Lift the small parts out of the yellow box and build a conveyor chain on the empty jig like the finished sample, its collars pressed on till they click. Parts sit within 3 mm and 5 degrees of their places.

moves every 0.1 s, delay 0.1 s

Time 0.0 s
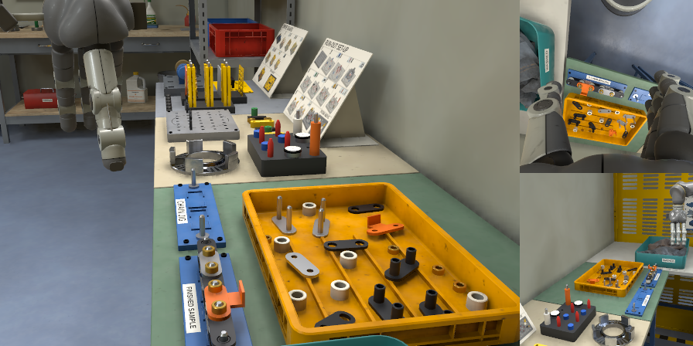C520 R447547409500600500460500591152t500408676i530590678m500590678r470590678e349473397

hold
R500498500
R500493500e500493500
R500486500e500485500
R500481500e500480500
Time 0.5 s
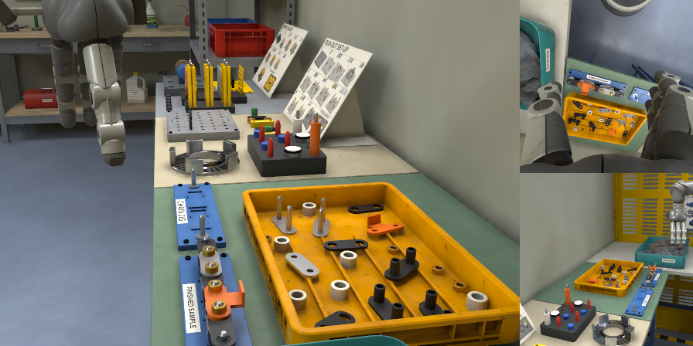C520 R447543409500600500460500591152t500408676i530590678m500590678r470590678e349469397

R500476500e500479500
R500473500e500479500
R500476500e500480500
R500480500e500480500
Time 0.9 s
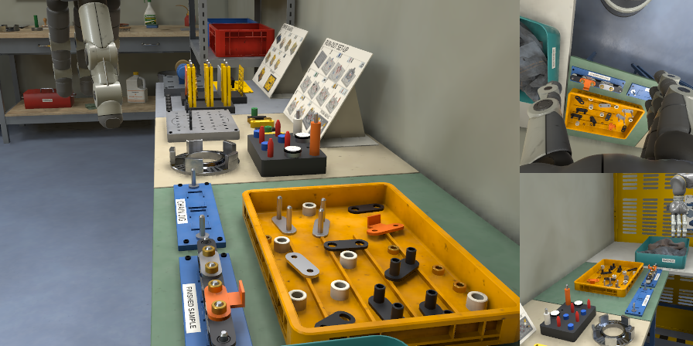C520 R447532409500600500460500591152t500408676i530590678m500590678r470590678e349460397

R500482500e500480500
R500481500e500480500
R500480500e500480500
R500480500e500480500
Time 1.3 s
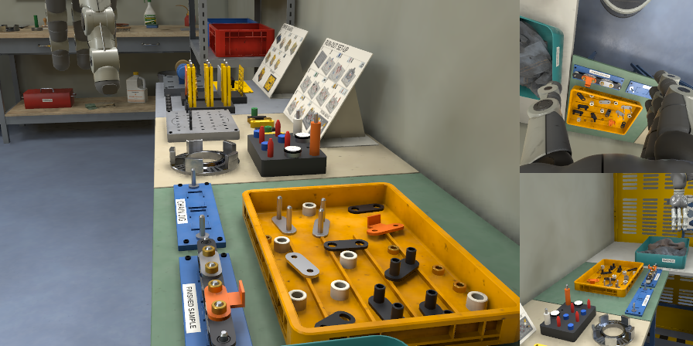C520 R447524409500600500460500591152t500408676i530590678m500590678r470590678e349451397

R500480500e500480500
R500481500e500480500
R500481500e500480500
R499483500e500480500
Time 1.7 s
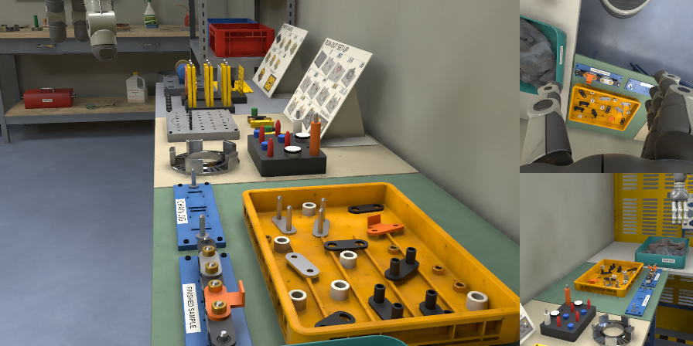C520 R447515409500600500460500591152t500408676i530590678m500590678r470590678e349442397

R499488500e500483500
R500495500e500491500
hold
hold
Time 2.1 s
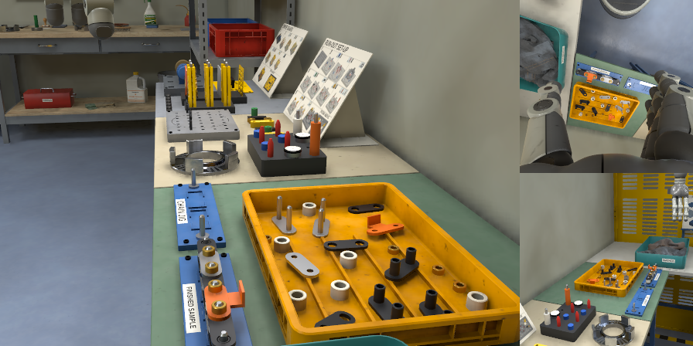C520 R447512409500600500460500591152t500408676i530590678m500590678r470590678e349437397

hold
hold
hold
Ri500506497r500506497
Ri500517492r500517492
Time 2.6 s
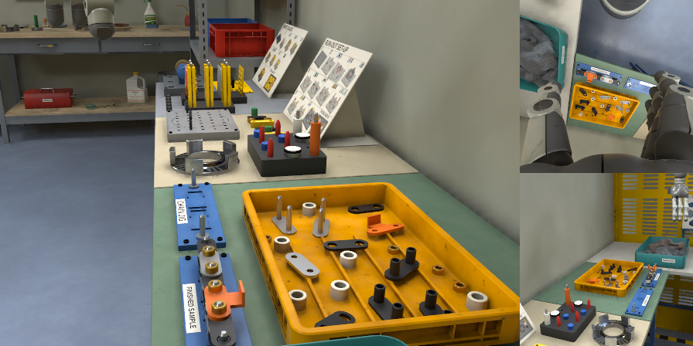C520 R447512409500600500460500591152t500408676i530590678m500590678r470590678e349437397

Ri500522488r500522488
Ri500523487r500523487
Ri500518488r500518488
Ri500514489r500514489
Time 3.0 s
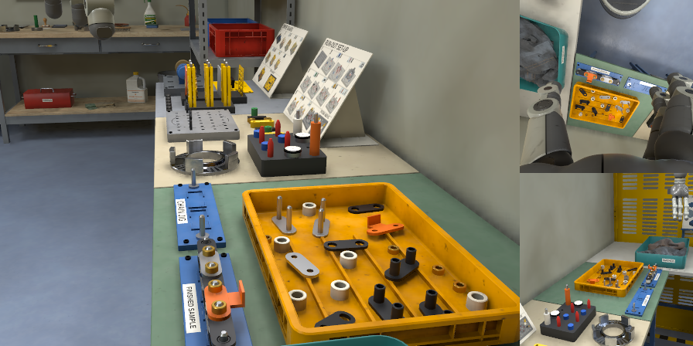C520 R447512409500600500460500591152t500407676i530614666m500590678r470614666e349437397

hold
hold
R504505501500502500500t500504500m500496500
R509512501500503501500t500512500m500488500
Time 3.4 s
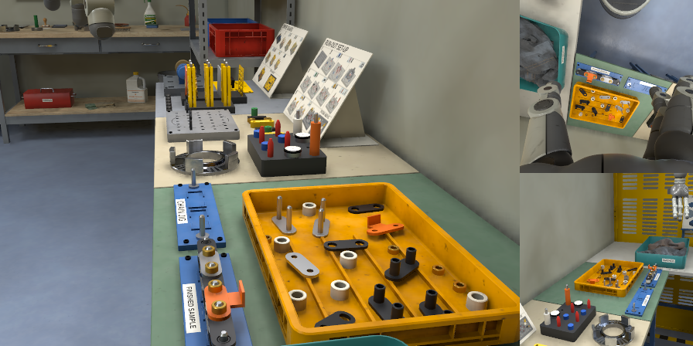C520 R448513409500600500461500592152t500408676i530621660m500589678r470621660e350438398

R515520502500505502500
R520525502499507502500t500510499m500490499
R524531503499509503500t500508499m500490499
R526535503499510503500t500507500m500489500
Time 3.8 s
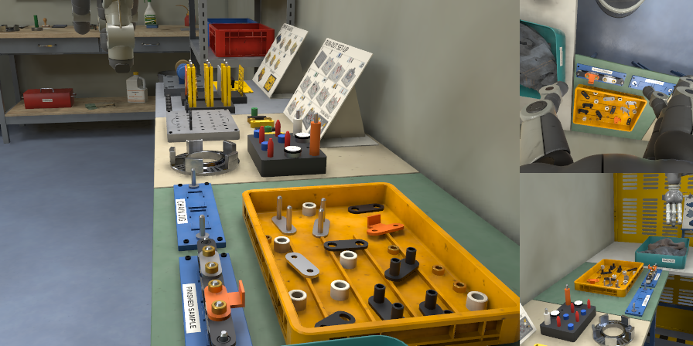C520 R456524410496600499471499596130t500421676i530621660m500575678r470621660e362445400

R525533503499509502500t500507500m500488500
R521527502499508502500t500507500m500487500
R515520502500506501500t500507500m500488500
R511514502500503500500t500508500m500488500
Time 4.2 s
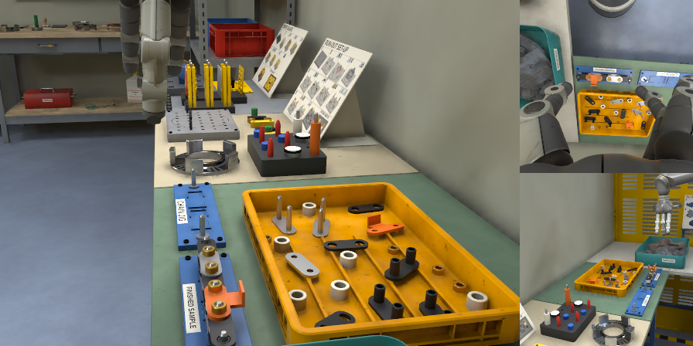C520 R466536411491600499483500599107t500429676i530621660m500560678r470621660e374456402

R505507500t500508500m500488500
R501501500500501499500t500509500m500488500
Rt500509500m500488500
R500499500500500500500t500510500m500488500
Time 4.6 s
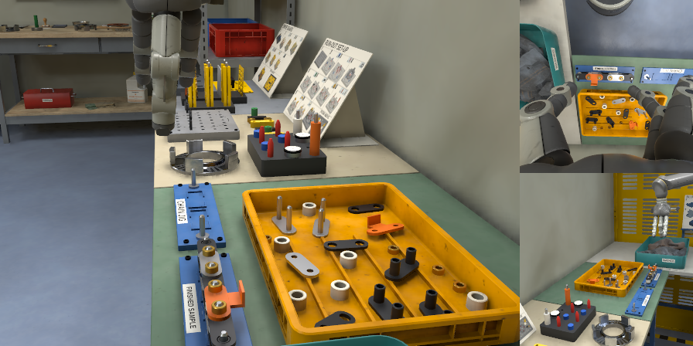C520 R467538411492600499485500599085t500438676i530621660m500546678r470621660e375457402

Rt500510500m500488500
Rt500510500m500488500
Rt500509500m500488500
Rt500511500m500488500
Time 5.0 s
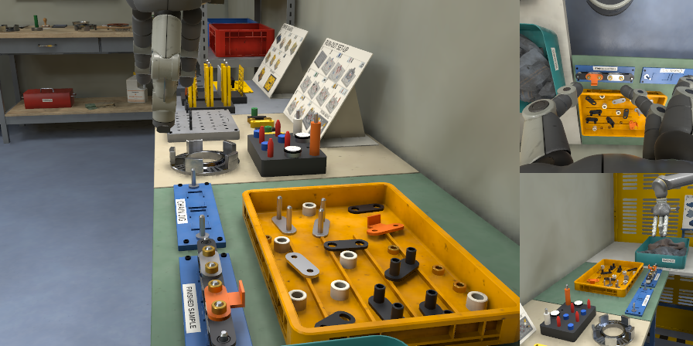C520 R467538411491600499485500599063t500447676i530621660m500534678r470621660e375457402

Rt500512500m500495500 B505500500
Rt500512500m500495500 B514500500
Rt500512500m500496500 B524500500
Rt500513499 B534500500
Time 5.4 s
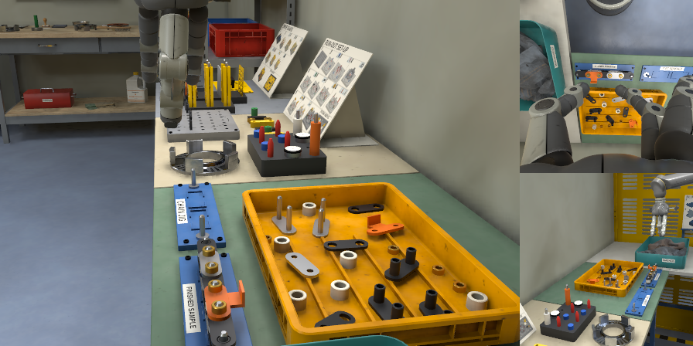C520 R472538413492600499485500599040t500461676i530621660m500525678r470621660e381457404

Rt500513499m500498500 B542500500
Rt500503499m500495499 B549500500
Rt500510497i500501499m500483494r500501499 B555500500
Rt500505500i500504496m500501500r500504496 B560500500
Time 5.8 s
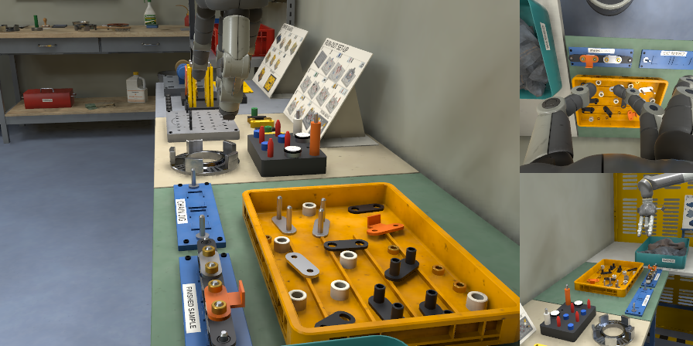C520 R492538422492600499485500599024t500470675i530621661m500518677r470621661e400457413

Rt500504500i500504496m500505501r500504496 B564500500
Rt500499501m500508503 B566500500
Rt500501501m500504501 B566500500
B565500500
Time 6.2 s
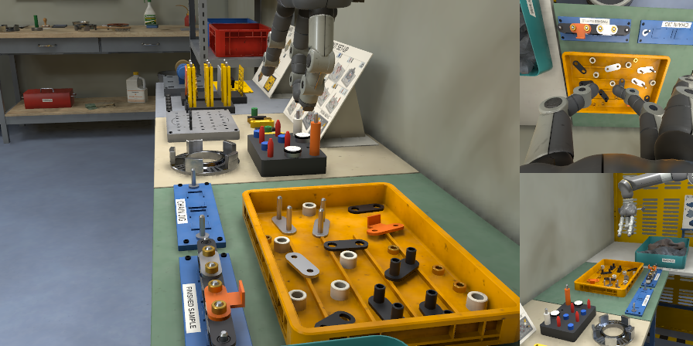C520 R519538434491600499485500599024t500474675i530620661m500521678r470620661e427457425

B563500500
B559500500
B552500500
B546500500
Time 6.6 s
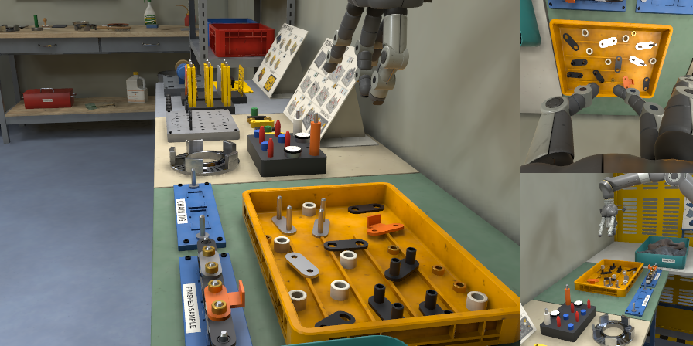C520 R541538444491600499485500599023t500475676i530620661m500522678r470620661e446457433

B538500500
B529500500
B520500500
B510500500
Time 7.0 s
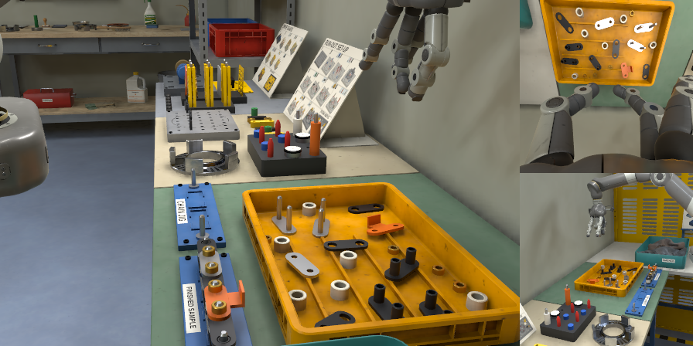C520 R556538450491600499485500599023t500475676i530620661m500522678r470620661e464457441

hold
hold
hold
hold
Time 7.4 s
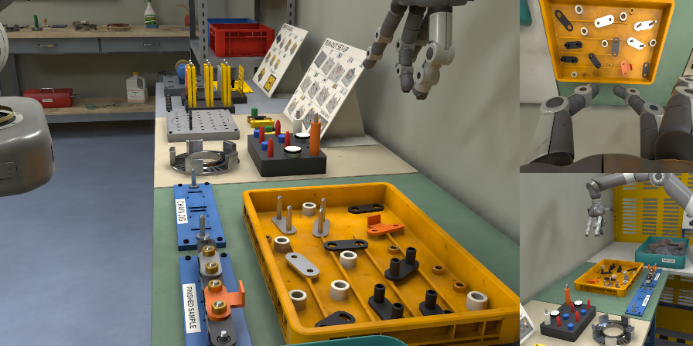C520 R556538450491600499485500599023t500475676i530620661m500522678r470620661e464457441

hold
hold
hold
Re500501507
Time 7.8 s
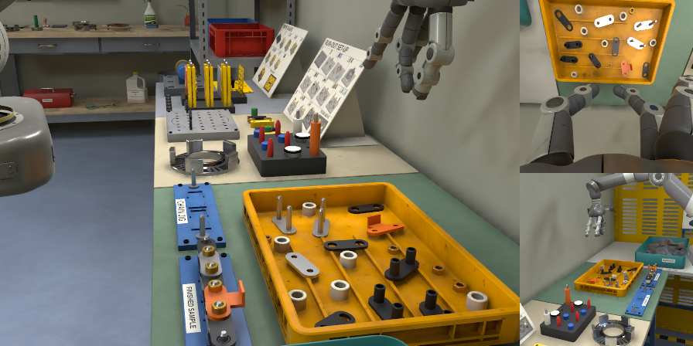C520 R556538450491600499485500599023t500475676i530620661m500522678r470620661e464457441

Re499502513
Re499502515
Re499502515
Re499503515
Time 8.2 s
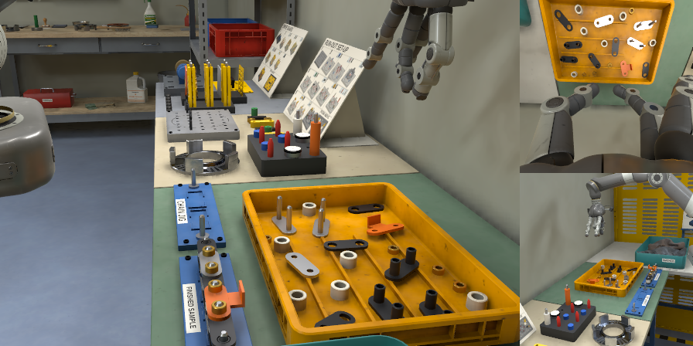C520 R556538450491600499485500599023t500475676i530620661m500522678r470620661e464458447

Re499504515
Re500505515
Re500505515
Re500506515
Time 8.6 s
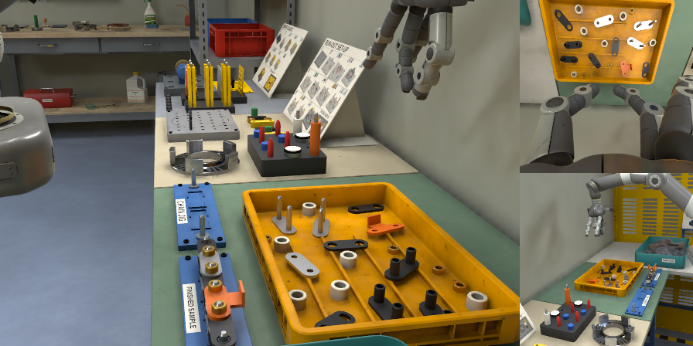C520 R556538450491600499485500599023t500475676i530620661m500522678r470620661e463460454

Re500507516
Re501508516
Re501508515
Re501508514
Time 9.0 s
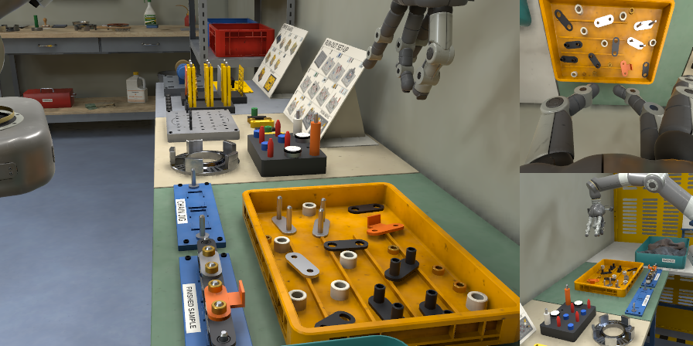C520 R556538450491600499485500599023t500475676i530620661m500522678r470620661e463462459

Re502509514
Re502511515
Re502512515
Re502512514
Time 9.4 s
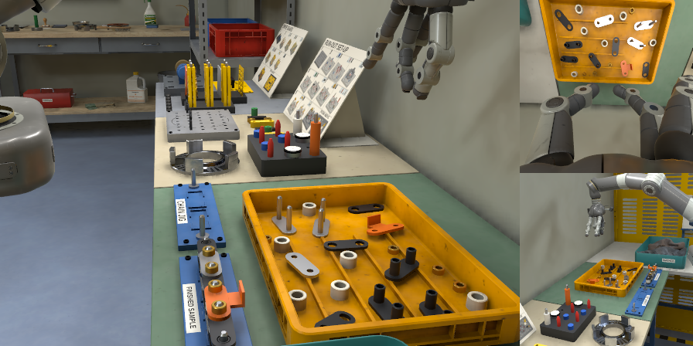C520 R556538450491600499485500599023t500475676i530620661m500522678r470620661e464468467

hold
hold
hold
R496507502500504500500
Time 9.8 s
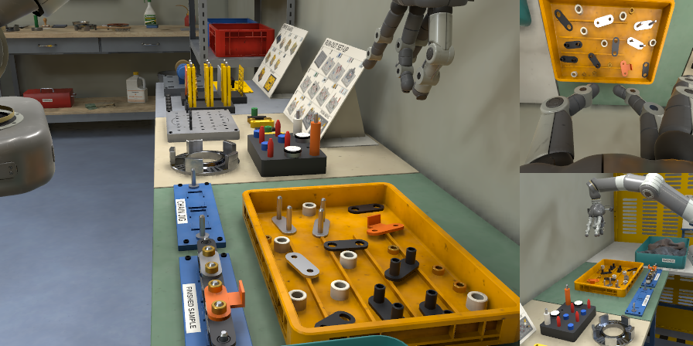C520 R556538450491600499485500599023t500475676i530620661m500522678r470620661e465470469

R491516506499509499500e492502516
R485526511499514499500e487505525
R481534514499518499500e484507530
R478541515498522498500e481510534
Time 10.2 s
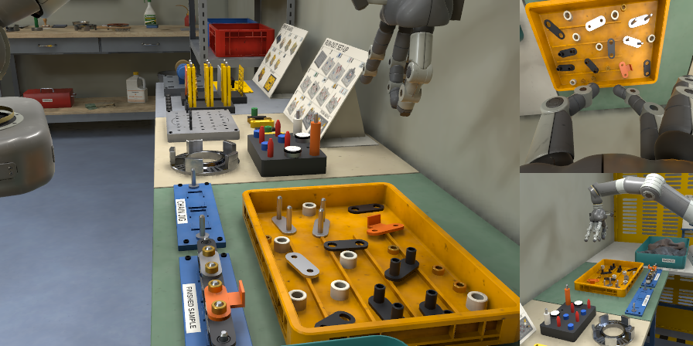C520 R550549455492600500505501600023t500475676i530620661m500522678r470620661e460471479

R475545516498524497500e479514537
R474547518499525498500e479518536
R474546518499525498500e480522535
R474547517499524498500e480526534
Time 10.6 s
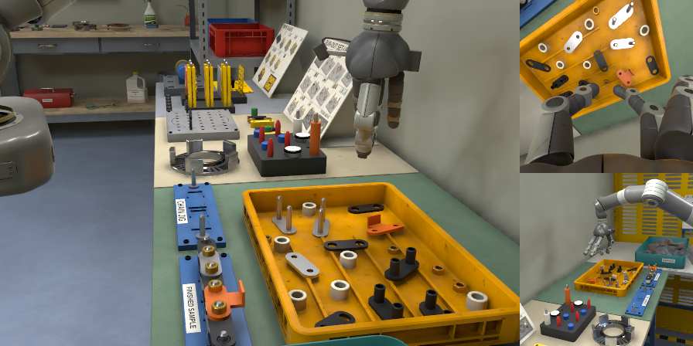C520 R539570463496600500543502590023t500475676i530620661m500522678r470620661e451480495

R474546518500524498500e479529532
R477542516500523498500
R480537513500520498500
R485528510500515498500
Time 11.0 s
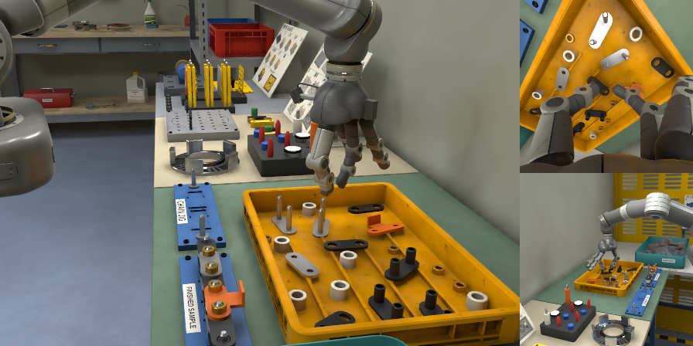C520 R530587469499600500569501572023t500475676i530620661m500522678r470620661e444489505

R489519507500510499500
R494509504
Re499506503
R500500500
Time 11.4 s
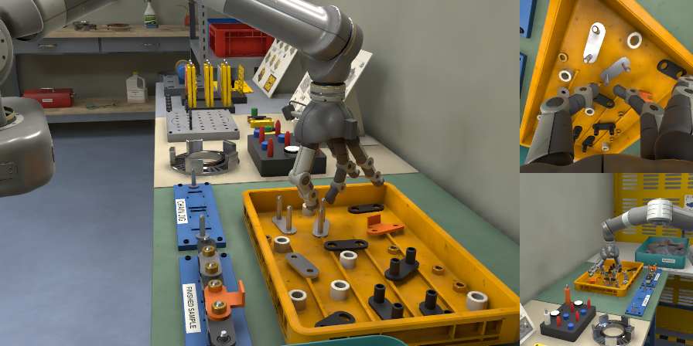C520 R526594472500600500578500563023t500475676i530620661m500522678r470620661e440496511

R500500500500500500500
hold
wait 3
R501500500
hold
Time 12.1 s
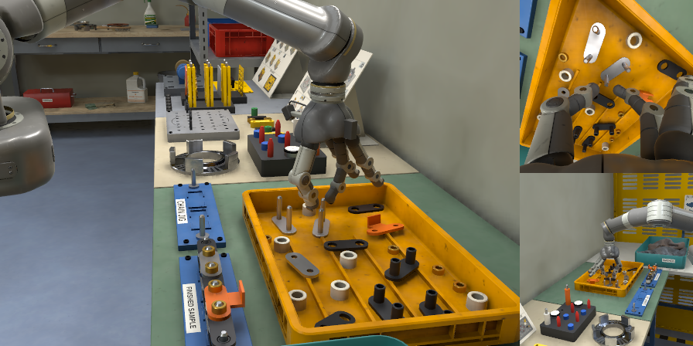C520 R526594472500600500578500563023t500475676i530620661m500522678r470620661e440496511

hold
hold
R500504501
R500508501
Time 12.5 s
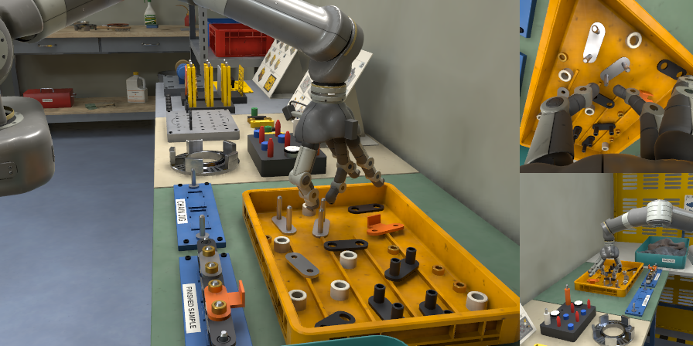C520 R526595472500600500578500563023t500475676i530620661m500522678r470620661e440497511

R500511500
R500513500
R500513500
R500511500
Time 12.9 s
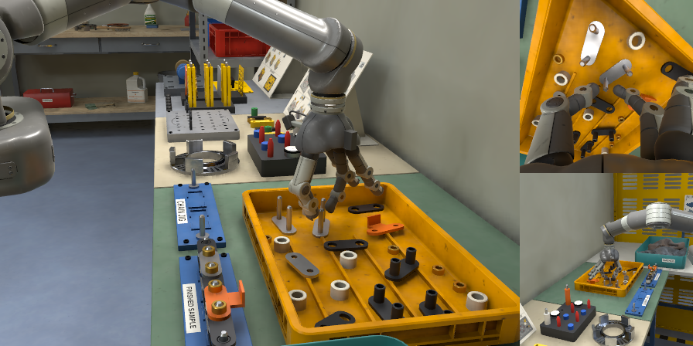C520 R526600472500600500578500563023t500475676i530620661m500522678r470620661e441500512

R500508499
R500505499
R500503500
hold
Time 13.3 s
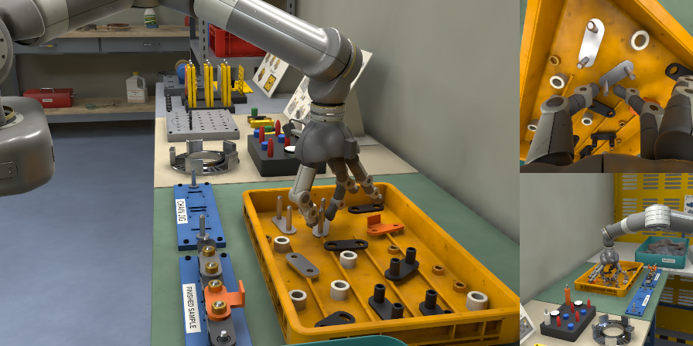C520 R526603472500600500578500563023t500475676i530620661m500522678r470620661e442501512

hold
Rt500504500m500496500
Rt500505500
Rt500505500m500496500
Rt500505500m500496500
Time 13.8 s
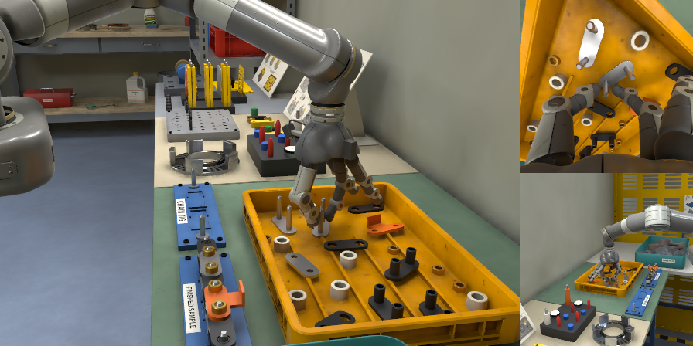C520 R526603472500600500578500563016t500479676i530620661m500519678r470620661e442501512

Rt500505500m500496500
Rt500505500m500496500
Rt500502500m500495500
Rt500499500m500496500
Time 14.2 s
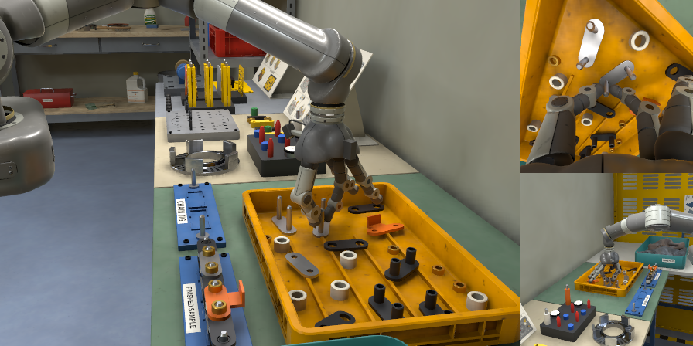C520 R526603472500600500578500563008t500483676i530620661m500514678r470620661e442501512

Rt500501500m500499500
Rt500512495i500502498m500485493r500502498
Rt500523489i500499501m500471484r500499501
Rt500528485i500495504m500462476r500495504
Ri500494505r500494505
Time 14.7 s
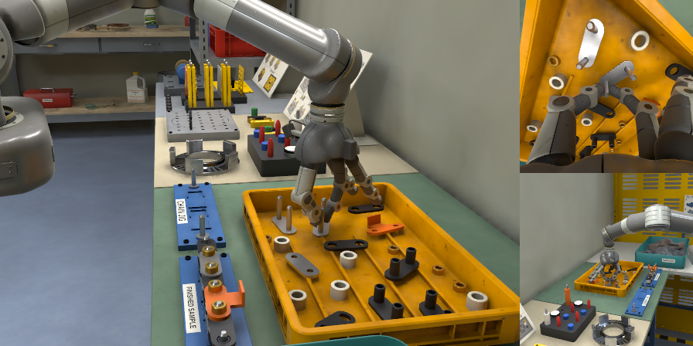C520 R526603472500600500578500563003t500486675i530618663m500512677r470618663e442501512

Ri500493505m500462477r500493505
Ri500493505r500493505
Rt500525487i500494504r500494504
Ri500494504r500494504
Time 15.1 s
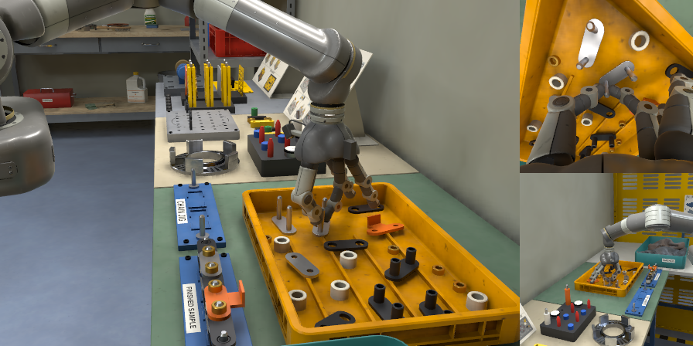C520 R526603472500600500578500563003t500486675i530610669m500512677r470610669e442501512

R500499500
R500496500
R500492500i500498501r500498501
R500486500
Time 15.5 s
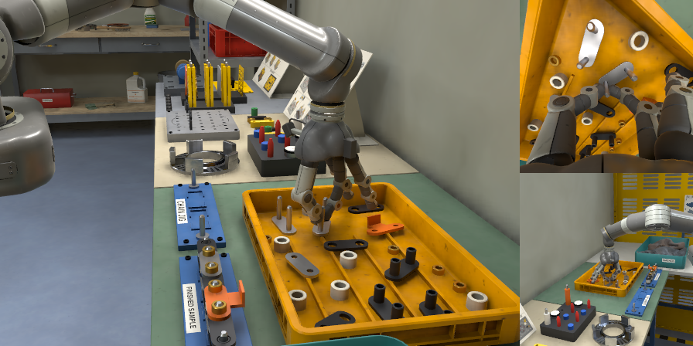C520 R526602472500600500578500563003t500486675i530605672m500512677r470605672e441500511

R499480500e496490499
R497475501i500497501r500497501e492487500
R493474502501499500500e489483500
R485476507502498499500i500496502r500496502
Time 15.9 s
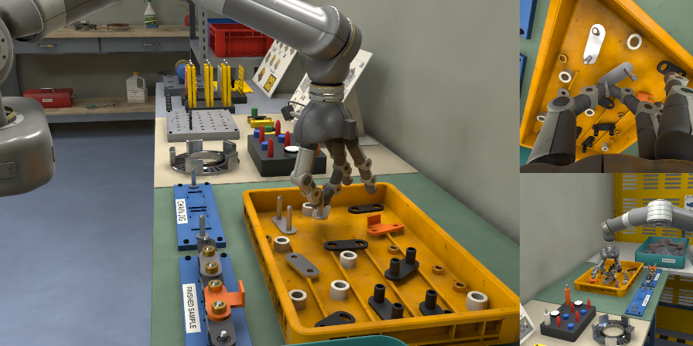C520 R525591473501600501578499563003t500486675i530602673m500512677r470602673e438494511

R476482510502496498500i500495502r500495502
R465490516502494498500
R457498519502493497500e455486510
R453502521503493497500i500497501r500497501e449489510
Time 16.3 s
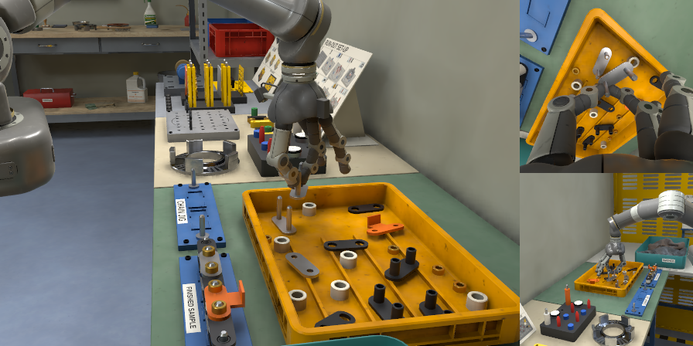C520 R510587480505600504572493569003t500486675i530597675m500512677r470597675e421486515

R450502522503492497500e447490507
R451502522503492496500
R451503522503492496500
R451503521503492496500
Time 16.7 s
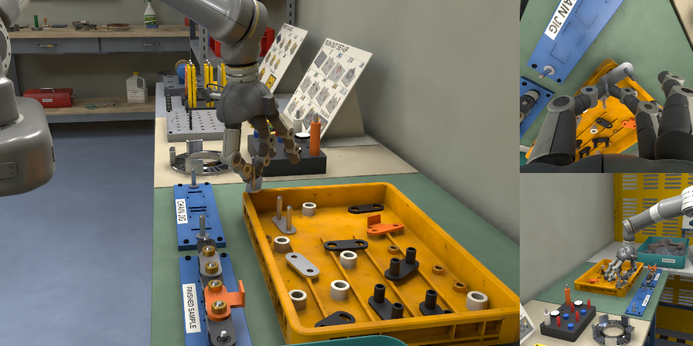C520 R488588490511599510562485577003t500486675i530595676m500512677r470595676e396481517

R452503521503492496500e443497494
R456506519503493497500e448503494
R462510517502494497500
R473513512501495498500
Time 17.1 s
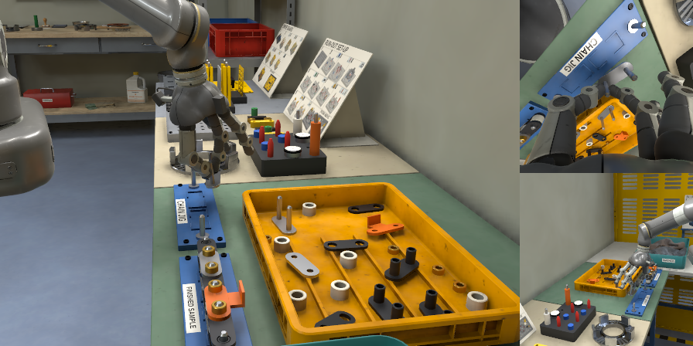C520 R469591499516598515552479583003t500486675i530595676m500512677r470595676e372482514

R482514507501497499500
R491513504
R497510501
R500505500
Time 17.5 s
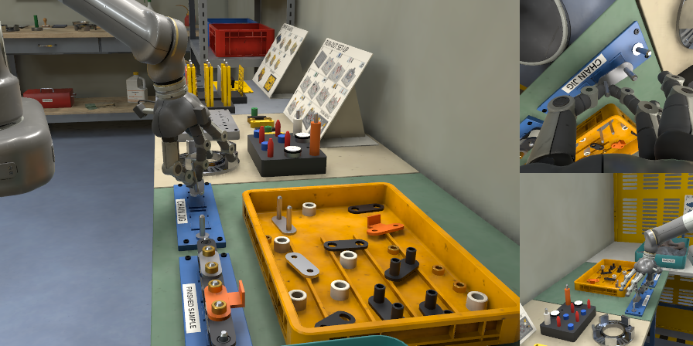C520 R464597501516597516550478584003t500486675i530595676m500512677r470595676e367485515

hold
hold
hold
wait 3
R500506497506497498500
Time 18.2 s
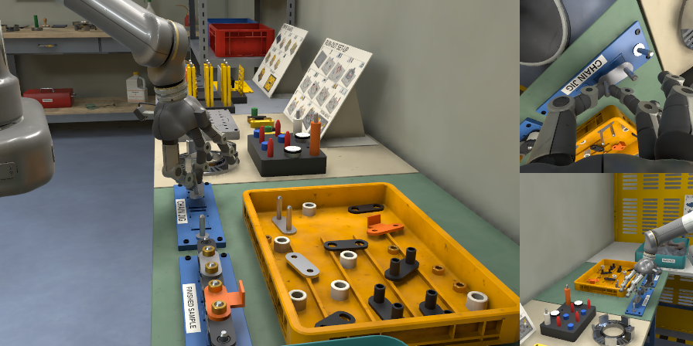C520 R464597501516597516550478584003t500486675i530595676m500512677r470595676e368486515

R500511495510494496500
R500508495507496497500
R500504498
R500502500499500500500
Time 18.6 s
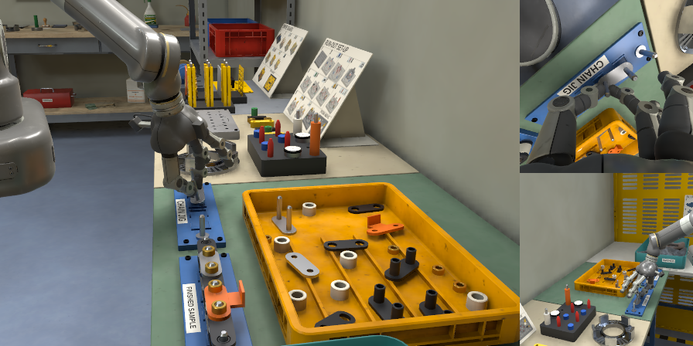C520 R464601500519595527544468584003t500486675i530595676m500512677r470595676e373486516

R500500500497500500500
R500499499495500500500
R501499499492500500500
R500500501490500499500
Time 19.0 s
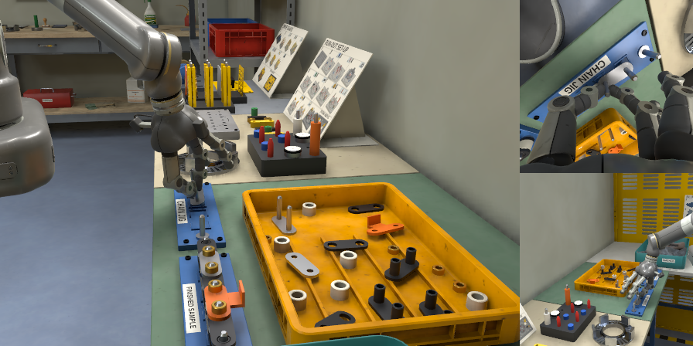C520 R464601500518596519544475586003t500486675i530595676m500512677r470595676e369487516

R498500504490500499500
R498499503493500502500
R500500500496500506500
R502501500498500510500
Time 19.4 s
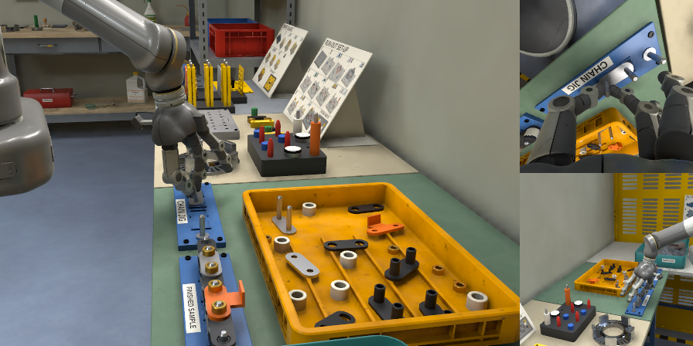C520 R463601501517598508544485588003t500486675i530595676m500513677r470595676e365489516

R503501501499500511500e533491505
R504501501499500510500
R503501501500500507500
R502502500502500503500
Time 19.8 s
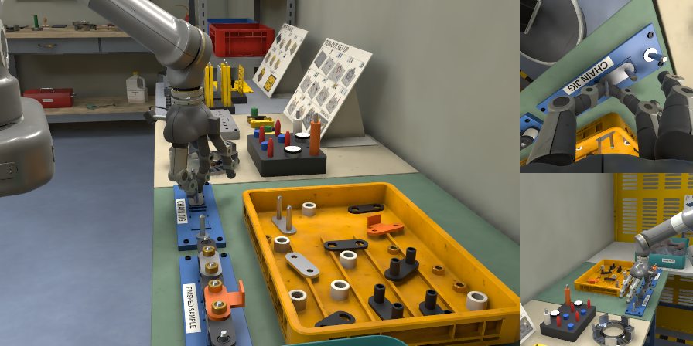C520 R465602501501600507546493589003t500487675i530595676m500513677r470595676e380485518

R500502500503500499500t500519491m500469483
R500502500502500498500t500506498m500489496
Rt500499500m500501500
Rt500498500m500502500
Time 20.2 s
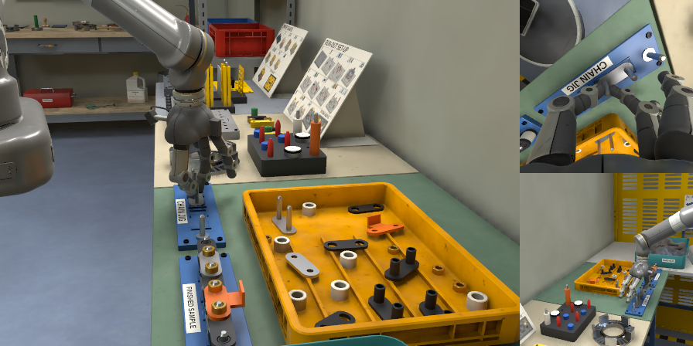C520 R465602501502599510546490588005t500486675i530595676m500514677r470595676e381484517

Rt500497500m500502500
Rt500496500m500503500
Rt500494500i500514493m500505500r500514493
Rt500494500i500517491r500517491
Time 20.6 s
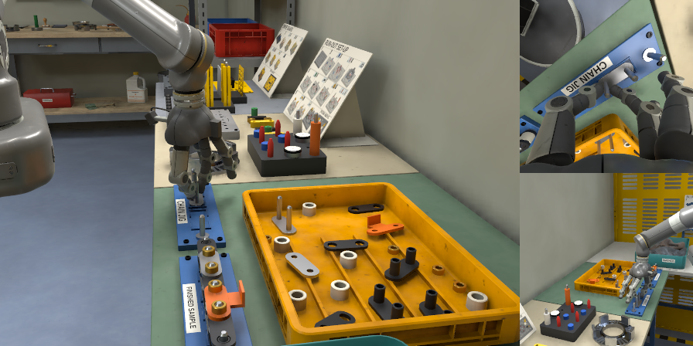C520 R465602501502599510546490588012t500482675i530597675m500517678r470597675e381484517

Rt500496501i500517490r500517490
Ri500516489r500516489
Ri500514490r500514490
Ri500510492r500510492
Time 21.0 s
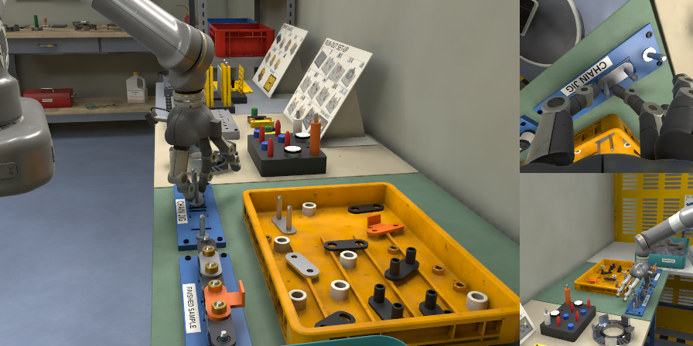C520 R465602501502599510546490588019t500478676i530620661m500520678r470620661e381484517

Ri500505496r500505496
Ri500502498r500502498
Ri500504496r500504496
R500499500i500503497r500503497
R500497500i500504497r500504497
R500493500i500504496r500504496
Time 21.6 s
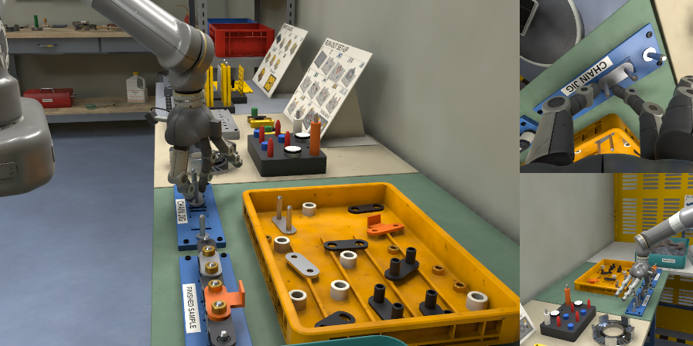C520 R465602501502599510546490588019t500477676i530622660m500520678r470622660e380484517

R500487500i500503497r500503497
R501482499i500501499r500501499
R504479498
R509479497500498500500t500498500m500502501e504488494
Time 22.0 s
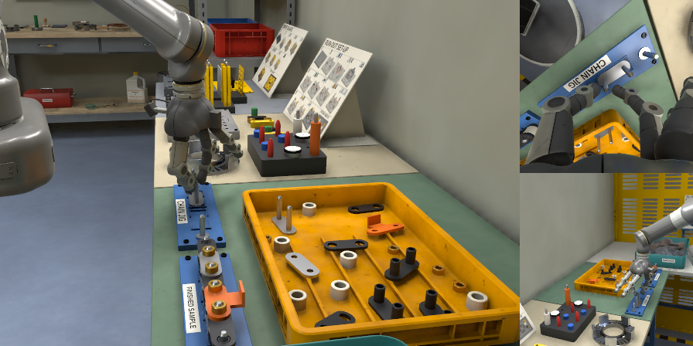C520 R465595501503599510546490588019t500478676i530625656m500520678r470625656e379478514

R519483494501496500500e515490498
R528489491502495499500
R538497487502493499500m500501500
R545503484502492499500
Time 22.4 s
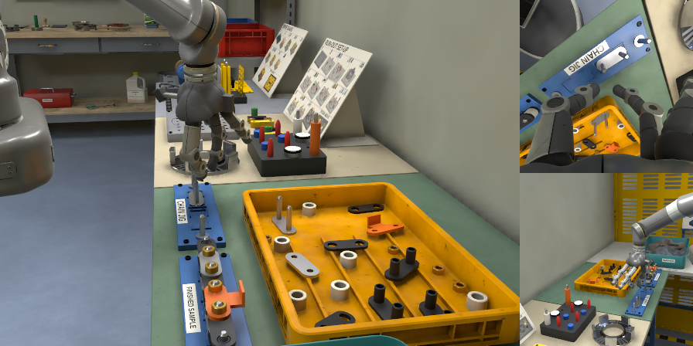C520 R475589498503599512539488591023t500476676i530625657m500522678r470625657e392474513

R548506484502491499500e556501498
R548506484502491498500e553505497
R543506485502492498500e548505494
R536505487502493498500e539504493
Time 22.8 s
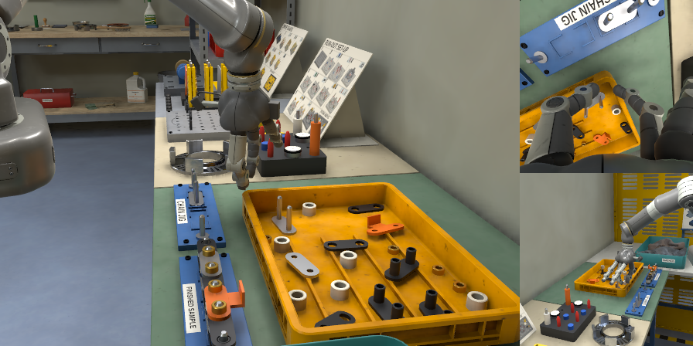C520 R494591491502599515528485595023t500476676i530625657m500522678r470625657e411475512

R527503490502495498500e528504494
R518502494501497498500
R510501497
hold
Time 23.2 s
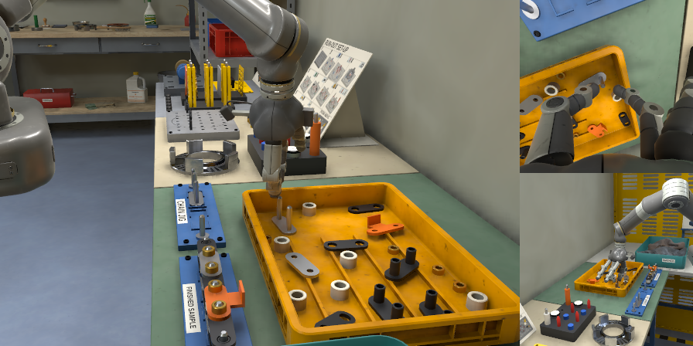C520 R507593487503598517519483597023t500476676i530625657m500522678r470625657e426477509

hold
hold
hold
R499504499
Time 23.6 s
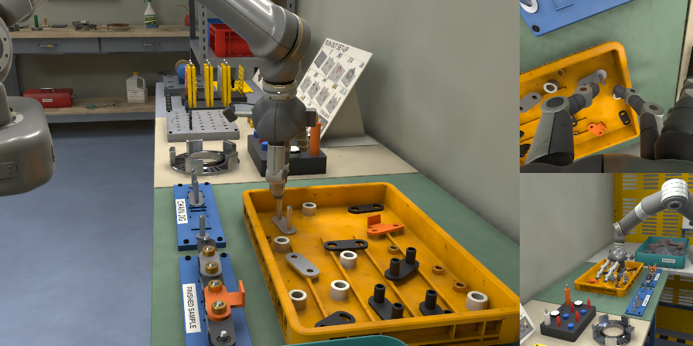C520 R507593486503598517519482597023t500476676i530625657m500522678r470625657e426477509

R499509499
R499513499
R500515500
R500514500
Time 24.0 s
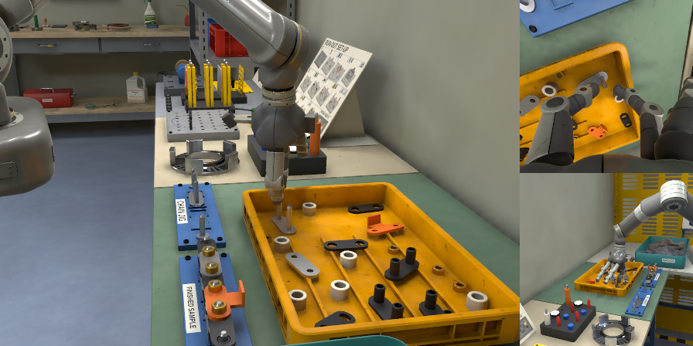C520 R507597486503598517519482597023t500476676i530625657m500522678r470625657e427479510

R500512500
R500508499
R500505500e501505502
R500503500e500504502
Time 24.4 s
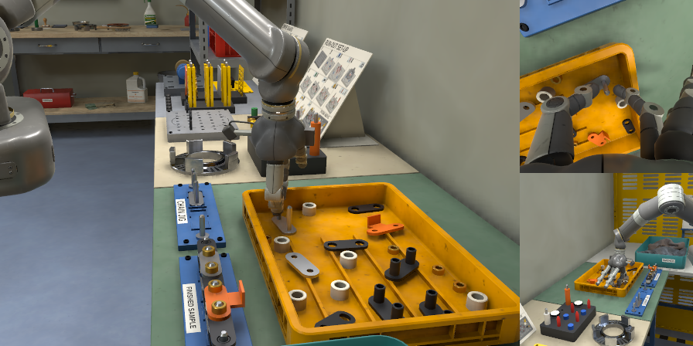C520 R507602486503598517519482597023t500476676i530625657m500522678r470625657e429482511

Re500502501
hold
Rt500504500m500495500
Rt500505500
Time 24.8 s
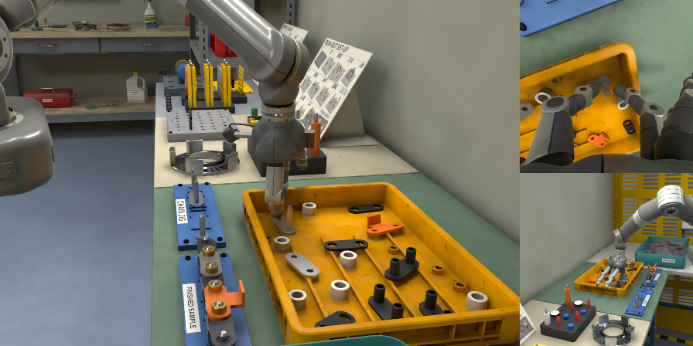C520 R507603486503598517519482597023t500476676i530625657m500522678r470625657e429483511

Rt500505500m500495500
Rt500505500m500494500
Rt500505500m500495500
Rt500505500m500495500
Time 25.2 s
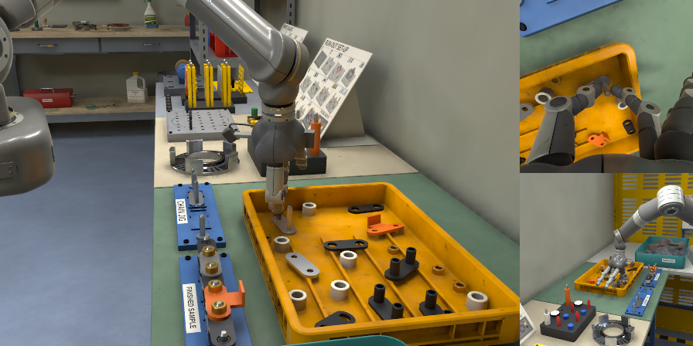C520 R507603486503598517519482597010t500482676i530625657m500515678r470625657e429483511

Rt500505500m500494500
Rt500504498i500499501m500492497r500499501
Rt500514493i500494505m500477488r500494505
Rt500524488i500493506m500464478r500493506
Rt500527486i500493506m500461475r500493506
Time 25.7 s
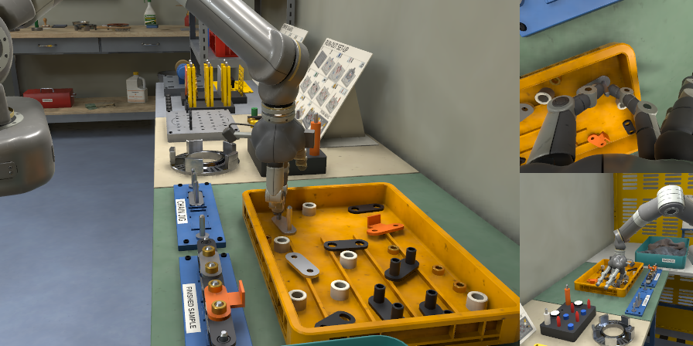C520 R507603486503598517519483597003t500485675i530621660m500512678r470621660e429483511

Ri500492506m500461476r500492506
Ri500492506r500492506
Ri500492506r500492506
Ri500492505r500492505
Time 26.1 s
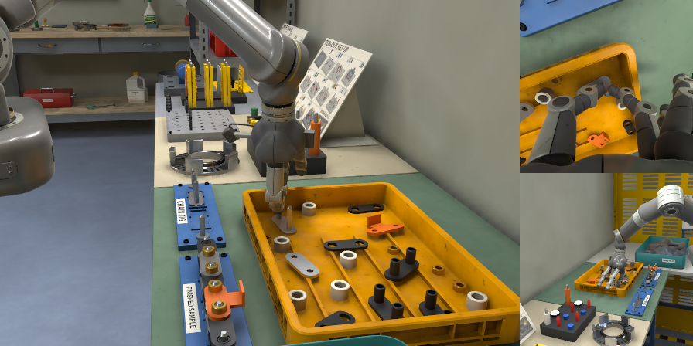C520 R507603486503598517519483597003t500485675i530612667m500512678r470612667e429483511

R500499500i500492505r500492505
R500496500i500492505r500492505
R499491500i500492504r500492504
R499484500
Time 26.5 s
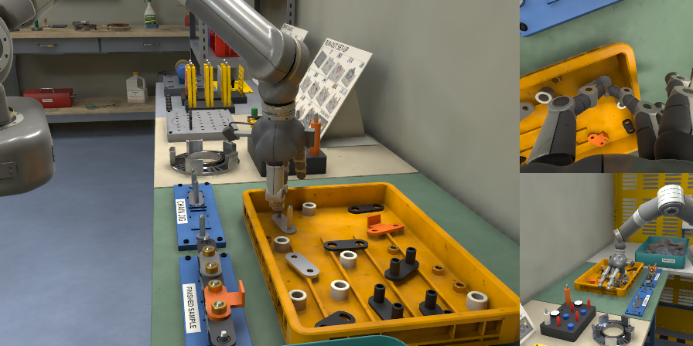C520 R507602486503598517519483597003t500485675i530604672m500512677r470604672e429482511

R499478500
R496473500500500501500i500495502r500495502e488485496
R490473501499501502500
R478479502497503503500
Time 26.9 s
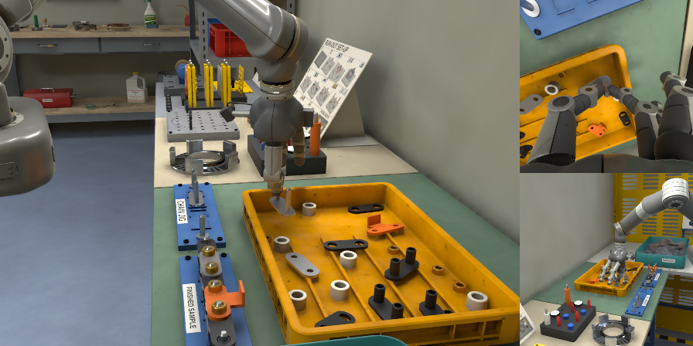C520 R505590486503599517520483596003t500485675i530596675m500512677r470596675e423475509

R466487503495504504500
R455495504493505505500e460499509
R449502506493507506500e456505511
R449508506493507506500e459508509
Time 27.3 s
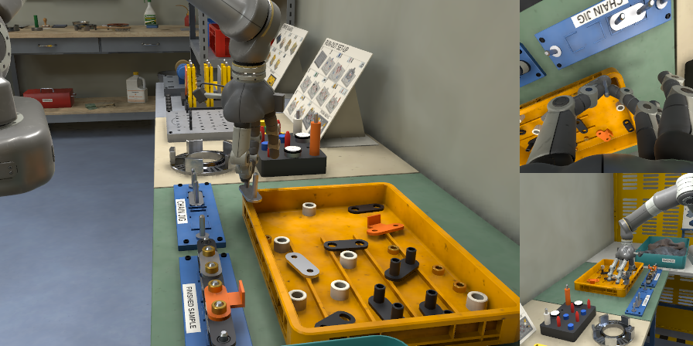C520 R486587489497600509529493595003t500485675i530595676m500512677r470595676e405473512

R454511504493506506500e464510508
R465514503494504505500e475512507
R476516502496503504500e486512506
R488515501
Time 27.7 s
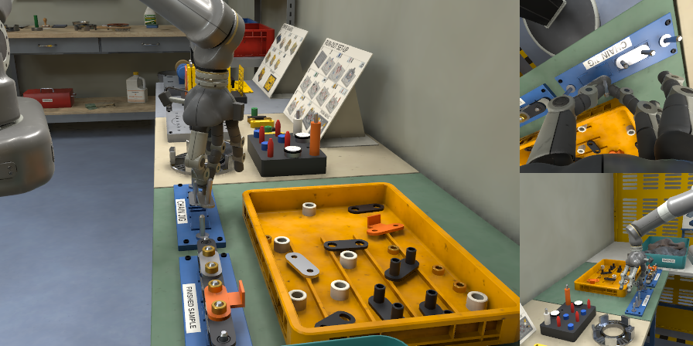C520 R469593490491600501536503593003t500485675i530595676m500512677r470595676e393478515

R496512500
R499507499
hold
hold
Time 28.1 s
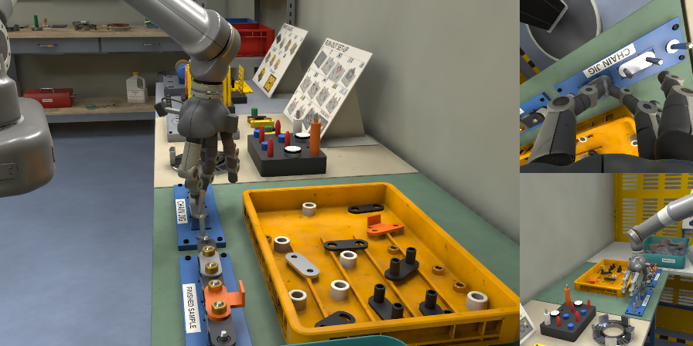C520 R468597490490599501536503593003t500485675i530595676m500512677r470595676e393480516

hold
R501499500
R501499500499500500500
hold
hold
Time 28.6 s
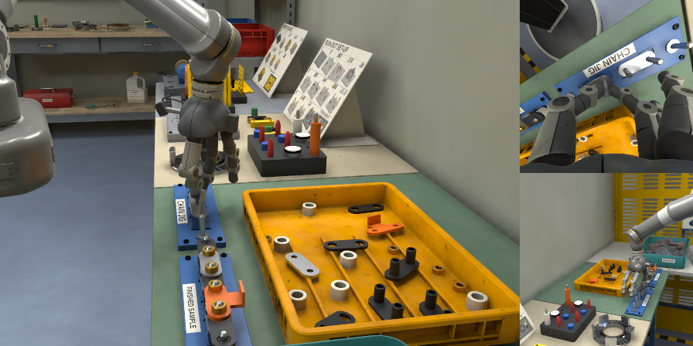C520 R468597490490599500536504593003t500485675i530595676m500512677r470595676e393480516

R500505501496498502500
R501510502492496504500
R501509502494497503500
R500505501
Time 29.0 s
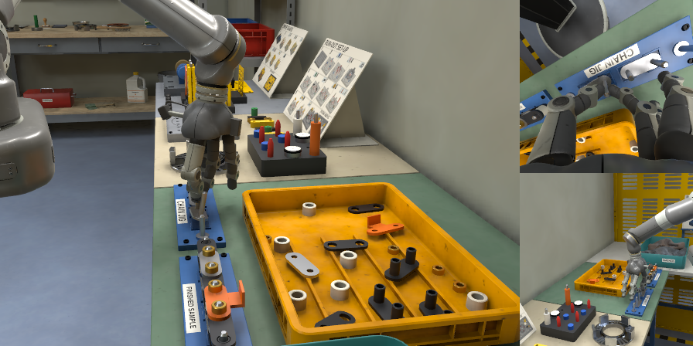C520 R469600491486599492532513594003t500485675i530595676m500511677r470595676e395484518

R500501499501500500500
R500500500503500500500
R500500501505500500500
R499500501508499500500e507491496
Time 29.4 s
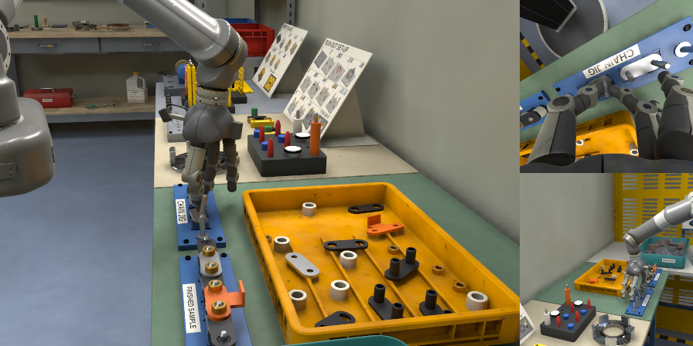C520 R469601491486599496532508594003t500485675i530595676m500511677r470595676e396482518

R500500498510500500500
R501500497510500500500
R501500497507500497500
R501500498504500493500
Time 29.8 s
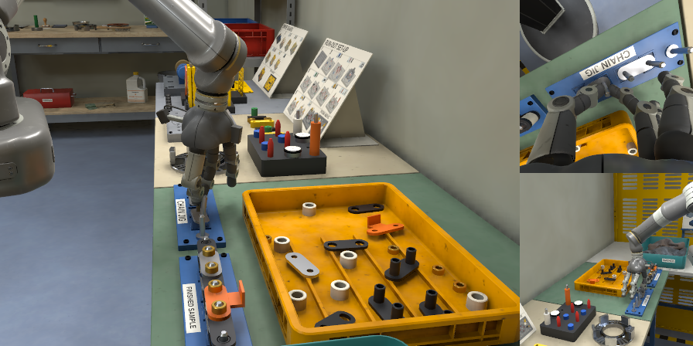C520 R469601490488599509532495595003t500486675i530595676m500512678r470595676e401477515

R498501499502500491500
R497502499502501490500
R496503499501500490500
R497503498500500492500
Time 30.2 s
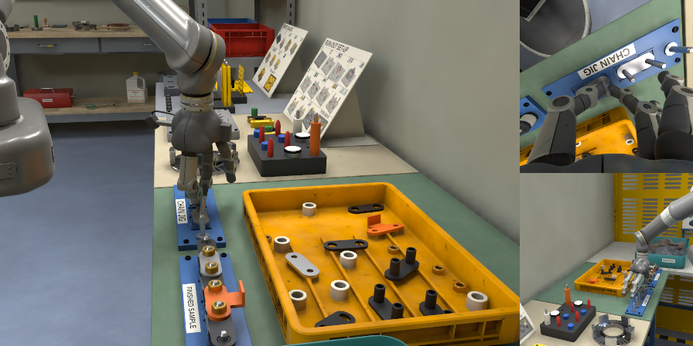C520 R468601490502599512531488594003t500486675i530595676m500512678r470595676e391478515

R499503499498500497500
R500503499497500502500t500519491m500469483
Rt500507498m500489496
R501503499499500501500t500499500m500501500
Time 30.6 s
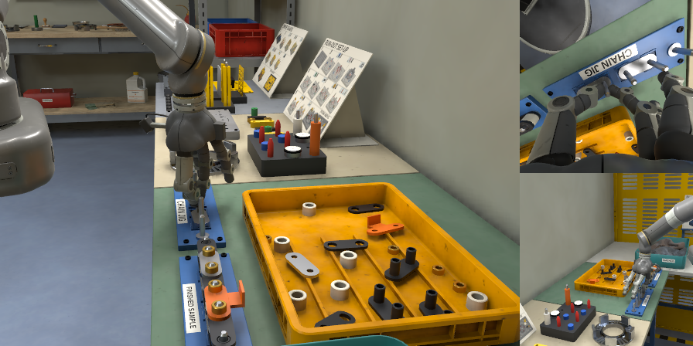C520 R467601490503600509531490595003t500486675i530595676m500512678r470595676e389478515

Rt500498500m500502500
Rt500496500m500502500
Rt500496500m500503500
R500500500t500493500i500514493m500506499r500514493
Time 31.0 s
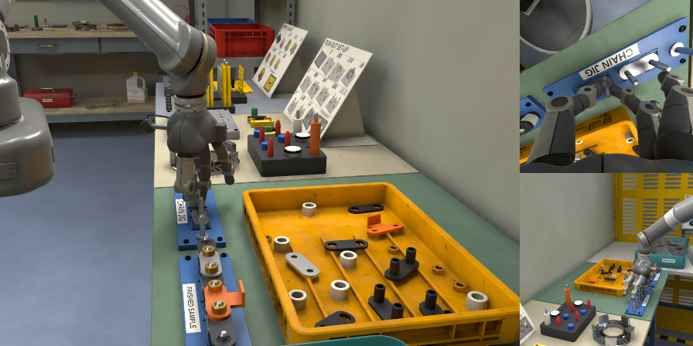C520 R467602489503600509531491595010t500482675i530595676m500516678r470595676e389479516

Rt500493501i500520489m500505500r500520489
Ri500522486r500522486
Rt500498500i500515489r500515489
Rt500501500i500511491r500511491
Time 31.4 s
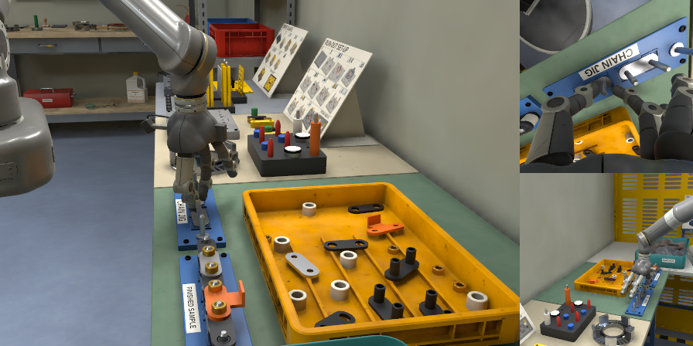C520 R467602490503600509531491595020t500476676i530617663m500520678r470617663e389479516

Rt500501500i500507494r500507494
Ri500505496r500505496
hold
hold
R498499499502501495500e488503500
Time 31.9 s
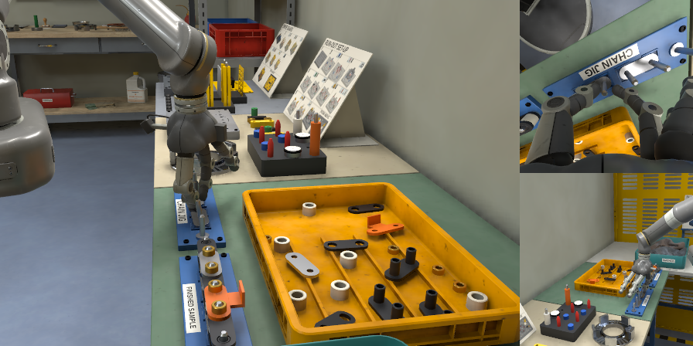C520 R467602490503600509531491595020t500477676i530625657m500520678r470625657e389479516

R496498499504501489500
R495498498505501487500
R496498498505502488500
R499498498503501493500
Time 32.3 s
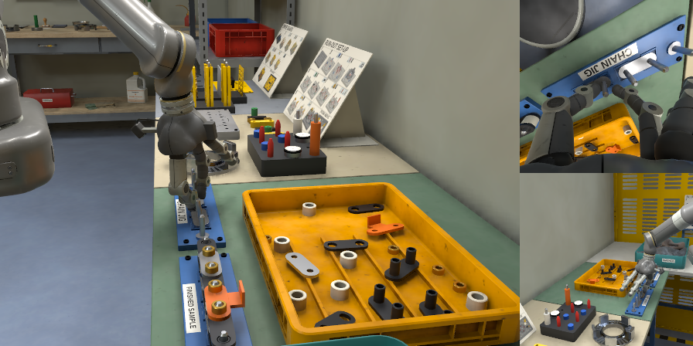C520 R466601489518597514531481593020t500477676i530625657m500520678r470625657e377481515

hold
hold
R500501500500500500500t500504500m500496500
Rm500495500
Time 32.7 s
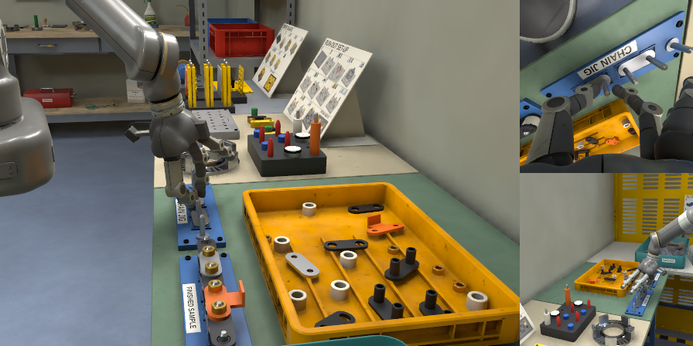C520 R466601489522596516531478593020t500477676i530625657m500520678r470625657e376481515

R500500500t500505500m500495500
Rt500505500m500495500
Rt500505500m500495500
Rt500505500m500495500
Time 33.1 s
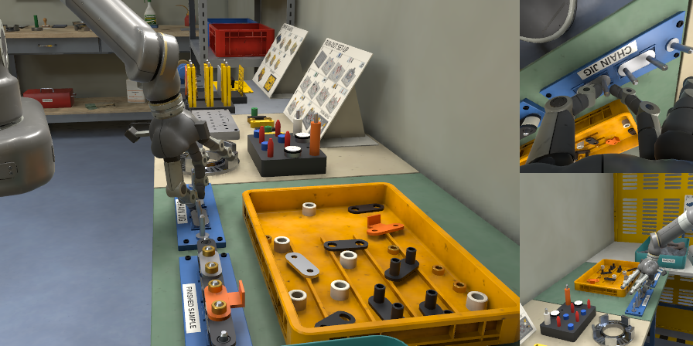C520 R466601489522596516531478593009t500482676i530625657m500515678r470625657e376482515

Rt500501500m500499500
Rt500510496i500497503m500484493r500497503
Rt500519490i500493506m500469483r500493506
Rt500527485i500493506m500460474r500493506
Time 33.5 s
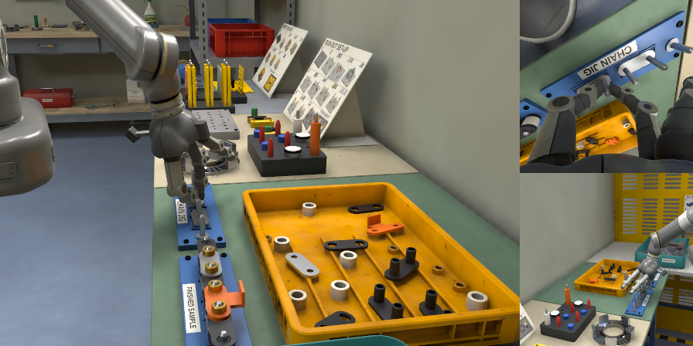C520 R466601489522596516531478593005t500484676i530624658m500512678r470624658e376482515

R500499500i500492506m500462476r500492506
R500496501499499501500t500526486i500492506m500461476r500492506
R501494501498499504500i500492506r500492506
R503495502496500508500i500492505r500492505
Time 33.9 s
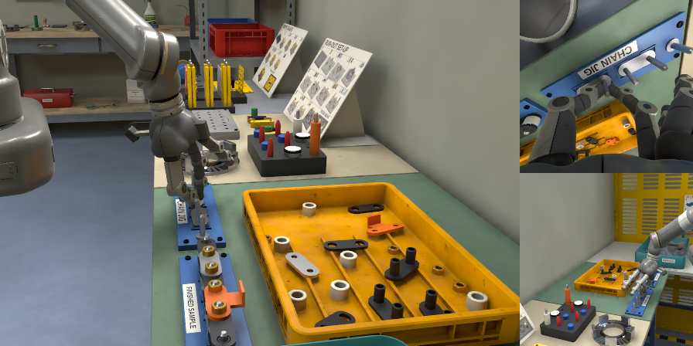C520 R466600489520597515530480593003t500486675i530614666m500511677r470614666e377480515

R505496502494501512500i500492505r500492505
R505495502493502514500i500492505r500492505
R505495502493502514500i500492505r500492505e527499503
R505496502494502513500i500492504r500492504
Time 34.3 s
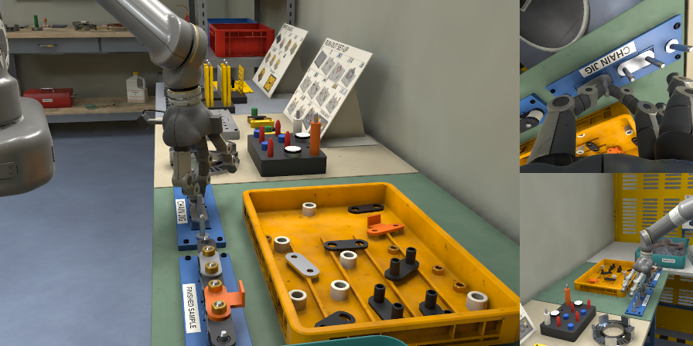C520 R467598490502600506534493594003t500486675i530605672m500511677r470605672e388477515

R504497502495502511500
R503498501497501506500
Ri500496501r500496501
R499499499
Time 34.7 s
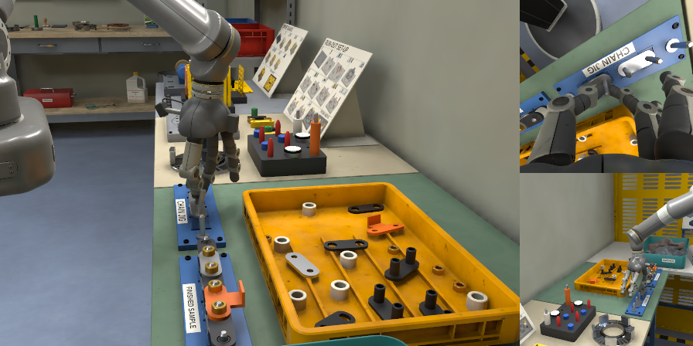C520 R469597490490599500536504593003t500486675i530598675m500511677r470598675e395477515

hold
hold
hold
hold
R500505500497502499500
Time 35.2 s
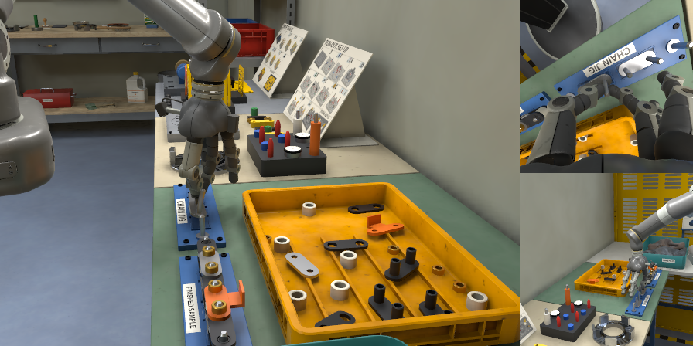C520 R469597490490599500536504593003t500486675i530594676m500511677r470594676e395477515

R500509500495503499500
R499508501496502499500
R500504501
R500501500501500500500
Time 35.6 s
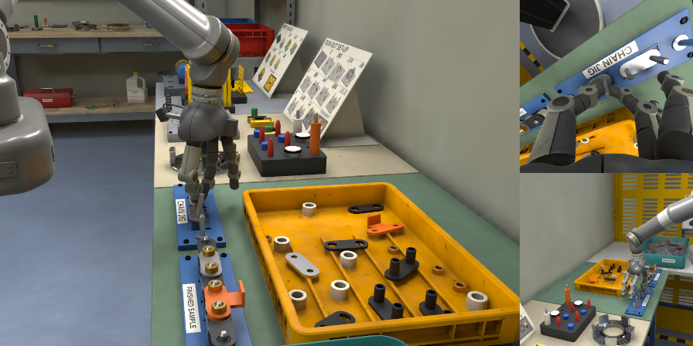C520 R468600490491599495539508592003t500486675i530594676m500511677r470594676e393482517

R500500500503500500500
R500500500505500500500
R499500500508500500500
R500500498510500500500e517487492
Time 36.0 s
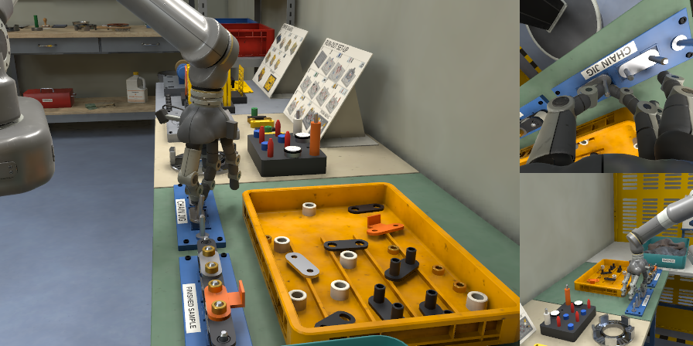C520 R468600490491600501539503592003t500485675i530594676m500511677r470594676e396478516

R501500497511500500500
R502500499508500497500
R501500499503500494500
R497501499502500491500
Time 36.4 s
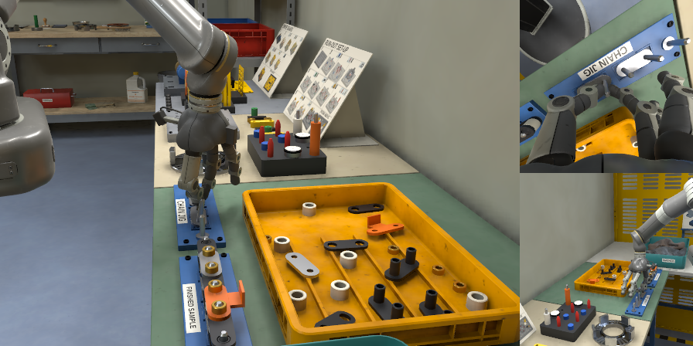C520 R469600490494599514539489591003t500486675i530594676m500511677r470594676e399474513

R496502498502500489500e474505503
R496502498501501490500
R496502499500501493500
R498503499498500498500
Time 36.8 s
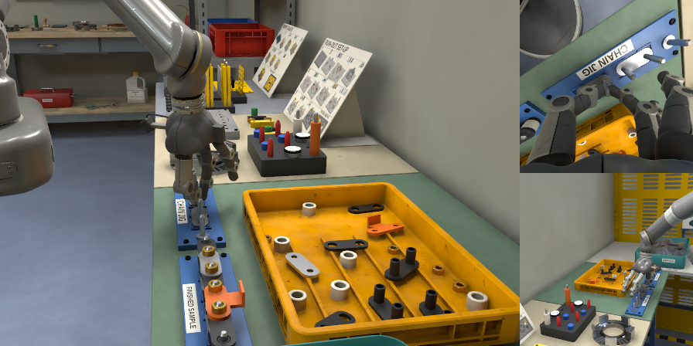C520 R468601489508598516538482591002t500486675i530594676m500512677r470594676e389476514

R499503499496500502500t500520491m500469484
Rt500507498m500489496
R499503499t500499500m500501500
Rt500498500m500502500
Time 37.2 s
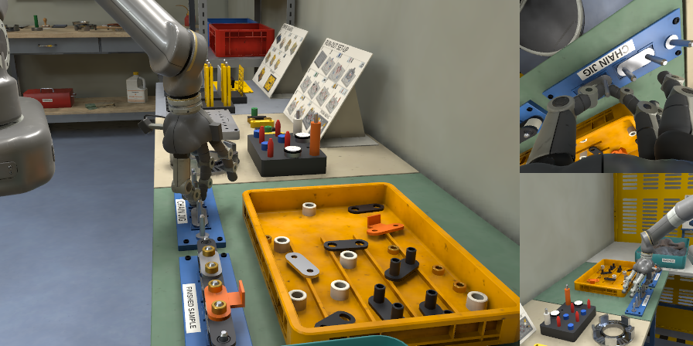C520 R467601489508599513538485591004t500485675i530594676m500513678r470594676e388477514

Rt500496500m500502500
Rt500495500m500502499
Rt500493500i500514493m500505499r500514493
R500500500t500495501i500520489m500506500r500520489
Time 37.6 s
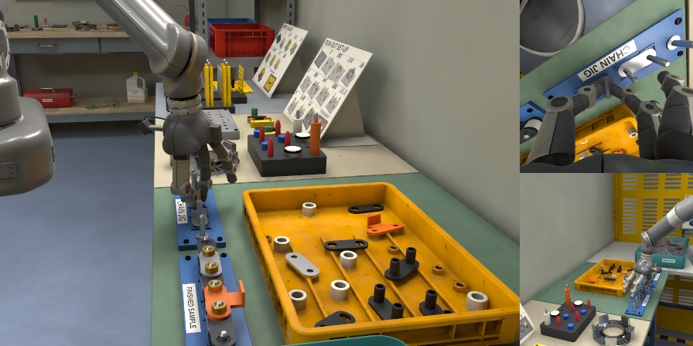C520 R467602489508599513538485592011t500482675i530595676m500516678r470595676e388477515

Rm500504501
Ri500518488r500518488
hold
Ri500509493r500509493
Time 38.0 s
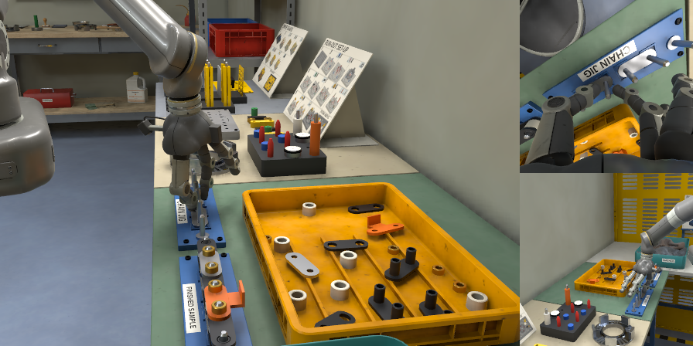C520 R467602489508599513538486591020t500478676i530618662m500521678r470618662e388477515

hold
Ri500502498r500502498
hold
R500499500501499500500
R500497500505498501500i500503497
R500495500508497502500i500503497r500503497
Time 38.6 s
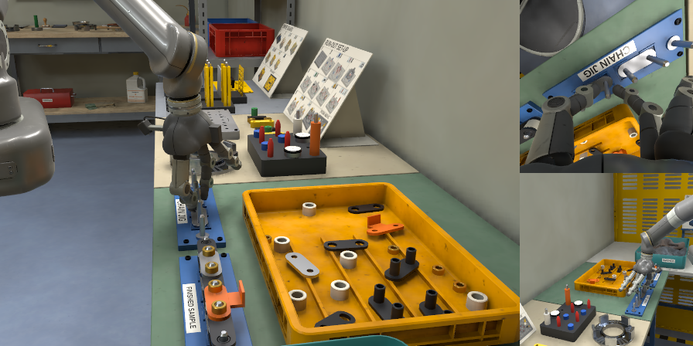C520 R467601489507599514537484592020t500477676i530622659m500521678r470622659e391475514

R500496499506498502500
hold
hold
Rt500504500i500502498m500495500r500502498
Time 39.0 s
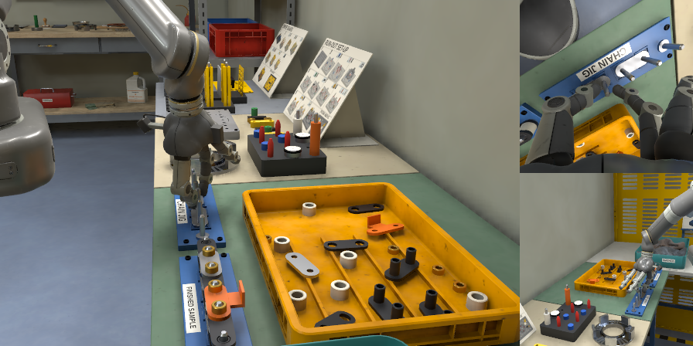C520 R467600489505598521535478591020t500477676i530622659m500521678r470622659e395472512

Rt500505500m500494500
Rt500505500
Rt500505500i500503497m500494500r500503497
Rt500505500m500494500
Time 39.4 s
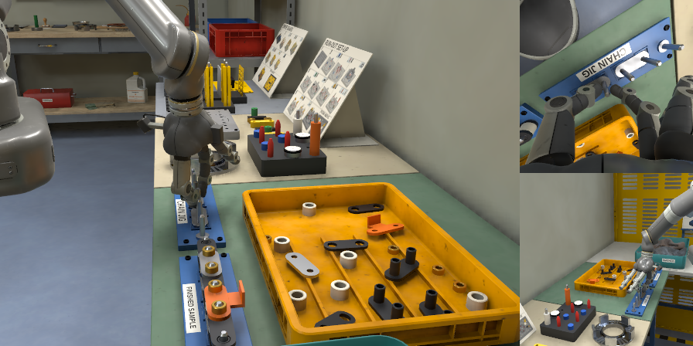C520 R467600489505598521535478591011t500482676i530621660m500516678r470621660e395472512

Rt500505500m500494500
Rt500505498m500492497
Rt500514493i500501499m500477488r500501499
R500500500t500524487i500497502m500463477r500497502
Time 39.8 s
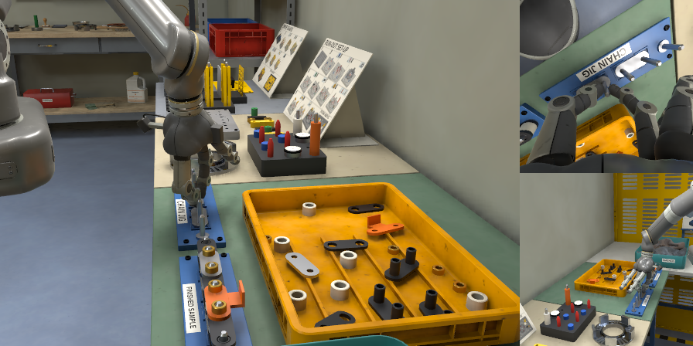C520 R467600489505598521535478591006t500484677i530621661m500513679r470621661e395472512

Rt500527485i500493505m500460474r500493505
R500499500t500527486i500493505m500460475r500493505
R501497500498501501500i500496503r500496503
R501494501496502503500i500499501r500499501
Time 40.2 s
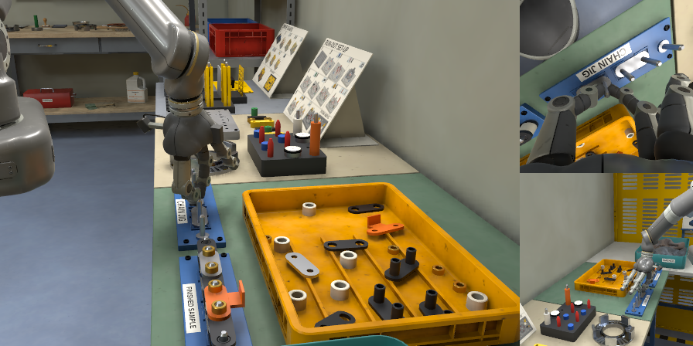C520 R467600489505598521535479591003t500486675i530609670m500512678r470609670e394472512

R502494502492501506500
R503495502489500508500
R504496503488499508500
R504496502489499507500
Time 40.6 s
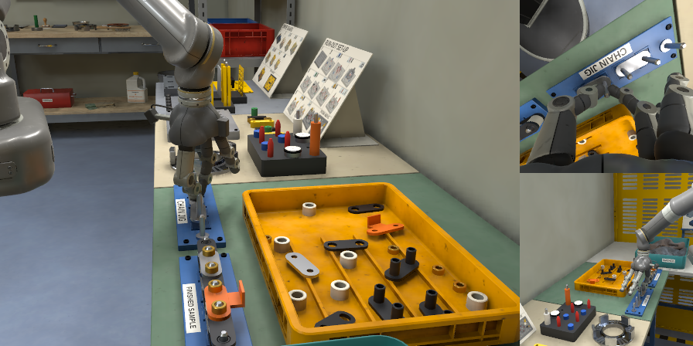C520 R468598490497599510538492592002t500486675i530609670m500511678r470609670e394473513

R502497500493499505500
R501499500
hold
hold
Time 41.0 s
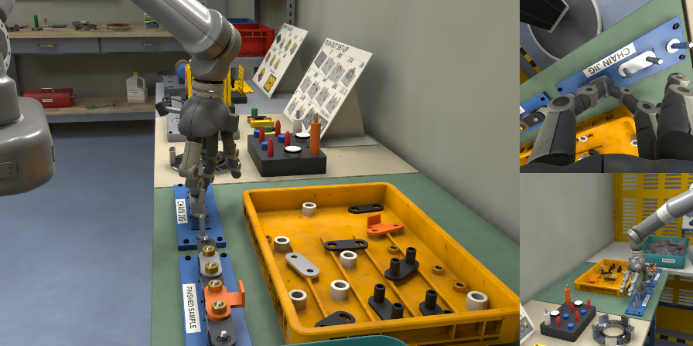C520 R468597490489599499537504593002t500486675i530609670m500511678r470609670e395476514

hold
hold
hold
R501502500499500504500
R502505500498500508500
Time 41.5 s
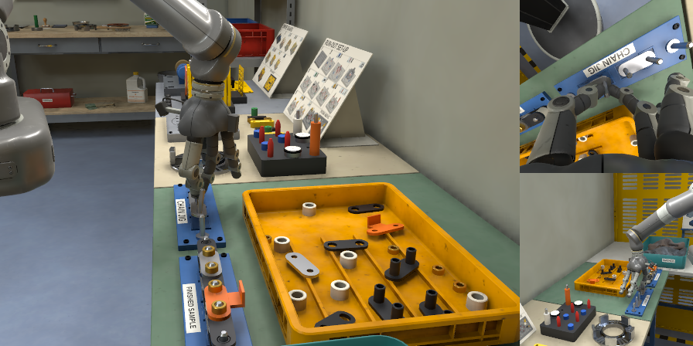C520 R468597490487599499536506593002t500486675i530609670m500511678r470609670e397476514

R503507500498500510500e525509503
R502506500498499509500
R501505500499500505500
R501504500500500502500
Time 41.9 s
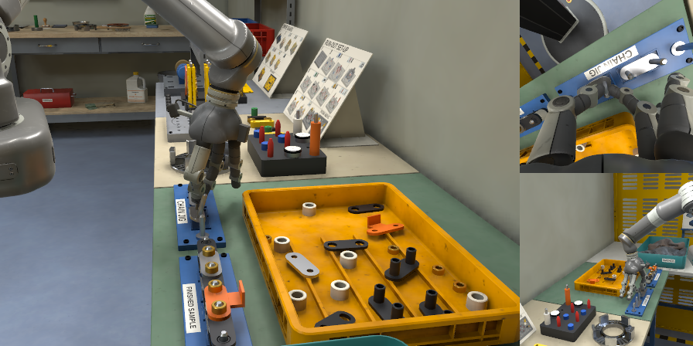C520 R469600490475597496535512593002t500486675i530609670m500511678r470609670e406479515

R500502500501500501500
R500500500503500500500
R499501501506500500500
R499501501508500500500
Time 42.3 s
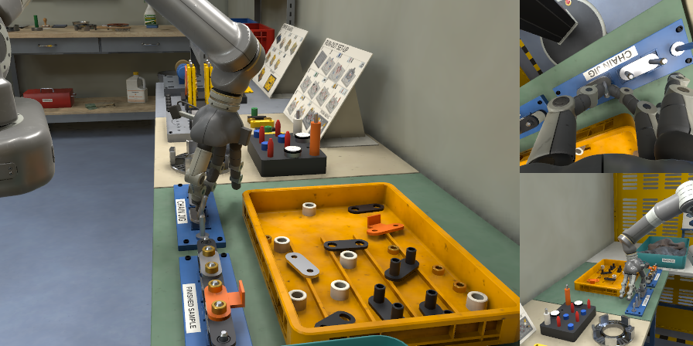C520 R469601491475597501535508593002t500486675i530609670m500511678r470609670e409478514

R500501498509500500500
R502501497510500500500
R502501498508500497500
R501501500504500494500
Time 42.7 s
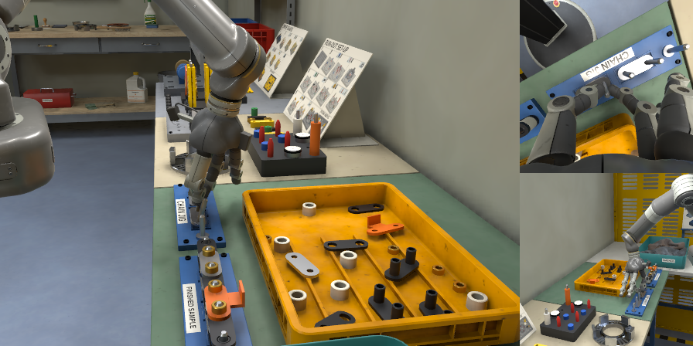C520 R470601490477596514534495594002t500486675i530609670m500512678r470609670e414473510

R498501500502501491500e481498503
R496501500502501489500
R496502500501500490500
R496503500500500493500
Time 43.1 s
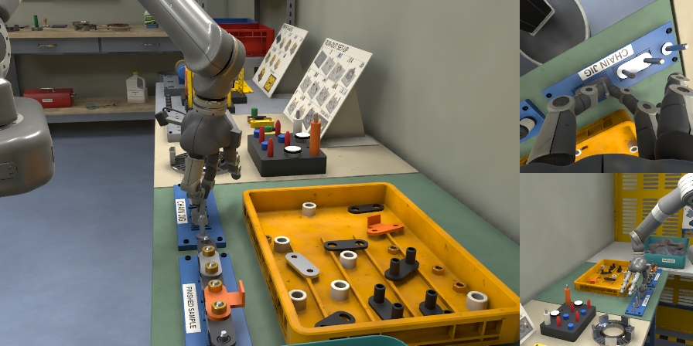C520 R468601489490598516534488593002t500486675i530609670m500512678r470609670e405471511

R498503500498500497500
R499503500497500501500t500520491i500499500m500468483r500499500
R500503499498500502500t500507497i500499500m500488495r500499500
Rt500499500i500501500m500501500r500501500
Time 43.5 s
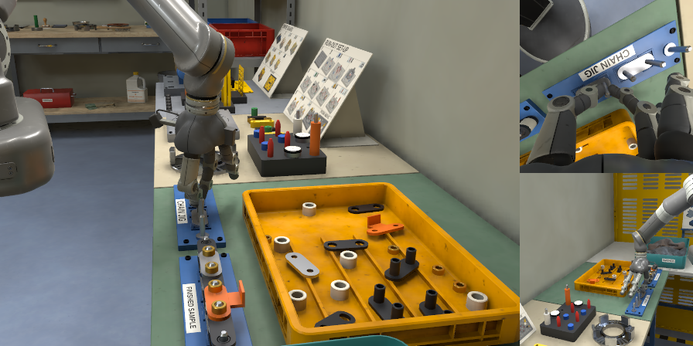C520 R468601489492599513534490594003t500486675i530607671m500512678r470607671e402472511

Rt500498500i500500501m500502500r500500501
Rt500497500i500498502m500503500r500498502
Rt500496500i500499501m500503500r500499501
Rt500493500i500508494m500507500r500508494
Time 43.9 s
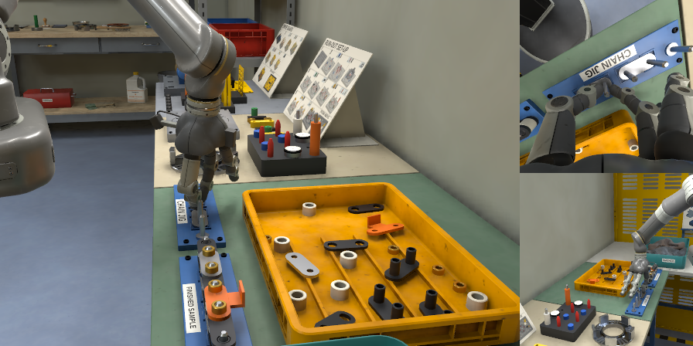C520 R468602489491599513534490594010t500482675i530607671m500515678r470607671e403472512

Rt500492500i500508494m500505500r500508494
Rt500496501i500513490r500513490
Rt500499500i500511491r500511491
Ri500509493r500509493
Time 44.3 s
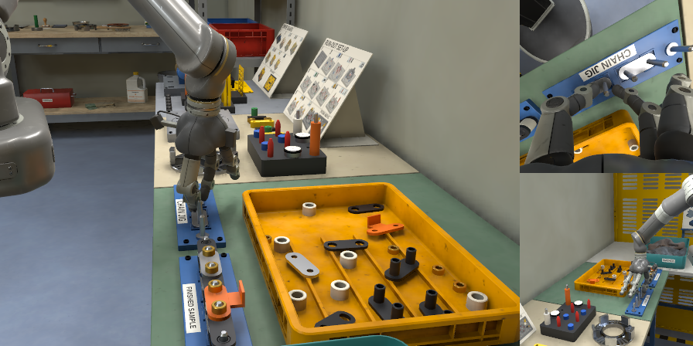C520 R468602489491599513534490594021t500476676i530616664m500520678r470616664e403472512

Rt500501500
Ri500505496r500505496
Ri500505495r500505495
hold
Ri500504496r500504496
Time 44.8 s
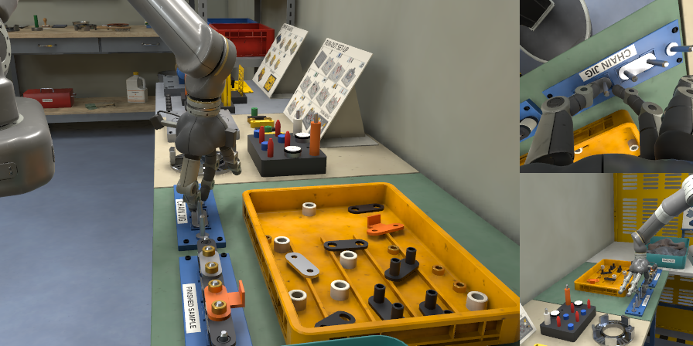C520 R468602489491599513534490594020t500477676i530621660m500520678r470621660e403472512

R500497500
R500492500i500505496r500505496
R500484500i500505496r500505496
R501478499e492487492
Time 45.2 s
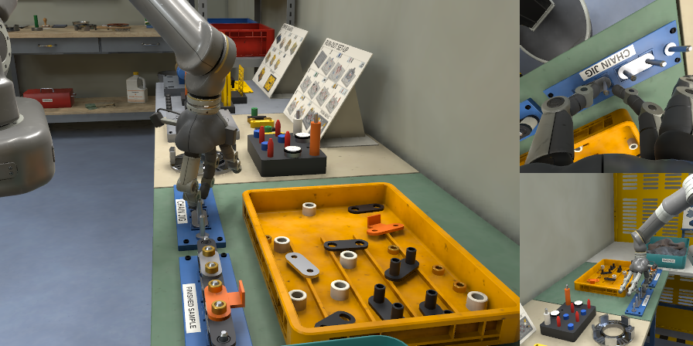C520 R468599489491599513534491594020t500477676i530622659m500520678r470622659e401469510

R506476494499502501500i500501499r500501499e496488492
R512478488499505501500t500501500i500501499r500501499e504491493
R522485478498509500500
R530492469497512501500
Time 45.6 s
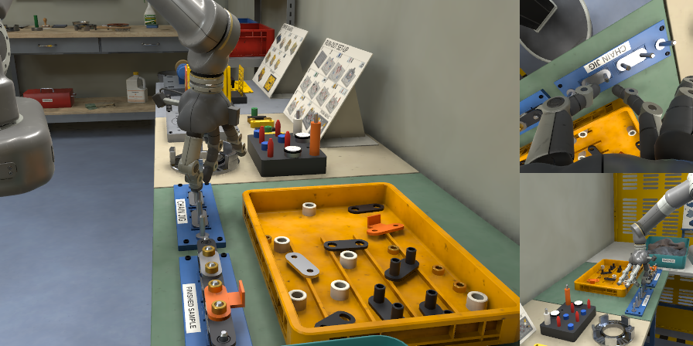C520 R472589485492599513539491592019t500477676i530623658m500520678r470623658e403466507

R536499464497514501500e541511501
R540503460497516500500e545517502
R540504458497516500500e547518499
R540503458497516500500e547518496
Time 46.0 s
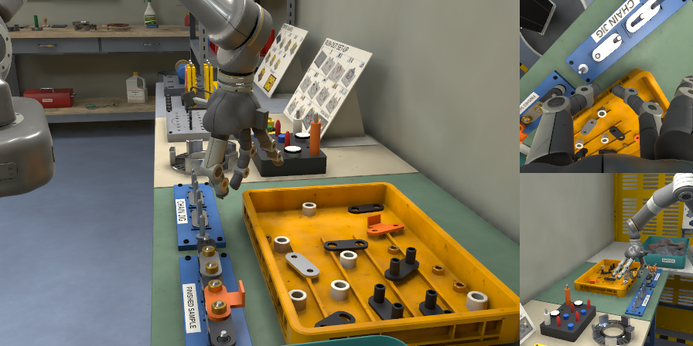C520 R488589468493599510559496581019t500478676i530623658m500520678r470623658e423472506

R541504458497516499500e545520494
R541504459497516499500e545521490
R540504459497517499500e543521487
R540504459497517499500e541521485
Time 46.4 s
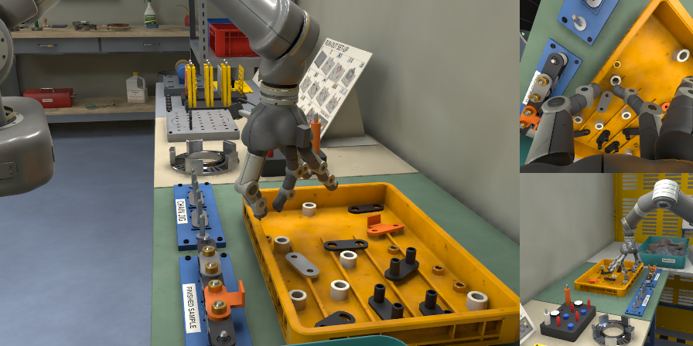C520 R506591449495600507578500563019t500478676i530623658m500520678r470623658e444481501

R540504458497516498500e540522482
R540504458497516498500e538523480
R541503459497516498500e537524477
R541503459497516498500e535523475
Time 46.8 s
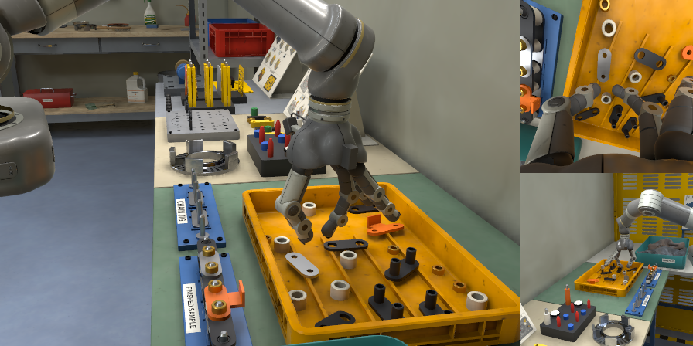C520 R524592430497600503591502541019t500478676i530623658m500520678r470623658e462491491

R537504462498515498500e531523475
R533504467498513498500
R525502475498510498500
R517500483499506498500
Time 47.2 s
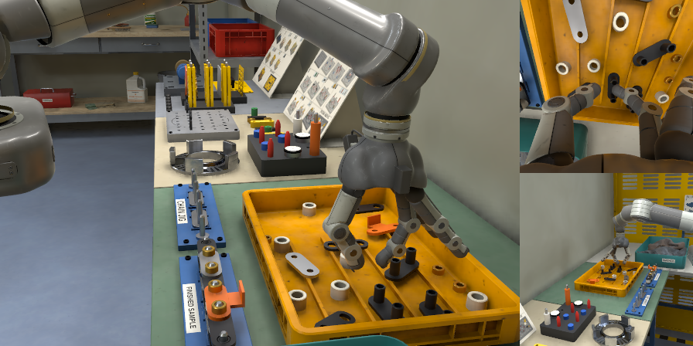C520 R538594415498600501598502522019t500478676i530623658m500520678r470623658e473499482

R509500492499503498500
hold
hold
hold
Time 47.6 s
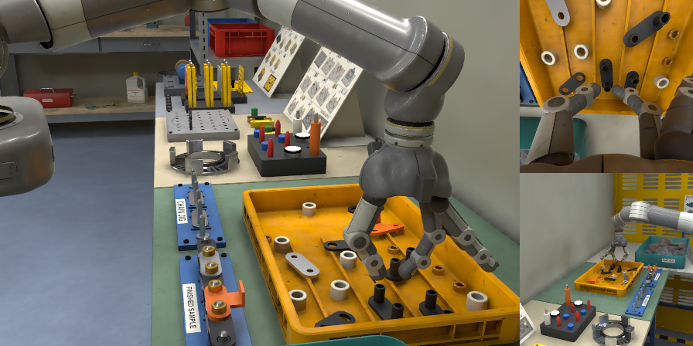C520 R543594410499600500599501516019t500478676i530623658m500520678r470623658e476501478

hold
R501501496500497499500t500495500m500504500
R503503492501494499500
R504508489501493500500
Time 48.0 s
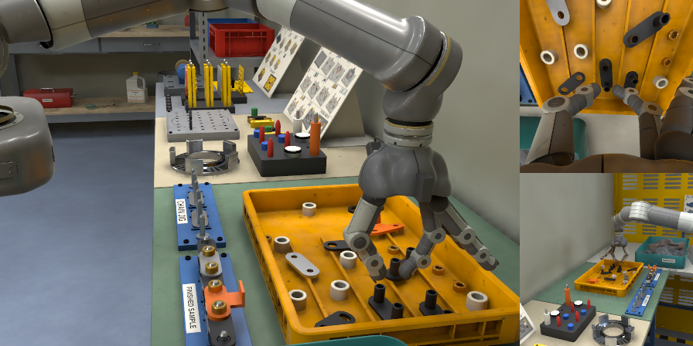C520 R543595409500600500598500519022t500476676i530623658m500522678r470623658e476500476

R504513488500493500500e508508490
R503516492500495499500e506511494
R501517497
R500515499500499500500
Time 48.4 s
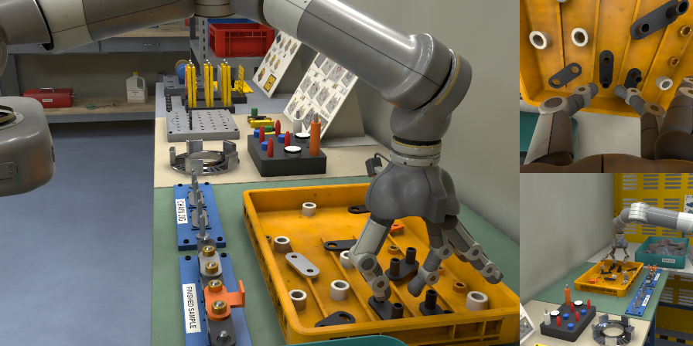C520 R545601405500600500596499527027t500473676i530623658m500524678r470623658e479504473

R500513500
R500509500
R500506500
hold
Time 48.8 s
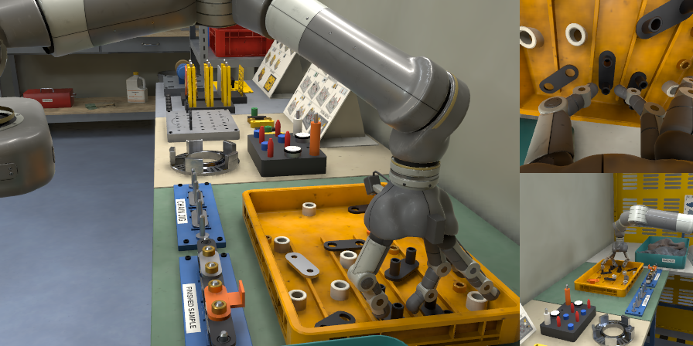C520 R545606405500600500596500528028t500473676i530623658m500524678r470623658e480507473

hold
Rt500504500m500495500
Rt500512500m500489500
Rt500505498i500500499m500491497r500500499
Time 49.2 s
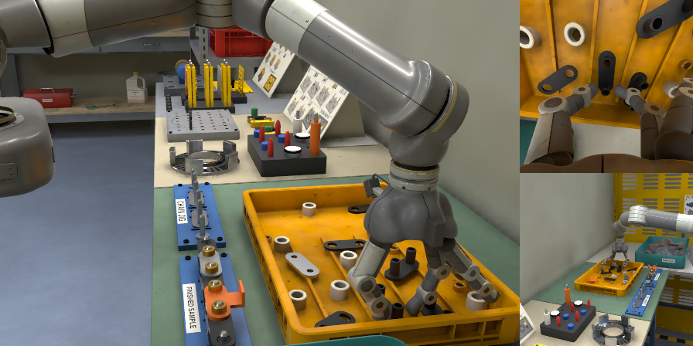C520 R545606405500600500596500528024t500474676i530623658m500522678r470623658e480507473

Rt500502500i500502498m500497500r500501498
Rt500502500i500502498m500496499
Rt500511497i500501499m500485495r500501499
Rt500519493i500497502m500472487r500499501
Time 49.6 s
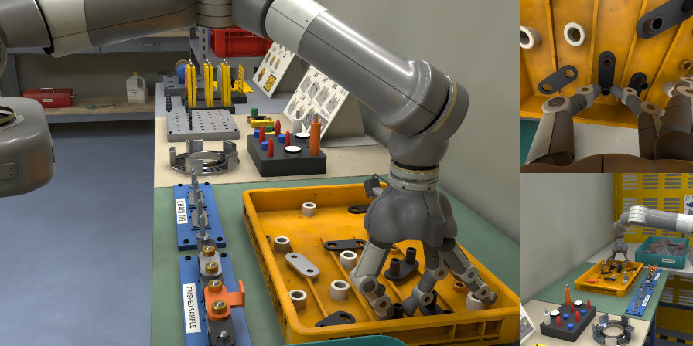C520 R545606405500600500596500528013t500479676i530621660m500516678r470619662e480507473

Rt500522490i500493506m500468483r500495504
Ri500493506r500494505
Rt500521490i500495504r500493505
Ri500495503m500468483r500495503
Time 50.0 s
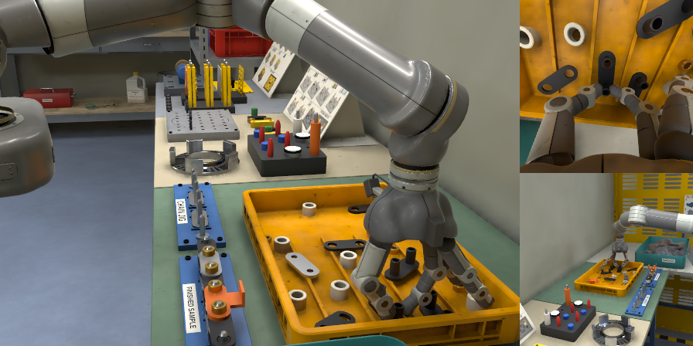C520 R545606405500600500596500528009t500482675i530613667m500514677r470613667e480507473

Ri500497502r500496502
Ri500498501r500495503
R499499500i500495503r500493504
R499496500i500496503r500492504
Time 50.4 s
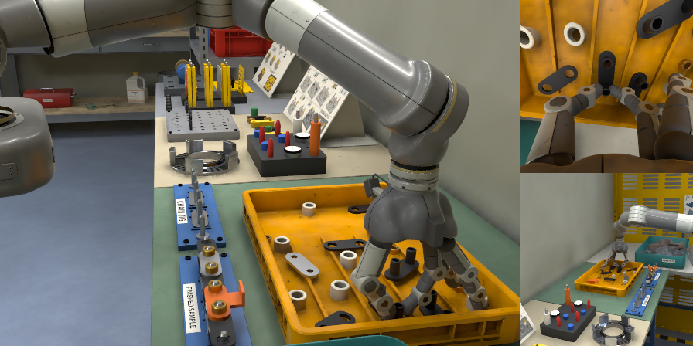C520 R545606405500600500596500528008t500482675i530608670m500514677r470606671e480506473

R499492501i500495503r500494503
R497488504i500498501r500495503
R493485509i500501499r500495502e492491511
R486484518500501500500i500499500e486489520
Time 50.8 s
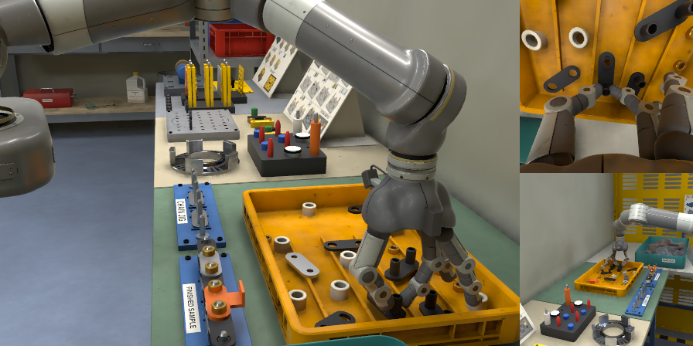C520 R543602407501600500596499528008t500482675i530604673m500514677r470599675e478503475

R479485528e479486527
R472489537500501500500i500496502r500498501e472486534
R467492543500501501500i500496502e466488538
R465494545500501501500e463489537
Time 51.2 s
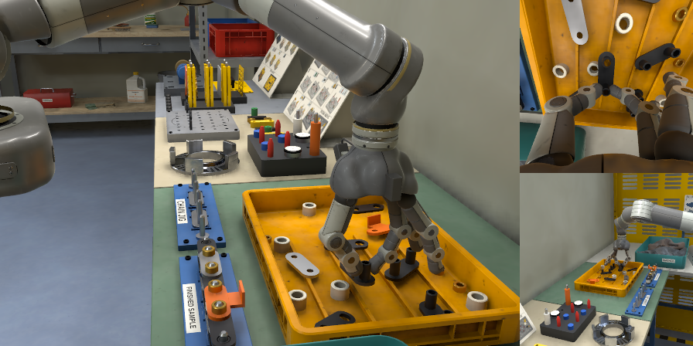C520 R531596422501600500596499527008t500482675i530601674m500514677r470595676e466497490

R465494546500502501500i500496502e460490535
R465493546e457491533
R465494546500501501500e455494531
R465494546500502501500e453494528
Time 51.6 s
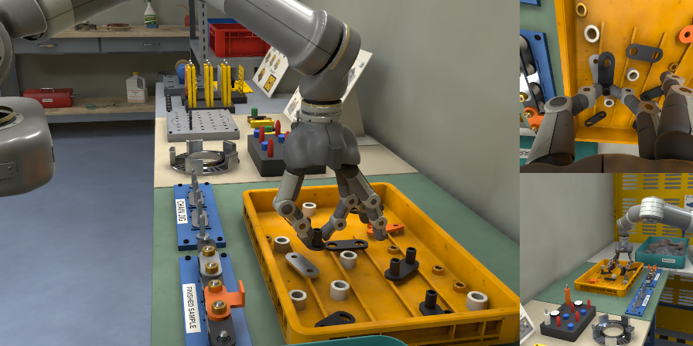C520 R516594443502600500597498524008t500482675i530598675m500514677r470594677e446493506

R465494546e452494524
R465494546501501501500e450496521
R465494546501501501500e448497518
R465494546500502501500e447497514
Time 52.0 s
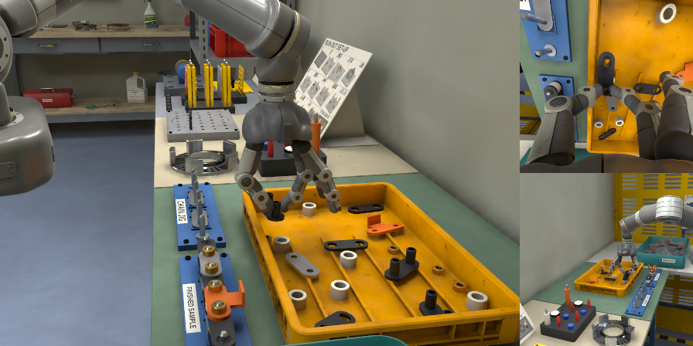C520 R501591464502600500597498522008t500482675i530598675m500514677r470594677e422492517

R465494545e447500511
R465495545500501501500e447502508
R466494546501501501500e447502505
R465494546501501501500e448502501
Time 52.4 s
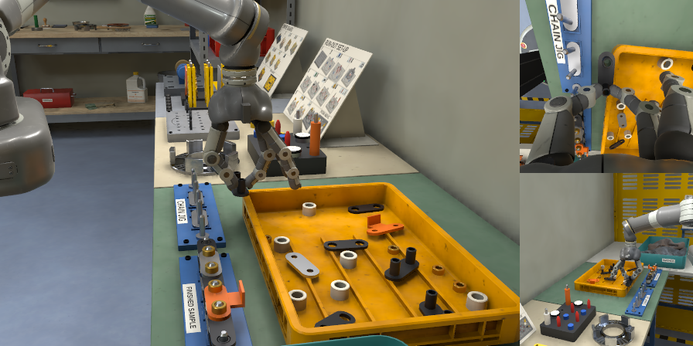C520 R485588485502600500598498520008t500482675i530598675m500514677r470594677e397493522

R465494545500501501500e449504498
R466495544500501501500e452506496
R468496543501501501500
R473499536501501501500
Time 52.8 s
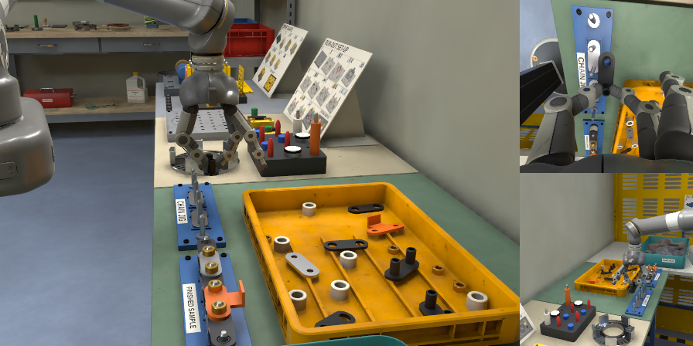C520 R470586505501600500598499518008t500482675i530598675m500514677r470594677e374495520

R479502527
R487505517
R493506509
R498504504e497506501
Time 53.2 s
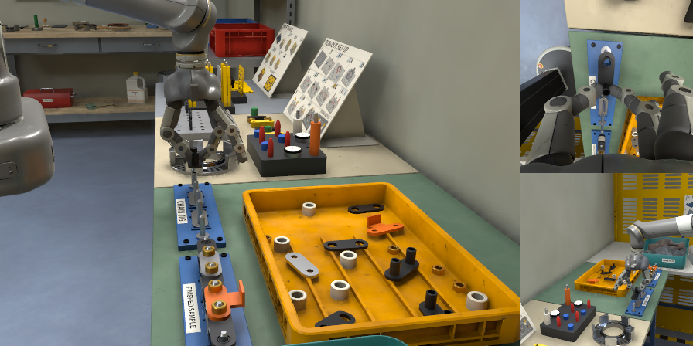C520 R463588514501600500598499518008t500482675i530598675m500514677r470594677e367498519

R500501501501501500500
hold
hold
hold
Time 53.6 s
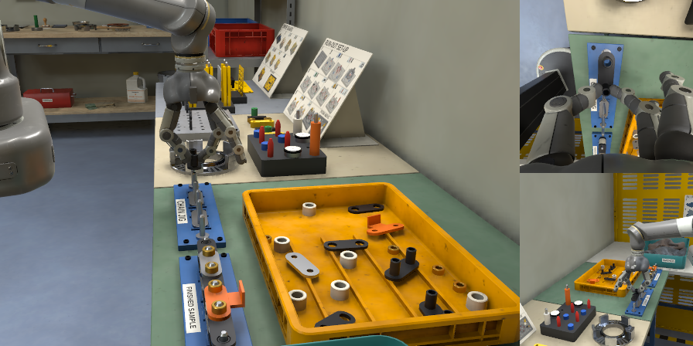C520 R463588514501600501599499517008t500482675i530598675m500514677r470594677e366499519

hold
hold
R499502499503500499500
R498506498507500498500
R499507498507500498500
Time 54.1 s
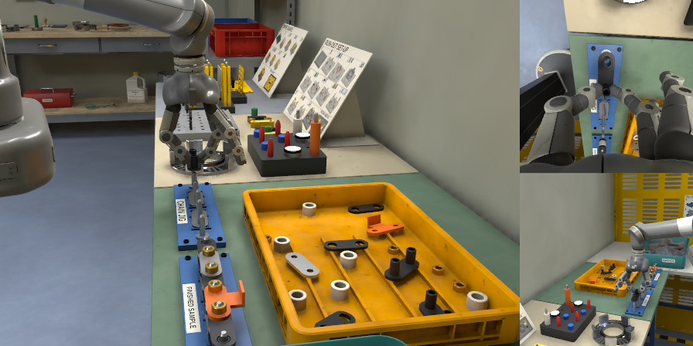C520 R463590514502600506599497517008t500482675i530598675m500514677r470594677e366499519

R500507499504500498500
R500508500502500499500
R499508500
R500508499
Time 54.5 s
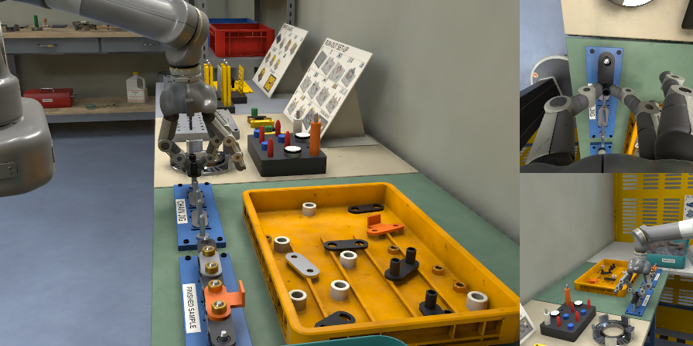C520 R463593514504599510598495517008t500482675i530598675m500514677r470594677e365501519

R500510499
R500512500
R500514500
R500514499
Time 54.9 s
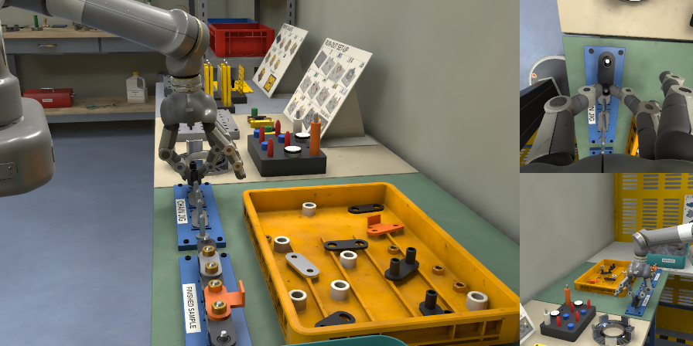C520 R463599514504599510598495516008t500482675i530598675m500514677r470594677e366504521

R500513499e500513503
R500509499
R500505499
R500502499
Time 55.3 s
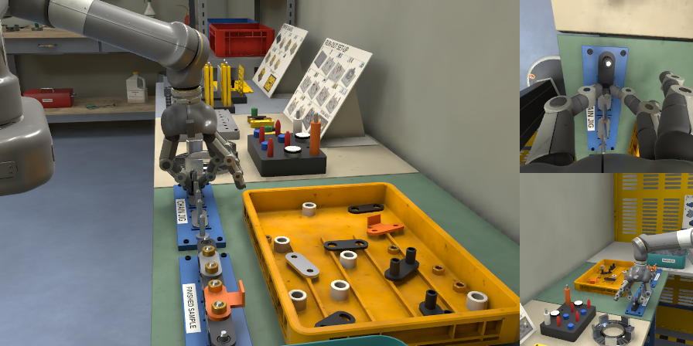C520 R463603514504599510598495516008t500482675i530598675m500514677r470594677e366508521

hold
hold
R500500500
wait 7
Rt500514494i500499500m500476489
Rt500504499m500493498
Rt500499500i500501500m500501500
Rt500498500i500501500m500502500
Rt500497500m500503500
Rt500496500i500501499m500504500r500502499
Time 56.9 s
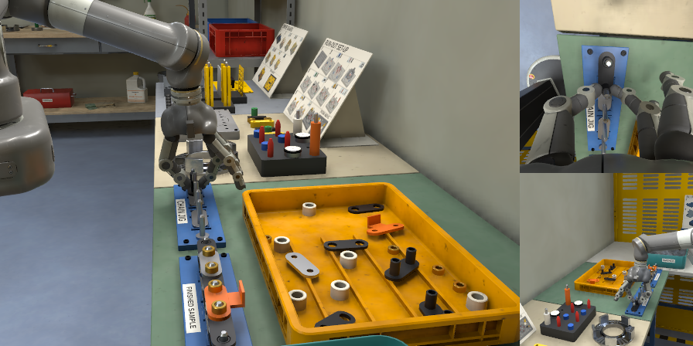C520 R463603514504599510598494516014t500480675i530598676m500517678r470594677e366508521

Rt500493500i500514492m500507500r500516492
Rt500495500i500516490r500520488
Rt500497500i500516490m500504500r500521487
Ri500513491r500514490
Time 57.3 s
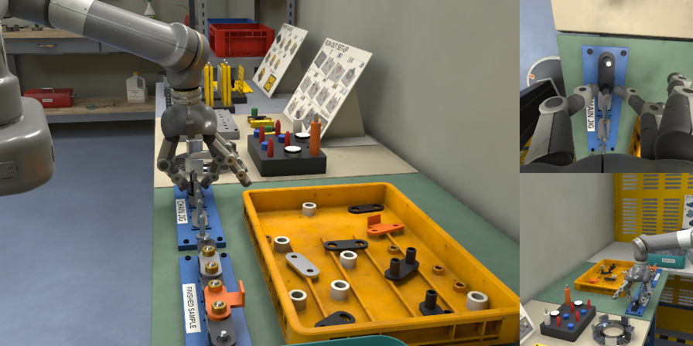C520 R463603514504599510598494516026t500474675i530612667m500523678r470612667e366508521

R500499500i500512491r500511491
R500496500i500508493r500507494
R501492500
R501485499
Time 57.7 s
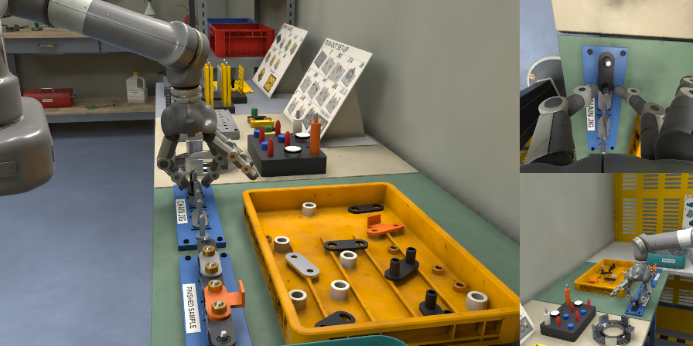C520 R463601514504599510598494516026t500474675i530623658m500524678r470623658e366506521

R501479499500501500500r500501499
R505477496500505501500i500501499
R510478492500511502500t500499500m500501500e510490501
R519483487501518502500
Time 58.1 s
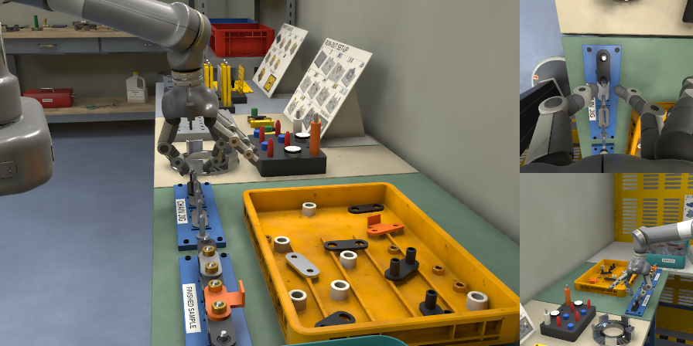C520 R465592512504599510600496508026t500474675i530624657m500524678r470624657e368500520

R526490481501525503500
R531497477501531504500
R535501475502534504500e540514511
R535502474502535503500e542518509
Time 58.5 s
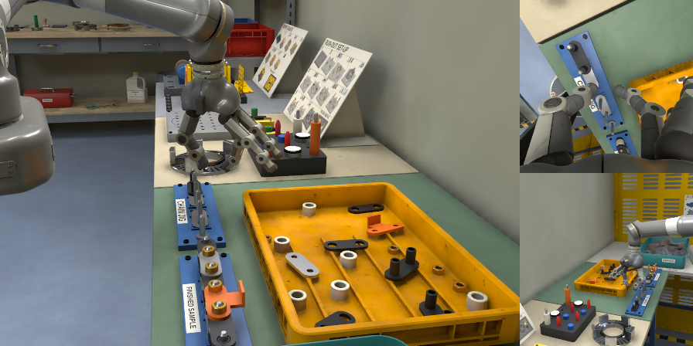C520 R479589502503599510593501463028t500473675i530625657m500524678r470624657e384503524

R535502474502536504500e545515506
R535502474502536504500e546514503
R535502473501535504500e545518501
R535502473501535503500
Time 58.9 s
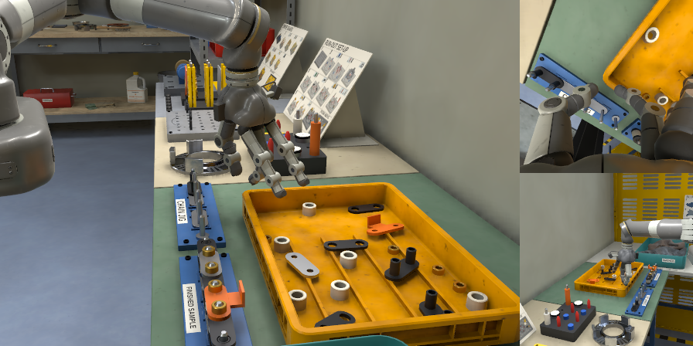C520 R494590490502599511558508419028t500473675i530625657m500524678r470624657e405510525

R535502474501535503500
R535502474502536504500
R535502474502535504500e544517490
R535502474501535504500e542519488
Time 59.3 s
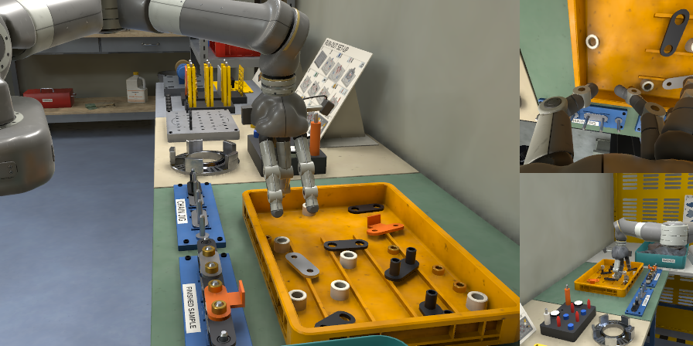C520 R510591478502599512506512401028t500473675i530625657m500524678r470624657e425517522

R535502474501535503500e540519486
R535501474501535503500e539519484
R535502473501536504500e540519480
R535503473501536504500e537519479
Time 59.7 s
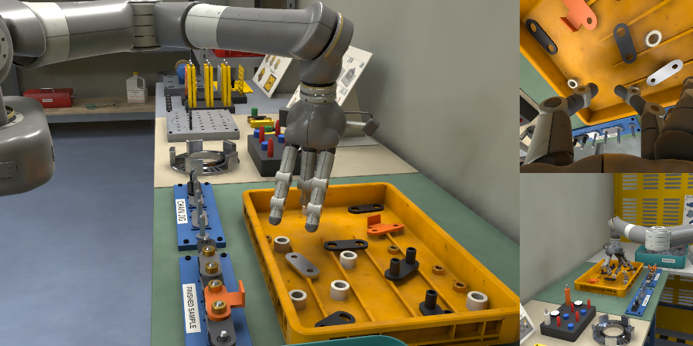C520 R526592466502599512451511414028t500473675i530625657m500524678r470624657e443525514

R535503474502535503500e535519477
R535501474502535503500e535517474
R535501474501535504500e533517472
R534503474501535504500e533517469
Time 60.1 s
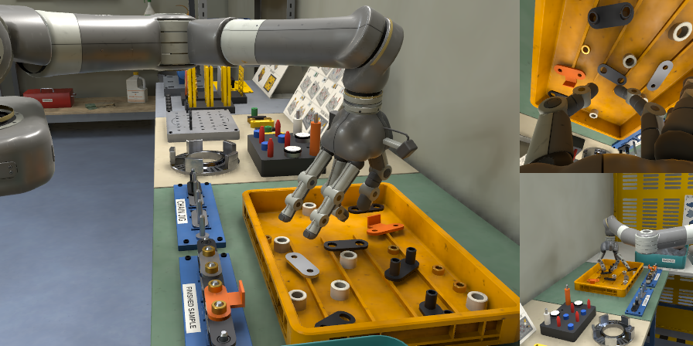C520 R541593454501599513412507453028t500473675i530625657m500524678r470624657e459533502

R534502474501535504500e530515468
R532501476501532503500e527514468
R528501480501528502500e521512472
R520501485501521501500e516508478
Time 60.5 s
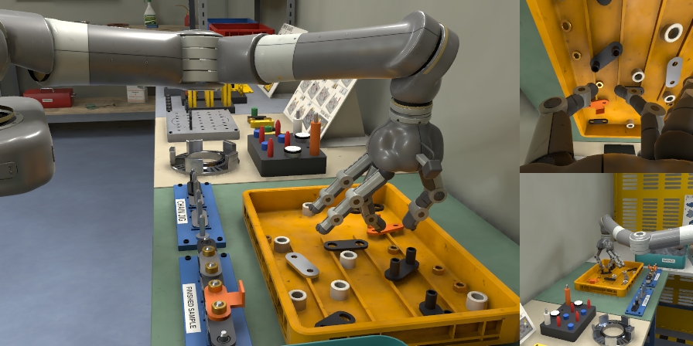C520 R555594443501599513400501501028t500473675i530625657m500524678r470624657e472538487

R513500490501514501500e509507485
R506500496e504504493
R502500499500501499500e500500500
Re498501502
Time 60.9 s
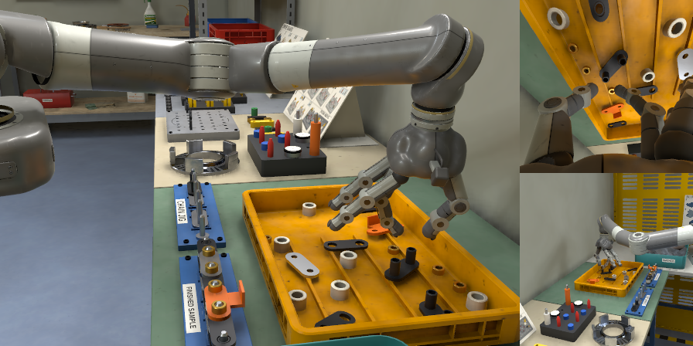C520 R559594441501599514401499514028t500473675i530625657m500524678r470624657e475540483

hold
hold
R501501500500500502500
R501502500501500505500
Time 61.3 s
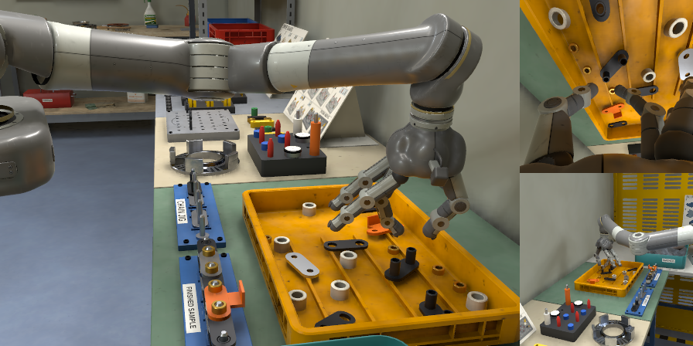C520 R559594441501599514401499514028t500473675i530625657m500525678r470624657e475540482

R502505499501499508500
R502508499501499508500
R501512500501500506500
R500515501
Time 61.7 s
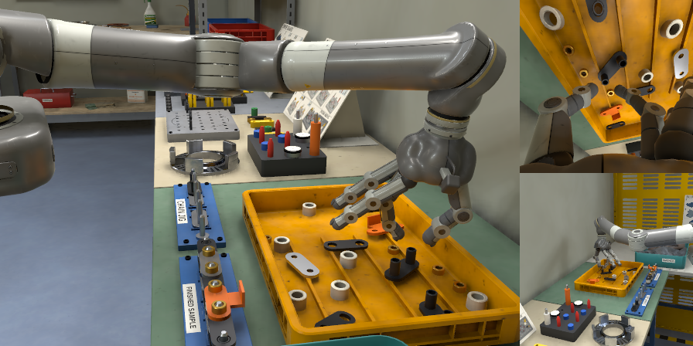C520 R559598441490598516402488513028t500473675i530625657m500524678r470624657e479538475

R500515500500500501500
R500513500
R500509500
R500506500
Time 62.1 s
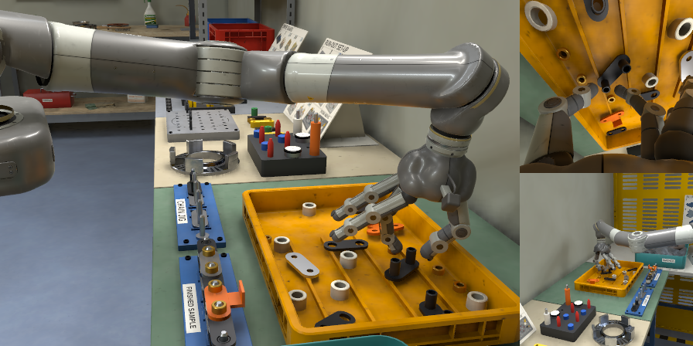C520 R559604441488598516402486513028t500473675i530625657m500524678r470624657e479541474

R500503500
hold
hold
Rt500503500m500496500
Rt500511500m500489500
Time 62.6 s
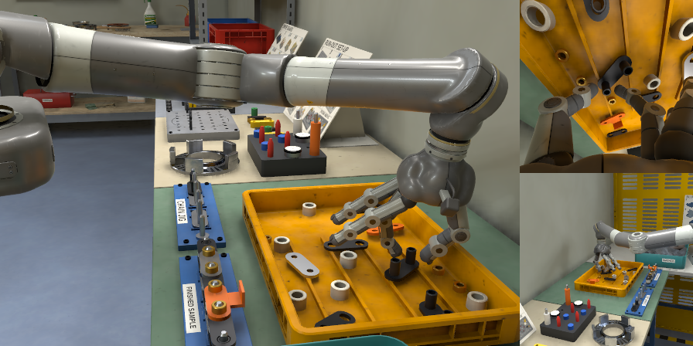C520 R559604441489598516402487513027t500474675i530625657m500524678r470624657e479541474

Rm500489500
Rt500501500m500497499
Rt500507497i500496504m500487494r500496504
Rt500515494i500493506m500475488r500493506
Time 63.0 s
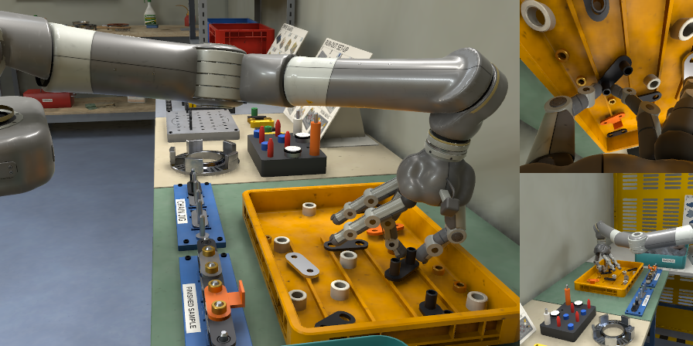C520 R559604441489598516402487513013t500480675i530624657m500516677r470624657e479541474

Rt500521491i500493506m500468484r500493506
Ri500492506m500471485r500492506
Rt500521491i500492506m500471485r500492506
Ri500492506r500492506
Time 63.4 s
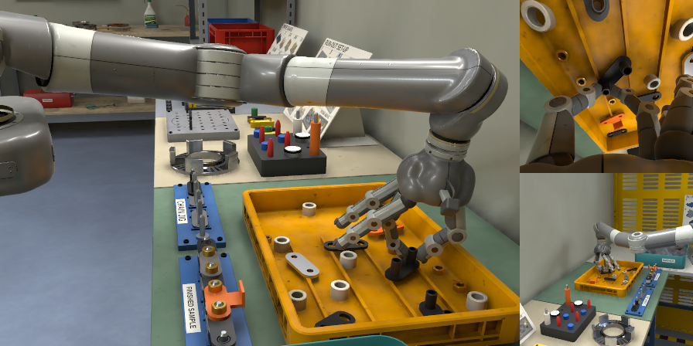C520 R559604441489598516402487513009t500482675i530616664m500514676r470616664e479541474

Ri500492505r500492505
Ri500492505r500492505
Ri500492505m500470485r500492505
Ri500492505r500492505
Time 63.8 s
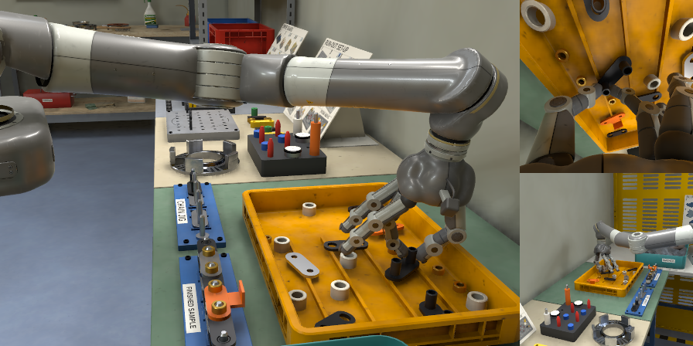C520 R559604441489598516402487513009t500482675i530606671m500514676r470605671e479541474

R499499499
hold
hold
R500500500
hold
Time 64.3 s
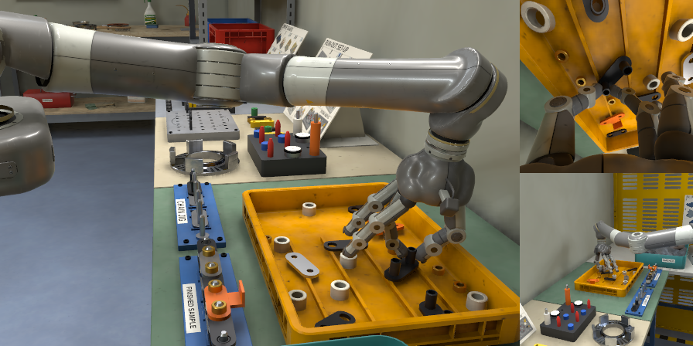C520 R559604440489598516402487513009t500482675i530600675m500514677r470599675e479541475

R500498500
R499494500
R495491503500499500500
R488488508500496500500
R479487514499493500500e486493525
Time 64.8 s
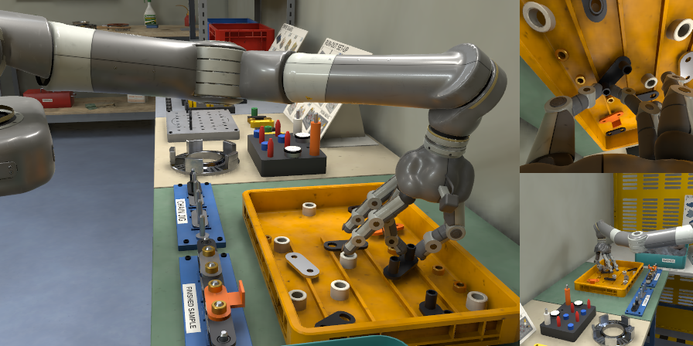C520 R558602441489598516402487512009t500482675i530600675m500514677r470599675e477539478

R469488520499491500500e477493535
R461489526500489500500e470491541
R455491529500487500500
R452493530499486501500
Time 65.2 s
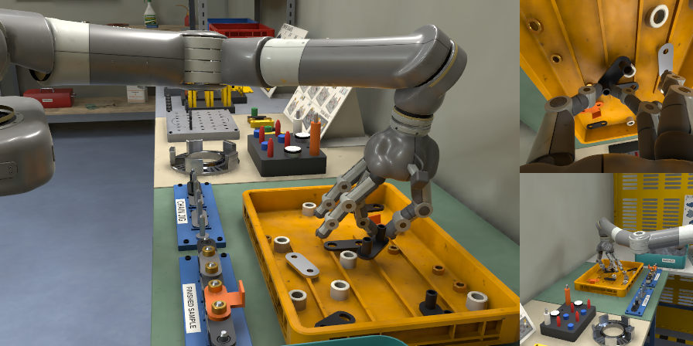C520 R545597449489598514401489499009t500482675i530600675m500514677r470599675e469537491

R452492530499486501500
R452492531499486501500
R452492530499486502500e454489532
R452492531499486502500
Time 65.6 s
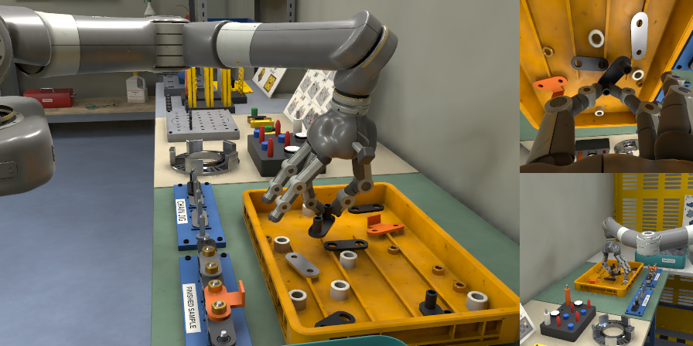C520 R522593465488599510403490476009t500482675i530600675m500514677r470599675e445531513

R452492531499486502500
R451492530500486502500
R452492530500486502500
R453492530499486502500
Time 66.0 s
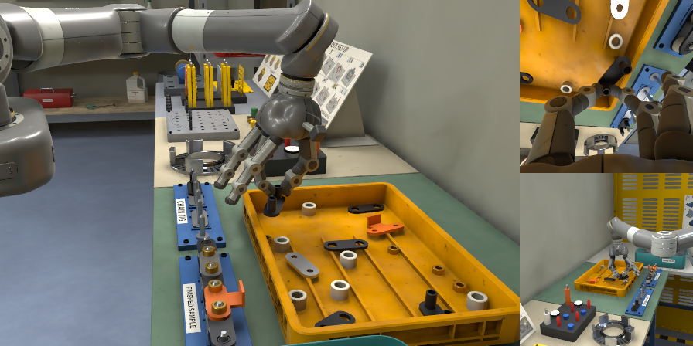C520 R500590478485599506411489456009t500482675i530600675m500514677r470599675e421525523

R452492531499486502500e447490510
R452493531500486502500
R454494529500487502500
R458496526500488503500
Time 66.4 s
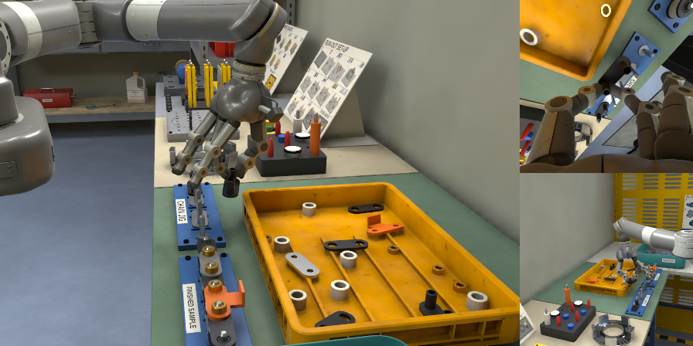C520 R479587492483599502422488438009t500482675i530600675m500514677r470599675e396521527

R466499521500490502500
R477503515500493502500
R487505509500496502500
R494504504
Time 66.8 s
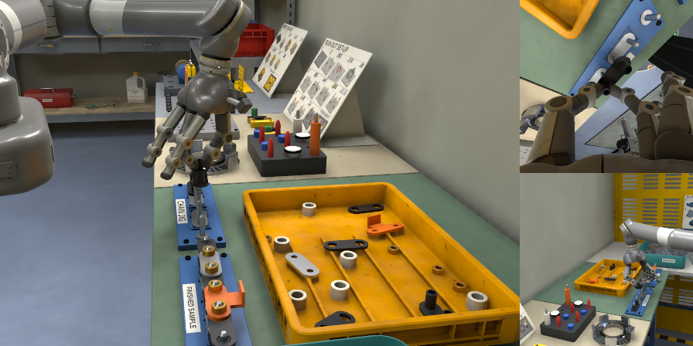C520 R466587500481598500431486428009t500482675i530600675m500514677r470599675e384520526

R498502501
hold
hold
hold
hold
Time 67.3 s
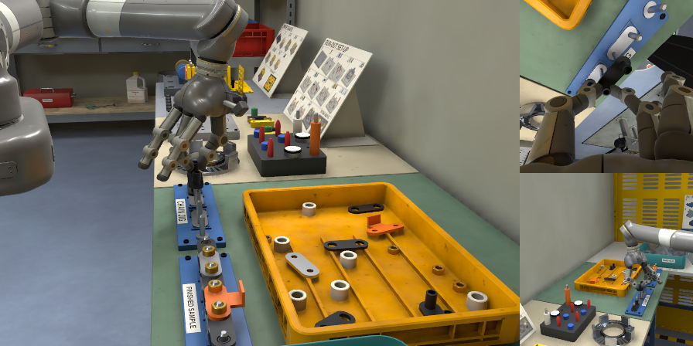C520 R465588501480598500432486428009t500482675i530600675m500514677r470599675e383520526

hold
hold
R500503501498500496500
R500506502497500493500
R499507502497499494500
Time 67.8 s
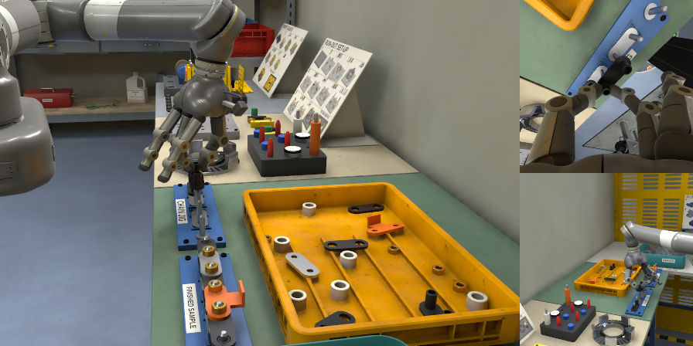C520 R465590501485599497431488428009t500482675i530600675m500514677r470599675e379526526

R500508501498499496500
R500508500499500498500
R499508500e498515498
R500509500e498513499
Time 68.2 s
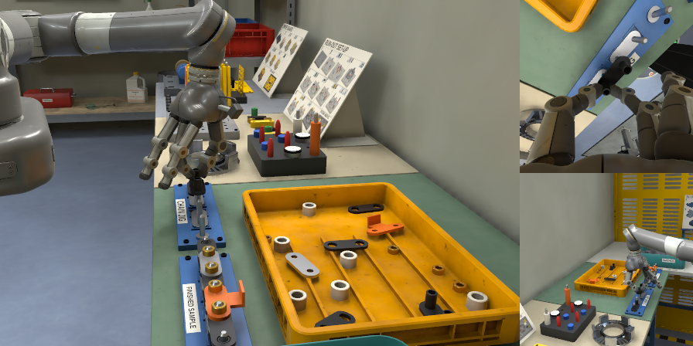C520 R465593502489599495431489428009t500482675i530600675m500514677r470599675e376533525

R501510499
R500512499
R500513500
R500514500
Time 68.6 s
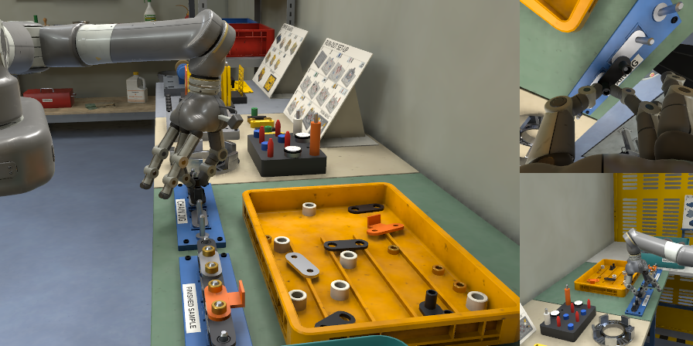C520 R465599502489599495431489428009t500482675i530600675m500514677r470599675e376538524

R500513500
R500509500
R500505500
R500502500
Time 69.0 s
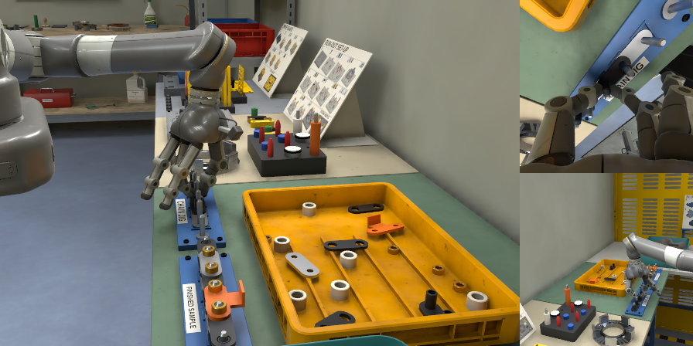C520 R465603502489599495431489428008t500482675i530600675m500514677r470599675e376541524

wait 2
R500501499t500510496m500484494
Rt500499500m500499500
Rt500498500m500501500
R500501500t500497500m500503500
Rt500497500m500503500
Rt500495500i500507496m500506500r500507496
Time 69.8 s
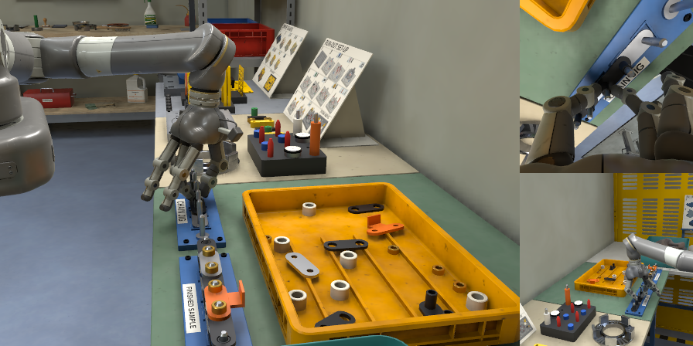C520 R465604502489599495431489428015t500479675i530600675m500517677r470599675e376542524

Ri500514491r500514491
Rt500497501i500519487r500514491
Rt500498501i500517488m500503501r500513491
Ri500512491r500513490
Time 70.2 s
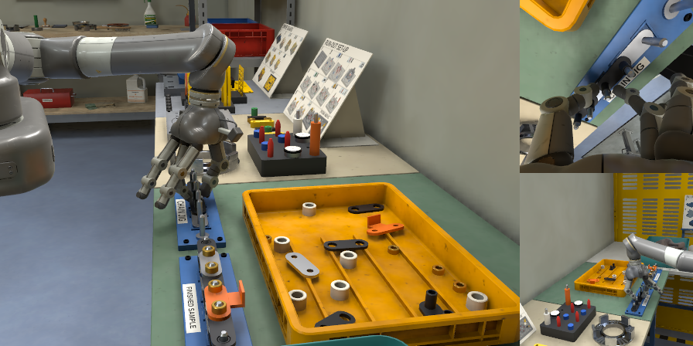C520 R465604502489599495431489428024t500475676i530617663m500522677r470613666e376542524

R500498500i500507494r500511491
R500495500
R500489499
R500482499i500504497
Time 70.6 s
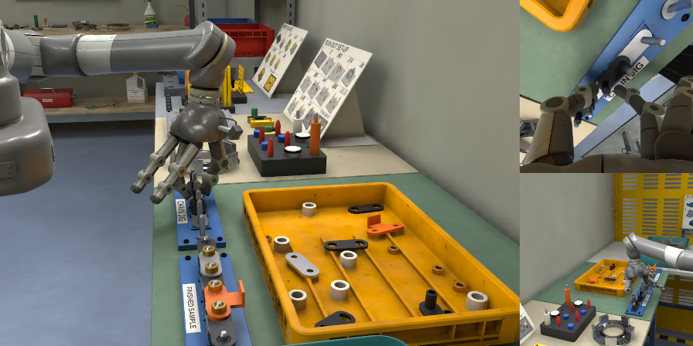C520 R465601502489599495431489428026t500474676i530621660m500523678r470624658e376539524

R503478497500501500500
R508476493500502499500i500503497
R515480486499503499500t500499500m500501500
R524486478499505499500e529492505
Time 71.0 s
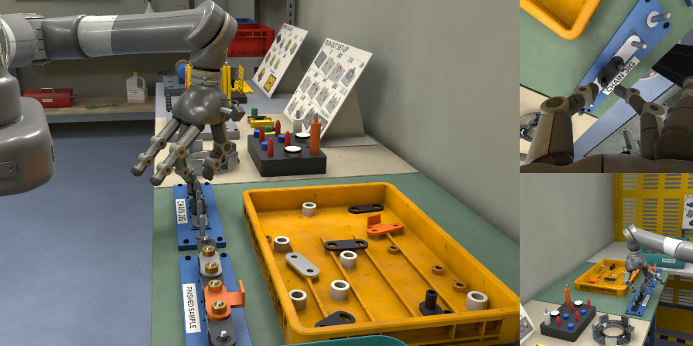C520 R469591498490599495429490430026t500474676i530625657m500524678r470624657e380531526

R532493470500506499500e542497504
R538498464500508499500
R540502462500508498500
R541503461500508497500
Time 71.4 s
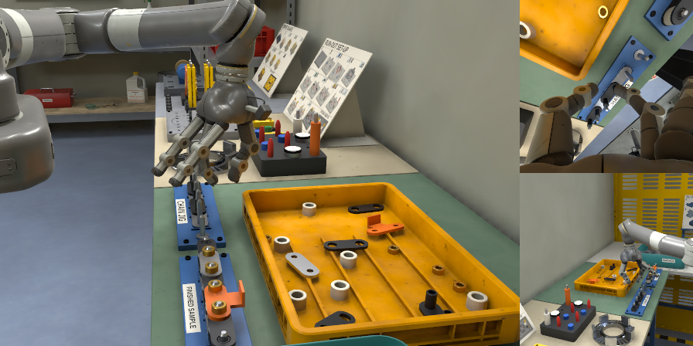C520 R485590483491600496422491438027t500474676i530625657m500524678r470624657e401530527

R541502461500509497500
R541502461499509498500e552507490
R541503462499508498500e551511486
R541503462500508497500
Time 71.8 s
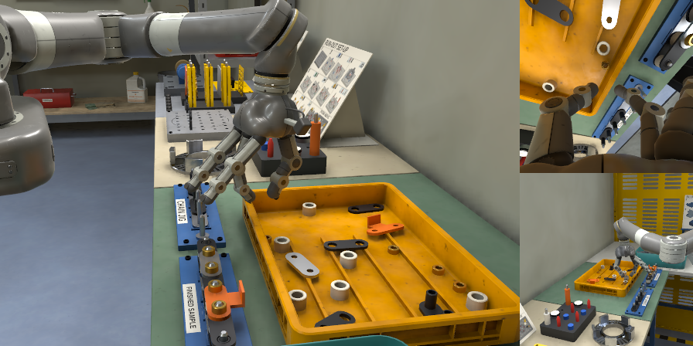C520 R503591465493600497414492450027t500474676i530625657m500524678r470624657e426532521

R541502461500509497500
R541502461500509497500
R542503462500508497500
R541503462500508497500e543510471
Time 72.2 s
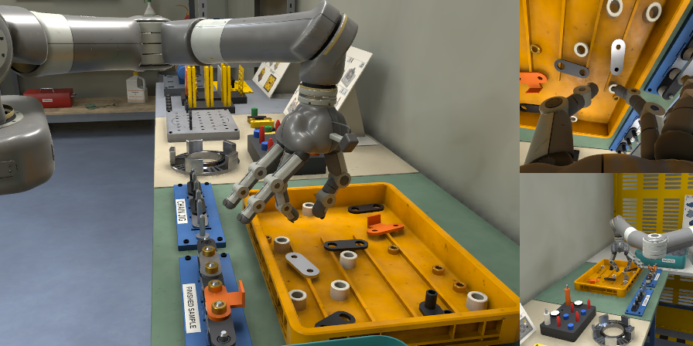C520 R521592448495600498408494461027t500474676i530625657m500524678r470624657e448533510

R541503462500509497500e540511469
R541503462500509497500e539508466
R542502462500508497500e537507463
R542502462501508497500e535507460
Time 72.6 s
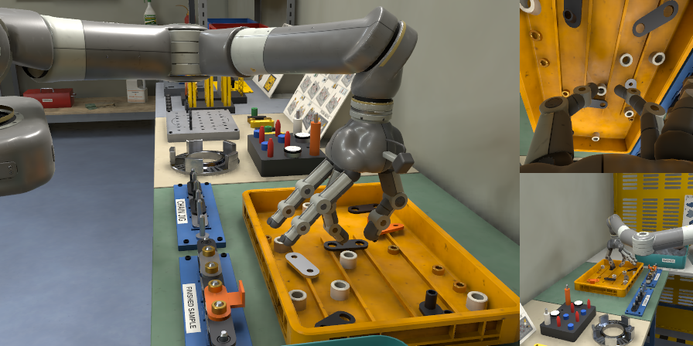C520 R540593430497600499404496474027t500474676i530625657m500524678r470624657e467536494

R539503463501508497500
R536503467500508497500
R529502474500506497500
R521501482500504497500
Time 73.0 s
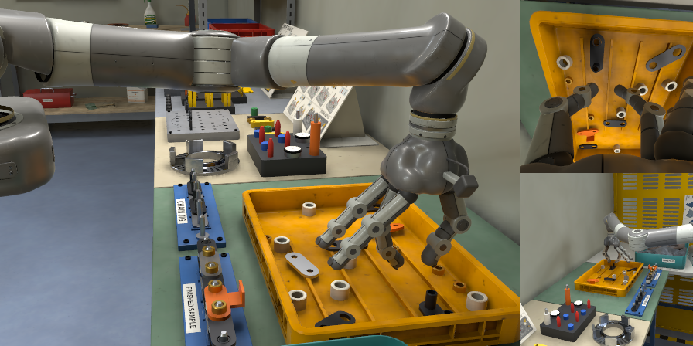C520 R555594415498600500401498485027t500474676i530625657m500524678r470624657e479536476

R513500490500503498500
R505500497
hold
hold
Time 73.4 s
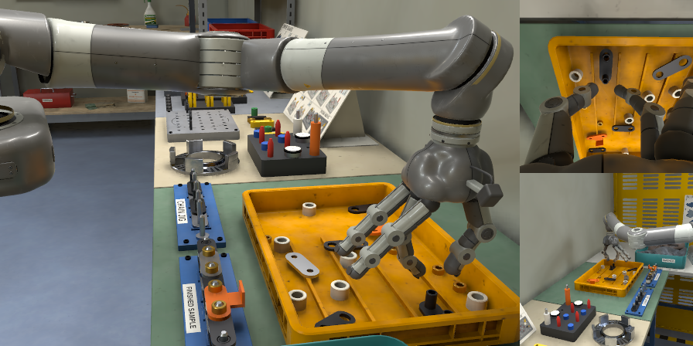C520 R558594412500600500401500488027t500474676i530625657m500524678r470624657e481536472

hold
hold
R500502500503500500500
R501503500506500500500
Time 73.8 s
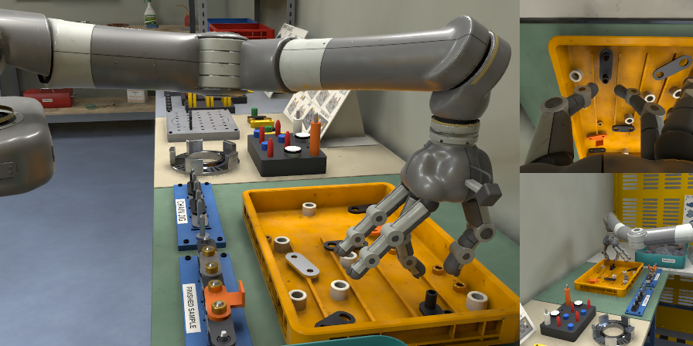C520 R558595412500600502401500488027t500474676i530625657m500524678r470624657e481536472

R502506499508500500500
R501511500508500501500e507499486
R501515500506500501500e504506489
R500518500503500500500e502509494
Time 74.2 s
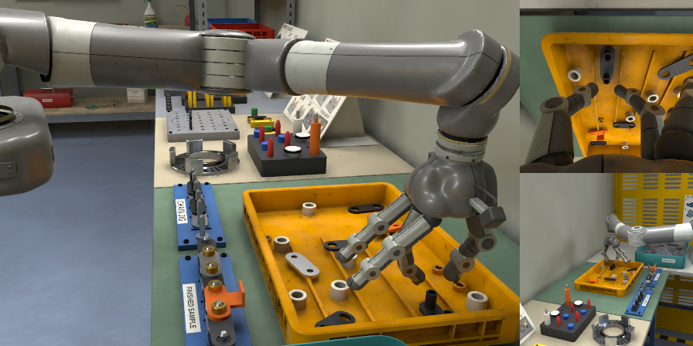C520 R559599412499599512401501488027t500474676i530625657m500524678r470624657e484536467

R500517500e500511497
R500514500501500500500
R499510500
R499507500
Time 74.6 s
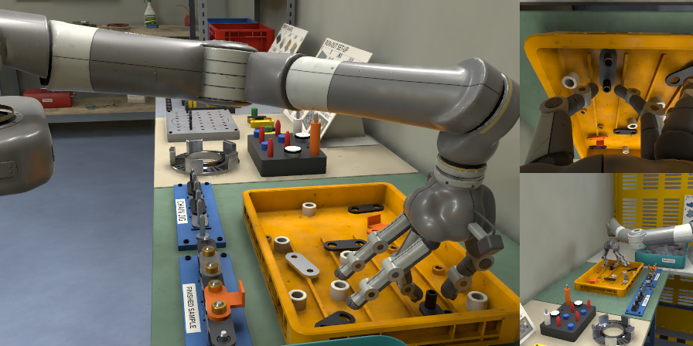C520 R559606412499599514401501488027t500474676i530625657m500524678r470624657e483539466

R500503500
hold
hold
Rt500504500m500495500
Rt500508500m500492500
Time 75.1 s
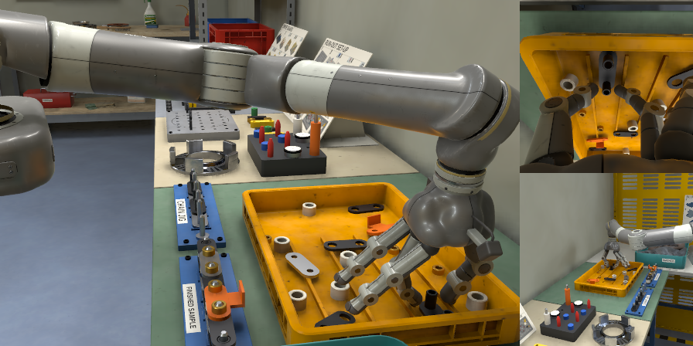C520 R559606412499599514401501488027t500474676i530625657m500524678r470624657e483540466

Rt500506498i500498502m500491497r500498502
Rt500514495i500493506m500479492r500494505
Rt500521491i500493506m500469485r500493506
Rt500522491i500492506m500470485r500492506
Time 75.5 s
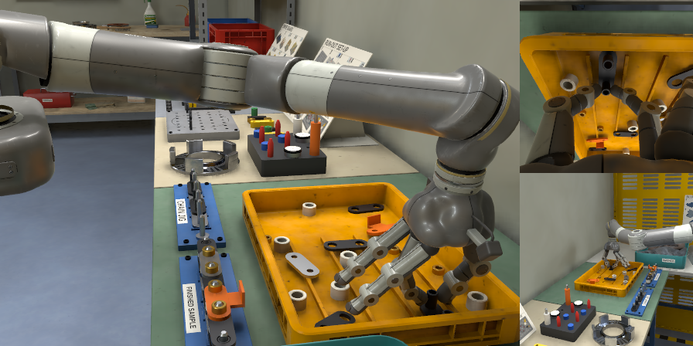C520 R559606412499599514401501488012t500480675i530623659m500515676r470623659e483540466

Ri500492506m500472486r500492506
Rt500520491i500492506r500492506
Ri500492505m500471485r500492505
Ri500492505r500492505
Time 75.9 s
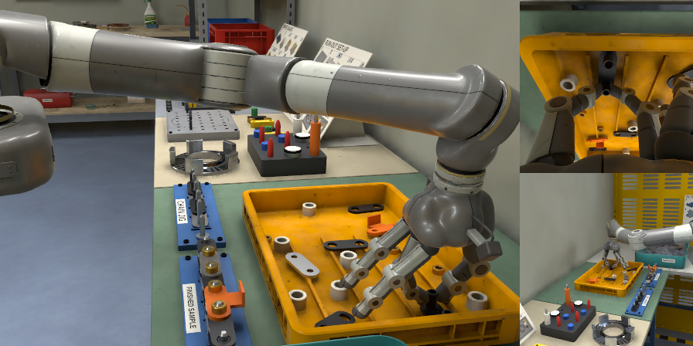C520 R559607412499599514401501488009t500482674i530612667m500514676r470612667e483540466

Ri500492505r500492505
Ri500492505r500492505
R500496500i500492505r500492504
R499492501
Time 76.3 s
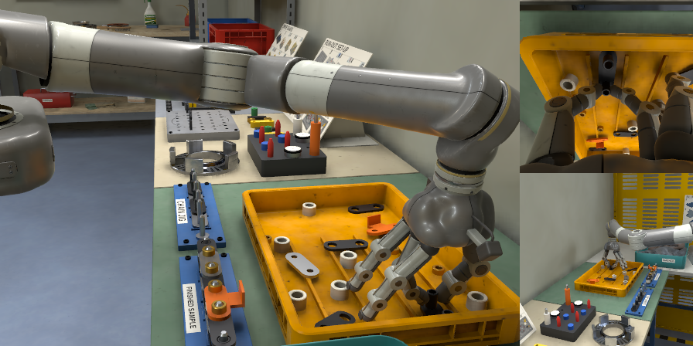C520 R559606412499599514401501488009t500482674i530602673m500514676r470602673e483539466

R495487503
R490484507i500499500r500496502
R481483514
R471486520499499500500e484494533
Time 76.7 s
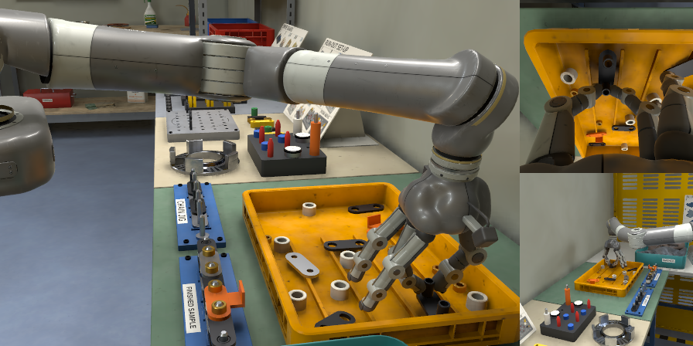C520 R556600415499599514401501488009t500482674i530598676m500514676r470597675e481535472

R463488526i500498500e477496540
R457491531500499501500e472494543
R453492533i500497501
R452492533
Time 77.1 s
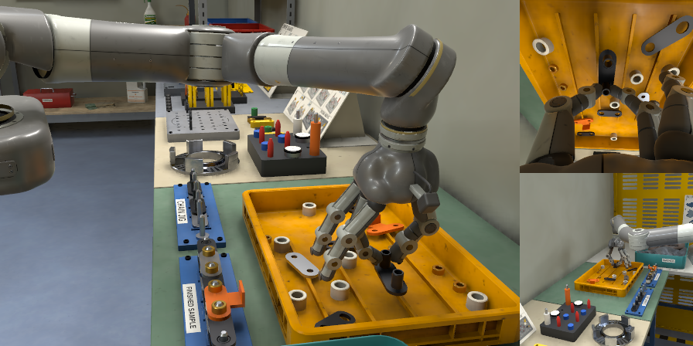C520 R538596427501599514401502487009t500482674i530596676m500514676r470595677e469533492

R452492533500499502500
R453493533e460493536
R452493533500499502500
R453492533
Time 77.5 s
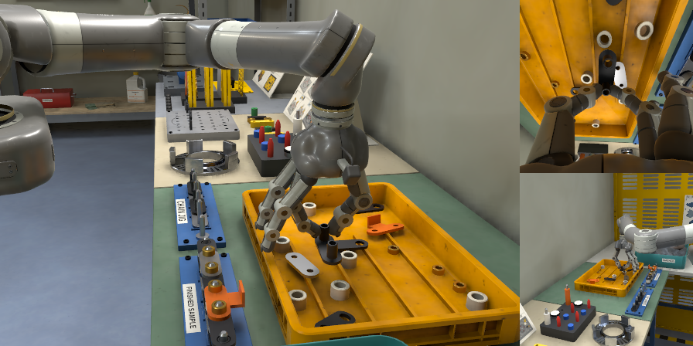C520 R517592442500599514401502486009t500482674i530595676m500514676r470595677e450530509

R453492533500499502500
R453492533
R453493533500498502500e447496522
R452493533
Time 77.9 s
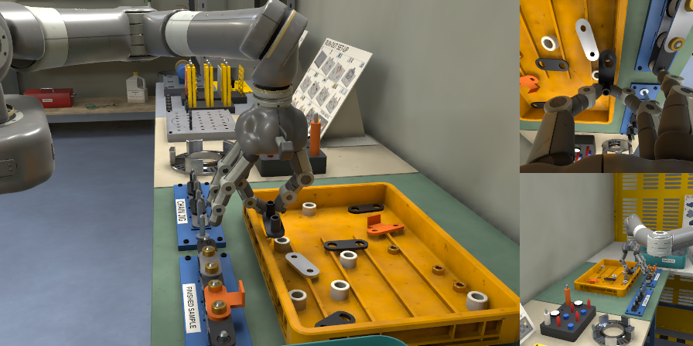C520 R496589457500599513401502485009t500482674i530595676m500514676r470595677e427528521

R453493532
R456494530
R463498526500499501500
R471501521
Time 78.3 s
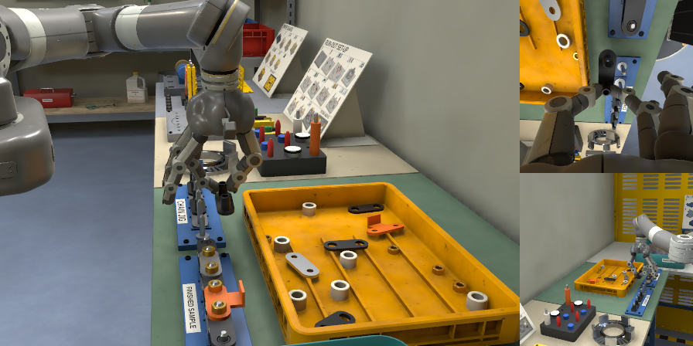C520 R476586471499599513401502484009t500482674i530595676m500514676r470595677e400529527

R482504513
R491506507
R497504503
hold
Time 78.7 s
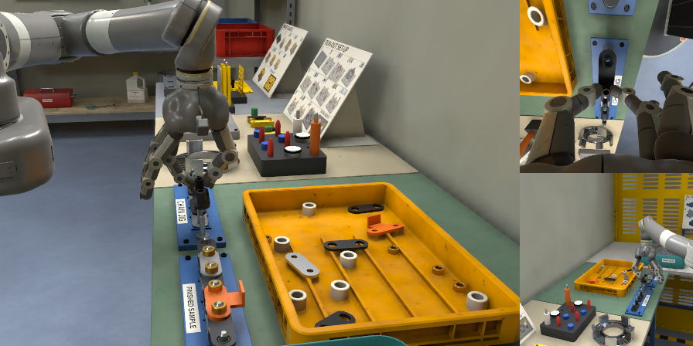C520 R469588476499599513401501483009t500482674i530595676m500514676r470595677e392532527

hold
hold
hold
hold
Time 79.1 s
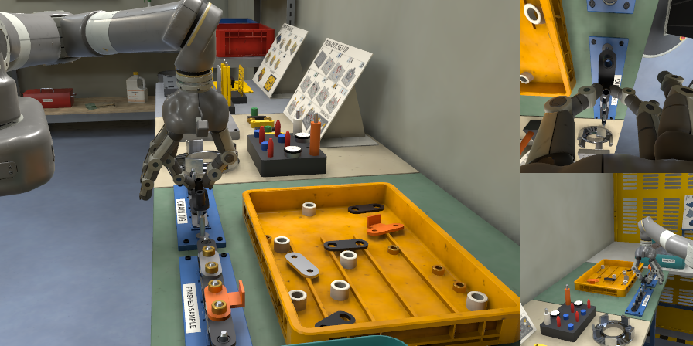C520 R469588477498599513401501483009t500482674i530595676m500514676r470595677e392531527

hold
R501502500497499501500
R501505501493498502500
R501507501493499501500
R500508500495499501500
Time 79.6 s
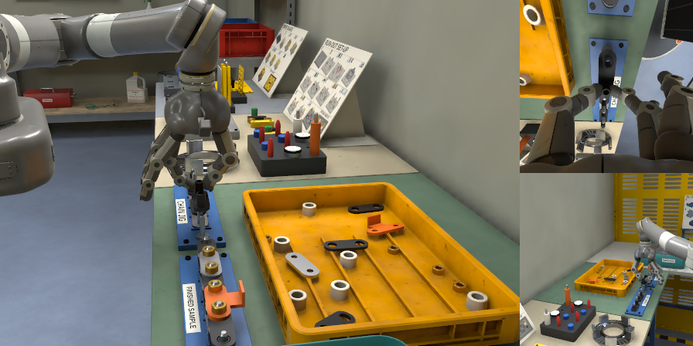C520 R469590477497600508402498482009t500482674i530595676m500514676r470595677e391534526

R500508500
R500507500
R500508500
R500510499
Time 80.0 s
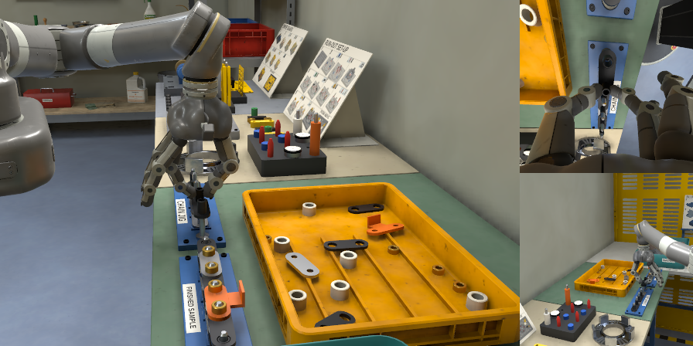C520 R469594477496600504402496481009t500482674i530595676m500514676r470595677e390540526

R500512499e498517497
R500514500e498518496
R500514500e498513497
R500513499e497505499
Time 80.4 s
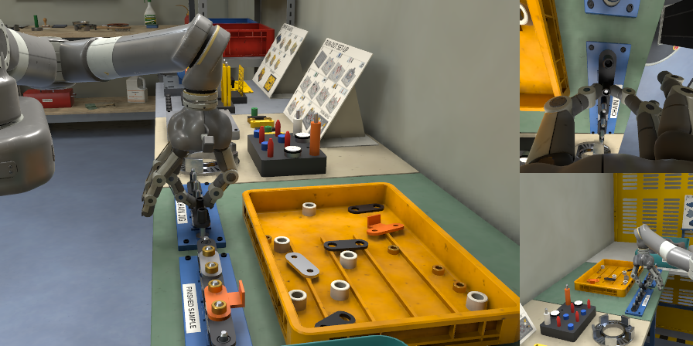C520 R469600477495600504402496481009t500482674i530595676m500514676r470595677e389546524

R500509499e498499500
R500505500e498497501
R500502500e498498501
Re500499500
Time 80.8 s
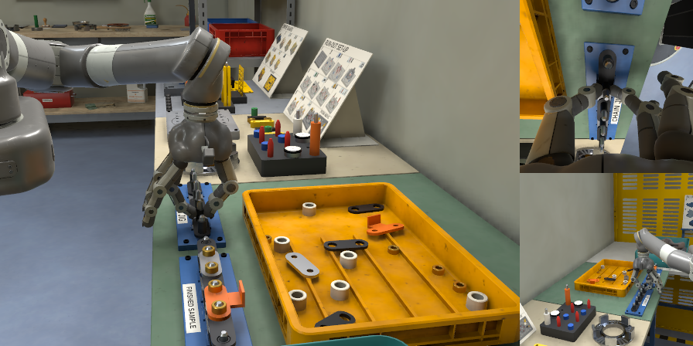C520 R469603477496600504402496481009t500482674i530595676m500514676r470595677e388545524

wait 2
Rt500515494m500478490
Rt500505498m500492497
Rt500499500m500501500
R500501499t500498500m500502500
Rt500497500m500503500
Rt500497500m500503500
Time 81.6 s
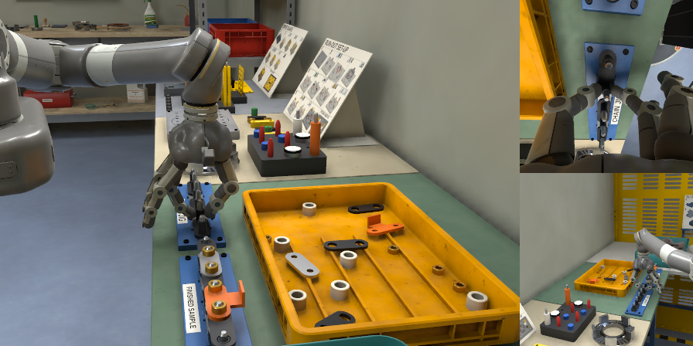C520 R469604477496600504402497481014t500480675i530595676m500517677r470595677e388546524

R500500500t500497500
Ri500506497m500502500r500505497
R500499500t500497501i500516492m500503501r500517491
R500496500i500517491m500503501r500519489
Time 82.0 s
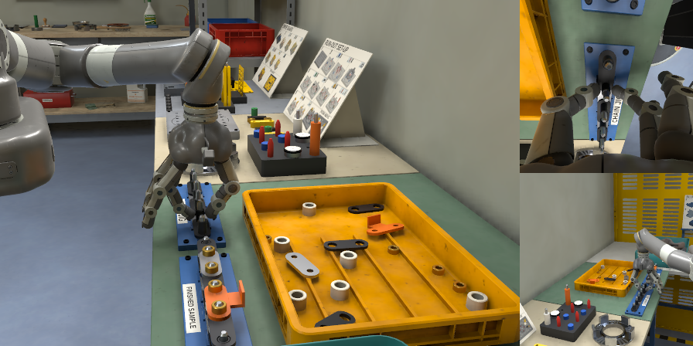C520 R469603477496600504402496481019t500477675i530600674m500520677r470600674e388545524

R500492500i500516490m500503501r500519488
R500486500t500498501i500515489r500513490
R501481499500498500500i500513490m500502500r500511491
R503479499500493500500
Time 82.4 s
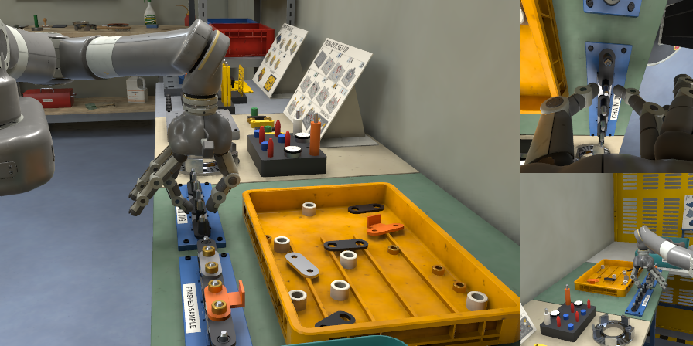C520 R470598477496600504402497480024t500475676i530620661m500523678r470620661e389539526

R504481498500486500500t500496500i500504496m500504500r500505496
R506487496501479500500t500493500m500506501
R509493495501472499500i500501499
R511497495501467499500m500504500
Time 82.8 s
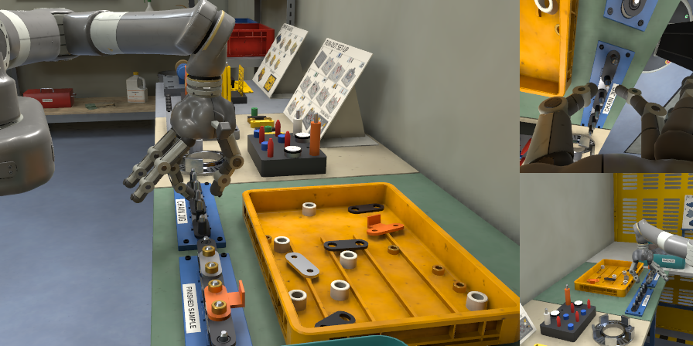C520 R472591475495600504413498450034t500470676i530624657m500528678r470625657e394527527

R511500495502466499500
R511501495502465499500e517478498
R511501494502464499500e516480498
R510501494502465499500
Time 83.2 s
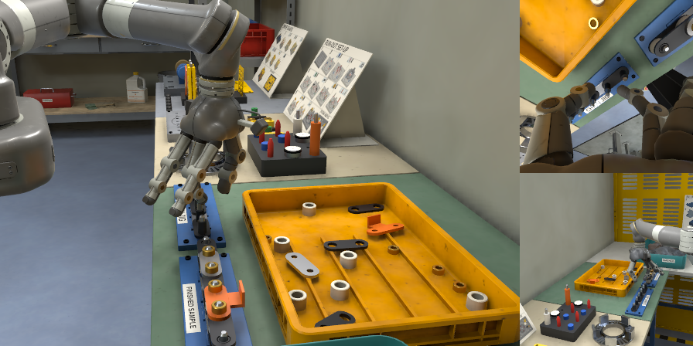C520 R477592473494600504453501412038t500468676i530625657m500529678r470625657e401516526

R510500495502465499500
R511500495502465499500
R511501494502465499500
R511501494502465499500e516479493
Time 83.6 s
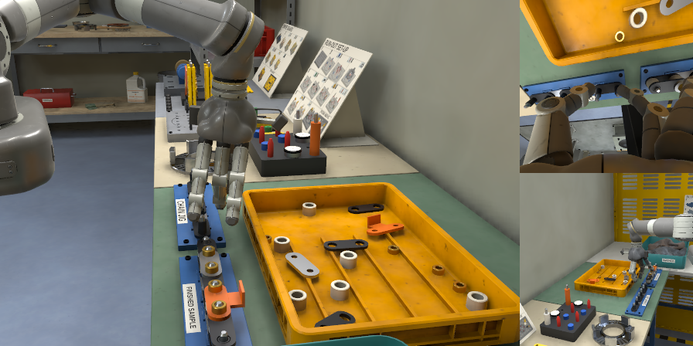C520 R482592470492600504507505400038t500468676i530625657m500530678r470625657e409504524

R511500494503465499500e514481494
R510500495503465499500
R511500495503465499500
R511501494503465499500
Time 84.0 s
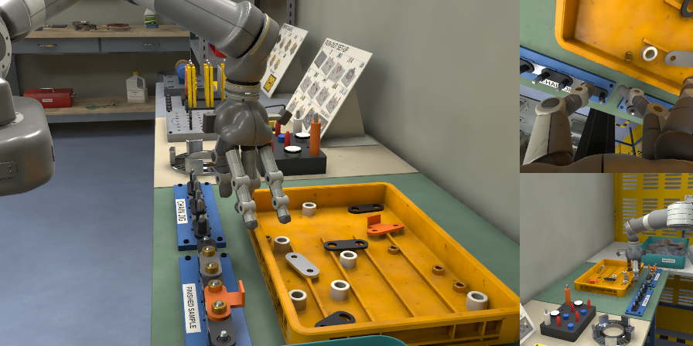C520 R487593468491599505558509419038t500468676i530625657m500530678r470625657e417494520

R511501494503464499500e516481489
R511500494503465499500e515483489
R511500495503465499500e515481487
R511500494503465499500e515480486
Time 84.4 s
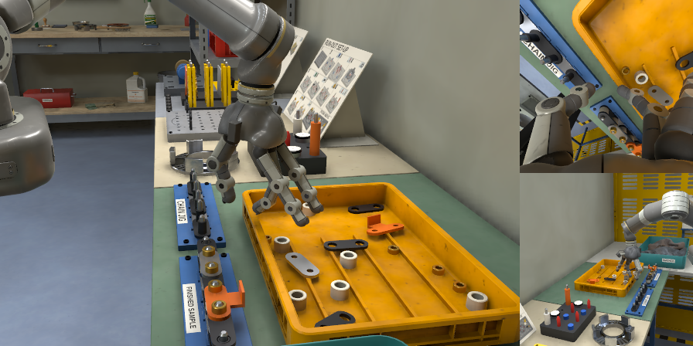C520 R492593465490599504592511463038t500468676i530625657m500530678r470625657e424485514

R511501494504465499500e516481485
R510501495504465499500e516482484
R510500494503465499500e515483483
R511500494504465499500e515484483
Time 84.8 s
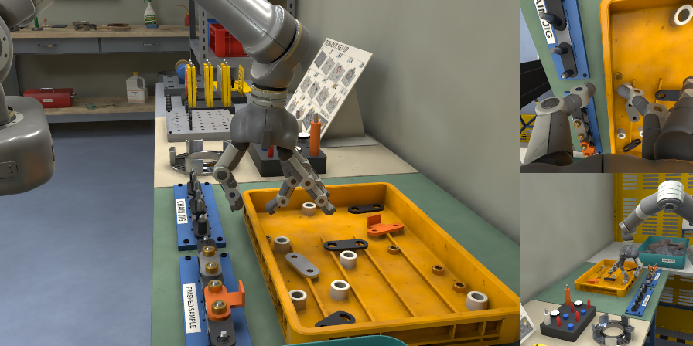C520 R497593462489599504598510518038t500468676i530625657m500530678r470625657e432476506

R511501494504465499500e515485482
R512501495504465499500e515485482
R511500494504465499500e514486482
R511500494504465499500e514487481
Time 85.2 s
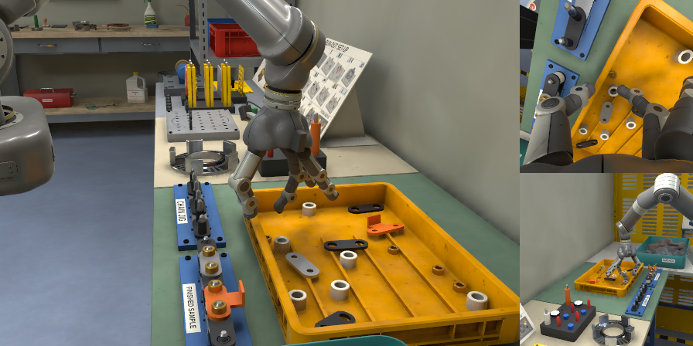C520 R502594460488599504573506568038t500468676i530625657m500530678r470625657e439470497

R510501494504466499500e513489481
R510500495504468499500e512490482
R509500496504472499500e511492484
R507500497503479499500
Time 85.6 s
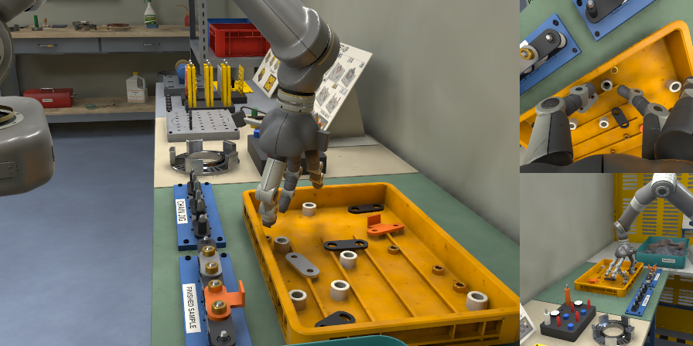C520 R505594458487599504536501593038t500468676i530625657m500530678r470625657e443466491

R504500497502486499500
R502500499501493500500
R501500500500498500500
hold
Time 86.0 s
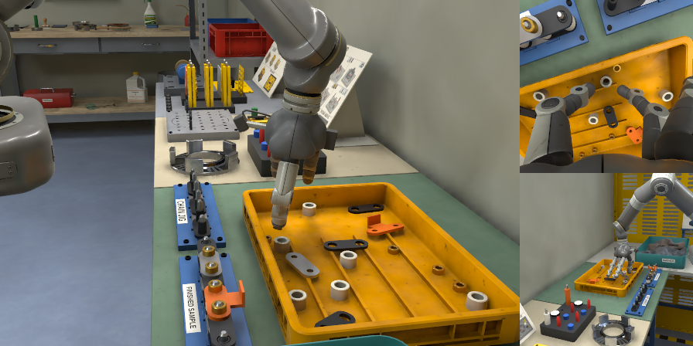C520 R507594457487599504518498598038t500468676i530625657m500530678r470625657e446464487

hold
hold
R500506500
R500513500
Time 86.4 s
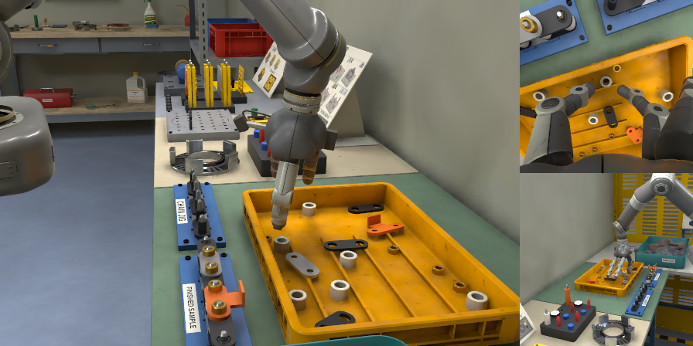C520 R507595457487599504519498598038t500468676i530625657m500530678r470625657e446465487

R501520500
R501523500500501500500e510515505
R500520500e509514505
R500516500e507510503
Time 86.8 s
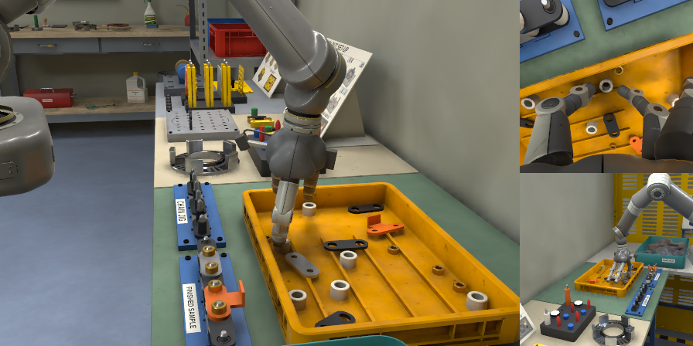C520 R507604457486599504519499598038t500468676i530625657m500530678r470625657e451471489

R500512500e505507501
R499508500e503504500
R499503500e501501500
hold
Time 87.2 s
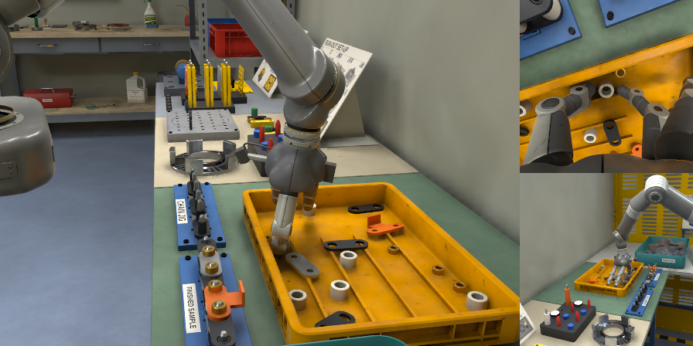C520 R507608457486599504519499598038t500468676i530625657m500530678r470625657e452473489

R500500500
Rt500505500m500496500
Rt500506500m500490500
Rm500495500
Rt500506500m500495500
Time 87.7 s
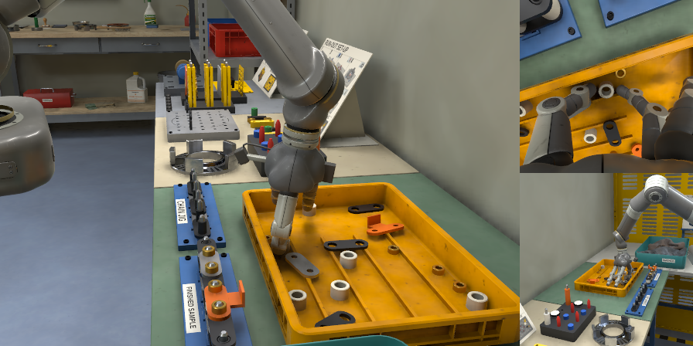C520 R507608457487599504519498598029t500472676i530625657m500525678r470625657e452473489

Rt500503500m500499500
Rt500504499i500498501m500494499r500499501
Rt500506498i500493506m500489497r500495504
Rt500507497i500493506m500488496r500491507
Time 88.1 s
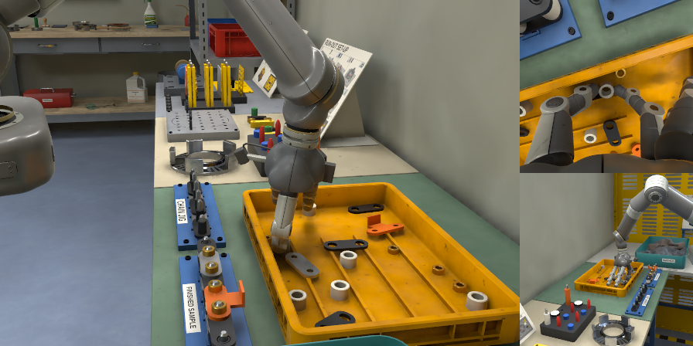C520 R507608457487599504519498598024t500475676i530623658m500523678r470624657e452473489

Rt500508497i500492506m500488496r500492507
Ri500492506m500488496r500492506
Ri500492506r500492506
Rt500507498i500492505r500492506
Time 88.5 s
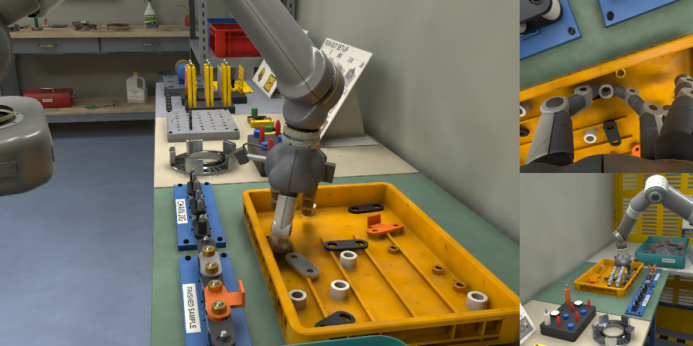C520 R507608457487599504519498598022t500476676i530614665m500522678r470615665e452473489

Ri500492505r500492505
R500499500i500492505r500493504
R500496500i500492505r500497502
R500492500i500492505r500496502
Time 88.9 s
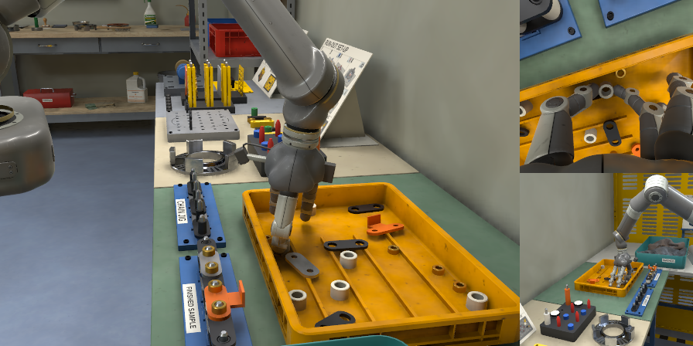C520 R507608457487599504519498598022t500476676i530605671m500522678r470605672e452472489

R500486500i500494503r500495502
R499480500r500497501
R496477505500503500500r500496502e485487501
R492476511500506500500i500498501r500495502e479487505
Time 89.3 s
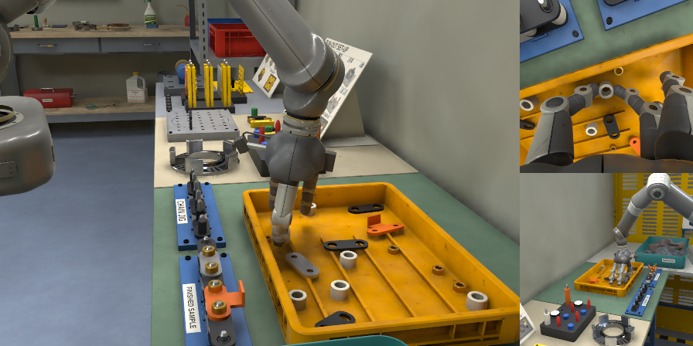C520 R507601457487599504520498598022t500476676i530597675m500522678r470601673e447467488

R486480522500510500500t500508498i500497501m500486496e473488510
R479485530499515500500m500486495e467490515
R474491538499519499500r500498501e461493519
R470495543499522499500t500509497e457497522
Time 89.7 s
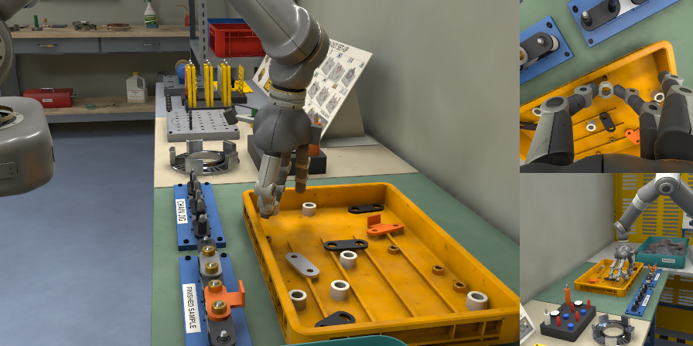C520 R500592469489599506539498592022t500475676i530594676m500521678r470596676e433462495

R468497545499523500500e455500522
R468497546500523500500e454502519
R468497545501523500500e452504517
R468497545501523500500e451506515
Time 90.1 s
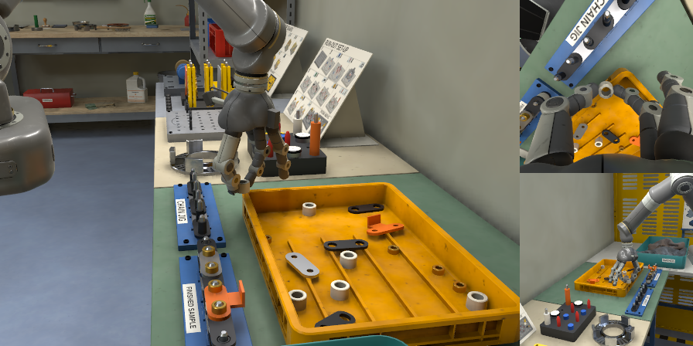C520 R486591489493599509569499573022t500476676i530594676m500521678r470595676e411463504

R469497546501523500500e451508512
R468497545501523501500e451510510
R469498544501523501500e453512508
R471499542502522501500e456514506
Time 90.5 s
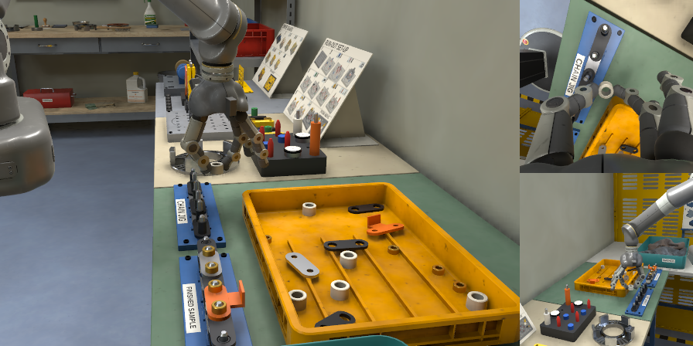C520 R472589510497599511590498543022t500476676i530594676m500521678r470595676e389468509

R475502535502518501500
R481505526501514500500
R489507517501509500500
R495506509501504501500
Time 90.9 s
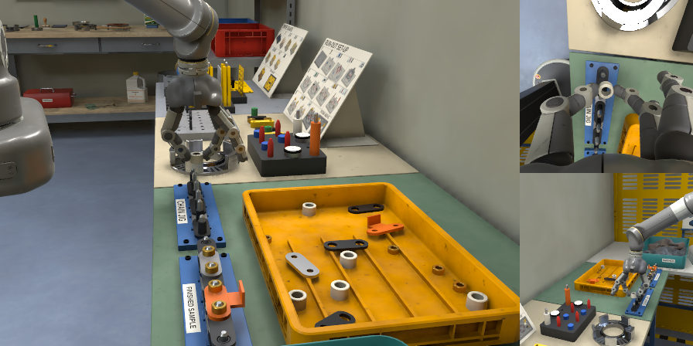C520 R462591524500599513598498518022t500476676i530594676m500521678r470595676e376474511

R498504503
R500501500501500500500
hold
hold
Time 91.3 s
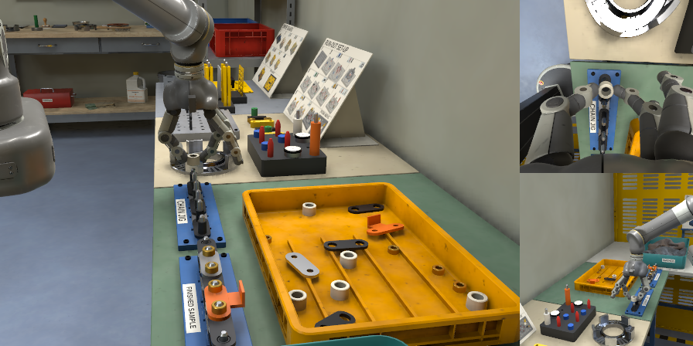C520 R461592526500599514599498516022t500476676i530594676m500521678r470595676e376475511

R500500500
hold
hold
hold
R499504500502500500500
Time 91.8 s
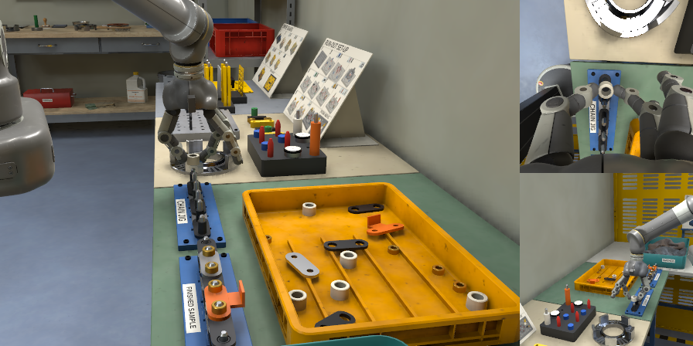C520 R461592526500599514599498516022t500476676i530594676m500521678r470595676e376475511

R498509500503500499500
R499511500502500499500
R499512500
R500512500
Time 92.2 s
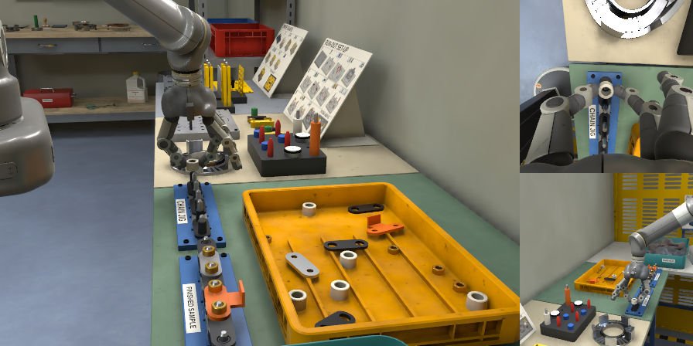C520 R461596526500599517599497516022t500476676i530594676m500521678r470595676e376476512

R501511500
R500511500e500510506
R500512500
R500510500
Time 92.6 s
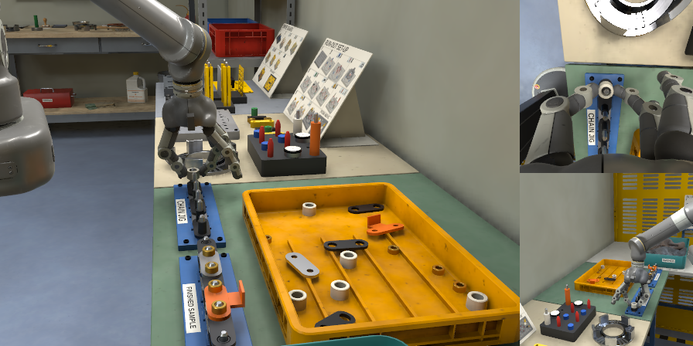C520 R461602526500599517599497516022t500476676i530594676m500521678r470595676e378480515

R500507499
hold
hold
hold
Rt500506498m500489496
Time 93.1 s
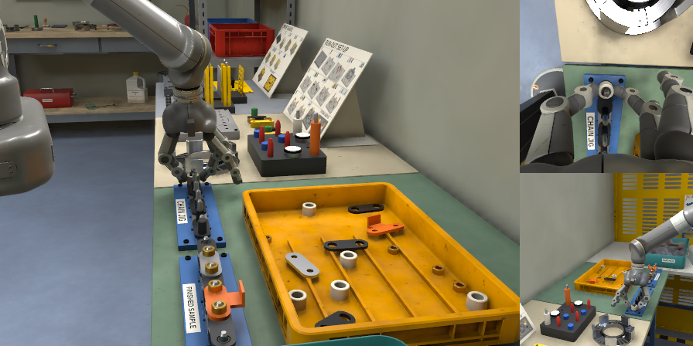C520 R461604526500599517599497516022t500476676i530594676m500521678r470595676e378481516

Rt500502499m500496499
Rt500499500m500501500
Rt500498500m500502500
Rt500497500m500503500
Rt500496500m500504500
Rt500495500i500515492m500505500r500515492
Rt500497500i500517491r500520489
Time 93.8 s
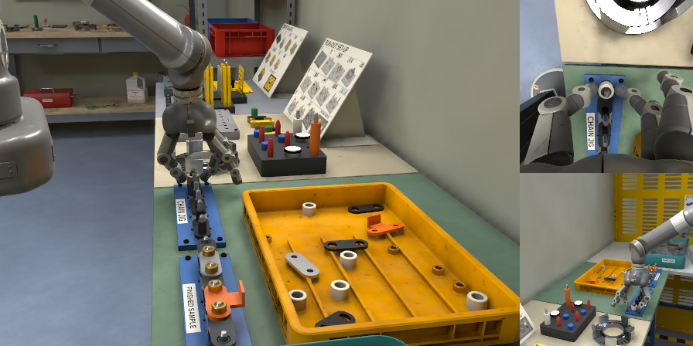C520 R461604526500599517599497516032t500471676i530596675m500526678r470597675e378481516

R500500500i500517490r500520488
Ri500516489r500516489
R500499500i500514489r500511491
R500496500i500511491r500508493
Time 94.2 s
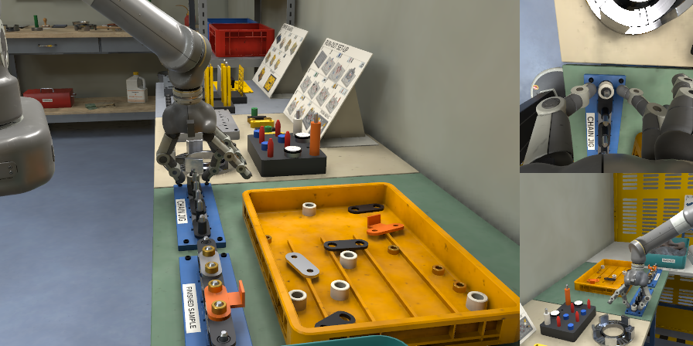C520 R461604526500599517599497516035t500470676i530618662m500529678r470621661e378481516

R500492500
R500484499i500503498r500505496
R501478498500499500500
R505476492500496500500
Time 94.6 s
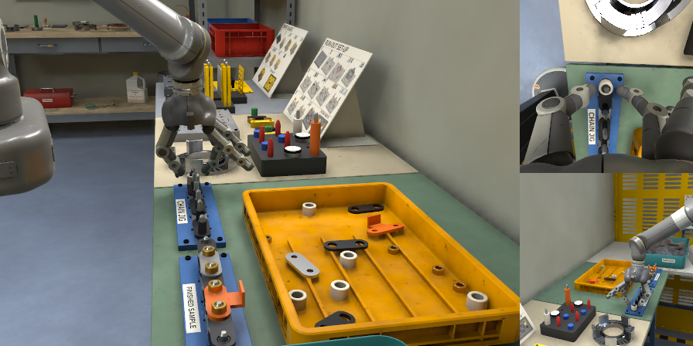C520 R461597526501599517599497517035t500470676i530625657m500529678r470623659e377476513

R511477485499493499500t500499500m500501500r500502498e509482491
R519483474499488499500e521483493
R524491464499483499500e535482493
R529497456499479499500t500499500e545483492
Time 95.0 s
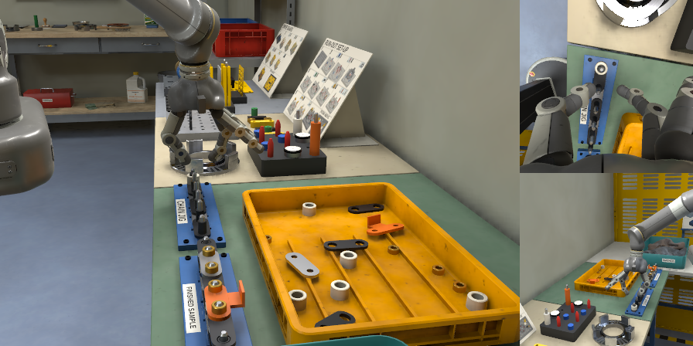C520 R468590514499599516594495535037t500469676i530625657m500529678r470625657e386468509

R532500452498477499500e551486491
R533502451498477499500e553489490
R533502451499477499500e552492487
R533502450499476499500e551494484
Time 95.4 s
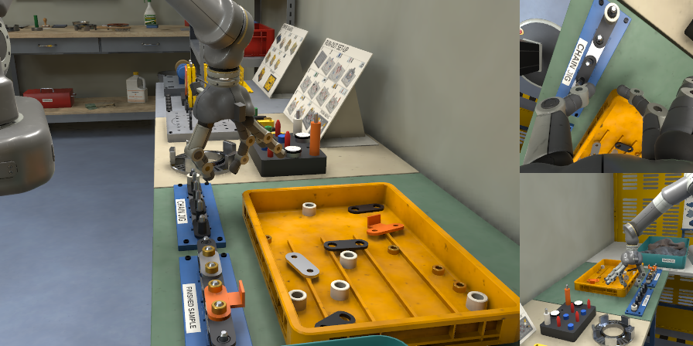C520 R482591492495599514575494566038t500468676i530625657m500529678r470625657e410462503

R533502450499476499500e550496482
R533501451499477499500e549498481
R533501452499477500500e547500478
R533502451499477500500e545502476
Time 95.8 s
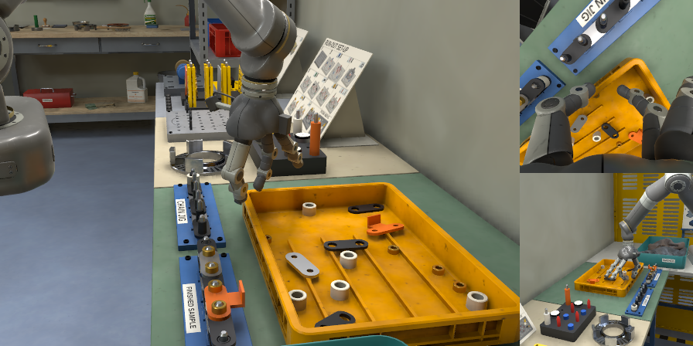C520 R497591470491599510546495589038t500468676i530625657m500529678r470625657e432461494

R533502450500477499500e543504474
R532502451501477500500e541505472
R532502451500477500500e539507471
R533502451500477500500e537509470
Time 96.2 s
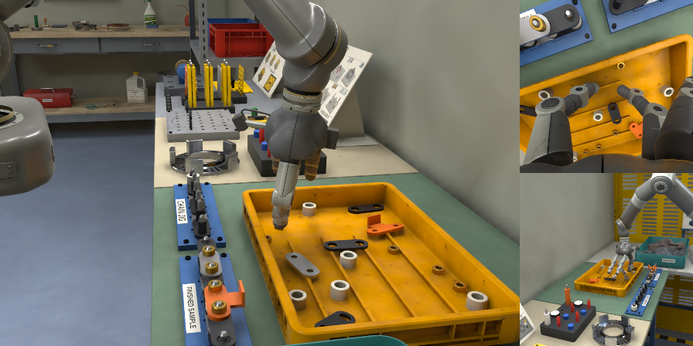C520 R511592448488599507511494599038t500468676i530625657m500529678r470625657e451463480

R532501452501477500500e535510468
R530501454501478500500e531511469
R527502459501481500500e527508467
R520502470501486500500e519502467
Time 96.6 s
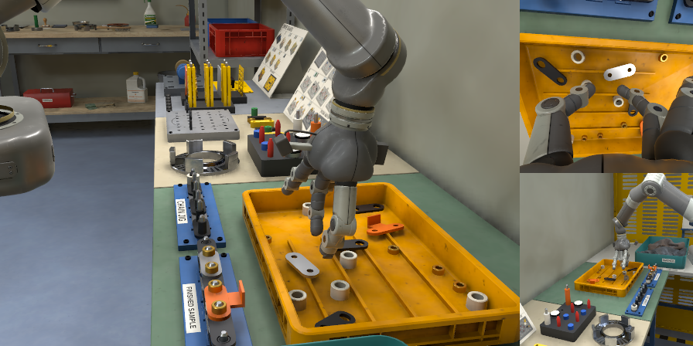C520 R524593427484599505477492597038t500468676i530625657m500529678r470625657e466468465

R513500480501491500500e511499473
R507499490500495500500e504498485
hold
hold
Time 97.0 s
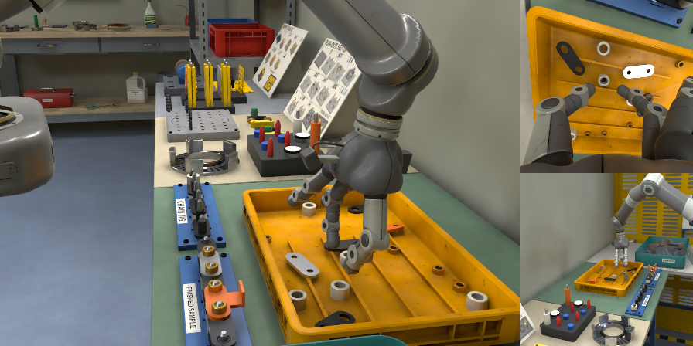C520 R528593421483599504468491594038t500468676i530625657m500529678r470625657e469468457

hold
hold
R500507500e502500495
R500515500500501499500e505501491
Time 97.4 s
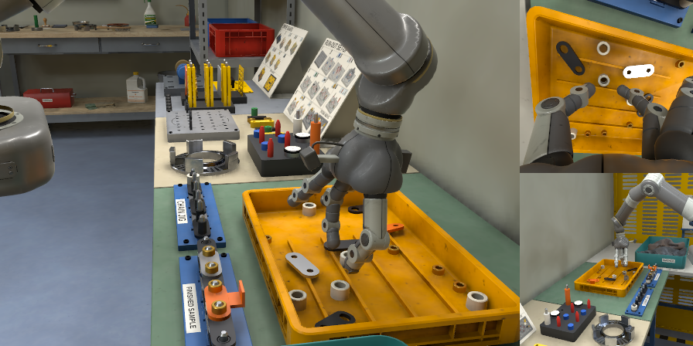C520 R528594422484599504468491594038t500468676i530625657m500529678r470625657e469468457

R500521500e507506494
R499524500
R499522500
R500517500
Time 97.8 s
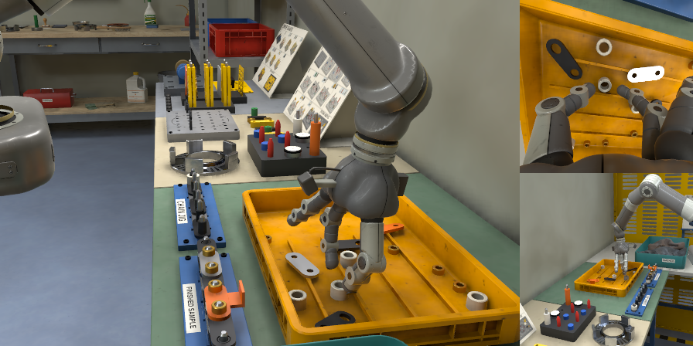C520 R527604421484599504469491595038t500468676i530625657m500529678r470625657e473472455

R500512500
R499508500
R500504500
hold
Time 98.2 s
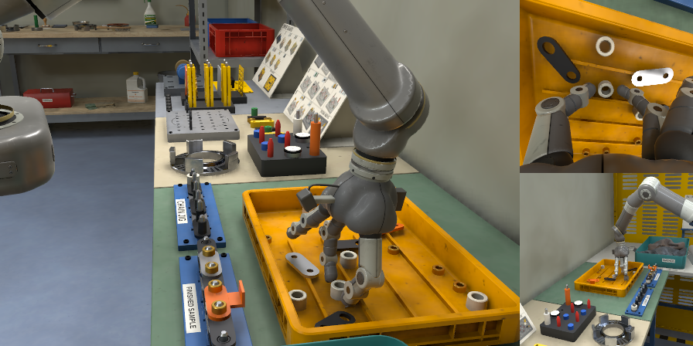C520 R528608421484599503469492595037t500469676i530625657m500529678r470625657e474474455

hold
Rt500503501m500495500
Rt500504501
Rm500495500
Rt500505500m500495500
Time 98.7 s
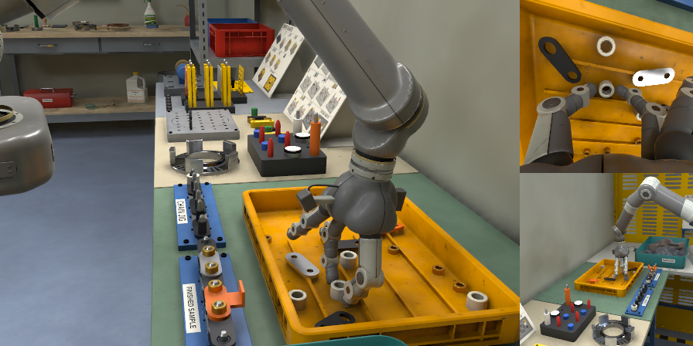C520 R528608421485599503469492595031t500471676i530625657m500526678r470625657e474474455

Rt500506500m500495500
Rt500506500
Rt500503499m500496499r500499501
Rt500505498i500497502m500491497r500495505
Rt500508497i500493506m500486495r500493506
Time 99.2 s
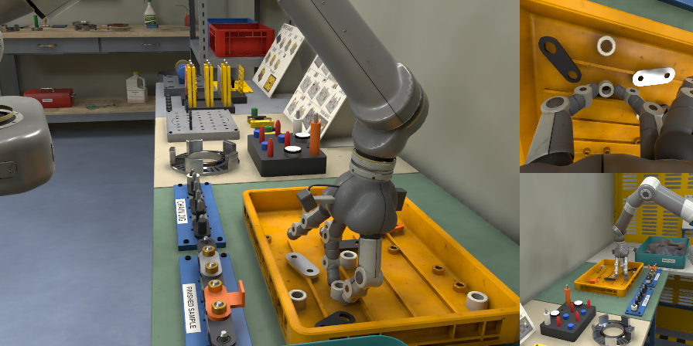C520 R528608421485599503469492595024t500475676i530624657m500522678r470625657e474474455

Ri500492507r500493506
R499501501t500509497i500492506m500487495r500492506
Ri500492506r500492506
Ri500492506r500492506
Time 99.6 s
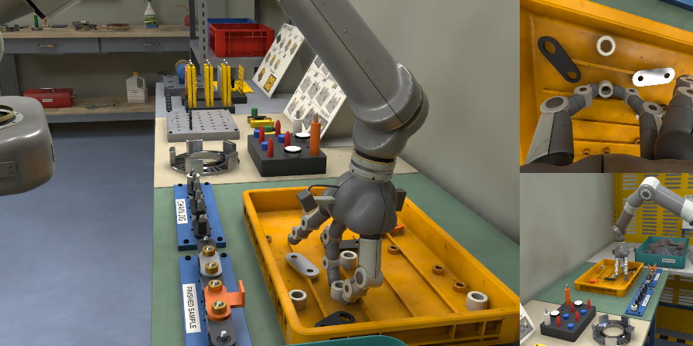C520 R528608421485599503469492595021t500476676i530615665m500520678r470616664e474474455

Ri500492505r500492505
Ri500492505r500492505
Ri500496502r500493504
R499497501i500495503r500493504
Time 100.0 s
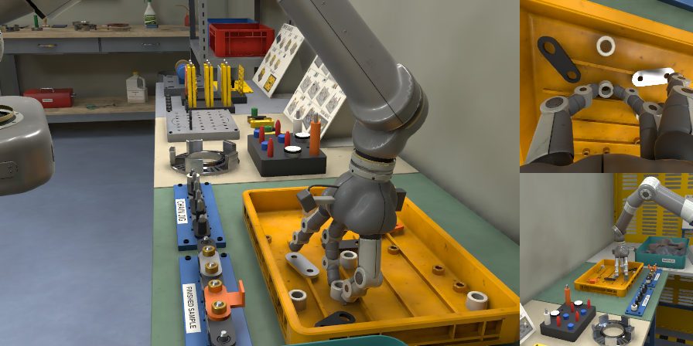C520 R528608421485599503469492595021t500476675i530606671m500520678r470606671e474474455

R499493501i500495503r500494503
R499487502500501500500t500506498i500494503m500491497r500495503
R497483504500502500500t500504499i500498501m500495498r500497501
R492482512500504500500i500501499r500500499e487487510
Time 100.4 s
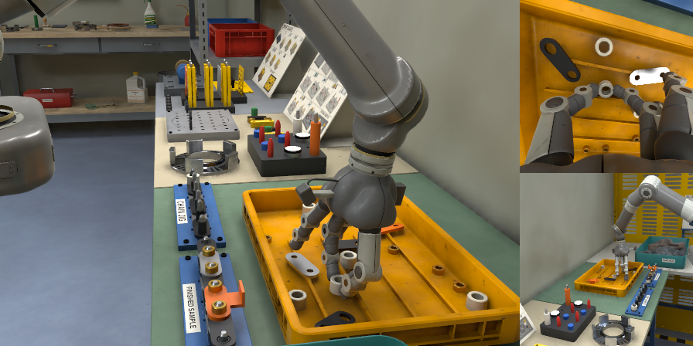C520 R527604422485599504470492595022t500476675i530600674m500521678r470600674e471470455

R485483520500508500500r500503498e482484516
R478486530499511500500i500503498r500505497e477482520
R473489537499514499500m500492498e472481523
R470492542499516499500t500506498i500499500m500491497r500499500e470482525
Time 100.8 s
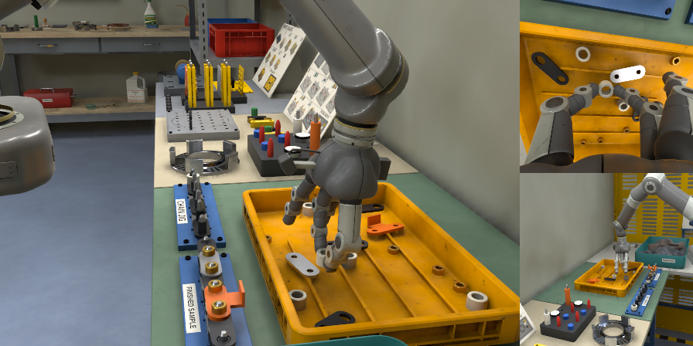C520 R521598431486599505480492598023t500475676i530602673m500521678r470601673e465464461

R468494544500517500500i500496502m500490497r500496502e469484525
R468495545500517500500t500507498i500494503m500489497r500494503e467486523
R468494544500516500500t500508498m500487496r500495503e466486521
R467494544500516500500i500496502r500496502e465487520
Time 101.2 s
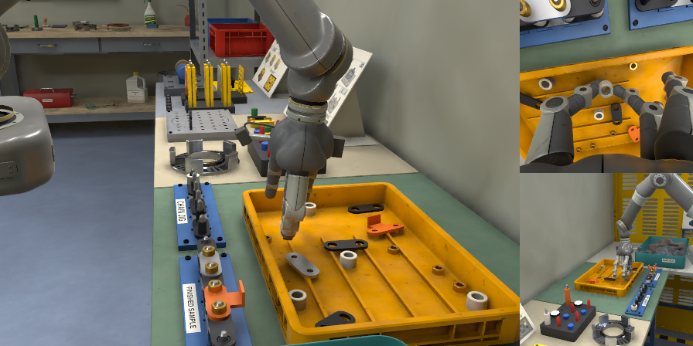C520 R506594453490599508510493599022t500476676i530599675m500521678r470598674e446455475

R467494544500517500500t500509497i500497501e464489518
R468494544501516501500r500498501e464490516
R468494544501516501500
R468495544501517501500
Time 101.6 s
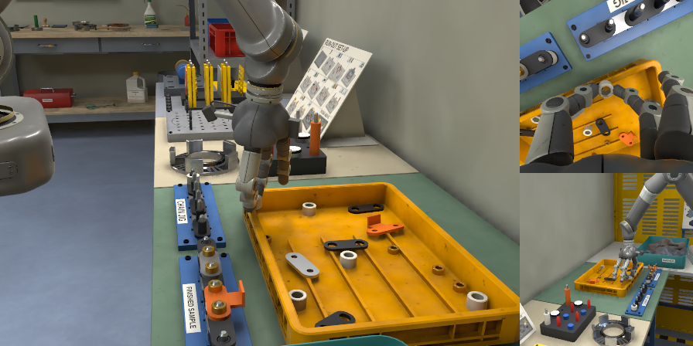C520 R491591473492599511535493593021t500476676i530595676m500521678r470595676e429450482

R468495544501517501500
R468494544501516500500e460495512
R468494545501516501500
R468496544501516501500
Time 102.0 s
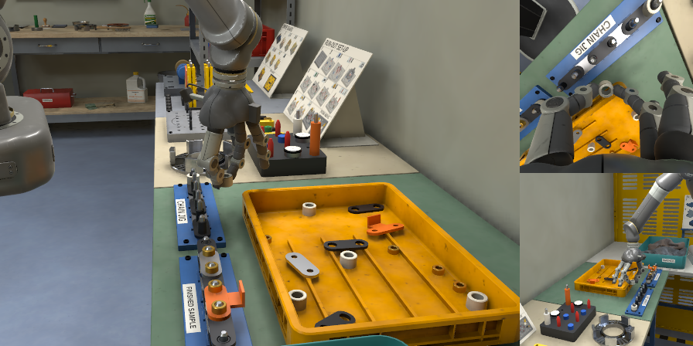C520 R477589493495599513558492581021t500476676i530595676m500521678r470595676e412447487

R471497540501515501500
R475500533501513501500e471503507
R481503526502510501500e478505508
R488505517501506500500e488504507
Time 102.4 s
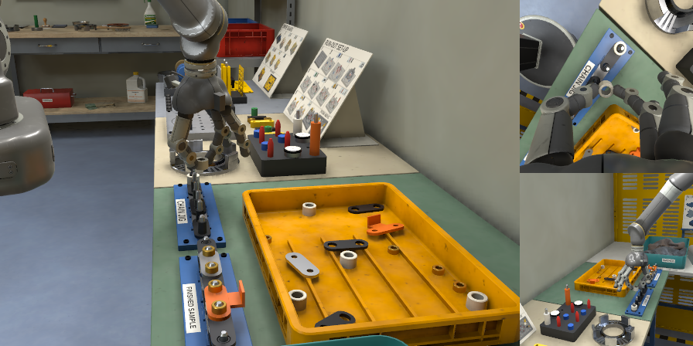C520 R467588509497599515574492567021t500476676i530595676m500521678r470595676e401448490

R495505508501503500500
R498504503
Rt500506498i500499500m500491497
Rt500503499i500502499m500494498r500502499
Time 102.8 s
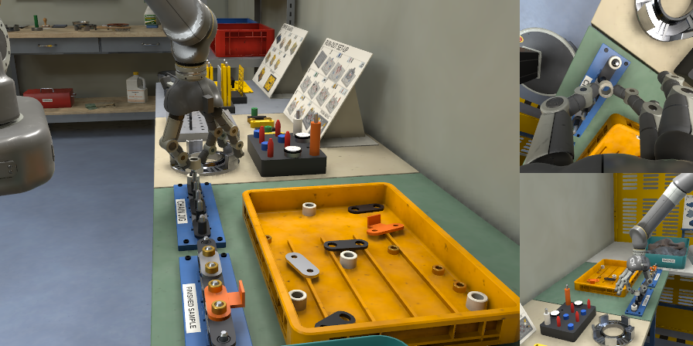C520 R463590514498599516578492562021t500476676i530595676m500521678r470595676e398449492

R500499500500500500500i500506498r500505497
Ri500508497r500507496
Rt500504499i500507497m500494498r500507497
hold
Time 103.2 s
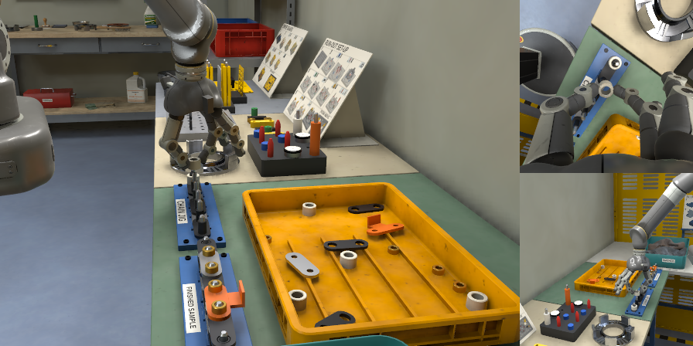C520 R463590514498599516578492562022t500475676i530602673m500521678r470601673e398449492

Ri500503498r500503499
hold
hold
R500504499500500501500
R501509498501500502500
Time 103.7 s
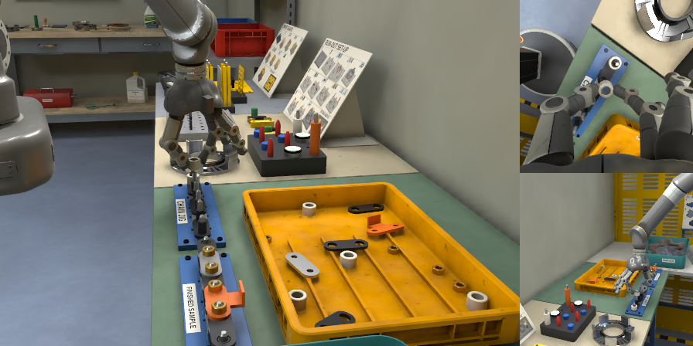C520 R463591514497599516578492562023t500475676i530604671m500521678r470604672e399450493

R502512498
R501512499501500501500
R500511499
R500511500
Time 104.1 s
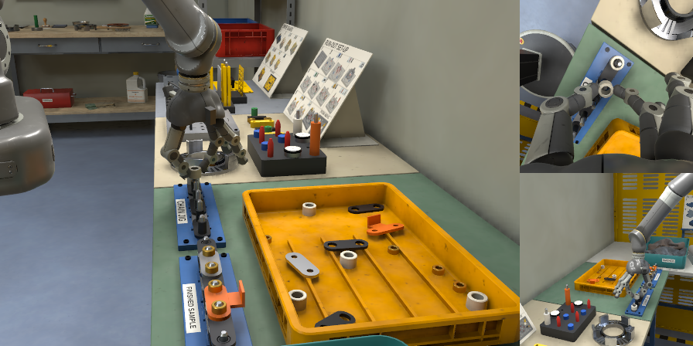C520 R463596513495598517578493562023t500475676i530604671m500521678r470604672e403452495

R500511500
R499510500
R500511499
R500512499r500501499
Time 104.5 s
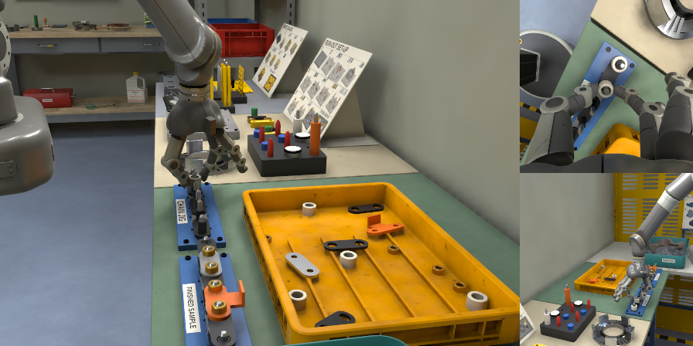C520 R463601513495598517578493562023t500475676i530604671m500521678r470604672e406455498

R500509500
R500505500e499506505
Re498504504
R500502500t500505499i500499500m500493498r500499501
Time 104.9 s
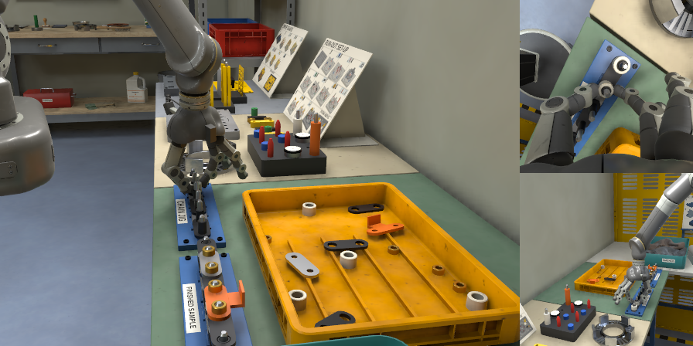C520 R463604513495598518578492562022t500475676i530604671m500521678r470604671e406457500

Rt500506498i500497502m500491497r500497502
Rt500507498i500494503m500490497r500494503
Ri500494503m500489497r500494503
Rt500508498i500494503m500488496r500494503
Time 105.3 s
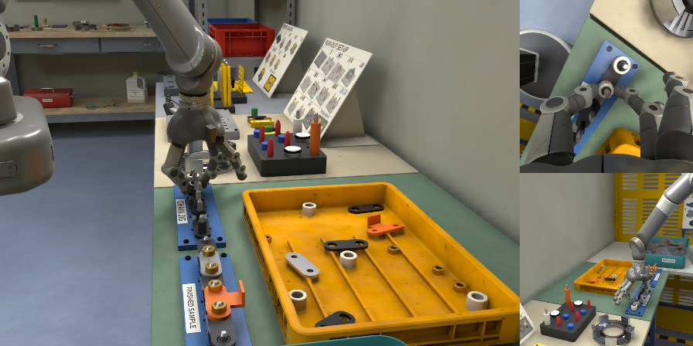C520 R463604513496598518578492562022t500476675i530599674m500521678r470600674e406458500

R500500500i500496502m500487496r500496502
Rr500497502
Ri500498501r500498501
Rt500509497
R500500500
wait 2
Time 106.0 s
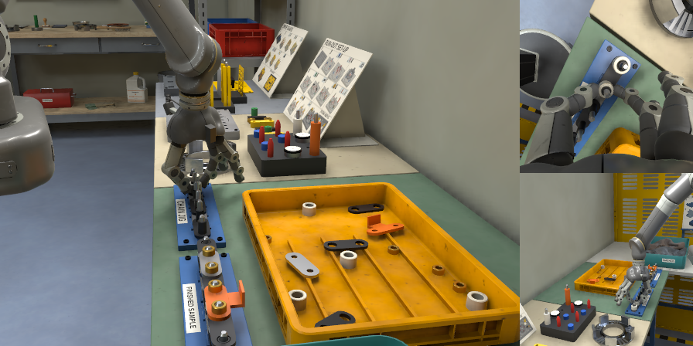C520 R463604513496598518578492562024t500474676i530595676m500522678r470595676e406457500

hold
Rt500508498m500488496
Rt500504499m500494498
Rt500499500m500500501
Rt500498500m500502500
Rt500497500m500503500
Rt500496500m500504500
Rt500495500i500510495m500505500r500510495
Rt500497500i500519490r500517491
Rt500498500i500523486m500503500r500520488
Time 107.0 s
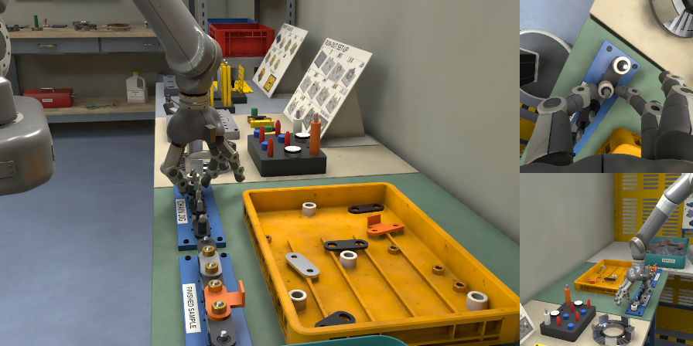C520 R463604513496598518578492562033t500470676i530604672m500527678r470603673e406457500

Rr500516489
Rr500513490
R500498500i500505496r500510492
R500495499
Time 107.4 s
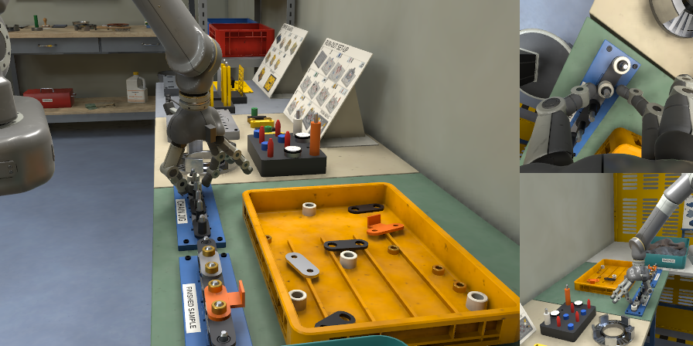C520 R463604513496598518578492562035t500470676i530617664m500528678r470621660e406457500

R500490499i500505496
R500483500i500505496
R504479499500502500500i500504496r500501499
R509477497500503500500
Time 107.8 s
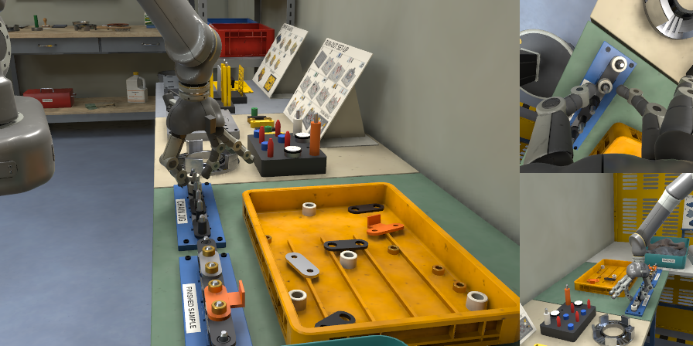C520 R464597513496598518579492561035t500470676i530623659m500528678r470624658e404453496

R519480494500506500500t500499500i500502498m500501500
R530486491501510500500e509501500
R540494488502513501500
R547500486502516501500m500501500
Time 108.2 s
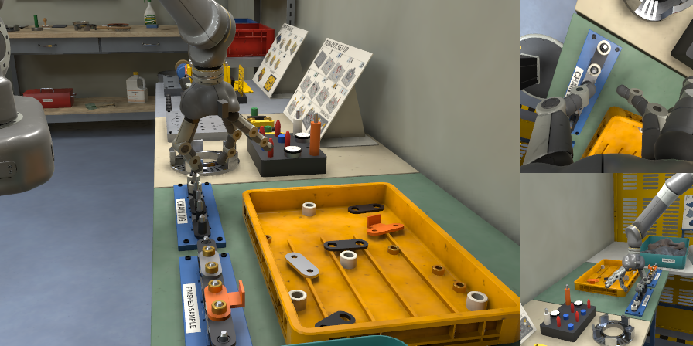C520 R476590509498598520587491549037t500469676i530625657m500529678r470625657e408452494

R552503484502518500500
R553504484503518500500
R552504484503518500500e533520507
R552503484503518500500e532521506
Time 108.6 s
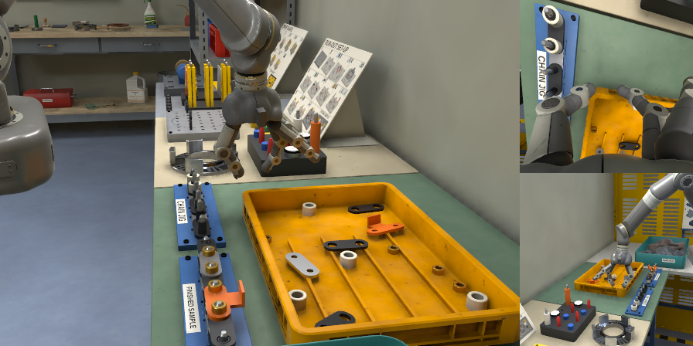C520 R500592502503597523597491523037t500469676i530625657m500530678r470625657e423460498

R549503485504516500500e532519502
R544503487504515500500
R535502490503512500500
R524501493502508499500
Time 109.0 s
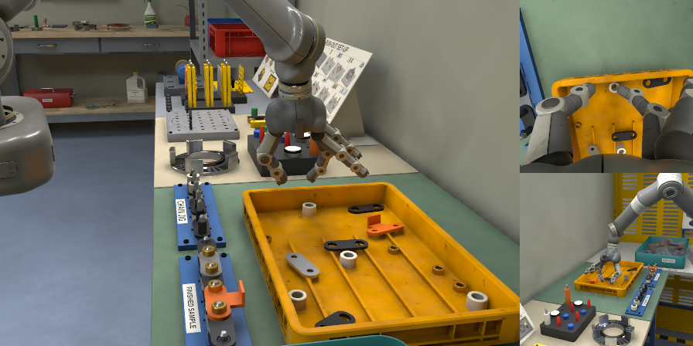C520 R520593496507596526600492500037t500469676i530625657m500530678r470625657e437469498

R513501495501505499500
R505500498
hold
hold
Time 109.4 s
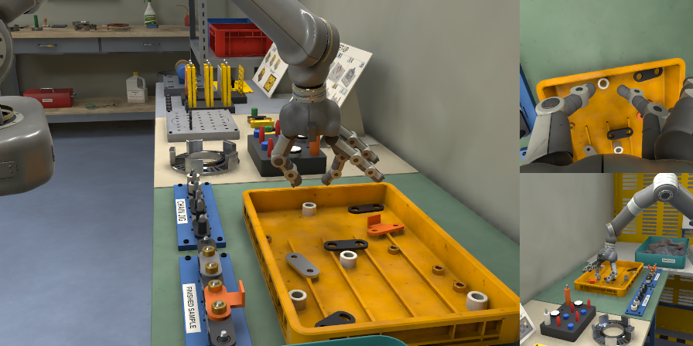C520 R523593495509596527600492496037t500469676i530625657m500530678r470625657e439470497

hold
R500501500
R500507500
R499514500
R499521500
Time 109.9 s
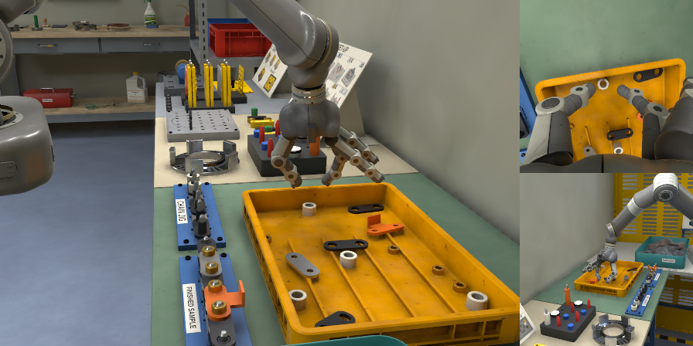C520 R523596495509596527600492496037t500469676i530625657m500530678r470625657e440472498

R499524500501499500500
R499522500
R500517500e505511505
R500512500
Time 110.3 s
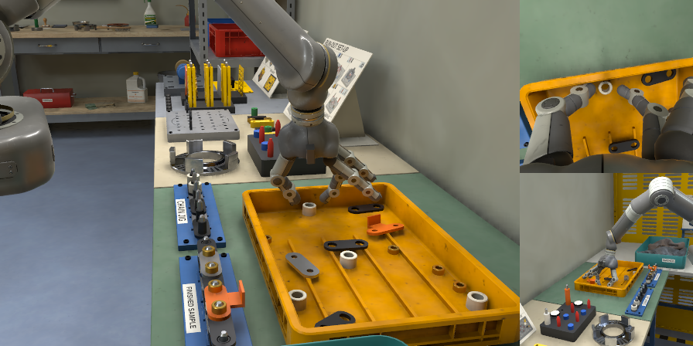C520 R523605495509596528600492497037t500469676i530625657m500530678r470625657e444477499

R499508500500500499500
R500504500
hold
Rt500499500
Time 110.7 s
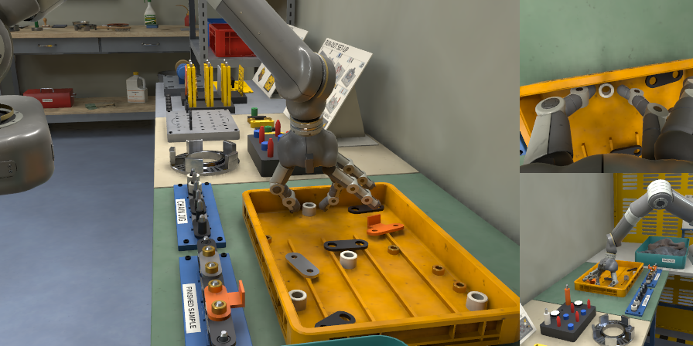C520 R523608495509596528600492497037t500469676i530625657m500530678r470625657e445478500

Rt500503501m500495500
Rt500504501
Rm500494500
Rt500505500m500494500
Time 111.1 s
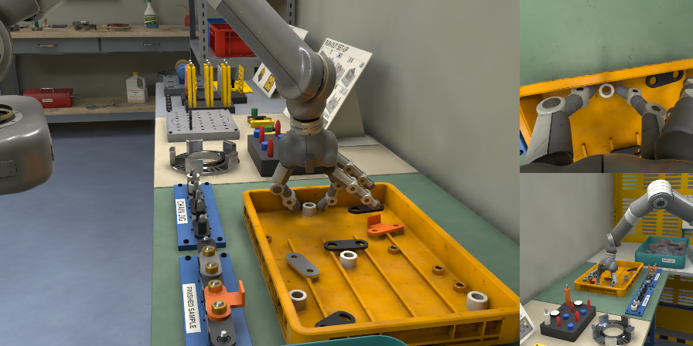C520 R522608495509596528600492496031t500471676i530625657m500525678r470625657e445478499

Rt500506500m500494500
Rt500506500m500496500
Rt500502499m500497499
Rt500504498i500497503m500493497r500497503
Rt500507497i500493506m500487495r500493506
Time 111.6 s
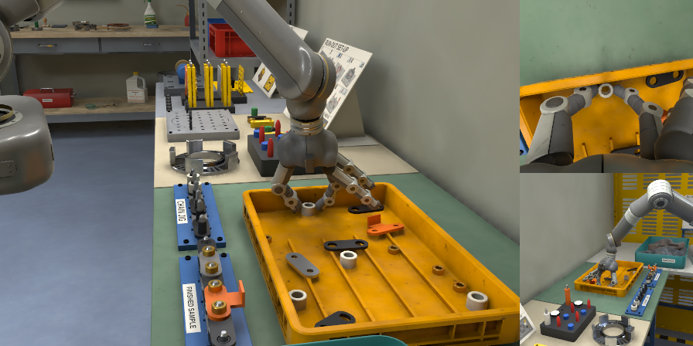C520 R523608495509596528600492496024t500474676i530625657m500521678r470625657e445478499

Rt500509497m500487495r500493506
Ri500492506r500492506
Ri500492506r500492506
Ri500492506r500492506
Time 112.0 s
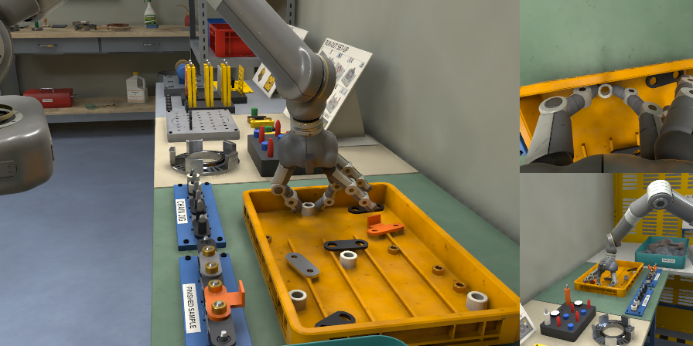C520 R523608495509596528600492497022t500475675i530617664m500520677r470616664e445478500

Ri500492505r500492505
Ri500492505r500492505
R500501499i500492505r500492505
R500498498i500492505r500492505
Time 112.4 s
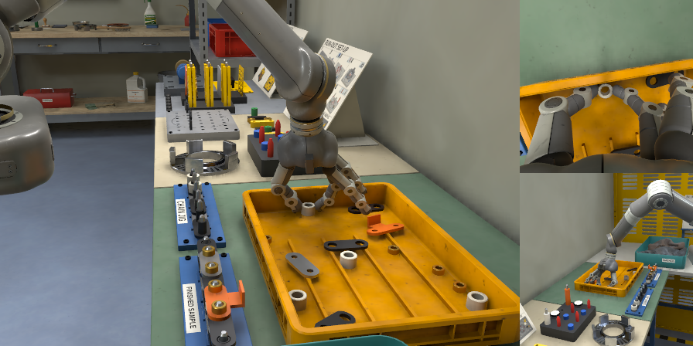C520 R523608495509596528600492497022t500475675i530607670m500520677r470607670e445478499

R500494498i500492504r500493504
R499488496t500507498i500495502m500490497r500496502
R497482494t500504499i500497501m500494498
R494477493t500503500m500496499r500501499
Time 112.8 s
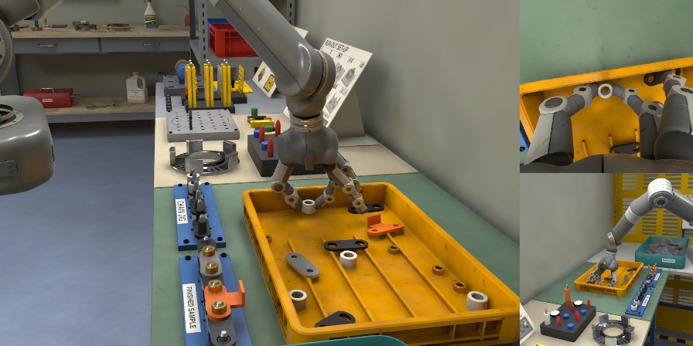C520 R522604493510596528600491497022t500475675i530598675m500520678r470599675e443474498

R490474494500498500500i500503498r500502498
R482477496500495501500t500504499i500504498m500494498r500503498e483480494
R473481499499493501500t500505499i500503499m500493498r500501499
R462488504499490501500t500506498i500499501m500492497r500498501
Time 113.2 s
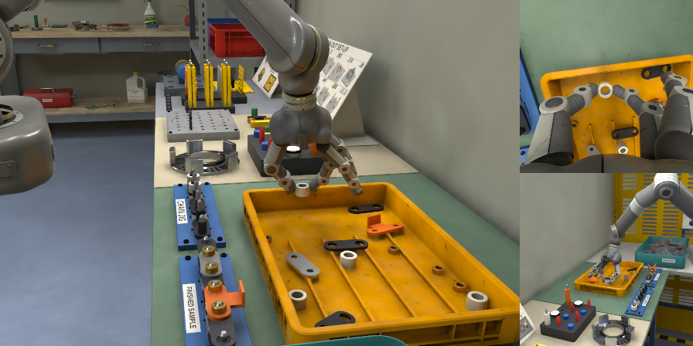C520 R516594491508596528600491501023t500474676i530601673m500520678r470601673e435464495

R454494508499487500500t500507498i500496502m500490497r500496502
R450498509499486500500t500508497m500489496r500495502
R448499510500486501500i500496502m500488496r500496502e473481494
R448499510500485501500t500508497i500497501e474483493
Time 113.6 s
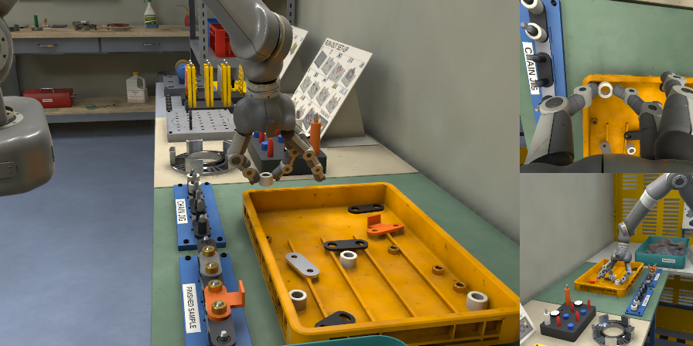C520 R498591494504596528598490518022t500475676i530598675m500520678r470598675e426456492

R449499510500485501500i500497501r500498501e475483490
R453499509500487501500
R460499508500489501500
R470499506500492501500t500506498m500490496
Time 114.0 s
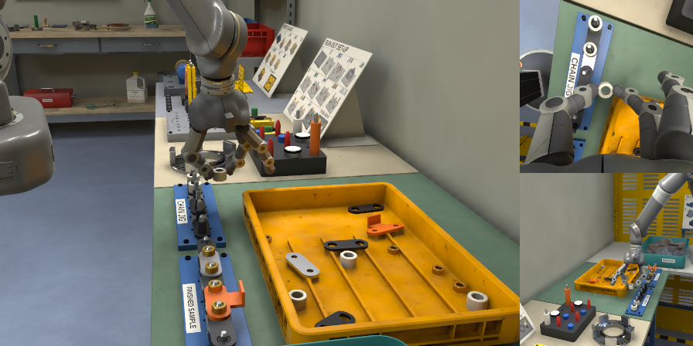C520 R473591499497596529591490541021t500475675i530595676m500520678r470595676e412447487

R480499504500494501500m500491497
R490500502t500504499m500492498
Rt500503499i500503499m500495498r500503499
R500500500i500506497r500506498
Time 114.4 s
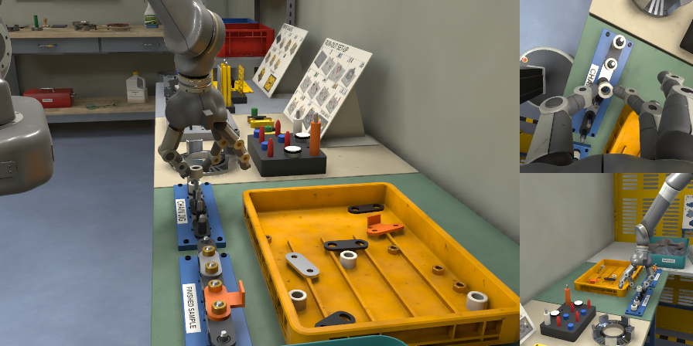C520 R465590501495596528588491547022t500475675i530595676m500520678r470595676e410445485

Ri500507497r500507497
Ri500506497r500505497
hold
Ri500503498m500495499r500503498
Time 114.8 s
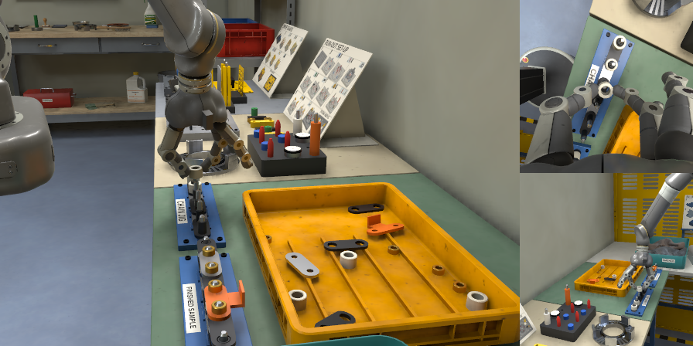C520 R465590501494596528588491547023t500474676i530602673m500520678r470602673e410445485

hold
hold
R501504499501500502500
R501509499501500503500
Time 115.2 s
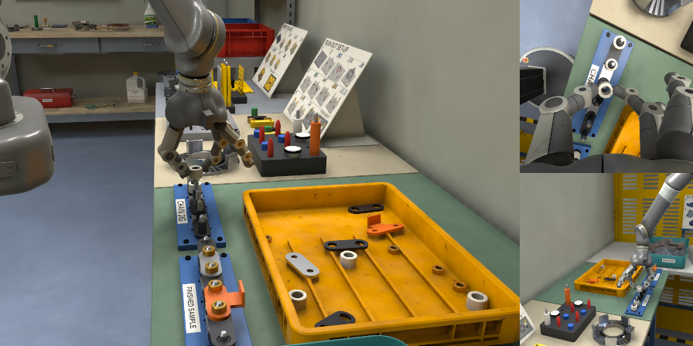C520 R465590501494596528588491547023t500475676i530604671m500521678r470604672e410445485

R501512500
R500512500
R499511500
R500511499e505509510
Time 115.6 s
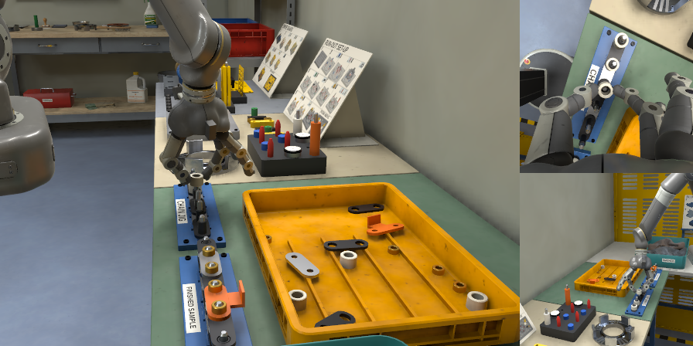C520 R466596501492595529588493547023t500475676i530604671m500521678r470604672e415450489

R500511500e505509510
R499511500e505508507
R500511499e506509507
R500511499
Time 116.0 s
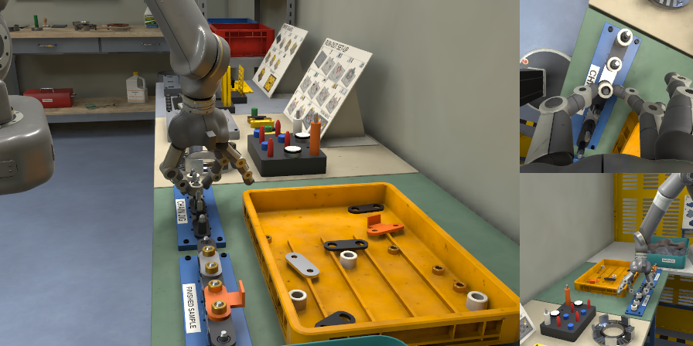C520 R466601501492595529588493547023t500475675i530604671m500521678r470604672e417454493

R500509500
R500506500
hold
hold
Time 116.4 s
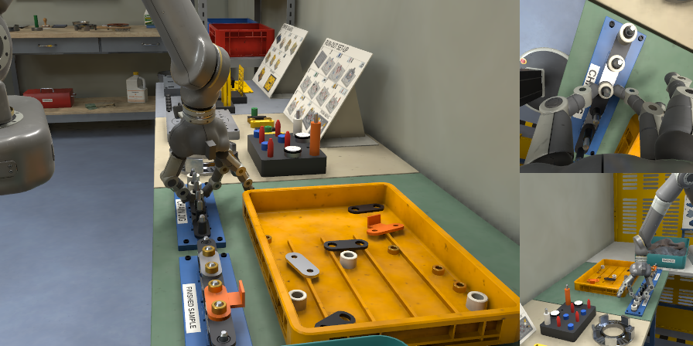C520 R466604501492595529588493547023t500475675i530604671m500521678r470604672e419456495

hold
Rt500501500m500497499
Rt500501500m500499500
Rt500498500m500502500
Rt500497500m500503500
Rt500496500m500504500
Rt500496500m500504500
Rt500498500i500509494m500505500r500509494
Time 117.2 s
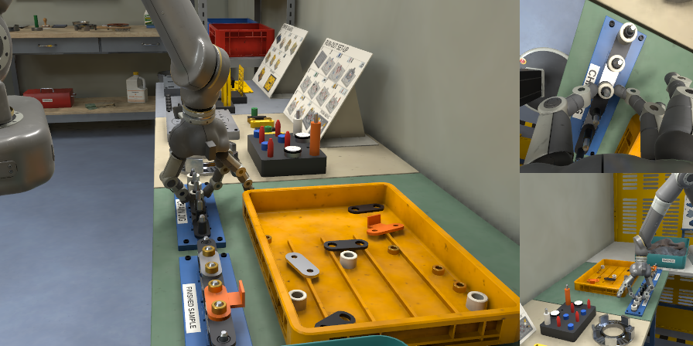C520 R466604501492595529588493547028t500472676i530604671m500524678r470604672e419456495

Ri500513492r500514491
Rt500499500i500513491r500516489
Ri500511492r500511492
R500498500i500509493r500508494
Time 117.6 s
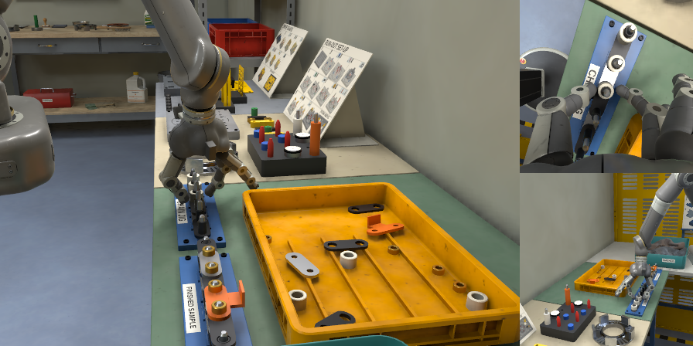C520 R466604501492595529588493547035t500470676i530616663m500528678r470618662e419456495

R500494500
R500488499r500503497
R500482499i500501499
R502477499500499500500
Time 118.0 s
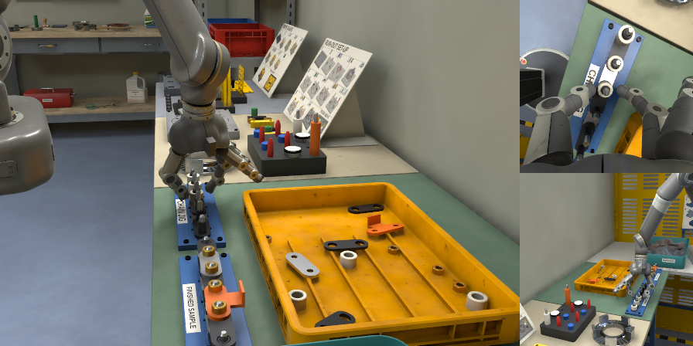C520 R466600501492595529588493547036t500469676i530624657m500528678r470624658e416452491

R505473496500497499500
R512476490499493498500
R521482483499487497500e505493488
R531490476499482495500e517500493
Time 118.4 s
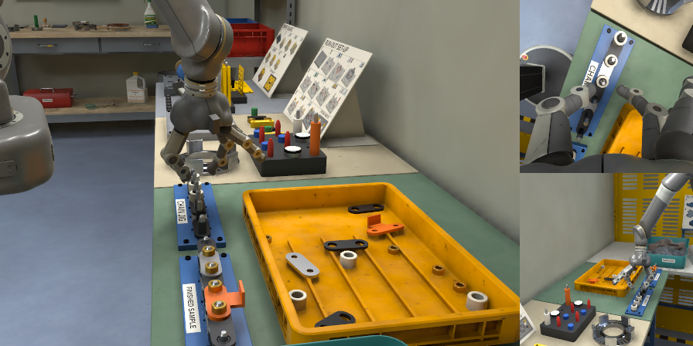C520 R469589497492596528583491554036t500469676i530625657m500528678r470624657e415445484

R539498470498478494500
R543503466498475493500
R544505465498473493500
R544504464498473493500e535512493
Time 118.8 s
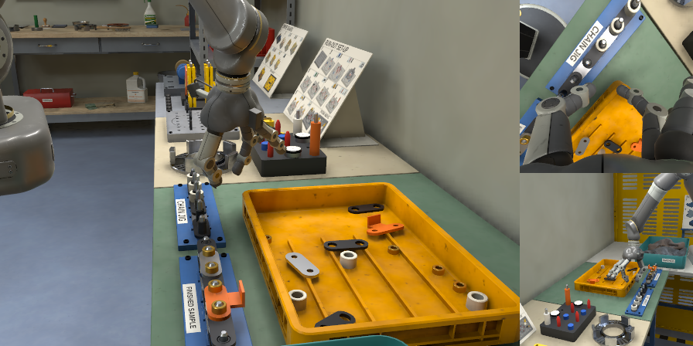C520 R487589483492597523557485581036t500469676i530625657m500528678r470624657e430448480

R544504464498474493500e533513493
R544504465497474493500
R545504465497474494500
R544504465498474494500
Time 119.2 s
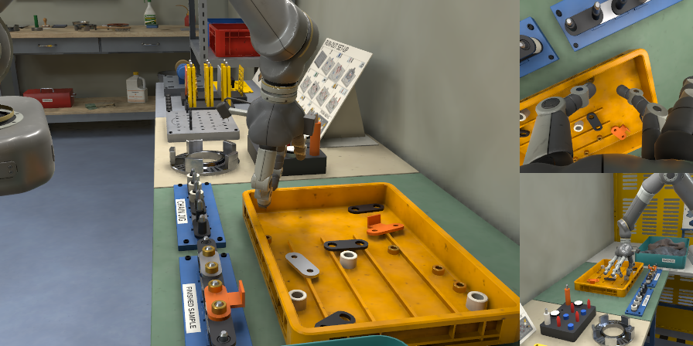C520 R506591467493598517518485597036t500469676i530625657m500528678r470624657e445454475

R544504465498473495500e531515484
R542504466497474495500e529516486
R538504469497477496500e526514485
R531502475498482496500e520512486
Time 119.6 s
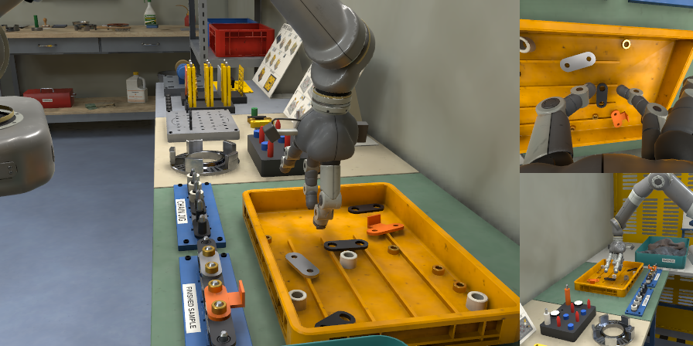C520 R523592453494599511481488597036t500469676i530625657m500529678r470624657e456460469

R523502482499487497500
R513501489499492498500
hold
hold
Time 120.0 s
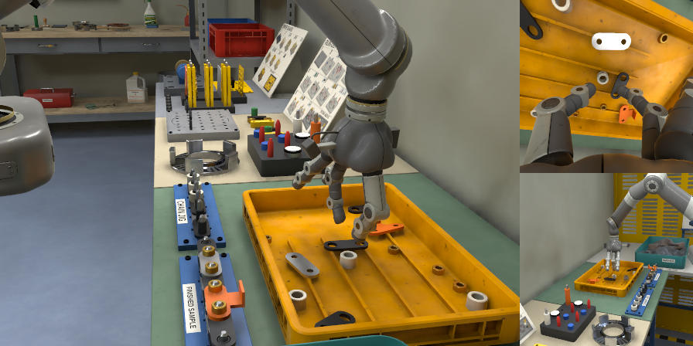C520 R534593444496600508459491591036t500469676i530625657m500528678r470624657e463464464

hold
hold
hold
R501507500
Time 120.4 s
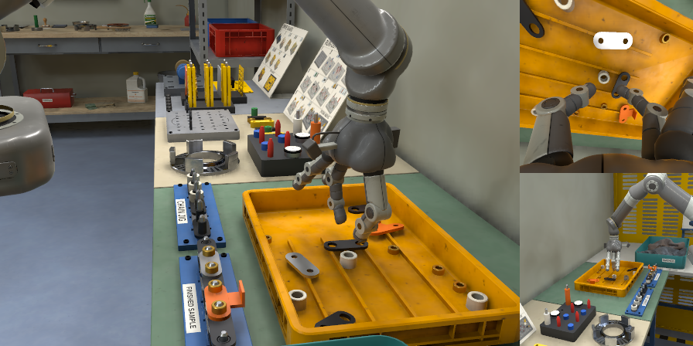C520 R534593444496600508459491591036t500469676i530625657m500528678r470624657e463464464

R501514500
R500521500
R500524500
R500521500
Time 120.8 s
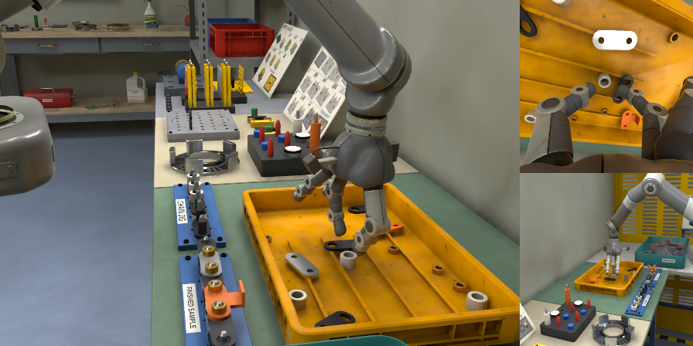C520 R534602444496600508459491591036t500469676i530625657m500528678r470624657e467469464

R500517500e505509504
R499512500500500499500
R499508500
R500504500
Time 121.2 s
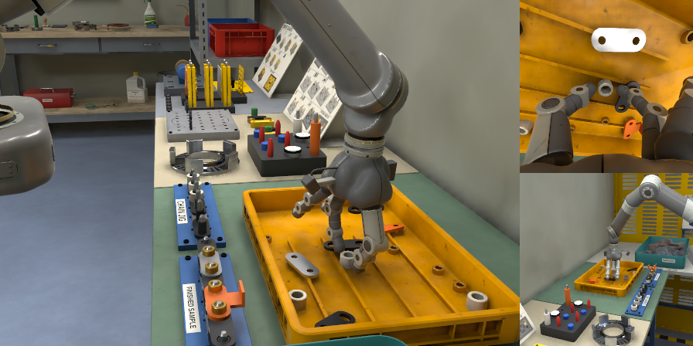C520 R534608444496600508459491591035t500469676i530625657m500528678r470624657e469472464

hold
hold
Rt500503500m500496500
Rt500504500m500495500
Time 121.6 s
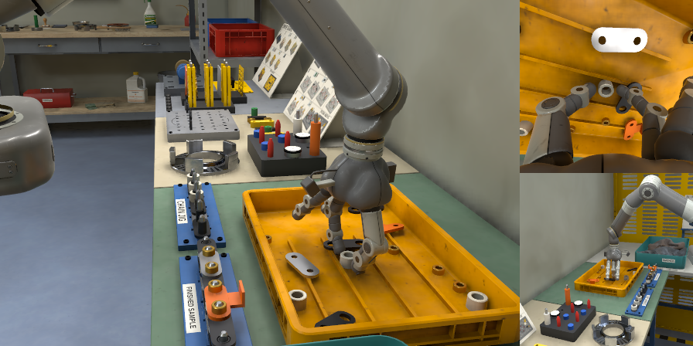C520 R534608444497600508459492591035t500470675i530625657m500528678r470624657e469472465

hold
Rt500504500m500495500
Rt500504500m500495500
hold
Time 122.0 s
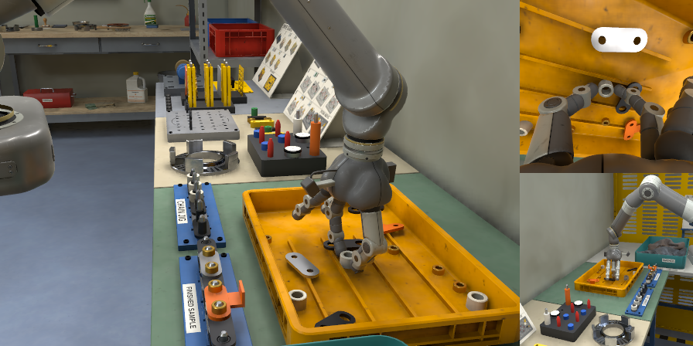C520 R534608444497600508459491591025t500474675i530625657m500522678r470624657e469472465

Rt500501500m500498499
Rt500503499i500497503m500493497r500497503
Rt500507498i500493506m500488496r500494505
Rm500487495r500493506
Rt500508497i500492506m500488496r500492506
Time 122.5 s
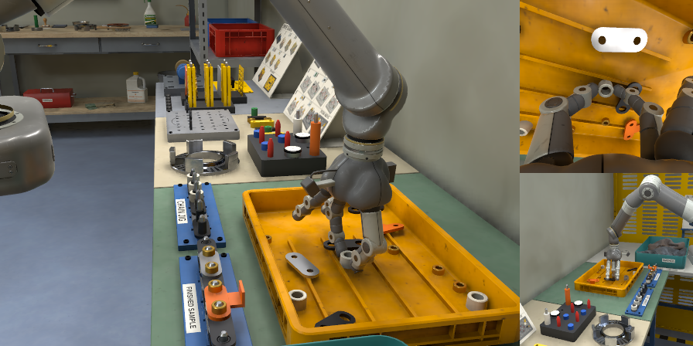C520 R534608444497600508459491591022t500474676i530621661m500520677r470621660e469472465

Rt500509497i500492506r500492506
Ri500492506r500492506
Ri500492505r500492505
Ri500492505r500492505
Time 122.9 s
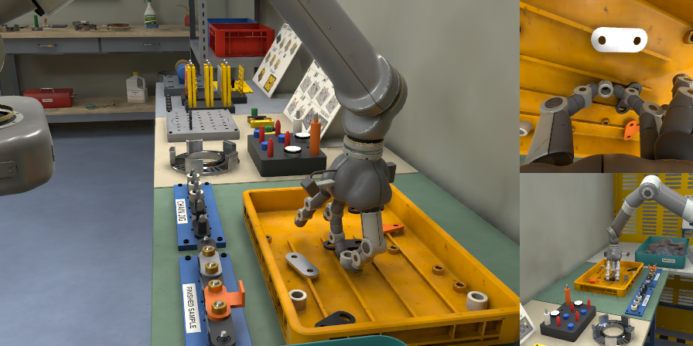C520 R534608444497600508459491591022t500475675i530612667m500520677r470612667e469472465

Ri500492505r500492505
R500497500i500492505r500492505
R499492500i500493504r500492504
R496487502500502500500r500492504
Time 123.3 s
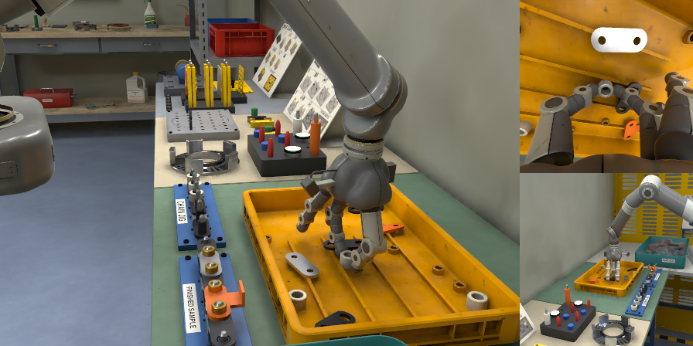C520 R534607444496600508459491591022t500475675i530602673m500520677r470602673e468471464

R491484506500504500500
R482484512499507500500i500498501r500496502
R473484517499510500500
R464486524500514500500e468479519
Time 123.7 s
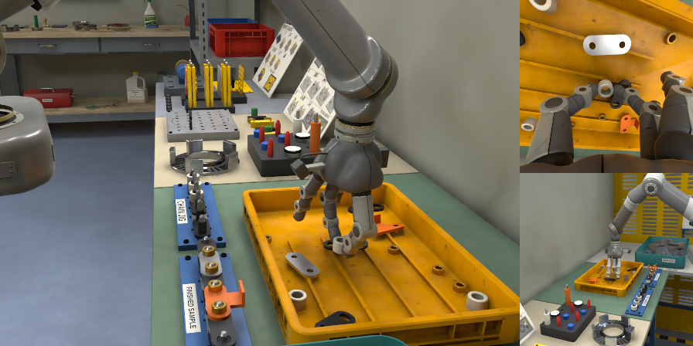C520 R528601448498600508467492594022t500475675i530599675m500520677r470596676e460463468

R457489528500516500500
R454490530499517501500
R453490530499518501500
R453490531500518501500e457482516
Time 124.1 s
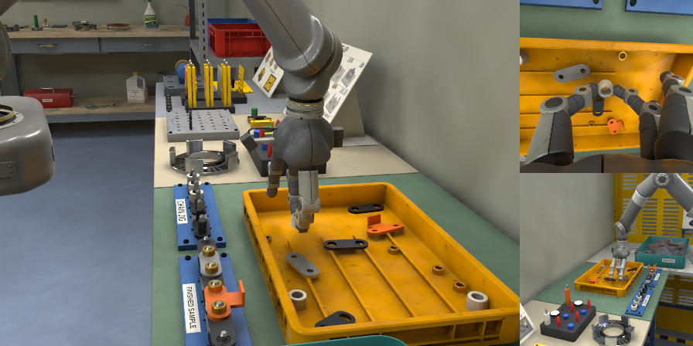C520 R509595461500600508492492599022t500475675i530598675m500520677r470595676e442453476

R453490530500517501500e456484515
R455491530500517501500e456485511
R455492530500517501500e455487507
R456492529500516500500e455488503
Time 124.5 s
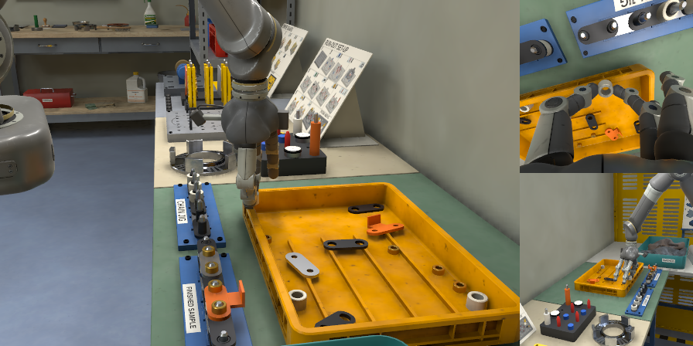C520 R491591473502600508516492598022t500475675i530598675m500520677r470595676e427447481

R456492528500516500500e461486494
R462496524501514501500
R472501518501511501500
R482504512500507501500
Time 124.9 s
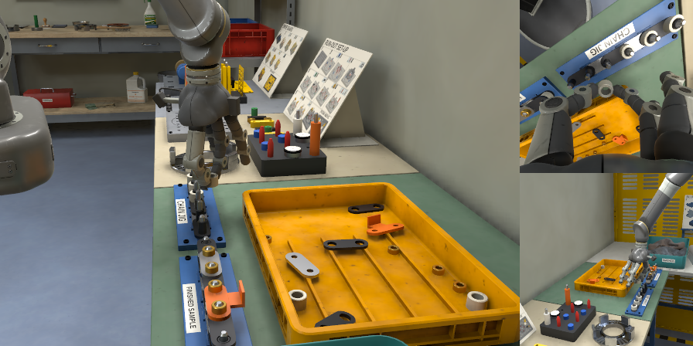C520 R471589486504600508542491590022t500475675i530598675m500520677r470595676e407441480

R490505507500503501500
R496504503
hold
hold
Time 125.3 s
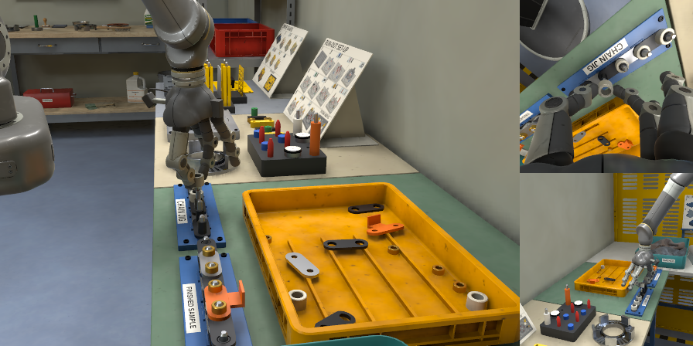C520 R467590489504600507546492588022t500475675i530598675m500520677r470595676e406442481

hold
hold
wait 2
R501504499502501501500
R501508498503501502500
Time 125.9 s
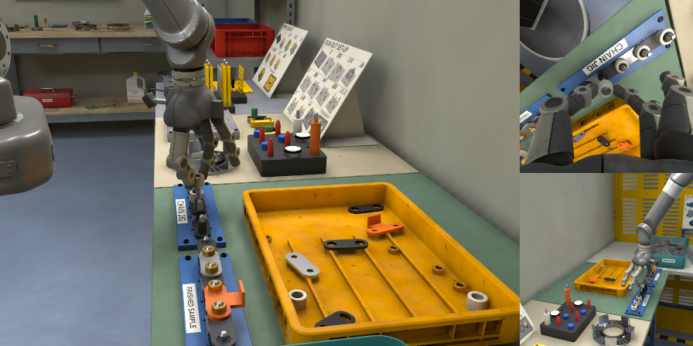C520 R467591489503600508546491588022t500475675i530598675m500520677r470595676e408442481

R501511499502500502500
R500512500
R500512500
R500510499
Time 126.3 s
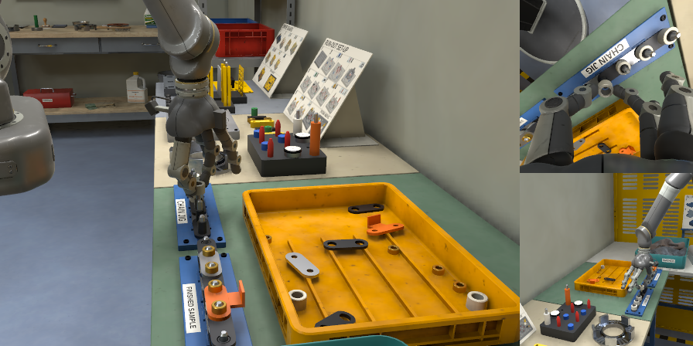C520 R467596489501599510547490588022t500475675i530598675m500520677r470595676e413445483

R500510499
R500511500
R500511500
R500511500e508508507
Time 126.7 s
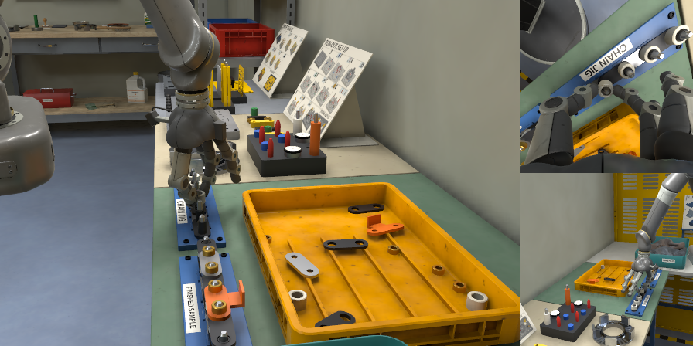C520 R468601489501599510547490588022t500475675i530598675m500520677r470595676e417447485

R500509499e506507506
R500505500e504504503
R500502499e502502501
hold
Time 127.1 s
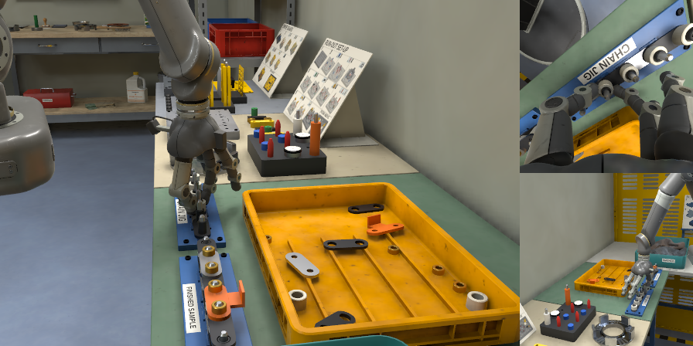C520 R468604489501599510547490588022t500475675i530598675m500520677r470595676e418449487

hold
hold
Rt500504499m500494499
Rt500499500m500499500
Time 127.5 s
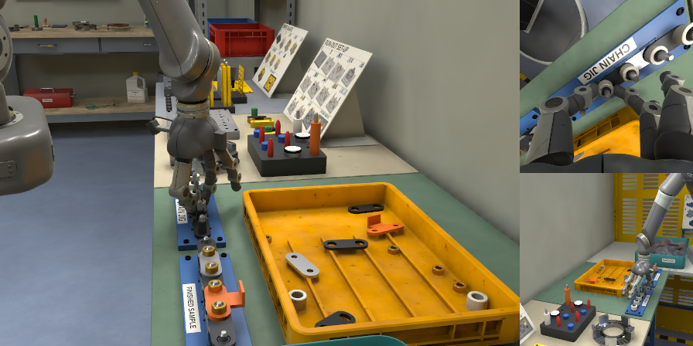C520 R468604489501599510547490588022t500475675i530598675m500521678r470595676e418449487

Rt500498500m500501500
Rt500497500m500502499
Rt500496500m500503499
Rm500503500
Rt500498500i500502499m500504500r500502499
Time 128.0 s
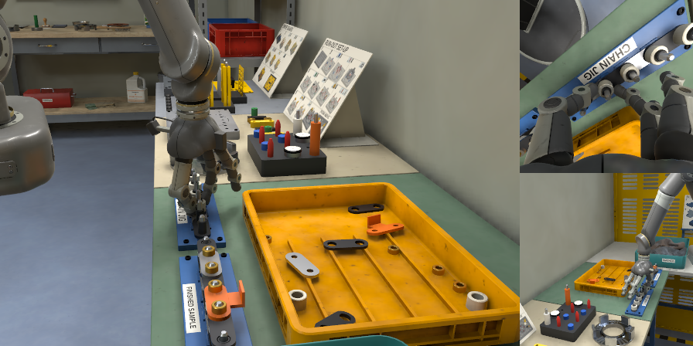C520 R468604489501599510547490588028t500472675i530598675m500524677r470595676e419449487

Ri500514492m500504500r500515492
R500498500t500499500i500516490m500503500r500517491
R500495500i500515490r500516490
R500489500t500499501i500512491r500516489
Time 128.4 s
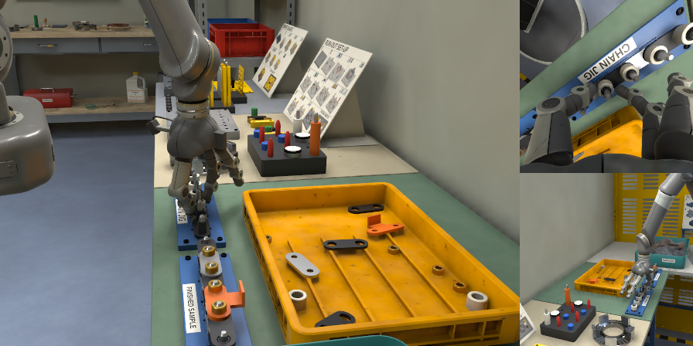C520 R468603489501599511547490588034t500470675i530612667m500528677r470610668e418448487

R499482500i500511491r500513490
R501477499500499501500i500509493r500510492
R503474496500498501500
R508476488499495501500t500499500i500503498m500502501r500504496
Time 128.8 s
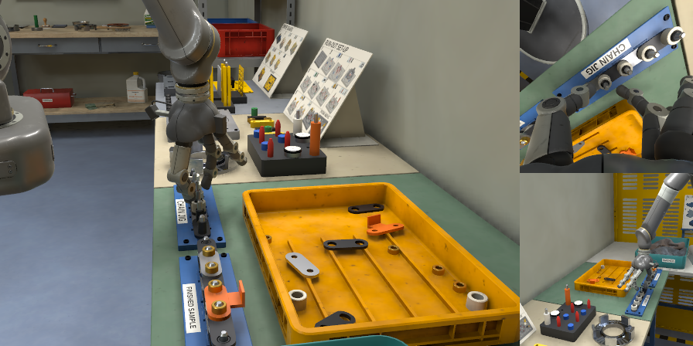C520 R468593488501599511545490589035t500470676i530624658m500528677r470621660e412443480

R513482479498492501500e500494490
R520489469497488502500
R525497461496485503500i500501499r500503497
R529503456496483504500i500502498
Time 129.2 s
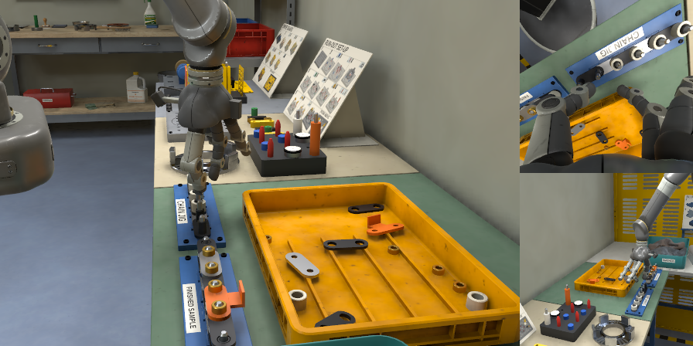C520 R476588475496600507529494596037t500469676i530623659m500529678r470621660e418441476

R530505453496482504500e538512499
R529505453497482504500e538513497
R529505453497482505500r500503497e538514494
R529505453498482505500e538516491
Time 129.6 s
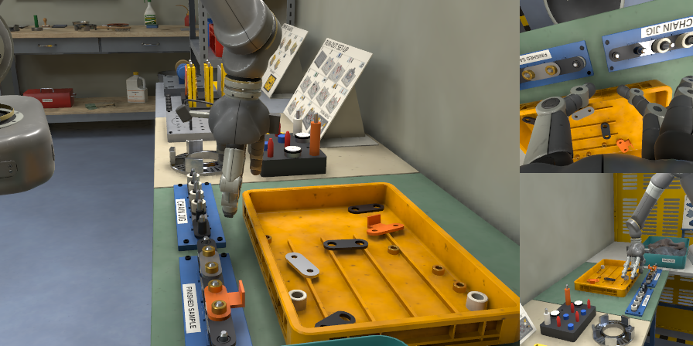C520 R489590453488599500500500600037t500469676i530623659m500529678r470620661e435447473

R530505453498482505500
R529504453498482505500r500503497
R529504453498482505500
R528505455499484505500r500503497e533519485
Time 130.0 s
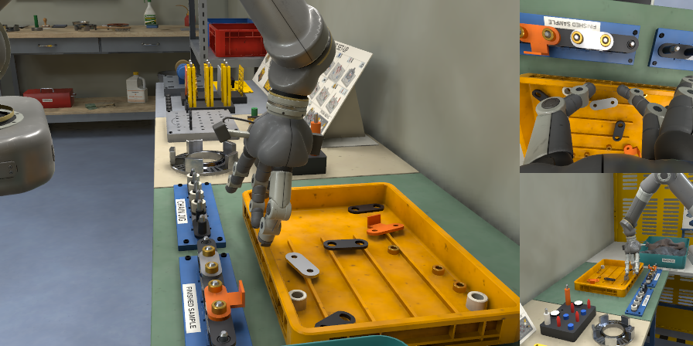C520 R501592432480598494472501596037t500469676i530623659m500529678r470618662e452454466

R526505460500485505500r500503497e529519486
R520503468500488504500r500503497e523514484
R514502477499492502500e515506482
R509501486499495501500e508502485
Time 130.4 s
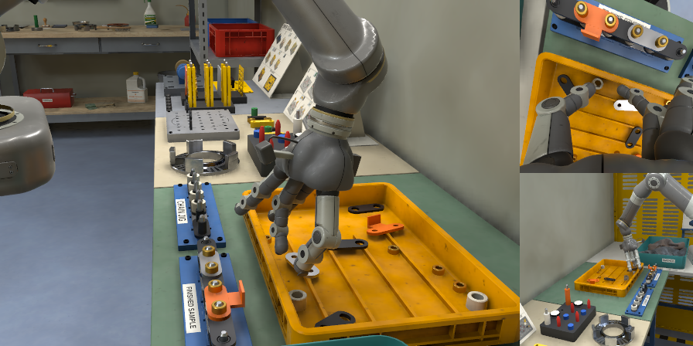C520 R510594417475596489454498589037t500469676i530623659m500529678r470616664e463461458

R503500495
Rr500506495
hold
R500500500
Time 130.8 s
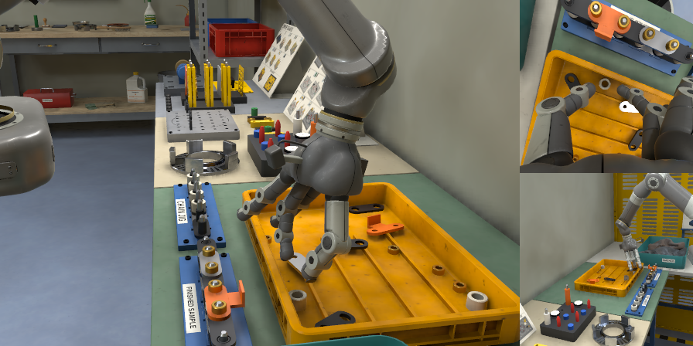C520 R511594415475596489453498588037t500469676i530623659m500529678r470617664e463461456

Rr500505496
Rr500505496
Rr500505496
Rr500504496
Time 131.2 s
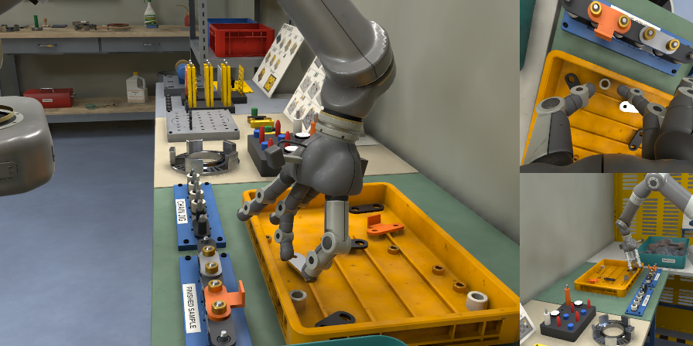C520 R511594415475596489453498588037t500469676i530623659m500529678r470622660e463461456

Rr500503497e500497494
Re500493483
Re500491477
Re500491475
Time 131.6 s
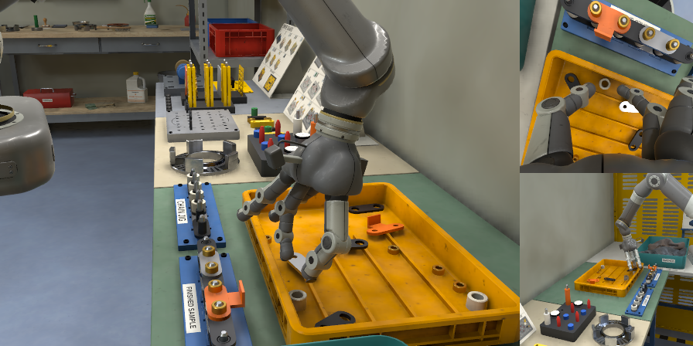C520 R511594415475596488453498588037t500469676i530623659m500529678r470624657e463459453

Re499492475
Re499494475
Re499495475
Re500496476
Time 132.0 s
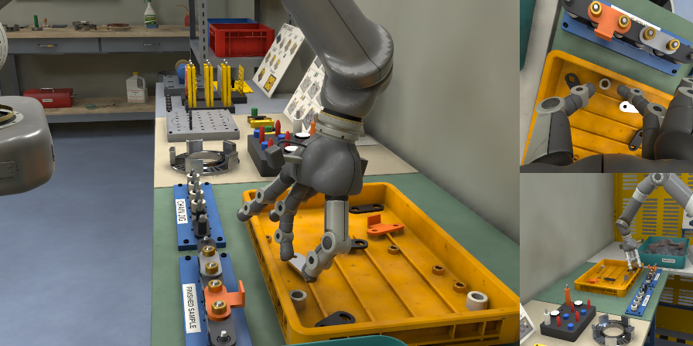C520 R511594415475596488453498588037t500469676i530623659m500529678r470625657e463455439

Re499497476
Re499498476
Re500498476
Re500499476
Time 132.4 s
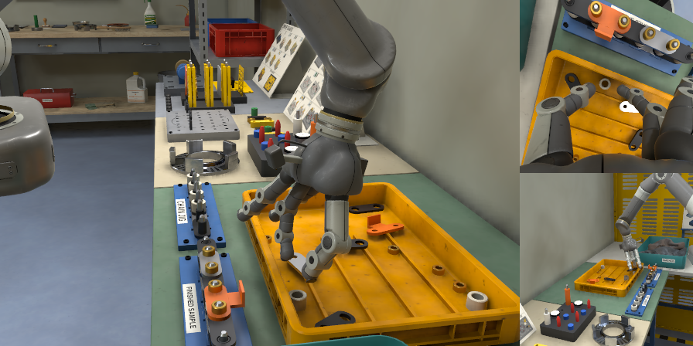C520 R511594415475596488453498588037t500469676i530623659m500529678r470625657e462454429

Re499501476
Re499502476
Re499502476
Re500503475
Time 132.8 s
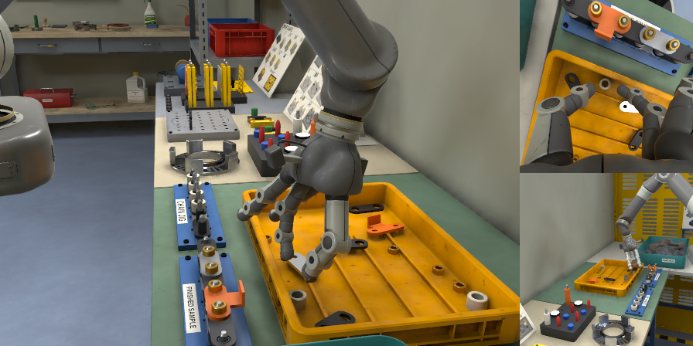C520 R511594415475596488453498588037t500469676i530623659m500529678r470625657e462454421

Re499504475
Re499505475
Re499506475
Re499507475
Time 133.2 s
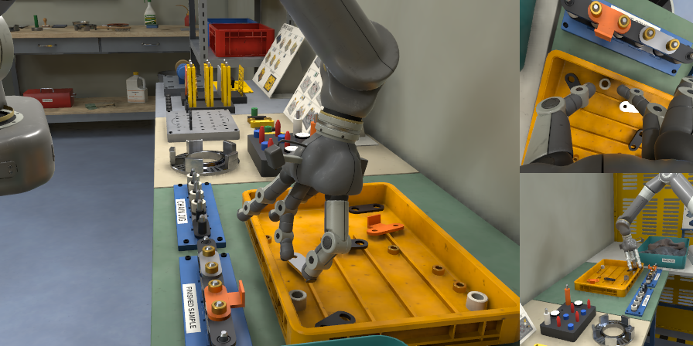C520 R511594415475596488453498588037t500469676i530623659m500529678r470625657e461457407

Re499509475
Re499510474
Re499512474
Re499513474
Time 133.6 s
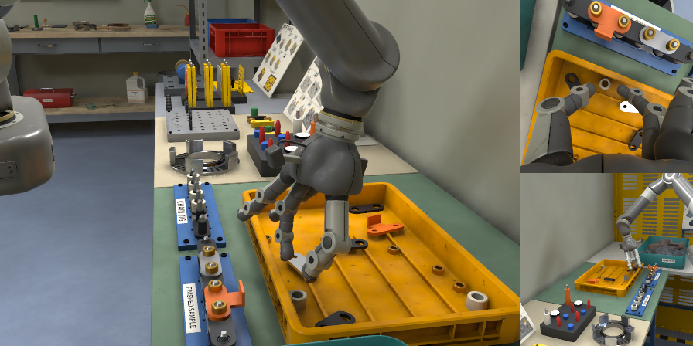C520 R511594415475596489453498588037t500469676i530623659m500529678r470625657e460461396

Re499515473
Re499516474
Re499518474
Re499519474
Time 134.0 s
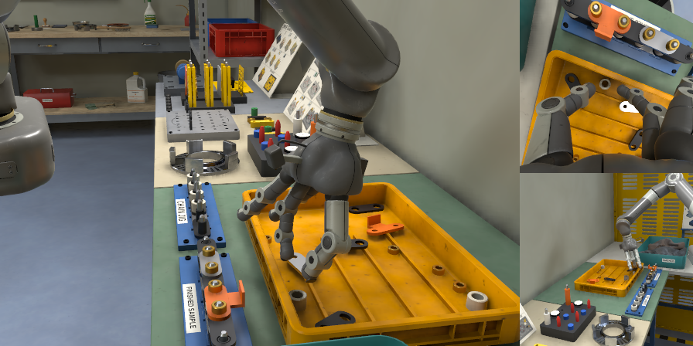C520 R511594415475596489453498588037t500469676i530623659m500529678r470625657e460468384

Re499521475
Re499522477
R500500500e499515485
hold
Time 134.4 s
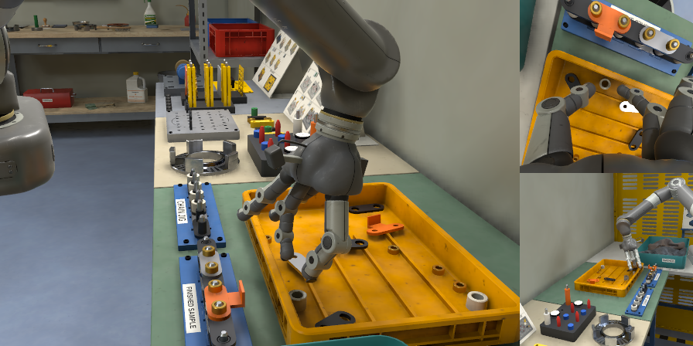C520 R511594415475596489453498588037t500469676i530623659m500529678r470625657e459475376

hold
R500507501500499500500
R500514500
R500521499500499500500
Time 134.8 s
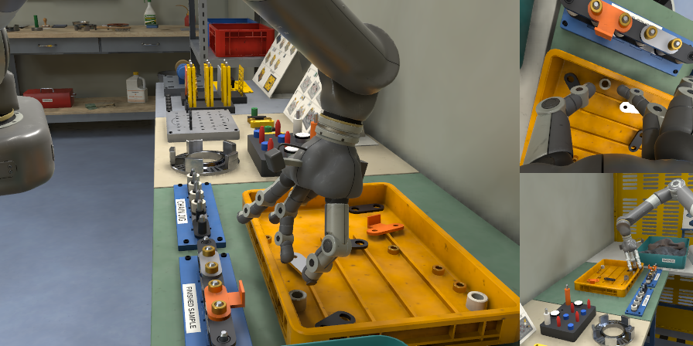C520 R511597415475596489452498588037t500469676i530623659m500529678r470625657e460478374

R500524499500499500500
R500521500e508515498
R500517501e506513498
R499513500e504509499
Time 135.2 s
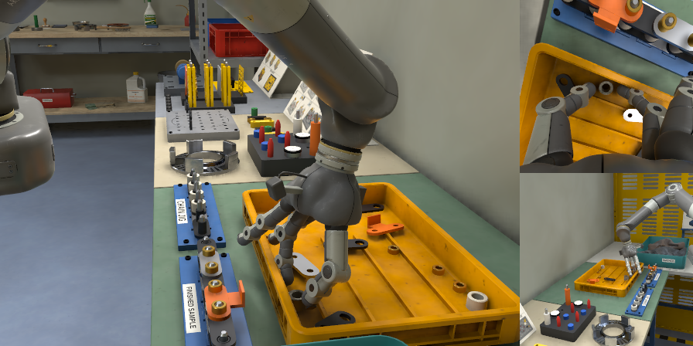C520 R511606415475596488452498587037t500469676i530623659m500529678r470625657e464484374

R499508500
hold
hold
Rt500499500
Rt500504500i500502498m500495500
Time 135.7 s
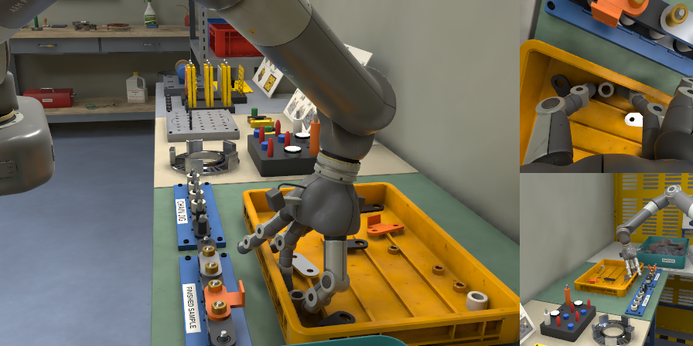C520 R511608415475596488452498587037t500469676i530623659m500529678r470625657e464485374

Rt500505500
R500501499m500494500
Rt500505500m500494500
Rt500505500m500495500
Rt500502500m500499500
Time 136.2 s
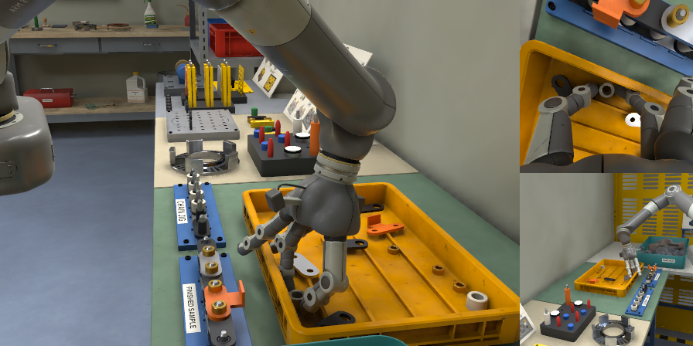C520 R511608415475596488452498587027t500473676i530622660m500523678r470625657e464485374

Rt500503499i500502498m500494498r500498501
Rt500506498i500498501m500489496r500493506
Rt500509497i500494505m500486495r500493506
Ri500492506r500492506
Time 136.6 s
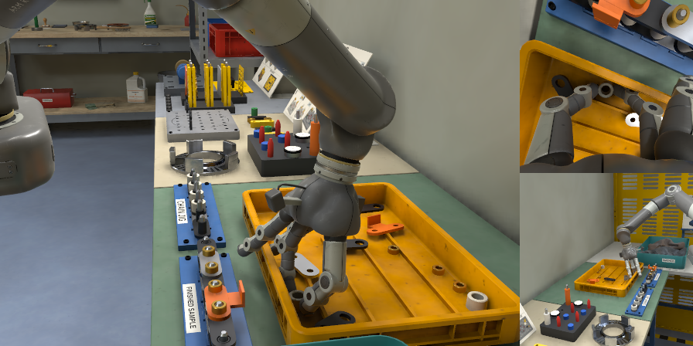C520 R511608415475596488451498587022t500475676i530617664m500520678r470620661e464485374

Rt500509497i500494505r500492506
Ri500495503r500492506
Ri500498501r500492505
R500500501t500508498i500498501m500489496r500492505
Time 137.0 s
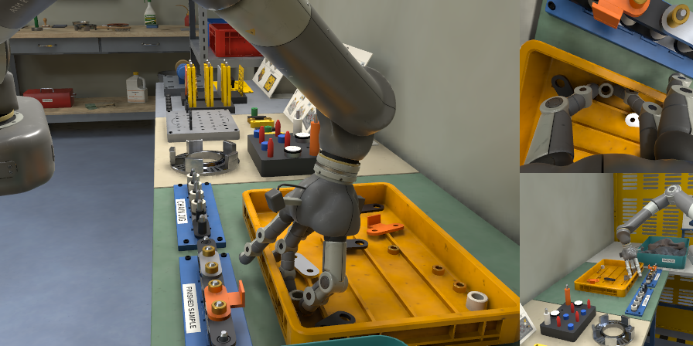C520 R511608415475596488451498587022t500475675i530609669m500520678r470611668e464485374

R500496501i500494503m500487496r500492505
R500492500t500506498i500494504m500491497r500492505
R500484499t500504499i500495503m500495498r500492504
R499477500i500498501r500497501
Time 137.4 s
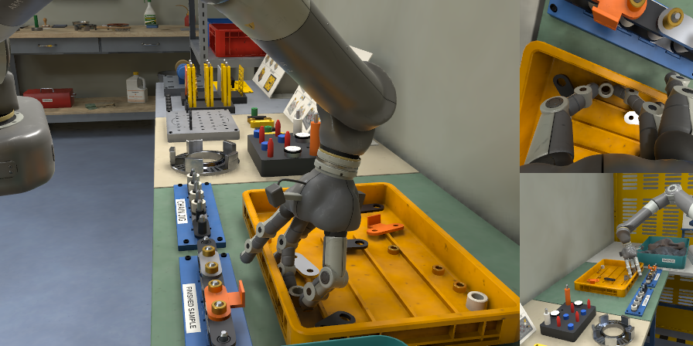C520 R511604415475596488451498587022t500475676i530604673m500521678r470601674e463483374

R498472503500499500500i500502498r500501499e491484502
R496469506r500504498e491483503
R491473513500498501500i500501499m500493498r500504498e492482506
R484480523500496501500t500505499i500498501m500492498r500501500e495485508
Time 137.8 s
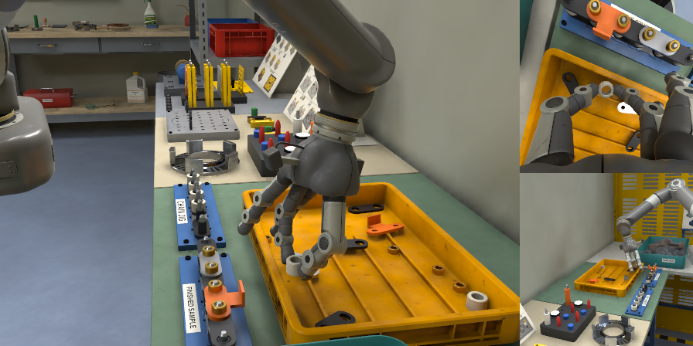C520 R509592418476596488450498586022t500475676i530605671m500521678r470602673e458474375

R476489535500494500500t500504499i500496502m500493498r500498501e500490510
R471496543500493500500i500498501m500494498r500499500e504492513
R468500547500493500500m500493498r500501500e509496516
R468501548500492500500t500505498m500492497r500501500e512498518
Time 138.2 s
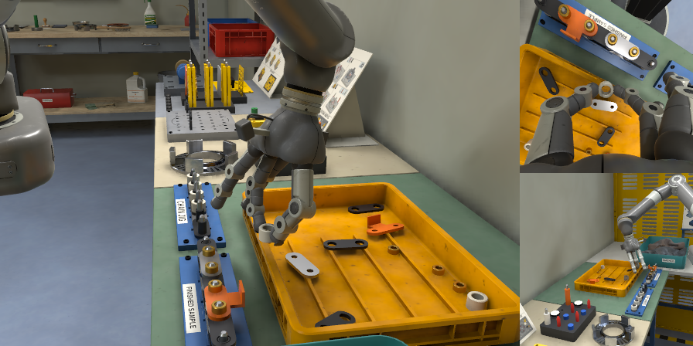C520 R497589436477596485441499581022t500475676i530602673m500521678r470602673e460471381

R467501548500492501500t500506498i500497502m500490497r500497501e514500521
R467502548501493501500t500507498i500495502m500489497r500496502e515502523
R467502548501492500500t500508498i500495503m500488496r500496502e516503526
R467501547500492500500t500509497i500496502m500487495r500496502e517504529
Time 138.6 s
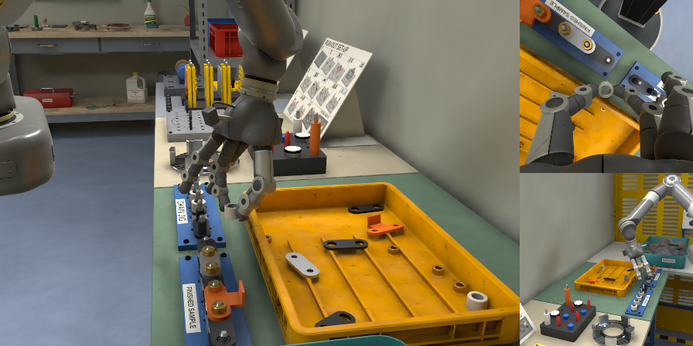C520 R485590455479596482433499574022t500475676i530599674m500521678r470599674e465471389

R469501544500493501500i500497501r500496502e517505530
R473501539501494501500e515506528
R480501529501495501500r500498501e511505522
R487500519501497501500e507504515
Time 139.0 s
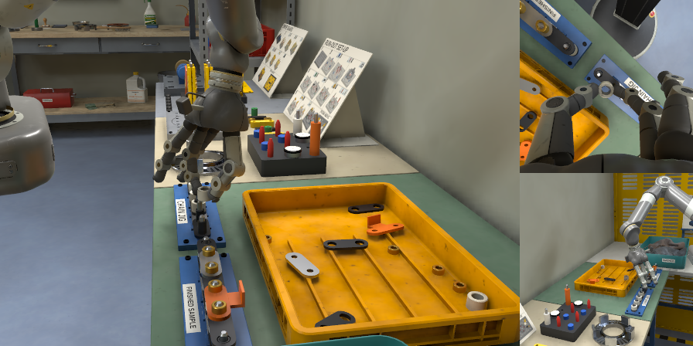C520 R471590475481596479425499566021t500476676i530595676m500521678r470596676e474473405

R493500510t500507498m500489497e503503506
Rt500504499m500493498
Rt500503499i500504499m500494498r500504498
Ri500507497r500506497
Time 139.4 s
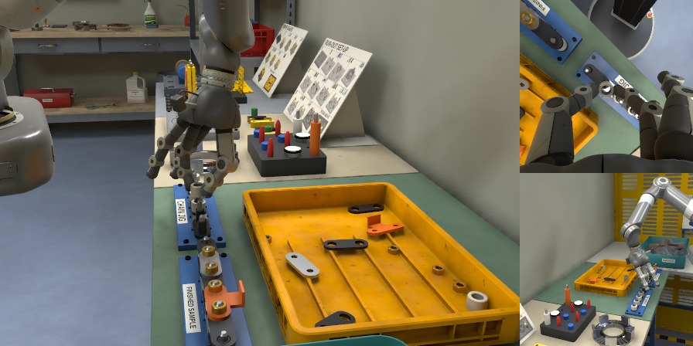C520 R469590478481596480424498565022t500476676i530596676m500521678r470595676e474473407

Ri500507497r500507496
Ri500505497r500506497
hold
hold
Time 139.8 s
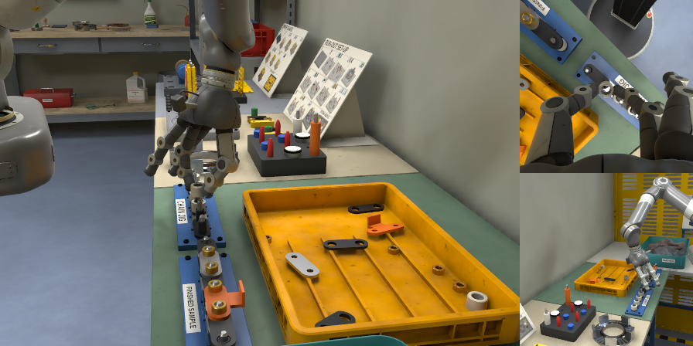C520 R469590478480596480424498565022t500475676i530603672m500521678r470603672e474473407

R501504500498500501500i500502499r500501499
R502509500497499501500
R502512500497499501500
R501512500
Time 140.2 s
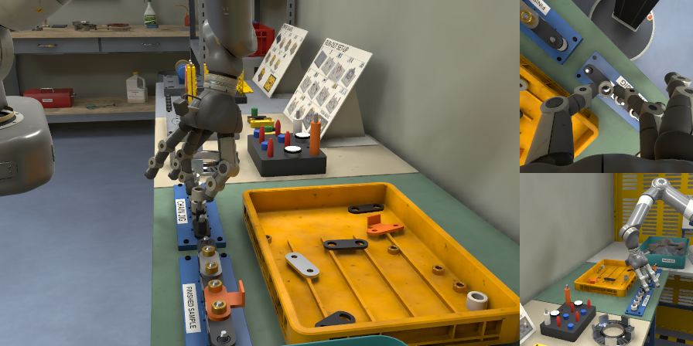C520 R470593478479595477424499564022t500475676i530604671m500521678r470604671e476475409

R500512500
R500511500
R500511500
R500510500
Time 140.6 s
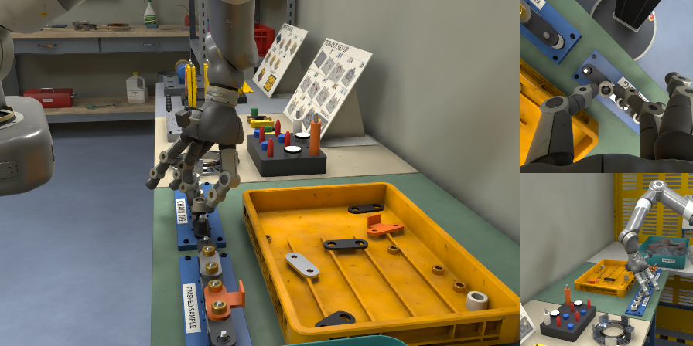C520 R470599478479595476424499565022t500475676i530605671m500521678r470604671e479478412

R500511500e505509500
R500512500
R500510500
R500505500
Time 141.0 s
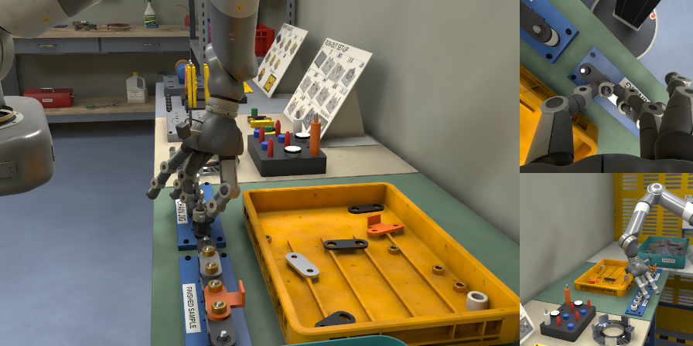C520 R470604478479595476424499564022t500475676i530605671m500521678r470604671e481482413

R500502500
Rt500505498i500499501m500493498r500500501
Rt500506498i500496502m500492498r500497502
Rt500507498i500494503m500491497r500494503
Rt500508498i500494503m500489497
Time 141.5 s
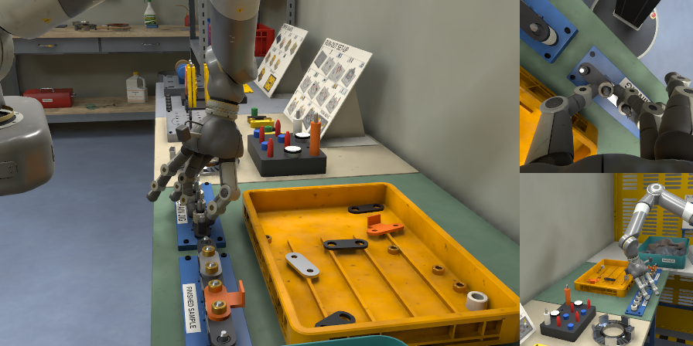C520 R470604478479595476424499565022t500475675i530603672m500521678r470603672e481482413

Ri500494503m500488496r500494503
R500500500t500509497m500487496r500496502
hold
Ri500498501r500498501
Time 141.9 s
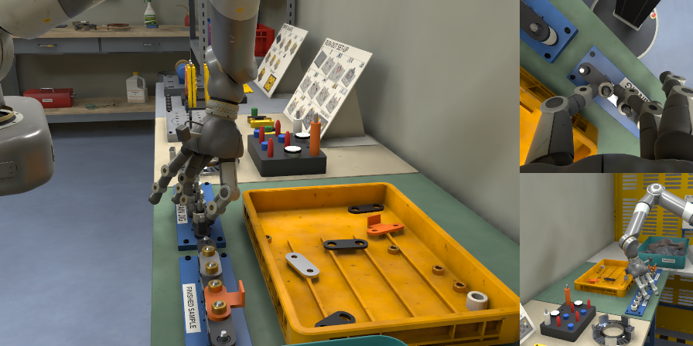C520 R470604478479595476424499564021t500476675i530596675m500520678r470597675e481482413

hold
R500500500
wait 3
Rt500508498m500488496r500499500
Rt500504499m500494498
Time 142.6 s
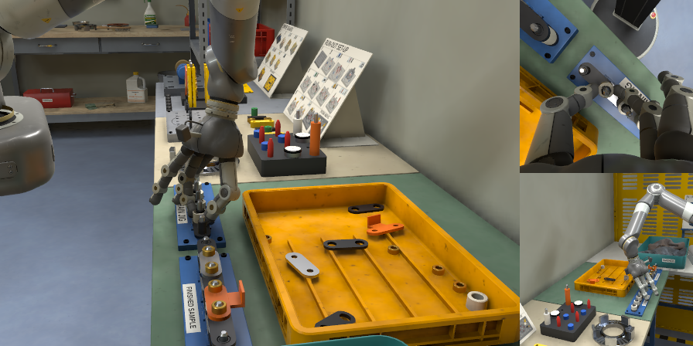C520 R470604478479595477424499564021t500476675i530595676m500521678r470595676e481482413

Rt500499500m500500501r500501500
Rt500498500m500502500r500501500
Rt500497500m500503500
Rt500496500m500504500
Rt500495500i500510495m500506500r500509495
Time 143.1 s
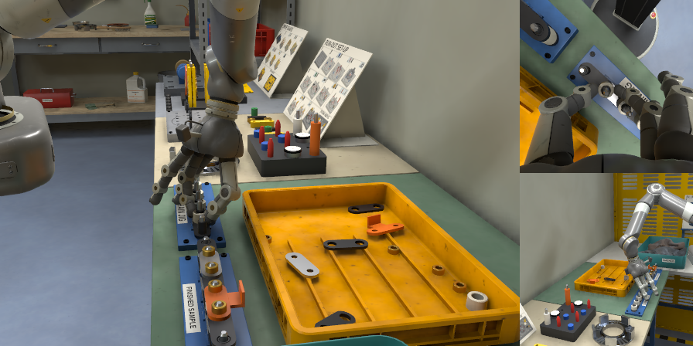C520 R470604478479595476424499564028t500473676i530595676m500524678r470596676e481482413

Rt500497500i500519490r500517491
Ri500523486r500520488
Rr500516489
Ri500511491r500512491
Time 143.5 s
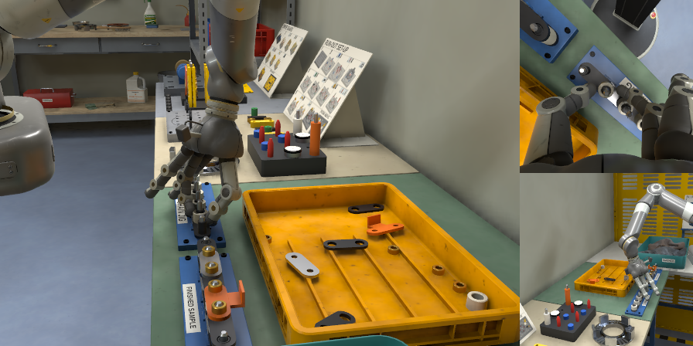C520 R470604478479595476424499564035t500470676i530616664m500528678r470614665e481482413

R500498500i500509492r500510492
R500495500
R500488500
R500480500i500504496r500502498
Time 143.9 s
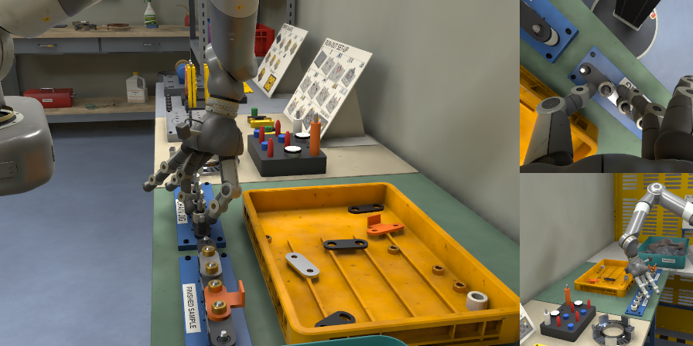C520 R470601478479595477423499564035t500470676i530622660m500529678r470623659e479480412

R502475497500502500500
R506472494499505500500t500501500i500503497m500499500r500502498e488484487
R514475487499510499500t500502500m500496499r500501499e487486482
R523481478498515498500t500505499i500501499m500492498r500499500e486488478
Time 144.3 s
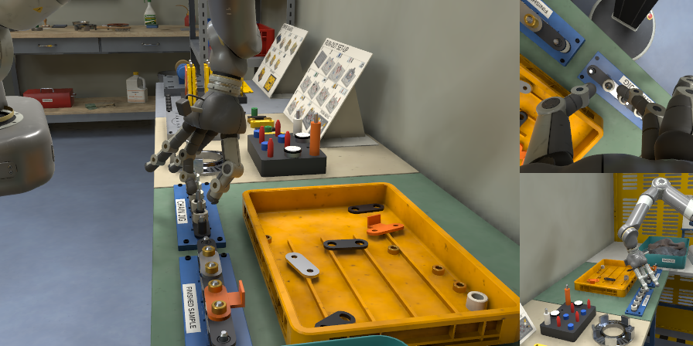C520 R473590475479595478429500571034t500470676i530621660m500528678r470622659e474473407

R532489470497521498500t500502500i500503497m500497499r500502498
R540496464497527498500t500505499i500502499m500493498r500501499
R543499461496529498500t500500501i500505496m500502501r500505496e491501476
R544500460495529498500e494504480
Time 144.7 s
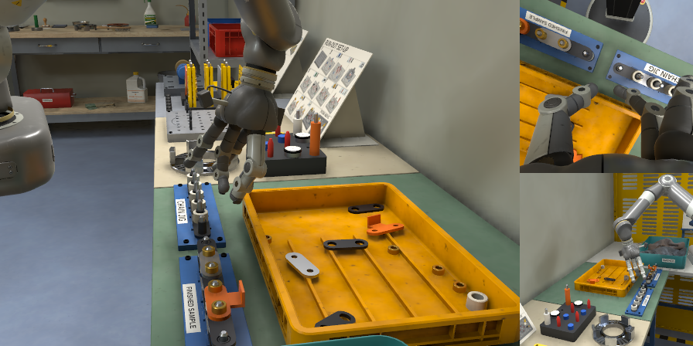C520 R490587459474595483461506592024t500474675i530622660m500521676r470620661e468471396

R544500460495529498500r500505496e496505484
R543500460495528498500t500499500e498506487
R543500460494528499500e501508491
R543500460494529499500e504510494
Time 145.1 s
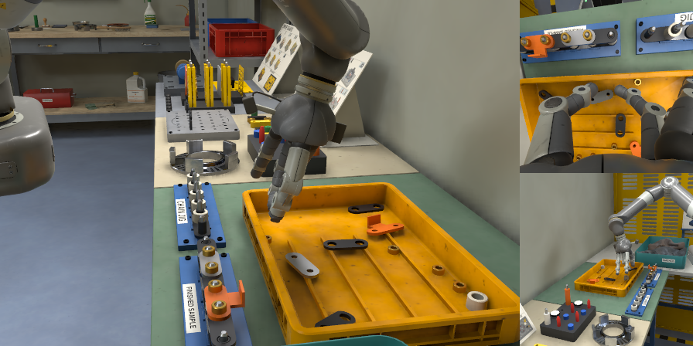C520 R509587441469594489505514599029t500473676i530624657m500525678r470623658e468474389

R544500460494529499500r500502498e506512496
R543501460493528500500e509515500
R543501460493528500500e512518503
R543500461492528501500e514521506
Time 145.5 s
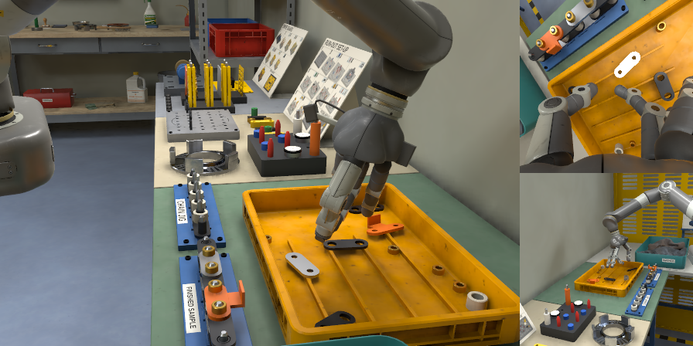C520 R528587423464593495548523585029t500472676i530625657m500525678r470623659e471481388

R541499462492526501500
R538500466493524501500
R530501473494519501500
R521501481495513501500
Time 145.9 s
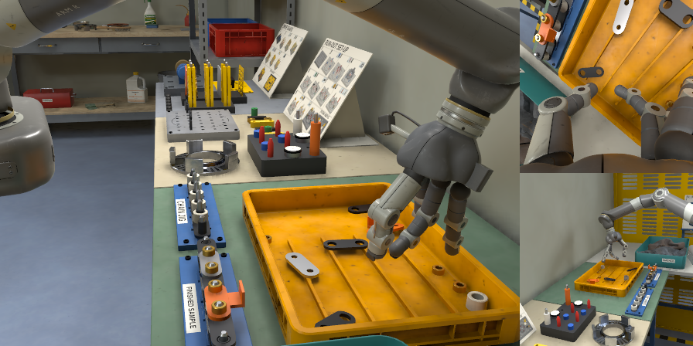C520 R544587407460592500574532559029t500472676i530625657m500525678r470623659e479492394

R512500490497508500500
R505500497
hold
hold
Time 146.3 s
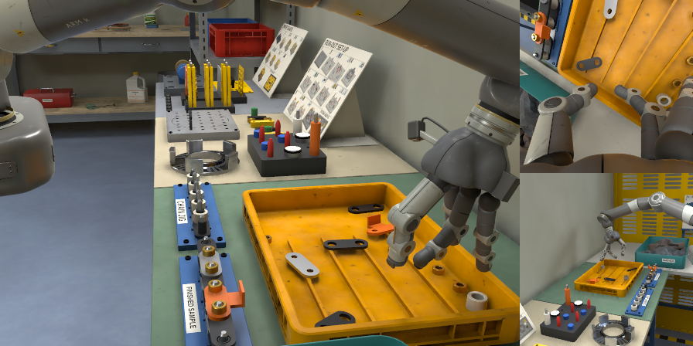C520 R548587404460592500578534552029t500472676i530625657m500525678r470623659e481495396

hold
hold
R500507499
R500514499
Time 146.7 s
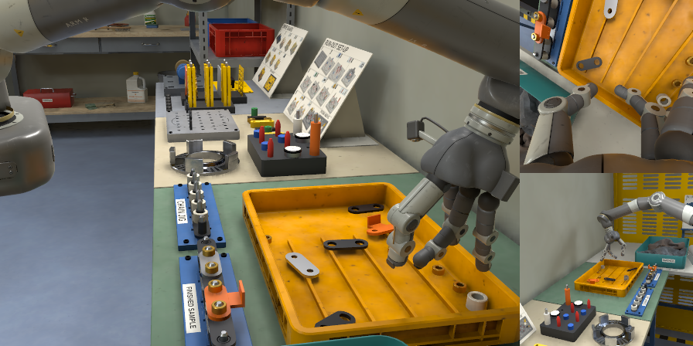C520 R548588404460592500578534552029t500472676i530625657m500525678r470623659e481496395

R500520499
R500522500e501513496
R499518500e501511495
R500511500
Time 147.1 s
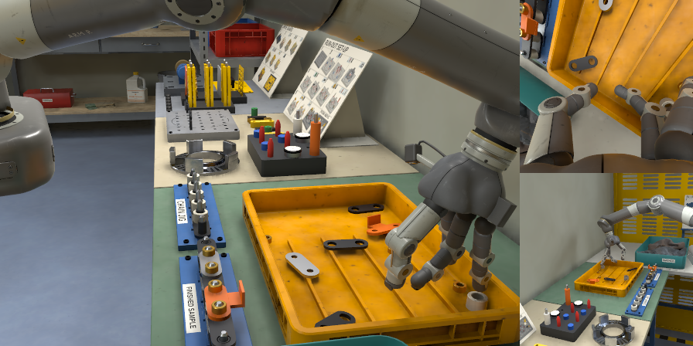C520 R547597404460592500578534552029t500472676i530625657m500525678r470623659e482501394

R499506501
R497504501
R493502501
R489501502500500500500r500502498
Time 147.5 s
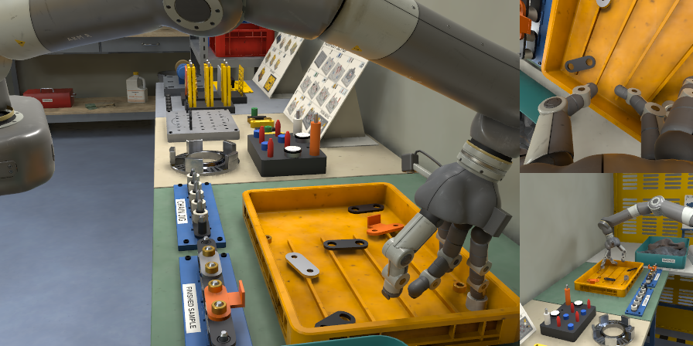C520 R546598404461592500578533552029t500472676i530625657m500525678r470624657e481500393

R488501503r500504496
R489500502r500502498
Rr500499501
Rr500499501
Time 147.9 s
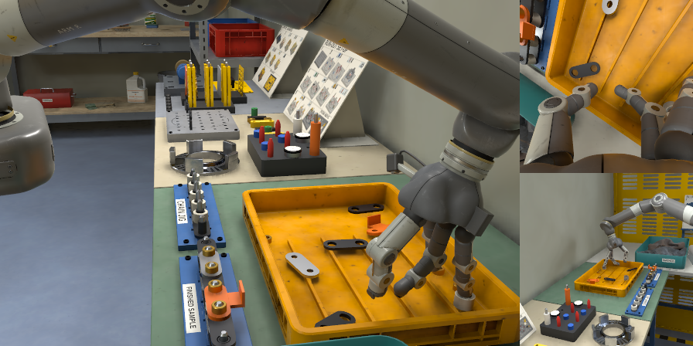C520 R542598405461592500578533552029t500472676i530625657m500525678r470625657e479497390

Rr500499501
R499501500r500499501
R499500500
R500497501
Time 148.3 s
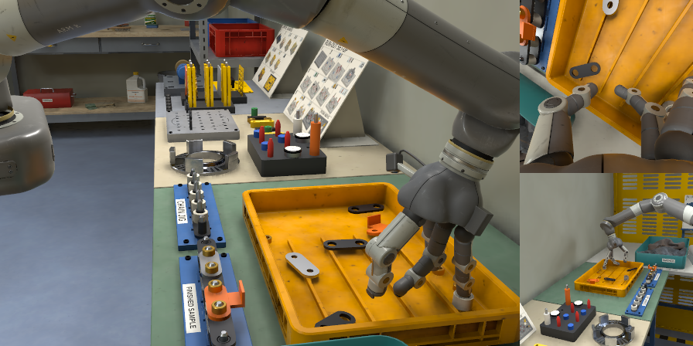C520 R542598405461592500579533552029t500472676i530625657m500525678r470624657e479497390

R501494501500499500500r500499500
R503491501502495499500r500501499
R506491502505491497500t500496500m500505500r500502498
R510492504507485494500r500505496
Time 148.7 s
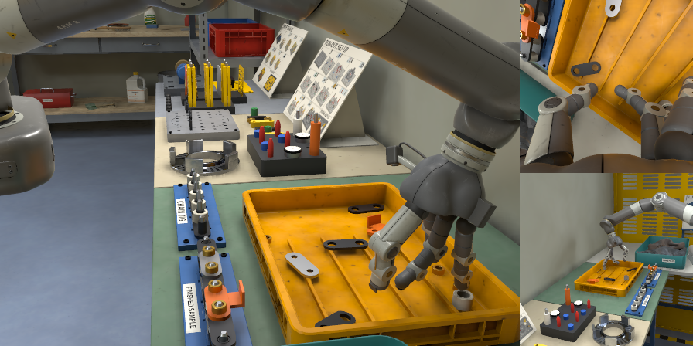C520 R544595406463593501575529559030t500472676i530625657m500526678r470622660e478495390

R514494505508479492500m500504500
R517496506509474491500r500502498e496501492
R519499507510471490500e496504490
R519501506509471489500
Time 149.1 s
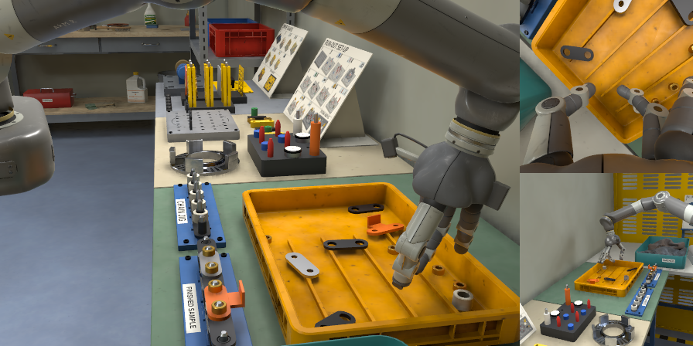C520 R551594409476597502549510587037t500469676i530625657m500529678r470625657e477495387

R519500507508470488500
R519500508507470488500
R519500507506470488500
R519500507504470487500
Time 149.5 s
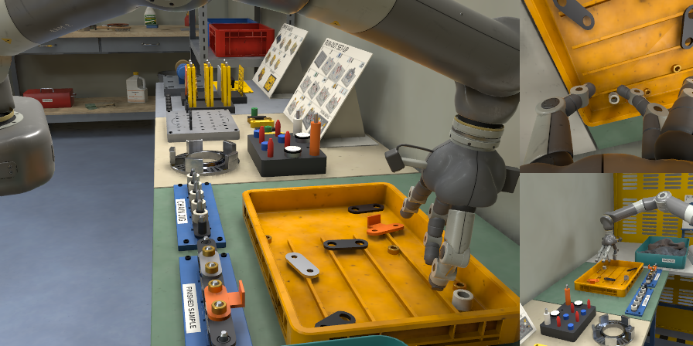C520 R560594412492600505504495600037t500469676i530625657m500529678r470625657e475495384

R519500507503470487500e495504489
R517500506502473488500e497506490
R515501505501477489500e497504492
R512500504500482492500e497502495
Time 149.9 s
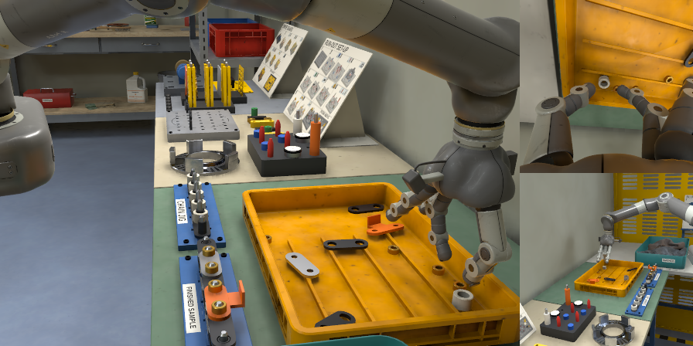C520 R569594414507599508461495592037t500469676i530625657m500529678r470625657e474496380

R507499503500488494500e498502495
R504500502500494497500
hold
R500500500
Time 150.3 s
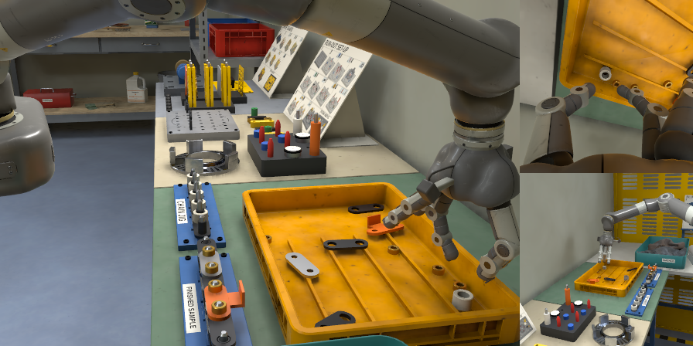C520 R571594415511599509450498587037t500469676i530625657m500529678r470625657e473497380

hold
hold
R500507500
R500514500
R500520499500501499500
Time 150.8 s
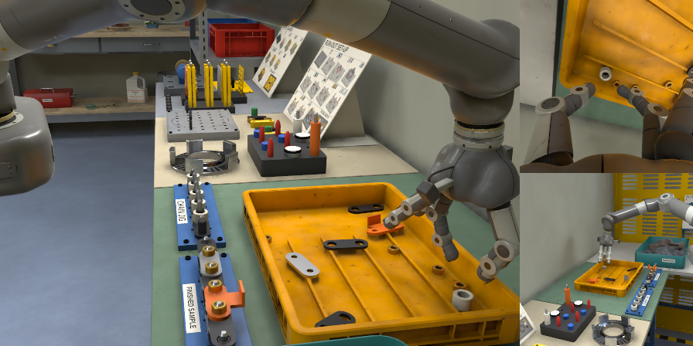C520 R571596415511599509450498587037t500469676i530625657m500529678r470625657e474499380

R500522499
R499521500
R500517500
R500511500
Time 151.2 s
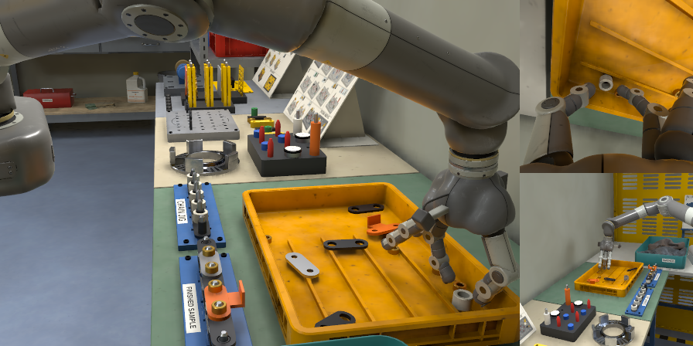C520 R571605415512599509451498587037t500469676i530625657m500529678r470625657e475503379

R500507500
R500504500
hold
hold
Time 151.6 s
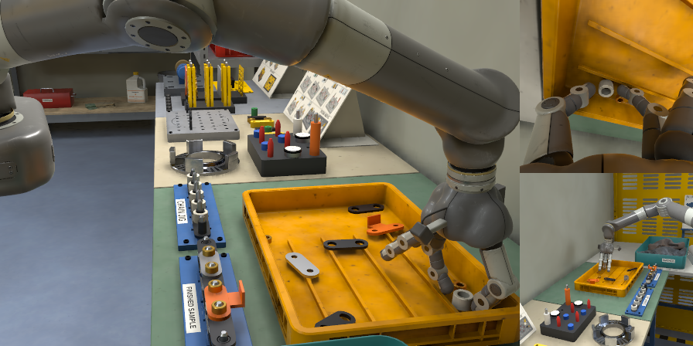C520 R571608415512599509451498587037t500469676i530625657m500529678r470625657e475504379

Rt500504500m500496500
Rt500505500m500490500
Rt500505500m500496500
Rt500505500m500495500
Rt500505500m500497500
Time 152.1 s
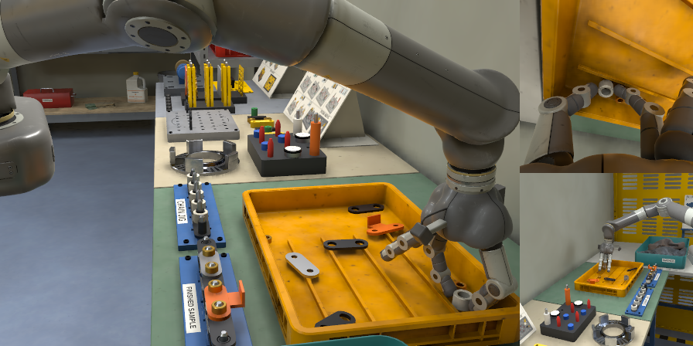C520 R571608415512599508451498587026t500473676i530625657m500523678r470625657e475504379

Rt500501500m500499500
Rt500503499i500498502m500494498r500498502
Rt500506498i500494505m500489496r500493506
Rt500508497i500493506m500487495
Ri500492506m500488496r500493506
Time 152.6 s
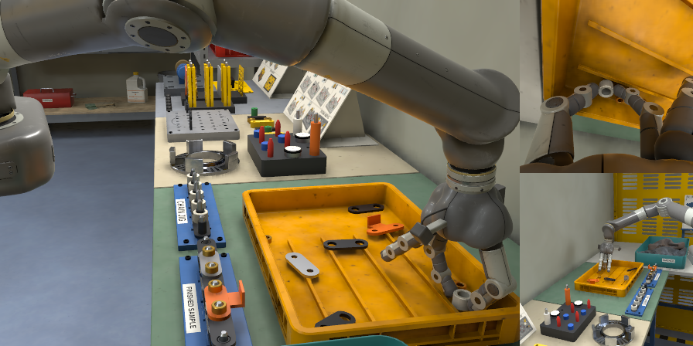C520 R571608415512599508451498587022t500475676i530621660m500521677r470621660e475504379

Rt500509497i500492506m500488496r500492506
Ri500492506r500492506
Ri500492505r500492506
R500499500i500492505r500492505
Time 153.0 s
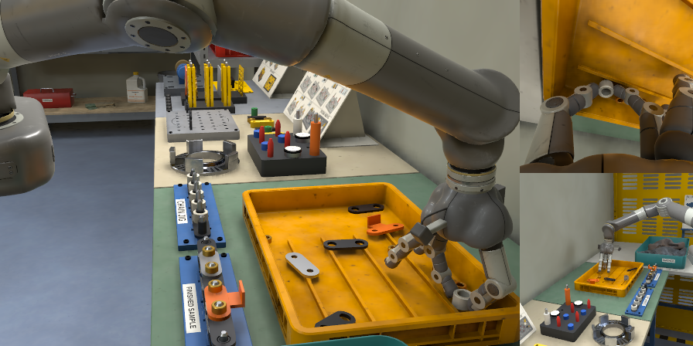C520 R571608415512599508451498587022t500476675i530612667m500521677r470612667e475504379

R500496500i500492505
R499492501i500492505r500497502
R496488502499499500500i500492504r500496502e496493497
R491485504499497500500
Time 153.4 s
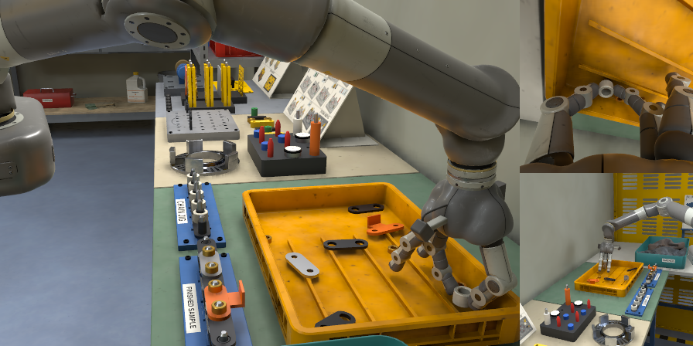C520 R570606415512599508451499587022t500476675i530603673m500521677r470606671e474502379

R481485509500493501500
R471485514500490501500i500496502r500497501
R461488519499486501500r500496502
R454490522499484501500e482479487
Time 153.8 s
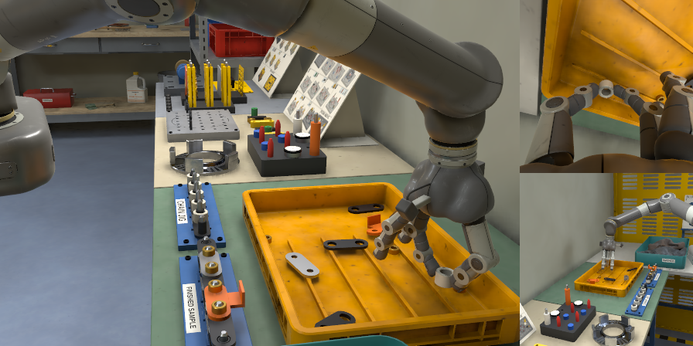C520 R560599420511599509441499580022t500476675i530597675m500521677r470601674e469493375

R451492523500483501500r500496502e482482487
R451492523500482501500e483482490
R450492524500482502500e484482493
R450492524500482502500e485484494
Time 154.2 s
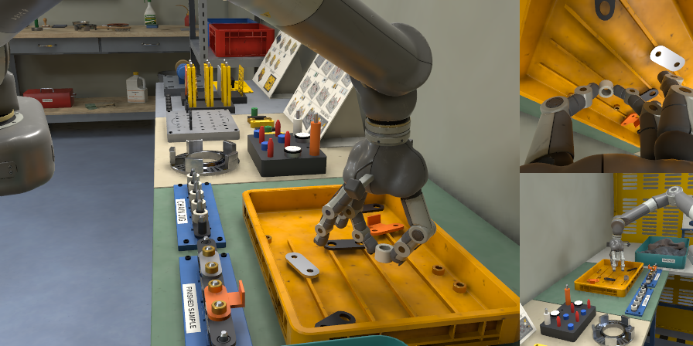C520 R539595431508599510421500561022t500476675i530595676m500521677r470597676e460484370

R450492524500482501500r500498500e486485495
R450492524500483501500e487486496
R451492524501483502500
R451492524501482502500
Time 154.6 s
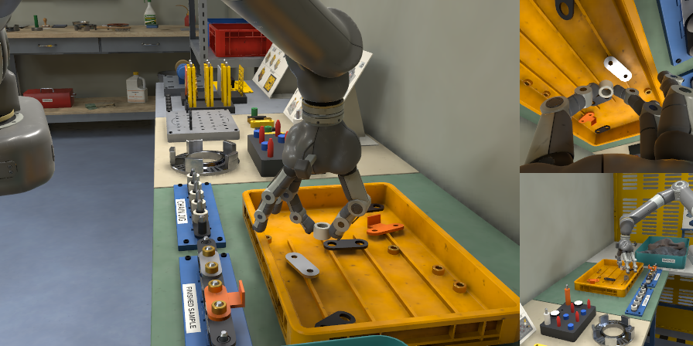C520 R516592442504599511407500538022t500476675i530595676m500521677r470594676e454477369

R451492524501482501500
R450492524501482501500e492491500
R451492524501482501500e494494500
R452493524501483501500e496494502
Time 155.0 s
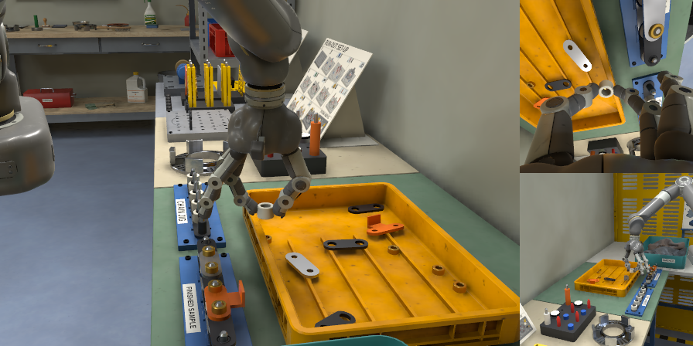C520 R494588453501599512401499511022t500476675i530595676m500521677r470595676e450472369

R456496522501484501500e499496503
R461500519502486501500
R471506514502490501500
R481510509501493501500
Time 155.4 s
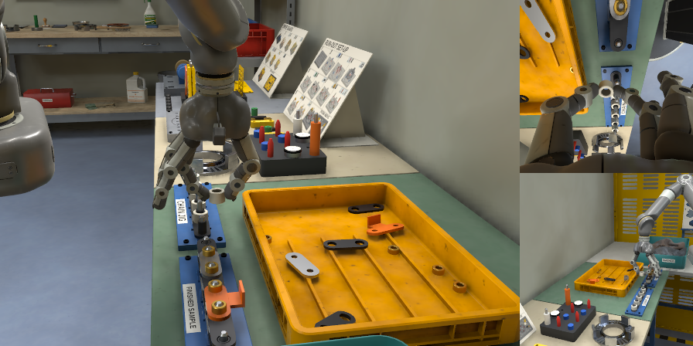C520 R475587462498599513401499488022t500476675i530595676m500521677r470595676e450470371

R490512506
R497511502500499501500
R500506500
R500501500
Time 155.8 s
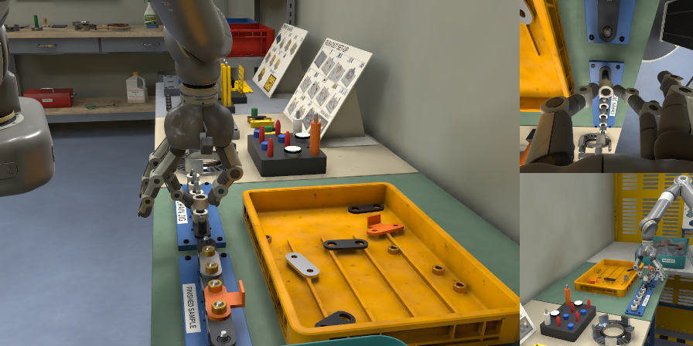C520 R471592464496599513401498483022t500476675i530595676m500521677r470595676e454472373

hold
hold
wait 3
R501505500500500499500
R501509500500500498500
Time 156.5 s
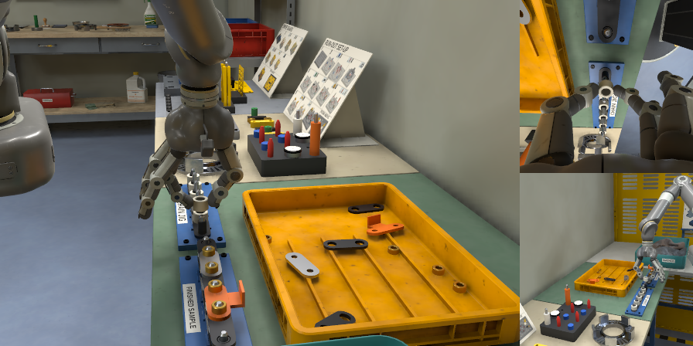C520 R471592464496599514401499483022t500476675i530595676m500521677r470595676e454472373

R501512500
R500512501
R500511500
R500511500e508507502
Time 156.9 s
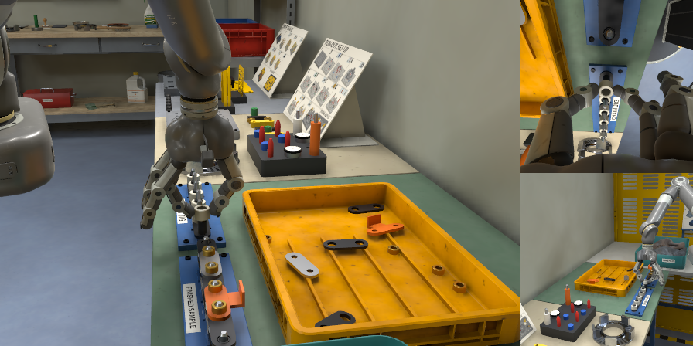C520 R472598464498599514401500483022t500476675i530595676m500521677r470595676e457474375

R500512500e508508502
R501513500e508507503
R500510500e506506503
R500506500e504504502
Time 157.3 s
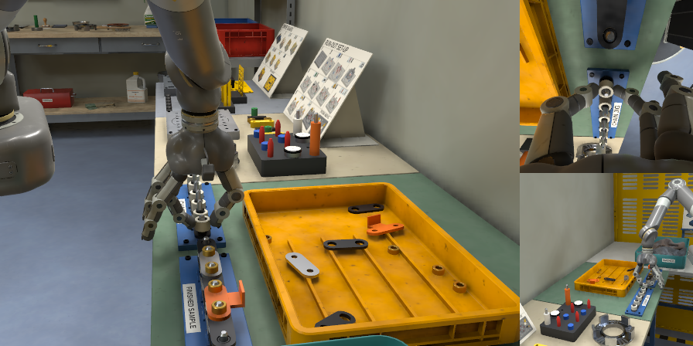C520 R472603464497599514401500483022t500476675i530595676m500521677r470595676e460477376

R500503500e502502501
Re501501501
hold
hold
R500500500
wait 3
R500500500
hold
hold
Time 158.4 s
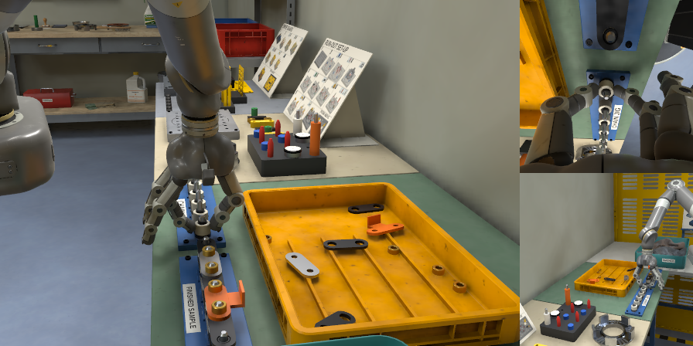C520 R472604464498599514401500483022t500476675i530595676m500521677r470595676e461477376

hold
Rt500506498m500492497
Rt500502499m500497499
Rt500499500m500501500
Rt500497500m500502500
Rt500496500m500503500
Rt500496500m500504500
Ri500502499r500502499
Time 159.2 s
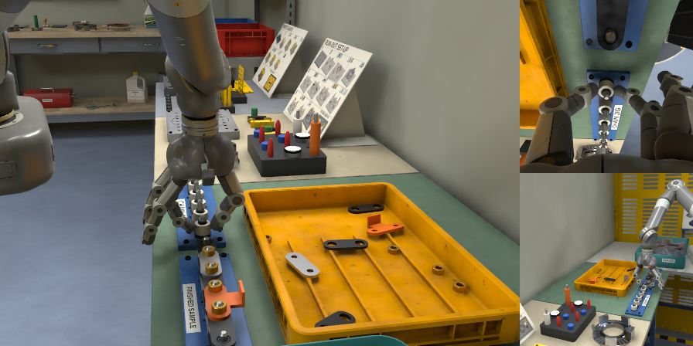C520 R472604464498599514401500483028t500473675i530595676m500524677r470595676e461477376

Rt500498500i500515492m500503500r500514493
R500499500t500498500i500522487m500502500r500517491
R500497500i500523485r500520488
R500493500m500501500r500515490
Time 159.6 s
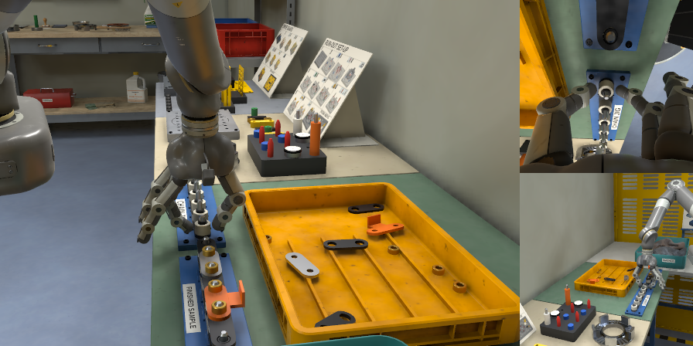C520 R472604464498599514401500483034t500470676i530611668m500527678r470608669e460477376

R500486500i500510492r500512491
R501480500499501500500r500509493
R505477499499504500500i500504497
R512478499499509501500t500504500i500502498m500496500
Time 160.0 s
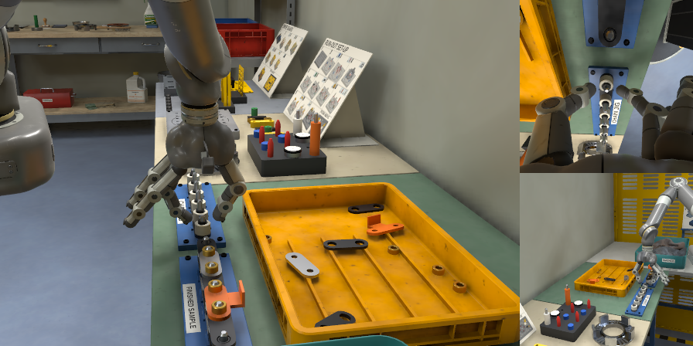C520 R472597464498599513401500485035t500469676i530623658m500528678r470623658e456472375

R522484498499516502500e496497499
R532491498498523503500t500504500e504502502
R540497498497529503500t500504500m500496500e510504508
R545502497496532502500t500504500m500496500e514505513
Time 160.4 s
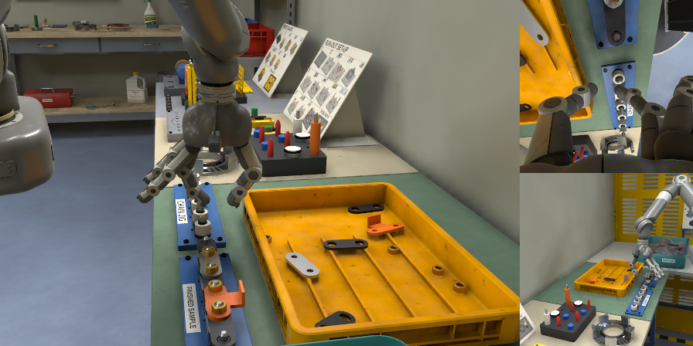C520 R481590463498599511400497508028t500473676i530622660m500524678r470625657e455471375

R546504497496534502500t500504500
R546503497497534502500i500503497m500497499
R546503496497534501500m500499500
R546503497497534500500t500502499m500496499r500499500e517509515
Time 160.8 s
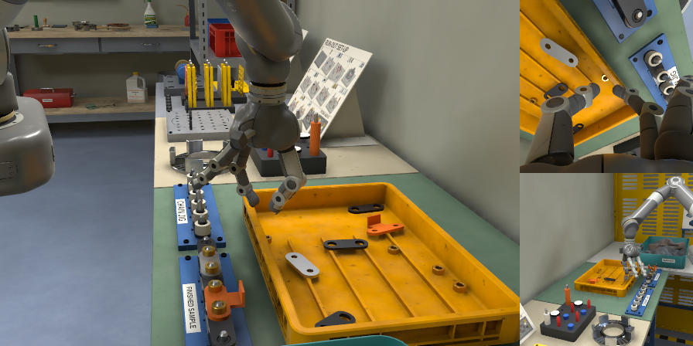C520 R504592461498600506422495562020t500477675i530621660m500520677r470625657e464474383

R546503497497534500500t500499500i500504496m500502501r500500499e517511516
R546504496497533500500t500503499i500503497m500497499r500499500e516510518
R542503497497530500500t500499501i500504496m500501501r500502499e515510517
R535502498497526499500t500502500i500503497m500496499r500500501e513508515
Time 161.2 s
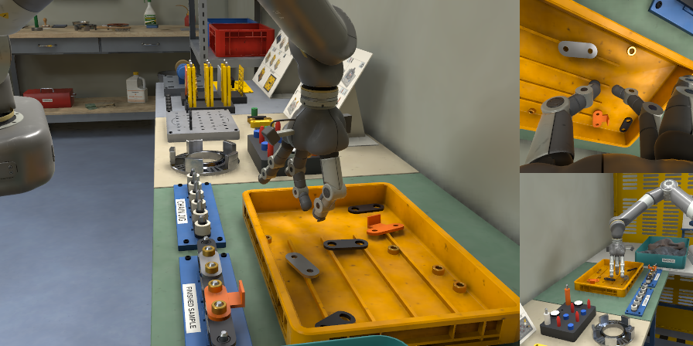C520 R525594459499600502464498593018t500478675i530620661m500519677r470623657e471479390

R526502498498519499500t500505498i500500499m500491497r500496504
R517502499499512499500t500500501i500503497m500501501r500499500
R508500499499506499500t500499501i500503497r500501499
Ri500505496
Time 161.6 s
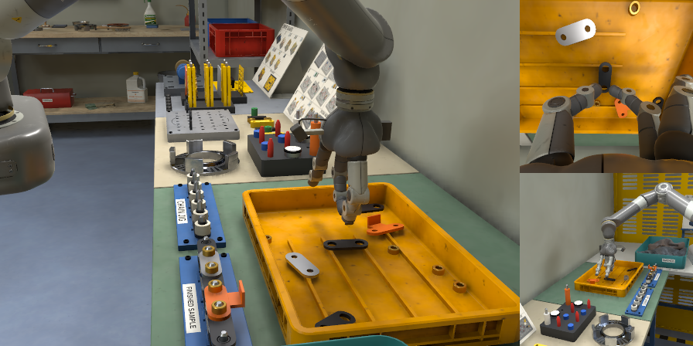C520 R535594458499600500490500600012t500480675i530616664m500515677r470622659e475481394

hold
R500500500
Ri500505496
Ri500504496
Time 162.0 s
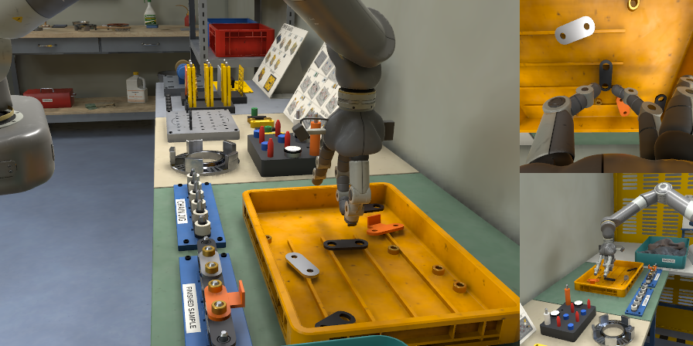C520 R536594458500600499491501600018t500478676i530621660m500520678r470625657e475481394

hold
Ri500504496
R500501500i500503497
R499506500
R499512500501500500500
R499516499i500503497
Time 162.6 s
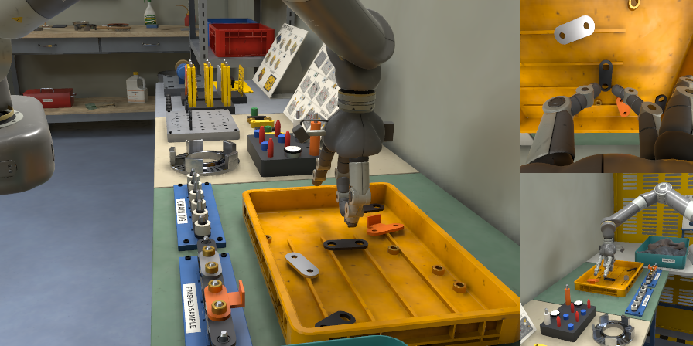C520 R535596458500600499490501600018t500478676i530620661m500520678r470625657e475483394

R499519499
R499517500i500503497
R500513500i500503497
R500510500i500503497
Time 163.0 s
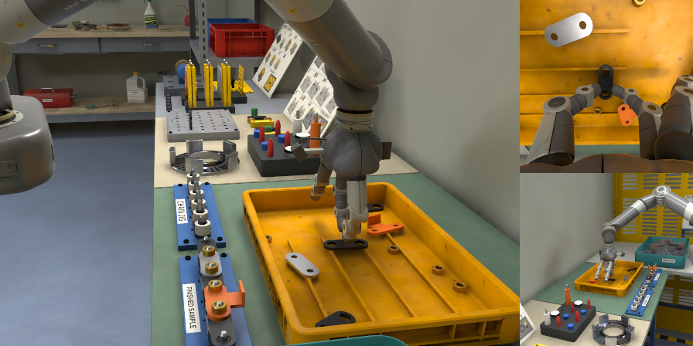C520 R535603458500600500491500600018t500478676i530619662m500520678r470625657e477486394

R500507500i500506494
hold
hold
Rt500505500m500495500
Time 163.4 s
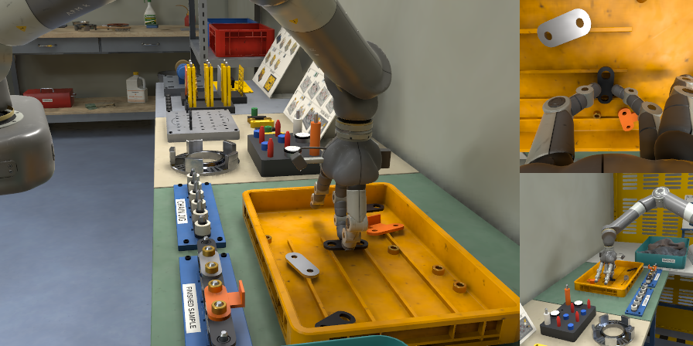C520 R535606458500600500490500600018t500478676i530619662m500520678r470625657e478487395

hold
Rt500505500m500494500
Rt500505500m500494500
Rt500505500m500494500
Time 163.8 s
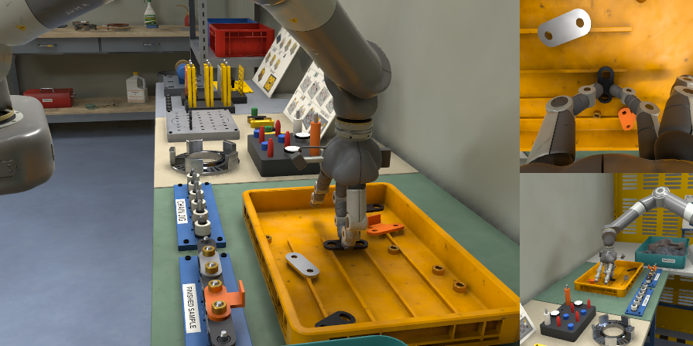C520 R535606458500600500490500600008t500483676i530619662m500515679r470625657e478487395

Rt500505500m500494500
Rt500506498i500505495m500490496r500499501
Rt500516492i500502498m500475487r500495505
Rt500525486i500499501m500461476r500493506
Rt500528484i500495504m500458473r500492507
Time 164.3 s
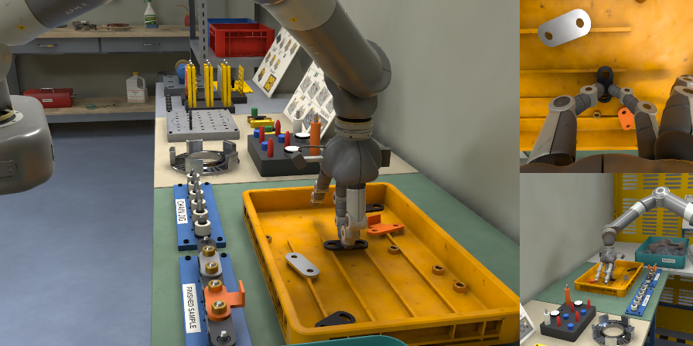C520 R535606458500600500490500600006t500484677i530618663m500513679r470623659e477487394

Ri500494504r500490508
Ri500494504r500493505
Ri500495504r500494504
Ri500492505r500496503
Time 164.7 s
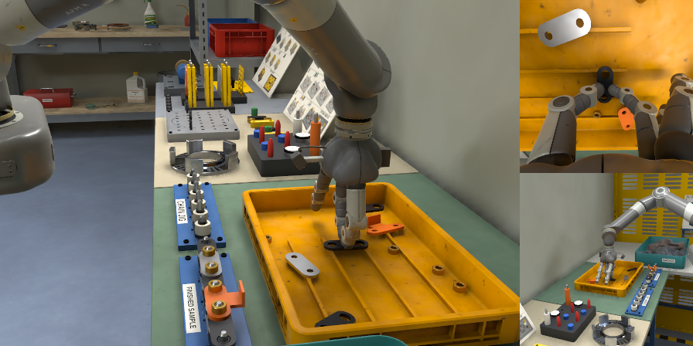C520 R535606458500600500490500600006t500484676i530611668m500513679r470611668e477487394

Rr500495503
R500501500i500496502r500495503
R500497500i500497502r500498501e499501497
R499492500i500496502r500497501
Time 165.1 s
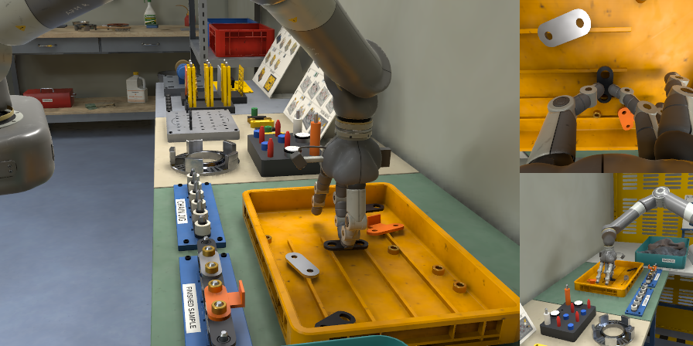C520 R535606458500600500490500600006t500484676i530604672m500513679r470605672e477487394

R497486502500501500500r500497502
R494481506500503500500
R485480512500508500500i500498501r500495502
R477483519500514500500i500498501r500499500
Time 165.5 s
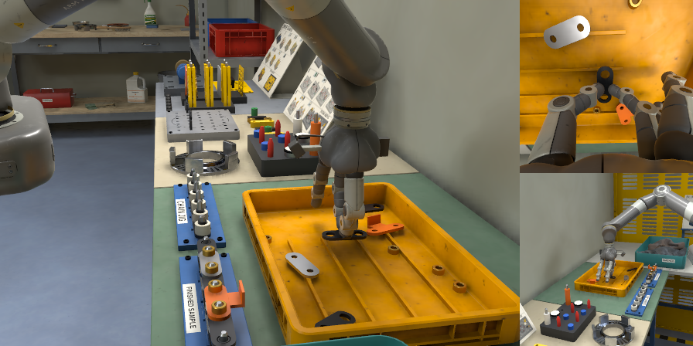C520 R534600459500600500493500600006t500484676i530600674m500513679r470603673e476484394

R467487528500520500500e495485509
R460491534500523500500r500497501e497486512
R456493536500525500500e498486516
R455493537500526501500
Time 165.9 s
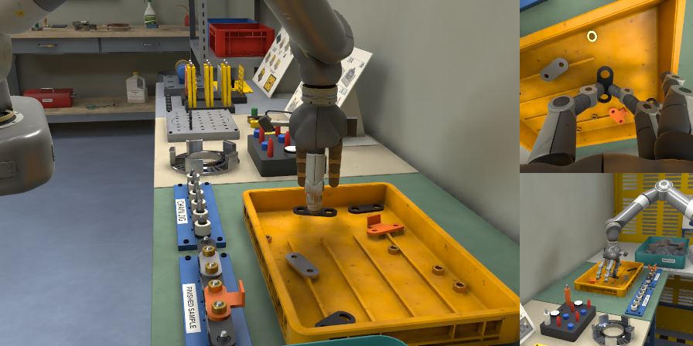C520 R517594473501600500526500597006t500484676i530598675m500513679r470600674e473475400

R456494537500526501500i500499500r500496502
R456494537501526501500e500490523
R455494537501526500500e500492523
R455494537500526500500i500497501e500492527
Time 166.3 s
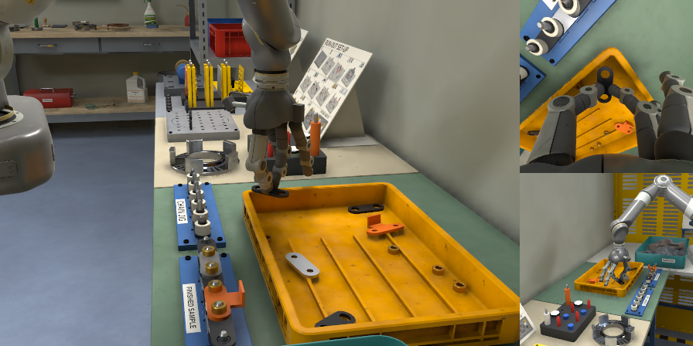C520 R498591490501600500562500578006t500484676i530597675m500513679r470595676e473469411

R455494537500526501500
R455494537501527501500
R457494536501526500500e499494532
R459496535501524500500e500498532
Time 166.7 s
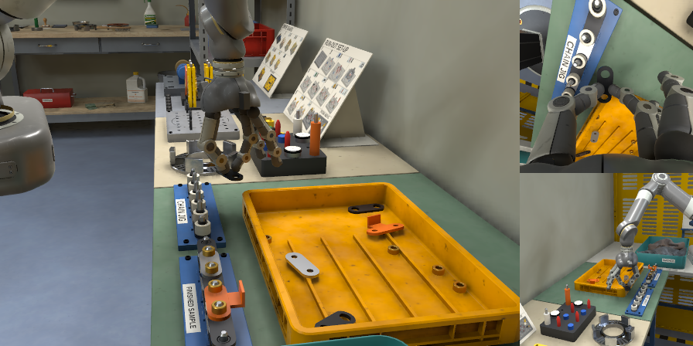C520 R478589507501600500589499546006t500484676i530595676m500513679r470595677e472466426

R465500530501520501500
R473503522500516501500
R483504513500510501500
R492505507501505500500
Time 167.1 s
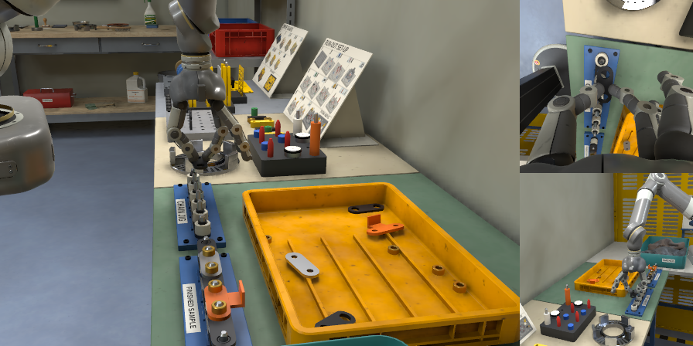C520 R465589518501600499598499521006t500484676i530595676m500513679r470595677e472466436

R497504502501502500500
R499501500
hold
hold
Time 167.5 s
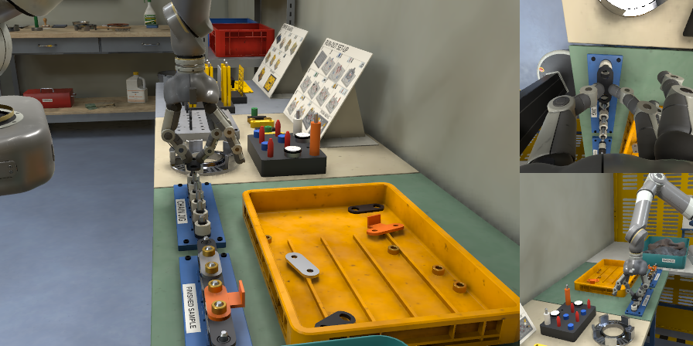C520 R462590520501600500599499517006t500484676i530595676m500513679r470595677e472466439

hold
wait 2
R500503500500500498500
R500506500500500497500
R499509500500500497500
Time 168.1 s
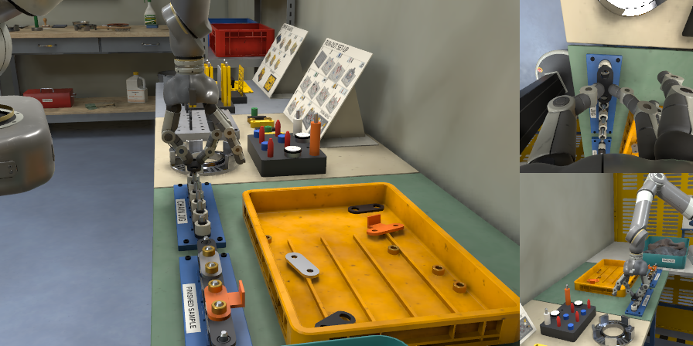C520 R462592520503600500599497517006t500484676i530595676m500513679r470595677e472466440

R500510500
R501510500
R500508501
R499506502
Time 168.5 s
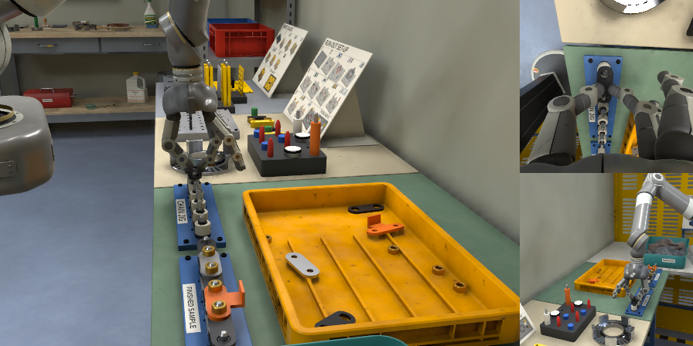C520 R463596520504600500599496517006t500484676i530595676m500513679r470595677e473468442

R498504502e503504502
R498502499e502503499
R498502497
R499502496
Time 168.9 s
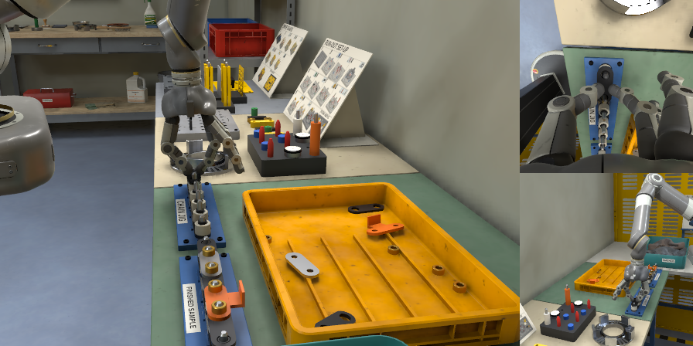C520 R462597520504600500599496517006t500484676i530595676m500514679r470595677e474469443

R502502496
R504502497500500500500
R504502500
R502502502
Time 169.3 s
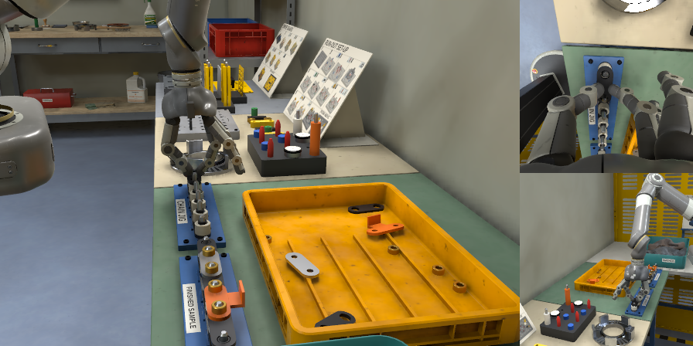C520 R463597520504600500599496517006t500484676i530595676m500513679r470595677e474469442

R500502503
R498500502
R497500500
R498501499
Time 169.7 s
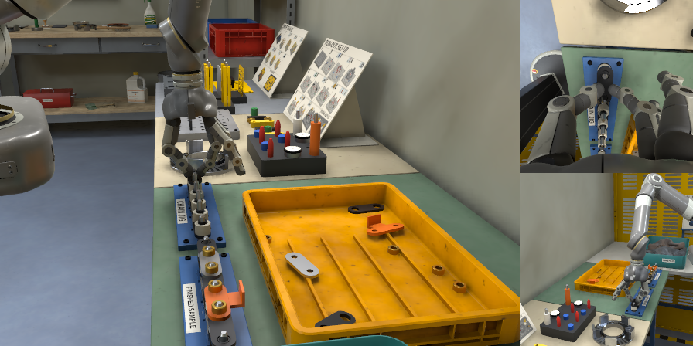C520 R462598520504600500599496517006t500484676i530595676m500513679r470595677e474469443

R500502499
R501502499
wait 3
R500500500
hold
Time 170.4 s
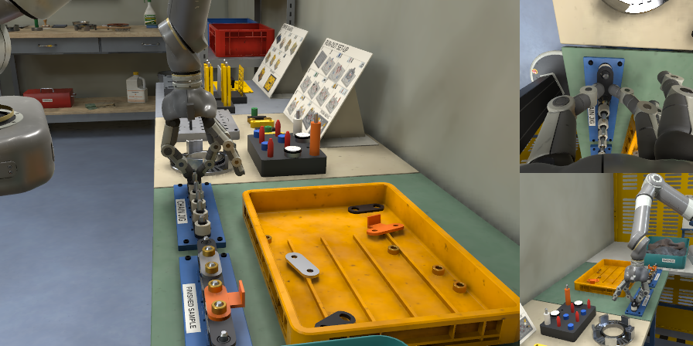C520 R462598520504600500599496517006t500484676i530595676m500514679r470595677e474469443

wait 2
Rt500526486i500502499m500460475r500502499
Rt500516492i500512494m500473485r500512494
Rt500502497i500523486m500494495r500524486
Rt500495500i500522486m500505499r500521487
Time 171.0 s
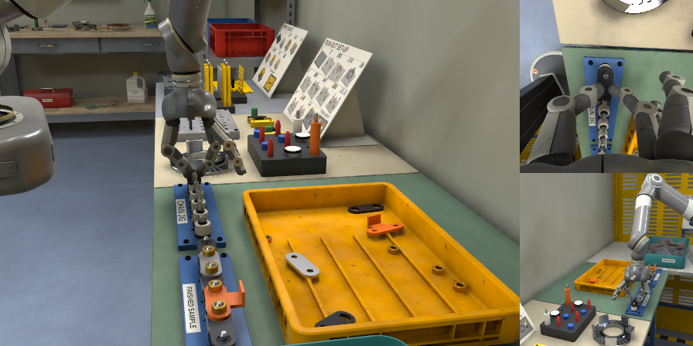C520 R462598520504600500599496517006t500484676i530605671m500513679r470605671e474469443

Rt500495500i500516489m500507499r500515489
Rt500494500i500510492m500507500r500509492
Rt500497500i500507494m500504500r500508493
Rt500499500m500501500
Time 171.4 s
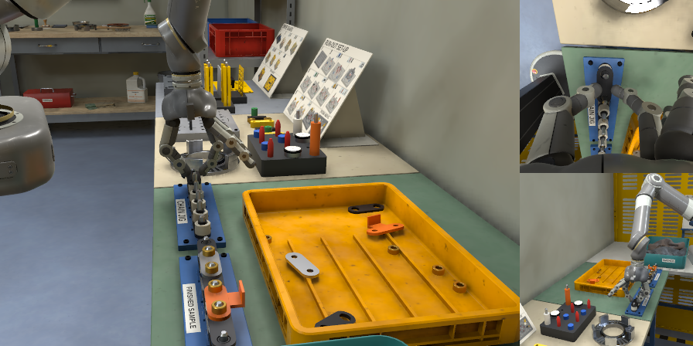C520 R462598520504600500599496517018t500478676i530622659m500520678r470622659e474469443

R500499500
R500496499
R501492498
R504486498
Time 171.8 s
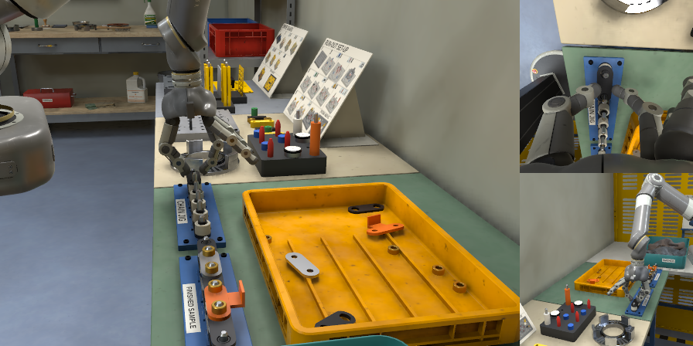C520 R462596520505600500599495517018t500479676i530624657m500520678r470625657e473468442

R509483495499500501500t500499500
R518483490497499503500
R529486483495498505500
R539492478494498506500e507507481
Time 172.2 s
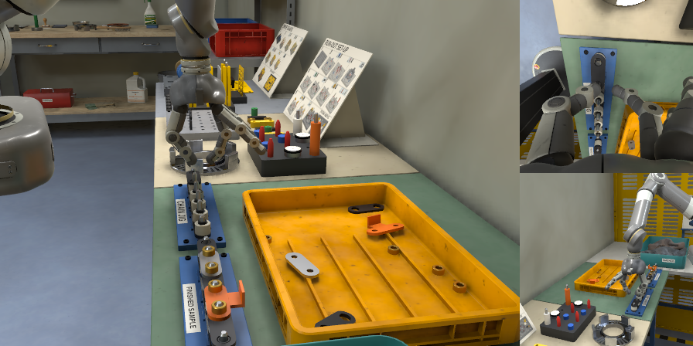C520 R470589515501600496598500518018t500478676i530624657m500520678r470625657e472465435

R546496474493498507500e510512483
R550498472492497508500e509513489
R551499471492497508500e509513494
R550499471492497508500e509514499
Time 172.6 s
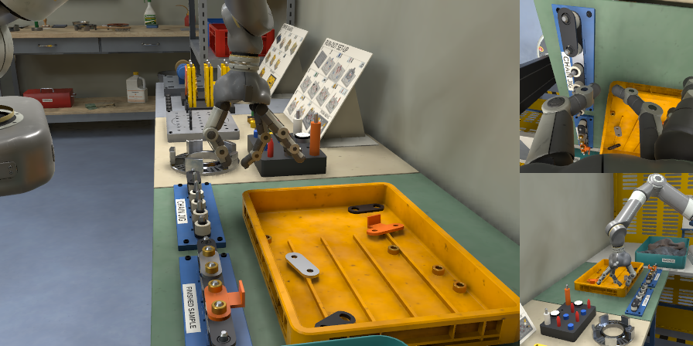C520 R489588504490599487597512521019t500478676i530624657m500520678r470625657e475469430

R550499471492497507500e509514504
R549500472493497507500e509516508
R545501475493497507500e509517512
R537504479494498506500e509518514
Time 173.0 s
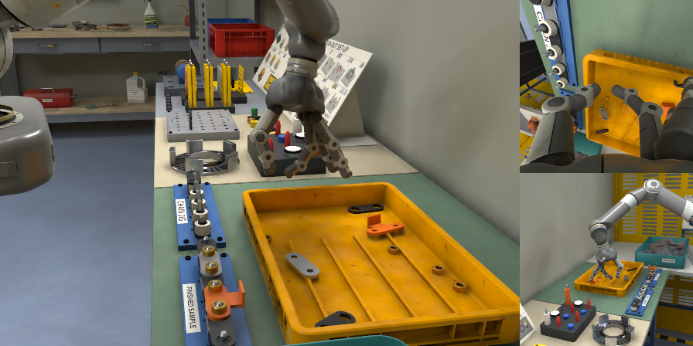C520 R512587489477594475593529524019t500478676i530624657m500520678r470625657e480478432

R528507485495498503500e507515512
R516508491497498501500
R507507495498499500500
hold
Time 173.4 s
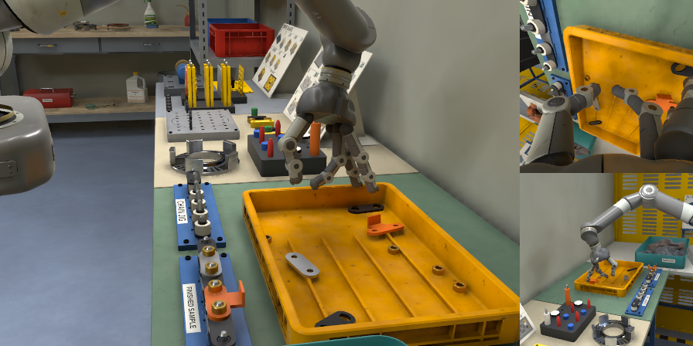C520 R520590484474592471591534524019t500478676i530624657m500520678r470625657e483483435

hold
R500500501500500500500
hold
R500500500
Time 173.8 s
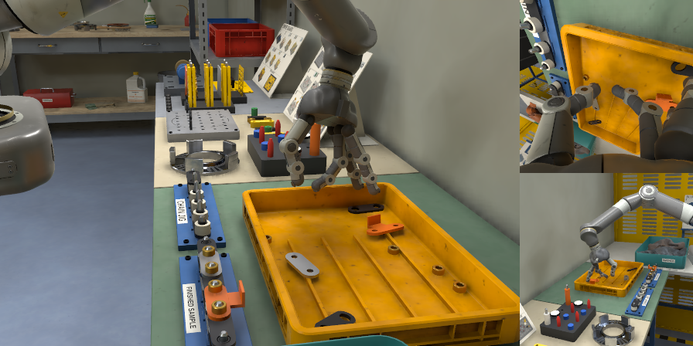C520 R521591484474592470591534524019t500478676i530624657m500520678r470625657e483484436

hold
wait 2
R500507500
R499514500
R499520500
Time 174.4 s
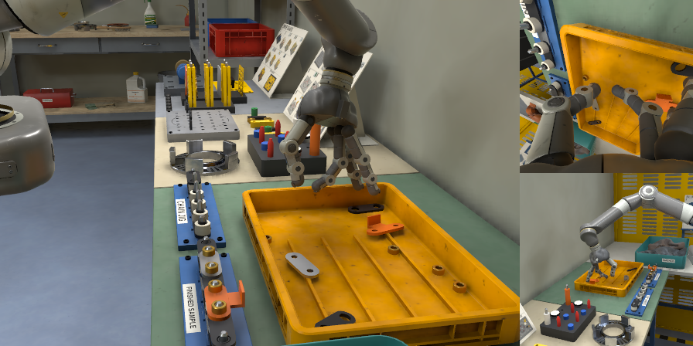C520 R521593484474592470591534524019t500478676i530624657m500520678r470625657e484486436

R500522499
R500518499
R500512500
R499507500
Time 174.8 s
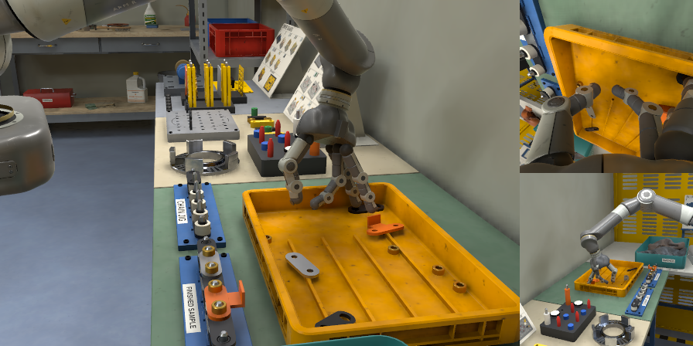C520 R521601484474592470591534524019t500478676i530624657m500520678r470625657e485490437

R498505498i500498502
R496503494i500498502
R493502490i500498502e500499489
R492501488i500498502
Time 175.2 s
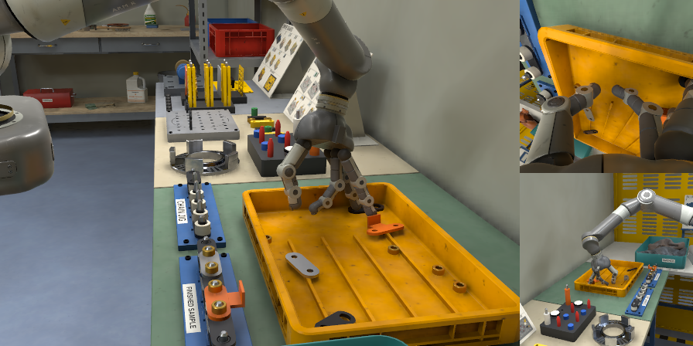C520 R520603483475592471592532524019t500478676i530627654m500520678r470625657e485489435

R491501486
R490501486i500497503
R490501487i500496504
R490501486i500495505
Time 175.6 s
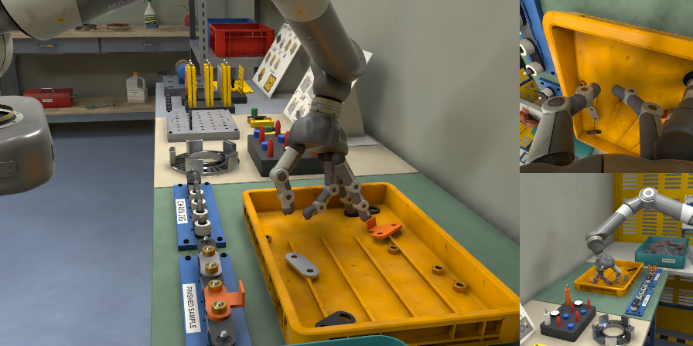C520 R516603478475592471591532524019t500478676i530628654m500520678r470625657e484487429

R491500486i500494506
R491500487i500493506
R490501488i500495504
R492501489i500496503
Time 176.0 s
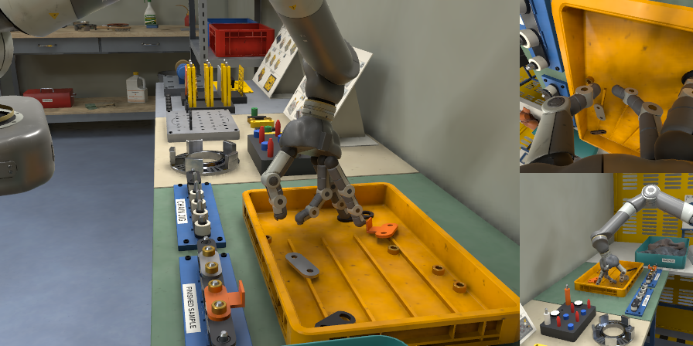C520 R511603472475592471592532524019t500478676i530626656m500520678r470625657e482483423

R494501491i500494505
R496501495i500494506
R498502498
Ri500494506
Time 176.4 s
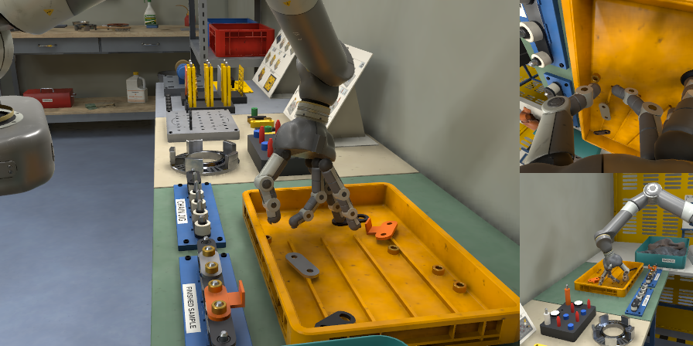C520 R509603469475593471592532524019t500478676i530625657m500520678r470625657e482481421

Ri500496503
R500501500i500496503e502505499
R500498500
R500495500499501501500i500496504
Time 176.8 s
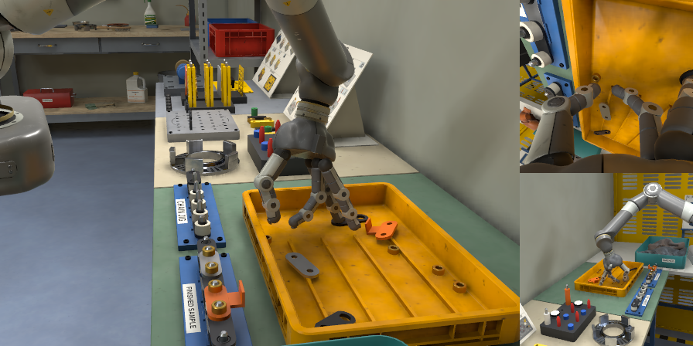C520 R509602469475593471592532524019t500478676i530624658m500520678r470625657e482482421

R503491502499505499500
R507490504499509496500i500501500
R513491506499516493500i500503497
R517492509499522490500
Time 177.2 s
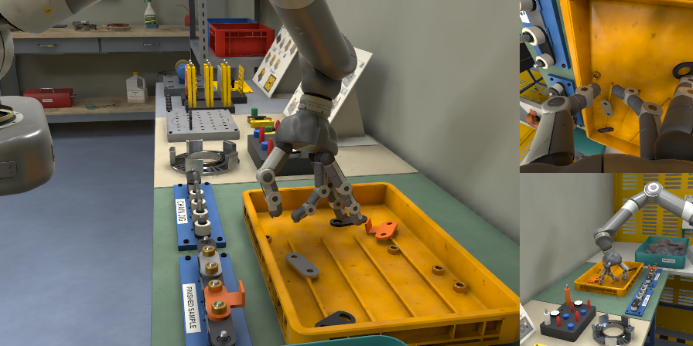C520 R511599469476593472594530517019t500478676i530621660m500520678r470625657e481480421

R520494511500526489500i500504496e499499498
R521496512501529488500i500505496e500501497
R523497511501531488500e500500498
R523497511501531488500e500500499
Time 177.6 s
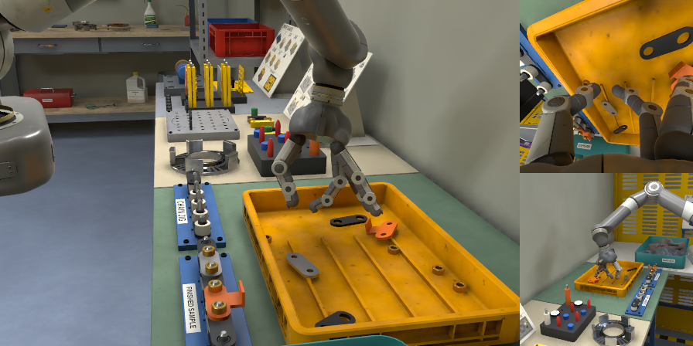C520 R521596475483597481595511472019t500478676i530622659m500520678r470625657e480479421

R522498512502531489500i500501499
R522498512503531490500
R523497511504532491500
R523497511504531492500e501502497
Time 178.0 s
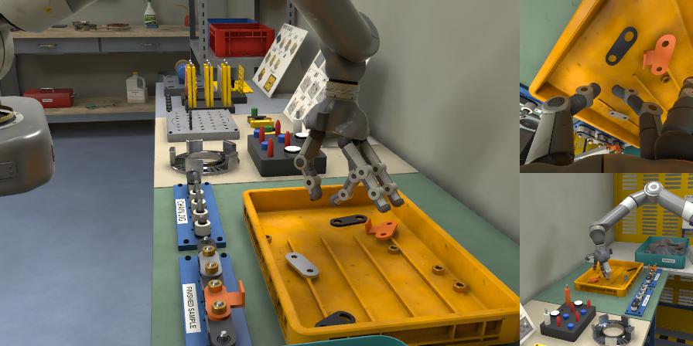C520 R531595480491599490571499430019t500478676i530625657m500520678r470625657e481480422

R521497510504529493500
R518498509504525494500
R513498507504519495500
R508499505503513497500
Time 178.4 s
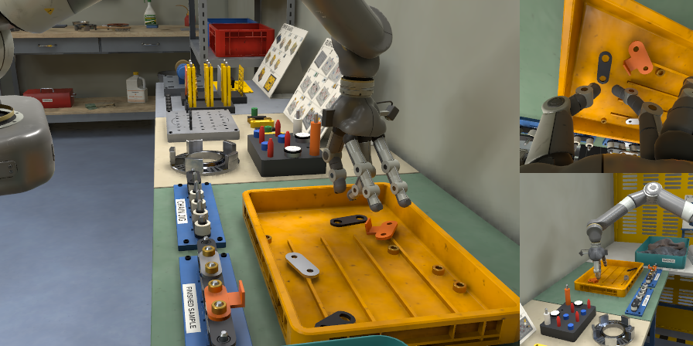C520 R540594484498600498536498407019t500478676i530625657m500520678r470625657e481480422

R505499502502506498500
hold
hold
hold
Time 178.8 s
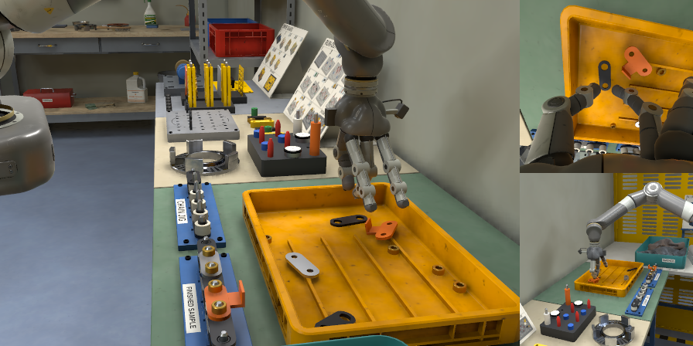C520 R542594485500600500528500404019t500478676i530625657m500520678r470625657e481480421

hold
R498501499500502497500
R496502499500504494500
R493502499501506491500e492487493
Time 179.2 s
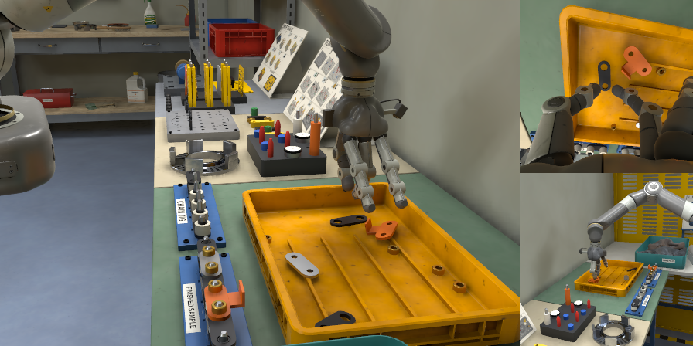C520 R542595485505600500525499403019t500478676i530625657m500520678r470625657e480478421

R492504499503508489500
R492506499503508489500
R492509499503507490500
R495516500502504493500
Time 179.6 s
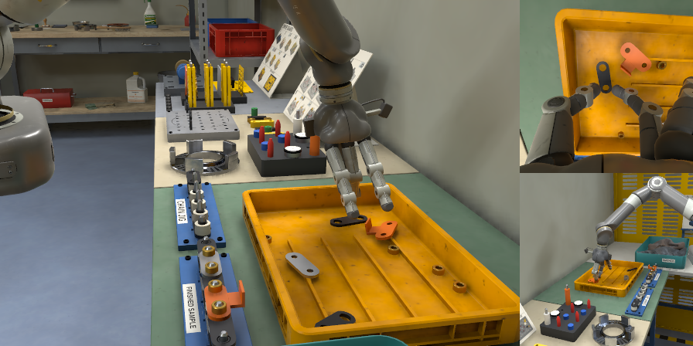C520 R539597485521598502513499401019t500478676i530625657m500520678r470625657e476472419

R497521500501502497500
R499522500
R500518500
R500512500
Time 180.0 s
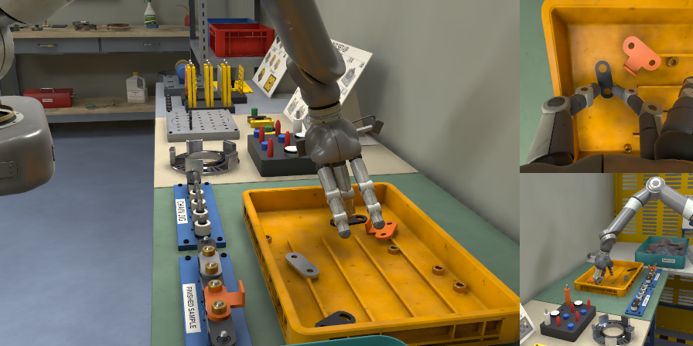C520 R538607485524597503511500401019t500478676i530625657m500520678r470625657e478475422

R500508500
hold
R500501499
Re501502498
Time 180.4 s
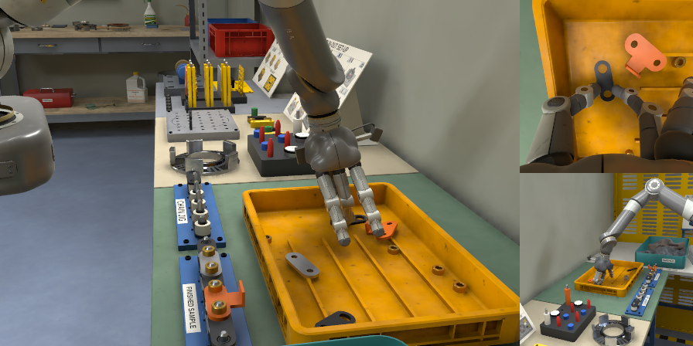C520 R538608485524597503512500401018t500478676i530625657m500520678r470625657e479476423

Rt500504500m500496500
hold
hold
Rt500504500m500496500
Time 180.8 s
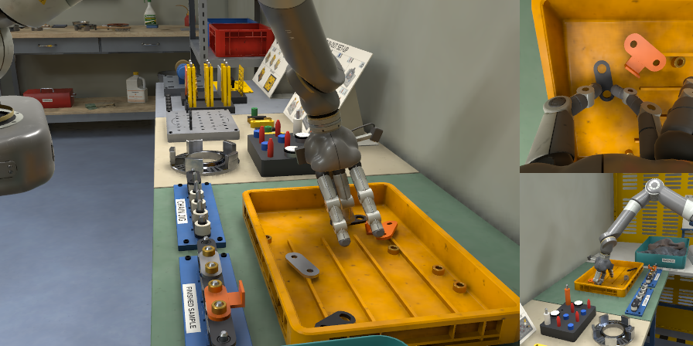C520 R538608485524597503511500401014t500481676i530625657m500518678r470625657e479476422

Rt500504500m500495500
Rt500504500
Rt500505500m500495500
Rt500499500m500494500
Rt500501500m500497499
Rt500511495i500497503m500482492r500496503
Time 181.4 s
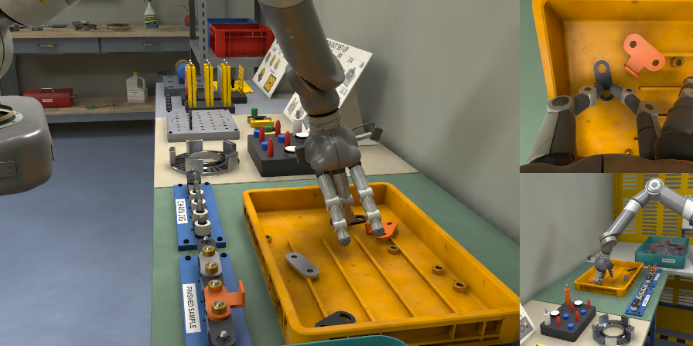C520 R538608485524597503511500401010t500482676i530625657m500516679r470625657e479476422

Rt500511496i500494505m500484493r500493506
Rt500507497m500489495
Rt500508497m500488495r500495504
Ri500496503m500489495r500494504
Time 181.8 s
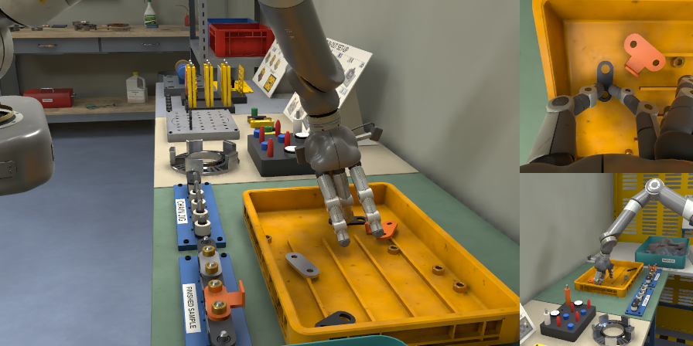C520 R538608485524597503512500401007t500484676i530619662m500514678r470619662e479476422

Rt500508497i500495504m500487495r500495504
Rt500509496i500494504m500486494r500496503
hold
R500500500t500511496i500497502m500484493r500497502
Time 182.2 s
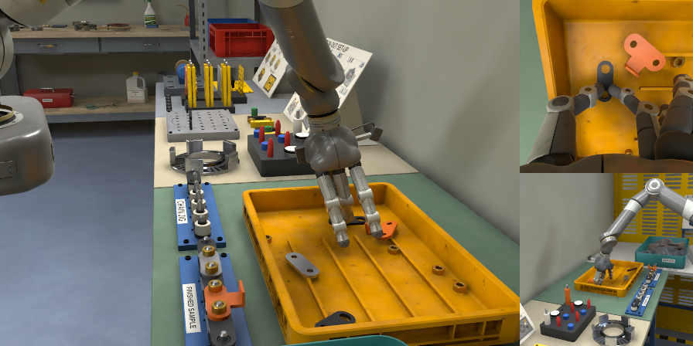C520 R538608485524597503512500401007t500484676i530613666m500514678r470613666e479476422

R500496500t500511495i500498501m500483492
R500489500t500512495i500497502m500482492r500497502
R500481500t500513495i500495504m500480491r500495503
R499474501i500492505m500481491r500492505
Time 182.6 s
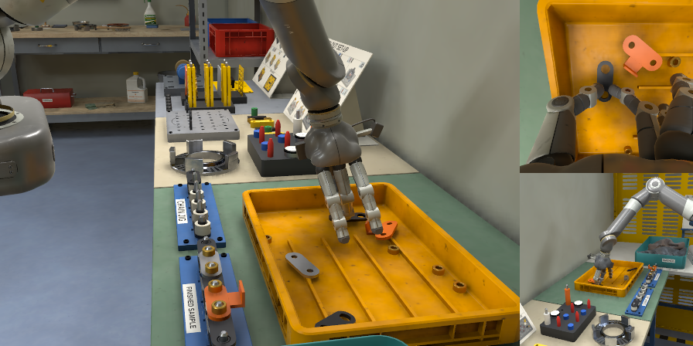C520 R538605485524597503511500401007t500484676i530610668m500514678r470611667e478475422

R499470501499498500500t500514494i500492505m500478490r500492505e490485494
R497470500498494500500t500515493i500495503m500477489r500492505e490486493
R494474501496488500500t500516493i500496502m500476488e490487495
R489482503494480501500m500475487r500497501
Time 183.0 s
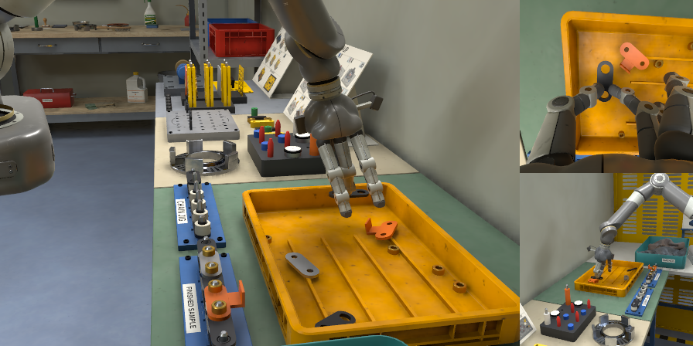C520 R536591485524597502521497402007t500484676i530603673m500514678r470601674e472466419

R485491503492473501500t500517492i500499500m500474487r500500499
R483496503491469501500t500518492i500501499m500473486r500502498
R482498503490467502500t500519491i500502499m500472485
R481499504490466502500m500471485r500502499e499498501
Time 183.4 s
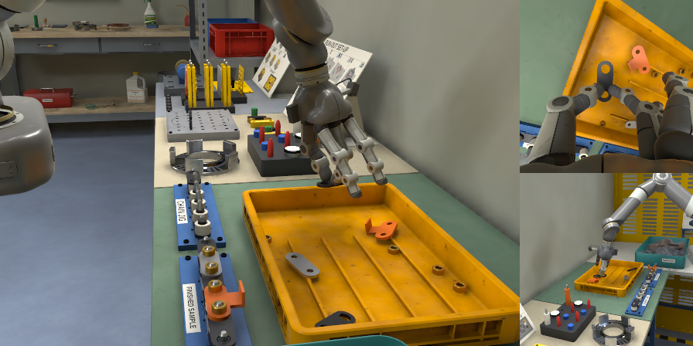C520 R529588486522598499563485424007t500484676i530602673m500514678r470601672e470463420

R481500504491466502500t500520490m500470484r500501500e499499500
R482500503491466502500t500521490i500499500m500469483e498498501
R481499503491465503500i500498501m500468482r500499501e498498502
R481499503491466503500t500522489m500467482r500498501e499498502
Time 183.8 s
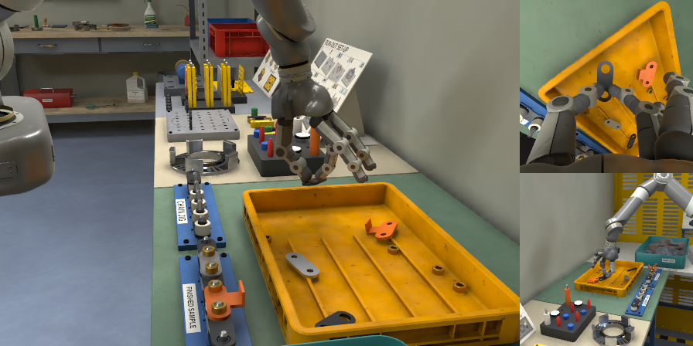C520 R521588488520598497593480470007t500484676i530602673m500514678r470602672e469462420

R481500503491466503500t500523489i500498501m500466481r500497501e499498503
R481500503491466504500t500524488m500465480r500497501e499498504
R481499504492466504500e499498503
R481499504492466504500t500525487i500498501m500463478r500498501e499498503
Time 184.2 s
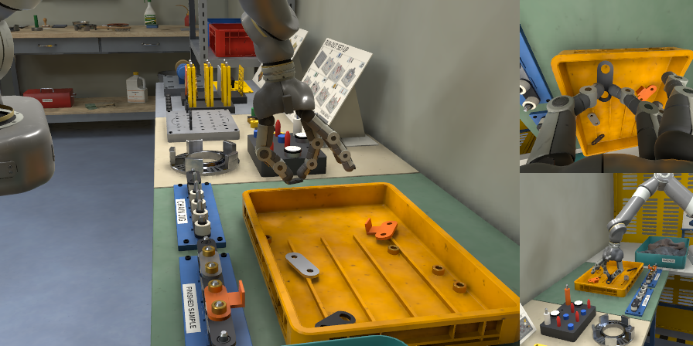C520 R512588490517598494596485525007t500484676i530600674m500514678r470599674e468461421

R481499503492466504500e499499504
R482499503492466505500t500526486i500497502m500461476r500498502e499499504
R482499503492466505500e499499504
R481500504493465505500t500527486i500497501m500460476r500497501e500499504
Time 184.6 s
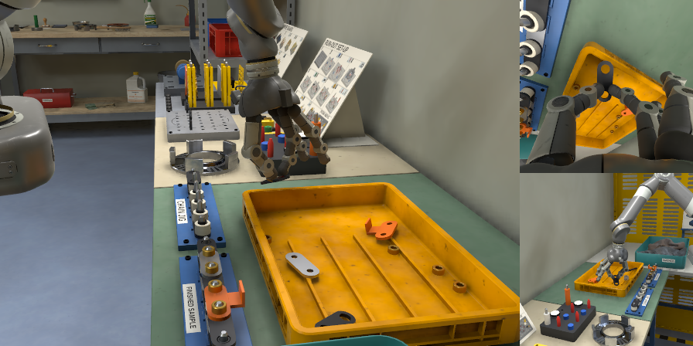C520 R505588491515598491574495567007t500484676i530598675m500514678r470598675e468461422

R481500504493466505500e500499504
R481500503493466506500e500500505
R481500503493466506500e500500504
R481499503493466506500e500500505
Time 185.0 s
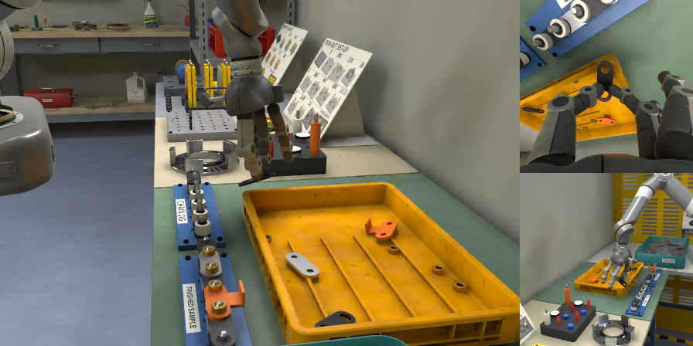C520 R495588493513598487522510597006t500484676i530595676m500514678r470595676e468460424

R481499504494465507500e501500505
R481499504494466507500e501500505
R481500503494466507500e501501506
R481500503494466507500e501501506
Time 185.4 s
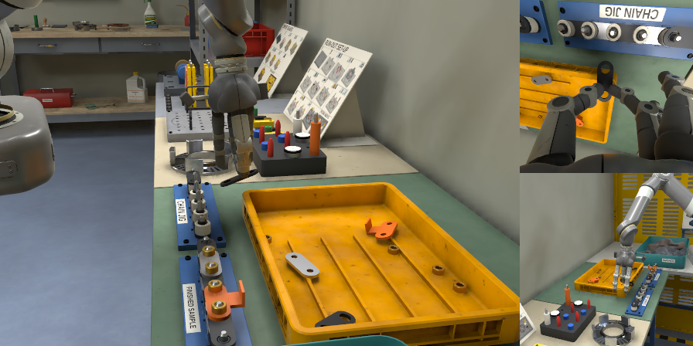C520 R486587494510598484468518593006t500484676i530595676m500514678r470595676e468460427

R481499504494466508500e501501506
R482499503495466508500e501502506
R482499503495466508500e501502506
R481499503495466508500e502502507
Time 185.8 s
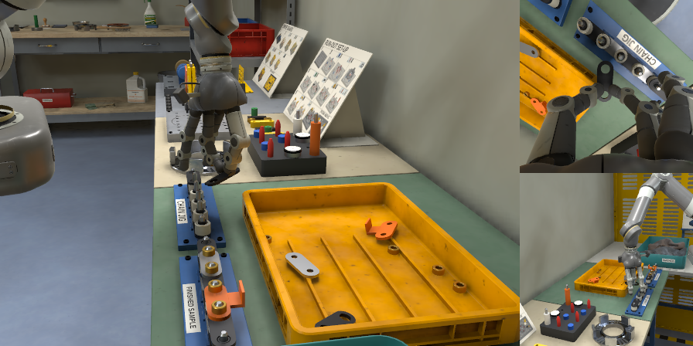C520 R478587496507598481423518561006t500484676i530595676m500514678r470595676e468461429

R481500504496466508500e502502507
R482500504496466509500e502503507
R482500503496467509500e503504508
R484502503496471508500e503504508
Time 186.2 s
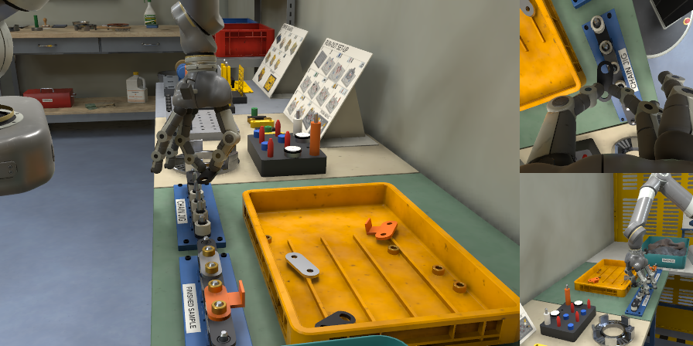C520 R470587497505597478401508512006t500484676i530595676m500514678r470595676e469462432

R486505503497476507500e504506508
R490507502498483505500
R495507501499491503500
R498506500500496501500
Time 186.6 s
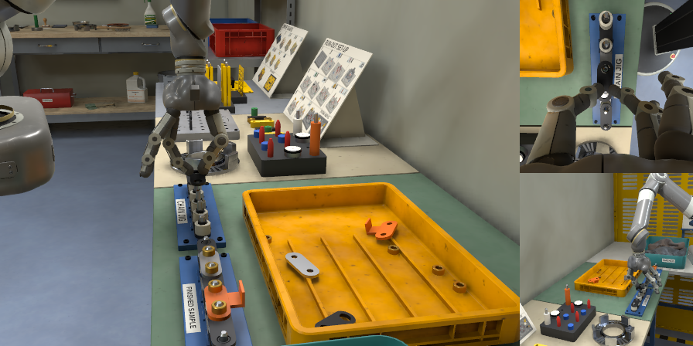C520 R465590498504597476401500485006t500484676i530595676m500514678r470595675e471464436

hold
R500500500500500500500
hold
hold
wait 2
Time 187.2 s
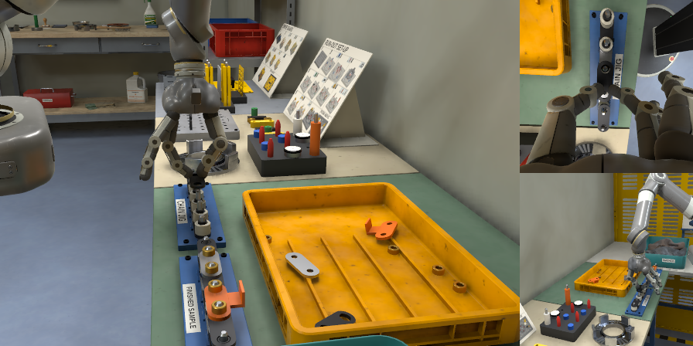C520 R465591498504597476401500483006t500484676i530595676m500514678r470595675e471465436

hold
R499503500499499498500
R499506501498499496500
R499508501
R499510501499500498500
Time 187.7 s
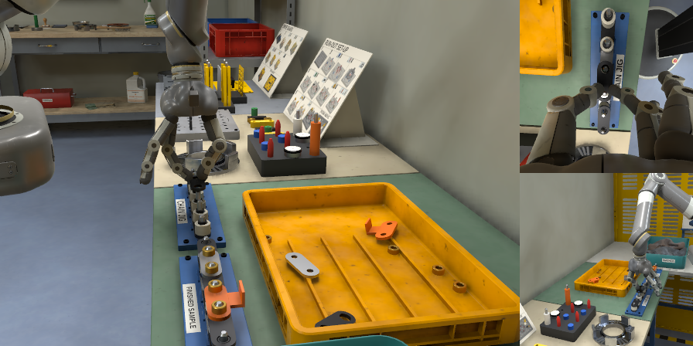C520 R465593499507596474402503483006t500484676i530595676m500514678r470595675e471465439

R500510500
R500507501
R499505501
R498505501
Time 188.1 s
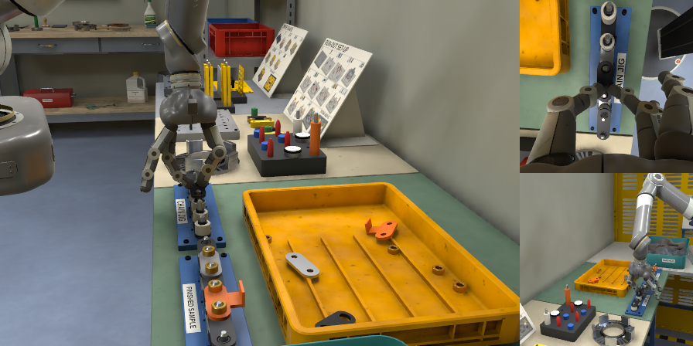C520 R465597499509596474402504482006t500484676i530595676m500514678r470595675e473467442

R498503500
R498501498
R499501496
R501502496
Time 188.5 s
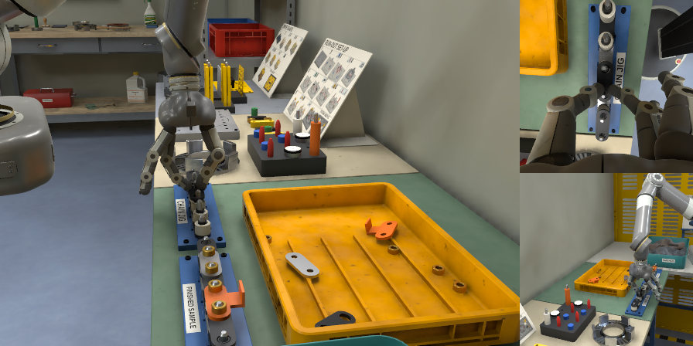C520 R464598498509596474402504482006t500484676i530595676m500514678r470595676e473467442

R503501498
R504501501
R502501502
R499500503
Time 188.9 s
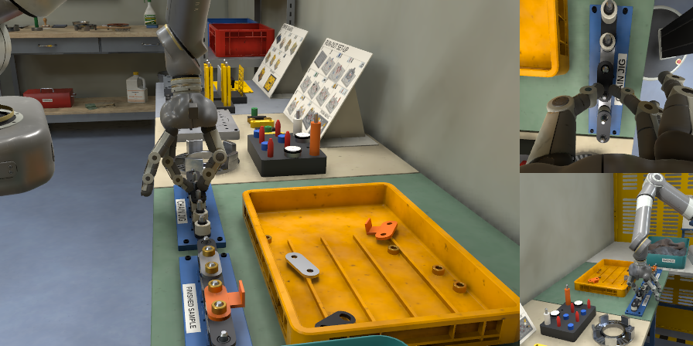C520 R465598499508596474402504482006t500484676i530595676m500514678r470595675e473468442

R498500502
R497500500e503503498
R498501499e503503497
R501502499e501501499
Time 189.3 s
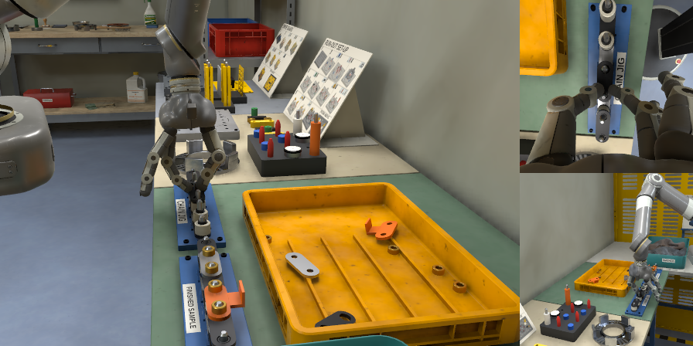C520 R464598499508596474402504483006t500484676i530595676m500514678r470595675e474469442

R501502499
hold
hold
R500500500
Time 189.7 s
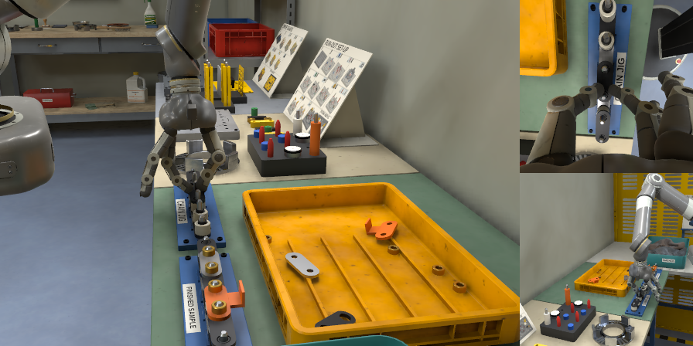C520 R464599499508596474402504482007t500484676i530595676m500514678r470595675e474469442

hold
hold
hold
R500500500
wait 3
Rt500526486m500461476
Rt500519491i500508496m500472485r500508496
Rt500505497i500517491m500491495r500522488
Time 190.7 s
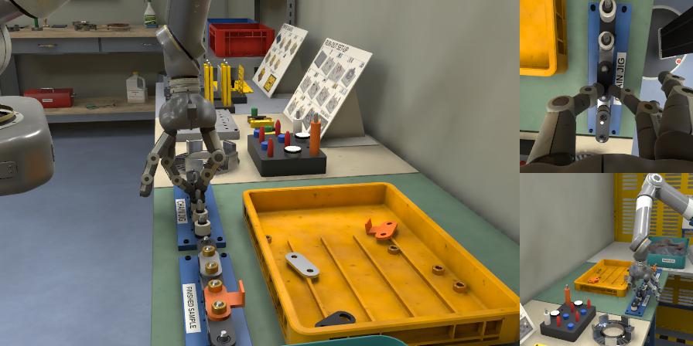C520 R464598499508596474402504482007t500484676i530595676m500514678r470595675e474469442

Rt500496500i500522487m500504500
Rt500494500i500517489m500506500r500517489
Ri500514490m500507501r500512490
Ri500509493m500504501
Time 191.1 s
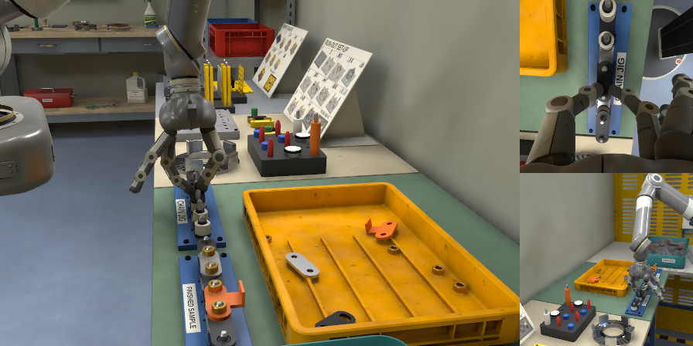C520 R464599499508596474402504482013t500481676i530617663m500517678r470617663e474469442

Rt500499500i500506495m500501500r500506495
R500499500
R500496499
R501493498i500502498
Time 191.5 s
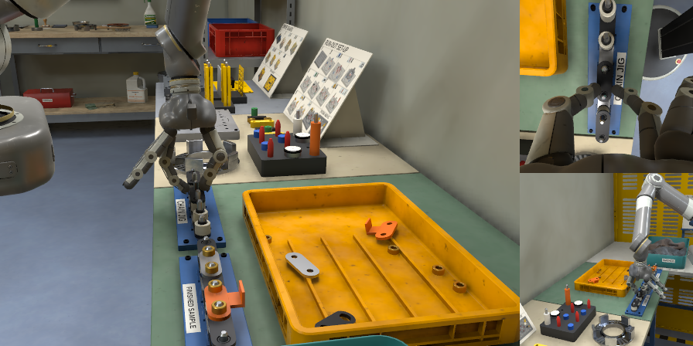C520 R464598499508596474402504482018t500478676i530623659m500519678r470625657e473468442

R503487497501500500500
R507483494t500499500m500501500
R514483485502501498500
R523486477503503497500e490485468
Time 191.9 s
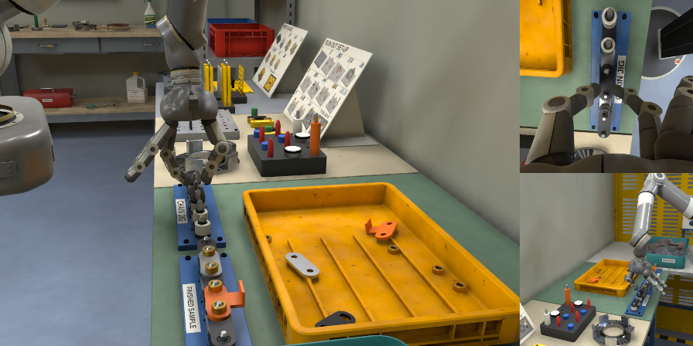C520 R467592496509596475402505483018t500478676i530623659m500520678r470625657e470462435

R532492468504504497500e491489460
R539497461505504496500e489490456
R541500459506504495500e487491456
R541500458506504495500e486493458
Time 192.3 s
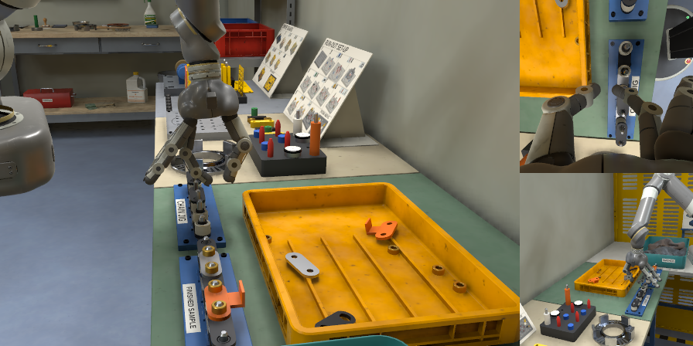C520 R482589481513597481401512489019t500477676i530623659m500520678r470625657e464458416

R542500458506504495500e486496460
R542501458506504495500e486499462
R542501458506504495500e486501464
R541500458506504495500e486503465
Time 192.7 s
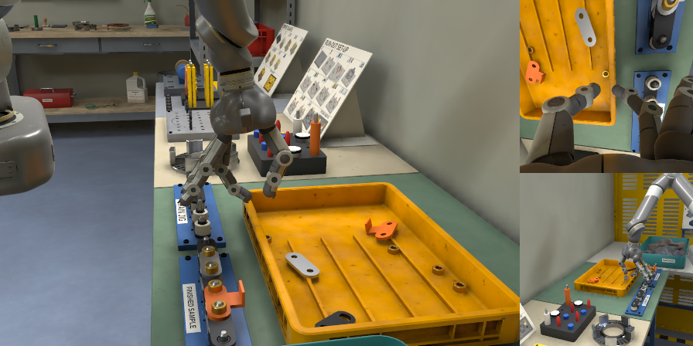C520 R500589462519598490402519497019t500477676i530623659m500520678r470625657e458457399

R541500458506504495500e488506466
R542500458506505495500e489509467
R542500458506505496500e490512469
R542501458506504496500e491514470
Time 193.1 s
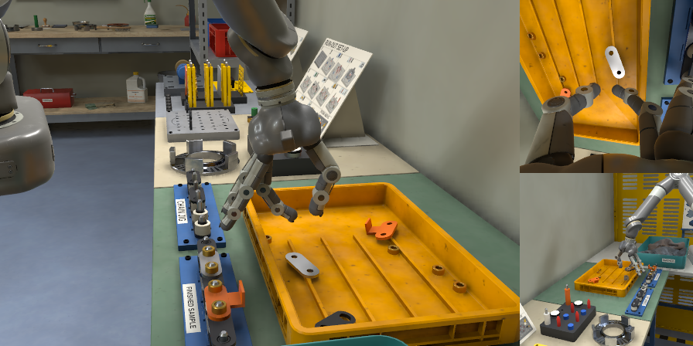C520 R519590443525597497403525506019t500477676i530623659m500520678r470625657e453461384

R542501458506504495500e493517470
R542500458507504495500
R542500458507504496500
R541501459506504496500e497525474
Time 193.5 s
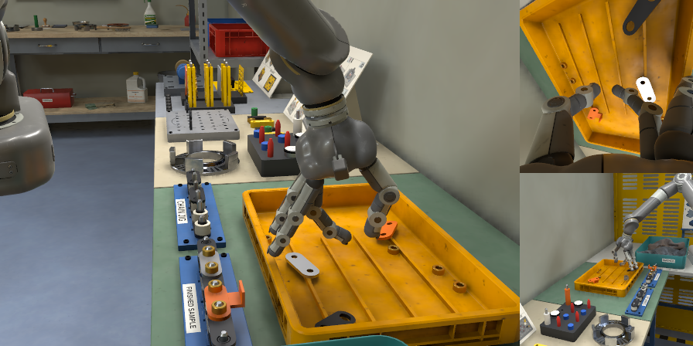C520 R538590424531595505406530514019t500477676i530623659m500520678r470625657e450470371

R538501462506504496500e498527476
R533500466506503496500e498525480
R525499474504503497500e499519486
R517500484502502498500e500513492
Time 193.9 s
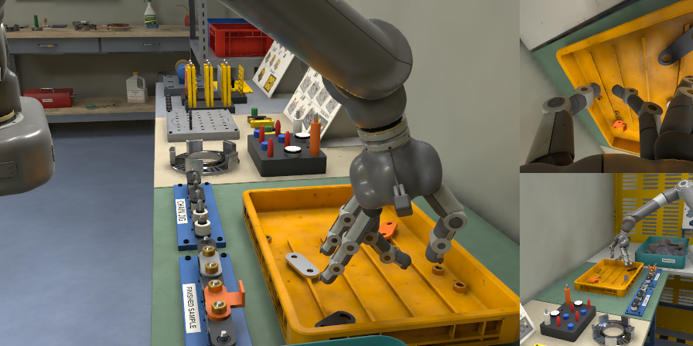C520 R554590408536593512408533522019t500477676i530623659m500520678r470625657e450481362

R508500493e500505497
R502500498e499500499
Re499499500
hold
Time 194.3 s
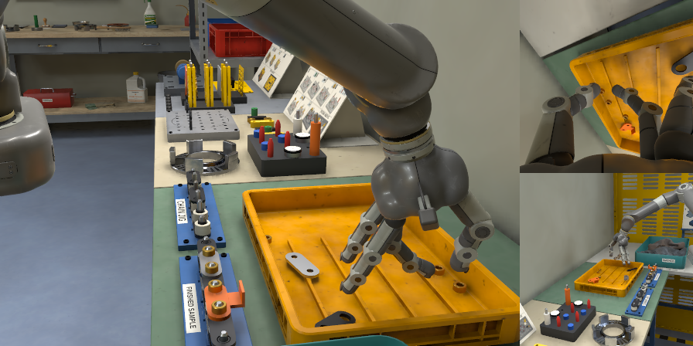C520 R557590405537592513409533523019t500477676i530623659m500520678r470625657e450483361

hold
R500501500
R500507501501500500500
R500513502501501500500
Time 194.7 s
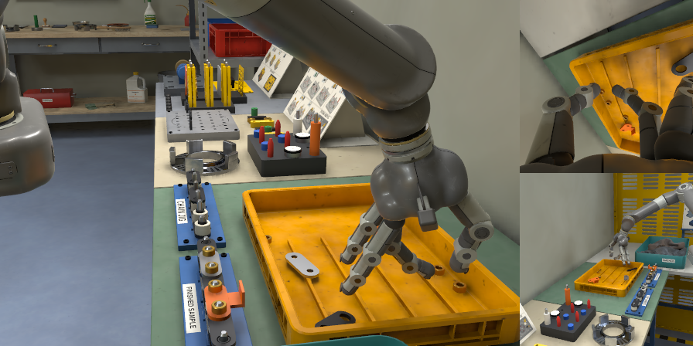C520 R557591405537592512409534524019t500477676i530623659m500520678r470625657e450483361

R500519501
R500521501
R500517501
R501510501
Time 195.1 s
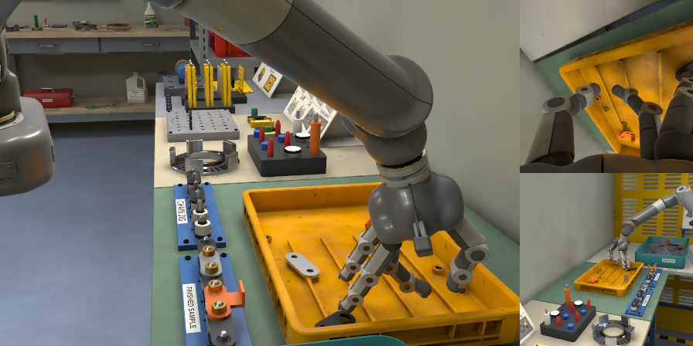C520 R557600406537592513409533525019t500477676i530623659m500520678r470625657e453487361

R500506500
R501504501
R505503504i500502498
R509502507i500502498
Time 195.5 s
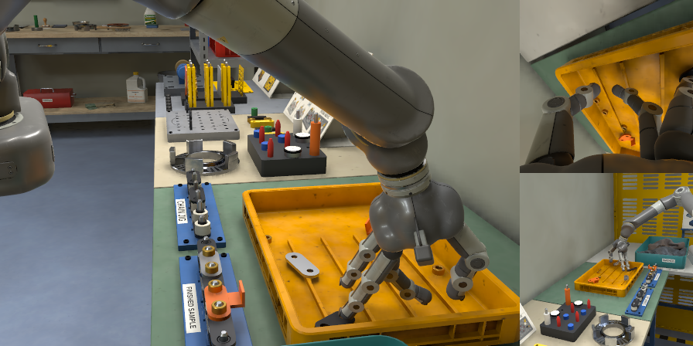C520 R558601406537592513409533524019t500477676i530624658m500520678r470625657e455489362

R511501507i500503498
R509500505i500503497
Ri500503497
R501500501i500500499
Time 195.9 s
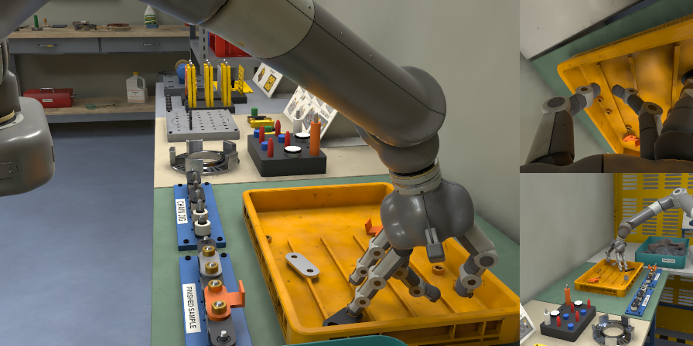C520 R562602408537592513409533524019t500477676i530626655m500520678r470625657e457490364

Ri500499501
hold
R500499500i500498502
R500496500
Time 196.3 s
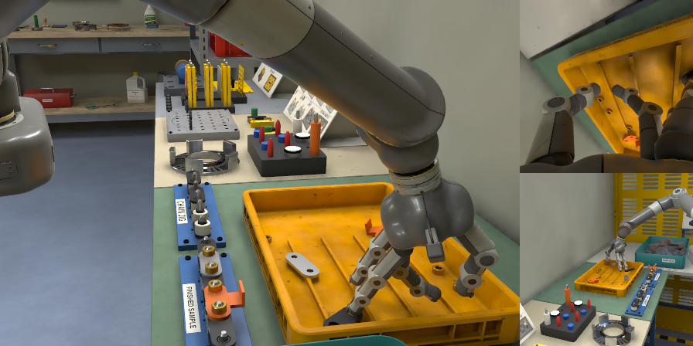C520 R562602408537592513409533524019t500477676i530626656m500520678r470625657e457490364

R499493500500501500500
R495490500500504504500
R489489499500507508500i500501500
R483490498499511513500
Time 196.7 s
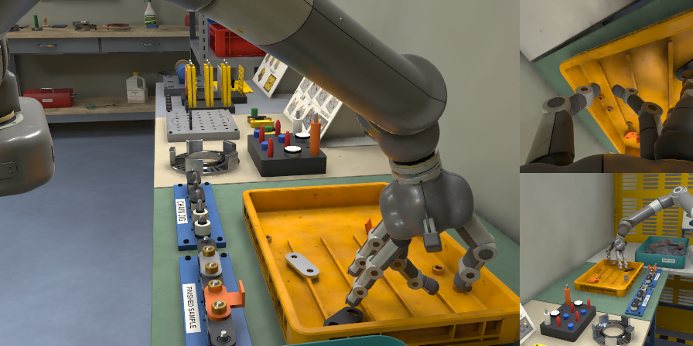C520 R559598408532594511409528530019t500477676i530624657m500520678r470625657e457486366

R476492497497516518500e508488516
R472494498495519520500
R470496497494521522500
R468497497492523522500
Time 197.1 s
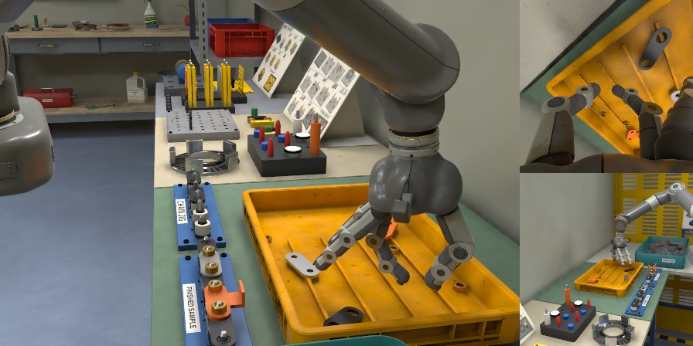C520 R547595407506600500416505554019t500477676i530625657m500520678r470625657e461481374

R469498497490522521500
R471498497488520519500
R474498497488518517500
R480499498491514513500
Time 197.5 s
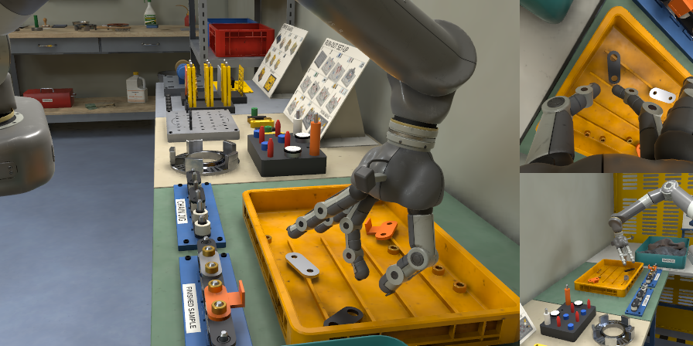C520 R533594405476596488437494578019t500477676i530625657m500520678r470625657e468479385

R487499499493509509500e510506511
R493500499496504505500e506505506
hold
hold
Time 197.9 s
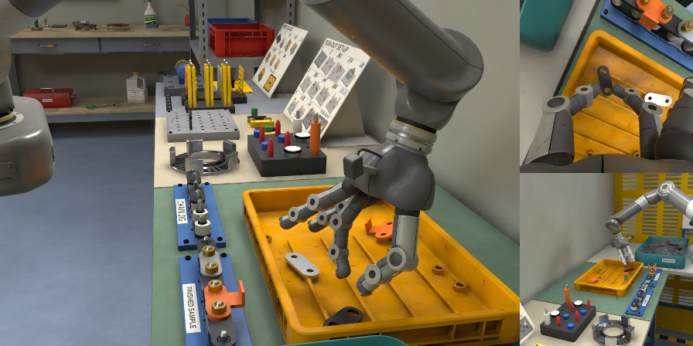C520 R529594405467593485444494583019t500477676i530625657m500520678r470625657e471480388

hold
hold
R500506502500499500500
R501512504500498500500
R501518503
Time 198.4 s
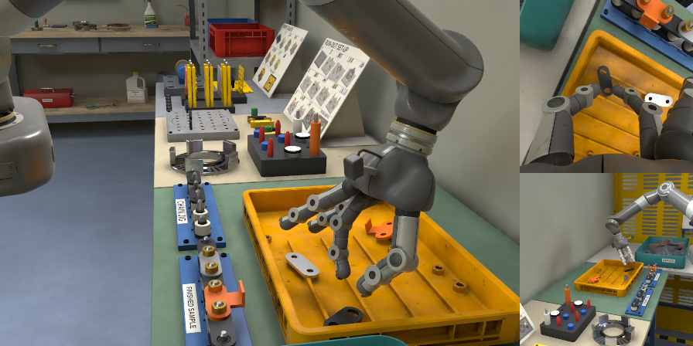C520 R529596405467593484443494582019t500477676i530625657m500520678r470625657e472482389

R500522502500499500500
R499521501
R499517500
R498512500
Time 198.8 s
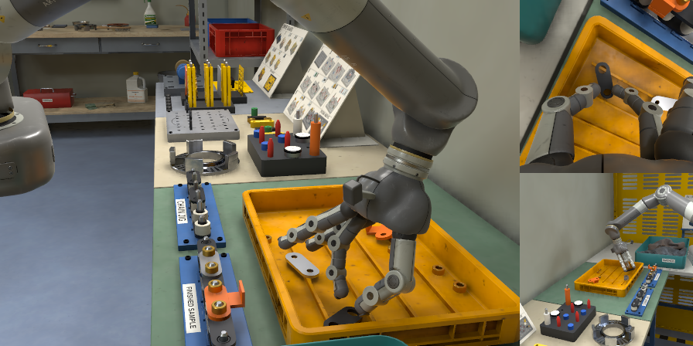C520 R529604406467593484442494582019t500477676i530625657m500520678r470625657e474487389

R499508500
hold
hold
Rt500504500m500496500
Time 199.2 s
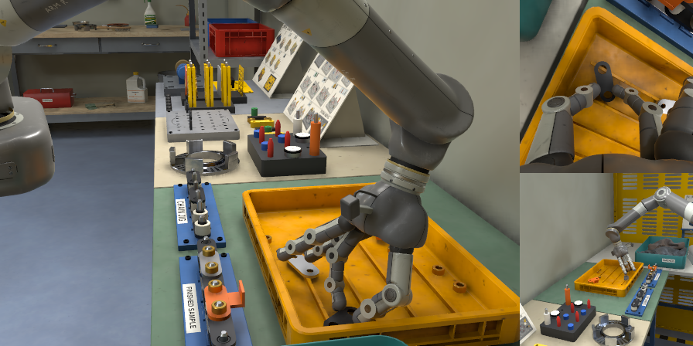C520 R529607406467593484442494581019t500477676i530625657m500520678r470625657e475488389

Rt500505500m500495500
hold
Rt500505500m500495500
Rt500505500m500495500
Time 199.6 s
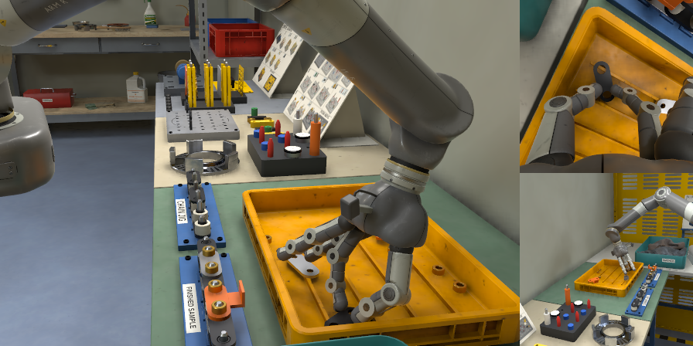C520 R529607406467593484442494581011t500482676i530625657m500517678r470625657e475488389

Rt500505500m500499500
Rt500509496i500497503m500484493r500497503
Rt500519491i500493506m500469484r500493506
Rt500527485i500493506m500458474
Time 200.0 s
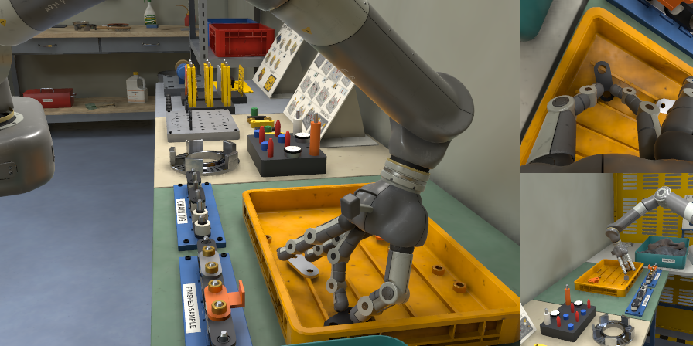C520 R529607406467593484442494581007t500484676i530623659m500514678r470623659e475488389

Ri500492506m500461476r500492506
Ri500492506r500492506
Ri500492506r500492506
Ri500492505r500492505
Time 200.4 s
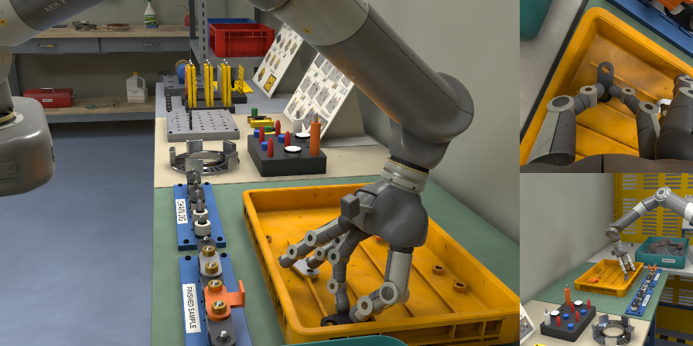C520 R529607406467593484442494581007t500484676i530614666m500514678r470614665e475488389

Ri500492505r500492505
R499498500i500492505r500492505
R499493500i500492505r500492505e498497497
R500485500t500521489i500492504m500467481r500492505e496493497
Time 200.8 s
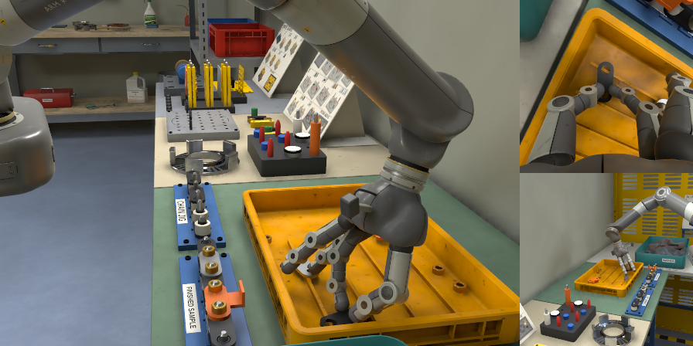C520 R529606406467593484442494581007t500484676i530604672m500514678r470604672e474487388

R499479501t500516492i500493504m500474487r500492504
R496476505501497500500t500512494i500495502m500479490
R490476511501495499500t500515493i500496501m500475488r500498501
R482480519502491499500t500518491i500499500m500471485r500498500
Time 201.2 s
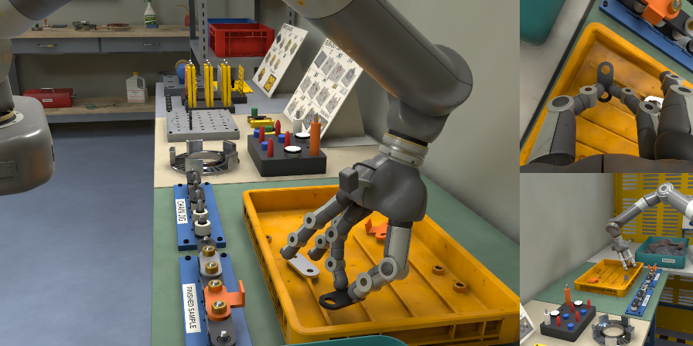C520 R527596409469594483439494579007t500484676i530596676m500514678r470596676e470479388

R475485527503487498500t500521489i500498500m500468482
R469492536503484498500t500523488m500464479e485479500
R463496541504482498500t500526486i500499500m500461476r500499500e487482501
R462498541504481498500e489482505
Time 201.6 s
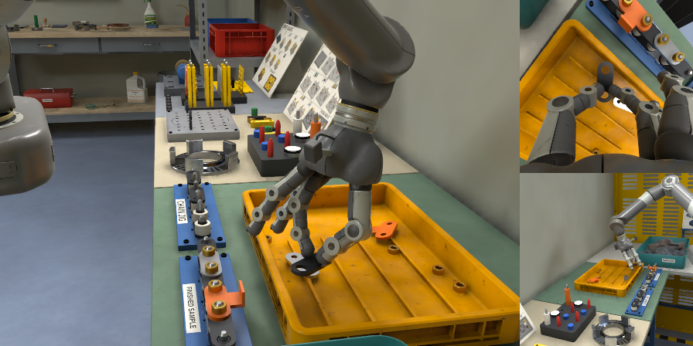C520 R513592424477595481421493561007t500484676i530594676m500514678r470594676e464469389

R462498542503480498500e491484508
R462498543503480498500e494486511
R462498542502481498500e496487514
R462498542501480498500e499489517
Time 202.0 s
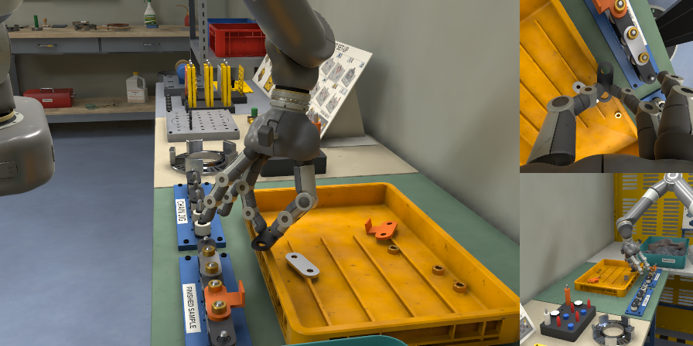C520 R497591443487597479406495534007t500484676i530594676m500514678r470594676e461462395

R462499542501480498500e501491520
R462499542501481498500e503492523
R462498541500481499500e505494527
R465498538500482499500e506496528
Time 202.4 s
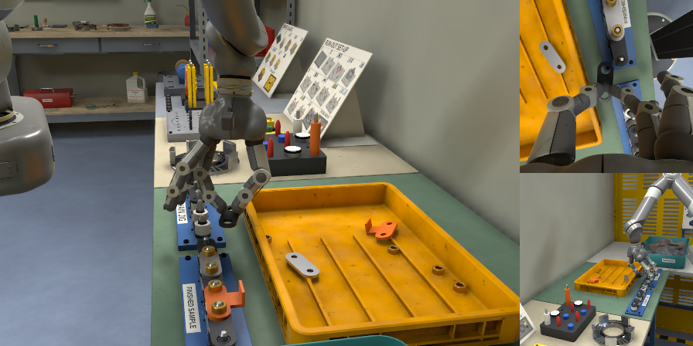C520 R480591462497597476400498504007t500484676i530594676m500514678r470594676e463459406

R470499533500484499500e505498527
R477499524500488499500e504499522
R485499517500492500500e503500515
R492500508500496501500e502501508
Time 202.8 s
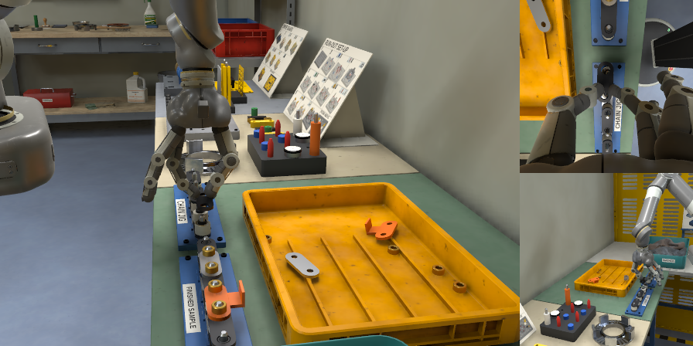C520 R470590473504597476401500484007t500484676i530594676m500514678r470594676e464458416

R498500502e501501501
Re500501499
hold
hold
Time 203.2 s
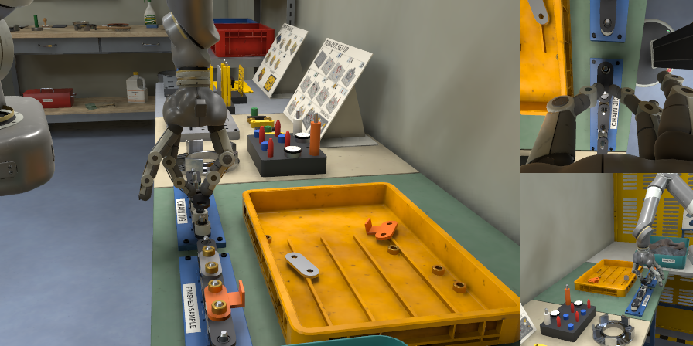C520 R469590474504597476401499483007t500484676i530594676m500514678r470594676e465458416

hold
hold
R500503500500499499500
R499507500499499499500
R499509500
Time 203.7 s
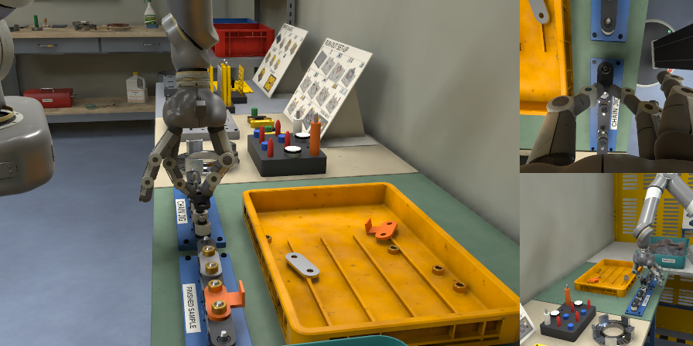C520 R469591474504597476402500483007t500484676i530594676m500514678r470594676e465458417

R501510501
R501510500500500499500
R500508500
R499505501
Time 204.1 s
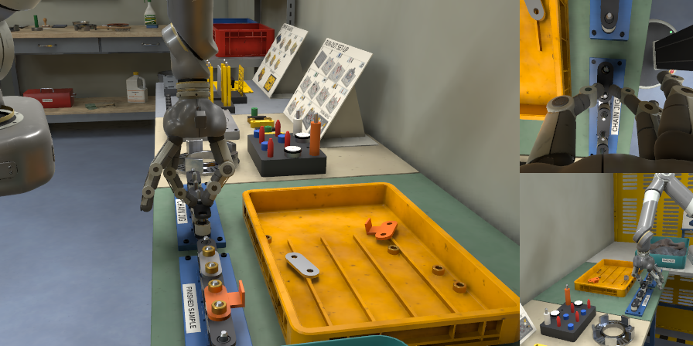C520 R469596474505597475402501483007t500484676i530594676m500514678r470594676e468461420

R498504502
R497503500
R497501498
R499501496
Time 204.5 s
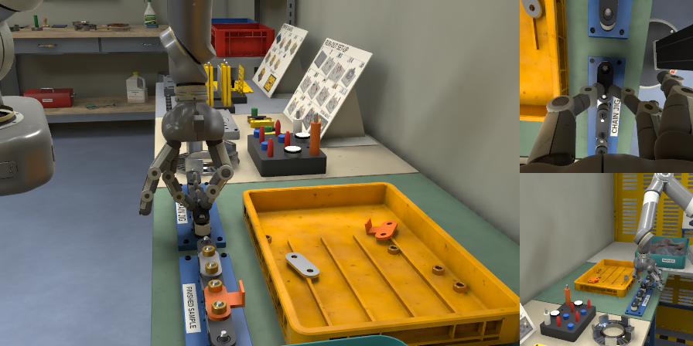C520 R469597474506597475402501482007t500484676i530594676m500514678r470594676e469462421

R502502496
R504502498
R504501501
R502500503
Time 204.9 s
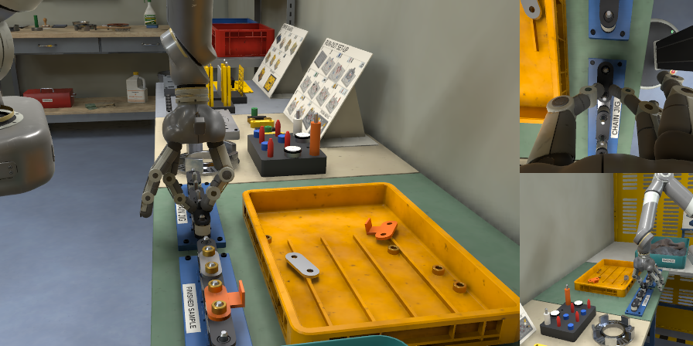C520 R470598473505597475402501482007t500484676i530594676m500514678r470594676e469462420

R500500504
R498501502e503503500
R497501501
R499502500
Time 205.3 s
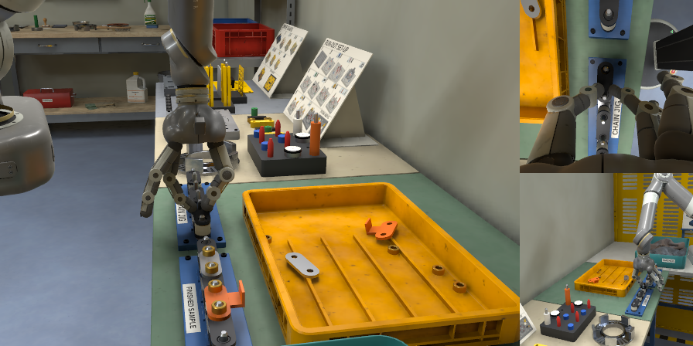C520 R469598474505597475402501483007t500484676i530594676m500514678r470594676e470463421

hold
R501501500
hold
hold
R500500500
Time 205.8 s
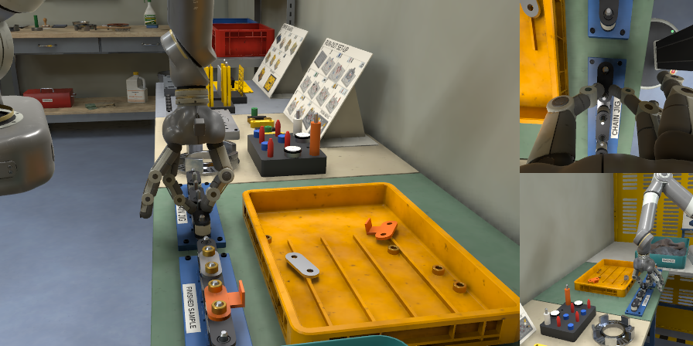C520 R469599474505597475402501482007t500484676i530594676m500514678r470594676e470463420

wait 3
Rr500501500
Rt500521489i500506497m500467481r500506497
Rt500508496i500516492m500485493r500516492
Rt500497499i500523487m500501499r500523487
Rt500495500m500505500r500520487
Rt500494501i500515489m500507501r500515489
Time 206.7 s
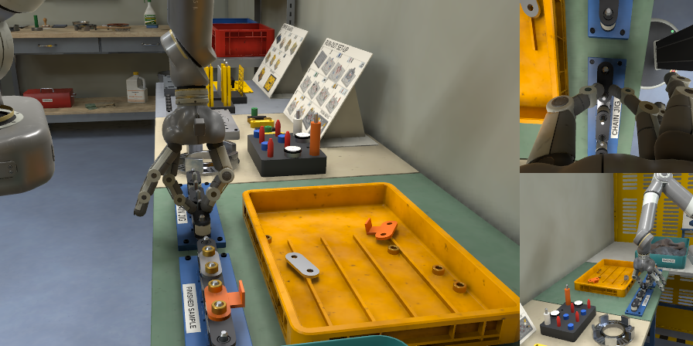C520 R469599474505597475402501482007t500483675i530608670m500514677r470608669e470463420

Rt500496501i500510492m500506501
Rm500502501r500505496
Rr500505496
R500498500
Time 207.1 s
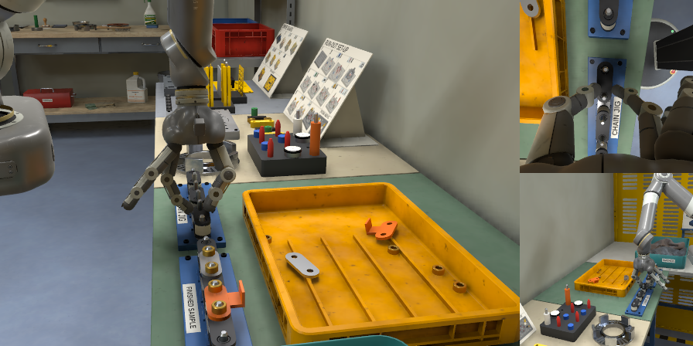C520 R469599474505597475402501482018t500479676i530624658m500520678r470622659e470463420

R500495500i500501499
R500489499500501500500r500502498
R501484499500502500500
R505484497501508498500
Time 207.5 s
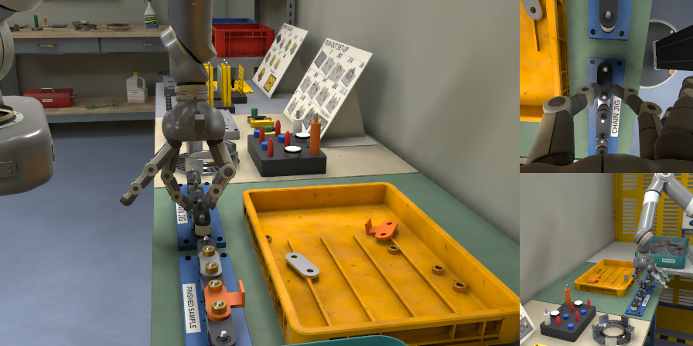C520 R469595474505597475401501483017t500479676i530624657m500519678r470623659e467459419

R509486494502514497500t500499500m500501500r500503497
R513491490503521496500e491494483
R516496487504527494500e494498482
R518500486504531494500e495499482
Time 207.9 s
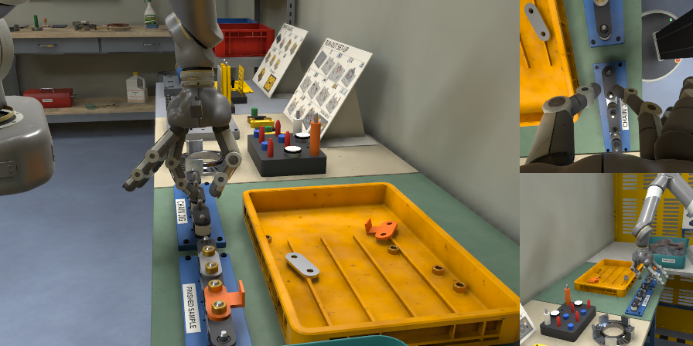C520 R474590470505597477401507510019t500478676i530625657m500520679r470623659e462456412

R519501485504533494500e495500484
R520502485504533494500e495500484
R520502485504533494500e496501484
R520502485504534494500e496501485
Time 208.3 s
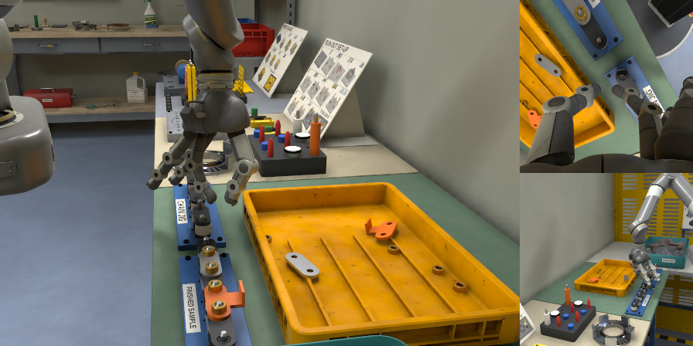C520 R482590464503598481420514558019t500478676i530625657m500520679r470623659e460457405

R519502484504534495500e496501486
R519502484504533495500e496502486
R520502485504533496500e497503486
R520503485504534496500e497504487
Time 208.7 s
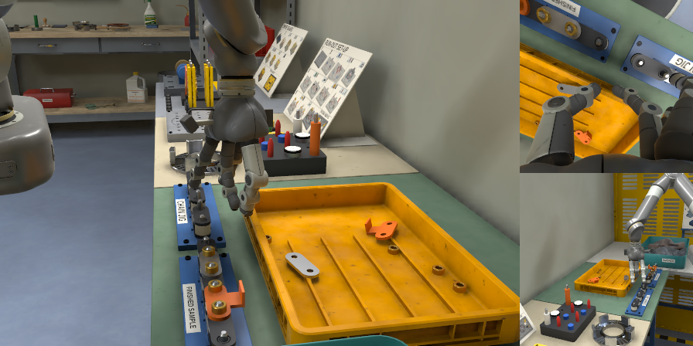C520 R491591457502599486462514591019t500478676i530625657m500520679r470623659e459458398

R520502485504534496500e497504488
R519502485504533497500e498503489
R519502485503533498500e499504489
R519502485503534498500e499505490
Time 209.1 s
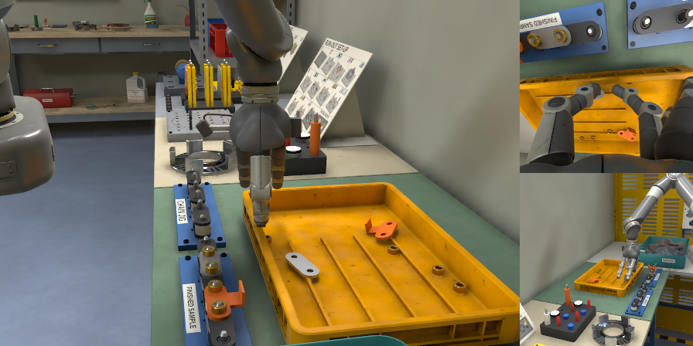C520 R500592450501600491514509599019t500478676i530625657m500520679r470623659e458460393

R520502485504534498500e498504490
R519502485504534498500e499505490
R519502485503533499500e500506491
R518502486503531499500e500505493
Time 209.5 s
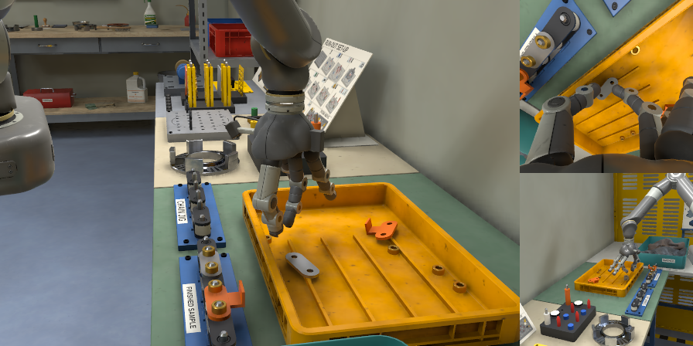C520 R508593443500600496563503577019t500478676i530625657m500520679r470623659e457462389

R516502487502528499500e500505494
R512501490502521500500e501504495
R508501494502515500500e501502497
R505500496501508500500e500501499
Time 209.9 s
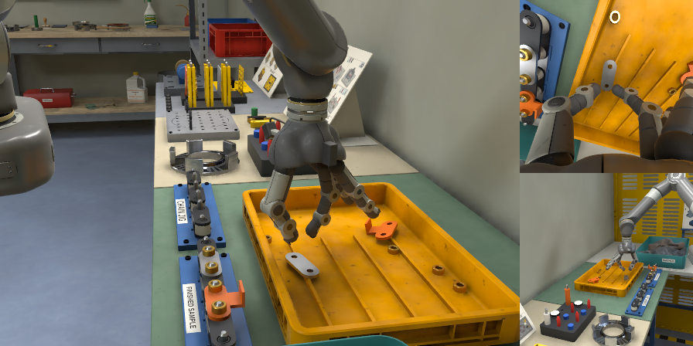C520 R515594438499600500588501548019t500478676i530625657m500520679r470623659e458464387

R502500499500502500500e500501499
hold
hold
hold
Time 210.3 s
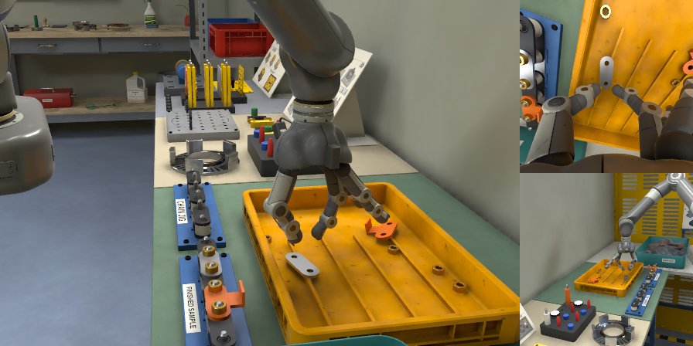C520 R516594438499600500590501544019t500478676i530625657m500520679r470623659e458464386

R499505500
R500512500500500499500
R500517501
R500519501
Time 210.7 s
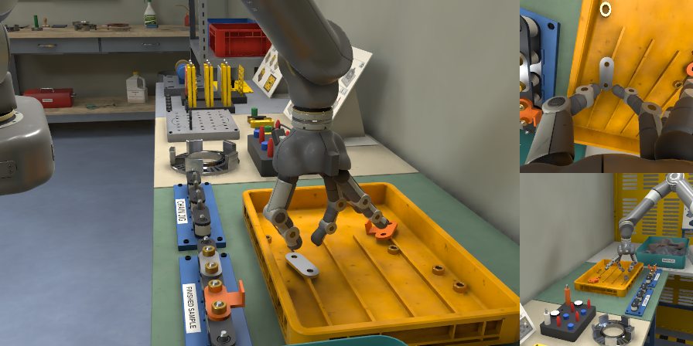C520 R516599438500600500590500544019t500478676i530625657m500520679r470623659e460466387

R500517501
R500513500
R500510500
R500507500
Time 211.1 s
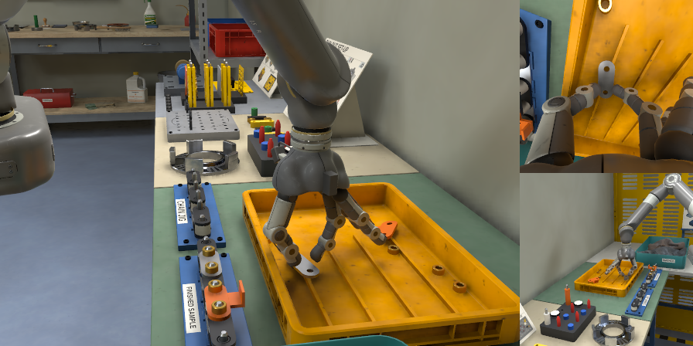C520 R516605438500600500590500544019t500478676i530625657m500520679r470623659e463469387

hold
hold
Rt500504500m500495500r500502498
R500500500t500505500m500494500
Rt500505500m500494500
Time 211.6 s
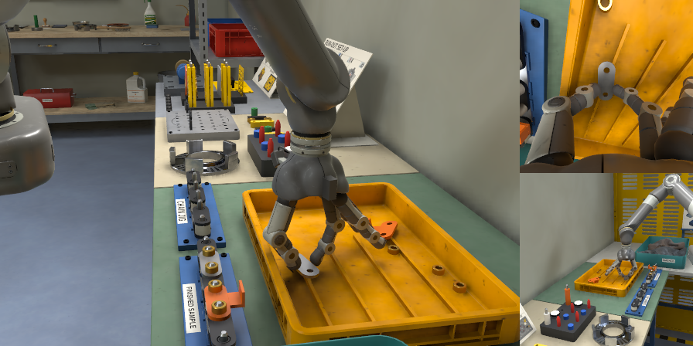C520 R516606438500600500590500544016t500479676i530625657m500519679r470622659e464470388

Rt500505500m500499499
Rt500505500
Rt500505500
Rt500505500
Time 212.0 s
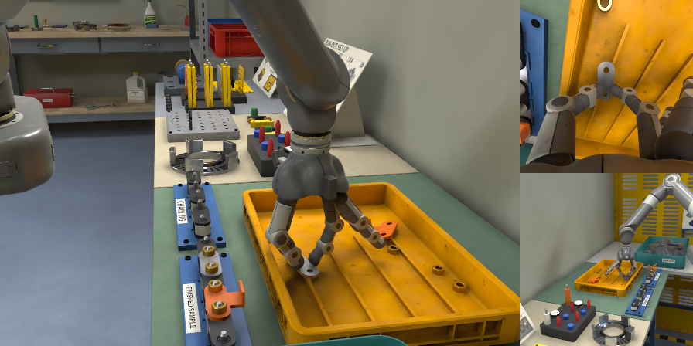C520 R516606438500600500590500544009t500484676i530625657m500517678r470622660e463470388

Rt500505500
Rt500505498i500499501m500493498
Rt500514493i500494505m500477490r500499500
Rt500523487i500493506m500463480r500496503
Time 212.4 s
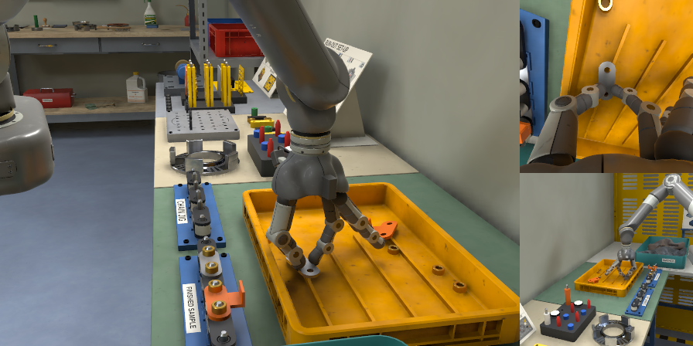C520 R516606438500600500590500544007t500487676i530624657m500517678r470621660e463470388

Rt500526485i500493506m500459476r500493506
Ri500492506r500494504
Ri500492506r500495503
Ri500492506r500496503
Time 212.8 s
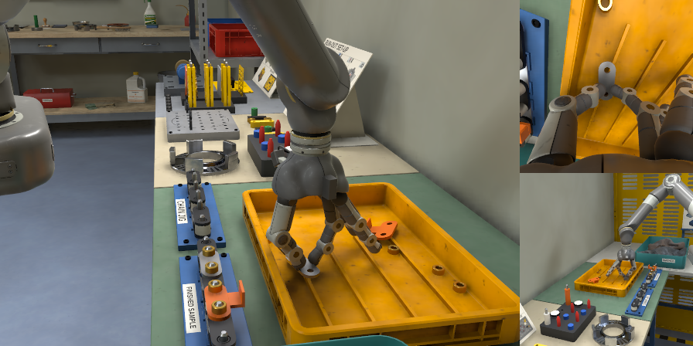C520 R516606438500600500590500544007t500487676i530615665m500517678r470612667e463470388

Ri500492505r500492505
Ri500492505
Ri500493504r500497502
R500498500i500493504r500497501
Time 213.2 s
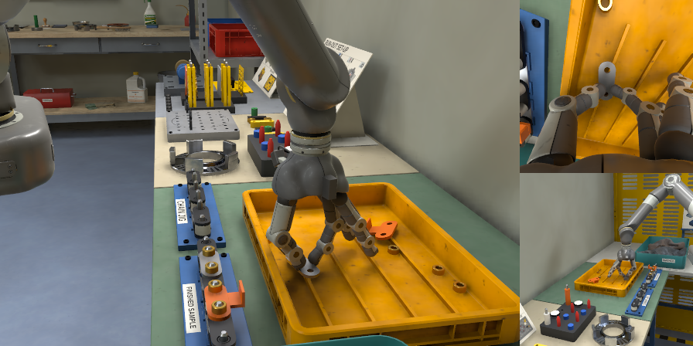C520 R516606438500600500590500544007t500487676i530606671m500517678r470604672e463470388

R500493500
R500486500i500495502r500498501e493494497
R499481501r500496502
R497478505i500497501r500495502
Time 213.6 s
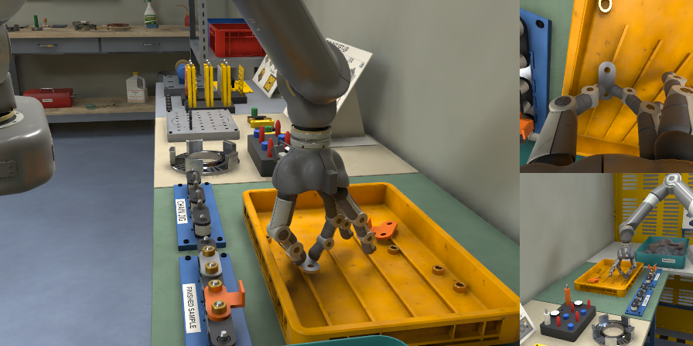C520 R516602438500600500590500544007t500487676i530599675m500517678r470603673e461467387

R493476510500501500500i500496502r500496502
R486480518500503500500r500497501
R480485526500503500500r500497501e494487511
R474492535500504500500e499490515
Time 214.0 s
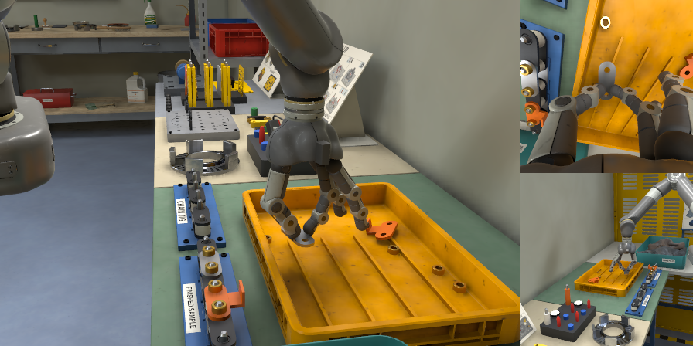C520 R511592444501600500591499541007t500487676i530595676m500517678r470597675e456460391

R470497540500505500500
R467499542500505501500
R466499543500505501500
R467499543501505500500e505495525
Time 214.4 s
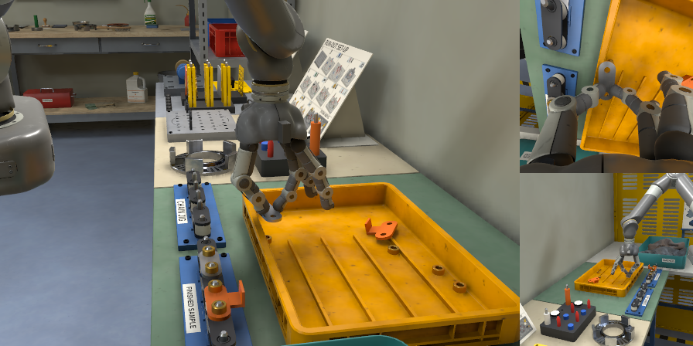C520 R498591462500600499594500534007t500487676i530594677m500517678r470595676e458455402

R467499543501505500500e506497524
R467499542500505501500e506497528
R468499543500504501500e505498531
R467499543501504500500e505499531
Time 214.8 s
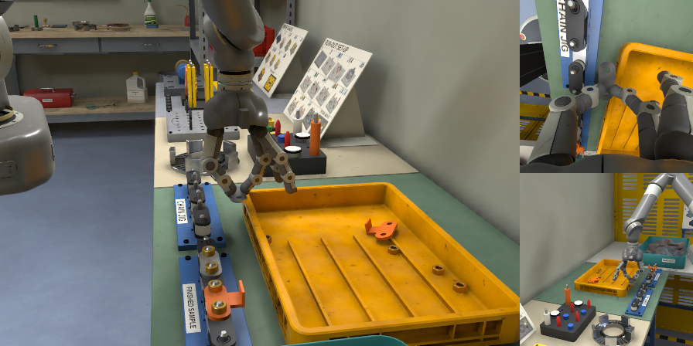C520 R485591479500600499596500527007t500487676i530594677m500517678r470595676e460454412

R467499542501505500500e504500531
R471499538501505500500e504501530
R475499533501504500500e503502526
R481499524
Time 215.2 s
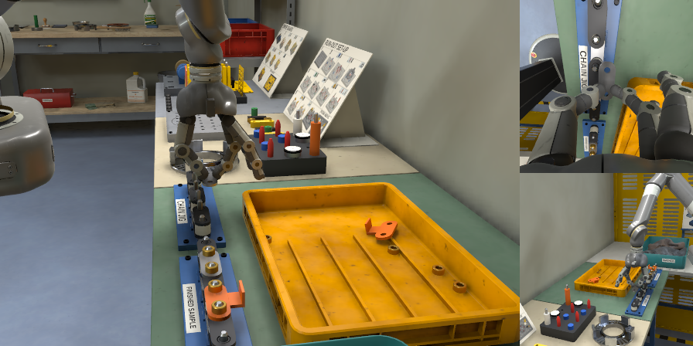C520 R470590500501600500598499520007t500487676i530594677m500517678r470595676e462454429

R487499516500502501500
R494499508
R498500502
R500500499501500500500
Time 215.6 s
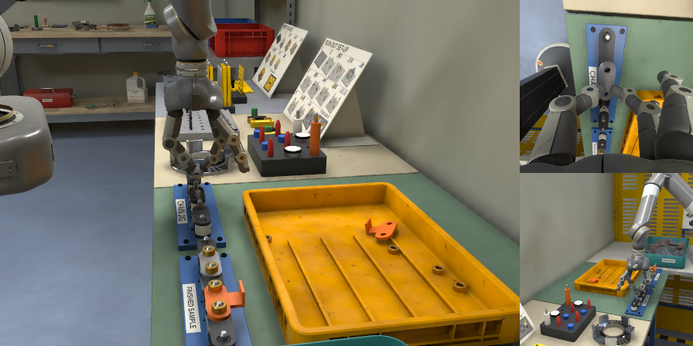C520 R465590506500600499599500517007t500487676i530594677m500517678r470595676e463454433

hold
hold
hold
hold
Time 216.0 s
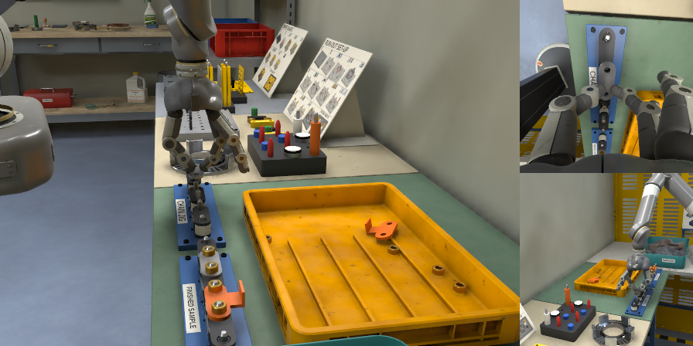C520 R465590506500600500599500517007t500487676i530594677m500517678r470595676e463454433

R499503501499499499500
R498507501
R498507501499500500500
R499506500
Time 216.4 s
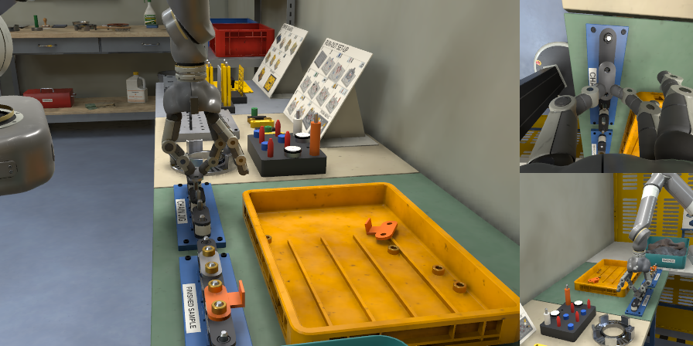C520 R464593506501600499598499518007t500487676i530594677m500517678r470595676e463455435

R500506499
R500506500
R500506501
R500506501
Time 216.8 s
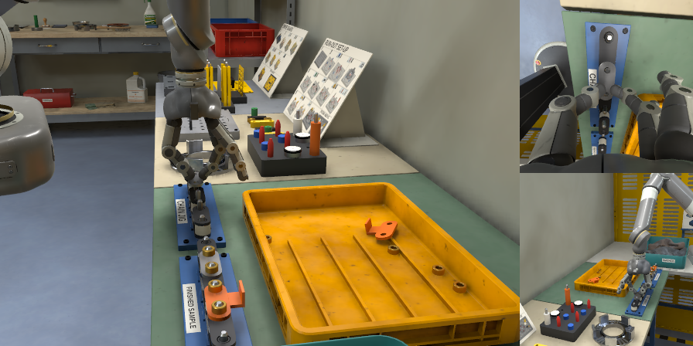C520 R464596506501600499598500518007t500487676i530594677m500517678r470595676e465457437

R500505500
R500504500
hold
hold
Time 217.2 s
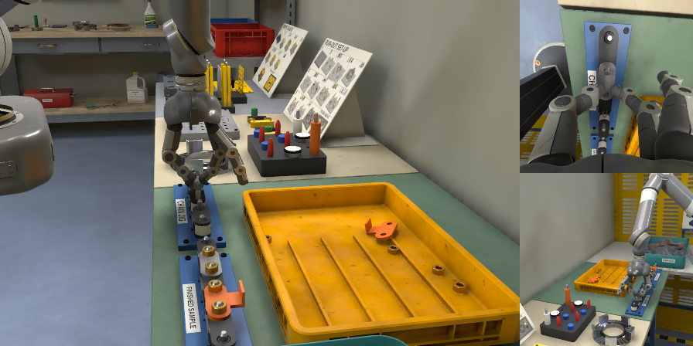C520 R464597506501600499598500518007t500487676i530594677m500517678r470595676e465458437

hold
Rt500523487i500503498m500463479r500503499
Rt500511493i500515492m500477489r500514493
Rt500497499i500524486m500495498r500522488
Rt500492500i500522486m500502500r500521487
Rt500491501i500515489r500515489
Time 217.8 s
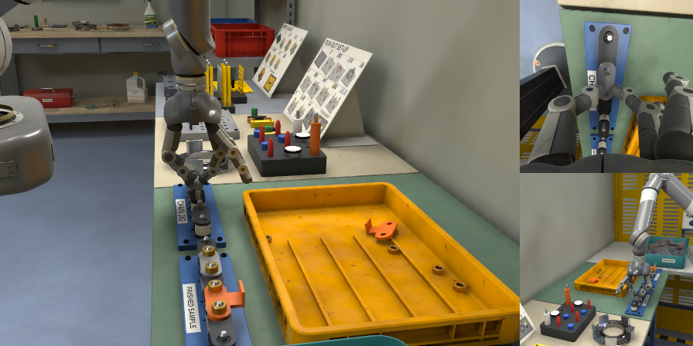C520 R464597506501600499598499518007t500486675i530607670m500516678r470607671e465458437

Rm500504501r500509492
R500500500t500497501r500505495
Ri500505496m500501500
R500498500i500505496r500505496
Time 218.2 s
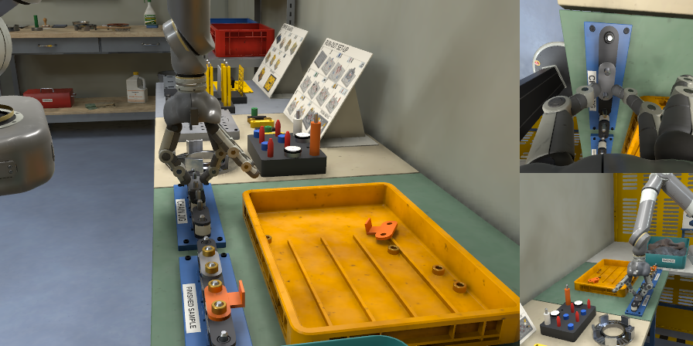C520 R464597506501600499598499518018t500478676i530619662m500519678r470618662e465458438

R500494500t500501500i500505496
R501489499500501499500i500503497
R503484499500503499500r500504496
R510483497499508500500t500492499m500508500e495494489
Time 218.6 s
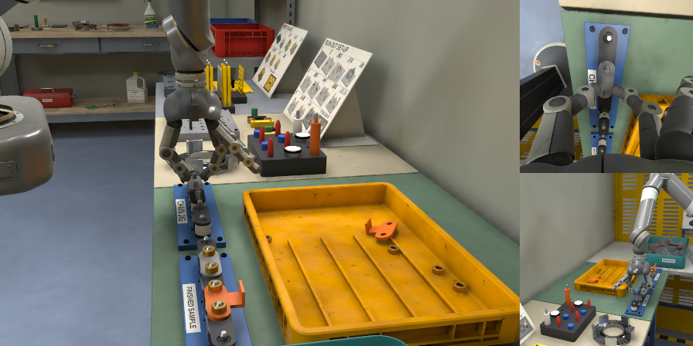C520 R465594506502600499599499516017t500479676i530623658m500519678r470622659e463455436

R520486493499514500500t500487499m500512500
R530491490499522499500t500488500r500504496
R538497487498529498500m500507500r500503497
R544501485498533498500
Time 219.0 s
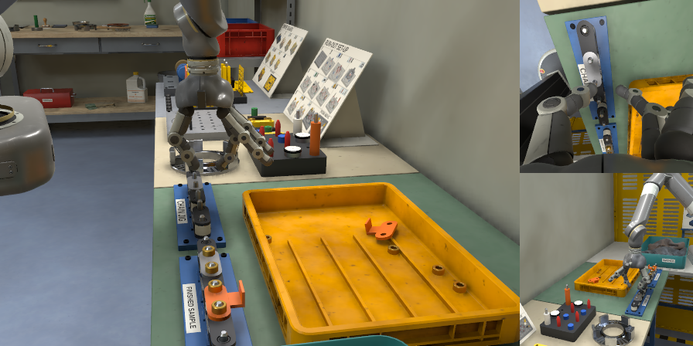C520 R475588502502600497599497489038t500468676i530624657m500530678r470621660e461453432

R547503484498535497500e507506497
R548503484499536496500r500503497
R548503484499536496500
R547503484499535496500r500503497
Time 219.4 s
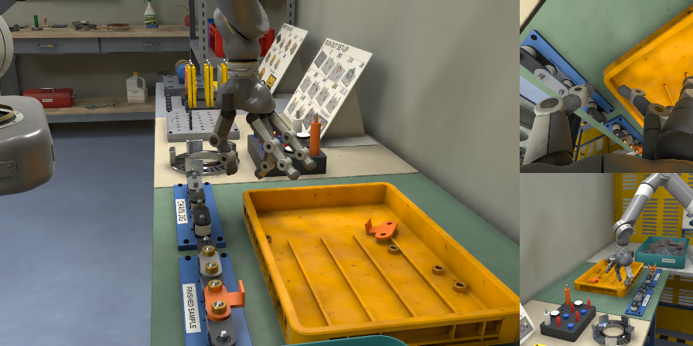C520 R496590495503600493578493438042t500466676i530624657m500531678r470619662e465456431

R547503484498535495500r500503497e509510503
R548503483498536494500r500503497
R548503484499536494500r500503497
R547504485500535494500r500503497
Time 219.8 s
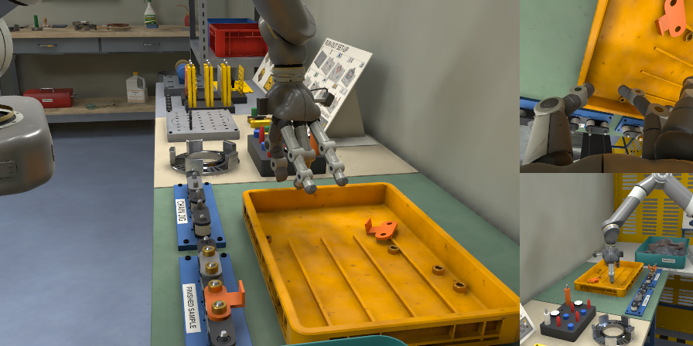C520 R517591487504599488532487406042t500466676i530624657m500531678r470617663e469462433

R547504484500535493500e512515505
R545503484499533493500r500505496e512516505
R542502486499530494500r500506495
R534502489500525495500
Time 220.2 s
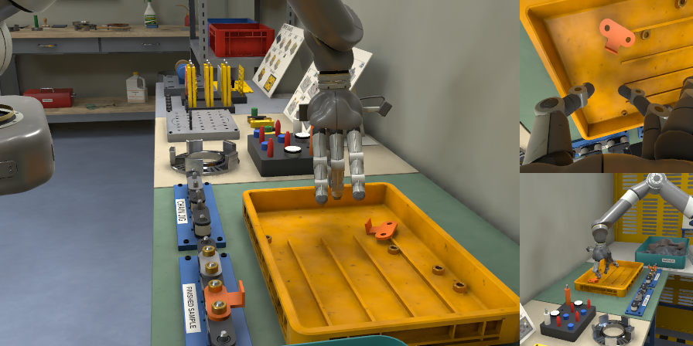C520 R538593479506599485479486403042t500466676i530624657m500531678r470617664e475469436

R524502492500518495500r500505496
R514501494500510496500r500505496
Rr500505496
R501500500r500503497
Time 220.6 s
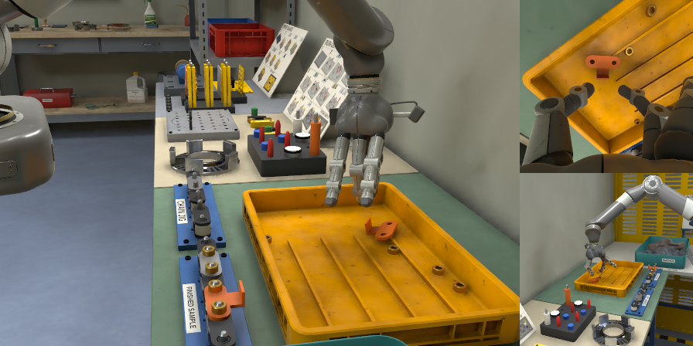C520 R547593476507598483455488411042t500466676i530624657m500531678r470622660e476472437

R500500500500500500500
Rr500502498
hold
hold
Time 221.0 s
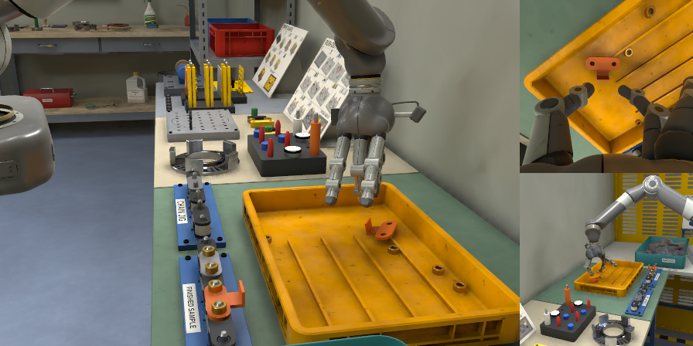C520 R547593476507598483455488411042t500466676i530624657m500531678r470624657e476472437

R500506500
R500514500500500501500
R501520501
R501523501500500501500
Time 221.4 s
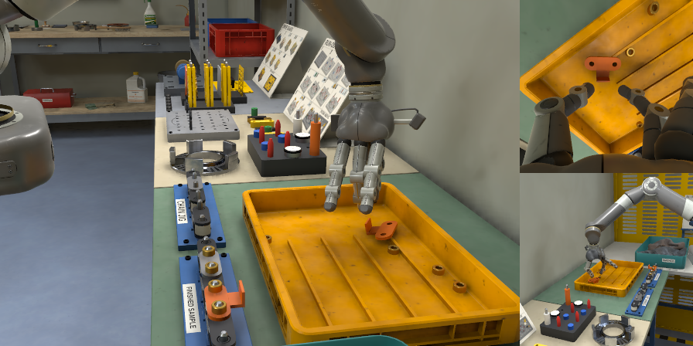C520 R548599476506598483455488411042t500466676i530624657m500531678r470625657e478475438

R501521500
R502516498e506512498
R502511498
R502507498
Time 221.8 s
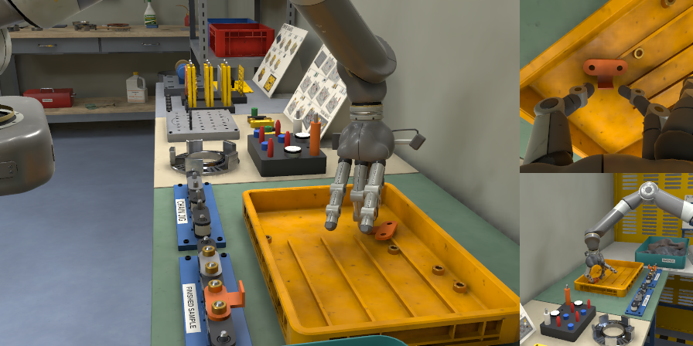C520 R548606476505598483455487411042t500466676i530624657m500531678r470625657e481481438

R501504500
hold
hold
Rt500504500m500496500
Rt500511500m500489500
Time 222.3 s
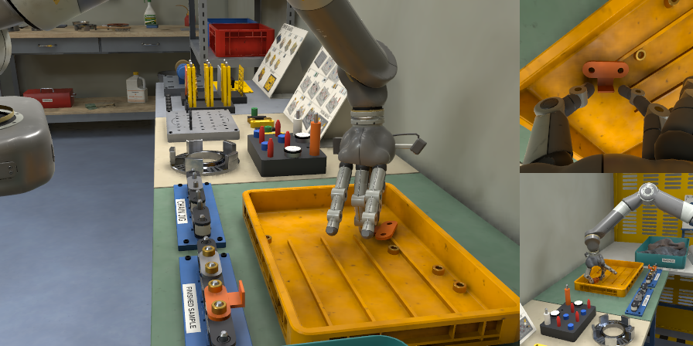C520 R549607476505598483455487411041t500467676i530624657m500531678r470625657e481481438

Rt500507498i500498502m500490497r500498502
Rt500517494i500493506m500476491r500493506
Rt500526489m500463482
Rt500528488i500492506m500462482r500492506
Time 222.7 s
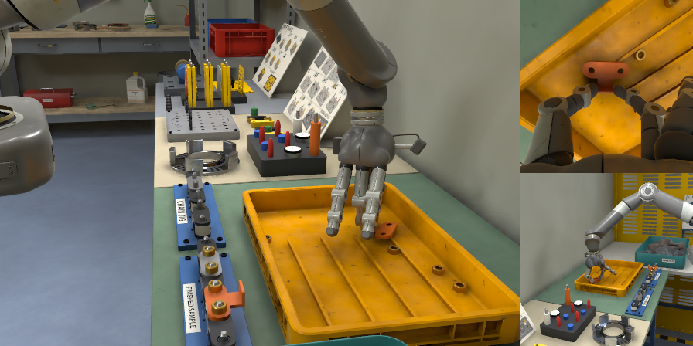C520 R549608476505598483455487411024t500474675i530620661m500522676r470620661e481481438

Rt500527489i500492506r500492506
Ri500492506r500492506
Ri500492505r500492505
Ri500492505r500492505
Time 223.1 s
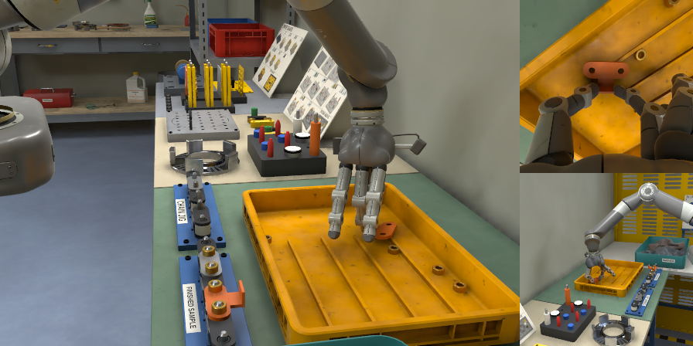C520 R549608476505598483455487411023t500476675i530611668m500522676r470611668e481481438

Ri500492505r500492505
R500499500i500492505r500492505
R500496500i500492505r500492505
R499493500500499500500
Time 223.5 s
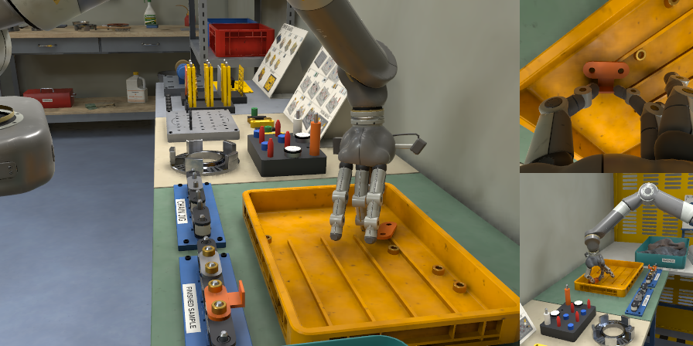C520 R549607476505598483455487411023t500476675i530601674m500522676r470601674e481481438

R496490500500495501500
R492488501501489502500
R487488502501481503500i500500499r500500499
R482490501500474503500
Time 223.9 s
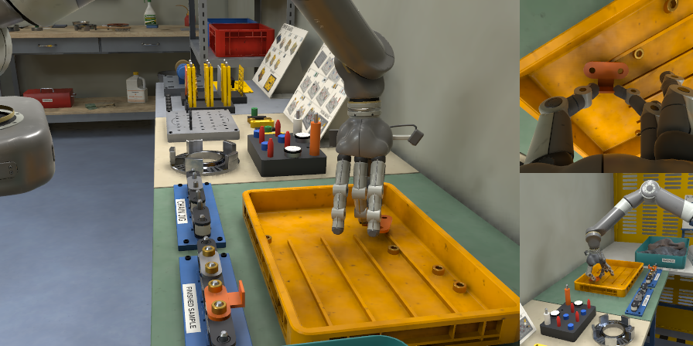C520 R545602476505599485472487405023t500476675i530598676m500522676r470598676e479476436

R479492501501470504500e493486485
R477493503501467504500i500497501r500497501e494488483
R477494502501466504500e493488484
R477495502501466504500e493489485
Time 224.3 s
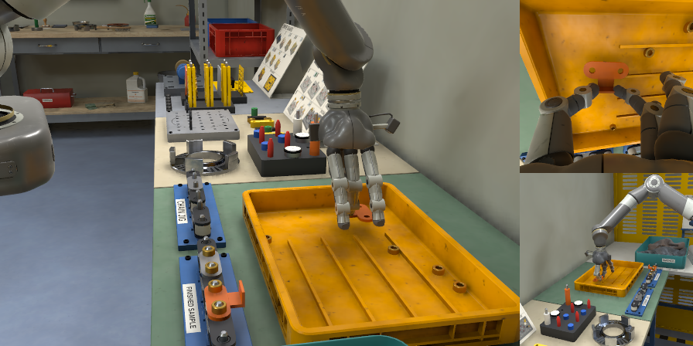C520 R535599477507599489523488403023t500476675i530596675m500522676r470596675e475470429

R477494502501466503500e493490485
R476494502501466503500e493491486
R476494502500465503500e492491486
R477495502500465502500e493492487
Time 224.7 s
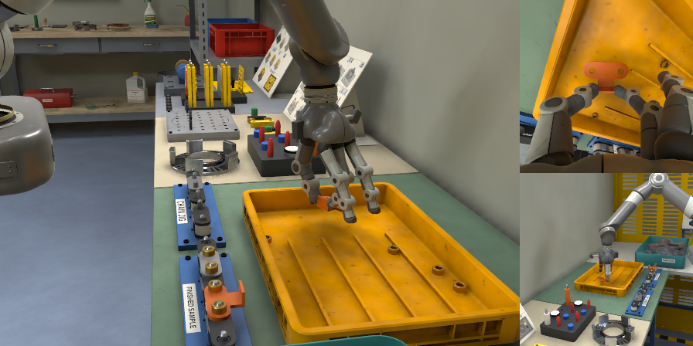C520 R525597479507600494570491429023t500476675i530595676m500522676r470595676e472465423

R477495502501466502500e493492486
R477494502501466502500e492492486
R476494502500466501500e492493487
R477494503500466500500
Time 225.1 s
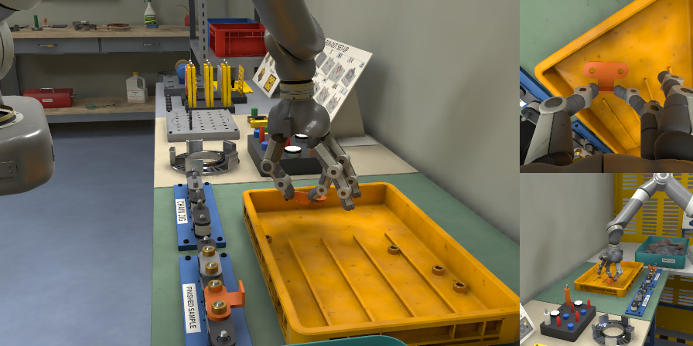C520 R514594480508600498597492476023t500476675i530595676m500522676r470595676e468462417

R477494502500465500500
R476495502500465500500
R477495502500466500500e494496486
R477495502500466500500
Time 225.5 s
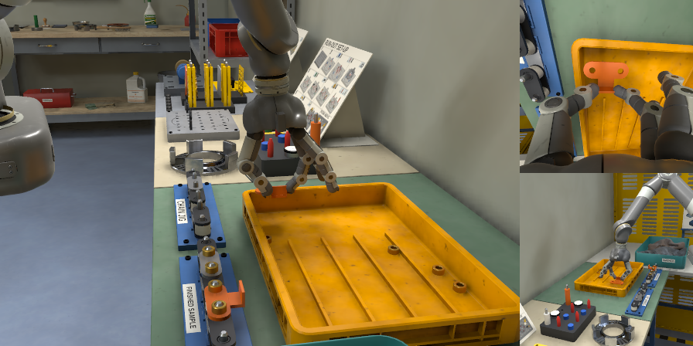C520 R505592481508600502597491524023t500476675i530595676m500522676r470595676e465459414

R477495502500466499500
R477494503500465498500
R476494502500466498500e493497488
R476495502500466498500e494498487
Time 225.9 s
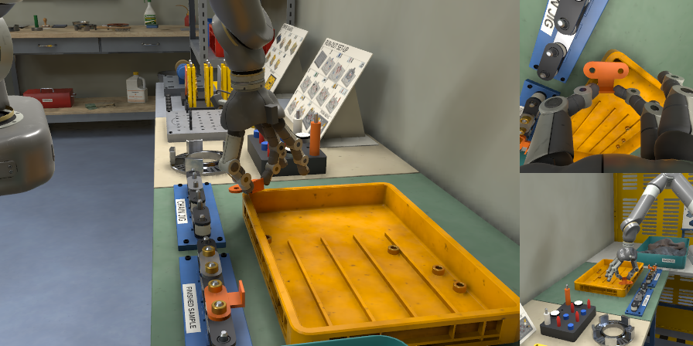C520 R493590482509599507565489575023t500476675i530595676m500522676r470595676e460456408

R477495502500466498500e493497489
R477494502500466497500e492496491
R477495502499466496500e493497491
R478497502499468496500e495498493
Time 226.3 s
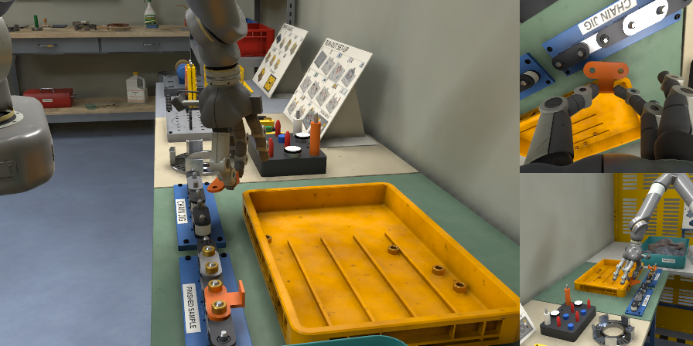C520 R483587484509599511517487598023t500476675i530595676m500522676r470595676e457454404

R482500502500473497500e497499496
R486503501500480498500e499500498
R491506500500488499500e502502500
R496506500500494500500e504503501
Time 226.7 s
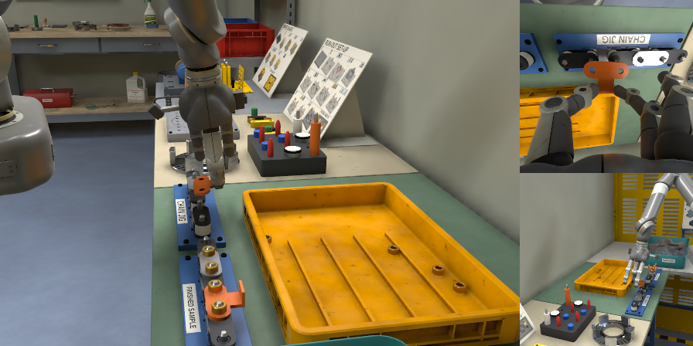C520 R476589484509599514484488598023t500476675i530595676m500522676r470595676e456454403

R499503500500497500500e502502501
Re500501500
hold
hold
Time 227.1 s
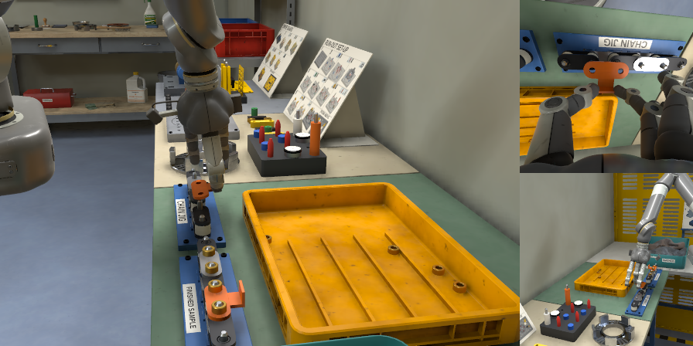C520 R476589484509599514481488597023t500476675i530595676m500522676r470595676e457454403

R500500500
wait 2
R500502501498500503500
R501504501496500506500
R502506501495500507500
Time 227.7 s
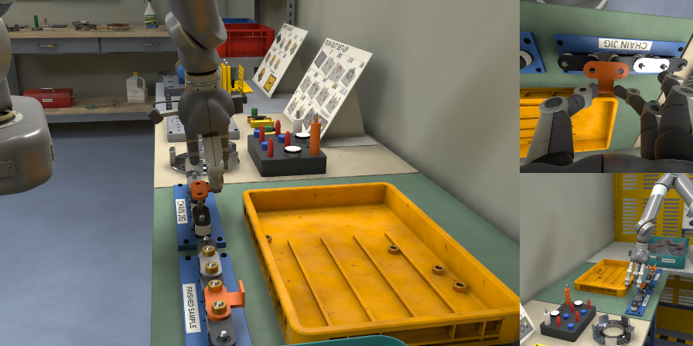C520 R476590484506599512482489598023t500476675i530595676m500522676r470595676e458455403

R501506500496501506500
R499506500497501504500
R499506500
R500506500
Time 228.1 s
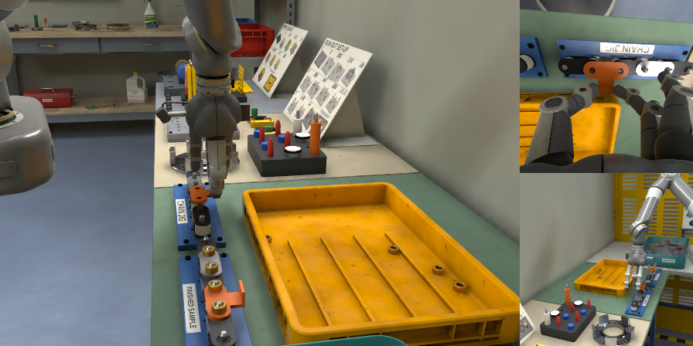C520 R476593484498600507483493598023t500476675i530595676m500522676r470595676e463460405

R500506500
R499506500
R499506500
R498505499
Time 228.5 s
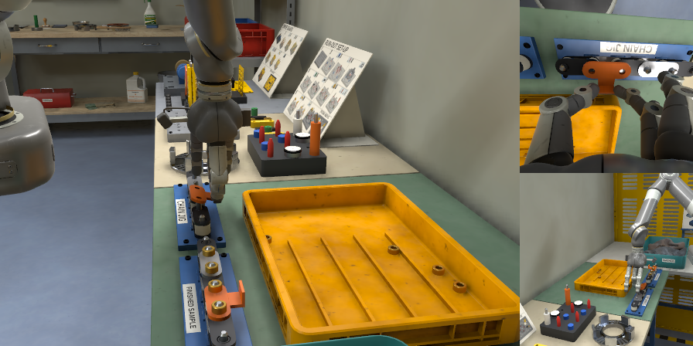C520 R476596485498600507483493598023t500476675i530595676m500522676r470595676e465461406

R498504499
R498503500
hold
hold
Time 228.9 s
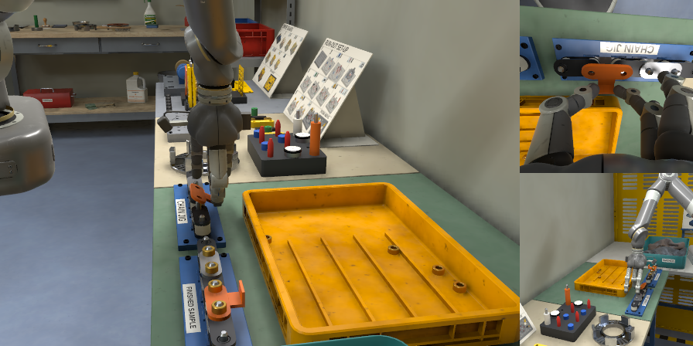C520 R476597485498600507483493598023t500476675i530595676m500522676r470595676e466462407

hold
R498496500
R498492500
R498490499
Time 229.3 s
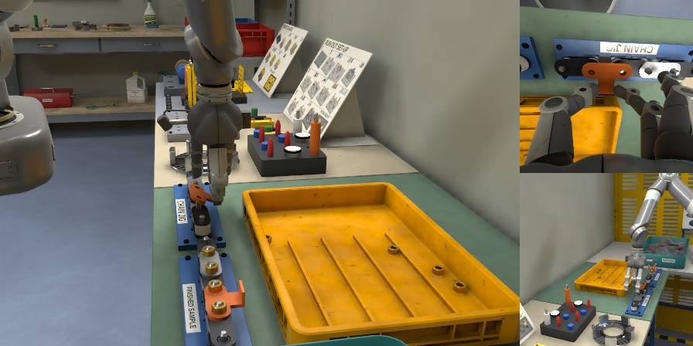C520 R476596485498600507483493598023t500476675i530595676m500522676r470595676e466461407

R499489500e495497493
R500489500e495497493
R501490500
R500493500
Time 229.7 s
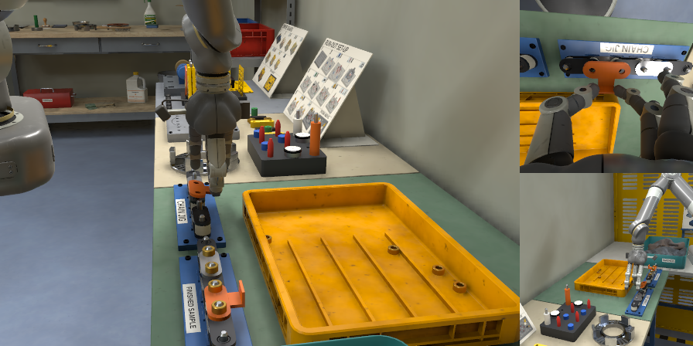C520 R476591484499600507483493598023t500476675i530595676m500522677r470595676e463460405

R500497500
hold
hold
hold
R500500500501500497500
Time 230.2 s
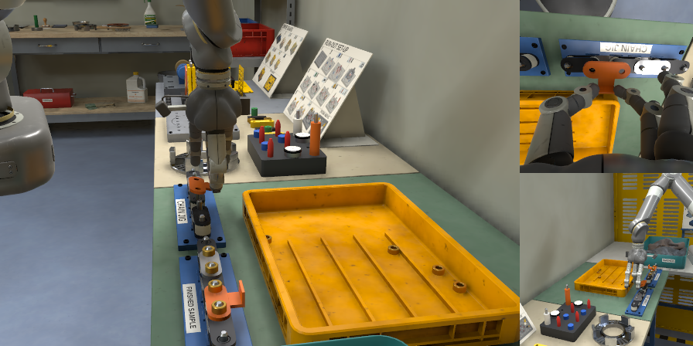C520 R476590484499600507483493598023t500476675i530595676m500522677r470595676e462459404

R499500499502499493500
R497499499502499491500
R497499499502500491500
R499500499502500491500
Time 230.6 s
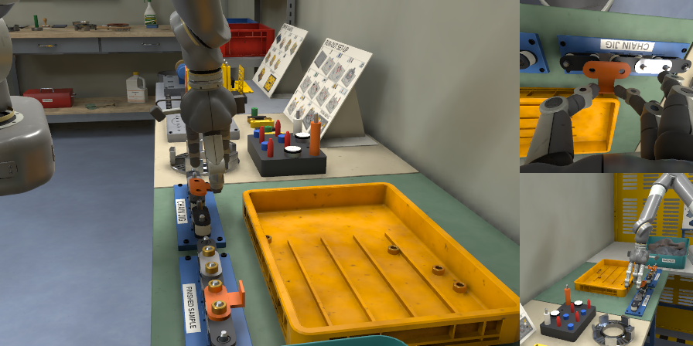C520 R476590484509599509482492598023t500476675i530595676m500522677r470595676e457453408

R499501499502500491500
R498502500501499493500
R498503500500499495500
hold
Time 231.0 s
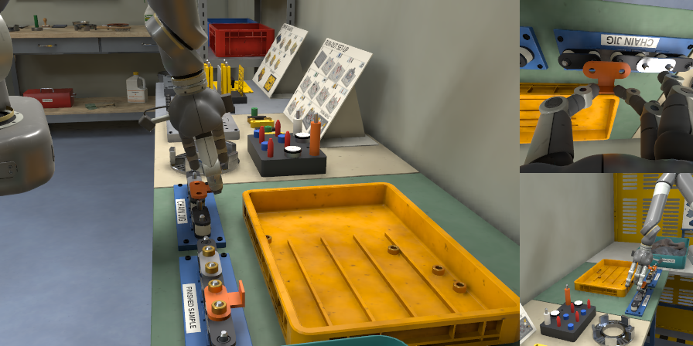C520 R476591484520597511481493598023t500476675i530595676m500522677r470595676e454449412

R500501500
hold
R500500500
hold
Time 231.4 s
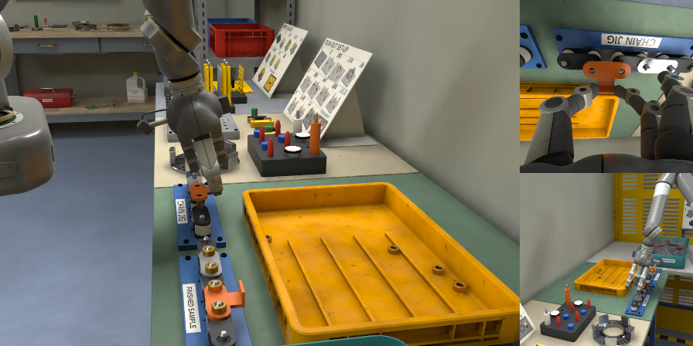C520 R476591484522597511480493598023t500476675i530595676m500522677r470595676e454448413

hold
R499501500501501500500
R499502499
R500502499
R500502500
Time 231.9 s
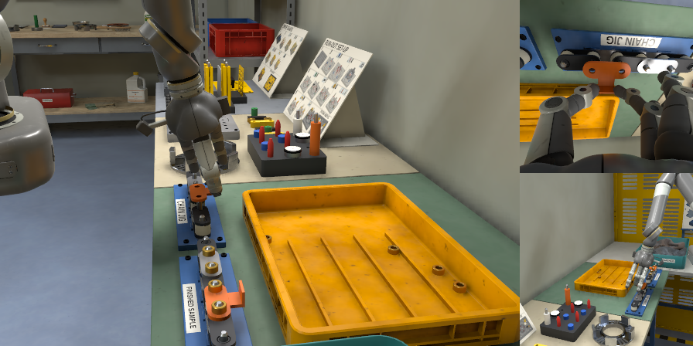C520 R475592484522597512481492598023t500476675i530595676m500522677r470595676e454449413

hold
R499501500
R499501499
R500501499
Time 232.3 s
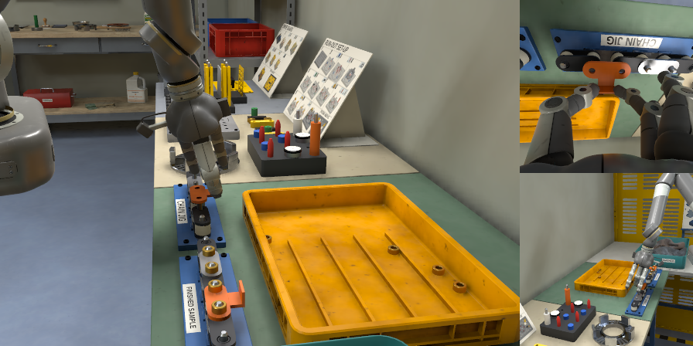C520 R475593484522597512481492598023t500476675i530595676m500522677r470595676e455449414

R501500500
R501500501
R500501501
R499501501
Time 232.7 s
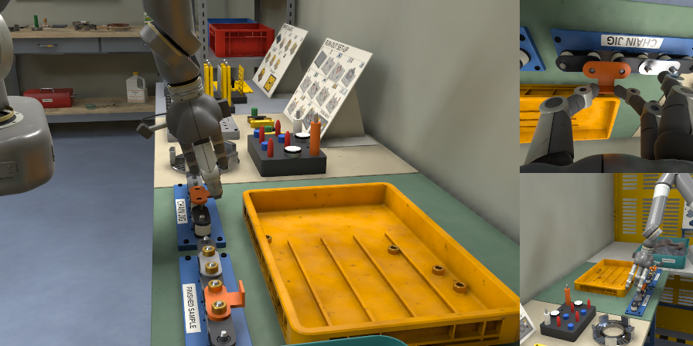C520 R475593484522597512481492598023t500476675i530595676m500522677r470595676e455450414

R499500500
R499500499
R500501499
R501502500
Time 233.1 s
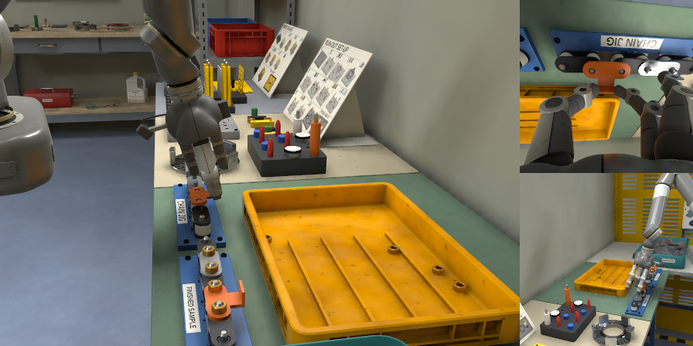C520 R475594484522597512481492598023t500476675i530595676m500522677r470595676e455450414

R500502500
hold
hold
hold
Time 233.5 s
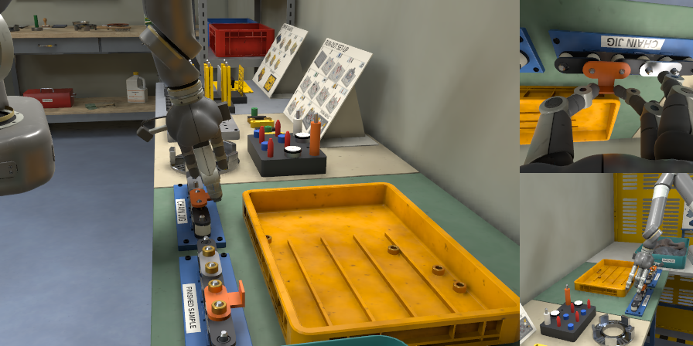C520 R475594484522597512481492598023t500476675i530595676m500522677r470595676e456450414

R500501500
R501503500500500501500
R501505500500500502500
R500505500500500502500
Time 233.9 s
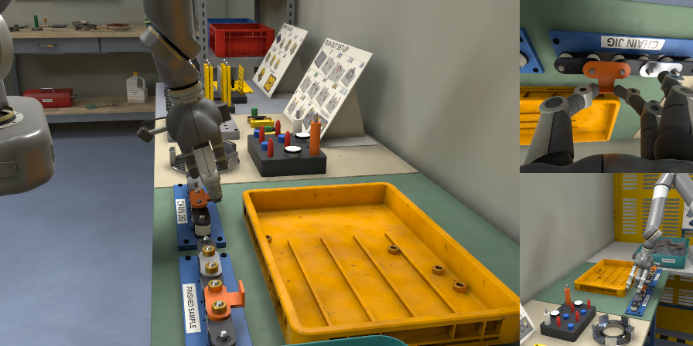C520 R476595484521597512481492598023t500476675i530595676m500522677r470595676e458452414

R500504500
R500503500499500501500
hold
hold
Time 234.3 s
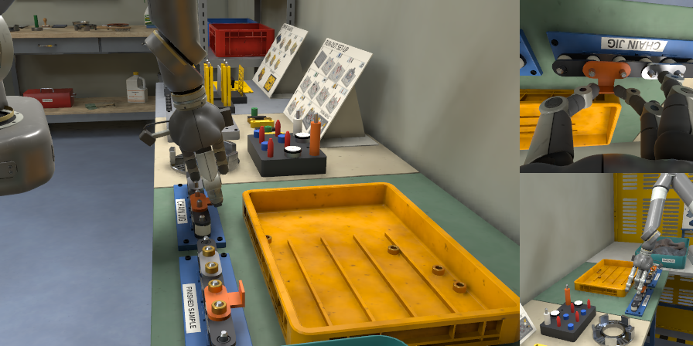C520 R476597484519598511481493598023t500476675i530595676m500522677r470595676e459453414

hold
R500500500t500513495m500480492
Rt500499500m500499500
Rt500498500m500501500
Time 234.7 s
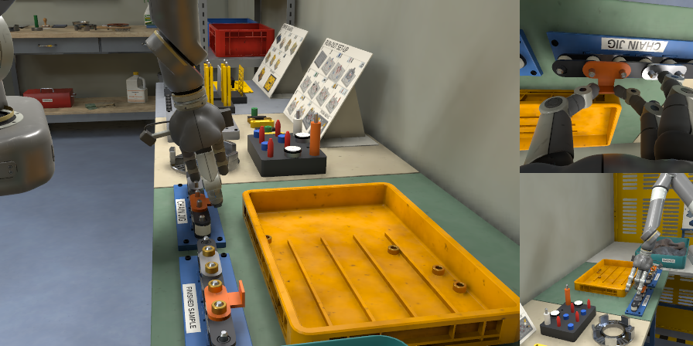C520 R476597484519598511481493598024t500475675i530595676m500523677r470595676e459453414

Rt500497500m500502500
Rt500497500m500503500
hold
Rm500502500
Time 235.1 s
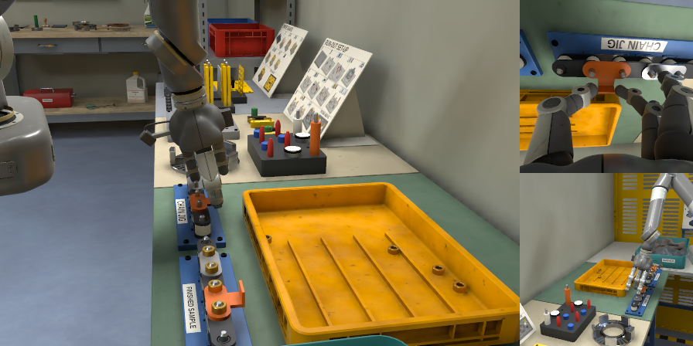C520 R476597484519598511481493598032t500471675i530595676m500526677r470595676e459453414

Rt500498500i500512494m500502500r500512494
R500498500t500498501i500520489m500503501r500520489
R500494500t500497501i500520488r500520488
R500491500i500516489r500516489
R499490500i500512491r500512491
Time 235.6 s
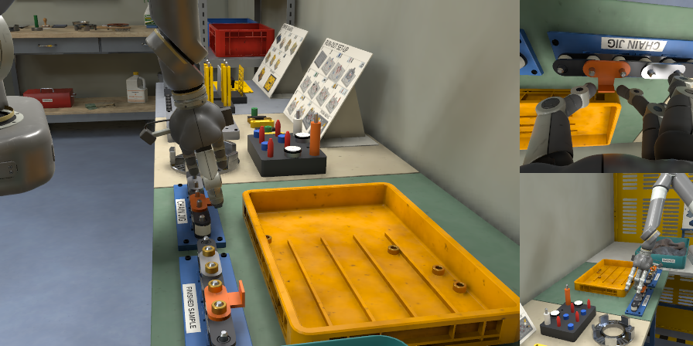C520 R476596484519597511481493598036t500469676i530614666m500529678r470614666e457451414

R500490500i500509493m500501500r500509493e493495494
R500491500
R500494500r500502498
R500497500
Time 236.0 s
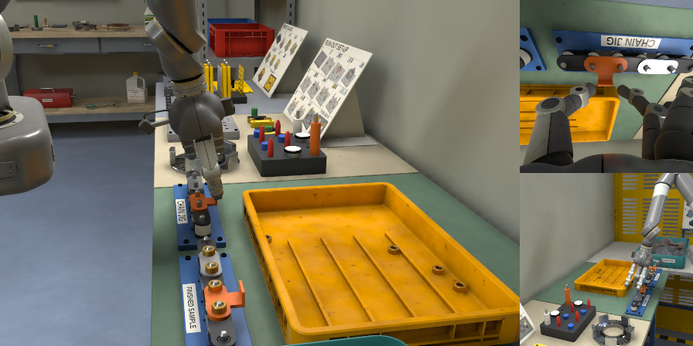C520 R475591484519597511481493598038t500468676i530624658m500530678r470624657e454449412

hold
Rr500502498
hold
Rt500496501m500503501
Rt500482505m500517504
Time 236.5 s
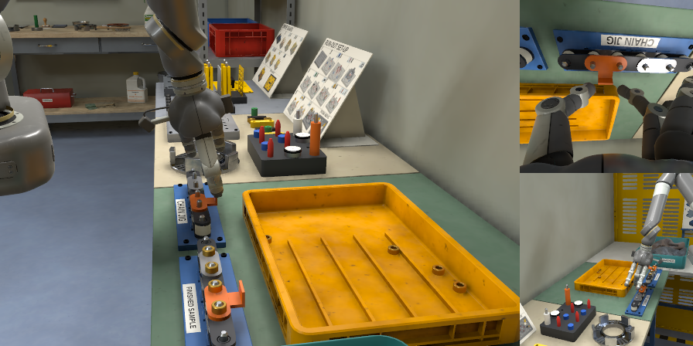C520 R475591484519598511481493598039t500468676i530624657m500530678r470622659e454449412

Rt500460506m500539505
Rt500446500m500550500
Rt500453496m500545496
Rt500469493
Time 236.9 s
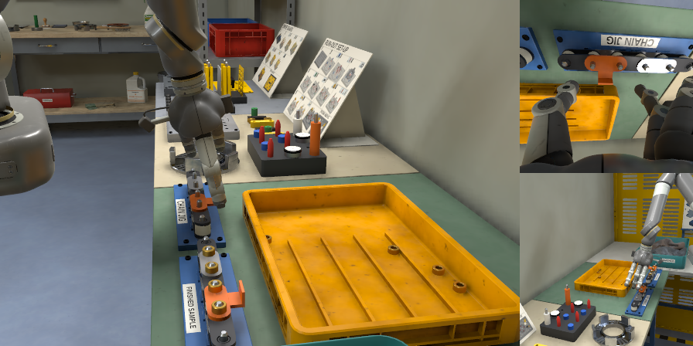C520 R475591484519598511481493598134t500421681i530624657m500578681r470622659e454449412

Rt500486495
hold
hold
R508501497t500507500m500492500
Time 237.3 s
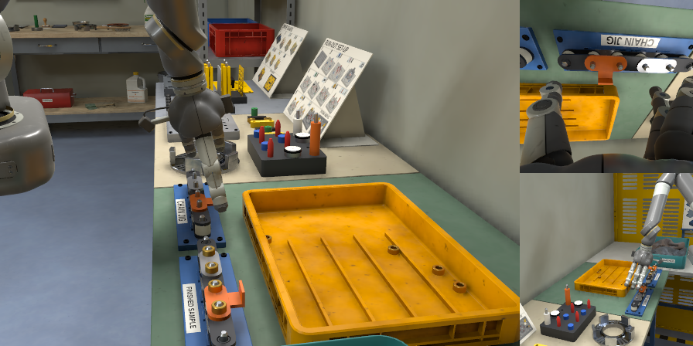C520 R475591484519598511481493598152t500408676i530624657m500590679r470622659e454449412

R517502494500500501500t500511500m500488500
R527502491499500502500t500511499
R535503488498501503500t500509499m500491499
R542504486498501503500t500508499m500490499
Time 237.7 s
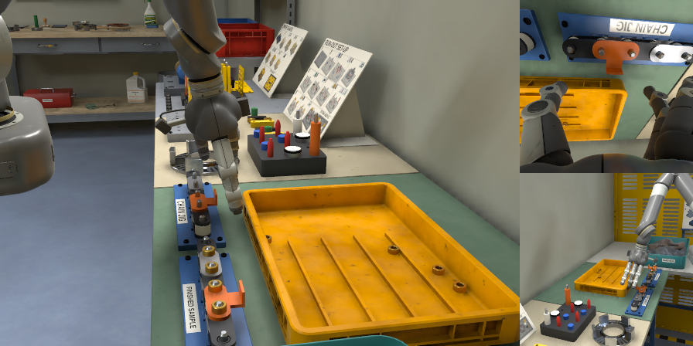C520 R487592480516598510482494598134t500420676i530624657m500577679r470622659e457453407

R548505484499500503500t500507500m500490500e516522481
R550505482498500503500t500507500m500489500e517524482
R550505482498501503500t500507500m500488500
R550504484498501503500t500507500m500489500
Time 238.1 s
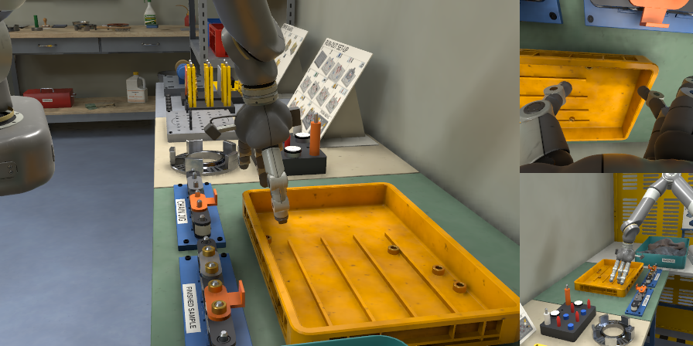C520 R508594472511599507482495598113t500428676i530624657m500564678r470622659e464463400

R550504483498500503500t500507500m500489500
R550505483498500503500t500508500m500488500
R550505483498501502500t500509500m500488499e518525501
R550504484497501502500t500509500m500488494e518526504
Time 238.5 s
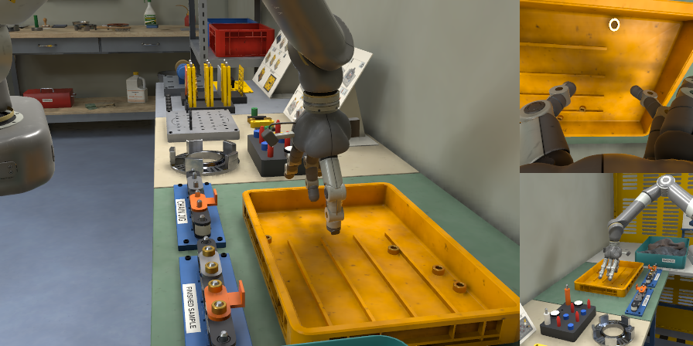C520 R531596464505600505483496599091t500436676i530624657m500550678r470622659e472474399

R549504483497500502500t500509500m500488488
R544505485498500502500t500509500m500487484
R538504488498501502500t500509499m500489487
R528502491t500509498m500490493
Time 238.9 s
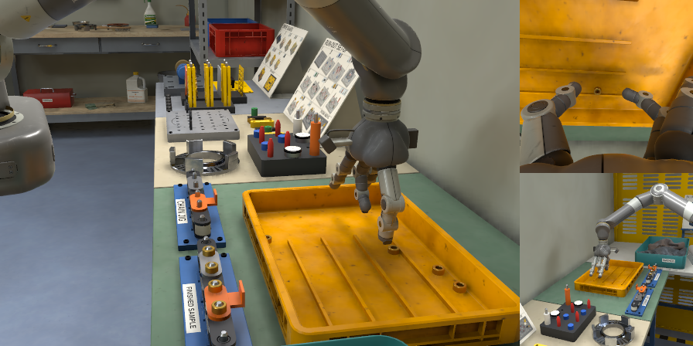C520 R550598457500600501484499599065t500446676i530624657m500534662r470622659e479485403

R519501494499500500500t500511491m500491497
R510501496t500512487m500489499
Rt500513484m500495500
Rt500512488m500495500
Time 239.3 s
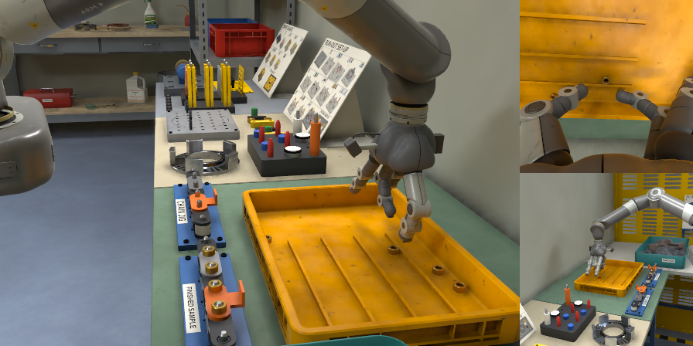C520 R556599455500600501484499599039t500460664i530624657m500523660r470622659e481488405

Rt500509493
Rt500507498
Rt500505500
Rt500505501
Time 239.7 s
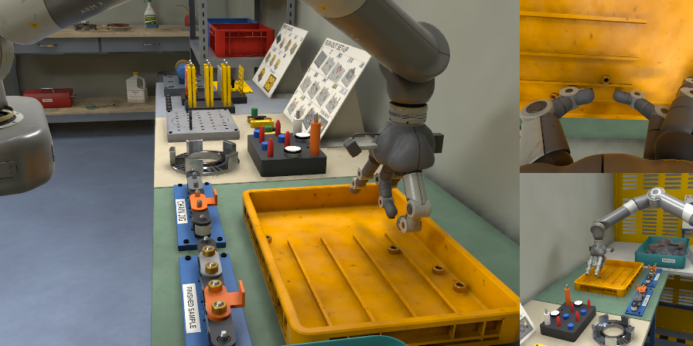C520 R556599455500600500484500599027t500470657i530624657m500521660r470622659e481488405

Rt500506501
hold
Rt500501500m500499500r500502498
Rt500501499i500499501m500495498r500501499
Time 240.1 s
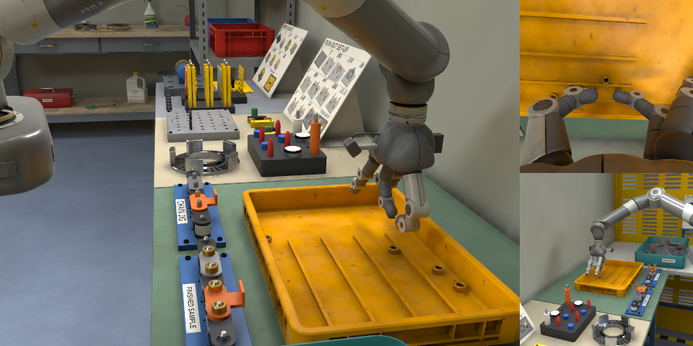C520 R556599455500600500484500599022t500475658i530624657m500521660r470622659e481488405

Rt500502500i500500499m500500501r500502498
Rt500502499i500499500m500497499r500502498
Rt500502500i500501498m500502501r500504496
Ri500505496
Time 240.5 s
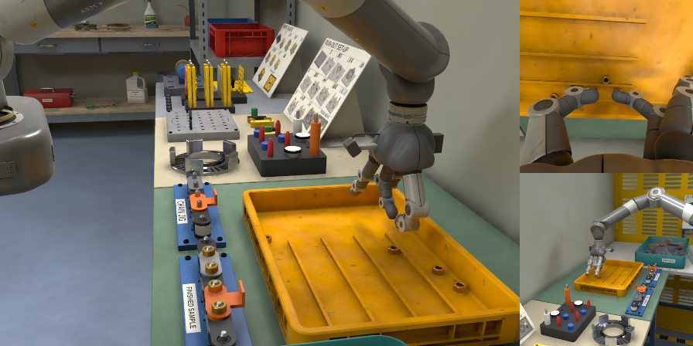C520 R556599455500600500484500599019t500476657i530619662m500518659r470621660e481488405

Ri500505496
Rr500503497
Ri500503497m500501500
hold
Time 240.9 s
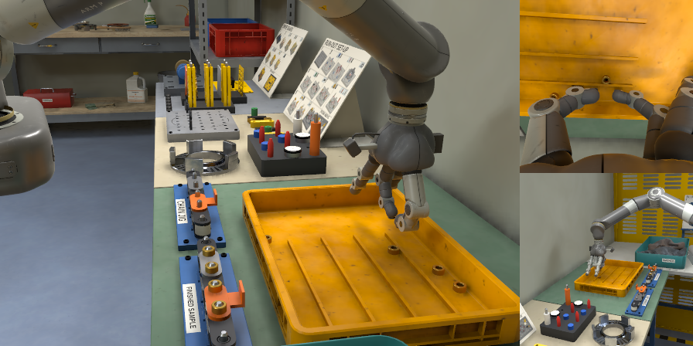C520 R556599455500600500484500599020t500477658i530624658m500520660r470620661e481488405

Rr500503497
hold
hold
R500506500r500503497
R500513500
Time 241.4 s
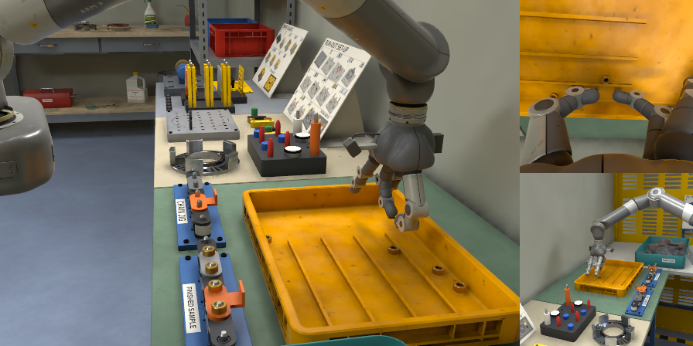C520 R556600455500600501484500599020t500477658i530625657m500520660r470619662e482488405

R501519500r500503497
R501521500r500503497
R500519500r500503497
R500515500499500500500e504511500
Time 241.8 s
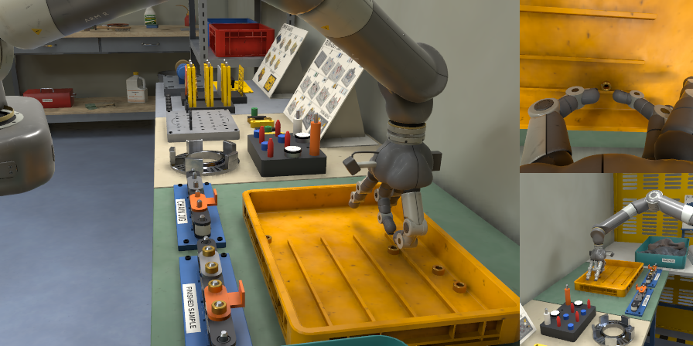C520 R556609455500600500484500599020t500477658i530625657m500520660r470616664e484493406

R500511500r500505496
R500508501
hold
Rr500505496
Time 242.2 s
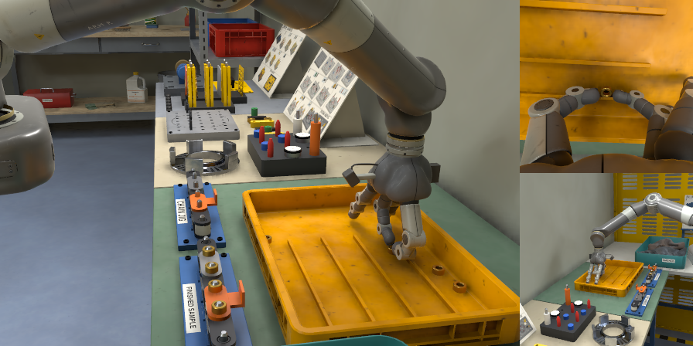C520 R556612455500600499484500599020t500477658i530625657m500520660r470620661e485496406

Rr500505496
Rt500504500m500496500
Rt500505500m500495500
hold
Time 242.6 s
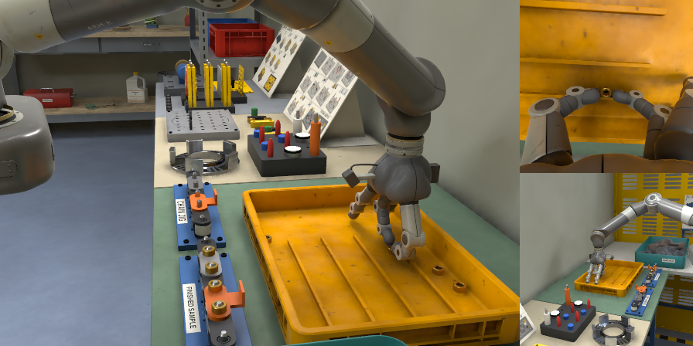C520 R556612455500600500484500599015t500479658i530625657m500518660r470624657e485496406

Rt500504500m500495500
Rt500500501m500499500
Rt500504497i500497503m500490495r500497503
Rt500510493i500493506m500481488r500493506
Rt500516489m500474482r500493506
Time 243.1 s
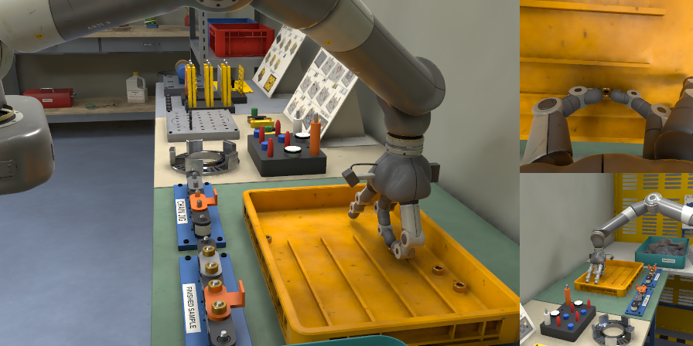C520 R556612455500600500484500599012t500481658i530624658m500516660r470624658e485496406

Rt500516490i500492506r500492506
Rt500517489i500492506m500472482r500492506
Ri500492506r500492506
Rt500518489i500492505r500492505
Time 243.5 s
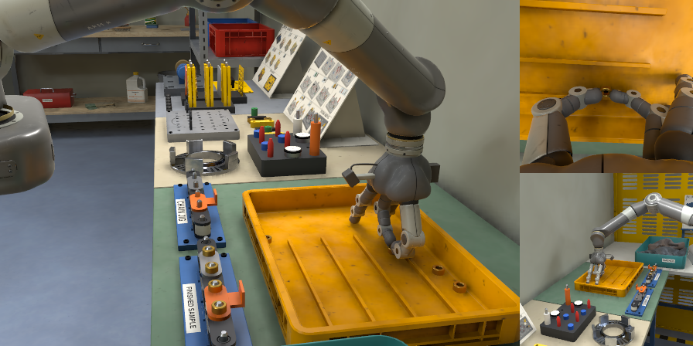C520 R556612455500600500484500599011t500481658i530614665m500516660r470614666e485496406

Ri500492505r500492505
Ri500492505r500492505
R500498499500500500500i500492505r500492505
R500494499i500492505r500492505
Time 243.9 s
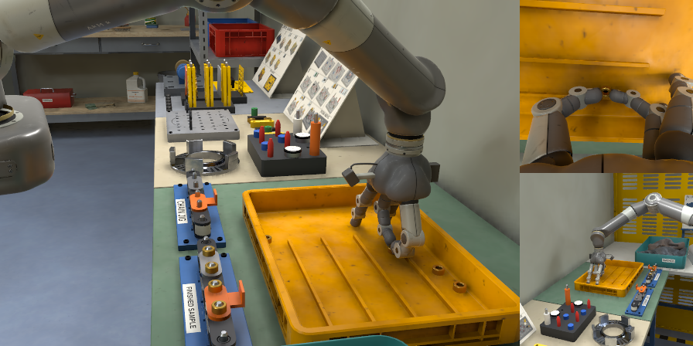C520 R556612456500600500484500599011t500481659i530608670m500515660r470608670e484496405

R500487499i500492504r500493504
R499480501
R497474502500501500500i500496502r500497501
R493472504500502500500i500495502r500497501
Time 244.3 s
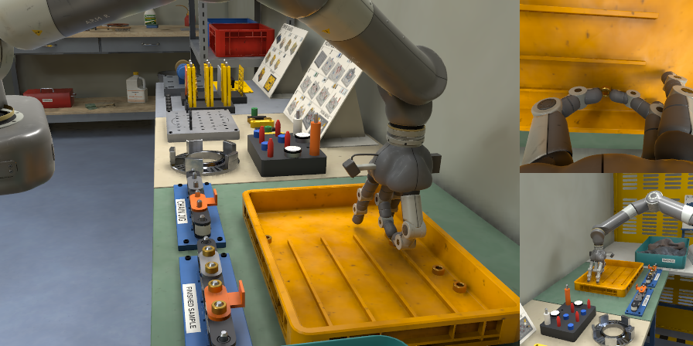C520 R555605456500600500484500599011t500481659i530599674m500515660r470600674e482490405

R484476509500505500500
R475482515500508501500t500518488m500473482r500496501e490480499
R465489522500511501500e491481501
R458495526499514501500e491481504
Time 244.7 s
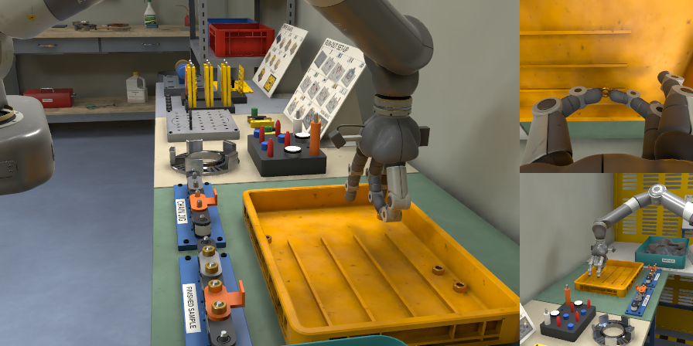C520 R547595461500600500494500600011t500481659i530595676m500515660r470596676e478480405

R454498529500515500500
R453499530500514500500
R453500529500514501500
R453500529500515501500
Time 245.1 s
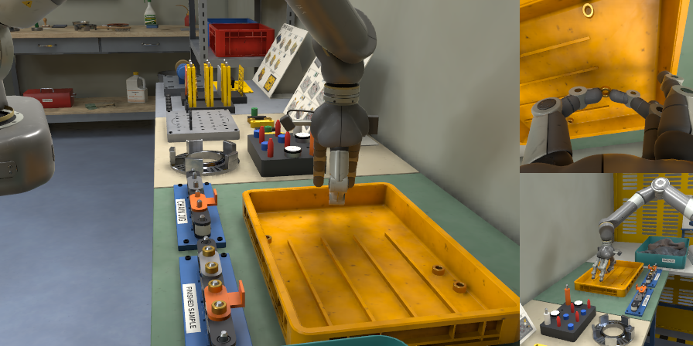C520 R526594474501600499516500599011t500481659i530594676m500515660r470595676e474471410

R453500528500515501500e494487512
R452499528501515501500
R453499529501515501500
R453500529500515501500
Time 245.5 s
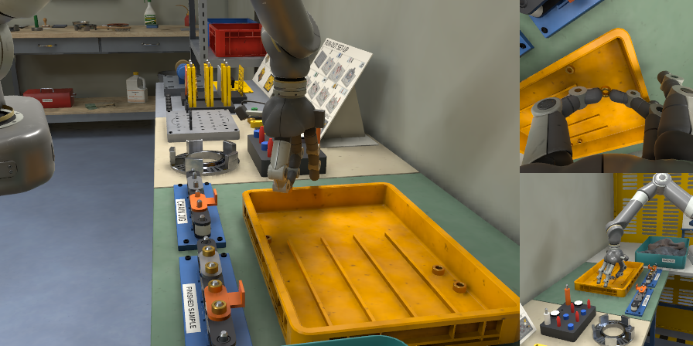C520 R508595486500600500536500593011t500481659i530594676m500515660r470595676e472466415

R453500529500515500500e495490522
R453499529501515500500
R453499528501515501500
R454500529500515501500
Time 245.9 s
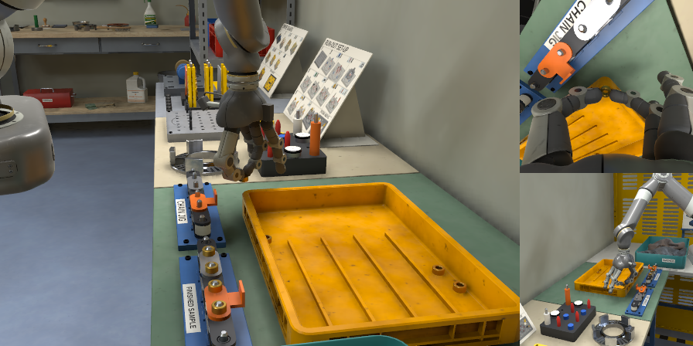C520 R484594500500600500560500580011t500481659i530594676m500515660r470595676e468460429

R457500527500513501500
R463499523500511500500e495497522
R472499516501509500500e496499516
R481500511501506501500
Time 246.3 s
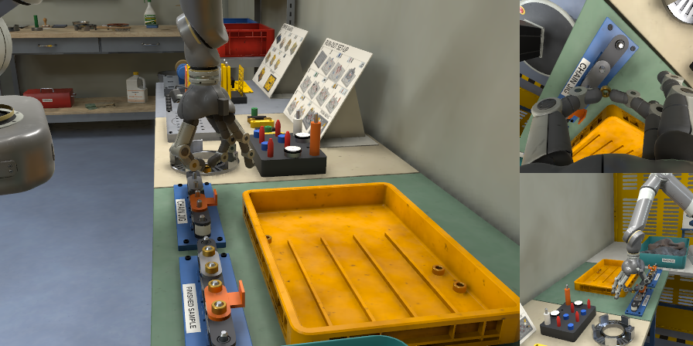C520 R466594512501600500574500567011t500481659i530594676m500515660r470595676e465458440

R491500506500503501500
R497500502
hold
hold
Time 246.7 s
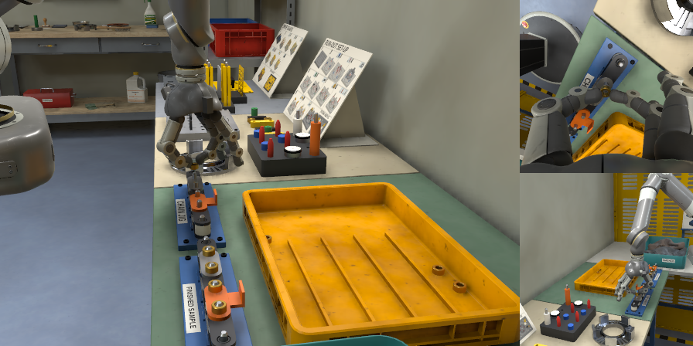C520 R463594514500600500577500564011t500481659i530594676m500515660r470595676e465458442

hold
hold
hold
R501504500500500502500
R501509500499500504500
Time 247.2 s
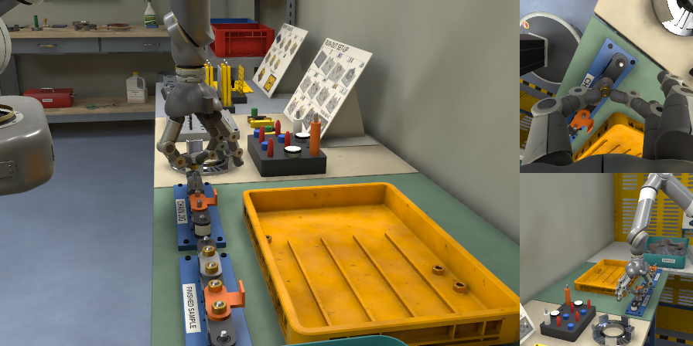C520 R463594514499600500577501564011t500481659i530594676m500515660r470595676e466459442

R501510500499500504500
R500507500
R500504499
hold
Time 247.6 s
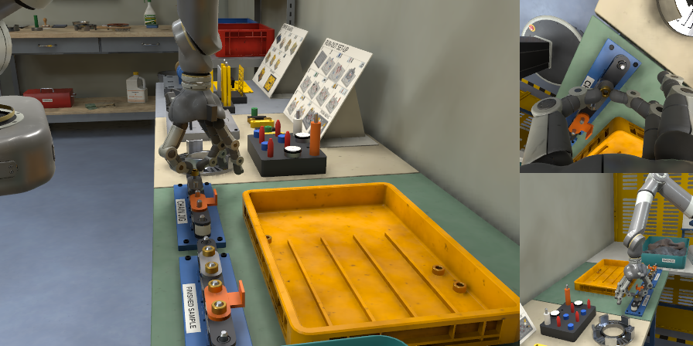C520 R463598514495600499577505564011t500481659i530594676m500515660r470595676e469462442

hold
hold
R500502500
R500505500
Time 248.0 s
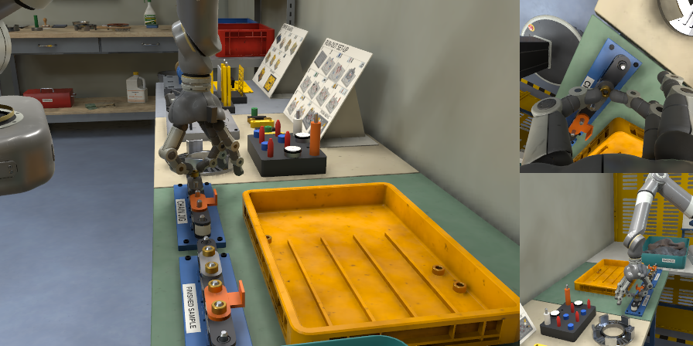C520 R463599514495600499577504564011t500481659i530594676m500515660r470595676e469462442

R500507500
R500507500
R500509500
R500510500499500500500
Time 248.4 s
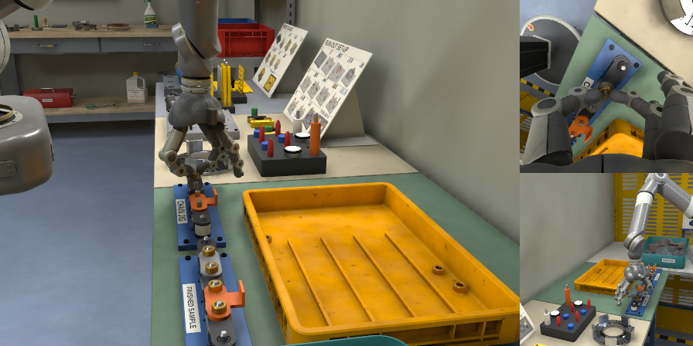C520 R463600514495600499577504564011t500481658i530594676m500515660r470595676e469463443

R500509499
R500507499
R500504499
R500501499
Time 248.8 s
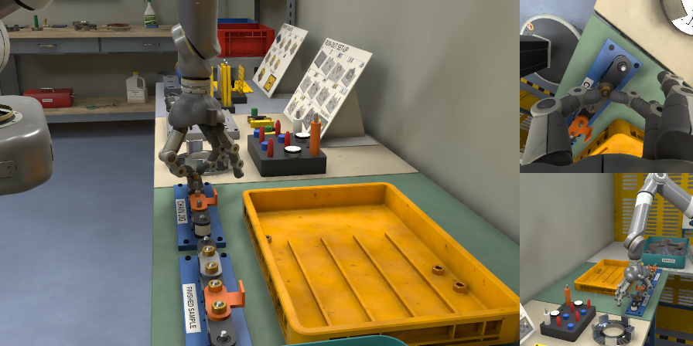C520 R463600514495600498577505564011t500480658i530594676m500515660r470595676e469463444

R500501499
R500501499
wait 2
Rt500509495m500485492
Rt500500499m500499500
Rt500498500m500501500
Rt500497500m500503500
Rt500496500m500505500
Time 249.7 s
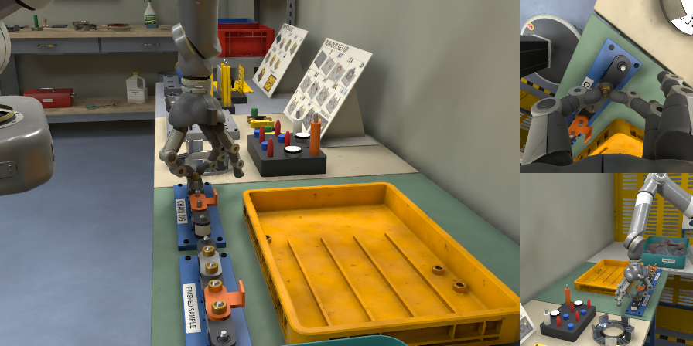C520 R463600514495600498577505564012t500480658i530594676m500515660r470595676e469463444

Rt500496500i500502499m500505500r500502499
Rt500498500i500509496r500509496
Ri500517491r500515492
R500498500t500501500i500517490r500521487
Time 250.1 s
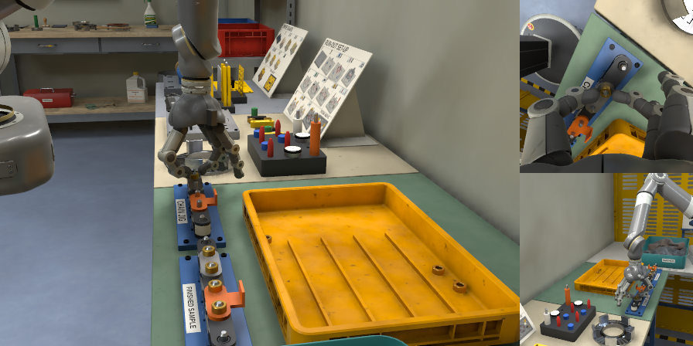C520 R463600514495600498577505564021t500476658i530599674m500520660r470599674e469463444

R500494500i500516489r500519487
R502490498500501500500i500515489r500515489
R506487495500504499500r500509493
R514487490500509498500t500501499i500507494m500498499r500505496e495492486
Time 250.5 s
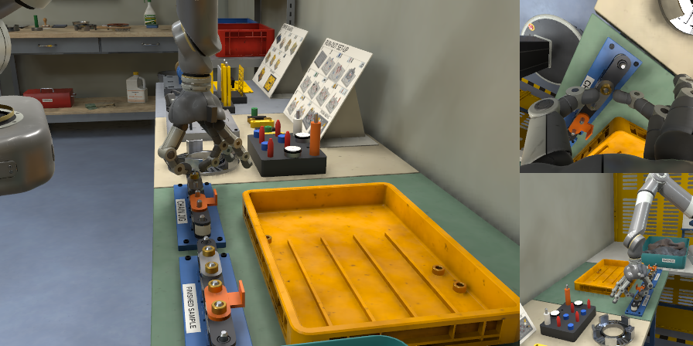C520 R464597513496600498578504563020t500477658i530620661m500521660r470621660e467460441

R524490483500515498500t500504498i500499501m500494497r500499501
R534495477500521498500t500502499i500501499m500498499r500501499
R542499471500525497500t500504499i500497503m500494498r500497503
R546501468500528496500t500500501i500502498m500502502r500502498
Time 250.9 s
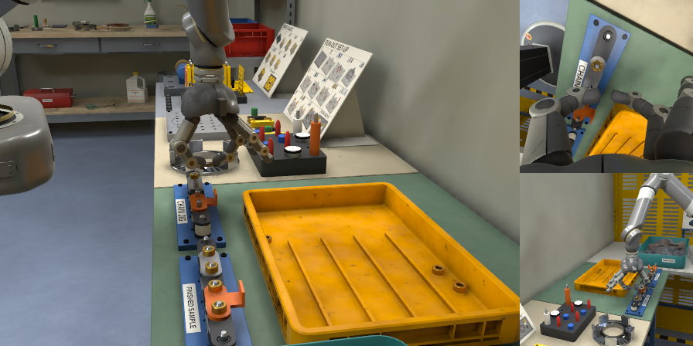C520 R476593505499600499592501540014t500479657i530623659m500517658r470623658e465457433

R547502468500529495500t500501500i500500499m500498500r500500501e497497484
R547503467501529495500t500499501i500503497m500503502r500502498e500500484
R547502467501529496500e500500486
R547502467501529496500r500501499e500501488
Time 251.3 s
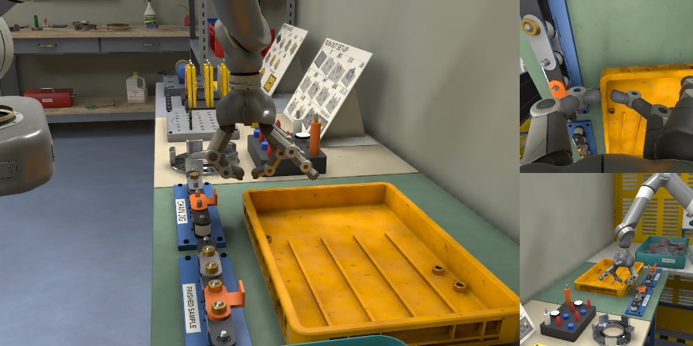C520 R497594490505600499600495495014t500480657i530624658m500517659r470623658e464456426

R547502467502529495500e502503488
R547502467503529495500
R547502467503528495500
R547503467503528495500
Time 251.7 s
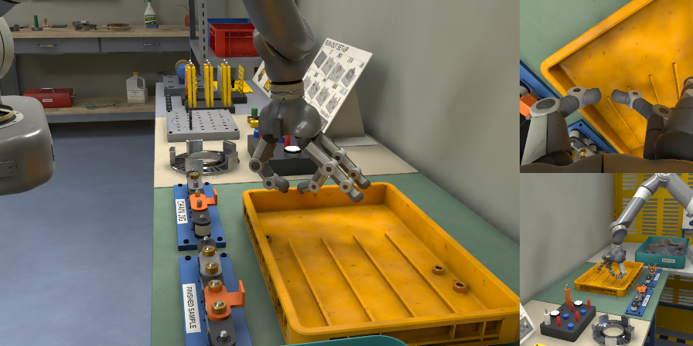C520 R518595475510599499587491451015t500479658i530625656m500518660r470625657e466458420

R547502468504528495500e507509490
R547502467504529495500e508512489
R547502467504529495500
R547502468505528495500
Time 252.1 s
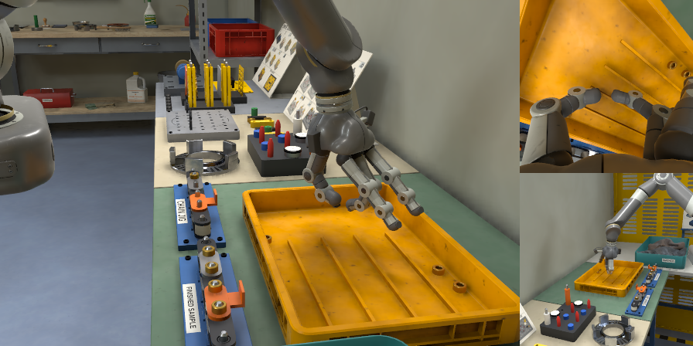C520 R540596459516599499556490418015t500479658i530625656m500518660r470625657e469464416

R547502468505528495500
R545502468505527496500
R541502472506524496500e510517491
R533502477505520496500e508515491
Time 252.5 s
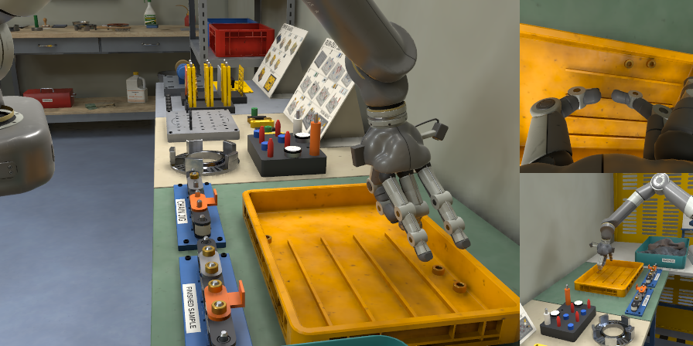C520 R560597445521598499516495401015t500479658i530625656m500518660r470625657e474471412

R524501483503514497500e506511495
R514500491502508498500
R506500497
R501500499
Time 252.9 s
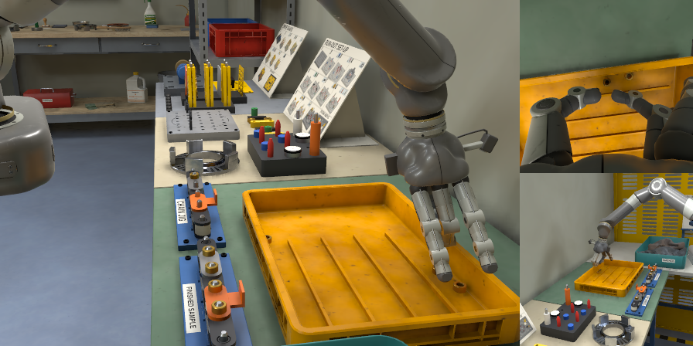C520 R569598439524597499497500400015t500479658i530625656m500518660r470625657e476475411

R499500500499500499500
hold
hold
hold
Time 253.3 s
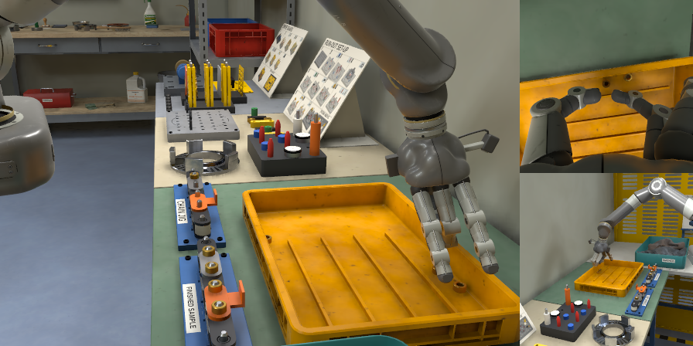C520 R569598438525597499497499400015t500479658i530625656m500518660r470625657e476474411

R500506500
R500514500
R500521500501500500500
R500524500
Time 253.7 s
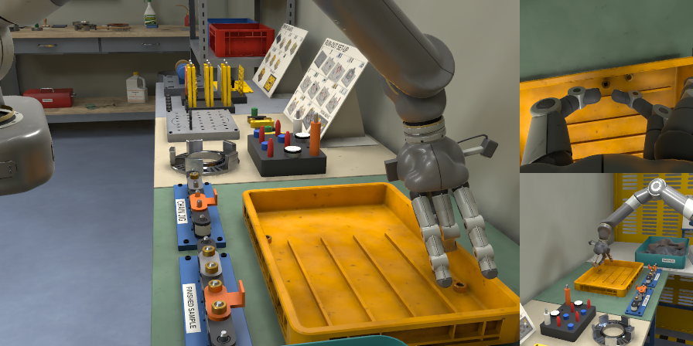C520 R569602438524597499497499400015t500479658i530625656m500518660r470625657e478478411

R499521500
R499517500
R500512500
R500508500
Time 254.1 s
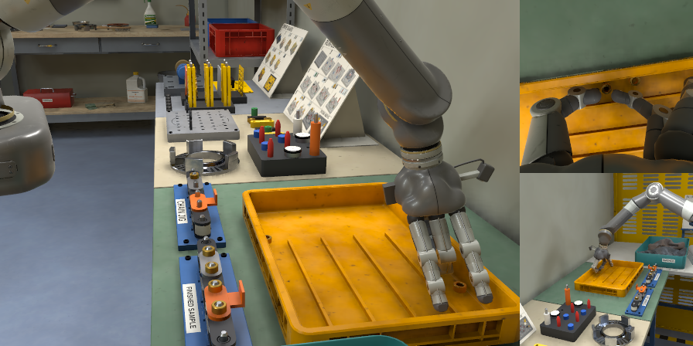C520 R569611438524597499497500400015t500479658i530625656m500518660r470625657e481482412

R500503500
hold
hold
R500500500t500505500m500495500
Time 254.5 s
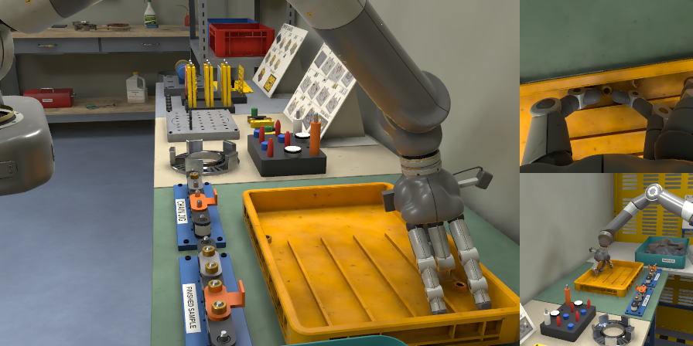C520 R569612438525597499497500400015t500479658i530625656m500518660r470625657e481482412

hold
Rt500505500
Rt500502498i500499501m500495497r500499501
Rt500509494i500494505m500485491r500494505
Rt500515490i500493506m500476484r500493506
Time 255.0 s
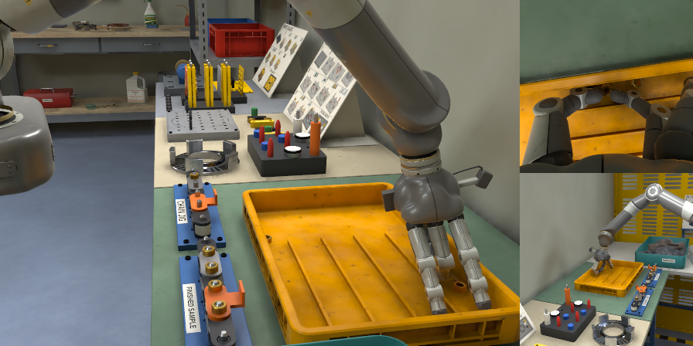C520 R569612438525597499497500400011t500482658i530625657m500516660r470624657e481482412

Rt500517489i500493506m500474483r500492506
Rt500518489i500492506m500473483r500492506
Rt500518488i500492506r500492506
Ri500492506r500492506
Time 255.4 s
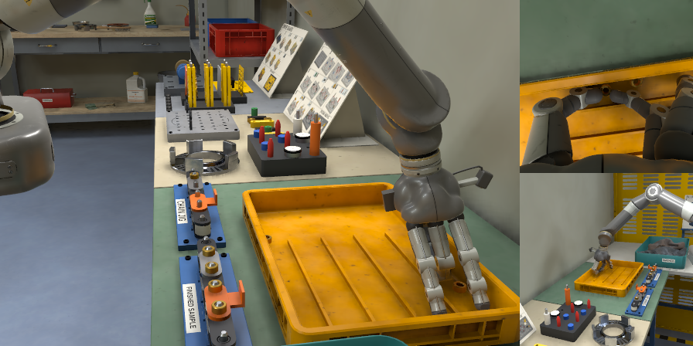C520 R569612438524597499497500400011t500481659i530616664m500515660r470620661e481482413

Ri500492505
R500499501i500492505r500492506
R500496501i500492505
R495493503501498500500t500519487i500492505r500492506
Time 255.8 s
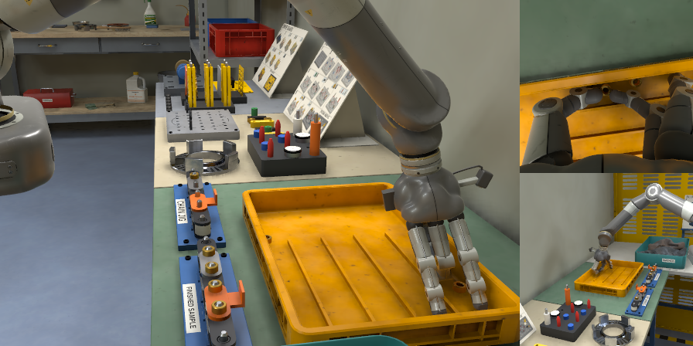C520 R569612438524597498497499400010t500481659i530606671m500515660r470617663e480482413

R489490506500494501500i500492504r500492505e494491492
R480488512499489502500i500495502r500492505
R470488517499483503500i500497501r500492505
R462489523498478503500i500497501r500492505
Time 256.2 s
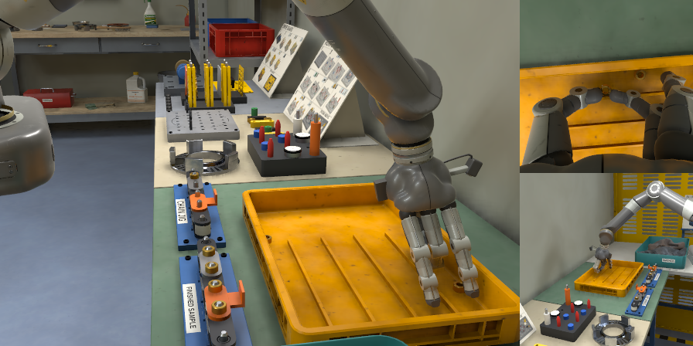C520 R562607442523597501510498401010t500481659i530598675m500515660r470607669e477475411

R456491525498476504500r500492505
R453492527498474505500r500492504
R453492527499473504500e488486494
R453492528499474504500e489488493
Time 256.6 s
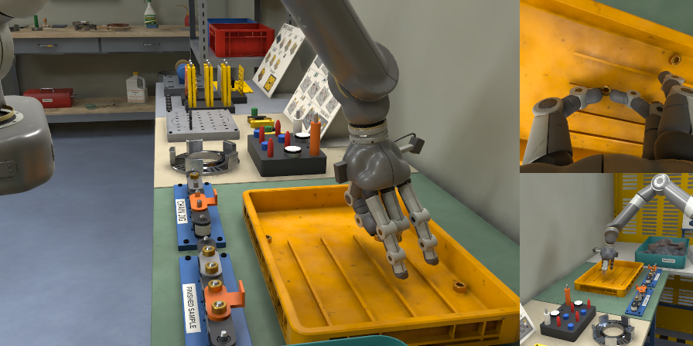C520 R543603454516599505547497412010t500481659i530595676m500515660r470598675e471467410

R453493527500474504500r500497501
R453493528500473503500
R453493528501473503500
R453492528501473503500
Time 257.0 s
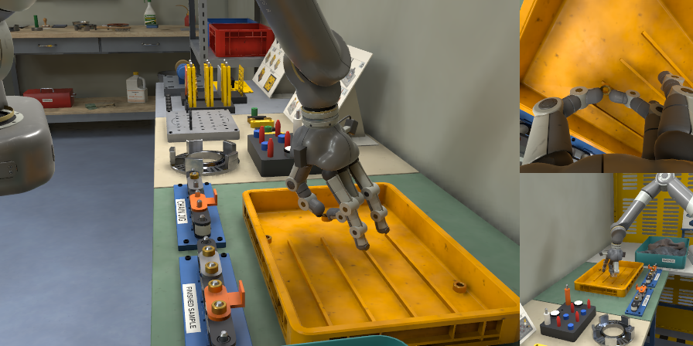C520 R524600465511599509575498434009t500482659i530595676m500514660r470595676e467462410

R453493527502473503500e495496495
R453493528502474502500e496498494
R453493527503474502500e497498497
R453492528503473502500t500519486m500474484e498498499
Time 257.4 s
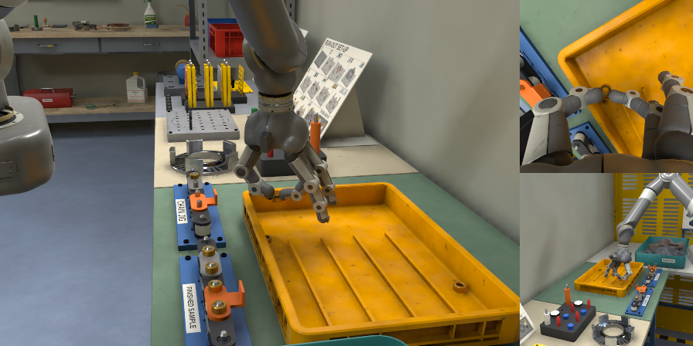C520 R500596480502599514597501475009t500482659i530595676m500514660r470594676e463458409

R453492528503473501500
R454494527504474501500
R454494527505475501500
R460497524504478501500e507506502
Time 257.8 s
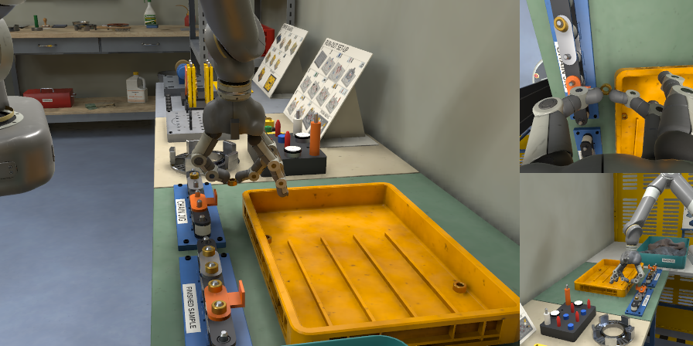C520 R479593492495598519599502517009t500482659i530595676m500514660r470594676e463457411

R468501519504482500500
R478504514503487500500
R487505508502493501500
R494504503501497501500
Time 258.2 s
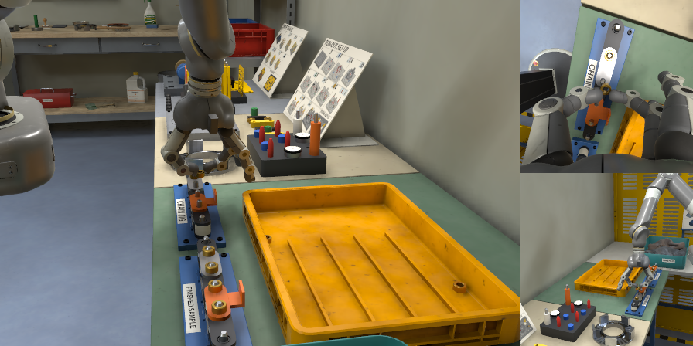C520 R466594500490597521591500541009t500482659i530595676m500515660r470594676e465459413

R498502501
hold
R500500500
hold
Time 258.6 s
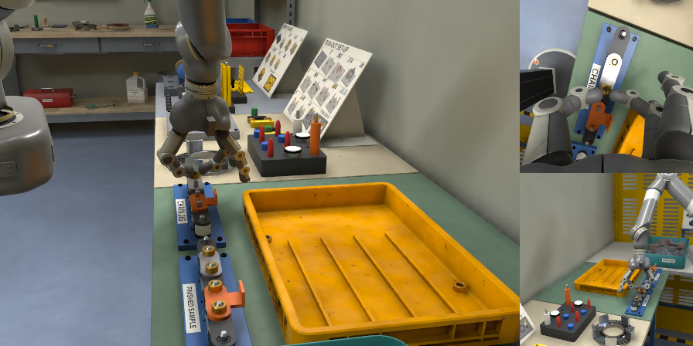C520 R466595501489597522591500542009t500482659i530595676m500515661r470594676e466460414

hold
hold
hold
R501502500497500502500
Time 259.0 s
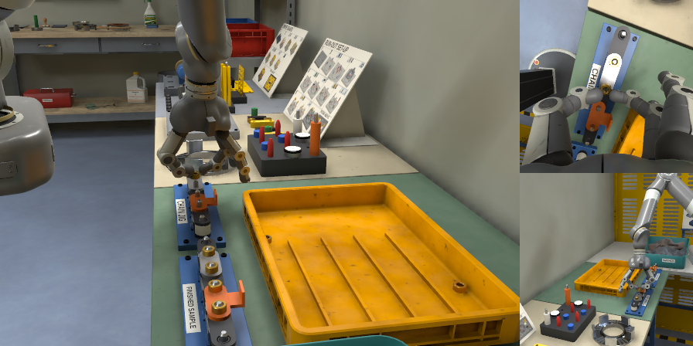C520 R466595501489597522591500542009t500482659i530595676m500515661r470594676e466460414

R501505500494500503500
R500506501495500503500
R500506500
R500506499499500500500
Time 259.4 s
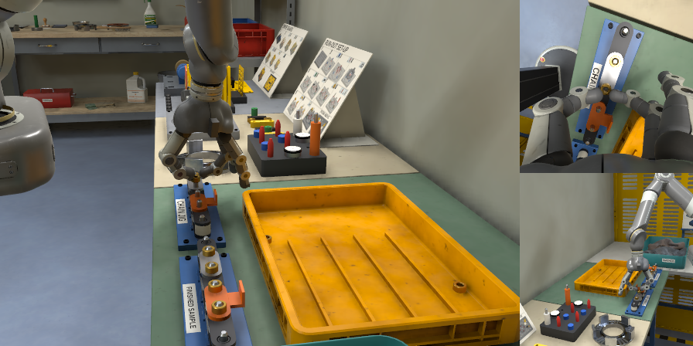C520 R466597501485598516591507542010t500482659i530595676m500515661r470594676e469463417

R500505500
hold
hold
hold
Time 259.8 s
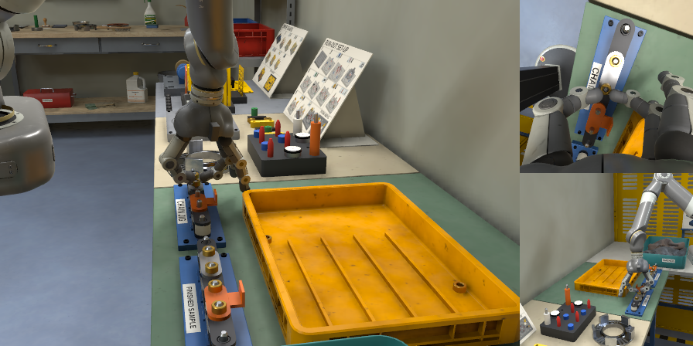C520 R466598501486598515591507542010t500482659i530595676m500515661r470594676e470463418

R500503500
R500505500
R500506500
R500509499
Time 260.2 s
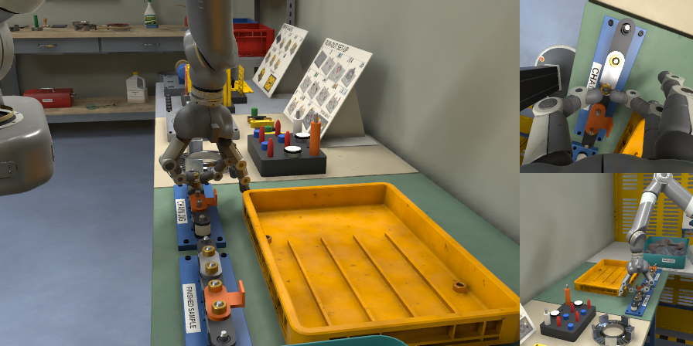C520 R466599501486598516590506542010t500482659i530595676m500515660r470594676e470464419

R500511499
R500511500t500519488m500472482
hold
R500508499
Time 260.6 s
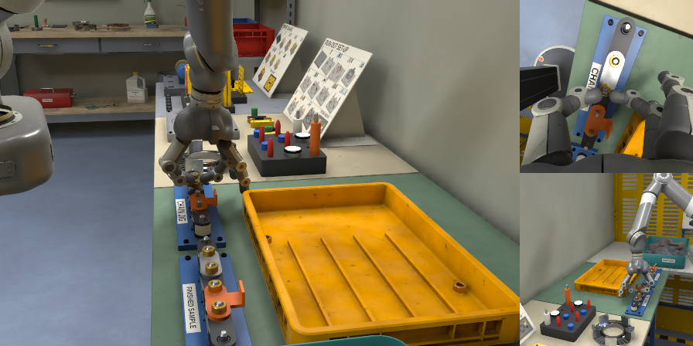C520 R466600501486598516590506542010t500481658i530595676m500515659r470594676e470464419

R499504499
R499501499
hold
hold
R500500500
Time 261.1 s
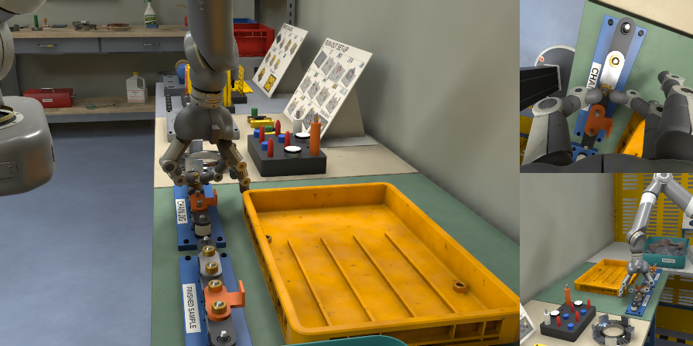C520 R466600501486598515591507542010t500482659i530595676m500515660r470594676e470464419

hold
hold
hold
R500500500
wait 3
Rt500519488m500474483
Rt500509495m500486493
Rt500499500m500499500
Rt500498500m500501500
Rt500497500m500503500
Rt500495500m500505500
Rt500495499i500510495m500506500r500510495
Rt500497499i500519489m500504500r500517491
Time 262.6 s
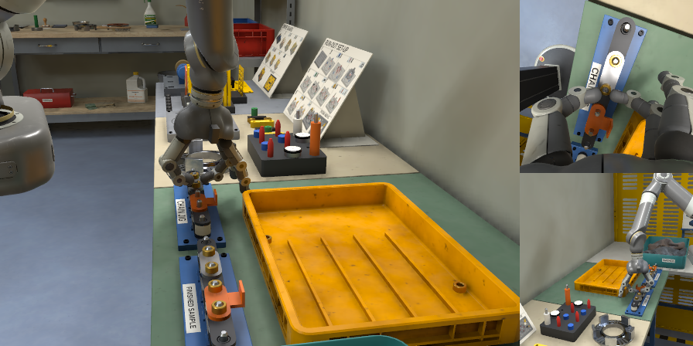C520 R466600501486598515591507542016t500478660i530595676m500517660r470594676e470464419

Rt500499499i500520488r500517491
Rt500501499i500518488r500516490
Ri500512491r500515489
R500498500i500508493r500512491
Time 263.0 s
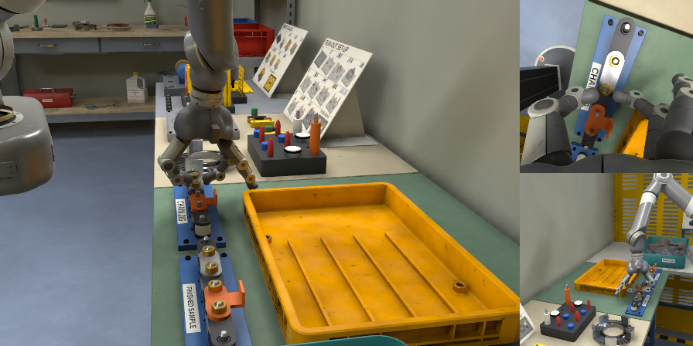C520 R466600501486598515591507542020t500477658i530618663m500520660r470614666e470464419

R499496499i500505496
R500493498500502501500r500504497
R502489497499504501500t500501500i500502499m500499500
R506488495498508502500t500501499i500499500m500498499
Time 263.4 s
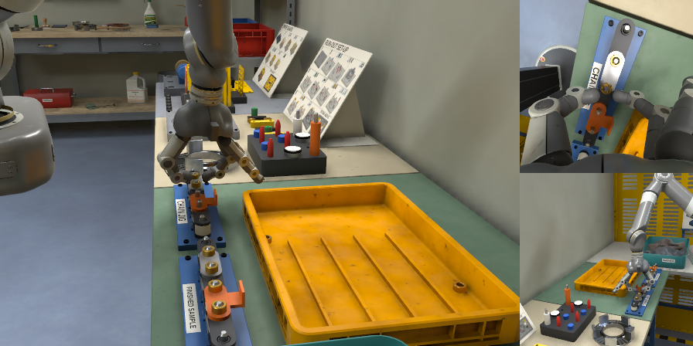C520 R466597500485598515591507540020t500477658i530625657m500520660r470624657e468462417

R509490492496514503500t500504498i500497502m500494497r500498502
R514495487494521504500t500501499i500500499m500498499r500501499
R517499483492527505500t500503499i500501499m500495498r500499501e496496498
R519502481491530505500t500499501i500506495m500501501r500502498e498498500
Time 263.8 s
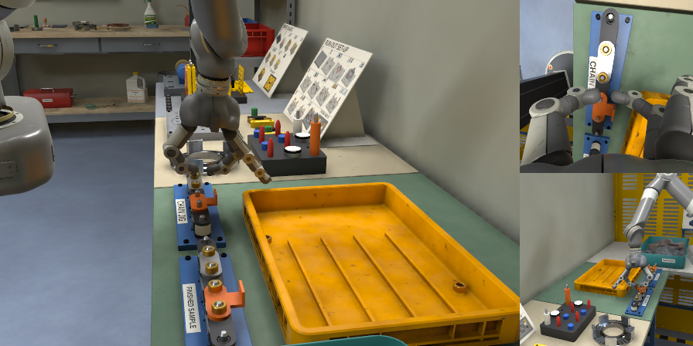C520 R471594495484598512598514514014t500479657i530618662m500517658r470622659e466459415

R521503480490532504500t500500501m500502502e498497502
R520503481490532504500i500505496m500503502
R519503481490531504500i500503497r500503497
R520503480490531503500
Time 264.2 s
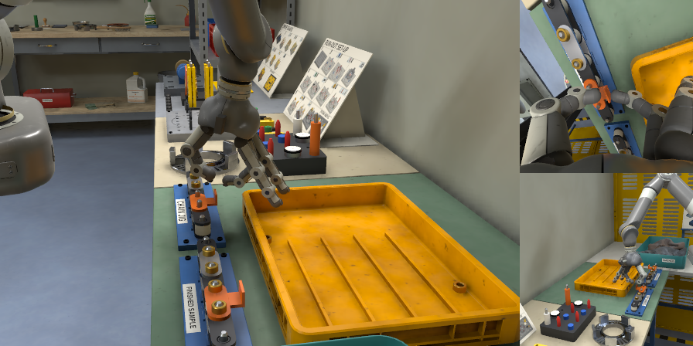C520 R480595486481598506591520463015t500479658i530623658m500518660r470622660e465458417

R521503480490531502500r500504496
R520503481489531501500e501500507
R520503481489531501500
R520504480489531501500
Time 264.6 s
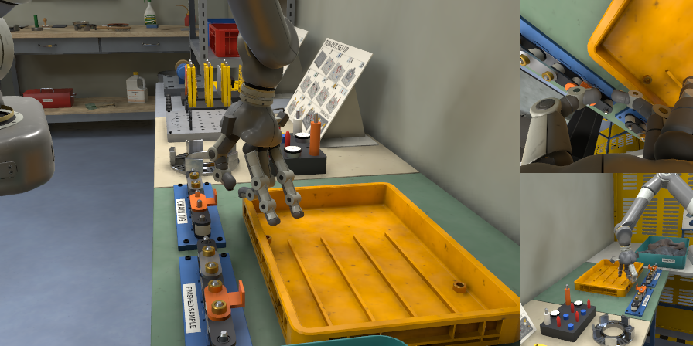C520 R487596478479598501566515426016t500479658i530624657m500518660r470622659e465458419

R520503480489531500500
R519503482489529500500
R517503484490526500500e504504507
R513502487492520499500e503504504
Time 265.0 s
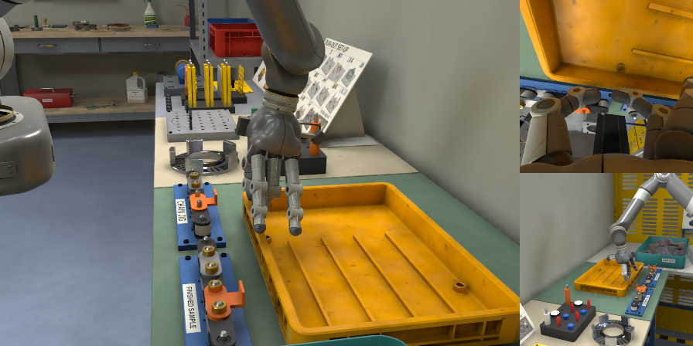C520 R497598468476597495518499402016t500479658i530625657m500518660r470622659e467459423

R510501490494514499500e502502504
R505501495497508499500
R502501498499503500500
R500500499499500500500
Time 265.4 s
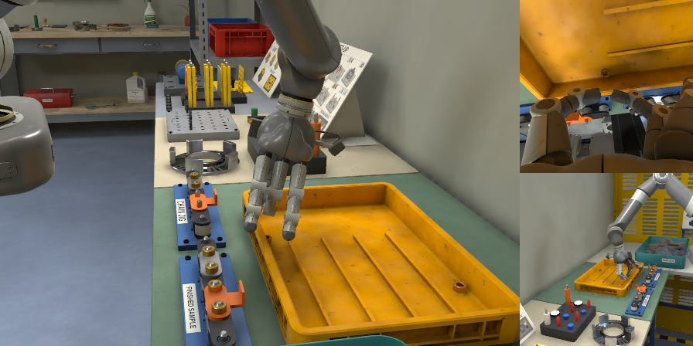C520 R500598465476597492498492400016t500479658i530625657m500518660r470622659e467460424

hold
hold
hold
hold
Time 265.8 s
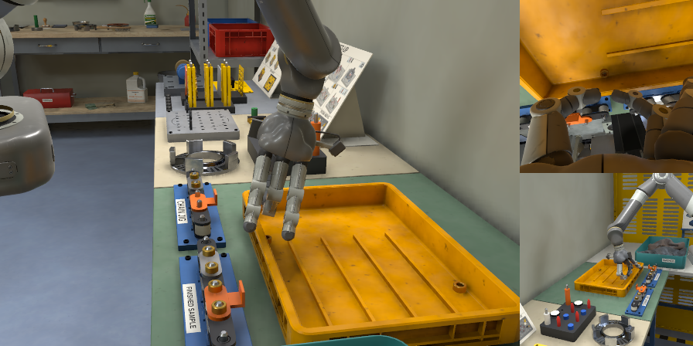C520 R501598465476597492499491400016t500479658i530625657m500518660r470622659e467460425

R500502501498500500500
R500505501496499500500
R500512501495498500500
R500517500495499500500
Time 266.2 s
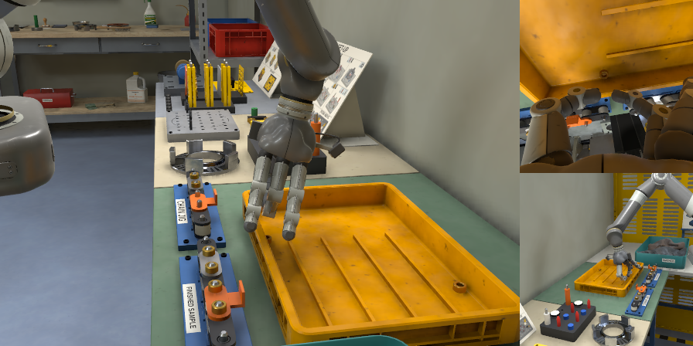C520 R500601465476596486500486401016t500479658i530625657m500518660r470622659e469462428

R500519500
R500519500
R499517500500499500500
R499514500
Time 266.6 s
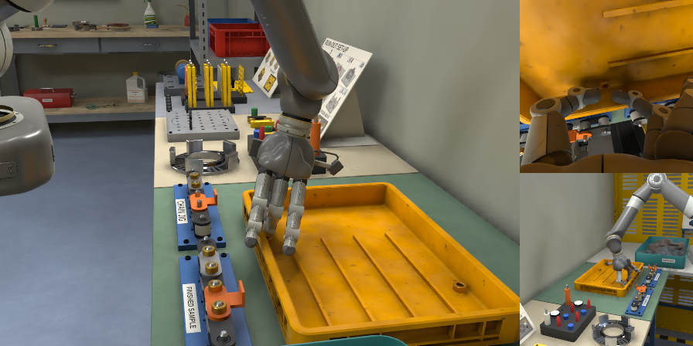C520 R500609465475596484501484401016t500479658i530625657m500518660r470622659e473467431

R500510500
R500506500
hold
hold
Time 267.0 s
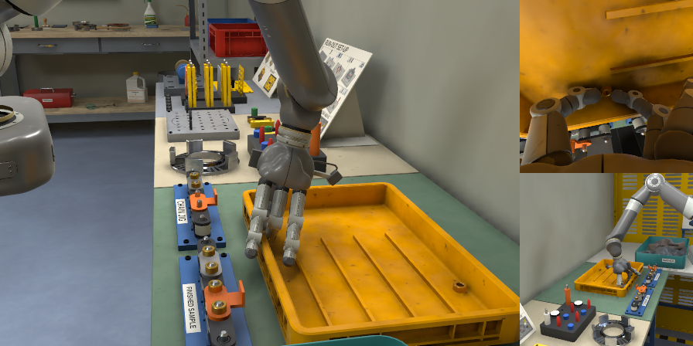C520 R500612465475596484501483401016t500479658i530625657m500518660r470622659e475469432

R500500500t500504500m500496500r500503497
Rt500505500m500495500
Rt500505500m500495500
Rt500499500m500499500r500503497
Rt500502498i500497502m500495497r500502498
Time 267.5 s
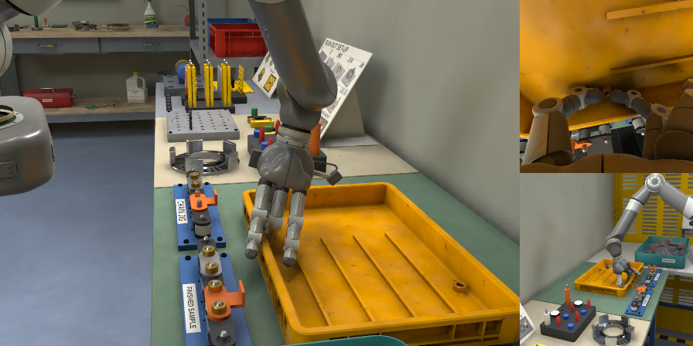C520 R500612465476596484501484401011t500482659i530625657m500516661r470621660e474469432

Rt500503498i500495504m500494497r500501499
Ri500495504r500501499
Ri500497503r500501499
Rt500504498i500496503m500494497r500501499
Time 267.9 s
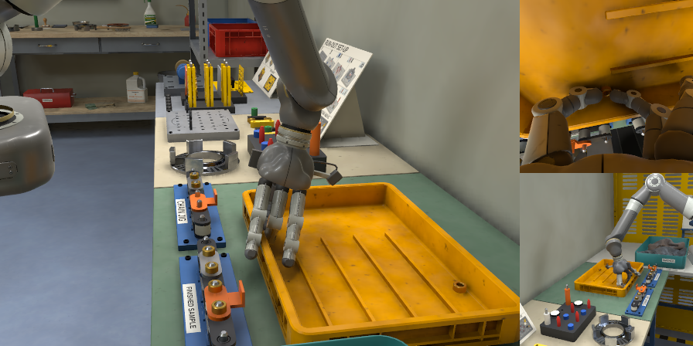C520 R500612465476596484501484401011t500481658i530621660m500516660r470619662e474469432

R500500500i500496503m500493497r500501499
R500497500
R500492500t500505497i500497502m500491496r500501499
R500484500e494491495
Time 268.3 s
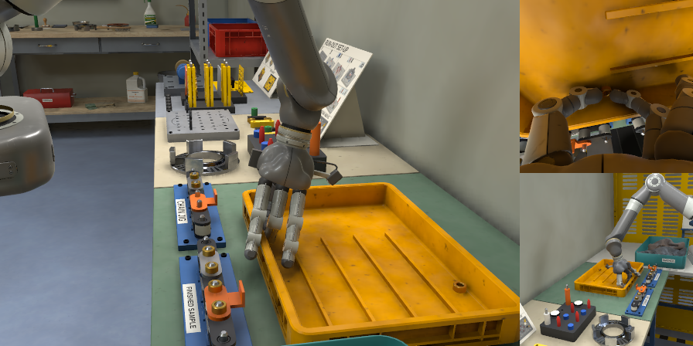C520 R501611465476596484501484401011t500481658i530616663m500516660r470617664e474468432

R499477500t500507496i500497503m500490495r500501499e490487494
R500470499e486482495
R499466501500501500500t500508496i500497502m500488494e484480496
R494467504500502500500e483480498
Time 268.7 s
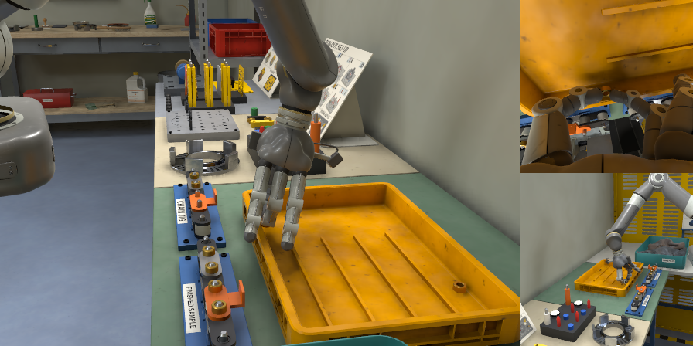C520 R500600465476596484501484401011t500481658i530614666m500516660r470614666e467460430

R487473509500504500500t500509495m500487493r500502498e483482500
R477483516500507500500i500498501m500486493e486486504
R469494522500510500500t500510495i500497502m500485492r500502498e489490507
R461502528500513501500
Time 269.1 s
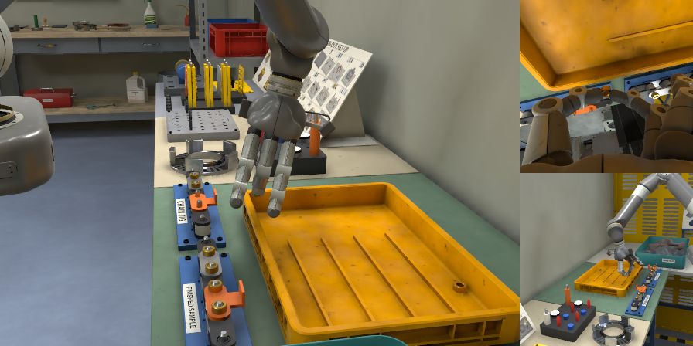C520 R493590470476596486492484402011t500482658i530611667m500516660r470611668e461453431

R457507531500515501500t500511494i500497502m500484491r500504497
R458509530500514500500
R462508526500512500500t500511493i500498502m500482490r500504497
R472505519501509501500e499500507
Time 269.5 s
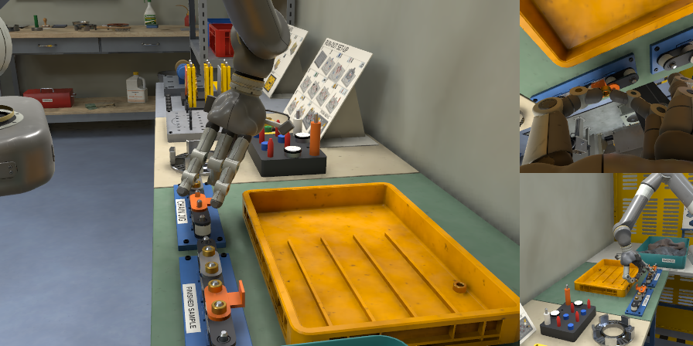C520 R474593484473596491471483406010t500482659i530608669m500516660r470611668e458450439

R482504513501506501500t500512492i500497502m500481489r500502498e501501502
R491502506
Rt500513492i500499500m500479488r500502498
Rt500514491i500498501m500479487
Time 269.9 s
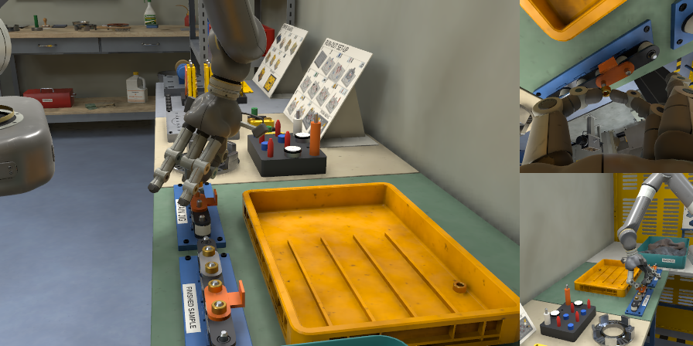C520 R467595489472596494464483408010t500482658i530605671m500516660r470609670e458451440

hold
R500500500500501500500t500515491i500497502m500478486r500504497
hold
R500500500t500515490i500497501m500476485r500504497
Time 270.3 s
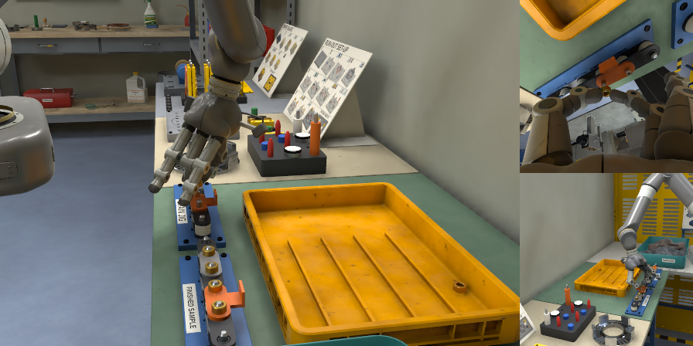C520 R467595489472596494463483408010t500482659i530603673m500516660r470607671e458451439

hold
Rt500516489i500497501m500475484r500504497
hold
R500500500500500501500t500517488i500497501m500474483r500504498
R501502500500500503500
R502505500500500505500t500518488i500497502m500473482r500503498
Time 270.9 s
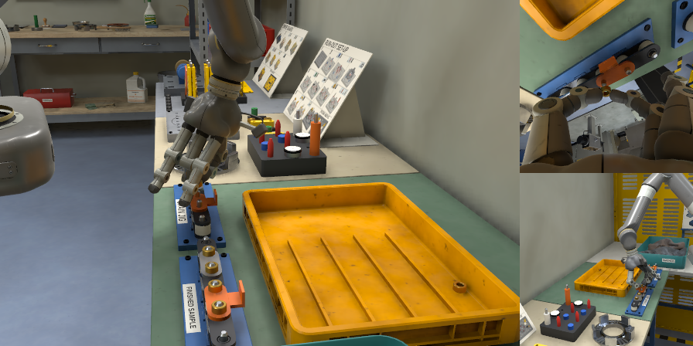C520 R467595489471595494464483408010t500482659i530598674m500516660r470607671e459452439

R501507500500500504500
R501507500500500502500i500498501r500497502
R499505500i500498501r500498501
R500504500
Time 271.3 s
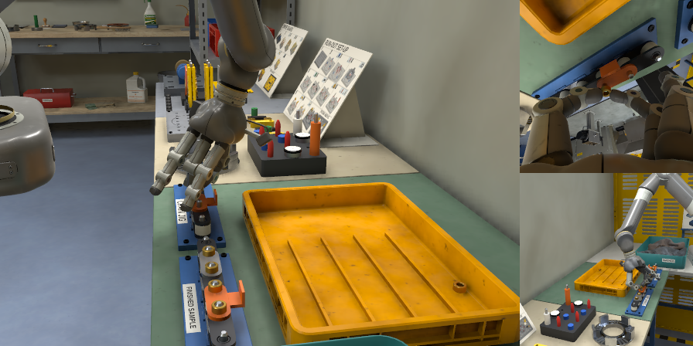C520 R468598489466594494465481408010t500482659i530595676m500516660r470608670e462455439

R500503500r500499500
Rr500497502
Rr500496502
Rr500495503
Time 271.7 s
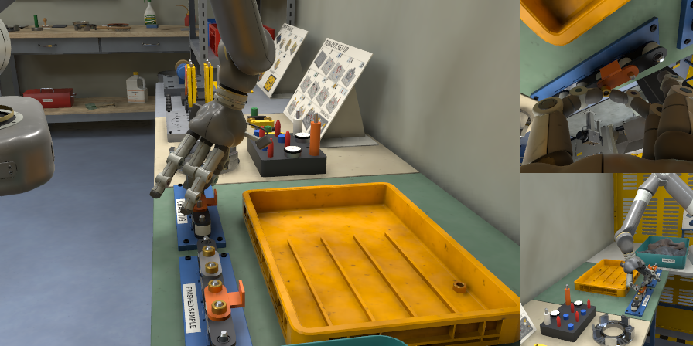C520 R468598489466594494465481408010t500482659i530595676m500516660r470605672e463455440

Rr500498501
Rr500497501
hold
R500502500
R500505500r500496501
R501507500
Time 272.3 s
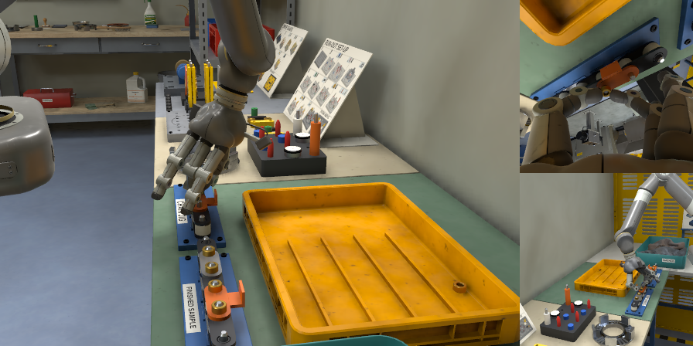C520 R468599489466594494465481408010t500482659i530595676m500515660r470599674e463456440

R501507500r500496502
R501508499
R501509499
R501507499
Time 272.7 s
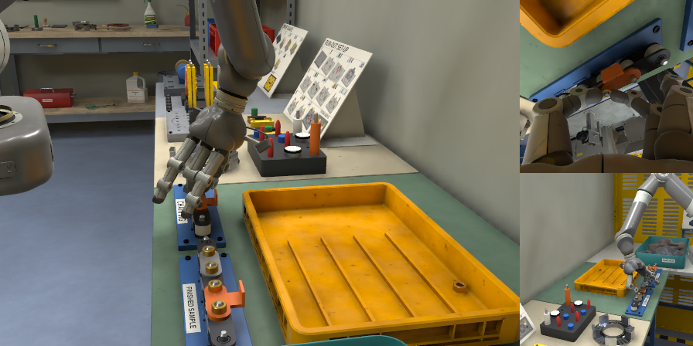C520 R468600489466594494465481408011t500482658i530595676m500517660r470595676e464457441

R500505499
R500502499
R500499499
hold
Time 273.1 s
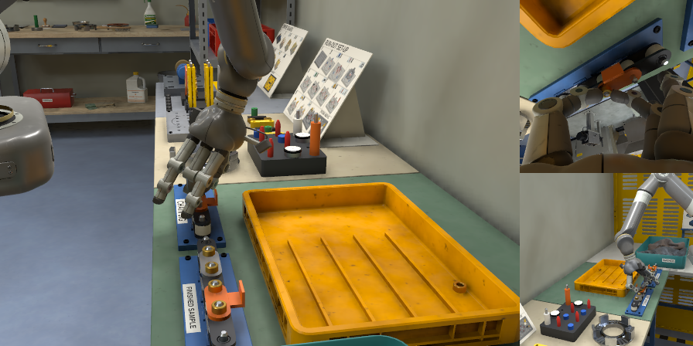C520 R468600489466594494465481408011t500482658i530595676m500516660r470595677e463456441

hold
Rt500513492m500478487
Rt500505497m500492496
Rt500499500m500501500
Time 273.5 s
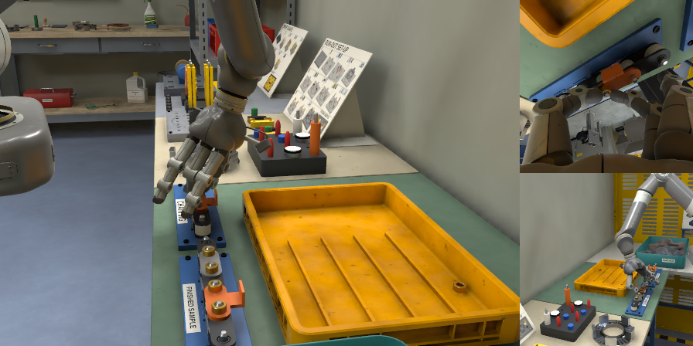C520 R468600489466594494465481408010t500482658i530595676m500516661r470595677e463456441

Rt500498500m500502500
R501500499t500496500m500504500
Rt500495500m500505500
hold
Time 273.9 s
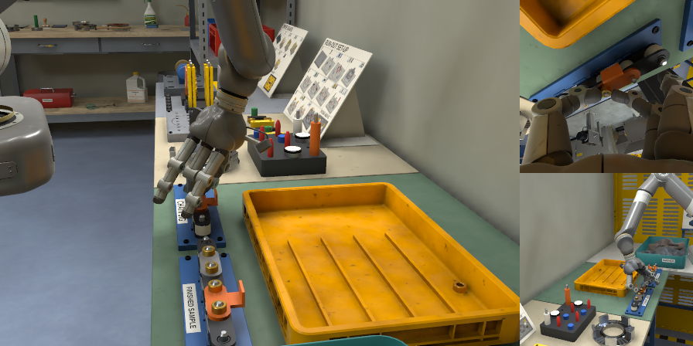C520 R468600489466594494465481408017t500479658i530595676m500519661r470595677e464456440

Ri500513493m500502500r500514493
R499499500i500517491r500517491
R500496500i500520488r500521487
R501493500500499500500i500516489r500517487
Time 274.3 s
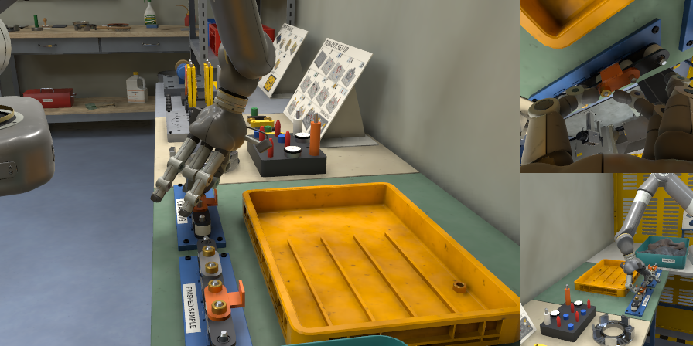C520 R468599489466594494465481408021t500477658i530610668m500521661r470610668e463456440

R503489498501497500500i500513490r500512491e497495493
R507487496502494500500t500501500i500510492m500499500r500509492e496494489
R514488491505488499500t500503499i500505496m500496498r500504497e497496486
R521492488508481498500t500503500i500503497m500498500r500502498
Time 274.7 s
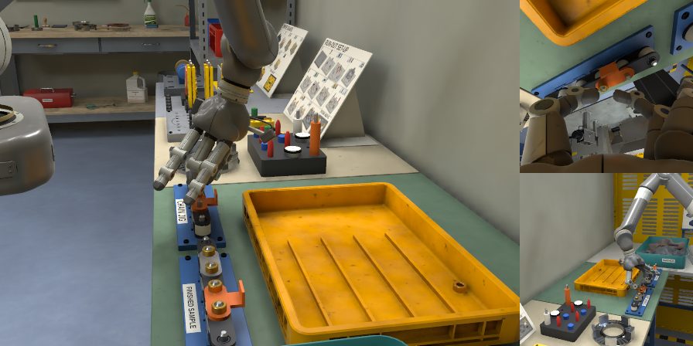C520 R471594487468594494475485404019t500477658i530624658m500520660r470622659e461453436

R528496484510474498500t500503499i500499501m500495498r500501499
R533500480510470498500t500501500i500501499m500500501r500503497
R536502479510468497500e509509475
R536502479511467497500r500504496
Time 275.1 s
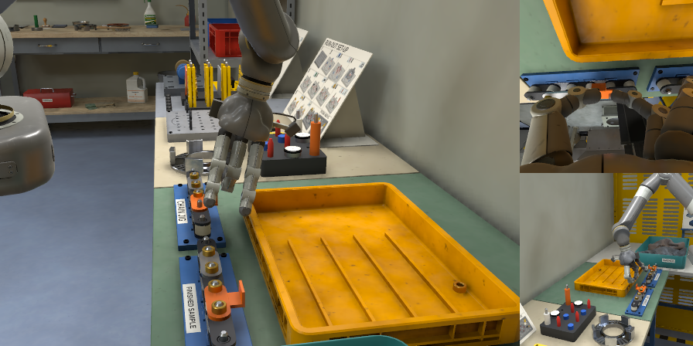C520 R486594479474596496519501402015t500479658i530624657m500518660r470622660e464456426

R535502478510467497500m500501500
R536502478509467496500r500504496
R536502479508467496500
R536502479508466496500e506512476
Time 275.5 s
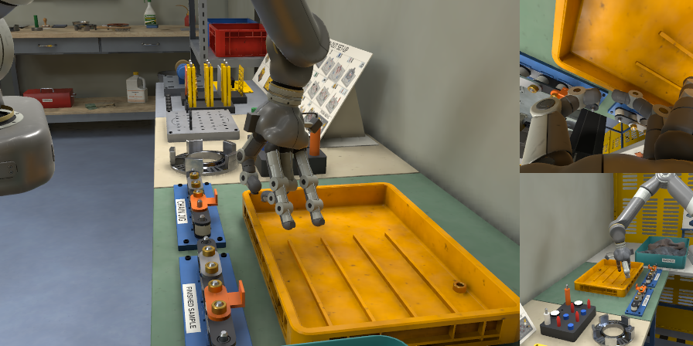C520 R502594469480598498566512426016t500480658i530625657m500519660r470622660e466460416

R536502479508466495500e506514476
R536502478507467495500e505513478
R535502479506466495500e505513480
R536502479505466495500e505514482
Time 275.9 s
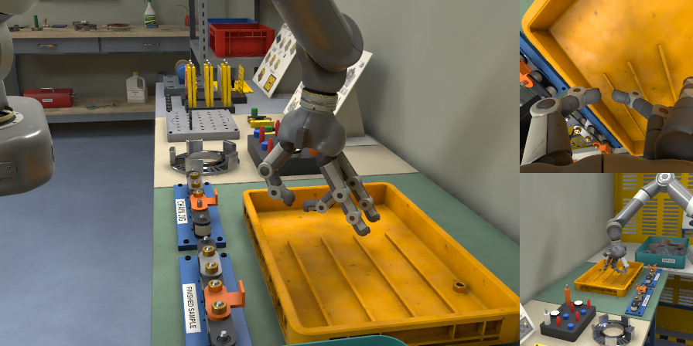C520 R518595459487599501595512471016t500480658i530625657m500519660r470622660e469466405

R536502479505466495500e505515483
R535502479504466494500e504515483
R535502479504466494500
R536502479503466494500
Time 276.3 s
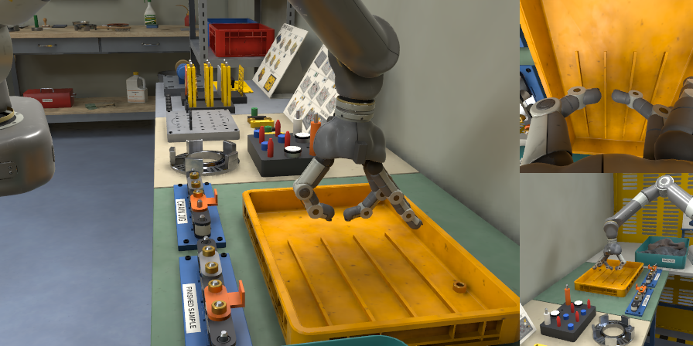C520 R534596449494600503597505525016t500480658i530625657m500519660r470622660e471474397

R536502478502466494500
R536502479502466493500
R536502479501466493500e505519487
R535502478500466493500
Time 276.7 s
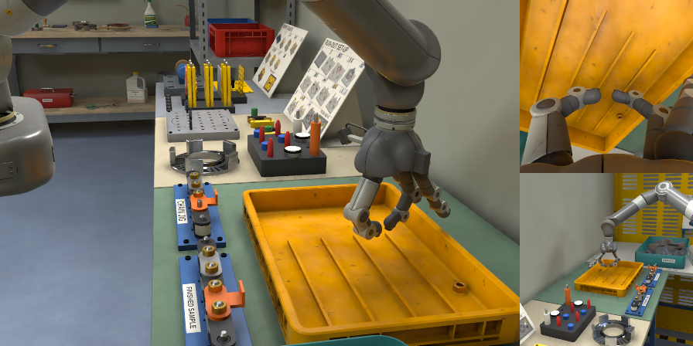C520 R550597439502600505570495571016t500480658i530625657m500519660r470622660e474482392

R536503479500466493500
R535502479500467493500
R533502481499469493500
R529502483498472493500
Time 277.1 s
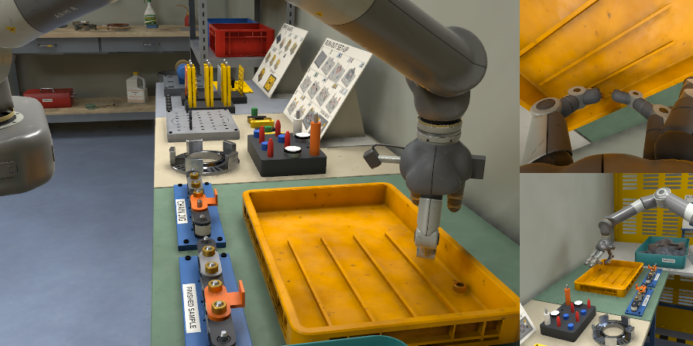C520 R564598431507599507531491595016t500480658i530625657m500519660r470622660e476489390

R521501488498479494500e504514496
R514500492499487496500
R507500495500494498500
R503500499500498499500
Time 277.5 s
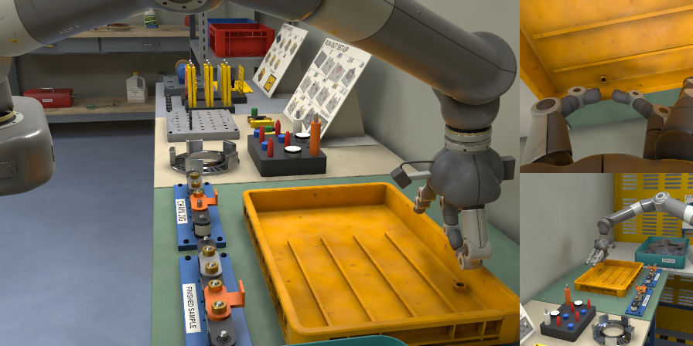C520 R573599426512599509502491600016t500480658i530625657m500519660r470622660e478496388

hold
hold
hold
R500507500
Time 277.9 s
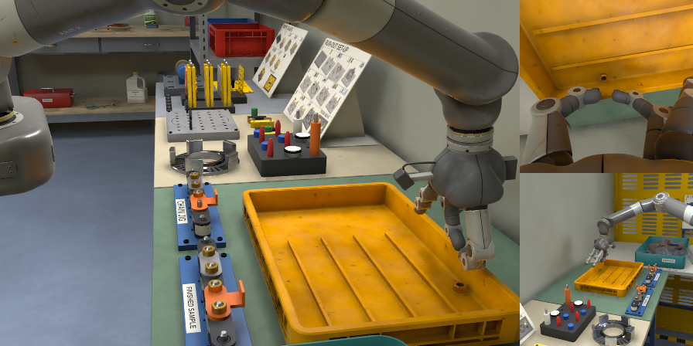C520 R573599426512599508502491600016t500480658i530625657m500519660r470622660e478496388

R500514500
R500519500
R501522500500500499500
R500521501
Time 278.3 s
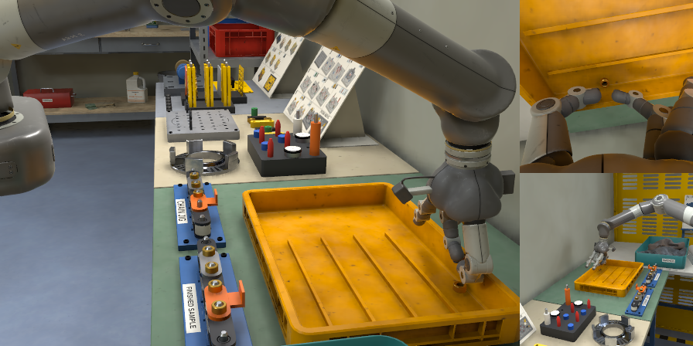C520 R573607426512599508502491600016t500480658i530625657m500519660r470622660e479500389

R501516501
R500511500
R500507500
R500504500
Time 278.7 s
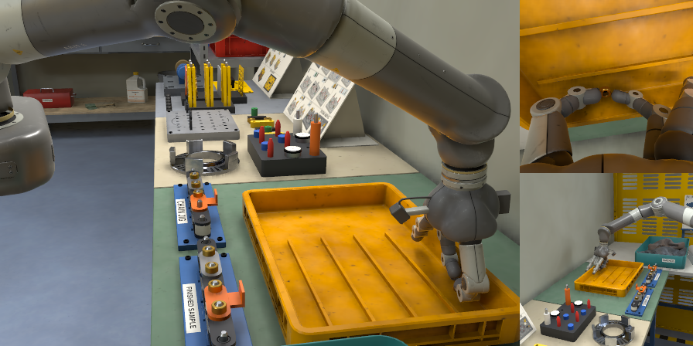C520 R573612426513599509502491600016t500480658i530625657m500519660r470622660e480503389

R500501500
hold
Rt500504500m500496500r500503497
Rt500505500m500495500
Rm500495500
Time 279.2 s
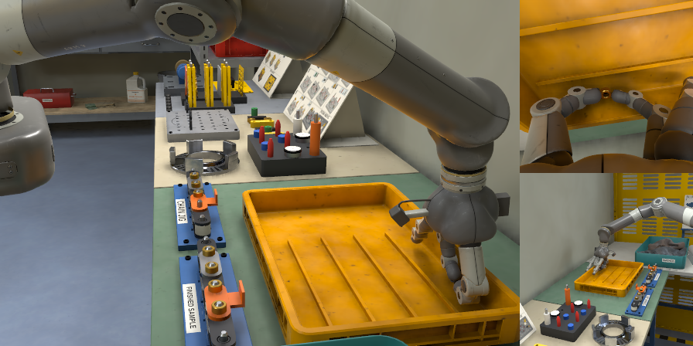C520 R573612426513599508502491600013t500481658i530625657m500517660r470621660e480503389

Rt500499500m500499499
Rt500505496i500496503m500489493r500502498
Rt500512492i500493506m500479486r500498501
Rt500517489i500493506m500473482r500495504
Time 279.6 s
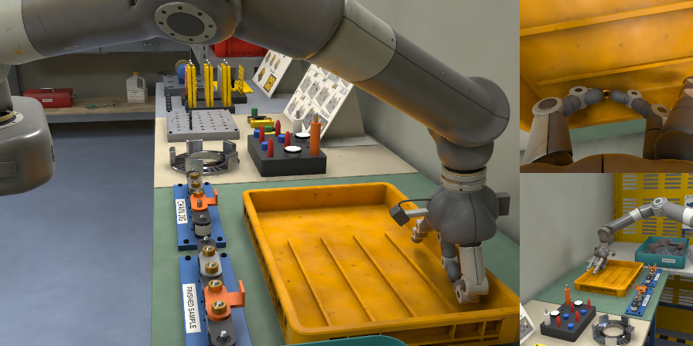C520 R573612426513599508502491600012t500481658i530623659m500516660r470620661e480503389

Ri500492506r500493505
Ri500492506r500495504
Rt500517489i500492506m500472482r500497502
Ri500492505r500499500
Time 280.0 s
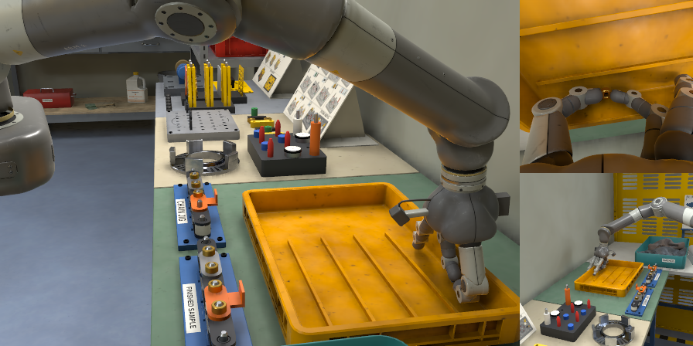C520 R573612426513599508502491600011t500482658i530614666m500516660r470609670e480503389

R500500500t500516490i500492505m500475484r500499501
R500497500t500513493i500492505m500480488r500499500
R500492500i500492505r500501499
R500484500i500492504
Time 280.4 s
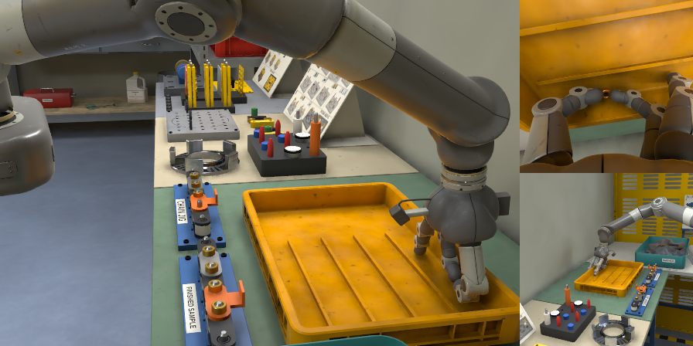C520 R573612426513599508502491600011t500482658i530604672m500516661r470606672e480502389

R500478500i500495503r500497502e496489498
R498473501i500497501r500496502e495485498
R495470502499499500500t500513492i500497501m500478487e493481498
R486472506499496500500i500498500
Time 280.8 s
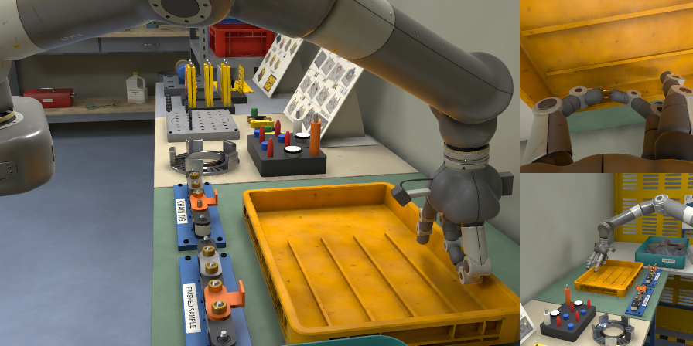C520 R573601426513599508502491600011t500482658i530598675m500516661r470603673e477495388

R476478511500493501500i500497501r500497501
R466485517500490501500t500514491m500477485r500496502
R457493520499488501500t500516490m500475483r500496502
R452497523499486501500t500517489m500474482r500496502e484480490
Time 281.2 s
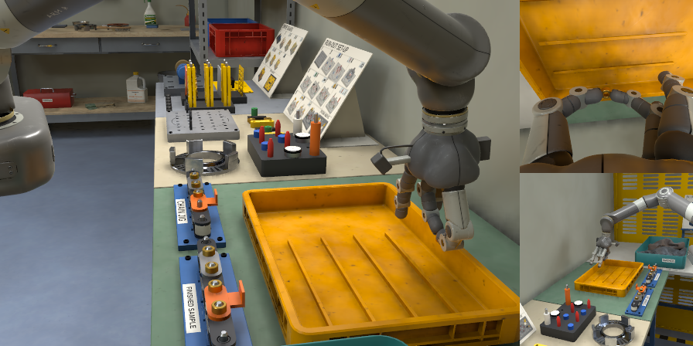C520 R561593432512599509489493599011t500482658i530595676m500516661r470599674e470484384

R449498524500485501500m500473481
R448499523500485502500
R449500523500485502500r500498500
R449499525500485501500e487486496
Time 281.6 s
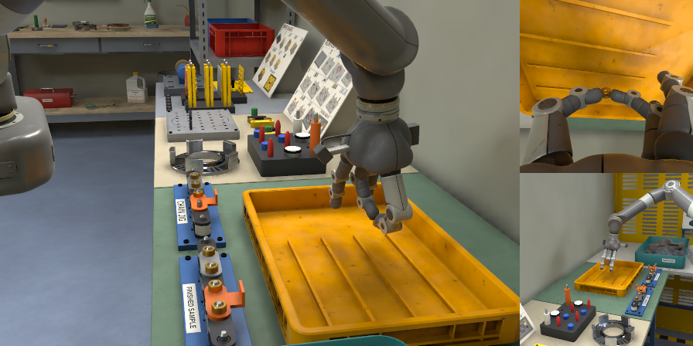C520 R538592443509599510467494594011t500482658i530594676m500516661r470596676e463475382

R449499524500486501500
R448499524501486501500
R449499524501485501500
R449499524501485501500e493491501
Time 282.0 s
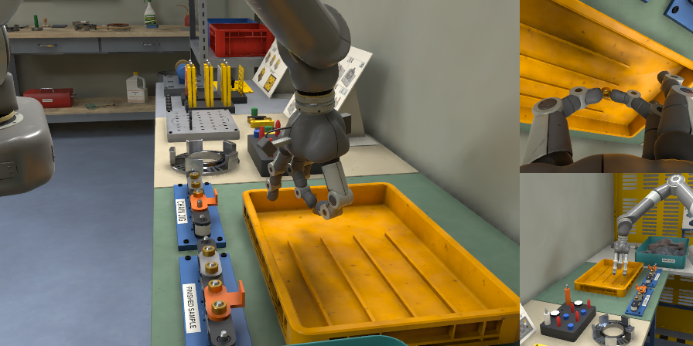C520 R518591453507599511449494586011t500482658i530594676m500516661r470595676e459470381

R449500523501485501500e495493501
R449499523501485501500e495492504
R449499524501485501500e497492507
R450500524501486501500e500494509
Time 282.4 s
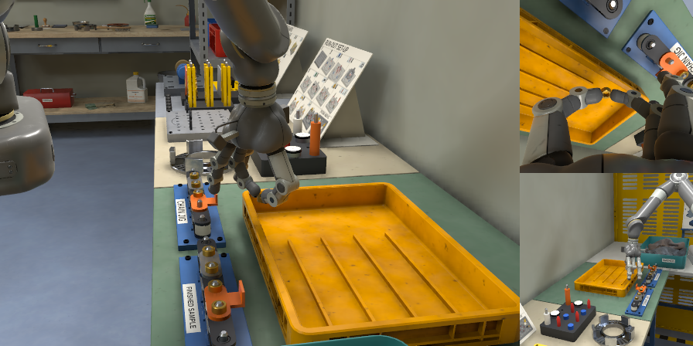C520 R492591465503599514429493570011t500482658i530594676m500516661r470595676e455464384

R452501522501487501500e502495510
R460503518501488501500e505498511
R470506514501491501500e507501510
R481507509501495501500e507503508
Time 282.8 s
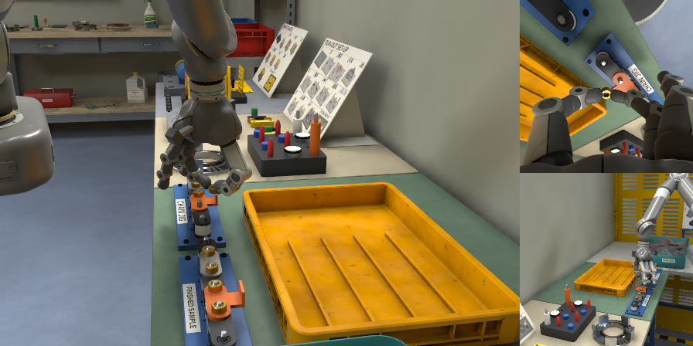C520 R472592474500599515417492555011t500482658i530594676m500516661r470595676e457462389

R490507504500497500500e506504505
R496504502e504503502
R499501501e501502500
R500500500501500501500e500500499
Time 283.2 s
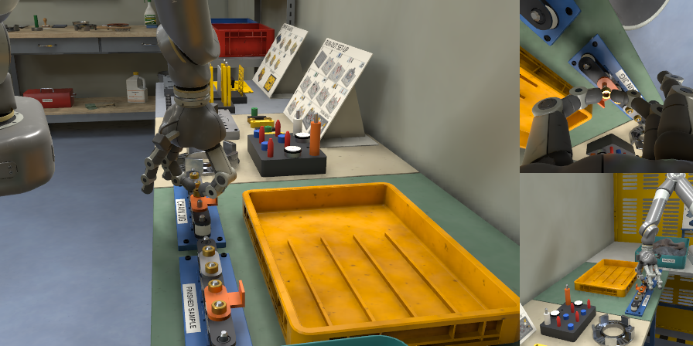C520 R469594476500599515414492551011t500482658i530594676m500516661r470595676e459463391

Re500500499
R501500500500500500500
hold
hold
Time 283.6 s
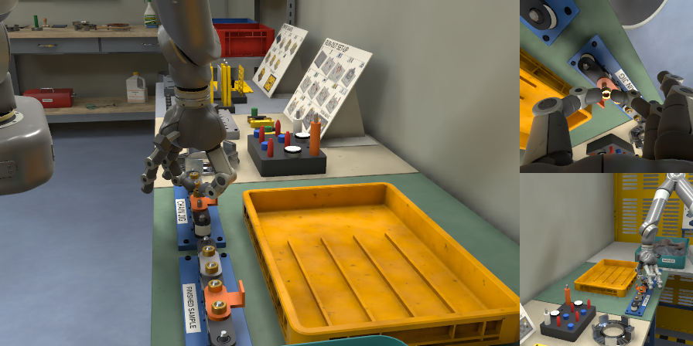C520 R469595476499599515415491551011t500482658i530594676m500516661r470595676e459462391

hold
R500504499498500501500
R501508499497500502500
R501509500
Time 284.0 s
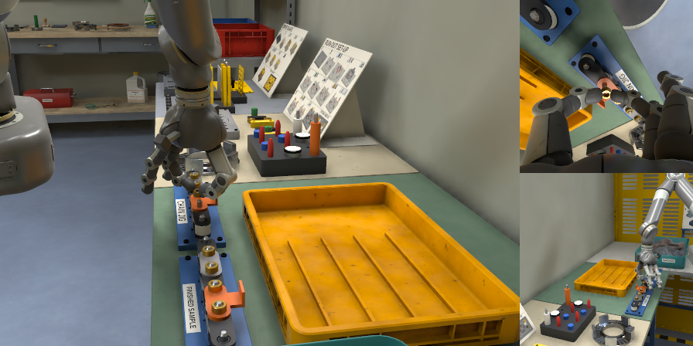C520 R469596476498599513415491551011t500482658i530594676m500516661r470595676e461463393

R500507499
R500504499
R500502500
hold
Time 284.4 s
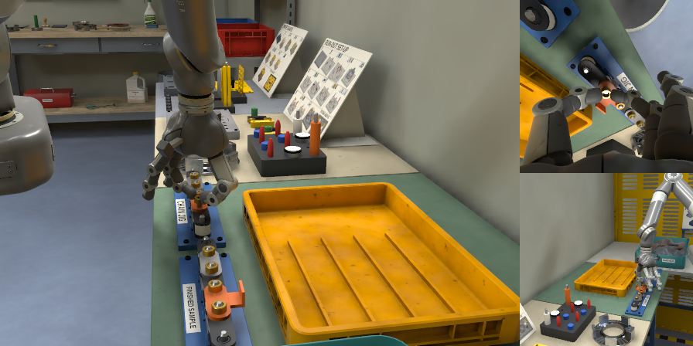C520 R469598476497599513415491551011t500482658i530594676m500516661r470595676e463465393

hold
hold
R500502499
R500505499
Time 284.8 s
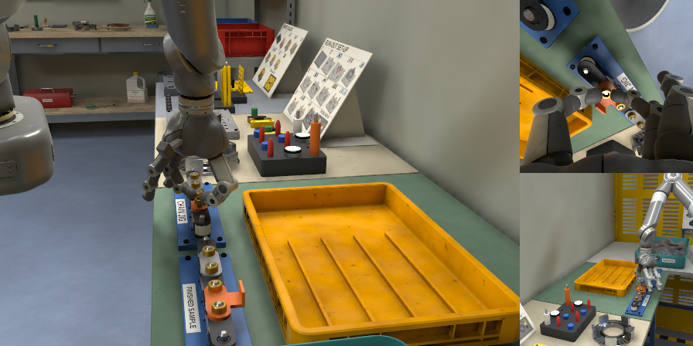C520 R469599476497599513415491551011t500482658i530594676m500516661r470595676e463465394

R500507500
R500507500
R500508499
R500509500
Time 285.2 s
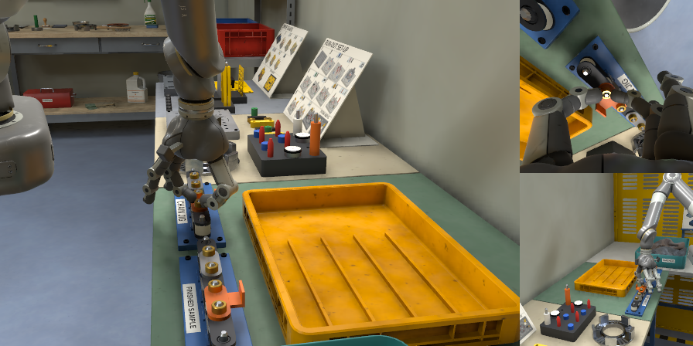C520 R469600476498599513415491551011t500482658i530594676m500517660r470595676e464465394

hold
R499505499
R499502499
R499499499e500502498
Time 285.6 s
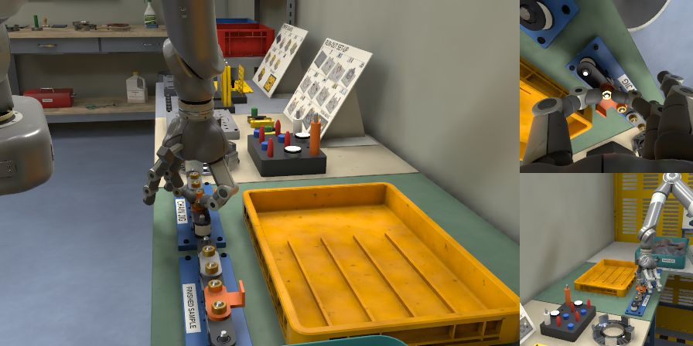C520 R469600476498599513415491551012t500482657i530594676m500517660r470595676e464465394

Re500502498
hold
hold
hold
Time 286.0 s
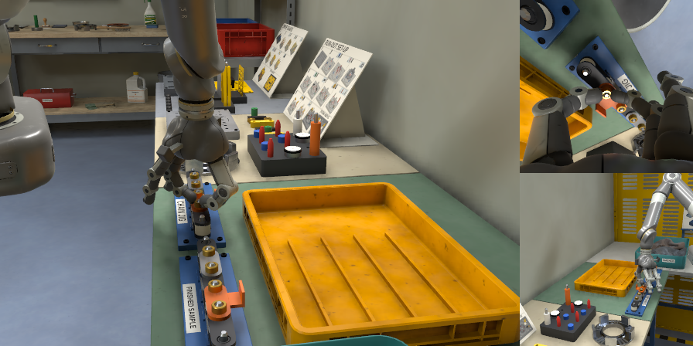C520 R469600476498599513415491551011t500482658i530594676m500517660r470595676e463466394

Rt500509495m500485492
Rt500499500m500499500
Rt500498500m500501500
Rt500497500m500503500
Rt500496500m500505500
Rt500496500i500511494m500504500r500511495
Ri500517491m500502500r500516491
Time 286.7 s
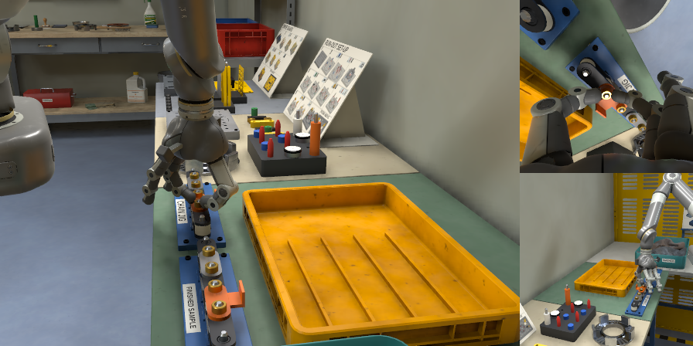C520 R469600476497599513415491552017t500479658i530594676m500520661r470595676e463466394

Ri500517491r500521488
R500498500i500516489r500519487
R500495500i500514489r500514490
R500490500i500512491r500508493
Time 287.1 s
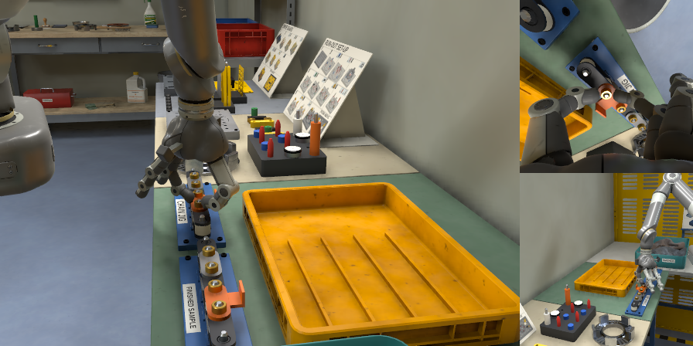C520 R469600476497599513415491551020t500477657i530614665m500521661r470618663e463465393

R500483500r500504496
R500476500t500492500m500508499r500502498
R500470500t500488500i500501499m500512499e482488489
R500465500m500511500r500501499e479488487
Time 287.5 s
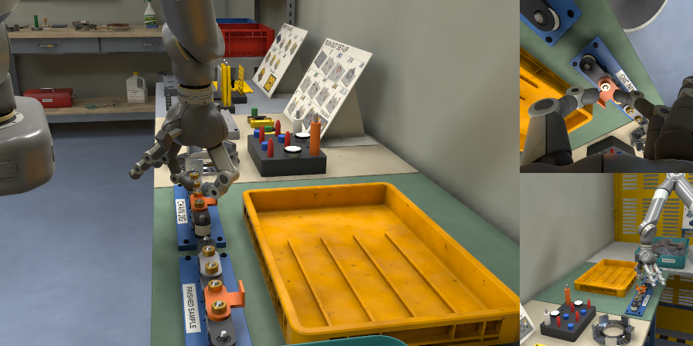C520 R469591476498599513415491551027t500474658i530624657m500524660r470624657e456460390

R500461500t500493501e477488487
R500462500e479490488
R500467500t500498500m500501500e483493490
R501475501e488496493
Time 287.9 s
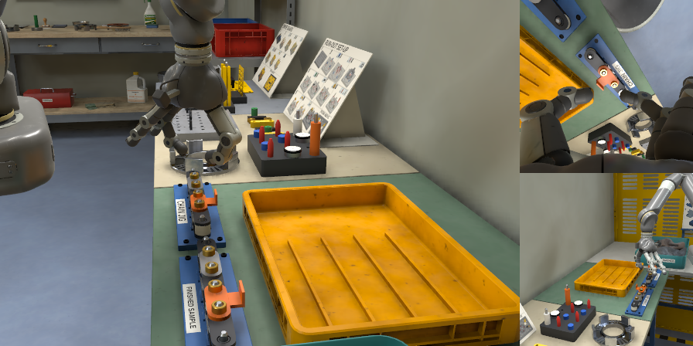C520 R469576476498599513415492551044t500465658i530625657m500533660r470624657e448456386

R501484501
R500492500
R500497500
hold
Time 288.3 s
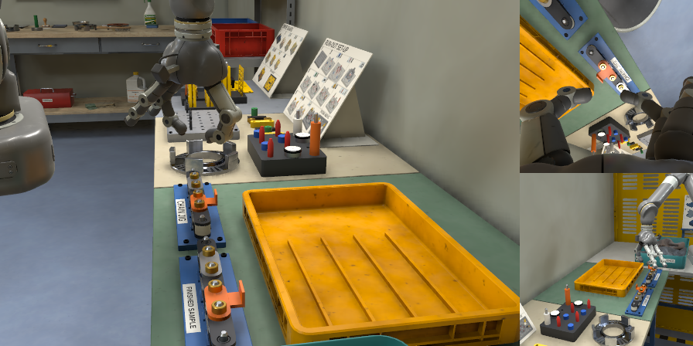C520 R469568476498599513415491551045t500465657i530625657m500533660r470624657e444454383

hold
hold
hold
hold
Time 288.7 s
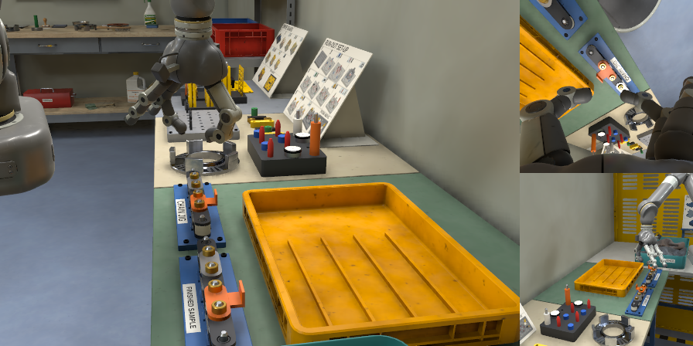C520 R469568476497599513415491551045t500465657i530625657m500533660r470624657e444454383

hold
hold
hold
hold
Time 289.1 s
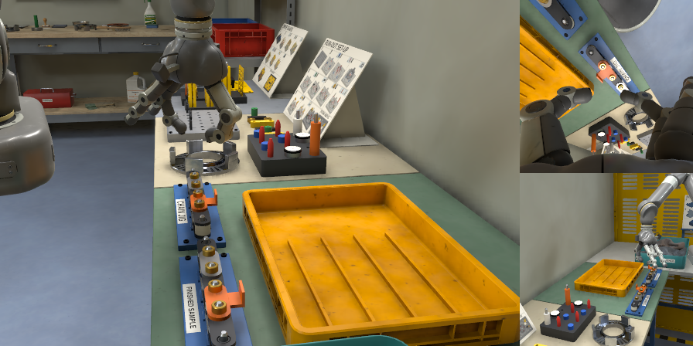C520 R469568476497599513415491551045t500465657i530625657m500533660r470624657e444454383

hold
hold
hold
hold
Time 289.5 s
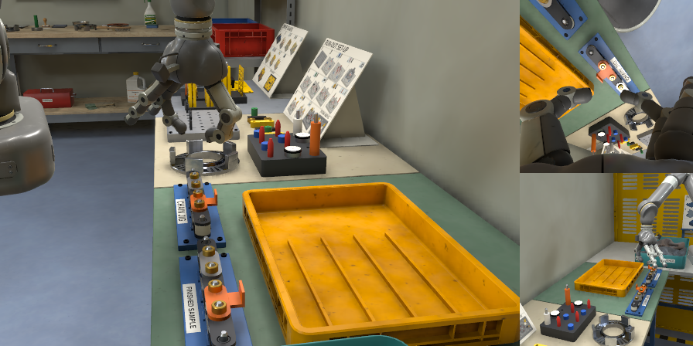C520 R469568476497599513415491551045t500465657i530625657m500533660r470624657e444454383

done
